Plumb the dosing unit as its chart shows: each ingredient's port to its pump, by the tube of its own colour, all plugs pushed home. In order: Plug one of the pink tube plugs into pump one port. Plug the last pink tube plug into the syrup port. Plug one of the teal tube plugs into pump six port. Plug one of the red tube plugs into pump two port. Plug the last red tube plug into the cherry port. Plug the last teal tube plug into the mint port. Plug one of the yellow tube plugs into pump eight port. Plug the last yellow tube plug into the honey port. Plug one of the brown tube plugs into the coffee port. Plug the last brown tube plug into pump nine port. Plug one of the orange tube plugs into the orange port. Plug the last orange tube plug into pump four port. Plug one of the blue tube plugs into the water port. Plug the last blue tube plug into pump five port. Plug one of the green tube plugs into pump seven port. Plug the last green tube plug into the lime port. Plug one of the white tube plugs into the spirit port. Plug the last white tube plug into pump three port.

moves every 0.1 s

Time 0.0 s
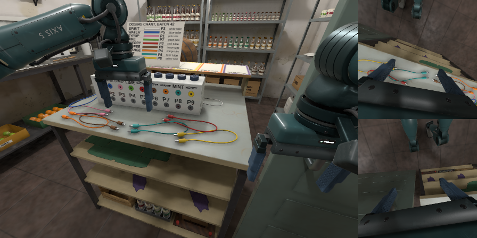C532 R550562293500600500402500518110e615541275 L466549341500600500402500518110e405520305 E511532

hold
R500498500 L500498500
R500492500e500492500 L500492500e500492500
R500485500e500485500 L500485500e500484500
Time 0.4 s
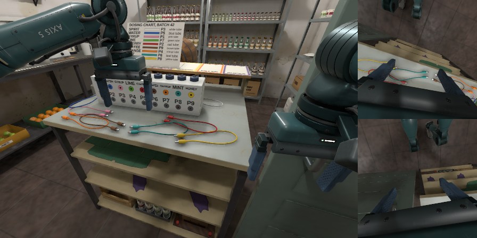C532 R550561293500600500402500518110e615540275 L466547341500600500402500518110e406519305 E511532

R500479500e500480500 L500479500e500480500
R500475500e499477501 L500475500e501478500
R500475500e499477501 L500475500e501478500
R500479500e500479500 L500479500e500479500
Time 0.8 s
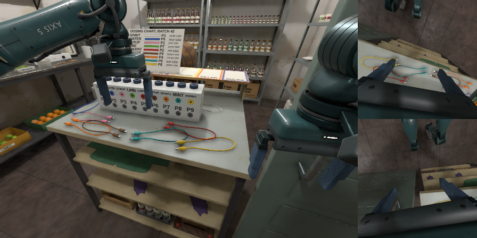C533 R552558294500600500402500518110e617538277 L468544343500600500402500518110e408517306 E511532

R500480500e500479500 L500480500e500479500
R500479500e500479500 L500479500e500479500
R500479500e500479500 L500479500e500479500
R500480500e500480500 L500480500e500480500
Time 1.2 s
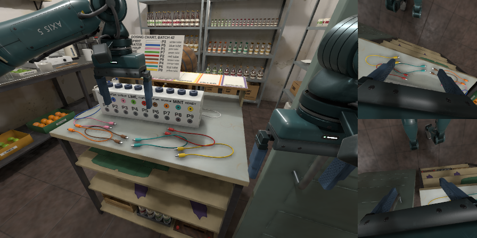C531 R550558296500600500402500518110e614538279 L466544344500600500402500518110e406517307 E511532

R500481500e500481500 L500482500e500481500
R500482500e500481500 L500482500e500481500
R500485500e501483499 L500485500e499482500
R500492500e501488499 L500491500e498488500
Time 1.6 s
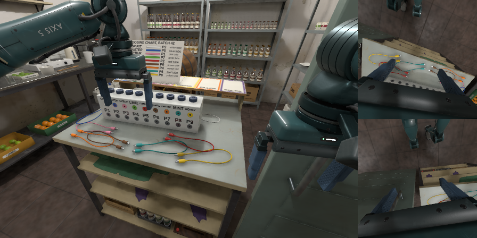C532 R547560292500600500402500517110e612539276 L463546340500600500402500517110e403518304 E511532

hold
L500500500
hold
hold
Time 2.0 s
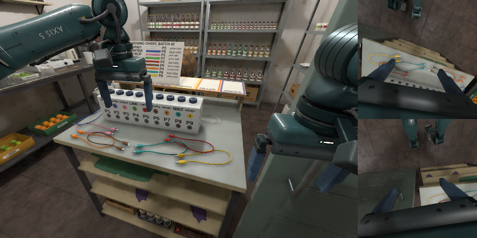C533 R548564294500600500402500518110e613543277 L464551343500600500402500518110e403522307 E511532

hold
B500501500
B501503500
B502507500
B503512500
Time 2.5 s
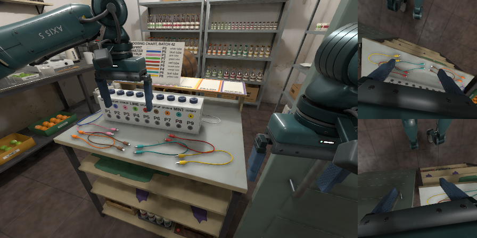C533 R547564295500600500402500518110e612542277 L463551343500600500402500518110e402522307 E511532

B504516500
B506519500
B507522501
B507524501
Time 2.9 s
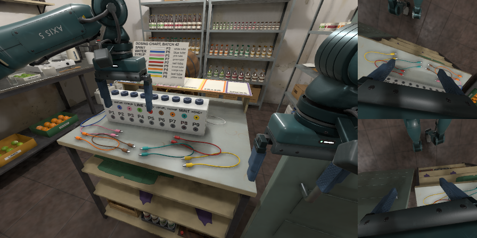C532 R549564296500600500402500519110e613542278 L465550344500600500402500519110e404521308 E511532

B508527500
B509530500
B509533501
B509534501
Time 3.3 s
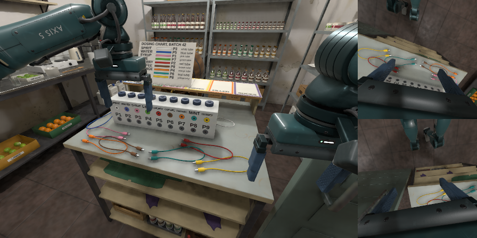C532 R549567291500600500402500518110e614545274 L465553339500600500402500518110e405524303 E511532

B510536500
B511537500
B511537501
B511537501
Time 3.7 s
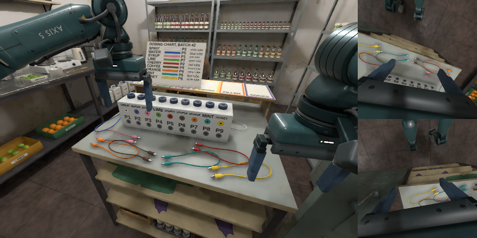C532 R548563292500600500402500518110e613541274 L464549340500600500402500518110e404520304 E511532

B510537500
B510537500
B510536501
B510535501
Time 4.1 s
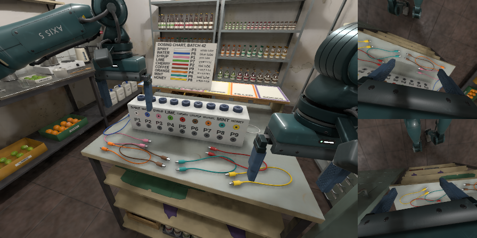C532 R550565290500600500402500518110e615543273 L466552339500600500402500518110e406522303 E511532

B510533501
B509531500
B508528500
B507526500
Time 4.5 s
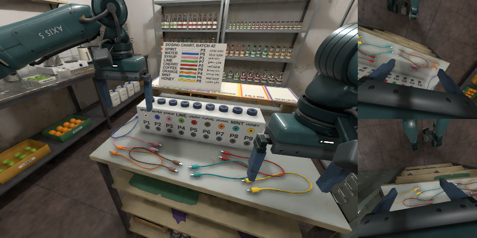C533 R547564292500600500402500518110e612542275 L463551340500600500402500518110e403521304 E511532

B507523501
B506520501
B505516500
B503512500
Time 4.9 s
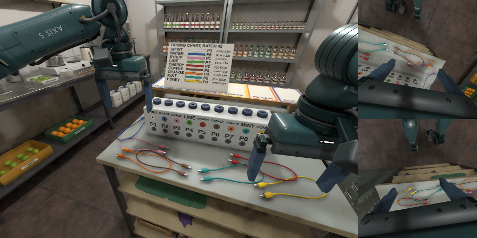C532 R550561294500600500402500518110e615540276 L466548342500600500402500518110e405519306 E511532

B502508500
B501505500
B503503499
B514504497
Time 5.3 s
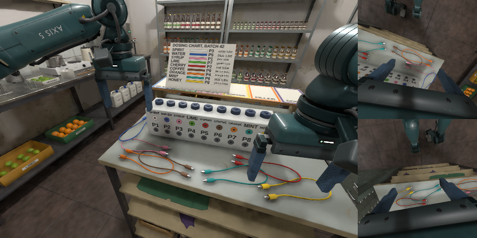C532 R548559294500600500402500518110e613538277 L464546343500600500402500519110e403517307 E511532

B528507494
B536509492
B533508493
B520505496
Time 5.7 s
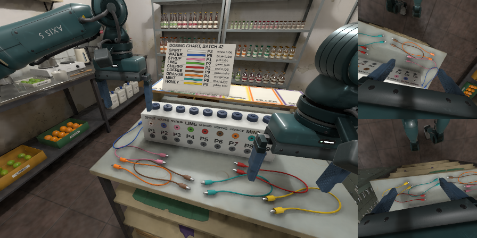C532 R550562295500600500402500518110e615540276 L466549343500600499402500518110e406519306 E511532

hold
B499500500
B500500500
R500500501 B502501499
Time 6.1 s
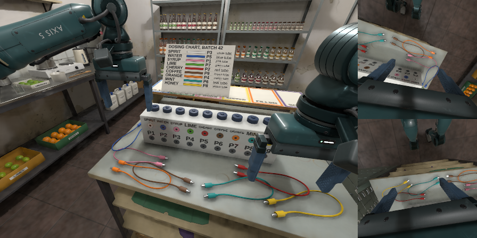C532 R545562292500600500402500518110e610540275 L461548340500600500402500518110e401519304 E511532

B504501499
B505501499
B505502499
B506502498
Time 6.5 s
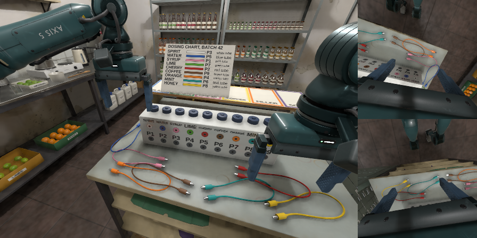C532 R552560297500600500402500518110e617539279 L468547345500600500402500518110e408518309 E511532

B507502498
B508502499
B508502499
B508502498
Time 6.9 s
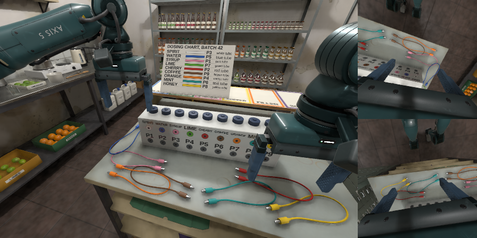C532 R549562293500600500402500519110e613540275 L465548342500600500402500519110e404519306 E511532

B509502498
B509502498
B509503498
B510503497
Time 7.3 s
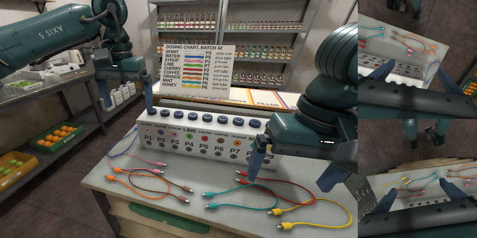C532 R549561297500600500402500517110e614540280 L465548344500600500402500517110e405519308 E511532

B510503497
B510502498
B510502498
B510503498
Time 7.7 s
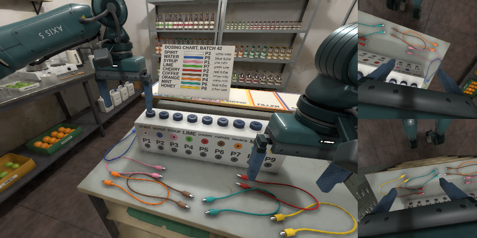C532 R550562292500600500402500519110e615540274 L466548341500600500402500519110e405519305 E511532

B510503498
B510503498
B510502498
B509502498
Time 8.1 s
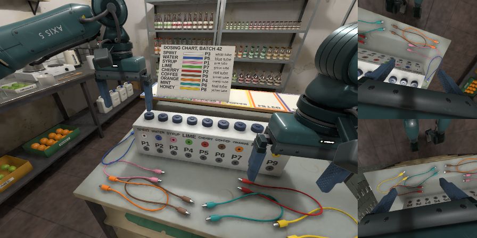C532 R548562293500600500402500519110e613540275 L465548342500600500402500519110e404519306 E511532

B509502498
B508502498
B508502498
B507502498
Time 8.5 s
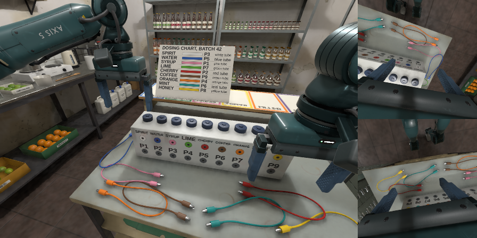C532 R554562294500600500402500519110e619540276 L470548344500600500402500519110e409519308 E511532

B506502498
B506502499
B505501499
B504501499
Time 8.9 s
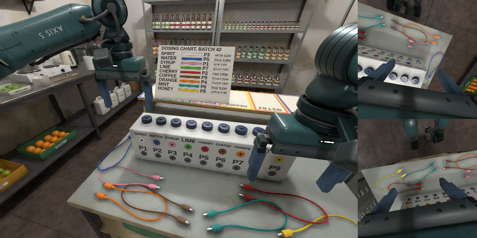C532 R547559290500600500402500519110e612537272 L464545339500600500402500519110e403516303 E511532

B503501499
B502501500
B502500500
hold
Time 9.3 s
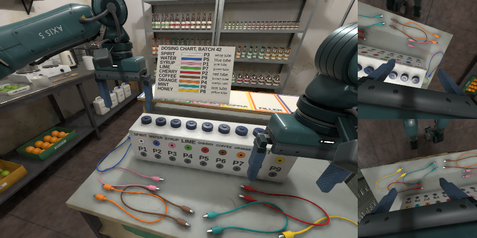C532 R547559290500600500402500519110e612537272 L464545339500600500402500519110e403516303 E511532

hold
hold
hold
hold
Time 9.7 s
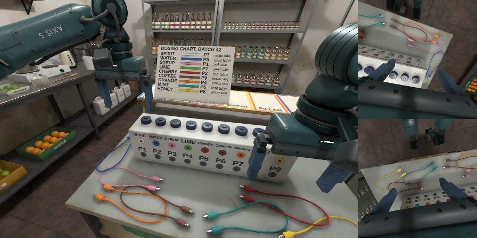C532 R547559290500600500402500519110e612537272 L464545339500600500402500519110e403516303 E511532

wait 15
E499501
E491516
E478542
E465566
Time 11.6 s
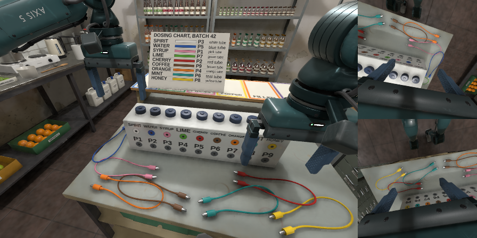C535 R548561295500600500401500515110e614540280 L463548341500600500401500515110e404519303 E507538

E461574
E469558
hold
hold
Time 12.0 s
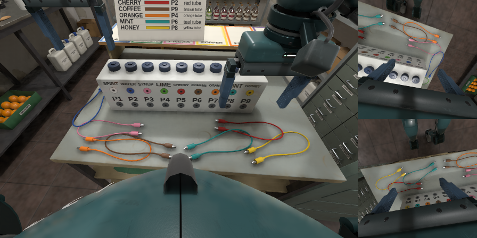C550 R538555305500600500400500501110e605533299 L447542338500600500400500501110e394512292 E500551

hold
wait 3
L500500500500500500460
L500501499498498500460
L499502497497494500460e500496498
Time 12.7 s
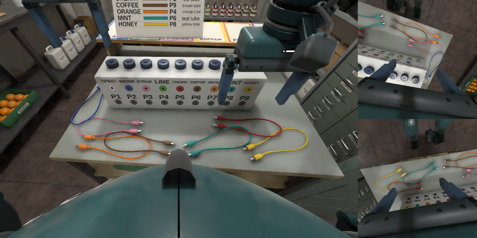C551 R537553303500600500400500500110e604531297 L446539334500600499400500499100e393510288 E500552

L498505495495491500460e499492495
L497506492493488499460e499492495
L497507492492487499460e498494495
L498509493492487498460
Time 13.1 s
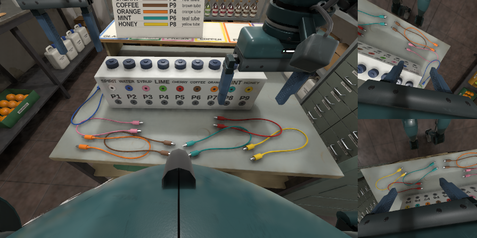C551 R537553303500600500400500500110e604531297 L444542331502599489402500482064e392507286 E500552

L500510493492487498465
L500512494493487498500
L500513495493487498500
L500514496493486497500
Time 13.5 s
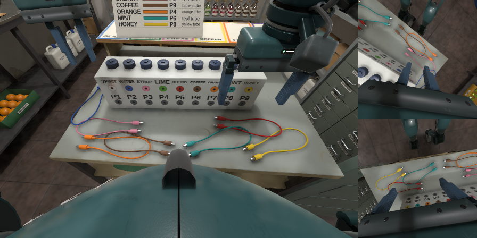C551 R537553303500600500400500500110e604531297 L444547329508597479407500462029e391510286 E500552

L500514497493486496500
L500515497493487496500
L501516497494487496500e494506496
L502516498495487496500
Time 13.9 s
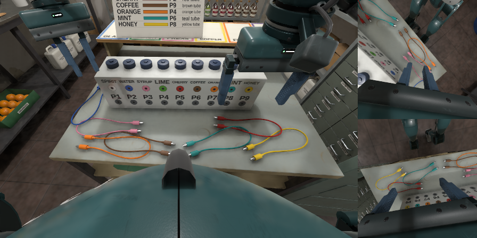C551 R537553303500600500400500500110e604531297 L445554327520594472418500443029e388513285 E500552

L501516498495487496500
L501518498494486495500
L501519499495486495500
L501519500495486495500
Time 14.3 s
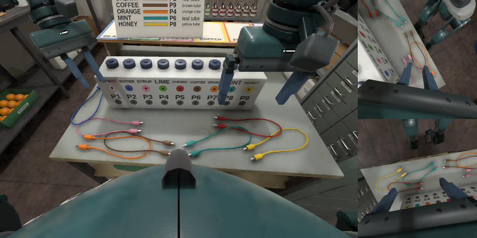C551 R537553303500600500400500500110e604531297 L445561327532590470431500427029e384518282 E500552

L502519501496486495500
L502520501496487495500
L502520500496487494500
L502521500497486494500
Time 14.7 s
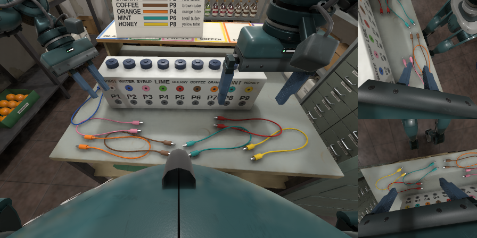C551 R537553303500600500400500500110e604531297 L446570327545585472448500415029e381524279 E500552

L504523503498486494500
L507524505498486494500
L510527507498486494500
L512530509498486494500
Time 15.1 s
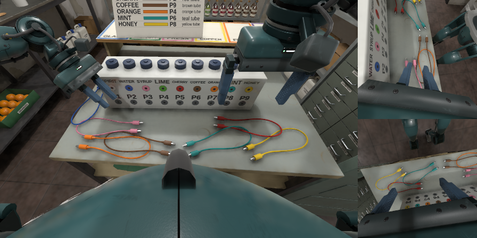C551 R537553303500600500400500500110e604531297 L449581329558579480468500405029e378530276 E500552

L515532510498486494500
L516532511499486494500
L514529511500488495500
L512524509500490496500
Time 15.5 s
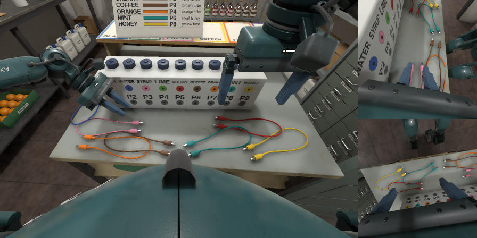C551 R537553303500600500400500500110e604531297 L456595334568573491487500401029e378536278 E500552

L510518506500492497500
L507511503500494498500
L504505501
hold
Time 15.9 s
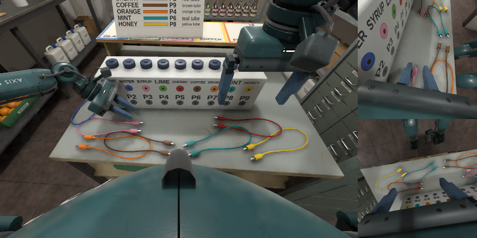C551 R537553303500600500400500500110e604531297 L459601335571571498496500400029e379539278 E500552

L500500500
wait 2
L500502500
L500505500
L501506500
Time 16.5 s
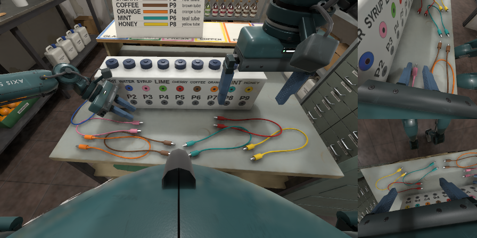C551 R537553303500600500400500500110e604531297 L459602335571571497496500400029e379539278 E500552

L501506500500500499500
L500506500
L500505500
L501505500
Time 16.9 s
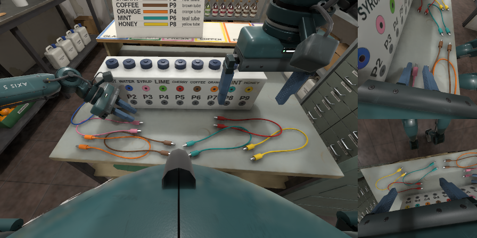C551 R537553303500600500400500500110e604531297 L459604335571570497496500400029e379541279 E500552

L501505500
L500505500
L500505500
L501506500e501498502
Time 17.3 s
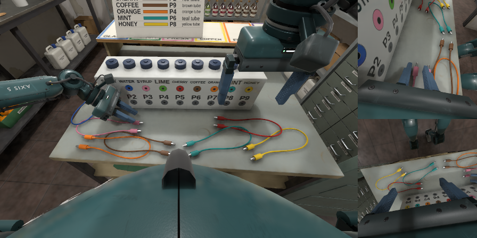C551 R537553303500600500400500500110e604531297 L460606335571570497496500400029e380542279 E500552

L501506500
L500505500
L500505500
L500505500
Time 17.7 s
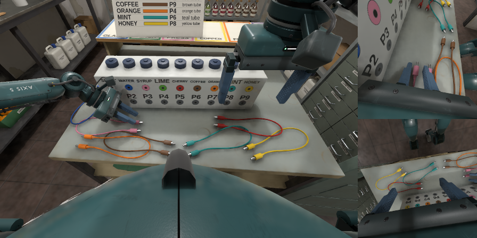C551 R537552303500600500400500500110e604530297 L460608335571570497496500400029e380541280 E500552

L500505500
L500505501
L500505501
L500506500
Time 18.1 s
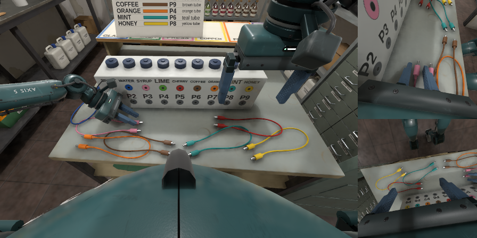C551 R537552303500600500400500500110e604530297 L460611336571570497496500400029e381542281 E500552

L500506499
L500505499
L500504500
L500503500
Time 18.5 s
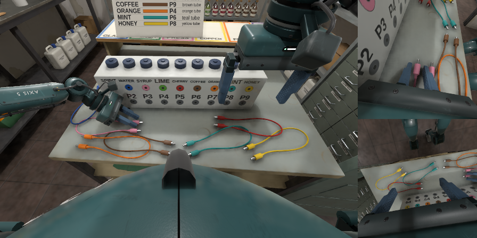C551 R537552303500600500400500500110e604530297 L460613335571570497496500400029e381543281 E500552

L500502500
L500502500
L500502500
L500502501
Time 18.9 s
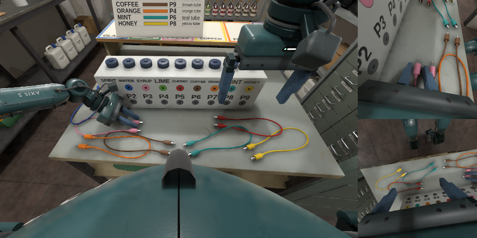C551 R537552303500600500400500500110e604530297 L460614335571570497496500400029e381544281 E500552

hold
L500500500
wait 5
L500500500500500500472
hold
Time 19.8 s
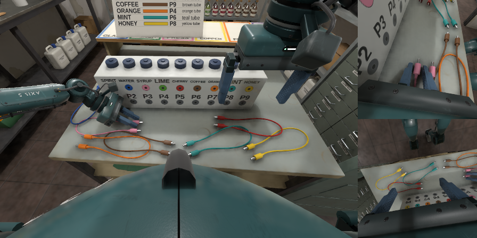C551 R537552303500600500400500500110e604530297 L460614335571570497496500400021e381544281 E500552

L500500501
hold
hold
hold
L500496498500498500500
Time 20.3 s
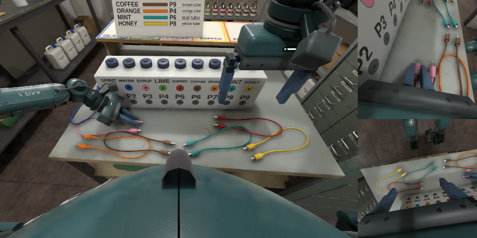C551 R537552303500600500400500500110e604530297 L460614336571570497496500400015e381544281 E500552

L499490497500495500500
L497485498500492500500
L496482499500489499500
L496487500500487499500
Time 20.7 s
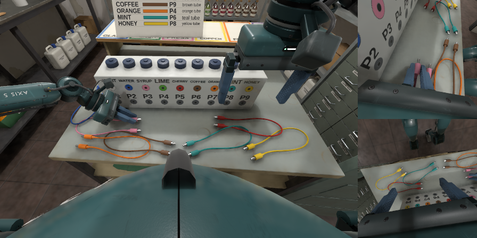C551 R537552303500600500400500500110e604530297 L459608335571570506508500400015e378540276 E500552

L496492502500486500500
L495495503500486500500
L493497502500486500500
L492497502500485500500
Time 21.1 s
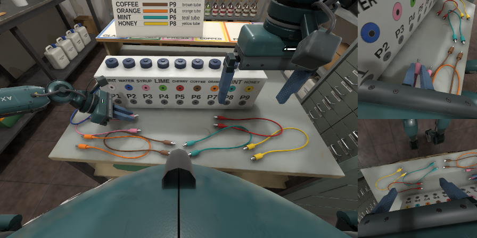C551 R537552303500600500400500500110e604530297 L456605336568570521530500404015e374538271 E500552

L492498502500485500500
L491499502500486500500
L491499502500486500500
L491499502500485501500
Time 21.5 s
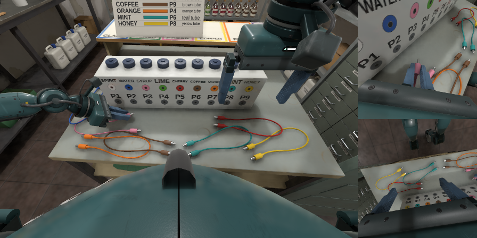C551 R537552303500600500400500500110e604530297 L452604337562570536550500413015e372535266 E500552

L492499502499485500500
L492499502499486500500e496503492
L492499502500486500500
L491499501500485500500
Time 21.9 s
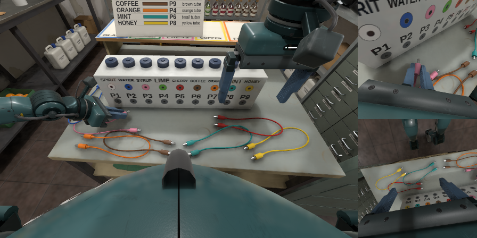C551 R537551303500600500400500500110e604530297 L449603337552570548568500426015e371534263 E500552

L491500501500485500500
L492500502500485500500
L492499503500485500500
L492500504500485500500
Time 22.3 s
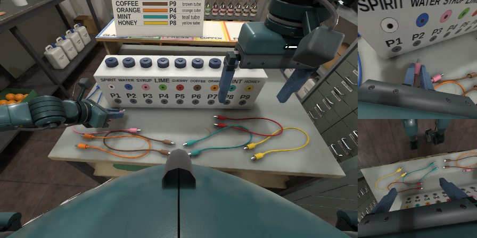C551 R537551303500600500400500500110e604530297 L445603338540570559583500444015e370537260 E500552

L492500504500485500500
L493501504500485500500
L493502503500485500500
L493501503500485500500
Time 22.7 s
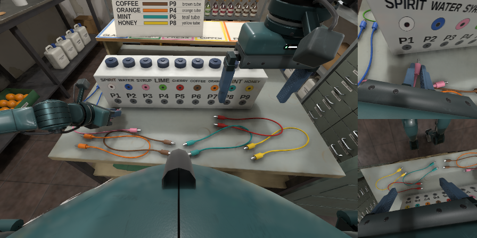C551 R537551303500600500400500500110e604530297 L442604340526570567593500464015e371540262 E500552

L494500504500486500500
L495501505500486500500
L495502505500486500500
L496502508500487500500
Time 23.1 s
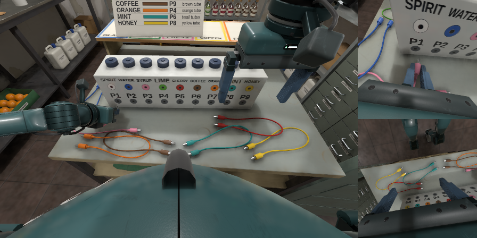C551 R537551303500600500400500500110e604530297 L439604342511570571599500485015e372542266 E500552

L497502511500489500500
L499502510500493500500
L499501508500495500500
hold
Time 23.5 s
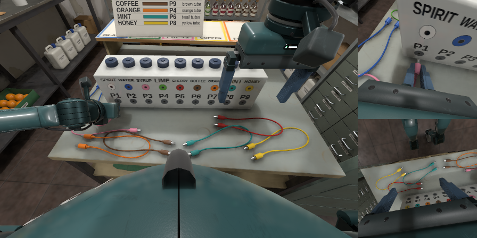C551 R537551302500600500400500500110e604530297 L439605346502570571600500498015e375544271 E500552

hold
hold
L499500501
L499500504
L499500506
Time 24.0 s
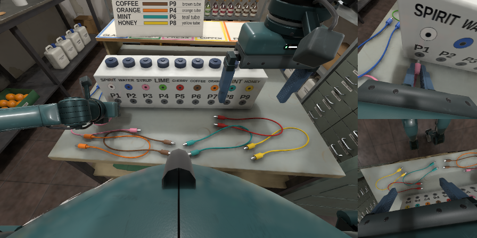C551 R537551303500600500400500500110e604530297 L438605347501570571600500498015e375544272 E500552

L499500505
L499501504
L500501503
L501500503
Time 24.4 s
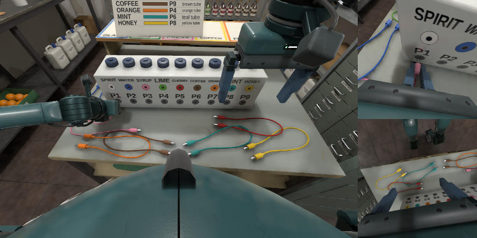C551 R537551303500600500400500500110e604530297 L438605349501570571600500498015e376544272 E500552

hold
L500500502
L500500502
L500500502
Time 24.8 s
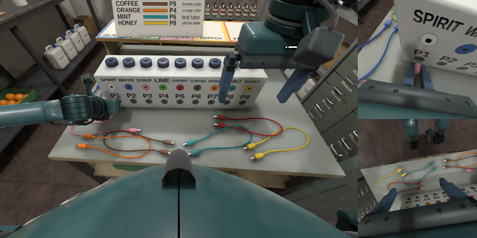C551 R537551303500600500400500500110e604530297 L438605350501570571600500498015e376544273 E500552

L500499502
L499499502
L500499502
L500500503
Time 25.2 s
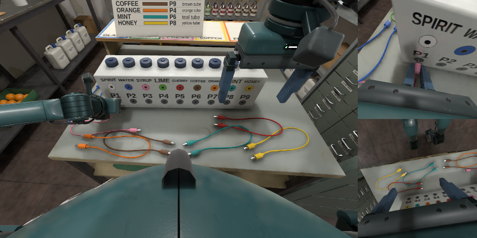C551 R537551303500600500400500500110e604530297 L438605351502570571600500498015e376544273 E500552

L499500504500500501500
L500500503e501496503
L500500504
L500499504
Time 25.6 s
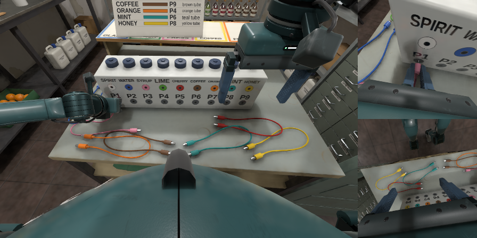C551 R537551303500600500400500500110e604530297 L438605352501570571600501498015e377543275 E500552

L500499504
L499500504
L499500504
L499500504
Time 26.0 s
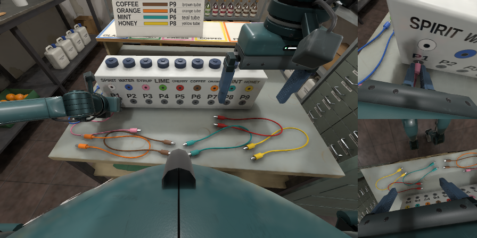C551 R537552303500600500400500500110e604530297 L438605352501571571600500498015e377543275 E500552

L499500505
hold
L500500500
hold
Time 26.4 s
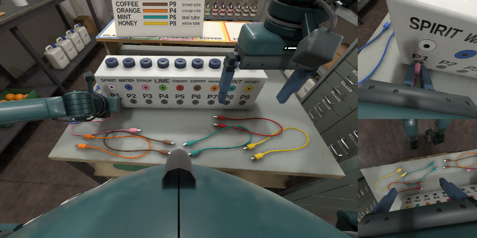C551 R537552303500600500400500500110e604530297 L438605352501570571600501498015e377543275 E500552

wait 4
L499500501
L500500502
L500500503
hold
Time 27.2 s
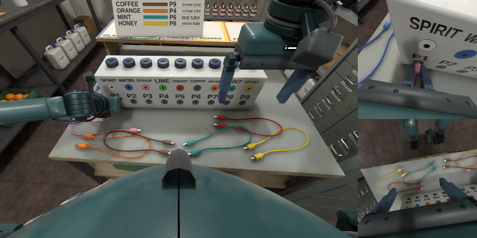C551 R537552303500600500400500500110e604530297 L438605353501570571600501498015e377543275 E500552

L499500504
L500499505
L500499506
L500499507
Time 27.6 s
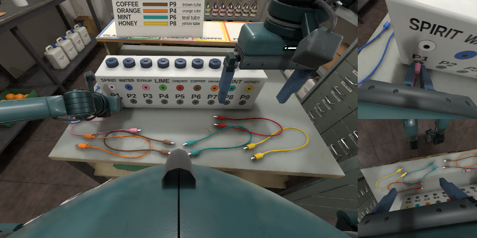C551 R537552303500600500400500500110e604530298 L438605353501571570600500498015e377543275 E500552

L500499507
L499499508
L499499509
L499500509
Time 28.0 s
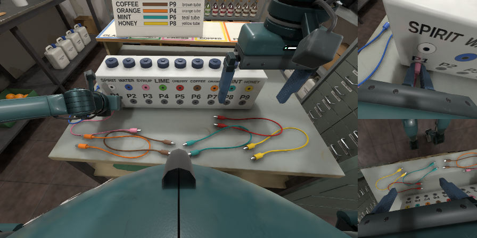C551 R537552303500600500400500500110e604530297 L438605354501571570600500498015e378543276 E500552

L499500508
L499500509
L499500510
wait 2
L499500508
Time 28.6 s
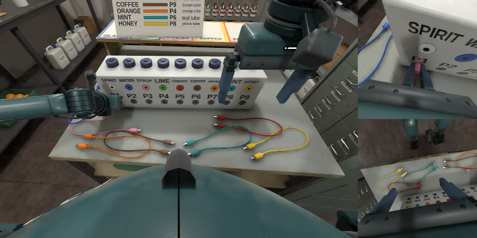C551 R537551303500600500400500500110e604530298 L438605354501571570600500498015e378543276 E500552

L499500506
L500500504
L500500502
L500500501
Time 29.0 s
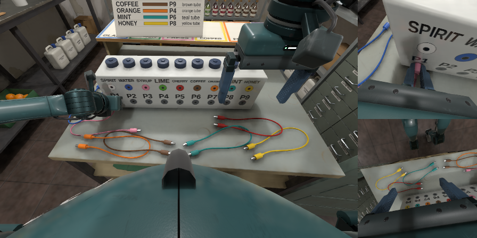C551 R537552303500600500400500500110e604530297 L438605354501571571600500498015e378544276 E500552

L500500500
L500500499
L500500498
hold
hold
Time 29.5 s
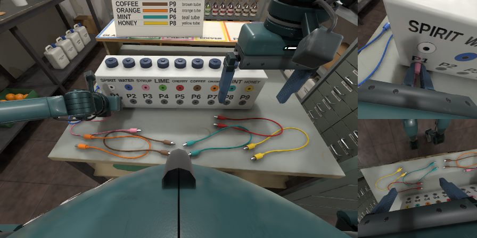C552 R537552302500600500400500500110e604530297 L438605353501570571600501498015e378544275 E500552

hold
hold
hold
L500500500
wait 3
L500500499500500500514
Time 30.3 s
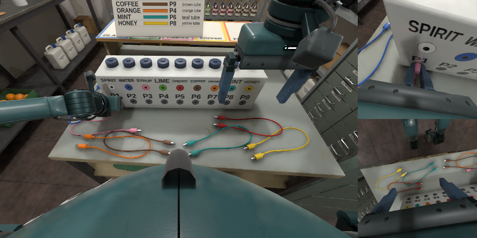C551 R537552303500600500400500500110e604530297 L438605354501570571600501498015e378544275 E500552

hold
hold
L500500500
L500498499
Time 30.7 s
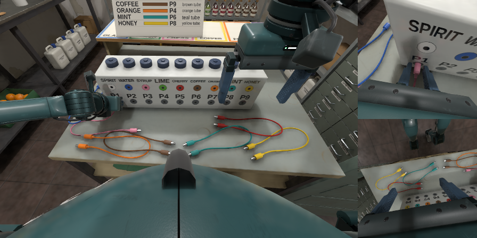C551 R537552303500600500400500500110e604530297 L438605353501570571600501498029e378544275 E500552

L500493496
L500487491
L501481487500501500500
L502481484500505500500
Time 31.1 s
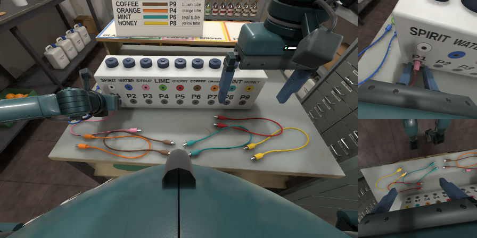C551 R537552303500600500400500500110e604530297 L439599350502570571600500497029e376542272 E500552

L505488483500510500500
L506496485500511499500
L503499492500507499500
hold
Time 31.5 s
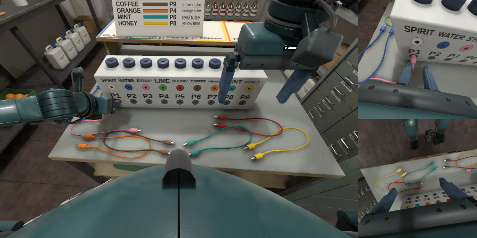C551 R537552303500600500400500500110e604530297 L440596344512570571599500484029e372540266 E500552

hold
hold
hold
L503499496500507500500
L506499491500513500500
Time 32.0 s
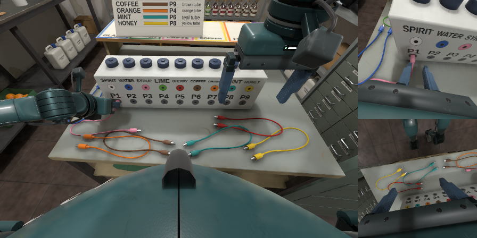C551 R537552303500600500400500500110e604530297 L441596343515570570598500480029e372540264 E500552

L506498488500515500500
L506498488500516500500
L507499489499516500500
L508500490499515500500
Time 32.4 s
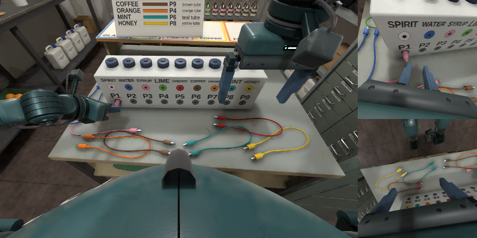C551 R537552303500600500400500500110e604530297 L444595338531570564590500457029e369538258 E500552

L507500491500515500500
L506500491500516500500
L507500492500516500500
L507500493500515500500
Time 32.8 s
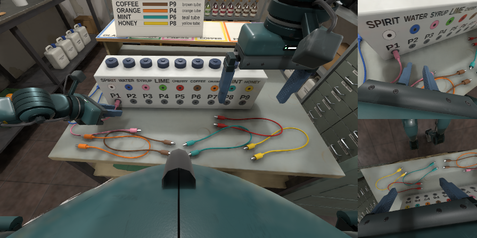C551 R537552303500600500400500500110e604530297 L447595334545570555578500437029e368537255 E500552

L507500493500515500500e500495501
L507501493500516500500
L507502494500516500500
L507503493500516500500
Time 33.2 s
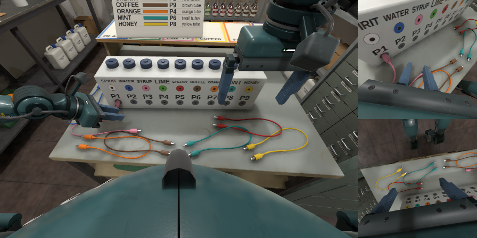C551 R537552303500600500400500500110e604531297 L450597331557570543561499421029e369537256 E500552

L507503493500516500500
L507504494500516500500
L507505494500516500500
L507505494500516500500
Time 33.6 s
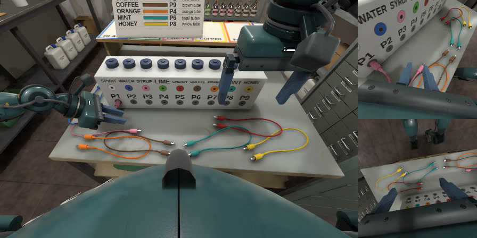C551 R537552303500600500400500500110e604531297 L453598328565570528540499408029e370538259 E500552

L507505494501515500500
L507505495501515500500
L507505495500516500500
L507505496500515500500e506501515
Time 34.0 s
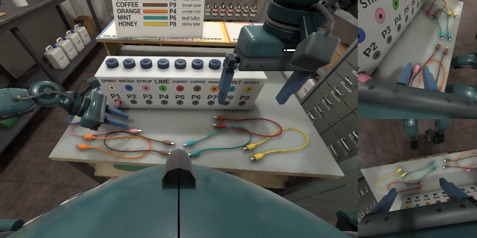C551 R537552303500600500400500500110e604531297 L456600326570570512517500401029e372540264 E500552

L506505496500513500500
L505505498500511500500
L504505499500508500500
L503503499500506500500
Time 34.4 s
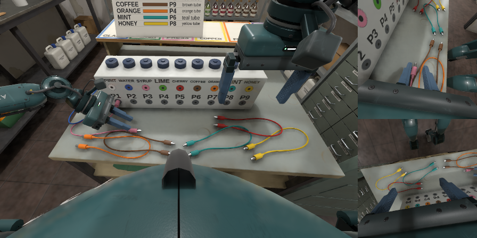C551 R537552303500600500400500500110e604530297 L459602325571570500500500400029e374540270 E500552

hold
hold
hold
L499501501
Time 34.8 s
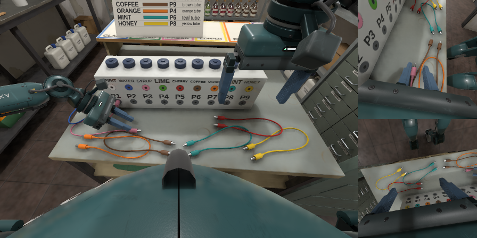C551 R537552303500600500400500500110e604530297 L459603325571570498497500400029e375540270 E500552

L500503502
L500505502500500501500
L500505502
L500505502
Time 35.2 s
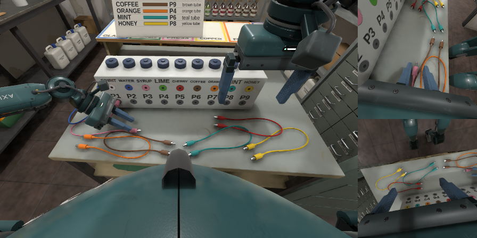C551 R537552303500600500400500500110e604530297 L459605325571571498497500400029e375541271 E500552

L500505502
L500505503
L500505502
L501505501
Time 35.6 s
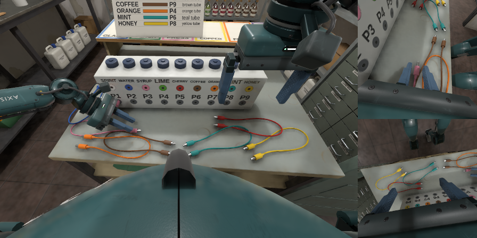C551 R537552303500600500400500500110e604530297 L459607326571571498497500400029e376542272 E500552

L501505500
L500506500
L500506500
L500506501
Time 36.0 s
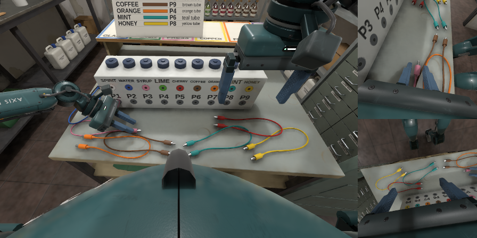C551 R537552303500600500400500500110e604530297 L459609326571571498497500400029e376543273 E500552

L499506501
L499506500
L499505500
L500504501500500500491
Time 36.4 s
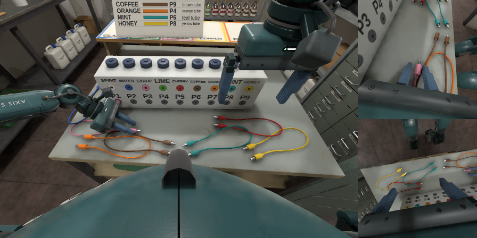C551 R537552303500600500400500500110e604530297 L459612327571571498497500400029e376544273 E500552

L501502503
L500501504
L500500505
L500500505
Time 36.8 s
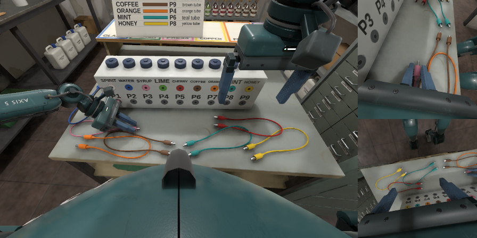C551 R537552303500600500400500500110e604530297 L459612329571571498497500400020e377545275 E500552

L500501504
L500503502
L500504500
L500503500
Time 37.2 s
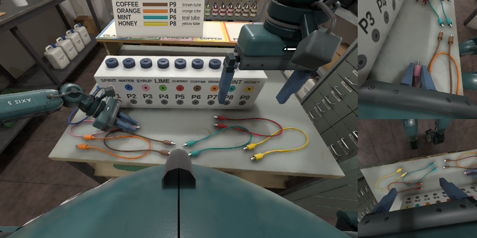C551 R537552303500600500400500500110e604530297 L459613329571571498497500400020e378545275 E500552

L500502500
hold
hold
hold
L498500500
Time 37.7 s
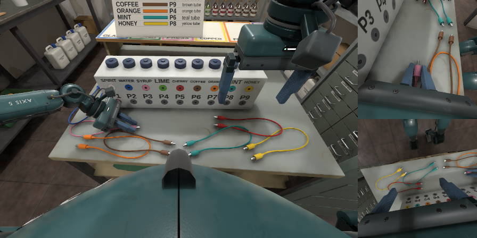C551 R537552303500600500400500500110e604530297 L459614329571571498497500400020e378545276 E500552

L497500501
L496500501
L496501501
hold
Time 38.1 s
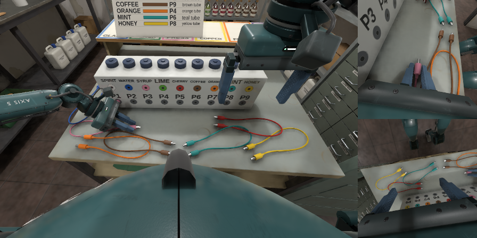C551 R537552303500600500400500500110e604530297 L457614330571571498497500400020e378545275 E500552

hold
L500500500500500500480
hold
hold
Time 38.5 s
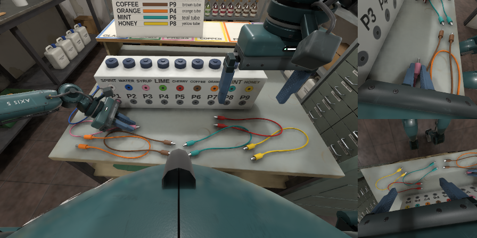C551 R537552303500600500400500500110e604530297 L457614330571571498497500400015e378545275 E500552

hold
hold
hold
L500494500500499500500
L501487501500497500500
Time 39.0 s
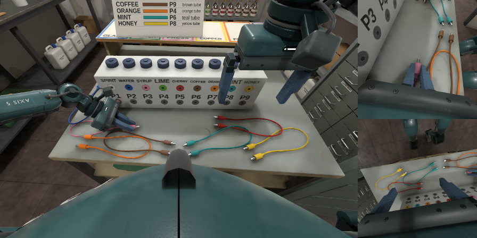C551 R537552303500600500400500500110e604530297 L457613330571571498498500400015e377545275 E500552

L502478501500494500500e494487493
L503473500500491500500
L503474502500488500500
L503479504500486499500
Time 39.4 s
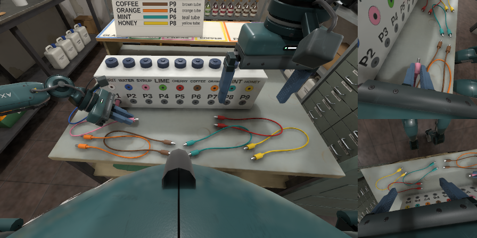C551 R537551303500600500400500500110e604530297 L458602330570571508511500401015e375539271 E500552

L503484505500485500500
L504487505500485500500
L505490504500484500500
L505491504500484500500
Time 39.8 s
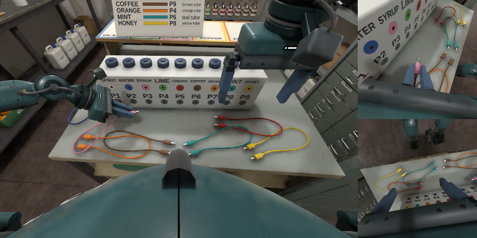C551 R537551303500600500400500500110e604530297 L460596332566571525534500406015e373536268 E500552

L506491504500485500500
L507492504500485500500e501489503
L507494504500484500500
L506494504500484500500
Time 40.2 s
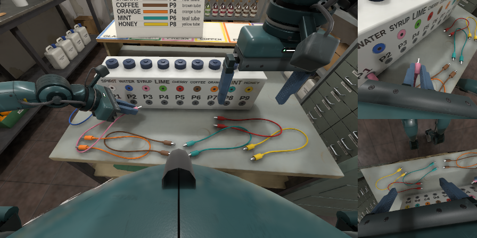C551 R537552303500600500400500500110e604531297 L463593334559571540555501417015e373533269 E500552

L505495505500484500500
L505495505500484500500
L505495505500484500500
L504495505500484499500
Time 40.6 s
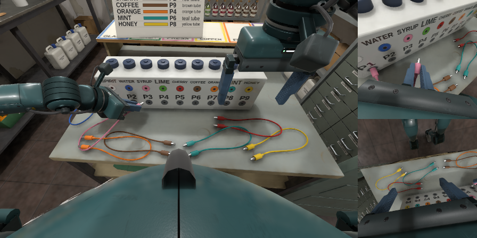C551 R537553303500600500400500500110e604531297 L465591336547571552574501432015e375534272 E500552

L503496504500485499500e507501511
L502497503500485500500
L503497503500484500500
L504497503500484500500
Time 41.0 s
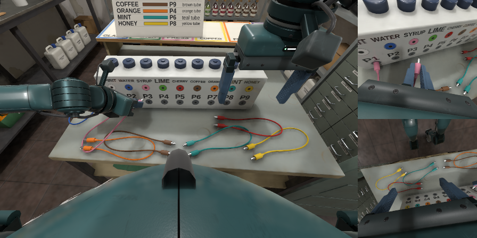C551 R537552303500600500400500500110e604530297 L467589338534570562587500451015e379535278 E500552

L503497503500484500500
L502497503500484500500
L502498502500485500500e516500519
L502498503500485500500
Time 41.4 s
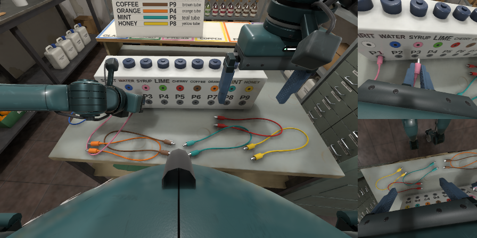C551 R537552303500600500400500500110e604530297 L468588339519570569596500474015e385536286 E500552

L503498504500485500500
L504499506500485500500
L505499510500488500500
L505500513500492500500
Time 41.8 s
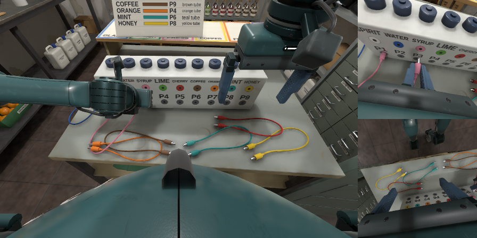C551 R537552303500600500400500500110e604530297 L469587342504570571600500495015e393537294 E500552

L502500513
L500499510500499500500
L499499506
hold
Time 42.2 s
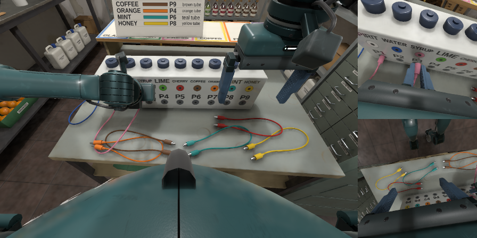C551 R537552303500600500400500500110e604530297 L470587346501570571600500498015e396537296 E500552

L500500500
Le501496501
hold
hold
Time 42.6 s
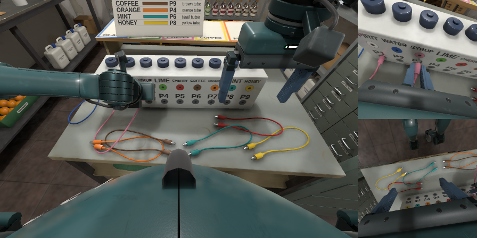C552 R537551302500600500400500501110e604530296 L470586347502570571600500497015e396535297 E500552

L500500500499500500500
L501500501
L501500503499500500500
L500501504
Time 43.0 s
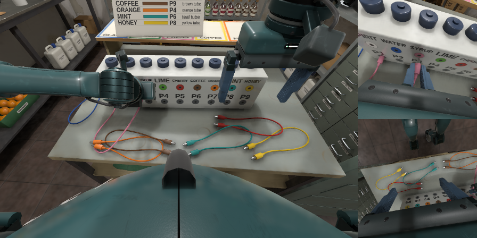C552 R537551302500600500400500501110e604530296 L470586347502571570600500497015e396535297 E500552

L500501504
L500500503
L500500503
L500500503
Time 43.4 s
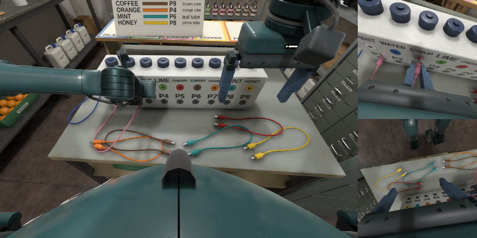C552 R537551302500600500400500501110e604530296 L470586349502571570600500497015e396535297 E500552

L501500503
L501500503
L500500503
L500500503
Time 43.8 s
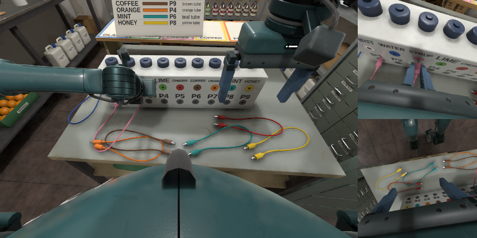C552 R537551302500600500400500501110e604530296 L471586350502571570600500498015e397535298 E500552

L501500503
L501500504
L501500504
hold
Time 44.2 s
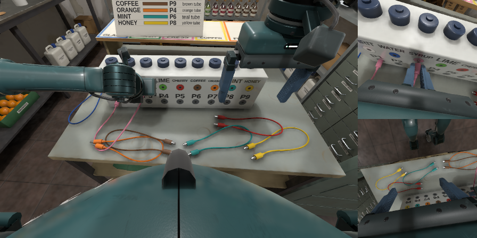C552 R537551302500600500400500501110e604530296 L470586351502571570600500498015e397535298 E500552

hold
hold
hold
hold
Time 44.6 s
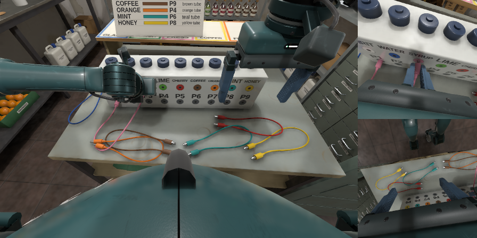C552 R537551302500600500400500501110e604530296 L470586351502571570600500498015e397535298 E500552

hold
hold
L501500503
L501500504
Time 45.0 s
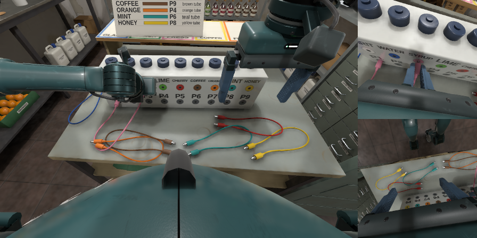C552 R537551302500600500400500501110e604530296 L470586352502571570600500498015e397535298 E500552

L501500505
L501500506
L501500507
L501500508
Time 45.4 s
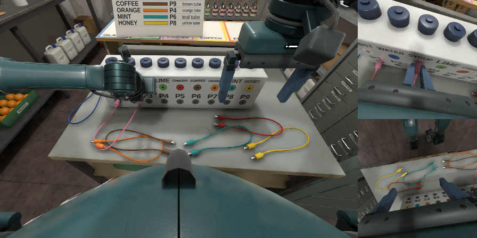C551 R537551303500600500400500500110e604530298 L470586352501572570600500499015e397535298 E500552

L501500509
L501500511
L501500510
L501500510
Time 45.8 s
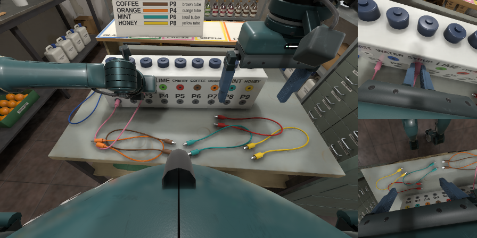C551 R537551303500600500400500500110e604530298 L470586354501572569600500499015e398535298 E500552

L501500511
hold
hold
L501500508
L501500506
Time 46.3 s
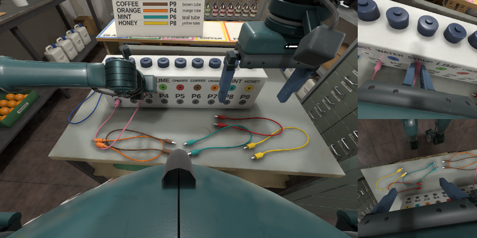C551 R537551303500600500400500500110e604530298 L470586354501572569600500498015e398535298 E500552

L500500504
L500500502
L501500500
L501501499
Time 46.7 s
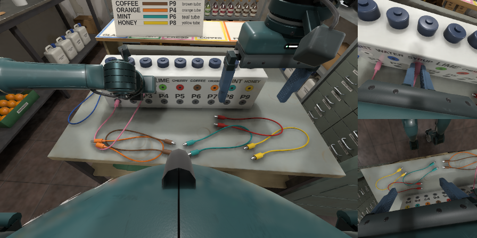C552 R537551302500600500400500501110e604530296 L470586353502571570600500498015e397535298 E500552

L501500498
hold
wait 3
L500500500500500500500
hold
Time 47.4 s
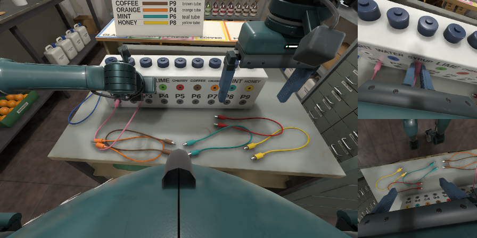C552 R537551302500600500400500501110e604530296 L470586353502571571600500498015e397536298 E500552

hold
hold
L500500499500500500514
hold
hold
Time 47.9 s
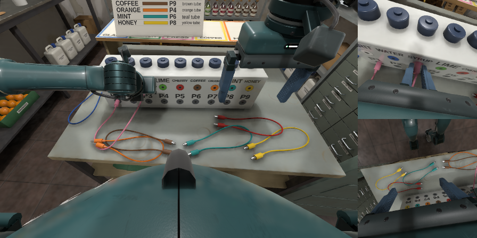C552 R537551302500600500400500501110e604530296 L471586353502571571600500497025e397536298 E500552

hold
hold
hold
R500500501498502500460e501495499 L500493495
R499501503496505500460e503492498 L499484491
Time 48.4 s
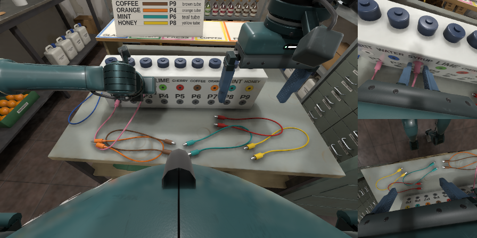C551 R537551303500600499400500501109e604529297 L470585352501571570600500499029e397535297 E500552

R499502505494508500460e503491497 L497474491
R498503506492510501460e502492497 L493467494
R496504506491512501460e501491498 L484465498500501500500
R494505506491512502460e501491498 L475468500
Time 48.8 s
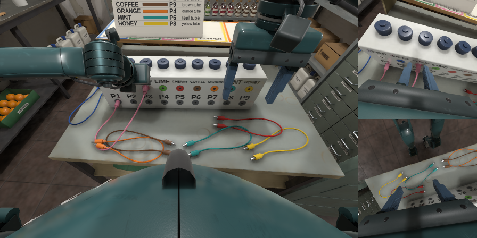C552 R536553305498599487401500516073e605526296 L466573349501571571600500498029e392529293 E500552

R493507506491512502460e502493498 L469474501500501500500
R493509506492512502464e502494498 L467478502
R493511506492512503500e502496498 L464482503500501500500
R492512507492512503500 L460486504500501500500
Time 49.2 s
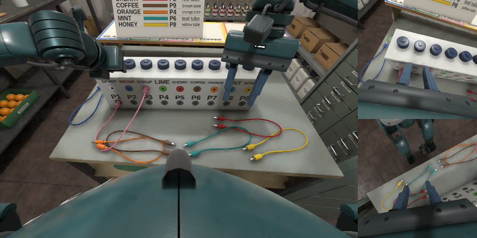C551 R533558308491596475406500534037e605524295 L451563350503571571600500496029e381527281 E500552

R491514506492512504500 L458489505500502500500
R491516504493513504500 L458493507500502500500
R491517503493513504500 L461498511500502500500
R490518503493512504500 L465502516500502501500
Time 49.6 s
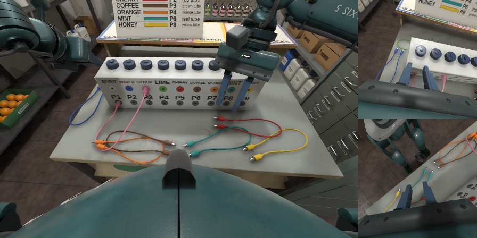C551 R529565310480592467414500552028e606530296 L433560353505571570600500493029e373529267 E500552

R490518504493512505500 L468502523500502501500
R489518503494513505500 L470501528500502500500
R489518503494513505500 L472501531500503500500
R488519503494512506500 L474502532500503500500
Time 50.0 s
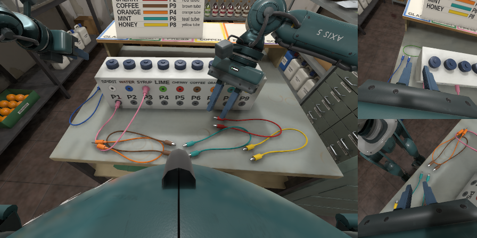C551 R524573311466586463426500567028e607536295 L420561365507571570599500489029e372531266 E500552

R488520502495513506500 L476502533501502500500
R489521501495513506500 L477501533501502500500
R488522500496513506500 L479499535500503500500e510496518
R486525500496513506500 L482499537500503500500
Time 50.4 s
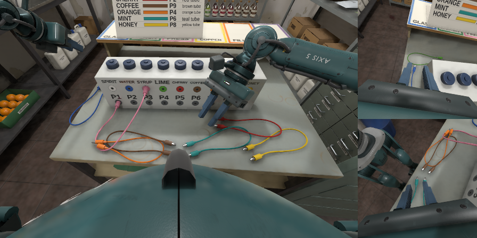C551 R518583312451580464441500581028e609543293 L409562380511571570599500485029e376530272 E500552

R485530500496513506500 L484500537501502500500
R484535501497512506500 L485502535500502500500
R486534501498511505500 L487501531500502500500
R490529501498509504500 L489501526501502501500
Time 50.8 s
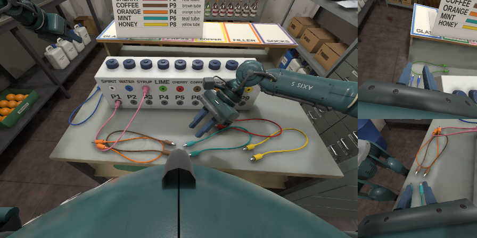C551 R511597312439573470456500590028e610552290 L402562395513571569598499482029e383530284 E500552

R493521501499506504500 L492501519
R495513500500504502500 L495500513500501500500
R498506499500502501500 L497500506
hold
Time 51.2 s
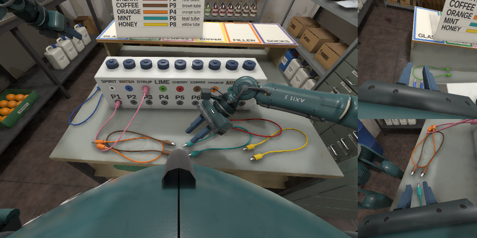C551 R509603312434571474462500593028e610556289 L400562401514571569598500480029e388531289 E500552

hold
hold
hold
R500502500500501500500
R501505500
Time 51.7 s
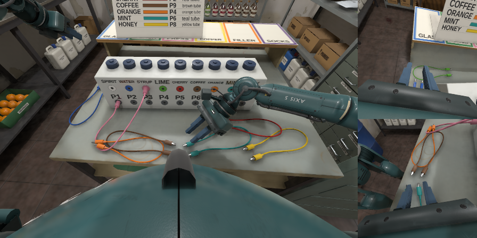C551 R509604312434571474463500593028e610556288 L400562401514571569598500480029e388531289 E500552

R501506500500502500500
R501506500
R501506499500501500500
R501505500
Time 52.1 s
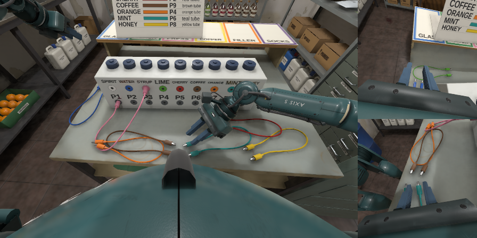C551 R510606312434571476465500594028e610557288 L400562401514571569598500480029e388531289 E500552

R500505500500501500500
R500506500
R500506500
R500505500
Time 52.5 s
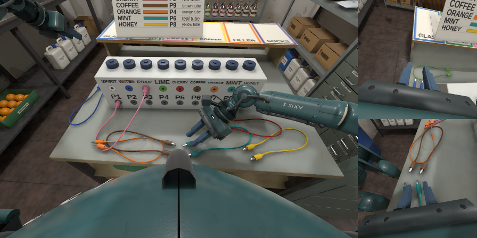C551 R510609312433571476466500594028e610558287 L400562401514571569598500480029e388531289 E500552

R500505500
R501506501
R501506501
R500505500
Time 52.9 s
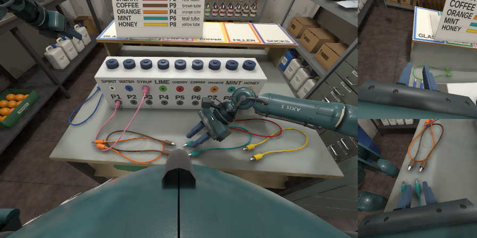C551 R510611312433571476466500594028e610559287 L400562401514571569598500480029e388531289 E500552

R500505499
R500505499
R500503500
R500502500
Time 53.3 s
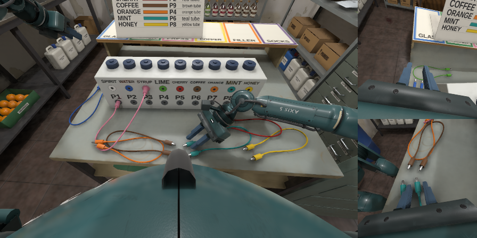C551 R510613312433571476466499594028e610560287 L400562401514571569598500480029e388531289 E500552

R500502500
R500502500
hold
R500502500
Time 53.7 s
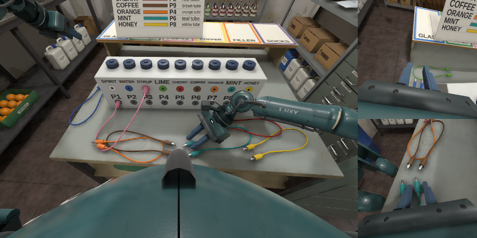C551 R510614312433571476466499594028e610560287 L400562401514571569598500480029e388531289 E500552

hold
R500501499
hold
hold
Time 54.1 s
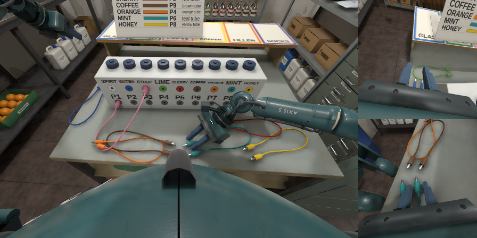C551 R510614312433571476466499594028e610561287 L400562401514571569598500480029e388531289 E500552

hold
R500500500500501500472
hold
hold
hold
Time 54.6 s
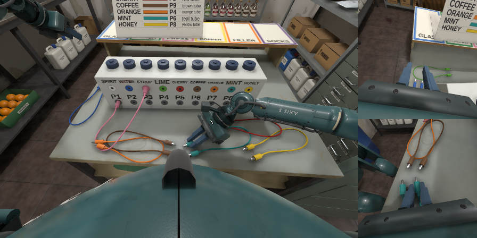C551 R510614312433571477467499594015e610561286 L400562401514571569598500480029e388531289 E500552

hold
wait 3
R500494500499501499500
R500487501499503499500
R500481503500506500500
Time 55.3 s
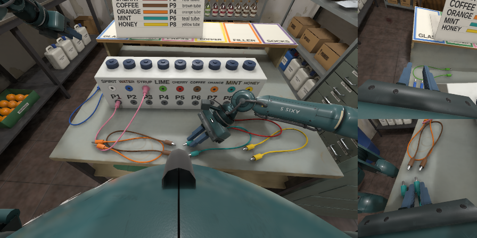C551 R510612312433571478469501595014e610559287 L400562401514571569598500480029e388531289 E500552

R500478505500510501500e509486497
R500483506500513500500
R501491506500515500500
R501495507500515500500
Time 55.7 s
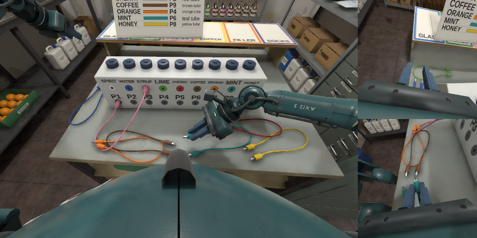C551 R510604314430571491487500599014e614554285 L400562401514571569598500480029e388531289 E500552

R501496508500515500500
R501498509500515500500
R501499509500515500500
R501498509500516500500
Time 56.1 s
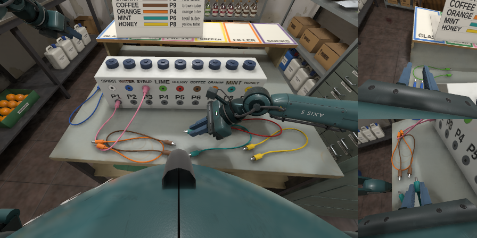C551 R511603318430571507510501599014e616553283 L400562401514571569598500480029e388531289 E500552

R501498509501516500500
R501499509500515500500
R501499509500515500500
R501498510500516500500
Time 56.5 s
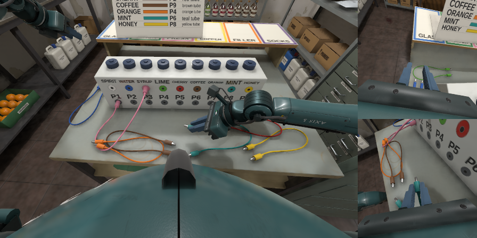C551 R511603322434571523533500594014e617553282 L400562401514571569598500480029e388531289 E500552

R502499510500516500500
R502500509500515500500
R503500509500515500500
R502500509500516500500e495507503
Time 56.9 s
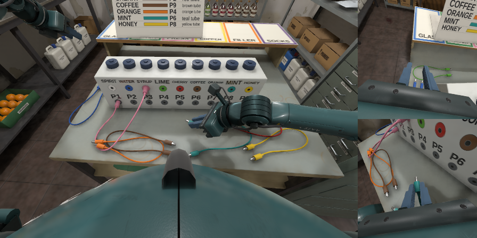C551 R512602327441571538554500584014e616557281 L400562401514571569598500480029e388531289 E500552

R502500509500516500500
R502500508500515499500
R501501506500515500500
R501501506500516500500
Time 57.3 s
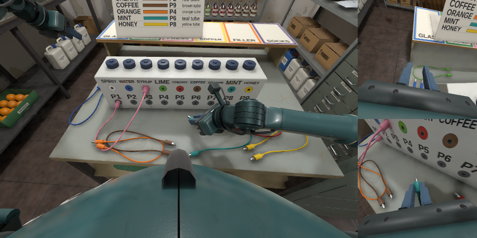C551 R513603330452571551573500569014e612562283 L400562401514571569598500480029e388531289 E500552

R502502505500516500500
R503502505500515500500
R503502504500515500500
R503502504500515500500
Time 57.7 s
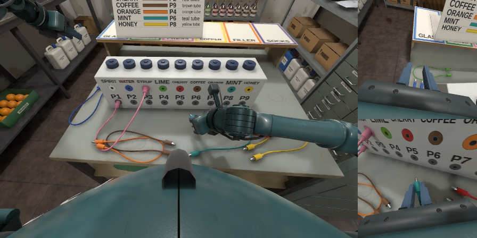C551 R514603332465571561587500549014e607568285 L400562401514571569598500480029e388531289 E500552

R503502505500515500500
R503502505500516499500
R503502505500516499500e483508509
R503503506500515500500
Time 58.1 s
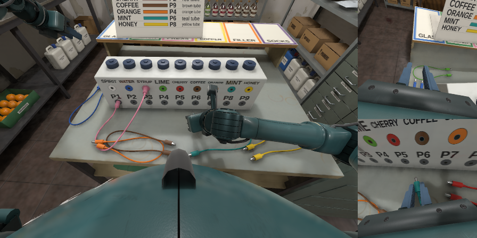C551 R515604335481571568596500527014e600572288 L400562401514571569598500480029e388531289 E500552

R503503507501515500500e484502511
R503503508500515500500e484496514
R503503510500514500500e485495513
R504503515500511499500
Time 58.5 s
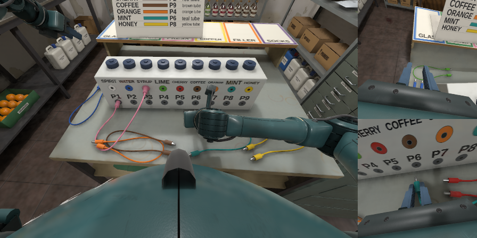C551 R517606338497571571600500505014e593572293 L400562401514571569598500480029e388531289 E500552

R503502519500507499500e493492509
R501500516e497488509
R501499511
Re501494503
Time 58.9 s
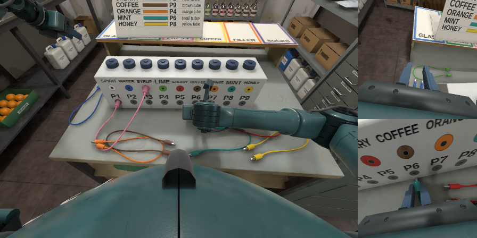C551 R518606345502571571600499498014e591568297 L400562401514571569598500480029e388531289 E500552

R500499501
hold
hold
hold
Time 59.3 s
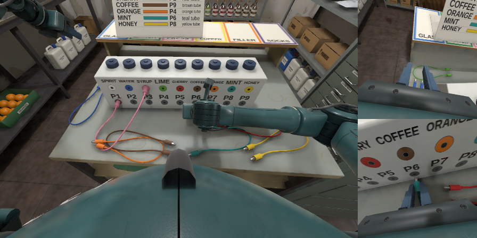C551 R518606345502571571600499499014e591567297 L400561401514571569598500480029e388531289 E500552

R498499501500500501500
R497499503
R498499504
R499499504
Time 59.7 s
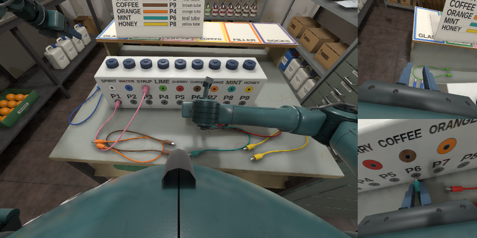C551 R517605347501571571600500499014e591567297 L400561401514571569598500480029e388531289 E500552

R500500504
R500501503
R500500503
hold
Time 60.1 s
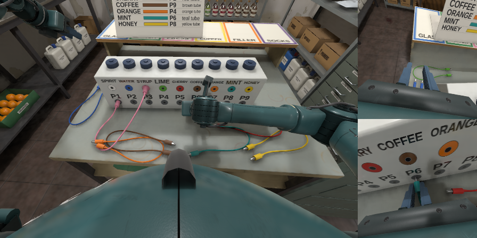C551 R517605348501571571600500499014e591567298 L400561401514571569598500480029e388531289 E500552

R500500502500501500500
R500500503
R500500504
R499500504
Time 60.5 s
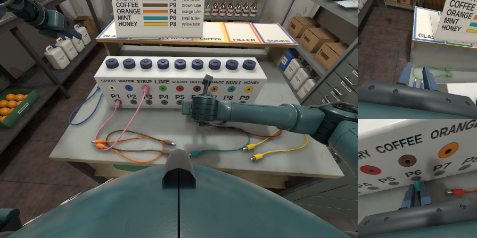C551 R517605349502571570600500497014e590567298 L400561401514571569598500480029e388531289 E500552

R499501504
R500501505
hold
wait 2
R499501503
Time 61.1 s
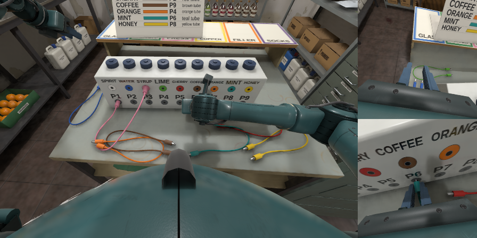C551 R517605350502571571600500497014e590567298 L400561401514571569598500480029e388531289 E500552

R499501504
R499501505
R499501507
R499501508
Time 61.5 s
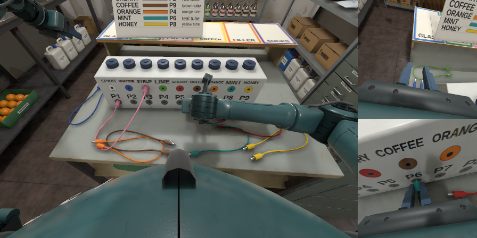C551 R517605351502571570600500497014e590567299 L400561401514571569598500480029e388531289 E500552

R499501509
R499500509
R499500508
R499500509
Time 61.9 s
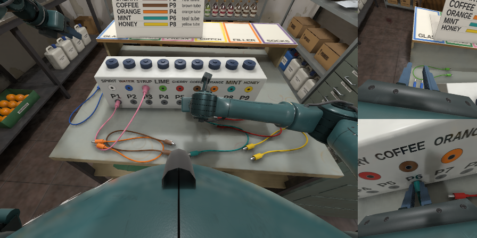C551 R517605352502571570600500497014e589566299 L400561401514571569598500480029e388531289 E500552

R500500511
hold
R500500511
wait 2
R499500509
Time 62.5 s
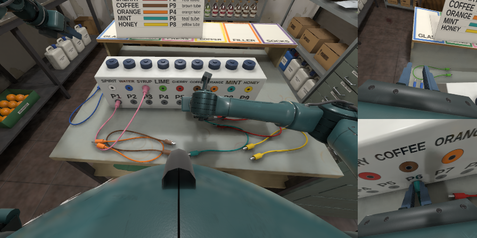C551 R517606352502572569600500498014e589566299 L400561402514571569598500480029e388531289 E500552

R499500506
R499500504
R498500502
R498500500
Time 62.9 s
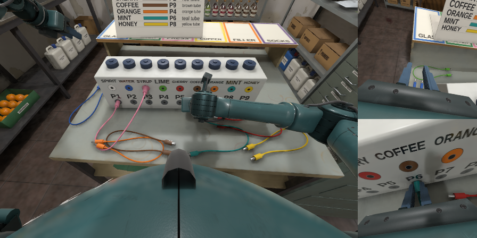C551 R517606352502571570600500497014e589566299 L400561401514571569598500480029e388531289 E500552

R498500498
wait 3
L500500500
hold
hold
R500500500500500500500
hold
hold
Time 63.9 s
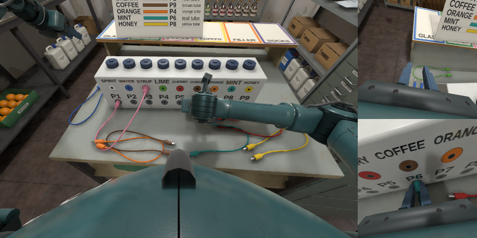C551 R517606352502571571600500497014e590567298 L400561401514571569598500480029e388531289 E500552

hold
R500500500500500500514
hold
hold
hold
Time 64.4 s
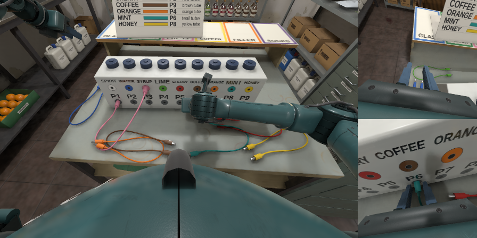C551 R517606352502571571600500497028e590567298 L400562401514571569598500480029e388531289 E500552

hold
hold
R500494496500499500500
R500487492
R501480489
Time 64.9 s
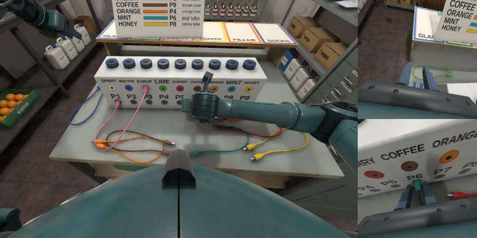C551 R517603350501571571600500498028e590566298 L400561401514571569598500480029e388531289 E500552

R501477487500499500500
R503483487500493500500
R507492488500488500500
R509497491500485500500
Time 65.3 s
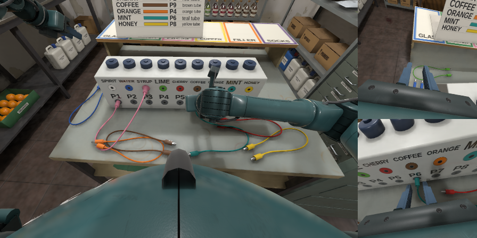C551 R520598347495571571600500508028e597565299 L401564405514571569598500479029e389533292 E500552

R509499494500485500500
R508499495500485500500
R508499495500485501500
R508500495500485501500
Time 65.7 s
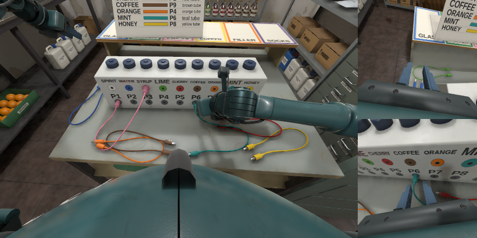C551 R522595342478570568595500531028e608559289 L400562401514571569598500480029e388531289 E500552

R508501496500485500500
R508500496500484499500
R508500495500484500500e519484484
R508499495500485500500
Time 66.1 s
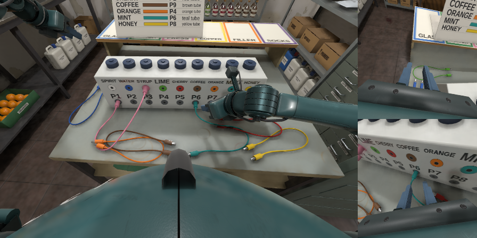C551 R526595340463570560585500553028e617553281 L400561401514571569598500480029e388531289 E500552

R509499496499485500500
R509500496499485500500
R508501495500485500500
R508502495500485500500
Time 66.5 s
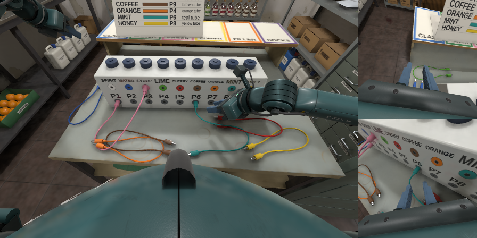C551 R530594338450571550571500571028e623548275 L400561401514571569598500480029e388530289 E500552

R508503495500485500500
R509503495500485500500
R509504494500484500500
R509504494500484500500
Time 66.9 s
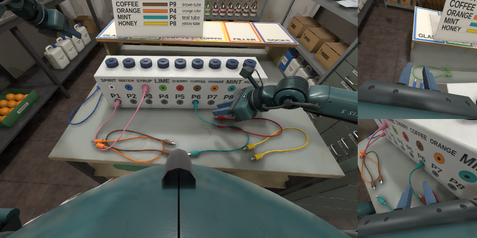C551 R533596335440571537552500585028e626545270 L400561401514571569598500480029e388531289 E500552

R508504494500485500500
R508505495500485500500
R509506496500485500500e500500499
R507505496500486500500
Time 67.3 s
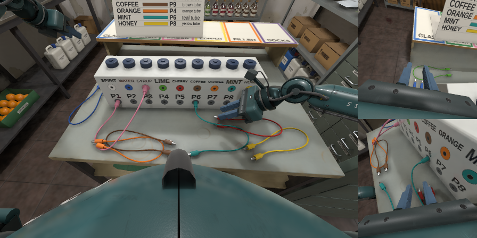C551 R538598333433571522532500595028e627545269 L400561401514571569598500480029e388530289 E500552

R505504496501488500500
R504504497500491500500
R503502498500494500500
R502501499
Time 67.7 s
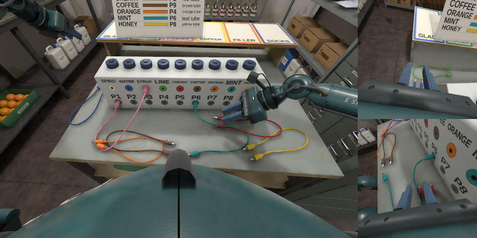C551 R539600332430570513518500598028e626547269 L400562401514571569598500480029e388531289 E500552

hold
hold
hold
R500500501500501500500
R501501503500503500500
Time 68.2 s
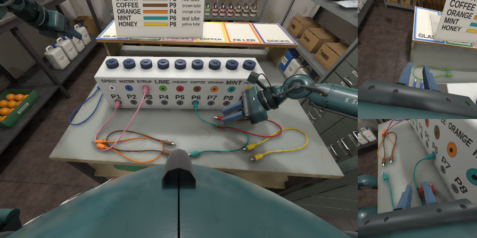C551 R540600332430570513518500598028e627547269 L400562401514571569598500480029e388531289 E500552

R502502505500503500500
R502503506500503500500
R501502506500504500500
R502502506500504500500
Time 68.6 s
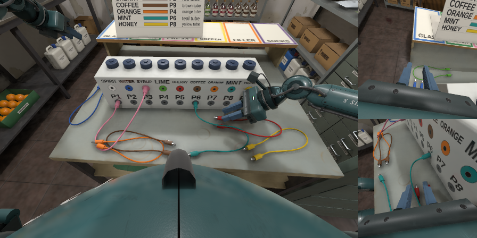C551 R540601334431570517523500597028e626547269 L400562401514571569598500480029e388531289 E500552

R502502506500504500500
R502503505500504499500
R501503505500503499500
R501503505500503500500
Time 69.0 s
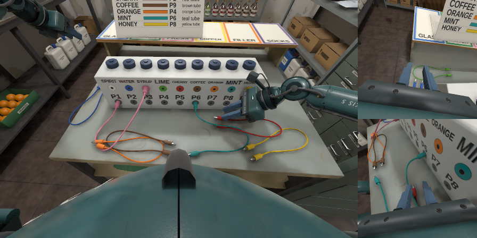C551 R541602337432571520529500596028e626547270 L400562401514571569598500480029e388531289 E500552

R502503505500503500500
R501503505500503500500
R501504505
R501505504500501500500
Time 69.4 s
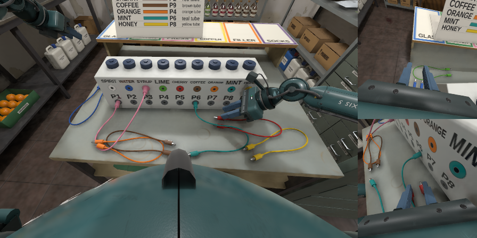C551 R542604339433571523532500595028e626548270 L400562401514571569598500480029e388531289 E500552

R501504503500502500500
R500504503
R500505503
R500506503
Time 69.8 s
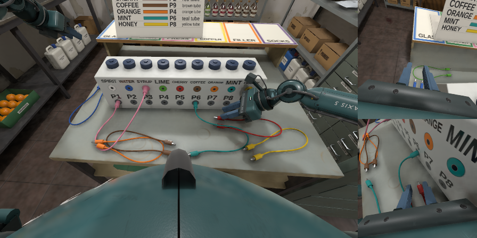C551 R542606340434571524534500594028e625548271 L400562401514571569598500480029e388531289 E500552

R500505502
R500505502
R500506501
R500506501
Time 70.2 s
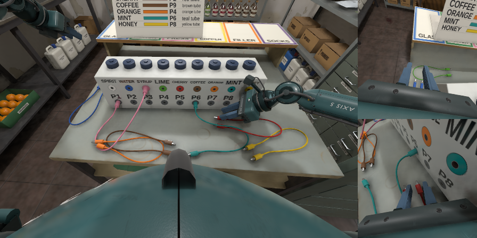C551 R542608341434571524534500594028e625550272 L400562401514571569598500480029e388531289 E500552

R500505501
R500503500
hold
hold
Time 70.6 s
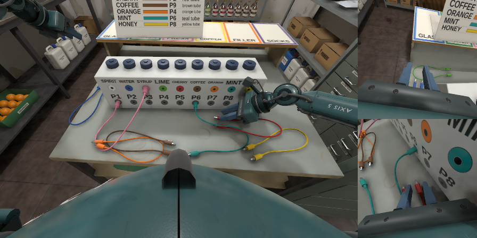C551 R542610341434571524534500594028e624550272 L400562401514571569598500480029e388531289 E500552

hold
R500502500
R500504501
R499506501
R499506500
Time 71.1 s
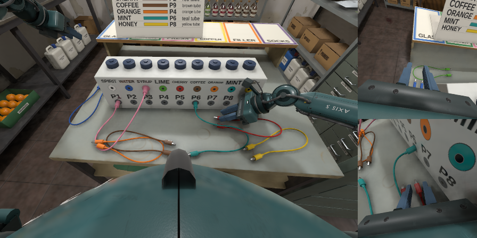C551 R542611342434571524534500594028e624551272 L400562401514571569598500480029e388531289 E500552

R500506499
R500506499
R500504500
R501502500
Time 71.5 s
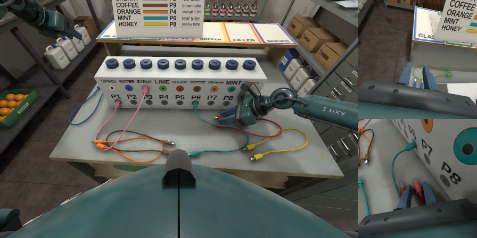C551 R542614341434571524534500594028e624552273 L400562401514571569598500480029e388531289 E500552

R500502500
R500502500
R500502500
hold
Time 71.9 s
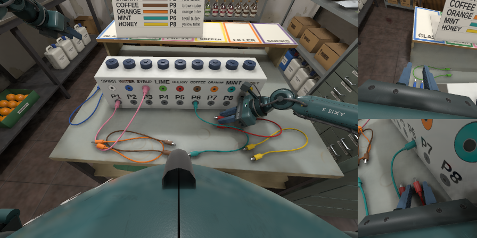C551 R542615341434571524534500594028e623552273 L400562401514571569598500480029e388531289 E500552

R500502499
hold
R500500500
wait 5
R500500500500500500472
hold
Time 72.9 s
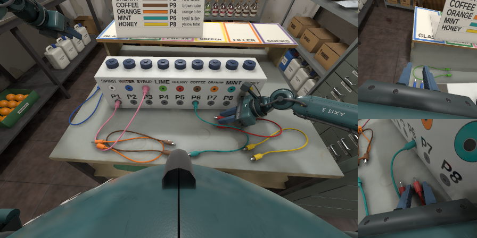C551 R542615341434571524534500594024e624552273 L400562401514571569598500480029e388531289 E500552

hold
hold
hold
hold
R500494498
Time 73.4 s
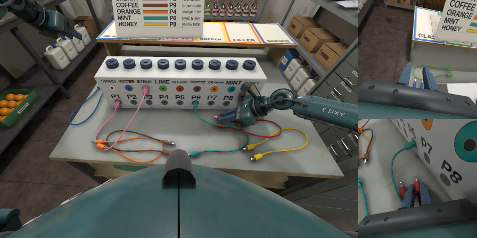C551 R542615341434571524534500594015e623552273 L400562401514571569598500480029e388531289 E500552

R500487496
R500479496
R500472496
R501470495
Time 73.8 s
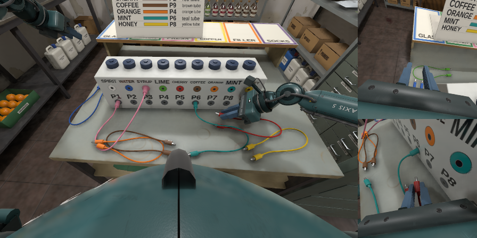C551 R542606339434571524534500594015e625549270 L400562401514571569598500480029e388531289 E500552

R503471495501500501500
R506472494501500502500
R508472494501501503500
R508471495501502503500
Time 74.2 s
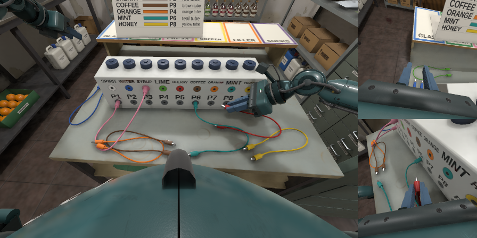C551 R544593337432569526535499594015e629544265 L400562401514571569598500480029e388531289 E500552

R507470495501501503500
R507470495501501503500
R507469496501502504500
R507469495501502504500
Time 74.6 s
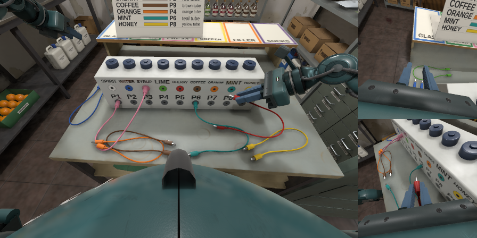C551 R548579335430565529538499593015e631541259 L400562401514571569598500480029e388531289 E500552

R507470496502502504500
R507469497502502505500
R507468498502501505500
R506468499502501504500
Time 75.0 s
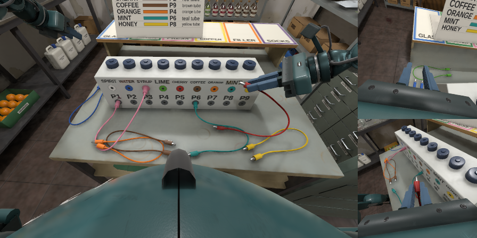C551 R551565333426559533540499592015e633538253 L400562401514571569598500480029e388531289 E500552

R504468499501502504500
R503468499502502505500
R504468499502501505500
R505468499502501505500
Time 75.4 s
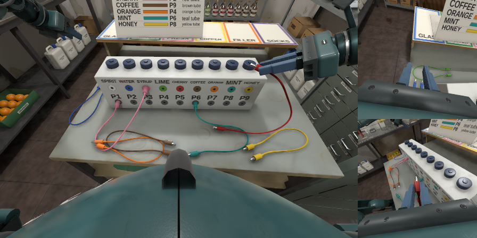C551 R553551333423553536542500591015e634536250 L400562401514571569598500480029e388531289 E500552

R504467500503502505500
R503467499503502506500
R503468498503502506500
R503466499503502506500
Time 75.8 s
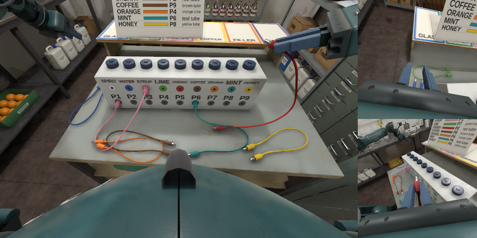C551 R554537332420545541545500589015e634534248 L400562401514571569598500480029e388531289 E500552

R502465500503502506500
R502466500503502506500
R501467499504501507500
R501471500504501506500
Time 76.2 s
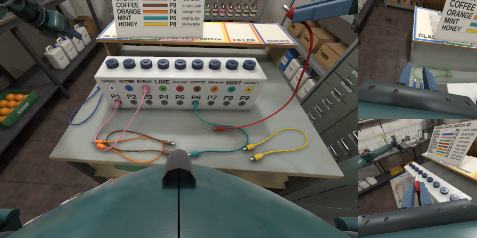C551 R555521332418535545548500588015e634533248 L400562401514571569598500480029e388531289 E500552

R502476502503502505500
R502482502502501504500
R501489501501500503500e499496499
R500495500
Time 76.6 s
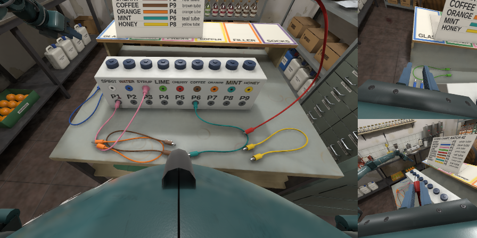C551 R556513333416528547549500587015e634532248 L400562401514571569598500480029e388531289 E500552

hold
hold
hold
hold
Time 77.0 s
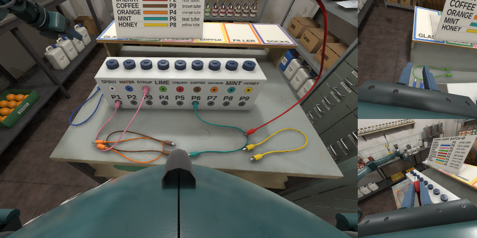C551 R556513333416528547549500587015e634533248 L400562401514571569598500480029e388531289 E500552

hold
hold
hold
hold
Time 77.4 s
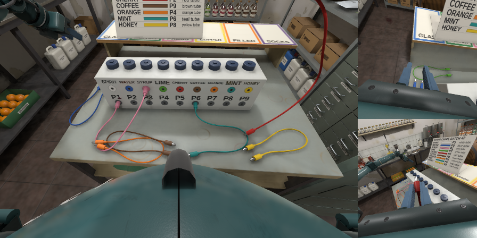C551 R556513333416528547549500587015e634533248 L400562401514571569598500480029e388531289 E500552

hold
hold
R500497500
R500495500
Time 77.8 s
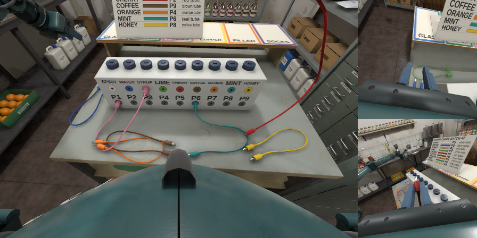C551 R556513333416528547549500587015e634533248 L400562401514571569598500480029e388531289 E500552

R499492500500501500500
R498489501
R498487502500501500500
R499487503500502500500
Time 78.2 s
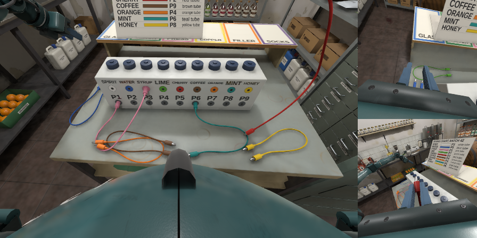C551 R555509333417528548550500587015e634532251 L400562401514571569598500480029e388531289 E500552

R499488504500503500500
R500489505500503500500
R500489507500503500500
R501490508500504500500
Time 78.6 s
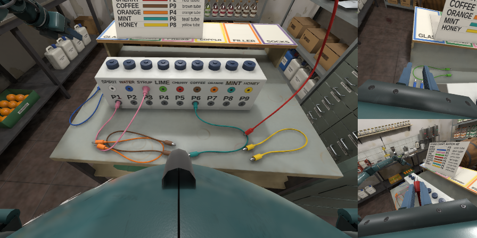C551 R555503335419528552554500584015e633531255 L400562401514571569598500480029e388531289 E500552

R502493509500505500500
R504495510500505500500
R504497510500504500500
R502498509500504500500
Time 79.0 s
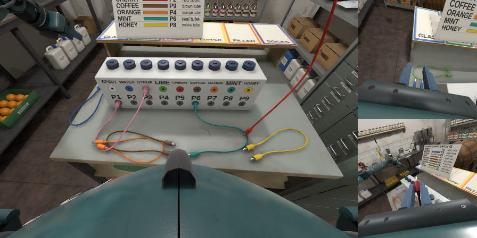C551 R556501340423528557559500580015e632530257 L400562401514571569598500480029e388531289 E500552

R501498507
R501499505500502500500
hold
hold
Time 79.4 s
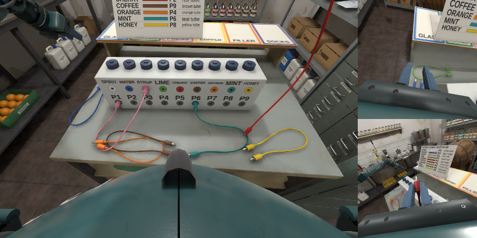C551 R557501342425528560562500578015e632530258 L400562401514571569598500480029e388531289 E500552

hold
hold
R501498500
R501496500
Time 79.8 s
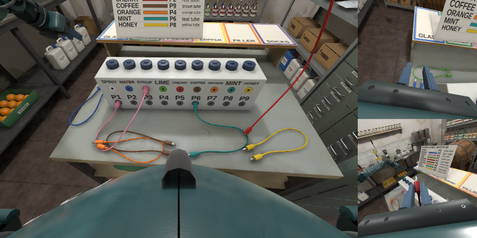C551 R557500342425528560562500578015e632529258 L400562401514571569598500480029e388531289 E500552

R500493500
R500492501
R501492501e498494502
R502492501
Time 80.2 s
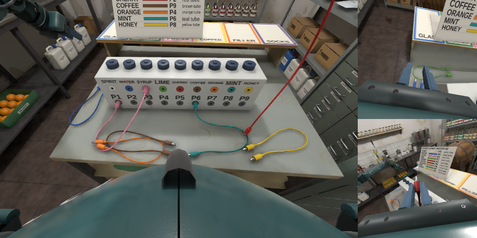C551 R557497342425528559562500578015e631528260 L400562401514571569598500480029e388531289 E500552

R503491501
R504492502
R505493502
R505494502
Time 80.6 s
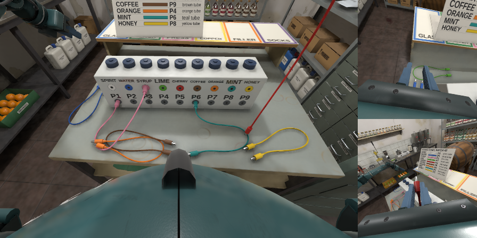C551 R559492343425528560562500578015e630525261 L400561401514571569598500480029e388531289 E500552

R505495502
R505497502
R504499501
R503500500
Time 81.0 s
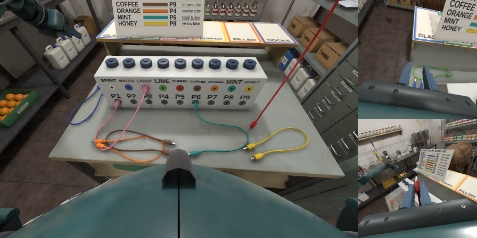C551 R561491344425528560562500578015e630525262 L400561401514571569598500480029e388531289 E500552

hold
hold
hold
hold
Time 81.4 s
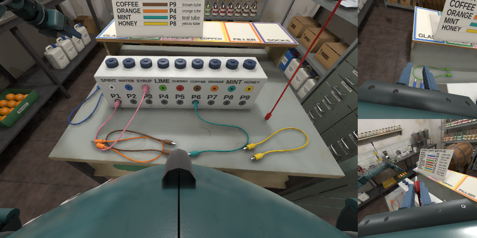C551 R562491344425528560562500578015e630525261 L400561401514571569598500480029e388531289 E500552

hold
hold
hold
hold
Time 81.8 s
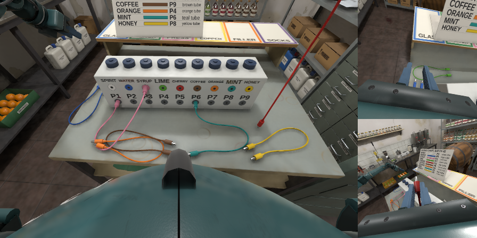C551 R562491344425528560562500578015e630525261 L400561401514571569598500480029e388531289 E500552

hold
hold
hold
hold
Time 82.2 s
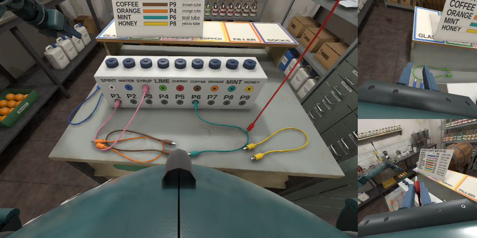C551 R561491344425528560562500578015e630525261 L400561401514571569598500480029e388531289 E500552

hold
hold
hold
hold
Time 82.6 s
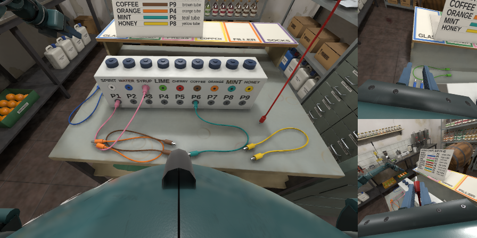C551 R562491344425528560562500578015e630525261 L400561401514571569598500480029e388531289 E500552

hold
hold
hold
hold
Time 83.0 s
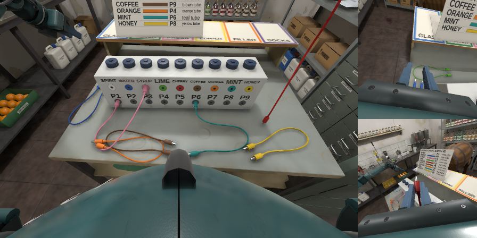C551 R561491344425528560562500578015e630525261 L400561401514571569598500480029e388531289 E500552

hold
hold
hold
hold
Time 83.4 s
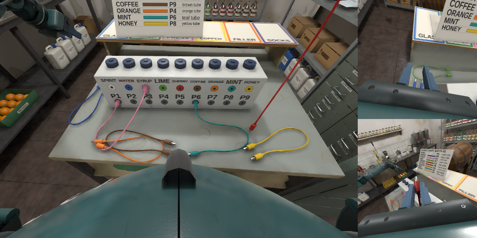C551 R561491344425528560562500578015e630525261 L400561401514571569598500480029e388531289 E500552

hold
hold
hold
hold
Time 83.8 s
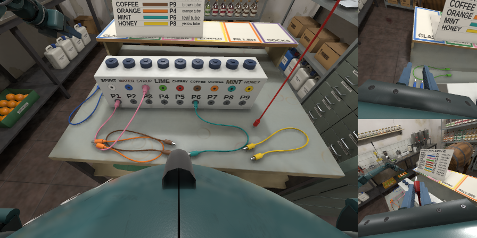C551 R561491344425528560562500578015e630525261 L400561401514571569598500480029e388531289 E500552

hold
hold
hold
hold
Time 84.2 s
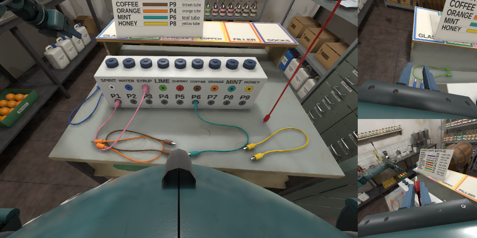C551 R561491344425528560562500578015e630525261 L400561401514571569598500480029e388531289 E500552

hold
hold
hold
hold
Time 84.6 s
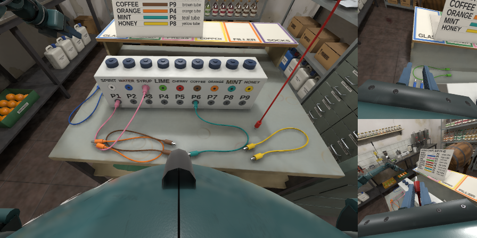C551 R561491344425528560562500578015e630525261 L400561401514571569598500480029e388531289 E500552

hold
hold
hold
hold
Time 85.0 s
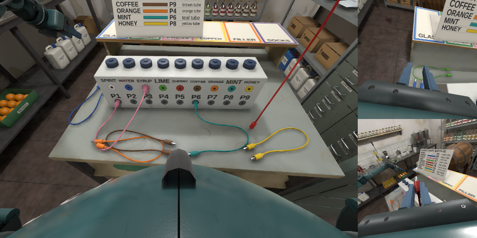C551 R561491344425528560562500578015e630525261 L400561401514571569598500480029e388531289 E500552

hold
hold
hold
hold
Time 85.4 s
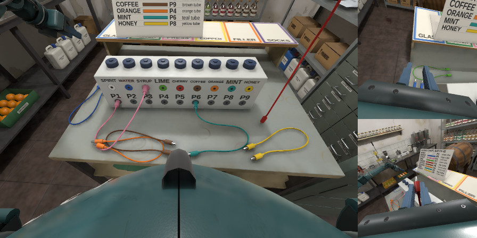C551 R561491344425528560562500578015e630525261 L400561401514571569598500480029e388531289 E500552

hold
hold
hold
hold
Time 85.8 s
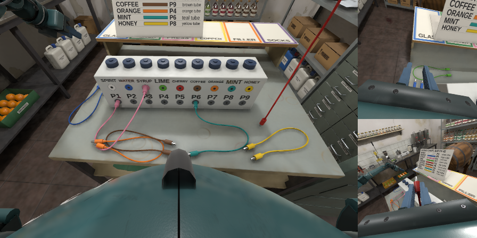C551 R562491344425528560562500578015e630525261 L400561401514571569598500480029e388531289 E500552

hold
hold
hold
R495503501
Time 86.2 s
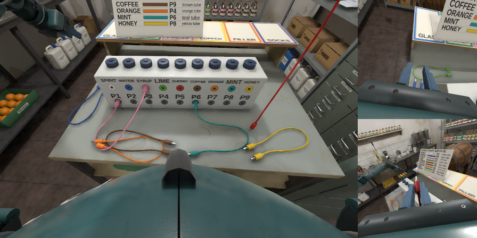C551 R561491344425528560562500578015e630525261 L400561401514571569598500480029e388531289 E500552

R489506501500501499500
R480510501500502499500
R473511501500503500500
R470511501500504500500
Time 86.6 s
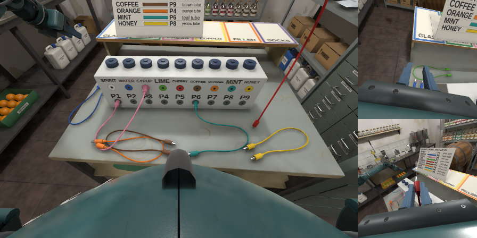C551 R553495344427529562564500577015e629525263 L400561401514571569598500480029e388531289 E500552

R471509500500504499500
R471508500499504499500
R471508500499505499500
R469509501499505499500
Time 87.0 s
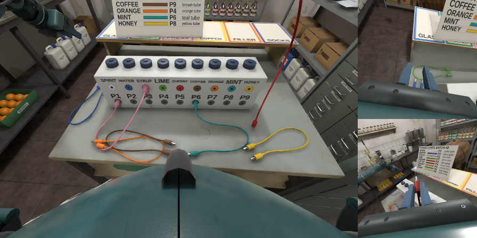C551 R540499344432531566569499572015e627523268 L400561401514571569598500480029e388531289 E500552

R469509501499506499500
R470510501498506498500
R472510501498506498500
R473511501498507498500
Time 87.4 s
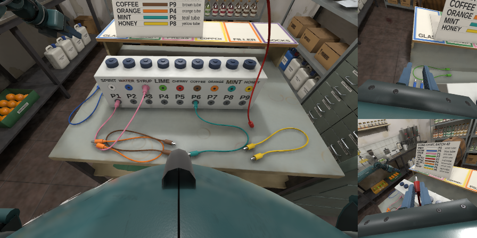C551 R527503345439534571576499565015e621518276 L400561401514571569598500480029e388531289 E500552

R472512501498507499500
R472514500497507499500e481486520
R473515500497507498500
R473514499498506498500
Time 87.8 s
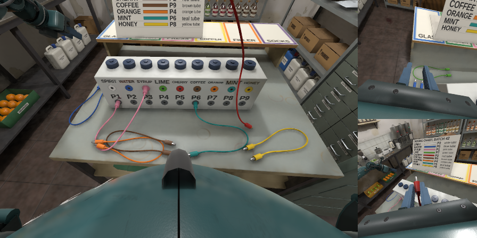C551 R514510345448538576582499557015e612513285 L400562401514571569598500480029e388531289 E500552

R473515498498506498500
R474516498497507499500
R475518499497507499500
R476519500497507498500
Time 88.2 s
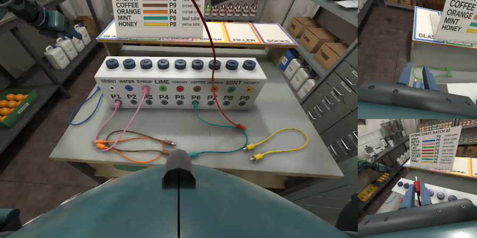C551 R503517344456542580588500548015e600509295 L400562401514571569598500480029e388531289 E500552

R477520500497507498500e469491516
R477520499497507499500
R478519499497507499500
R479521500496507498500
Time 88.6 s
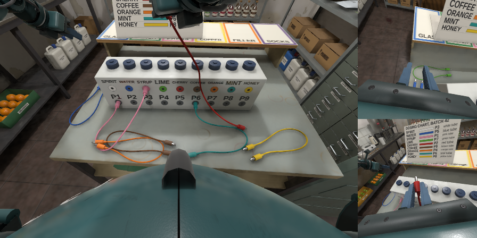C551 R493526344466547582592500538015e586507302 L400562401514571569598500480029e388531289 E500552

R479521501496507498500
R479522501497507499500
R480524501497507499500
R481526500496507499500e469504507
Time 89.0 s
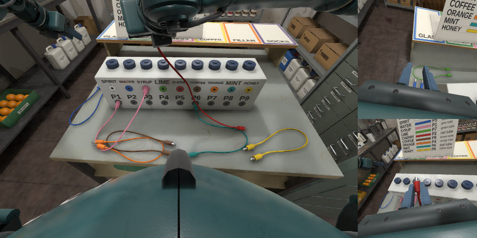C551 R483536345477552582596499528015e571508307 L400562401514571569598500480029e388531289 E500552

R482527499495507499500
R484527498495507499500
R485527497496506499500
R485527498496506499500
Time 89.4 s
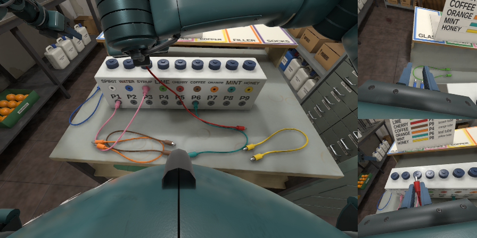C551 R476548344486558580598499518015e558511309 L400562401514571569598500480029e388531289 E500552

R484527498496506499500
R484528498496506500500
R485528499496506500500
R486527499496504500500
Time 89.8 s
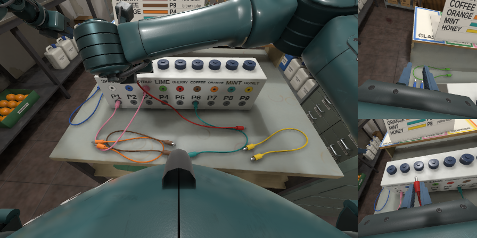C551 R469561344494563577600499508015e547518310 L400562401514571569598500480029e388531289 E500552

R485527498497503500500
R485528498497503500500
R486528499497503500500
R487528498497503500500
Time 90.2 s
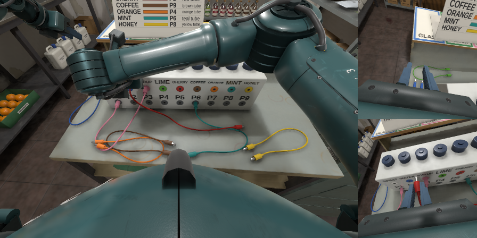C551 R463573343498567574600499503015e538525309 L400562401514571569598500480029e388531289 E500552

R487529498497503500500
R488530498497502500500
R490531499498501500500
R491531500498501500500e487515496
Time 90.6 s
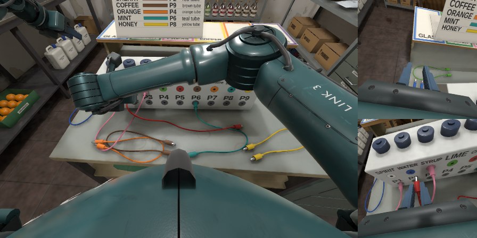C551 R457587342501570572600499500015e530533308 L400562401514571569598500480029e388531289 E500552

R492531500
R495531500
R498530502
R498526505
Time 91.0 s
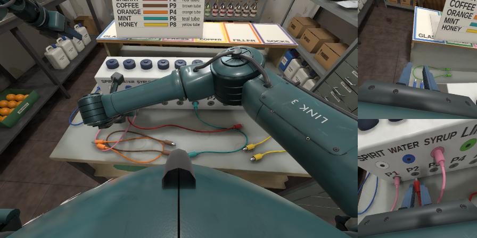C551 R455601343502571571600499499015e526541306 L400562401514571569598500480029e388531289 E500552

R498520507
R499512509
R500506509
R500502505
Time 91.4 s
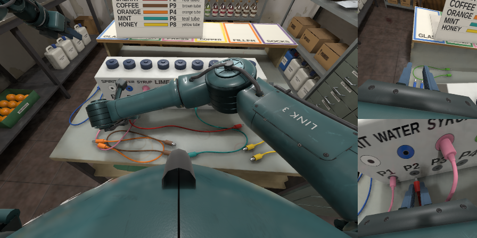C551 R454607346501571571600499499015e525544305 L400562401514571569598500480029e388531289 E500552

R500501502
hold
hold
R500499500
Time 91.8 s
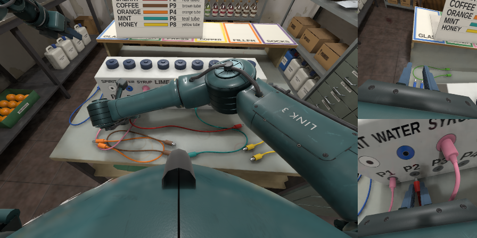C551 R454607347501571571600499499015e525545305 L400562401514571569598500480029e388531289 E500552

R500498501500501501500
R500497503
R500498504
R500500503
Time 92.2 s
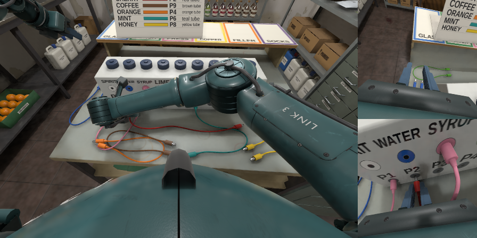C551 R454606348501571571600500498015e525544305 L400562401514571569598500480029e388531289 E500552

R500500502
R500500503
R500500503
R500500503
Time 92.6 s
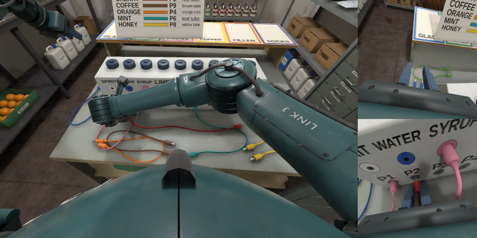C551 R454606349501571571600500498015e525544305 L400562401514571569598500480029e388531289 E500552

R499500503
R500500504
R501500504
R501499504
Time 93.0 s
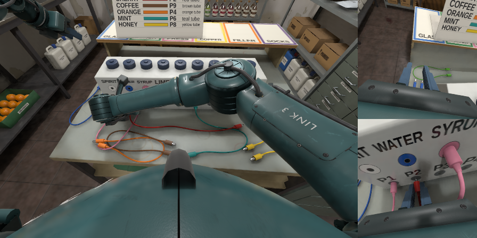C551 R454606350501571570600500498015e525545305 L400562401514571569598500480029e388531289 E500552

R501499504
hold
hold
hold
R501499505
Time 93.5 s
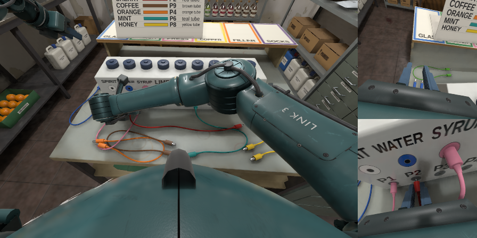C551 R454606351501571570600500498015e525545305 L400562401514571569598500480029e388531289 E500552

R501499507
R501499506
R501499506
R501499508
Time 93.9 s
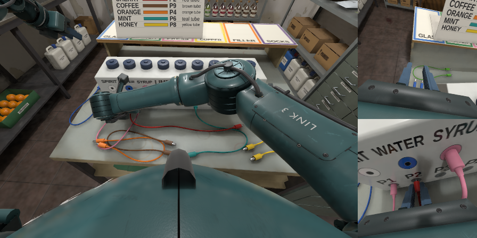C551 R454606352501572570600500498015e525545305 L400562401514571569598500480029e388531289 E500552

R502499509
R501499510
R501499512
R501498512
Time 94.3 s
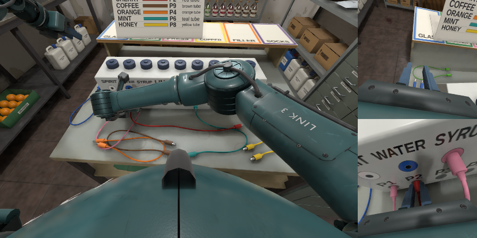C551 R454606353501572569600500498015e524545305 L400562401514571569598500480029e388531289 E500552

R501498511
R501498512
hold
hold
R501498509
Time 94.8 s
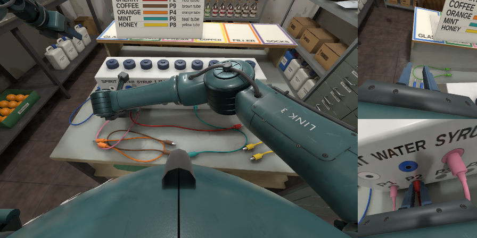C551 R454606353502572569600500498015e524545305 L400562402514571569598500480029e388531289 E500552

R501498507
R501498504
R501499502
R501499500
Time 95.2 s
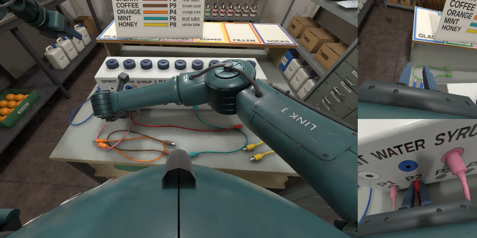C551 R454606353501571570600500498015e525545305 L400562401514571569598500480029e388531289 E500552

R501499498
hold
R501499498500501500500
hold
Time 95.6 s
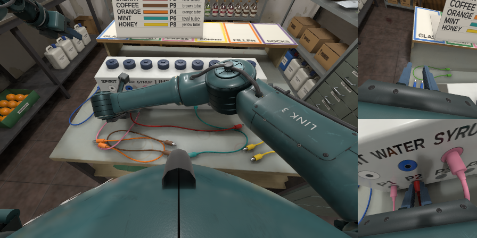C551 R455609356501571570600501498015e526547308 L401564405514571569598500479029e389533292 E500552

hold
hold
R500500500500500500500
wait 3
R501500499500500500514
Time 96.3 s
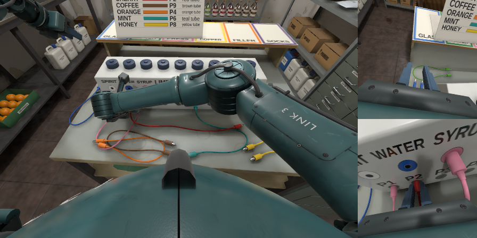C551 R454606353501571570600501498015e525545305 L400562401514571569598500480029e388531289 E500552

hold
hold
hold
R499500500
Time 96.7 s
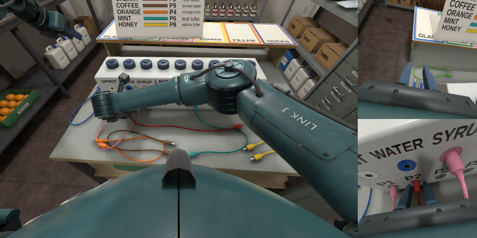C551 R454606353501571570600501498029e525545305 L400562401514571569598500480029e388531289 E500552

hold
R500500500
hold
hold
R499492497
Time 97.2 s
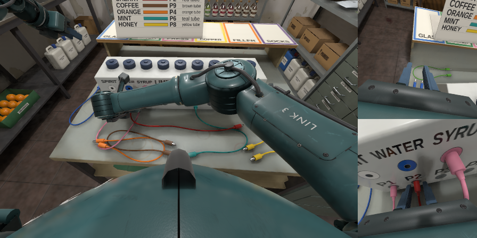C551 R454606352501571570600501498029e525545305 L400562401514571569598500480029e388531289 E500552

R499482494 L500499499
R499471491 L501497493500501500500
R501463489 L502494485500503500500
R509460488500498499500 L505491474500506500500
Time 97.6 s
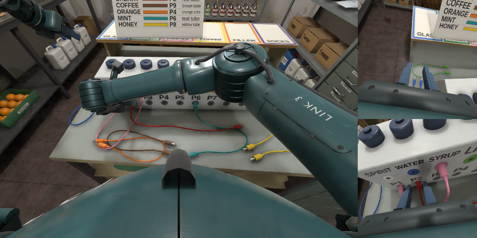C551 R455592348500571570600501499029e527538306 L401560397516571569597500477029e385531286 E500552

R518461489501495499500 L509489466501508500500
R525463490501493499500 L512491463501509500500
R528465490500491500500 L514495462500510500500
R530468490500490500500 L518498462499510499500
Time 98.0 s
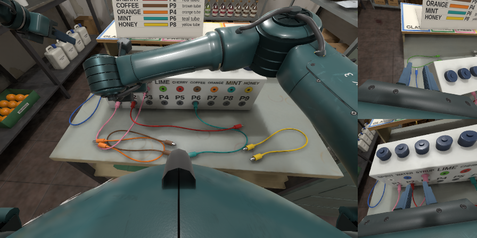C551 R466576343492570571599500511029e542527310 L406557380525570567593501464029e376531273 E500552

R531471490500490499500 L522499463499510499500
R535476490499490499500 L524500465500511500500
R539480491499490500500 L526500467500511500500
R541483492499491500500e554488493 L529499470499511500500
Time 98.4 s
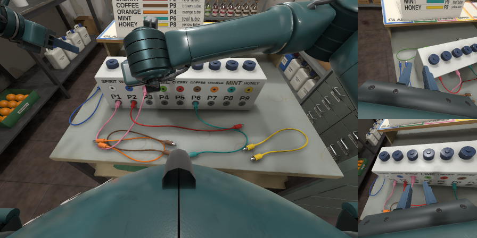C551 R482565339481571568596500526029e563520311 L417557365536570562586501450029e371532263 E500552

R540484492498491499500 L530500472499510500500
R539484492498491499500 L531501473500510499500e497498491
R539485493498491499500 L532501474500510499500
R541488493497491499500 L534501476499510500500
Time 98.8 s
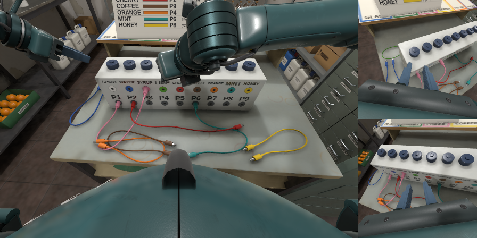C551 R499559335473573563592499540029e586517305 L431557353545570556578500437029e370533259 E500552

R542490492497491499500 L535501478499510500500
R542491492497491498500 L536501480500510500500
R542492492497490498500 L537500481500510500500
R544492492497490498500 L537501483500509500500
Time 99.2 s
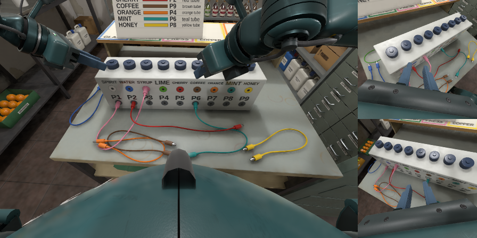C551 R518555332466576556585499553029e608519292 L447558344552570548567501426029e370533261 E500552

R546492492497491498500 L538502485500509500500
R545494492498491498500 L538503487500510500500e508495517
R543496491498490498500e531510455 L539505490500509499500
R543497490497489498500 L539505492500509500500
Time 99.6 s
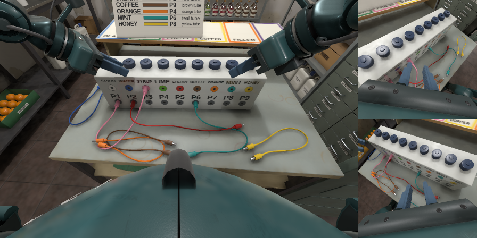C551 R538551328460579548576499565029e625523272 L464558339558570541557500418029e374530269 E500552

R544499489497489498500 L539506492499509500500
R544502489498489498500 L539508494499508500500
R543504489498489497500 L539509495500508500500
R544503489498489497500 L539511494500508500500
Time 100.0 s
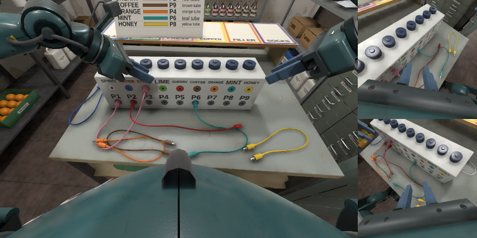C551 R557552323456581538564499577029e633529254 L482562336563571532545500411029e381530281 E500552

R546502489498488497500 L538512493500507499500
R545501488498488497500 L538512493501506499500
R542500488498488497500 L538513494500506500500
R537500488498489497500 L536513495500506500500e526501523
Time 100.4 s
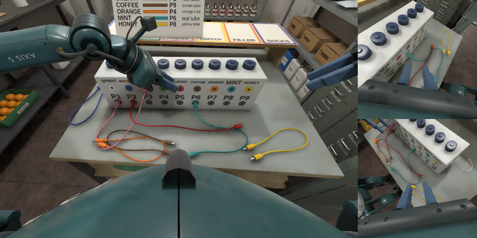C551 R577552317453584527549500587029e635533241 L499568334566571526536500407029e391532292 E500552

R531500490499491498500 L535513496500505500500
R522500492500493498500 L536513496500504500500
R515500495499496498500 L537514497500503500500
R507500498499498499500 L536514498
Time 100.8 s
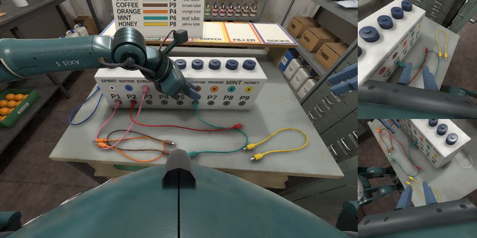C551 R586552314452585522541500591029e635534237 L515574332567571522531500405029e404534302 E500552

L535515499
L535517499
L534519500
L533522500501501500500e531510510
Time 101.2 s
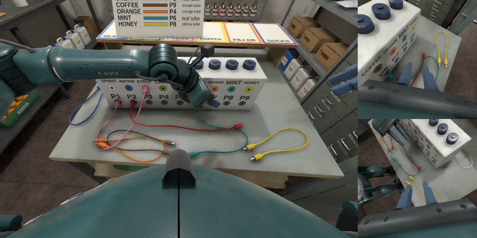C551 R586552314452585522541500591029e635534237 L531582332567571522531500405029e418538308 E500552

L532524500
L532523500
L532521499
L531521498
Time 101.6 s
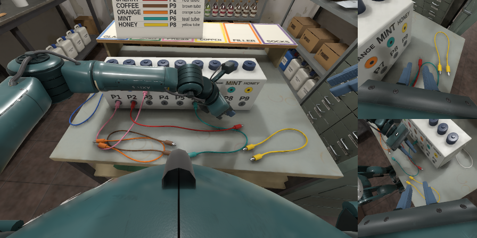C551 R586553314453585522541500591029e635534236 L545593331567571521530500405029e432545311 E500552

L529523499
L525521500
L521518500e522509499
L516513500
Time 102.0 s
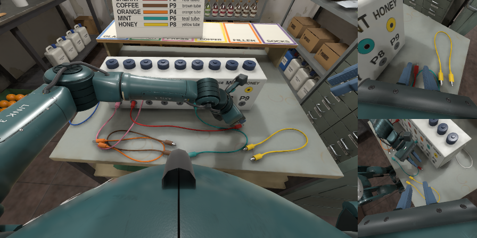C551 R586553314453585522541500591029e635534236 L556601331567571521530500405029e444550311 E500552

L510509501
R500500500 L505504500
L501501500
hold
hold
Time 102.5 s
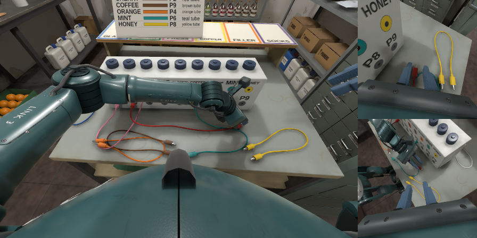C551 R586552314452585522541500591029e635534236 L558603331567571522530501405029e447551311 E500552

L500501500500499499500
L500504500
L499506500499498500500
L499506501
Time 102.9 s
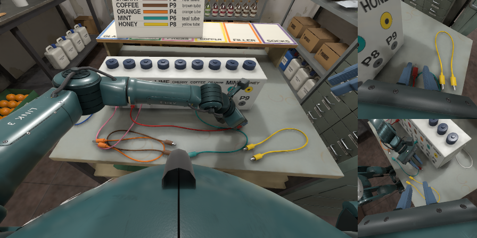C551 R586552314452585522541500591029e635534236 L558604331567570523532500405029e447553310 E500552

L499506500500498500500
L499506500
L499506500500499500500
L499505501500499500500
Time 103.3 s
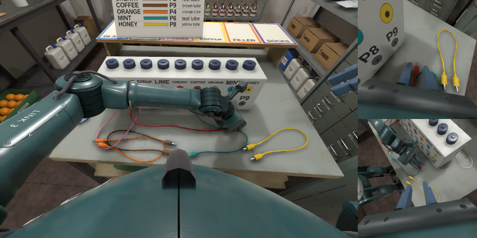C551 R586552314452585522541500591029e635534236 L558607332567570524534500406029e447555310 E500552

L499505501
L500505501
L500505501
L500505501
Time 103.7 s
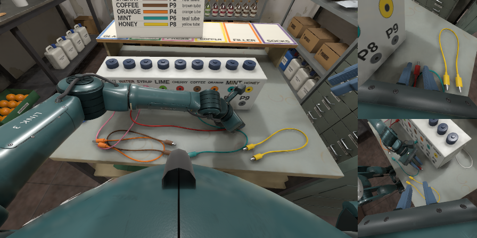C551 R586552314452585522541500591029e635534236 L557609332567570524534500406029e447556309 E500552

L500506500
L500506500
L500506500
L500505499
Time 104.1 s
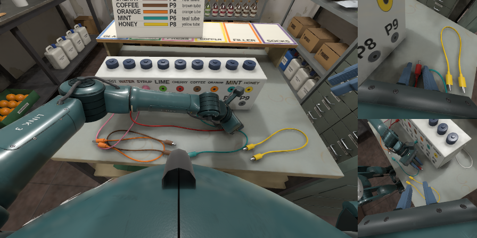C551 R586552314452585522541500591029e635534236 L557612332567570524534500406029e448558309 E500552

L500505499500500500491
L500503501
L499502504
L498500506
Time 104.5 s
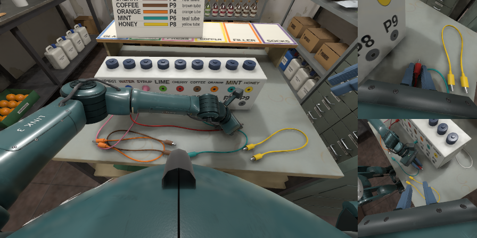C551 R586552314452585522541500591029e635534236 L557613333567570524534500406020e448558309 E500552

L498500506
L499500504
L499501503
L500501501
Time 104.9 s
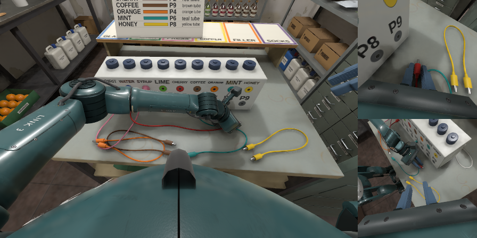C551 R586552314452585522541500591029e635534236 L557614335567570524534500406020e448558309 E500552

hold
hold
L500500500
hold
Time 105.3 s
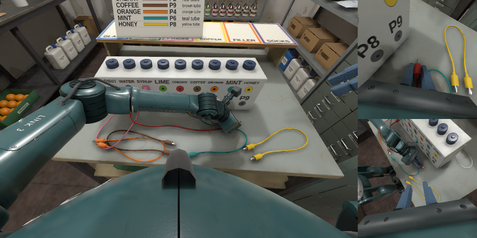C551 R586552314452585522541500591029e635534236 L557614335567570524534500406020e448558309 E500552

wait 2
L500501500
hold
L500502500
L501502500
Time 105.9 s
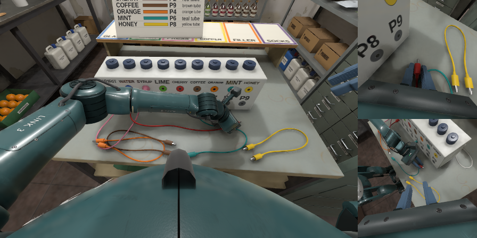C551 R586552314452585522541500591029e635534236 L557614335567570524534500406020e448559309 E500552

L501502500
L500502500
hold
L500502501
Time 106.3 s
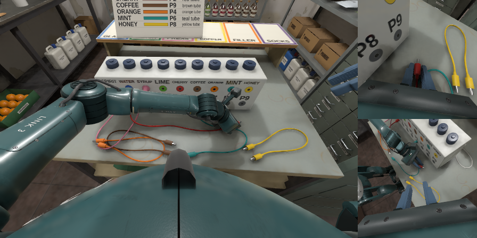C551 R586552314452585522541500591029e635534236 L557615335567570524534500406020e448559309 E500552

hold
L500500500
hold
hold
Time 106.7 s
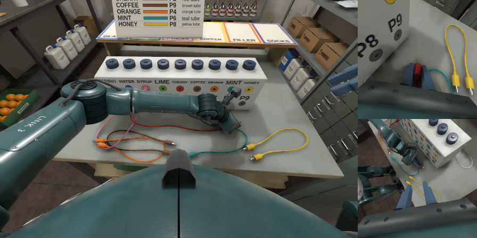C551 R586552314452585522541500591029e635534236 L557615335567570524534500406020e448559308 E500552

hold
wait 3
L500500500500500500480
hold
hold
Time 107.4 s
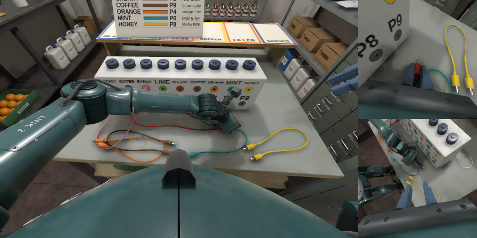C551 R586552314452585522541500591029e635534236 L557614335567570524534500406015e448559309 E500552

hold
hold
hold
L499494499
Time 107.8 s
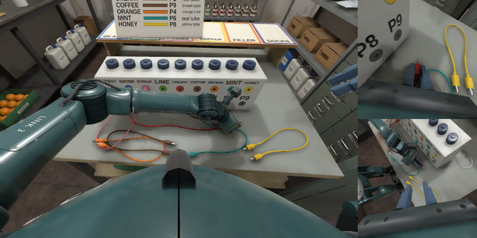C551 R586552314452585522541500591029e635534236 L557614334567570524534500406015e448559309 E500552

L497487499500499500500
L494479499500497500500
L492474499500496500500
L489472499500494500500
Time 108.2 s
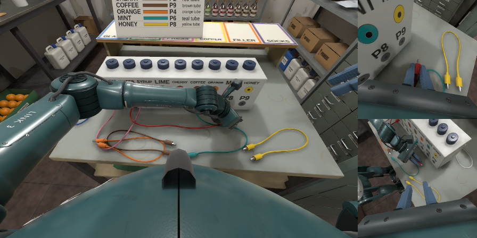C551 R586552314452585522541500591029e635534236 L554604334566570528539500408015e445555310 E500552

L487472499500491500500
L484473500500488500500
L481474502500487500500
L480477503500486500500e490489502
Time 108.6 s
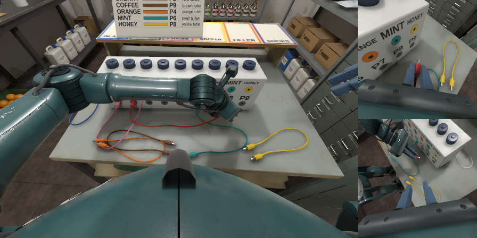C551 R586552314452585522541500591029e635534236 L546592334560570539555500417015e439552310 E500552

L481480503500485500500
L482483502500485501500
L481485503500485501500
L480487503500485500500
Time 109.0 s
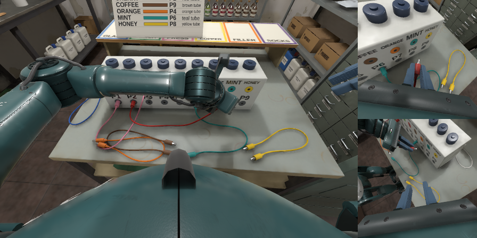C551 R586552314452585522541500591029e635534237 L537585335549570552573500432015e436548311 E500552

L480489502500485500500
L480493503500485500500
L478497503500485500500
L476500504500485501500
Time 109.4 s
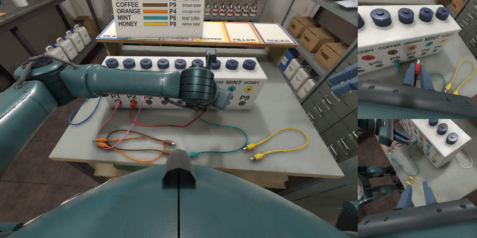C551 R586552314452585522541500591029e635534237 L528582337536570562587500450015e434547311 E500552

L475501504500485501500
L474503503500485500500
L473505501500484500500e494501499
L473507502500484501500
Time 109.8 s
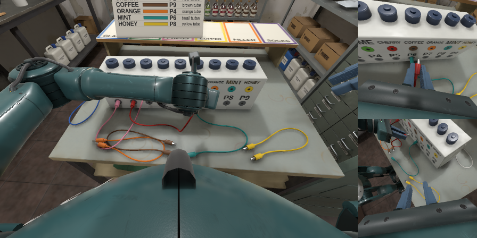C551 R586552314452585522541500591029e635534237 L516583338520570569596500472015e431548310 E500552

L473508502500485501500
L471508504500485500500
L471506507500486500500e489497498
L478505511500489500500e492488500
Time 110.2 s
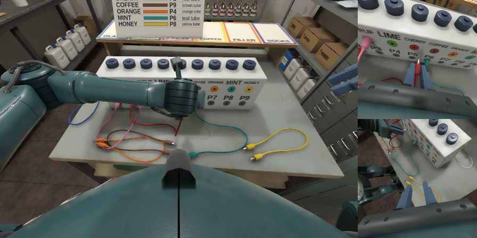C551 R586552314452585522541500591029e635534237 L504586340505570571600500494015e427549309 E500552

L487504515500493500500
L495503514
L498501510
L499500505500500500500
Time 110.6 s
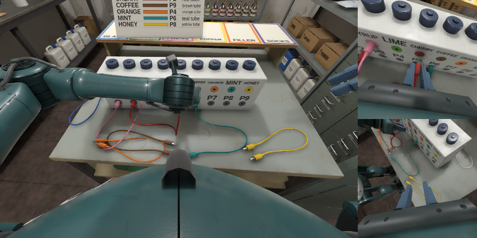C551 R586552314452585522541500591029e635534236 L501588345502570571600500498015e425547309 E500552

hold
hold
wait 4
L501500501
L501500504500500501500
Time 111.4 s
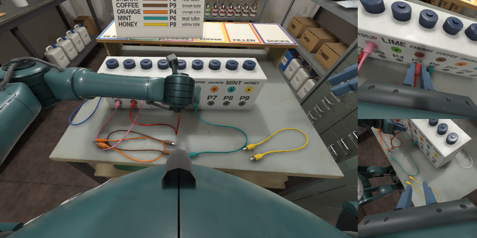C551 R586552314452585522541500591029e635534236 L501588346501570571600500498015e425547309 E500552

L501499505
L500499504
L500499504
L500499504
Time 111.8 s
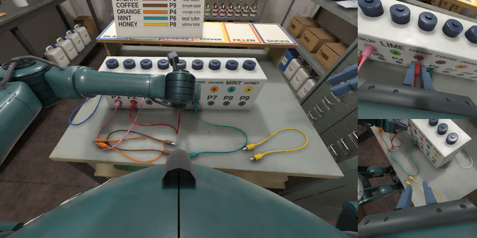C551 R586552314452585522541500591029e635534236 L502588348501570571600501498015e426547309 E500552

L500500503
L500500503
L499500503
L500500503
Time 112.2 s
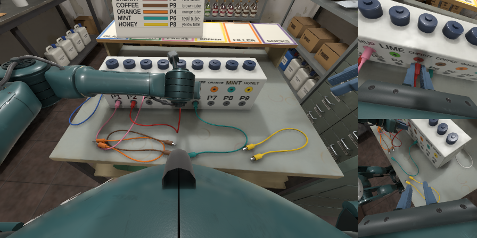C551 R586552314452585522541500591029e635534236 L501588349501570571600501498015e426547309 E500552

L500500504
L501500503
L501500503
L501500504
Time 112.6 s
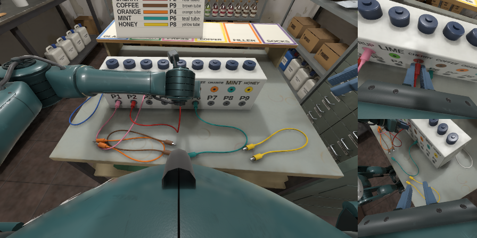C551 R586552314452585522541500591029e635534236 L501588350501570571600501498015e426547310 E500552

hold
L501500503
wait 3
L501500502
L501500503
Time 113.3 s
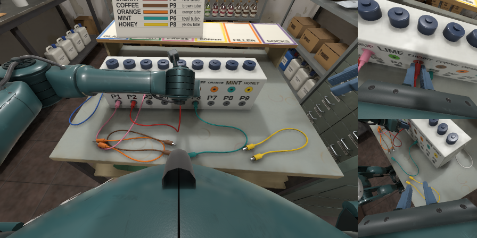C551 R586552314452585522541500591029e635534237 L501588351501570571600501498015e426547310 E500552

L501500504
L501500506
L501500507
L501501507
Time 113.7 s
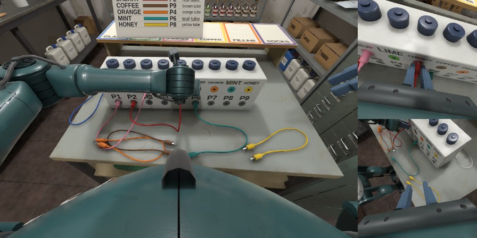C551 R586552314453585522541499591029e635534237 L502588352501571571600501498015e426547310 E500552

L501501508
L501501510
L501501510
L501501509
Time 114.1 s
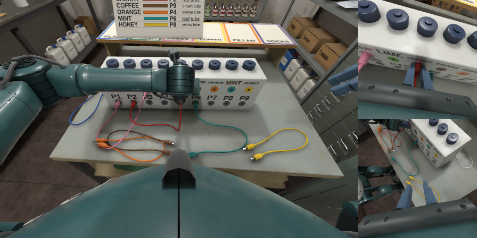C551 R586552314453585522541499591029e635534237 L502588353500571571600501498015e426547310 E500552

hold
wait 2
L501500506
L501500504
L501500503
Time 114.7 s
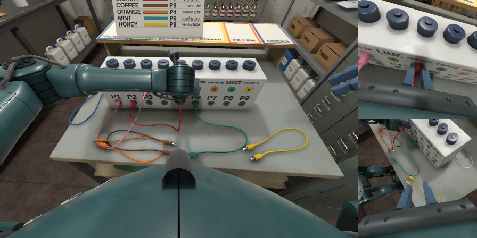C551 R586552314453585522541500591029e635534237 L502588353500571571600501498015e426547310 E500552

L500500501
L500501499
L500501498
hold
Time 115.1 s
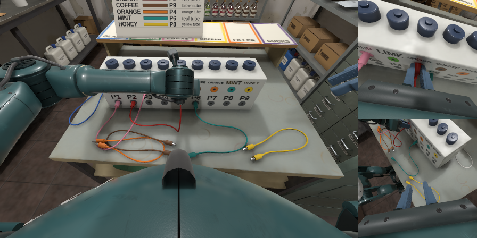C551 R586552314452585522541500591029e635534236 L501588353501570572600500498014e426547309 E500552

hold
L500501498499500500500
hold
hold
L500500500500500500500
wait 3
L500500500500500500514
hold
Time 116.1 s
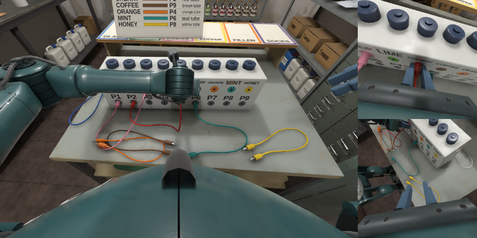C551 R586552314452585522541500591029e635534236 L501588353501570572600500498022e426547309 E500552

hold
hold
hold
hold
L500493497499500500500
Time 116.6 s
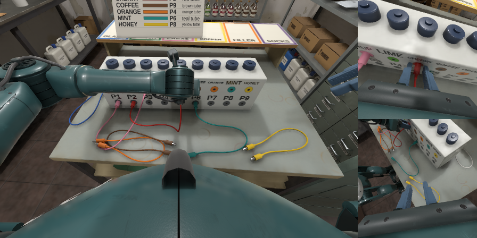C551 R586552314452585522541500591029e635534236 L501588353501570571600500498028e426547309 E500552

L500485494
L499475491
R499500500 L498470488500502500500
R494502499500497501500 L493473485500506500500
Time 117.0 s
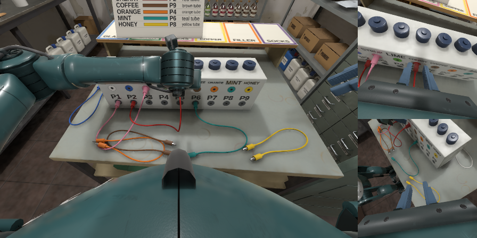C551 R585553314452585521541500591029e635534236 L501576348503570571600500495028e425542310 E500552

R487504498501494501500 L487481484499511500500
R478507498501490502500 L485488486499514500500
R471510498501487503500 L486491488500515500500
R469512497501485503500 L488493490500515500500
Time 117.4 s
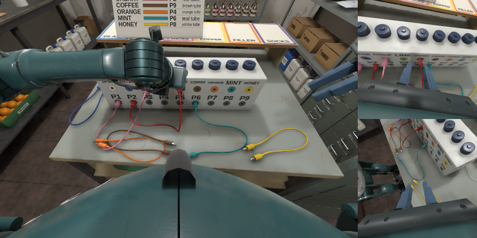C551 R575556313446583514525499597029e635533240 L495571342518571569597500474028e412539306 E500552

R469513496500485503500 L488494491499515500500
R469514496500486504500 L487496491499515500500
R469513496500487504500 L487497491500515500500
R471514495500488503500 L488497491500515499500e472496479
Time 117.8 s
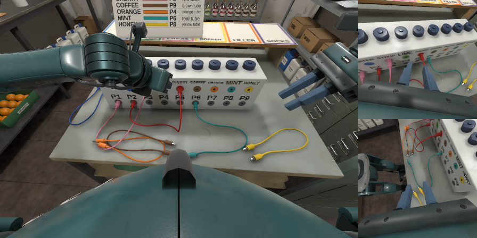C551 R561562311440580502503500600029e634533247 L489569337533571562588500453028e398539298 E500552

R472516495500489503500 L489497491499515499500
R472516496500490503500 L489497491500514500500
R471516495500491503500 L490498490500514500500
R470516495500492503500 L492499489499515500500
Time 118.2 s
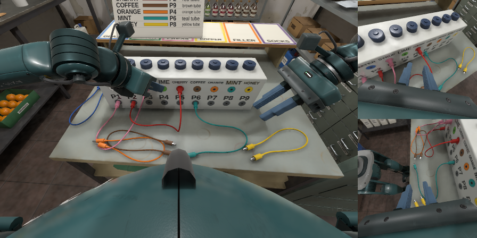C551 R548569309437577492488500599029e633534256 L484568333547571553575499434028e387538288 E500552

R470517496500494503500e494501520 L494500488500515500500
R472520497500495503500 L494501488500515500500
R473521497500496502500 L494501488500515500500
R474520497500498502500 L494501488500515500500
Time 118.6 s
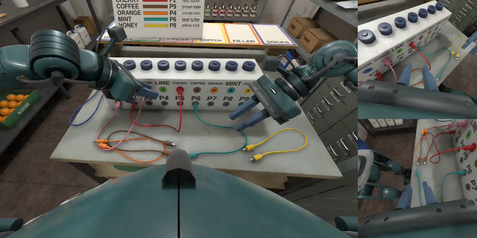C551 R535580310436575486478500598029e630538270 L480570329556571543561500421028e380539278 E500552

R475519497499499502500 L493501488499515500500
R475520496499499502500 L493500488500515500500
R475522495500499502500e491506517 L494500488500515499500
R476523494500499502500 L495501488500515500500
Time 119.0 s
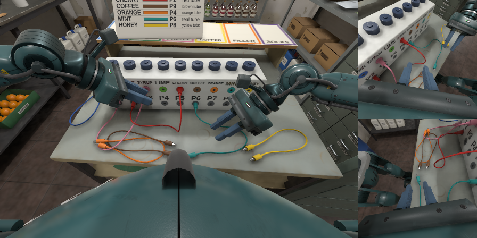C551 R524589305433573486479500598029e625540273 L479569322566571527538499408028e377539274 E500552

R477523495500499502500 L495500488500515500500
R478523494500499502500 L495500488500515500500
R479522493 L495500489500515500500
R481520494500500501500 L495500489500515500500
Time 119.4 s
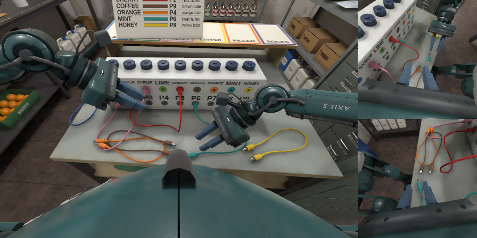C551 R514598302432571485478500598029e620545280 L477569317570571511516499401028e375539272 E500552

R484517496 L496501489500515500500
R489513497500500501500 L496501489500515500500
R494508499 L497501489500515500500
R497504499 L498502490500513500500
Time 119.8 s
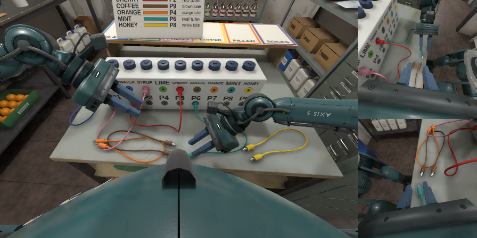C551 R510603301431570484478500598029e617549283 L475569312571570495494499400028e375541272 E500552

L499502491500511500500
L499501494500508500500
L499501496500505500500
hold
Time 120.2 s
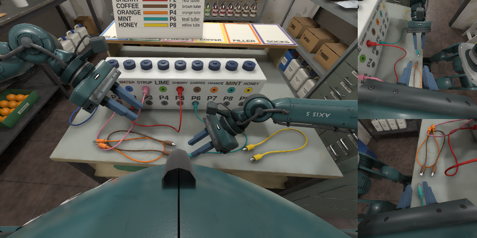C551 R510604301431571484478500598029e617549283 L475570310570570487483499401028e376542273 E500552

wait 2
R501501501
R501503501
R501505500
R500506500
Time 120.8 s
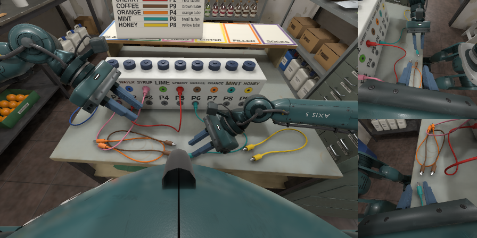C551 R510605301431571484478500598029e617549283 L475570310570570488483499401028e376542273 E500552

R500506500
R500506500e499499502
R501506500
R501505500
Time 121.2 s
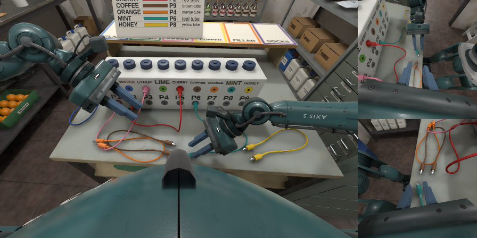C551 R510607301431571484478500597029e616549284 L475569310570570488483499401028e376542273 E500552

R500505500
R500506500
R500506500 L500500500
R499506500
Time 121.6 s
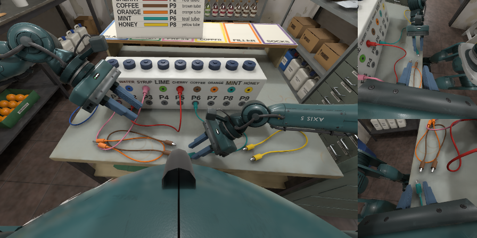C551 R511610301431571484478500598029e616550284 L475569310570570488483499401028e376542273 E500552

R499506500
R500506500
R500506500
R500505500
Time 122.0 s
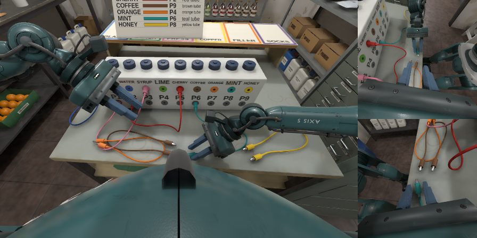C551 R510612302431571484478500598029e616552284 L475569310570570488483499401028e376542273 E500552

R500505500
R500505500
R501504500
R501503501
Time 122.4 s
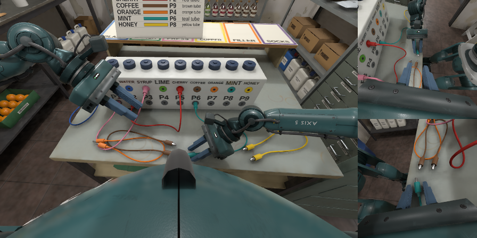C551 R510614301431571484478500598029e615553284 L475569310570570488483499401028e376542273 E500552

R500502501
R499502501
hold
R500501500
R500502500
R500503500
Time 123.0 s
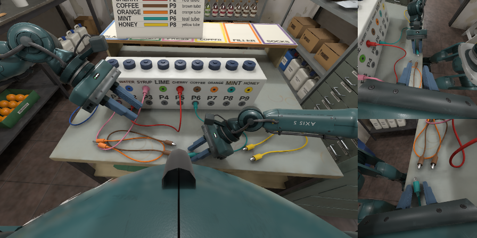C551 R510615302431570484478500597029e615553284 L475569310570570488483499401028e376542273 E500552

R500500500
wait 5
R500500500500500500471
hold
hold
hold
hold
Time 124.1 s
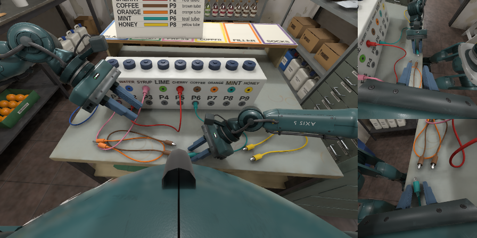C551 R510615302431571484478500598029e615553284 L475569310570570488483499401028e376542273 E500552

hold
hold
hold
hold
hold
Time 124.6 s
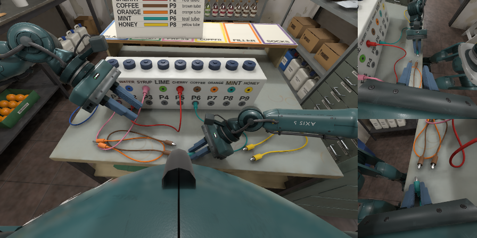C551 R510615302431571484478500598015e615553284 L475569310570570488483499401028e376542273 E500552

R500494501
R501487502500501500500
R501478503500503500500
R501471504500505500500
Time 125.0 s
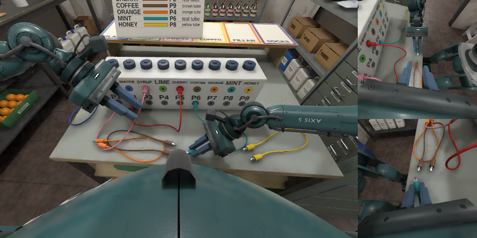C551 R511609303431571486480500598015e616551283 L475569310570570488483499401028e376542273 E500552

R503470507500508500500
R505472509500511500500
R508473512500513500500
R511475513500514500500
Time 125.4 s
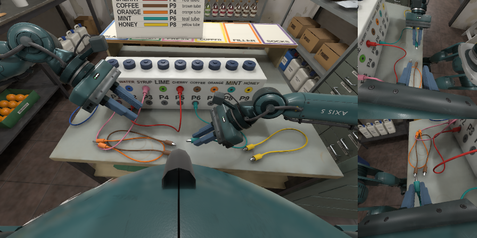C551 R513597307429571497496500600015e620544280 L475569310570570488483499401028e376542273 E500552

R512478513500515500500
R512480514500515500500
R512483514500515500500
R512484513500515500500
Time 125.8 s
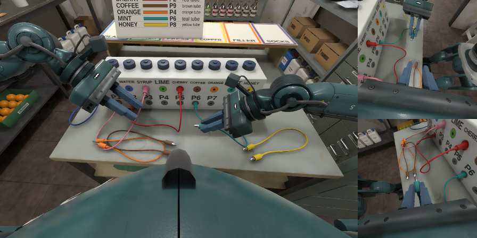C551 R519588313431571514519500598015e625540274 L475569310570570488483499401028e376542273 E500552

R512485513500515500500e506491490
R512487514500515500500
R512490514500515500500
R512491513500515500500
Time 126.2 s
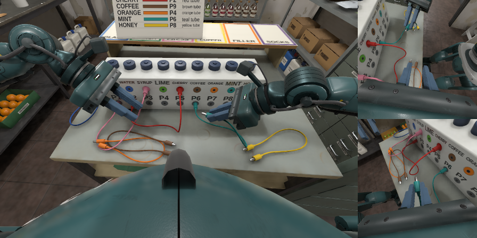C551 R523583321435571527539500592015e627538275 L474571310570570490486499401028e376543271 E500552

R511493513501515500500
R511495513501515500500
R512497512500515500500
R512499511500515500500
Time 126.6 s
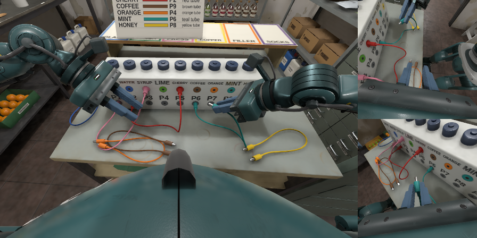C551 R529580325444570544561499579015e628537268 L475570310570570488483499401028e376542273 E500552

R511501509500515500500
R510502508500515500500e499499502
R510503508500515500500
R510504507500515500500
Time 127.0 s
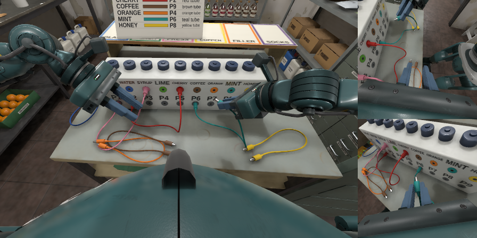C551 R532582331454570554576499565015e628538274 L474571310570570490486499401028e376543271 E500552

R510506506500515500500
R510506506500516500500
R510506505500516500500
R510505505500515500500
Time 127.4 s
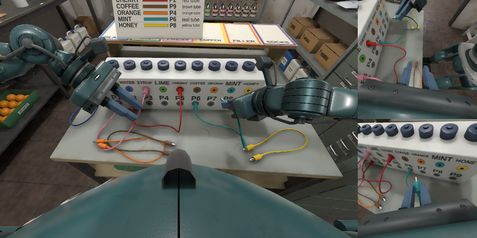C551 R537584334468570564589500545015e626541276 L474571310570570490486499401028e376543271 E500552

R510505506500515500500
R510505506500515499500e494501512
R511507506500515499500
R511507507500515500500
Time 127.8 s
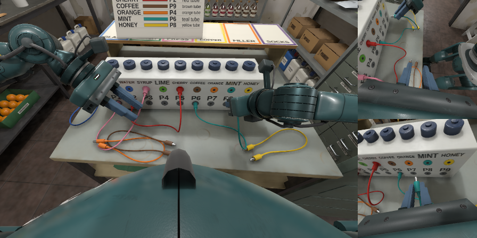C551 R543585334486570570598499521015e623541276 L475570310570570488483499401028e376542273 E500552

R512507510500515500500
R512506512500514500500
R509504516500510500500
R505502520500506500500
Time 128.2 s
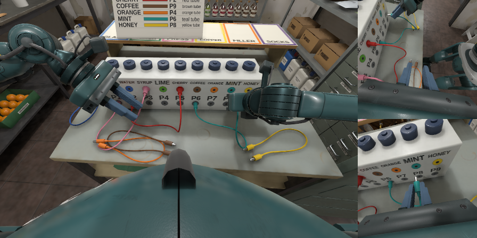C551 R548588339500570571600500501015e620543280 L475570310570570488483499401028e376542273 E500552

R502501517
R500500511
R500499505500500500500
hold
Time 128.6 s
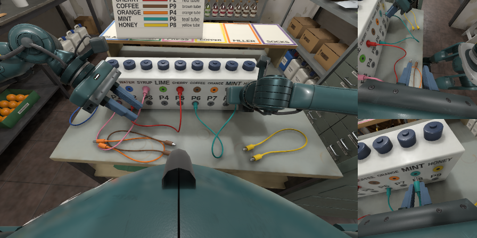C551 R548588345501570571600500498015e619544282 L475570310570570488483499401028e376542273 E500552

hold
hold
hold
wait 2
R500501501
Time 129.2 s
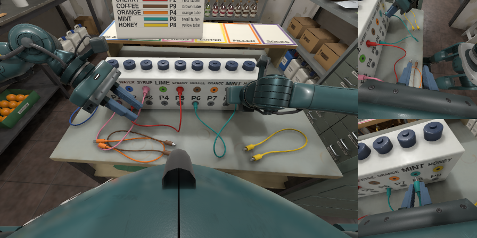C551 R548588345501570571600500498015e619544282 L475570310570570488483499401028e376542273 E500552

R500502503
R500502504
R500501503
R501500503
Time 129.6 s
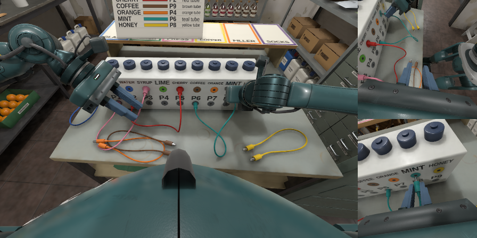C551 R549589346501570571600500499015e619544282 L475570310570570488483499401028e376542273 E500552

R501500503
R500500503
R500500503
R500501503e499496502
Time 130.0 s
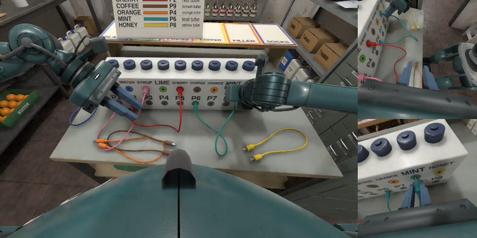C551 R549589348501570571600500498015e618544283 L475570310570570488483499401028e376542273 E500552

R500501503
R500500504
R500500505
R500501505
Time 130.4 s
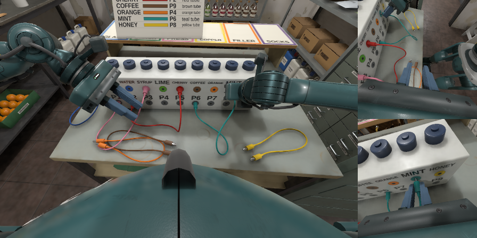C551 R549589349502570571600500498015e618543283 L475569310570570488483499401028e376542273 E500552

R500501504
hold
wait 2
R500500502
R499500504
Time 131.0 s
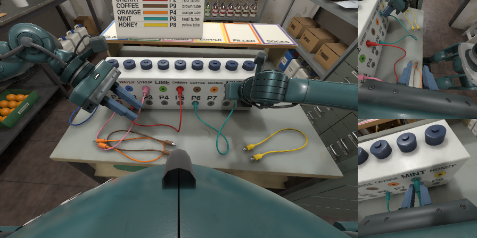C551 R549589350501570571600500498015e618543284 L475569310570570488483499401028e376542273 E500552

R499500505
R499501505
R500500506
R500500507
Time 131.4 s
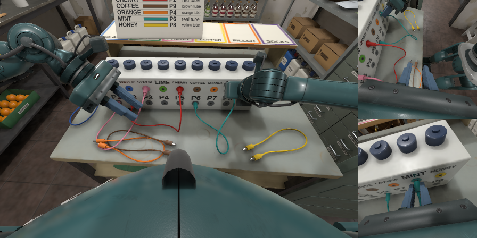C551 R549589350502571571600499498014e617543284 L475569310570570488483499401028e376542273 E500552

R500500508
R500500509
R500500510
R500500509
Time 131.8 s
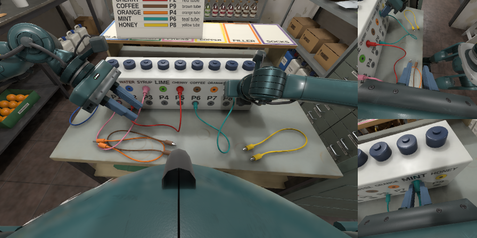C551 R549588352502571570600499498014e617543285 L475569310570570488483500401028e376542273 E500552

hold
hold
R500500506
R500500503
R500500501
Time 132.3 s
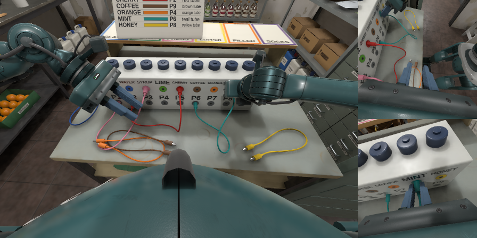C551 R549588352502571570600499498014e617543285 L475569310570570488483499401028e376542273 E500552

R500500499
R500500497
R499501496500500500500
hold
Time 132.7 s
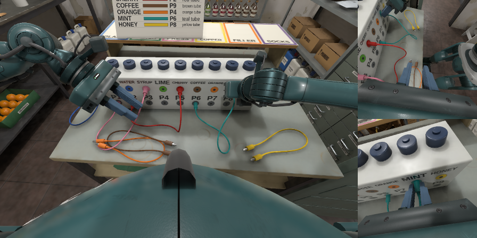C552 R549588351501570571600500498014e618543284 L475569310570570487483499401028e376542273 E500552

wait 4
R500500499500500500500
hold
hold
hold
R500500500
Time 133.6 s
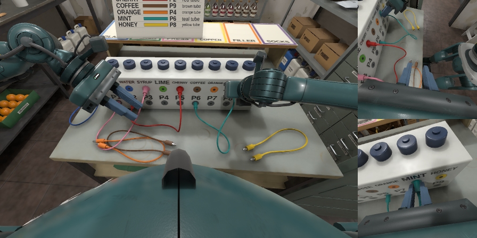C551 R549589351501570572600500498014e617543284 L475569310570570488483499401028e376542273 E500552

hold
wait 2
R500500500500500500514
hold
hold
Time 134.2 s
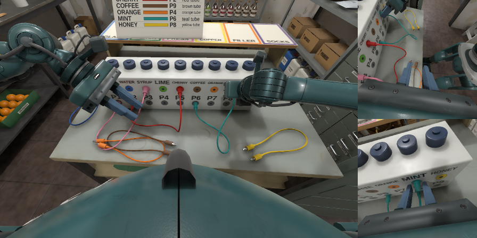C551 R549589351501570572600500498029e617543284 L475569310570570488483499401028e376542273 E500552

hold
hold
hold
R500494497499500500500
R500487494
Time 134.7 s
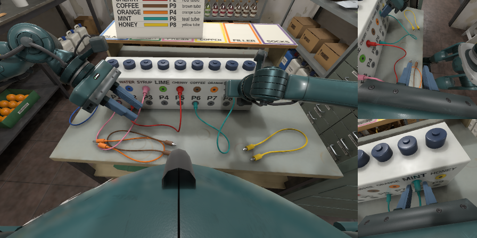C551 R549587350501570571600500498028e618543284 L475569310570570488483499401028e376542273 E500552

R500479492
R500474490500499500500
R502481485500494500500
R503491482500489500500
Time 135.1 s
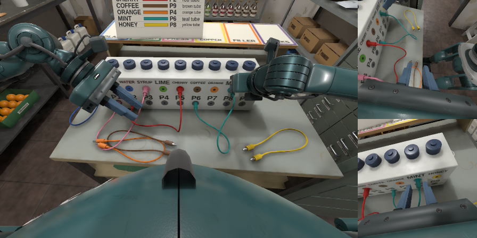C551 R550580348497570571600500504028e621541283 L475572313570570487483499402028e377544276 E500552

R504497483499486500500
R503499486499485500500
R503499488500485501500
R503499488500485501500
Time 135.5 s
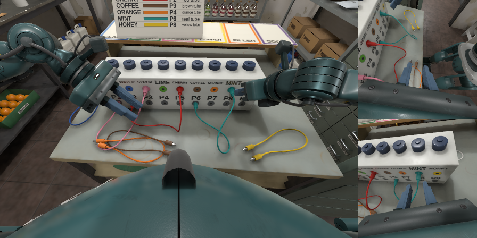C551 R551577338481571568596500527028e628538269 L475569310570570488483499401028e376542273 E500552

R503499489500485500500
R503500490499485500500
R503500490499485500500
R503499490500485500500
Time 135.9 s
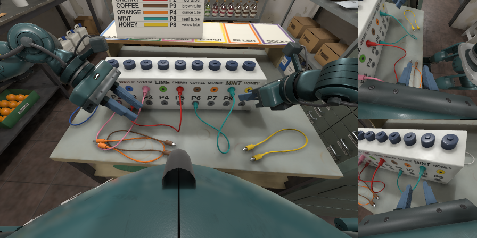C551 R552577334466571561587500549028e632537258 L475569310570570488483499401028e376542273 E500552

R503500490500485500500
R504500490500485500500
R504500490500485500500
R503499490500485500500
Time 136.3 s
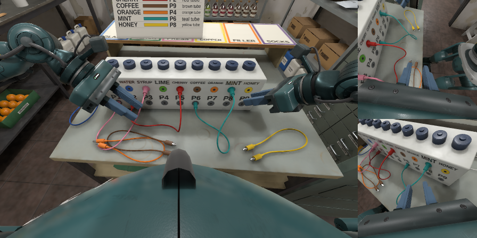C551 R553577329453571552574500567028e634536250 L475569310570570488483499401028e376542273 E500552

R503500489500485500500
R504500488500485500500
R504500488500485500500
R504501488500485500500
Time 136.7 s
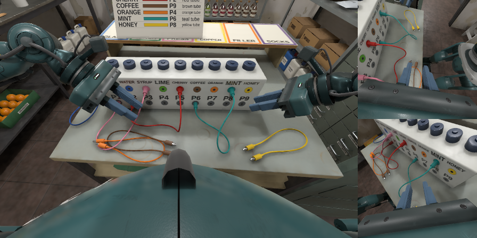C551 R555577324442571540557501582028e635536244 L475569310570570488483499401028e376542273 E500552

R504503488500485500500
R504504487500485500500
R504506487500484500500
R504508487500484500500
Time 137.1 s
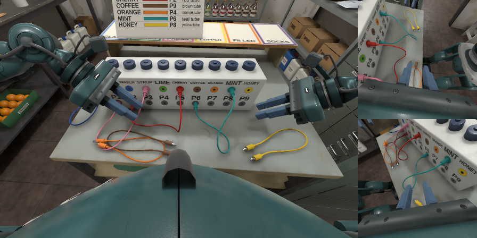C551 R557579318434571525536501593028e635536242 L475569310570570488483499401028e376542273 E500552

R505510487500485500500
R505512486500485500500
R505514486500485500500
R505515487500485500500
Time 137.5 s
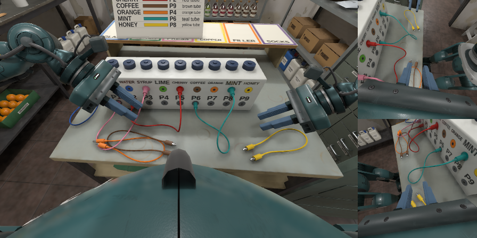C551 R559584312430571510514501599028e635536242 L475569310570570488483499401028e376542273 E500552

R505515486499485500500
R506516486500485500500
R506518486500485500500
R506519487500485500500
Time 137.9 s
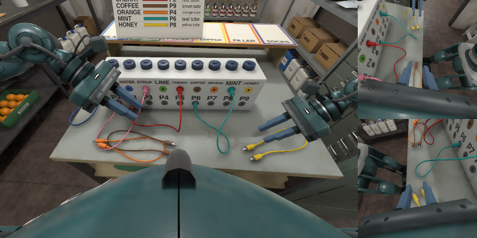C551 R562592306429570493491501600028e635537244 L475569310570570488483499401028e376542273 E500552

R506519487500485500500
R506519487500485500500
R506518489500487500500
R505516491500490500500
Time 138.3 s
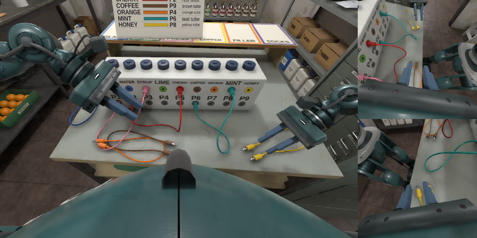C551 R564600301432570478470500595028e634539248 L475569310570570488483499401028e376542273 E500552

R504512493500492499500e500499507
R503507495500495499500
R501503498500497500500
hold
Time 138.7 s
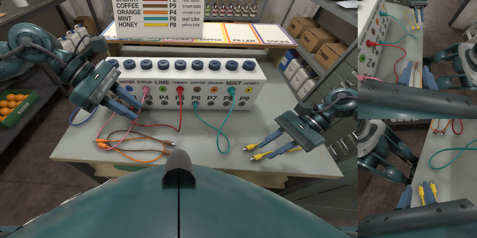C551 R565603299434570473463501593028e634539250 L475569310570570488483499401028e376542273 E500552

hold
hold
R498501507
R496502513
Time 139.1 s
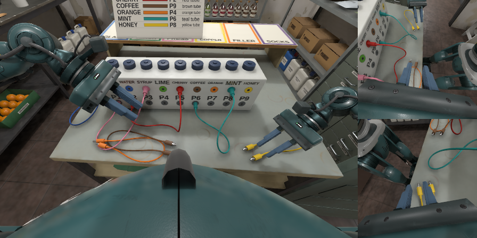C551 R565603301434570474463501593028e634540251 L475569310570570488483499401028e376542273 E500552

R495504514501499500500
R495505512
R495507511500499499500
R496509511
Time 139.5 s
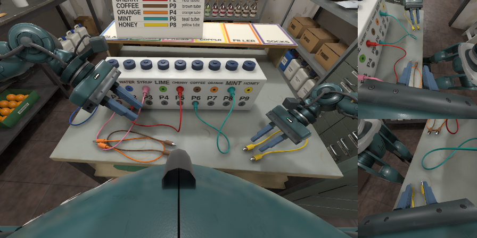C551 R562606306435571473462501592028e632541258 L475569310570570488483499401028e376542273 E500552

R497511509
R498512506
R499508503
hold
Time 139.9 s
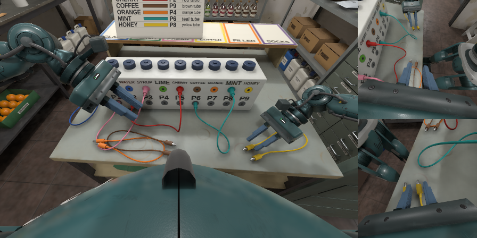C551 R562610308435571473462501592028e630543262 L475569310570570488483499401028e376542273 E500552

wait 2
R500502501
R500504501
R500505501501500500500
R500505501
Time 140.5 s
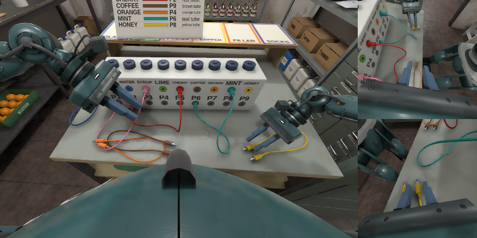C551 R562611309435571473462500593028e630544262 L475569310570570488483499401028e376542273 E500552

R500505501
R500505500500501500500
R499505500
R499504500
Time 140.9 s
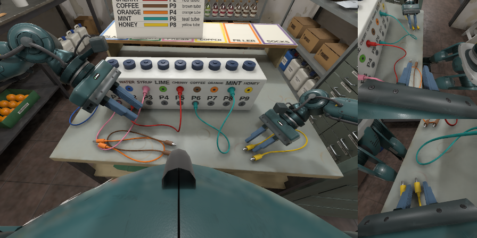C551 R562614309435571474463500593028e630544262 L475569310570570488483499401028e376542273 E500552

hold
R500502500
hold
R500501500
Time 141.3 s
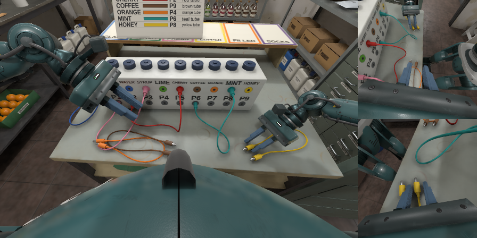C551 R561614309435571474463500593028e630545263 L475569310570570488483499401028e376542273 E500552

R500501500
R500502500
R500502500
hold
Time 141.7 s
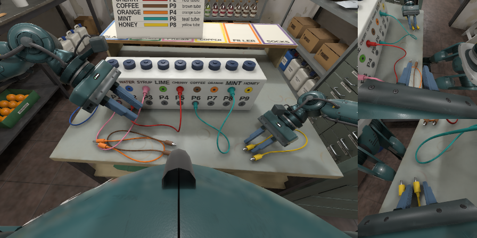C551 R561615309435571474463500593028e630545263 L475569310570570488483499401028e376542273 E500552

hold
R500500500500500500471
hold
hold
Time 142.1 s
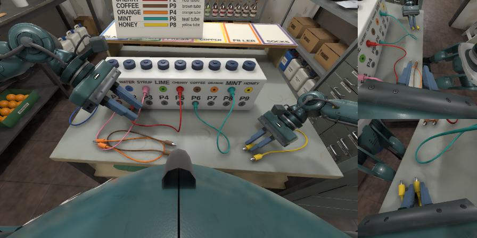C551 R561615309435571474463500593015e630545263 L475569310570570488483499401028e376542273 E500552

hold
hold
hold
R500494500
R501487501500502500500
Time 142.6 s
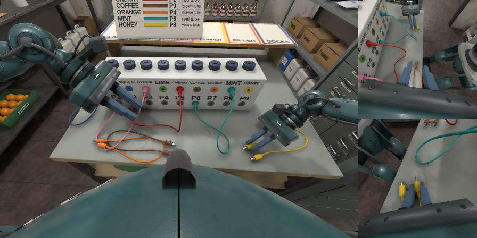C551 R561613309435571474463500593014e630545263 L475569310570570488483499401028e376542273 E500552

R502481504500505500500
R501478506500508501500
R501483508500511501500
R500490509499514500500
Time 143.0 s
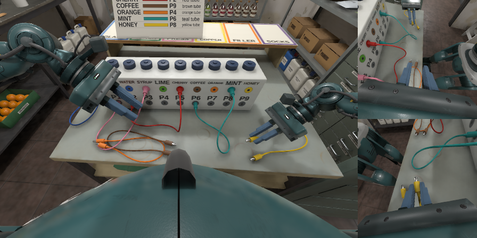C551 R562606312431571484477500597014e632542258 L475569310570570488483499401028e376542273 E500552

R500494510499515500500
R500496510500515500500
R499498510501515500500
R499498510501515500500
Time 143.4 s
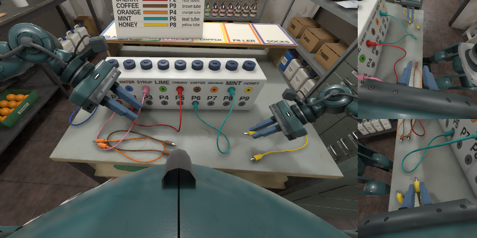C551 R562604317429571500500500600014e633541254 L475569310570570488483499401028e376542273 E500552

R500498510500515500500
R501498510500515500500
R501499509500515500500
R500499509500515500500
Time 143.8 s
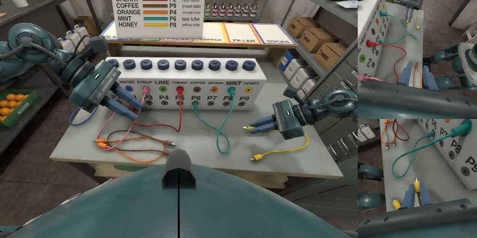C551 R562603321431571516523500597014e634540250 L475569310570570488483499401028e376542273 E500552

R500498510500515500500
R500498510500515500500
R500498509500515500500
R501499509500514500500
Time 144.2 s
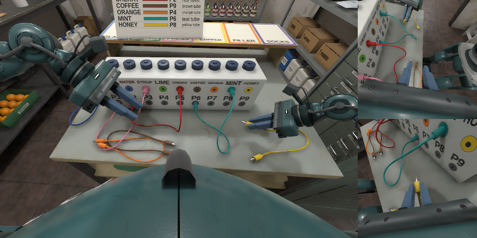C551 R562602325437571532545500589014e634539248 L475569310570570488483499401028e376542273 E500552

R501499509500515500500
R501500509500515500500
R501500508500515500500
R501500508500515500500
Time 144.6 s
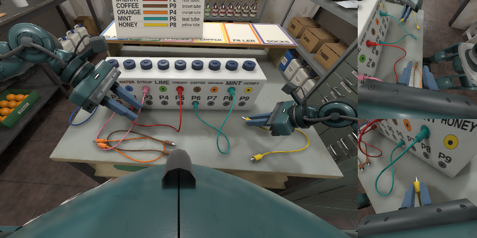C551 R562602329446571545564500577014e634539247 L475569310570570488483499401028e376542273 E500552

R501500508500515500500
R500501507500515500500
R499501507500515500500
R497500507500515500500
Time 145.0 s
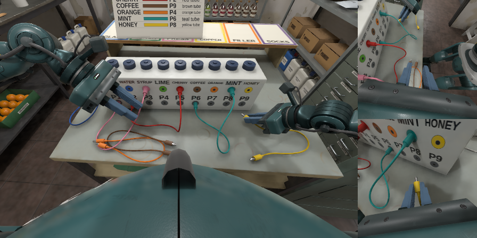C551 R562603332457571556579500561014e634540248 L475569310570570488483499401028e376542273 E500552

R496500507500516500500e498501512
R495500506500516500500
R494500506500515500500
R493502506500515500500
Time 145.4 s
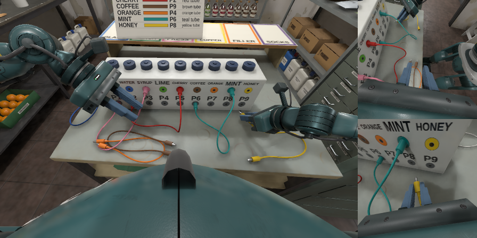C551 R558604338470571563590500544014e633543260 L474571310570570490486499401028e376543271 E500552

R492501507500515500500
R492500507500515500500
R492500506500516501500e490508525
R491501506500516500500
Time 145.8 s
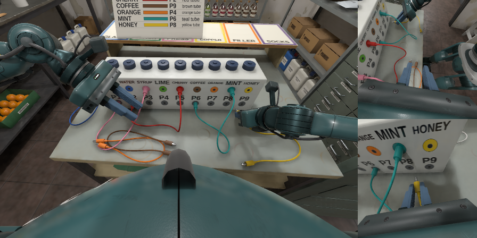C551 R556603338487571569598500518014e629546265 L475570310570570488483499401028e376542273 E500552

R489502507500515500500
R487505508500514500500
R486507510500511500500
R487507511500507500500
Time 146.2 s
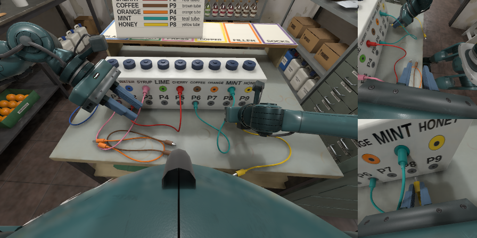C551 R550605342500571571600500500014e621551277 L475569310570570488483499401028e376542273 E500552

R491505511
R496503509
R499502505
hold
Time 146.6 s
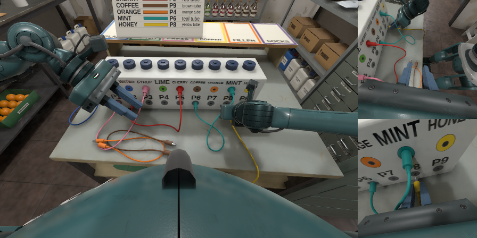C551 R549607345501571571600500498014e617553281 L475569310570570488483499401028e376542273 E500552

hold
hold
hold
hold
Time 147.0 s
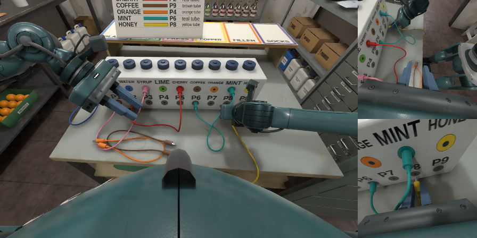C551 R549607345501571571600500498014e617553281 L475569310570570488483499401028e376542273 E500552

hold
hold
hold
hold
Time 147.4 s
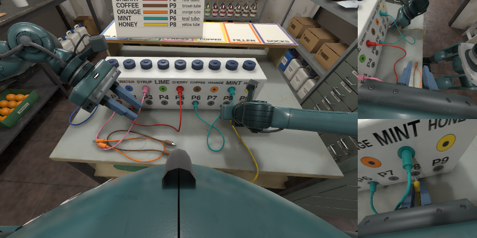C551 R549607345501571571600500498014e617553281 L475569310570570488483499401028e376542273 E500552

hold
hold
hold
hold
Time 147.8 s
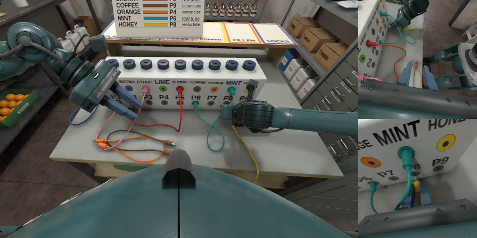C551 R549607345501571571600500498014e617553281 L475569310570570488483499401028e376542273 E500552

hold
hold
hold
hold
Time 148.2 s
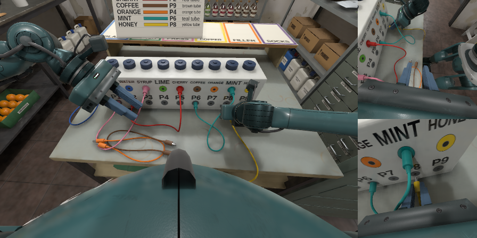C551 R549607345501571571600500498014e617553281 L475569310570570488483499401028e376542273 E500552

hold
hold
hold
hold
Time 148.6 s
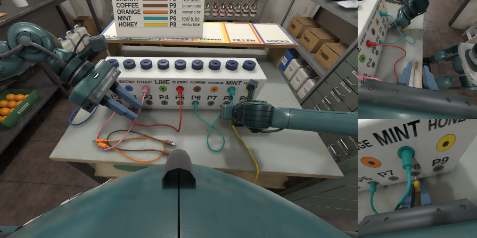C551 R549607345501571571600500498014e617553281 L475569310570570488483499401028e376542273 E500552

hold
hold
hold
hold
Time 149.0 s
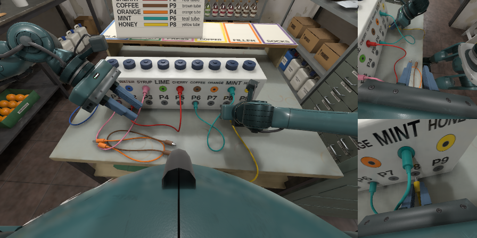C551 R549607345501571571600500498014e617553281 L475569310570570488483499401028e376542273 E500552

hold
hold
hold
hold
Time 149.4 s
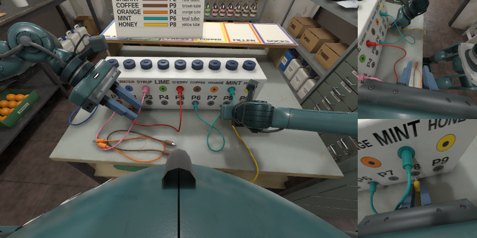C551 R549607345501571571600500498014e617553281 L475569310570570488483499401028e376542273 E500552

hold
hold
hold
hold
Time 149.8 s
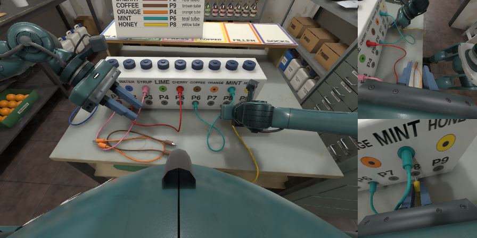C551 R549607345501571571600500498014e617553281 L475569310570570488483499401028e376542273 E500552

hold
hold
hold
hold
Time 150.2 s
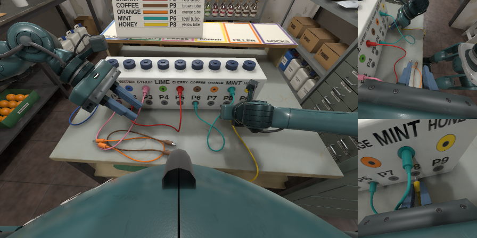C551 R549607345501571571600500498014e617553281 L475569310570570488483499401028e376542273 E500552

hold
hold
hold
hold
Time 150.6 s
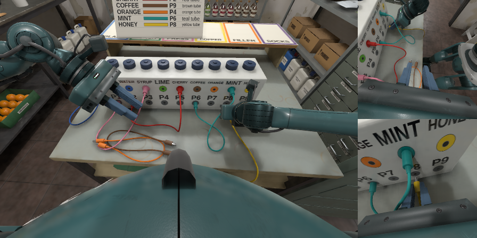C551 R549607345501571571600500498014e617553281 L475569310570570488483499401028e376542273 E500552

hold
hold
hold
hold
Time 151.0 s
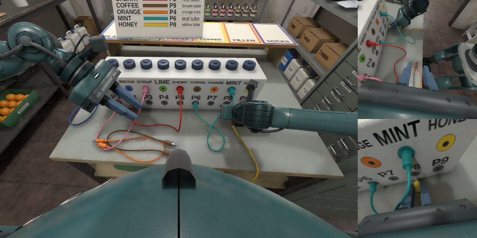C551 R549607345501571571600500498014e617553281 L475569310570570488483499401028e376542273 E500552

hold
hold
hold
hold
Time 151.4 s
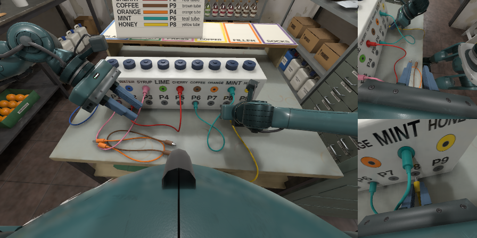C551 R549607345501571571600500498014e617553281 L475569310570570488483499401028e376542273 E500552

hold
hold
hold
hold
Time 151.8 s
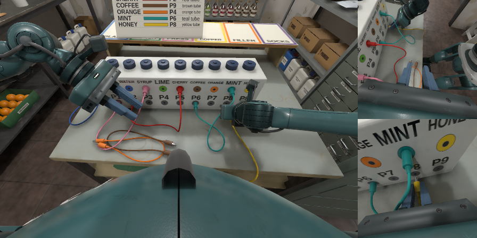C551 R549607345501571571600500498014e617553281 L475569310570570488483499401028e376542273 E500552

hold
hold
hold
hold
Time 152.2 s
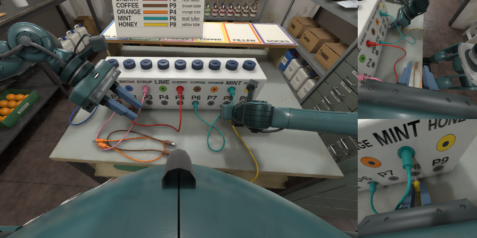C551 R549607345501571571600500498014e617553281 L475569310570570488483499401028e376542273 E500552

hold
hold
hold
hold
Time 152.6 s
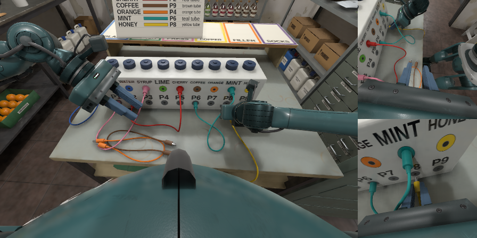C551 R549607345501571571600500498014e617553281 L475569310570570488483499401028e376542273 E500552

hold
hold
hold
hold
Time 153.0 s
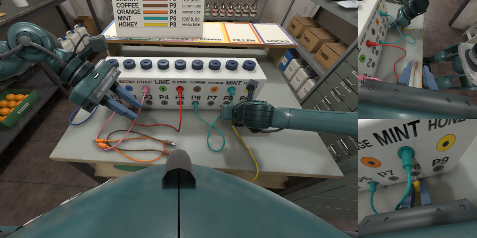C551 R549607345501571571600500498014e617553281 L475569310570570488483499401028e376542273 E500552

hold
hold
hold
hold
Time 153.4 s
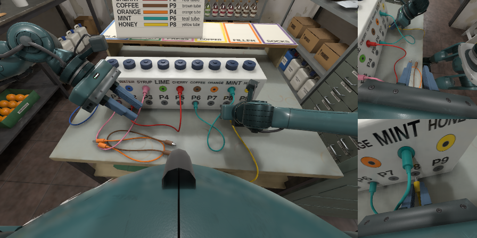C551 R549607345501571571600500498014e617553281 L475569310570570488483499401028e376542273 E500552

hold
hold
hold
hold
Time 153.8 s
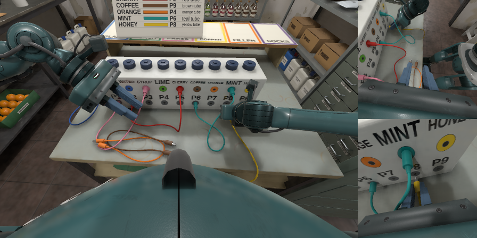C551 R549607345501571571600500498014e617553281 L475569310570570488483499401028e376542273 E500552

hold
hold
hold
hold
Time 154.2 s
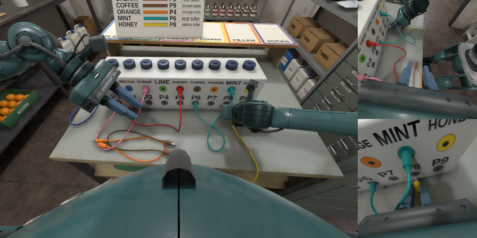C551 R549607345501571571600500498014e617553281 L475569310570570488483499401028e376542273 E500552

hold
hold
hold
hold
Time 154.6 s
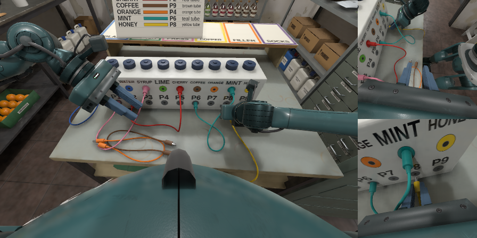C551 R549607345501571571600500498014e617553281 L475569310570570488483499401028e376542273 E500552

hold
hold
hold
hold
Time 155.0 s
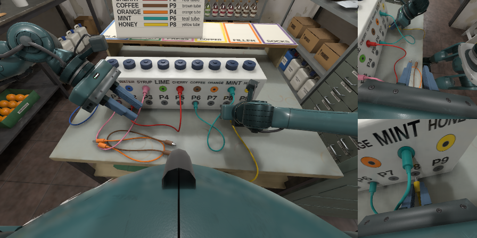C551 R549607345501571571600500498014e617553281 L475569310570570488483499401028e376542273 E500552

hold
hold
hold
hold
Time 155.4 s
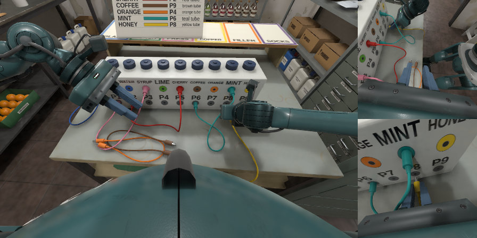C551 R549607345501571571600500498014e617553281 L475569310570570488483499401028e376542273 E500552

hold
hold
hold
hold
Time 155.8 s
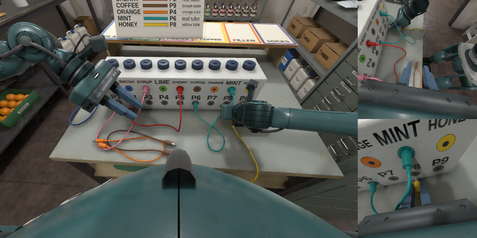C551 R549607345501571571600500498014e617553281 L475569310570570488483499401028e376542273 E500552

hold
hold
hold
hold
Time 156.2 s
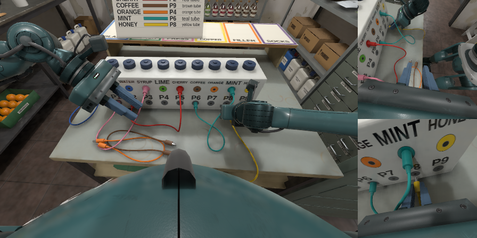C551 R549607345501571571600500498014e617553281 L475569310570570488483499401028e376542273 E500552

hold
hold
hold
hold
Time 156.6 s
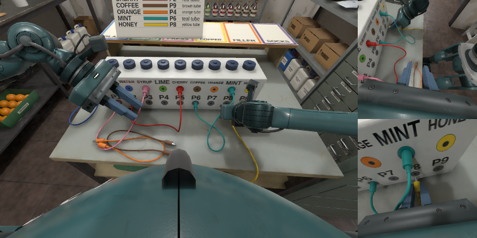C551 R549607345501571571600500498014e617553281 L475569310570570488483499401028e376542273 E500552

hold
hold
hold
R502496496
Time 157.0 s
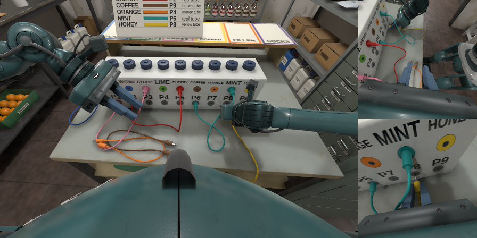C551 R549606345501571571600500498014e617553281 L475569310570570488483499401028e376542273 E500552

R505491492
R508484488
R510479486
R509474490
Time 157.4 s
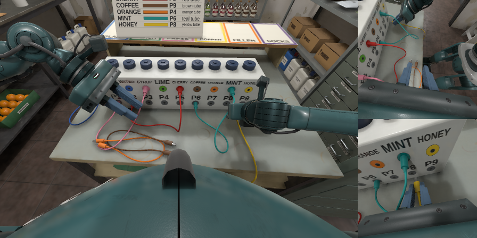C551 R552599339501571571600500498014e621550277 L475569310570570488483499401028e376542273 E500552

R506472497
R505471502502498500500e506484494
R504470503503496500500
R503470502504496500500
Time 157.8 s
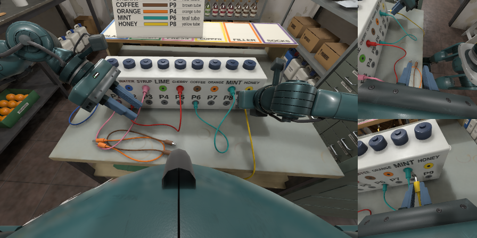C551 R554585340498569573600500502014e625543273 L475569310570570488483499401028e376542273 E500552

R502470502504495500500
R502470502505494500500
R502469502505494500500
R503468502505494501500
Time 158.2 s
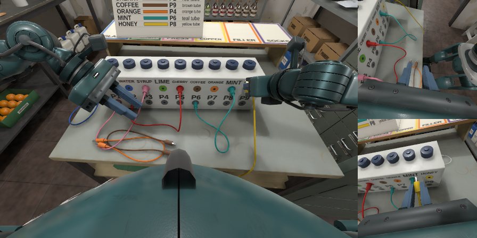C551 R555571341492563577599500511014e628539268 L475569310570570488483499401028e376542273 E500552

R505467502505495501500
R505468501505495501500e506488485
R503470498505495501500
R503471495505495501500
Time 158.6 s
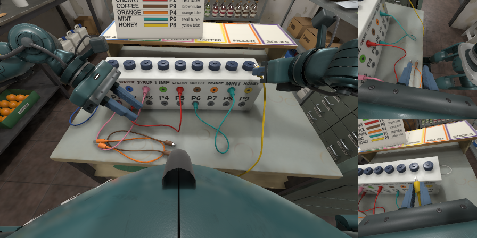C551 R557558340484557581598500519014e631535261 L475570310570570487483499401028e376542273 E500552

R504472493504495501500
R506472490504496501500
R507472488505496501500
R505472488505495501500
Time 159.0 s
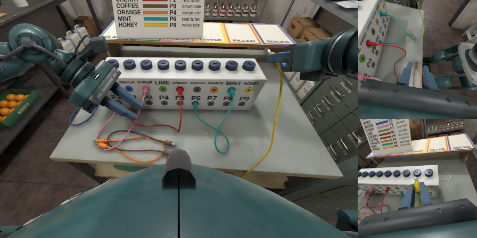C551 R560546336478551583597500525014e634533252 L475570310570570487483499401028e376542273 E500552

R504473487504495501500
R504473486504496501500
R505473486504496501500
R505473487504496502500
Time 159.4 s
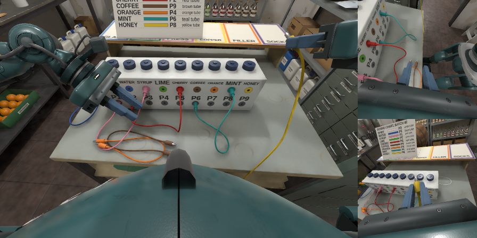C551 R562533329472545585595500532014e635532242 L475570310570570488483499401028e376542273 E500552

R505473487504495502500
R506474487504495501500
R506474486505495502500
R505473485505495502500
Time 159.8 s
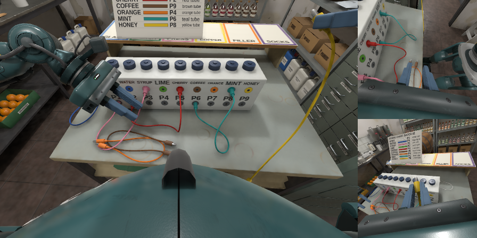C551 R564522323464538585592500539014e635533233 L475570310570570488483499401028e376542273 E500552

R504473484505495502500
R503474483504495502500e499506488
R503476483504495502500
R504475486504496502500
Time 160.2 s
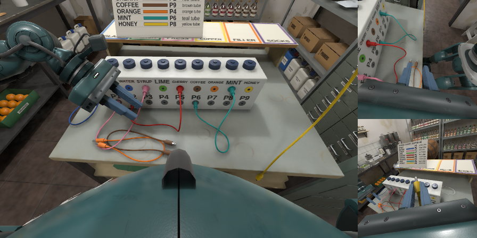C551 R566509316457531585589500546014e635534227 L475569310570570488483499401028e376542273 E500552

R504473489503497502500
R504471494
R503469499501499500500
R503469501
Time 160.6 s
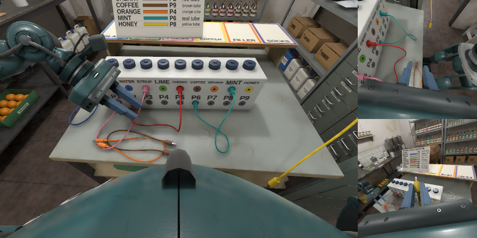C551 R567496313454529584588500548014e635533232 L475569310570570488483499401028e376542273 E500552

R505470503
R504474505e499488521
R503479506
R502485506
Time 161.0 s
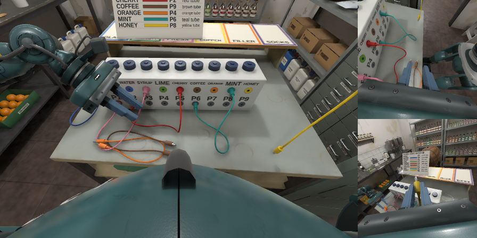C551 R568488319452529583586500550014e636530247 L474571310570570490486499401028e376543271 E500552

R501490504
R500494502
hold
hold
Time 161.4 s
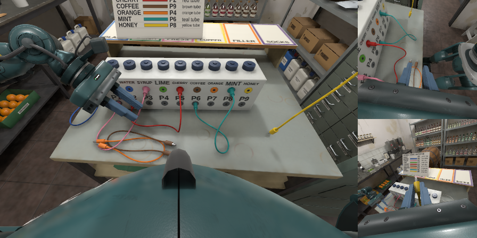C551 R568485320452529583586500550014e635528251 L474571310570570490486499401028e376543271 E500552

hold
hold
hold
hold
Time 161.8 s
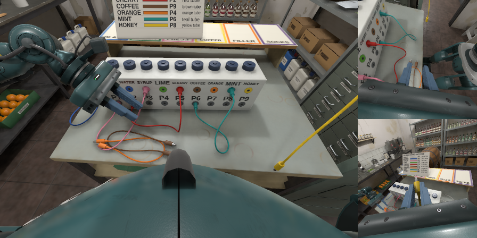C551 R568485320452529583586500550014e635528251 L474571310570570490486499401028e376543271 E500552

hold
hold
hold
hold
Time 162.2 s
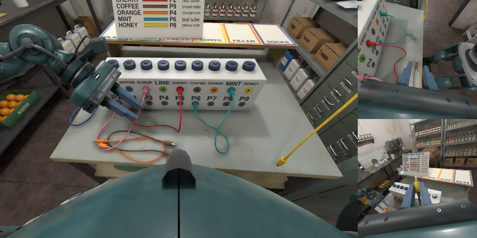C551 R568485320452529583586500550014e635528251 L474571310570570490486499401028e376543271 E500552

hold
hold
hold
hold
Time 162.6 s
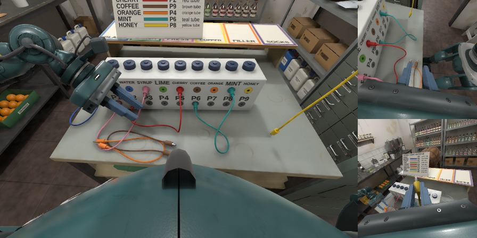C551 R568485320452529583586500550014e635528251 L474571310570570490486499401028e376543271 E500552

hold
hold
hold
hold
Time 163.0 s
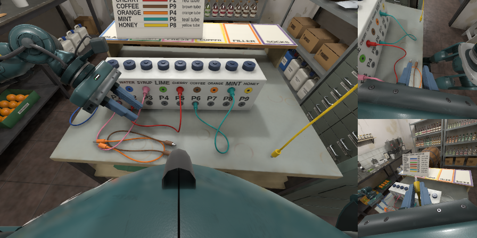C551 R568485320452529583586500550014e635528251 L474571310570570490486499401028e376543271 E500552

hold
hold
hold
hold
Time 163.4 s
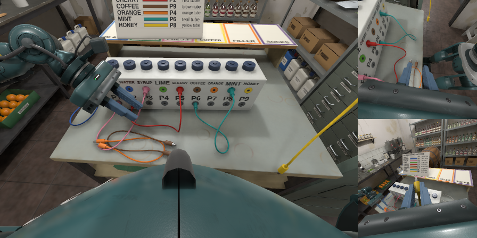C551 R568485320452529583586500550014e635528251 L474571310570570490486499401028e376543271 E500552

hold
hold
hold
hold
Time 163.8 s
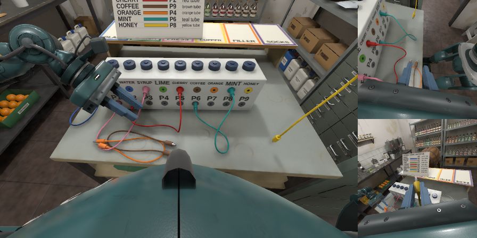C551 R568485320452529583586500550014e635528251 L474571310570570490486499401028e376543271 E500552

hold
hold
hold
hold
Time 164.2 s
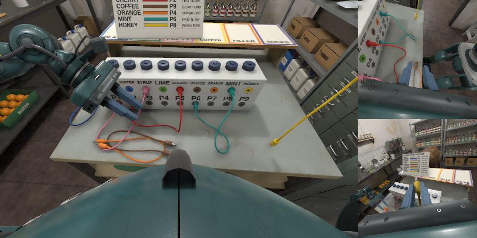C551 R568485320452529583586500550014e635528251 L474571310570570490486499401028e376543271 E500552

hold
hold
hold
hold
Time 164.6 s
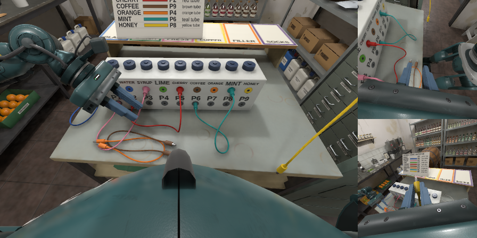C551 R568485320452529583586500550014e635528251 L474571310570570490486499401028e376543271 E500552

hold
hold
hold
hold
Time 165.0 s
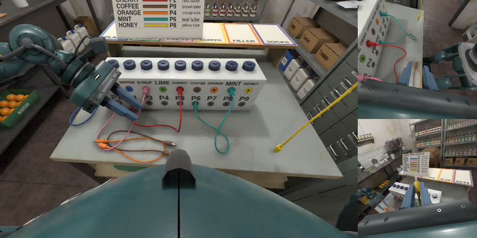C551 R568485320452529583586500550014e635528251 L474571310570570490486499401028e376543271 E500552

hold
hold
hold
hold
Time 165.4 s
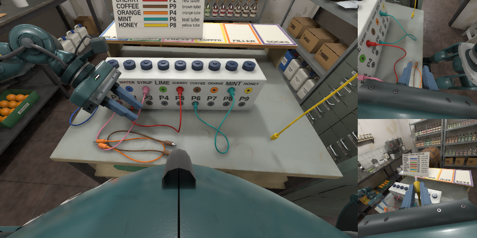C551 R568485320452529583586500550014e635528251 L474571310570570490486499401028e376543271 E500552

hold
hold
hold
hold
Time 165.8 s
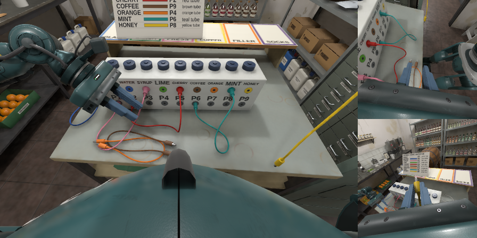C551 R568485320452529583586500550014e635528251 L474571310570570490486499401028e376543271 E500552

hold
hold
hold
hold
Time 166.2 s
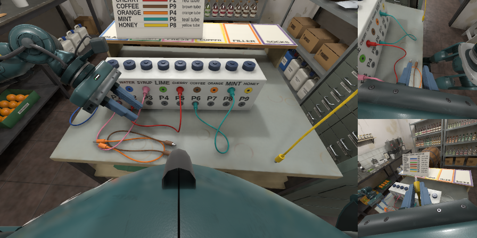C551 R568485320452529583586500550014e635528251 L474571310570570490486499401028e376543271 E500552

hold
hold
hold
hold
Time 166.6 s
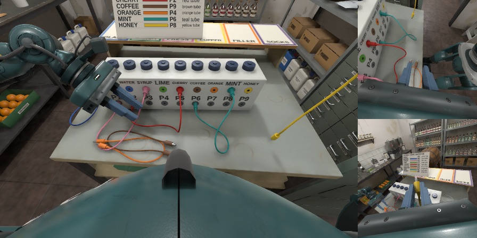C551 R568485320452529583586500550014e635528251 L474571310570570490486499401028e376543271 E500552

hold
hold
hold
hold
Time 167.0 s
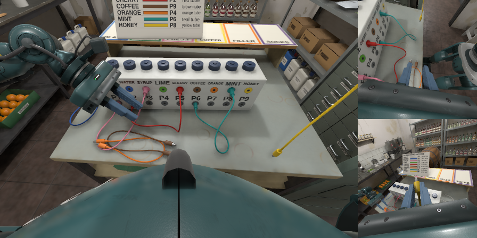C551 R568485320452529583586500550014e635528251 L474571310570570490486499401028e376543271 E500552

hold
hold
hold
hold
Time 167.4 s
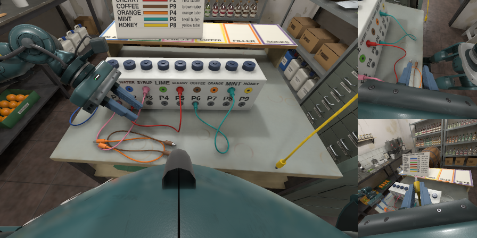C551 R568485320452529583586500550014e635528251 L474571310570570490486499401028e376543271 E500552

hold
hold
hold
hold
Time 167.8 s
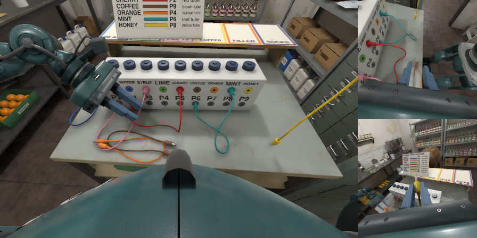C551 R568485320452529583586500550014e635528251 L474571310570570490486499401028e376543271 E500552

hold
hold
hold
hold
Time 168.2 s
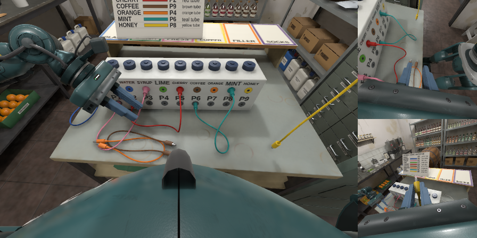C551 R568485320452529583586500550014e635528251 L474571310570570490486499401028e376543271 E500552

hold
hold
hold
hold
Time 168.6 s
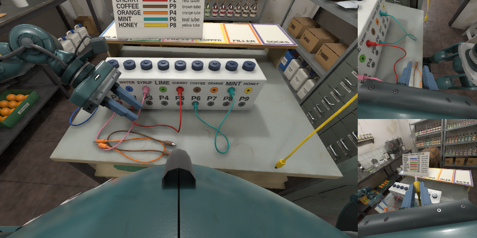C551 R568485320452529583586500550014e635528251 L474571310570570490486499401028e376543271 E500552

hold
R502500503
R504501506500501500500
R506501510
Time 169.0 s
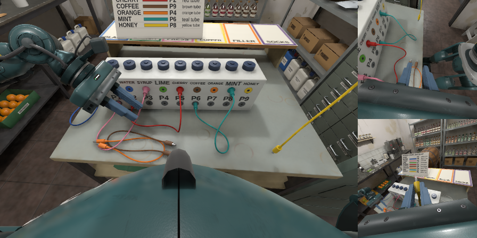C551 R569486322453529583587500550014e635528251 L474571310570570490486499401028e376543271 E500552

R508501513500502500500
R509501515500503500500
R509501516500503500500
R509501516500503500500
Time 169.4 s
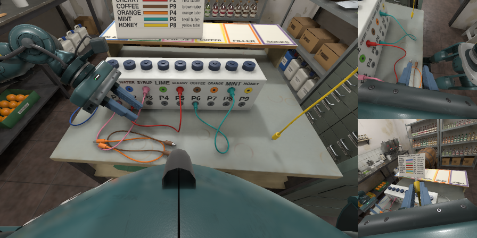C551 R573486328456529585589500546014e635528252 L474571310570570490486499401028e376543271 E500552

R509501516e499498500
R509501516500502500500
R510499515501503501500
R509501516500503500500
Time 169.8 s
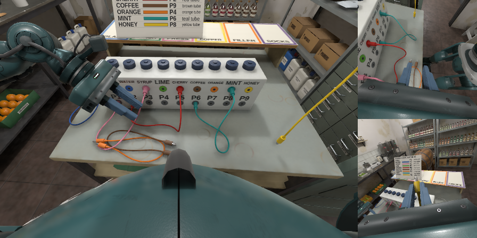C551 R578485332461528588592500540014e634526248 L475569310570570488483499401028e376542273 E500552

R508501516500503500500
R508501516500503500500
R508501516500503500500
R509500516500503500500
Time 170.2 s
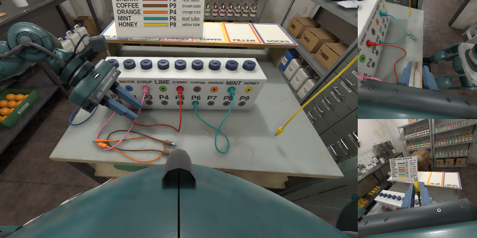C551 R582485339465529589593500536014e633525251 L475569310570570488483499401028e376542273 E500552

R508500515500503500500
R508500515500503500500
R508501516500503500500
R509501516500504500500
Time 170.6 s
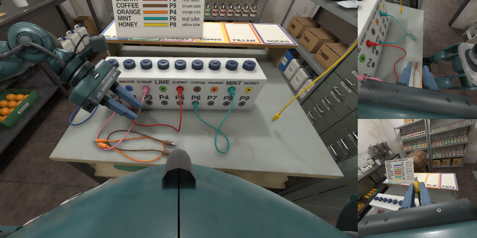C551 R586485346469529591595500532014e632525254 L475569310570570488483499401028e376542273 E500552

R509500516501504500500
R509500515501503500500
R509500515500503500500
R508501515500503500500
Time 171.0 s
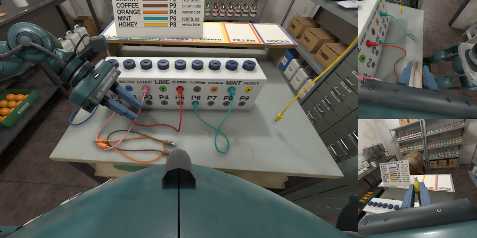C551 R590485353474529592596500527014e631524258 L475569310570570488483499401028e376542273 E500552

R507502515500503500500
R508502515500503500500
R509502515500504500500
R508501516500504500500
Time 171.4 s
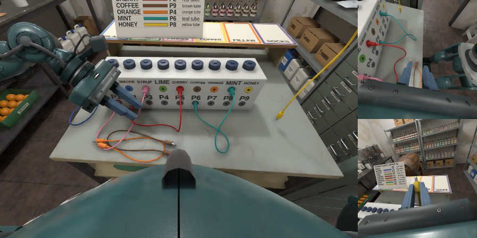C551 R593486360479529593598500522014e630524261 L475569310570570488483499401028e376542273 E500552

R507500516500503500500
R508500517500504500500
R509501517500504500500
R510501516500504500500
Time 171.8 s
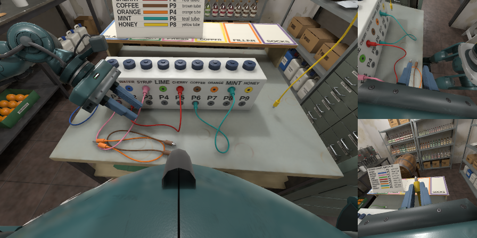C551 R597487368484529594599500517014e628523265 L475569310570570488483499401028e376542273 E500552

R510500516500504500500
R509501516500504500500
R509502516501504500500
R509502516501504500500
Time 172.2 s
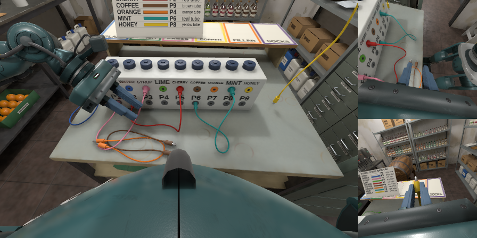C551 R601487375489528595599500511014e626522269 L475569310570570488483499401028e376542273 E500552

R508502515500504500500
R507502516500503500500
R508501516500504500500
R508502516500504500500
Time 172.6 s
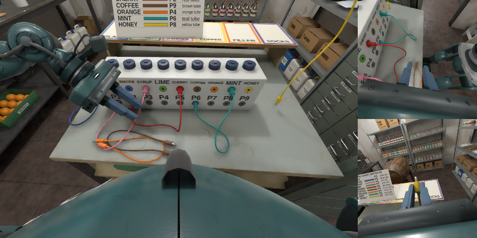C551 R605488382495529596600500505014e624521274 L475569310570570488483499401028e376542273 E500552

R508503515500504500500
R507506513500504500500
R506508510500503500500e499499502
R503509504
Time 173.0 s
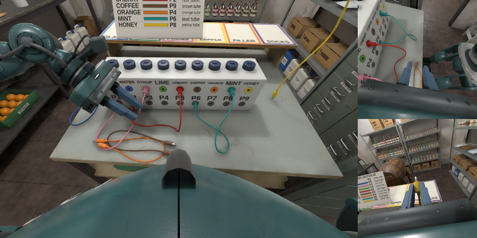C551 R607491387499529596600500501014e622521276 L475569310570570488483499401028e376542273 E500552

R501509497
R500508496
R500506497
hold
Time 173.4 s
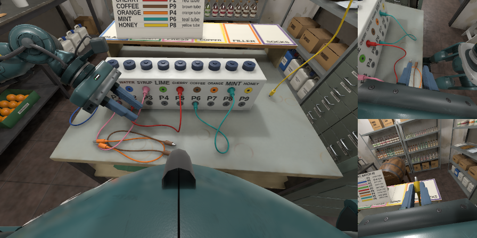C551 R604496390497529596600500504014e623524279 L474571310570570490486499401028e376543271 E500552

R500501500
hold
hold
hold
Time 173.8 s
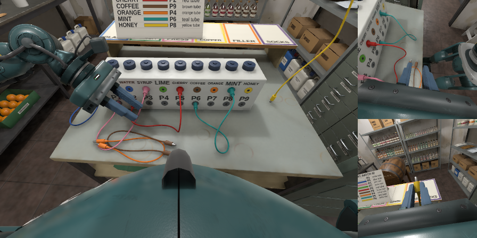C551 R608495386499529596600500501014e624523274 L475570310570570488483499401028e376542273 E500552

hold
hold
hold
hold
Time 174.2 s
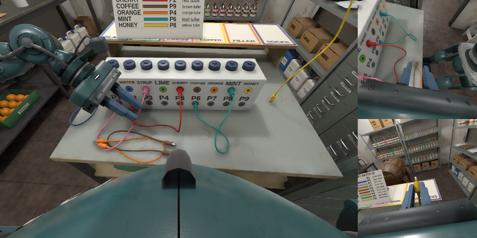C551 R608495386499529596600500501014e624523274 L475570310570570488483499401028e376542273 E500552

hold
hold
hold
R500500495
R500500489
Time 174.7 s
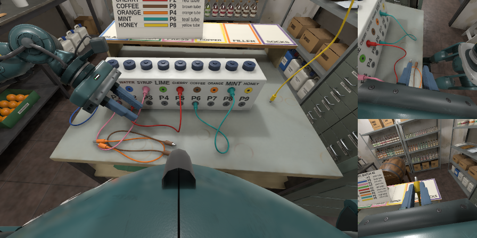C551 R607495384499529596600500501014e624523274 L475570310570570488483499401028e376542273 E500552

R501500481500499500500
R500500475500498500500
R498500472500498500500
R497500472500498500500
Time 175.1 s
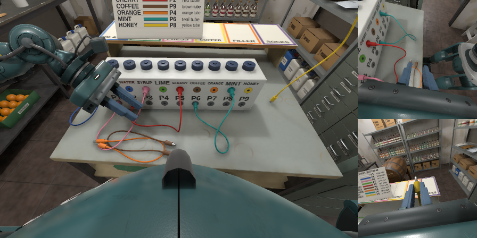C551 R604496378494528596600500506014e628526271 L474571310570570490486499401028e376543271 E500552

R496501472500497500500
R495502472500497500500
R494503472499497500500
R493504472499497500500
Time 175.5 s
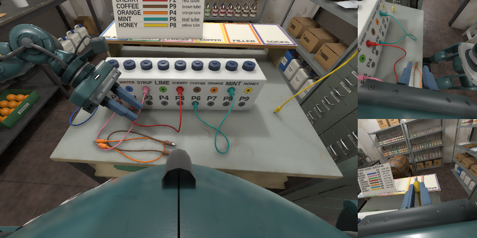C551 R602497365490529595599500510014e632529262 L474571310570570490486499401028e376543271 E500552

R491506473499497500500
R490507475499497500500
R489508476499496500500
R487510477499496500500
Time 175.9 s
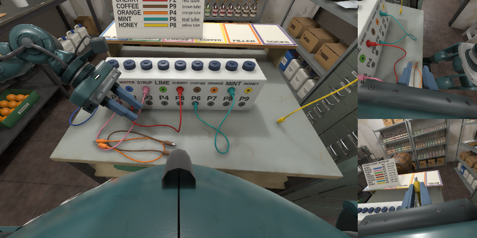C551 R600499349488529595599500512014e634530247 L475570310570570488483499401028e376542273 E500552

R485512480499496500500
R484515484498495499500
R482517486497494499500
R482519488497495500500
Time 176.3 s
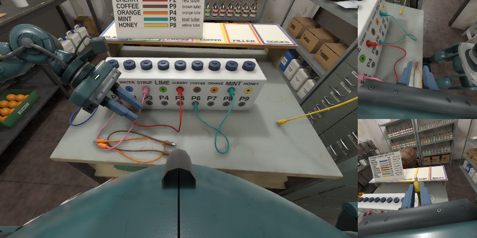C551 R593506342482532593598500519014e635532240 L475570310570570488483499401028e376542273 E500552

R482520490496495500500
R482521492496495499500
R483522493496496499500
R483523493496496499500
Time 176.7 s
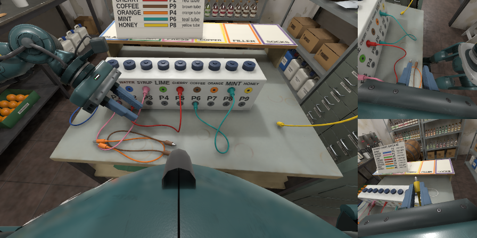C551 R585516338476538589597500526014e635532236 L475570310570570488483499401028e376542273 E500552

R483523495496496499500
R484523497496497499500
R486524499496497499500
R486524500496498499500
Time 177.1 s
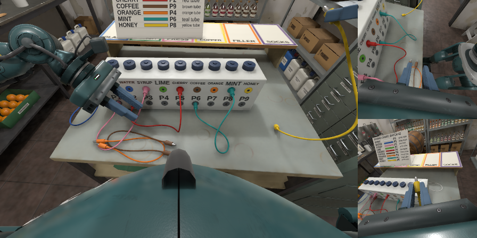C551 R578526337473544586595500530014e635533236 L475570310570570488483499401028e376542273 E500552

R486525500495498498500
R486526499495498498500
R487527499496499499500
R488526499496499499500
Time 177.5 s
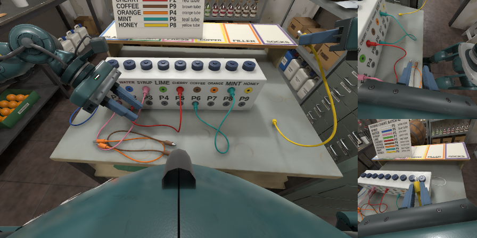C551 R572538337472550582595500532014e635533238 L475570310570570488483499401028e376542273 E500552

R487527500495499498500
R488527501495499498500
R489527500495499498500
R491527499496499499500
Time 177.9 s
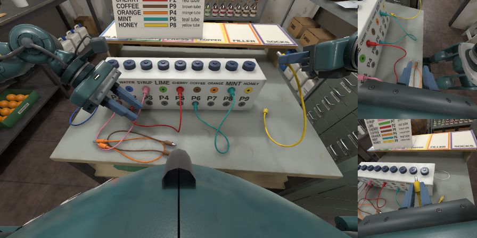C551 R567550337472557578594500534014e635534243 L475570310570570488483499401028e376542273 E500552

R492528500496499499500
R493529500496500499500
R493528500496500498500
R493528500496500498500
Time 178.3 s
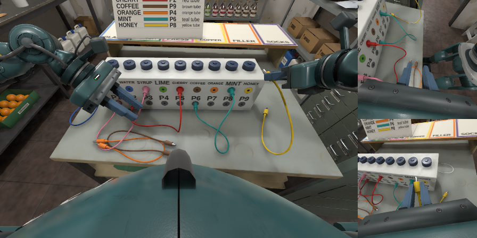C551 R564563337473562574594500534014e635535246 L475570310570570488483499401028e376542273 E500552

R494528499496500499500
R495527499497500499500e499501508 Le500500501
R496527499497501499500
R497527499497502499500
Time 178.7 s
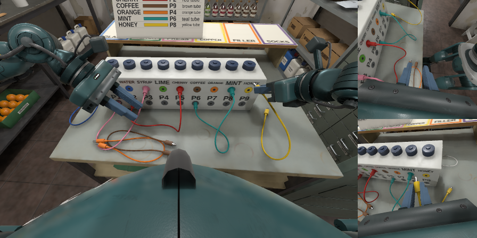C551 R561575337475566571594500533014e634536250 L475570310570570488483499401028e376542273 E500552

R497529499496502499500
R497528500496502499500
R496527500497503499500
R495526501498503499500
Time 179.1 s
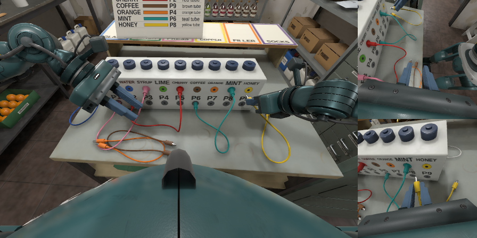C551 R560587337479569569595500530014e633539255 L475569310570570488483499401028e376541273 E500552

R495527501498504499500
R495528501498505499500
R493526503499507500500
R490524504500510500500e488514525
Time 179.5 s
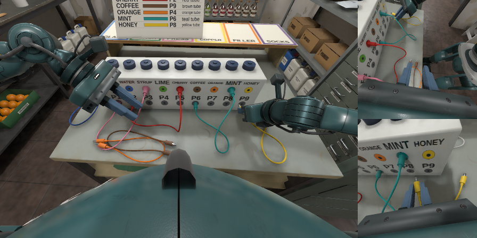C551 R557599338485571569598500521014e630545262 L475569310570570488483499401028e376541273 E500552

R486521506500513500500
R484517509500514500500
R485513511500512500500
R489509512500509500500
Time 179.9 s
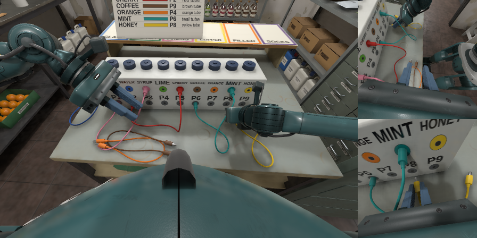C551 R550606342499571570600500502014e621553276 L475570310570570488483499401028e376542273 E500552

R493505509500505500500
R495502506500503500500
hold
R499500501
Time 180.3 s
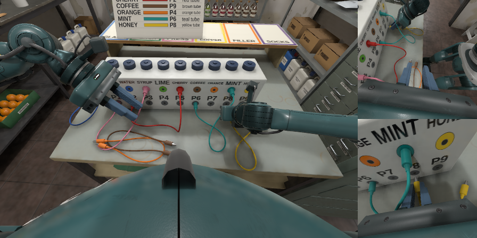C551 R549607344502571570600500498014e617555280 L475570310570570488483499401028e376542273 E500552

hold
hold
R500499502
R500499504
R500499505500499500500
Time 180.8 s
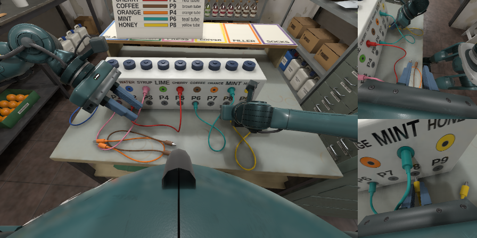C551 R549607345502571570600500498014e617555281 L475570310570570488483499401028e376542273 E500552

R500499504
R500499504
R499499503
R499500503
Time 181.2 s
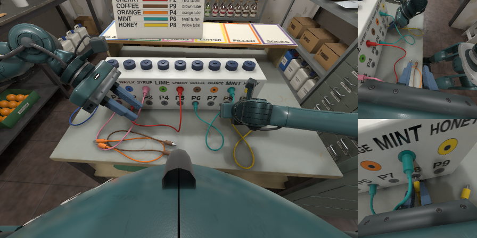C551 R548607347501571570600500499014e617555281 L475570310570570488483499401028e376542273 E500552

R500500503
R501500504
R501501504
R501501503
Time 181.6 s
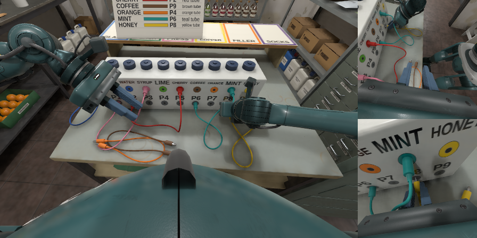C551 R549607348501571570600500498014e617555281 L475570310570570488483499401028e376542273 E500552

R500500504
R500501505
R500501505
R500501504
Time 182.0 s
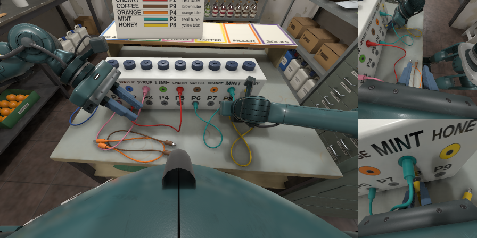C551 R549607350501571571600500499014e616555282 L475570310570570488483499401028e376542273 E500552

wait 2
R500501503
R500501504
R500501505
R500500506
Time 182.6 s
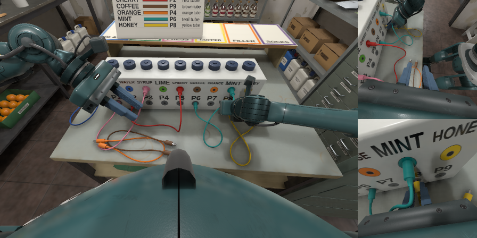C551 R549607350501571570600500499014e616555282 L475570310570570488483499401028e376542273 E500552

R500501508
R500501509
R500501509
R500501509
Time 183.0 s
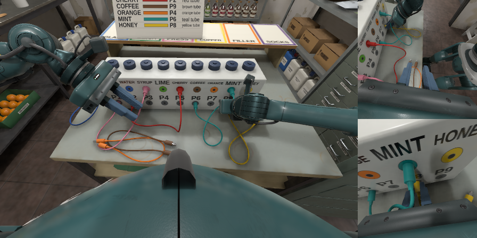C551 R549607352501571570600500498014e616555283 L475570310570570488483499401028e376542273 E500552

R500501509
R500501510e498497504
R500501511
hold
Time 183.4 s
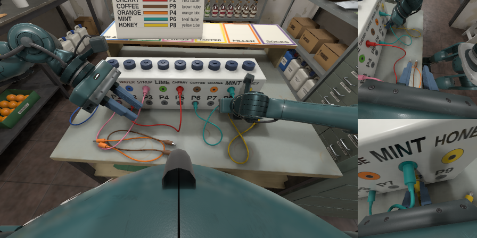C551 R549607352501572569600500498014e615554284 L475569310570570488483500401028e376542274 E500552

hold
R500501508
R500501505
R500501503
R500501501
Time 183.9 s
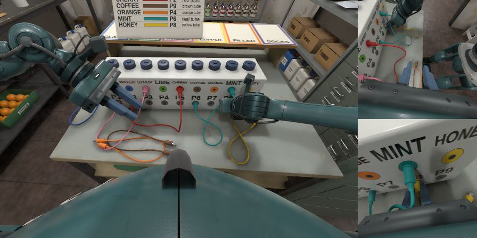C551 R549607351501572570600500498014e616554283 L475569310570570488483499401028e376541273 E500552

R500501499
R499501497
hold
hold
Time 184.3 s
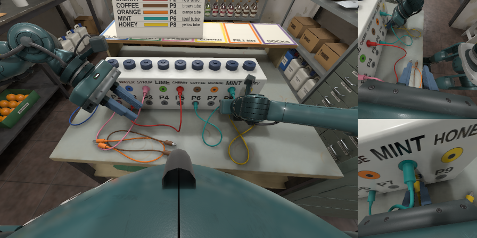C552 R549607351501570571600500498014e616554282 L475569310570570487483499401028e376541273 E500552

hold
hold
hold
R500500500500500500500
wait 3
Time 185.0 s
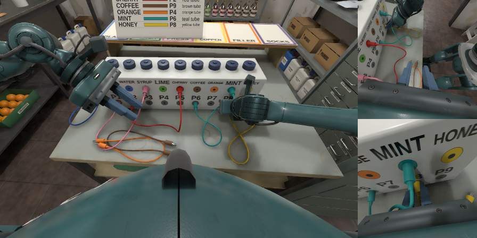C551 R549607351501570571600500498014e616554283 L475569310570570488483499401028e376541273 E500552

R500500499500500500515
R500500499500500500514
hold
hold
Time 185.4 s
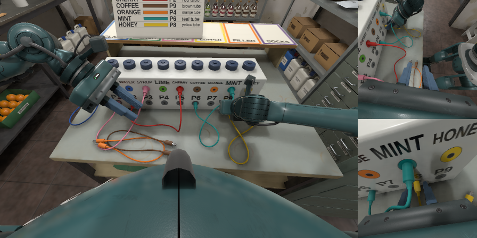C551 R549607351501570571600500499029e616554282 L475569310570570488483499401028e376541273 E500552

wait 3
R500500501
hold
hold
R500497494
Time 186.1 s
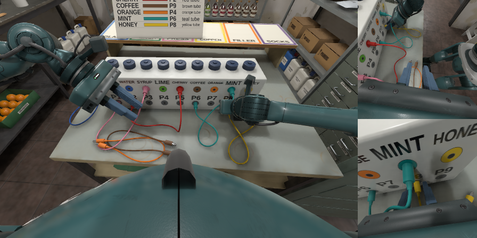C551 R549606351501570571600500499028e616554282 L475569310570570488483499401028e376541273 E500552

R501494488499500500500
R501490483
R502486481500501500500
R509484484500505500500
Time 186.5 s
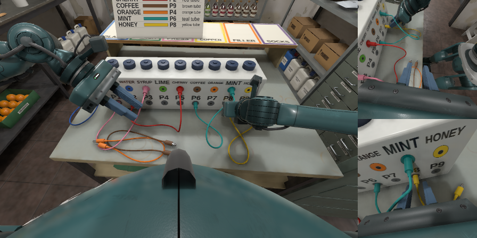C551 R550601343502571571600500497028e619553280 L475569310570570488483499401028e376541273 E500552

R517484490499509499500
R523487494499512499500
R527491495500513500500
R526493496500514500500
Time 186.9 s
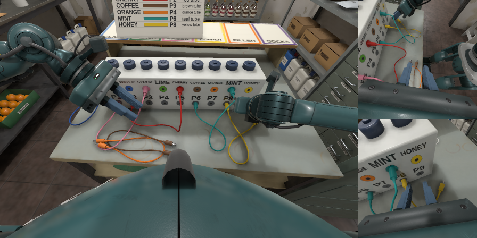C551 R561596340515571569598500479028e622550276 L475569310570570488483499401028e376541273 E500552

R523495496500515500500e502495498
R520498498500515500500
R518500499500514500500
R516502498500514500500
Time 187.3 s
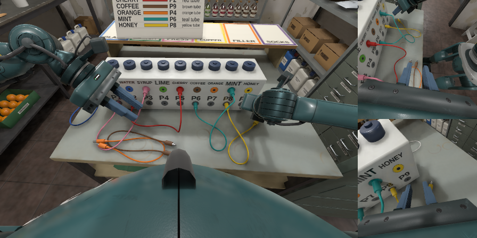C551 R567597343528571565592500461028e622551280 L474571310570570490486499401028e376543271 E500552

R515503498500514499500
R514505499500514499500
R513508499500515500500
R511510497500515500500
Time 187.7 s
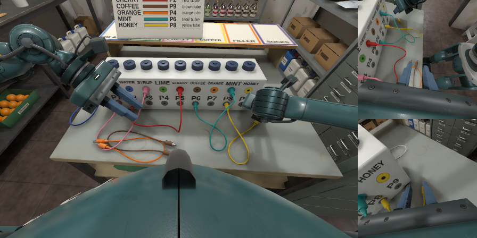C551 R573599342542571557581500441028e620553282 L474571310570570490486499401028e376543271 E500552

R508510496500514500500
R506510497500512500500
R504510498499510500500e493500510
R502508498500508500500
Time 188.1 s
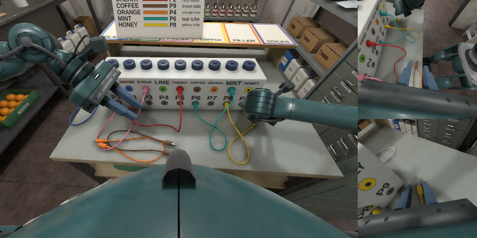C551 R578602337552571547567499426028e617554281 L475570310570570488483499401028e376541273 E500552

R501505499500505499500e496497507
R501504500500502500500
R501501501500501500500
R500500500
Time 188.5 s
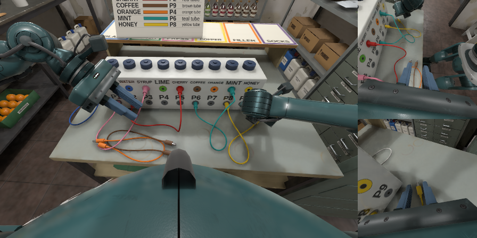C551 R578603337554571545564499423028e616553283 L475569310570570488483499401028e376541273 E500552

hold
R500500500
R500502500500499500500
R500505501
R500506501500499500500
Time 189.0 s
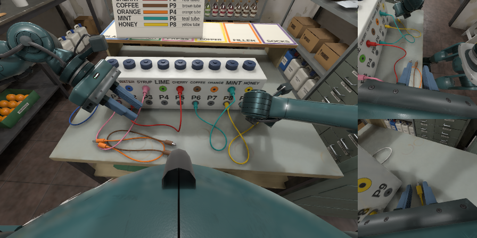C551 R578604337554571545565499424028e616553283 L475569310570570488483499401028e376541273 E500552

R500506501500498500500
R500506500
R500505500
R500505500501499501500
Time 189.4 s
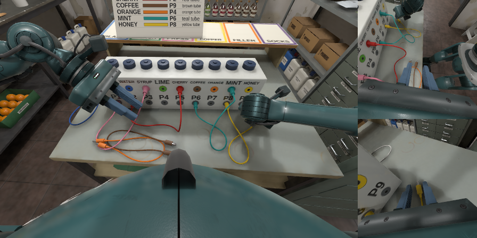C551 R578607338553571546566499425028e616554282 L475569310570570488483499401028e376541273 E500552

R500506501
R500506500
R500505500
R500505500
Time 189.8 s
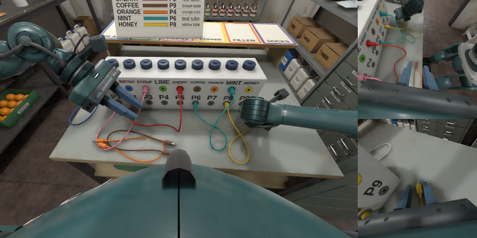C551 R578609338552571547567500426028e616555282 L475569310570570488483499401028e376541273 E500552

R500506500
R500506499
R500506499
R500506500
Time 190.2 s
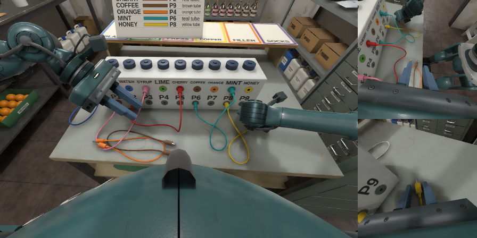C551 R578612337552571547567500426028e616556282 L475569310570570488483499401028e376541273 E500552

R500506500
R500505499
R500503500
R500502501
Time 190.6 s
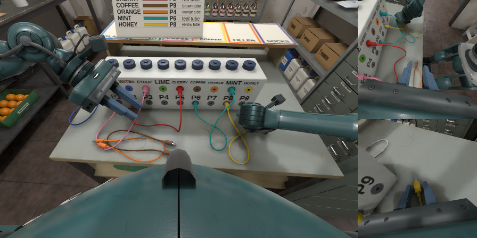C551 R578614337552571547567500426028e616557282 L475569310570570488483499401028e376541273 E500552

R499502501
R500502500
R500502500
R501502500
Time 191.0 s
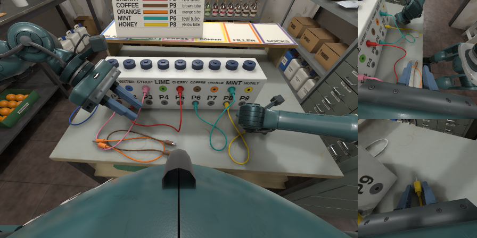C551 R578615338552571547567500426028e616557282 L475569310570570488483499401028e376541273 E500552

hold
R501501499
hold
hold
R500500500
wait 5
R500500500500500500472
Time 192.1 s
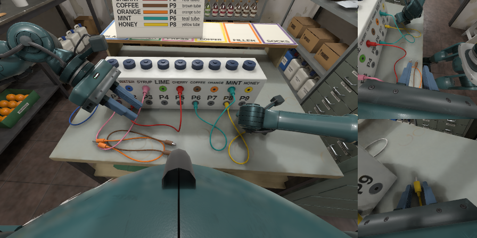C551 R578615337552571547567500426028e616557282 L475569310570570488483499401028e376541273 E500552

hold
hold
hold
hold
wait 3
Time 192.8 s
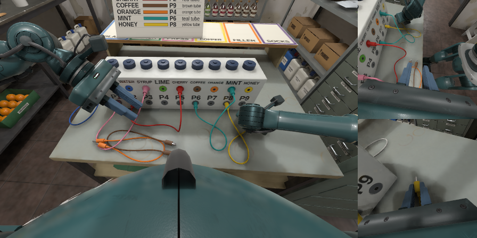C551 R578615337552571547567500426014e616557282 L475569310570570488483499401028e376541273 E500552

R500495501500499500500
R500489500
R499482499500498500500
R498477499500495500500
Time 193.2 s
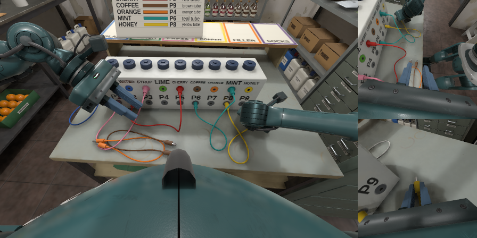C551 R578610337551571548568500427014e617556281 L475569310570570488483499401028e376541273 E500552

R497476499500493499500
R494476499500490499500
R493478500500488500500
R493481500500487500500
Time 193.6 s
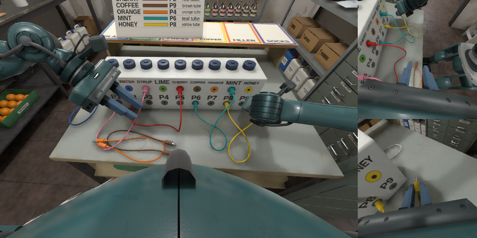C551 R575600337544571555578500438014e620551278 L475569310570570488483499401028e376541273 E500552

R494484499500486500500
R494486499500485500500
R493487499500486500500
R492488499500486500500
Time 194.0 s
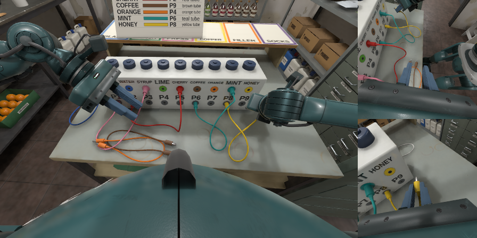C551 R572593337531571564590499456014e624547273 L475569310570570488483499401028e376541273 E500552

R491490500500486501500
R492492500500486501500
R491494501500485500500
R490495503500485500500
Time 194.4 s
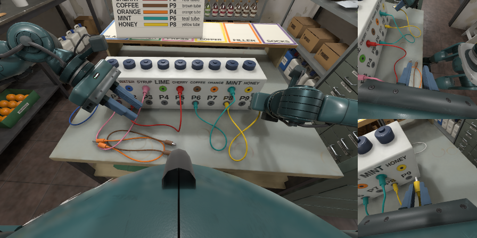C551 R569589337516571569597500477014e628544267 L475569310570570488483499401028e376541273 E500552

R491496505500486500500
R492496507500487500500
R494497510500490500500e500494499
R495498512500494500500
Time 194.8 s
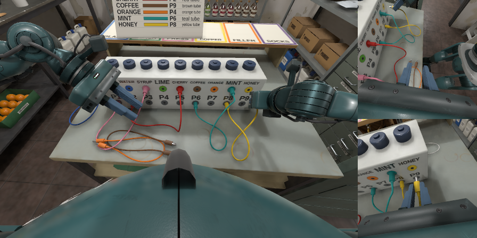C551 R565588340503571571600499496014e629542265 L475569310570570488483499401028e376541273 E500552

R497499511
R499500508
R500500504
hold
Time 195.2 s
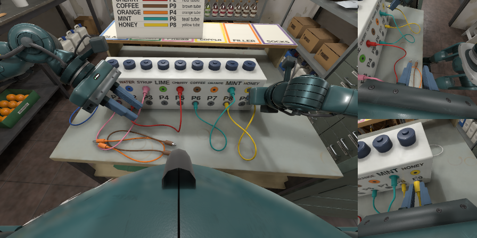C551 R564588344501571571600500498014e628542267 L475570310570570488483499401028e376542273 E500552

hold
hold
R500501502
R501502505
R501502506
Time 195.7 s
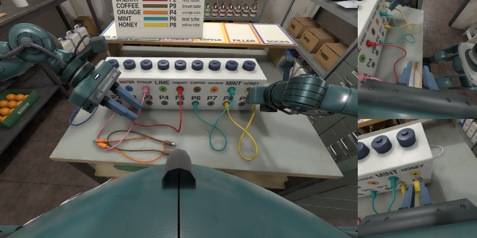C551 R564589345501571571600500498014e628542267 L475570310570570488483499401028e376542273 E500552

R500500505
R500500504
R500500503
R500500503
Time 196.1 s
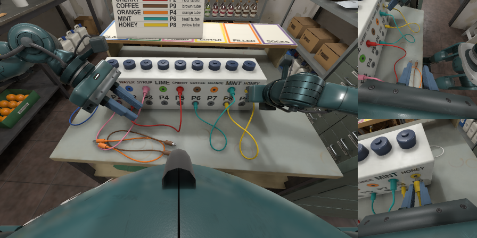C551 R564589347501571571600500498014e627543268 L475570310570570488483499401028e376542273 E500552

R500500503
R500500503500500501500
R500500503
R501500503
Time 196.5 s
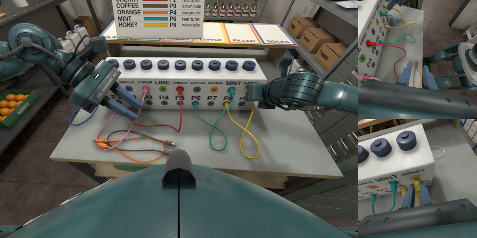C551 R564589348501571571600500499014e627543269 L475570310570570488483499401028e376542273 E500552

R500500504
R501500504
R501500505
R501500505
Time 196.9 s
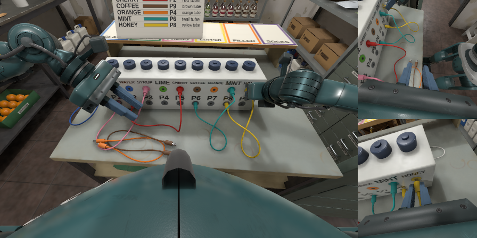C551 R564589349500571571600501499014e627543269 L475570310570570488483499401028e376542273 E500552

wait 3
R501500503
R501500504
R501500505
R501500506
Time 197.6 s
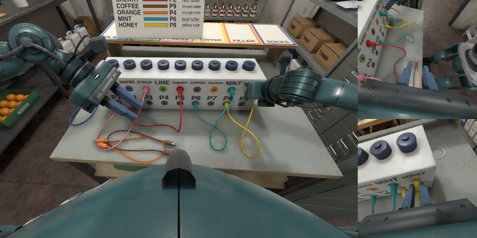C551 R564589350500571570600501499014e627543270 L475569310570570488483499401028e376542273 E500552

R501500507
R502500508
R502500509
R502500510
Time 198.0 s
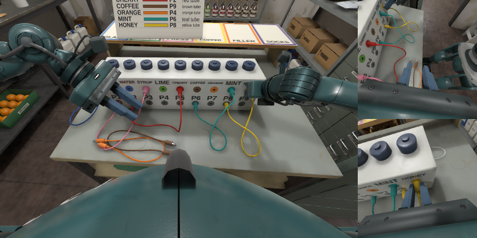C551 R564589351500571570600501499014e626543271 L475569310570570488483499401028e376542273 E500552

R501500509
R502500509
R502500510
hold
hold
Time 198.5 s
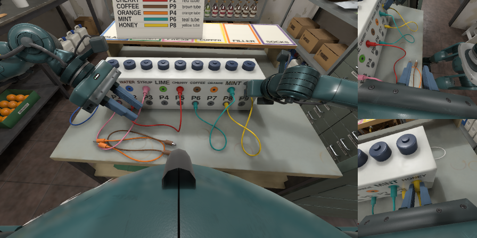C551 R564589352500572570600501499014e626543272 L475569310570570488483500401028e376542274 E500552

R501500507
R501500504
R501500502
R501500500
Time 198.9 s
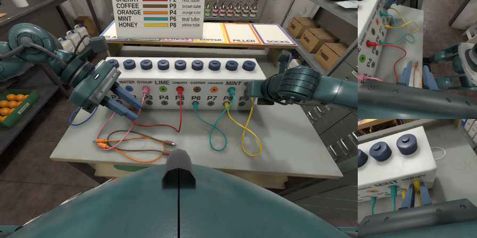C551 R564589351500571570600501499014e626543271 L475570310570570488483499401028e376542273 E500552

R501500498
R501500497
hold
hold
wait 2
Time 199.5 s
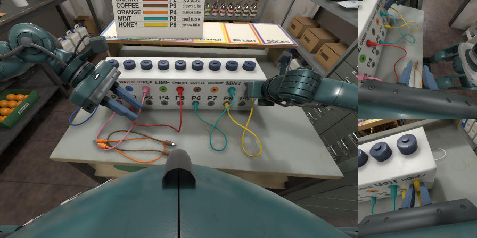C552 R565589351500570571600501499014e627543270 L475570310570570487483499401028e376541273 E500552

hold
R500500499500500500500
hold
hold
hold
R500500500
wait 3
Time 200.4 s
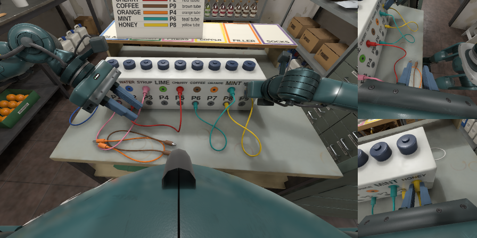C551 R564589351500570571600501499014e626543270 L475570310570570488483499401028e376542273 E500552

R500500500500500500514
hold
hold
hold
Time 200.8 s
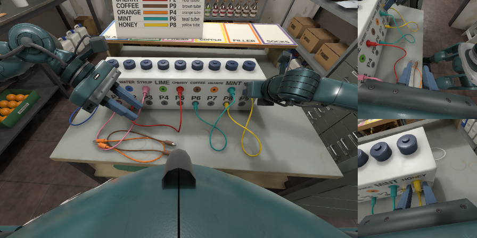C551 R564589351500570571600501499028e627543270 L475570310570570488483499401028e376542273 E500552

hold
hold
R500493496499500499500
R500484491
R500473487
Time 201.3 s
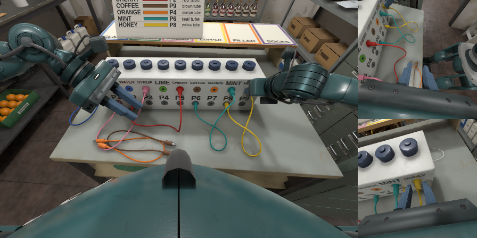C551 R564584348501571570600500499028e627542269 L475570310570570488483499401028e376542273 E500552

R500469484499501500500
R501476483495505500500
R501487483490508501500
R500495485487509501500
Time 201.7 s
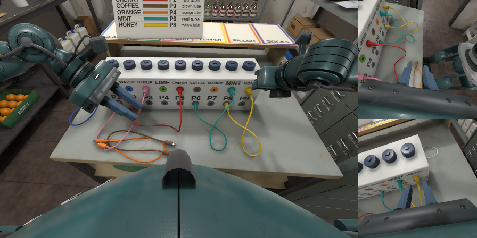C551 R565575341506578563600500491028e627538269 L475570310570570488483499401028e376542273 E500552

R501498487487510501500
R501498489488510502500 L503501501500501500500
R501499490488509502500 L506503501
R501500491488509502500 L510506502500502500500
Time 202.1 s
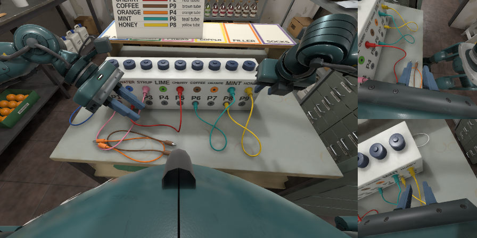C551 R565574336511588546597500476028e625536274 L477570310570570487482499402028e377542274 E500552

R501500491488510503500 L512509503500504500500
R500500491488510504500e496495508 L513511503500504500500
R500501491488510504500 L513512503500503500500
R500501491488509504500 L512513503501503500500
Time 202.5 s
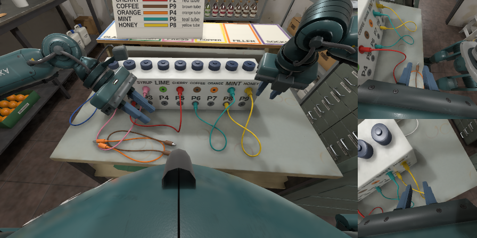C551 R565575331512596527592500462028e622535278 L482576311569570483476499403028e381545280 E500552

R499501491488509505500 L512513503501503500500
R498500490489510505500 L512513502500503500500
R497500490490510505500 L511513501500503500500
R497500490490510506500 L510514501
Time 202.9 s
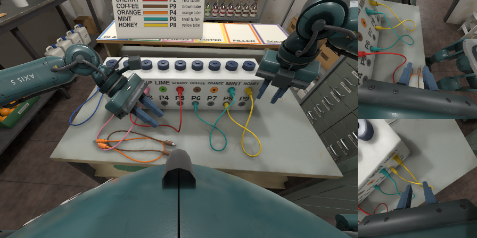C551 R564575327506599509586499449028e621535280 L487582312568570480472500404028e385548285 E500552

R497500490490510507500 L509515501500502500500
R497501491490510507500 L507516501
R496501491490510507500 L506516500
R495500491491510507500 L504516500
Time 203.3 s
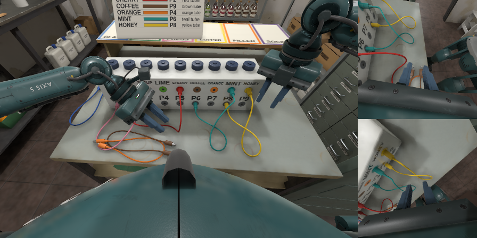C551 R563575323495600494577499436028e621536279 L490589312568570479470500405028e388551287 E500552

R494500492491510508500 L503516500
R494501492491511508500 L503517499
R493502492492511508500 L503518499
R492502493493510509500 L502518500
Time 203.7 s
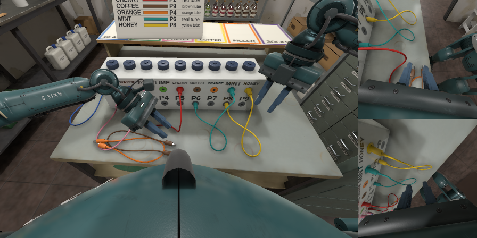C551 R560575319481597483565499424028e622538278 L492596312568570478470500405028e389555287 E500552

R492501493493510509500 L501517500
R491501494493510509500 L501514500
R491501494493510510500 L500512500
R491501495494511510500 L500509501
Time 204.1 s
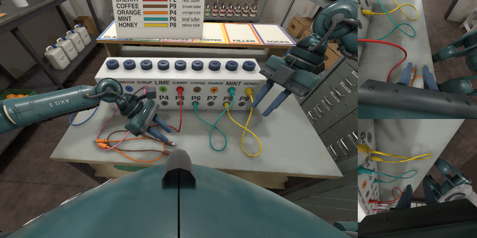C551 R556576316464591477552499415028e624540275 L492603312568570479470500405028e390558286 E500552

R491502495494511510500 L500506501
R490503495495510510500
R490503495495511510500
R490503496496511511500
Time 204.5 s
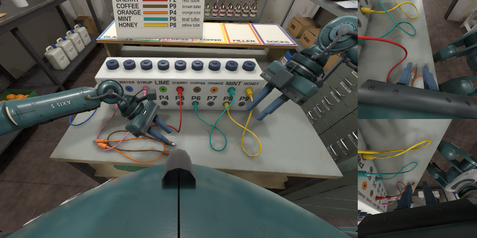C551 R551577314447582478537499407028e627541269 L492604313568570479470500405028e390558286 E500552

R490503496496510511500
R491503497497509509500
R492502498498508508500
R495502499498506506500
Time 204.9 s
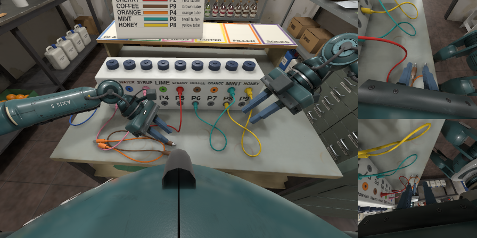C551 R547578313434573483525499403028e629543264 L492604313568570479470500405028e390558286 E500552

R497502500499504504500
R498501500
hold
hold
hold
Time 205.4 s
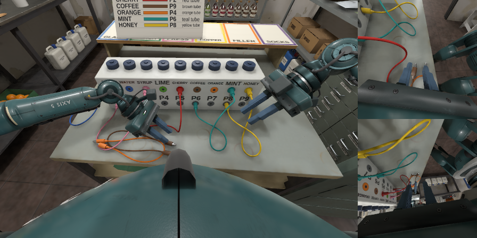C551 R547579313431571484522500403028e630543262 L492604313568570479470500405028e390558286 E500552

L501502500
L501504500
L501506500
L500506500501500500500
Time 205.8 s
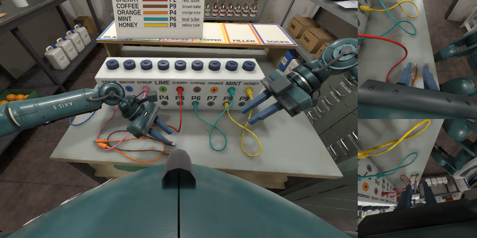C551 R547579313432571484522500403028e630543262 L492606313568570479470500405028e391559286 E500552

L500506501
L500505501e501499501
L500505500
L500506501
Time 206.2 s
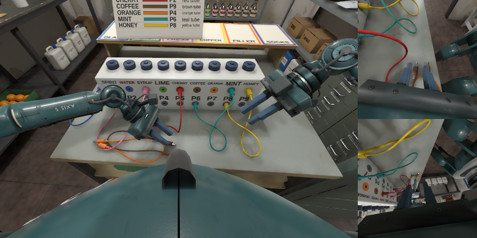C551 R545580316432571482525500403028e630544267 L491609314568571481473501404028e390561285 E500552

L500506501
L500505501
L500506500
L500506500
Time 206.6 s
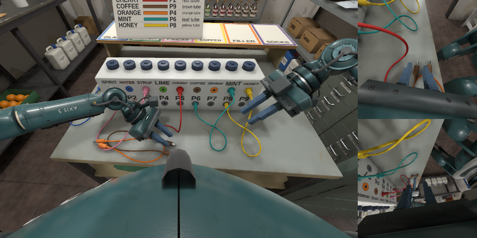C551 R545580316432571482525500403028e630544267 L491612314568571481473500404028e391562285 E500552

L500506501
L500506501
L500505500
L499505499
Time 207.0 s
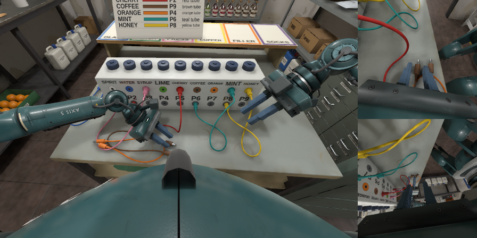C551 R545580316432571482525500403028e630544267 L491614314568571481473501404028e391563284 E500552

L499506499
L499505500
L500503501
L501502501
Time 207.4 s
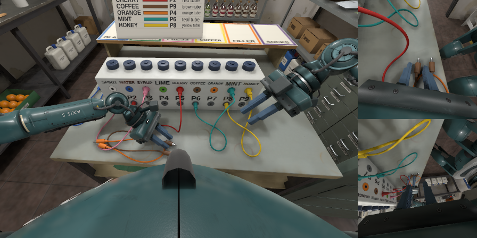C551 R545580316432571482525500403028e630544267 L491616315568571481473501404028e391564284 E500552

L501502500
L501502500
L501502500
L500502500
L500500500
hold
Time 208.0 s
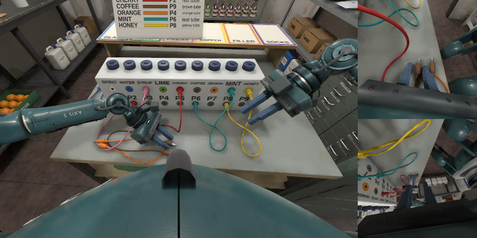C551 R545580316432571482525500403028e630544268 L491617315568571481473500404028e392564284 E500552

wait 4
L500500500500500500472
hold
hold
hold
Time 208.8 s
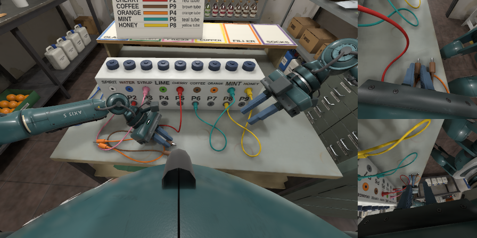C551 R545580316432571482525500403028e630544267 L491617314568571481473500404015e392564284 E500552

hold
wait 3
L501496501
L501491502
L501485503
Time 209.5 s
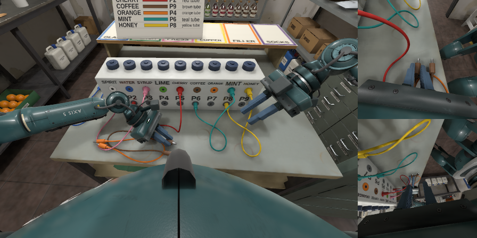C551 R545580316432571482525500403028e630544267 L492615315568571481473501404015e392563285 E500552

L501481503
L502479503
L504479502
L506479500499500499500
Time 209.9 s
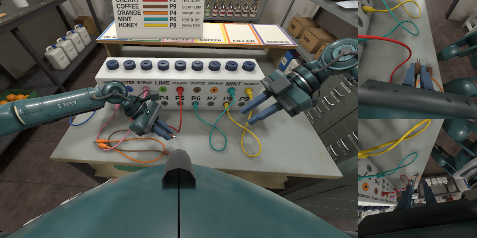C551 R545580316432571482525500403028e630544267 L492606316568571481473500404015e392560286 E500552

L508478499499499498500
L508478497499498497500
L509478497499498496500
L509478498499497495500
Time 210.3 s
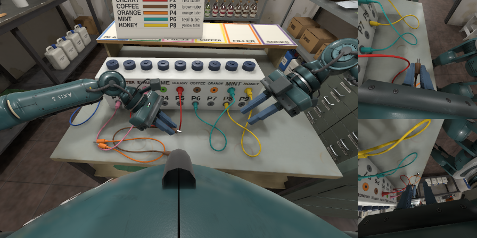C551 R545580316432571482525500403028e630544267 L496596315572567482475500403015e392558287 E500552

L510478498498497495500
L510478498498497495500
L511478499499497495500
L511478500499497494500
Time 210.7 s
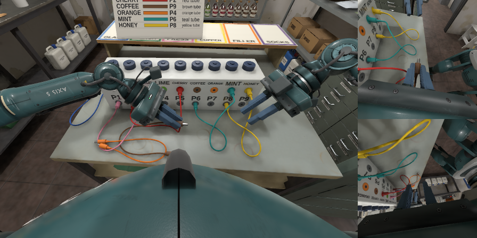C551 R545580316432571482525500403028e630544267 L501586315577561484480500402015e392556288 E500552

L510478500499497494500
L509478500499496495500
L510478500499497496500e501491504
L510478500499497496500
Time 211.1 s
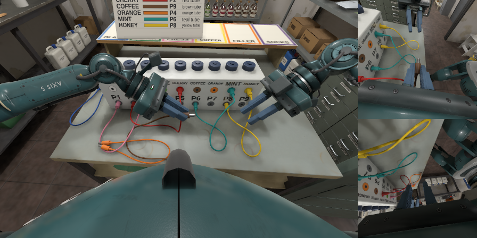C551 R545580316432571482525500403028e630544267 L505576315583555488485500401015e392554289 E500552

L509479500499497496500
L508479500500498496500
L508478500500498496500
L509478501499497496500
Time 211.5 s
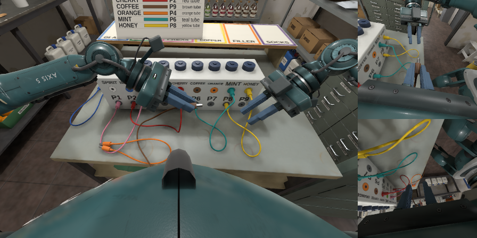C551 R545580316432571482525500403028e630544267 L509567315586550491489500401015e393552291 E500552

L510478502499497496500
L509479502500497496500
L509479502500497497500
L509478501500498497500
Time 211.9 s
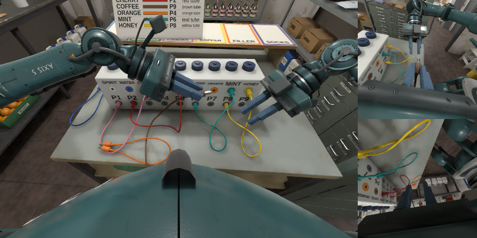C551 R545580316432571482525500403028e630544267 L513557316589545494494500400015e395549293 E500552

L509478501500497496500
L508478501500497496500
L508479501500497497500
L508481502500498497500
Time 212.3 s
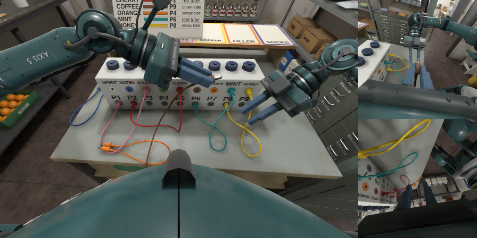C551 R545580316432571482525500403028e630544267 L517548317591540498498500400015e397545296 E500552

L507484502499498497500
L505488502
L503492501500499499500
hold
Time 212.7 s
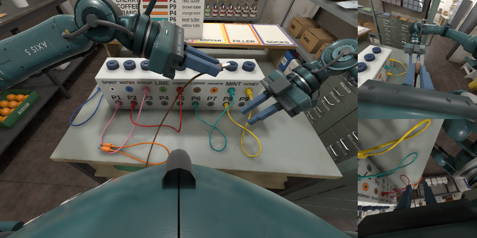C551 R545580316432571482525500403028e630544267 L519542317593538500500500400015e399543297 E500552

hold
L500500500
hold
hold
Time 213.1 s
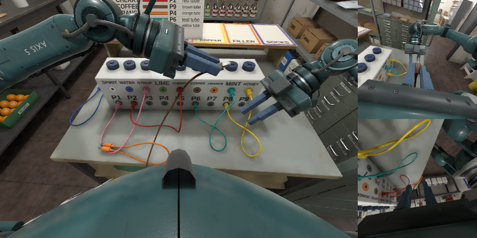C551 R545580316432571482525500403028e630544267 L519542317593537500500500400015e399543297 E500552

hold
hold
hold
hold
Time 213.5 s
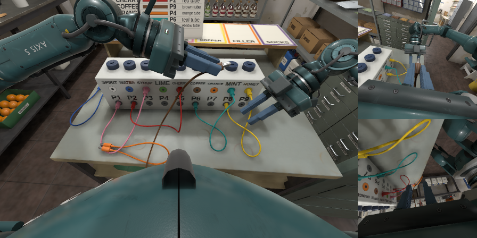C551 R545580316432571482525500403028e630544267 L519542317593538500500500400015e399543297 E500552

hold
hold
hold
hold
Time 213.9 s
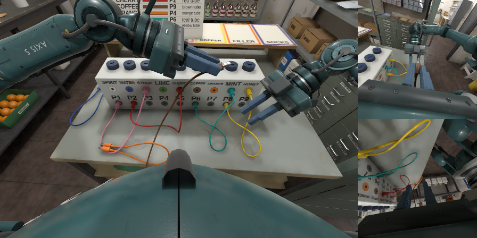C551 R545580316432571482525500403028e630544267 L519542317593538500500500400015e399543297 E500552

hold
hold
hold
hold
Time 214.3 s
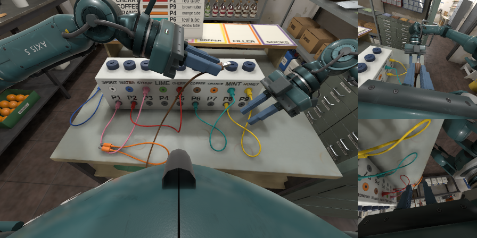C551 R545580316432571482525500403028e630544267 L519542317593538500500500400015e399543297 E500552

hold
hold
hold
hold
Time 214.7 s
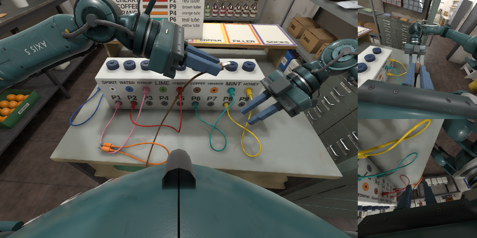C551 R545580316432571482525500403028e630544267 L519542317593538500500500400015e399543297 E500552

hold
hold
hold
hold
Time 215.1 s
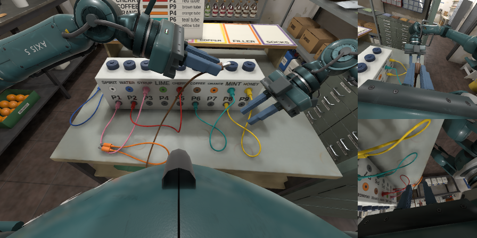C551 R545580316432571482525500403028e630544267 L519542317593538500500500400015e399543297 E500552

hold
hold
hold
L500500501
L500499503
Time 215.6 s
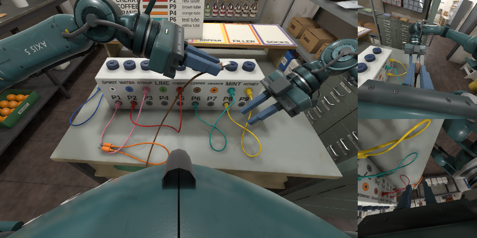C551 R545580316432571482525500403028e630544267 L519542318593538500500500400015e399543297 E500552

L500498505
L500498505500499499500
L500498505
L499497506
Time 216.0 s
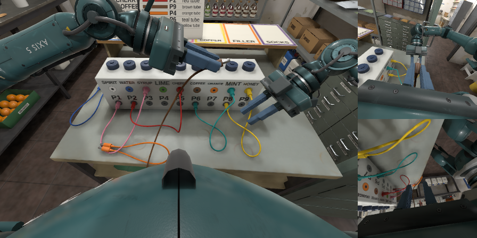C551 R545580316432571482525500403028e630544267 L519541320593537501501500400015e400543297 E500552

L499497506
L499498505
L499498505500499499500
L499497505
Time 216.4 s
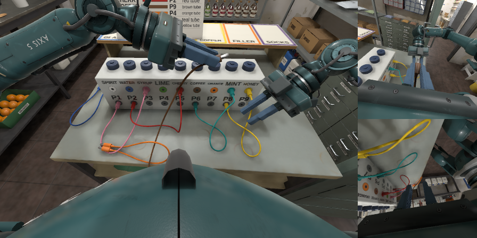C551 R545580316432571482525500403028e630544267 L519540322593536501501500400015e400544298 E500552

L500497505
L501497505
L500497505
L500497505
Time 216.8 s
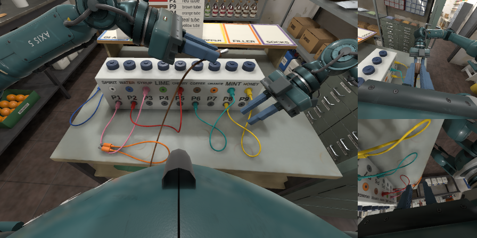C551 R545580316432571482525500403028e630544267 L518539324593536502502500400015e401543298 E500552

L500497505500499499500
L500497505
L499497505
L500496505
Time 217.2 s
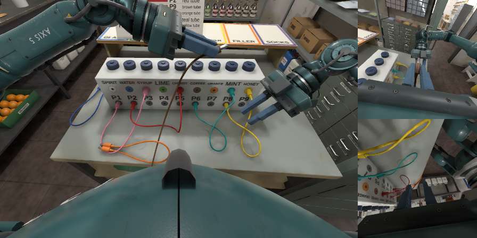C551 R545580316432571482525500403028e630544267 L518537327594535502503500400015e401543299 E500552

L500496505
L500497504501499499500
L499497504
L499497504
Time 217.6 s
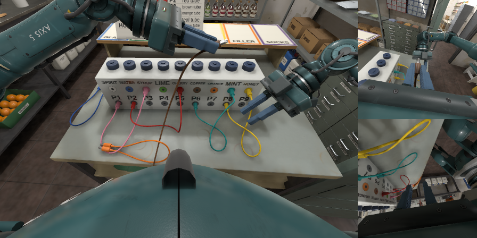C551 R545580316432571482525500403028e630544267 L518536328594534504504501400015e402543299 E500552

L499496504
L500496504
L500496503500499499500
L499496503
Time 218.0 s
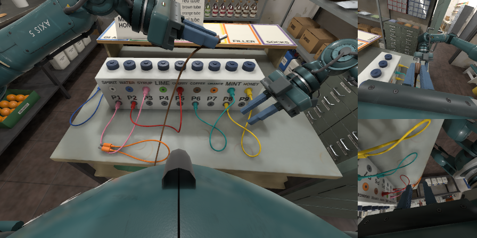C551 R545580316432571482525500403028e630544267 L518534330594534504504501400015e402543299 E500552

L499496504
L499495503
L500495502
L499495502500499499500
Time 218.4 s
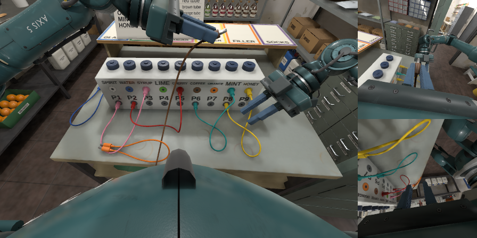C551 R545580316432571482525500403028e630544267 L517532331594533504505501400015e402542300 E500552

L499495502
L499495502
L500494502
L500494502
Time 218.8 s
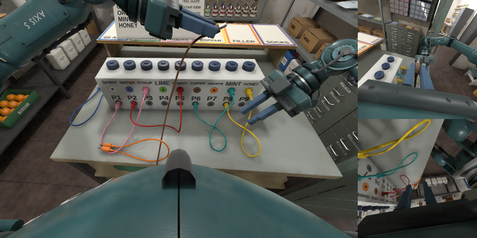C551 R545580316432571482525500403028e630544267 L517530332594533505505501400015e403541300 E500552

L499494502500499499500
L499494502e498496499
L499494501
L500495501
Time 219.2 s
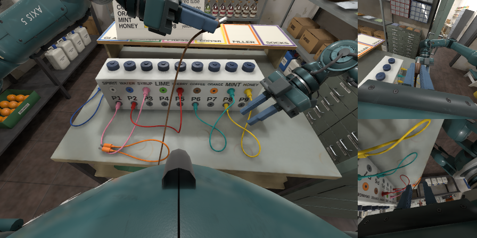C551 R545581316432571482525500403028e630544267 L517528333595532506506501400015e403540300 E500552

L500495501
L500494501500499499500
L500494501
L500494501
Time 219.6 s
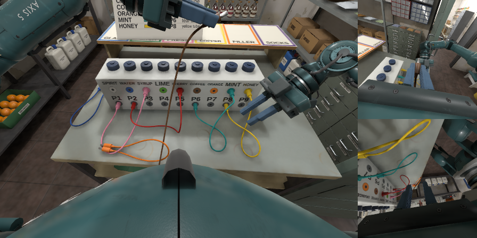C551 R545581316432571482525500403028e630544267 L517525334595531507507500400015e403539300 E500552

L500495501
L500495502
L500494502
L500494501500499499500
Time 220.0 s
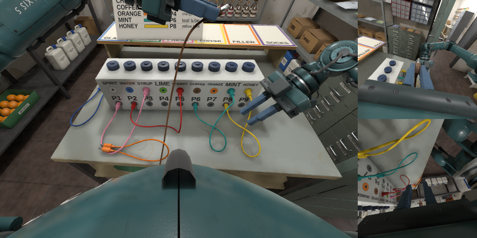C551 R545581316432571482525500403028e630544267 L517523334595531507507500400015e403538300 E500552

L500494501
L499494501
L499495501
L499495501
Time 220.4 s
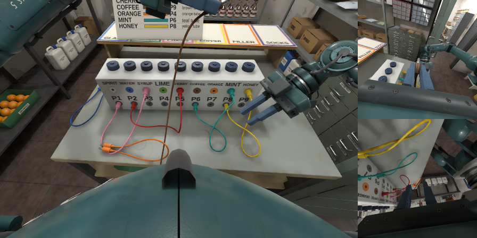C551 R545581316432571482525500403028e630544267 L516521335595530508508500400015e403537300 E500552

L499494501
L499494501
L500494500500499499500
L500494500
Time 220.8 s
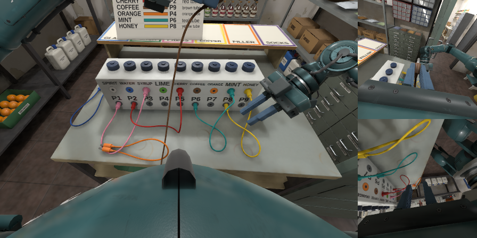C551 R545581316432571482525500403028e630544267 L516518335595529508509500400015e404536301 E500552

L499494501
L499494501
L500495500
L501495500
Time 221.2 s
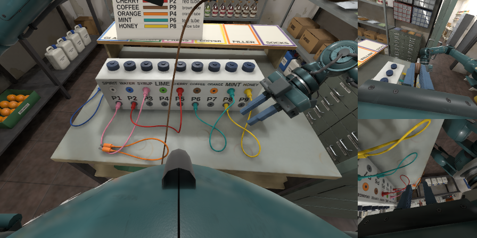C551 R545581316432571482525500403028e630544267 L516515335595529509509500400015e404535301 E500552

L500494501
L500494501
L500494500500499499500
L500494500
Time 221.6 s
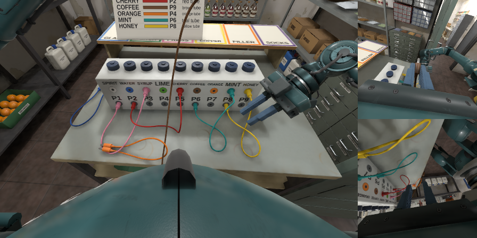C551 R545581316432571482525500403028e630544267 L516513335595529509509500400015e405533301 E500552

L499495500
L500495500
L500494501
L500494501
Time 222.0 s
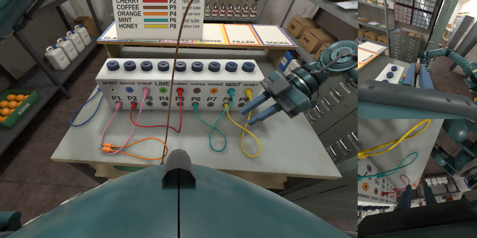C551 R545581316432571482525500403028e630544267 L516510336595528509510500400015e405532301 E500552

L500494500
L500494499
L500496499
L500498500
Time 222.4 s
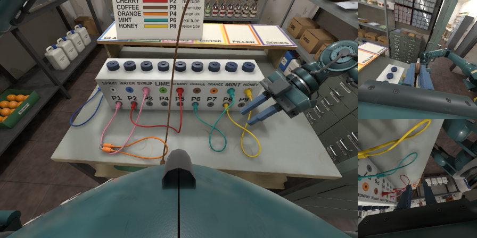C551 R545581316432571482525500403028e630544267 L516508335595528509510500400015e405531301 E500552

hold
hold
hold
L500498500
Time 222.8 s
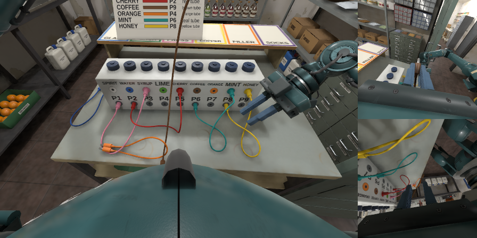C551 R545581316432571482525500403028e630544267 L516508335595528509510500400015e405531301 E500552

L500496500500499499500
L500494499
L500494499
L500494500
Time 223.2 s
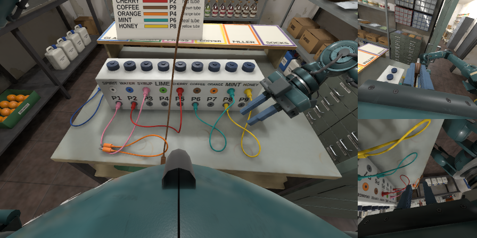C551 R545581316432571482525500403028e630544267 L516506335596528510511500401015e405530301 E500552

L501494500
L501494500
L501495499
L501495499
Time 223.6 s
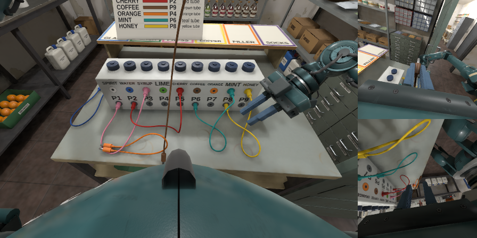C551 R545581316432571482525500403028e630544267 L516503335596527510511500401015e406528302 E500552

L501495499
L501495499
L501495498
L502495498
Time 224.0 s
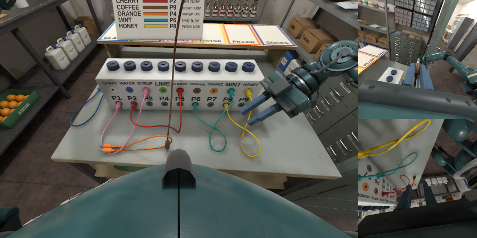C551 R545581316432571482525500403028e630544267 L517501334596527510511500401015e407527302 E500552

L502496498
L502496498
L502496498
L503496497
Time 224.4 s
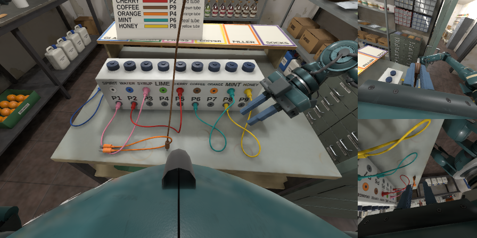C551 R545581316432571482525500403028e630544267 L518499333596528510511500401015e408525302 E500552

L503497497
L504497497
L504497497
L504498497
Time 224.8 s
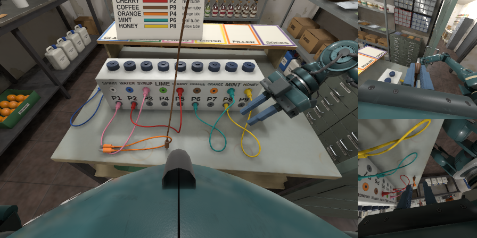C551 R545581316432571482525500403028e630544267 L519498332596528510511500401015e409524302 E500552

L504499496
L504499496
L504498496
L504498496
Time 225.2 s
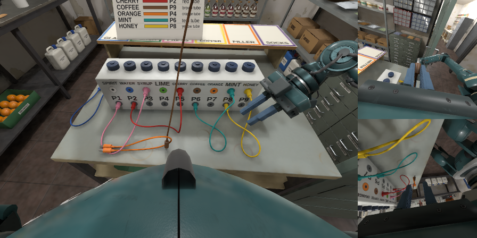C551 R545581316432571482525500403028e630544267 L521497330596528510511500401015e410523303 E500552

L504498497
L504498497
L504499496
L504499496
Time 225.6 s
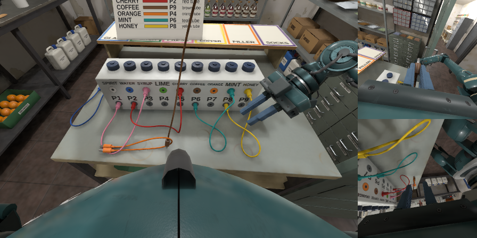C551 R545581316432571482525500403028e630544267 L523497329596527510511500401015e410522303 E500552

L504499496
L504499496
L504499496
L504500495e500494498
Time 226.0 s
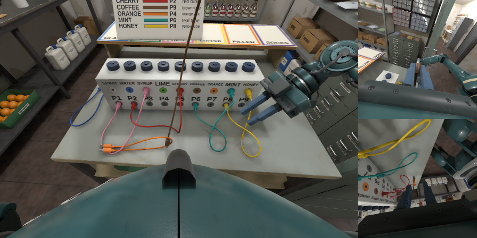C551 R545581316432571482525500403028e630544267 L525496327596528510511500401015e411521303 E500552

L504500495
L503499496
L503499496
L503500495
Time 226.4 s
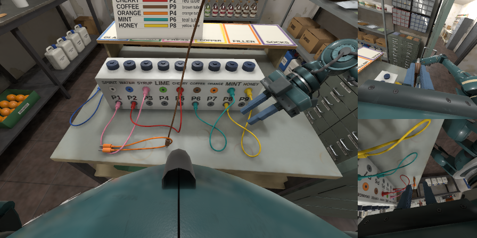C551 R545580316432571482525500403028e630544267 L527495325596527510511500401015e411518302 E500552

L504500495
L504500496
L503500496
L503499496
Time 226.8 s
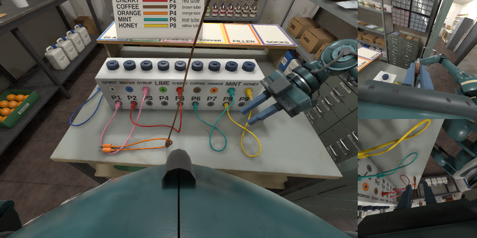C551 R545580316432571482525500403028e630544267 L528495323596528510511500401015e412517302 E500552

L503499495
L503500495
L503500496
L504499496
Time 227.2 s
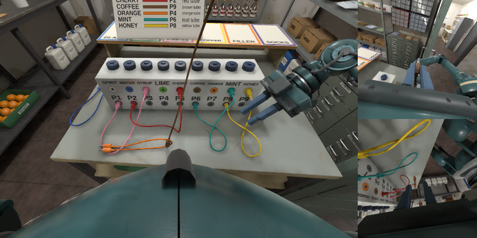C551 R545580316432571482525500403028e630544267 L530495321596527510511500401015e412516302 E500552

L504499495
L504500495
L503500496
L503500497
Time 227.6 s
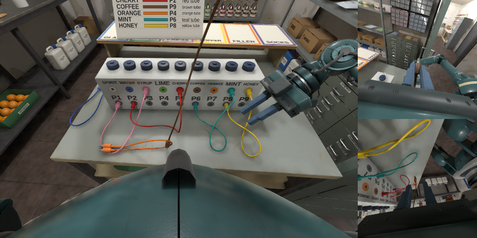C551 R545580316432571482525500403028e630544267 L531495320596528510511500401015e413515302 E500552

L502500497
hold
hold
hold
hold
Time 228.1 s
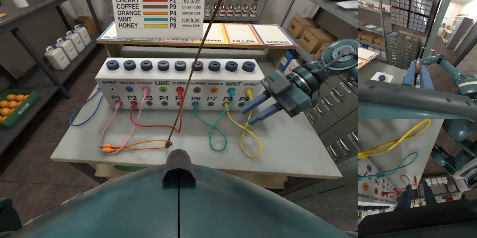C551 R545580316432571482525500403028e630544267 L532495319596528510511500401015e413514302 E500552

L499499500
L497498500
L493496501
L490494502
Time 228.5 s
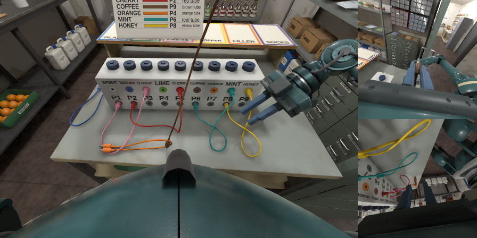C551 R545580316432571482525500403028e630544267 L530494319596527510511500401015e412514302 E500552

L490493502
L490493501
L491493501
L492493502500500501500
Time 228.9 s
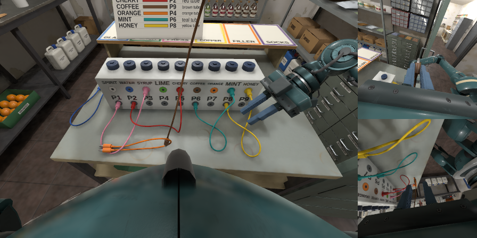C551 R545580316432571482525500403028e630544267 L526491320596528510511500401015e410515301 E500552

L493492502
L493491501
L492491501
L492492501
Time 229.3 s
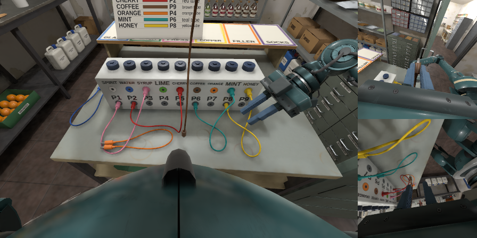C551 R545580316432571482525500403028e630544267 L522487320595528510511500401015e409514300 E500552

L493492500
L494490499
L494490499
L494490500
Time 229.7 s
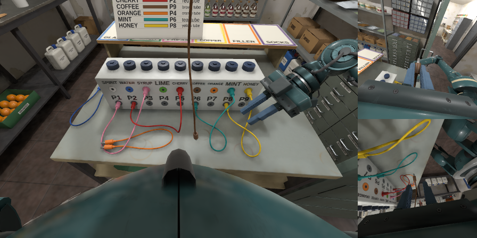C551 R545580316432571482525500403028e630544267 L519483320595528510511500401015e408512299 E500552

L494491501
L496492501
L497494501
L498497500
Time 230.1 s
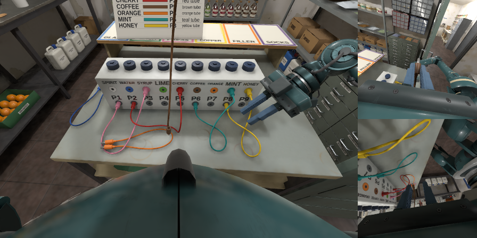C551 R545580316432571482525500403028e630544267 L517480320595528510511500401015e408511299 E500552

hold
hold
hold
hold
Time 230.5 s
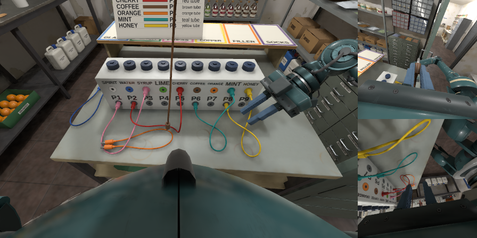C551 R545580316432571482525500403028e630544267 L517479320595528510511500401015e408511299 E500552

hold
hold
hold
hold
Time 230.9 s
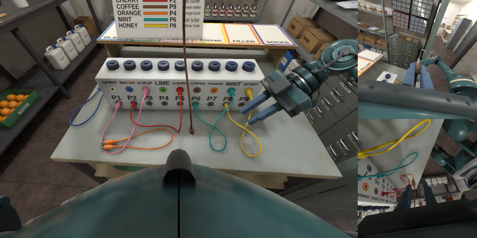C551 R545580316432571482525500403028e630544267 L517479320595528510511500401015e408511299 E500552

hold
hold
hold
hold
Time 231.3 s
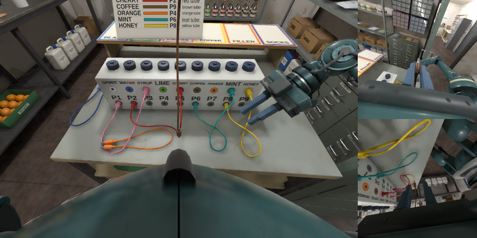C551 R545580316432571482525500403028e630544267 L517479320595528510511500401015e408511299 E500552

hold
L501500500
L503500499
L505501498
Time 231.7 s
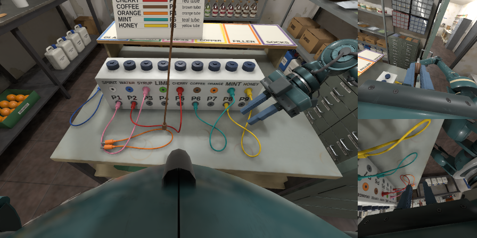C551 R545580316432571482525500403028e630544267 L518479320595528510511500401015e409511299 E500552

L507502496
L508502496
L508502496
L507502496
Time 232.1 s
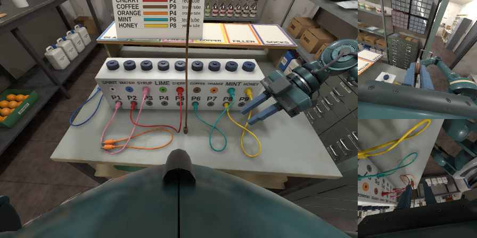C551 R545580316432571482525500403028e630544267 L521481318595528510511500401015e410510299 E500552

L506502497
L507503497
L507504496
L507504496
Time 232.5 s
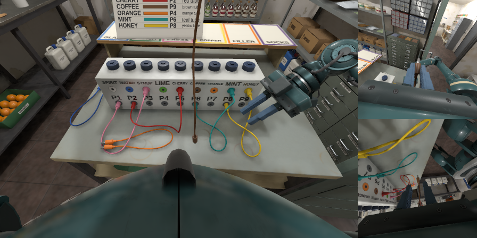C551 R545580316432571482525500403028e630544267 L524482317595528510511500401015e411510300 E500552

L507504497
L507504497
L506504497
L506505497
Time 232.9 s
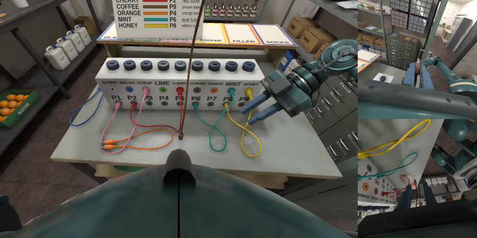C551 R545580316432571482525500403028e630544267 L527484316595528510511500401015e413509300 E500552

L506505496
L506505496
L505506497
L505506497
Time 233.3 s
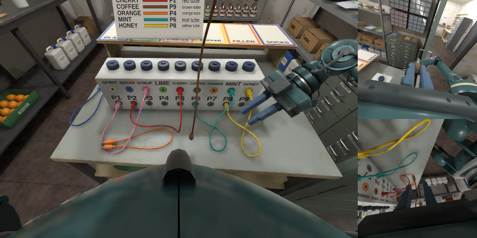C551 R545580316432571482525500403028e630544267 L530486314595528510511500401015e413509300 E500552

L505506497
L505506497
L505507498
L505506498
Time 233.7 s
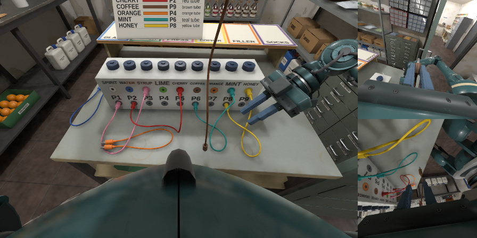C551 R545580316432571482525500403028e630544267 L532489313595528510511500401015e414509301 E500552

L505506498
L504507498
L503508498
L502507498
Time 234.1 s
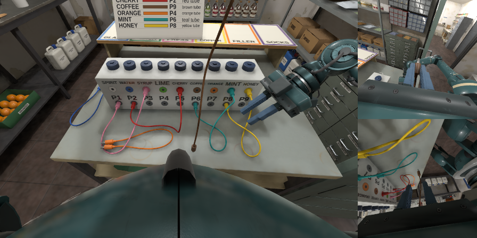C551 R545580316432571482525500403028e630544267 L534492312595528510511500401015e414510301 E500552

L501506499
L501504500
L501503500
hold
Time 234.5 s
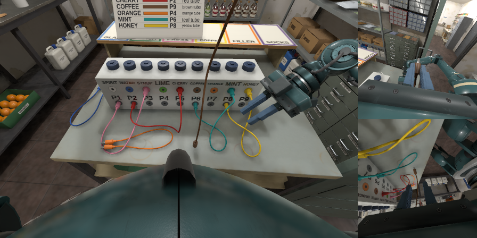C551 R545580316432571482525500403028e630544267 L535494312595528510511500401015e414510301 E500552

L500502500
hold
L500501500
L500501499
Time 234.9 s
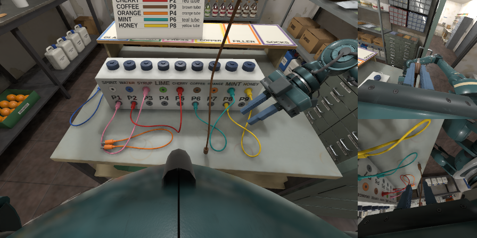C551 R545580316432571482525500403028e630544267 L535495312595528510511500401015e414511301 E500552

hold
L500501500
L500502501
L500502501
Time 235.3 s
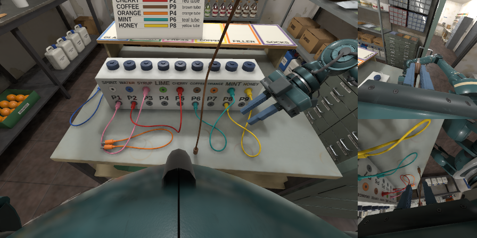C551 R545580316432571482525500403028e630544267 L535495312595528510511500401015e414511301 E500552

L500502500
hold
L500501499
hold
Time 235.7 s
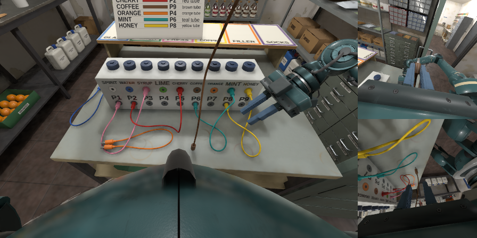C551 R545580316432571482525500403028e630544267 L535496312595528510511500401015e414511301 E500552

hold
hold
hold
hold
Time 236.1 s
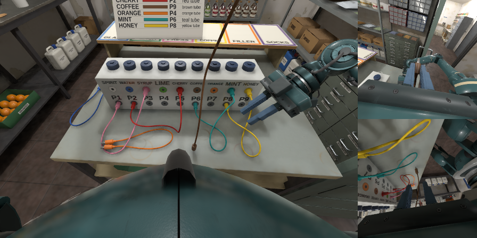C551 R545580316432571482525500403028e630544267 L535496312595528510511500401015e414511301 E500552

R496503499
R491508499
R485512499
R482515499
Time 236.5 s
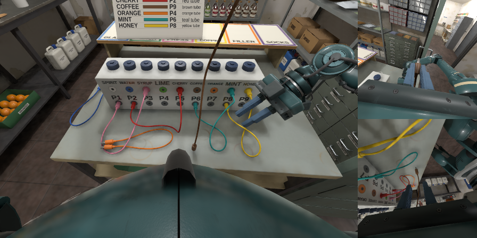C551 R542583315432571482525499403028e629546269 L535496312595528510511500401015e414511301 E500552

R481516498
R481516498
R482516497
R483516497
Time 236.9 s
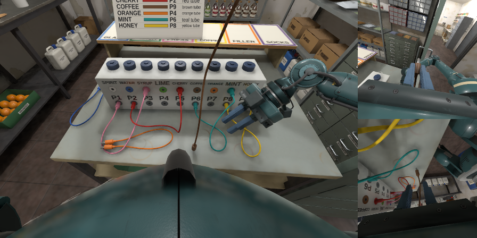C551 R533590314432571482525499403028e626549274 L535496312595528510511500401015e414511301 E500552

R483517497
R482518498501500500500
R483517498
R484516497
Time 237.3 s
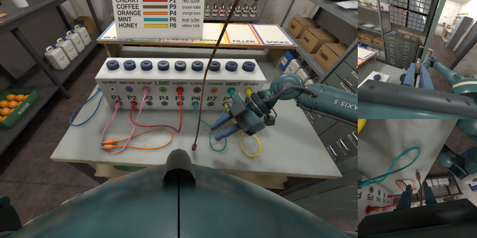C551 R526598313432571482526500403028e623553278 L535496312595528510511500401015e414511301 E500552

R485515496
R487514496
R491510497
R495506498500500500500
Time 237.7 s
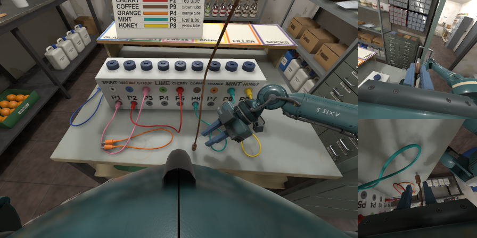C551 R520604311432571482525500403028e620557281 L535496312595528510511500401015e414511301 E500552

R497504499
hold
R500500500
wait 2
R499501499
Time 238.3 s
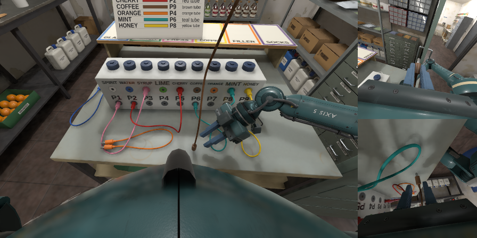C551 R519605311432571482526500403028e620557281 L535496312595528510511500401015e414511301 E500552

R497502498
R496503498
R496503499
R496503499
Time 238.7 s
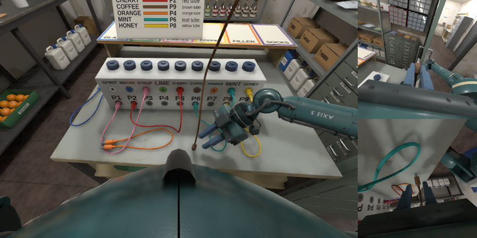C551 R518606310432571482526500403028e619558282 L535496312595528510511500401015e414511301 E500552

R495503499
R495503499
R496504499
R497504499
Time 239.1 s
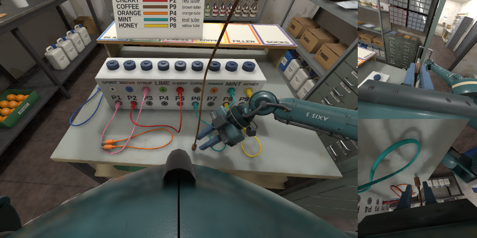C551 R516608310432571482526500403028e618559283 L535496312595528510511500401015e414511301 E500552

R497504499
R496504498
R496504498
R497504499
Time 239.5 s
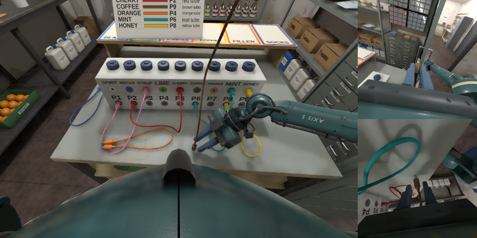C551 R514609309432571482526500403028e617560283 L535496312595528510511500401015e414511301 E500552

R497504500
R497504500
R497504499
R496505499
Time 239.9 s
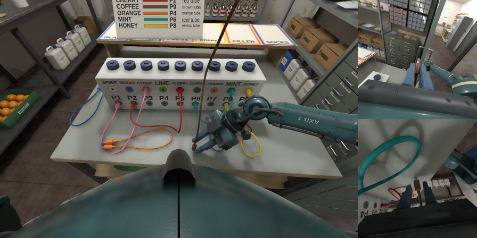C551 R513611309432571482526500403028e616561284 L535496312595528510511500401015e414511301 E500552

R497504500
R498502500
R499501500
hold
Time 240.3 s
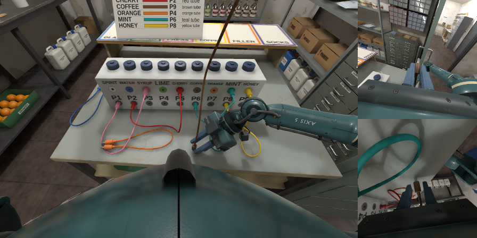C551 R512613308432571482526500403028e615562284 L535496312595528510511500401015e414511301 E500552

hold
R500500500500500500472
hold
hold
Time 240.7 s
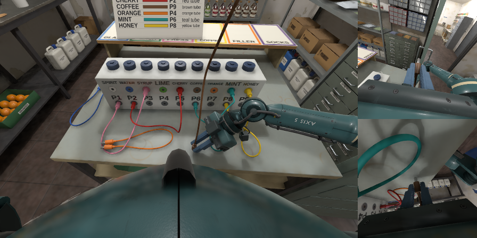C551 R512613308432571482526500403015e615562284 L535496312595528510511500401015e414511301 E500552

hold
hold
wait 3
R501494500
R502487500
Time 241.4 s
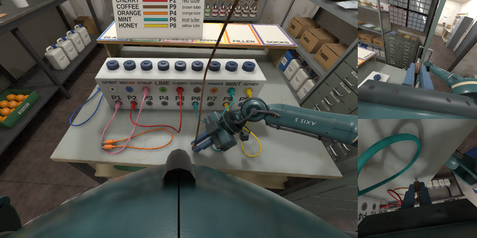C551 R512612308432571482526500403015e616562284 L535496312595528510511500401015e414511301 E500552

R504479500
R506473499
R509471499500499498500
R511473500500497497500
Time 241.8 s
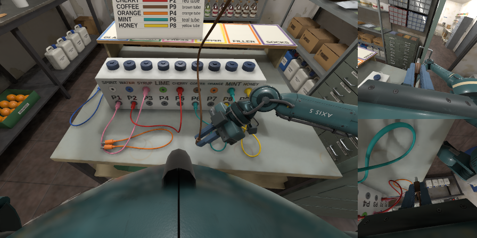C551 R515601308433572482526500403015e618557284 L535496312595528510511500401015e414511301 E500552

R515476502501494494500
R517479504503491491500
R517483505504490490500
R517486505504489489500
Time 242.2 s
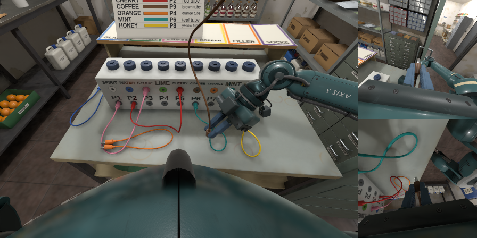C551 R522591310444580478537501407015e618550286 L535496312595528510511500401015e414511301 E500552

R517488505504489489500
R517489505504490489500 L499501501
R517491504505490490500 L494504502
R517493504506490490500 L488508503500498500500
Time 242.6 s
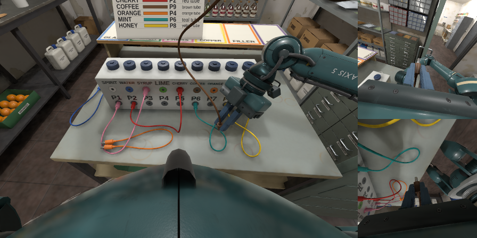C551 R530586312462589477552500414015e616545289 L534497312595528510511500401015e413512301 E500552

R517493504506490490500 L481512504500496500500e479505491
R516493503506489490500e499487504 L475516506500496500500
R515493504507489490500 L473518508500495501500
R515494505507490491500 L473519509499494502500
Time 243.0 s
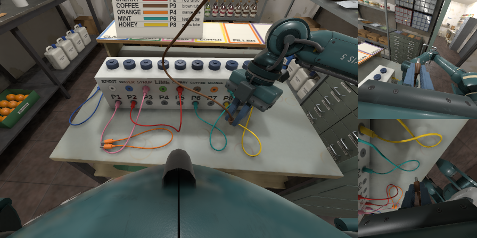C551 R538581312479596483563500422015e616538287 L524502312595528514515500401015e403514298 E500552

R515496505507490491500 L475521508499493502500
R516498506508490491500 L477523508500492502500
R516498506509490492500 L480525509500490502500e480500484
R516498507509490493500 L484528509499489503500
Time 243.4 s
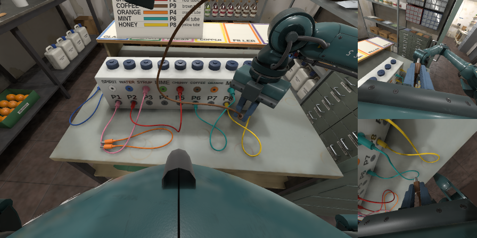C551 R545580314493599493574500433015e616535286 L514512316591531526527500404015e393517291 E500552

R517498507509490493500 L488530510499487504500
R517499507509490492500 L491531512498486504500
R517500508509490493500 L493529511498486504500
R516501509510490494500 L493528510497485505500
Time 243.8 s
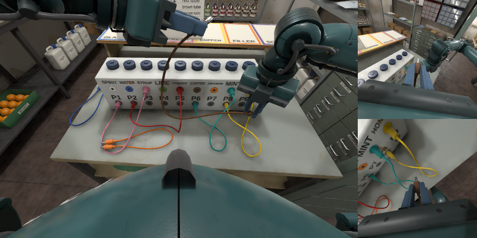C551 R551581321504600506585500448015e618535289 L508527323581537545549500413015e390519287 E500552

R516502508511490494500 L494526509497485505500
R515502507511490494500 L495526508497486504500e509500508
R515501508511490494500 L495525508497486504500
R515502508511491495500 L496524507496486504500
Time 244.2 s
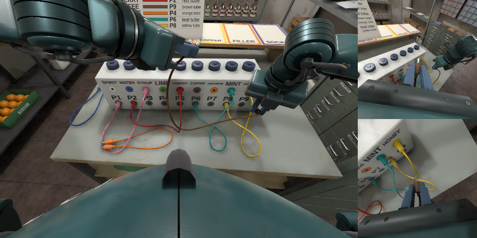C551 R558582325510596525592500462015e622536283 L506538326567544560567500426015e394520291 E500552

R515503507511491496500 L497524507496486504500
R515503508511490496500 L497525507496486504500
R514504509511490496500 L497525507496486504500
R514505509512491497500 L497526506495486504500e521501513
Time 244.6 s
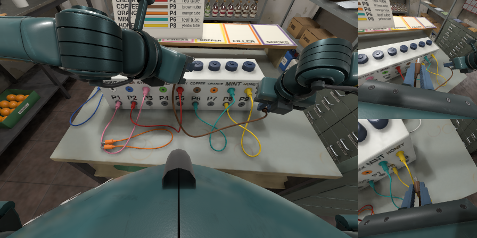C551 R564583329511590542597499476015e627537275 L504549330550552569581500442015e401522298 E500552

R514504510512491498500 L497525506495486503500
R513503510512490498500 L498523507496485503500
R512504510512490498500 L500522508496485503500
R512507511511490499500 L503521508495486503500
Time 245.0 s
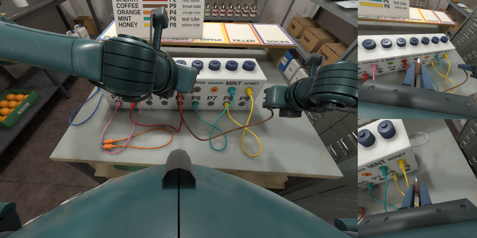C551 R572583330508580559599500487015e632537258 L505558331534558574591500459015e413522305 E500552

R510510512511489499500 L504521506495486502500
R508515513510489499500 L505521505495486501500e528504510
R503522511506491500500 L506520505495486501500
R499527509502493500500 L508521506494486502500
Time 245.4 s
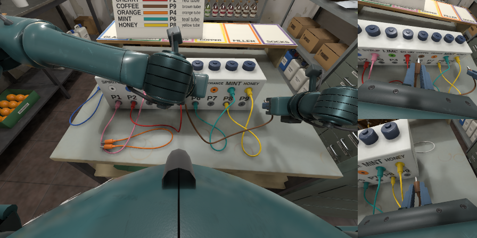C551 R575590335498572570600499503015e634539250 L507568334516565574598499479015e425524310 E500552

R497528508501496500500 L510525507494487501500
R495528508500498501500 L513528508495488500500
R490525510 L514527509497492500500
R487522512500501500500e491509526 L514526511499496500500
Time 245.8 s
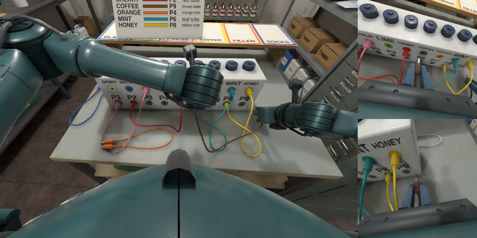C551 R572603339495571570600500507015e632543256 L512579337502571571600500497015e438531312 E500552

R484515511500504500500 L512522513
R484508510500506500500 L510517512
R487503507500506500500 L507512510
R491500504500504500500 L505509507
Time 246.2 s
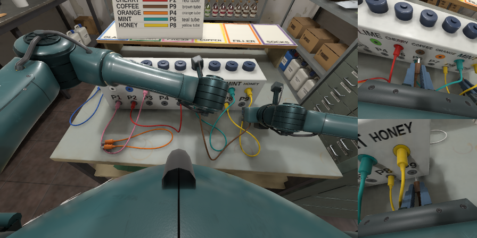C551 R564608347498571570600500503015e628548272 L515589345500571571600500501015e441537312 E500552

R495500502 L502505503
R498500501
L500500500
hold
hold
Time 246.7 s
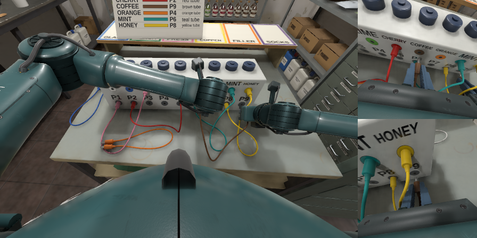C551 R563608347499571570600500502015e627549274 L515590346500571571600500501015e442538312 E500552

R499500502
R498500505500501499500
R498500506
R499500506
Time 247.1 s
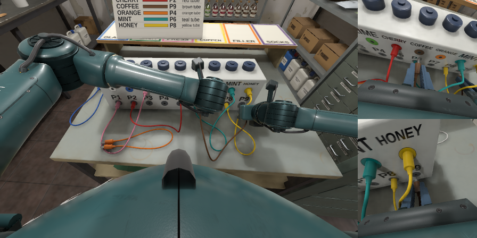C551 R562608349500571570600499501015e625549276 L515590346500571571600500501015e442538312 E500552

R500500504
R500500503
R500500503
R500499503
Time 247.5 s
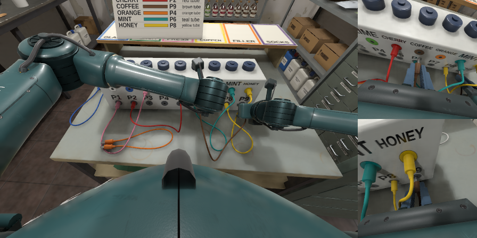C551 R562608350500571570600499501015e625549276 L515590345500571571600500501015e442538312 E500552

R500499503
R501500504
R500500505
R499500504
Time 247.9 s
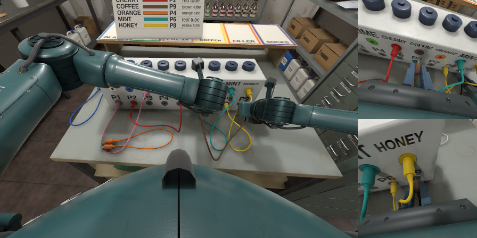C551 R562608352501571570600499500015e625549277 L515590346500570571600500501015e442538312 E500552

R499500504
R499500505
hold
R499499503
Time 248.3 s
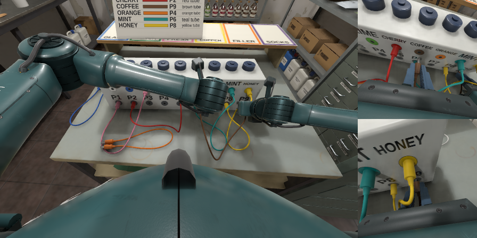C551 R562608353501571570600499500015e624549277 L515590346500570571600500501015e442538312 E500552

hold
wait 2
R499499504
R499499505
R499500506
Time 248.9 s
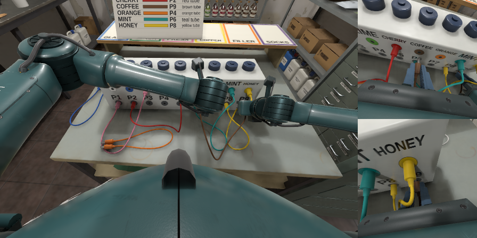C551 R562608353501572570600499500015e624549278 L515590346500570571600500501015e442538312 E500552

R499500507
R499500508
R499500509
R499501510
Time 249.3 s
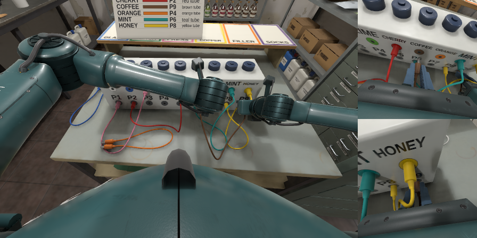C551 R562608354501572570600499500015e624550279 L515590346500570571600500501015e442538313 E500552

R499501510
R499501509
R499500510
hold
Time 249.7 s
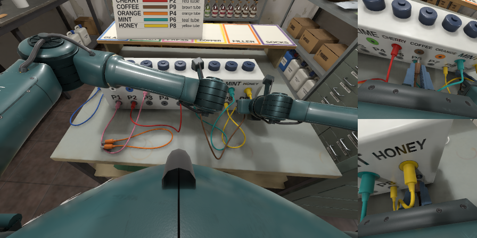C551 R562608355501572569600499500015e624550279 L515590346500570571600500501015e442538313 E500552

hold
R499500507
R499500505
R498500502
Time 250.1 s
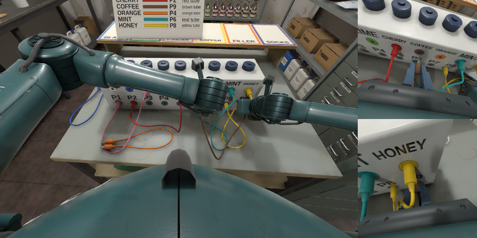C551 R562608355501572570600499500015e624550279 L515590346500570571600500501015e442538312 E500552

R498500500
R498500499
R498500498
hold
R497499497
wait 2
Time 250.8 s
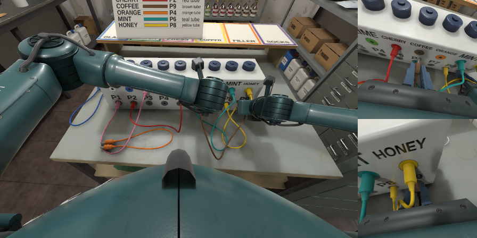C551 R562608354501571570600499500015e624550278 L515590345500571571600500501015e442538312 E500552

hold
R500499499500500500500
hold
hold
hold
R500500500
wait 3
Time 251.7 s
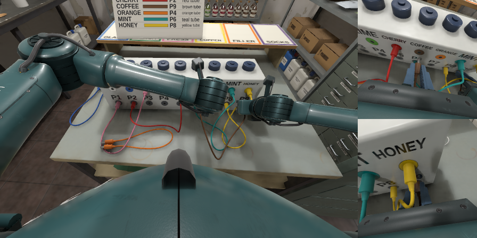C551 R562608354501571570600499500015e624550278 L515590345500571571600500501015e442538312 E500552

R500500500500500500514
hold
hold
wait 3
L500500501
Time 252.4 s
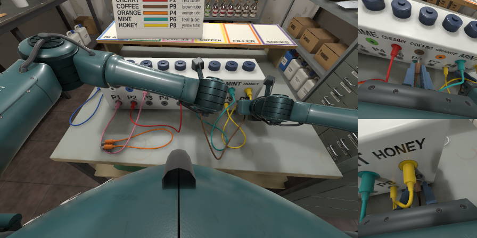C551 R562608354500571571600499500028e624550278 L515590345500571571600500501015e442538312 E500552

L500500503
L499499505
L499499505
L499499505
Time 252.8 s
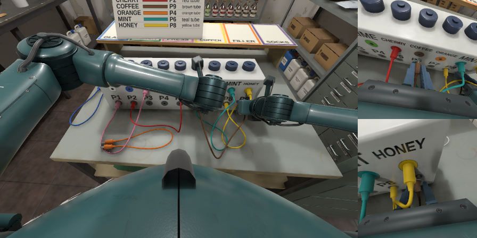C551 R562608354500571570600499500028e624550278 L515590347500571571600500501015e441538312 E500552

L499500505500499501500
L499500504
L500499503500500500500
L500499503
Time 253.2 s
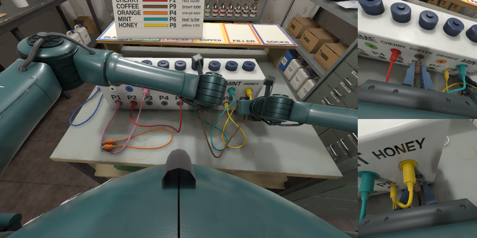C551 R562608354500571570600499500028e624550278 L515590349499571571600500501015e442538312 E500552

L500500503
L500501503
R500500500 L500500503
L500500503
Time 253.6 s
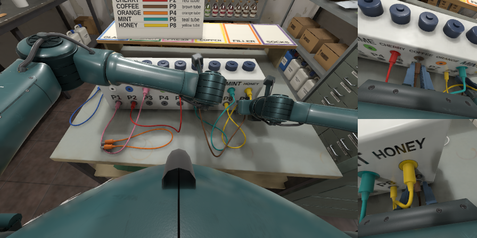C551 R562608354500571570600499500028e624550278 L515590350499571571600500501015e441538312 E500552

L500500503
L500500503
L500500503
L500500504
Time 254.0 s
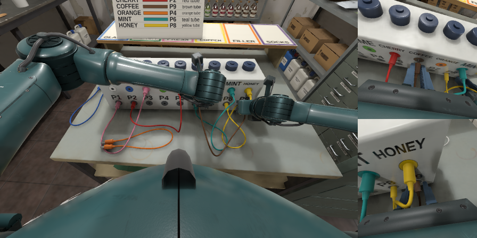C551 R562608354500571571600499500028e624550278 L515590351499571571600500501015e441538312 E500552

hold
hold
hold
L500500504
L500500506
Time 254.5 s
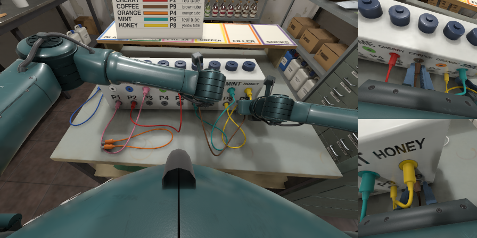C551 R562608354501571571600499500028e624550278 L515590352499571571600500501015e441538312 E500552

L500500507
L500500506
L500500507
L500500508
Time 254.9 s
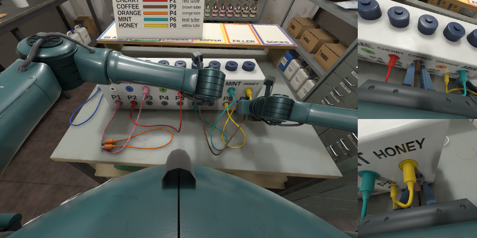C551 R562608354501571571600499500028e624550278 L515590353499571570600500501015e442538312 E500552

L500500510
L500499512
L500499511
L500499511
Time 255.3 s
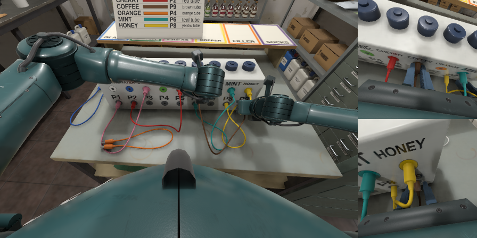C551 R562608354501571571600499500028e624550278 L515590354499572570600500501015e442538312 E500552

hold
L500499512
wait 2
L500499509
L500499507
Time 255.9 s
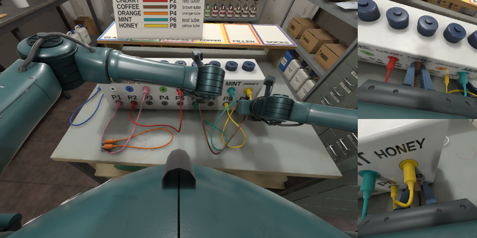C551 R562608355501571571600499500028e624550278 L515590355499572569600501501015e442538313 E500552

L500500504
L500500502
L500500500
L500500498
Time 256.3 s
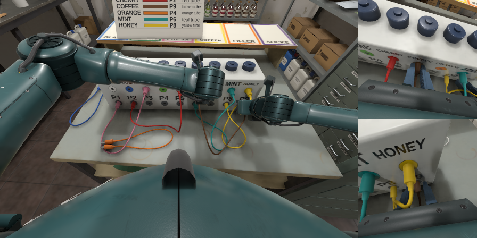C551 R562608354500571570600499500028e624550278 L515590354499571570600500501015e441538312 E500552

hold
hold
hold
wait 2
L500499498500500500514
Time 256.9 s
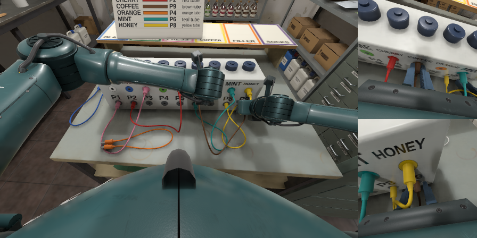C551 R562608354500571570600499500028e624550278 L515590354499570571600500501015e441538312 E500552

hold
hold
hold
hold
hold
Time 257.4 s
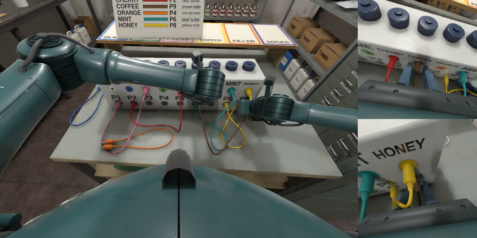C551 R562608354501571570600499500028e624550278 L515590353499570571600500501029e441538312 E500552

L500492498
L500483495
L499473491
R500500499 L495468488499499500500
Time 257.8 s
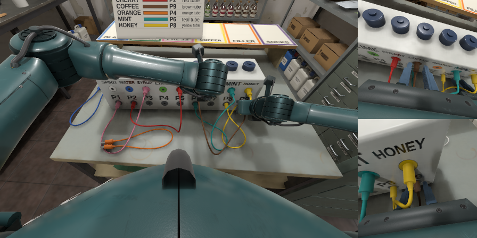C551 R562608354500571570600499500028e624550278 L515582351499570571600500501029e441534312 E500552

R500497494 L484471486495496500500
R500492487500500501500 L473477485492493500500e482484498
R500485481 L466482486490490500500
R501479477500499500500 L463486486489489500500
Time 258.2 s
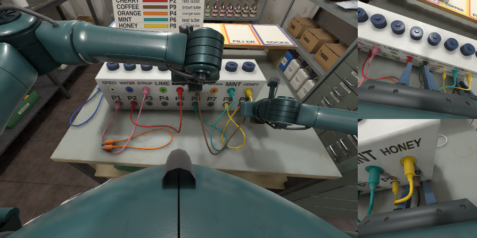C551 R562605349500571571600500501028e626548274 L505572344493577563599500511029e433528311 E500552

R499475478500495500500 L462489488489489499500
R496472480500492500500 L463490490489489498500e472489493
R492471483500489500500 L465491491489488498500e473484491
R489472484500486500500 L466492491489488498500e474483489
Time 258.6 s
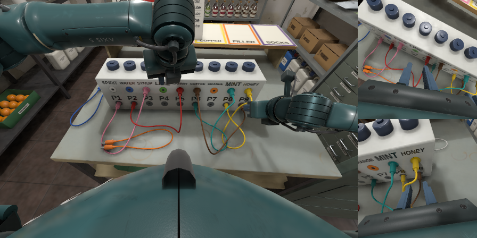C551 R561593340492571570599500512029e631543266 L489567339487587548596500527029e421524308 E500552

R489477486500485500500 L467494491488489497500e473485488
R489482489500485501500 L467495491489489496500
R487488491500485501500 L466498491490489496500
R484493493500485500500 L466500491489489496500
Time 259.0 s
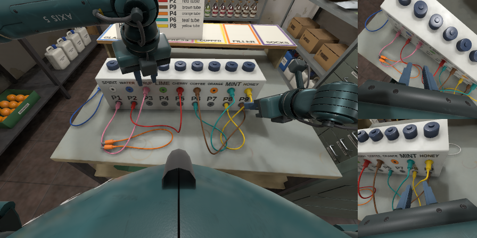C551 R556585334475571566594500535029e634539259 L474565334486594531590500543029e409521302 E500552

R480496494500485500500 L467498492489489495500
R478498494500485500486 L469497492490489495500
R475498494500484500500 L470498490490489495500
R472498494500484500500 L470499490491490494500
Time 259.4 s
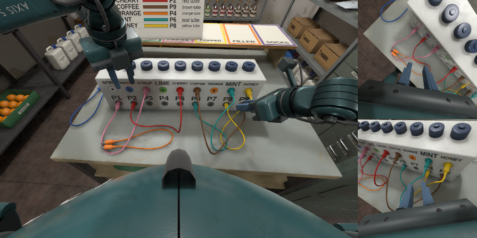C551 R546583331460571559583500556016e633539261 L460564330490599513582500558029e397524295 E500552

R469498494500485500500 L470500491491490494500
R466498494500485500500 L472500492491489493500
R464499494500485500500e489500528 L473501492491489493500
R463500495500486501500 L473501491491490493500e478505477
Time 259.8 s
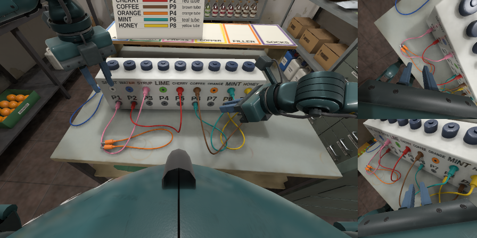C551 R531583328448571548568500574015e629540272 L447564326500600499571500570029e386527285 E500552

R465499494500487501500 L472500491492490492500
R467499492500487500500 L473499491493489492500
R466499493500487500500 L474500491493489492500
R465499495500487500500 L474500491493490491500
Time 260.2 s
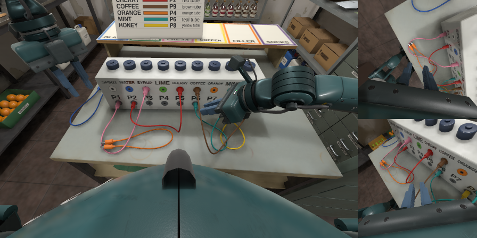C551 R516582325439570536551500586015e621540284 L435564321515598490559500581029e378529274 E500552

R466500495500488500500 L475500491493490490500
R467500495500489500500 L476500492493489490500
R467499495500489500500e476499525 L476500493494489491500
R467498496500489500500 L476501494495490491500
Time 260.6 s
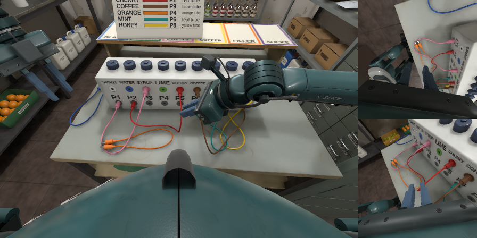C551 R500582322434571525535500594015e611541295 L425564317532593484544500590029e372532263 E500552

R466499495500489501500 L476501495495490490500
R466499495500489501500 L476502495495490489500
R465500495500490500500e470498521 L477502495496490489500
R465500495500490500500 L477502494496490489500
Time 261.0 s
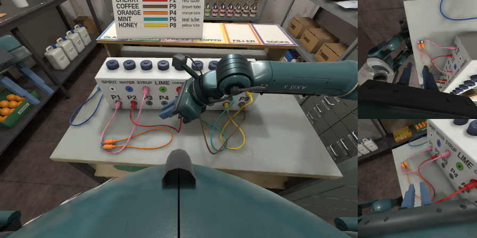C551 R485581319430571513519500598015e598541305 L414564315549586484530500595029e369534252 E500552

R466501496500490500500 L477503494497490489500
R468503497500490500500 L478503496497490490500
R469506498500491500500 L480503497498491491500
R469510499500492501500 L484503496498492492500
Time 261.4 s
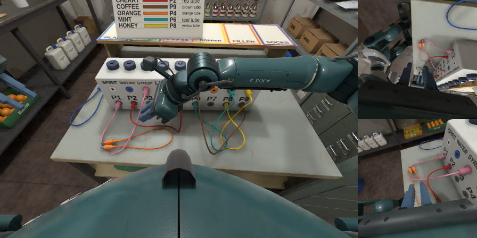C551 R470583317429571502504501600015e584543311 L404566312564576490515500599029e367536243 E500552

R470514498500492501500 L489502497499494494500
R471516497501493500500 L493501499500497496500
R472518497501493500500 L497501499500499498500
R472519498500494500500
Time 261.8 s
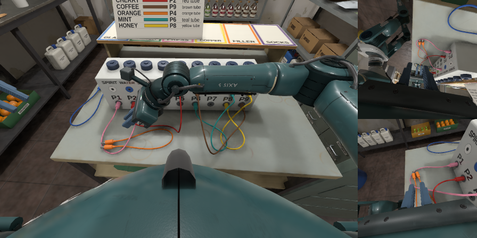C551 R457590316429571494492500600015e571548314 L401566311570571493509500600029e367536240 E500552

R473520498500495500500 L500500500
R474520499500495500500
R477519499500495500500
R482516500500496501500
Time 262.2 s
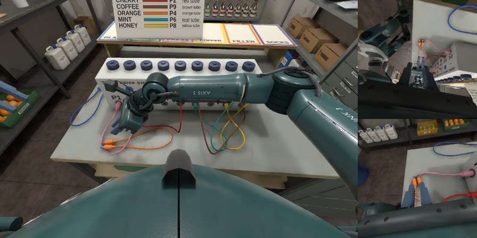C551 R446599315430571488484501599015e559554313 L401567311570571493509500600029e367536240 E500552

R488512500
R492508500500499500500
R495504500
hold
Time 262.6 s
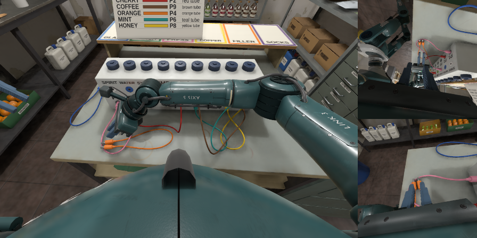C551 R441603315430570486481501598015e554557313 L401566311570571493510500600029e367536240 E500552

hold
hold
R500501501
R500503501501500500500
R500505500
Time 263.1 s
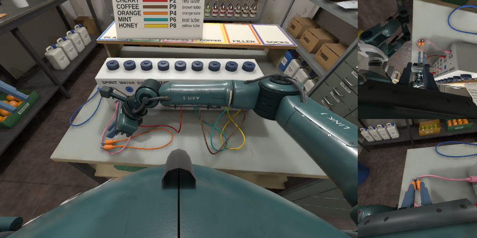C551 R441604315430570487481500598015e554557312 L401566311570571493510500600029e367536240 E500552

R500505499500499500500
R500505500
R500505500500499500500
R501505500
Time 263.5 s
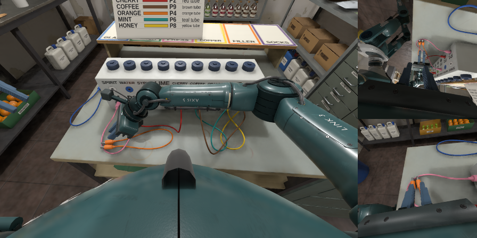C551 R441606315430570486480500598015e554559312 L401566311570571493510500600029e367536240 E500552

R501505500
R501505501
R500506501
R500506500500499500500
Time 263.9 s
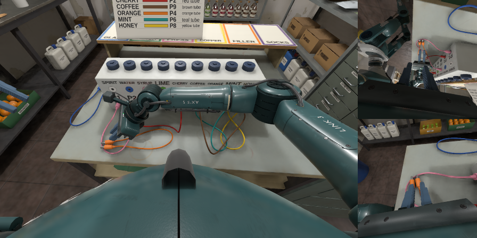C551 R442608315430570486480500598015e554560312 L401566311570571493510500600029e367536240 E500552

R501506500
R501506500
R500506500
R500505500
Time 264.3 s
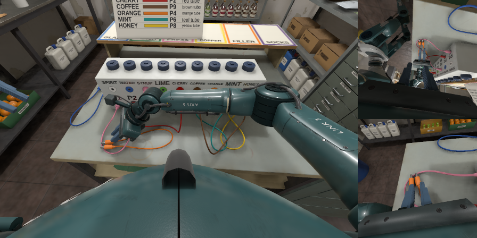C551 R442611315430570485479500598015e554562311 L401566311570571493510500600029e367536240 E500552

R500505501
R500506501
R500506500
R500505500
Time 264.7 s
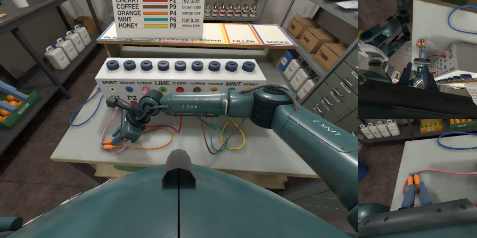C551 R442613315431570485479500598015e553563311 L401566311570571493510500600029e367536240 E500552

R500505500
R500504500
hold
R500501501
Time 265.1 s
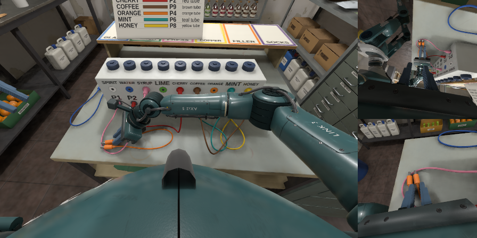C551 R442615315431570485479500598015e553564310 L401566311570571493510500600029e367536240 E500552

R500502500
R499502500
R499502500
R500502500
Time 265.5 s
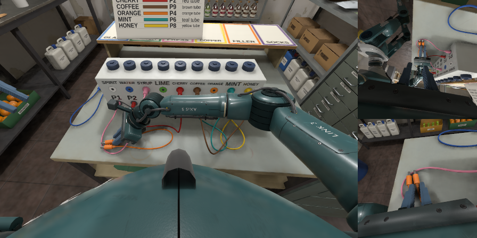C551 R442616315431570485479500598015e553564310 L401566311570571493510500600029e367536240 E500552

R500502500
hold
hold
hold
R500500500500500500497
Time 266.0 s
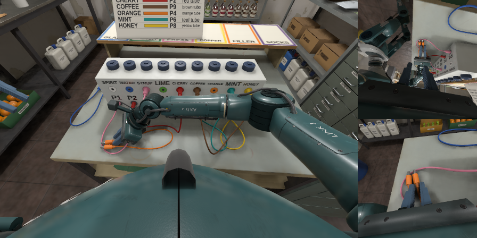C551 R442616315431570485479500598015e553565310 L401566311570571493510500600029e367536240 E500552

hold
R500500500500500500497
hold
R500500500500500500497
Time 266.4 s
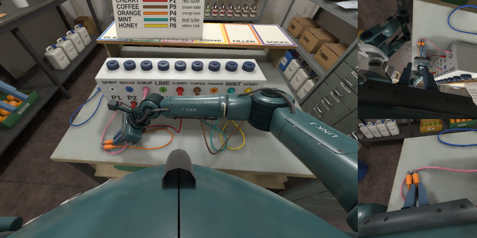C551 R442616315431571485479500598007e553565310 L401566311570571493510500600029e367536240 E500552

hold
hold
hold
hold
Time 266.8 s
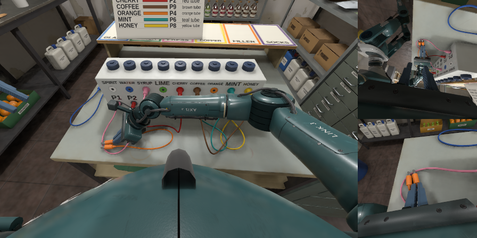C551 R442616315431570486479500598004e553565310 L401566311570571493510500600029e367536240 E500552

R500500500500500500507
hold
hold
hold
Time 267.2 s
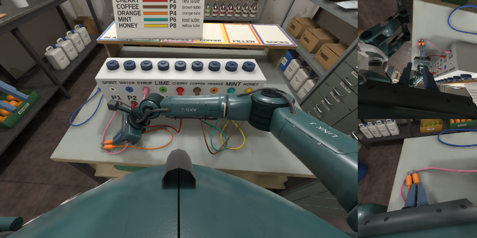C551 R442616315430570486479500598004e553565310 L401566311570571493510500600029e367536240 E500552

hold
R501500501500500500490
R502500502
R503500503
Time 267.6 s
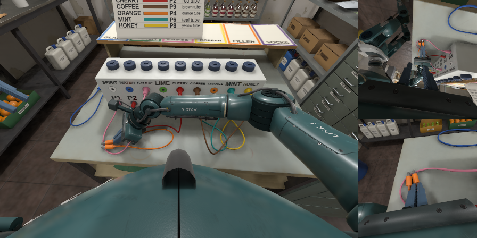C551 R442616316430570486479499598003e553565310 L401566311570571493510500600029e367536240 E500552

R503500504
R502500506
R502500506
R501500505
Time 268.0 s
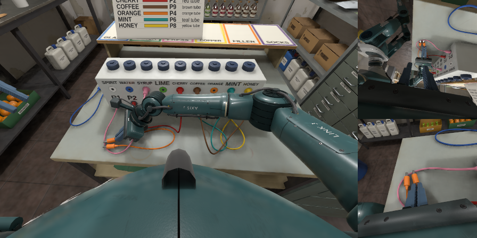C551 R443616318430570486479499598003e554565310 L401566311570571493510500600029e367536240 E500552

R501500506
R501500507
R501500506
R500500505
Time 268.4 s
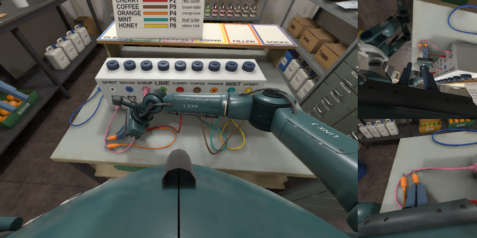C551 R443616320430570486479499598003e554565310 L401566311570571493510500600029e367536240 E500552

R500500505
R500501504
R500501502500500500525
hold
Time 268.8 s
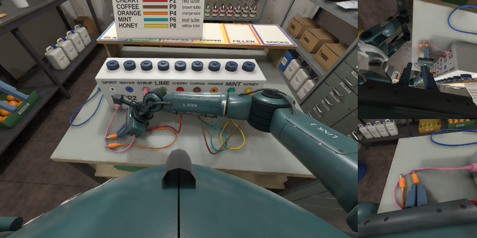C551 R443616322430570486479500598007e553565310 L401566311570571493510500600029e367536240 E500552

hold
R500500501
hold
hold
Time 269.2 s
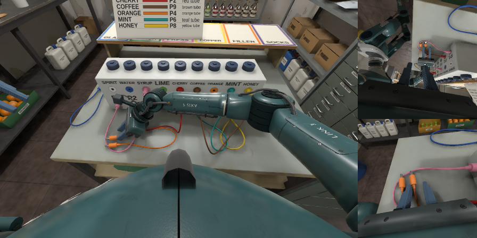C551 R443617322430570486480499598028e553565310 L401566311570571493510500600029e367536240 E500552

hold
hold
R501497500500499499500
R501494500
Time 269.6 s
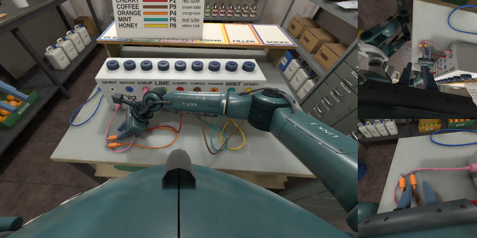C551 R443616322431571486479499598028e553565310 L401566311570571493510500600029e367536240 E500552

R500491499500498500500
R500490499499497500494
R499491498
R497492497500498500500
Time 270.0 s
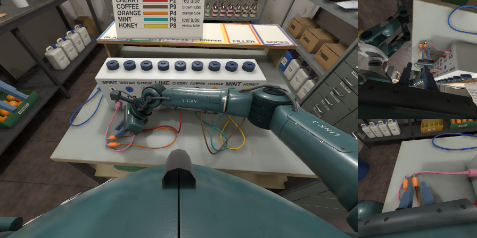C551 R443612321431570483477500597022e553563310 L401566311570571493510500600029e367536240 E500552

R494495496
R492497496
R492499497
R492500497
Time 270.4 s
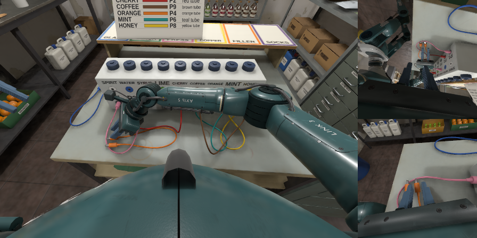C551 R439611319431571483476500597022e550563310 L401566311570571493510500600029e367536240 E500552

R494500497
R496500498
R498500499
hold
hold
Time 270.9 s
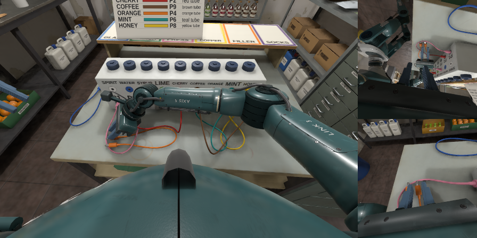C551 R438611319431571483475500597022e548563310 L401566311570571493510500600029e367536240 E500552

R500501499
R501504499
R501506499500500501500
R501506500499501502500
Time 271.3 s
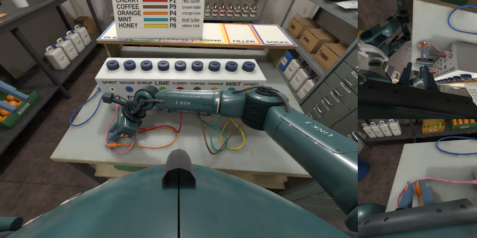C551 R438613318431570483476500597022e549564310 L401566311570571493510500600029e367536240 E500552

R501505499499501502500
R501505499500500502500
R502505499500500502500
R502506500
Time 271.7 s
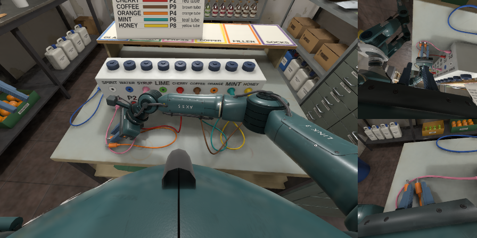C551 R439615318429568483476500597022e550566309 L401566311570571493510500600029e367536240 E500552

R501506500499500502500
R500504500
R500502501
R500501500
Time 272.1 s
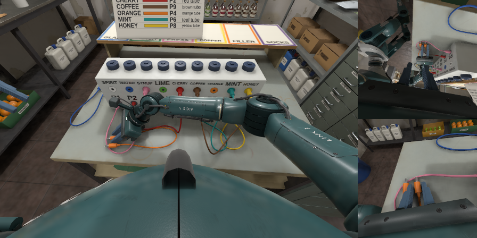C551 R439617318428567482476501597022e551568308 L401566311570571493510500600029e367536240 E500552

R500501499
R500502500
R500502500
R500500500
hold
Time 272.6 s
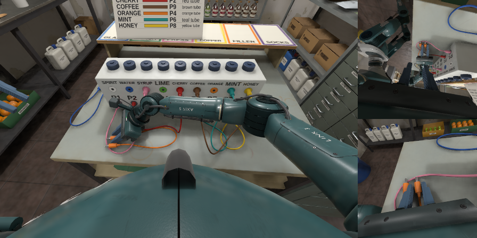C551 R439617318428567482476500597022e551568308 L401567311570571493510500600029e367536240 E500552

hold
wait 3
R500500500500500500478
hold
hold
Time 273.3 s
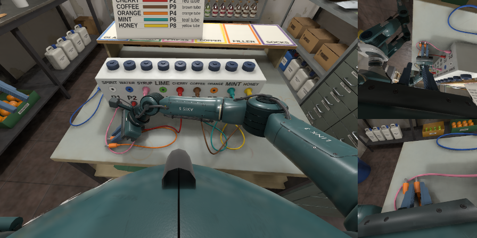C551 R439617318428567482476500597015e551568308 L401566311570571493510500600029e367536240 E500552

hold
hold
hold
R499495499
R498490499
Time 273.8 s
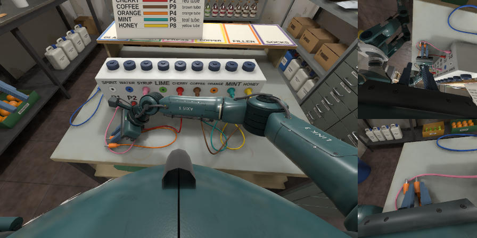C551 R439615318428567482476500597015e551568308 L401566311570571493510500600029e367536240 E500552

R496484500501500500500
R494480500
R494479500
R493479500
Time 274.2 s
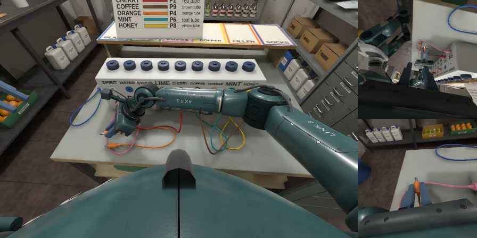C551 R436607318428567483476500597015e550563310 L401566311570571493510500600029e367536240 E500552

R492480500500501501500
R491479500500502502500
R491479501499502503500
R490480502499503504500
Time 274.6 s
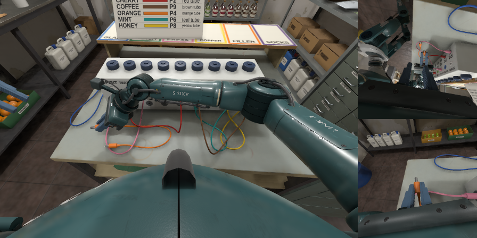C551 R432598318425564484479500598015e548559311 L401566311570571493510500600029e367536240 E500552

R490480502499503505500
R489479501499503505500
R489479501499504505500
R490480500500504505500
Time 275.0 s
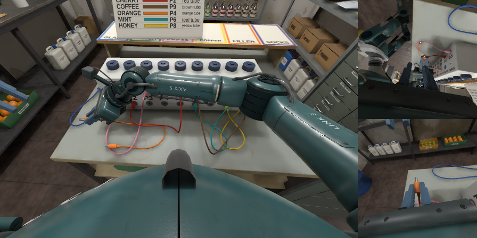C551 R428589318420558488485500599015e546557312 L401566311570571493510500600029e367536240 E500552

R491480501500503505500
R492479502500503505500
R494479503500503505500
R496478502499503504500
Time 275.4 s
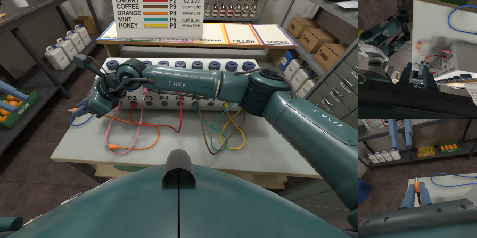C551 R425579319415552491489499599015e546554312 L401566311570571493510500600029e367536240 E500552

R497477502499502504500
R498477501500502503500
R497477501500502503500
R497477501500502503500
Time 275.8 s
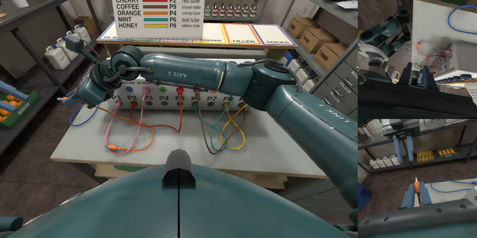C551 R423569320412548493492500600015e546550313 L401566311570571493510500600029e367536240 E500552

R497477500500501503500
R498478500500501503500
R499478500500502503500
R500478501500502503500
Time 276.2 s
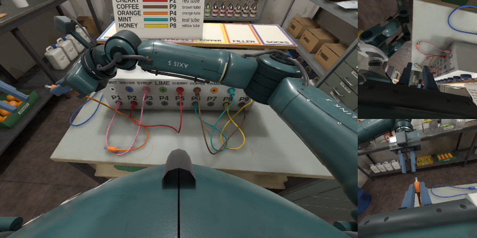C551 R423559320410544496495499600015e546546314 L401566311570571493510500600029e367536240 E500552

R500478501500501503500
R499478501500501503500
R499479501500501503500
R500478501500501503500
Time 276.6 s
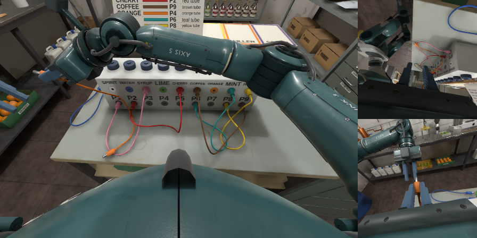C551 R422549320408540497496499600015e546543314 L401567311570571493510500600029e367536240 E500552

R500477501500502503500
R499478501
R498477501500501502500
R498478500500501502500
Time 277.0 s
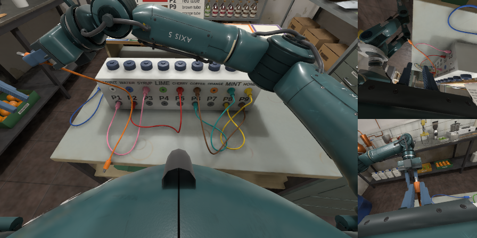C551 R422539320407536499499500600015e546538315 L401567311570571493510500600029e367536240 E500552

R499480500500501502500
R500483500500500502500
R501488500
R501492500500500501500
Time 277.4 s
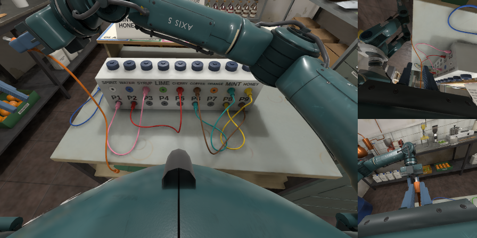C551 R422533320406534499499500600015e546535314 L401566311570571493510500600029e367536240 E500552

hold
R500499500
hold
hold
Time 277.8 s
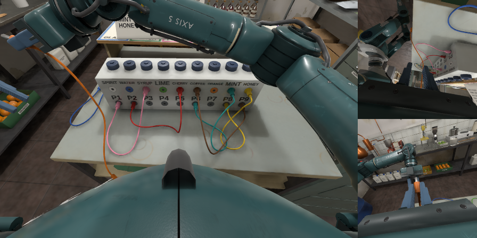C551 R422532320406534499499500600015e546535314 L401566311570571493510500600029e367536240 E500552

hold
hold
hold
hold
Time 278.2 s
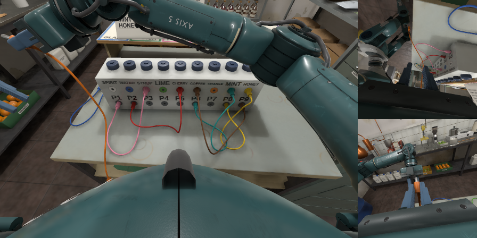C551 R422532320406534499499500600015e546535314 L401566311570571493510500600029e367536240 E500552

hold
hold
hold
hold
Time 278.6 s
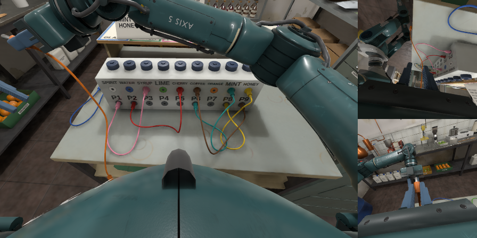C551 R422532320406534499499500600015e546535314 L401566311570571493510500600029e367536240 E500552

hold
hold
hold
hold
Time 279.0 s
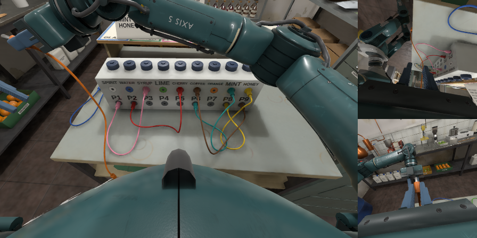C551 R422532320406534499499500600015e546535314 L401566311570571493510500600029e367536240 E500552

hold
hold
hold
hold
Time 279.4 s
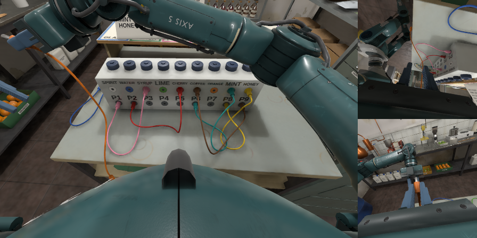C551 R422532320406534499499500600015e546535314 L401566311570571493510500600029e367536240 E500552

hold
hold
hold
hold
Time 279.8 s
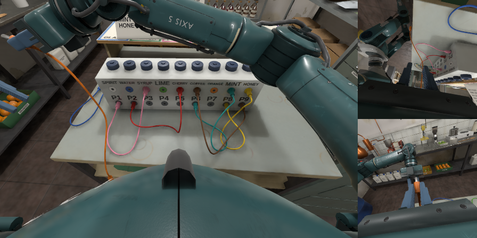C551 R422532320406534499499500600015e546535314 L401566311570571493510500600029e367536240 E500552

hold
hold
hold
hold
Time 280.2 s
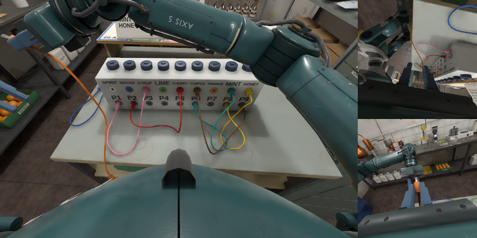C551 R422532320406534499499500600015e546535314 L401566311570571493510500600029e367536240 E500552

hold
hold
R500499500
R500498499
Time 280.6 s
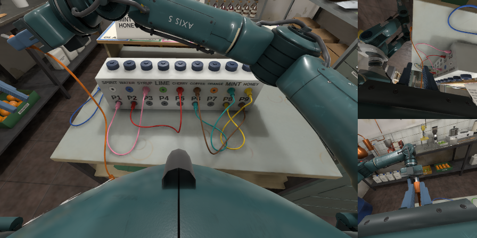C551 R422532320406534499499500600015e546535314 L401566311570571493510500600029e367536240 E500552

R500496497
R501495496
R502495497
R502496497500500501500
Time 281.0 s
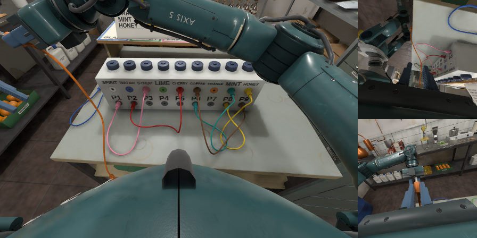C551 R422530319406534499499500600015e546533315 L401566311570571493510500600029e367536240 E500552

R501496497
R501496497
R502495497
R502495497
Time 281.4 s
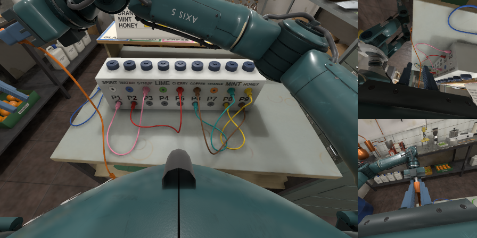C551 R423528318406533499499500600015e547532315 L401566311570571493510500600029e367536240 E500552

R501495497
R501496497500500501500
R502496497
R502496497
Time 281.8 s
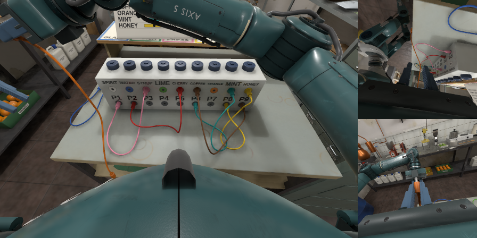C551 R424526316405532499499500600015e548531315 L401566311570571493510500600029e367536240 E500552

R501495497
R501495497
R502495497
R502495497500500501500
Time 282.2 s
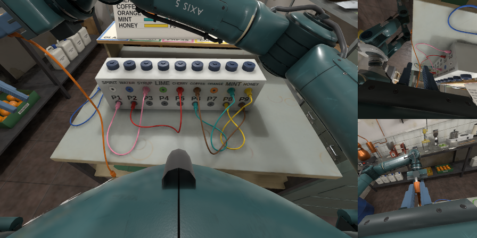C551 R425524315405532499499500600015e548530315 L401566311570571493510500600029e367536240 E500552

R502495497
R502495497
R502495497
R501496497
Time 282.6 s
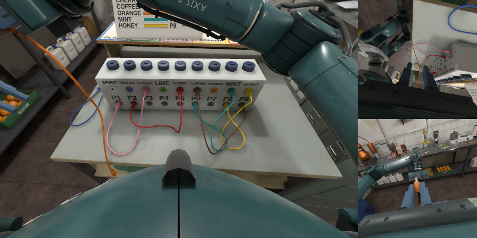C551 R425522314405531499499500600015e549529315 L401566311570571493510500600029e367536240 E500552

R501496498
R502496498
R502496497
R502495497500500501500
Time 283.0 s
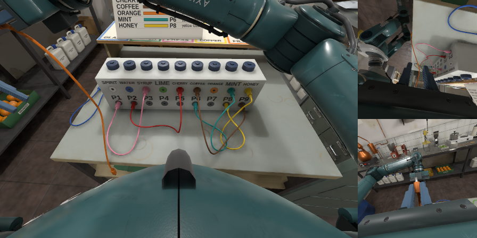C551 R426520313405531499499500600015e549528315 L401566311570571493510500600029e367536240 E500552

R502495497
R502496498
R502497498
R503496497
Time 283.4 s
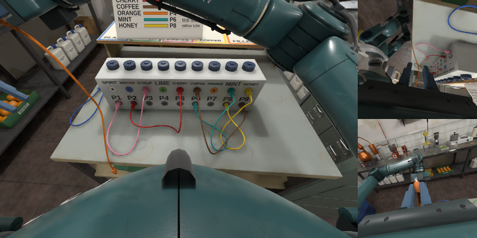C551 R427518311405530499499500600015e550527315 L401567311570571493510500600029e367536240 E500552

R503496497
R502496498
R502496498
R503496497
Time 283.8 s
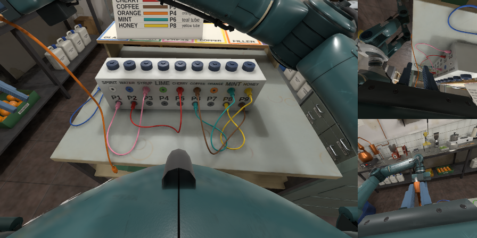C551 R428516310405531499499500600015e551526315 L401567311570571493510500600029e367536240 E500552

R503495497500500501500
R502495498
R502495498
R502495498
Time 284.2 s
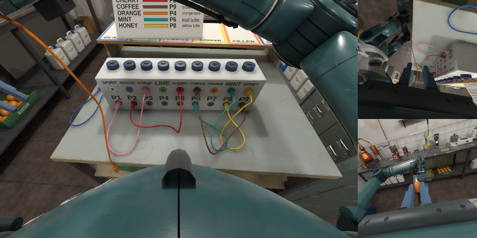C551 R430514309405530499499500600015e552525315 L401567311570571493510500600029e367536240 E500552

R503495498
R503496498
R503496497
R502496497
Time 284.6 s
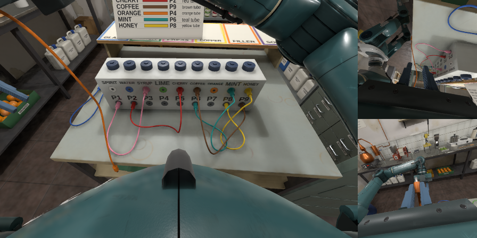C551 R431512308405530499499500600015e553524314 L401566311570571493510500600029e367536240 E500552

R502495498
R503495498
R503495498
R503495498
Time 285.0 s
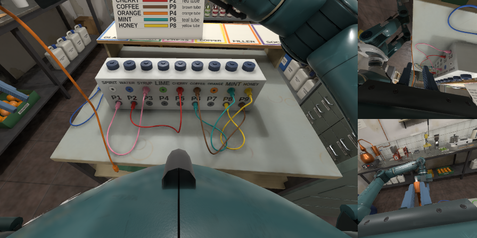C551 R432510307405530499499500600015e554522314 L401566311570571493510500600029e367536240 E500552

R503495498e504494499
R503495499
R503495499
R503495498
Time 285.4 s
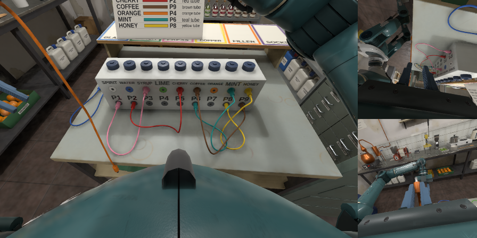C551 R433508307405530499499500600015e555520314 L401567311570571493510500600029e367536240 E500552

R503495498
R504495499
R504496499
R504496499
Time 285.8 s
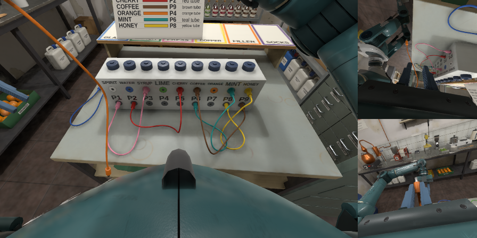C551 R435506306405530499499500600015e556520314 L401567311570571493510500600029e367536240 E500552

R504496499
R504496499
R503496499
R503496498
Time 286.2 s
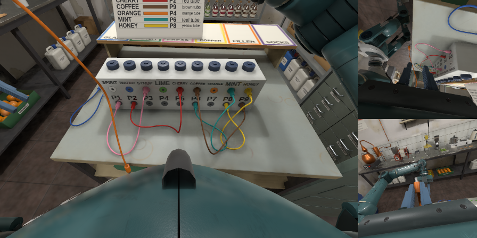C551 R437504306405530499499500600015e557519314 L401567311570571493510500600029e367536240 E500552

R503496498
R504496499
R504496499
R504496499
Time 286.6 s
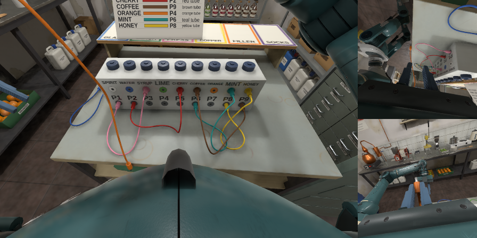C551 R438502305405530499499500600015e559518313 L401567311570571493510500600029e367536240 E500552

R504496499
R504496499
R503496498
R503496498
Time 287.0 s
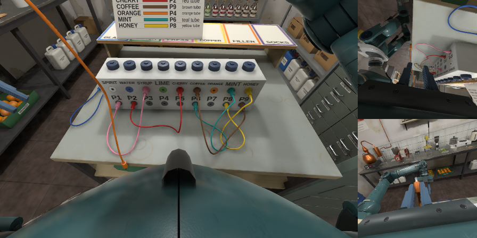C551 R440501305405530499499500600015e560517313 L401567311570571493510500600029e367536240 E500552

R504496499
R504496499
R504496499
R503496499
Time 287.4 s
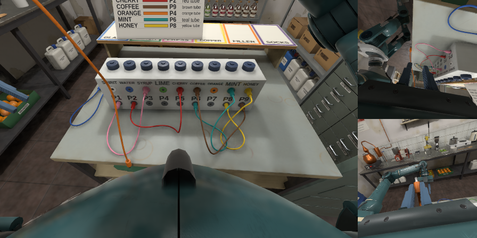C551 R442499304405530499499500600015e561516313 L401567311570571493510500600029e367536240 E500552

R503496500
R503496500
R503496499
R504496499
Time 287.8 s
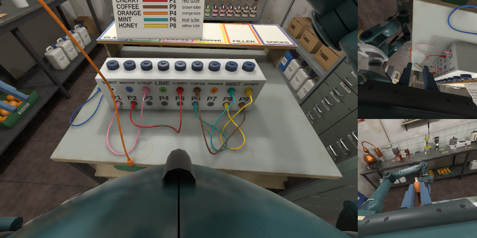C551 R443497304405530499499500600015e562516313 L401567311570571493510500600029e367536240 E500552

R504496499
R504497499
R504497499
R504496499
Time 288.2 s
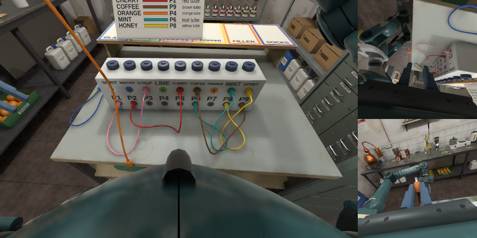C551 R445496304405530499499500600015e563515313 L401567311570571493510500600029e367536240 E500552

R504496500
R502497500
hold
hold
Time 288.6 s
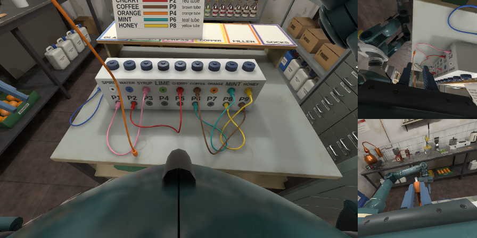C551 R446495304405530499499500600015e564515312 L401567311570571493510500600029e367536240 E500552

hold
hold
hold
hold
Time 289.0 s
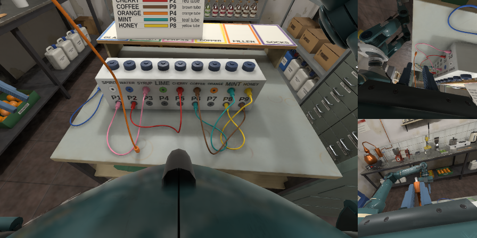C551 R446495304405530499499500600015e564515312 L401567311570571493510500600029e367536240 E500552

hold
hold
L506502500
L512504499
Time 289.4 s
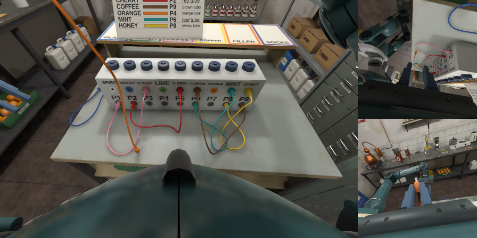C551 R446495304405530499499500600015e564515312 L403567311570571493510500600029e367536240 E500552

L519507498
L524510498500500501500
L527512498
L527512498
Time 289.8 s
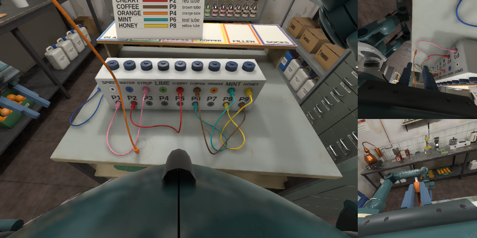C551 R446495304405530499499500600015e564515312 L414572311569572493510500600029e367536240 E500552

L526512497
L525513497500500501500
L525515496
L525516495
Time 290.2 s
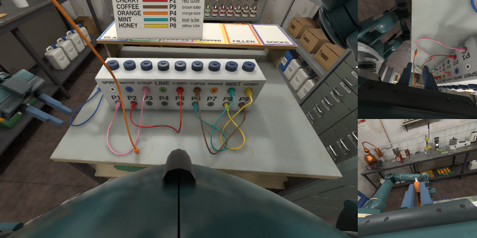C551 R446495304405530499499500600015e563515312 L425578309568573493510500600029e367537241 E500552

L524516496
L524515497501499501500
L524515497
L524516497500500500500
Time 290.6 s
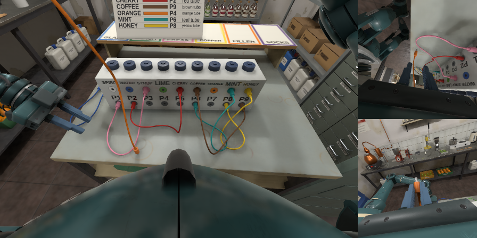C551 R446495304405530499499500600015e564515312 L436585308568573494509500600029e367538243 E500552

L523518497
L522519497
L521518497
L520517497
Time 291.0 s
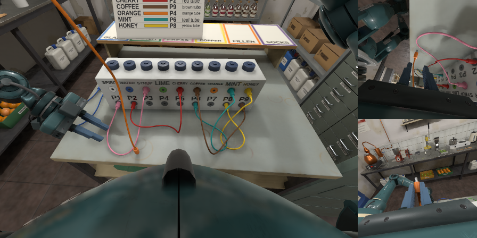C551 R446495304405530499499500600015e564515312 L446593307568573494509500600029e368540248 E500552

L521518497
L523518497
L520517497
L515515498e504503512
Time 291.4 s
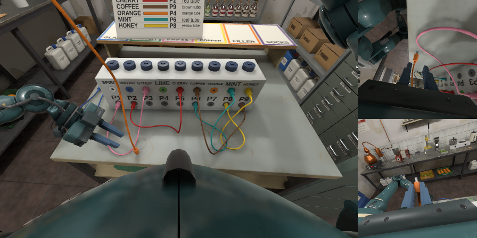C551 R446495304405530499499500600015e564515312 L455601306568573494509500600029e369543253 E500552

L510512498
L506508499
L503505500
hold
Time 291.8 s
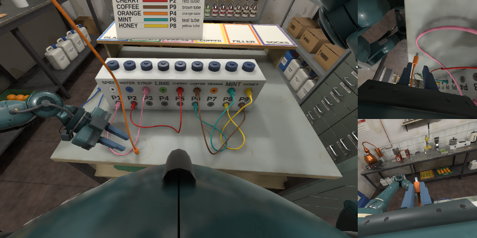C551 R446495304405530499499500600015e564515313 L457604306568573494509500600029e370544256 E500552

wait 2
L500500499
L501502499
L502503499
L503504498
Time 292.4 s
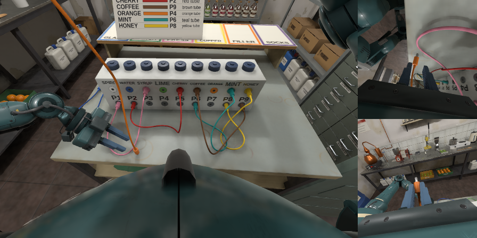C551 R446495304405530499499500600015e564515313 L458605306568573494509500600029e370545257 E500552

L503504498
L503504498
L503504498500500499500
L504504498
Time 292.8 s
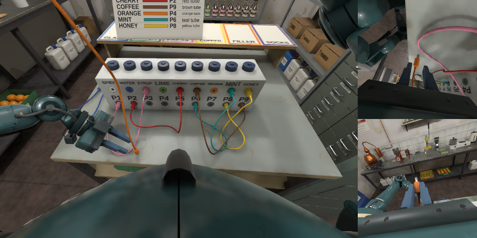C551 R446495304405530499499500600015e564515313 L459607305568573494509500600029e371545257 E500552

L504504499
L504504499
L503505499
L503505499
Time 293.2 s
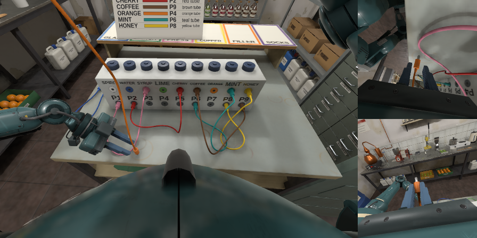C551 R446495304405530499499500600015e564515312 L461609304569572494509500600029e371546258 E500552

L504505499
L504505499
L504504500
L503504500
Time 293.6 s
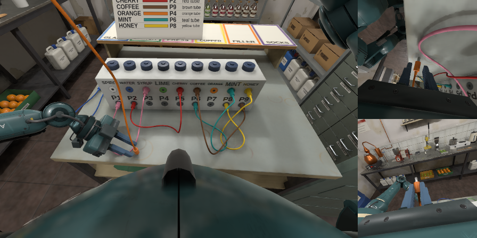C551 R446495304405530499499500600015e564515313 L463611304569572494509500600029e372547260 E500552

L503504500
L503503500
L503502500
L502501500
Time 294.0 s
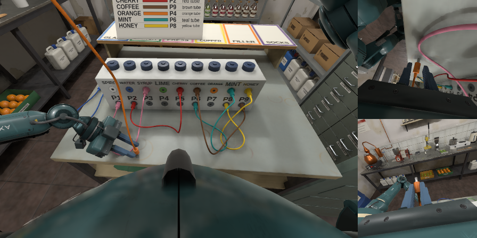C551 R446495304405530499499500600015e564515312 L464612304569572494509500600029e372548261 E500552

L501500500
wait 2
L501500500
L502500500
hold
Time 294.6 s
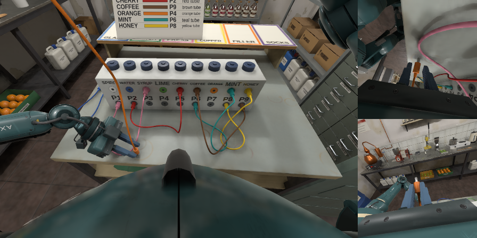C551 R446495304405530499499500600015e564515313 L465612304569572494509500600029e373548261 E500552

hold
hold
L500500500500500500472
hold
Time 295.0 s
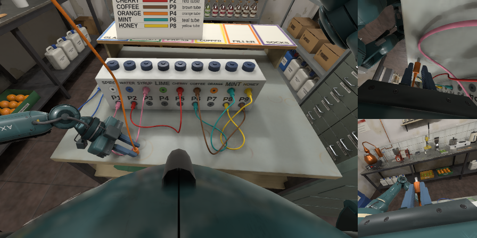C551 R446495304405530499499500600015e564515313 L465612304569572494509500600018e373548261 E500552

hold
hold
hold
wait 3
L499494500e498502497
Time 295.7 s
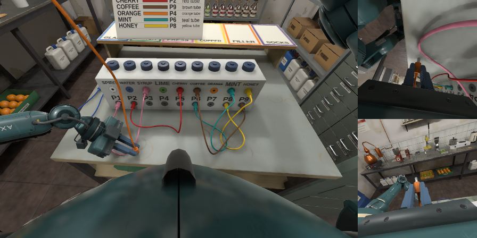C551 R446495304405530499499500600015e564515313 L465612304569572494509500600015e373548261 E500552

L497488499
L495480499
L494474499
L494472500500502502500
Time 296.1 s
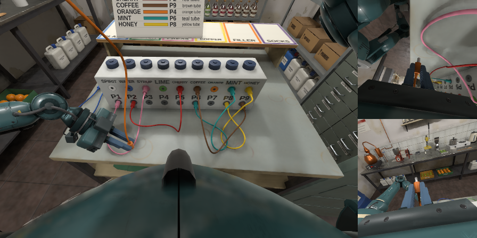C551 R446492304405530502502500600015e564513309 L463600303568573492512500599015e370544260 E500552

R501501500 L495473501500504504500
R507502502500501500500 L495476502501507507500
R514503503500502500500 L495481502502510509500
R523504504500503500500 L495485503502511510500
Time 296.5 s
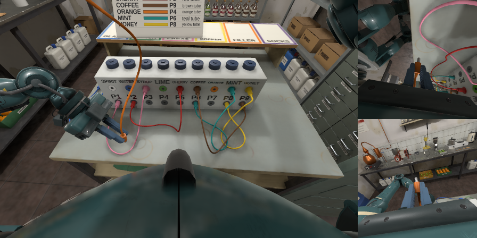C551 R451493305405530504504500600015e567514309 L461590304558580486524500597015e371541263 E500552

R529506505500504500500 L495488504503511511500
R532508506500505499500 L495491504503510511500
R532509507499506499500 L496493504504510510500
R531510506499506499500 L496494504504511510500
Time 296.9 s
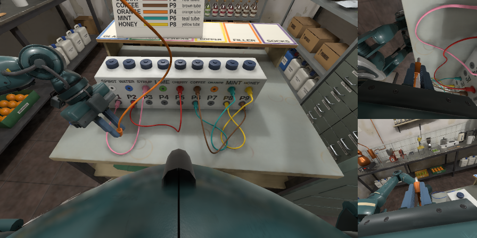C551 R465497308405530512513500599015e581517307 L459586306541589482540500592015e374538270 E500552

R531511506500507499500 L496494504504511510500
R532511507500507499500 L496494504505511510500
R532512508500507499500 L496494505506511510500
R531514508500508499500 L496496506506511509500
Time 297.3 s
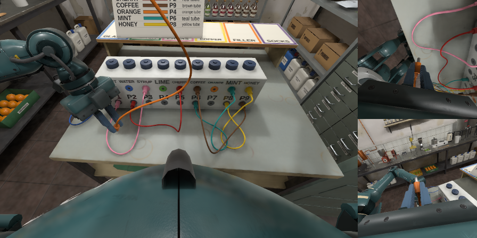C551 R479502311408531522524500597015e594520302 L457584308524596484555500584015e378536277 E500552

R530516508499508499500 L496497507506510509500e508492512
R529516508499508498500 L496496506506510509500
R528515508500509498500 L497495506507511509500
R528515508500510498500 L497497506508511508500
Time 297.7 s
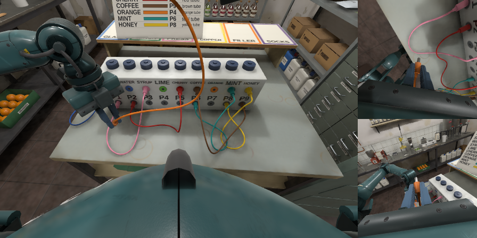C551 R492510314412533535537500593015e606525294 L455582311509599492568500574015e382533283 E500552

R529516508499510498500 L497498506508510508500
R529516508499510498500 L498498506508510508500
R528515508498510497500 L499499507508511507500
R528516508498510496500 L501500509508511507500
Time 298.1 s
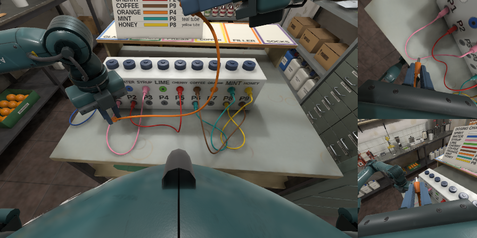C551 R505516318420537547551500586015e616528286 L454582314497600504579500562015e385531286 E500552

R529518509498510496500 L502500509509510507500
R530520509497511496500 L504500509510510506500
R530521509496511496500 L507500509510511506500
R527522509496511496500e513502480 L508500510510511505500e510493508
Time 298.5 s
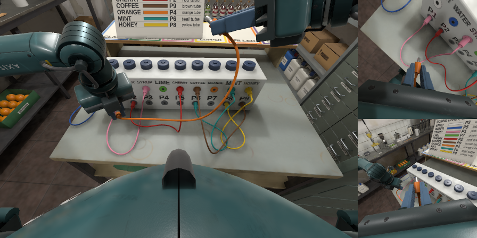C551 R518526322431544557564501577015e623530276 L457582318489597519588500548015e389530290 E500552

R526523509496512495500 L509500510510510505500
R524522509496513495500 L510499510510510505500
R522523510496513496500 L511499510510510504500
R518525510496513496500 L513499510510510503500
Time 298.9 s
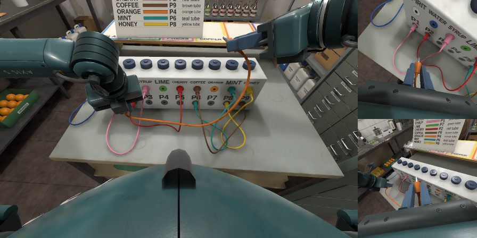C551 R528535326446552566578500563015e627531271 L461581323487592536594500534015e393527294 E500552

R514525510496513496500 L514499509511511503500
R509526508495513497500 L515499510511511503500
R506526506495513497500 L515500511511510503500
R505525506496513497500 L516500512511510502500
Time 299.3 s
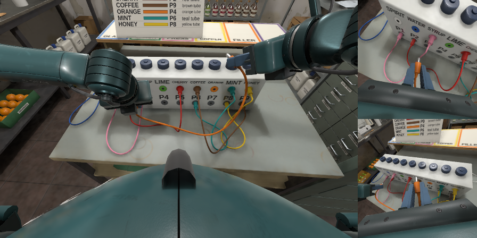C551 R532547330463559572589500546015e625533274 L468581327490584553598501518015e398527297 E500552

R505524506496514498500 L518500512511510501500
R504523506496514498500e489502518 L520501512511510501500
R504523506495513498500 L522501514512510501500
R504524506495513499500 L523502516510509500500
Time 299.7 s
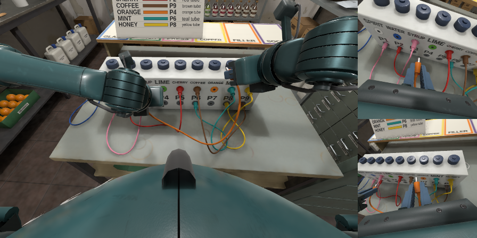C551 R534558332480565574596500527015e620535282 L477581333498574568600500503015e404529301 E500552

R503526505495513499500 L522505517507507500500
R503526506496513499500 L516514513504504500500
R503527507496513499500 L510523507e511511506
R502530508496512499500 L506528504
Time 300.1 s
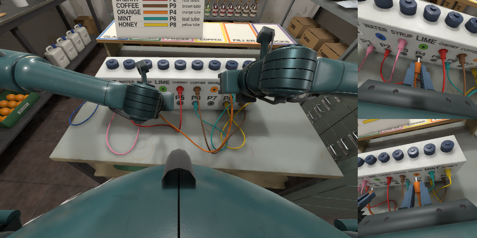C551 R536570335495569572600500507015e614540289 L484589338501570571600500498015e410533305 E500552

R501533509496510500500 L504529504
R500533511497506500500 L504529504
R499529512499503500500e495511503 L504528506
R496524512 L502524509
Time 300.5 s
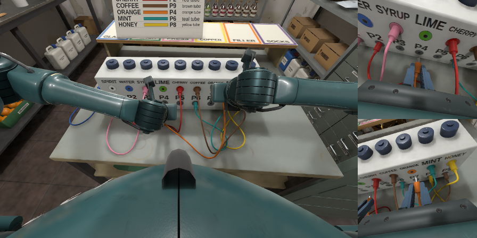C551 R536584340501572570600500498015e610546292 L485602341501570571600500498015e413541306 E500552

R492518511 L501519510
R492513508 L500513509e503504501
R495508506 L500508507
R498504503 L500503504
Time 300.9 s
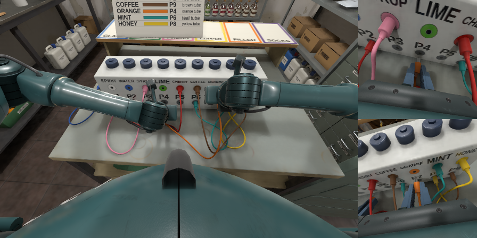C551 R533588344501572570600500498015e607549294 L486606345501570571600500498015e414542306 E500552

hold
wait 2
L500500501
L500500504
L500499506
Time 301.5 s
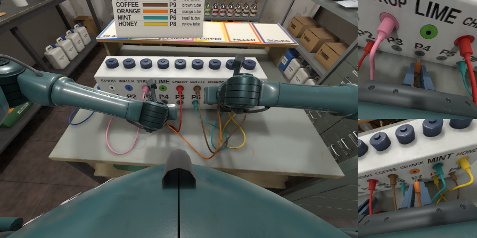C551 R533588344501572570600500498015e606549294 L486606346501570571600500498015e414543306 E500552

L500499505
L500500504
L500500504
L500499503
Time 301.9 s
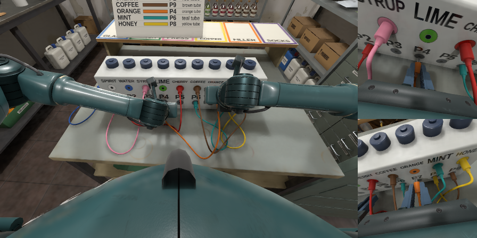C551 R533588344501572570600500498015e606549294 L486606348501570571600500498015e414542306 E500552

L500499503
L500500503
L500501503
L501500503
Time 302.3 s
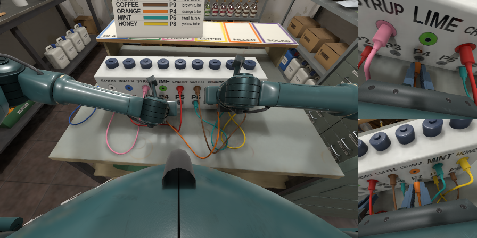C551 R533588344501572570600500498015e606549294 L486606349501570571600500498015e414542306 E500552

L501500503
L501501504
L501500504
L500500504
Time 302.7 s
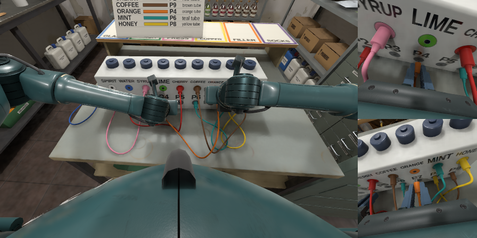C551 R533588344501572570600500498015e607549294 L486606350501570571600500498015e415542307 E500552

L500500504
hold
hold
hold
L500501503
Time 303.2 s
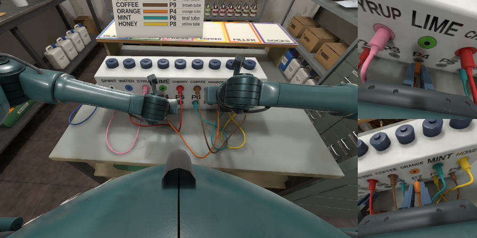C551 R533588344501572570600500498015e606549294 L486606351501570571600500498015e414542306 E500552

L500501505
L500501506
L500501507
L499501508
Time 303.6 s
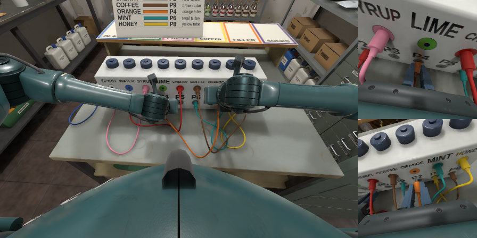C551 R533588344501572570600500498015e607549294 L486606352501571571600500498015e414542307 E500552

L499501509
L499501510
L500501510
L500501510
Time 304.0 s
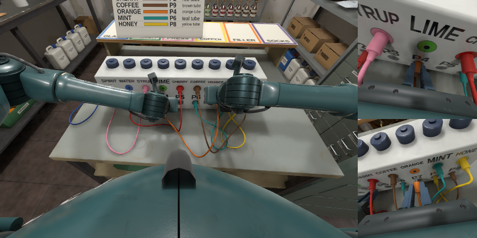C551 R533588344501572570600500498015e607549294 L486606353501571571600500498015e414542307 E500552

L500501512
hold
hold
R500501502 L500501509
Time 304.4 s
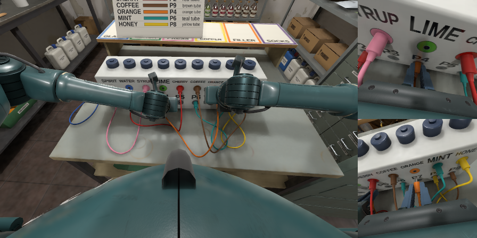C551 R533588344501572570600500498015e607549294 L486606353501571570600500498015e415542307 E500552

L500501506
L500501504e503498501
L501501502
L501501500
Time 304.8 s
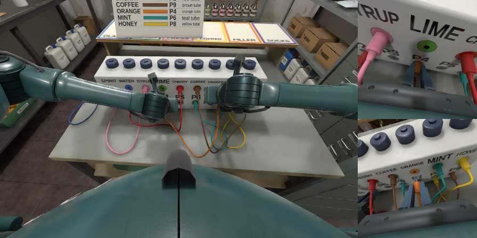C551 R533588344501572570600500498015e606549294 L486606352501571571600500498015e415541307 E500552

L500501499
L500501498
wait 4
L500500500500500500500
hold
hold
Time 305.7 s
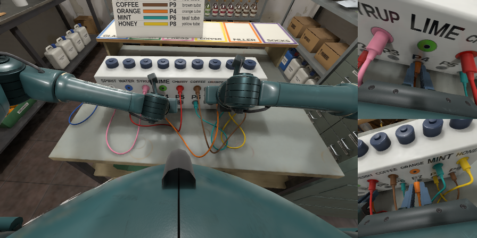C551 R533588344501572570600500498015e606549294 L486606352501570572600500498015e415542307 E500552

hold
L500500500500500500514
hold
hold
hold
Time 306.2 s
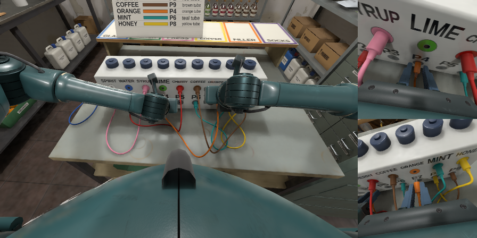C551 R533588344501572570600500498015e606549294 L486606352501570572600500498029e415542307 E500552

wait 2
R500500501
R500500503
R500499505
R500499506
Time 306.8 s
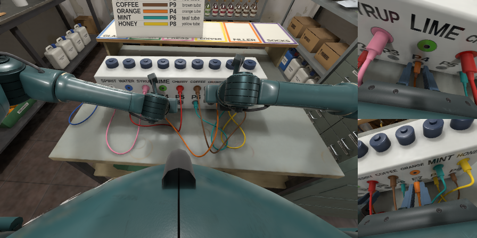C551 R533588345501572570600500498015e606549294 L486606352501570572600500498029e415542307 E500552

R500499505
R499499505
R499499504
R500499503
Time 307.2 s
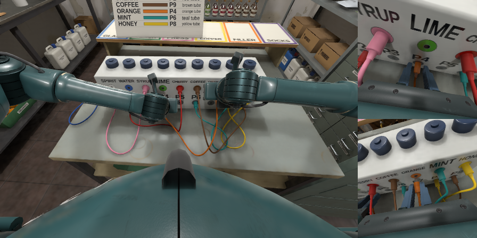C551 R533588347501572570600500498015e606549294 L486606352501570572600500498029e415542307 E500552

R501499502
R501499502
R500499503
R500499503
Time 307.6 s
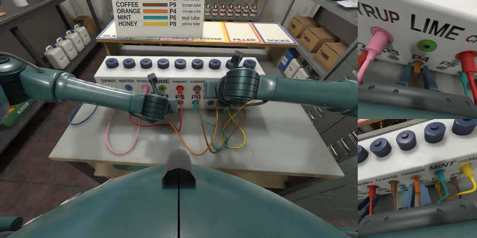C551 R533587348501572570600500498015e606549294 L486606352501570572600500498029e415542307 E500552

R501499503
R501499504
R501499505
R501499505
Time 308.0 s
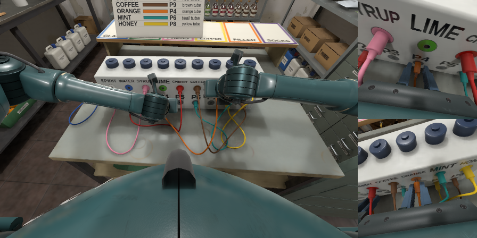C551 R533587349501572569600500499015e606549294 L486606352501570572600500498029e415542307 E500552

L500500500
R501499503
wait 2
R501499502
R501499503
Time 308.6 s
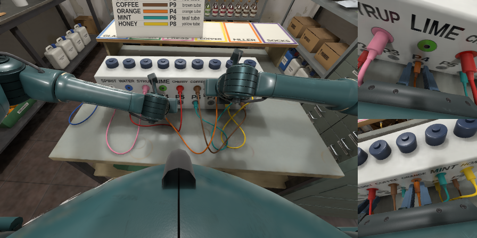C551 R533587350501572569600500499015e606549295 L486606352501570572600500498029e415542307 E500552

R501499505
R501499506
R501499506
R501499507
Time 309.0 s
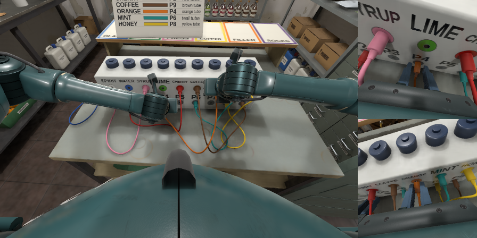C551 R533587351501573569600500499015e605549295 L486606352501570572600500498029e415542307 E500552

R501500509
R501500510
R501500510
R501500509
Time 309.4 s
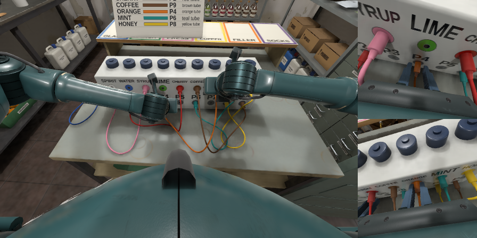C551 R533587352501573569600500499015e605549295 L486606352501570572600500498029e415542307 E500552

R501500510
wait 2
R501500508
R501500505
R501500502
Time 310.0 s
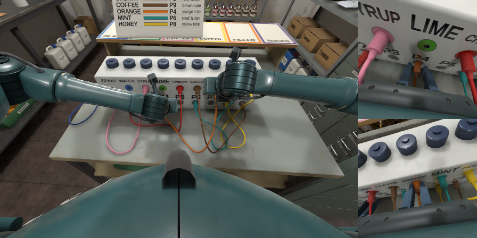C551 R533587352501573569600500499015e605549295 L486606352501570572600500498029e415542307 E500552

R500500500
R500500498
R499500497
hold
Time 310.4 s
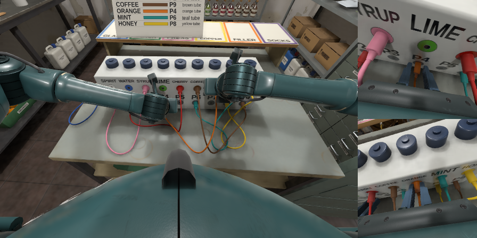C552 R533587352501572570600500498015e605549295 L486606352501570571600500498029e415542306 E500552

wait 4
R500500499500500500500
hold
hold
hold
R500500500
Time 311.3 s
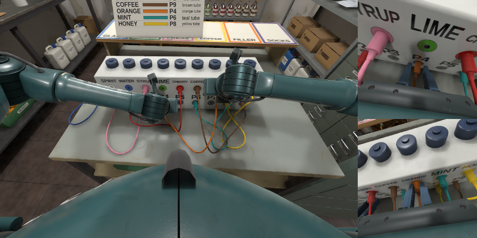C551 R533588352501571570600500498015e605549295 L486606352501570572600500498029e415542306 E500552

hold
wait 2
R500500500500500500514
hold
hold
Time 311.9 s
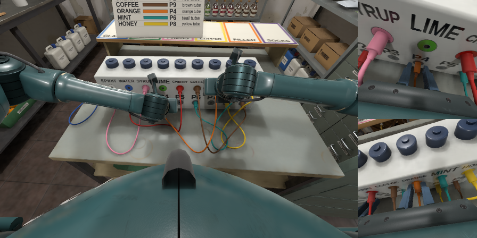C551 R533588352501571570600500498026e605549295 L486606352501570572600500498029e415542307 E500552

hold
hold
hold
R500495497 L500494494499500500500
R500489495 L500487488
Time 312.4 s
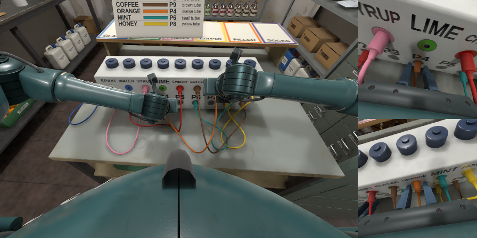C551 R533587351501572570600500498029e605549295 L486605351501570571600500498029e414541306 E500552

R500482495 L500478484
R499477494 L499471482
R500476491499501500500e501494501 L495466484e492479497
R500478487497502500500e499487503 L491465487
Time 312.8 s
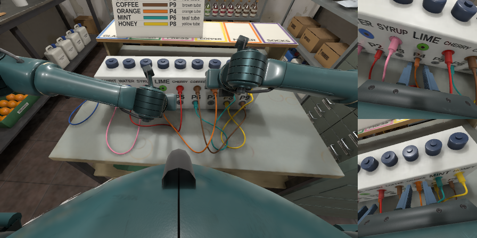C551 R533577348501572570600501498029e605546295 L485593344501570571600500498029e411535305 E500552

R501483483493505500500 L489465489
R503487482489508500500 L487466489499501500500
R502491483488509501500 L485467489
R502494485488509501500 L481471489500501500500
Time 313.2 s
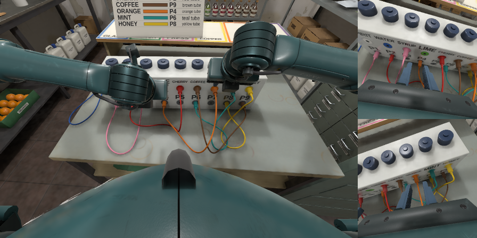C551 R534571341507581558599500487029e603540298 L479577339502571570600500497029e404526301 E500552

R502496487488509502500e493489505 L473478493500501500500e470487478
R502496487488509502500e496482504 L466486497500502500500
R501497487488510502500 L463491499
R501497488488510503500e497485501 L463494501500501500500
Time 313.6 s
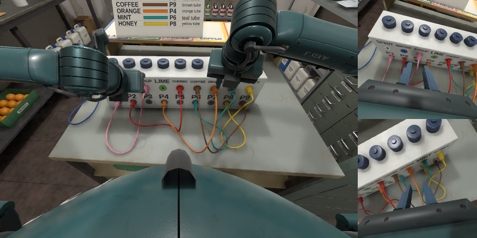C551 R534569335512590541596500473029e601535300 L465570337504571571600500495029e389523289 E500552

R501497488488509504500e500480499 L463496503499502500500
R501498488488509504500e501483498 L462498504
R500499488489510505500e501486498 L461498504500501500500
R499499489489510505500e501488498 L462498505500502500500
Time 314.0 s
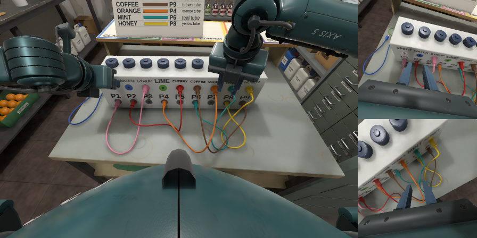C551 R535568329510597523591500459029e601527299 L448568338506571570600499492029e375526271 E500552

R499499490489510505500 L462497505
R499500490489509506500 L462497505500501501500
R499500490490509506500 L462496507501502500500
R498500490490510506500 L462496508
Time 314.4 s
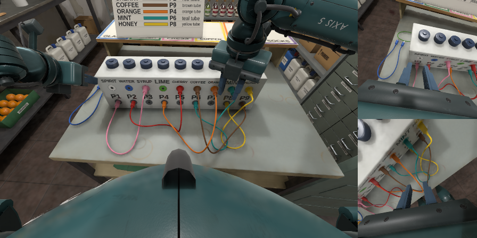C551 R534569325504600506584500446029e602528298 L431568340508571570599500489029e368531255 E500552

R497500490490510507500 L462497509500501500500
R497500491491510507500 L464498511500502501500
R497501492491510507500 L467498515500502501500
R495501492491510508500 L470499520500502500500
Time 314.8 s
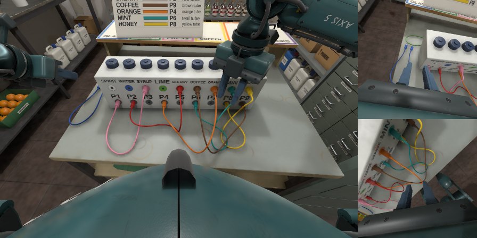C551 R533569320493599491575499434029e604530297 L415566346509571570599500487029e366533246 E500552

R493501492492510508500 L477503526
R493500492492510508500 L484508531500501500500
R492500492492510509500 L489513533500501500500
R492500493493510509500 L492516533e507495524
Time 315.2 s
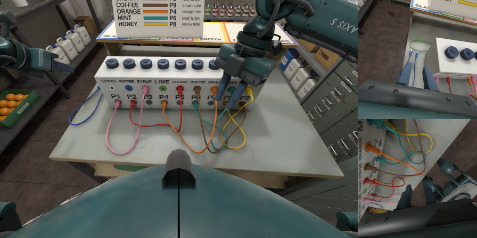C551 R530569317478596481564500423029e607534295 L407570359511571569599500484029e368532253 E500552

R491501493493510509500 L494518533500501500500
R490502493493510509500 L495517533
R490502494494510510500 L496520532
R490502494495511510500 L495522532
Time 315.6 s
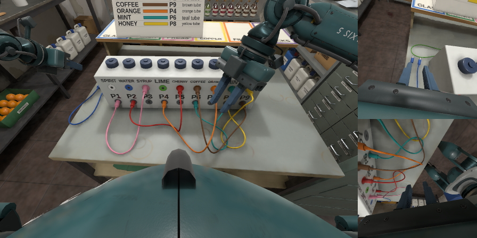C551 R525569314461589477551500414029e611537292 L405577373512571569599499483029e372531265 E500552

R491502495495511510500 L496524530
R490502497495510510500 L497526528
R489503497495510510500 L499530523
R490504497496510510500 L501534517
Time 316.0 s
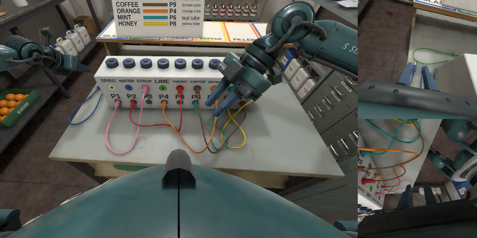C551 R521570312445580478536499407029e615541287 L403589386512571569599499483029e378534276 E500552

R491504498497509510500 L502532512
R492503499498508508500 L503528509
R494502499499506506500 L503521506
R496502500499504504500 L503514503
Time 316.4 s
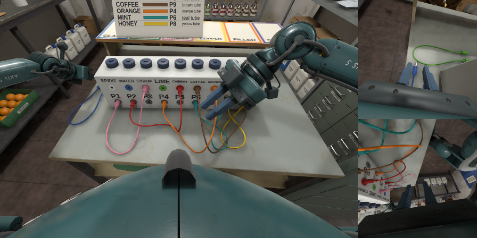C551 R517572311433572483525500403029e618545283 L404601390512571569599499483029e382540282 E500552

R498501500 L502507501
L500502500500501500500
hold
hold
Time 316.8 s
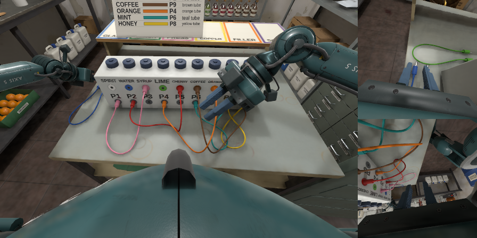C551 R516572311432571483523499403029e618545283 L404603390513571569598500482029e382540283 E500552

L500501500
L500503500
L500505501e502498502
L499505501501500501500
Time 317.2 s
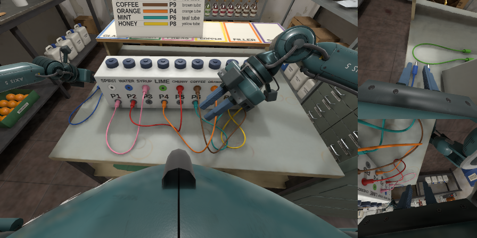C551 R517572311432571483523500403029e618545283 L404605390513571569598500482029e383540283 E500552

L500504502
L500506501
L500506501500501500500
L500505501
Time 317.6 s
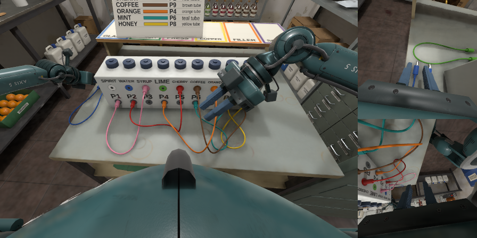C551 R517572311432571483523499403029e618545283 L404607391513571570598500482029e383541284 E500552

L500505501
L500505500
L500506500
L500506500
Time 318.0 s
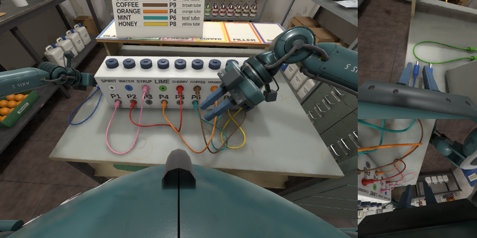C551 R517572311432571483523499403029e618545283 L404609391513571570598500482029e384543284 E500552

L500506500
L499505500
L500505500
L500505500
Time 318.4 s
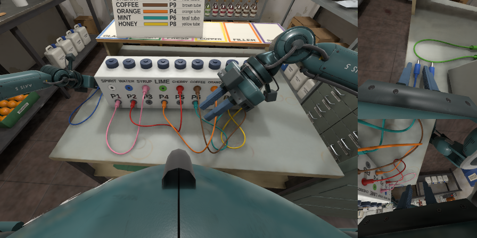C551 R517572311432571483523500403029e618545283 L404612391513571570598500482029e385544285 E500552

L500505500
L500504500
L501503500
L500502500
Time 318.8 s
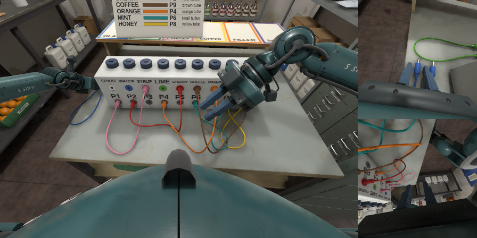C551 R517572311432571483523499403029e618545283 L404614391513571570598500482029e385545285 E500552

L500502500
L500502500
L500502500
hold
L500503500
hold
L500500500
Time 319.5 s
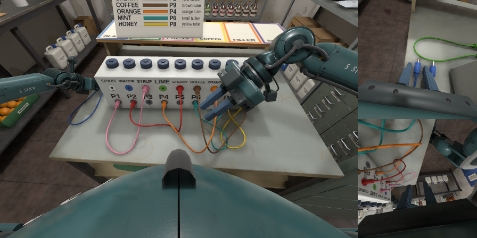C551 R517572311432571483523500403029e618545283 L404614391513570570598500482029e385545285 E500552

hold
hold
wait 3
L499500500500500500471
hold
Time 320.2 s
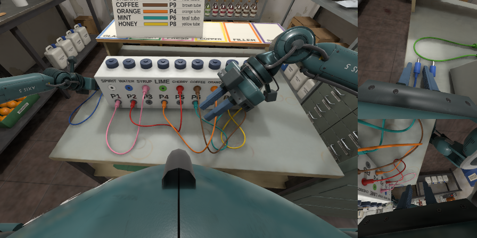C551 R517572311432571483523499403029e618545283 L404614391513571570598500482025e385545285 E500552

hold
hold
hold
hold
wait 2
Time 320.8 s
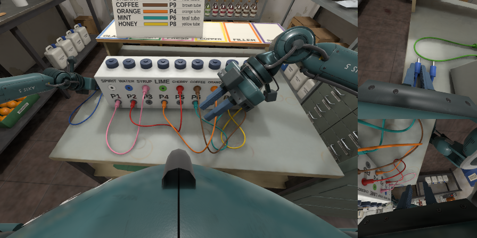C551 R517572311432571483523499403029e618545283 L404614391513571570598500482015e385545285 E500552

L501485497
L501469493
L502462491
L505463492
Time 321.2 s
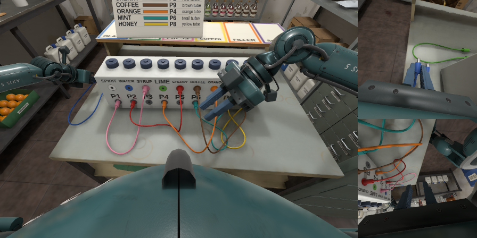C551 R517572311432571483523500403029e618545283 L405601388512570570598501482015e381540281 E500552

L509464492501500500500
L513465490502500499500
L516467490503500499500
L517469491503500499500
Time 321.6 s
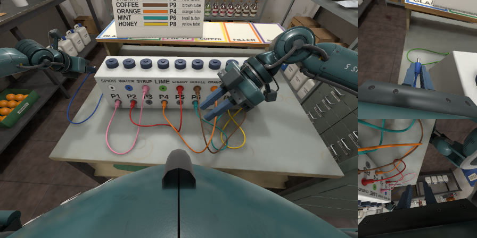C551 R517572311432571483523499403029e618545283 L411586384513568572598500482015e377535276 E500552

L516469491503501499500e495489491
L513468492504501499500
L509466493504500499500
L507464495504500499500
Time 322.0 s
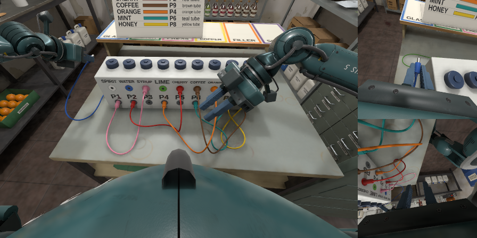C551 R517573311432571483523499403029e618546283 L416571381514563576598500482015e375531272 E500552

L505463496505500499500
L503462496506500499500
L502461496507500499500
L502460497507500498500e497492492
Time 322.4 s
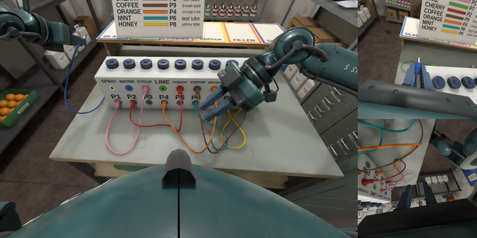C551 R517573311432571483523499403029e618546283 L417554379515555582598500482015e373529268 E500552

L502460497508500498500
L501460497508500499500
L501461498508500499500
L501461498508500498500
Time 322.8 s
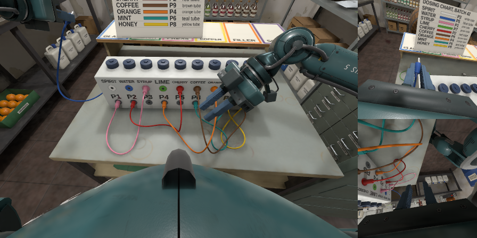C551 R517573311432571483523499403029e618546283 L418537378516545588598500482015e372526265 E500552

L501462497507500498500
L502462497506500499500
L503463497506500499500e501490499
L503463497505501499500
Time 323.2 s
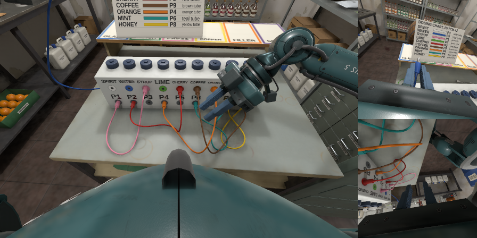C551 R517573311432571483523499403029e618546283 L419520376517536592598500482015e372523264 E500552

L503464496505501499500
L502464496505501499500
L501463496504501499500
L501464496503501499500
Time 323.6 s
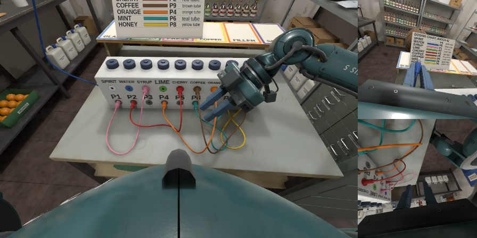C551 R517573311432571483523499403029e618546283 L419504374519529594598500480015e373520265 E500552

L500474497502501500500
L500484498
L500486499
L500482498500501500500e503491501
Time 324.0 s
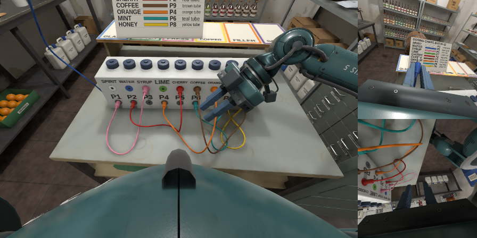C551 R517573311432571483523499403029e618546283 L420495373520528594598500479015e374518266 E500552

L500480495
L500481492500501500500
L501483489
L503485487500501500500
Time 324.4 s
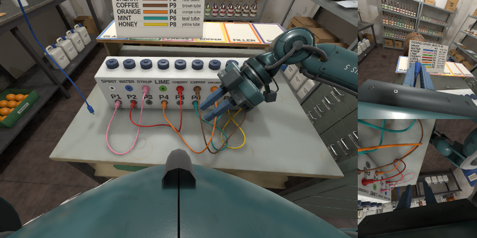C551 R517573311432571483523499403029e618546283 L420487369522528593597500478015e375514266 E500552

L505486484
L506488483500501500500
L507491482500502500500
L508492482500503500500
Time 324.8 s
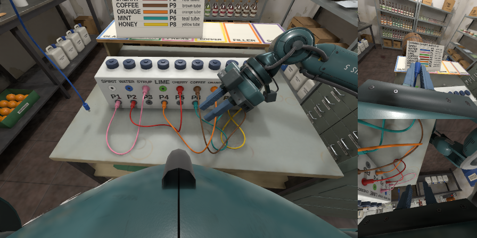C551 R517573311432571483523499403029e618546283 L423482362524528593597500475015e375513264 E500552

L509493482500503500500
L510495482500503500500
L512496482500503500500
L513497483500503500500
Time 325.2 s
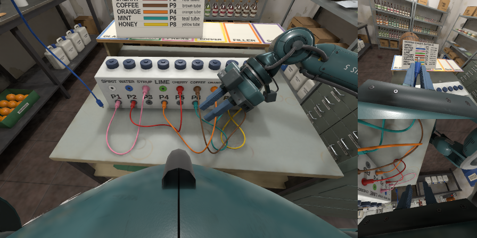C551 R517573311432571483523499403029e618546283 L428480354528528592596500471015e374513261 E500552

L514497484500504500500
L515497484500505500500
L515498484500504500500e500497495
L516498484499504500500
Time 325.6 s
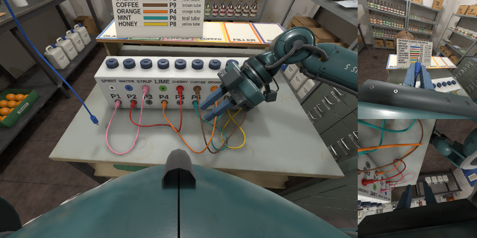C551 R517572311432571483523499403029e618545283 L434479346533528590594500465015e373512259 E500552

L517497484500505500500
L518499485500505500500
L518499486500504500500
L519500486500505500500
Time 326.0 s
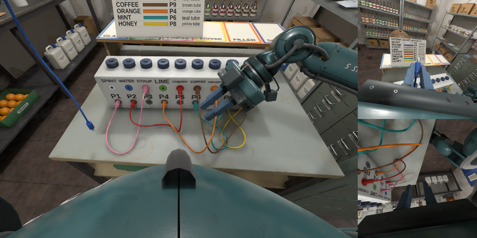C551 R517572311432571483523500403029e618545283 L442478340540528587591500459015e374511259 E500552

L519500487500505500500
L519500487500505500500
L520501488500505500500
L520502489500505500500
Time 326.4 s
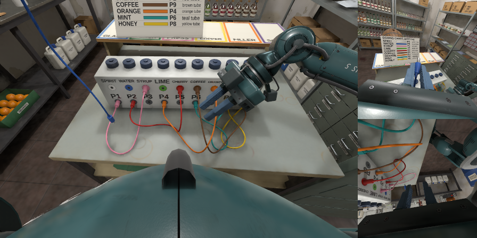C551 R517572311432571483523499403029e618545283 L451478334546528584588500452015e374510260 E500552

L520502490499505500500
L520501491499505500500
L520501491500505500500e503493501
L519501491500504500500
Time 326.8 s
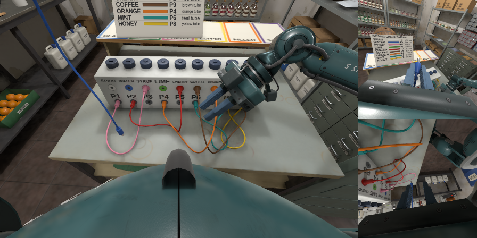C551 R517572311432571483523499403029e618545283 L460479330552528580584500445015e375508261 E500552

L511501493500502500500
hold
hold
hold
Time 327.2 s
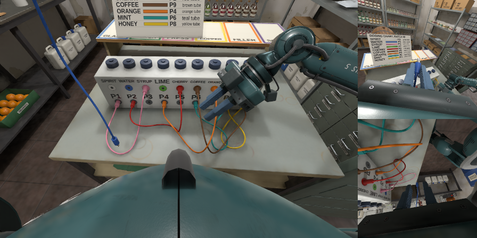C551 R517572311432571483523499403029e618545283 L461479329553528580583500445015e376507261 E500552

hold
L509500498500502500500
L518500495500503500500
L522501494500503500500
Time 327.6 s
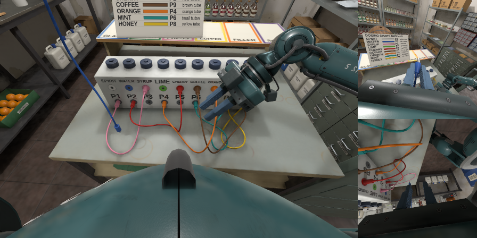C551 R517572311432571483523499403029e618545283 L467479328555528578582500442015e377506263 E500552

L522502494501503500500
L521503494
L520503494500501500500
L521505495
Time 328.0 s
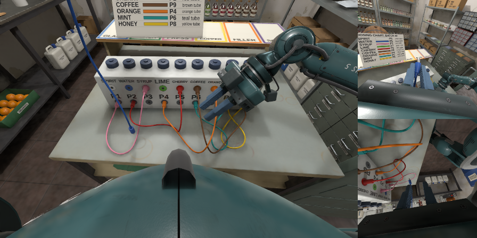C551 R517572311432571483523499403029e618545283 L476480325557528577580500440015e380502266 E500552

L522507496
L519509497
L516510498
L514510500e506494504
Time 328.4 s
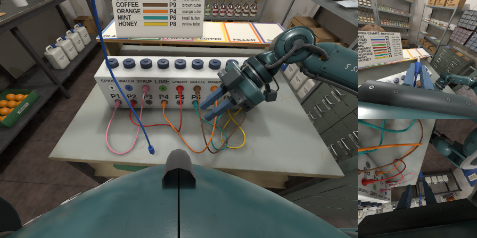C551 R517572311432571483523499403029e618545283 L484485324557528577580500440015e384499270 E500552

L513509500
L510506499
L506504500
L502502500
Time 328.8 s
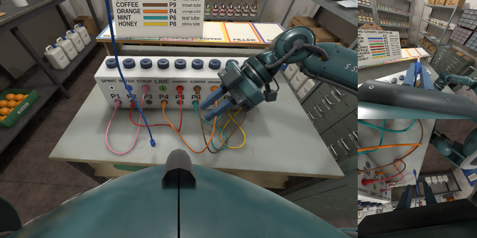C551 R516572311432571483523499403029e618545283 L488487324557528577580500440015e386497271 E500552

hold
hold
hold
L500500500
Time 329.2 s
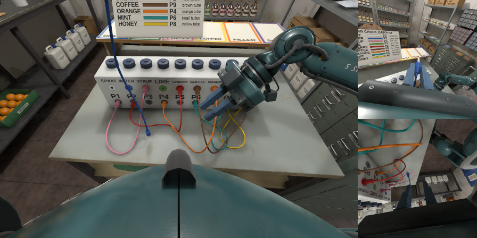C551 R517572311432571483523499403029e618545283 L488487324557528577580500440015e386497271 E500552

hold
hold
hold
hold
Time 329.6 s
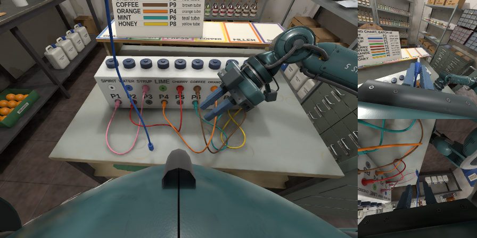C551 R517572311432571483523499403029e618545283 L488487324557528577580500440015e386497271 E500552

hold
hold
hold
hold
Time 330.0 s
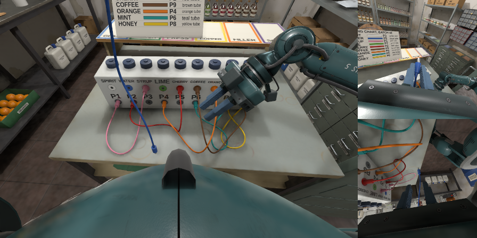C551 R517572311432571483523499403029e618545283 L488487324557528577580500440015e386497271 E500552

hold
hold
hold
hold
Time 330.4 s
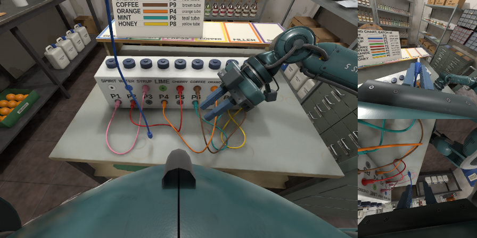C551 R517572311432571483523499403029e618545283 L488487324557528577580500440015e386497271 E500552

hold
hold
hold
hold
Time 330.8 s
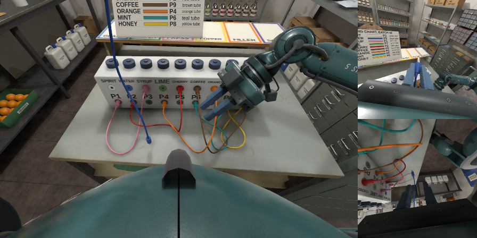C551 R517572311432571483523499403029e618545283 L488487324557528577580500440015e386497271 E500552

hold
hold
hold
hold
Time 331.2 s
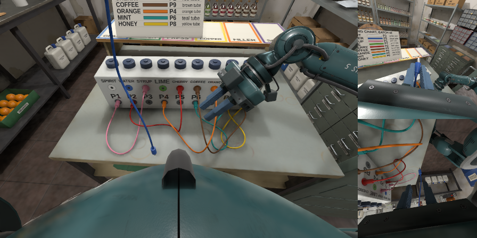C551 R517572311432571483523499403029e618545283 L488487324557528577580500440015e386497271 E500552

hold
hold
hold
hold
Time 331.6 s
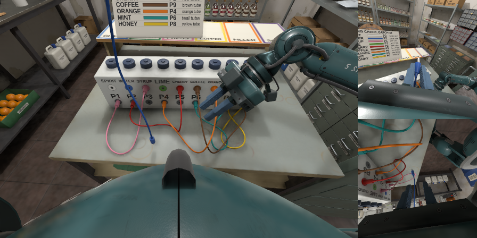C551 R517572311432571483523499403029e618545283 L488487324557528577580500440015e386497271 E500552

hold
hold
hold
hold
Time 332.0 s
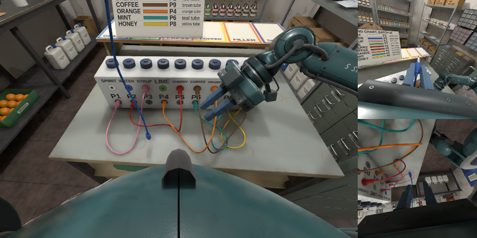C551 R517572311432571483523499403029e618545283 L488487324557528577580500440015e386497271 E500552

hold
hold
hold
hold
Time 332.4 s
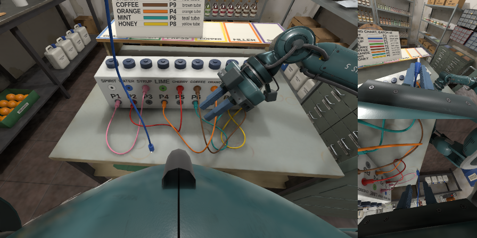C551 R517572311432571483523499403029e618545283 L488487324557528577580500440015e386497271 E500552

hold
hold
hold
hold
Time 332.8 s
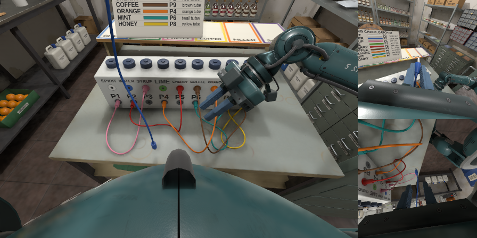C551 R517572311432571483523499403029e618545283 L488487324557528577580500440015e386497271 E500552

hold
hold
hold
hold
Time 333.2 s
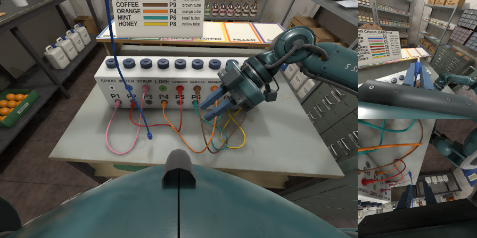C551 R517572311432571483523499403029e618545283 L488487324557528577580500440015e386497271 E500552

hold
hold
hold
hold
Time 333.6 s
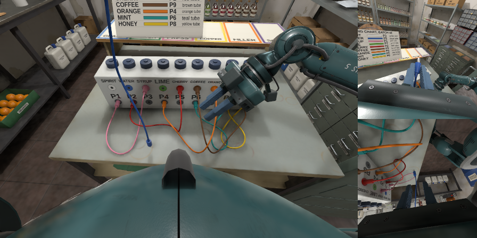C551 R517572311432571483523499403029e618545283 L488487324557528577580500440015e386497271 E500552

hold
hold
hold
hold
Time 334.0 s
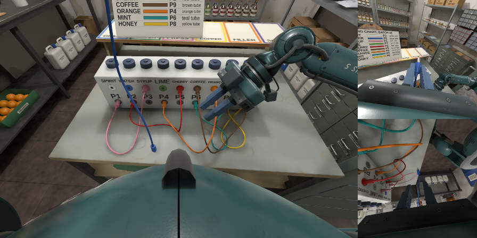C551 R517572311432571483523499403029e618545283 L488487324557528577580500440015e386497271 E500552

hold
hold
hold
hold
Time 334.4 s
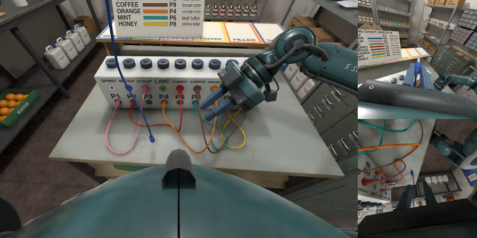C551 R517572311432571483523499403029e618545283 L488487324557528577580500440015e386497271 E500552

hold
hold
hold
hold
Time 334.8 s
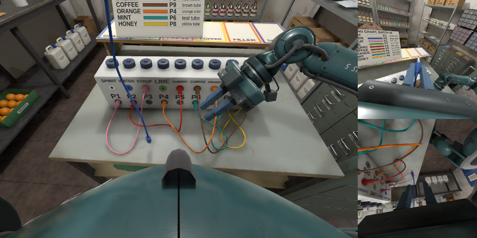C551 R517572311432571483523499403029e618545283 L488487324557528577580500440015e386497271 E500552

hold
hold
hold
hold
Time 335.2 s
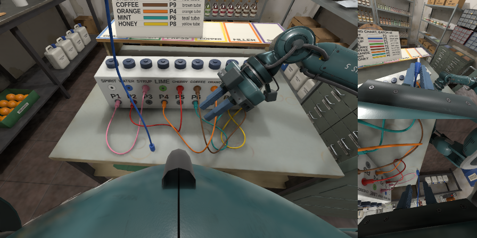C551 R517572311432571483523499403029e618545283 L488487324557528577580500440015e386497271 E500552

hold
hold
hold
hold
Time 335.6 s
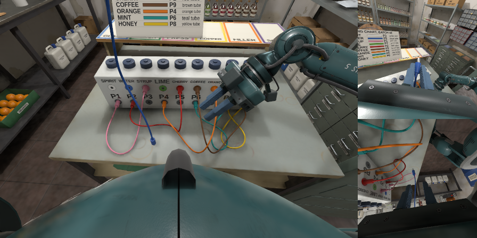C551 R517572311432571483523499403029e618545283 L488487324557528577580500440015e386497271 E500552

hold
hold
hold
hold
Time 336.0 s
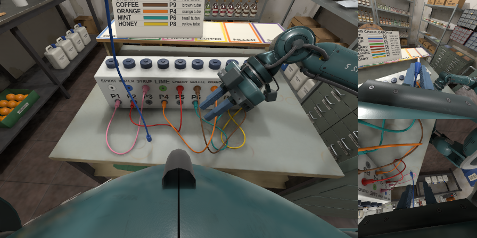C551 R517572311432571483523499403029e618545283 L488487324557528577580500440015e386497271 E500552

hold
hold
hold
hold
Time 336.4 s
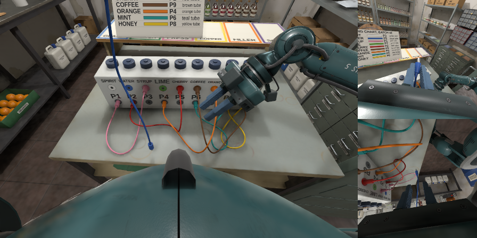C551 R517572311432571483523499403029e618545283 L488487324557528577580500440015e386497271 E500552

hold
hold
hold
hold
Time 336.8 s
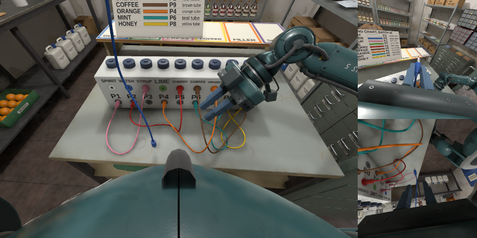C551 R517572311432571483523499403029e618545283 L488487324557528577580500440015e386497271 E500552

hold
hold
hold
L500501500
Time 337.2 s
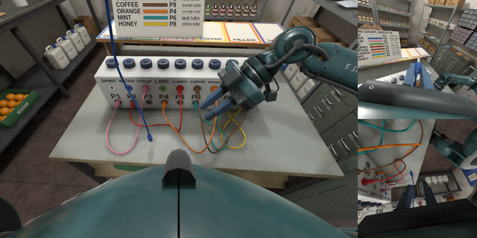C551 R517572311432571483523499403029e618545283 L488487324557528577580500440015e386497271 E500552

L500502500
L500504499
L500505499
L500505500
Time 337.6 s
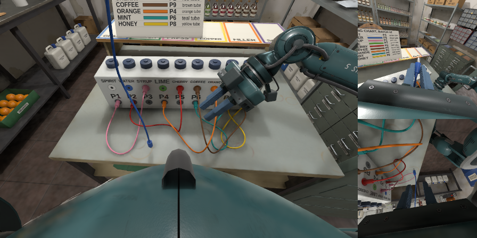C551 R517572311432571483523499403029e618545283 L488489324557528577580500440015e386498271 E500552

L499505500
L499504500
L499504500
hold
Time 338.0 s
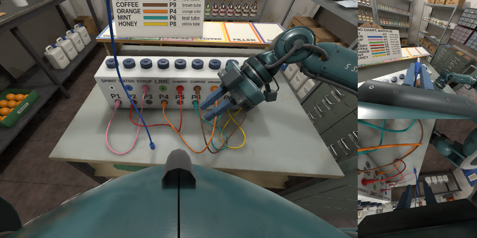C551 R517572311432571483523499403029e618545283 L487491324557528577580500440015e385499271 E500552

L500502501
hold
L500500500
hold
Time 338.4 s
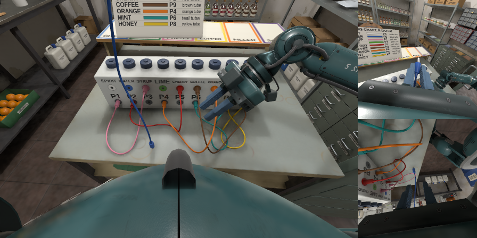C551 R517572311432571483523499403029e618545283 L488491324557528577580500440015e385499271 E500552

hold
hold
hold
R496503501
R491507501
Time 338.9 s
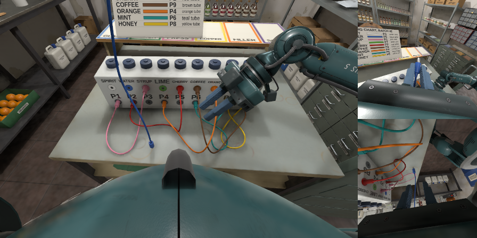C551 R516573312432571483523500403029e618546283 L487491324557528577580500440015e385499271 E500552

R485512501
R482515502
R480516502
R480516502
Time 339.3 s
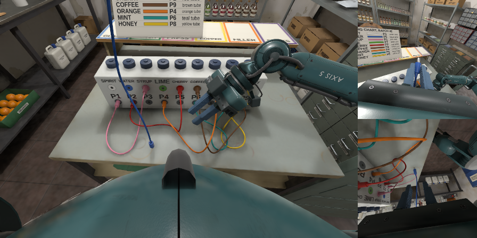C551 R508579312432571483523499403029e613549288 L487491324557528577580500440015e385499271 E500552

R481517502
R482518501
R482517501501501501500
R481515501
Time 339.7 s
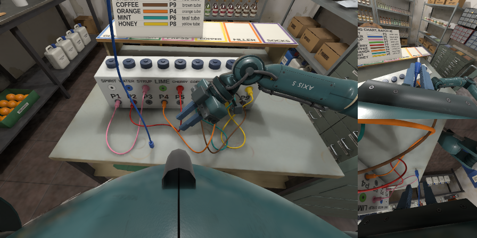C551 R500586313431571484523500403029e607553292 L487491324557528577580500440015e385499271 E500552

R481516499500500500500
R482517499
R482518498
R483518497
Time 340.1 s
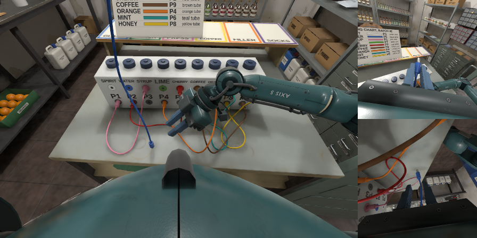C551 R492594312431571484523500403029e600557296 L488491324557528577580500440015e385499271 E500552

R486516496
R489513495
R492510497
R494506498
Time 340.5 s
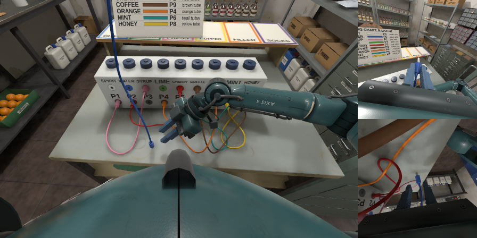C551 R486600311431571484523500403029e596560298 L488491324557528577580500440015e385499271 E500552

R497503500
R499501500
hold
hold
R499500499
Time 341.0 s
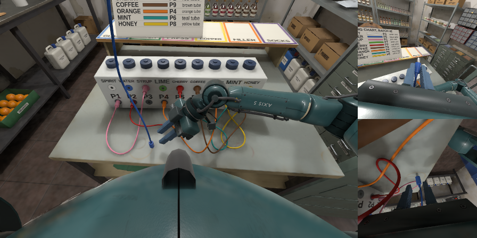C551 R485601310431571484523500403029e595561298 L487491324557528577580500440015e385499271 E500552

R497501499
R496503498
R496504498
R496504498
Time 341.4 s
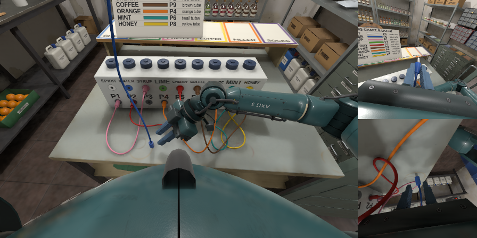C551 R484602310431571484523500403029e594561298 L487491324557528577580500440015e385499271 E500552

R496504498
R496503498
R496503498
R496503498
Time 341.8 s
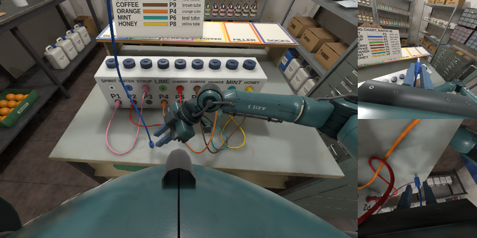C551 R482603309431571484523500403029e593562299 L487491324557528577580500440015e385499271 E500552

R496503498
R496503499
R496504499
R496504499
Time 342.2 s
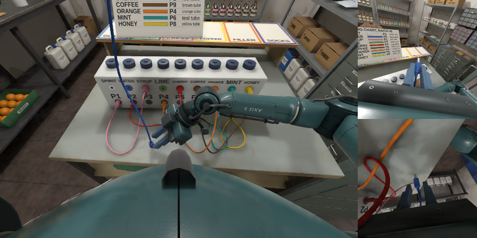C551 R480605308431571484523500403029e591563299 L487491324557528577580500440015e385499271 E500552

R496504499
R496504499
R496504499
R496504499
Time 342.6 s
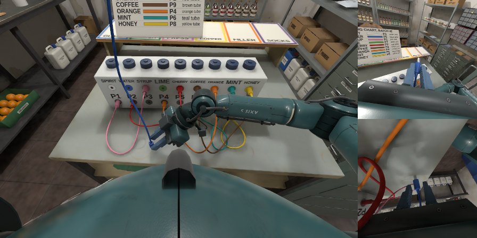C551 R478607308431571484523500403029e589564299 L487491324557528577580500440015e385499271 E500552

R496504499
R496503499
R497503499
R498502500
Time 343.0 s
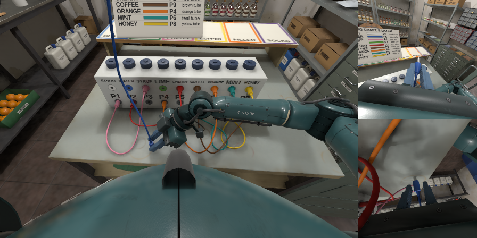C551 R477608307431571484523500403029e588565300 L487491324557528577580500440015e385499271 E500552

R499501500
hold
hold
R500500500500500500471
hold
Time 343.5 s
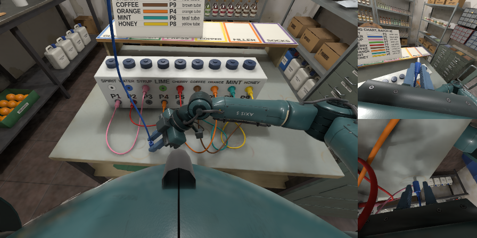C551 R476609307431571484523500403027e588565300 L487491324557528577580500440015e385499271 E500552

hold
hold
hold
hold
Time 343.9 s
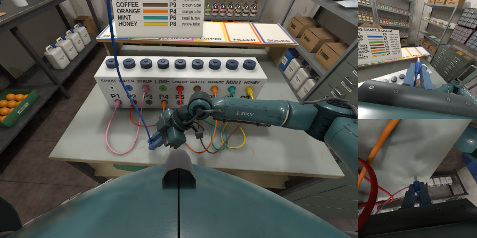C551 R476609307431571484523500403014e588565300 L487491324557528577580500440015e385499271 E500552

R501494501
R502487501
R504479500
R505473499
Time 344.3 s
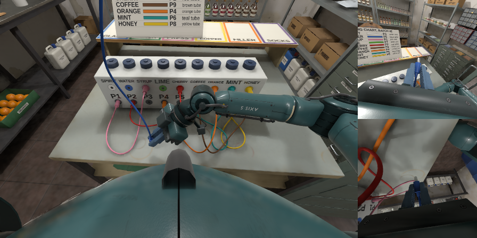C551 R478601307431571484523500403014e589563300 L487491324557528577580500440015e385499271 E500552

R509470499500498498500e507479505
R513471500501496496500
R515476502502493493500
R515481504503491490500 L499500500
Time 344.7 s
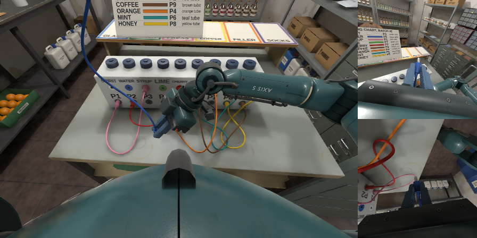C551 R484590308439577481530500405014e591553303 L487491324557528577580500440015e385499271 E500552

R513485504504490489500 L495502501500499500500
R512487503504489489500 L491505502500498500500
R512489504504490489500 L484508504499497500500
R512491504505490490500 L479510505499496500500
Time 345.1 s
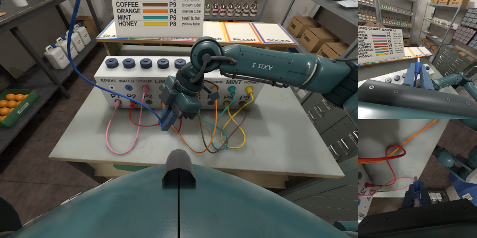C551 R489584310456587478545500411014e587544306 L482493325555528579582500443015e383501270 E500552

R512493503506490490500 L476512504499495501500
R512494502506490490500 L476514503499494501500e488510487
R511495503506490490500 L478516504499494501500
R510495505506490490500 L479516505498495501500
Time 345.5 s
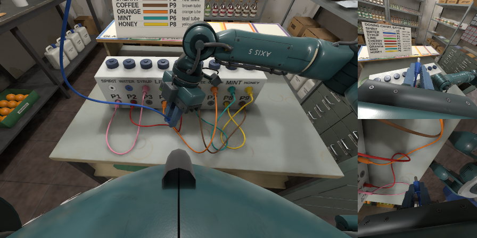C551 R495582311473594481558500419014e584538308 L472500327548530583587500450015e377507265 E500552

R509495505507490491500 L480518505498495501500
R509495505508490491500 L481518504498494501500
R510496505508490491500 L482519504498494501500
R510496507508490492500 L484522504497495501500
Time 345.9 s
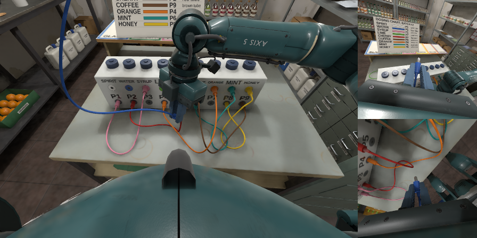C551 R499580314488599489570500429014e580531309 L464509329540533585590500457015e374513261 E500552

R510497507508490492500 L487523505497495502500
R510498506508490492500 L489522504497495502500
R509499507509490492500 L489523503496495501500
R508499507510490493500 L489524503496495501500
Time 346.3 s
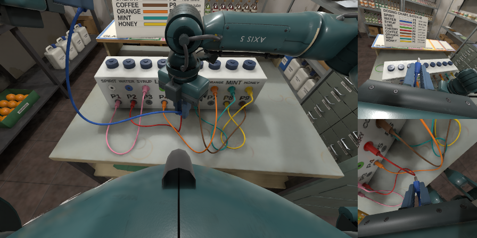C551 R503579317501600502581500441014e577527310 L458519330533539586593500464015e372517259 E500552

R507500507510490493500 L488524504496495502500e498504496
R506501507510490494500 L489524503495495502500
R506502507510490494500 L490524502495496502500
R506502507510491494500 L490525503495496502500
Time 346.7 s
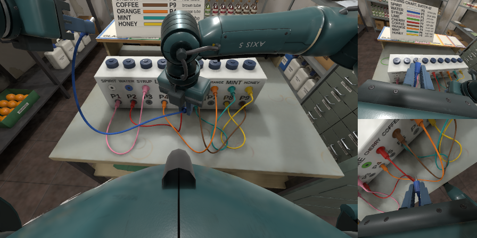C551 R506579320509598518589500454014e576523309 L453530332526546585596500471015e371519258 E500552

R505501507511491495500 L491526503495496501500
R505501508511491495500 L493525503495496501500
R505501508511491496500 L495526503495496502500
R505502508511490496500 L496528504495495501500
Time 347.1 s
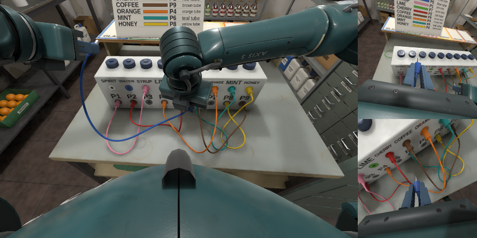C551 R508580323512593536594500467014e576521309 L451541333519553583597500477015e371522259 E500552

R505503508511490496500 L497527504495495501500
R504503507512491497500 L497526503495496501500e503500508
R503503508512491498500 L498525503495496501500
R503504509512490498500 L500526504495495501500
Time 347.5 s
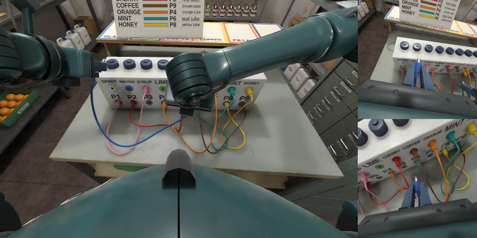C551 R510582327510584554598501482014e577520309 L450554335513559580599500484015e372523263 E500552

R503505510511490498500 L500526504494495501500
R502507511511490498500 L499526503494495501500
R501510512511490499500 L499526502495495501500
R501514514510489500500 L500526502495495501500e507501514
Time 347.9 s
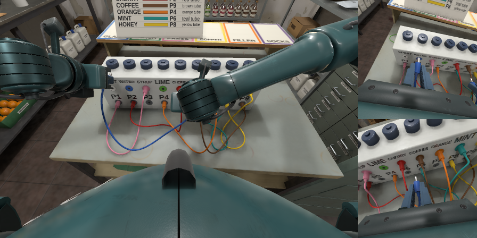C551 R511586332502573568600500497014e579522308 L449566336506566575600500492015e375525270 E500552

R500520515506491500500 L501526503495496500500
R499526514502494500500 L501525504496496500500
R497528512500496500500e499514502 L501525504496497500500
R495530510500497500500 L502525504497498500500
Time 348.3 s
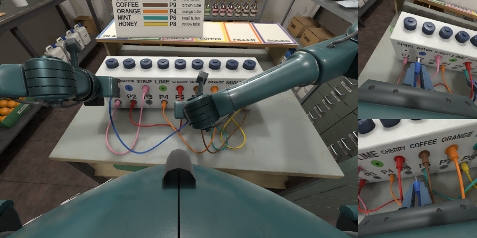C551 R510597338496571570600500506014e581527309 L450577338502571571600500497015e378526275 E500552

R493528511 L503524506e507506511
R491524513 L505522508
R487516512500503501500 L507518510
R484509510500507500500 L508515509
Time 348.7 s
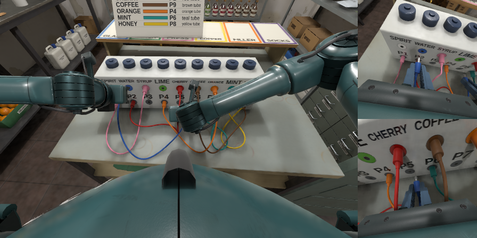C551 R505606344497571571600500504014e575534310 L452585342501571571600500498015e381529281 E500552

R486503507500507500500 L507509508
R490501504500504500500 L505505506
R496501502
hold
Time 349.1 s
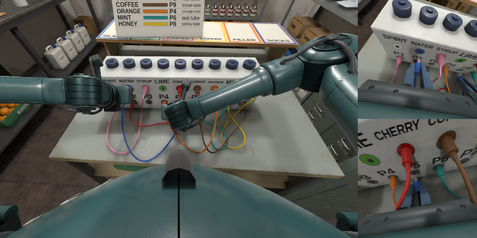C551 R501607345501571571600500498014e569537312 L454588344502571571600500498015e383530284 E500552

hold
hold
R500500501
R500499503500501500500e498496501
R501499504
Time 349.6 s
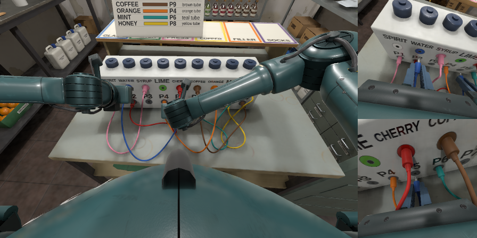C551 R501606346501571571600500498014e569536312 L454587344502571571600500498015e383530284 E500552

R501500504
R501500504
R500501504
R500500504
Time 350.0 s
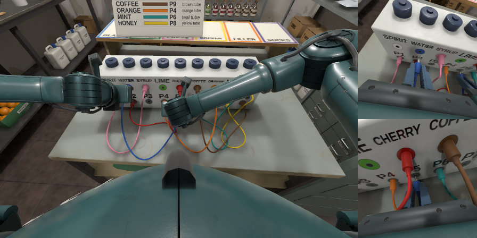C551 R501606348502571571600500498014e569535312 L454587344502571571600500498015e383530284 E500552

R500500504
R500500504
R500500503
R500500502
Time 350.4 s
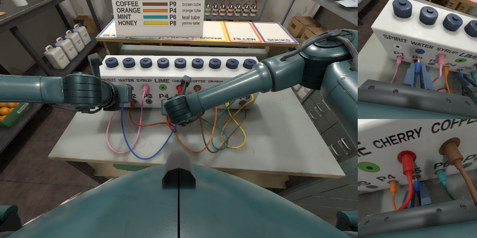C551 R501606349502571571600500498014e569535312 L454587344502571571600500498015e383530284 E500552

R500500503
R500501504
R500500505
R500500505
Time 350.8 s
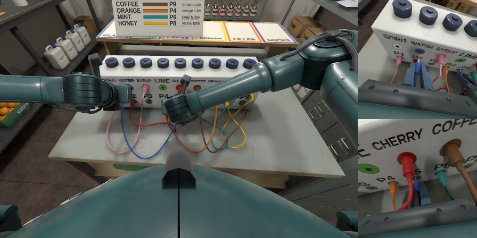C551 R501606350502571570600500498014e568535312 L454587344502571571600500498015e383530284 E500552

hold
R500500500500500500500
R500500500
hold
hold
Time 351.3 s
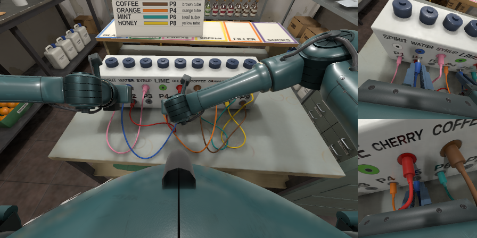C551 R501606350502571571600500498014e569535312 L454587344502571571600500498015e383530284 E500552

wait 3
R500500501
R500500503
R500500505
R500500506
R500500506
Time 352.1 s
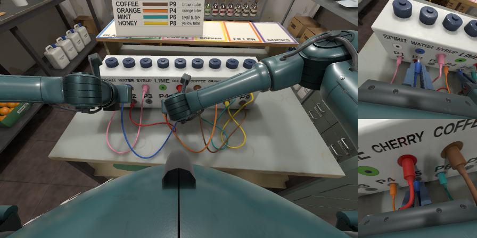C551 R501606351502571570600499498014e569535312 L454587344502571571600500498015e383530284 E500552

R500500507
R500500508
R500501509
R500501510
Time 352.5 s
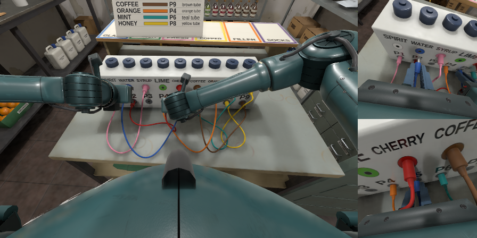C551 R501606352502571570600499497014e568536312 L454586344502571571600500498015e383530284 E500552

R501501511
hold
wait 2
R500501505
R500501503
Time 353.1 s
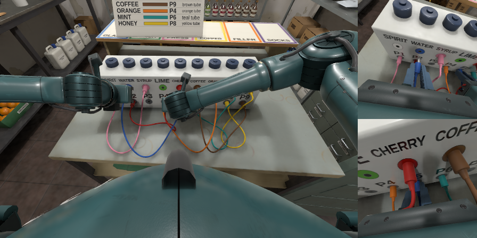C551 R501606353502571570600499498014e569536312 L454587344502571571600500498015e383530284 E500552

R500501502
R500500501
R500500500
R500500499
R500500498
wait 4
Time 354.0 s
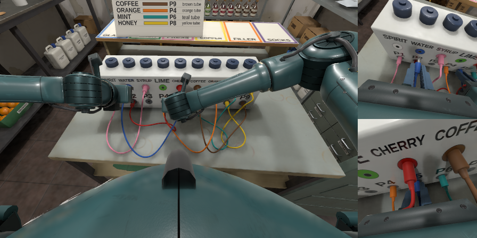C551 R501606352502571571600500498014e569536312 L454587344502571571600500498015e383530284 E500552

R500500498500500500515
hold
hold
hold
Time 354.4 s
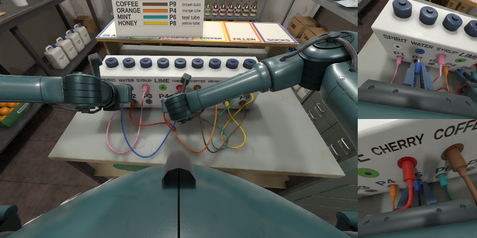C551 R501606352502570571600500498029e569536312 L454587344502571571600500498015e383530284 E500552

hold
hold
L500500501
L500500503
L499500505
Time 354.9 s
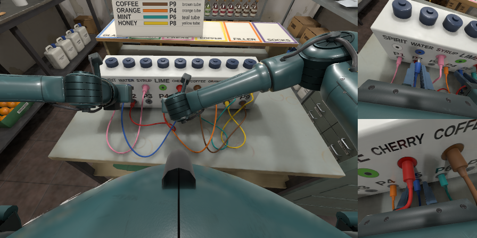C551 R501606352502570571600500498029e569536312 L454587345502571571600500498015e383530284 E500552

L499500506
L499499506
L500499505
L500500505
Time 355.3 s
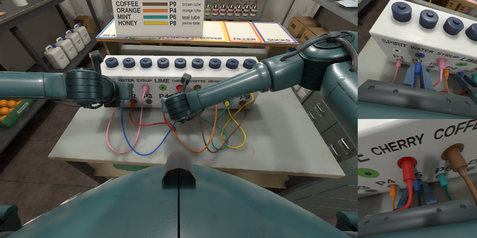C551 R501606352502570571600500498029e569536312 L454586347502571571600500498015e384530284 E500552

L501500504
L501500503
L501500503
L500501503
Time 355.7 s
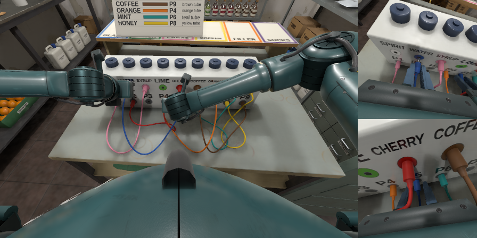C551 R501606352502570571600500498029e569536312 L454587349502571571600500498015e384530285 E500552

L500501503
L500500503
L500500503
L500500503
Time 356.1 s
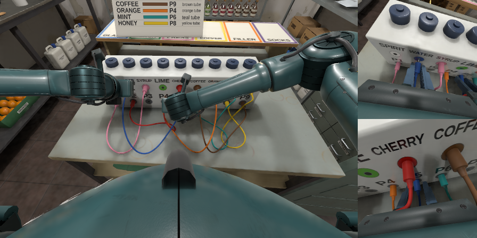C551 R501606352502570571600500498029e569536312 L454587350502571571600500498015e385530286 E500552

L501500504
L501500504
L501500504
hold
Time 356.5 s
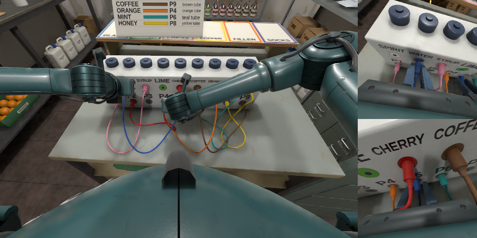C551 R501606352502570571600500498029e569536312 L454587351501571570600500498015e385530286 E500552

hold
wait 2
L501500503
L500500505
L500500506
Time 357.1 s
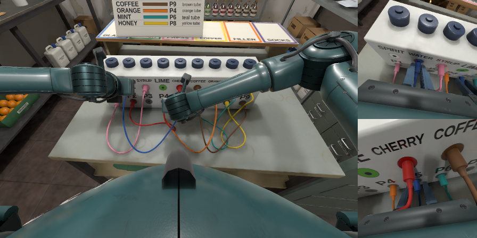C551 R501606352502570571600500498029e569536312 L454587351501571570600500498015e385530286 E500552

L500500506
L500500507
L500501508
L500501509
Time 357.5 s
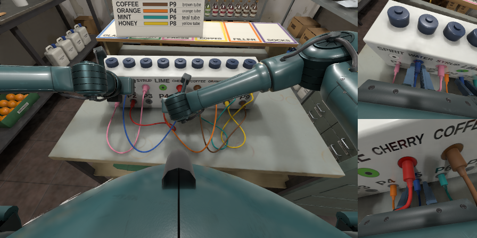C551 R501606352502570571600500498029e569536312 L454587352501571570600500498015e386530287 E500552

L500501510
L500501510
L500500510
hold
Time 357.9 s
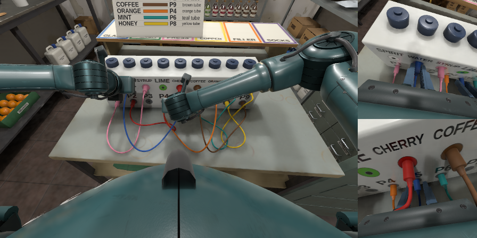C551 R501606352502570571600500498029e569536312 L454587354501572570600500498015e386530288 E500552

hold
L500500508
L499500505
L500500503
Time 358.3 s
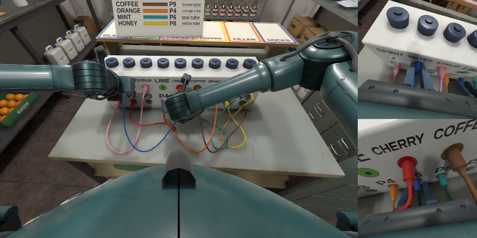C551 R501606352502570571600500498029e569536312 L454587353501572570600500498015e386530287 E500552

L500500501
L500500500
L500500498
Le501497500
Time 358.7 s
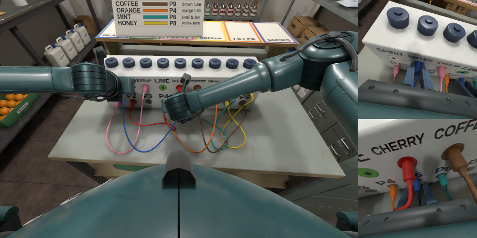C551 R501606351502570571600500498029e569536312 L454587353501571571600500498015e385530286 E500552

hold
hold
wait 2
L500500500
hold
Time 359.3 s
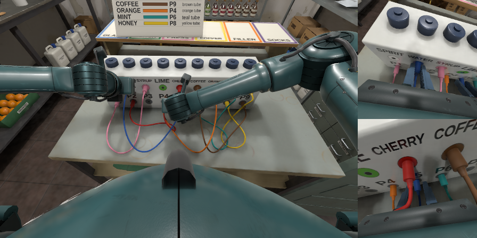C551 R501606351502570571600500498029e569536312 L454587353502571571600500498015e386530287 E500552

hold
hold
L500500500500500500515
L500500500500500500514
hold
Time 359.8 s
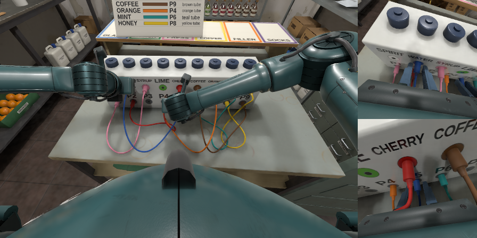C551 R501606352502570571600500498029e569536312 L454587353502571571600500498029e386530287 E500552

hold
hold
hold
R499498493 L500494494
R499494484499500501500 L499486489
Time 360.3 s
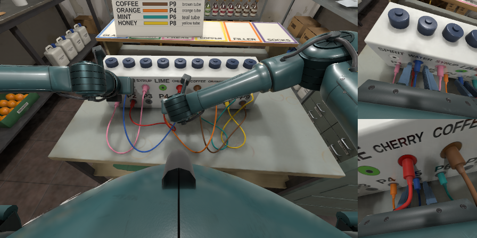C552 R501605349502571571600500498029e569536312 L454585351502571571600500498029e385529286 E500552

R501484474498501501500 L495477486
R504476470496502500500 L488472486
R506472474491504500500 L475475488500499500500
R507472481487506500500e508480497 L464482492
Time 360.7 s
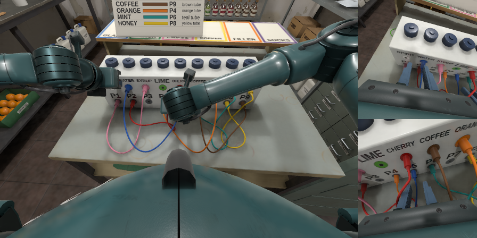C551 R503595338504577563600501493029e572531311 L446574345501571571600500498029e379526277 E500552

R507475484487508501500 L460488495e478501460
R507479485487508502500 L459491498
R509483486487508502500 L459497502
R509486487487509502500 L459502507500499500500
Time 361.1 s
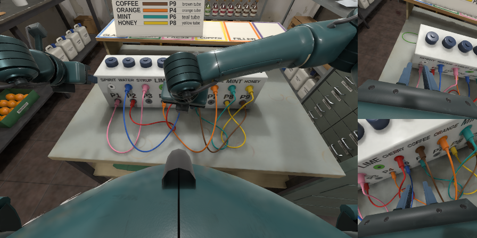C551 R507585331508588546598501481029e576525310 L428571345501571571600500499029e370528260 E500552

R511487488488510502500 L460506513
R514488490488510503500 L463509518
R515489490489510503500 L466512522500499500500
R514490490489510503500 L469514526
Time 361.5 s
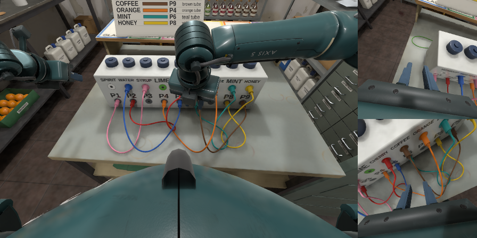C551 R513580326510595529594500466029e581523308 L411575354500571571600500500029e368531254 E500552

R513490491489511504500 L475514531500499501500e504496514
R514492492490511504500 L481515534500499501491
R513494493490510505500 L490516536500499500500
R510494493490510505500 L496519537500498500500
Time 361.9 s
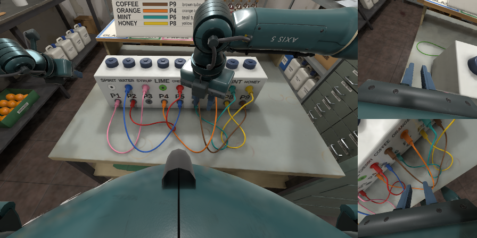C551 R518577323506599512587500451029e589524305 L404583369499571570600500501020e371531263 E500552

R509495492490511505500 L499518539501497500500
R509496492490511506500 L500517540
R508498493491510507500 L499516539500498500500e521501535
R507498493491510507500 L498517538500498500500
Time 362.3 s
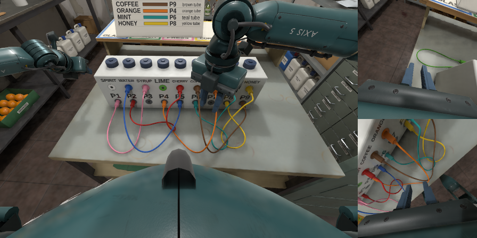C551 R522575319497600497578500437029e595527302 L403591387497571570600500505020e379532278 E500552

R506498493491510507500 L498518538
R505498494491510508500 L498520536500499500500
R505498495492510508500 L499520531
R505498495492510508500 L500518525
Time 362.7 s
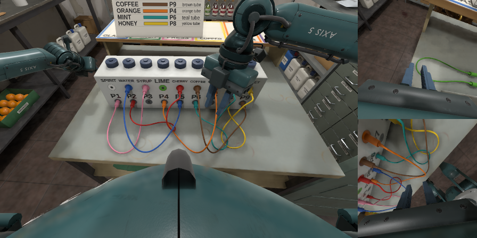C551 R525575317484598486567500426029e602530298 L402600401496571570600500506020e390537291 E500552

R504498494492510509500 L500514517
R504498494493510509500 L501510511
R504498495494510509500 L501505505
R504498495493510509500
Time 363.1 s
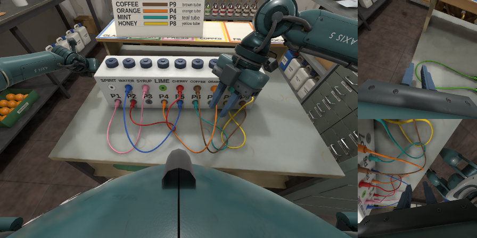C551 R526574314468592479555500416029e609534293 L402603405496571570600500506020e395541295 E500552

R503497496493510510500
R502497497494510510500
R503498497495510510500
R503498497496510510500
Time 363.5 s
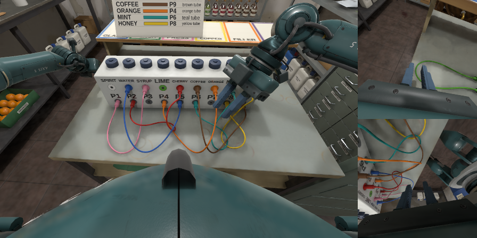C551 R528573313451584478541500409029e616537286 L402603405496571570600500506020e395541295 E500552

R502498498496510511500
R501498499496510511500
R501499500496509509500
R501499500497507508500
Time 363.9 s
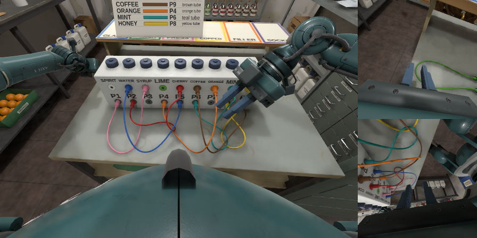C551 R528572312436574481527499404029e622540278 L402603405496571570600500506020e395541296 E500552

R500499500499505506500
R500500500499503504500
R500500500499502502500
hold
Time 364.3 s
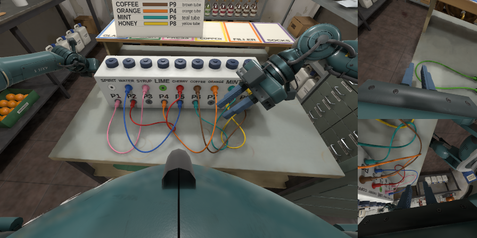C551 R528572312431570483523499403029e624541275 L402603405496571570600500506020e395541296 E500552

hold
L500501501
L500503503
L501504504
L501504504
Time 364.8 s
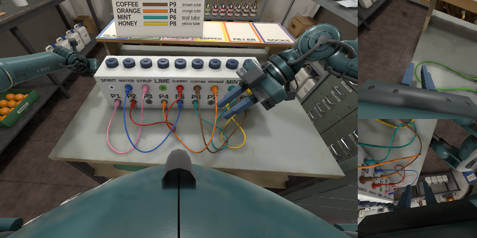C551 R528572312431570483523499403029e624541275 L402604406496571570600500506020e397542296 E500552

L499504504501500500500
L500505504
L500505504
L500505503
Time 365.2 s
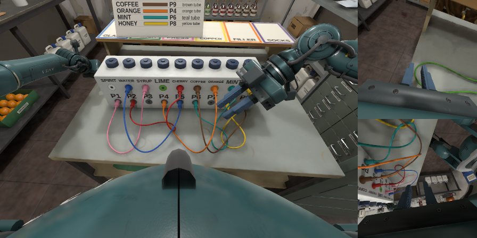C551 R528572312431570483523499403029e624541275 L402606408496570571600500506020e399544298 E500552

L500505503
L500505502
L500505501
L500505500
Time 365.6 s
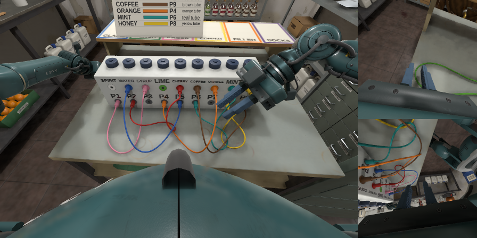C551 R528572312431570483523499403029e624541275 L402608409496570571600500506020e401546299 E500552

L500506500
L500506500
L501505500
L501505500
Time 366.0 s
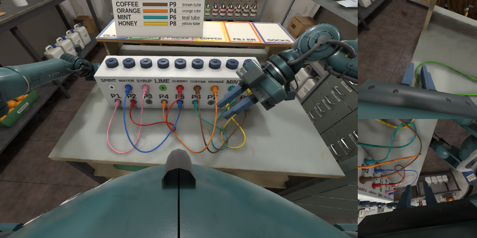C551 R528572312431570483523499403029e624541275 L402611409496570571600500506020e401547299 E500552

L500505500
L500505500
L500504500
L500503500
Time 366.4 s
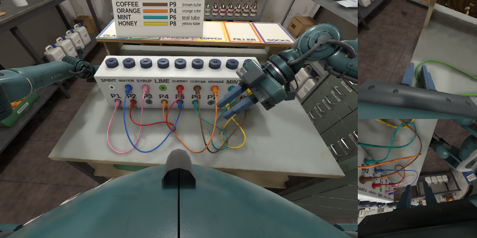C551 R528572312431570483523499403029e624541275 L402613409496570571600500506020e402549299 E500552

L499502500
L499502501
L499502501
L500502500
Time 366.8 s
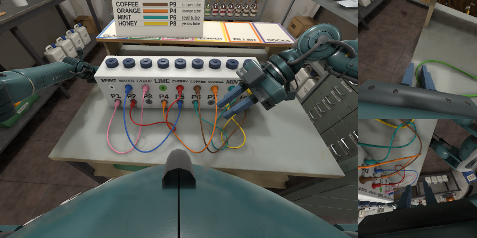C551 R528572312431570483523499403029e624541275 L402614409496570571600500506020e403549300 E500552

L500503499
L499503499
L500500500
hold
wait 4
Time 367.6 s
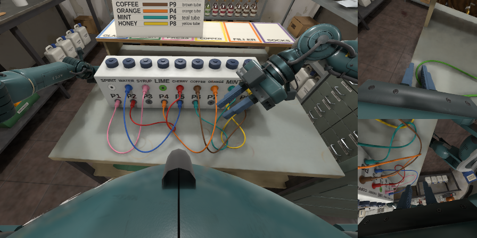C551 R528572312431570483523499403029e624541275 L402614409496570571600500506020e403549300 E500552

hold
L500501500
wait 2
L500502500500500500495
hold
L501501500500500500495
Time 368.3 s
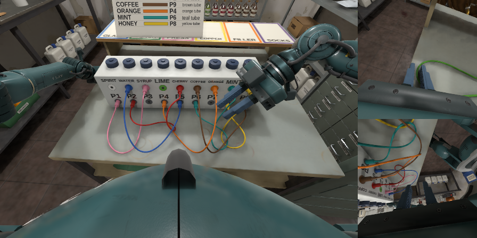C551 R528572312431570483523499403029e624541275 L402614409496570571600500506012e403550300 E500552

hold
L501501500499501500497
L501501500
L499501500500500500497
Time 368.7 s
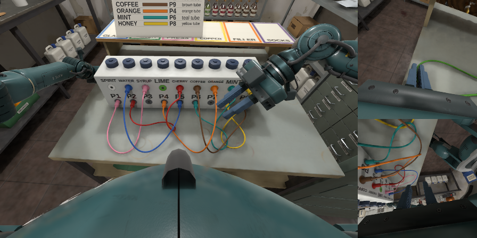C551 R528572312431570483523499403029e624541275 L402614409496570571600500505004e403550300 E500552

hold
hold
hold
L499497499
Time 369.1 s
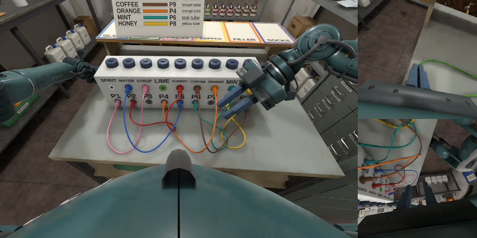C551 R528572312431570483523499403029e624541275 L402614409496570571600500505004e403550300 E500552

L499492499500500500505
L501484499500500500500
L503480498
L503478498
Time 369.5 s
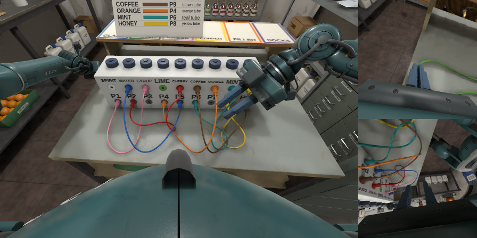C551 R528572312431570483523499403029e624541275 L403607408496570571600500505004e400545298 E500552

L503479498
L504479499
L503478499
L503478498
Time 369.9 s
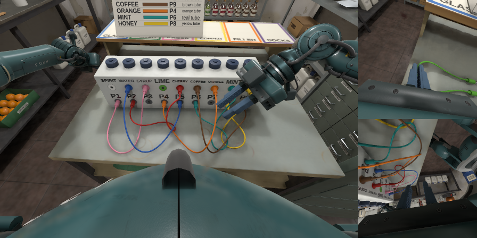C551 R528572312431570483523499403029e624541275 L404597408496570571600500505004e397540297 E500552

L503479498
L503480498499501500500
L503479499
L503478499500501500500
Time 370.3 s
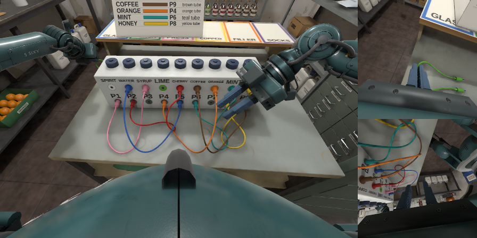C551 R528572312431570483523499403029e624541275 L405588407497571570600500504004e395535295 E500552

L503479498
L503479497500501500500
L503480497
L502480497500501500500
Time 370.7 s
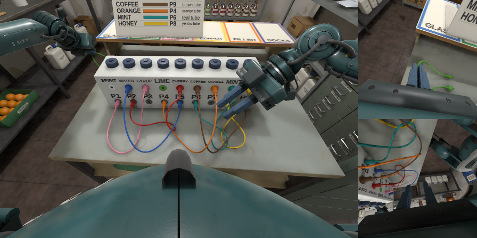C551 R528572312431570483523499403029e624541275 L407578406498571571600500503004e393531294 E500552

L502480497500502500500
L502480497
L503480497500501500500
L504481497500502500500
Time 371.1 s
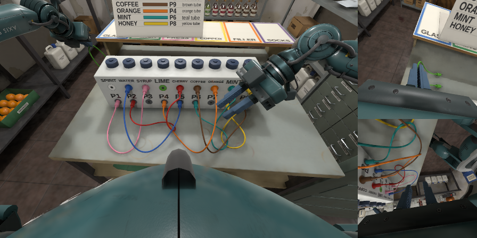C551 R528572312431570483523499403029e624541275 L408569404499571571600501501004e392528292 E500552

L504481497500502500500e499489497
L503479496500502500500
L503477496500503500500
L501478496500503499500
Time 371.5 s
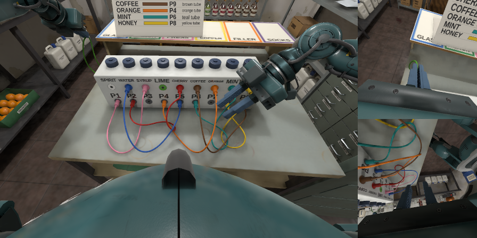C551 R528571312431570483523499403029e624541275 L409560403502571571600500497004e391523291 E500552

L500479495500502499500
L500479494500503500500
L501479493500504500500
L500480493500505500500
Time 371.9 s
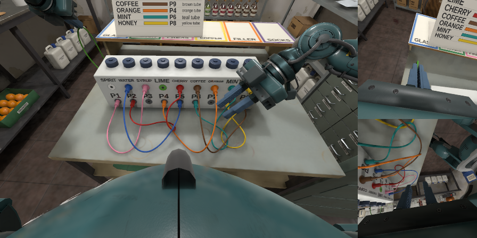C551 R528571312431570483523499403029e624541275 L409550400506570571600500492004e389520288 E500552

L498481492500505500500
L497485488500506500500
L498488484500507500500
L498492480500507500500
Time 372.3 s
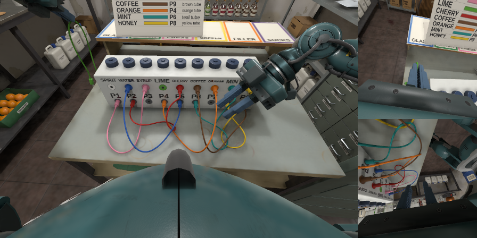C551 R528571312431570483523499403029e624541275 L408544394513570570598500482004e386519284 E500552

L499494478500507500500
L499495479500506500500
L499496481500505500500
L500497481499505500500
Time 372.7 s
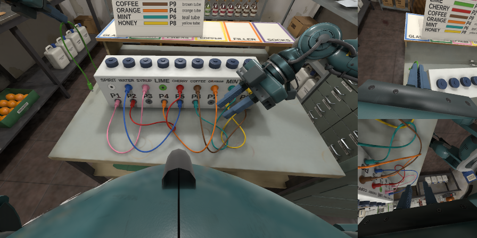C551 R528571312431570483523499403029e624541275 L408542384519570569596500473004e380520277 E500552

L501498480499505500500
L500499481500505500500
L499500484500504500500
L499500488
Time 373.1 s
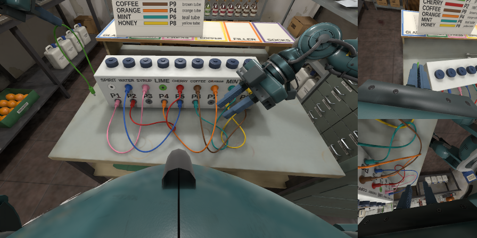C551 R528571312431570483523499403029e624541275 L408542377523571567595500467004e376522271 E500552

L500500493500502500500
L500500497
L500500499
hold
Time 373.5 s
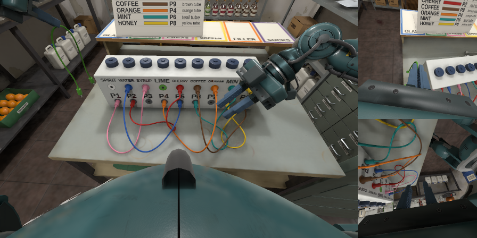C551 R528571312431570483523499403029e624541275 L408542375524571567594501466004e375522269 E500552

hold
hold
hold
hold
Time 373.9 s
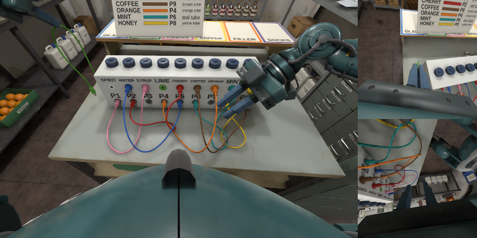C551 R528571312431570483523499403029e624541275 L408542375524571567594501466004e375522269 E500552

hold
hold
hold
hold
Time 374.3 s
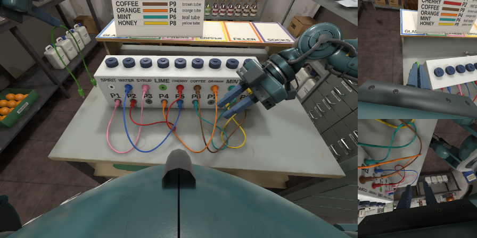C551 R528571312431570483523499403029e624541275 L408541375524571567594501466004e375522269 E500552

hold
hold
hold
hold
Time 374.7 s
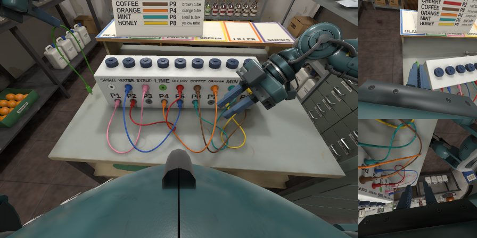C551 R528571312431570483523499403029e624541275 L408541375524571567594501466004e375522269 E500552

hold
hold
hold
hold
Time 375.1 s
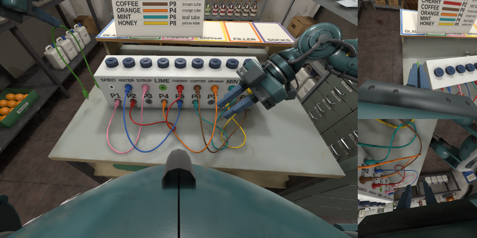C551 R528571312431570483523499403029e624541275 L408542375524571567594501466004e375522269 E500552

hold
hold
hold
hold
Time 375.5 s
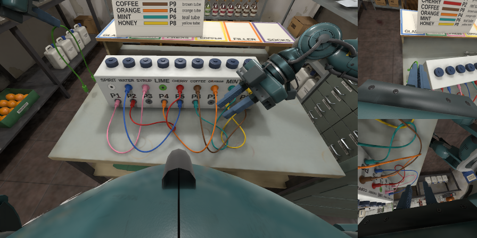C551 R528571312431570483523499403029e624541275 L408542375524571567594501466004e375522269 E500552

hold
hold
hold
hold
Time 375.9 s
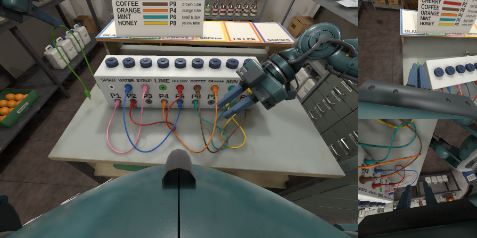C551 R528571312431570483523499403029e624541275 L408542375524571567594501466004e375522269 E500552

hold
hold
hold
hold
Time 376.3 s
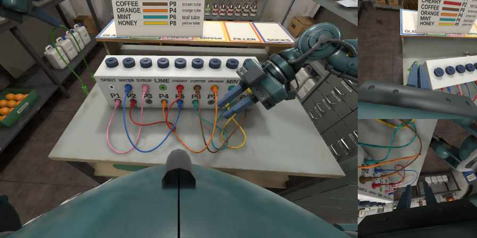C551 R528571312431570483523499403029e624541275 L408542375524571567594501466004e375522269 E500552

hold
hold
hold
hold
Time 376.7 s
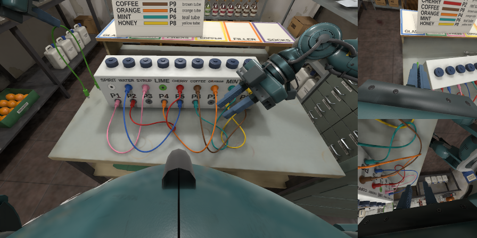C551 R528571312431570483523499403029e624541275 L408542375524571567594501466004e375522269 E500552

hold
hold
hold
hold
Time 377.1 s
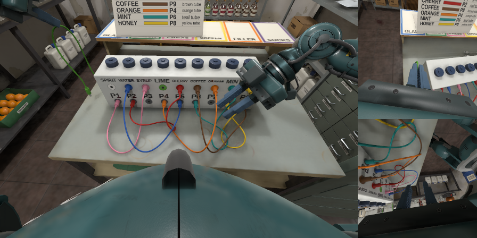C551 R528571312431570483523499403029e624541275 L408542375524571567594501466004e375522269 E500552

hold
hold
hold
hold
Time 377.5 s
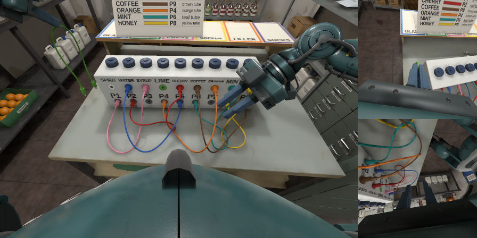C551 R528571312431570483523499403029e624541275 L408542375524571567594501466004e375522269 E500552

hold
hold
hold
hold
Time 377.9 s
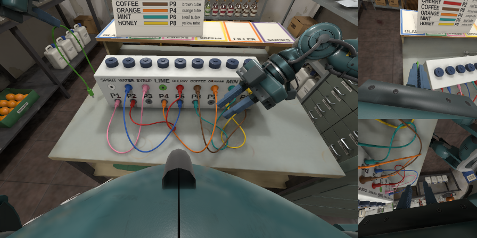C551 R528571312431570483523499403029e624541275 L408542375524571567594501466004e375522269 E500552

hold
hold
hold
hold
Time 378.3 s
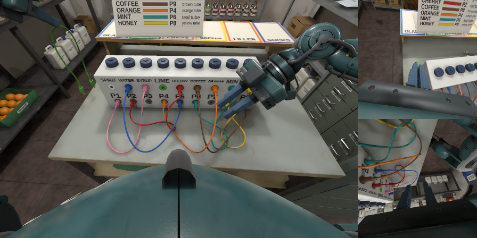C551 R528571312431570483523499403029e624541275 L408542375524571567594501466004e375522269 E500552

hold
hold
hold
hold
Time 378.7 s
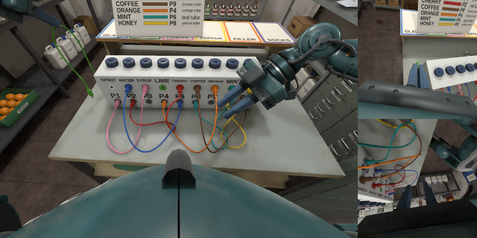C551 R528571312431570483523499403029e624541275 L408542375524571567594501466004e375522269 E500552

hold
hold
hold
hold
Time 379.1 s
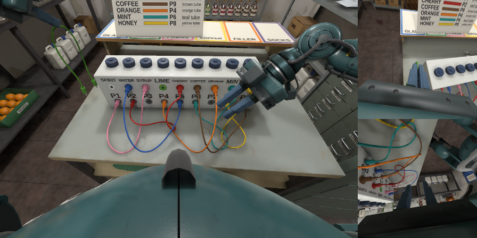C551 R528571312431570483523499403029e624541275 L408542375524571567594501466004e375522269 E500552

hold
hold
hold
hold
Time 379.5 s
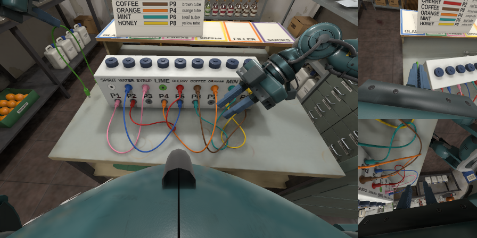C551 R528571312431570483523499403029e624541275 L408542375524571567594501466004e375522269 E500552

hold
hold
hold
hold
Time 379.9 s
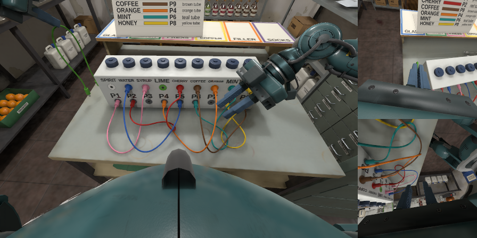C551 R528571312431570483523499403029e624541275 L408542375524571567594501466004e375522269 E500552

hold
hold
hold
hold
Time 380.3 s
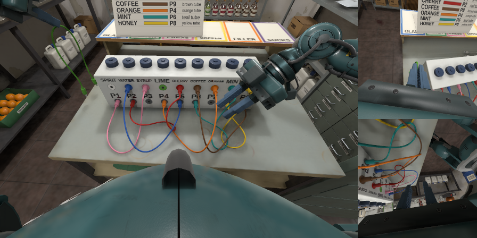C551 R528571312431570483523499403029e624541275 L408542375524571567594501466004e375522269 E500552

hold
hold
hold
hold
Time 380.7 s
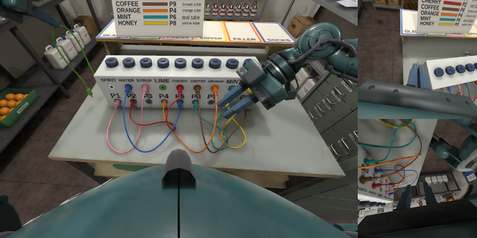C551 R528571312431570483523499403029e624541275 L408542375524571567594501466004e375522269 E500552

hold
hold
hold
hold
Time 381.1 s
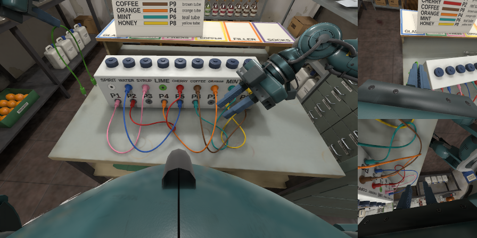C551 R528571312431570483523499403029e624541275 L408542375524571567594501466004e375522269 E500552

hold
hold
hold
hold
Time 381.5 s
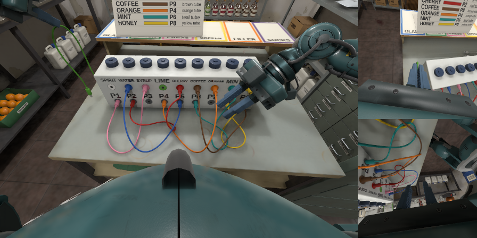C551 R528571312431570483523499403029e624541275 L408542375524571567594501466004e375522269 E500552

hold
hold
hold
hold
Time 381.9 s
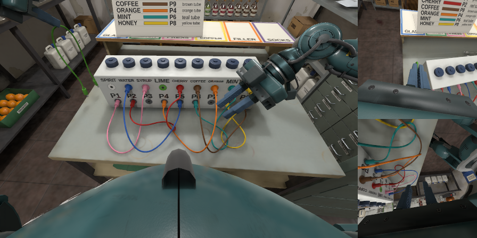C551 R528571312431570483523499403029e624541275 L408542375524571567594501466004e375522269 E500552

hold
hold
hold
hold
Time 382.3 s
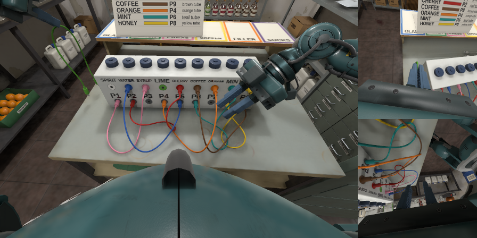C551 R528571312431570483523499403029e624541275 L408542375524571567594501466004e375522269 E500552

hold
hold
hold
hold
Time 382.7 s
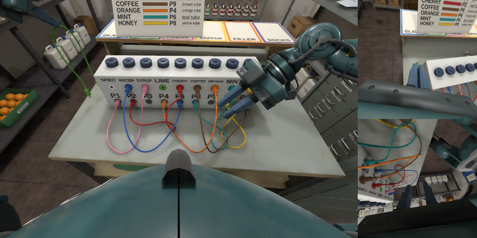C551 R528571312431570483523499403029e624541275 L408542375524571567594501466004e375522269 E500552

hold
hold
hold
hold
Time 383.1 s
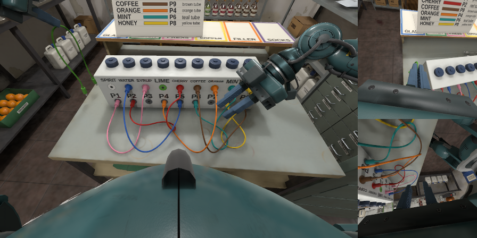C551 R528571312431570483523499403029e624541275 L408542375524571567594501466004e375522269 E500552

hold
hold
hold
hold
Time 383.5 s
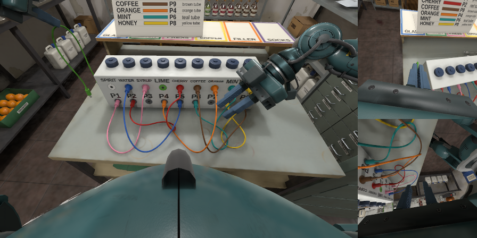C551 R528571312431570483523499403029e624541275 L408542375524571567594501466004e375522269 E500552

hold
hold
hold
hold
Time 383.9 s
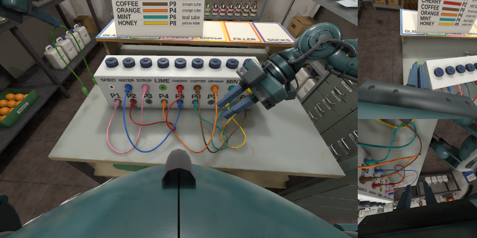C551 R528571312431570483523499403029e624541275 L408542375524571567594501466004e375522269 E500552

hold
hold
hold
hold
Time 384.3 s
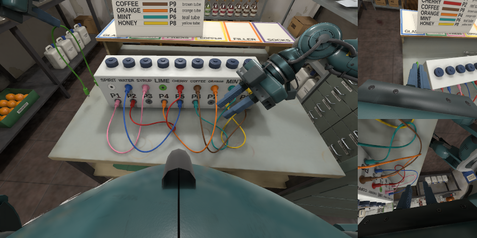C551 R528571312431570483523499403029e624541275 L408542375524571567594501466004e375522269 E500552

hold
hold
hold
hold
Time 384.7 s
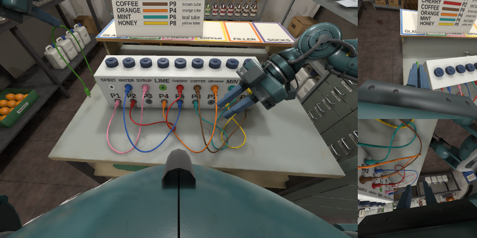C551 R528571312431570483523499403029e624541275 L408542375524571567594501466004e375522269 E500552

hold
hold
hold
hold
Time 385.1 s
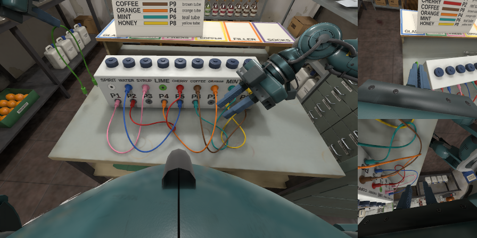C551 R528571312431570483523499403029e624541275 L408542375524571567594501466004e375522269 E500552

hold
hold
hold
hold
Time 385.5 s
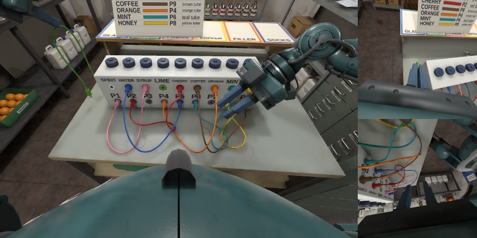C551 R528571312431570483523499403029e624541275 L408542375524571567594501466004e375522269 E500552

hold
hold
hold
hold
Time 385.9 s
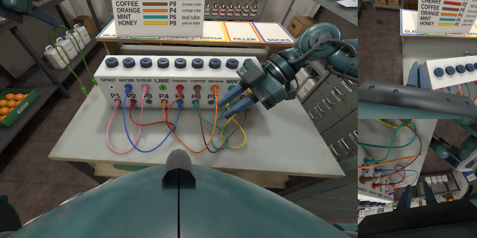C551 R528571312431570483523499403029e624541275 L408542375524571567594501466004e375522269 E500552

hold
hold
hold
hold
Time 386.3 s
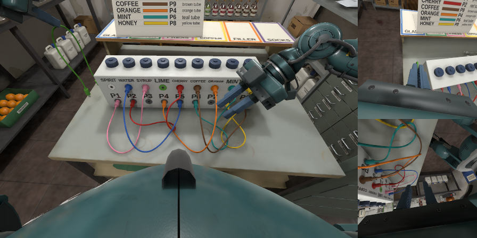C551 R528571312431570483523499403029e624541275 L408542375524571567594501466004e375522269 E500552

hold
hold
hold
hold
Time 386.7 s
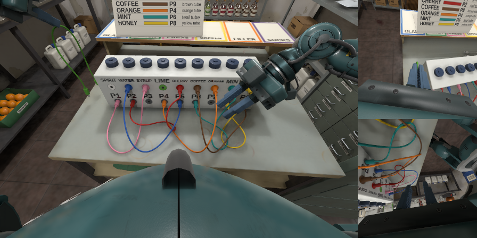C551 R528571312431570483523499403029e624541275 L408542375524571567594501466004e375522269 E500552

hold
hold
hold
hold
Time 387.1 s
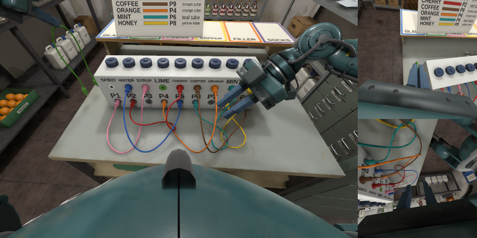C551 R528571312431570483523499403029e624541275 L408542375524571567594501466004e375522269 E500552

hold
hold
hold
hold
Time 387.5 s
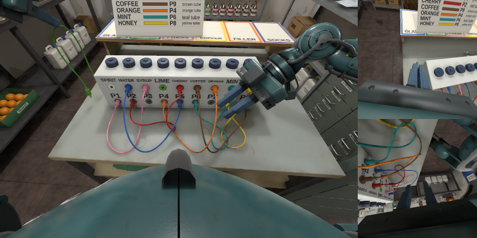C551 R528571312431570483523499403029e624541275 L408542375524571567594501466004e375522269 E500552

L500499496
L501497490500502499500e496497492
L502494483500504499500
L502493478500505500500
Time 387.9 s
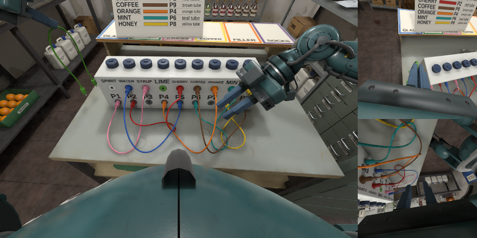C551 R528572312431570483523499403029e624541275 L408541370527570566593500463004e373523266 E500552

L502493477499505500500
L504491477499505500500
L505491477500505500500
L505493476500506500500
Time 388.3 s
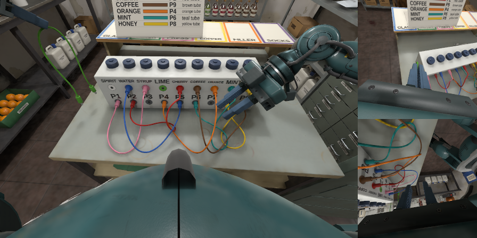C551 R528572312431570483523499403029e624541275 L410537359532571564590500456004e370524259 E500552

L504493477500507500500
L503493479500506499500
L504492479499506499500
L505491478499507500500
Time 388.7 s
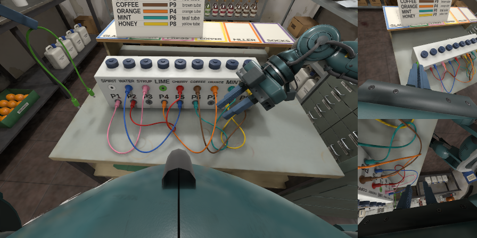C551 R528572312431570483523499403029e624541275 L412533350538570560585499447004e368526253 E500552

L507492478500507500500
L508492479500507500500
L510491479500507500500
L512492479500507500500
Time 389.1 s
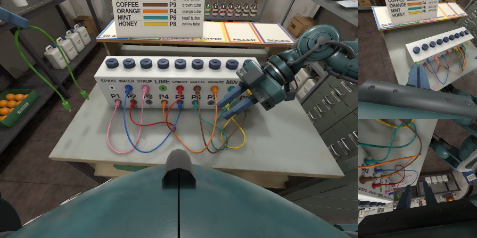C551 R528572312431570483523499403029e624541275 L416530340544570556579500438004e367527249 E500552

L514493479500507500500
L515493480499507500500
L516493481499507500500
L517495482500507500500
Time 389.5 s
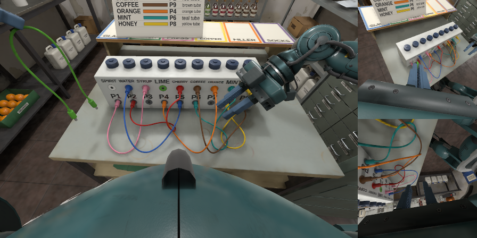C551 R528572312431570483523499403029e624541275 L423527331550571550572500430004e367528247 E500552

L518496483500507500500
L519496485500507500500
L521498487500508499500
L522499488500508499500
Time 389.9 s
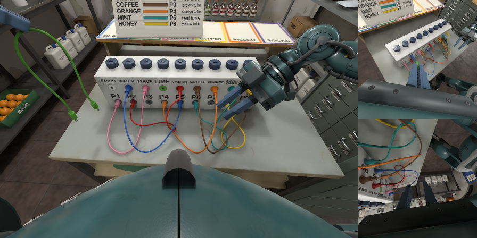C551 R528572312431570483523499403029e624541275 L431526325555570545563499423004e367528247 E500552

L523499490500507500500
L524500491500506500500
L523501492500506500500
L522500493500506500500e503492507
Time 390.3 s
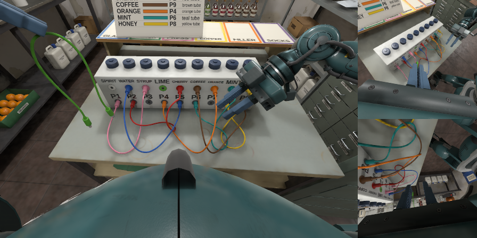C551 R528572312431571483523499403029e624541275 L442526321559571539555500417004e368526250 E500552

L523499494500506500500
L524498495500505500500
L524499496500505499500
L524500496500504499500
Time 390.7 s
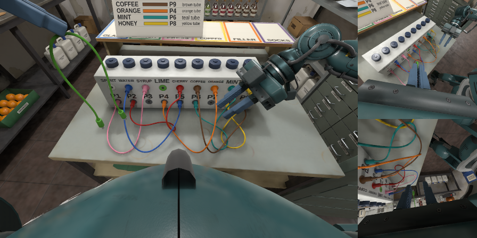C551 R528572312431570483523499403029e624541275 L452525319562570534549500413004e369522254 E500552

L524500498500504500500
L524501500500503500500
L524502500500503500500
L524504499
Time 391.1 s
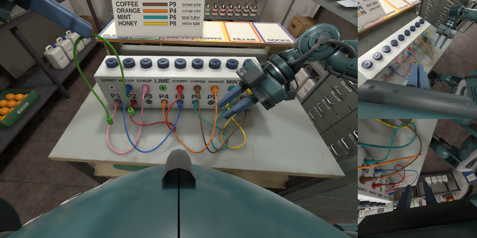C551 R528572312431571483523499403029e624541275 L463526318564571531544500410004e372518261 E500552

L523506499500502500500
L523508500500502499500e507492512
L522509501
L520510500500501500500
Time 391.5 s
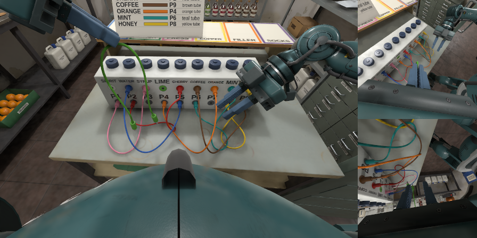C551 R528572312431571483523499403029e624541275 L473530318565570530542499409004e375516267 E500552

L515515500
L509520501500501500500
L504523500
L501523499
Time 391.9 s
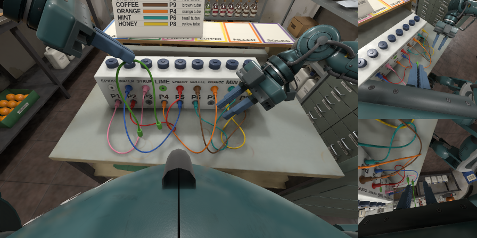C551 R528572312431570483523499403029e624541275 L477539318565570529541499409004e376517270 E500552

L500521499
L500518500
L499513500
L499508500
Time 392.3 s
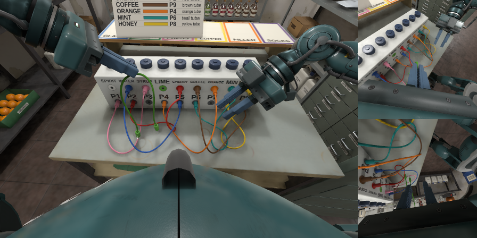C551 R528572312431570483523499403029e624541274 L477546318565570529541499409004e375520269 E500552

L499504499
hold
hold
hold
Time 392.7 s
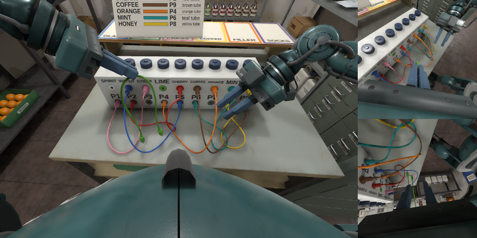C551 R528572312431570483523499403029e624541275 L477547318565570529541499409004e375521269 E500552

hold
hold
hold
hold
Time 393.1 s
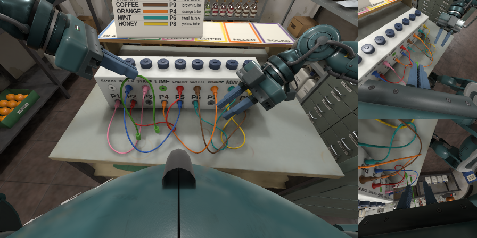C551 R528572312431570483523499403029e624541275 L477546318565570529541499409004e375521269 E500552

hold
hold
hold
hold
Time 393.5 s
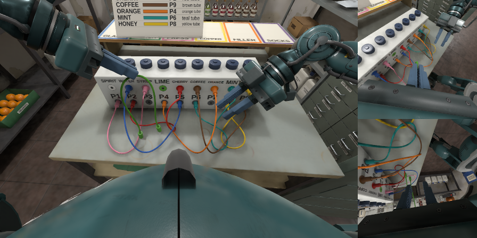C551 R528572312431570483523499403029e624541275 L477546318565570529541499409004e375521269 E500552

hold
hold
hold
hold
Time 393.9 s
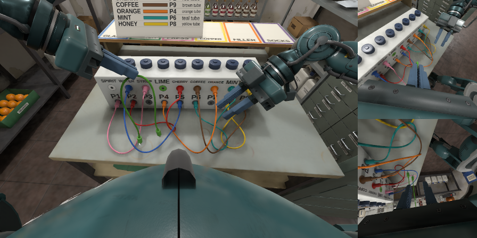C551 R528572312431570483523499403029e624541275 L477546318565570529541499409004e375521269 E500552

hold
hold
hold
hold
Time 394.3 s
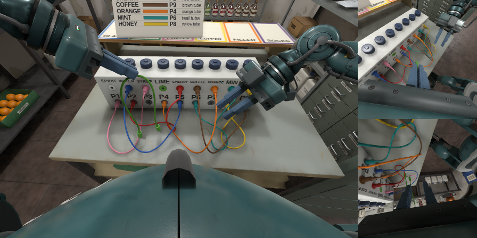C551 R528572312431570483523499403029e624541275 L477546318565570529541499409004e375521269 E500552

hold
hold
hold
hold
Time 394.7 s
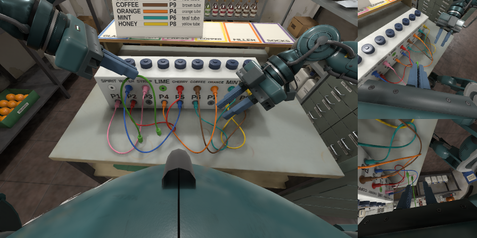C551 R528572312431570483523499403029e624541275 L477546318565570529541499409004e375521269 E500552

hold
hold
hold
hold
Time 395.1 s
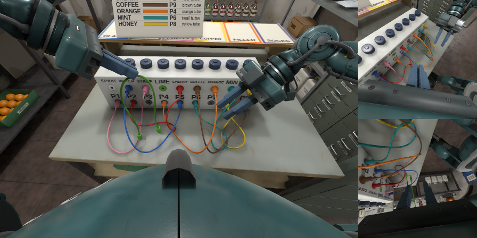C551 R528572312431570483523499403029e624541275 L477546318565570529541499409004e375521269 E500552

hold
hold
hold
hold
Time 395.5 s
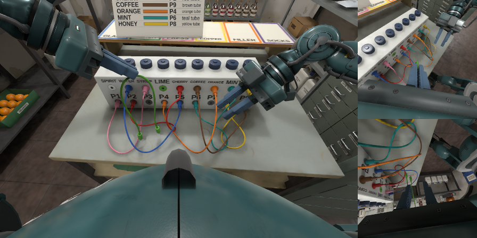C551 R528572312431570483523499403029e624541275 L477546318565570529541499409004e375521269 E500552

hold
hold
hold
hold
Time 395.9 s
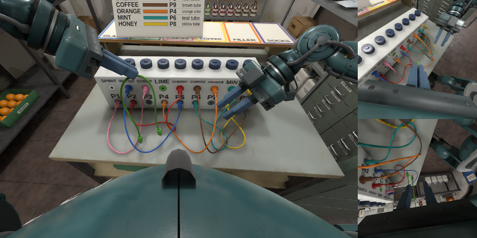C551 R528572312431570483523499403029e624541275 L477546318565570529541499409004e375521269 E500552

hold
hold
hold
hold
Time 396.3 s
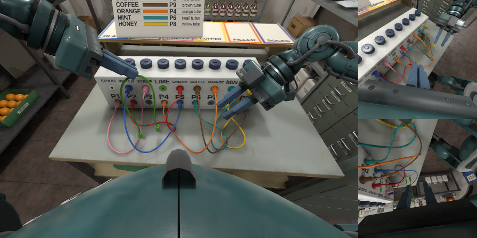C551 R528572312431570483523499403029e624541275 L477546318565570529541499409004e375521269 E500552

hold
hold
hold
hold
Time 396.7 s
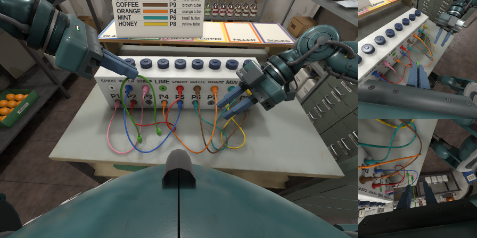C551 R528572312431570483523499403029e624541275 L477546318565570529541499409004e375521269 E500552

hold
hold
hold
hold
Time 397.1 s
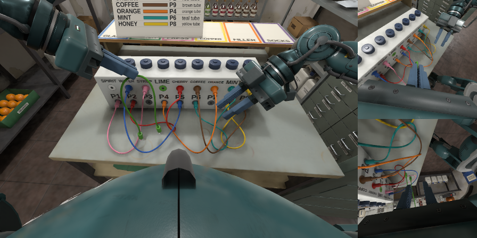C551 R528572312431570483523499403029e624541275 L477546318565570529541499409004e375521269 E500552

hold
hold
L500501500
L500503500
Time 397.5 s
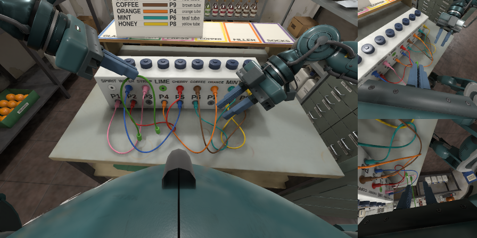C551 R528572312431570483523499403029e624541275 L477547318565570529541499409004e375521269 E500552

L500504499
L499504499
L499505500
L500505501
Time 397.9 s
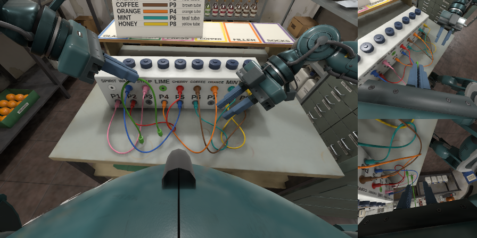C551 R528572312431570483523499403029e624541275 L476549318565570529541499409004e375521268 E500552

L500505501
L501504500
L501503500
L500502500
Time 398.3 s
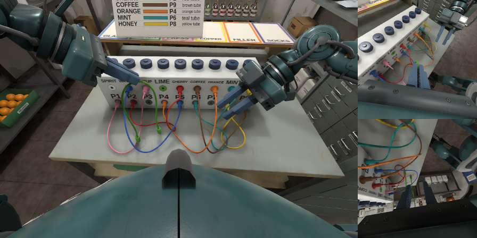C551 R528572312431570483523499403029e624541275 L477550318565570529541499409004e375522269 E500552

L500502500
hold
hold
hold
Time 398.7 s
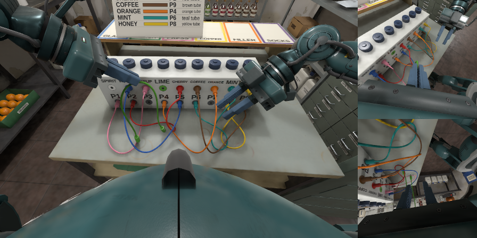C551 R528572312431570483523499403029e624541275 L477551318565570529541499409004e375522269 E500552

hold
hold
hold
hold
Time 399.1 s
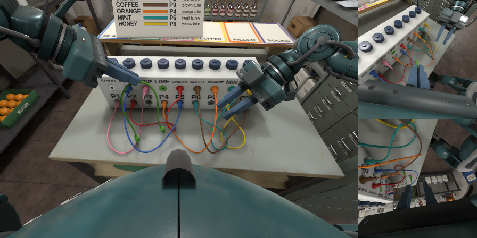C551 R528572312431570483523499403029e624541275 L477551318565570529541499409004e375522269 E500552

hold
hold
hold
hold
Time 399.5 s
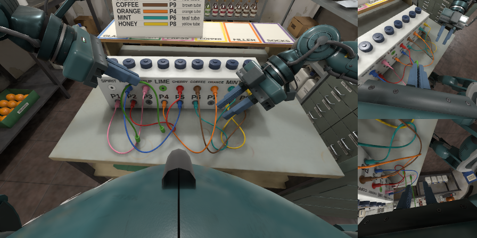C551 R528572312431570483523499403029e624541275 L477551318565570529541499409004e375522269 E500552

hold
hold
hold
hold
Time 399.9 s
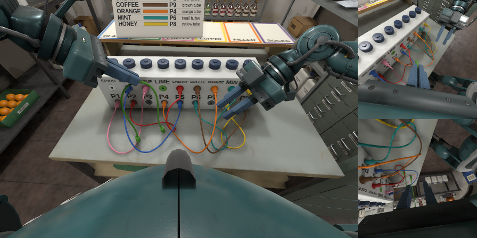C551 R528572312431570483523499403029e624541275 L477551318565570529541499409004e375522269 E500552

hold
hold
hold
hold
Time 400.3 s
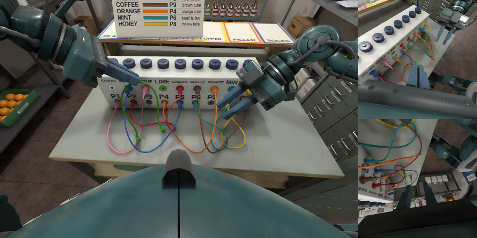C551 R528572312431570483523499403029e624541275 L477551318565570529541499409004e375522269 E500552

hold
hold
hold
hold
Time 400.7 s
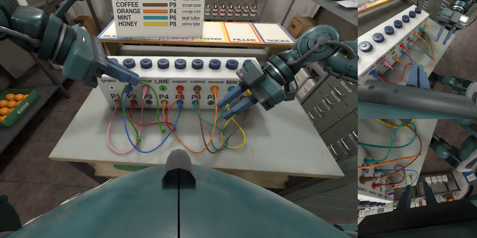C551 R528572312431570483523499403029e624541275 L477551318565570529541499409004e375522269 E500552

hold
hold
hold
hold
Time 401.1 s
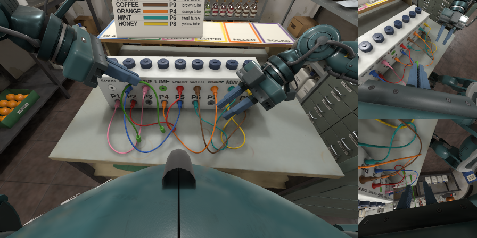C551 R528572312431570483523499403029e624541275 L477551318565570529541499409004e375522269 E500552

hold
hold
hold
hold
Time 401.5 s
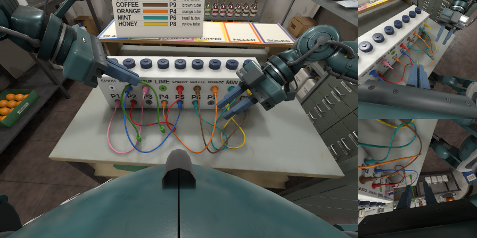C551 R528572312431570483523499403029e624541275 L477551318565570529541499409004e375522269 E500552

hold
hold
hold
hold
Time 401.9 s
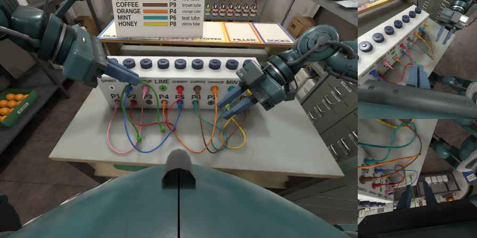C551 R528572312431570483523499403029e624541275 L477551318565570529541499409004e375522269 E500552

hold
hold
hold
hold
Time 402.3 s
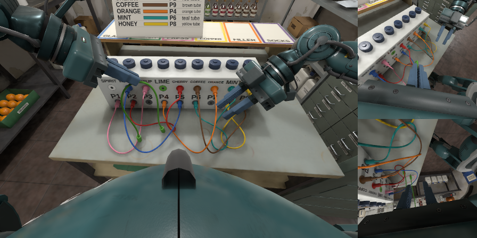C551 R528572312431570483523499403029e624541275 L477551318565570529541499409004e375522269 E500552

hold
hold
hold
hold
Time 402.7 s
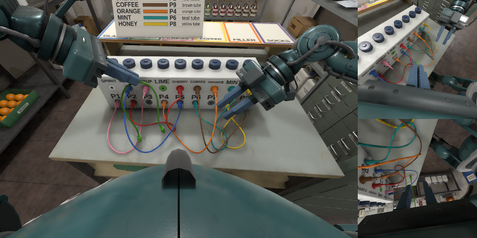C551 R528572312431570483523499403029e624541275 L477551318565570529541499409004e375522269 E500552

hold
hold
hold
hold
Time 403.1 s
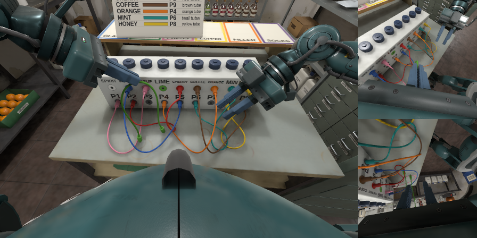C551 R528572312431570483523499403029e624541275 L477551318565570529541499409004e375522269 E500552

hold
hold
hold
hold
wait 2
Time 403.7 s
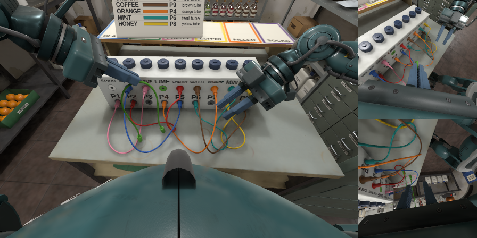C551 R528572312431570483523499403029e624541275 L477551318565570529541499409004e375522269 E500552

hold
hold
hold
hold
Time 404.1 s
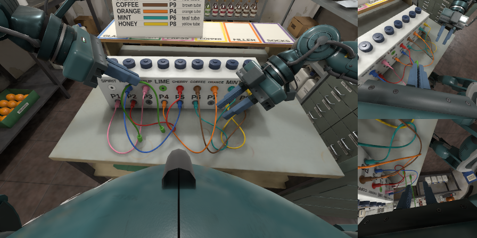C551 R528572312431570483523499403029e624541275 L477551318565570529541499409004e375522269 E500552

L500499500
L500498500
L500497499501501500500
L500497498e500496498
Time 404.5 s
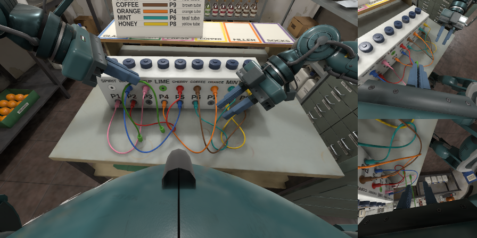C551 R528572312431570483523499403029e624541275 L477550318565570529541500409004e375522269 E500552

L499497498500502500500
L498497498500503500500
L498498498500503500500
L498499499500504500500
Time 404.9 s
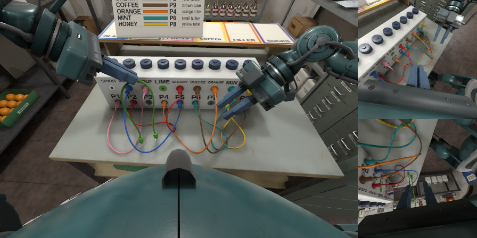C551 R528572312431570483523499403029e624541274 L476549317566570527537500407004e374522268 E500552

L497499499500504500500
L497499499500504500500
L498500498500504500500
L498500498500503500500
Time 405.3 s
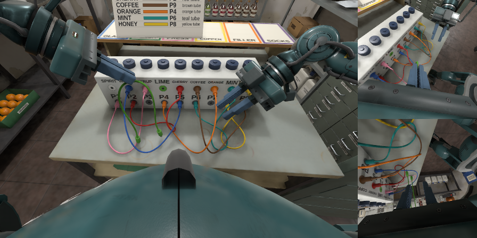C551 R528572312431570483523499403029e624541275 L475549316568570522531500405004e374523267 E500552

L497500499500503500500
L498500499500504500500
L498500498500504500500
L498500498500504500500
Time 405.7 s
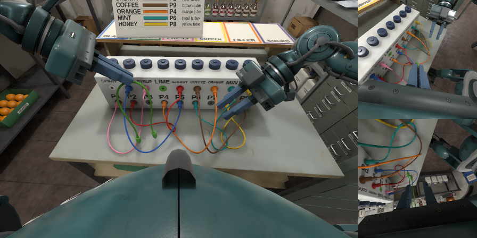C551 R528572312431570483523499403029e624541275 L474549316569570519526500403004e373523267 E500552

L498500498500504500500
L498500498500503500500
L498500499500503500500
L498500499500504500500
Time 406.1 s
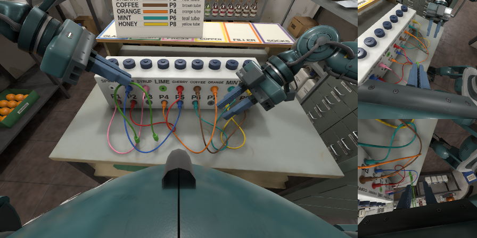C551 R528572312431570483523499403029e624541275 L473549315570570515521500402004e373524266 E500552

L498500499500504500500
L498500499500504500500
L498501498500504500500
L498501498500503501500
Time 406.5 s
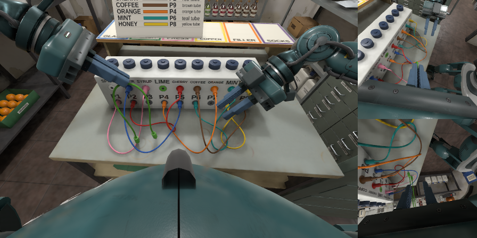C551 R528572312431570483523499403029e624541275 L472549314570570511515500401004e373525266 E500552

L499502499500502500500
L500503499
L499504499
L500503500
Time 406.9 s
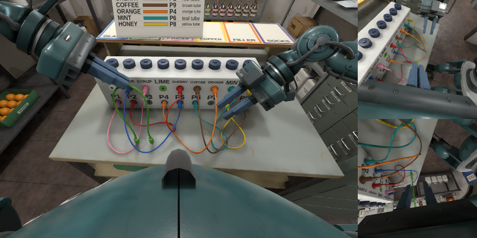C551 R528572312431570483523499403029e624541274 L472550314571570509513500401004e373525266 E500552

L500502500
L500502500
hold
hold
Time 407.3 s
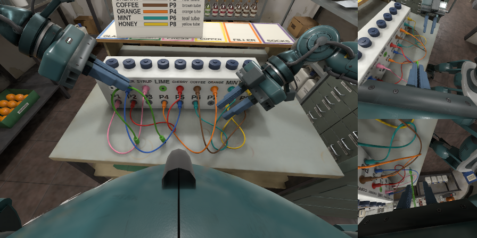C551 R528572312431570483523499403029e624541275 L472551314571570509513500401004e373526266 E500552

hold
hold
hold
hold
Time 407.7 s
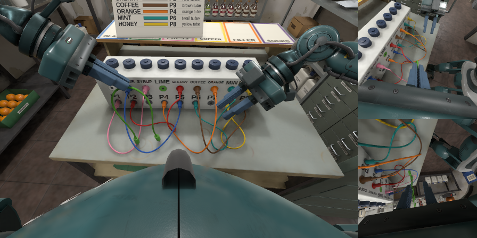C551 R528572312431570483523499403029e624541275 L472551314571570509513500401004e373526266 E500552

hold
hold
hold
R495501501500502499500
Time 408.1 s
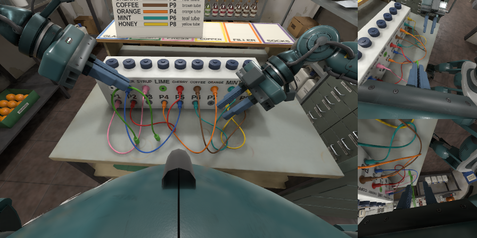C551 R528572312431570483523499403029e624541275 L472551314571570510513500401004e373526266 E500552

R488502501501504498500
R481504501501506497500
R477507502501508496500
R475509503501508496500
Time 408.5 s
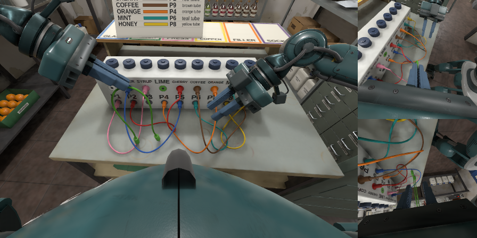C551 R521574313433574490514500401029e621541279 L472551314571570510513500401004e373526266 E500552

R475510502500508496500
R476511502500508496500
R477512502501507496500
R477515502501506496500
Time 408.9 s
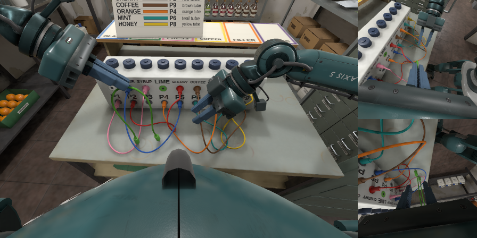C551 R510579314437578498503500400029e614541288 L472551314570570510513500401004e373526266 E500552

R478516502500506497500
R480516501500505498500
R482516500500503498500
R483514498e482536508
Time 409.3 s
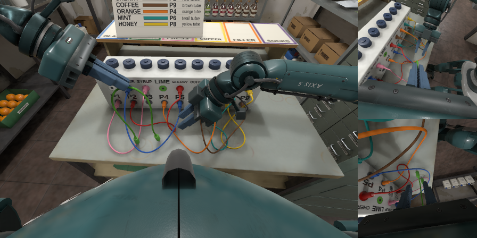C551 R500587315441580503496500400029e606543295 L472551314570570510513500401004e373526266 E500552

R487511500500501499500e480565499
R491509502e479563493
R491509502501502500500e480546493
R488514501
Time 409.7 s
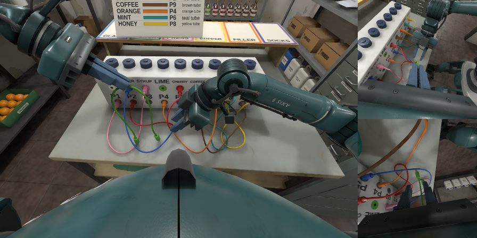C551 R495591315441581504494500400029e597567294 L472551314570570510513500401004e373526266 E500552

R486518501
R486518501500500500500
R488516501
R491511501
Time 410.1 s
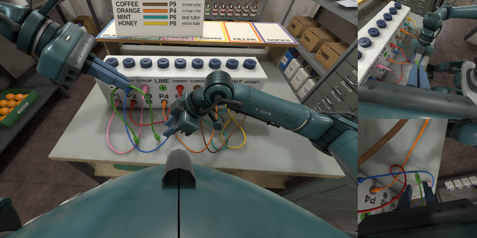C551 R489598315441581504493500400029e592572294 L472550314571570510513500401004e373525266 E500552

R495507500
R498504499
hold
hold
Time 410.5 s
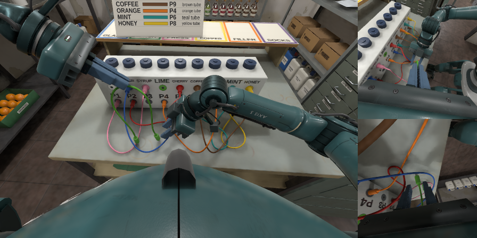C551 R488600315441581504493500400029e591573294 L472550314571570510513500401004e373525266 E500552

hold
R499501500
R498502500
R497503500
R497504500
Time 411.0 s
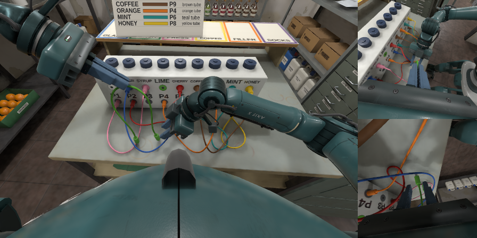C551 R487601315441581504493500400029e590573294 L472550314571570510513500401004e373525266 E500552

R496504500
R496504501
R496504501
R496504500
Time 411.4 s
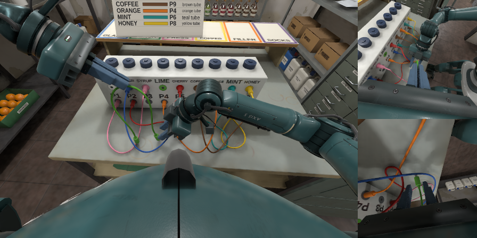C551 R485603315441581504494500400029e589574294 L472550314571570510513500401004e373525266 E500552

R496504500
R497505500499500500500
R498505500
R498505500
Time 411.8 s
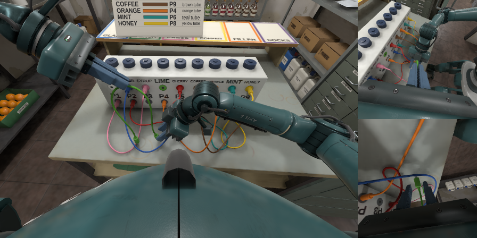C551 R484605315441581503494499400029e587575294 L472550314571570510513500401004e373525266 E500552

R497505500
R497505500
R497504501
R496504501
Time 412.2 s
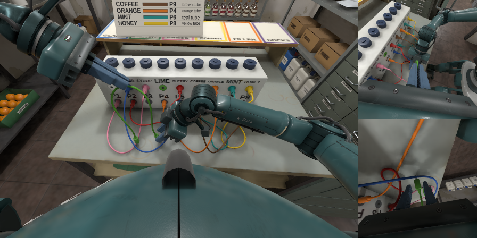C551 R483607316441581503493499400029e586576294 L472550314571570510513500401004e373525266 E500552

R496505500
R497505499
R498503500
R499502500
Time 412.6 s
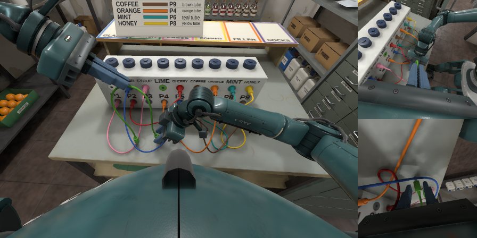C551 R481609315441581503494499400029e585577294 L472550314571570510513500401004e373525266 E500552

hold
hold
hold
R500500501500500500471
hold
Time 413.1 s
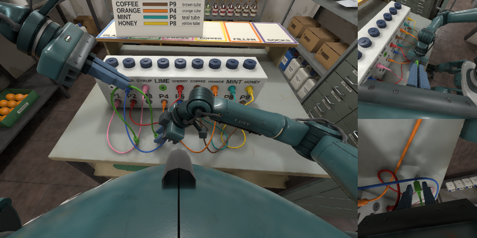C551 R481609316441581503494499400021e585578294 L472550314571570510513500401004e373525266 E500552

hold
hold
hold
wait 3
R501493500
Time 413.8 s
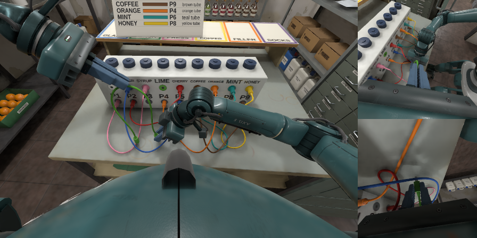C551 R481609316441581503494499400015e585578294 L472550314571570510513500401004e373525266 E500552

R502485500
R504477501
R507470501e501495502
R511468501500498499500
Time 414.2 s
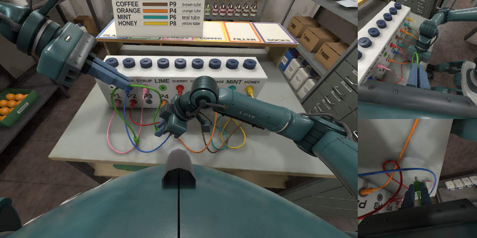C551 R483599316441581503493500400015e585575295 L472550314571570510513500401004e373525266 E500552

R513470501500495497500
R515475502500491494500
R516480502500487491500
R516484501501486490500
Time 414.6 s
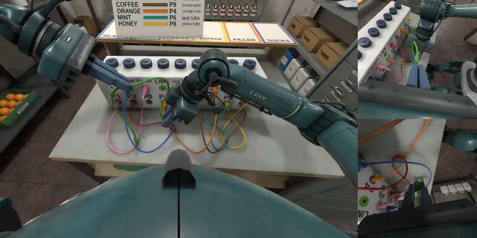C551 R490588317449586496507500400015e586567300 L472551314571570510513500401004e373526266 E500552

R514486500502486490500
R514489501502486490500
R514491502502486491500
R512492502502486491500
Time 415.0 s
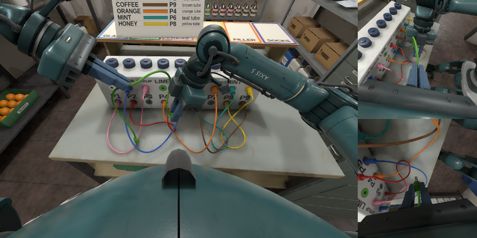C551 R496583317463592490528500404015e584559304 L472551314571570510513500401004e373526266 E500552

R511492503503486490500
R511491503504486491500
R511491503505487491500e497480506
R510492503505487491500e498473507
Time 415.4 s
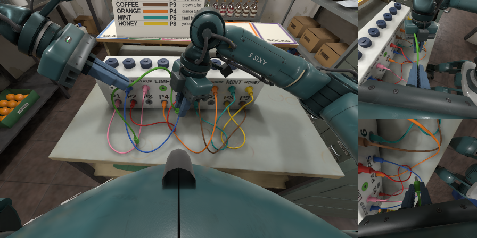C551 R501579318479597489548500412015e581551307 L472551314571570510513500401004e373526266 E500552

R509491503505486492500e498471506 Le500498500
R508490503506486492500e498471504
R507489504507487492500e495469504
R505488504507487492500e496469502
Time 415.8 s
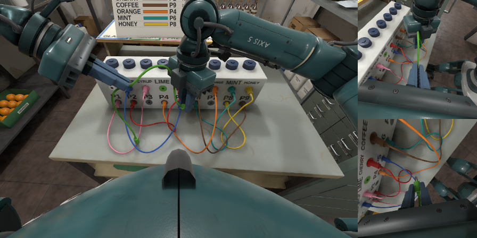C551 R505575320493600495565501424015e580539309 L472551314571570510513500401004e373526266 E500552

R504485504507487493500e495469501
R503484505507487493500e494468500
R502484505508487493500e492469499
R501482505509487493500e494469497
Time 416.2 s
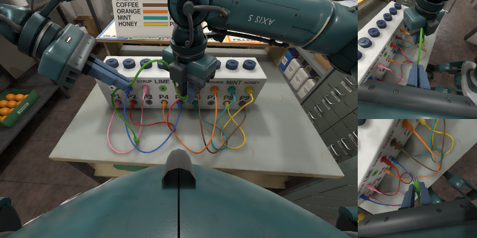C551 R506568322505600507579500439015e578524309 L472551314571570510513500401004e373525266 E500552

R501482505509487494500
R500482506509487495500e496476495
R500483506509487495500e497472493
R500483506510487495500
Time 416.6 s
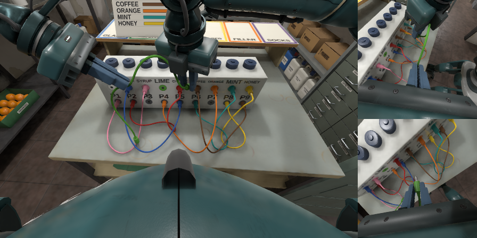C551 R507560324510597522590500457015e576512307 L472550314571570509513500401004e373525266 E500552

R500481506511488496500
R500480506511488496500
R499480506510487497500
R498479505511487497500
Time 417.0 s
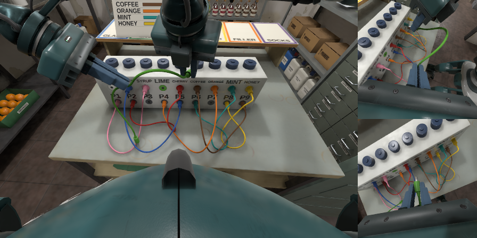C551 R506551327510591539597500475015e576506305 L472551314571570509513500401004e373525266 E500552

R498478505511488498500
R498478506511488498500
R498479507511488499500
R498481507511489500500
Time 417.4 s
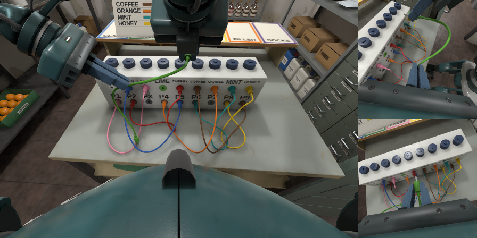C551 R506542330503583556600500494015e579502302 L472551314571570509513500401004e373525266 E500552

R499484506509491500500
R499488503506494500500
R499492502504496500500
R499496501
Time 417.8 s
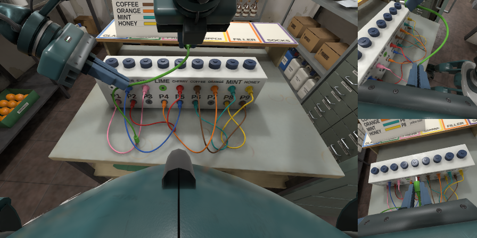C551 R505536332497577564600500505015e581501300 L472551314571570509513500401004e373525266 E500552

hold
hold
hold
L500500500500500500525
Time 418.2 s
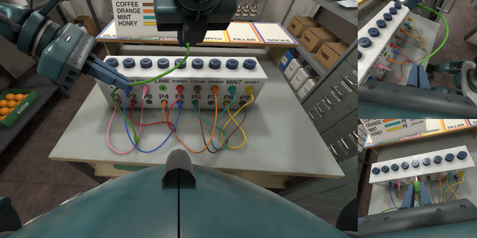C551 R505536332497576565600500505015e581501300 L472551314571570509513500401005e373525266 E500552

hold
hold
hold
hold
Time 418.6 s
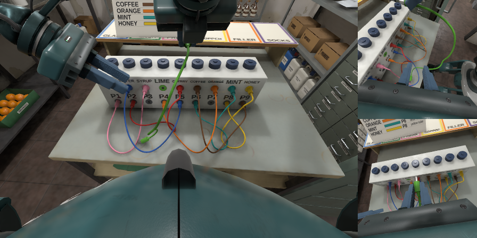C551 R505536332497576565600500505015e581501300 L472551314571570509513500401029e373525266 E500552

hold
hold
hold
R499498500501499500500 L497498500
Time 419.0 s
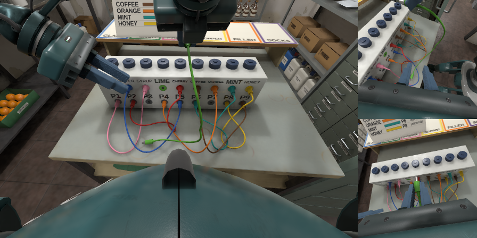C551 R505536332497576565600500505015e581501300 L472551314571570509513500401029e373525266 E500552

R496496499502498500500 L492494499
R491494499504497500500 L484490498
R486491500506495500500 L475486497
R484489500506493501500 L469490498500498502500
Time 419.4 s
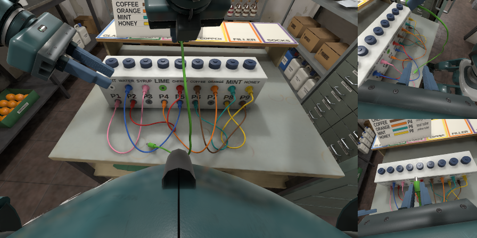C551 R500533332492572569599500511015e579499300 L463546313570570510514501401029e371526261 E500552

R484488500506493501500 L468500500499493505500
R485487500507493501500 L471506502498489507500
R485486500507493502500e496493497 L476507503498486508500
R485486500507493502500 L481507503498485508500
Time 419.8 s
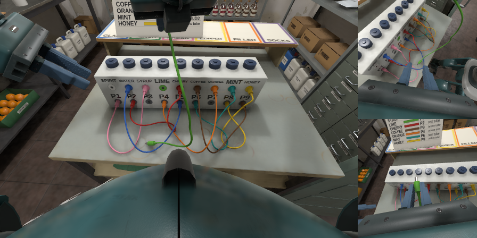C551 R493527332483564575598500522015e577497300 L451548314560578520531500405029e368528252 E500552

R486485499506493502500 L483507502497485508500
R485485499506493502500 L485507503497485508500
R484486499506493502500 L487507503496485508500
R484487498506493502500 L488508503495486508500
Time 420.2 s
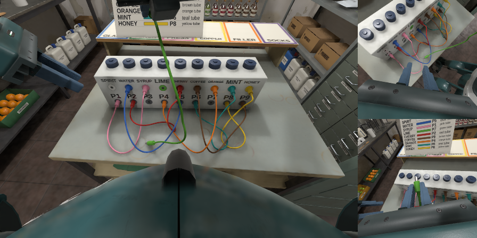C551 R486520331473556578595500532015e576496299 L444551315545585527552500415029e368528251 E500552

R485486498506493502500 L489507503495486507500
R486486499506493502500 L490507502495485507500
R485486500506493502500 L491507501495485507500e502492506
R485485500505493503500 L492507500495485507500
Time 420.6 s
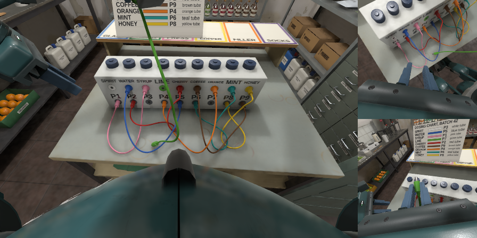C551 R480514331463548580591500542015e574495299 L440554316529591529570500429029e369526254 E500552

R485485498505493503500 L493507500494485506500
R485485497505492503500 L494507500493485505500
R486484497505492503500 L494506500493485505500
R487483498505492503500 L494506500493486505500
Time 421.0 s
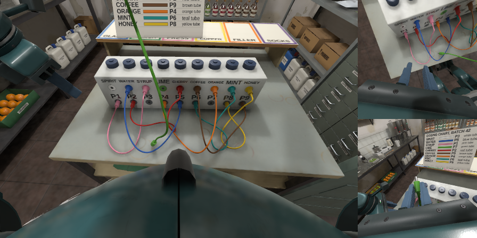C551 R473507329452540578585500552015e573495300 L437558316515596524585500447029e370524258 E500552

R487482498505493503500 L493506500493486505500
R487482498504493503500 L493506500493485504500
R488481497504493503500 L494505499492485503500
R490481497504493503500 L495505499492485503500
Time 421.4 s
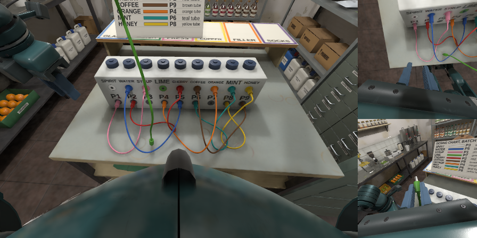C551 R468499328442533575579500561015e573495300 L434560315505599515594500467029e372522263 E500552

R491480497504494503500e501497497 L496506499492485503500
R493481498503495502500 L497506499492485502500e505494508
R494484498502495502500 L497506498492485501500
R495488498502496502500 L498505498492485501500
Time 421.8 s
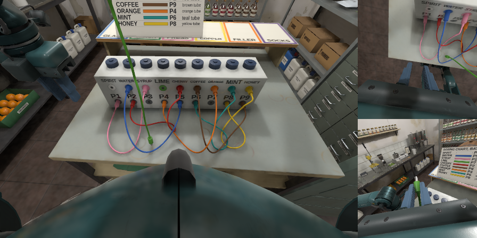C551 R465491327435528571574500567015e573494299 L433563315500600503600500490029e374519267 E500552

R497491499 L499505499492485501500
R498494499501499501500 L499505499492486500500
L499506497492486500500
L499506497492485499500
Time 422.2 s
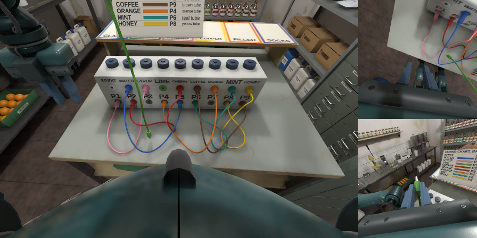C551 R464489327434526570573500569015e572494299 L432565314501600490599501513029e376519270 E500552

L500505498492485499500
L500505497492485498500
L501505497493485498500
L501504498493485497500
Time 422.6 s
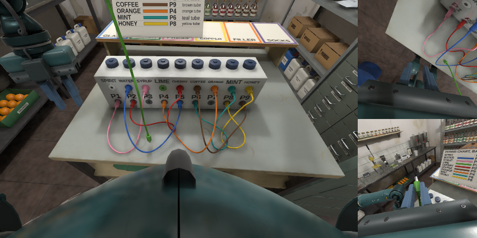C551 R464489327434526570573500568015e572494299 L433567313507598480593501536029e376521271 E500552

L501504498493485497500
L501505498493485496500
L501506498493485496500
L501505498493485496500
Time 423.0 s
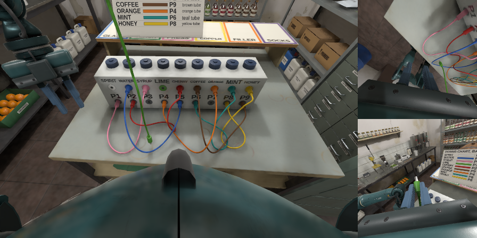C551 R464489327434526570573500568015e572494299 L433569312518594472582501557029e375523270 E500552

L502504498494485495500
L503504498494485495500e496502492
L503504498494485495500
L502504499495485494500
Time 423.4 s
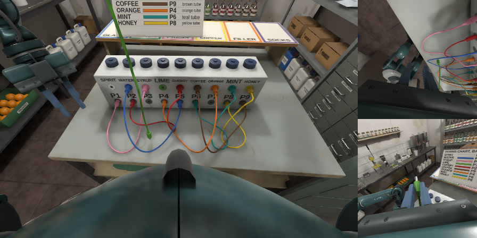C551 R464488327434526570573500568015e572493299 L434570311533589469567501574029e373524267 E500552

L502505499496485494500
L502505499496485494500
L502504499495485493500
L502503499496485493500
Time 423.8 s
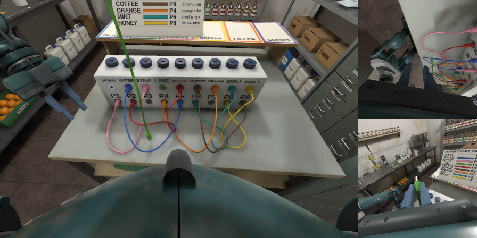C551 R464489327434526570573500568015e572493299 L435572311548583473548501588029e371527262 E500552

L501504499497484493500
L502504499497484493500
L503504500498485493500
L503504500498486493500
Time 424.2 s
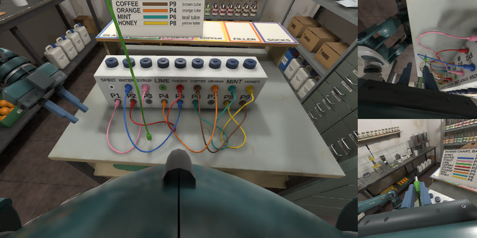C551 R464489327434526570573500569015e572493299 L436574311562576483526500597029e368531254 E500552

L502503499498488494500
L501502499499491495500
L500502499500493496500
L500502499500496498500
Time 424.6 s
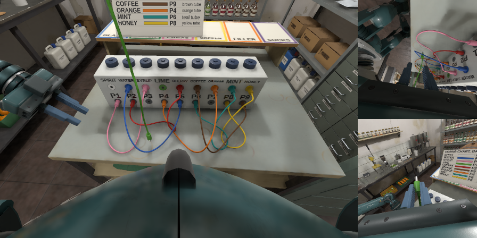C551 R464489327434526570573500568015e572493299 L437575310569572491513500599029e367533247 E500552

hold
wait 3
R500501500
R500503500
R500504500
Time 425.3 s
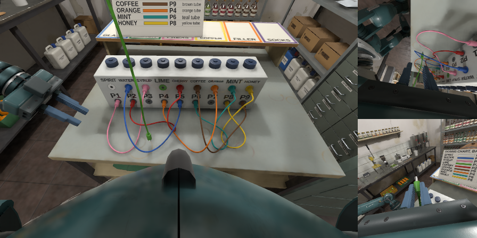C551 R464489327434526570573500569015e572494299 L437575310569572491513500599029e367533247 E500552

R500504500
R501503499
R500503499
R500503500
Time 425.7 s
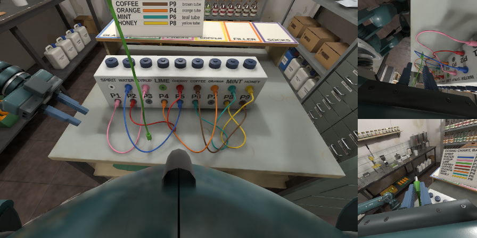C551 R464491327434526570573500568015e573494299 L437575310569572491513500599029e367533247 E500552

hold
hold
R500500500
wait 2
L505502502
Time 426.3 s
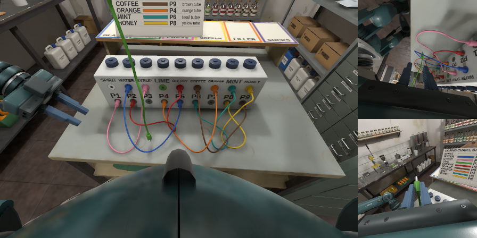C551 R464491327434526570573500568015e573495299 L437576310569572491513500599029e367533247 E500552

R500499500 L510504504
L517507507500499499500
R500499500 L521510508
R500498500 L523512507
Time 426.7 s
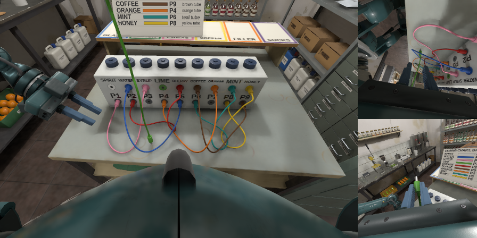C551 R464491327434526570573500568015e573494299 L445579313570571491512500599029e368533253 E500552

L523513506e505496519
R500498500 L522514505
L522515505
R500499500 L522517504500500499500
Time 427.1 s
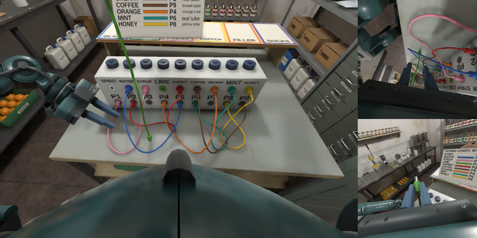C551 R464491327434526570573500568015e573495300 L455587315570571491512500599029e370533261 E500552

R500498500 L521517503
L519517501
L518518500
Re500500499 L516516499e506500513
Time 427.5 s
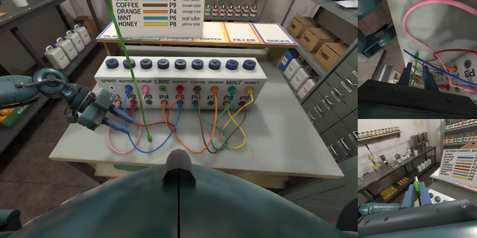C551 R464491327434526570573500568015e573494299 L464595316571570491512500599029e373535269 E500552

L513513498
L510509498
L506507498
L503503499
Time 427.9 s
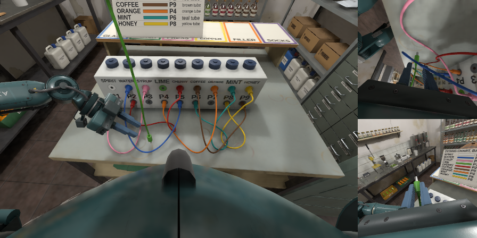C551 R464490327434526570573500568015e573494299 L467598315571570491512500599029e375535272 E500552

L501501499
hold
hold
hold
hold
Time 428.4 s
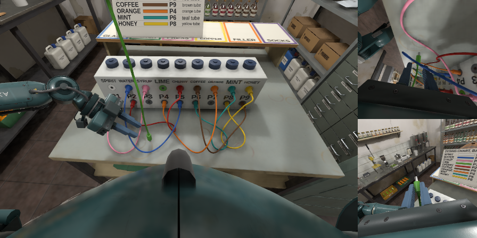C551 R464490327434526570573500568015e573494299 L468598315571570492512500599029e375535273 E500552

hold
L502502500
L503503500
L503504499
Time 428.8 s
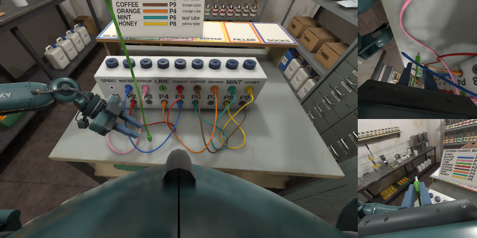C551 R464490327434526570573500568015e573494299 L468599315571570492512500599029e376535273 E500552

L504505499
L504505499
L504505500
L503505500
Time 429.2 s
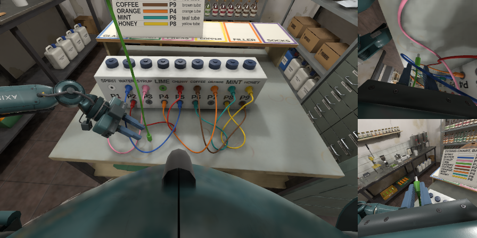C551 R464490327434526570573500568015e573494299 L470601315571570491512500599029e377536275 E500552

L503505500
L503504500
L503503500
L504504500
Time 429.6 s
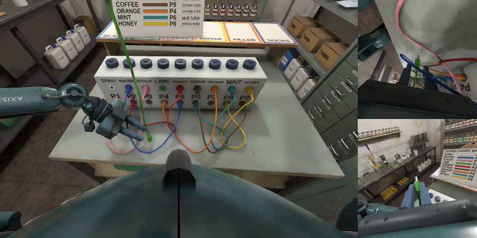C551 R464490327434526570573500568015e573494299 L471603315571570491512500599029e377536276 E500552

L504504500
L504504500
L504504499
L504504499
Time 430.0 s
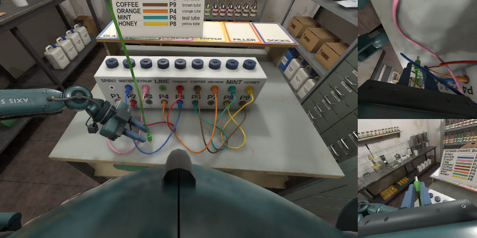C551 R464490327434526570573500568015e573494299 L473605314571570492512500599029e379537278 E500552

L504504499
L504505500
L505505501
L504503500
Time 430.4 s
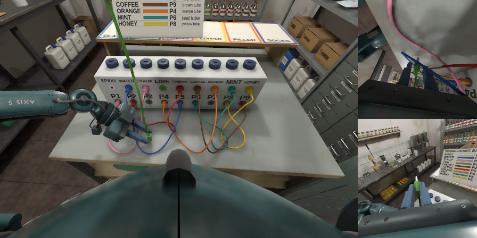C551 R464490327434526570573500568015e573494299 L475607314571570492512500599029e380538279 E500552

L503502499
hold
hold
L500500500500500500471
hold
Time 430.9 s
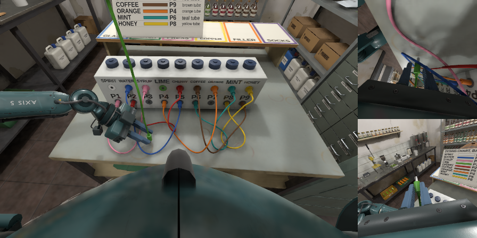C551 R464490327434526570573500568015e573494299 L476607314571570492512500599027e380538280 E500552

hold
hold
hold
hold
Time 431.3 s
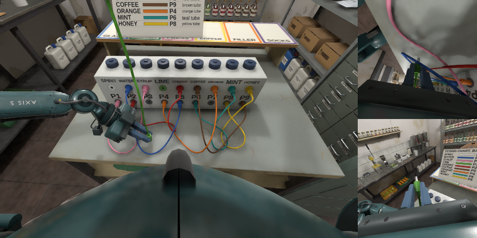C551 R464490327434526570573500568015e573494299 L476607314571570492512500599015e380538280 E500552

L500495501
L499488501
L497479500
L496473499
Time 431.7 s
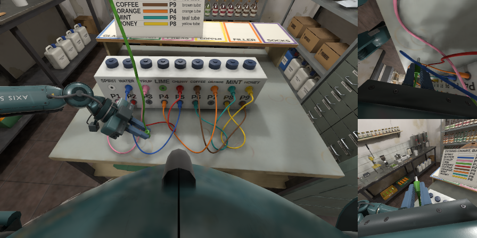C551 R464490327434526570573500568015e573494299 L475601314571570492512500599015e379536278 E500552

L494471498
R501500500 L492473497500502501500
R506501501499502499500 L490476497500505505500
R514503502499503499500 L489478499501507509500
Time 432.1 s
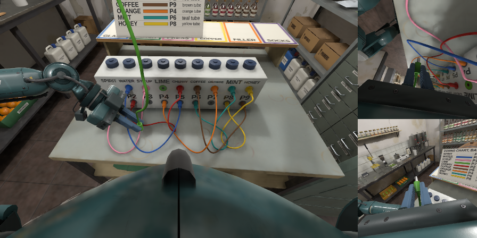C551 R466491327435527571574500567015e573494299 L471589313566574489517500599015e377531275 E500552

R524505504500505500500 L489482499502509510500
R532507506500507500500 L490487498502510510500
R533509506499508499500 L491489499503510510500
R531510505499507499500 L492490499503509510500e507484507
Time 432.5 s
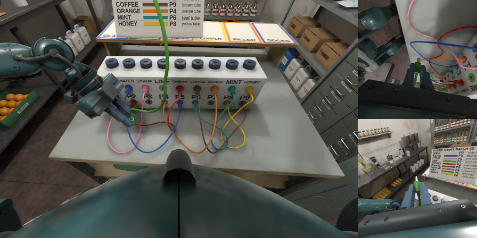C551 R479494329443528577580500559015e582496297 L466583313552584484531500595015e378525276 E500552

R530511504499507499500 L491491499503509511500
R531511504498508499500e520503491 L491492500504510511500
R530513503498508499500 L492493500504510510500
R529514502498507499500 L492494500505509509500
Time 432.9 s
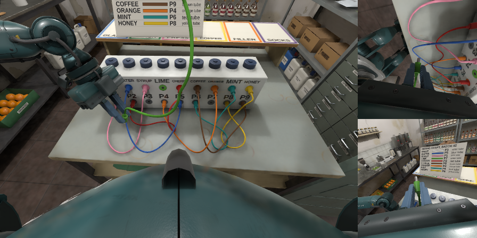C551 R493499331452530583587500550015e591498294 L463579313535592483544500590015e382519279 E500552

R529516502498507498500 L493494501505509509500
R529517502498507498500 L493495500505509509500
R528519502498506499500 L492496501505509509500
R527521502497506499500e519509491 L493496501506510509500
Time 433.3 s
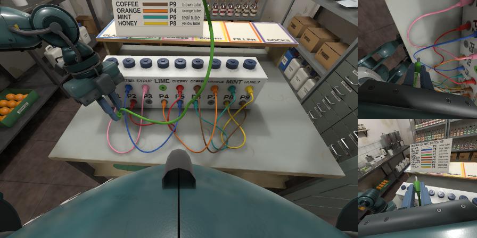C551 R506507332461533586591500541015e600502291 L459577313520597486557500582015e384515281 E500552

R526523502496506498500 L494496501506510509500
R525524502496505498500 L495497500507509509500
R524524502496504499500 L495498501507509508500
R522524502496504498500 L496499502507509508500e506489503
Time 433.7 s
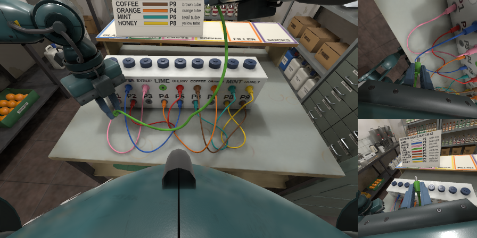C551 R517518333468539586594500535015e608507288 L457576313506600495568500573015e387511282 E500552

R521525501496504498500 L497499501507509508500
R521525500496505498500 L499500501508509507500
R521527501495505498500 L500500503508509507500
R519528501495504499500 L501500505508509507500
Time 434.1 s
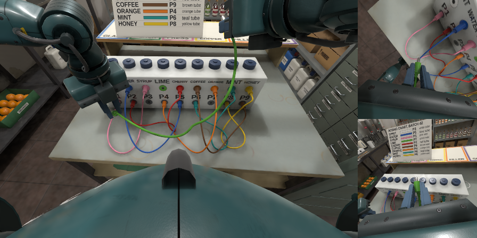C551 R526530333475546585596499528015e613513285 L456576314494600507578500563015e390508284 E500552

R518529501495504499500e511512492 L503500505509508507500
R517530501494504498500 L504500505510508507500
R514530500494504498500 L505500506510508506500
R512531501495505499500 L505500508510508506500
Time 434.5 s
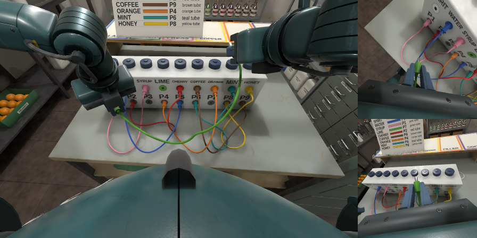C551 R533543333482553583598499522015e617519282 L458576317486596523585499553015e394505287 E500552

R510532501495506499500 L506499509510508506500
R509533500494506499500e499509504 L508498509510508505500
R508533500494506499500 L508499508510508505500
R508532501494506499500 L508499508510508505500
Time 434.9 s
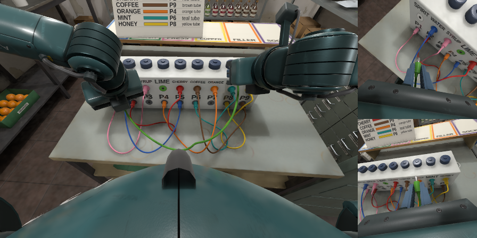C551 R537558334490561579599500513015e617524283 L462576321482590540591500542015e400502290 E500552

R508532502493506499500 L510500509510509505500
R507532502493506499500 L512499511511509504500e516494506
R506533500494505499500e497510505 L513499511511508503500
R506533499496505500500 L514499512511509503500
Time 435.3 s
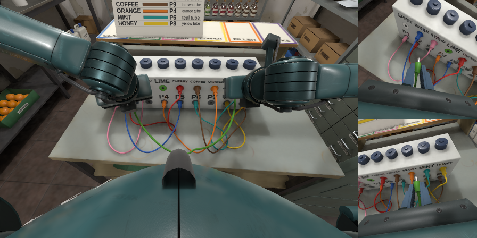C551 R540572334497568573600499504015e616529286 L467575326483581556596500529015e407499293 E500552

R504533498497504500500 L515500513510510503500
R502534499497502500500 L516500514509510502500
R501533502e498514502 L519499515508511501500e506501505
R500531505 L520499516506512501500
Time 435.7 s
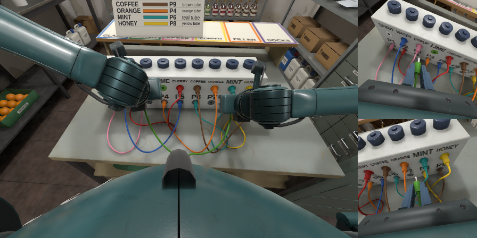C551 R541587334499570571600499501015e615536287 L475575332491572568599500513015e412500297 E500552

R499530506500498500500 L518507516504511500500
R499529508500497500500 L515516515502510500500
R498528511 L513521513500508500500e508512510
R495526514 L511522512500505500500
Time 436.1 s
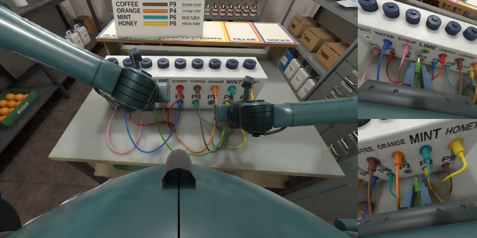C551 R540600339498570571600499504015e614542288 L481582339500571571600500500015e416504300 E500552

R490519514500501500500 L510518512
R486513512500504500500 L508514512
R487507509500504500500e481504516 L507509510
R490503506499503500500 L505505507
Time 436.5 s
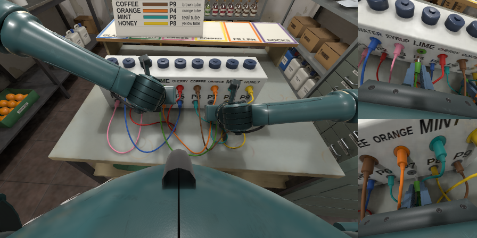C551 R535604343501570572600499499015e607546294 L485587344501571571600500499015e420509304 E500552

R495501503 L503502503
hold
R499501501 L500500500
hold
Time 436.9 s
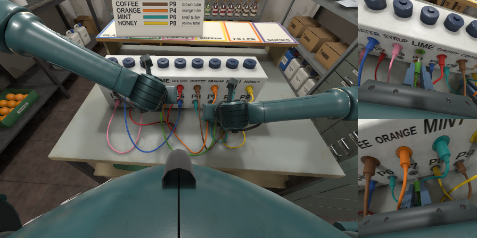C551 R534604344502570571600499498015e605546296 L485587344501570571600500499015e420509305 E500552

hold
R500499500
R499497500
R498494501
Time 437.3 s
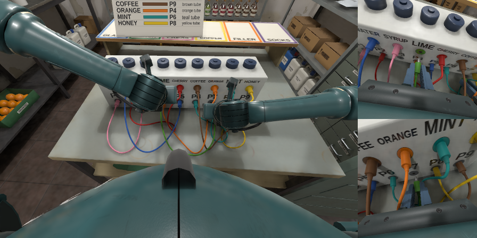C551 R534603344502570571600499498015e605545296 L485587344501570571600500499015e420509304 E500552

R497492501501500501500
R497491501
R498492501
R498493500
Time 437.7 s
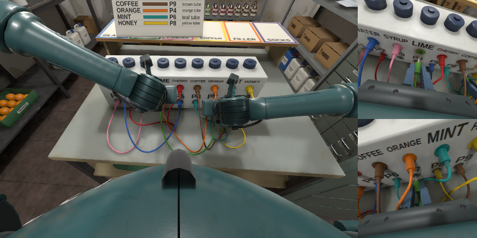C551 R533600344501570572600500498015e605544296 L485587344501571571600500499015e420509304 E500552

R498493500
R498493500
R498494500
R498496500
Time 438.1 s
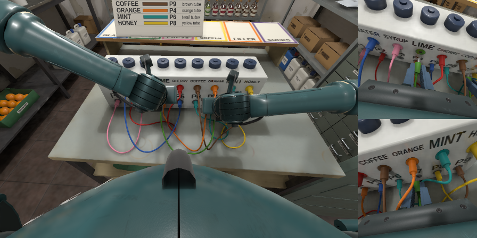C551 R532597344501570572600500498015e604543297 L485587344501571571600500499015e420509304 E500552

R499497499
hold
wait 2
R500500500
R500500501
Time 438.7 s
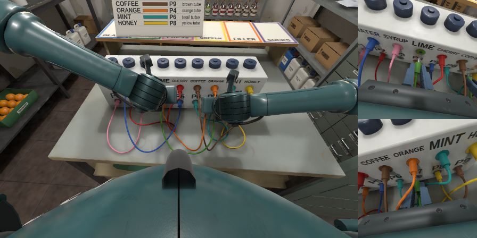C551 R532597344501570572600500498015e604543297 L485587344501571571600500499015e420509304 E500552

R500500502500499500500
R501501503
R502502504
R502503504
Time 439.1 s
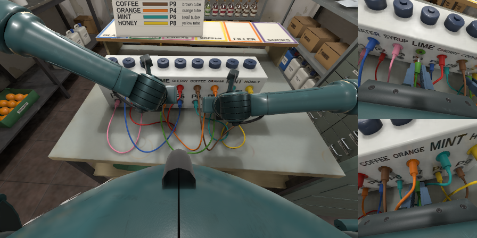C551 R532597345501570572600500499015e605543296 L485587344501570571600500499015e420509304 E500552

R501505503
R501506502
R500505501
R501505501
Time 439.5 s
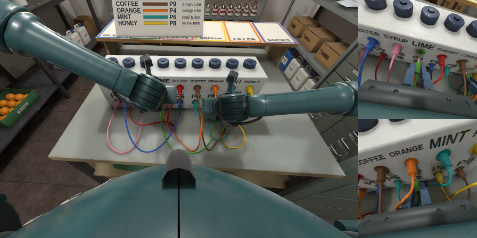C551 R533599346501570572600500499015e605544296 L485587344501570571600500499015e420509304 E500552

R501506500
R501506500
R500506500
R500506500
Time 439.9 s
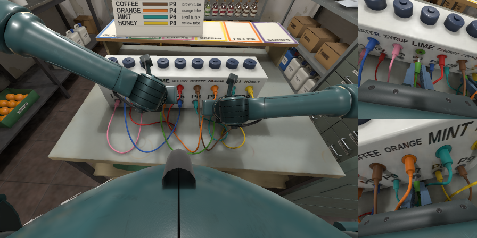C551 R533602346501570572600500499015e605545296 L485587344501570571600500499015e420509304 E500552

R499506501e498500501
R499506501
R499505501
R500505500
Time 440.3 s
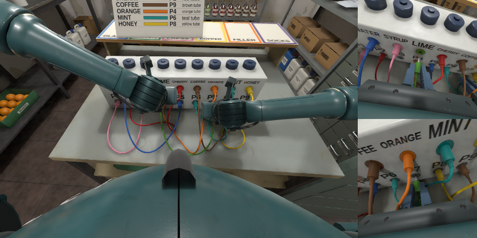C551 R533604346501570572600500499015e604546296 L485588344501570571600500499015e421510305 E500552

R499504500
hold
hold
hold
R499501501
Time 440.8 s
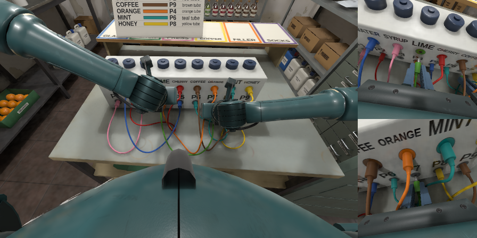C551 R533605346501570572600500499015e604547296 L485588344501570571600500499015e421510305 E500552

R499502502
R498503503
R499503503
R499502503500500501500
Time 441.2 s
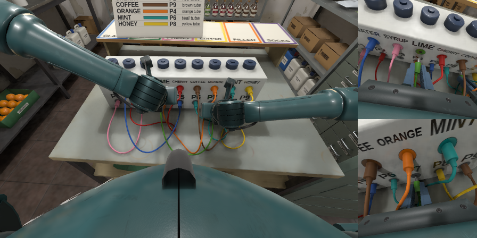C551 R533606347501570572600500499015e604547297 L485588344501570571600500499015e421510305 E500552

R500501503
R500501504
R500501505
R499501504
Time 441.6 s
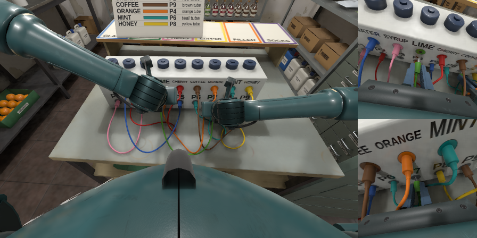C551 R533606348501570572600500498015e604547296 L485588344501570571600500499015e421510305 E500552

R499502504
R499501504
R499501504
R499501505
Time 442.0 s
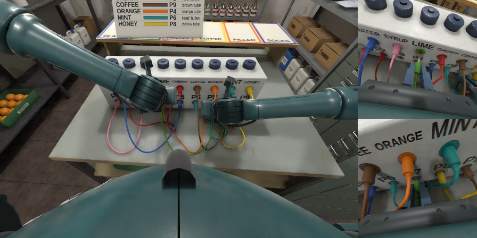C551 R533606349501570572600500498015e603547297 L485588344501570571600500499015e421510305 E500552

R499501504
R500500500500500500500
R500501500
hold
hold
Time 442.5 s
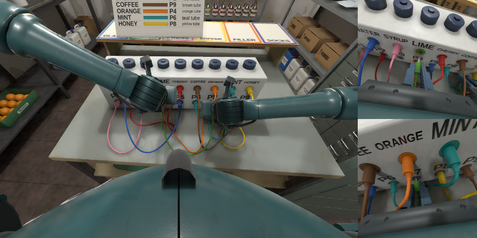C551 R533606349501570572600500498015e603547297 L485588344501570571600500499015e421510305 E500552

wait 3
R500501503
R500501504
R500501506
R500501507
R500501508
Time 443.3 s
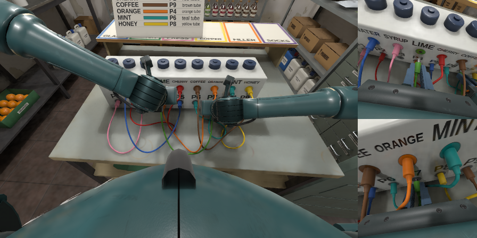C551 R533606350501570572600500498015e603547297 L485588344501570571600500499015e421510305 E500552

R500501508
R500501509
R500501510
R500501511
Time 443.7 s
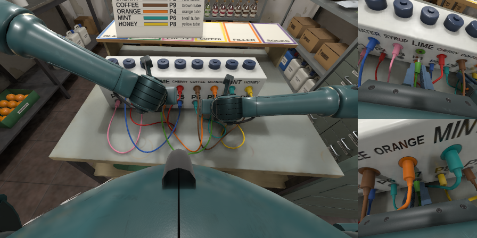C551 R533606351502570571600499498015e603547297 L485588344501570571600500499015e421510305 E500552

R500501512
R500501510
hold
hold
R500500506
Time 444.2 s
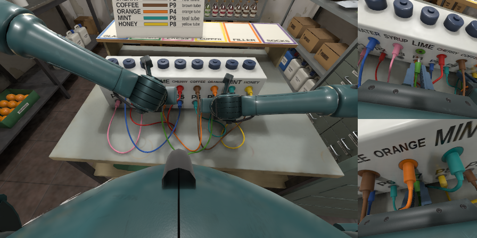C551 R533606352502570571600499498015e603547298 L485588344501570571600500499015e421510305 E500552

R500500504
R500500502
R500500500
R500500499
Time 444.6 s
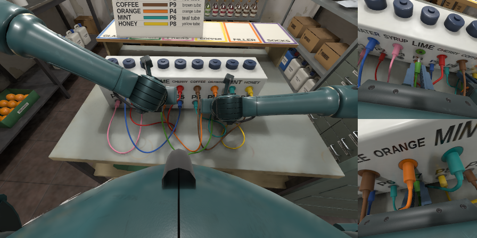C551 R533606351501570571600500498015e603547297 L485588344501571571600500499015e421510305 E500552

R500500498
hold
R500500498500500501500
hold
hold
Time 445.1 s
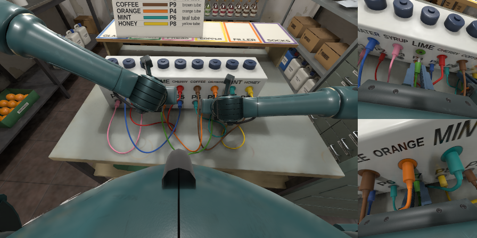C551 R533606351501570572600500499015e603547296 L485588344501571571600500499015e421510304 E500552

hold
R500500500500500500500
hold
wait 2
R500500500500500500514
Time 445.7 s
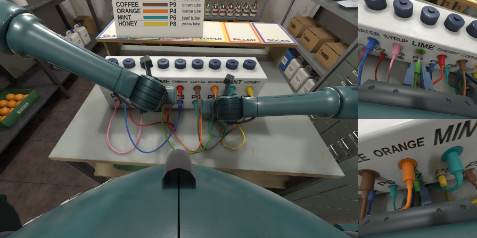C551 R533606351501570572600500499015e603547296 L485588344501571571600500499015e421510305 E500552

R500500500500500500511
hold
hold
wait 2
L500500501
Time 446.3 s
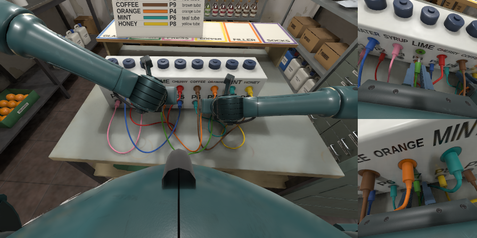C551 R533605351501570572600500499025e603547297 L485588344501570571600500499015e421510305 E500552

L500500503
L500500505
L500500506
L500500505500501500500
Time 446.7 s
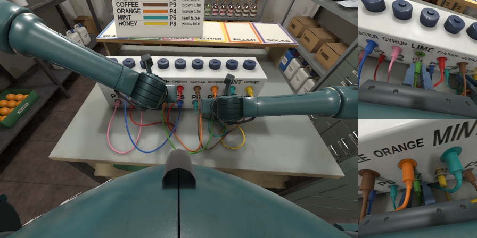C551 R533605351501570572600500499025e603547297 L485588346501571571600500498015e420510305 E500552

L501500505
L500500505
L500500504
L500500503
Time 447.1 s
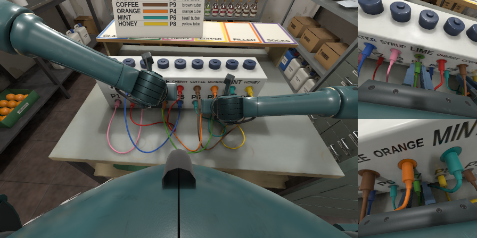C551 R533605351501570572600500499025e603547297 L485588348501570571600500498015e420510305 E500552

L500500502
L500500502
L500500503
L500500503
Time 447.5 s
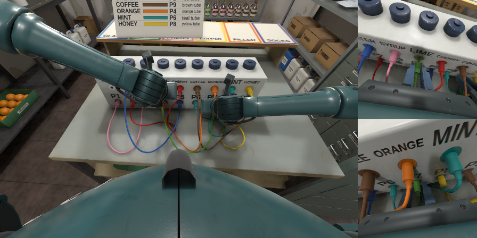C551 R533605351501570572600500499025e603547297 L485588349501570571600500498015e420511305 E500552

L500500503
L500500504
L500501505
L500501505
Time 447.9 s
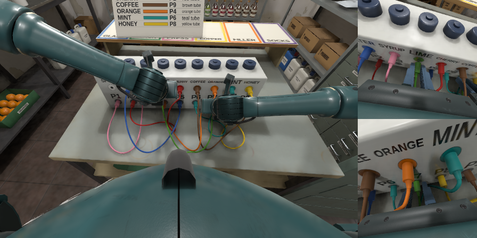C551 R533605351501570572600500499025e603547297 L486588350502570571600500498015e420511305 E500552

hold
hold
hold
L500501502
L500501504
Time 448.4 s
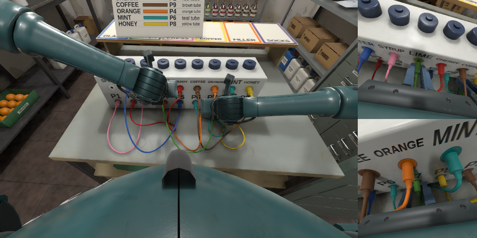C551 R533605351501570572600500499025e603547297 L486588351501570571600500498015e420511305 E500552

L501501505
L501501506
L501501507
R500501501 L501501507
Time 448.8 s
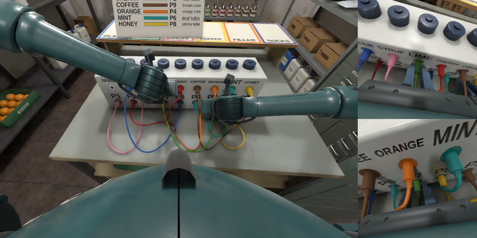C551 R533605351501569572600500499025e603547297 L486588352501571571600500498015e421511305 E500552

L501501508
L501502509
L501502510
L500502509
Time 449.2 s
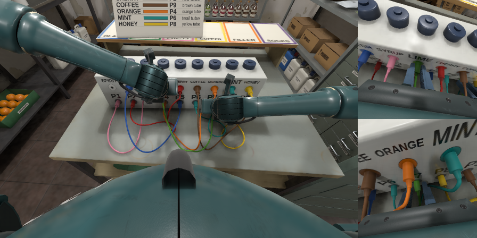C551 R533605351501569572600500499025e604547297 L486588353501571571600500498015e421511306 E500552

L500502510
Le502498500
hold
hold
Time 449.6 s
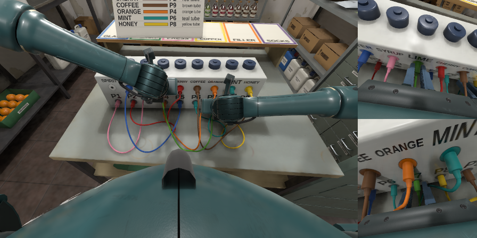C551 R533605352501569572600500499025e604547297 L486588353501571570600500498015e421510306 E500552

L500501507
L499501505
L499501503
L499501501
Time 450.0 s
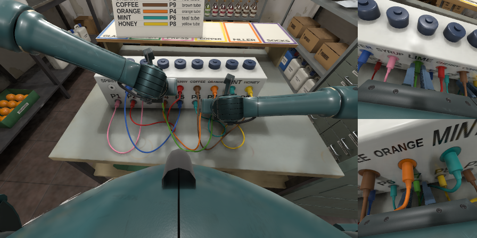C551 R533605351501570572600500499026e603547297 L486588352502571571600500498015e421510305 E500552

L500501500
L500501499
L500501498
hold
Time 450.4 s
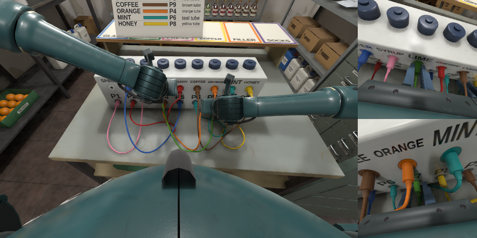C551 R533605351501570572600500499026e603547296 L486588352502570571600500498015e421510305 E500552

L500501498499500500500
hold
hold
L500500500500500500500
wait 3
L500500500500500500515
L500500500500500500514
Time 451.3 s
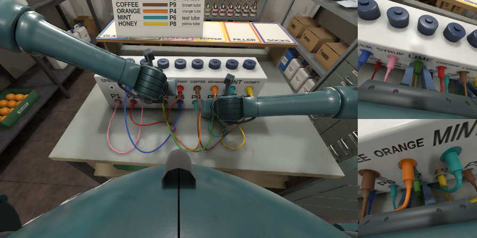C551 R533605351501570572600500499026e603547297 L486588352502570571600500498025e421511305 E500552

hold
hold
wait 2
R498498494 L500494496499500500500
R497494487 L499486490
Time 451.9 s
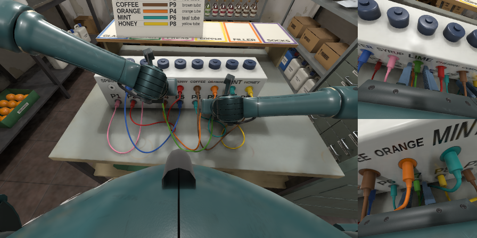C551 R533605350501570572600500499025e604547296 L486587352502571571600500498029e420510305 E500552

R498486480 L496476484499499500500
R500478477 L491470480498498500500e489478486
R504473478 L481473481496496500500
R508471481500501500500 L470480483494494500500
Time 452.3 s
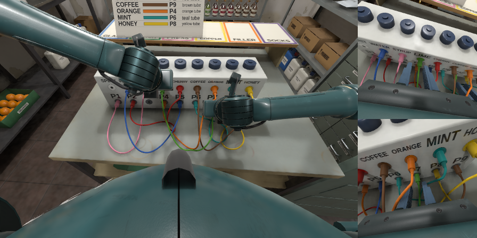C551 R533596341501570572600500499026e606544295 L481575344499573568600500501029e414502299 E500552

R513470485499501500500e514482490 L464485485492492500500
R517471489 L461488486491491500500e469492476
R521473492 L460491487490491499500
R524476494499501500500 L461493488490491499500
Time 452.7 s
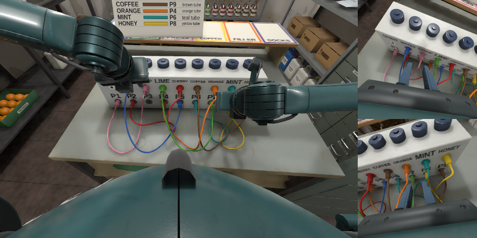C551 R540583335501570571600500498026e614537288 L465569337492581558599500514029e400499288 E500552

R527477497 L461495488490490499500
R529478499 L460496487489490499500e473504476
R531480503500501500500 L461499486489490498500
R533483508 L462501487490489497500
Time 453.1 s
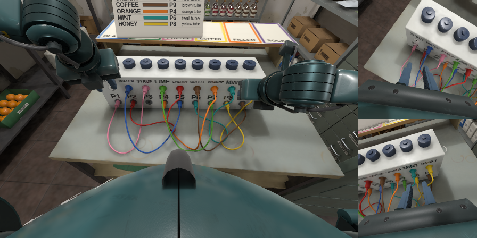C551 R553574335502571571600500497026e624533275 L447568331487590543596500528029e387502277 E500552

R533487512500501500500 L462502489490489497500
R531489513500501500494 L464502490489490497500
R531491515500501500500 L466502491489490496500
R532492518500502500500 L467502492490489495500e486511481
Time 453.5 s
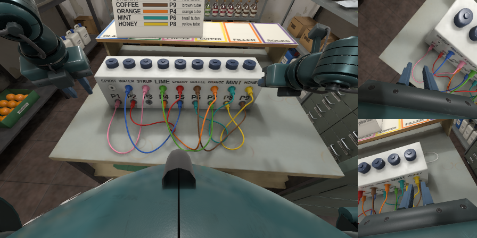C551 R567569341503571570600501496020e630532263 L431569327488596526590500543029e378509268 E500552

R532492520 L468502492490489495500
R531492520500501500500 L470502493491490495500e488519486
R530496520 L471503494491490495500
R529500521500501500500 L472504494491490495500
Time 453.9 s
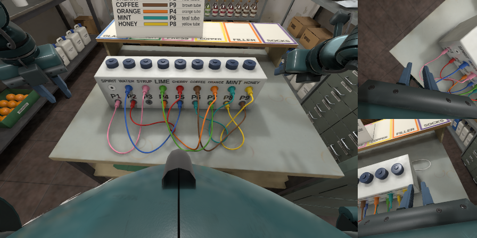C551 R581566350504571570600501494020e632533257 L417570323493599510582500557029e372516261 E500552

R528505522500502500500 L475503493491490494500
R526510523 L477503492491490493500
R523514524 L479502494492490493500
R522516524501501499500 L481501496492490493500
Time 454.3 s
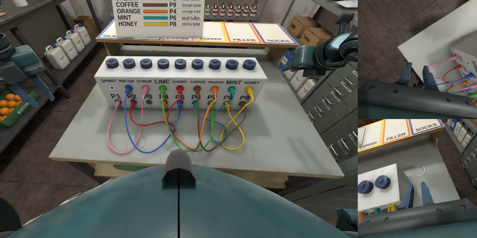C551 R593570360505571570600501492020e632534259 L407571320504600496573500569029e370521256 E500552

R520518525e496500511 L484501498492490493500e499503498
R518519526500501500500 L486502498493490492500
R517520527 L486503498493490492500
R516523526500501500500 L486504497493489492500
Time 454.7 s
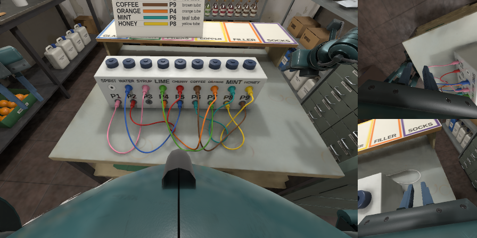C551 R601578371506571570600501491020e629534265 L400572319517598486561500579029e369522255 E500552

R512523527 L486504498494489491500
R507523527500501500500 L487505499494490491500
R502524526500502500500 L488505500494490491500
R498525526 L488506501495490491500
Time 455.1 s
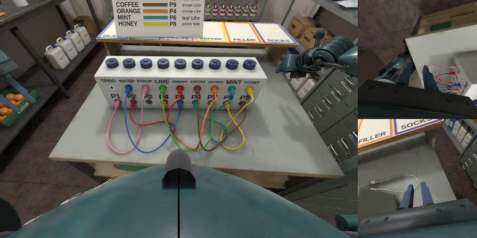C551 R605589383507571570599501489020e625538274 L394573319533592481547501588029e369525254 E500552

R496525525501502500500 L488506500496490490500
R496525524 L489506500496490490500
R497523522500502500500e481508524 L491507501496489490500
R499520520 L493509501496489490500
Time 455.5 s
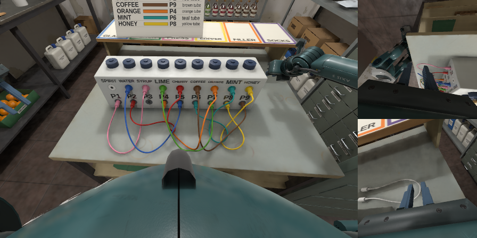C551 R604600394509571570599501487020e617542285 L390576319550585482532501595029e368527254 E500552

R499514514 L493509502497490490500
R499509508500501500500 L494508503498490490500
R499504503 L496506503498491491500
L497506503498493493500
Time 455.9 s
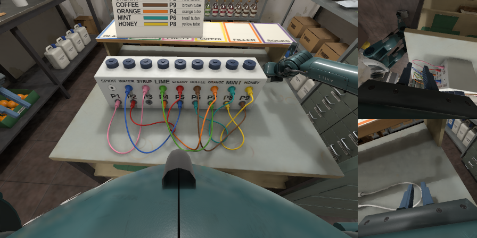C551 R604604398510571570599501485020e613544289 L387580320565575488518501598029e368529254 E500552

R500500500 L499505503499495495500
L499503502500496496500
hold
hold
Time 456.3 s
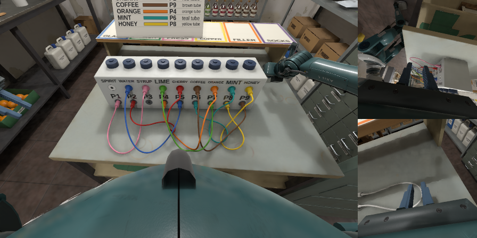C551 R604604398510571570599501485020e613544289 L386582321570571491512501599029e368530254 E500552

hold
hold
R500502500501499499500
R500504501501498499500
R501505501500498500500
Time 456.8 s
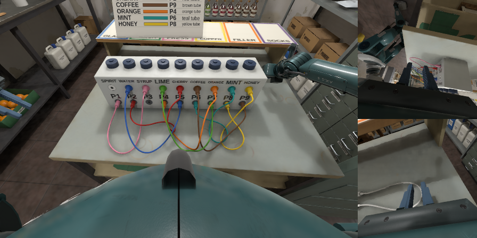C551 R604605399510570570599500487020e613545289 L386582321570571491512501599029e368530254 E500552

R501504501
R501504501500499500500
R501505501
R501506501500499500500
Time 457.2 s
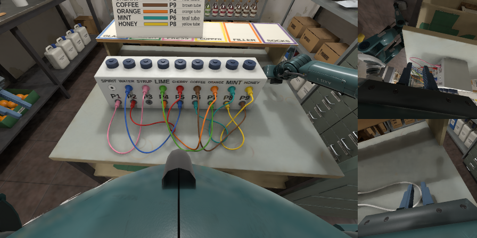C551 R604607399508571570599500488020e612546289 L386582321570571491512501599029e368530254 E500552

R501506500
R501505500500499500500
R500505500
R500505500
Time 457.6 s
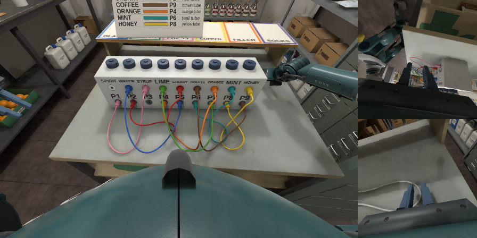C551 R605610399507571571599500490020e611547290 L386582321570571491512501599029e368530254 E500552

R500505500
R500505499
R500506499
R500505500
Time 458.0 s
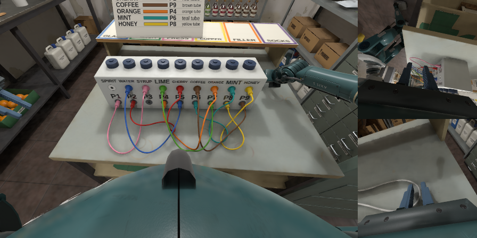C551 R605612399507571571599500490020e611548290 L386582321570571491512501599029e368530254 E500552

R500503500
R500502500
R500503500
R500503500
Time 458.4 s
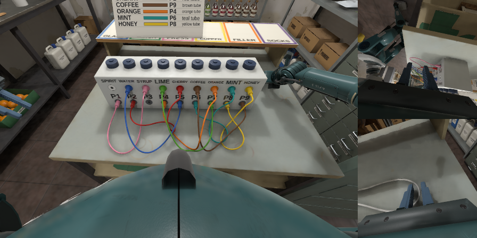C551 R605613399507571571599500490020e611549290 L386582321570571491512501599029e368530254 E500552

R500503500
R500502500
R500502500
hold
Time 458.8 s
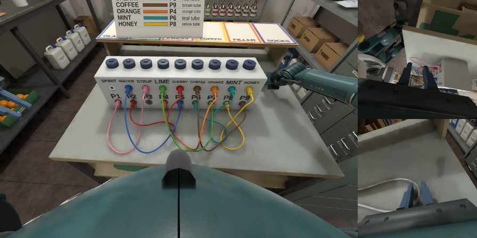C551 R605614399507570571599500490020e610549290 L386582321570571491512501599029e368530254 E500552

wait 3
R500501499
hold
hold
R501502500
R501502500500500500495
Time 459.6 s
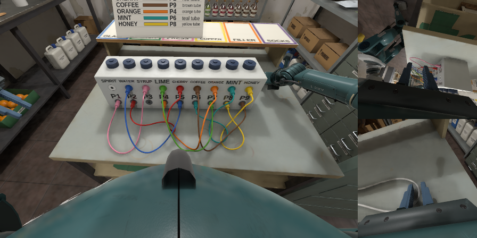C551 R605614399507570571599500490019e611550290 L386582321570571491512501599029e368530255 E500552

hold
R500501500500500500495
hold
R499501500500500500497
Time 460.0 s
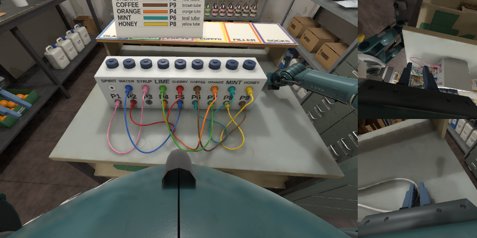C551 R605614399507570571599500490008e611550290 L386582321570571491512501599029e368530254 E500552

hold
R500501500499500500497
hold
hold
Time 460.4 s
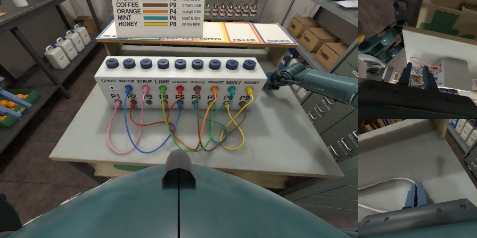C551 R605614399507571571599500490004e611550290 L386582321570571491512501599029e368530254 E500552

hold
R500496500
R500491501
R499484502
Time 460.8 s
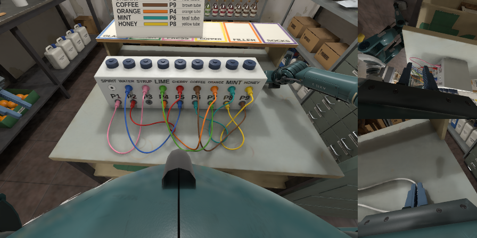C551 R605612399507571570599500490004e611549290 L386582321570571491512501599029e368530254 E500552

R498480502
R497477502
R497476502
R497476502
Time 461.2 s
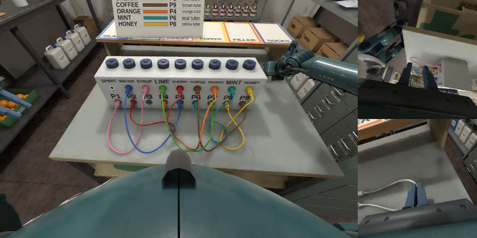C551 R603602400507571570599500490004e612545289 L386582321570571491512501599029e368530254 E500552

R496478501
R495478501
R495477502
R496478501
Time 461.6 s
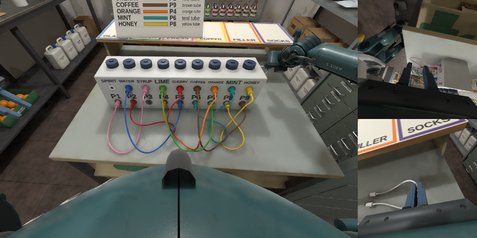C551 R601592400507571570599500490004e613541289 L386582321570571491512501599029e368530254 E500552

R496479501500499500500
R496479500
R495479500500499500500
R496479500
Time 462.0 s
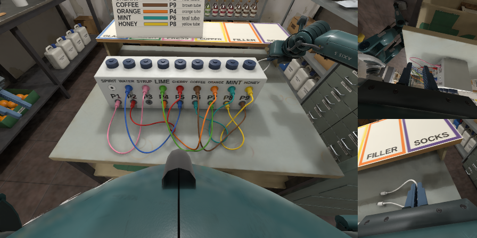C551 R599582400506571571600500491004e614538289 L386582321570571491512501599029e368530254 E500552

R496478501
R496478500500499500500e500488500 Le500500501
R496478500
R497477500500499500500
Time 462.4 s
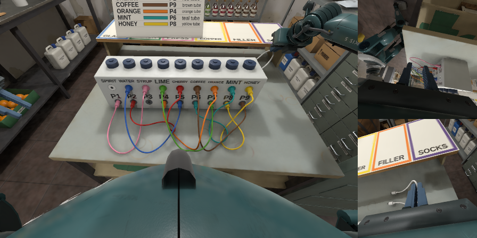C551 R598572400506570571600500492004e614533289 L386581321570571491512501599029e368530254 E500552

R495477499
R495477499500499500500
R496478499500499500500
R496477499500499500500
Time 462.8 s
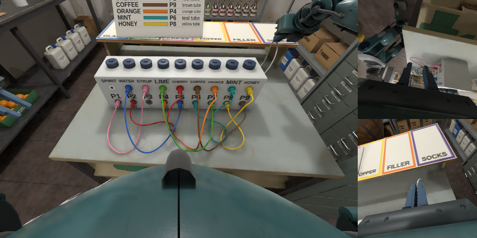C551 R596562400505571571600500494004e614529289 L386581321570571491512501599029e368530254 E500552

R497478499500498500500
R498478499
R499478498500499500500
R500477495500498500500
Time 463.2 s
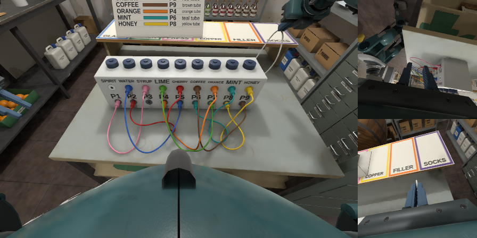C551 R595552399503570571600500496004e613526289 L386581321570571491512501599029e368530254 E500552

R500478492500498500500
R500480489500498500500
R500483487500498500500
R500483486500498500500
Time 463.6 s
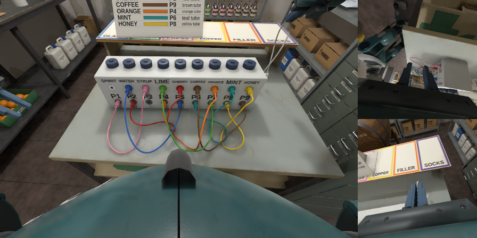C551 R595544394501570571600500499004e616523285 L386581321570571491512501599029e368530254 E500552

R500484485500498500500
R499485483500498500500
R500486481
R500488481500499500500
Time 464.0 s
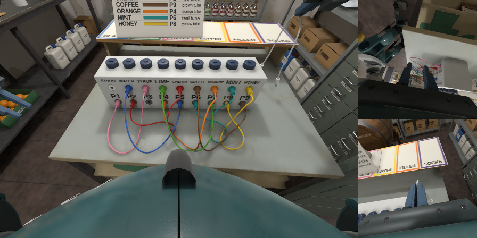C551 R595537386499570571600499502004e619522280 L386581321570571491512501599029e368530254 E500552

R499489481
R499491480499499500500
R499491479e508496485
R499492479
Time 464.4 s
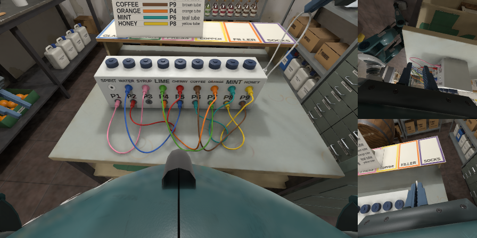C551 R595533377499570571600499503004e623521274 L386581321570571491512501599029e368530254 E500552

R500493480500499500500
R501493480
R500493479500499500500
R499492479
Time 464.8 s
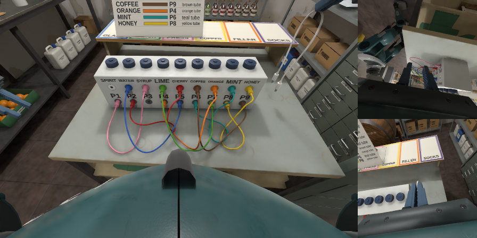C551 R595529368498570571600499504004e627521268 L386581321570571491512501599029e368530254 E500552

R499492479500498500500
R498493479
R498493480499498501500
R497493479499497500500
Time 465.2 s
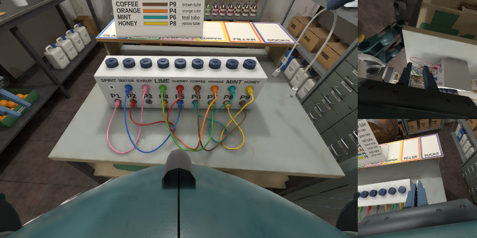C551 R594526358495571571600500507004e629522262 L386581321570571491512501599029e368530254 E500552

R496493479500496500500
R496493479500497500500
R495494480500497500500
R495495482500497500500
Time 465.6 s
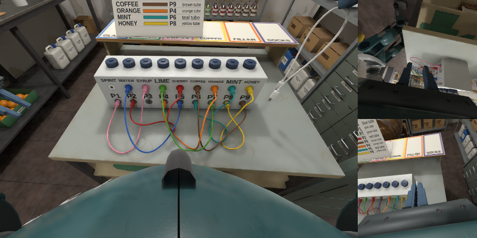C551 R592523349492570571599499512004e631523257 L386581321570571491512501599029e368530254 E500552

R497495485500497500500
R498497489500497500500
R498499493
R499499497
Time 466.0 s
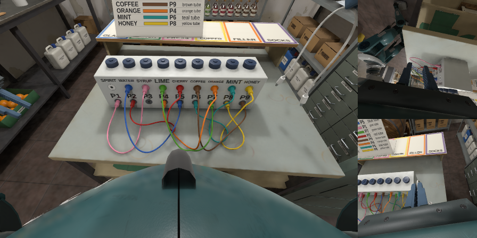C551 R591522345490570570599499515004e632524254 L386581321570571491512501599029e368530254 E500552

hold
hold
hold
hold
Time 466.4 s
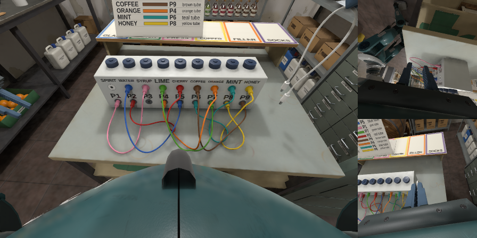C551 R591522345490570570599499515004e632524254 L386581321570571491512501599029e368530254 E500552

hold
hold
hold
hold
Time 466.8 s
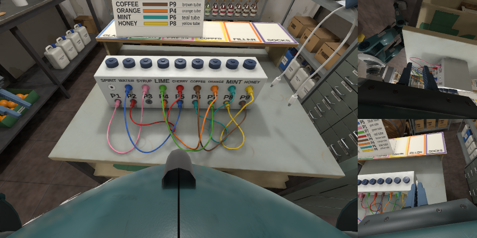C551 R591522345490570570599499515004e632524254 L386581321570571491512501599029e368530254 E500552

hold
hold
hold
hold
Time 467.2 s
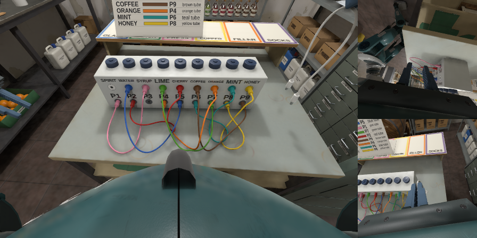C551 R591522345490570570599499515004e632524254 L386581321570571491512501599029e368530254 E500552

hold
hold
hold
hold
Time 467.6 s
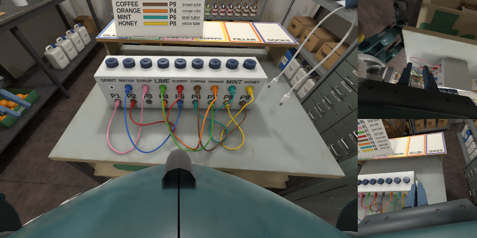C551 R591522345490570570599499515004e632524254 L386581321570571491512501599029e368530254 E500552

hold
hold
hold
hold
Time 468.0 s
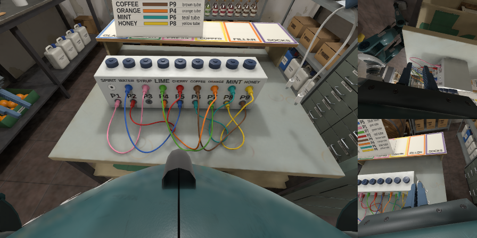C551 R591522345490570570599499515004e632524254 L386581321570571491512501599029e368530254 E500552

hold
hold
hold
hold
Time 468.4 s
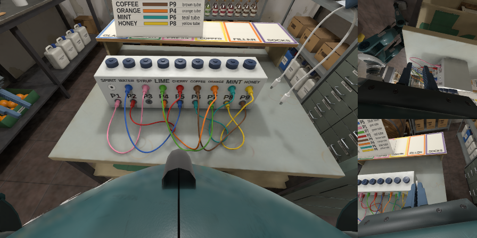C551 R591522345490570570599499515004e632524254 L386581321570571491512501599029e368530254 E500552

hold
hold
hold
hold
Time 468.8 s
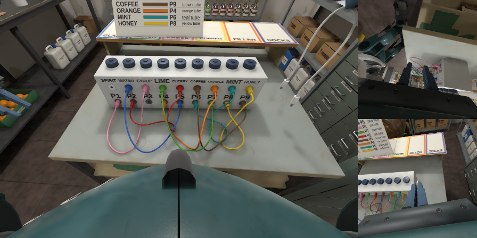C551 R591522345490570570599499515004e632524254 L386581321570571491512501599029e368530254 E500552

hold
hold
hold
hold
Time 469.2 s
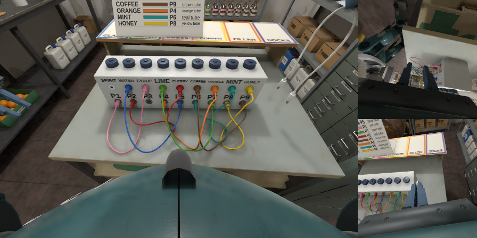C551 R591522345490570570599499515004e632524254 L386581321570571491512501599029e368530254 E500552

hold
hold
hold
hold
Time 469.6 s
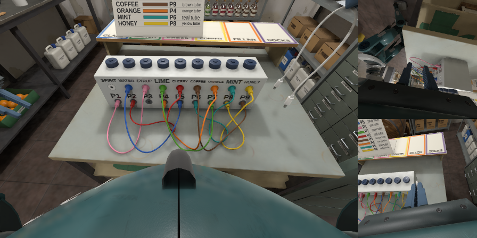C551 R591522345490570570599499515004e632524254 L386581321570571491512501599029e368530254 E500552

hold
hold
hold
hold
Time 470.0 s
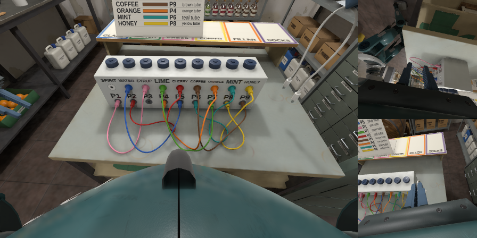C551 R591522345490570570599499515004e632524254 L386581321570571491512501599029e368530254 E500552

hold
hold
hold
hold
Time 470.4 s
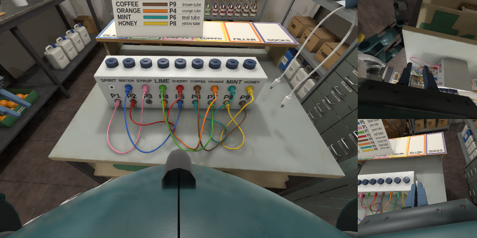C551 R591522345490570570599499515004e632524254 L386581321570571491512501599029e368530254 E500552

hold
hold
hold
R495498496500498500500
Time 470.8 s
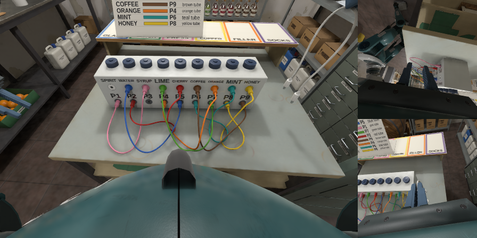C551 R591522345489570570599499516004e632524254 L386581321570571491512501599029e368530254 E500552

R489497492499496500500
R483495486499494500500
R479493480500492500500
R477492478500492501500e501496494
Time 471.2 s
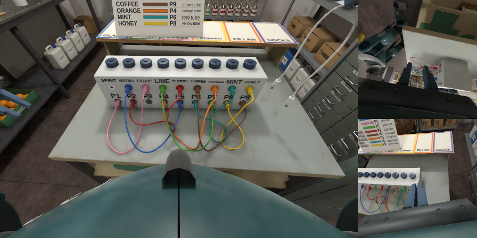C551 R583519338482570569597499525004e632524253 L386581321570571491512501599029e368530254 E500552

R475493479499491501500
R473494482499491500500
R470495486500491500500
R468496490500491500500
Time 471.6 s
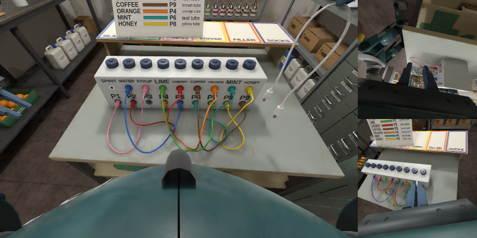C551 R570517330473571565592500538004e632522254 L386581321570571491512501599029e368530254 E500552

R467497493500492500500
R466499494500492501500
R466500494500492501500
R466499495500493500500
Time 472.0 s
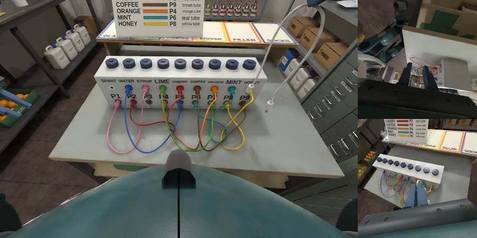C551 R555516327465571562587500549004e629518260 L386581321570571491512501599029e368530254 E500552

R465498496500493500500e490486516
R465498496500493500500
R466499496500493500500
R466500497500493500500
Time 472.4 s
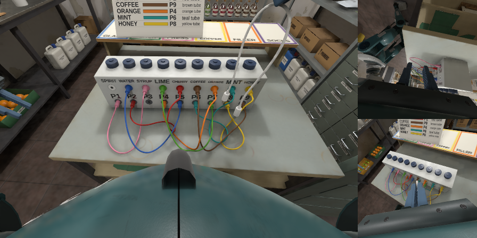C551 R539516326459571557582500558004e624512268 L386581321570571491512501599029e368530254 E500552

R465501498500494501500
R466501497500494501500
R468500495500494500500
R468499495500494500500
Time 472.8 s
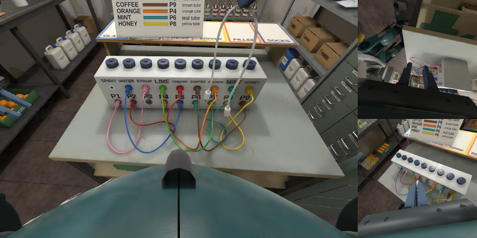C551 R524516324454571553576500565004e617508276 L386581321570571491512501599029e368530254 E500552

R467500496500494500500e483487515
R467501496500494500500
R468501496500494501500
R468500498500493501500
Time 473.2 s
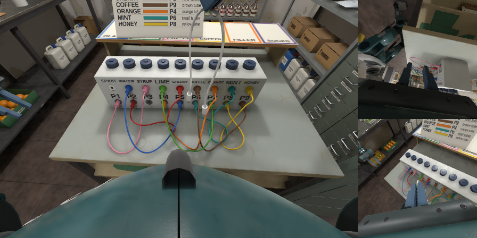C551 R510517322449571549570501572004e609503284 L386582321570571491512501599029e368530254 E500552

R468499499500493500500
R469499498501494500500
R470499496501494500500 L500500500
R469499496500494501500
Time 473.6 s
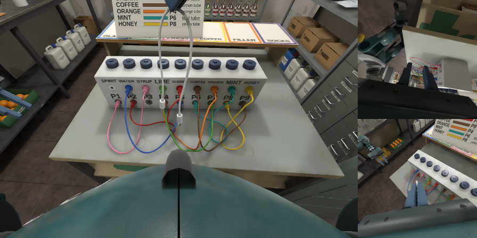C551 R496516321445571544562500578004e599500290 L386582321570571491512501599029e368530254 E500552

R466500497500494501500
R466501498500494500500e474492511
R467501498500494500500
R467500497500494500500
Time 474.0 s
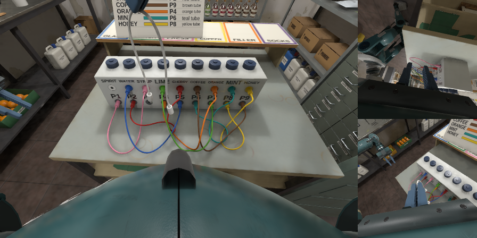C551 R481517320441571538555500584004e588497296 L386582321570571491512501599029e368530254 E500552

R467500498500494500500
R467500499500493501500
R467500499500493501500
R468502499501494500500
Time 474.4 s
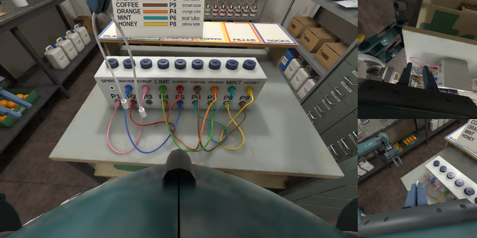C551 R466517320437571532546501589004e575497300 L386582321570571491512501599029e368530254 E500552

R468503498501494500500
R467503497500494501500
R467502497500494501500
R468502497500494500500
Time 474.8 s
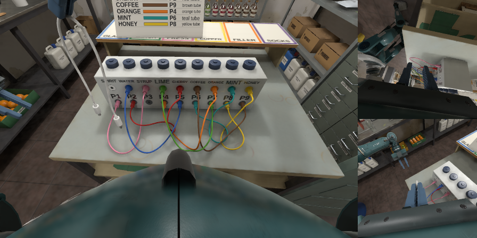C551 R451518318434571526537500593004e562498303 L386582321570571491512501599029e368530254 E500552

R468502498500494500500
R468503500500493500500
R468505501500493501500
R468507500500494501500
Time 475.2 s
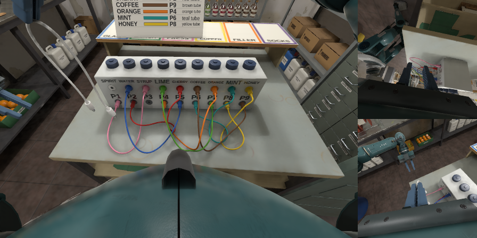C551 R437520318432571519527501596004e548501304 L386582321570571491512501599029e368530254 E500552

R469509498501494500500
R470512498501494500500
R472515499500494501500
R475518499500494501500
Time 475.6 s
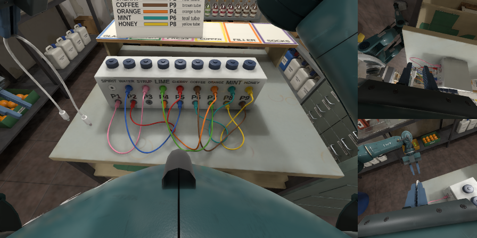C551 R424526318430571512518501598004e536505303 L386582321570571491512501599029e368530254 E500552

R479521500500494500500
R487525500500496500500
R494528500500497500500
R499527500
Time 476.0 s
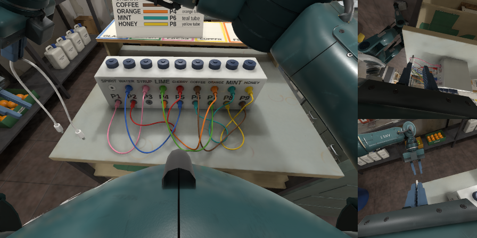C551 R419538317430571508512500599004e531512304 L386582321570571491512501599029e368530254 E500552

R500524499
R500518500
R500512500
R500505500
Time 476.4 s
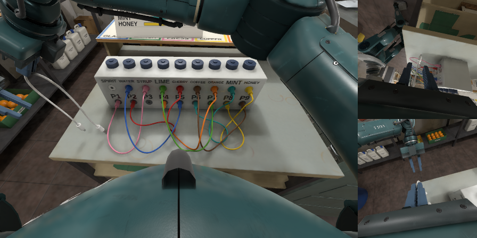C551 R419545317430571508512501599004e531516305 L386582321570571491512501599029e368530254 E500552

hold
hold
hold
hold
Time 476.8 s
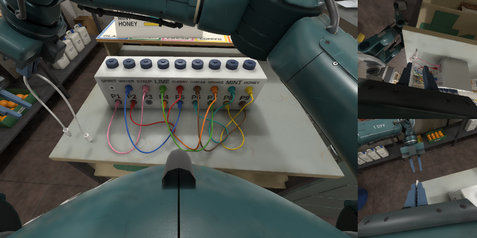C551 R419545317430571508512500599004e531516305 L386582321570571491512501599029e368530254 E500552

hold
hold
hold
hold
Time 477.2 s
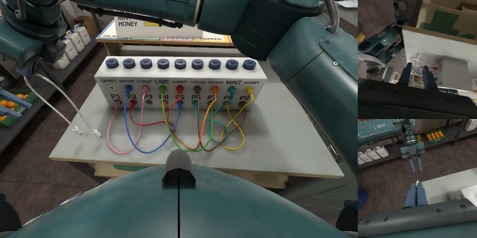C551 R419545317430571508512500599004e531516305 L386582321570571491512501599029e368530254 E500552

hold
hold
hold
hold
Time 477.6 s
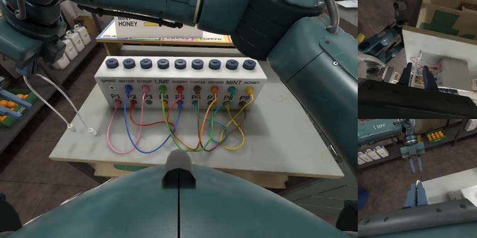C551 R419545317430571508512500599004e531516305 L386582321570571491512501599029e368530254 E500552

hold
hold
hold
hold
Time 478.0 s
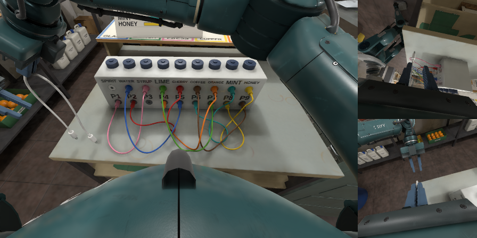C551 R419545317430571508512500599004e531516305 L386582321570571491512501599029e368530254 E500552

hold
hold
hold
hold
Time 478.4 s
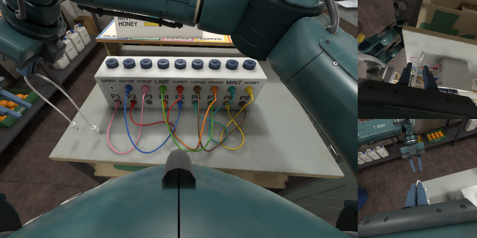C551 R419545317430571508512500599004e531516305 L386582321570571491512501599029e368530254 E500552

hold
hold
hold
hold
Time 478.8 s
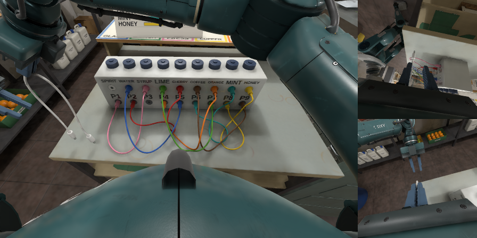C551 R419545317430571508512500599004e531516305 L386582321570571491512501599029e368530254 E500552

hold
hold
hold
hold
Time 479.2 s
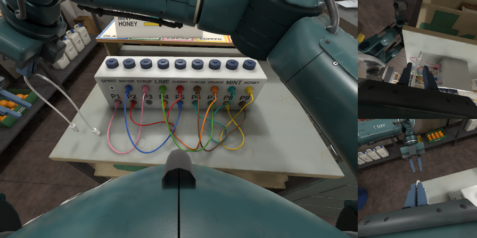C551 R419545317430571508512500599004e531516305 L386582321570571491512501599029e368530254 E500552

hold
hold
hold
hold
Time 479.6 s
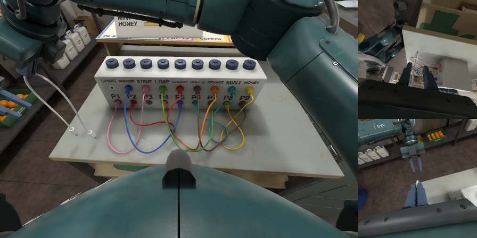C551 R419545317430571508512500599004e531516305 L386582321570571491512501599029e368530254 E500552

hold
hold
hold
hold
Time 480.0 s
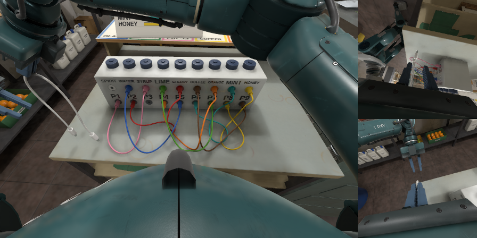C551 R419545317430571508512500599004e531516305 L386582321570571491512501599029e368530254 E500552

hold
hold
hold
hold
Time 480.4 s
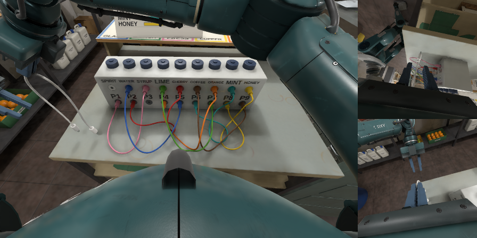C551 R419545317430571508512500599004e531516305 L386582321570571491512501599029e368530254 E500552

hold
hold
hold
hold
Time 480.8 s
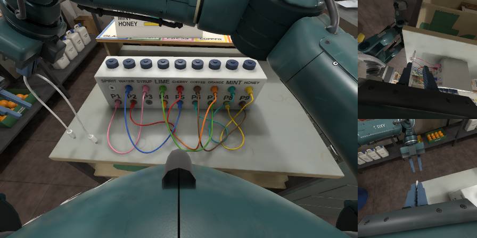C551 R419545317430571508512500599004e531516305 L386582321570571491512501599029e368530254 E500552

hold
hold
hold
hold
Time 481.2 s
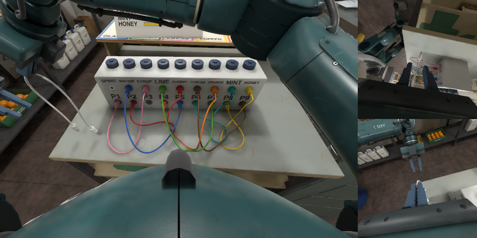C551 R419545317430571508512500599004e531516305 L386582321570571491512501599029e368530254 E500552

hold
hold
R500501500
R499503500
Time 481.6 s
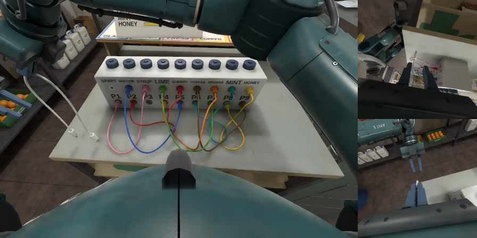C551 R419545317430571508512500599004e531516305 L386582321570571491512501599029e368530254 E500552

R499505500
R500506500
R500505500
R500504500
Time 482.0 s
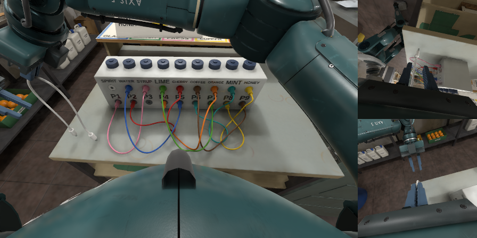C551 R418547317430571508512500599004e531517306 L386582321570571491512501599029e368530254 E500552

R500505500
R500506500
R500506500
R500506500
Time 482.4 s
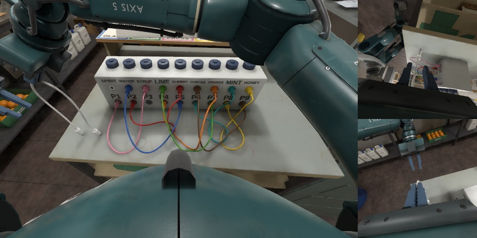C551 R418550317430571508512501599004e531519306 L386582321570571491512501599029e368530254 E500552

R500506500
R500506500
R500505500
R499504500
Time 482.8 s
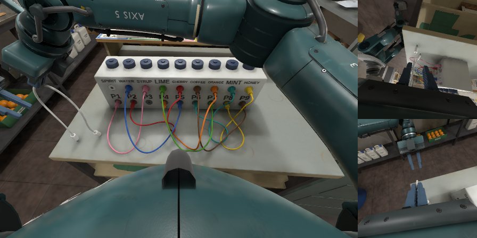C551 R418552317430571508512500599004e532520306 L386582321570571491512501599029e368530254 E500552

R499503500
R500502500
hold
R500500500
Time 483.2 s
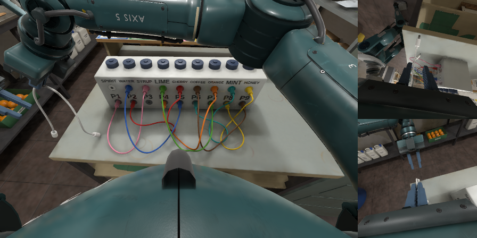C551 R418553317430571508512500599004e531520306 L386582321570571491512501599029e368530254 E500552

hold
hold
hold
hold
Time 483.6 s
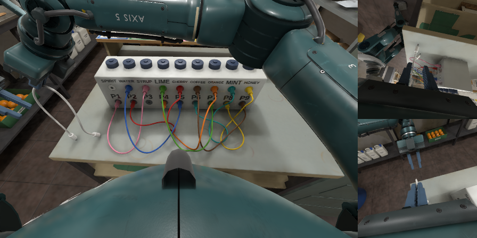C551 R418553317430571508512500599004e531520306 L386582321570571491512501599029e368530254 E500552

hold
hold
hold
L501501500
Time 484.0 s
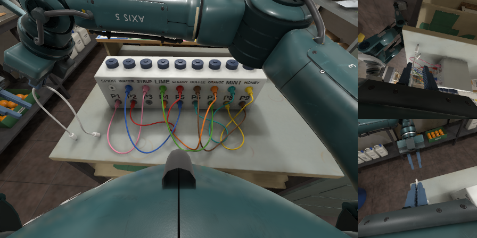C551 R418553317430571508512500599004e531520306 L386582321570571491512501599029e368530254 E500552

L503503499500500502500
L506507498501500505500
L511512496502500507500
L514516494502500508500
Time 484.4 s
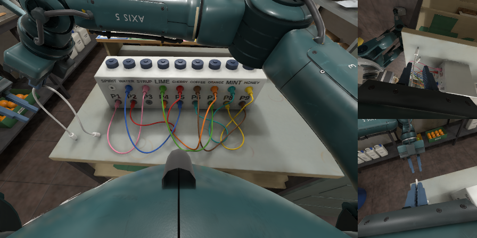C551 R418553317430571508512500599004e531520306 L390586319564577492512500599029e368531251 E500552

L515517494501500507500
L515518496500500505500
L514520497
L513520497
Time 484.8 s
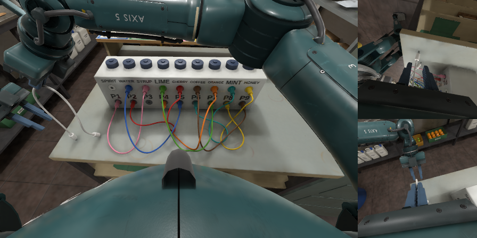C551 R418553317430571508512500599004e531520306 L397594318559581492512501599029e367532249 E500552

L512517498
L511514499
L509511500e499505500
Re501498500 L506508500
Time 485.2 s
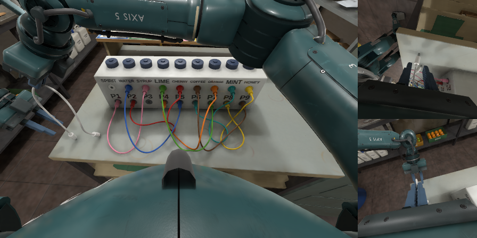C551 R418553317430571508512501599004e531520306 L401600317559581492512500599029e367533249 E500552

Le499503499
hold
L500501500
hold
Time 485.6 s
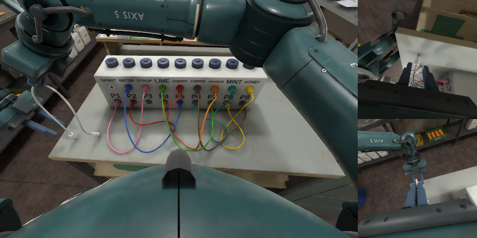C551 R418552317430571508512501599004e531519306 L402600317559580493512500599029e367534249 E500552

L500500500
hold
L500501500
L501502500
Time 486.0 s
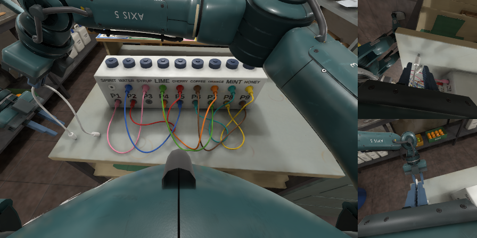C551 R418552317430571508512500599004e531519306 L402600317559580493512500599029e367534250 E500552

L502503500
L503504500
L504505500
L504505499
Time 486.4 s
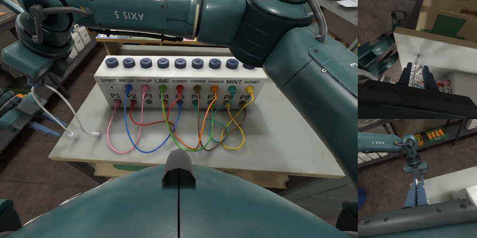C551 R418552317430571508512500599004e531519306 L403602317559580492512500599029e367534250 E500552

L503505499501499499500
L503504499
L503504499500500500500
L503504500
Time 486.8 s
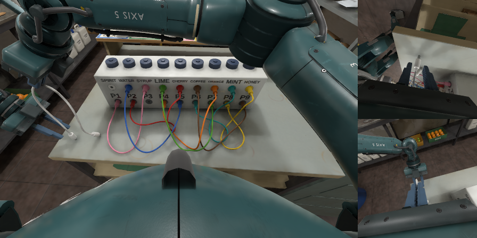C551 R418552317430571508512500599004e531520306 L404604317559580493512500599029e367534250 E500552

L503505500
L503505500
L503504500
L504504500
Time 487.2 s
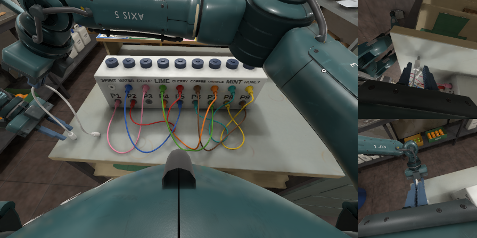C551 R418552317430571508512500599004e531519306 L406606317559580493512500599029e367534251 E500552

L504504500
L503504500
L503504500
L504504499
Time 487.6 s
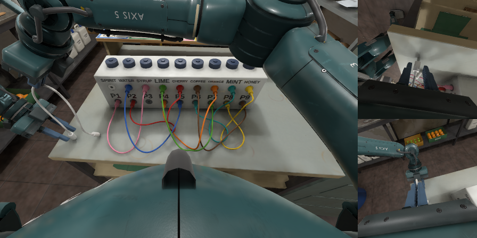C551 R418552317430571508512500599004e531519306 L407608317559580493512500599029e367534252 E500552

L503504499
L502503500
L501502500
hold
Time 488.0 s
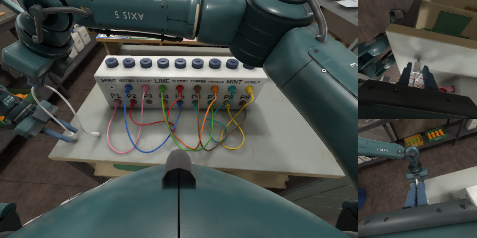C551 R418552317430571508512500599004e531519306 L408609317559580493512500599029e368535252 E500552

hold
L500500500500500500471
hold
hold
hold
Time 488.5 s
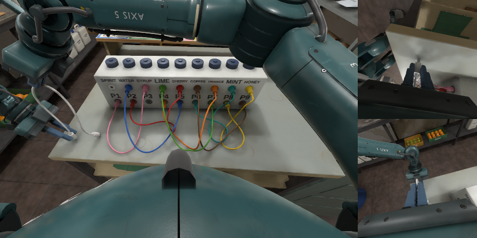C551 R418552317430571508512500599004e531519306 L408609317559580493512500599016e368535252 E500552

hold
hold
hold
hold
L499493500
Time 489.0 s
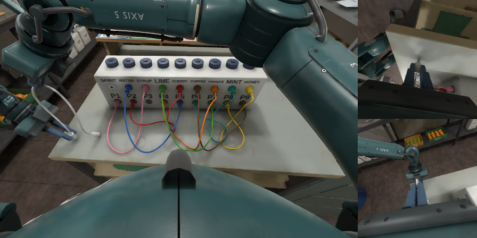C551 R418552317430571508512500599004e531520306 L408609316559580493512500599014e368535252 E500552

L498485501
L495476500
L493470500
L489469499500502501500
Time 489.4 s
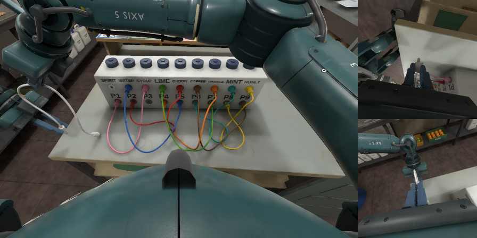C551 R418552317430571508512500599004e531520306 L406598317559580493512499599014e367534248 E500552

L485471499501504503500
L483475499501506507500
L483479500501509511500
L483483501502511512500
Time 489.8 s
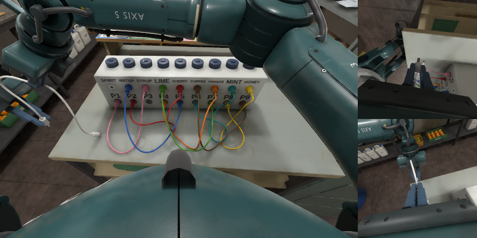C551 R418552317430571508512500599004e531520306 L398587316548587489523499597014e367533247 E500552

L483486502503511512500
L483489503504511512500
L484490504504511512500
L486491503504511511500
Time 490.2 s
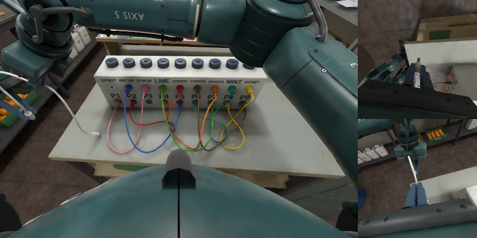C551 R418552317430571508512500599004e531519306 L391582318529595488539500592014e367531249 E500552

L487491503505511511500
L488491502506511511500
L488490502506511511500
L489489503506512510500
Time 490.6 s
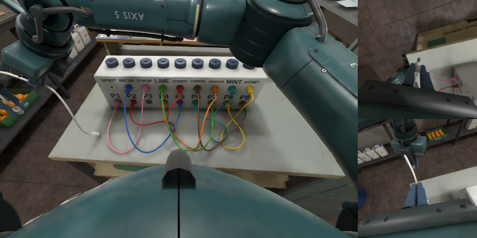C551 R418552317430571508512500599004e531519306 L385578319511599493555500584014e367530249 E500552

L491488504506512509500
L494487505507511509500
L497486506507511509500
L499484506508512509500
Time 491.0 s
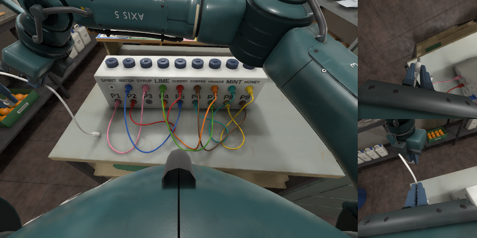C551 R418552317430571508512500599004e531520306 L383572321497600503569500572014e367530248 E500552

L500482506508512508500
L499483505508511507500
L498484505509511507500
L498482506509512507500
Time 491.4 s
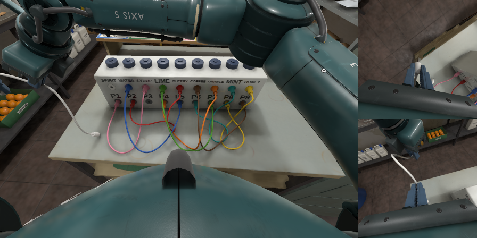C551 R418552317430571508512501599004e531520306 L382564323487598518581500559014e366530245 E500552

L499481506509512506500
L499482506509512506500
L498482506510512505500
L499481506510512505500
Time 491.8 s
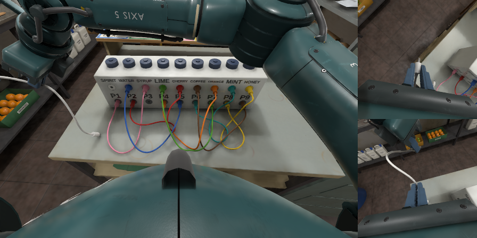C551 R418552317430571508512501599004e531520306 L382556326484592535590500543014e366531242 E500552

L501481505510513504500
L501481505510513504500
L501481505510512503500
L502481505510512502500
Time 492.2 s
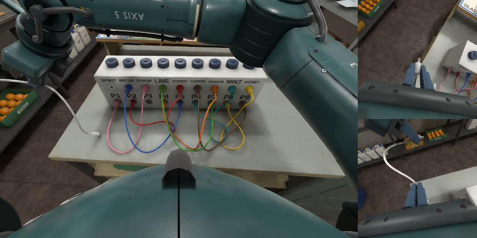C551 R418552317430571508512501599004e531520306 L382547328487585551597500524014e366533238 E500552

L502482505510512502500
L502484504509511502500
L502486503507510501500
L502490503505507500500
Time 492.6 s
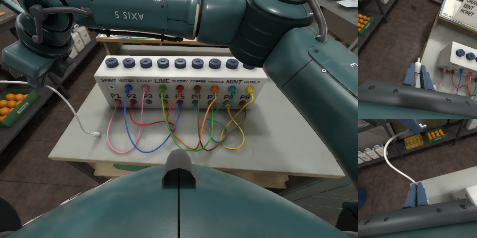C551 R418552317430571508512500599004e531520306 L383540330495578563600500508015e366536235 E500552

L502493503504504500500
L501496501502502500500
L500499500
hold
hold
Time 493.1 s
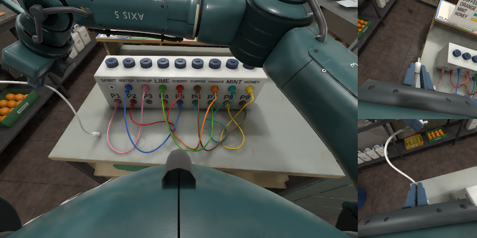C551 R418552317430571508512500599004e531520306 L383539331496576565600500505015e366536234 E500552

hold
hold
hold
hold
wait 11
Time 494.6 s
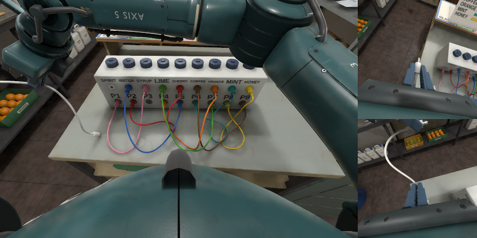C551 R418552317430571508512500599004e531520306 L383539331496576565600500506015e366536234 E500552

hold
hold
hold
hold
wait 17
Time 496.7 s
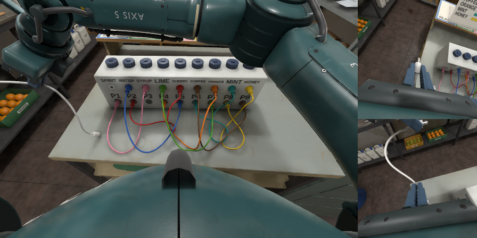C551 R418552317430571508512500599004e531520306 L383539331496576565600500506015e366536234 E500552

hold
hold
R500500500500500500525
hold
hold
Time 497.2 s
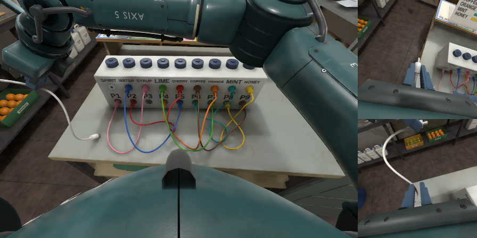C551 R418552317430571508512500599019e531520306 L383539331496576565600500506015e366536234 E500552

hold
hold
hold
hold
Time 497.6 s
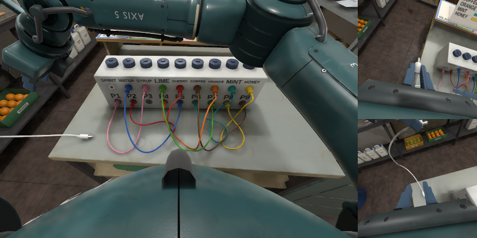C551 R418552317430571508512500599029e531520306 L383539331496576565600500506015e366536234 E500552

hold
R503498500 L501498500501501500500
R509495499 L504495501502502500500
R517491499 L510492501504503500500
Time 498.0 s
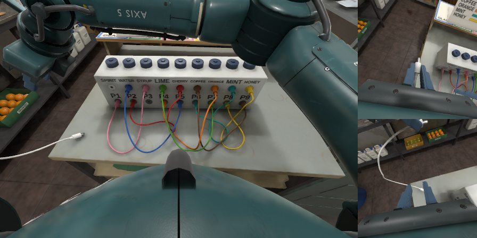C551 R420551317430571508512500599029e533519307 L384538331497575566600500504015e366536234 E500552

R525488499 L515489501506505501500
R530490500500502499500 L517488502506506500500
R533497501500506496500e528484502 L518487503507506499500
R531504502499510494500 L517486503507506500500
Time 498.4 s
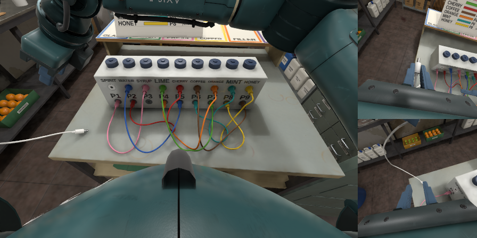C551 R432548317432572511516500599029e545514309 L391533332503568573600500496015e366536233 E500552

R526506504498513493500 L516485502507506500500
R521508505497515491500 L516484502507506499500
R518508504497515491500 L516483502507506499500
R516508502497515492500 L517483502507506499500
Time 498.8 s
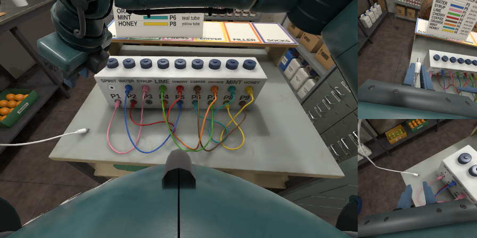C551 R443551319445580522537500593029e548507307 L398526333510560579599500487015e366536234 E500552

R514507501496515492500 L517484502507506499500
R512508501495515492500 L516484502506507499500
R511508501495516492500 L516483501506507498500
R511508501495516492500 L515483501506507498500
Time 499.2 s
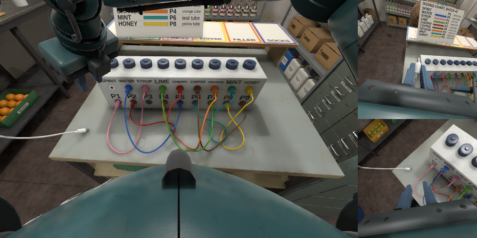C551 R448555320461588528558501581029e545503305 L406519333520552583597500477015e366535235 E500552

R511507500495515493500 L515483499506507498500
R510506500495515494500 L514483499507507498500
R509505500494515494500 L514483500507506498500
R509506500493515494500 L513482499506506498500
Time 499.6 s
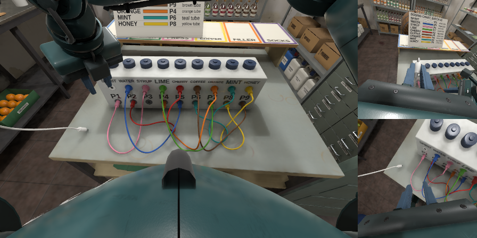C551 R453558320476593527576500565029e541501303 L412511333529543585594500467015e366534236 E500552

R508507500493515495500 L513481499505507498500
R507507499493515495500 L514480499505507498500
R507506498493515495500 L514480498505507498500
R506506498492515496500 L513480497505506497500
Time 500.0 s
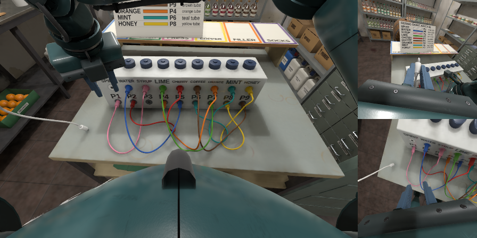C551 R457560319490597521589500546029e537502302 L418502332540535585591500458015e366532238 E500552

R504506499492515497500 L512481498504506497500
R503506499492515497500 L511483499504506498500
R503506499492515497500 L508485500503505499500
R503505499492515498500 L506488500502504499500
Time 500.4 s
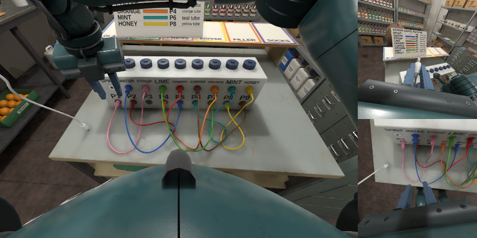C551 R458563319498600510597500524029e534504302 L423495332548529583587500450015e366529240 E500552

R502505498492515499500 L504491500
R501506498492516499500 L502494500501501499500
R500505498492516500500 L501497499
R500505498492515500500
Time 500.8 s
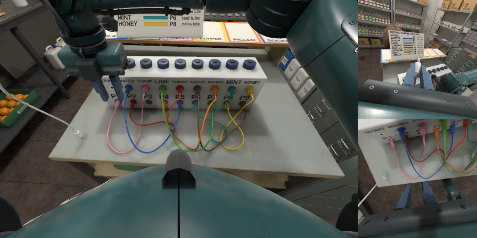C551 R459565318500600497600500500029e532507303 L424492332550527582585500448015e366528241 E500552

R500505498492515500500 L500500500
R499505498492515501500
R499504499492516502500
R500504499492516503500
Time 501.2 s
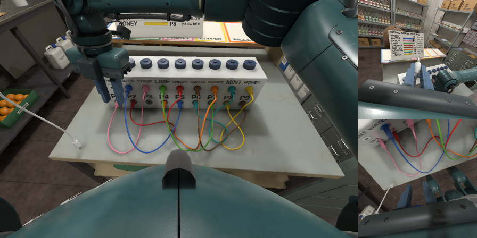C551 R458568317496599485597500476029e533511304 L424492332550527582585500448015e366528241 E500552

R500504499492515503500
R498504498493515503500
R498504499493515503500
R498504499493515504500
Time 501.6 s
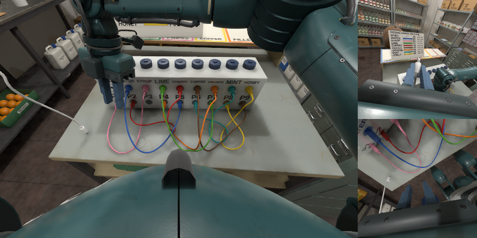C551 R458569316487596476589500454029e537514307 L424492332550527582585500448015e366528241 E500552

R498504500493516504500
R498504500493516505500
R497504500494515505500
R497503500494515505500
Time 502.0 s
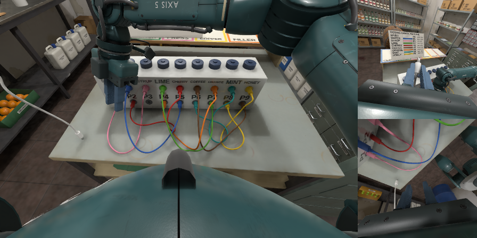C551 R457571316474592471575500434029e543516309 L424492332550527582585500448015e366528241 E500552

R497504500494516506500e516501503
R496504501495516506500 Le500498498
R496502501496515506500
R496502501496515507500
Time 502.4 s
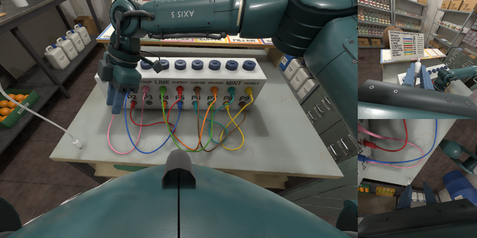C551 R455573316459587472556500417029e549517310 L424492332550527582585500448015e366529241 E500552

R496503502496516507500
R496503502496516507500
R497502502497515507500
R496502502498516507500
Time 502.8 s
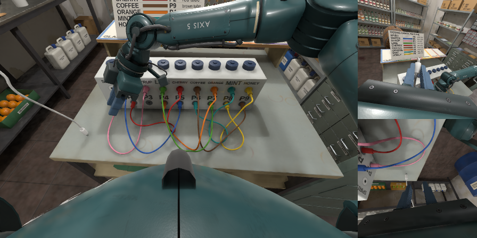C551 R453575317444580479535500406029e556518311 L424493332550527582585500448015e366529241 E500552

R496503503498516507500
R496503503498514507500e509497498
R497502503499512506500 Le501499500
R498501502499510505500
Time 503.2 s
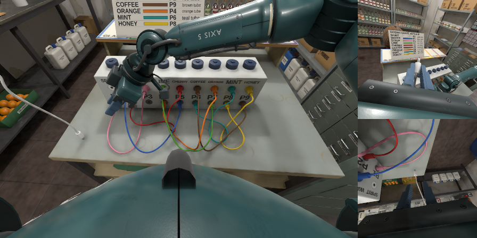C551 R452575318433573491513500401029e560514310 L424492332550527582585500448015e366528241 E500552

R498500501500507504500
R499501501500504502500
hold
hold
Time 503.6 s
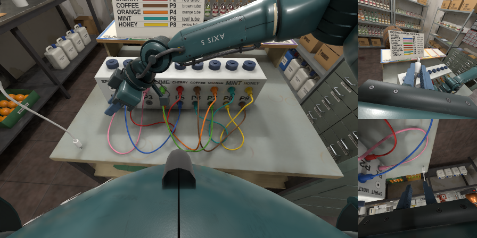C551 R451576319429571496506500400029e560512309 L424493332550527582585500448015e366529241 E500552

hold
hold
hold
hold
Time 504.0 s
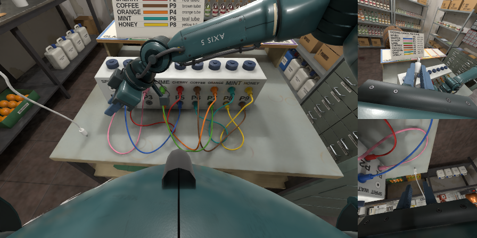C551 R451576319429571496506500400029e560512309 L424493332550527582585500448015e366529241 E500552

hold
hold
hold
hold
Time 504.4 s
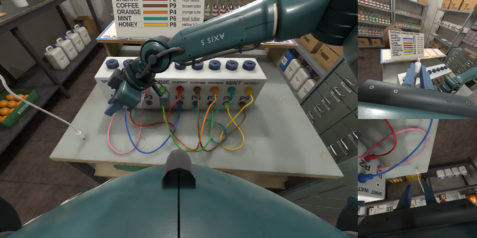C551 R451576319429571496506500400029e560512309 L424493332550527582585500448015e366529241 E500552

hold
hold
hold
hold
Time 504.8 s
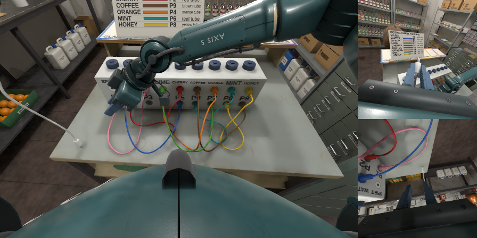C551 R451576319429571496506500400029e560512309 L424493332550527582585500448015e366529241 E500552

hold
hold
hold
hold
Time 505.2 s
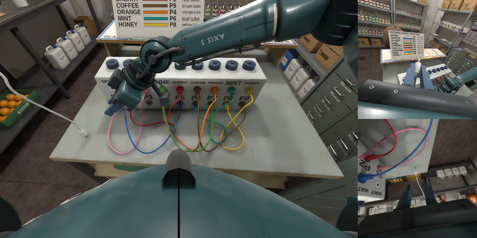C551 R451576319429571496506500400029e560512309 L424493332550527582585500448015e366529241 E500552

hold
hold
hold
hold
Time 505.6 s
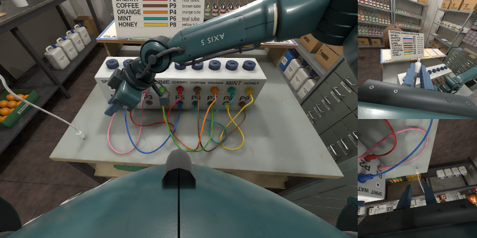C551 R451576319429571496506500400029e560512309 L424493332550527582585500448015e366529241 E500552

hold
hold
hold
hold
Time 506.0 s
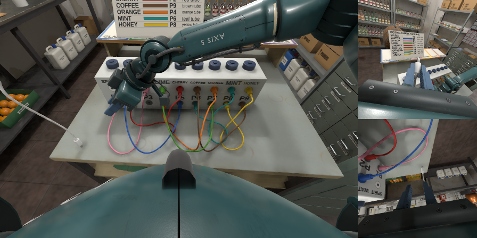C551 R451576319429571496506500400029e560512309 L424493332550527582585500448015e366529241 E500552

hold
hold
hold
hold
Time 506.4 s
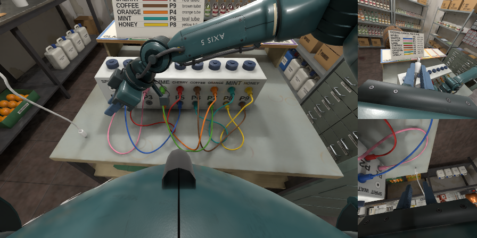C551 R451576319429571496506500400029e560512309 L424493332550527582585500448015e366529241 E500552

hold
hold
hold
hold
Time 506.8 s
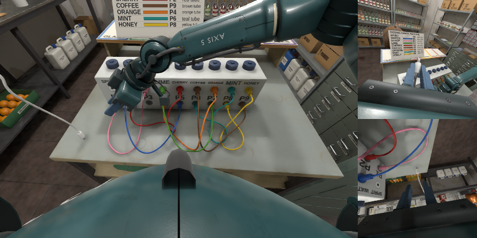C551 R451576319429571496506500400029e560512309 L424493332550527582585500448015e366529241 E500552

hold
hold
hold
hold
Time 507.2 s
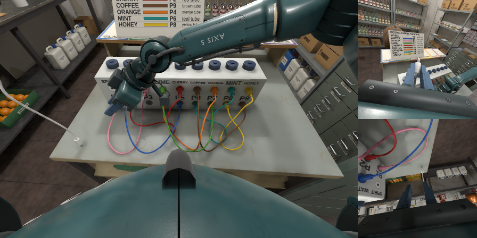C551 R451576319429571496506500400029e560512309 L424493332550527582585500448015e366529241 E500552

hold
hold
hold
hold
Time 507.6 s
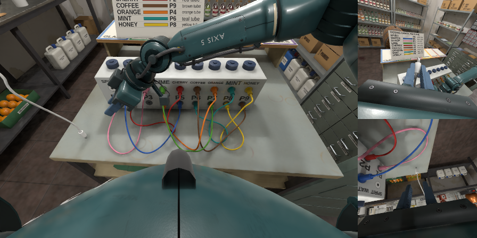C551 R451576319429571496506500400029e560512309 L424493332550527582585500448015e366529241 E500552

hold
hold
hold
hold
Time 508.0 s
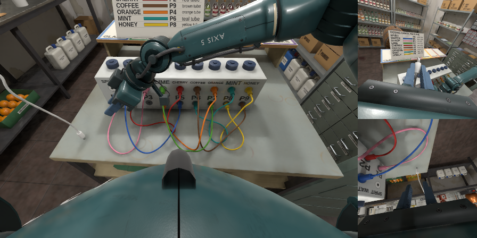C551 R451576319429571496506500400029e560512309 L424493332550527582585500448015e366529241 E500552

hold
hold
hold
hold
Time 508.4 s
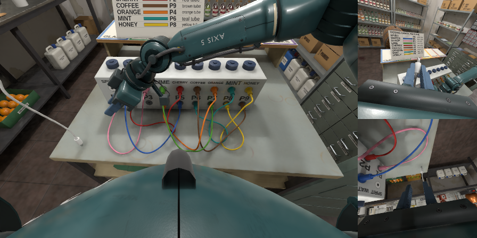C551 R451576319429571496506500400029e560512309 L424493332550527582585500448015e366529241 E500552

hold
hold
hold
hold
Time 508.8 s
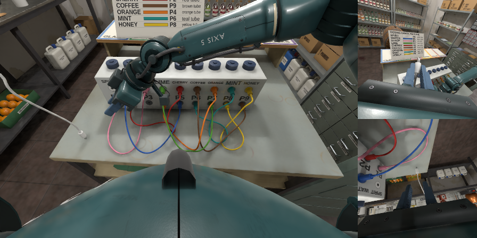C551 R451576319429571496506500400029e560512309 L424493332550527582585500448015e366529241 E500552

hold
hold
hold
hold
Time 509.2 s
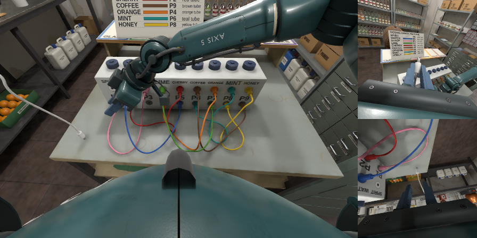C551 R451576319429571496506500400029e560512309 L424493332550527582585500448015e366529241 E500552

hold
hold
hold
hold
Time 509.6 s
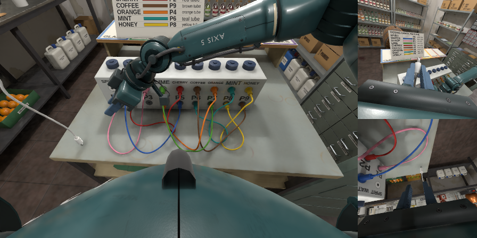C551 R451576319429571496506500400029e560512309 L424493332550527582585500448015e366529241 E500552

hold
hold
hold
hold
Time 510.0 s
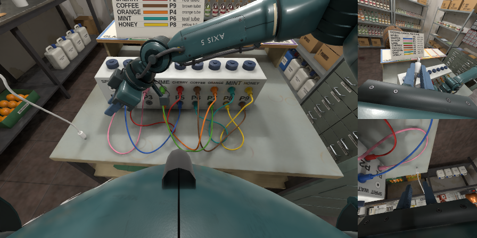C551 R451576319429571496506500400029e560512309 L424493332550527582585500448015e366529241 E500552

hold
hold
hold
hold
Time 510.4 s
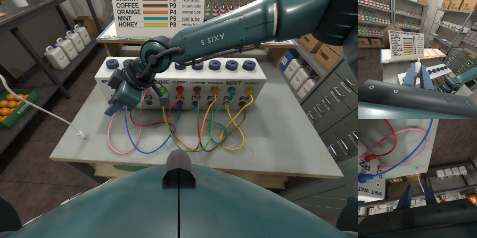C551 R451576319429571496506500400029e560512309 L424493332550527582585500448015e366529241 E500552

hold
hold
hold
hold
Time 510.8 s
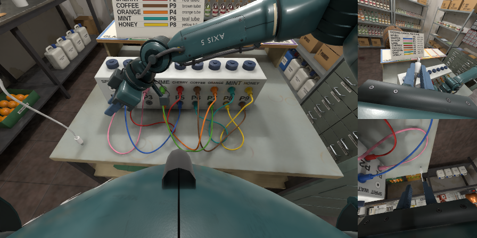C551 R451576319429571496506500400029e560512309 L424493332550527582585500448015e366529241 E500552

hold
hold
hold
hold
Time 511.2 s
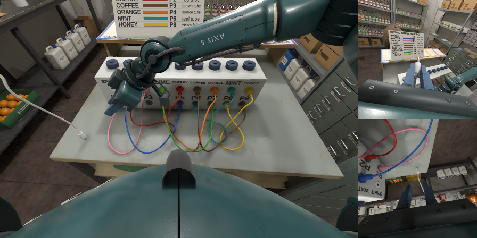C551 R451576319429571496506500400029e560512309 L424493332550527582585500448015e366529241 E500552

hold
hold
hold
hold
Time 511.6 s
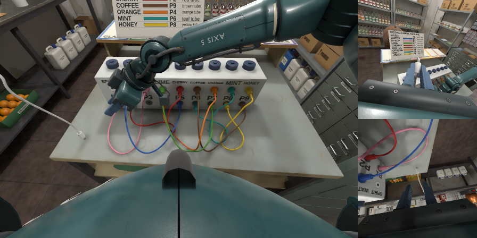C551 R451576319429571496506500400029e560512309 L424493332550527582585500448015e366529241 E500552

hold
hold
hold
hold
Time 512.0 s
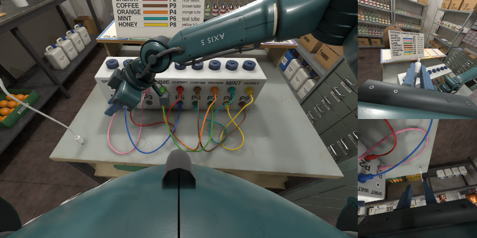C551 R451576319429571496506500400029e560512309 L424493332550527582585500448015e366529241 E500552

hold
hold
L500501500
L500502500
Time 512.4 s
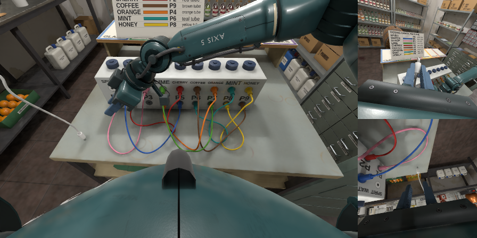C551 R451576319429571496506500400029e560512309 L424493332550527582585500448015e366529241 E500552

L500502500
L500502500
L500503500
L500503501
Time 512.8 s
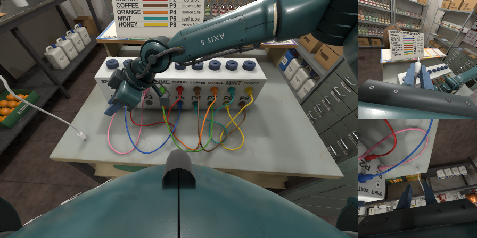C551 R451576319429571496506500400029e560512309 L424494332550527582585500448015e366529240 E500552

L500502501
hold
L500501500
hold
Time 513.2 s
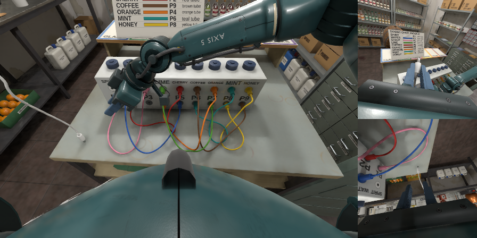C551 R451576319429571496506500400029e560512309 L424494332550527582585500448015e366530240 E500552

hold
hold
hold
hold
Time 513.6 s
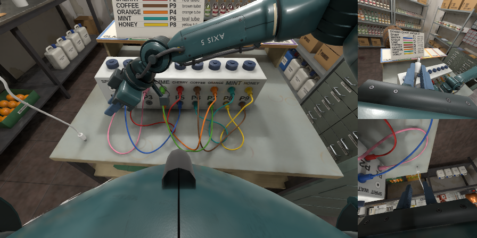C551 R451576319429571496506500400029e560512309 L424495332550527582585500448015e366530240 E500552

hold
hold
hold
hold
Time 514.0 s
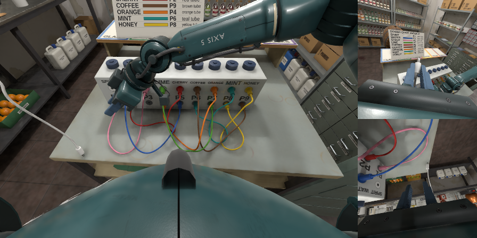C551 R451576319429571496506500400029e560512309 L424495332550527582585500448015e366530240 E500552

hold
hold
hold
hold
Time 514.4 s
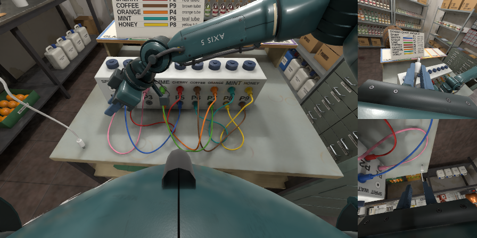C551 R451576319429571496506500400029e560512309 L424495332550527582585500448015e366530240 E500552

hold
hold
hold
hold
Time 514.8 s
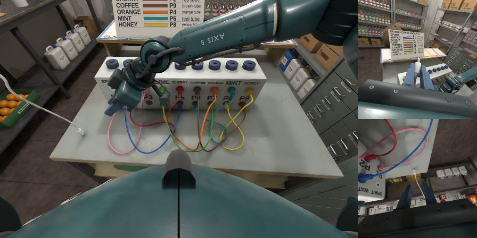C551 R451576319429571496506500400029e560512309 L424495332550527582585500448015e366530240 E500552

hold
hold
hold
hold
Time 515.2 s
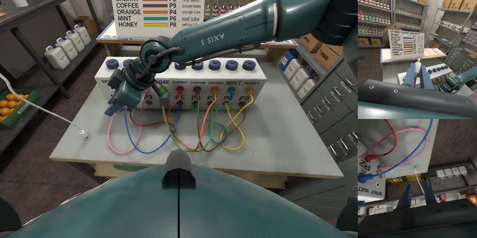C551 R451576319429571496506500400029e560512309 L424495332550527582585500448015e366530240 E500552

hold
hold
hold
hold
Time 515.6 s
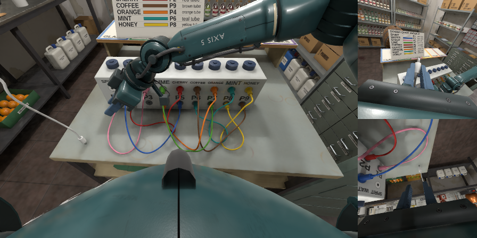C551 R451576319429571496506500400029e560512309 L424495332550527582585500448015e366530240 E500552

hold
hold
hold
hold
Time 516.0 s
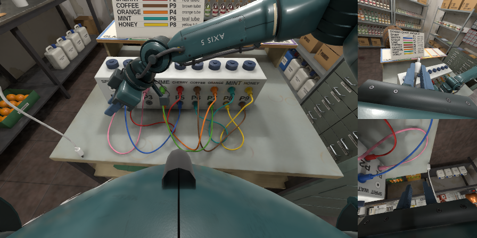C551 R451576319429571496506500400029e560512309 L424495332550527582585500448015e366530240 E500552

hold
hold
hold
hold
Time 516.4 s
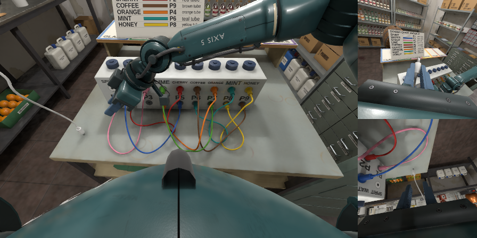C551 R451576319429571496506500400029e560512309 L424495332550527582585500448015e366530240 E500552

hold
hold
hold
hold
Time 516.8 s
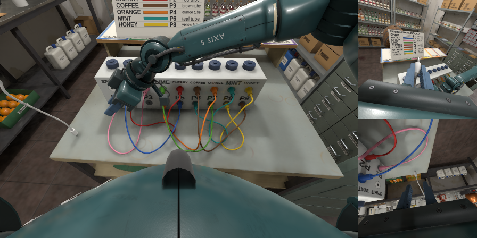C551 R451576319429571496506500400029e560512309 L424495332550527582585500448015e366530240 E500552

hold
hold
hold
hold
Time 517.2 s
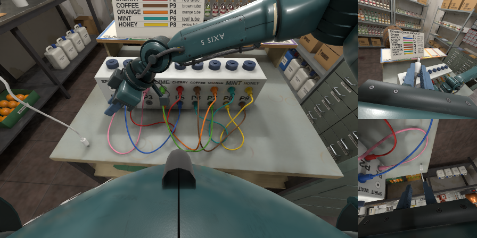C551 R451576319429571496506500400029e560512309 L424495332550527582585500448015e366530240 E500552

hold
hold
hold
hold
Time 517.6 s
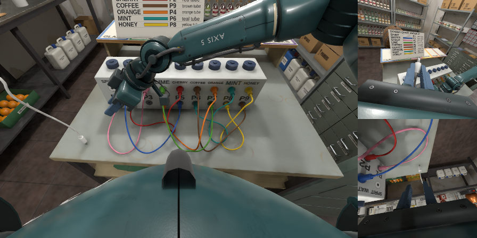C551 R451576319429571496506500400029e560512309 L424495332550527582585500448015e366530240 E500552

hold
hold
hold
hold
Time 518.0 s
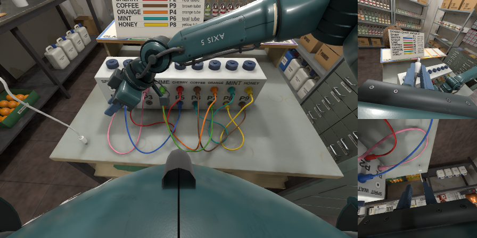C551 R451576319429571496506500400029e560512309 L424495332550527582585500448015e366530240 E500552

hold
hold
hold
hold
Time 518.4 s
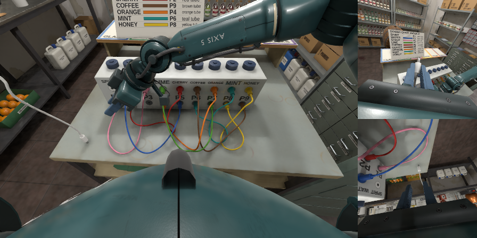C551 R451576319429571496506500400029e560512309 L424495332550527582585500448015e366530240 E500552

hold
hold
hold
hold
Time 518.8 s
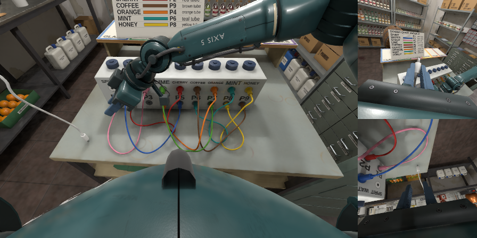C551 R451576319429571496506500400029e560512309 L424495332550527582585500448015e366530240 E500552

hold
hold
hold
hold
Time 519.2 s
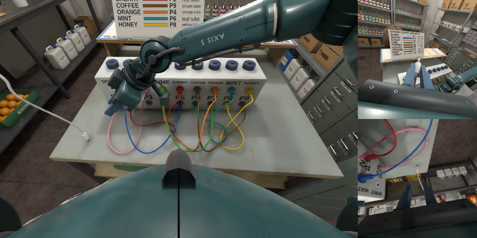C551 R451576319429571496506500400029e560512309 L424495332550527582585500448015e366530240 E500552

hold
hold
hold
hold
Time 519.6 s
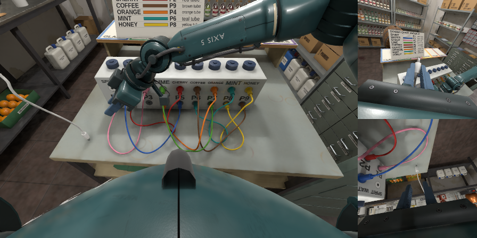C551 R451576319429571496506500400029e560512309 L424495332550527582585500448015e366530240 E500552

hold
hold
hold
hold
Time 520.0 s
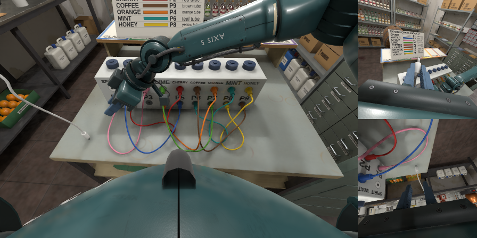C551 R451576319429571496506500400029e560512309 L424495332550527582585500448015e366530240 E500552

hold
hold
hold
hold
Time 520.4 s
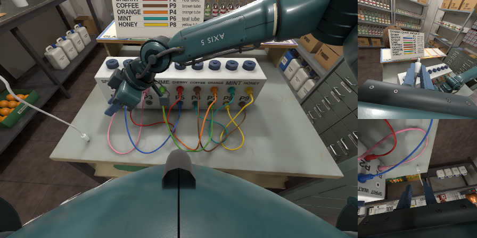C551 R451576319429571496506500400029e560512309 L424495332550527582585500448015e366530240 E500552

hold
hold
hold
hold
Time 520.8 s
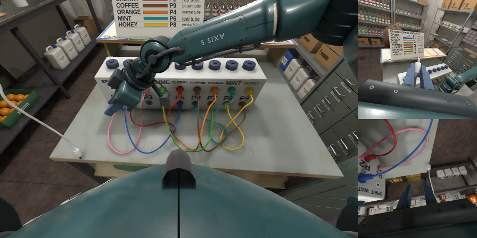C551 R451576319429571496506500400029e560512309 L424495332550527582585500448015e366530240 E500552

hold
hold
hold
hold
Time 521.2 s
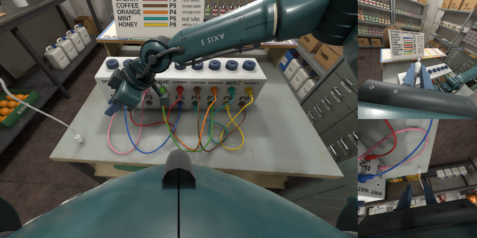C551 R451576319429571496506500400029e560512309 L424495332550527582585500448015e366530240 E500552

hold
hold
hold
hold
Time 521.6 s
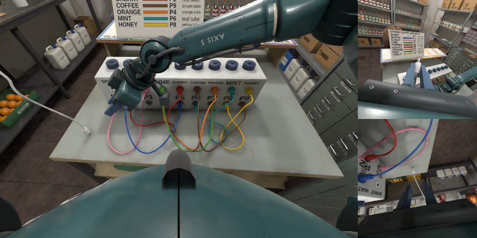C551 R451576319429571496506500400029e560512309 L424495332550527582585500448015e366530240 E500552

hold
hold
hold
hold
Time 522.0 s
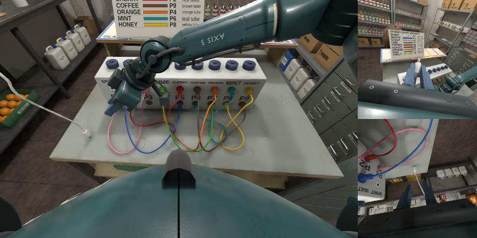C551 R451576319429571496506500400029e560512309 L424495332550527582585500448015e366530240 E500552

hold
hold
hold
hold
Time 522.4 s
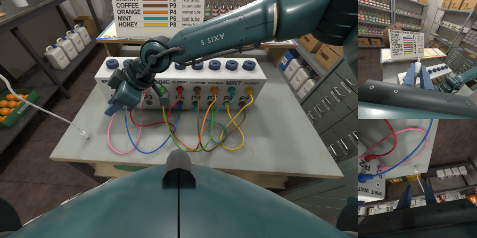C551 R451576319429571496506500400029e560512309 L424495332550527582585500448015e366530240 E500552

hold
hold
hold
hold
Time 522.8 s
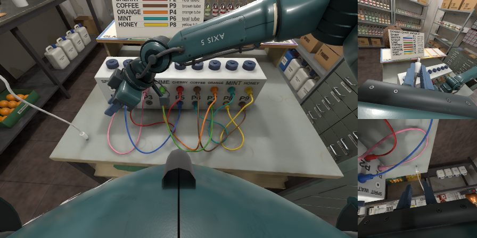C551 R451576319429571496506500400029e560512309 L424495332550527582585500448015e366530240 E500552

hold
hold
hold
hold
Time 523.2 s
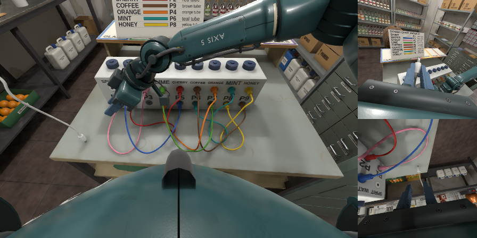C551 R451576319429571496506500400029e560512309 L424495332550527582585500448015e366530240 E500552

hold
hold
hold
hold
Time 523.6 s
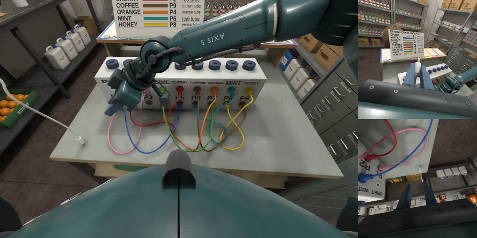C551 R451576319429571496506500400029e560512309 L424495332550527582585500448015e366530240 E500552

hold
hold
hold
hold
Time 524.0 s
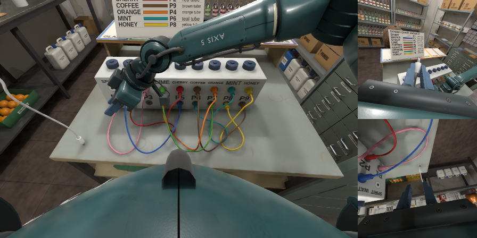C551 R451576319429571496506500400029e560512309 L424495332550527582585500448015e366530240 E500552

hold
hold
hold
hold
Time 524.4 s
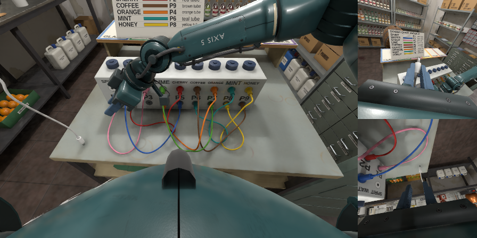C551 R451576319429571496506500400029e560512309 L424495332550527582585500448015e366530240 E500552

R496504498
R492508495e487495499
R486512493
R482515493e473494497
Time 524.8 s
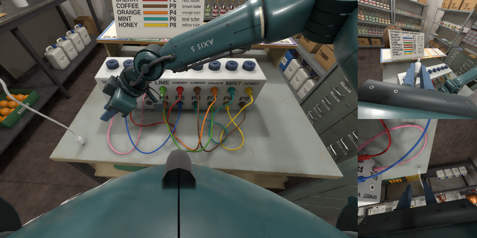C551 R446581316429571495506500400029e555512309 L424495332550527582585500448015e366530240 E500552

R480518494500501499500
R480517496
R480518496e474505497
R480518496
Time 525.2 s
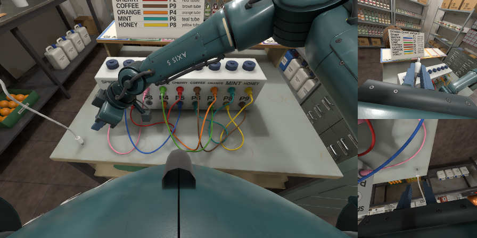C551 R437589314430571496506500400029e543512308 L424495332550527582585500448015e366530240 E500552

R480518497 L500500500
R481518497
R481519497
R481518498
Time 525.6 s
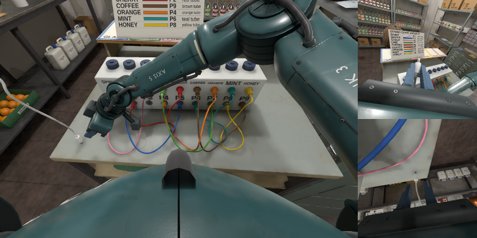C551 R429597313430571496506500400029e533519307 L424495332550527582585500448015e366530240 E500552

R483516499
R487514499
R491510500
R494506500
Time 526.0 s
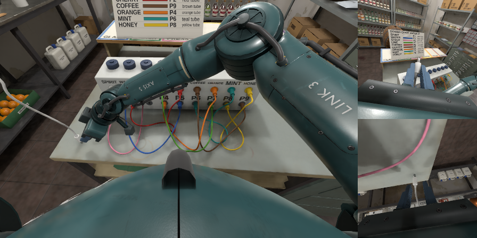C551 R423602313430571496505500400029e527525305 L424495332550527582585500448015e366530240 E500552

R497503500
hold
hold
R500500500
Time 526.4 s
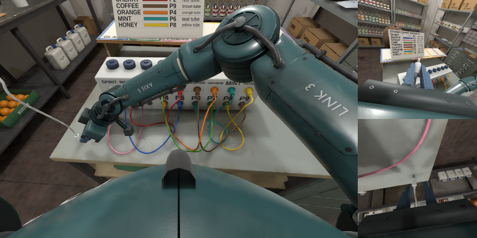C551 R423603313430571496505500400029e526526305 L424495332550527582585500448015e366530240 E500552

hold
hold
hold
hold
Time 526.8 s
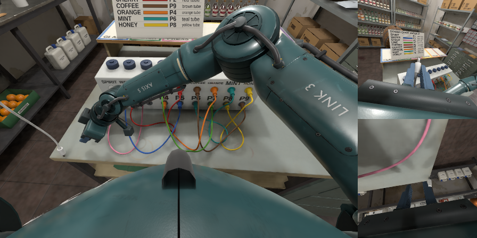C551 R423603313430571496505500400029e526526305 L424495332550527582585500448015e366530240 E500552

hold
hold
hold
hold
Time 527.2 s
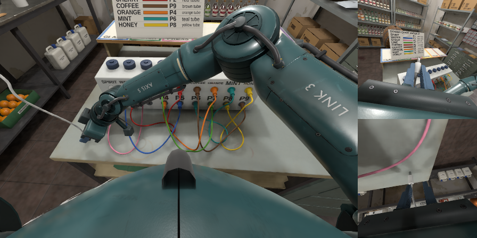C551 R423603313430571496505500400029e526526305 L424495332550527582585500448015e366530240 E500552

hold
hold
hold
hold
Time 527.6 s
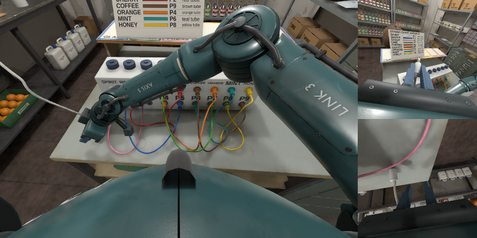C551 R423603313430571496505500400029e526526305 L424495332550527582585500448015e366530240 E500552

hold
hold
hold
hold
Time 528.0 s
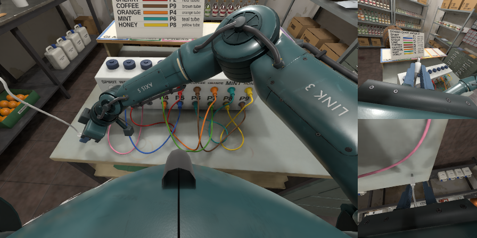C551 R423603313430571496505500400029e526526305 L424495332550527582585500448015e366530240 E500552

hold
hold
hold
hold
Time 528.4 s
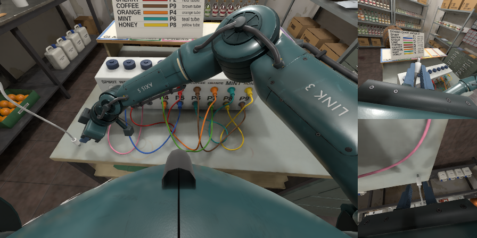C551 R423603313430571496505500400029e526526305 L424495332550527582585500448015e366530240 E500552

hold
hold
hold
hold
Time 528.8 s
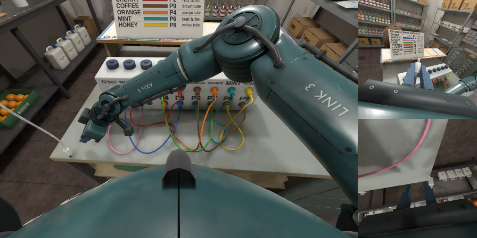C551 R423603313430571496505500400029e526526305 L424495332550527582585500448015e366530240 E500552

hold
hold
hold
hold
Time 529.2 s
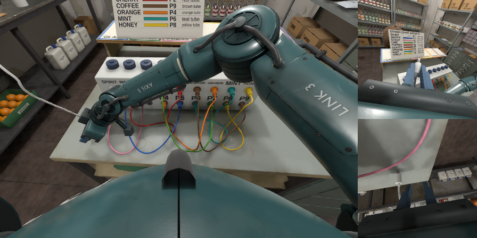C551 R423603313430571496505500400029e526526305 L424495332550527582585500448015e366530240 E500552

hold
hold
hold
hold
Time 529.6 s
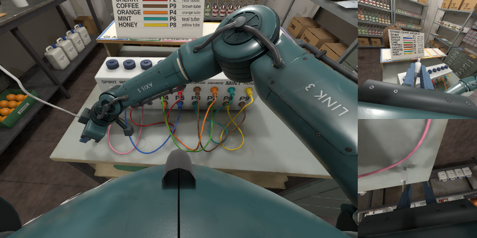C551 R423603313430571496505500400029e526526305 L424495332550527582585500448015e366530240 E500552

hold
hold
hold
hold
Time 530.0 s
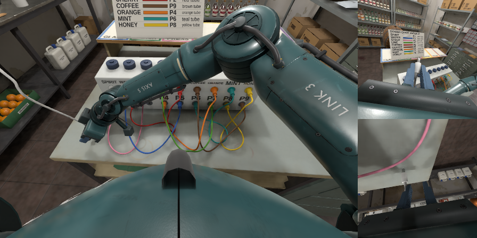C551 R423603313430571496505500400029e526526305 L424495332550527582585500448015e366530240 E500552

hold
hold
hold
hold
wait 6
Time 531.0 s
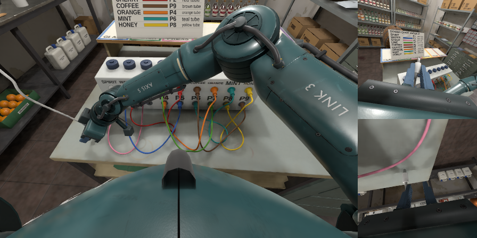C551 R423603313430571496505500400029e526526305 L424495332550527582585500448015e366530240 E500552

Re496494497
hold
Re495493496
R501500500
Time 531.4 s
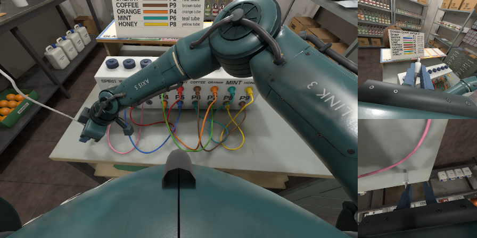C551 R423602313430571496505500400029e524523304 L424494332550527582585500448015e366529240 E500552

R502499500 L501501500
R504498500 L502502500
R506498499 L502503501
R508498499 L502504501
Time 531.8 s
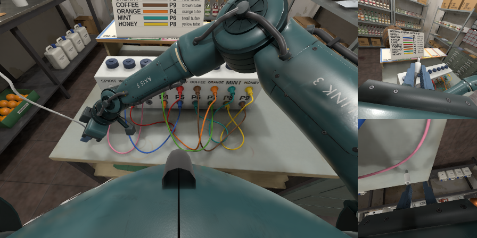C551 R425601313430571496505500400029e525521304 L425495332550527582585500448015e366529240 E500552

R508498500 L503503501
R508498501 L503502501
R508498501 L503501501
R508498501500502500500 L504501501
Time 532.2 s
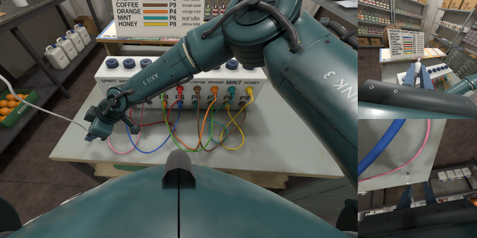C551 R428600313430571497505500400029e528519305 L426496333550527582585500448015e366529240 E500552

R507499503500506500500 L504501501
R506500506500509500500 L504501501
R504500507500511500500 L503501501
R502499507500511501500 L503500501
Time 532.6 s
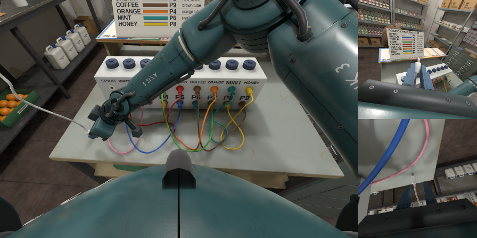C551 R431600315430571507491500400029e526512302 L428496333550527582585500448015e366529241 E500552

R501500504500508501500 L503500501
R501501503500505500500e496496497
R501501502500504500500 L502500500
R501501503500504500500e501500501 L502500500
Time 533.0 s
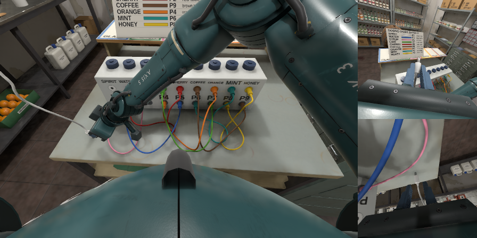C551 R431601317430570512482500402029e523509299 L429497333550527582585500448015e366529241 E500552

R501501502500504500500 L502500501
R501500503500504500500e501501501 L503501501
R501500501500503500500 L503501501
L503500501
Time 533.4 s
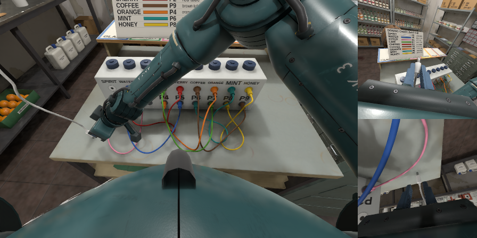C551 R432601318431570516477500403029e524510300 L430497334550527582585500448015e366528242 E500552

R500500500
L501500500
L501500500
hold
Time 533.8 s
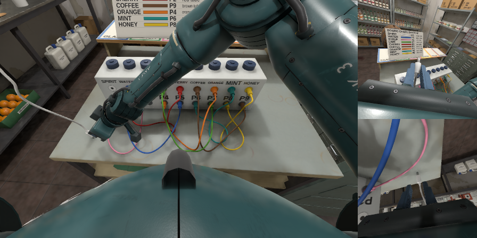C551 R432601318431570516477500403029e524510300 L431497334550527582585500448015e366528242 E500552

hold
hold
hold
Re503503503
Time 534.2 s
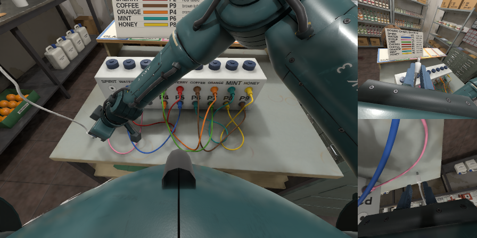C551 R432601318431570516477500403029e524510300 L431497334550527582585500448015e366528242 E500552

Re505505505
Re506506505
Re507507505
Re508509506
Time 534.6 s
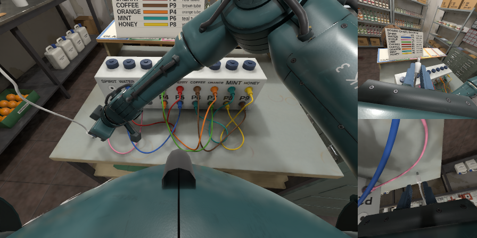C551 R432601318431570516477500403029e526512302 L431497334550527582585500448015e366528242 E500552

Re510511508
Re512515510
Re515520511
Re517524511
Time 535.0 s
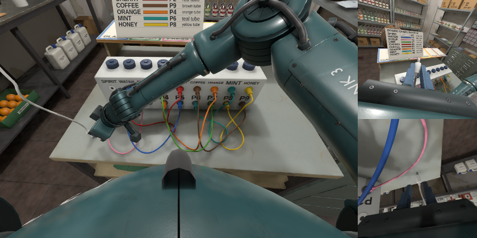C551 R432601318431570516477500403029e532519306 L431497334550527582585500448015e366528242 E500552

R500500500e518530511
Re518535510
Re518538508
Re515541504
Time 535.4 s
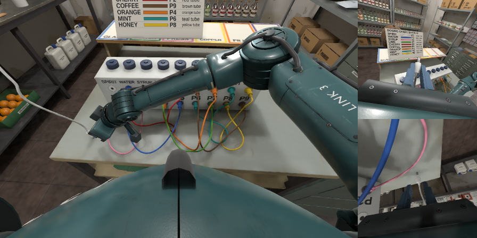C551 R432601318431570516478500403029e539534310 L431497334550527582585500448015e366528242 E500552

Re513542501
Re510542497
R500500500500500500500e507543494
Re504543490
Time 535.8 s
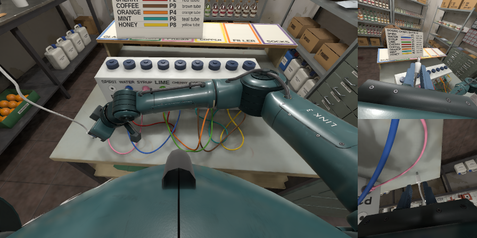C551 R432601318431571516478500403029e544552309 L431497334550527582585500448015e366528242 E500552

R499501501e501534490
R498501501500499499500
R496502500
R495503501500499499500
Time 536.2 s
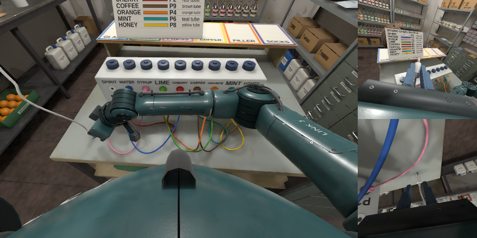C551 R431602318432571515479500402029e544561307 L431497334550527582585500448015e366528242 E500552

R495503500499498498500
R496502500
R496502501500498499500
R495503501500498498500
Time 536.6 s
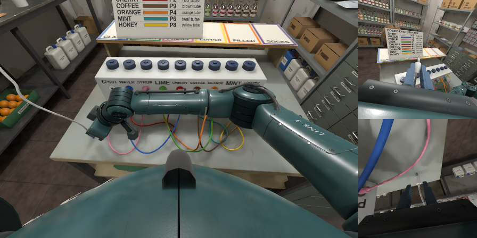C551 R429603318433573512482500402029e541560307 L431497334550527582585500448015e366528242 E500552

R495503501
R495503501500499499500
R496504501500499499500
R496504500500499499500
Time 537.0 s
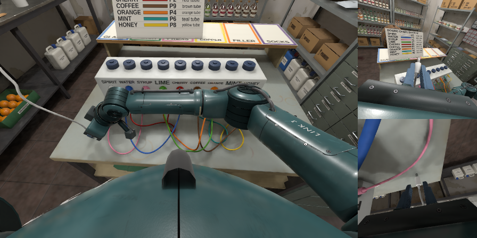C551 R427605319434575511483500401029e538560306 L431497334550527582585500448015e366528242 E500552

R496503500500499499500
R496503501
R496503501500499499500
R496503501
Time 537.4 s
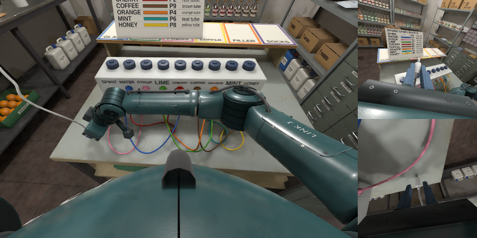C551 R425606319435576510485500401029e535560305 L431497334550527582585500448015e366528242 E500552

R496503501
R496504501
R495504501
R495504501
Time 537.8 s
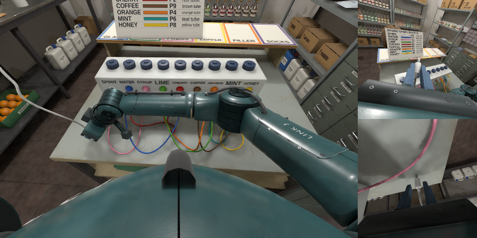C551 R423608319435576510485500401029e533561304 L431497334550527582585500448015e366528242 E500552

R496504501
R497504501
R497505500
R497505500
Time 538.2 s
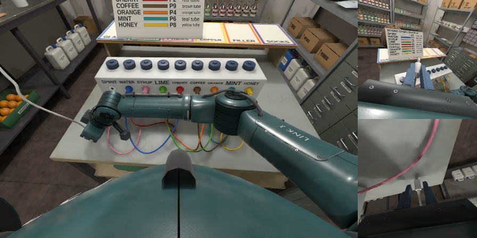C551 R421610320435576510485500401029e531561303 L431497334550527582585500448015e366528242 E500552

R497504500
R498502500
R498501500
R499501500
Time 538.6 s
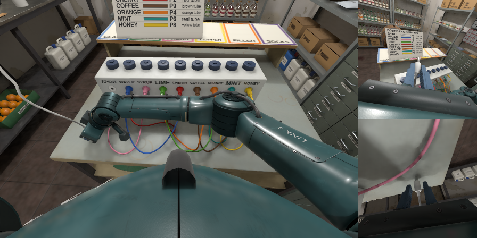C551 R420611320435576510485500401029e530562302 L431497334550527582585500448015e366528242 E500552

hold
hold
R500500500499500500471
hold
R500500500500500500500
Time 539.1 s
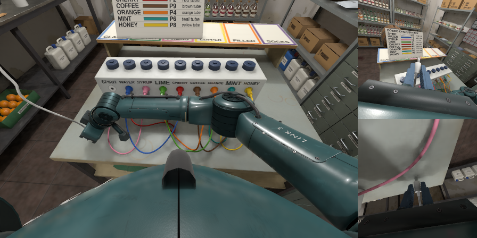C551 R420611320435576509485499401016e530562302 L431497334550527582585500448015e366528242 E500552

hold
hold
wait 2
R500499500
R501494500
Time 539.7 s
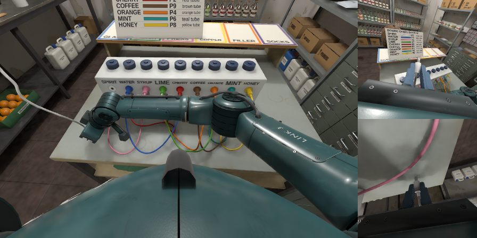C551 R420610319435576510485500401015e530562302 L431497334550527582585500448015e366528242 E500552

R502487500
R504478501
R506472501
R510470501500499499500
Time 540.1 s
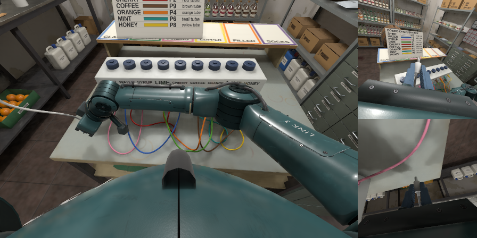C551 R422600320435576510485500401015e532558304 L431497334550527582585500448015e366528242 E500552

R513470500500498498500
R516472498499494496500
R519476497499490494500
R518480496500488492500
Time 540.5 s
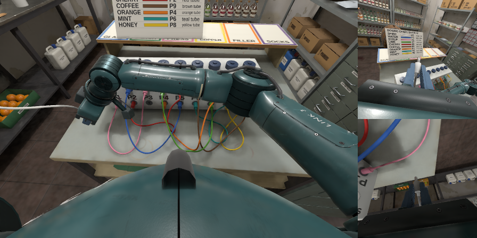C551 R430588319440580503496500400015e537551308 L431497334550527582585500448015e366528242 E500552

R516484495500488491500
R515487495500487491500 L497502499500499500500
R514489495500487492500e498484502 L493505499499498501500
R514492496501487491500 L489508497499496501500
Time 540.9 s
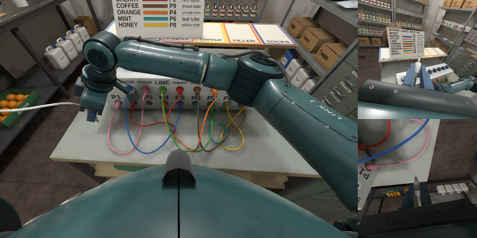C551 R437583317452587492515500401015e537545309 L429499333548528583586500450015e366529241 E500552

R514493498502487491500 L486510496499495501500
R514493498502488491500 L485512496499495501500
R515494498502488491500 L487513496498495501500
R515495499503487491500 L488513497498495501500
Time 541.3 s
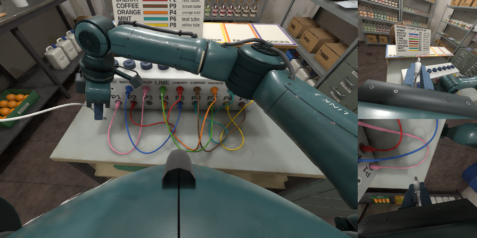C551 R444580316466593488534500406015e535539309 L423504332541530586590500457015e366533237 E500552

R514495501503487492500 L489514498498495501500
R513496500504488492500 L491516500498495501500
R513496500504488492500 L493517501498495501500
R513496500505488491500 L494517501497496501500
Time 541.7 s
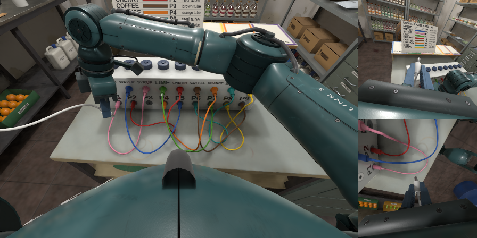C551 R450578316481597488552500414015e534535309 L419511332534534588593501464015e366536233 E500552

R513496500505488492500 L494518501497497501500
R513496499506488492500 L495519501497497501500
R513496500506488492500 L496518501497497501500
R513497500506488492500 L496518502497497501500
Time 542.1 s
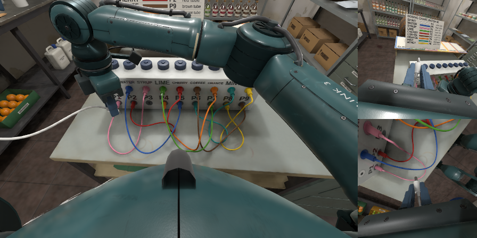C551 R455576316495600495567500426015e532531308 L417519332530538588595500468015e366538231 E500552

R513499501507488493500 L496517503497497501500
R512499502507488493500 L496517503497497501500e501505500
R512499503508489493500e501489499 L496517503497498501500
R512499504509489493500 L495518503496498501500
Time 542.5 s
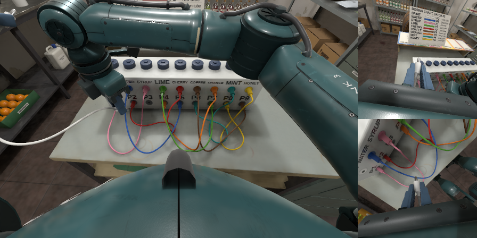C551 R461575317505600507579500439015e533526308 L415527334526543587596500471015e366539230 E500552

R512499505509490493500 L496519503496498501500
R512500506509490493500 L497519503497498501500
R511500507509490494500 L497518503497497501500
R510499507510490495500 L498518503496497501500
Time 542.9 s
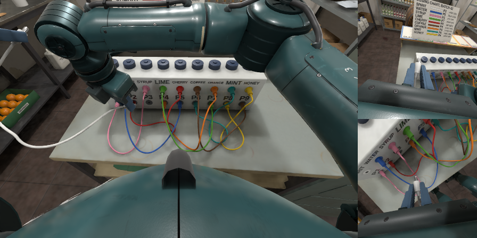C551 R466575320513597523588500452015e534523308 L413535335522548585597500475015e366539229 E500552

R510499507510490495500 L499518502496498501500
R510499508511490495500 L498518502497498501500
R510499508511490495500 L497518502497498501500
R510499509511490496500 L497519502496498501500
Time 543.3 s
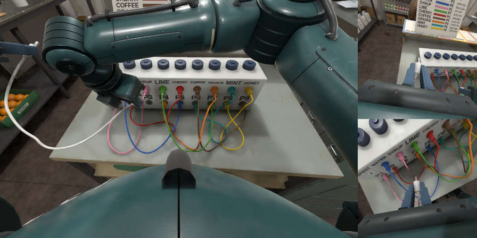C551 R470575323515590541594500467015e537519308 L412543336518553583598500478015e366539229 E500552

R509500510511490496500 L498519502497497501500
R509500510511490496500 L499519503497497500500
R508499509511490497500 L499518503496497500500
R508500510511490498500 L500518502496497501500
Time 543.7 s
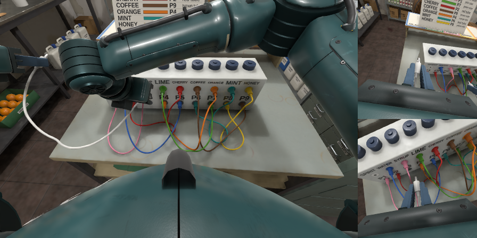C551 R474575328511581558598500482015e540516308 L412552337514557581599500483015e366538230 E500552

R507501512511490498500e510491500 L502518502497497501500
R506503515511489499500 L504518502497497501500
R505506518510489500500 L504516501497497501500
R503515518506492500500 L504517501496497500500
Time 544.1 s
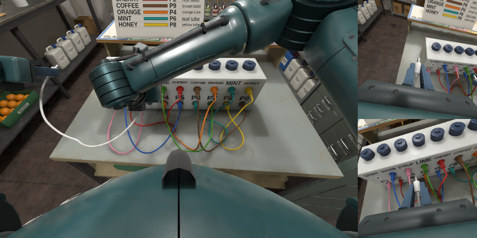C551 R477577335502571571600500497015e546514309 L413560338510561579599501487015e366537233 E500552

R500523516502495500500 L504518502496497500500
R499528513500497500500 L504517503497497500500
R499530510 L505517503497497500500
R499530508500499500500 L505517502497497501500
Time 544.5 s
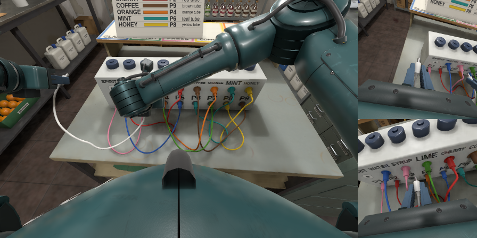C551 R476590341500570571600500501015e546521310 L415567339506565576600500492015e366535238 E500552

R498530506500499500500 L505517502497497501500
R497531506 L506518502497497500500
R495530507 L507518502497498500500
R492525507500501500500 L506515503497498500500
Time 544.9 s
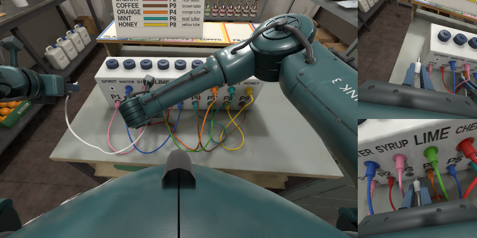C551 R475603344499570571600499501015e543530311 L418575340503568573600500496015e366534243 E500552

R488518506500502500500 L504511502497498500500
R489511505500502500500 L503508501
R492505503500502500500 L502505500499499500500
R496502502
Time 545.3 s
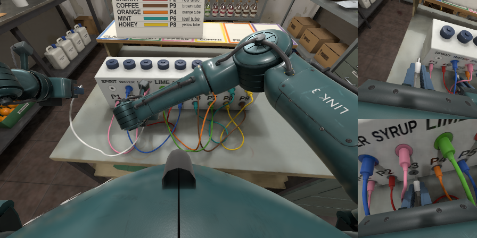C551 R471607346502570571600499498015e537535310 L419578340501570571600500498015e367534247 E500552

hold
hold
L500500500
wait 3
R499500500
R498499502500501500500
R497499504
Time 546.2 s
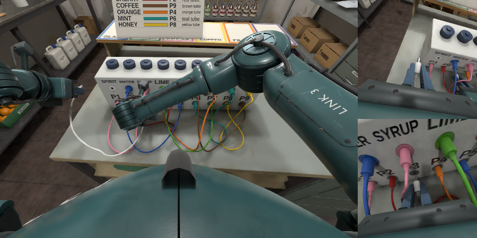C551 R470607346502570571600500498015e536535310 L419578340501570571600500498015e367534247 E500552

R498500504
R499500503
R500500503
R500500504
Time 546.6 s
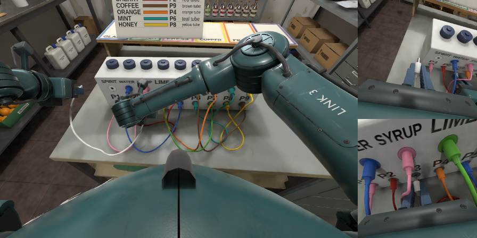C551 R470607348502570571600499498015e536535309 L419578340501570571600500498015e367534247 E500552

R500500504
R499500504500500501500
R499500503
R500499503
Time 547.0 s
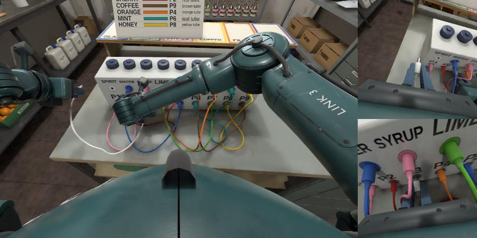C551 R469607349502571571600500498015e536536310 L419578340501570571600500498015e367534247 E500552

R500499504
R500500505
R499500506
R499500499
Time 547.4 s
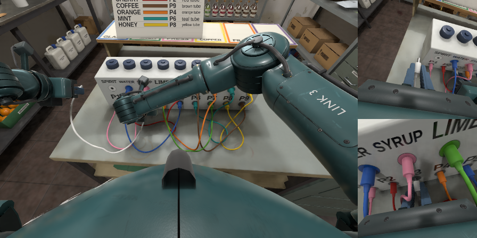C551 R470607350502571571600500497015e536536310 L419578340501570571600500498015e367534247 E500552

hold
hold
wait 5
R499501501
R499501503
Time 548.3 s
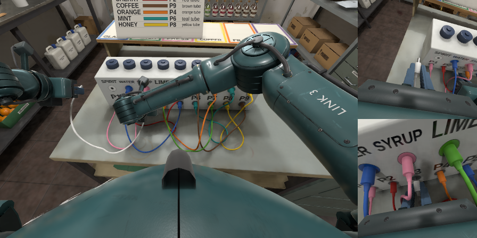C551 R470607350502570571600500497015e536536310 L419578340501570571600500498015e367534247 E500552

R499501505
R500501506
R500501507
R500501507
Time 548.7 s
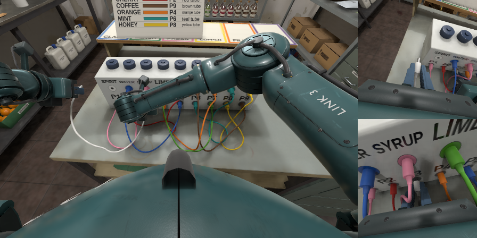C551 R470607351502571571600500497015e537536310 L419578341501570571600500498015e367534248 E500552

R500501507
R500501509
R500501510
R500501512
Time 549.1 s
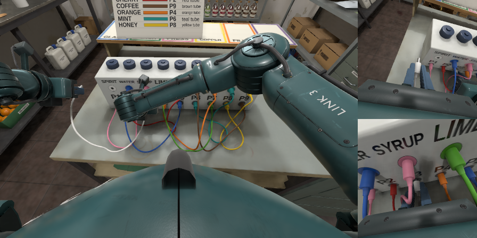C551 R470607352502571570600500497015e536536310 L419578341501570571600500498015e366534248 E500552

R500501512
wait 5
R500502512
hold
R500502513
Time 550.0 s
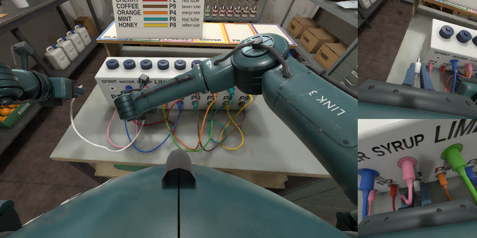C551 R470607352502571570600500497015e536536310 L419578341501570571600500498015e366534248 E500552

hold
R500502513
R500501513
hold
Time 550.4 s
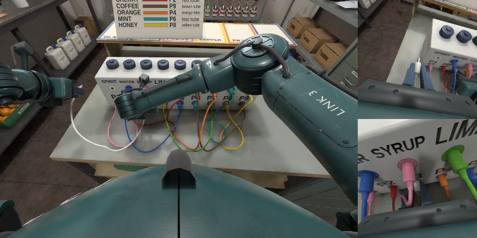C551 R470607353502571570600500497015e536536310 L419578341501570571600500498015e366534248 E500552

R500501512
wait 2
R500501509
R500501507
R499501504
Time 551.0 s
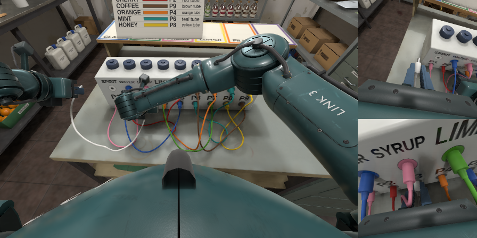C551 R470607353502571571600500497015e537536310 L419578341501570571600500498015e366534248 E500552

R499501502
R499501500
R499501499
R499501498
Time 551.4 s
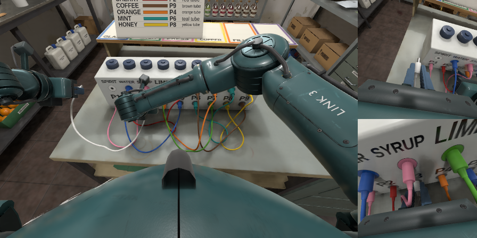C551 R470607353502570571600500497015e537536310 L419578340501570571600500498015e367534247 E500552

hold
hold
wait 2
R499501498499500500514
R499501498499500500511
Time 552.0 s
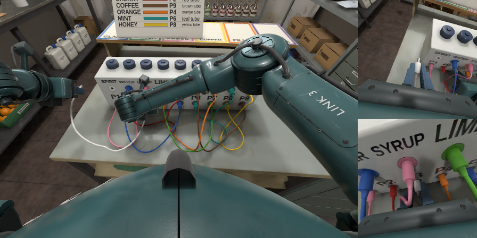C551 R470607352502570571600500497023e537536310 L419578340501570571600500498015e367534247 E500552

hold
hold
hold
hold
R499496494
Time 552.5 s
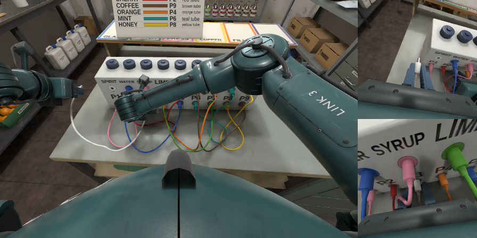C551 R470607352502570571600500497025e537536310 L419578340501570571600500498015e367534247 E500552

R498490486
R500482478
R502476474
R504470476
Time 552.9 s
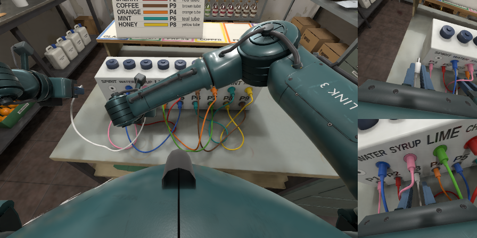C551 R470598342501570571600500498026e538532310 L419578340501570571600500498015e367534247 E500552

R507466482
R513465488500499499500e515474500
R520466492
R525468495500499500500
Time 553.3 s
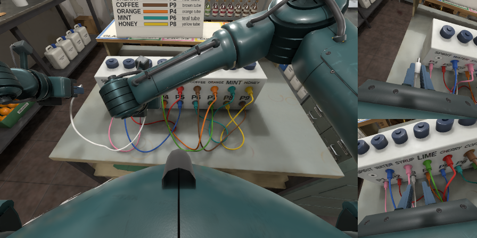C551 R477582337501570571600500499026e544520310 L419578340501570571600500498015e367533247 E500552

R527471498499499500500 L501500500
R528473500 L503502500
R530475502500499500500 L505504500
R532478503 L509506501
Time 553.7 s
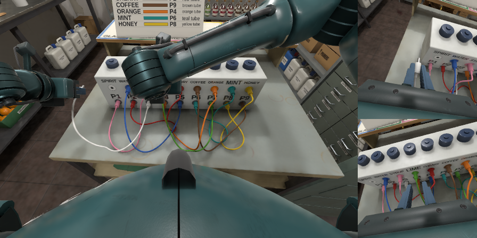C551 R490571337499571571600500501026e560512309 L421579341501570571600500498015e367533248 E500552

R533481502500499499500 L512509502
R533482502 L512510502
R532481503500499500500e537488489 L512508502
R533482503500499500500 L513507501
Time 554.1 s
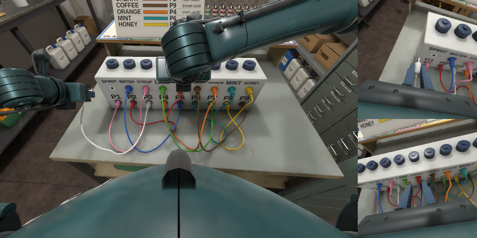C551 R504563338498571571600500503026e576508305 L426583341501570571600500498015e368533254 E500552

R535483503500499500500 L514507501
R536485504500499500500 L514507502
R538487505 L513506502
R538488505500499500500 L513507503
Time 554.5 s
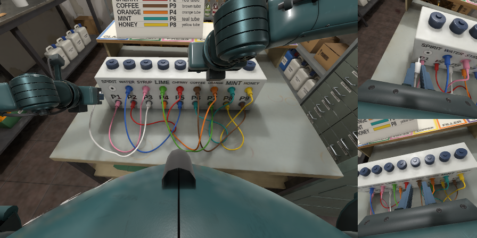C551 R521557339497571571600500504026e594507297 L432586342501570571600500498015e370533261 E500552

R537489504 L514507504
R537492504 L512505505
R538494504 L509504505
R538497503e531508471 L507502503
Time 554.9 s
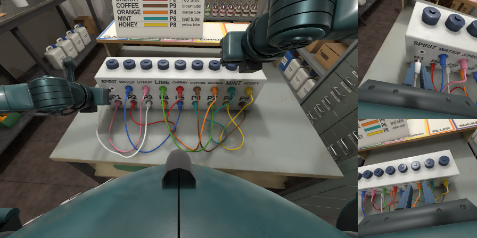C551 R537553341496570571600500505026e611510286 L437589344501570571600500498015e373534268 E500552

R538499502 L505501502
R538499502
R539499502499499500500
R539501502
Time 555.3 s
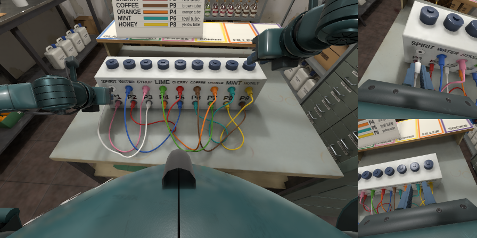C551 R555552342496571570600500506026e623516272 L438589345501570571600500498015e374534269 E500552

R539501501
R540501501
R540500501
R536499501
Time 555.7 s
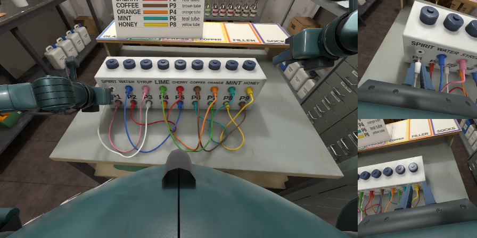C551 R572553343496571570600500506026e631524258 L438589345501570571600500498015e374534269 E500552

R531499501
R522500501
R513500501
R506500500
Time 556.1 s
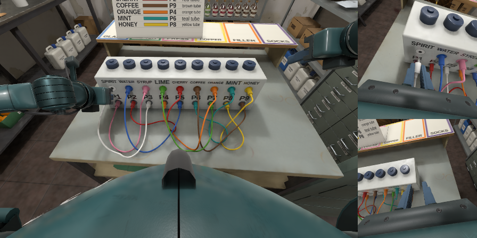C551 R580553343496571570600500506026e633528251 L438589345501570571600500498015e374534269 E500552

hold
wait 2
L500500501
L501500503
L501500505e502496504
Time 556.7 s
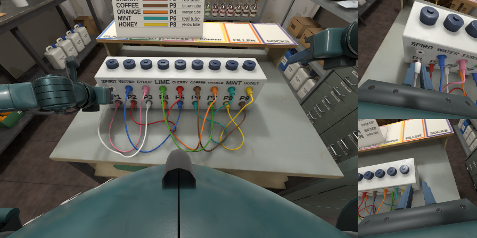C551 R581553343496571570600500506026e634528250 L438589345501570571600500498015e374534270 E500552

L501500506
L501500505
L500500504
L500499504
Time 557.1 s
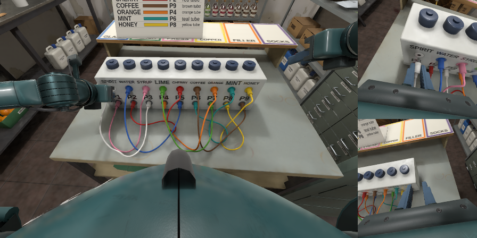C551 R581553343496571570600500506026e634528250 L439589347501570571600500498015e375533271 E500552

L500500503
L499500503
L499500503
L500499503
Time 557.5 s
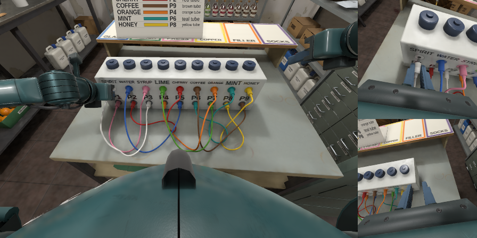C551 R581553343496571570600500506026e634528250 L438589349501570571600500498015e375533272 E500552

L501499503
L501500503
L500500503
L500500503
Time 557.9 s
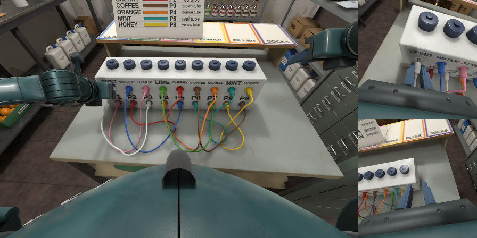C551 R581553343496571570600500506026e634528250 L438589350501570571600500498015e376533273 E500552

L500500504501500499500
L500499504
L500499504
hold
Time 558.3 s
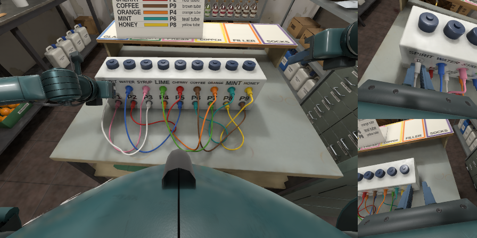C551 R581553343496571570600500506026e634528250 L438589351502570571600499498015e376533273 E500552

hold
hold
hold
L500499503
L500499504
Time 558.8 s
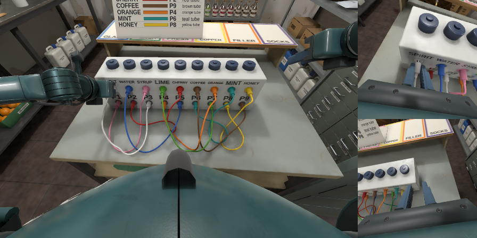C551 R581553343496571570600500506026e634528250 L438589352502570571600499498015e376533273 E500552

L500500505
L500500507
L500500508
L500500509
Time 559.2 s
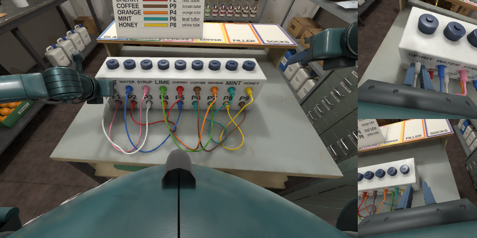C551 R581553343496571570600500506026e634528251 L439589353502571571600499498015e376533274 E500552

L500500510
L500500509
L501500509
L501500510
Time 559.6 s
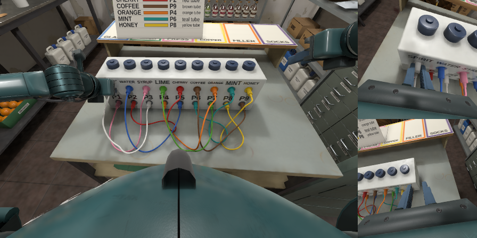C551 R581553343496571570600500506026e634528251 L439589354501571571600500498015e377533275 E500552

L501500511
hold
hold
L501500508
L501500505
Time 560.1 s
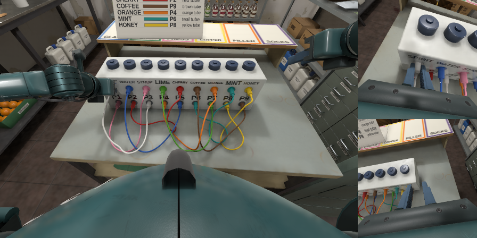C551 R581553343496571570600500506026e634528251 L439589354501571570600500499015e377533275 E500552

L501500503
L501500500
L501500499
L501500497
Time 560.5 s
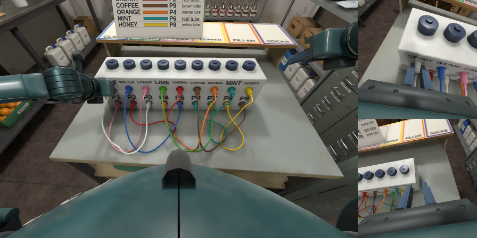C551 R581553343496571570600500506026e634528250 L438589353501570572600500498015e376533274 E500552

hold
hold
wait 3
L500500499500500500500
hold
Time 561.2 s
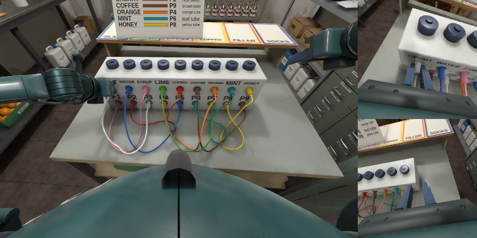C551 R581553343496571570600500506026e634528250 L438589353502569572600500498015e376533274 E500552

hold
hold
L500500500
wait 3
L500500500500500500515
hold
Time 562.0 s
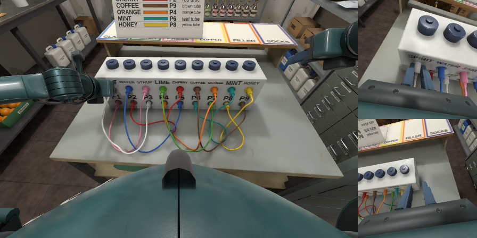C551 R581553343496571570600500506026e634528250 L438589353502569572600500498022e376533274 E500552

hold
hold
L500499499
L500495494499500500500
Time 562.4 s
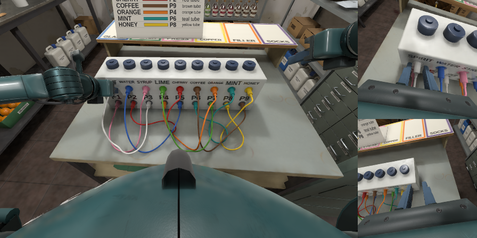C551 R581553343496571570600500506026e634528250 L438588353501570572600500498030e376533274 E500552

L501490489
L501483485
L499478482
L495475482
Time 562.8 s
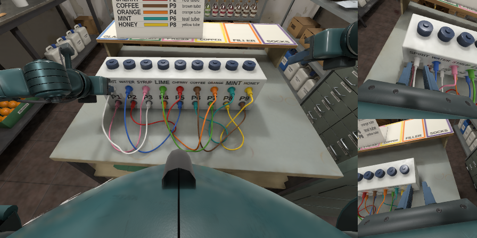C551 R581553343496571570600500506026e634528250 L438580346502570571600499498030e374531269 E500552

L490475484500500501520
L486476487
L483477489499499500500
L480479490
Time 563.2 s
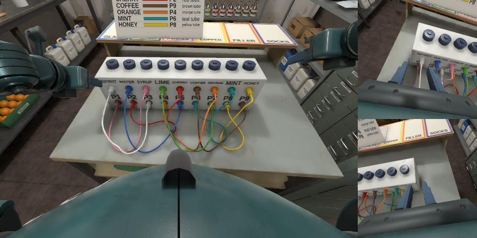C551 R581553343496571570600500506026e634528250 L432569340501570571600500499050e370530259 E500552

L478481490499499500500
L476482491
L476481493500498500500
L475483494
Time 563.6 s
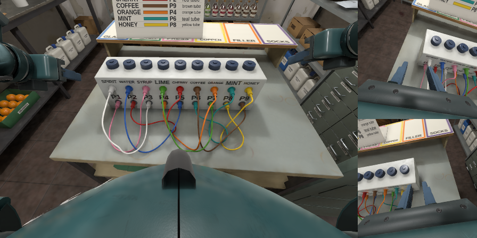C551 R581553343496571570600500506026e634528250 L421561336499571571600500501050e367531248 E500552

L474485495500498501500
L473487494
L473488494500498500500
L476490496
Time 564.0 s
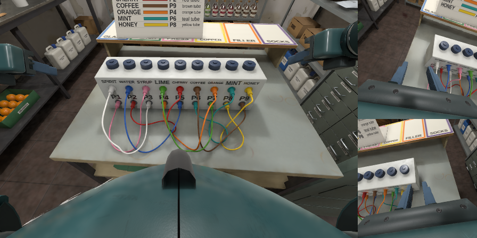C551 R581553343496571570600500506026e634528250 L409555333497571571600500504050e366534238 E500552

L480493497500498500500
L485495498
L489497499
hold
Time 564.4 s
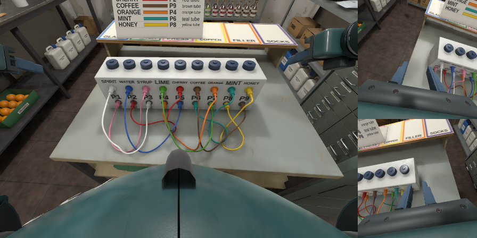C551 R581553343496571570600500506026e634528250 L403554333496571571600500505050e366535234 E500552

hold
L500500500
hold
hold
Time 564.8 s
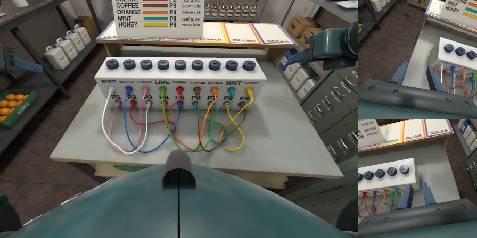C551 R581553343496571570600500506026e634528250 L403553333496571571600500505050e366536234 E500552

hold
hold
hold
hold
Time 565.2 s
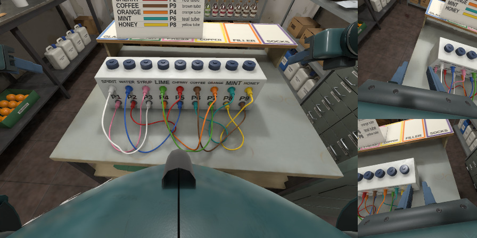C551 R581553343496571570600500506026e634528250 L403554333496571571600500505050e366536234 E500552

done
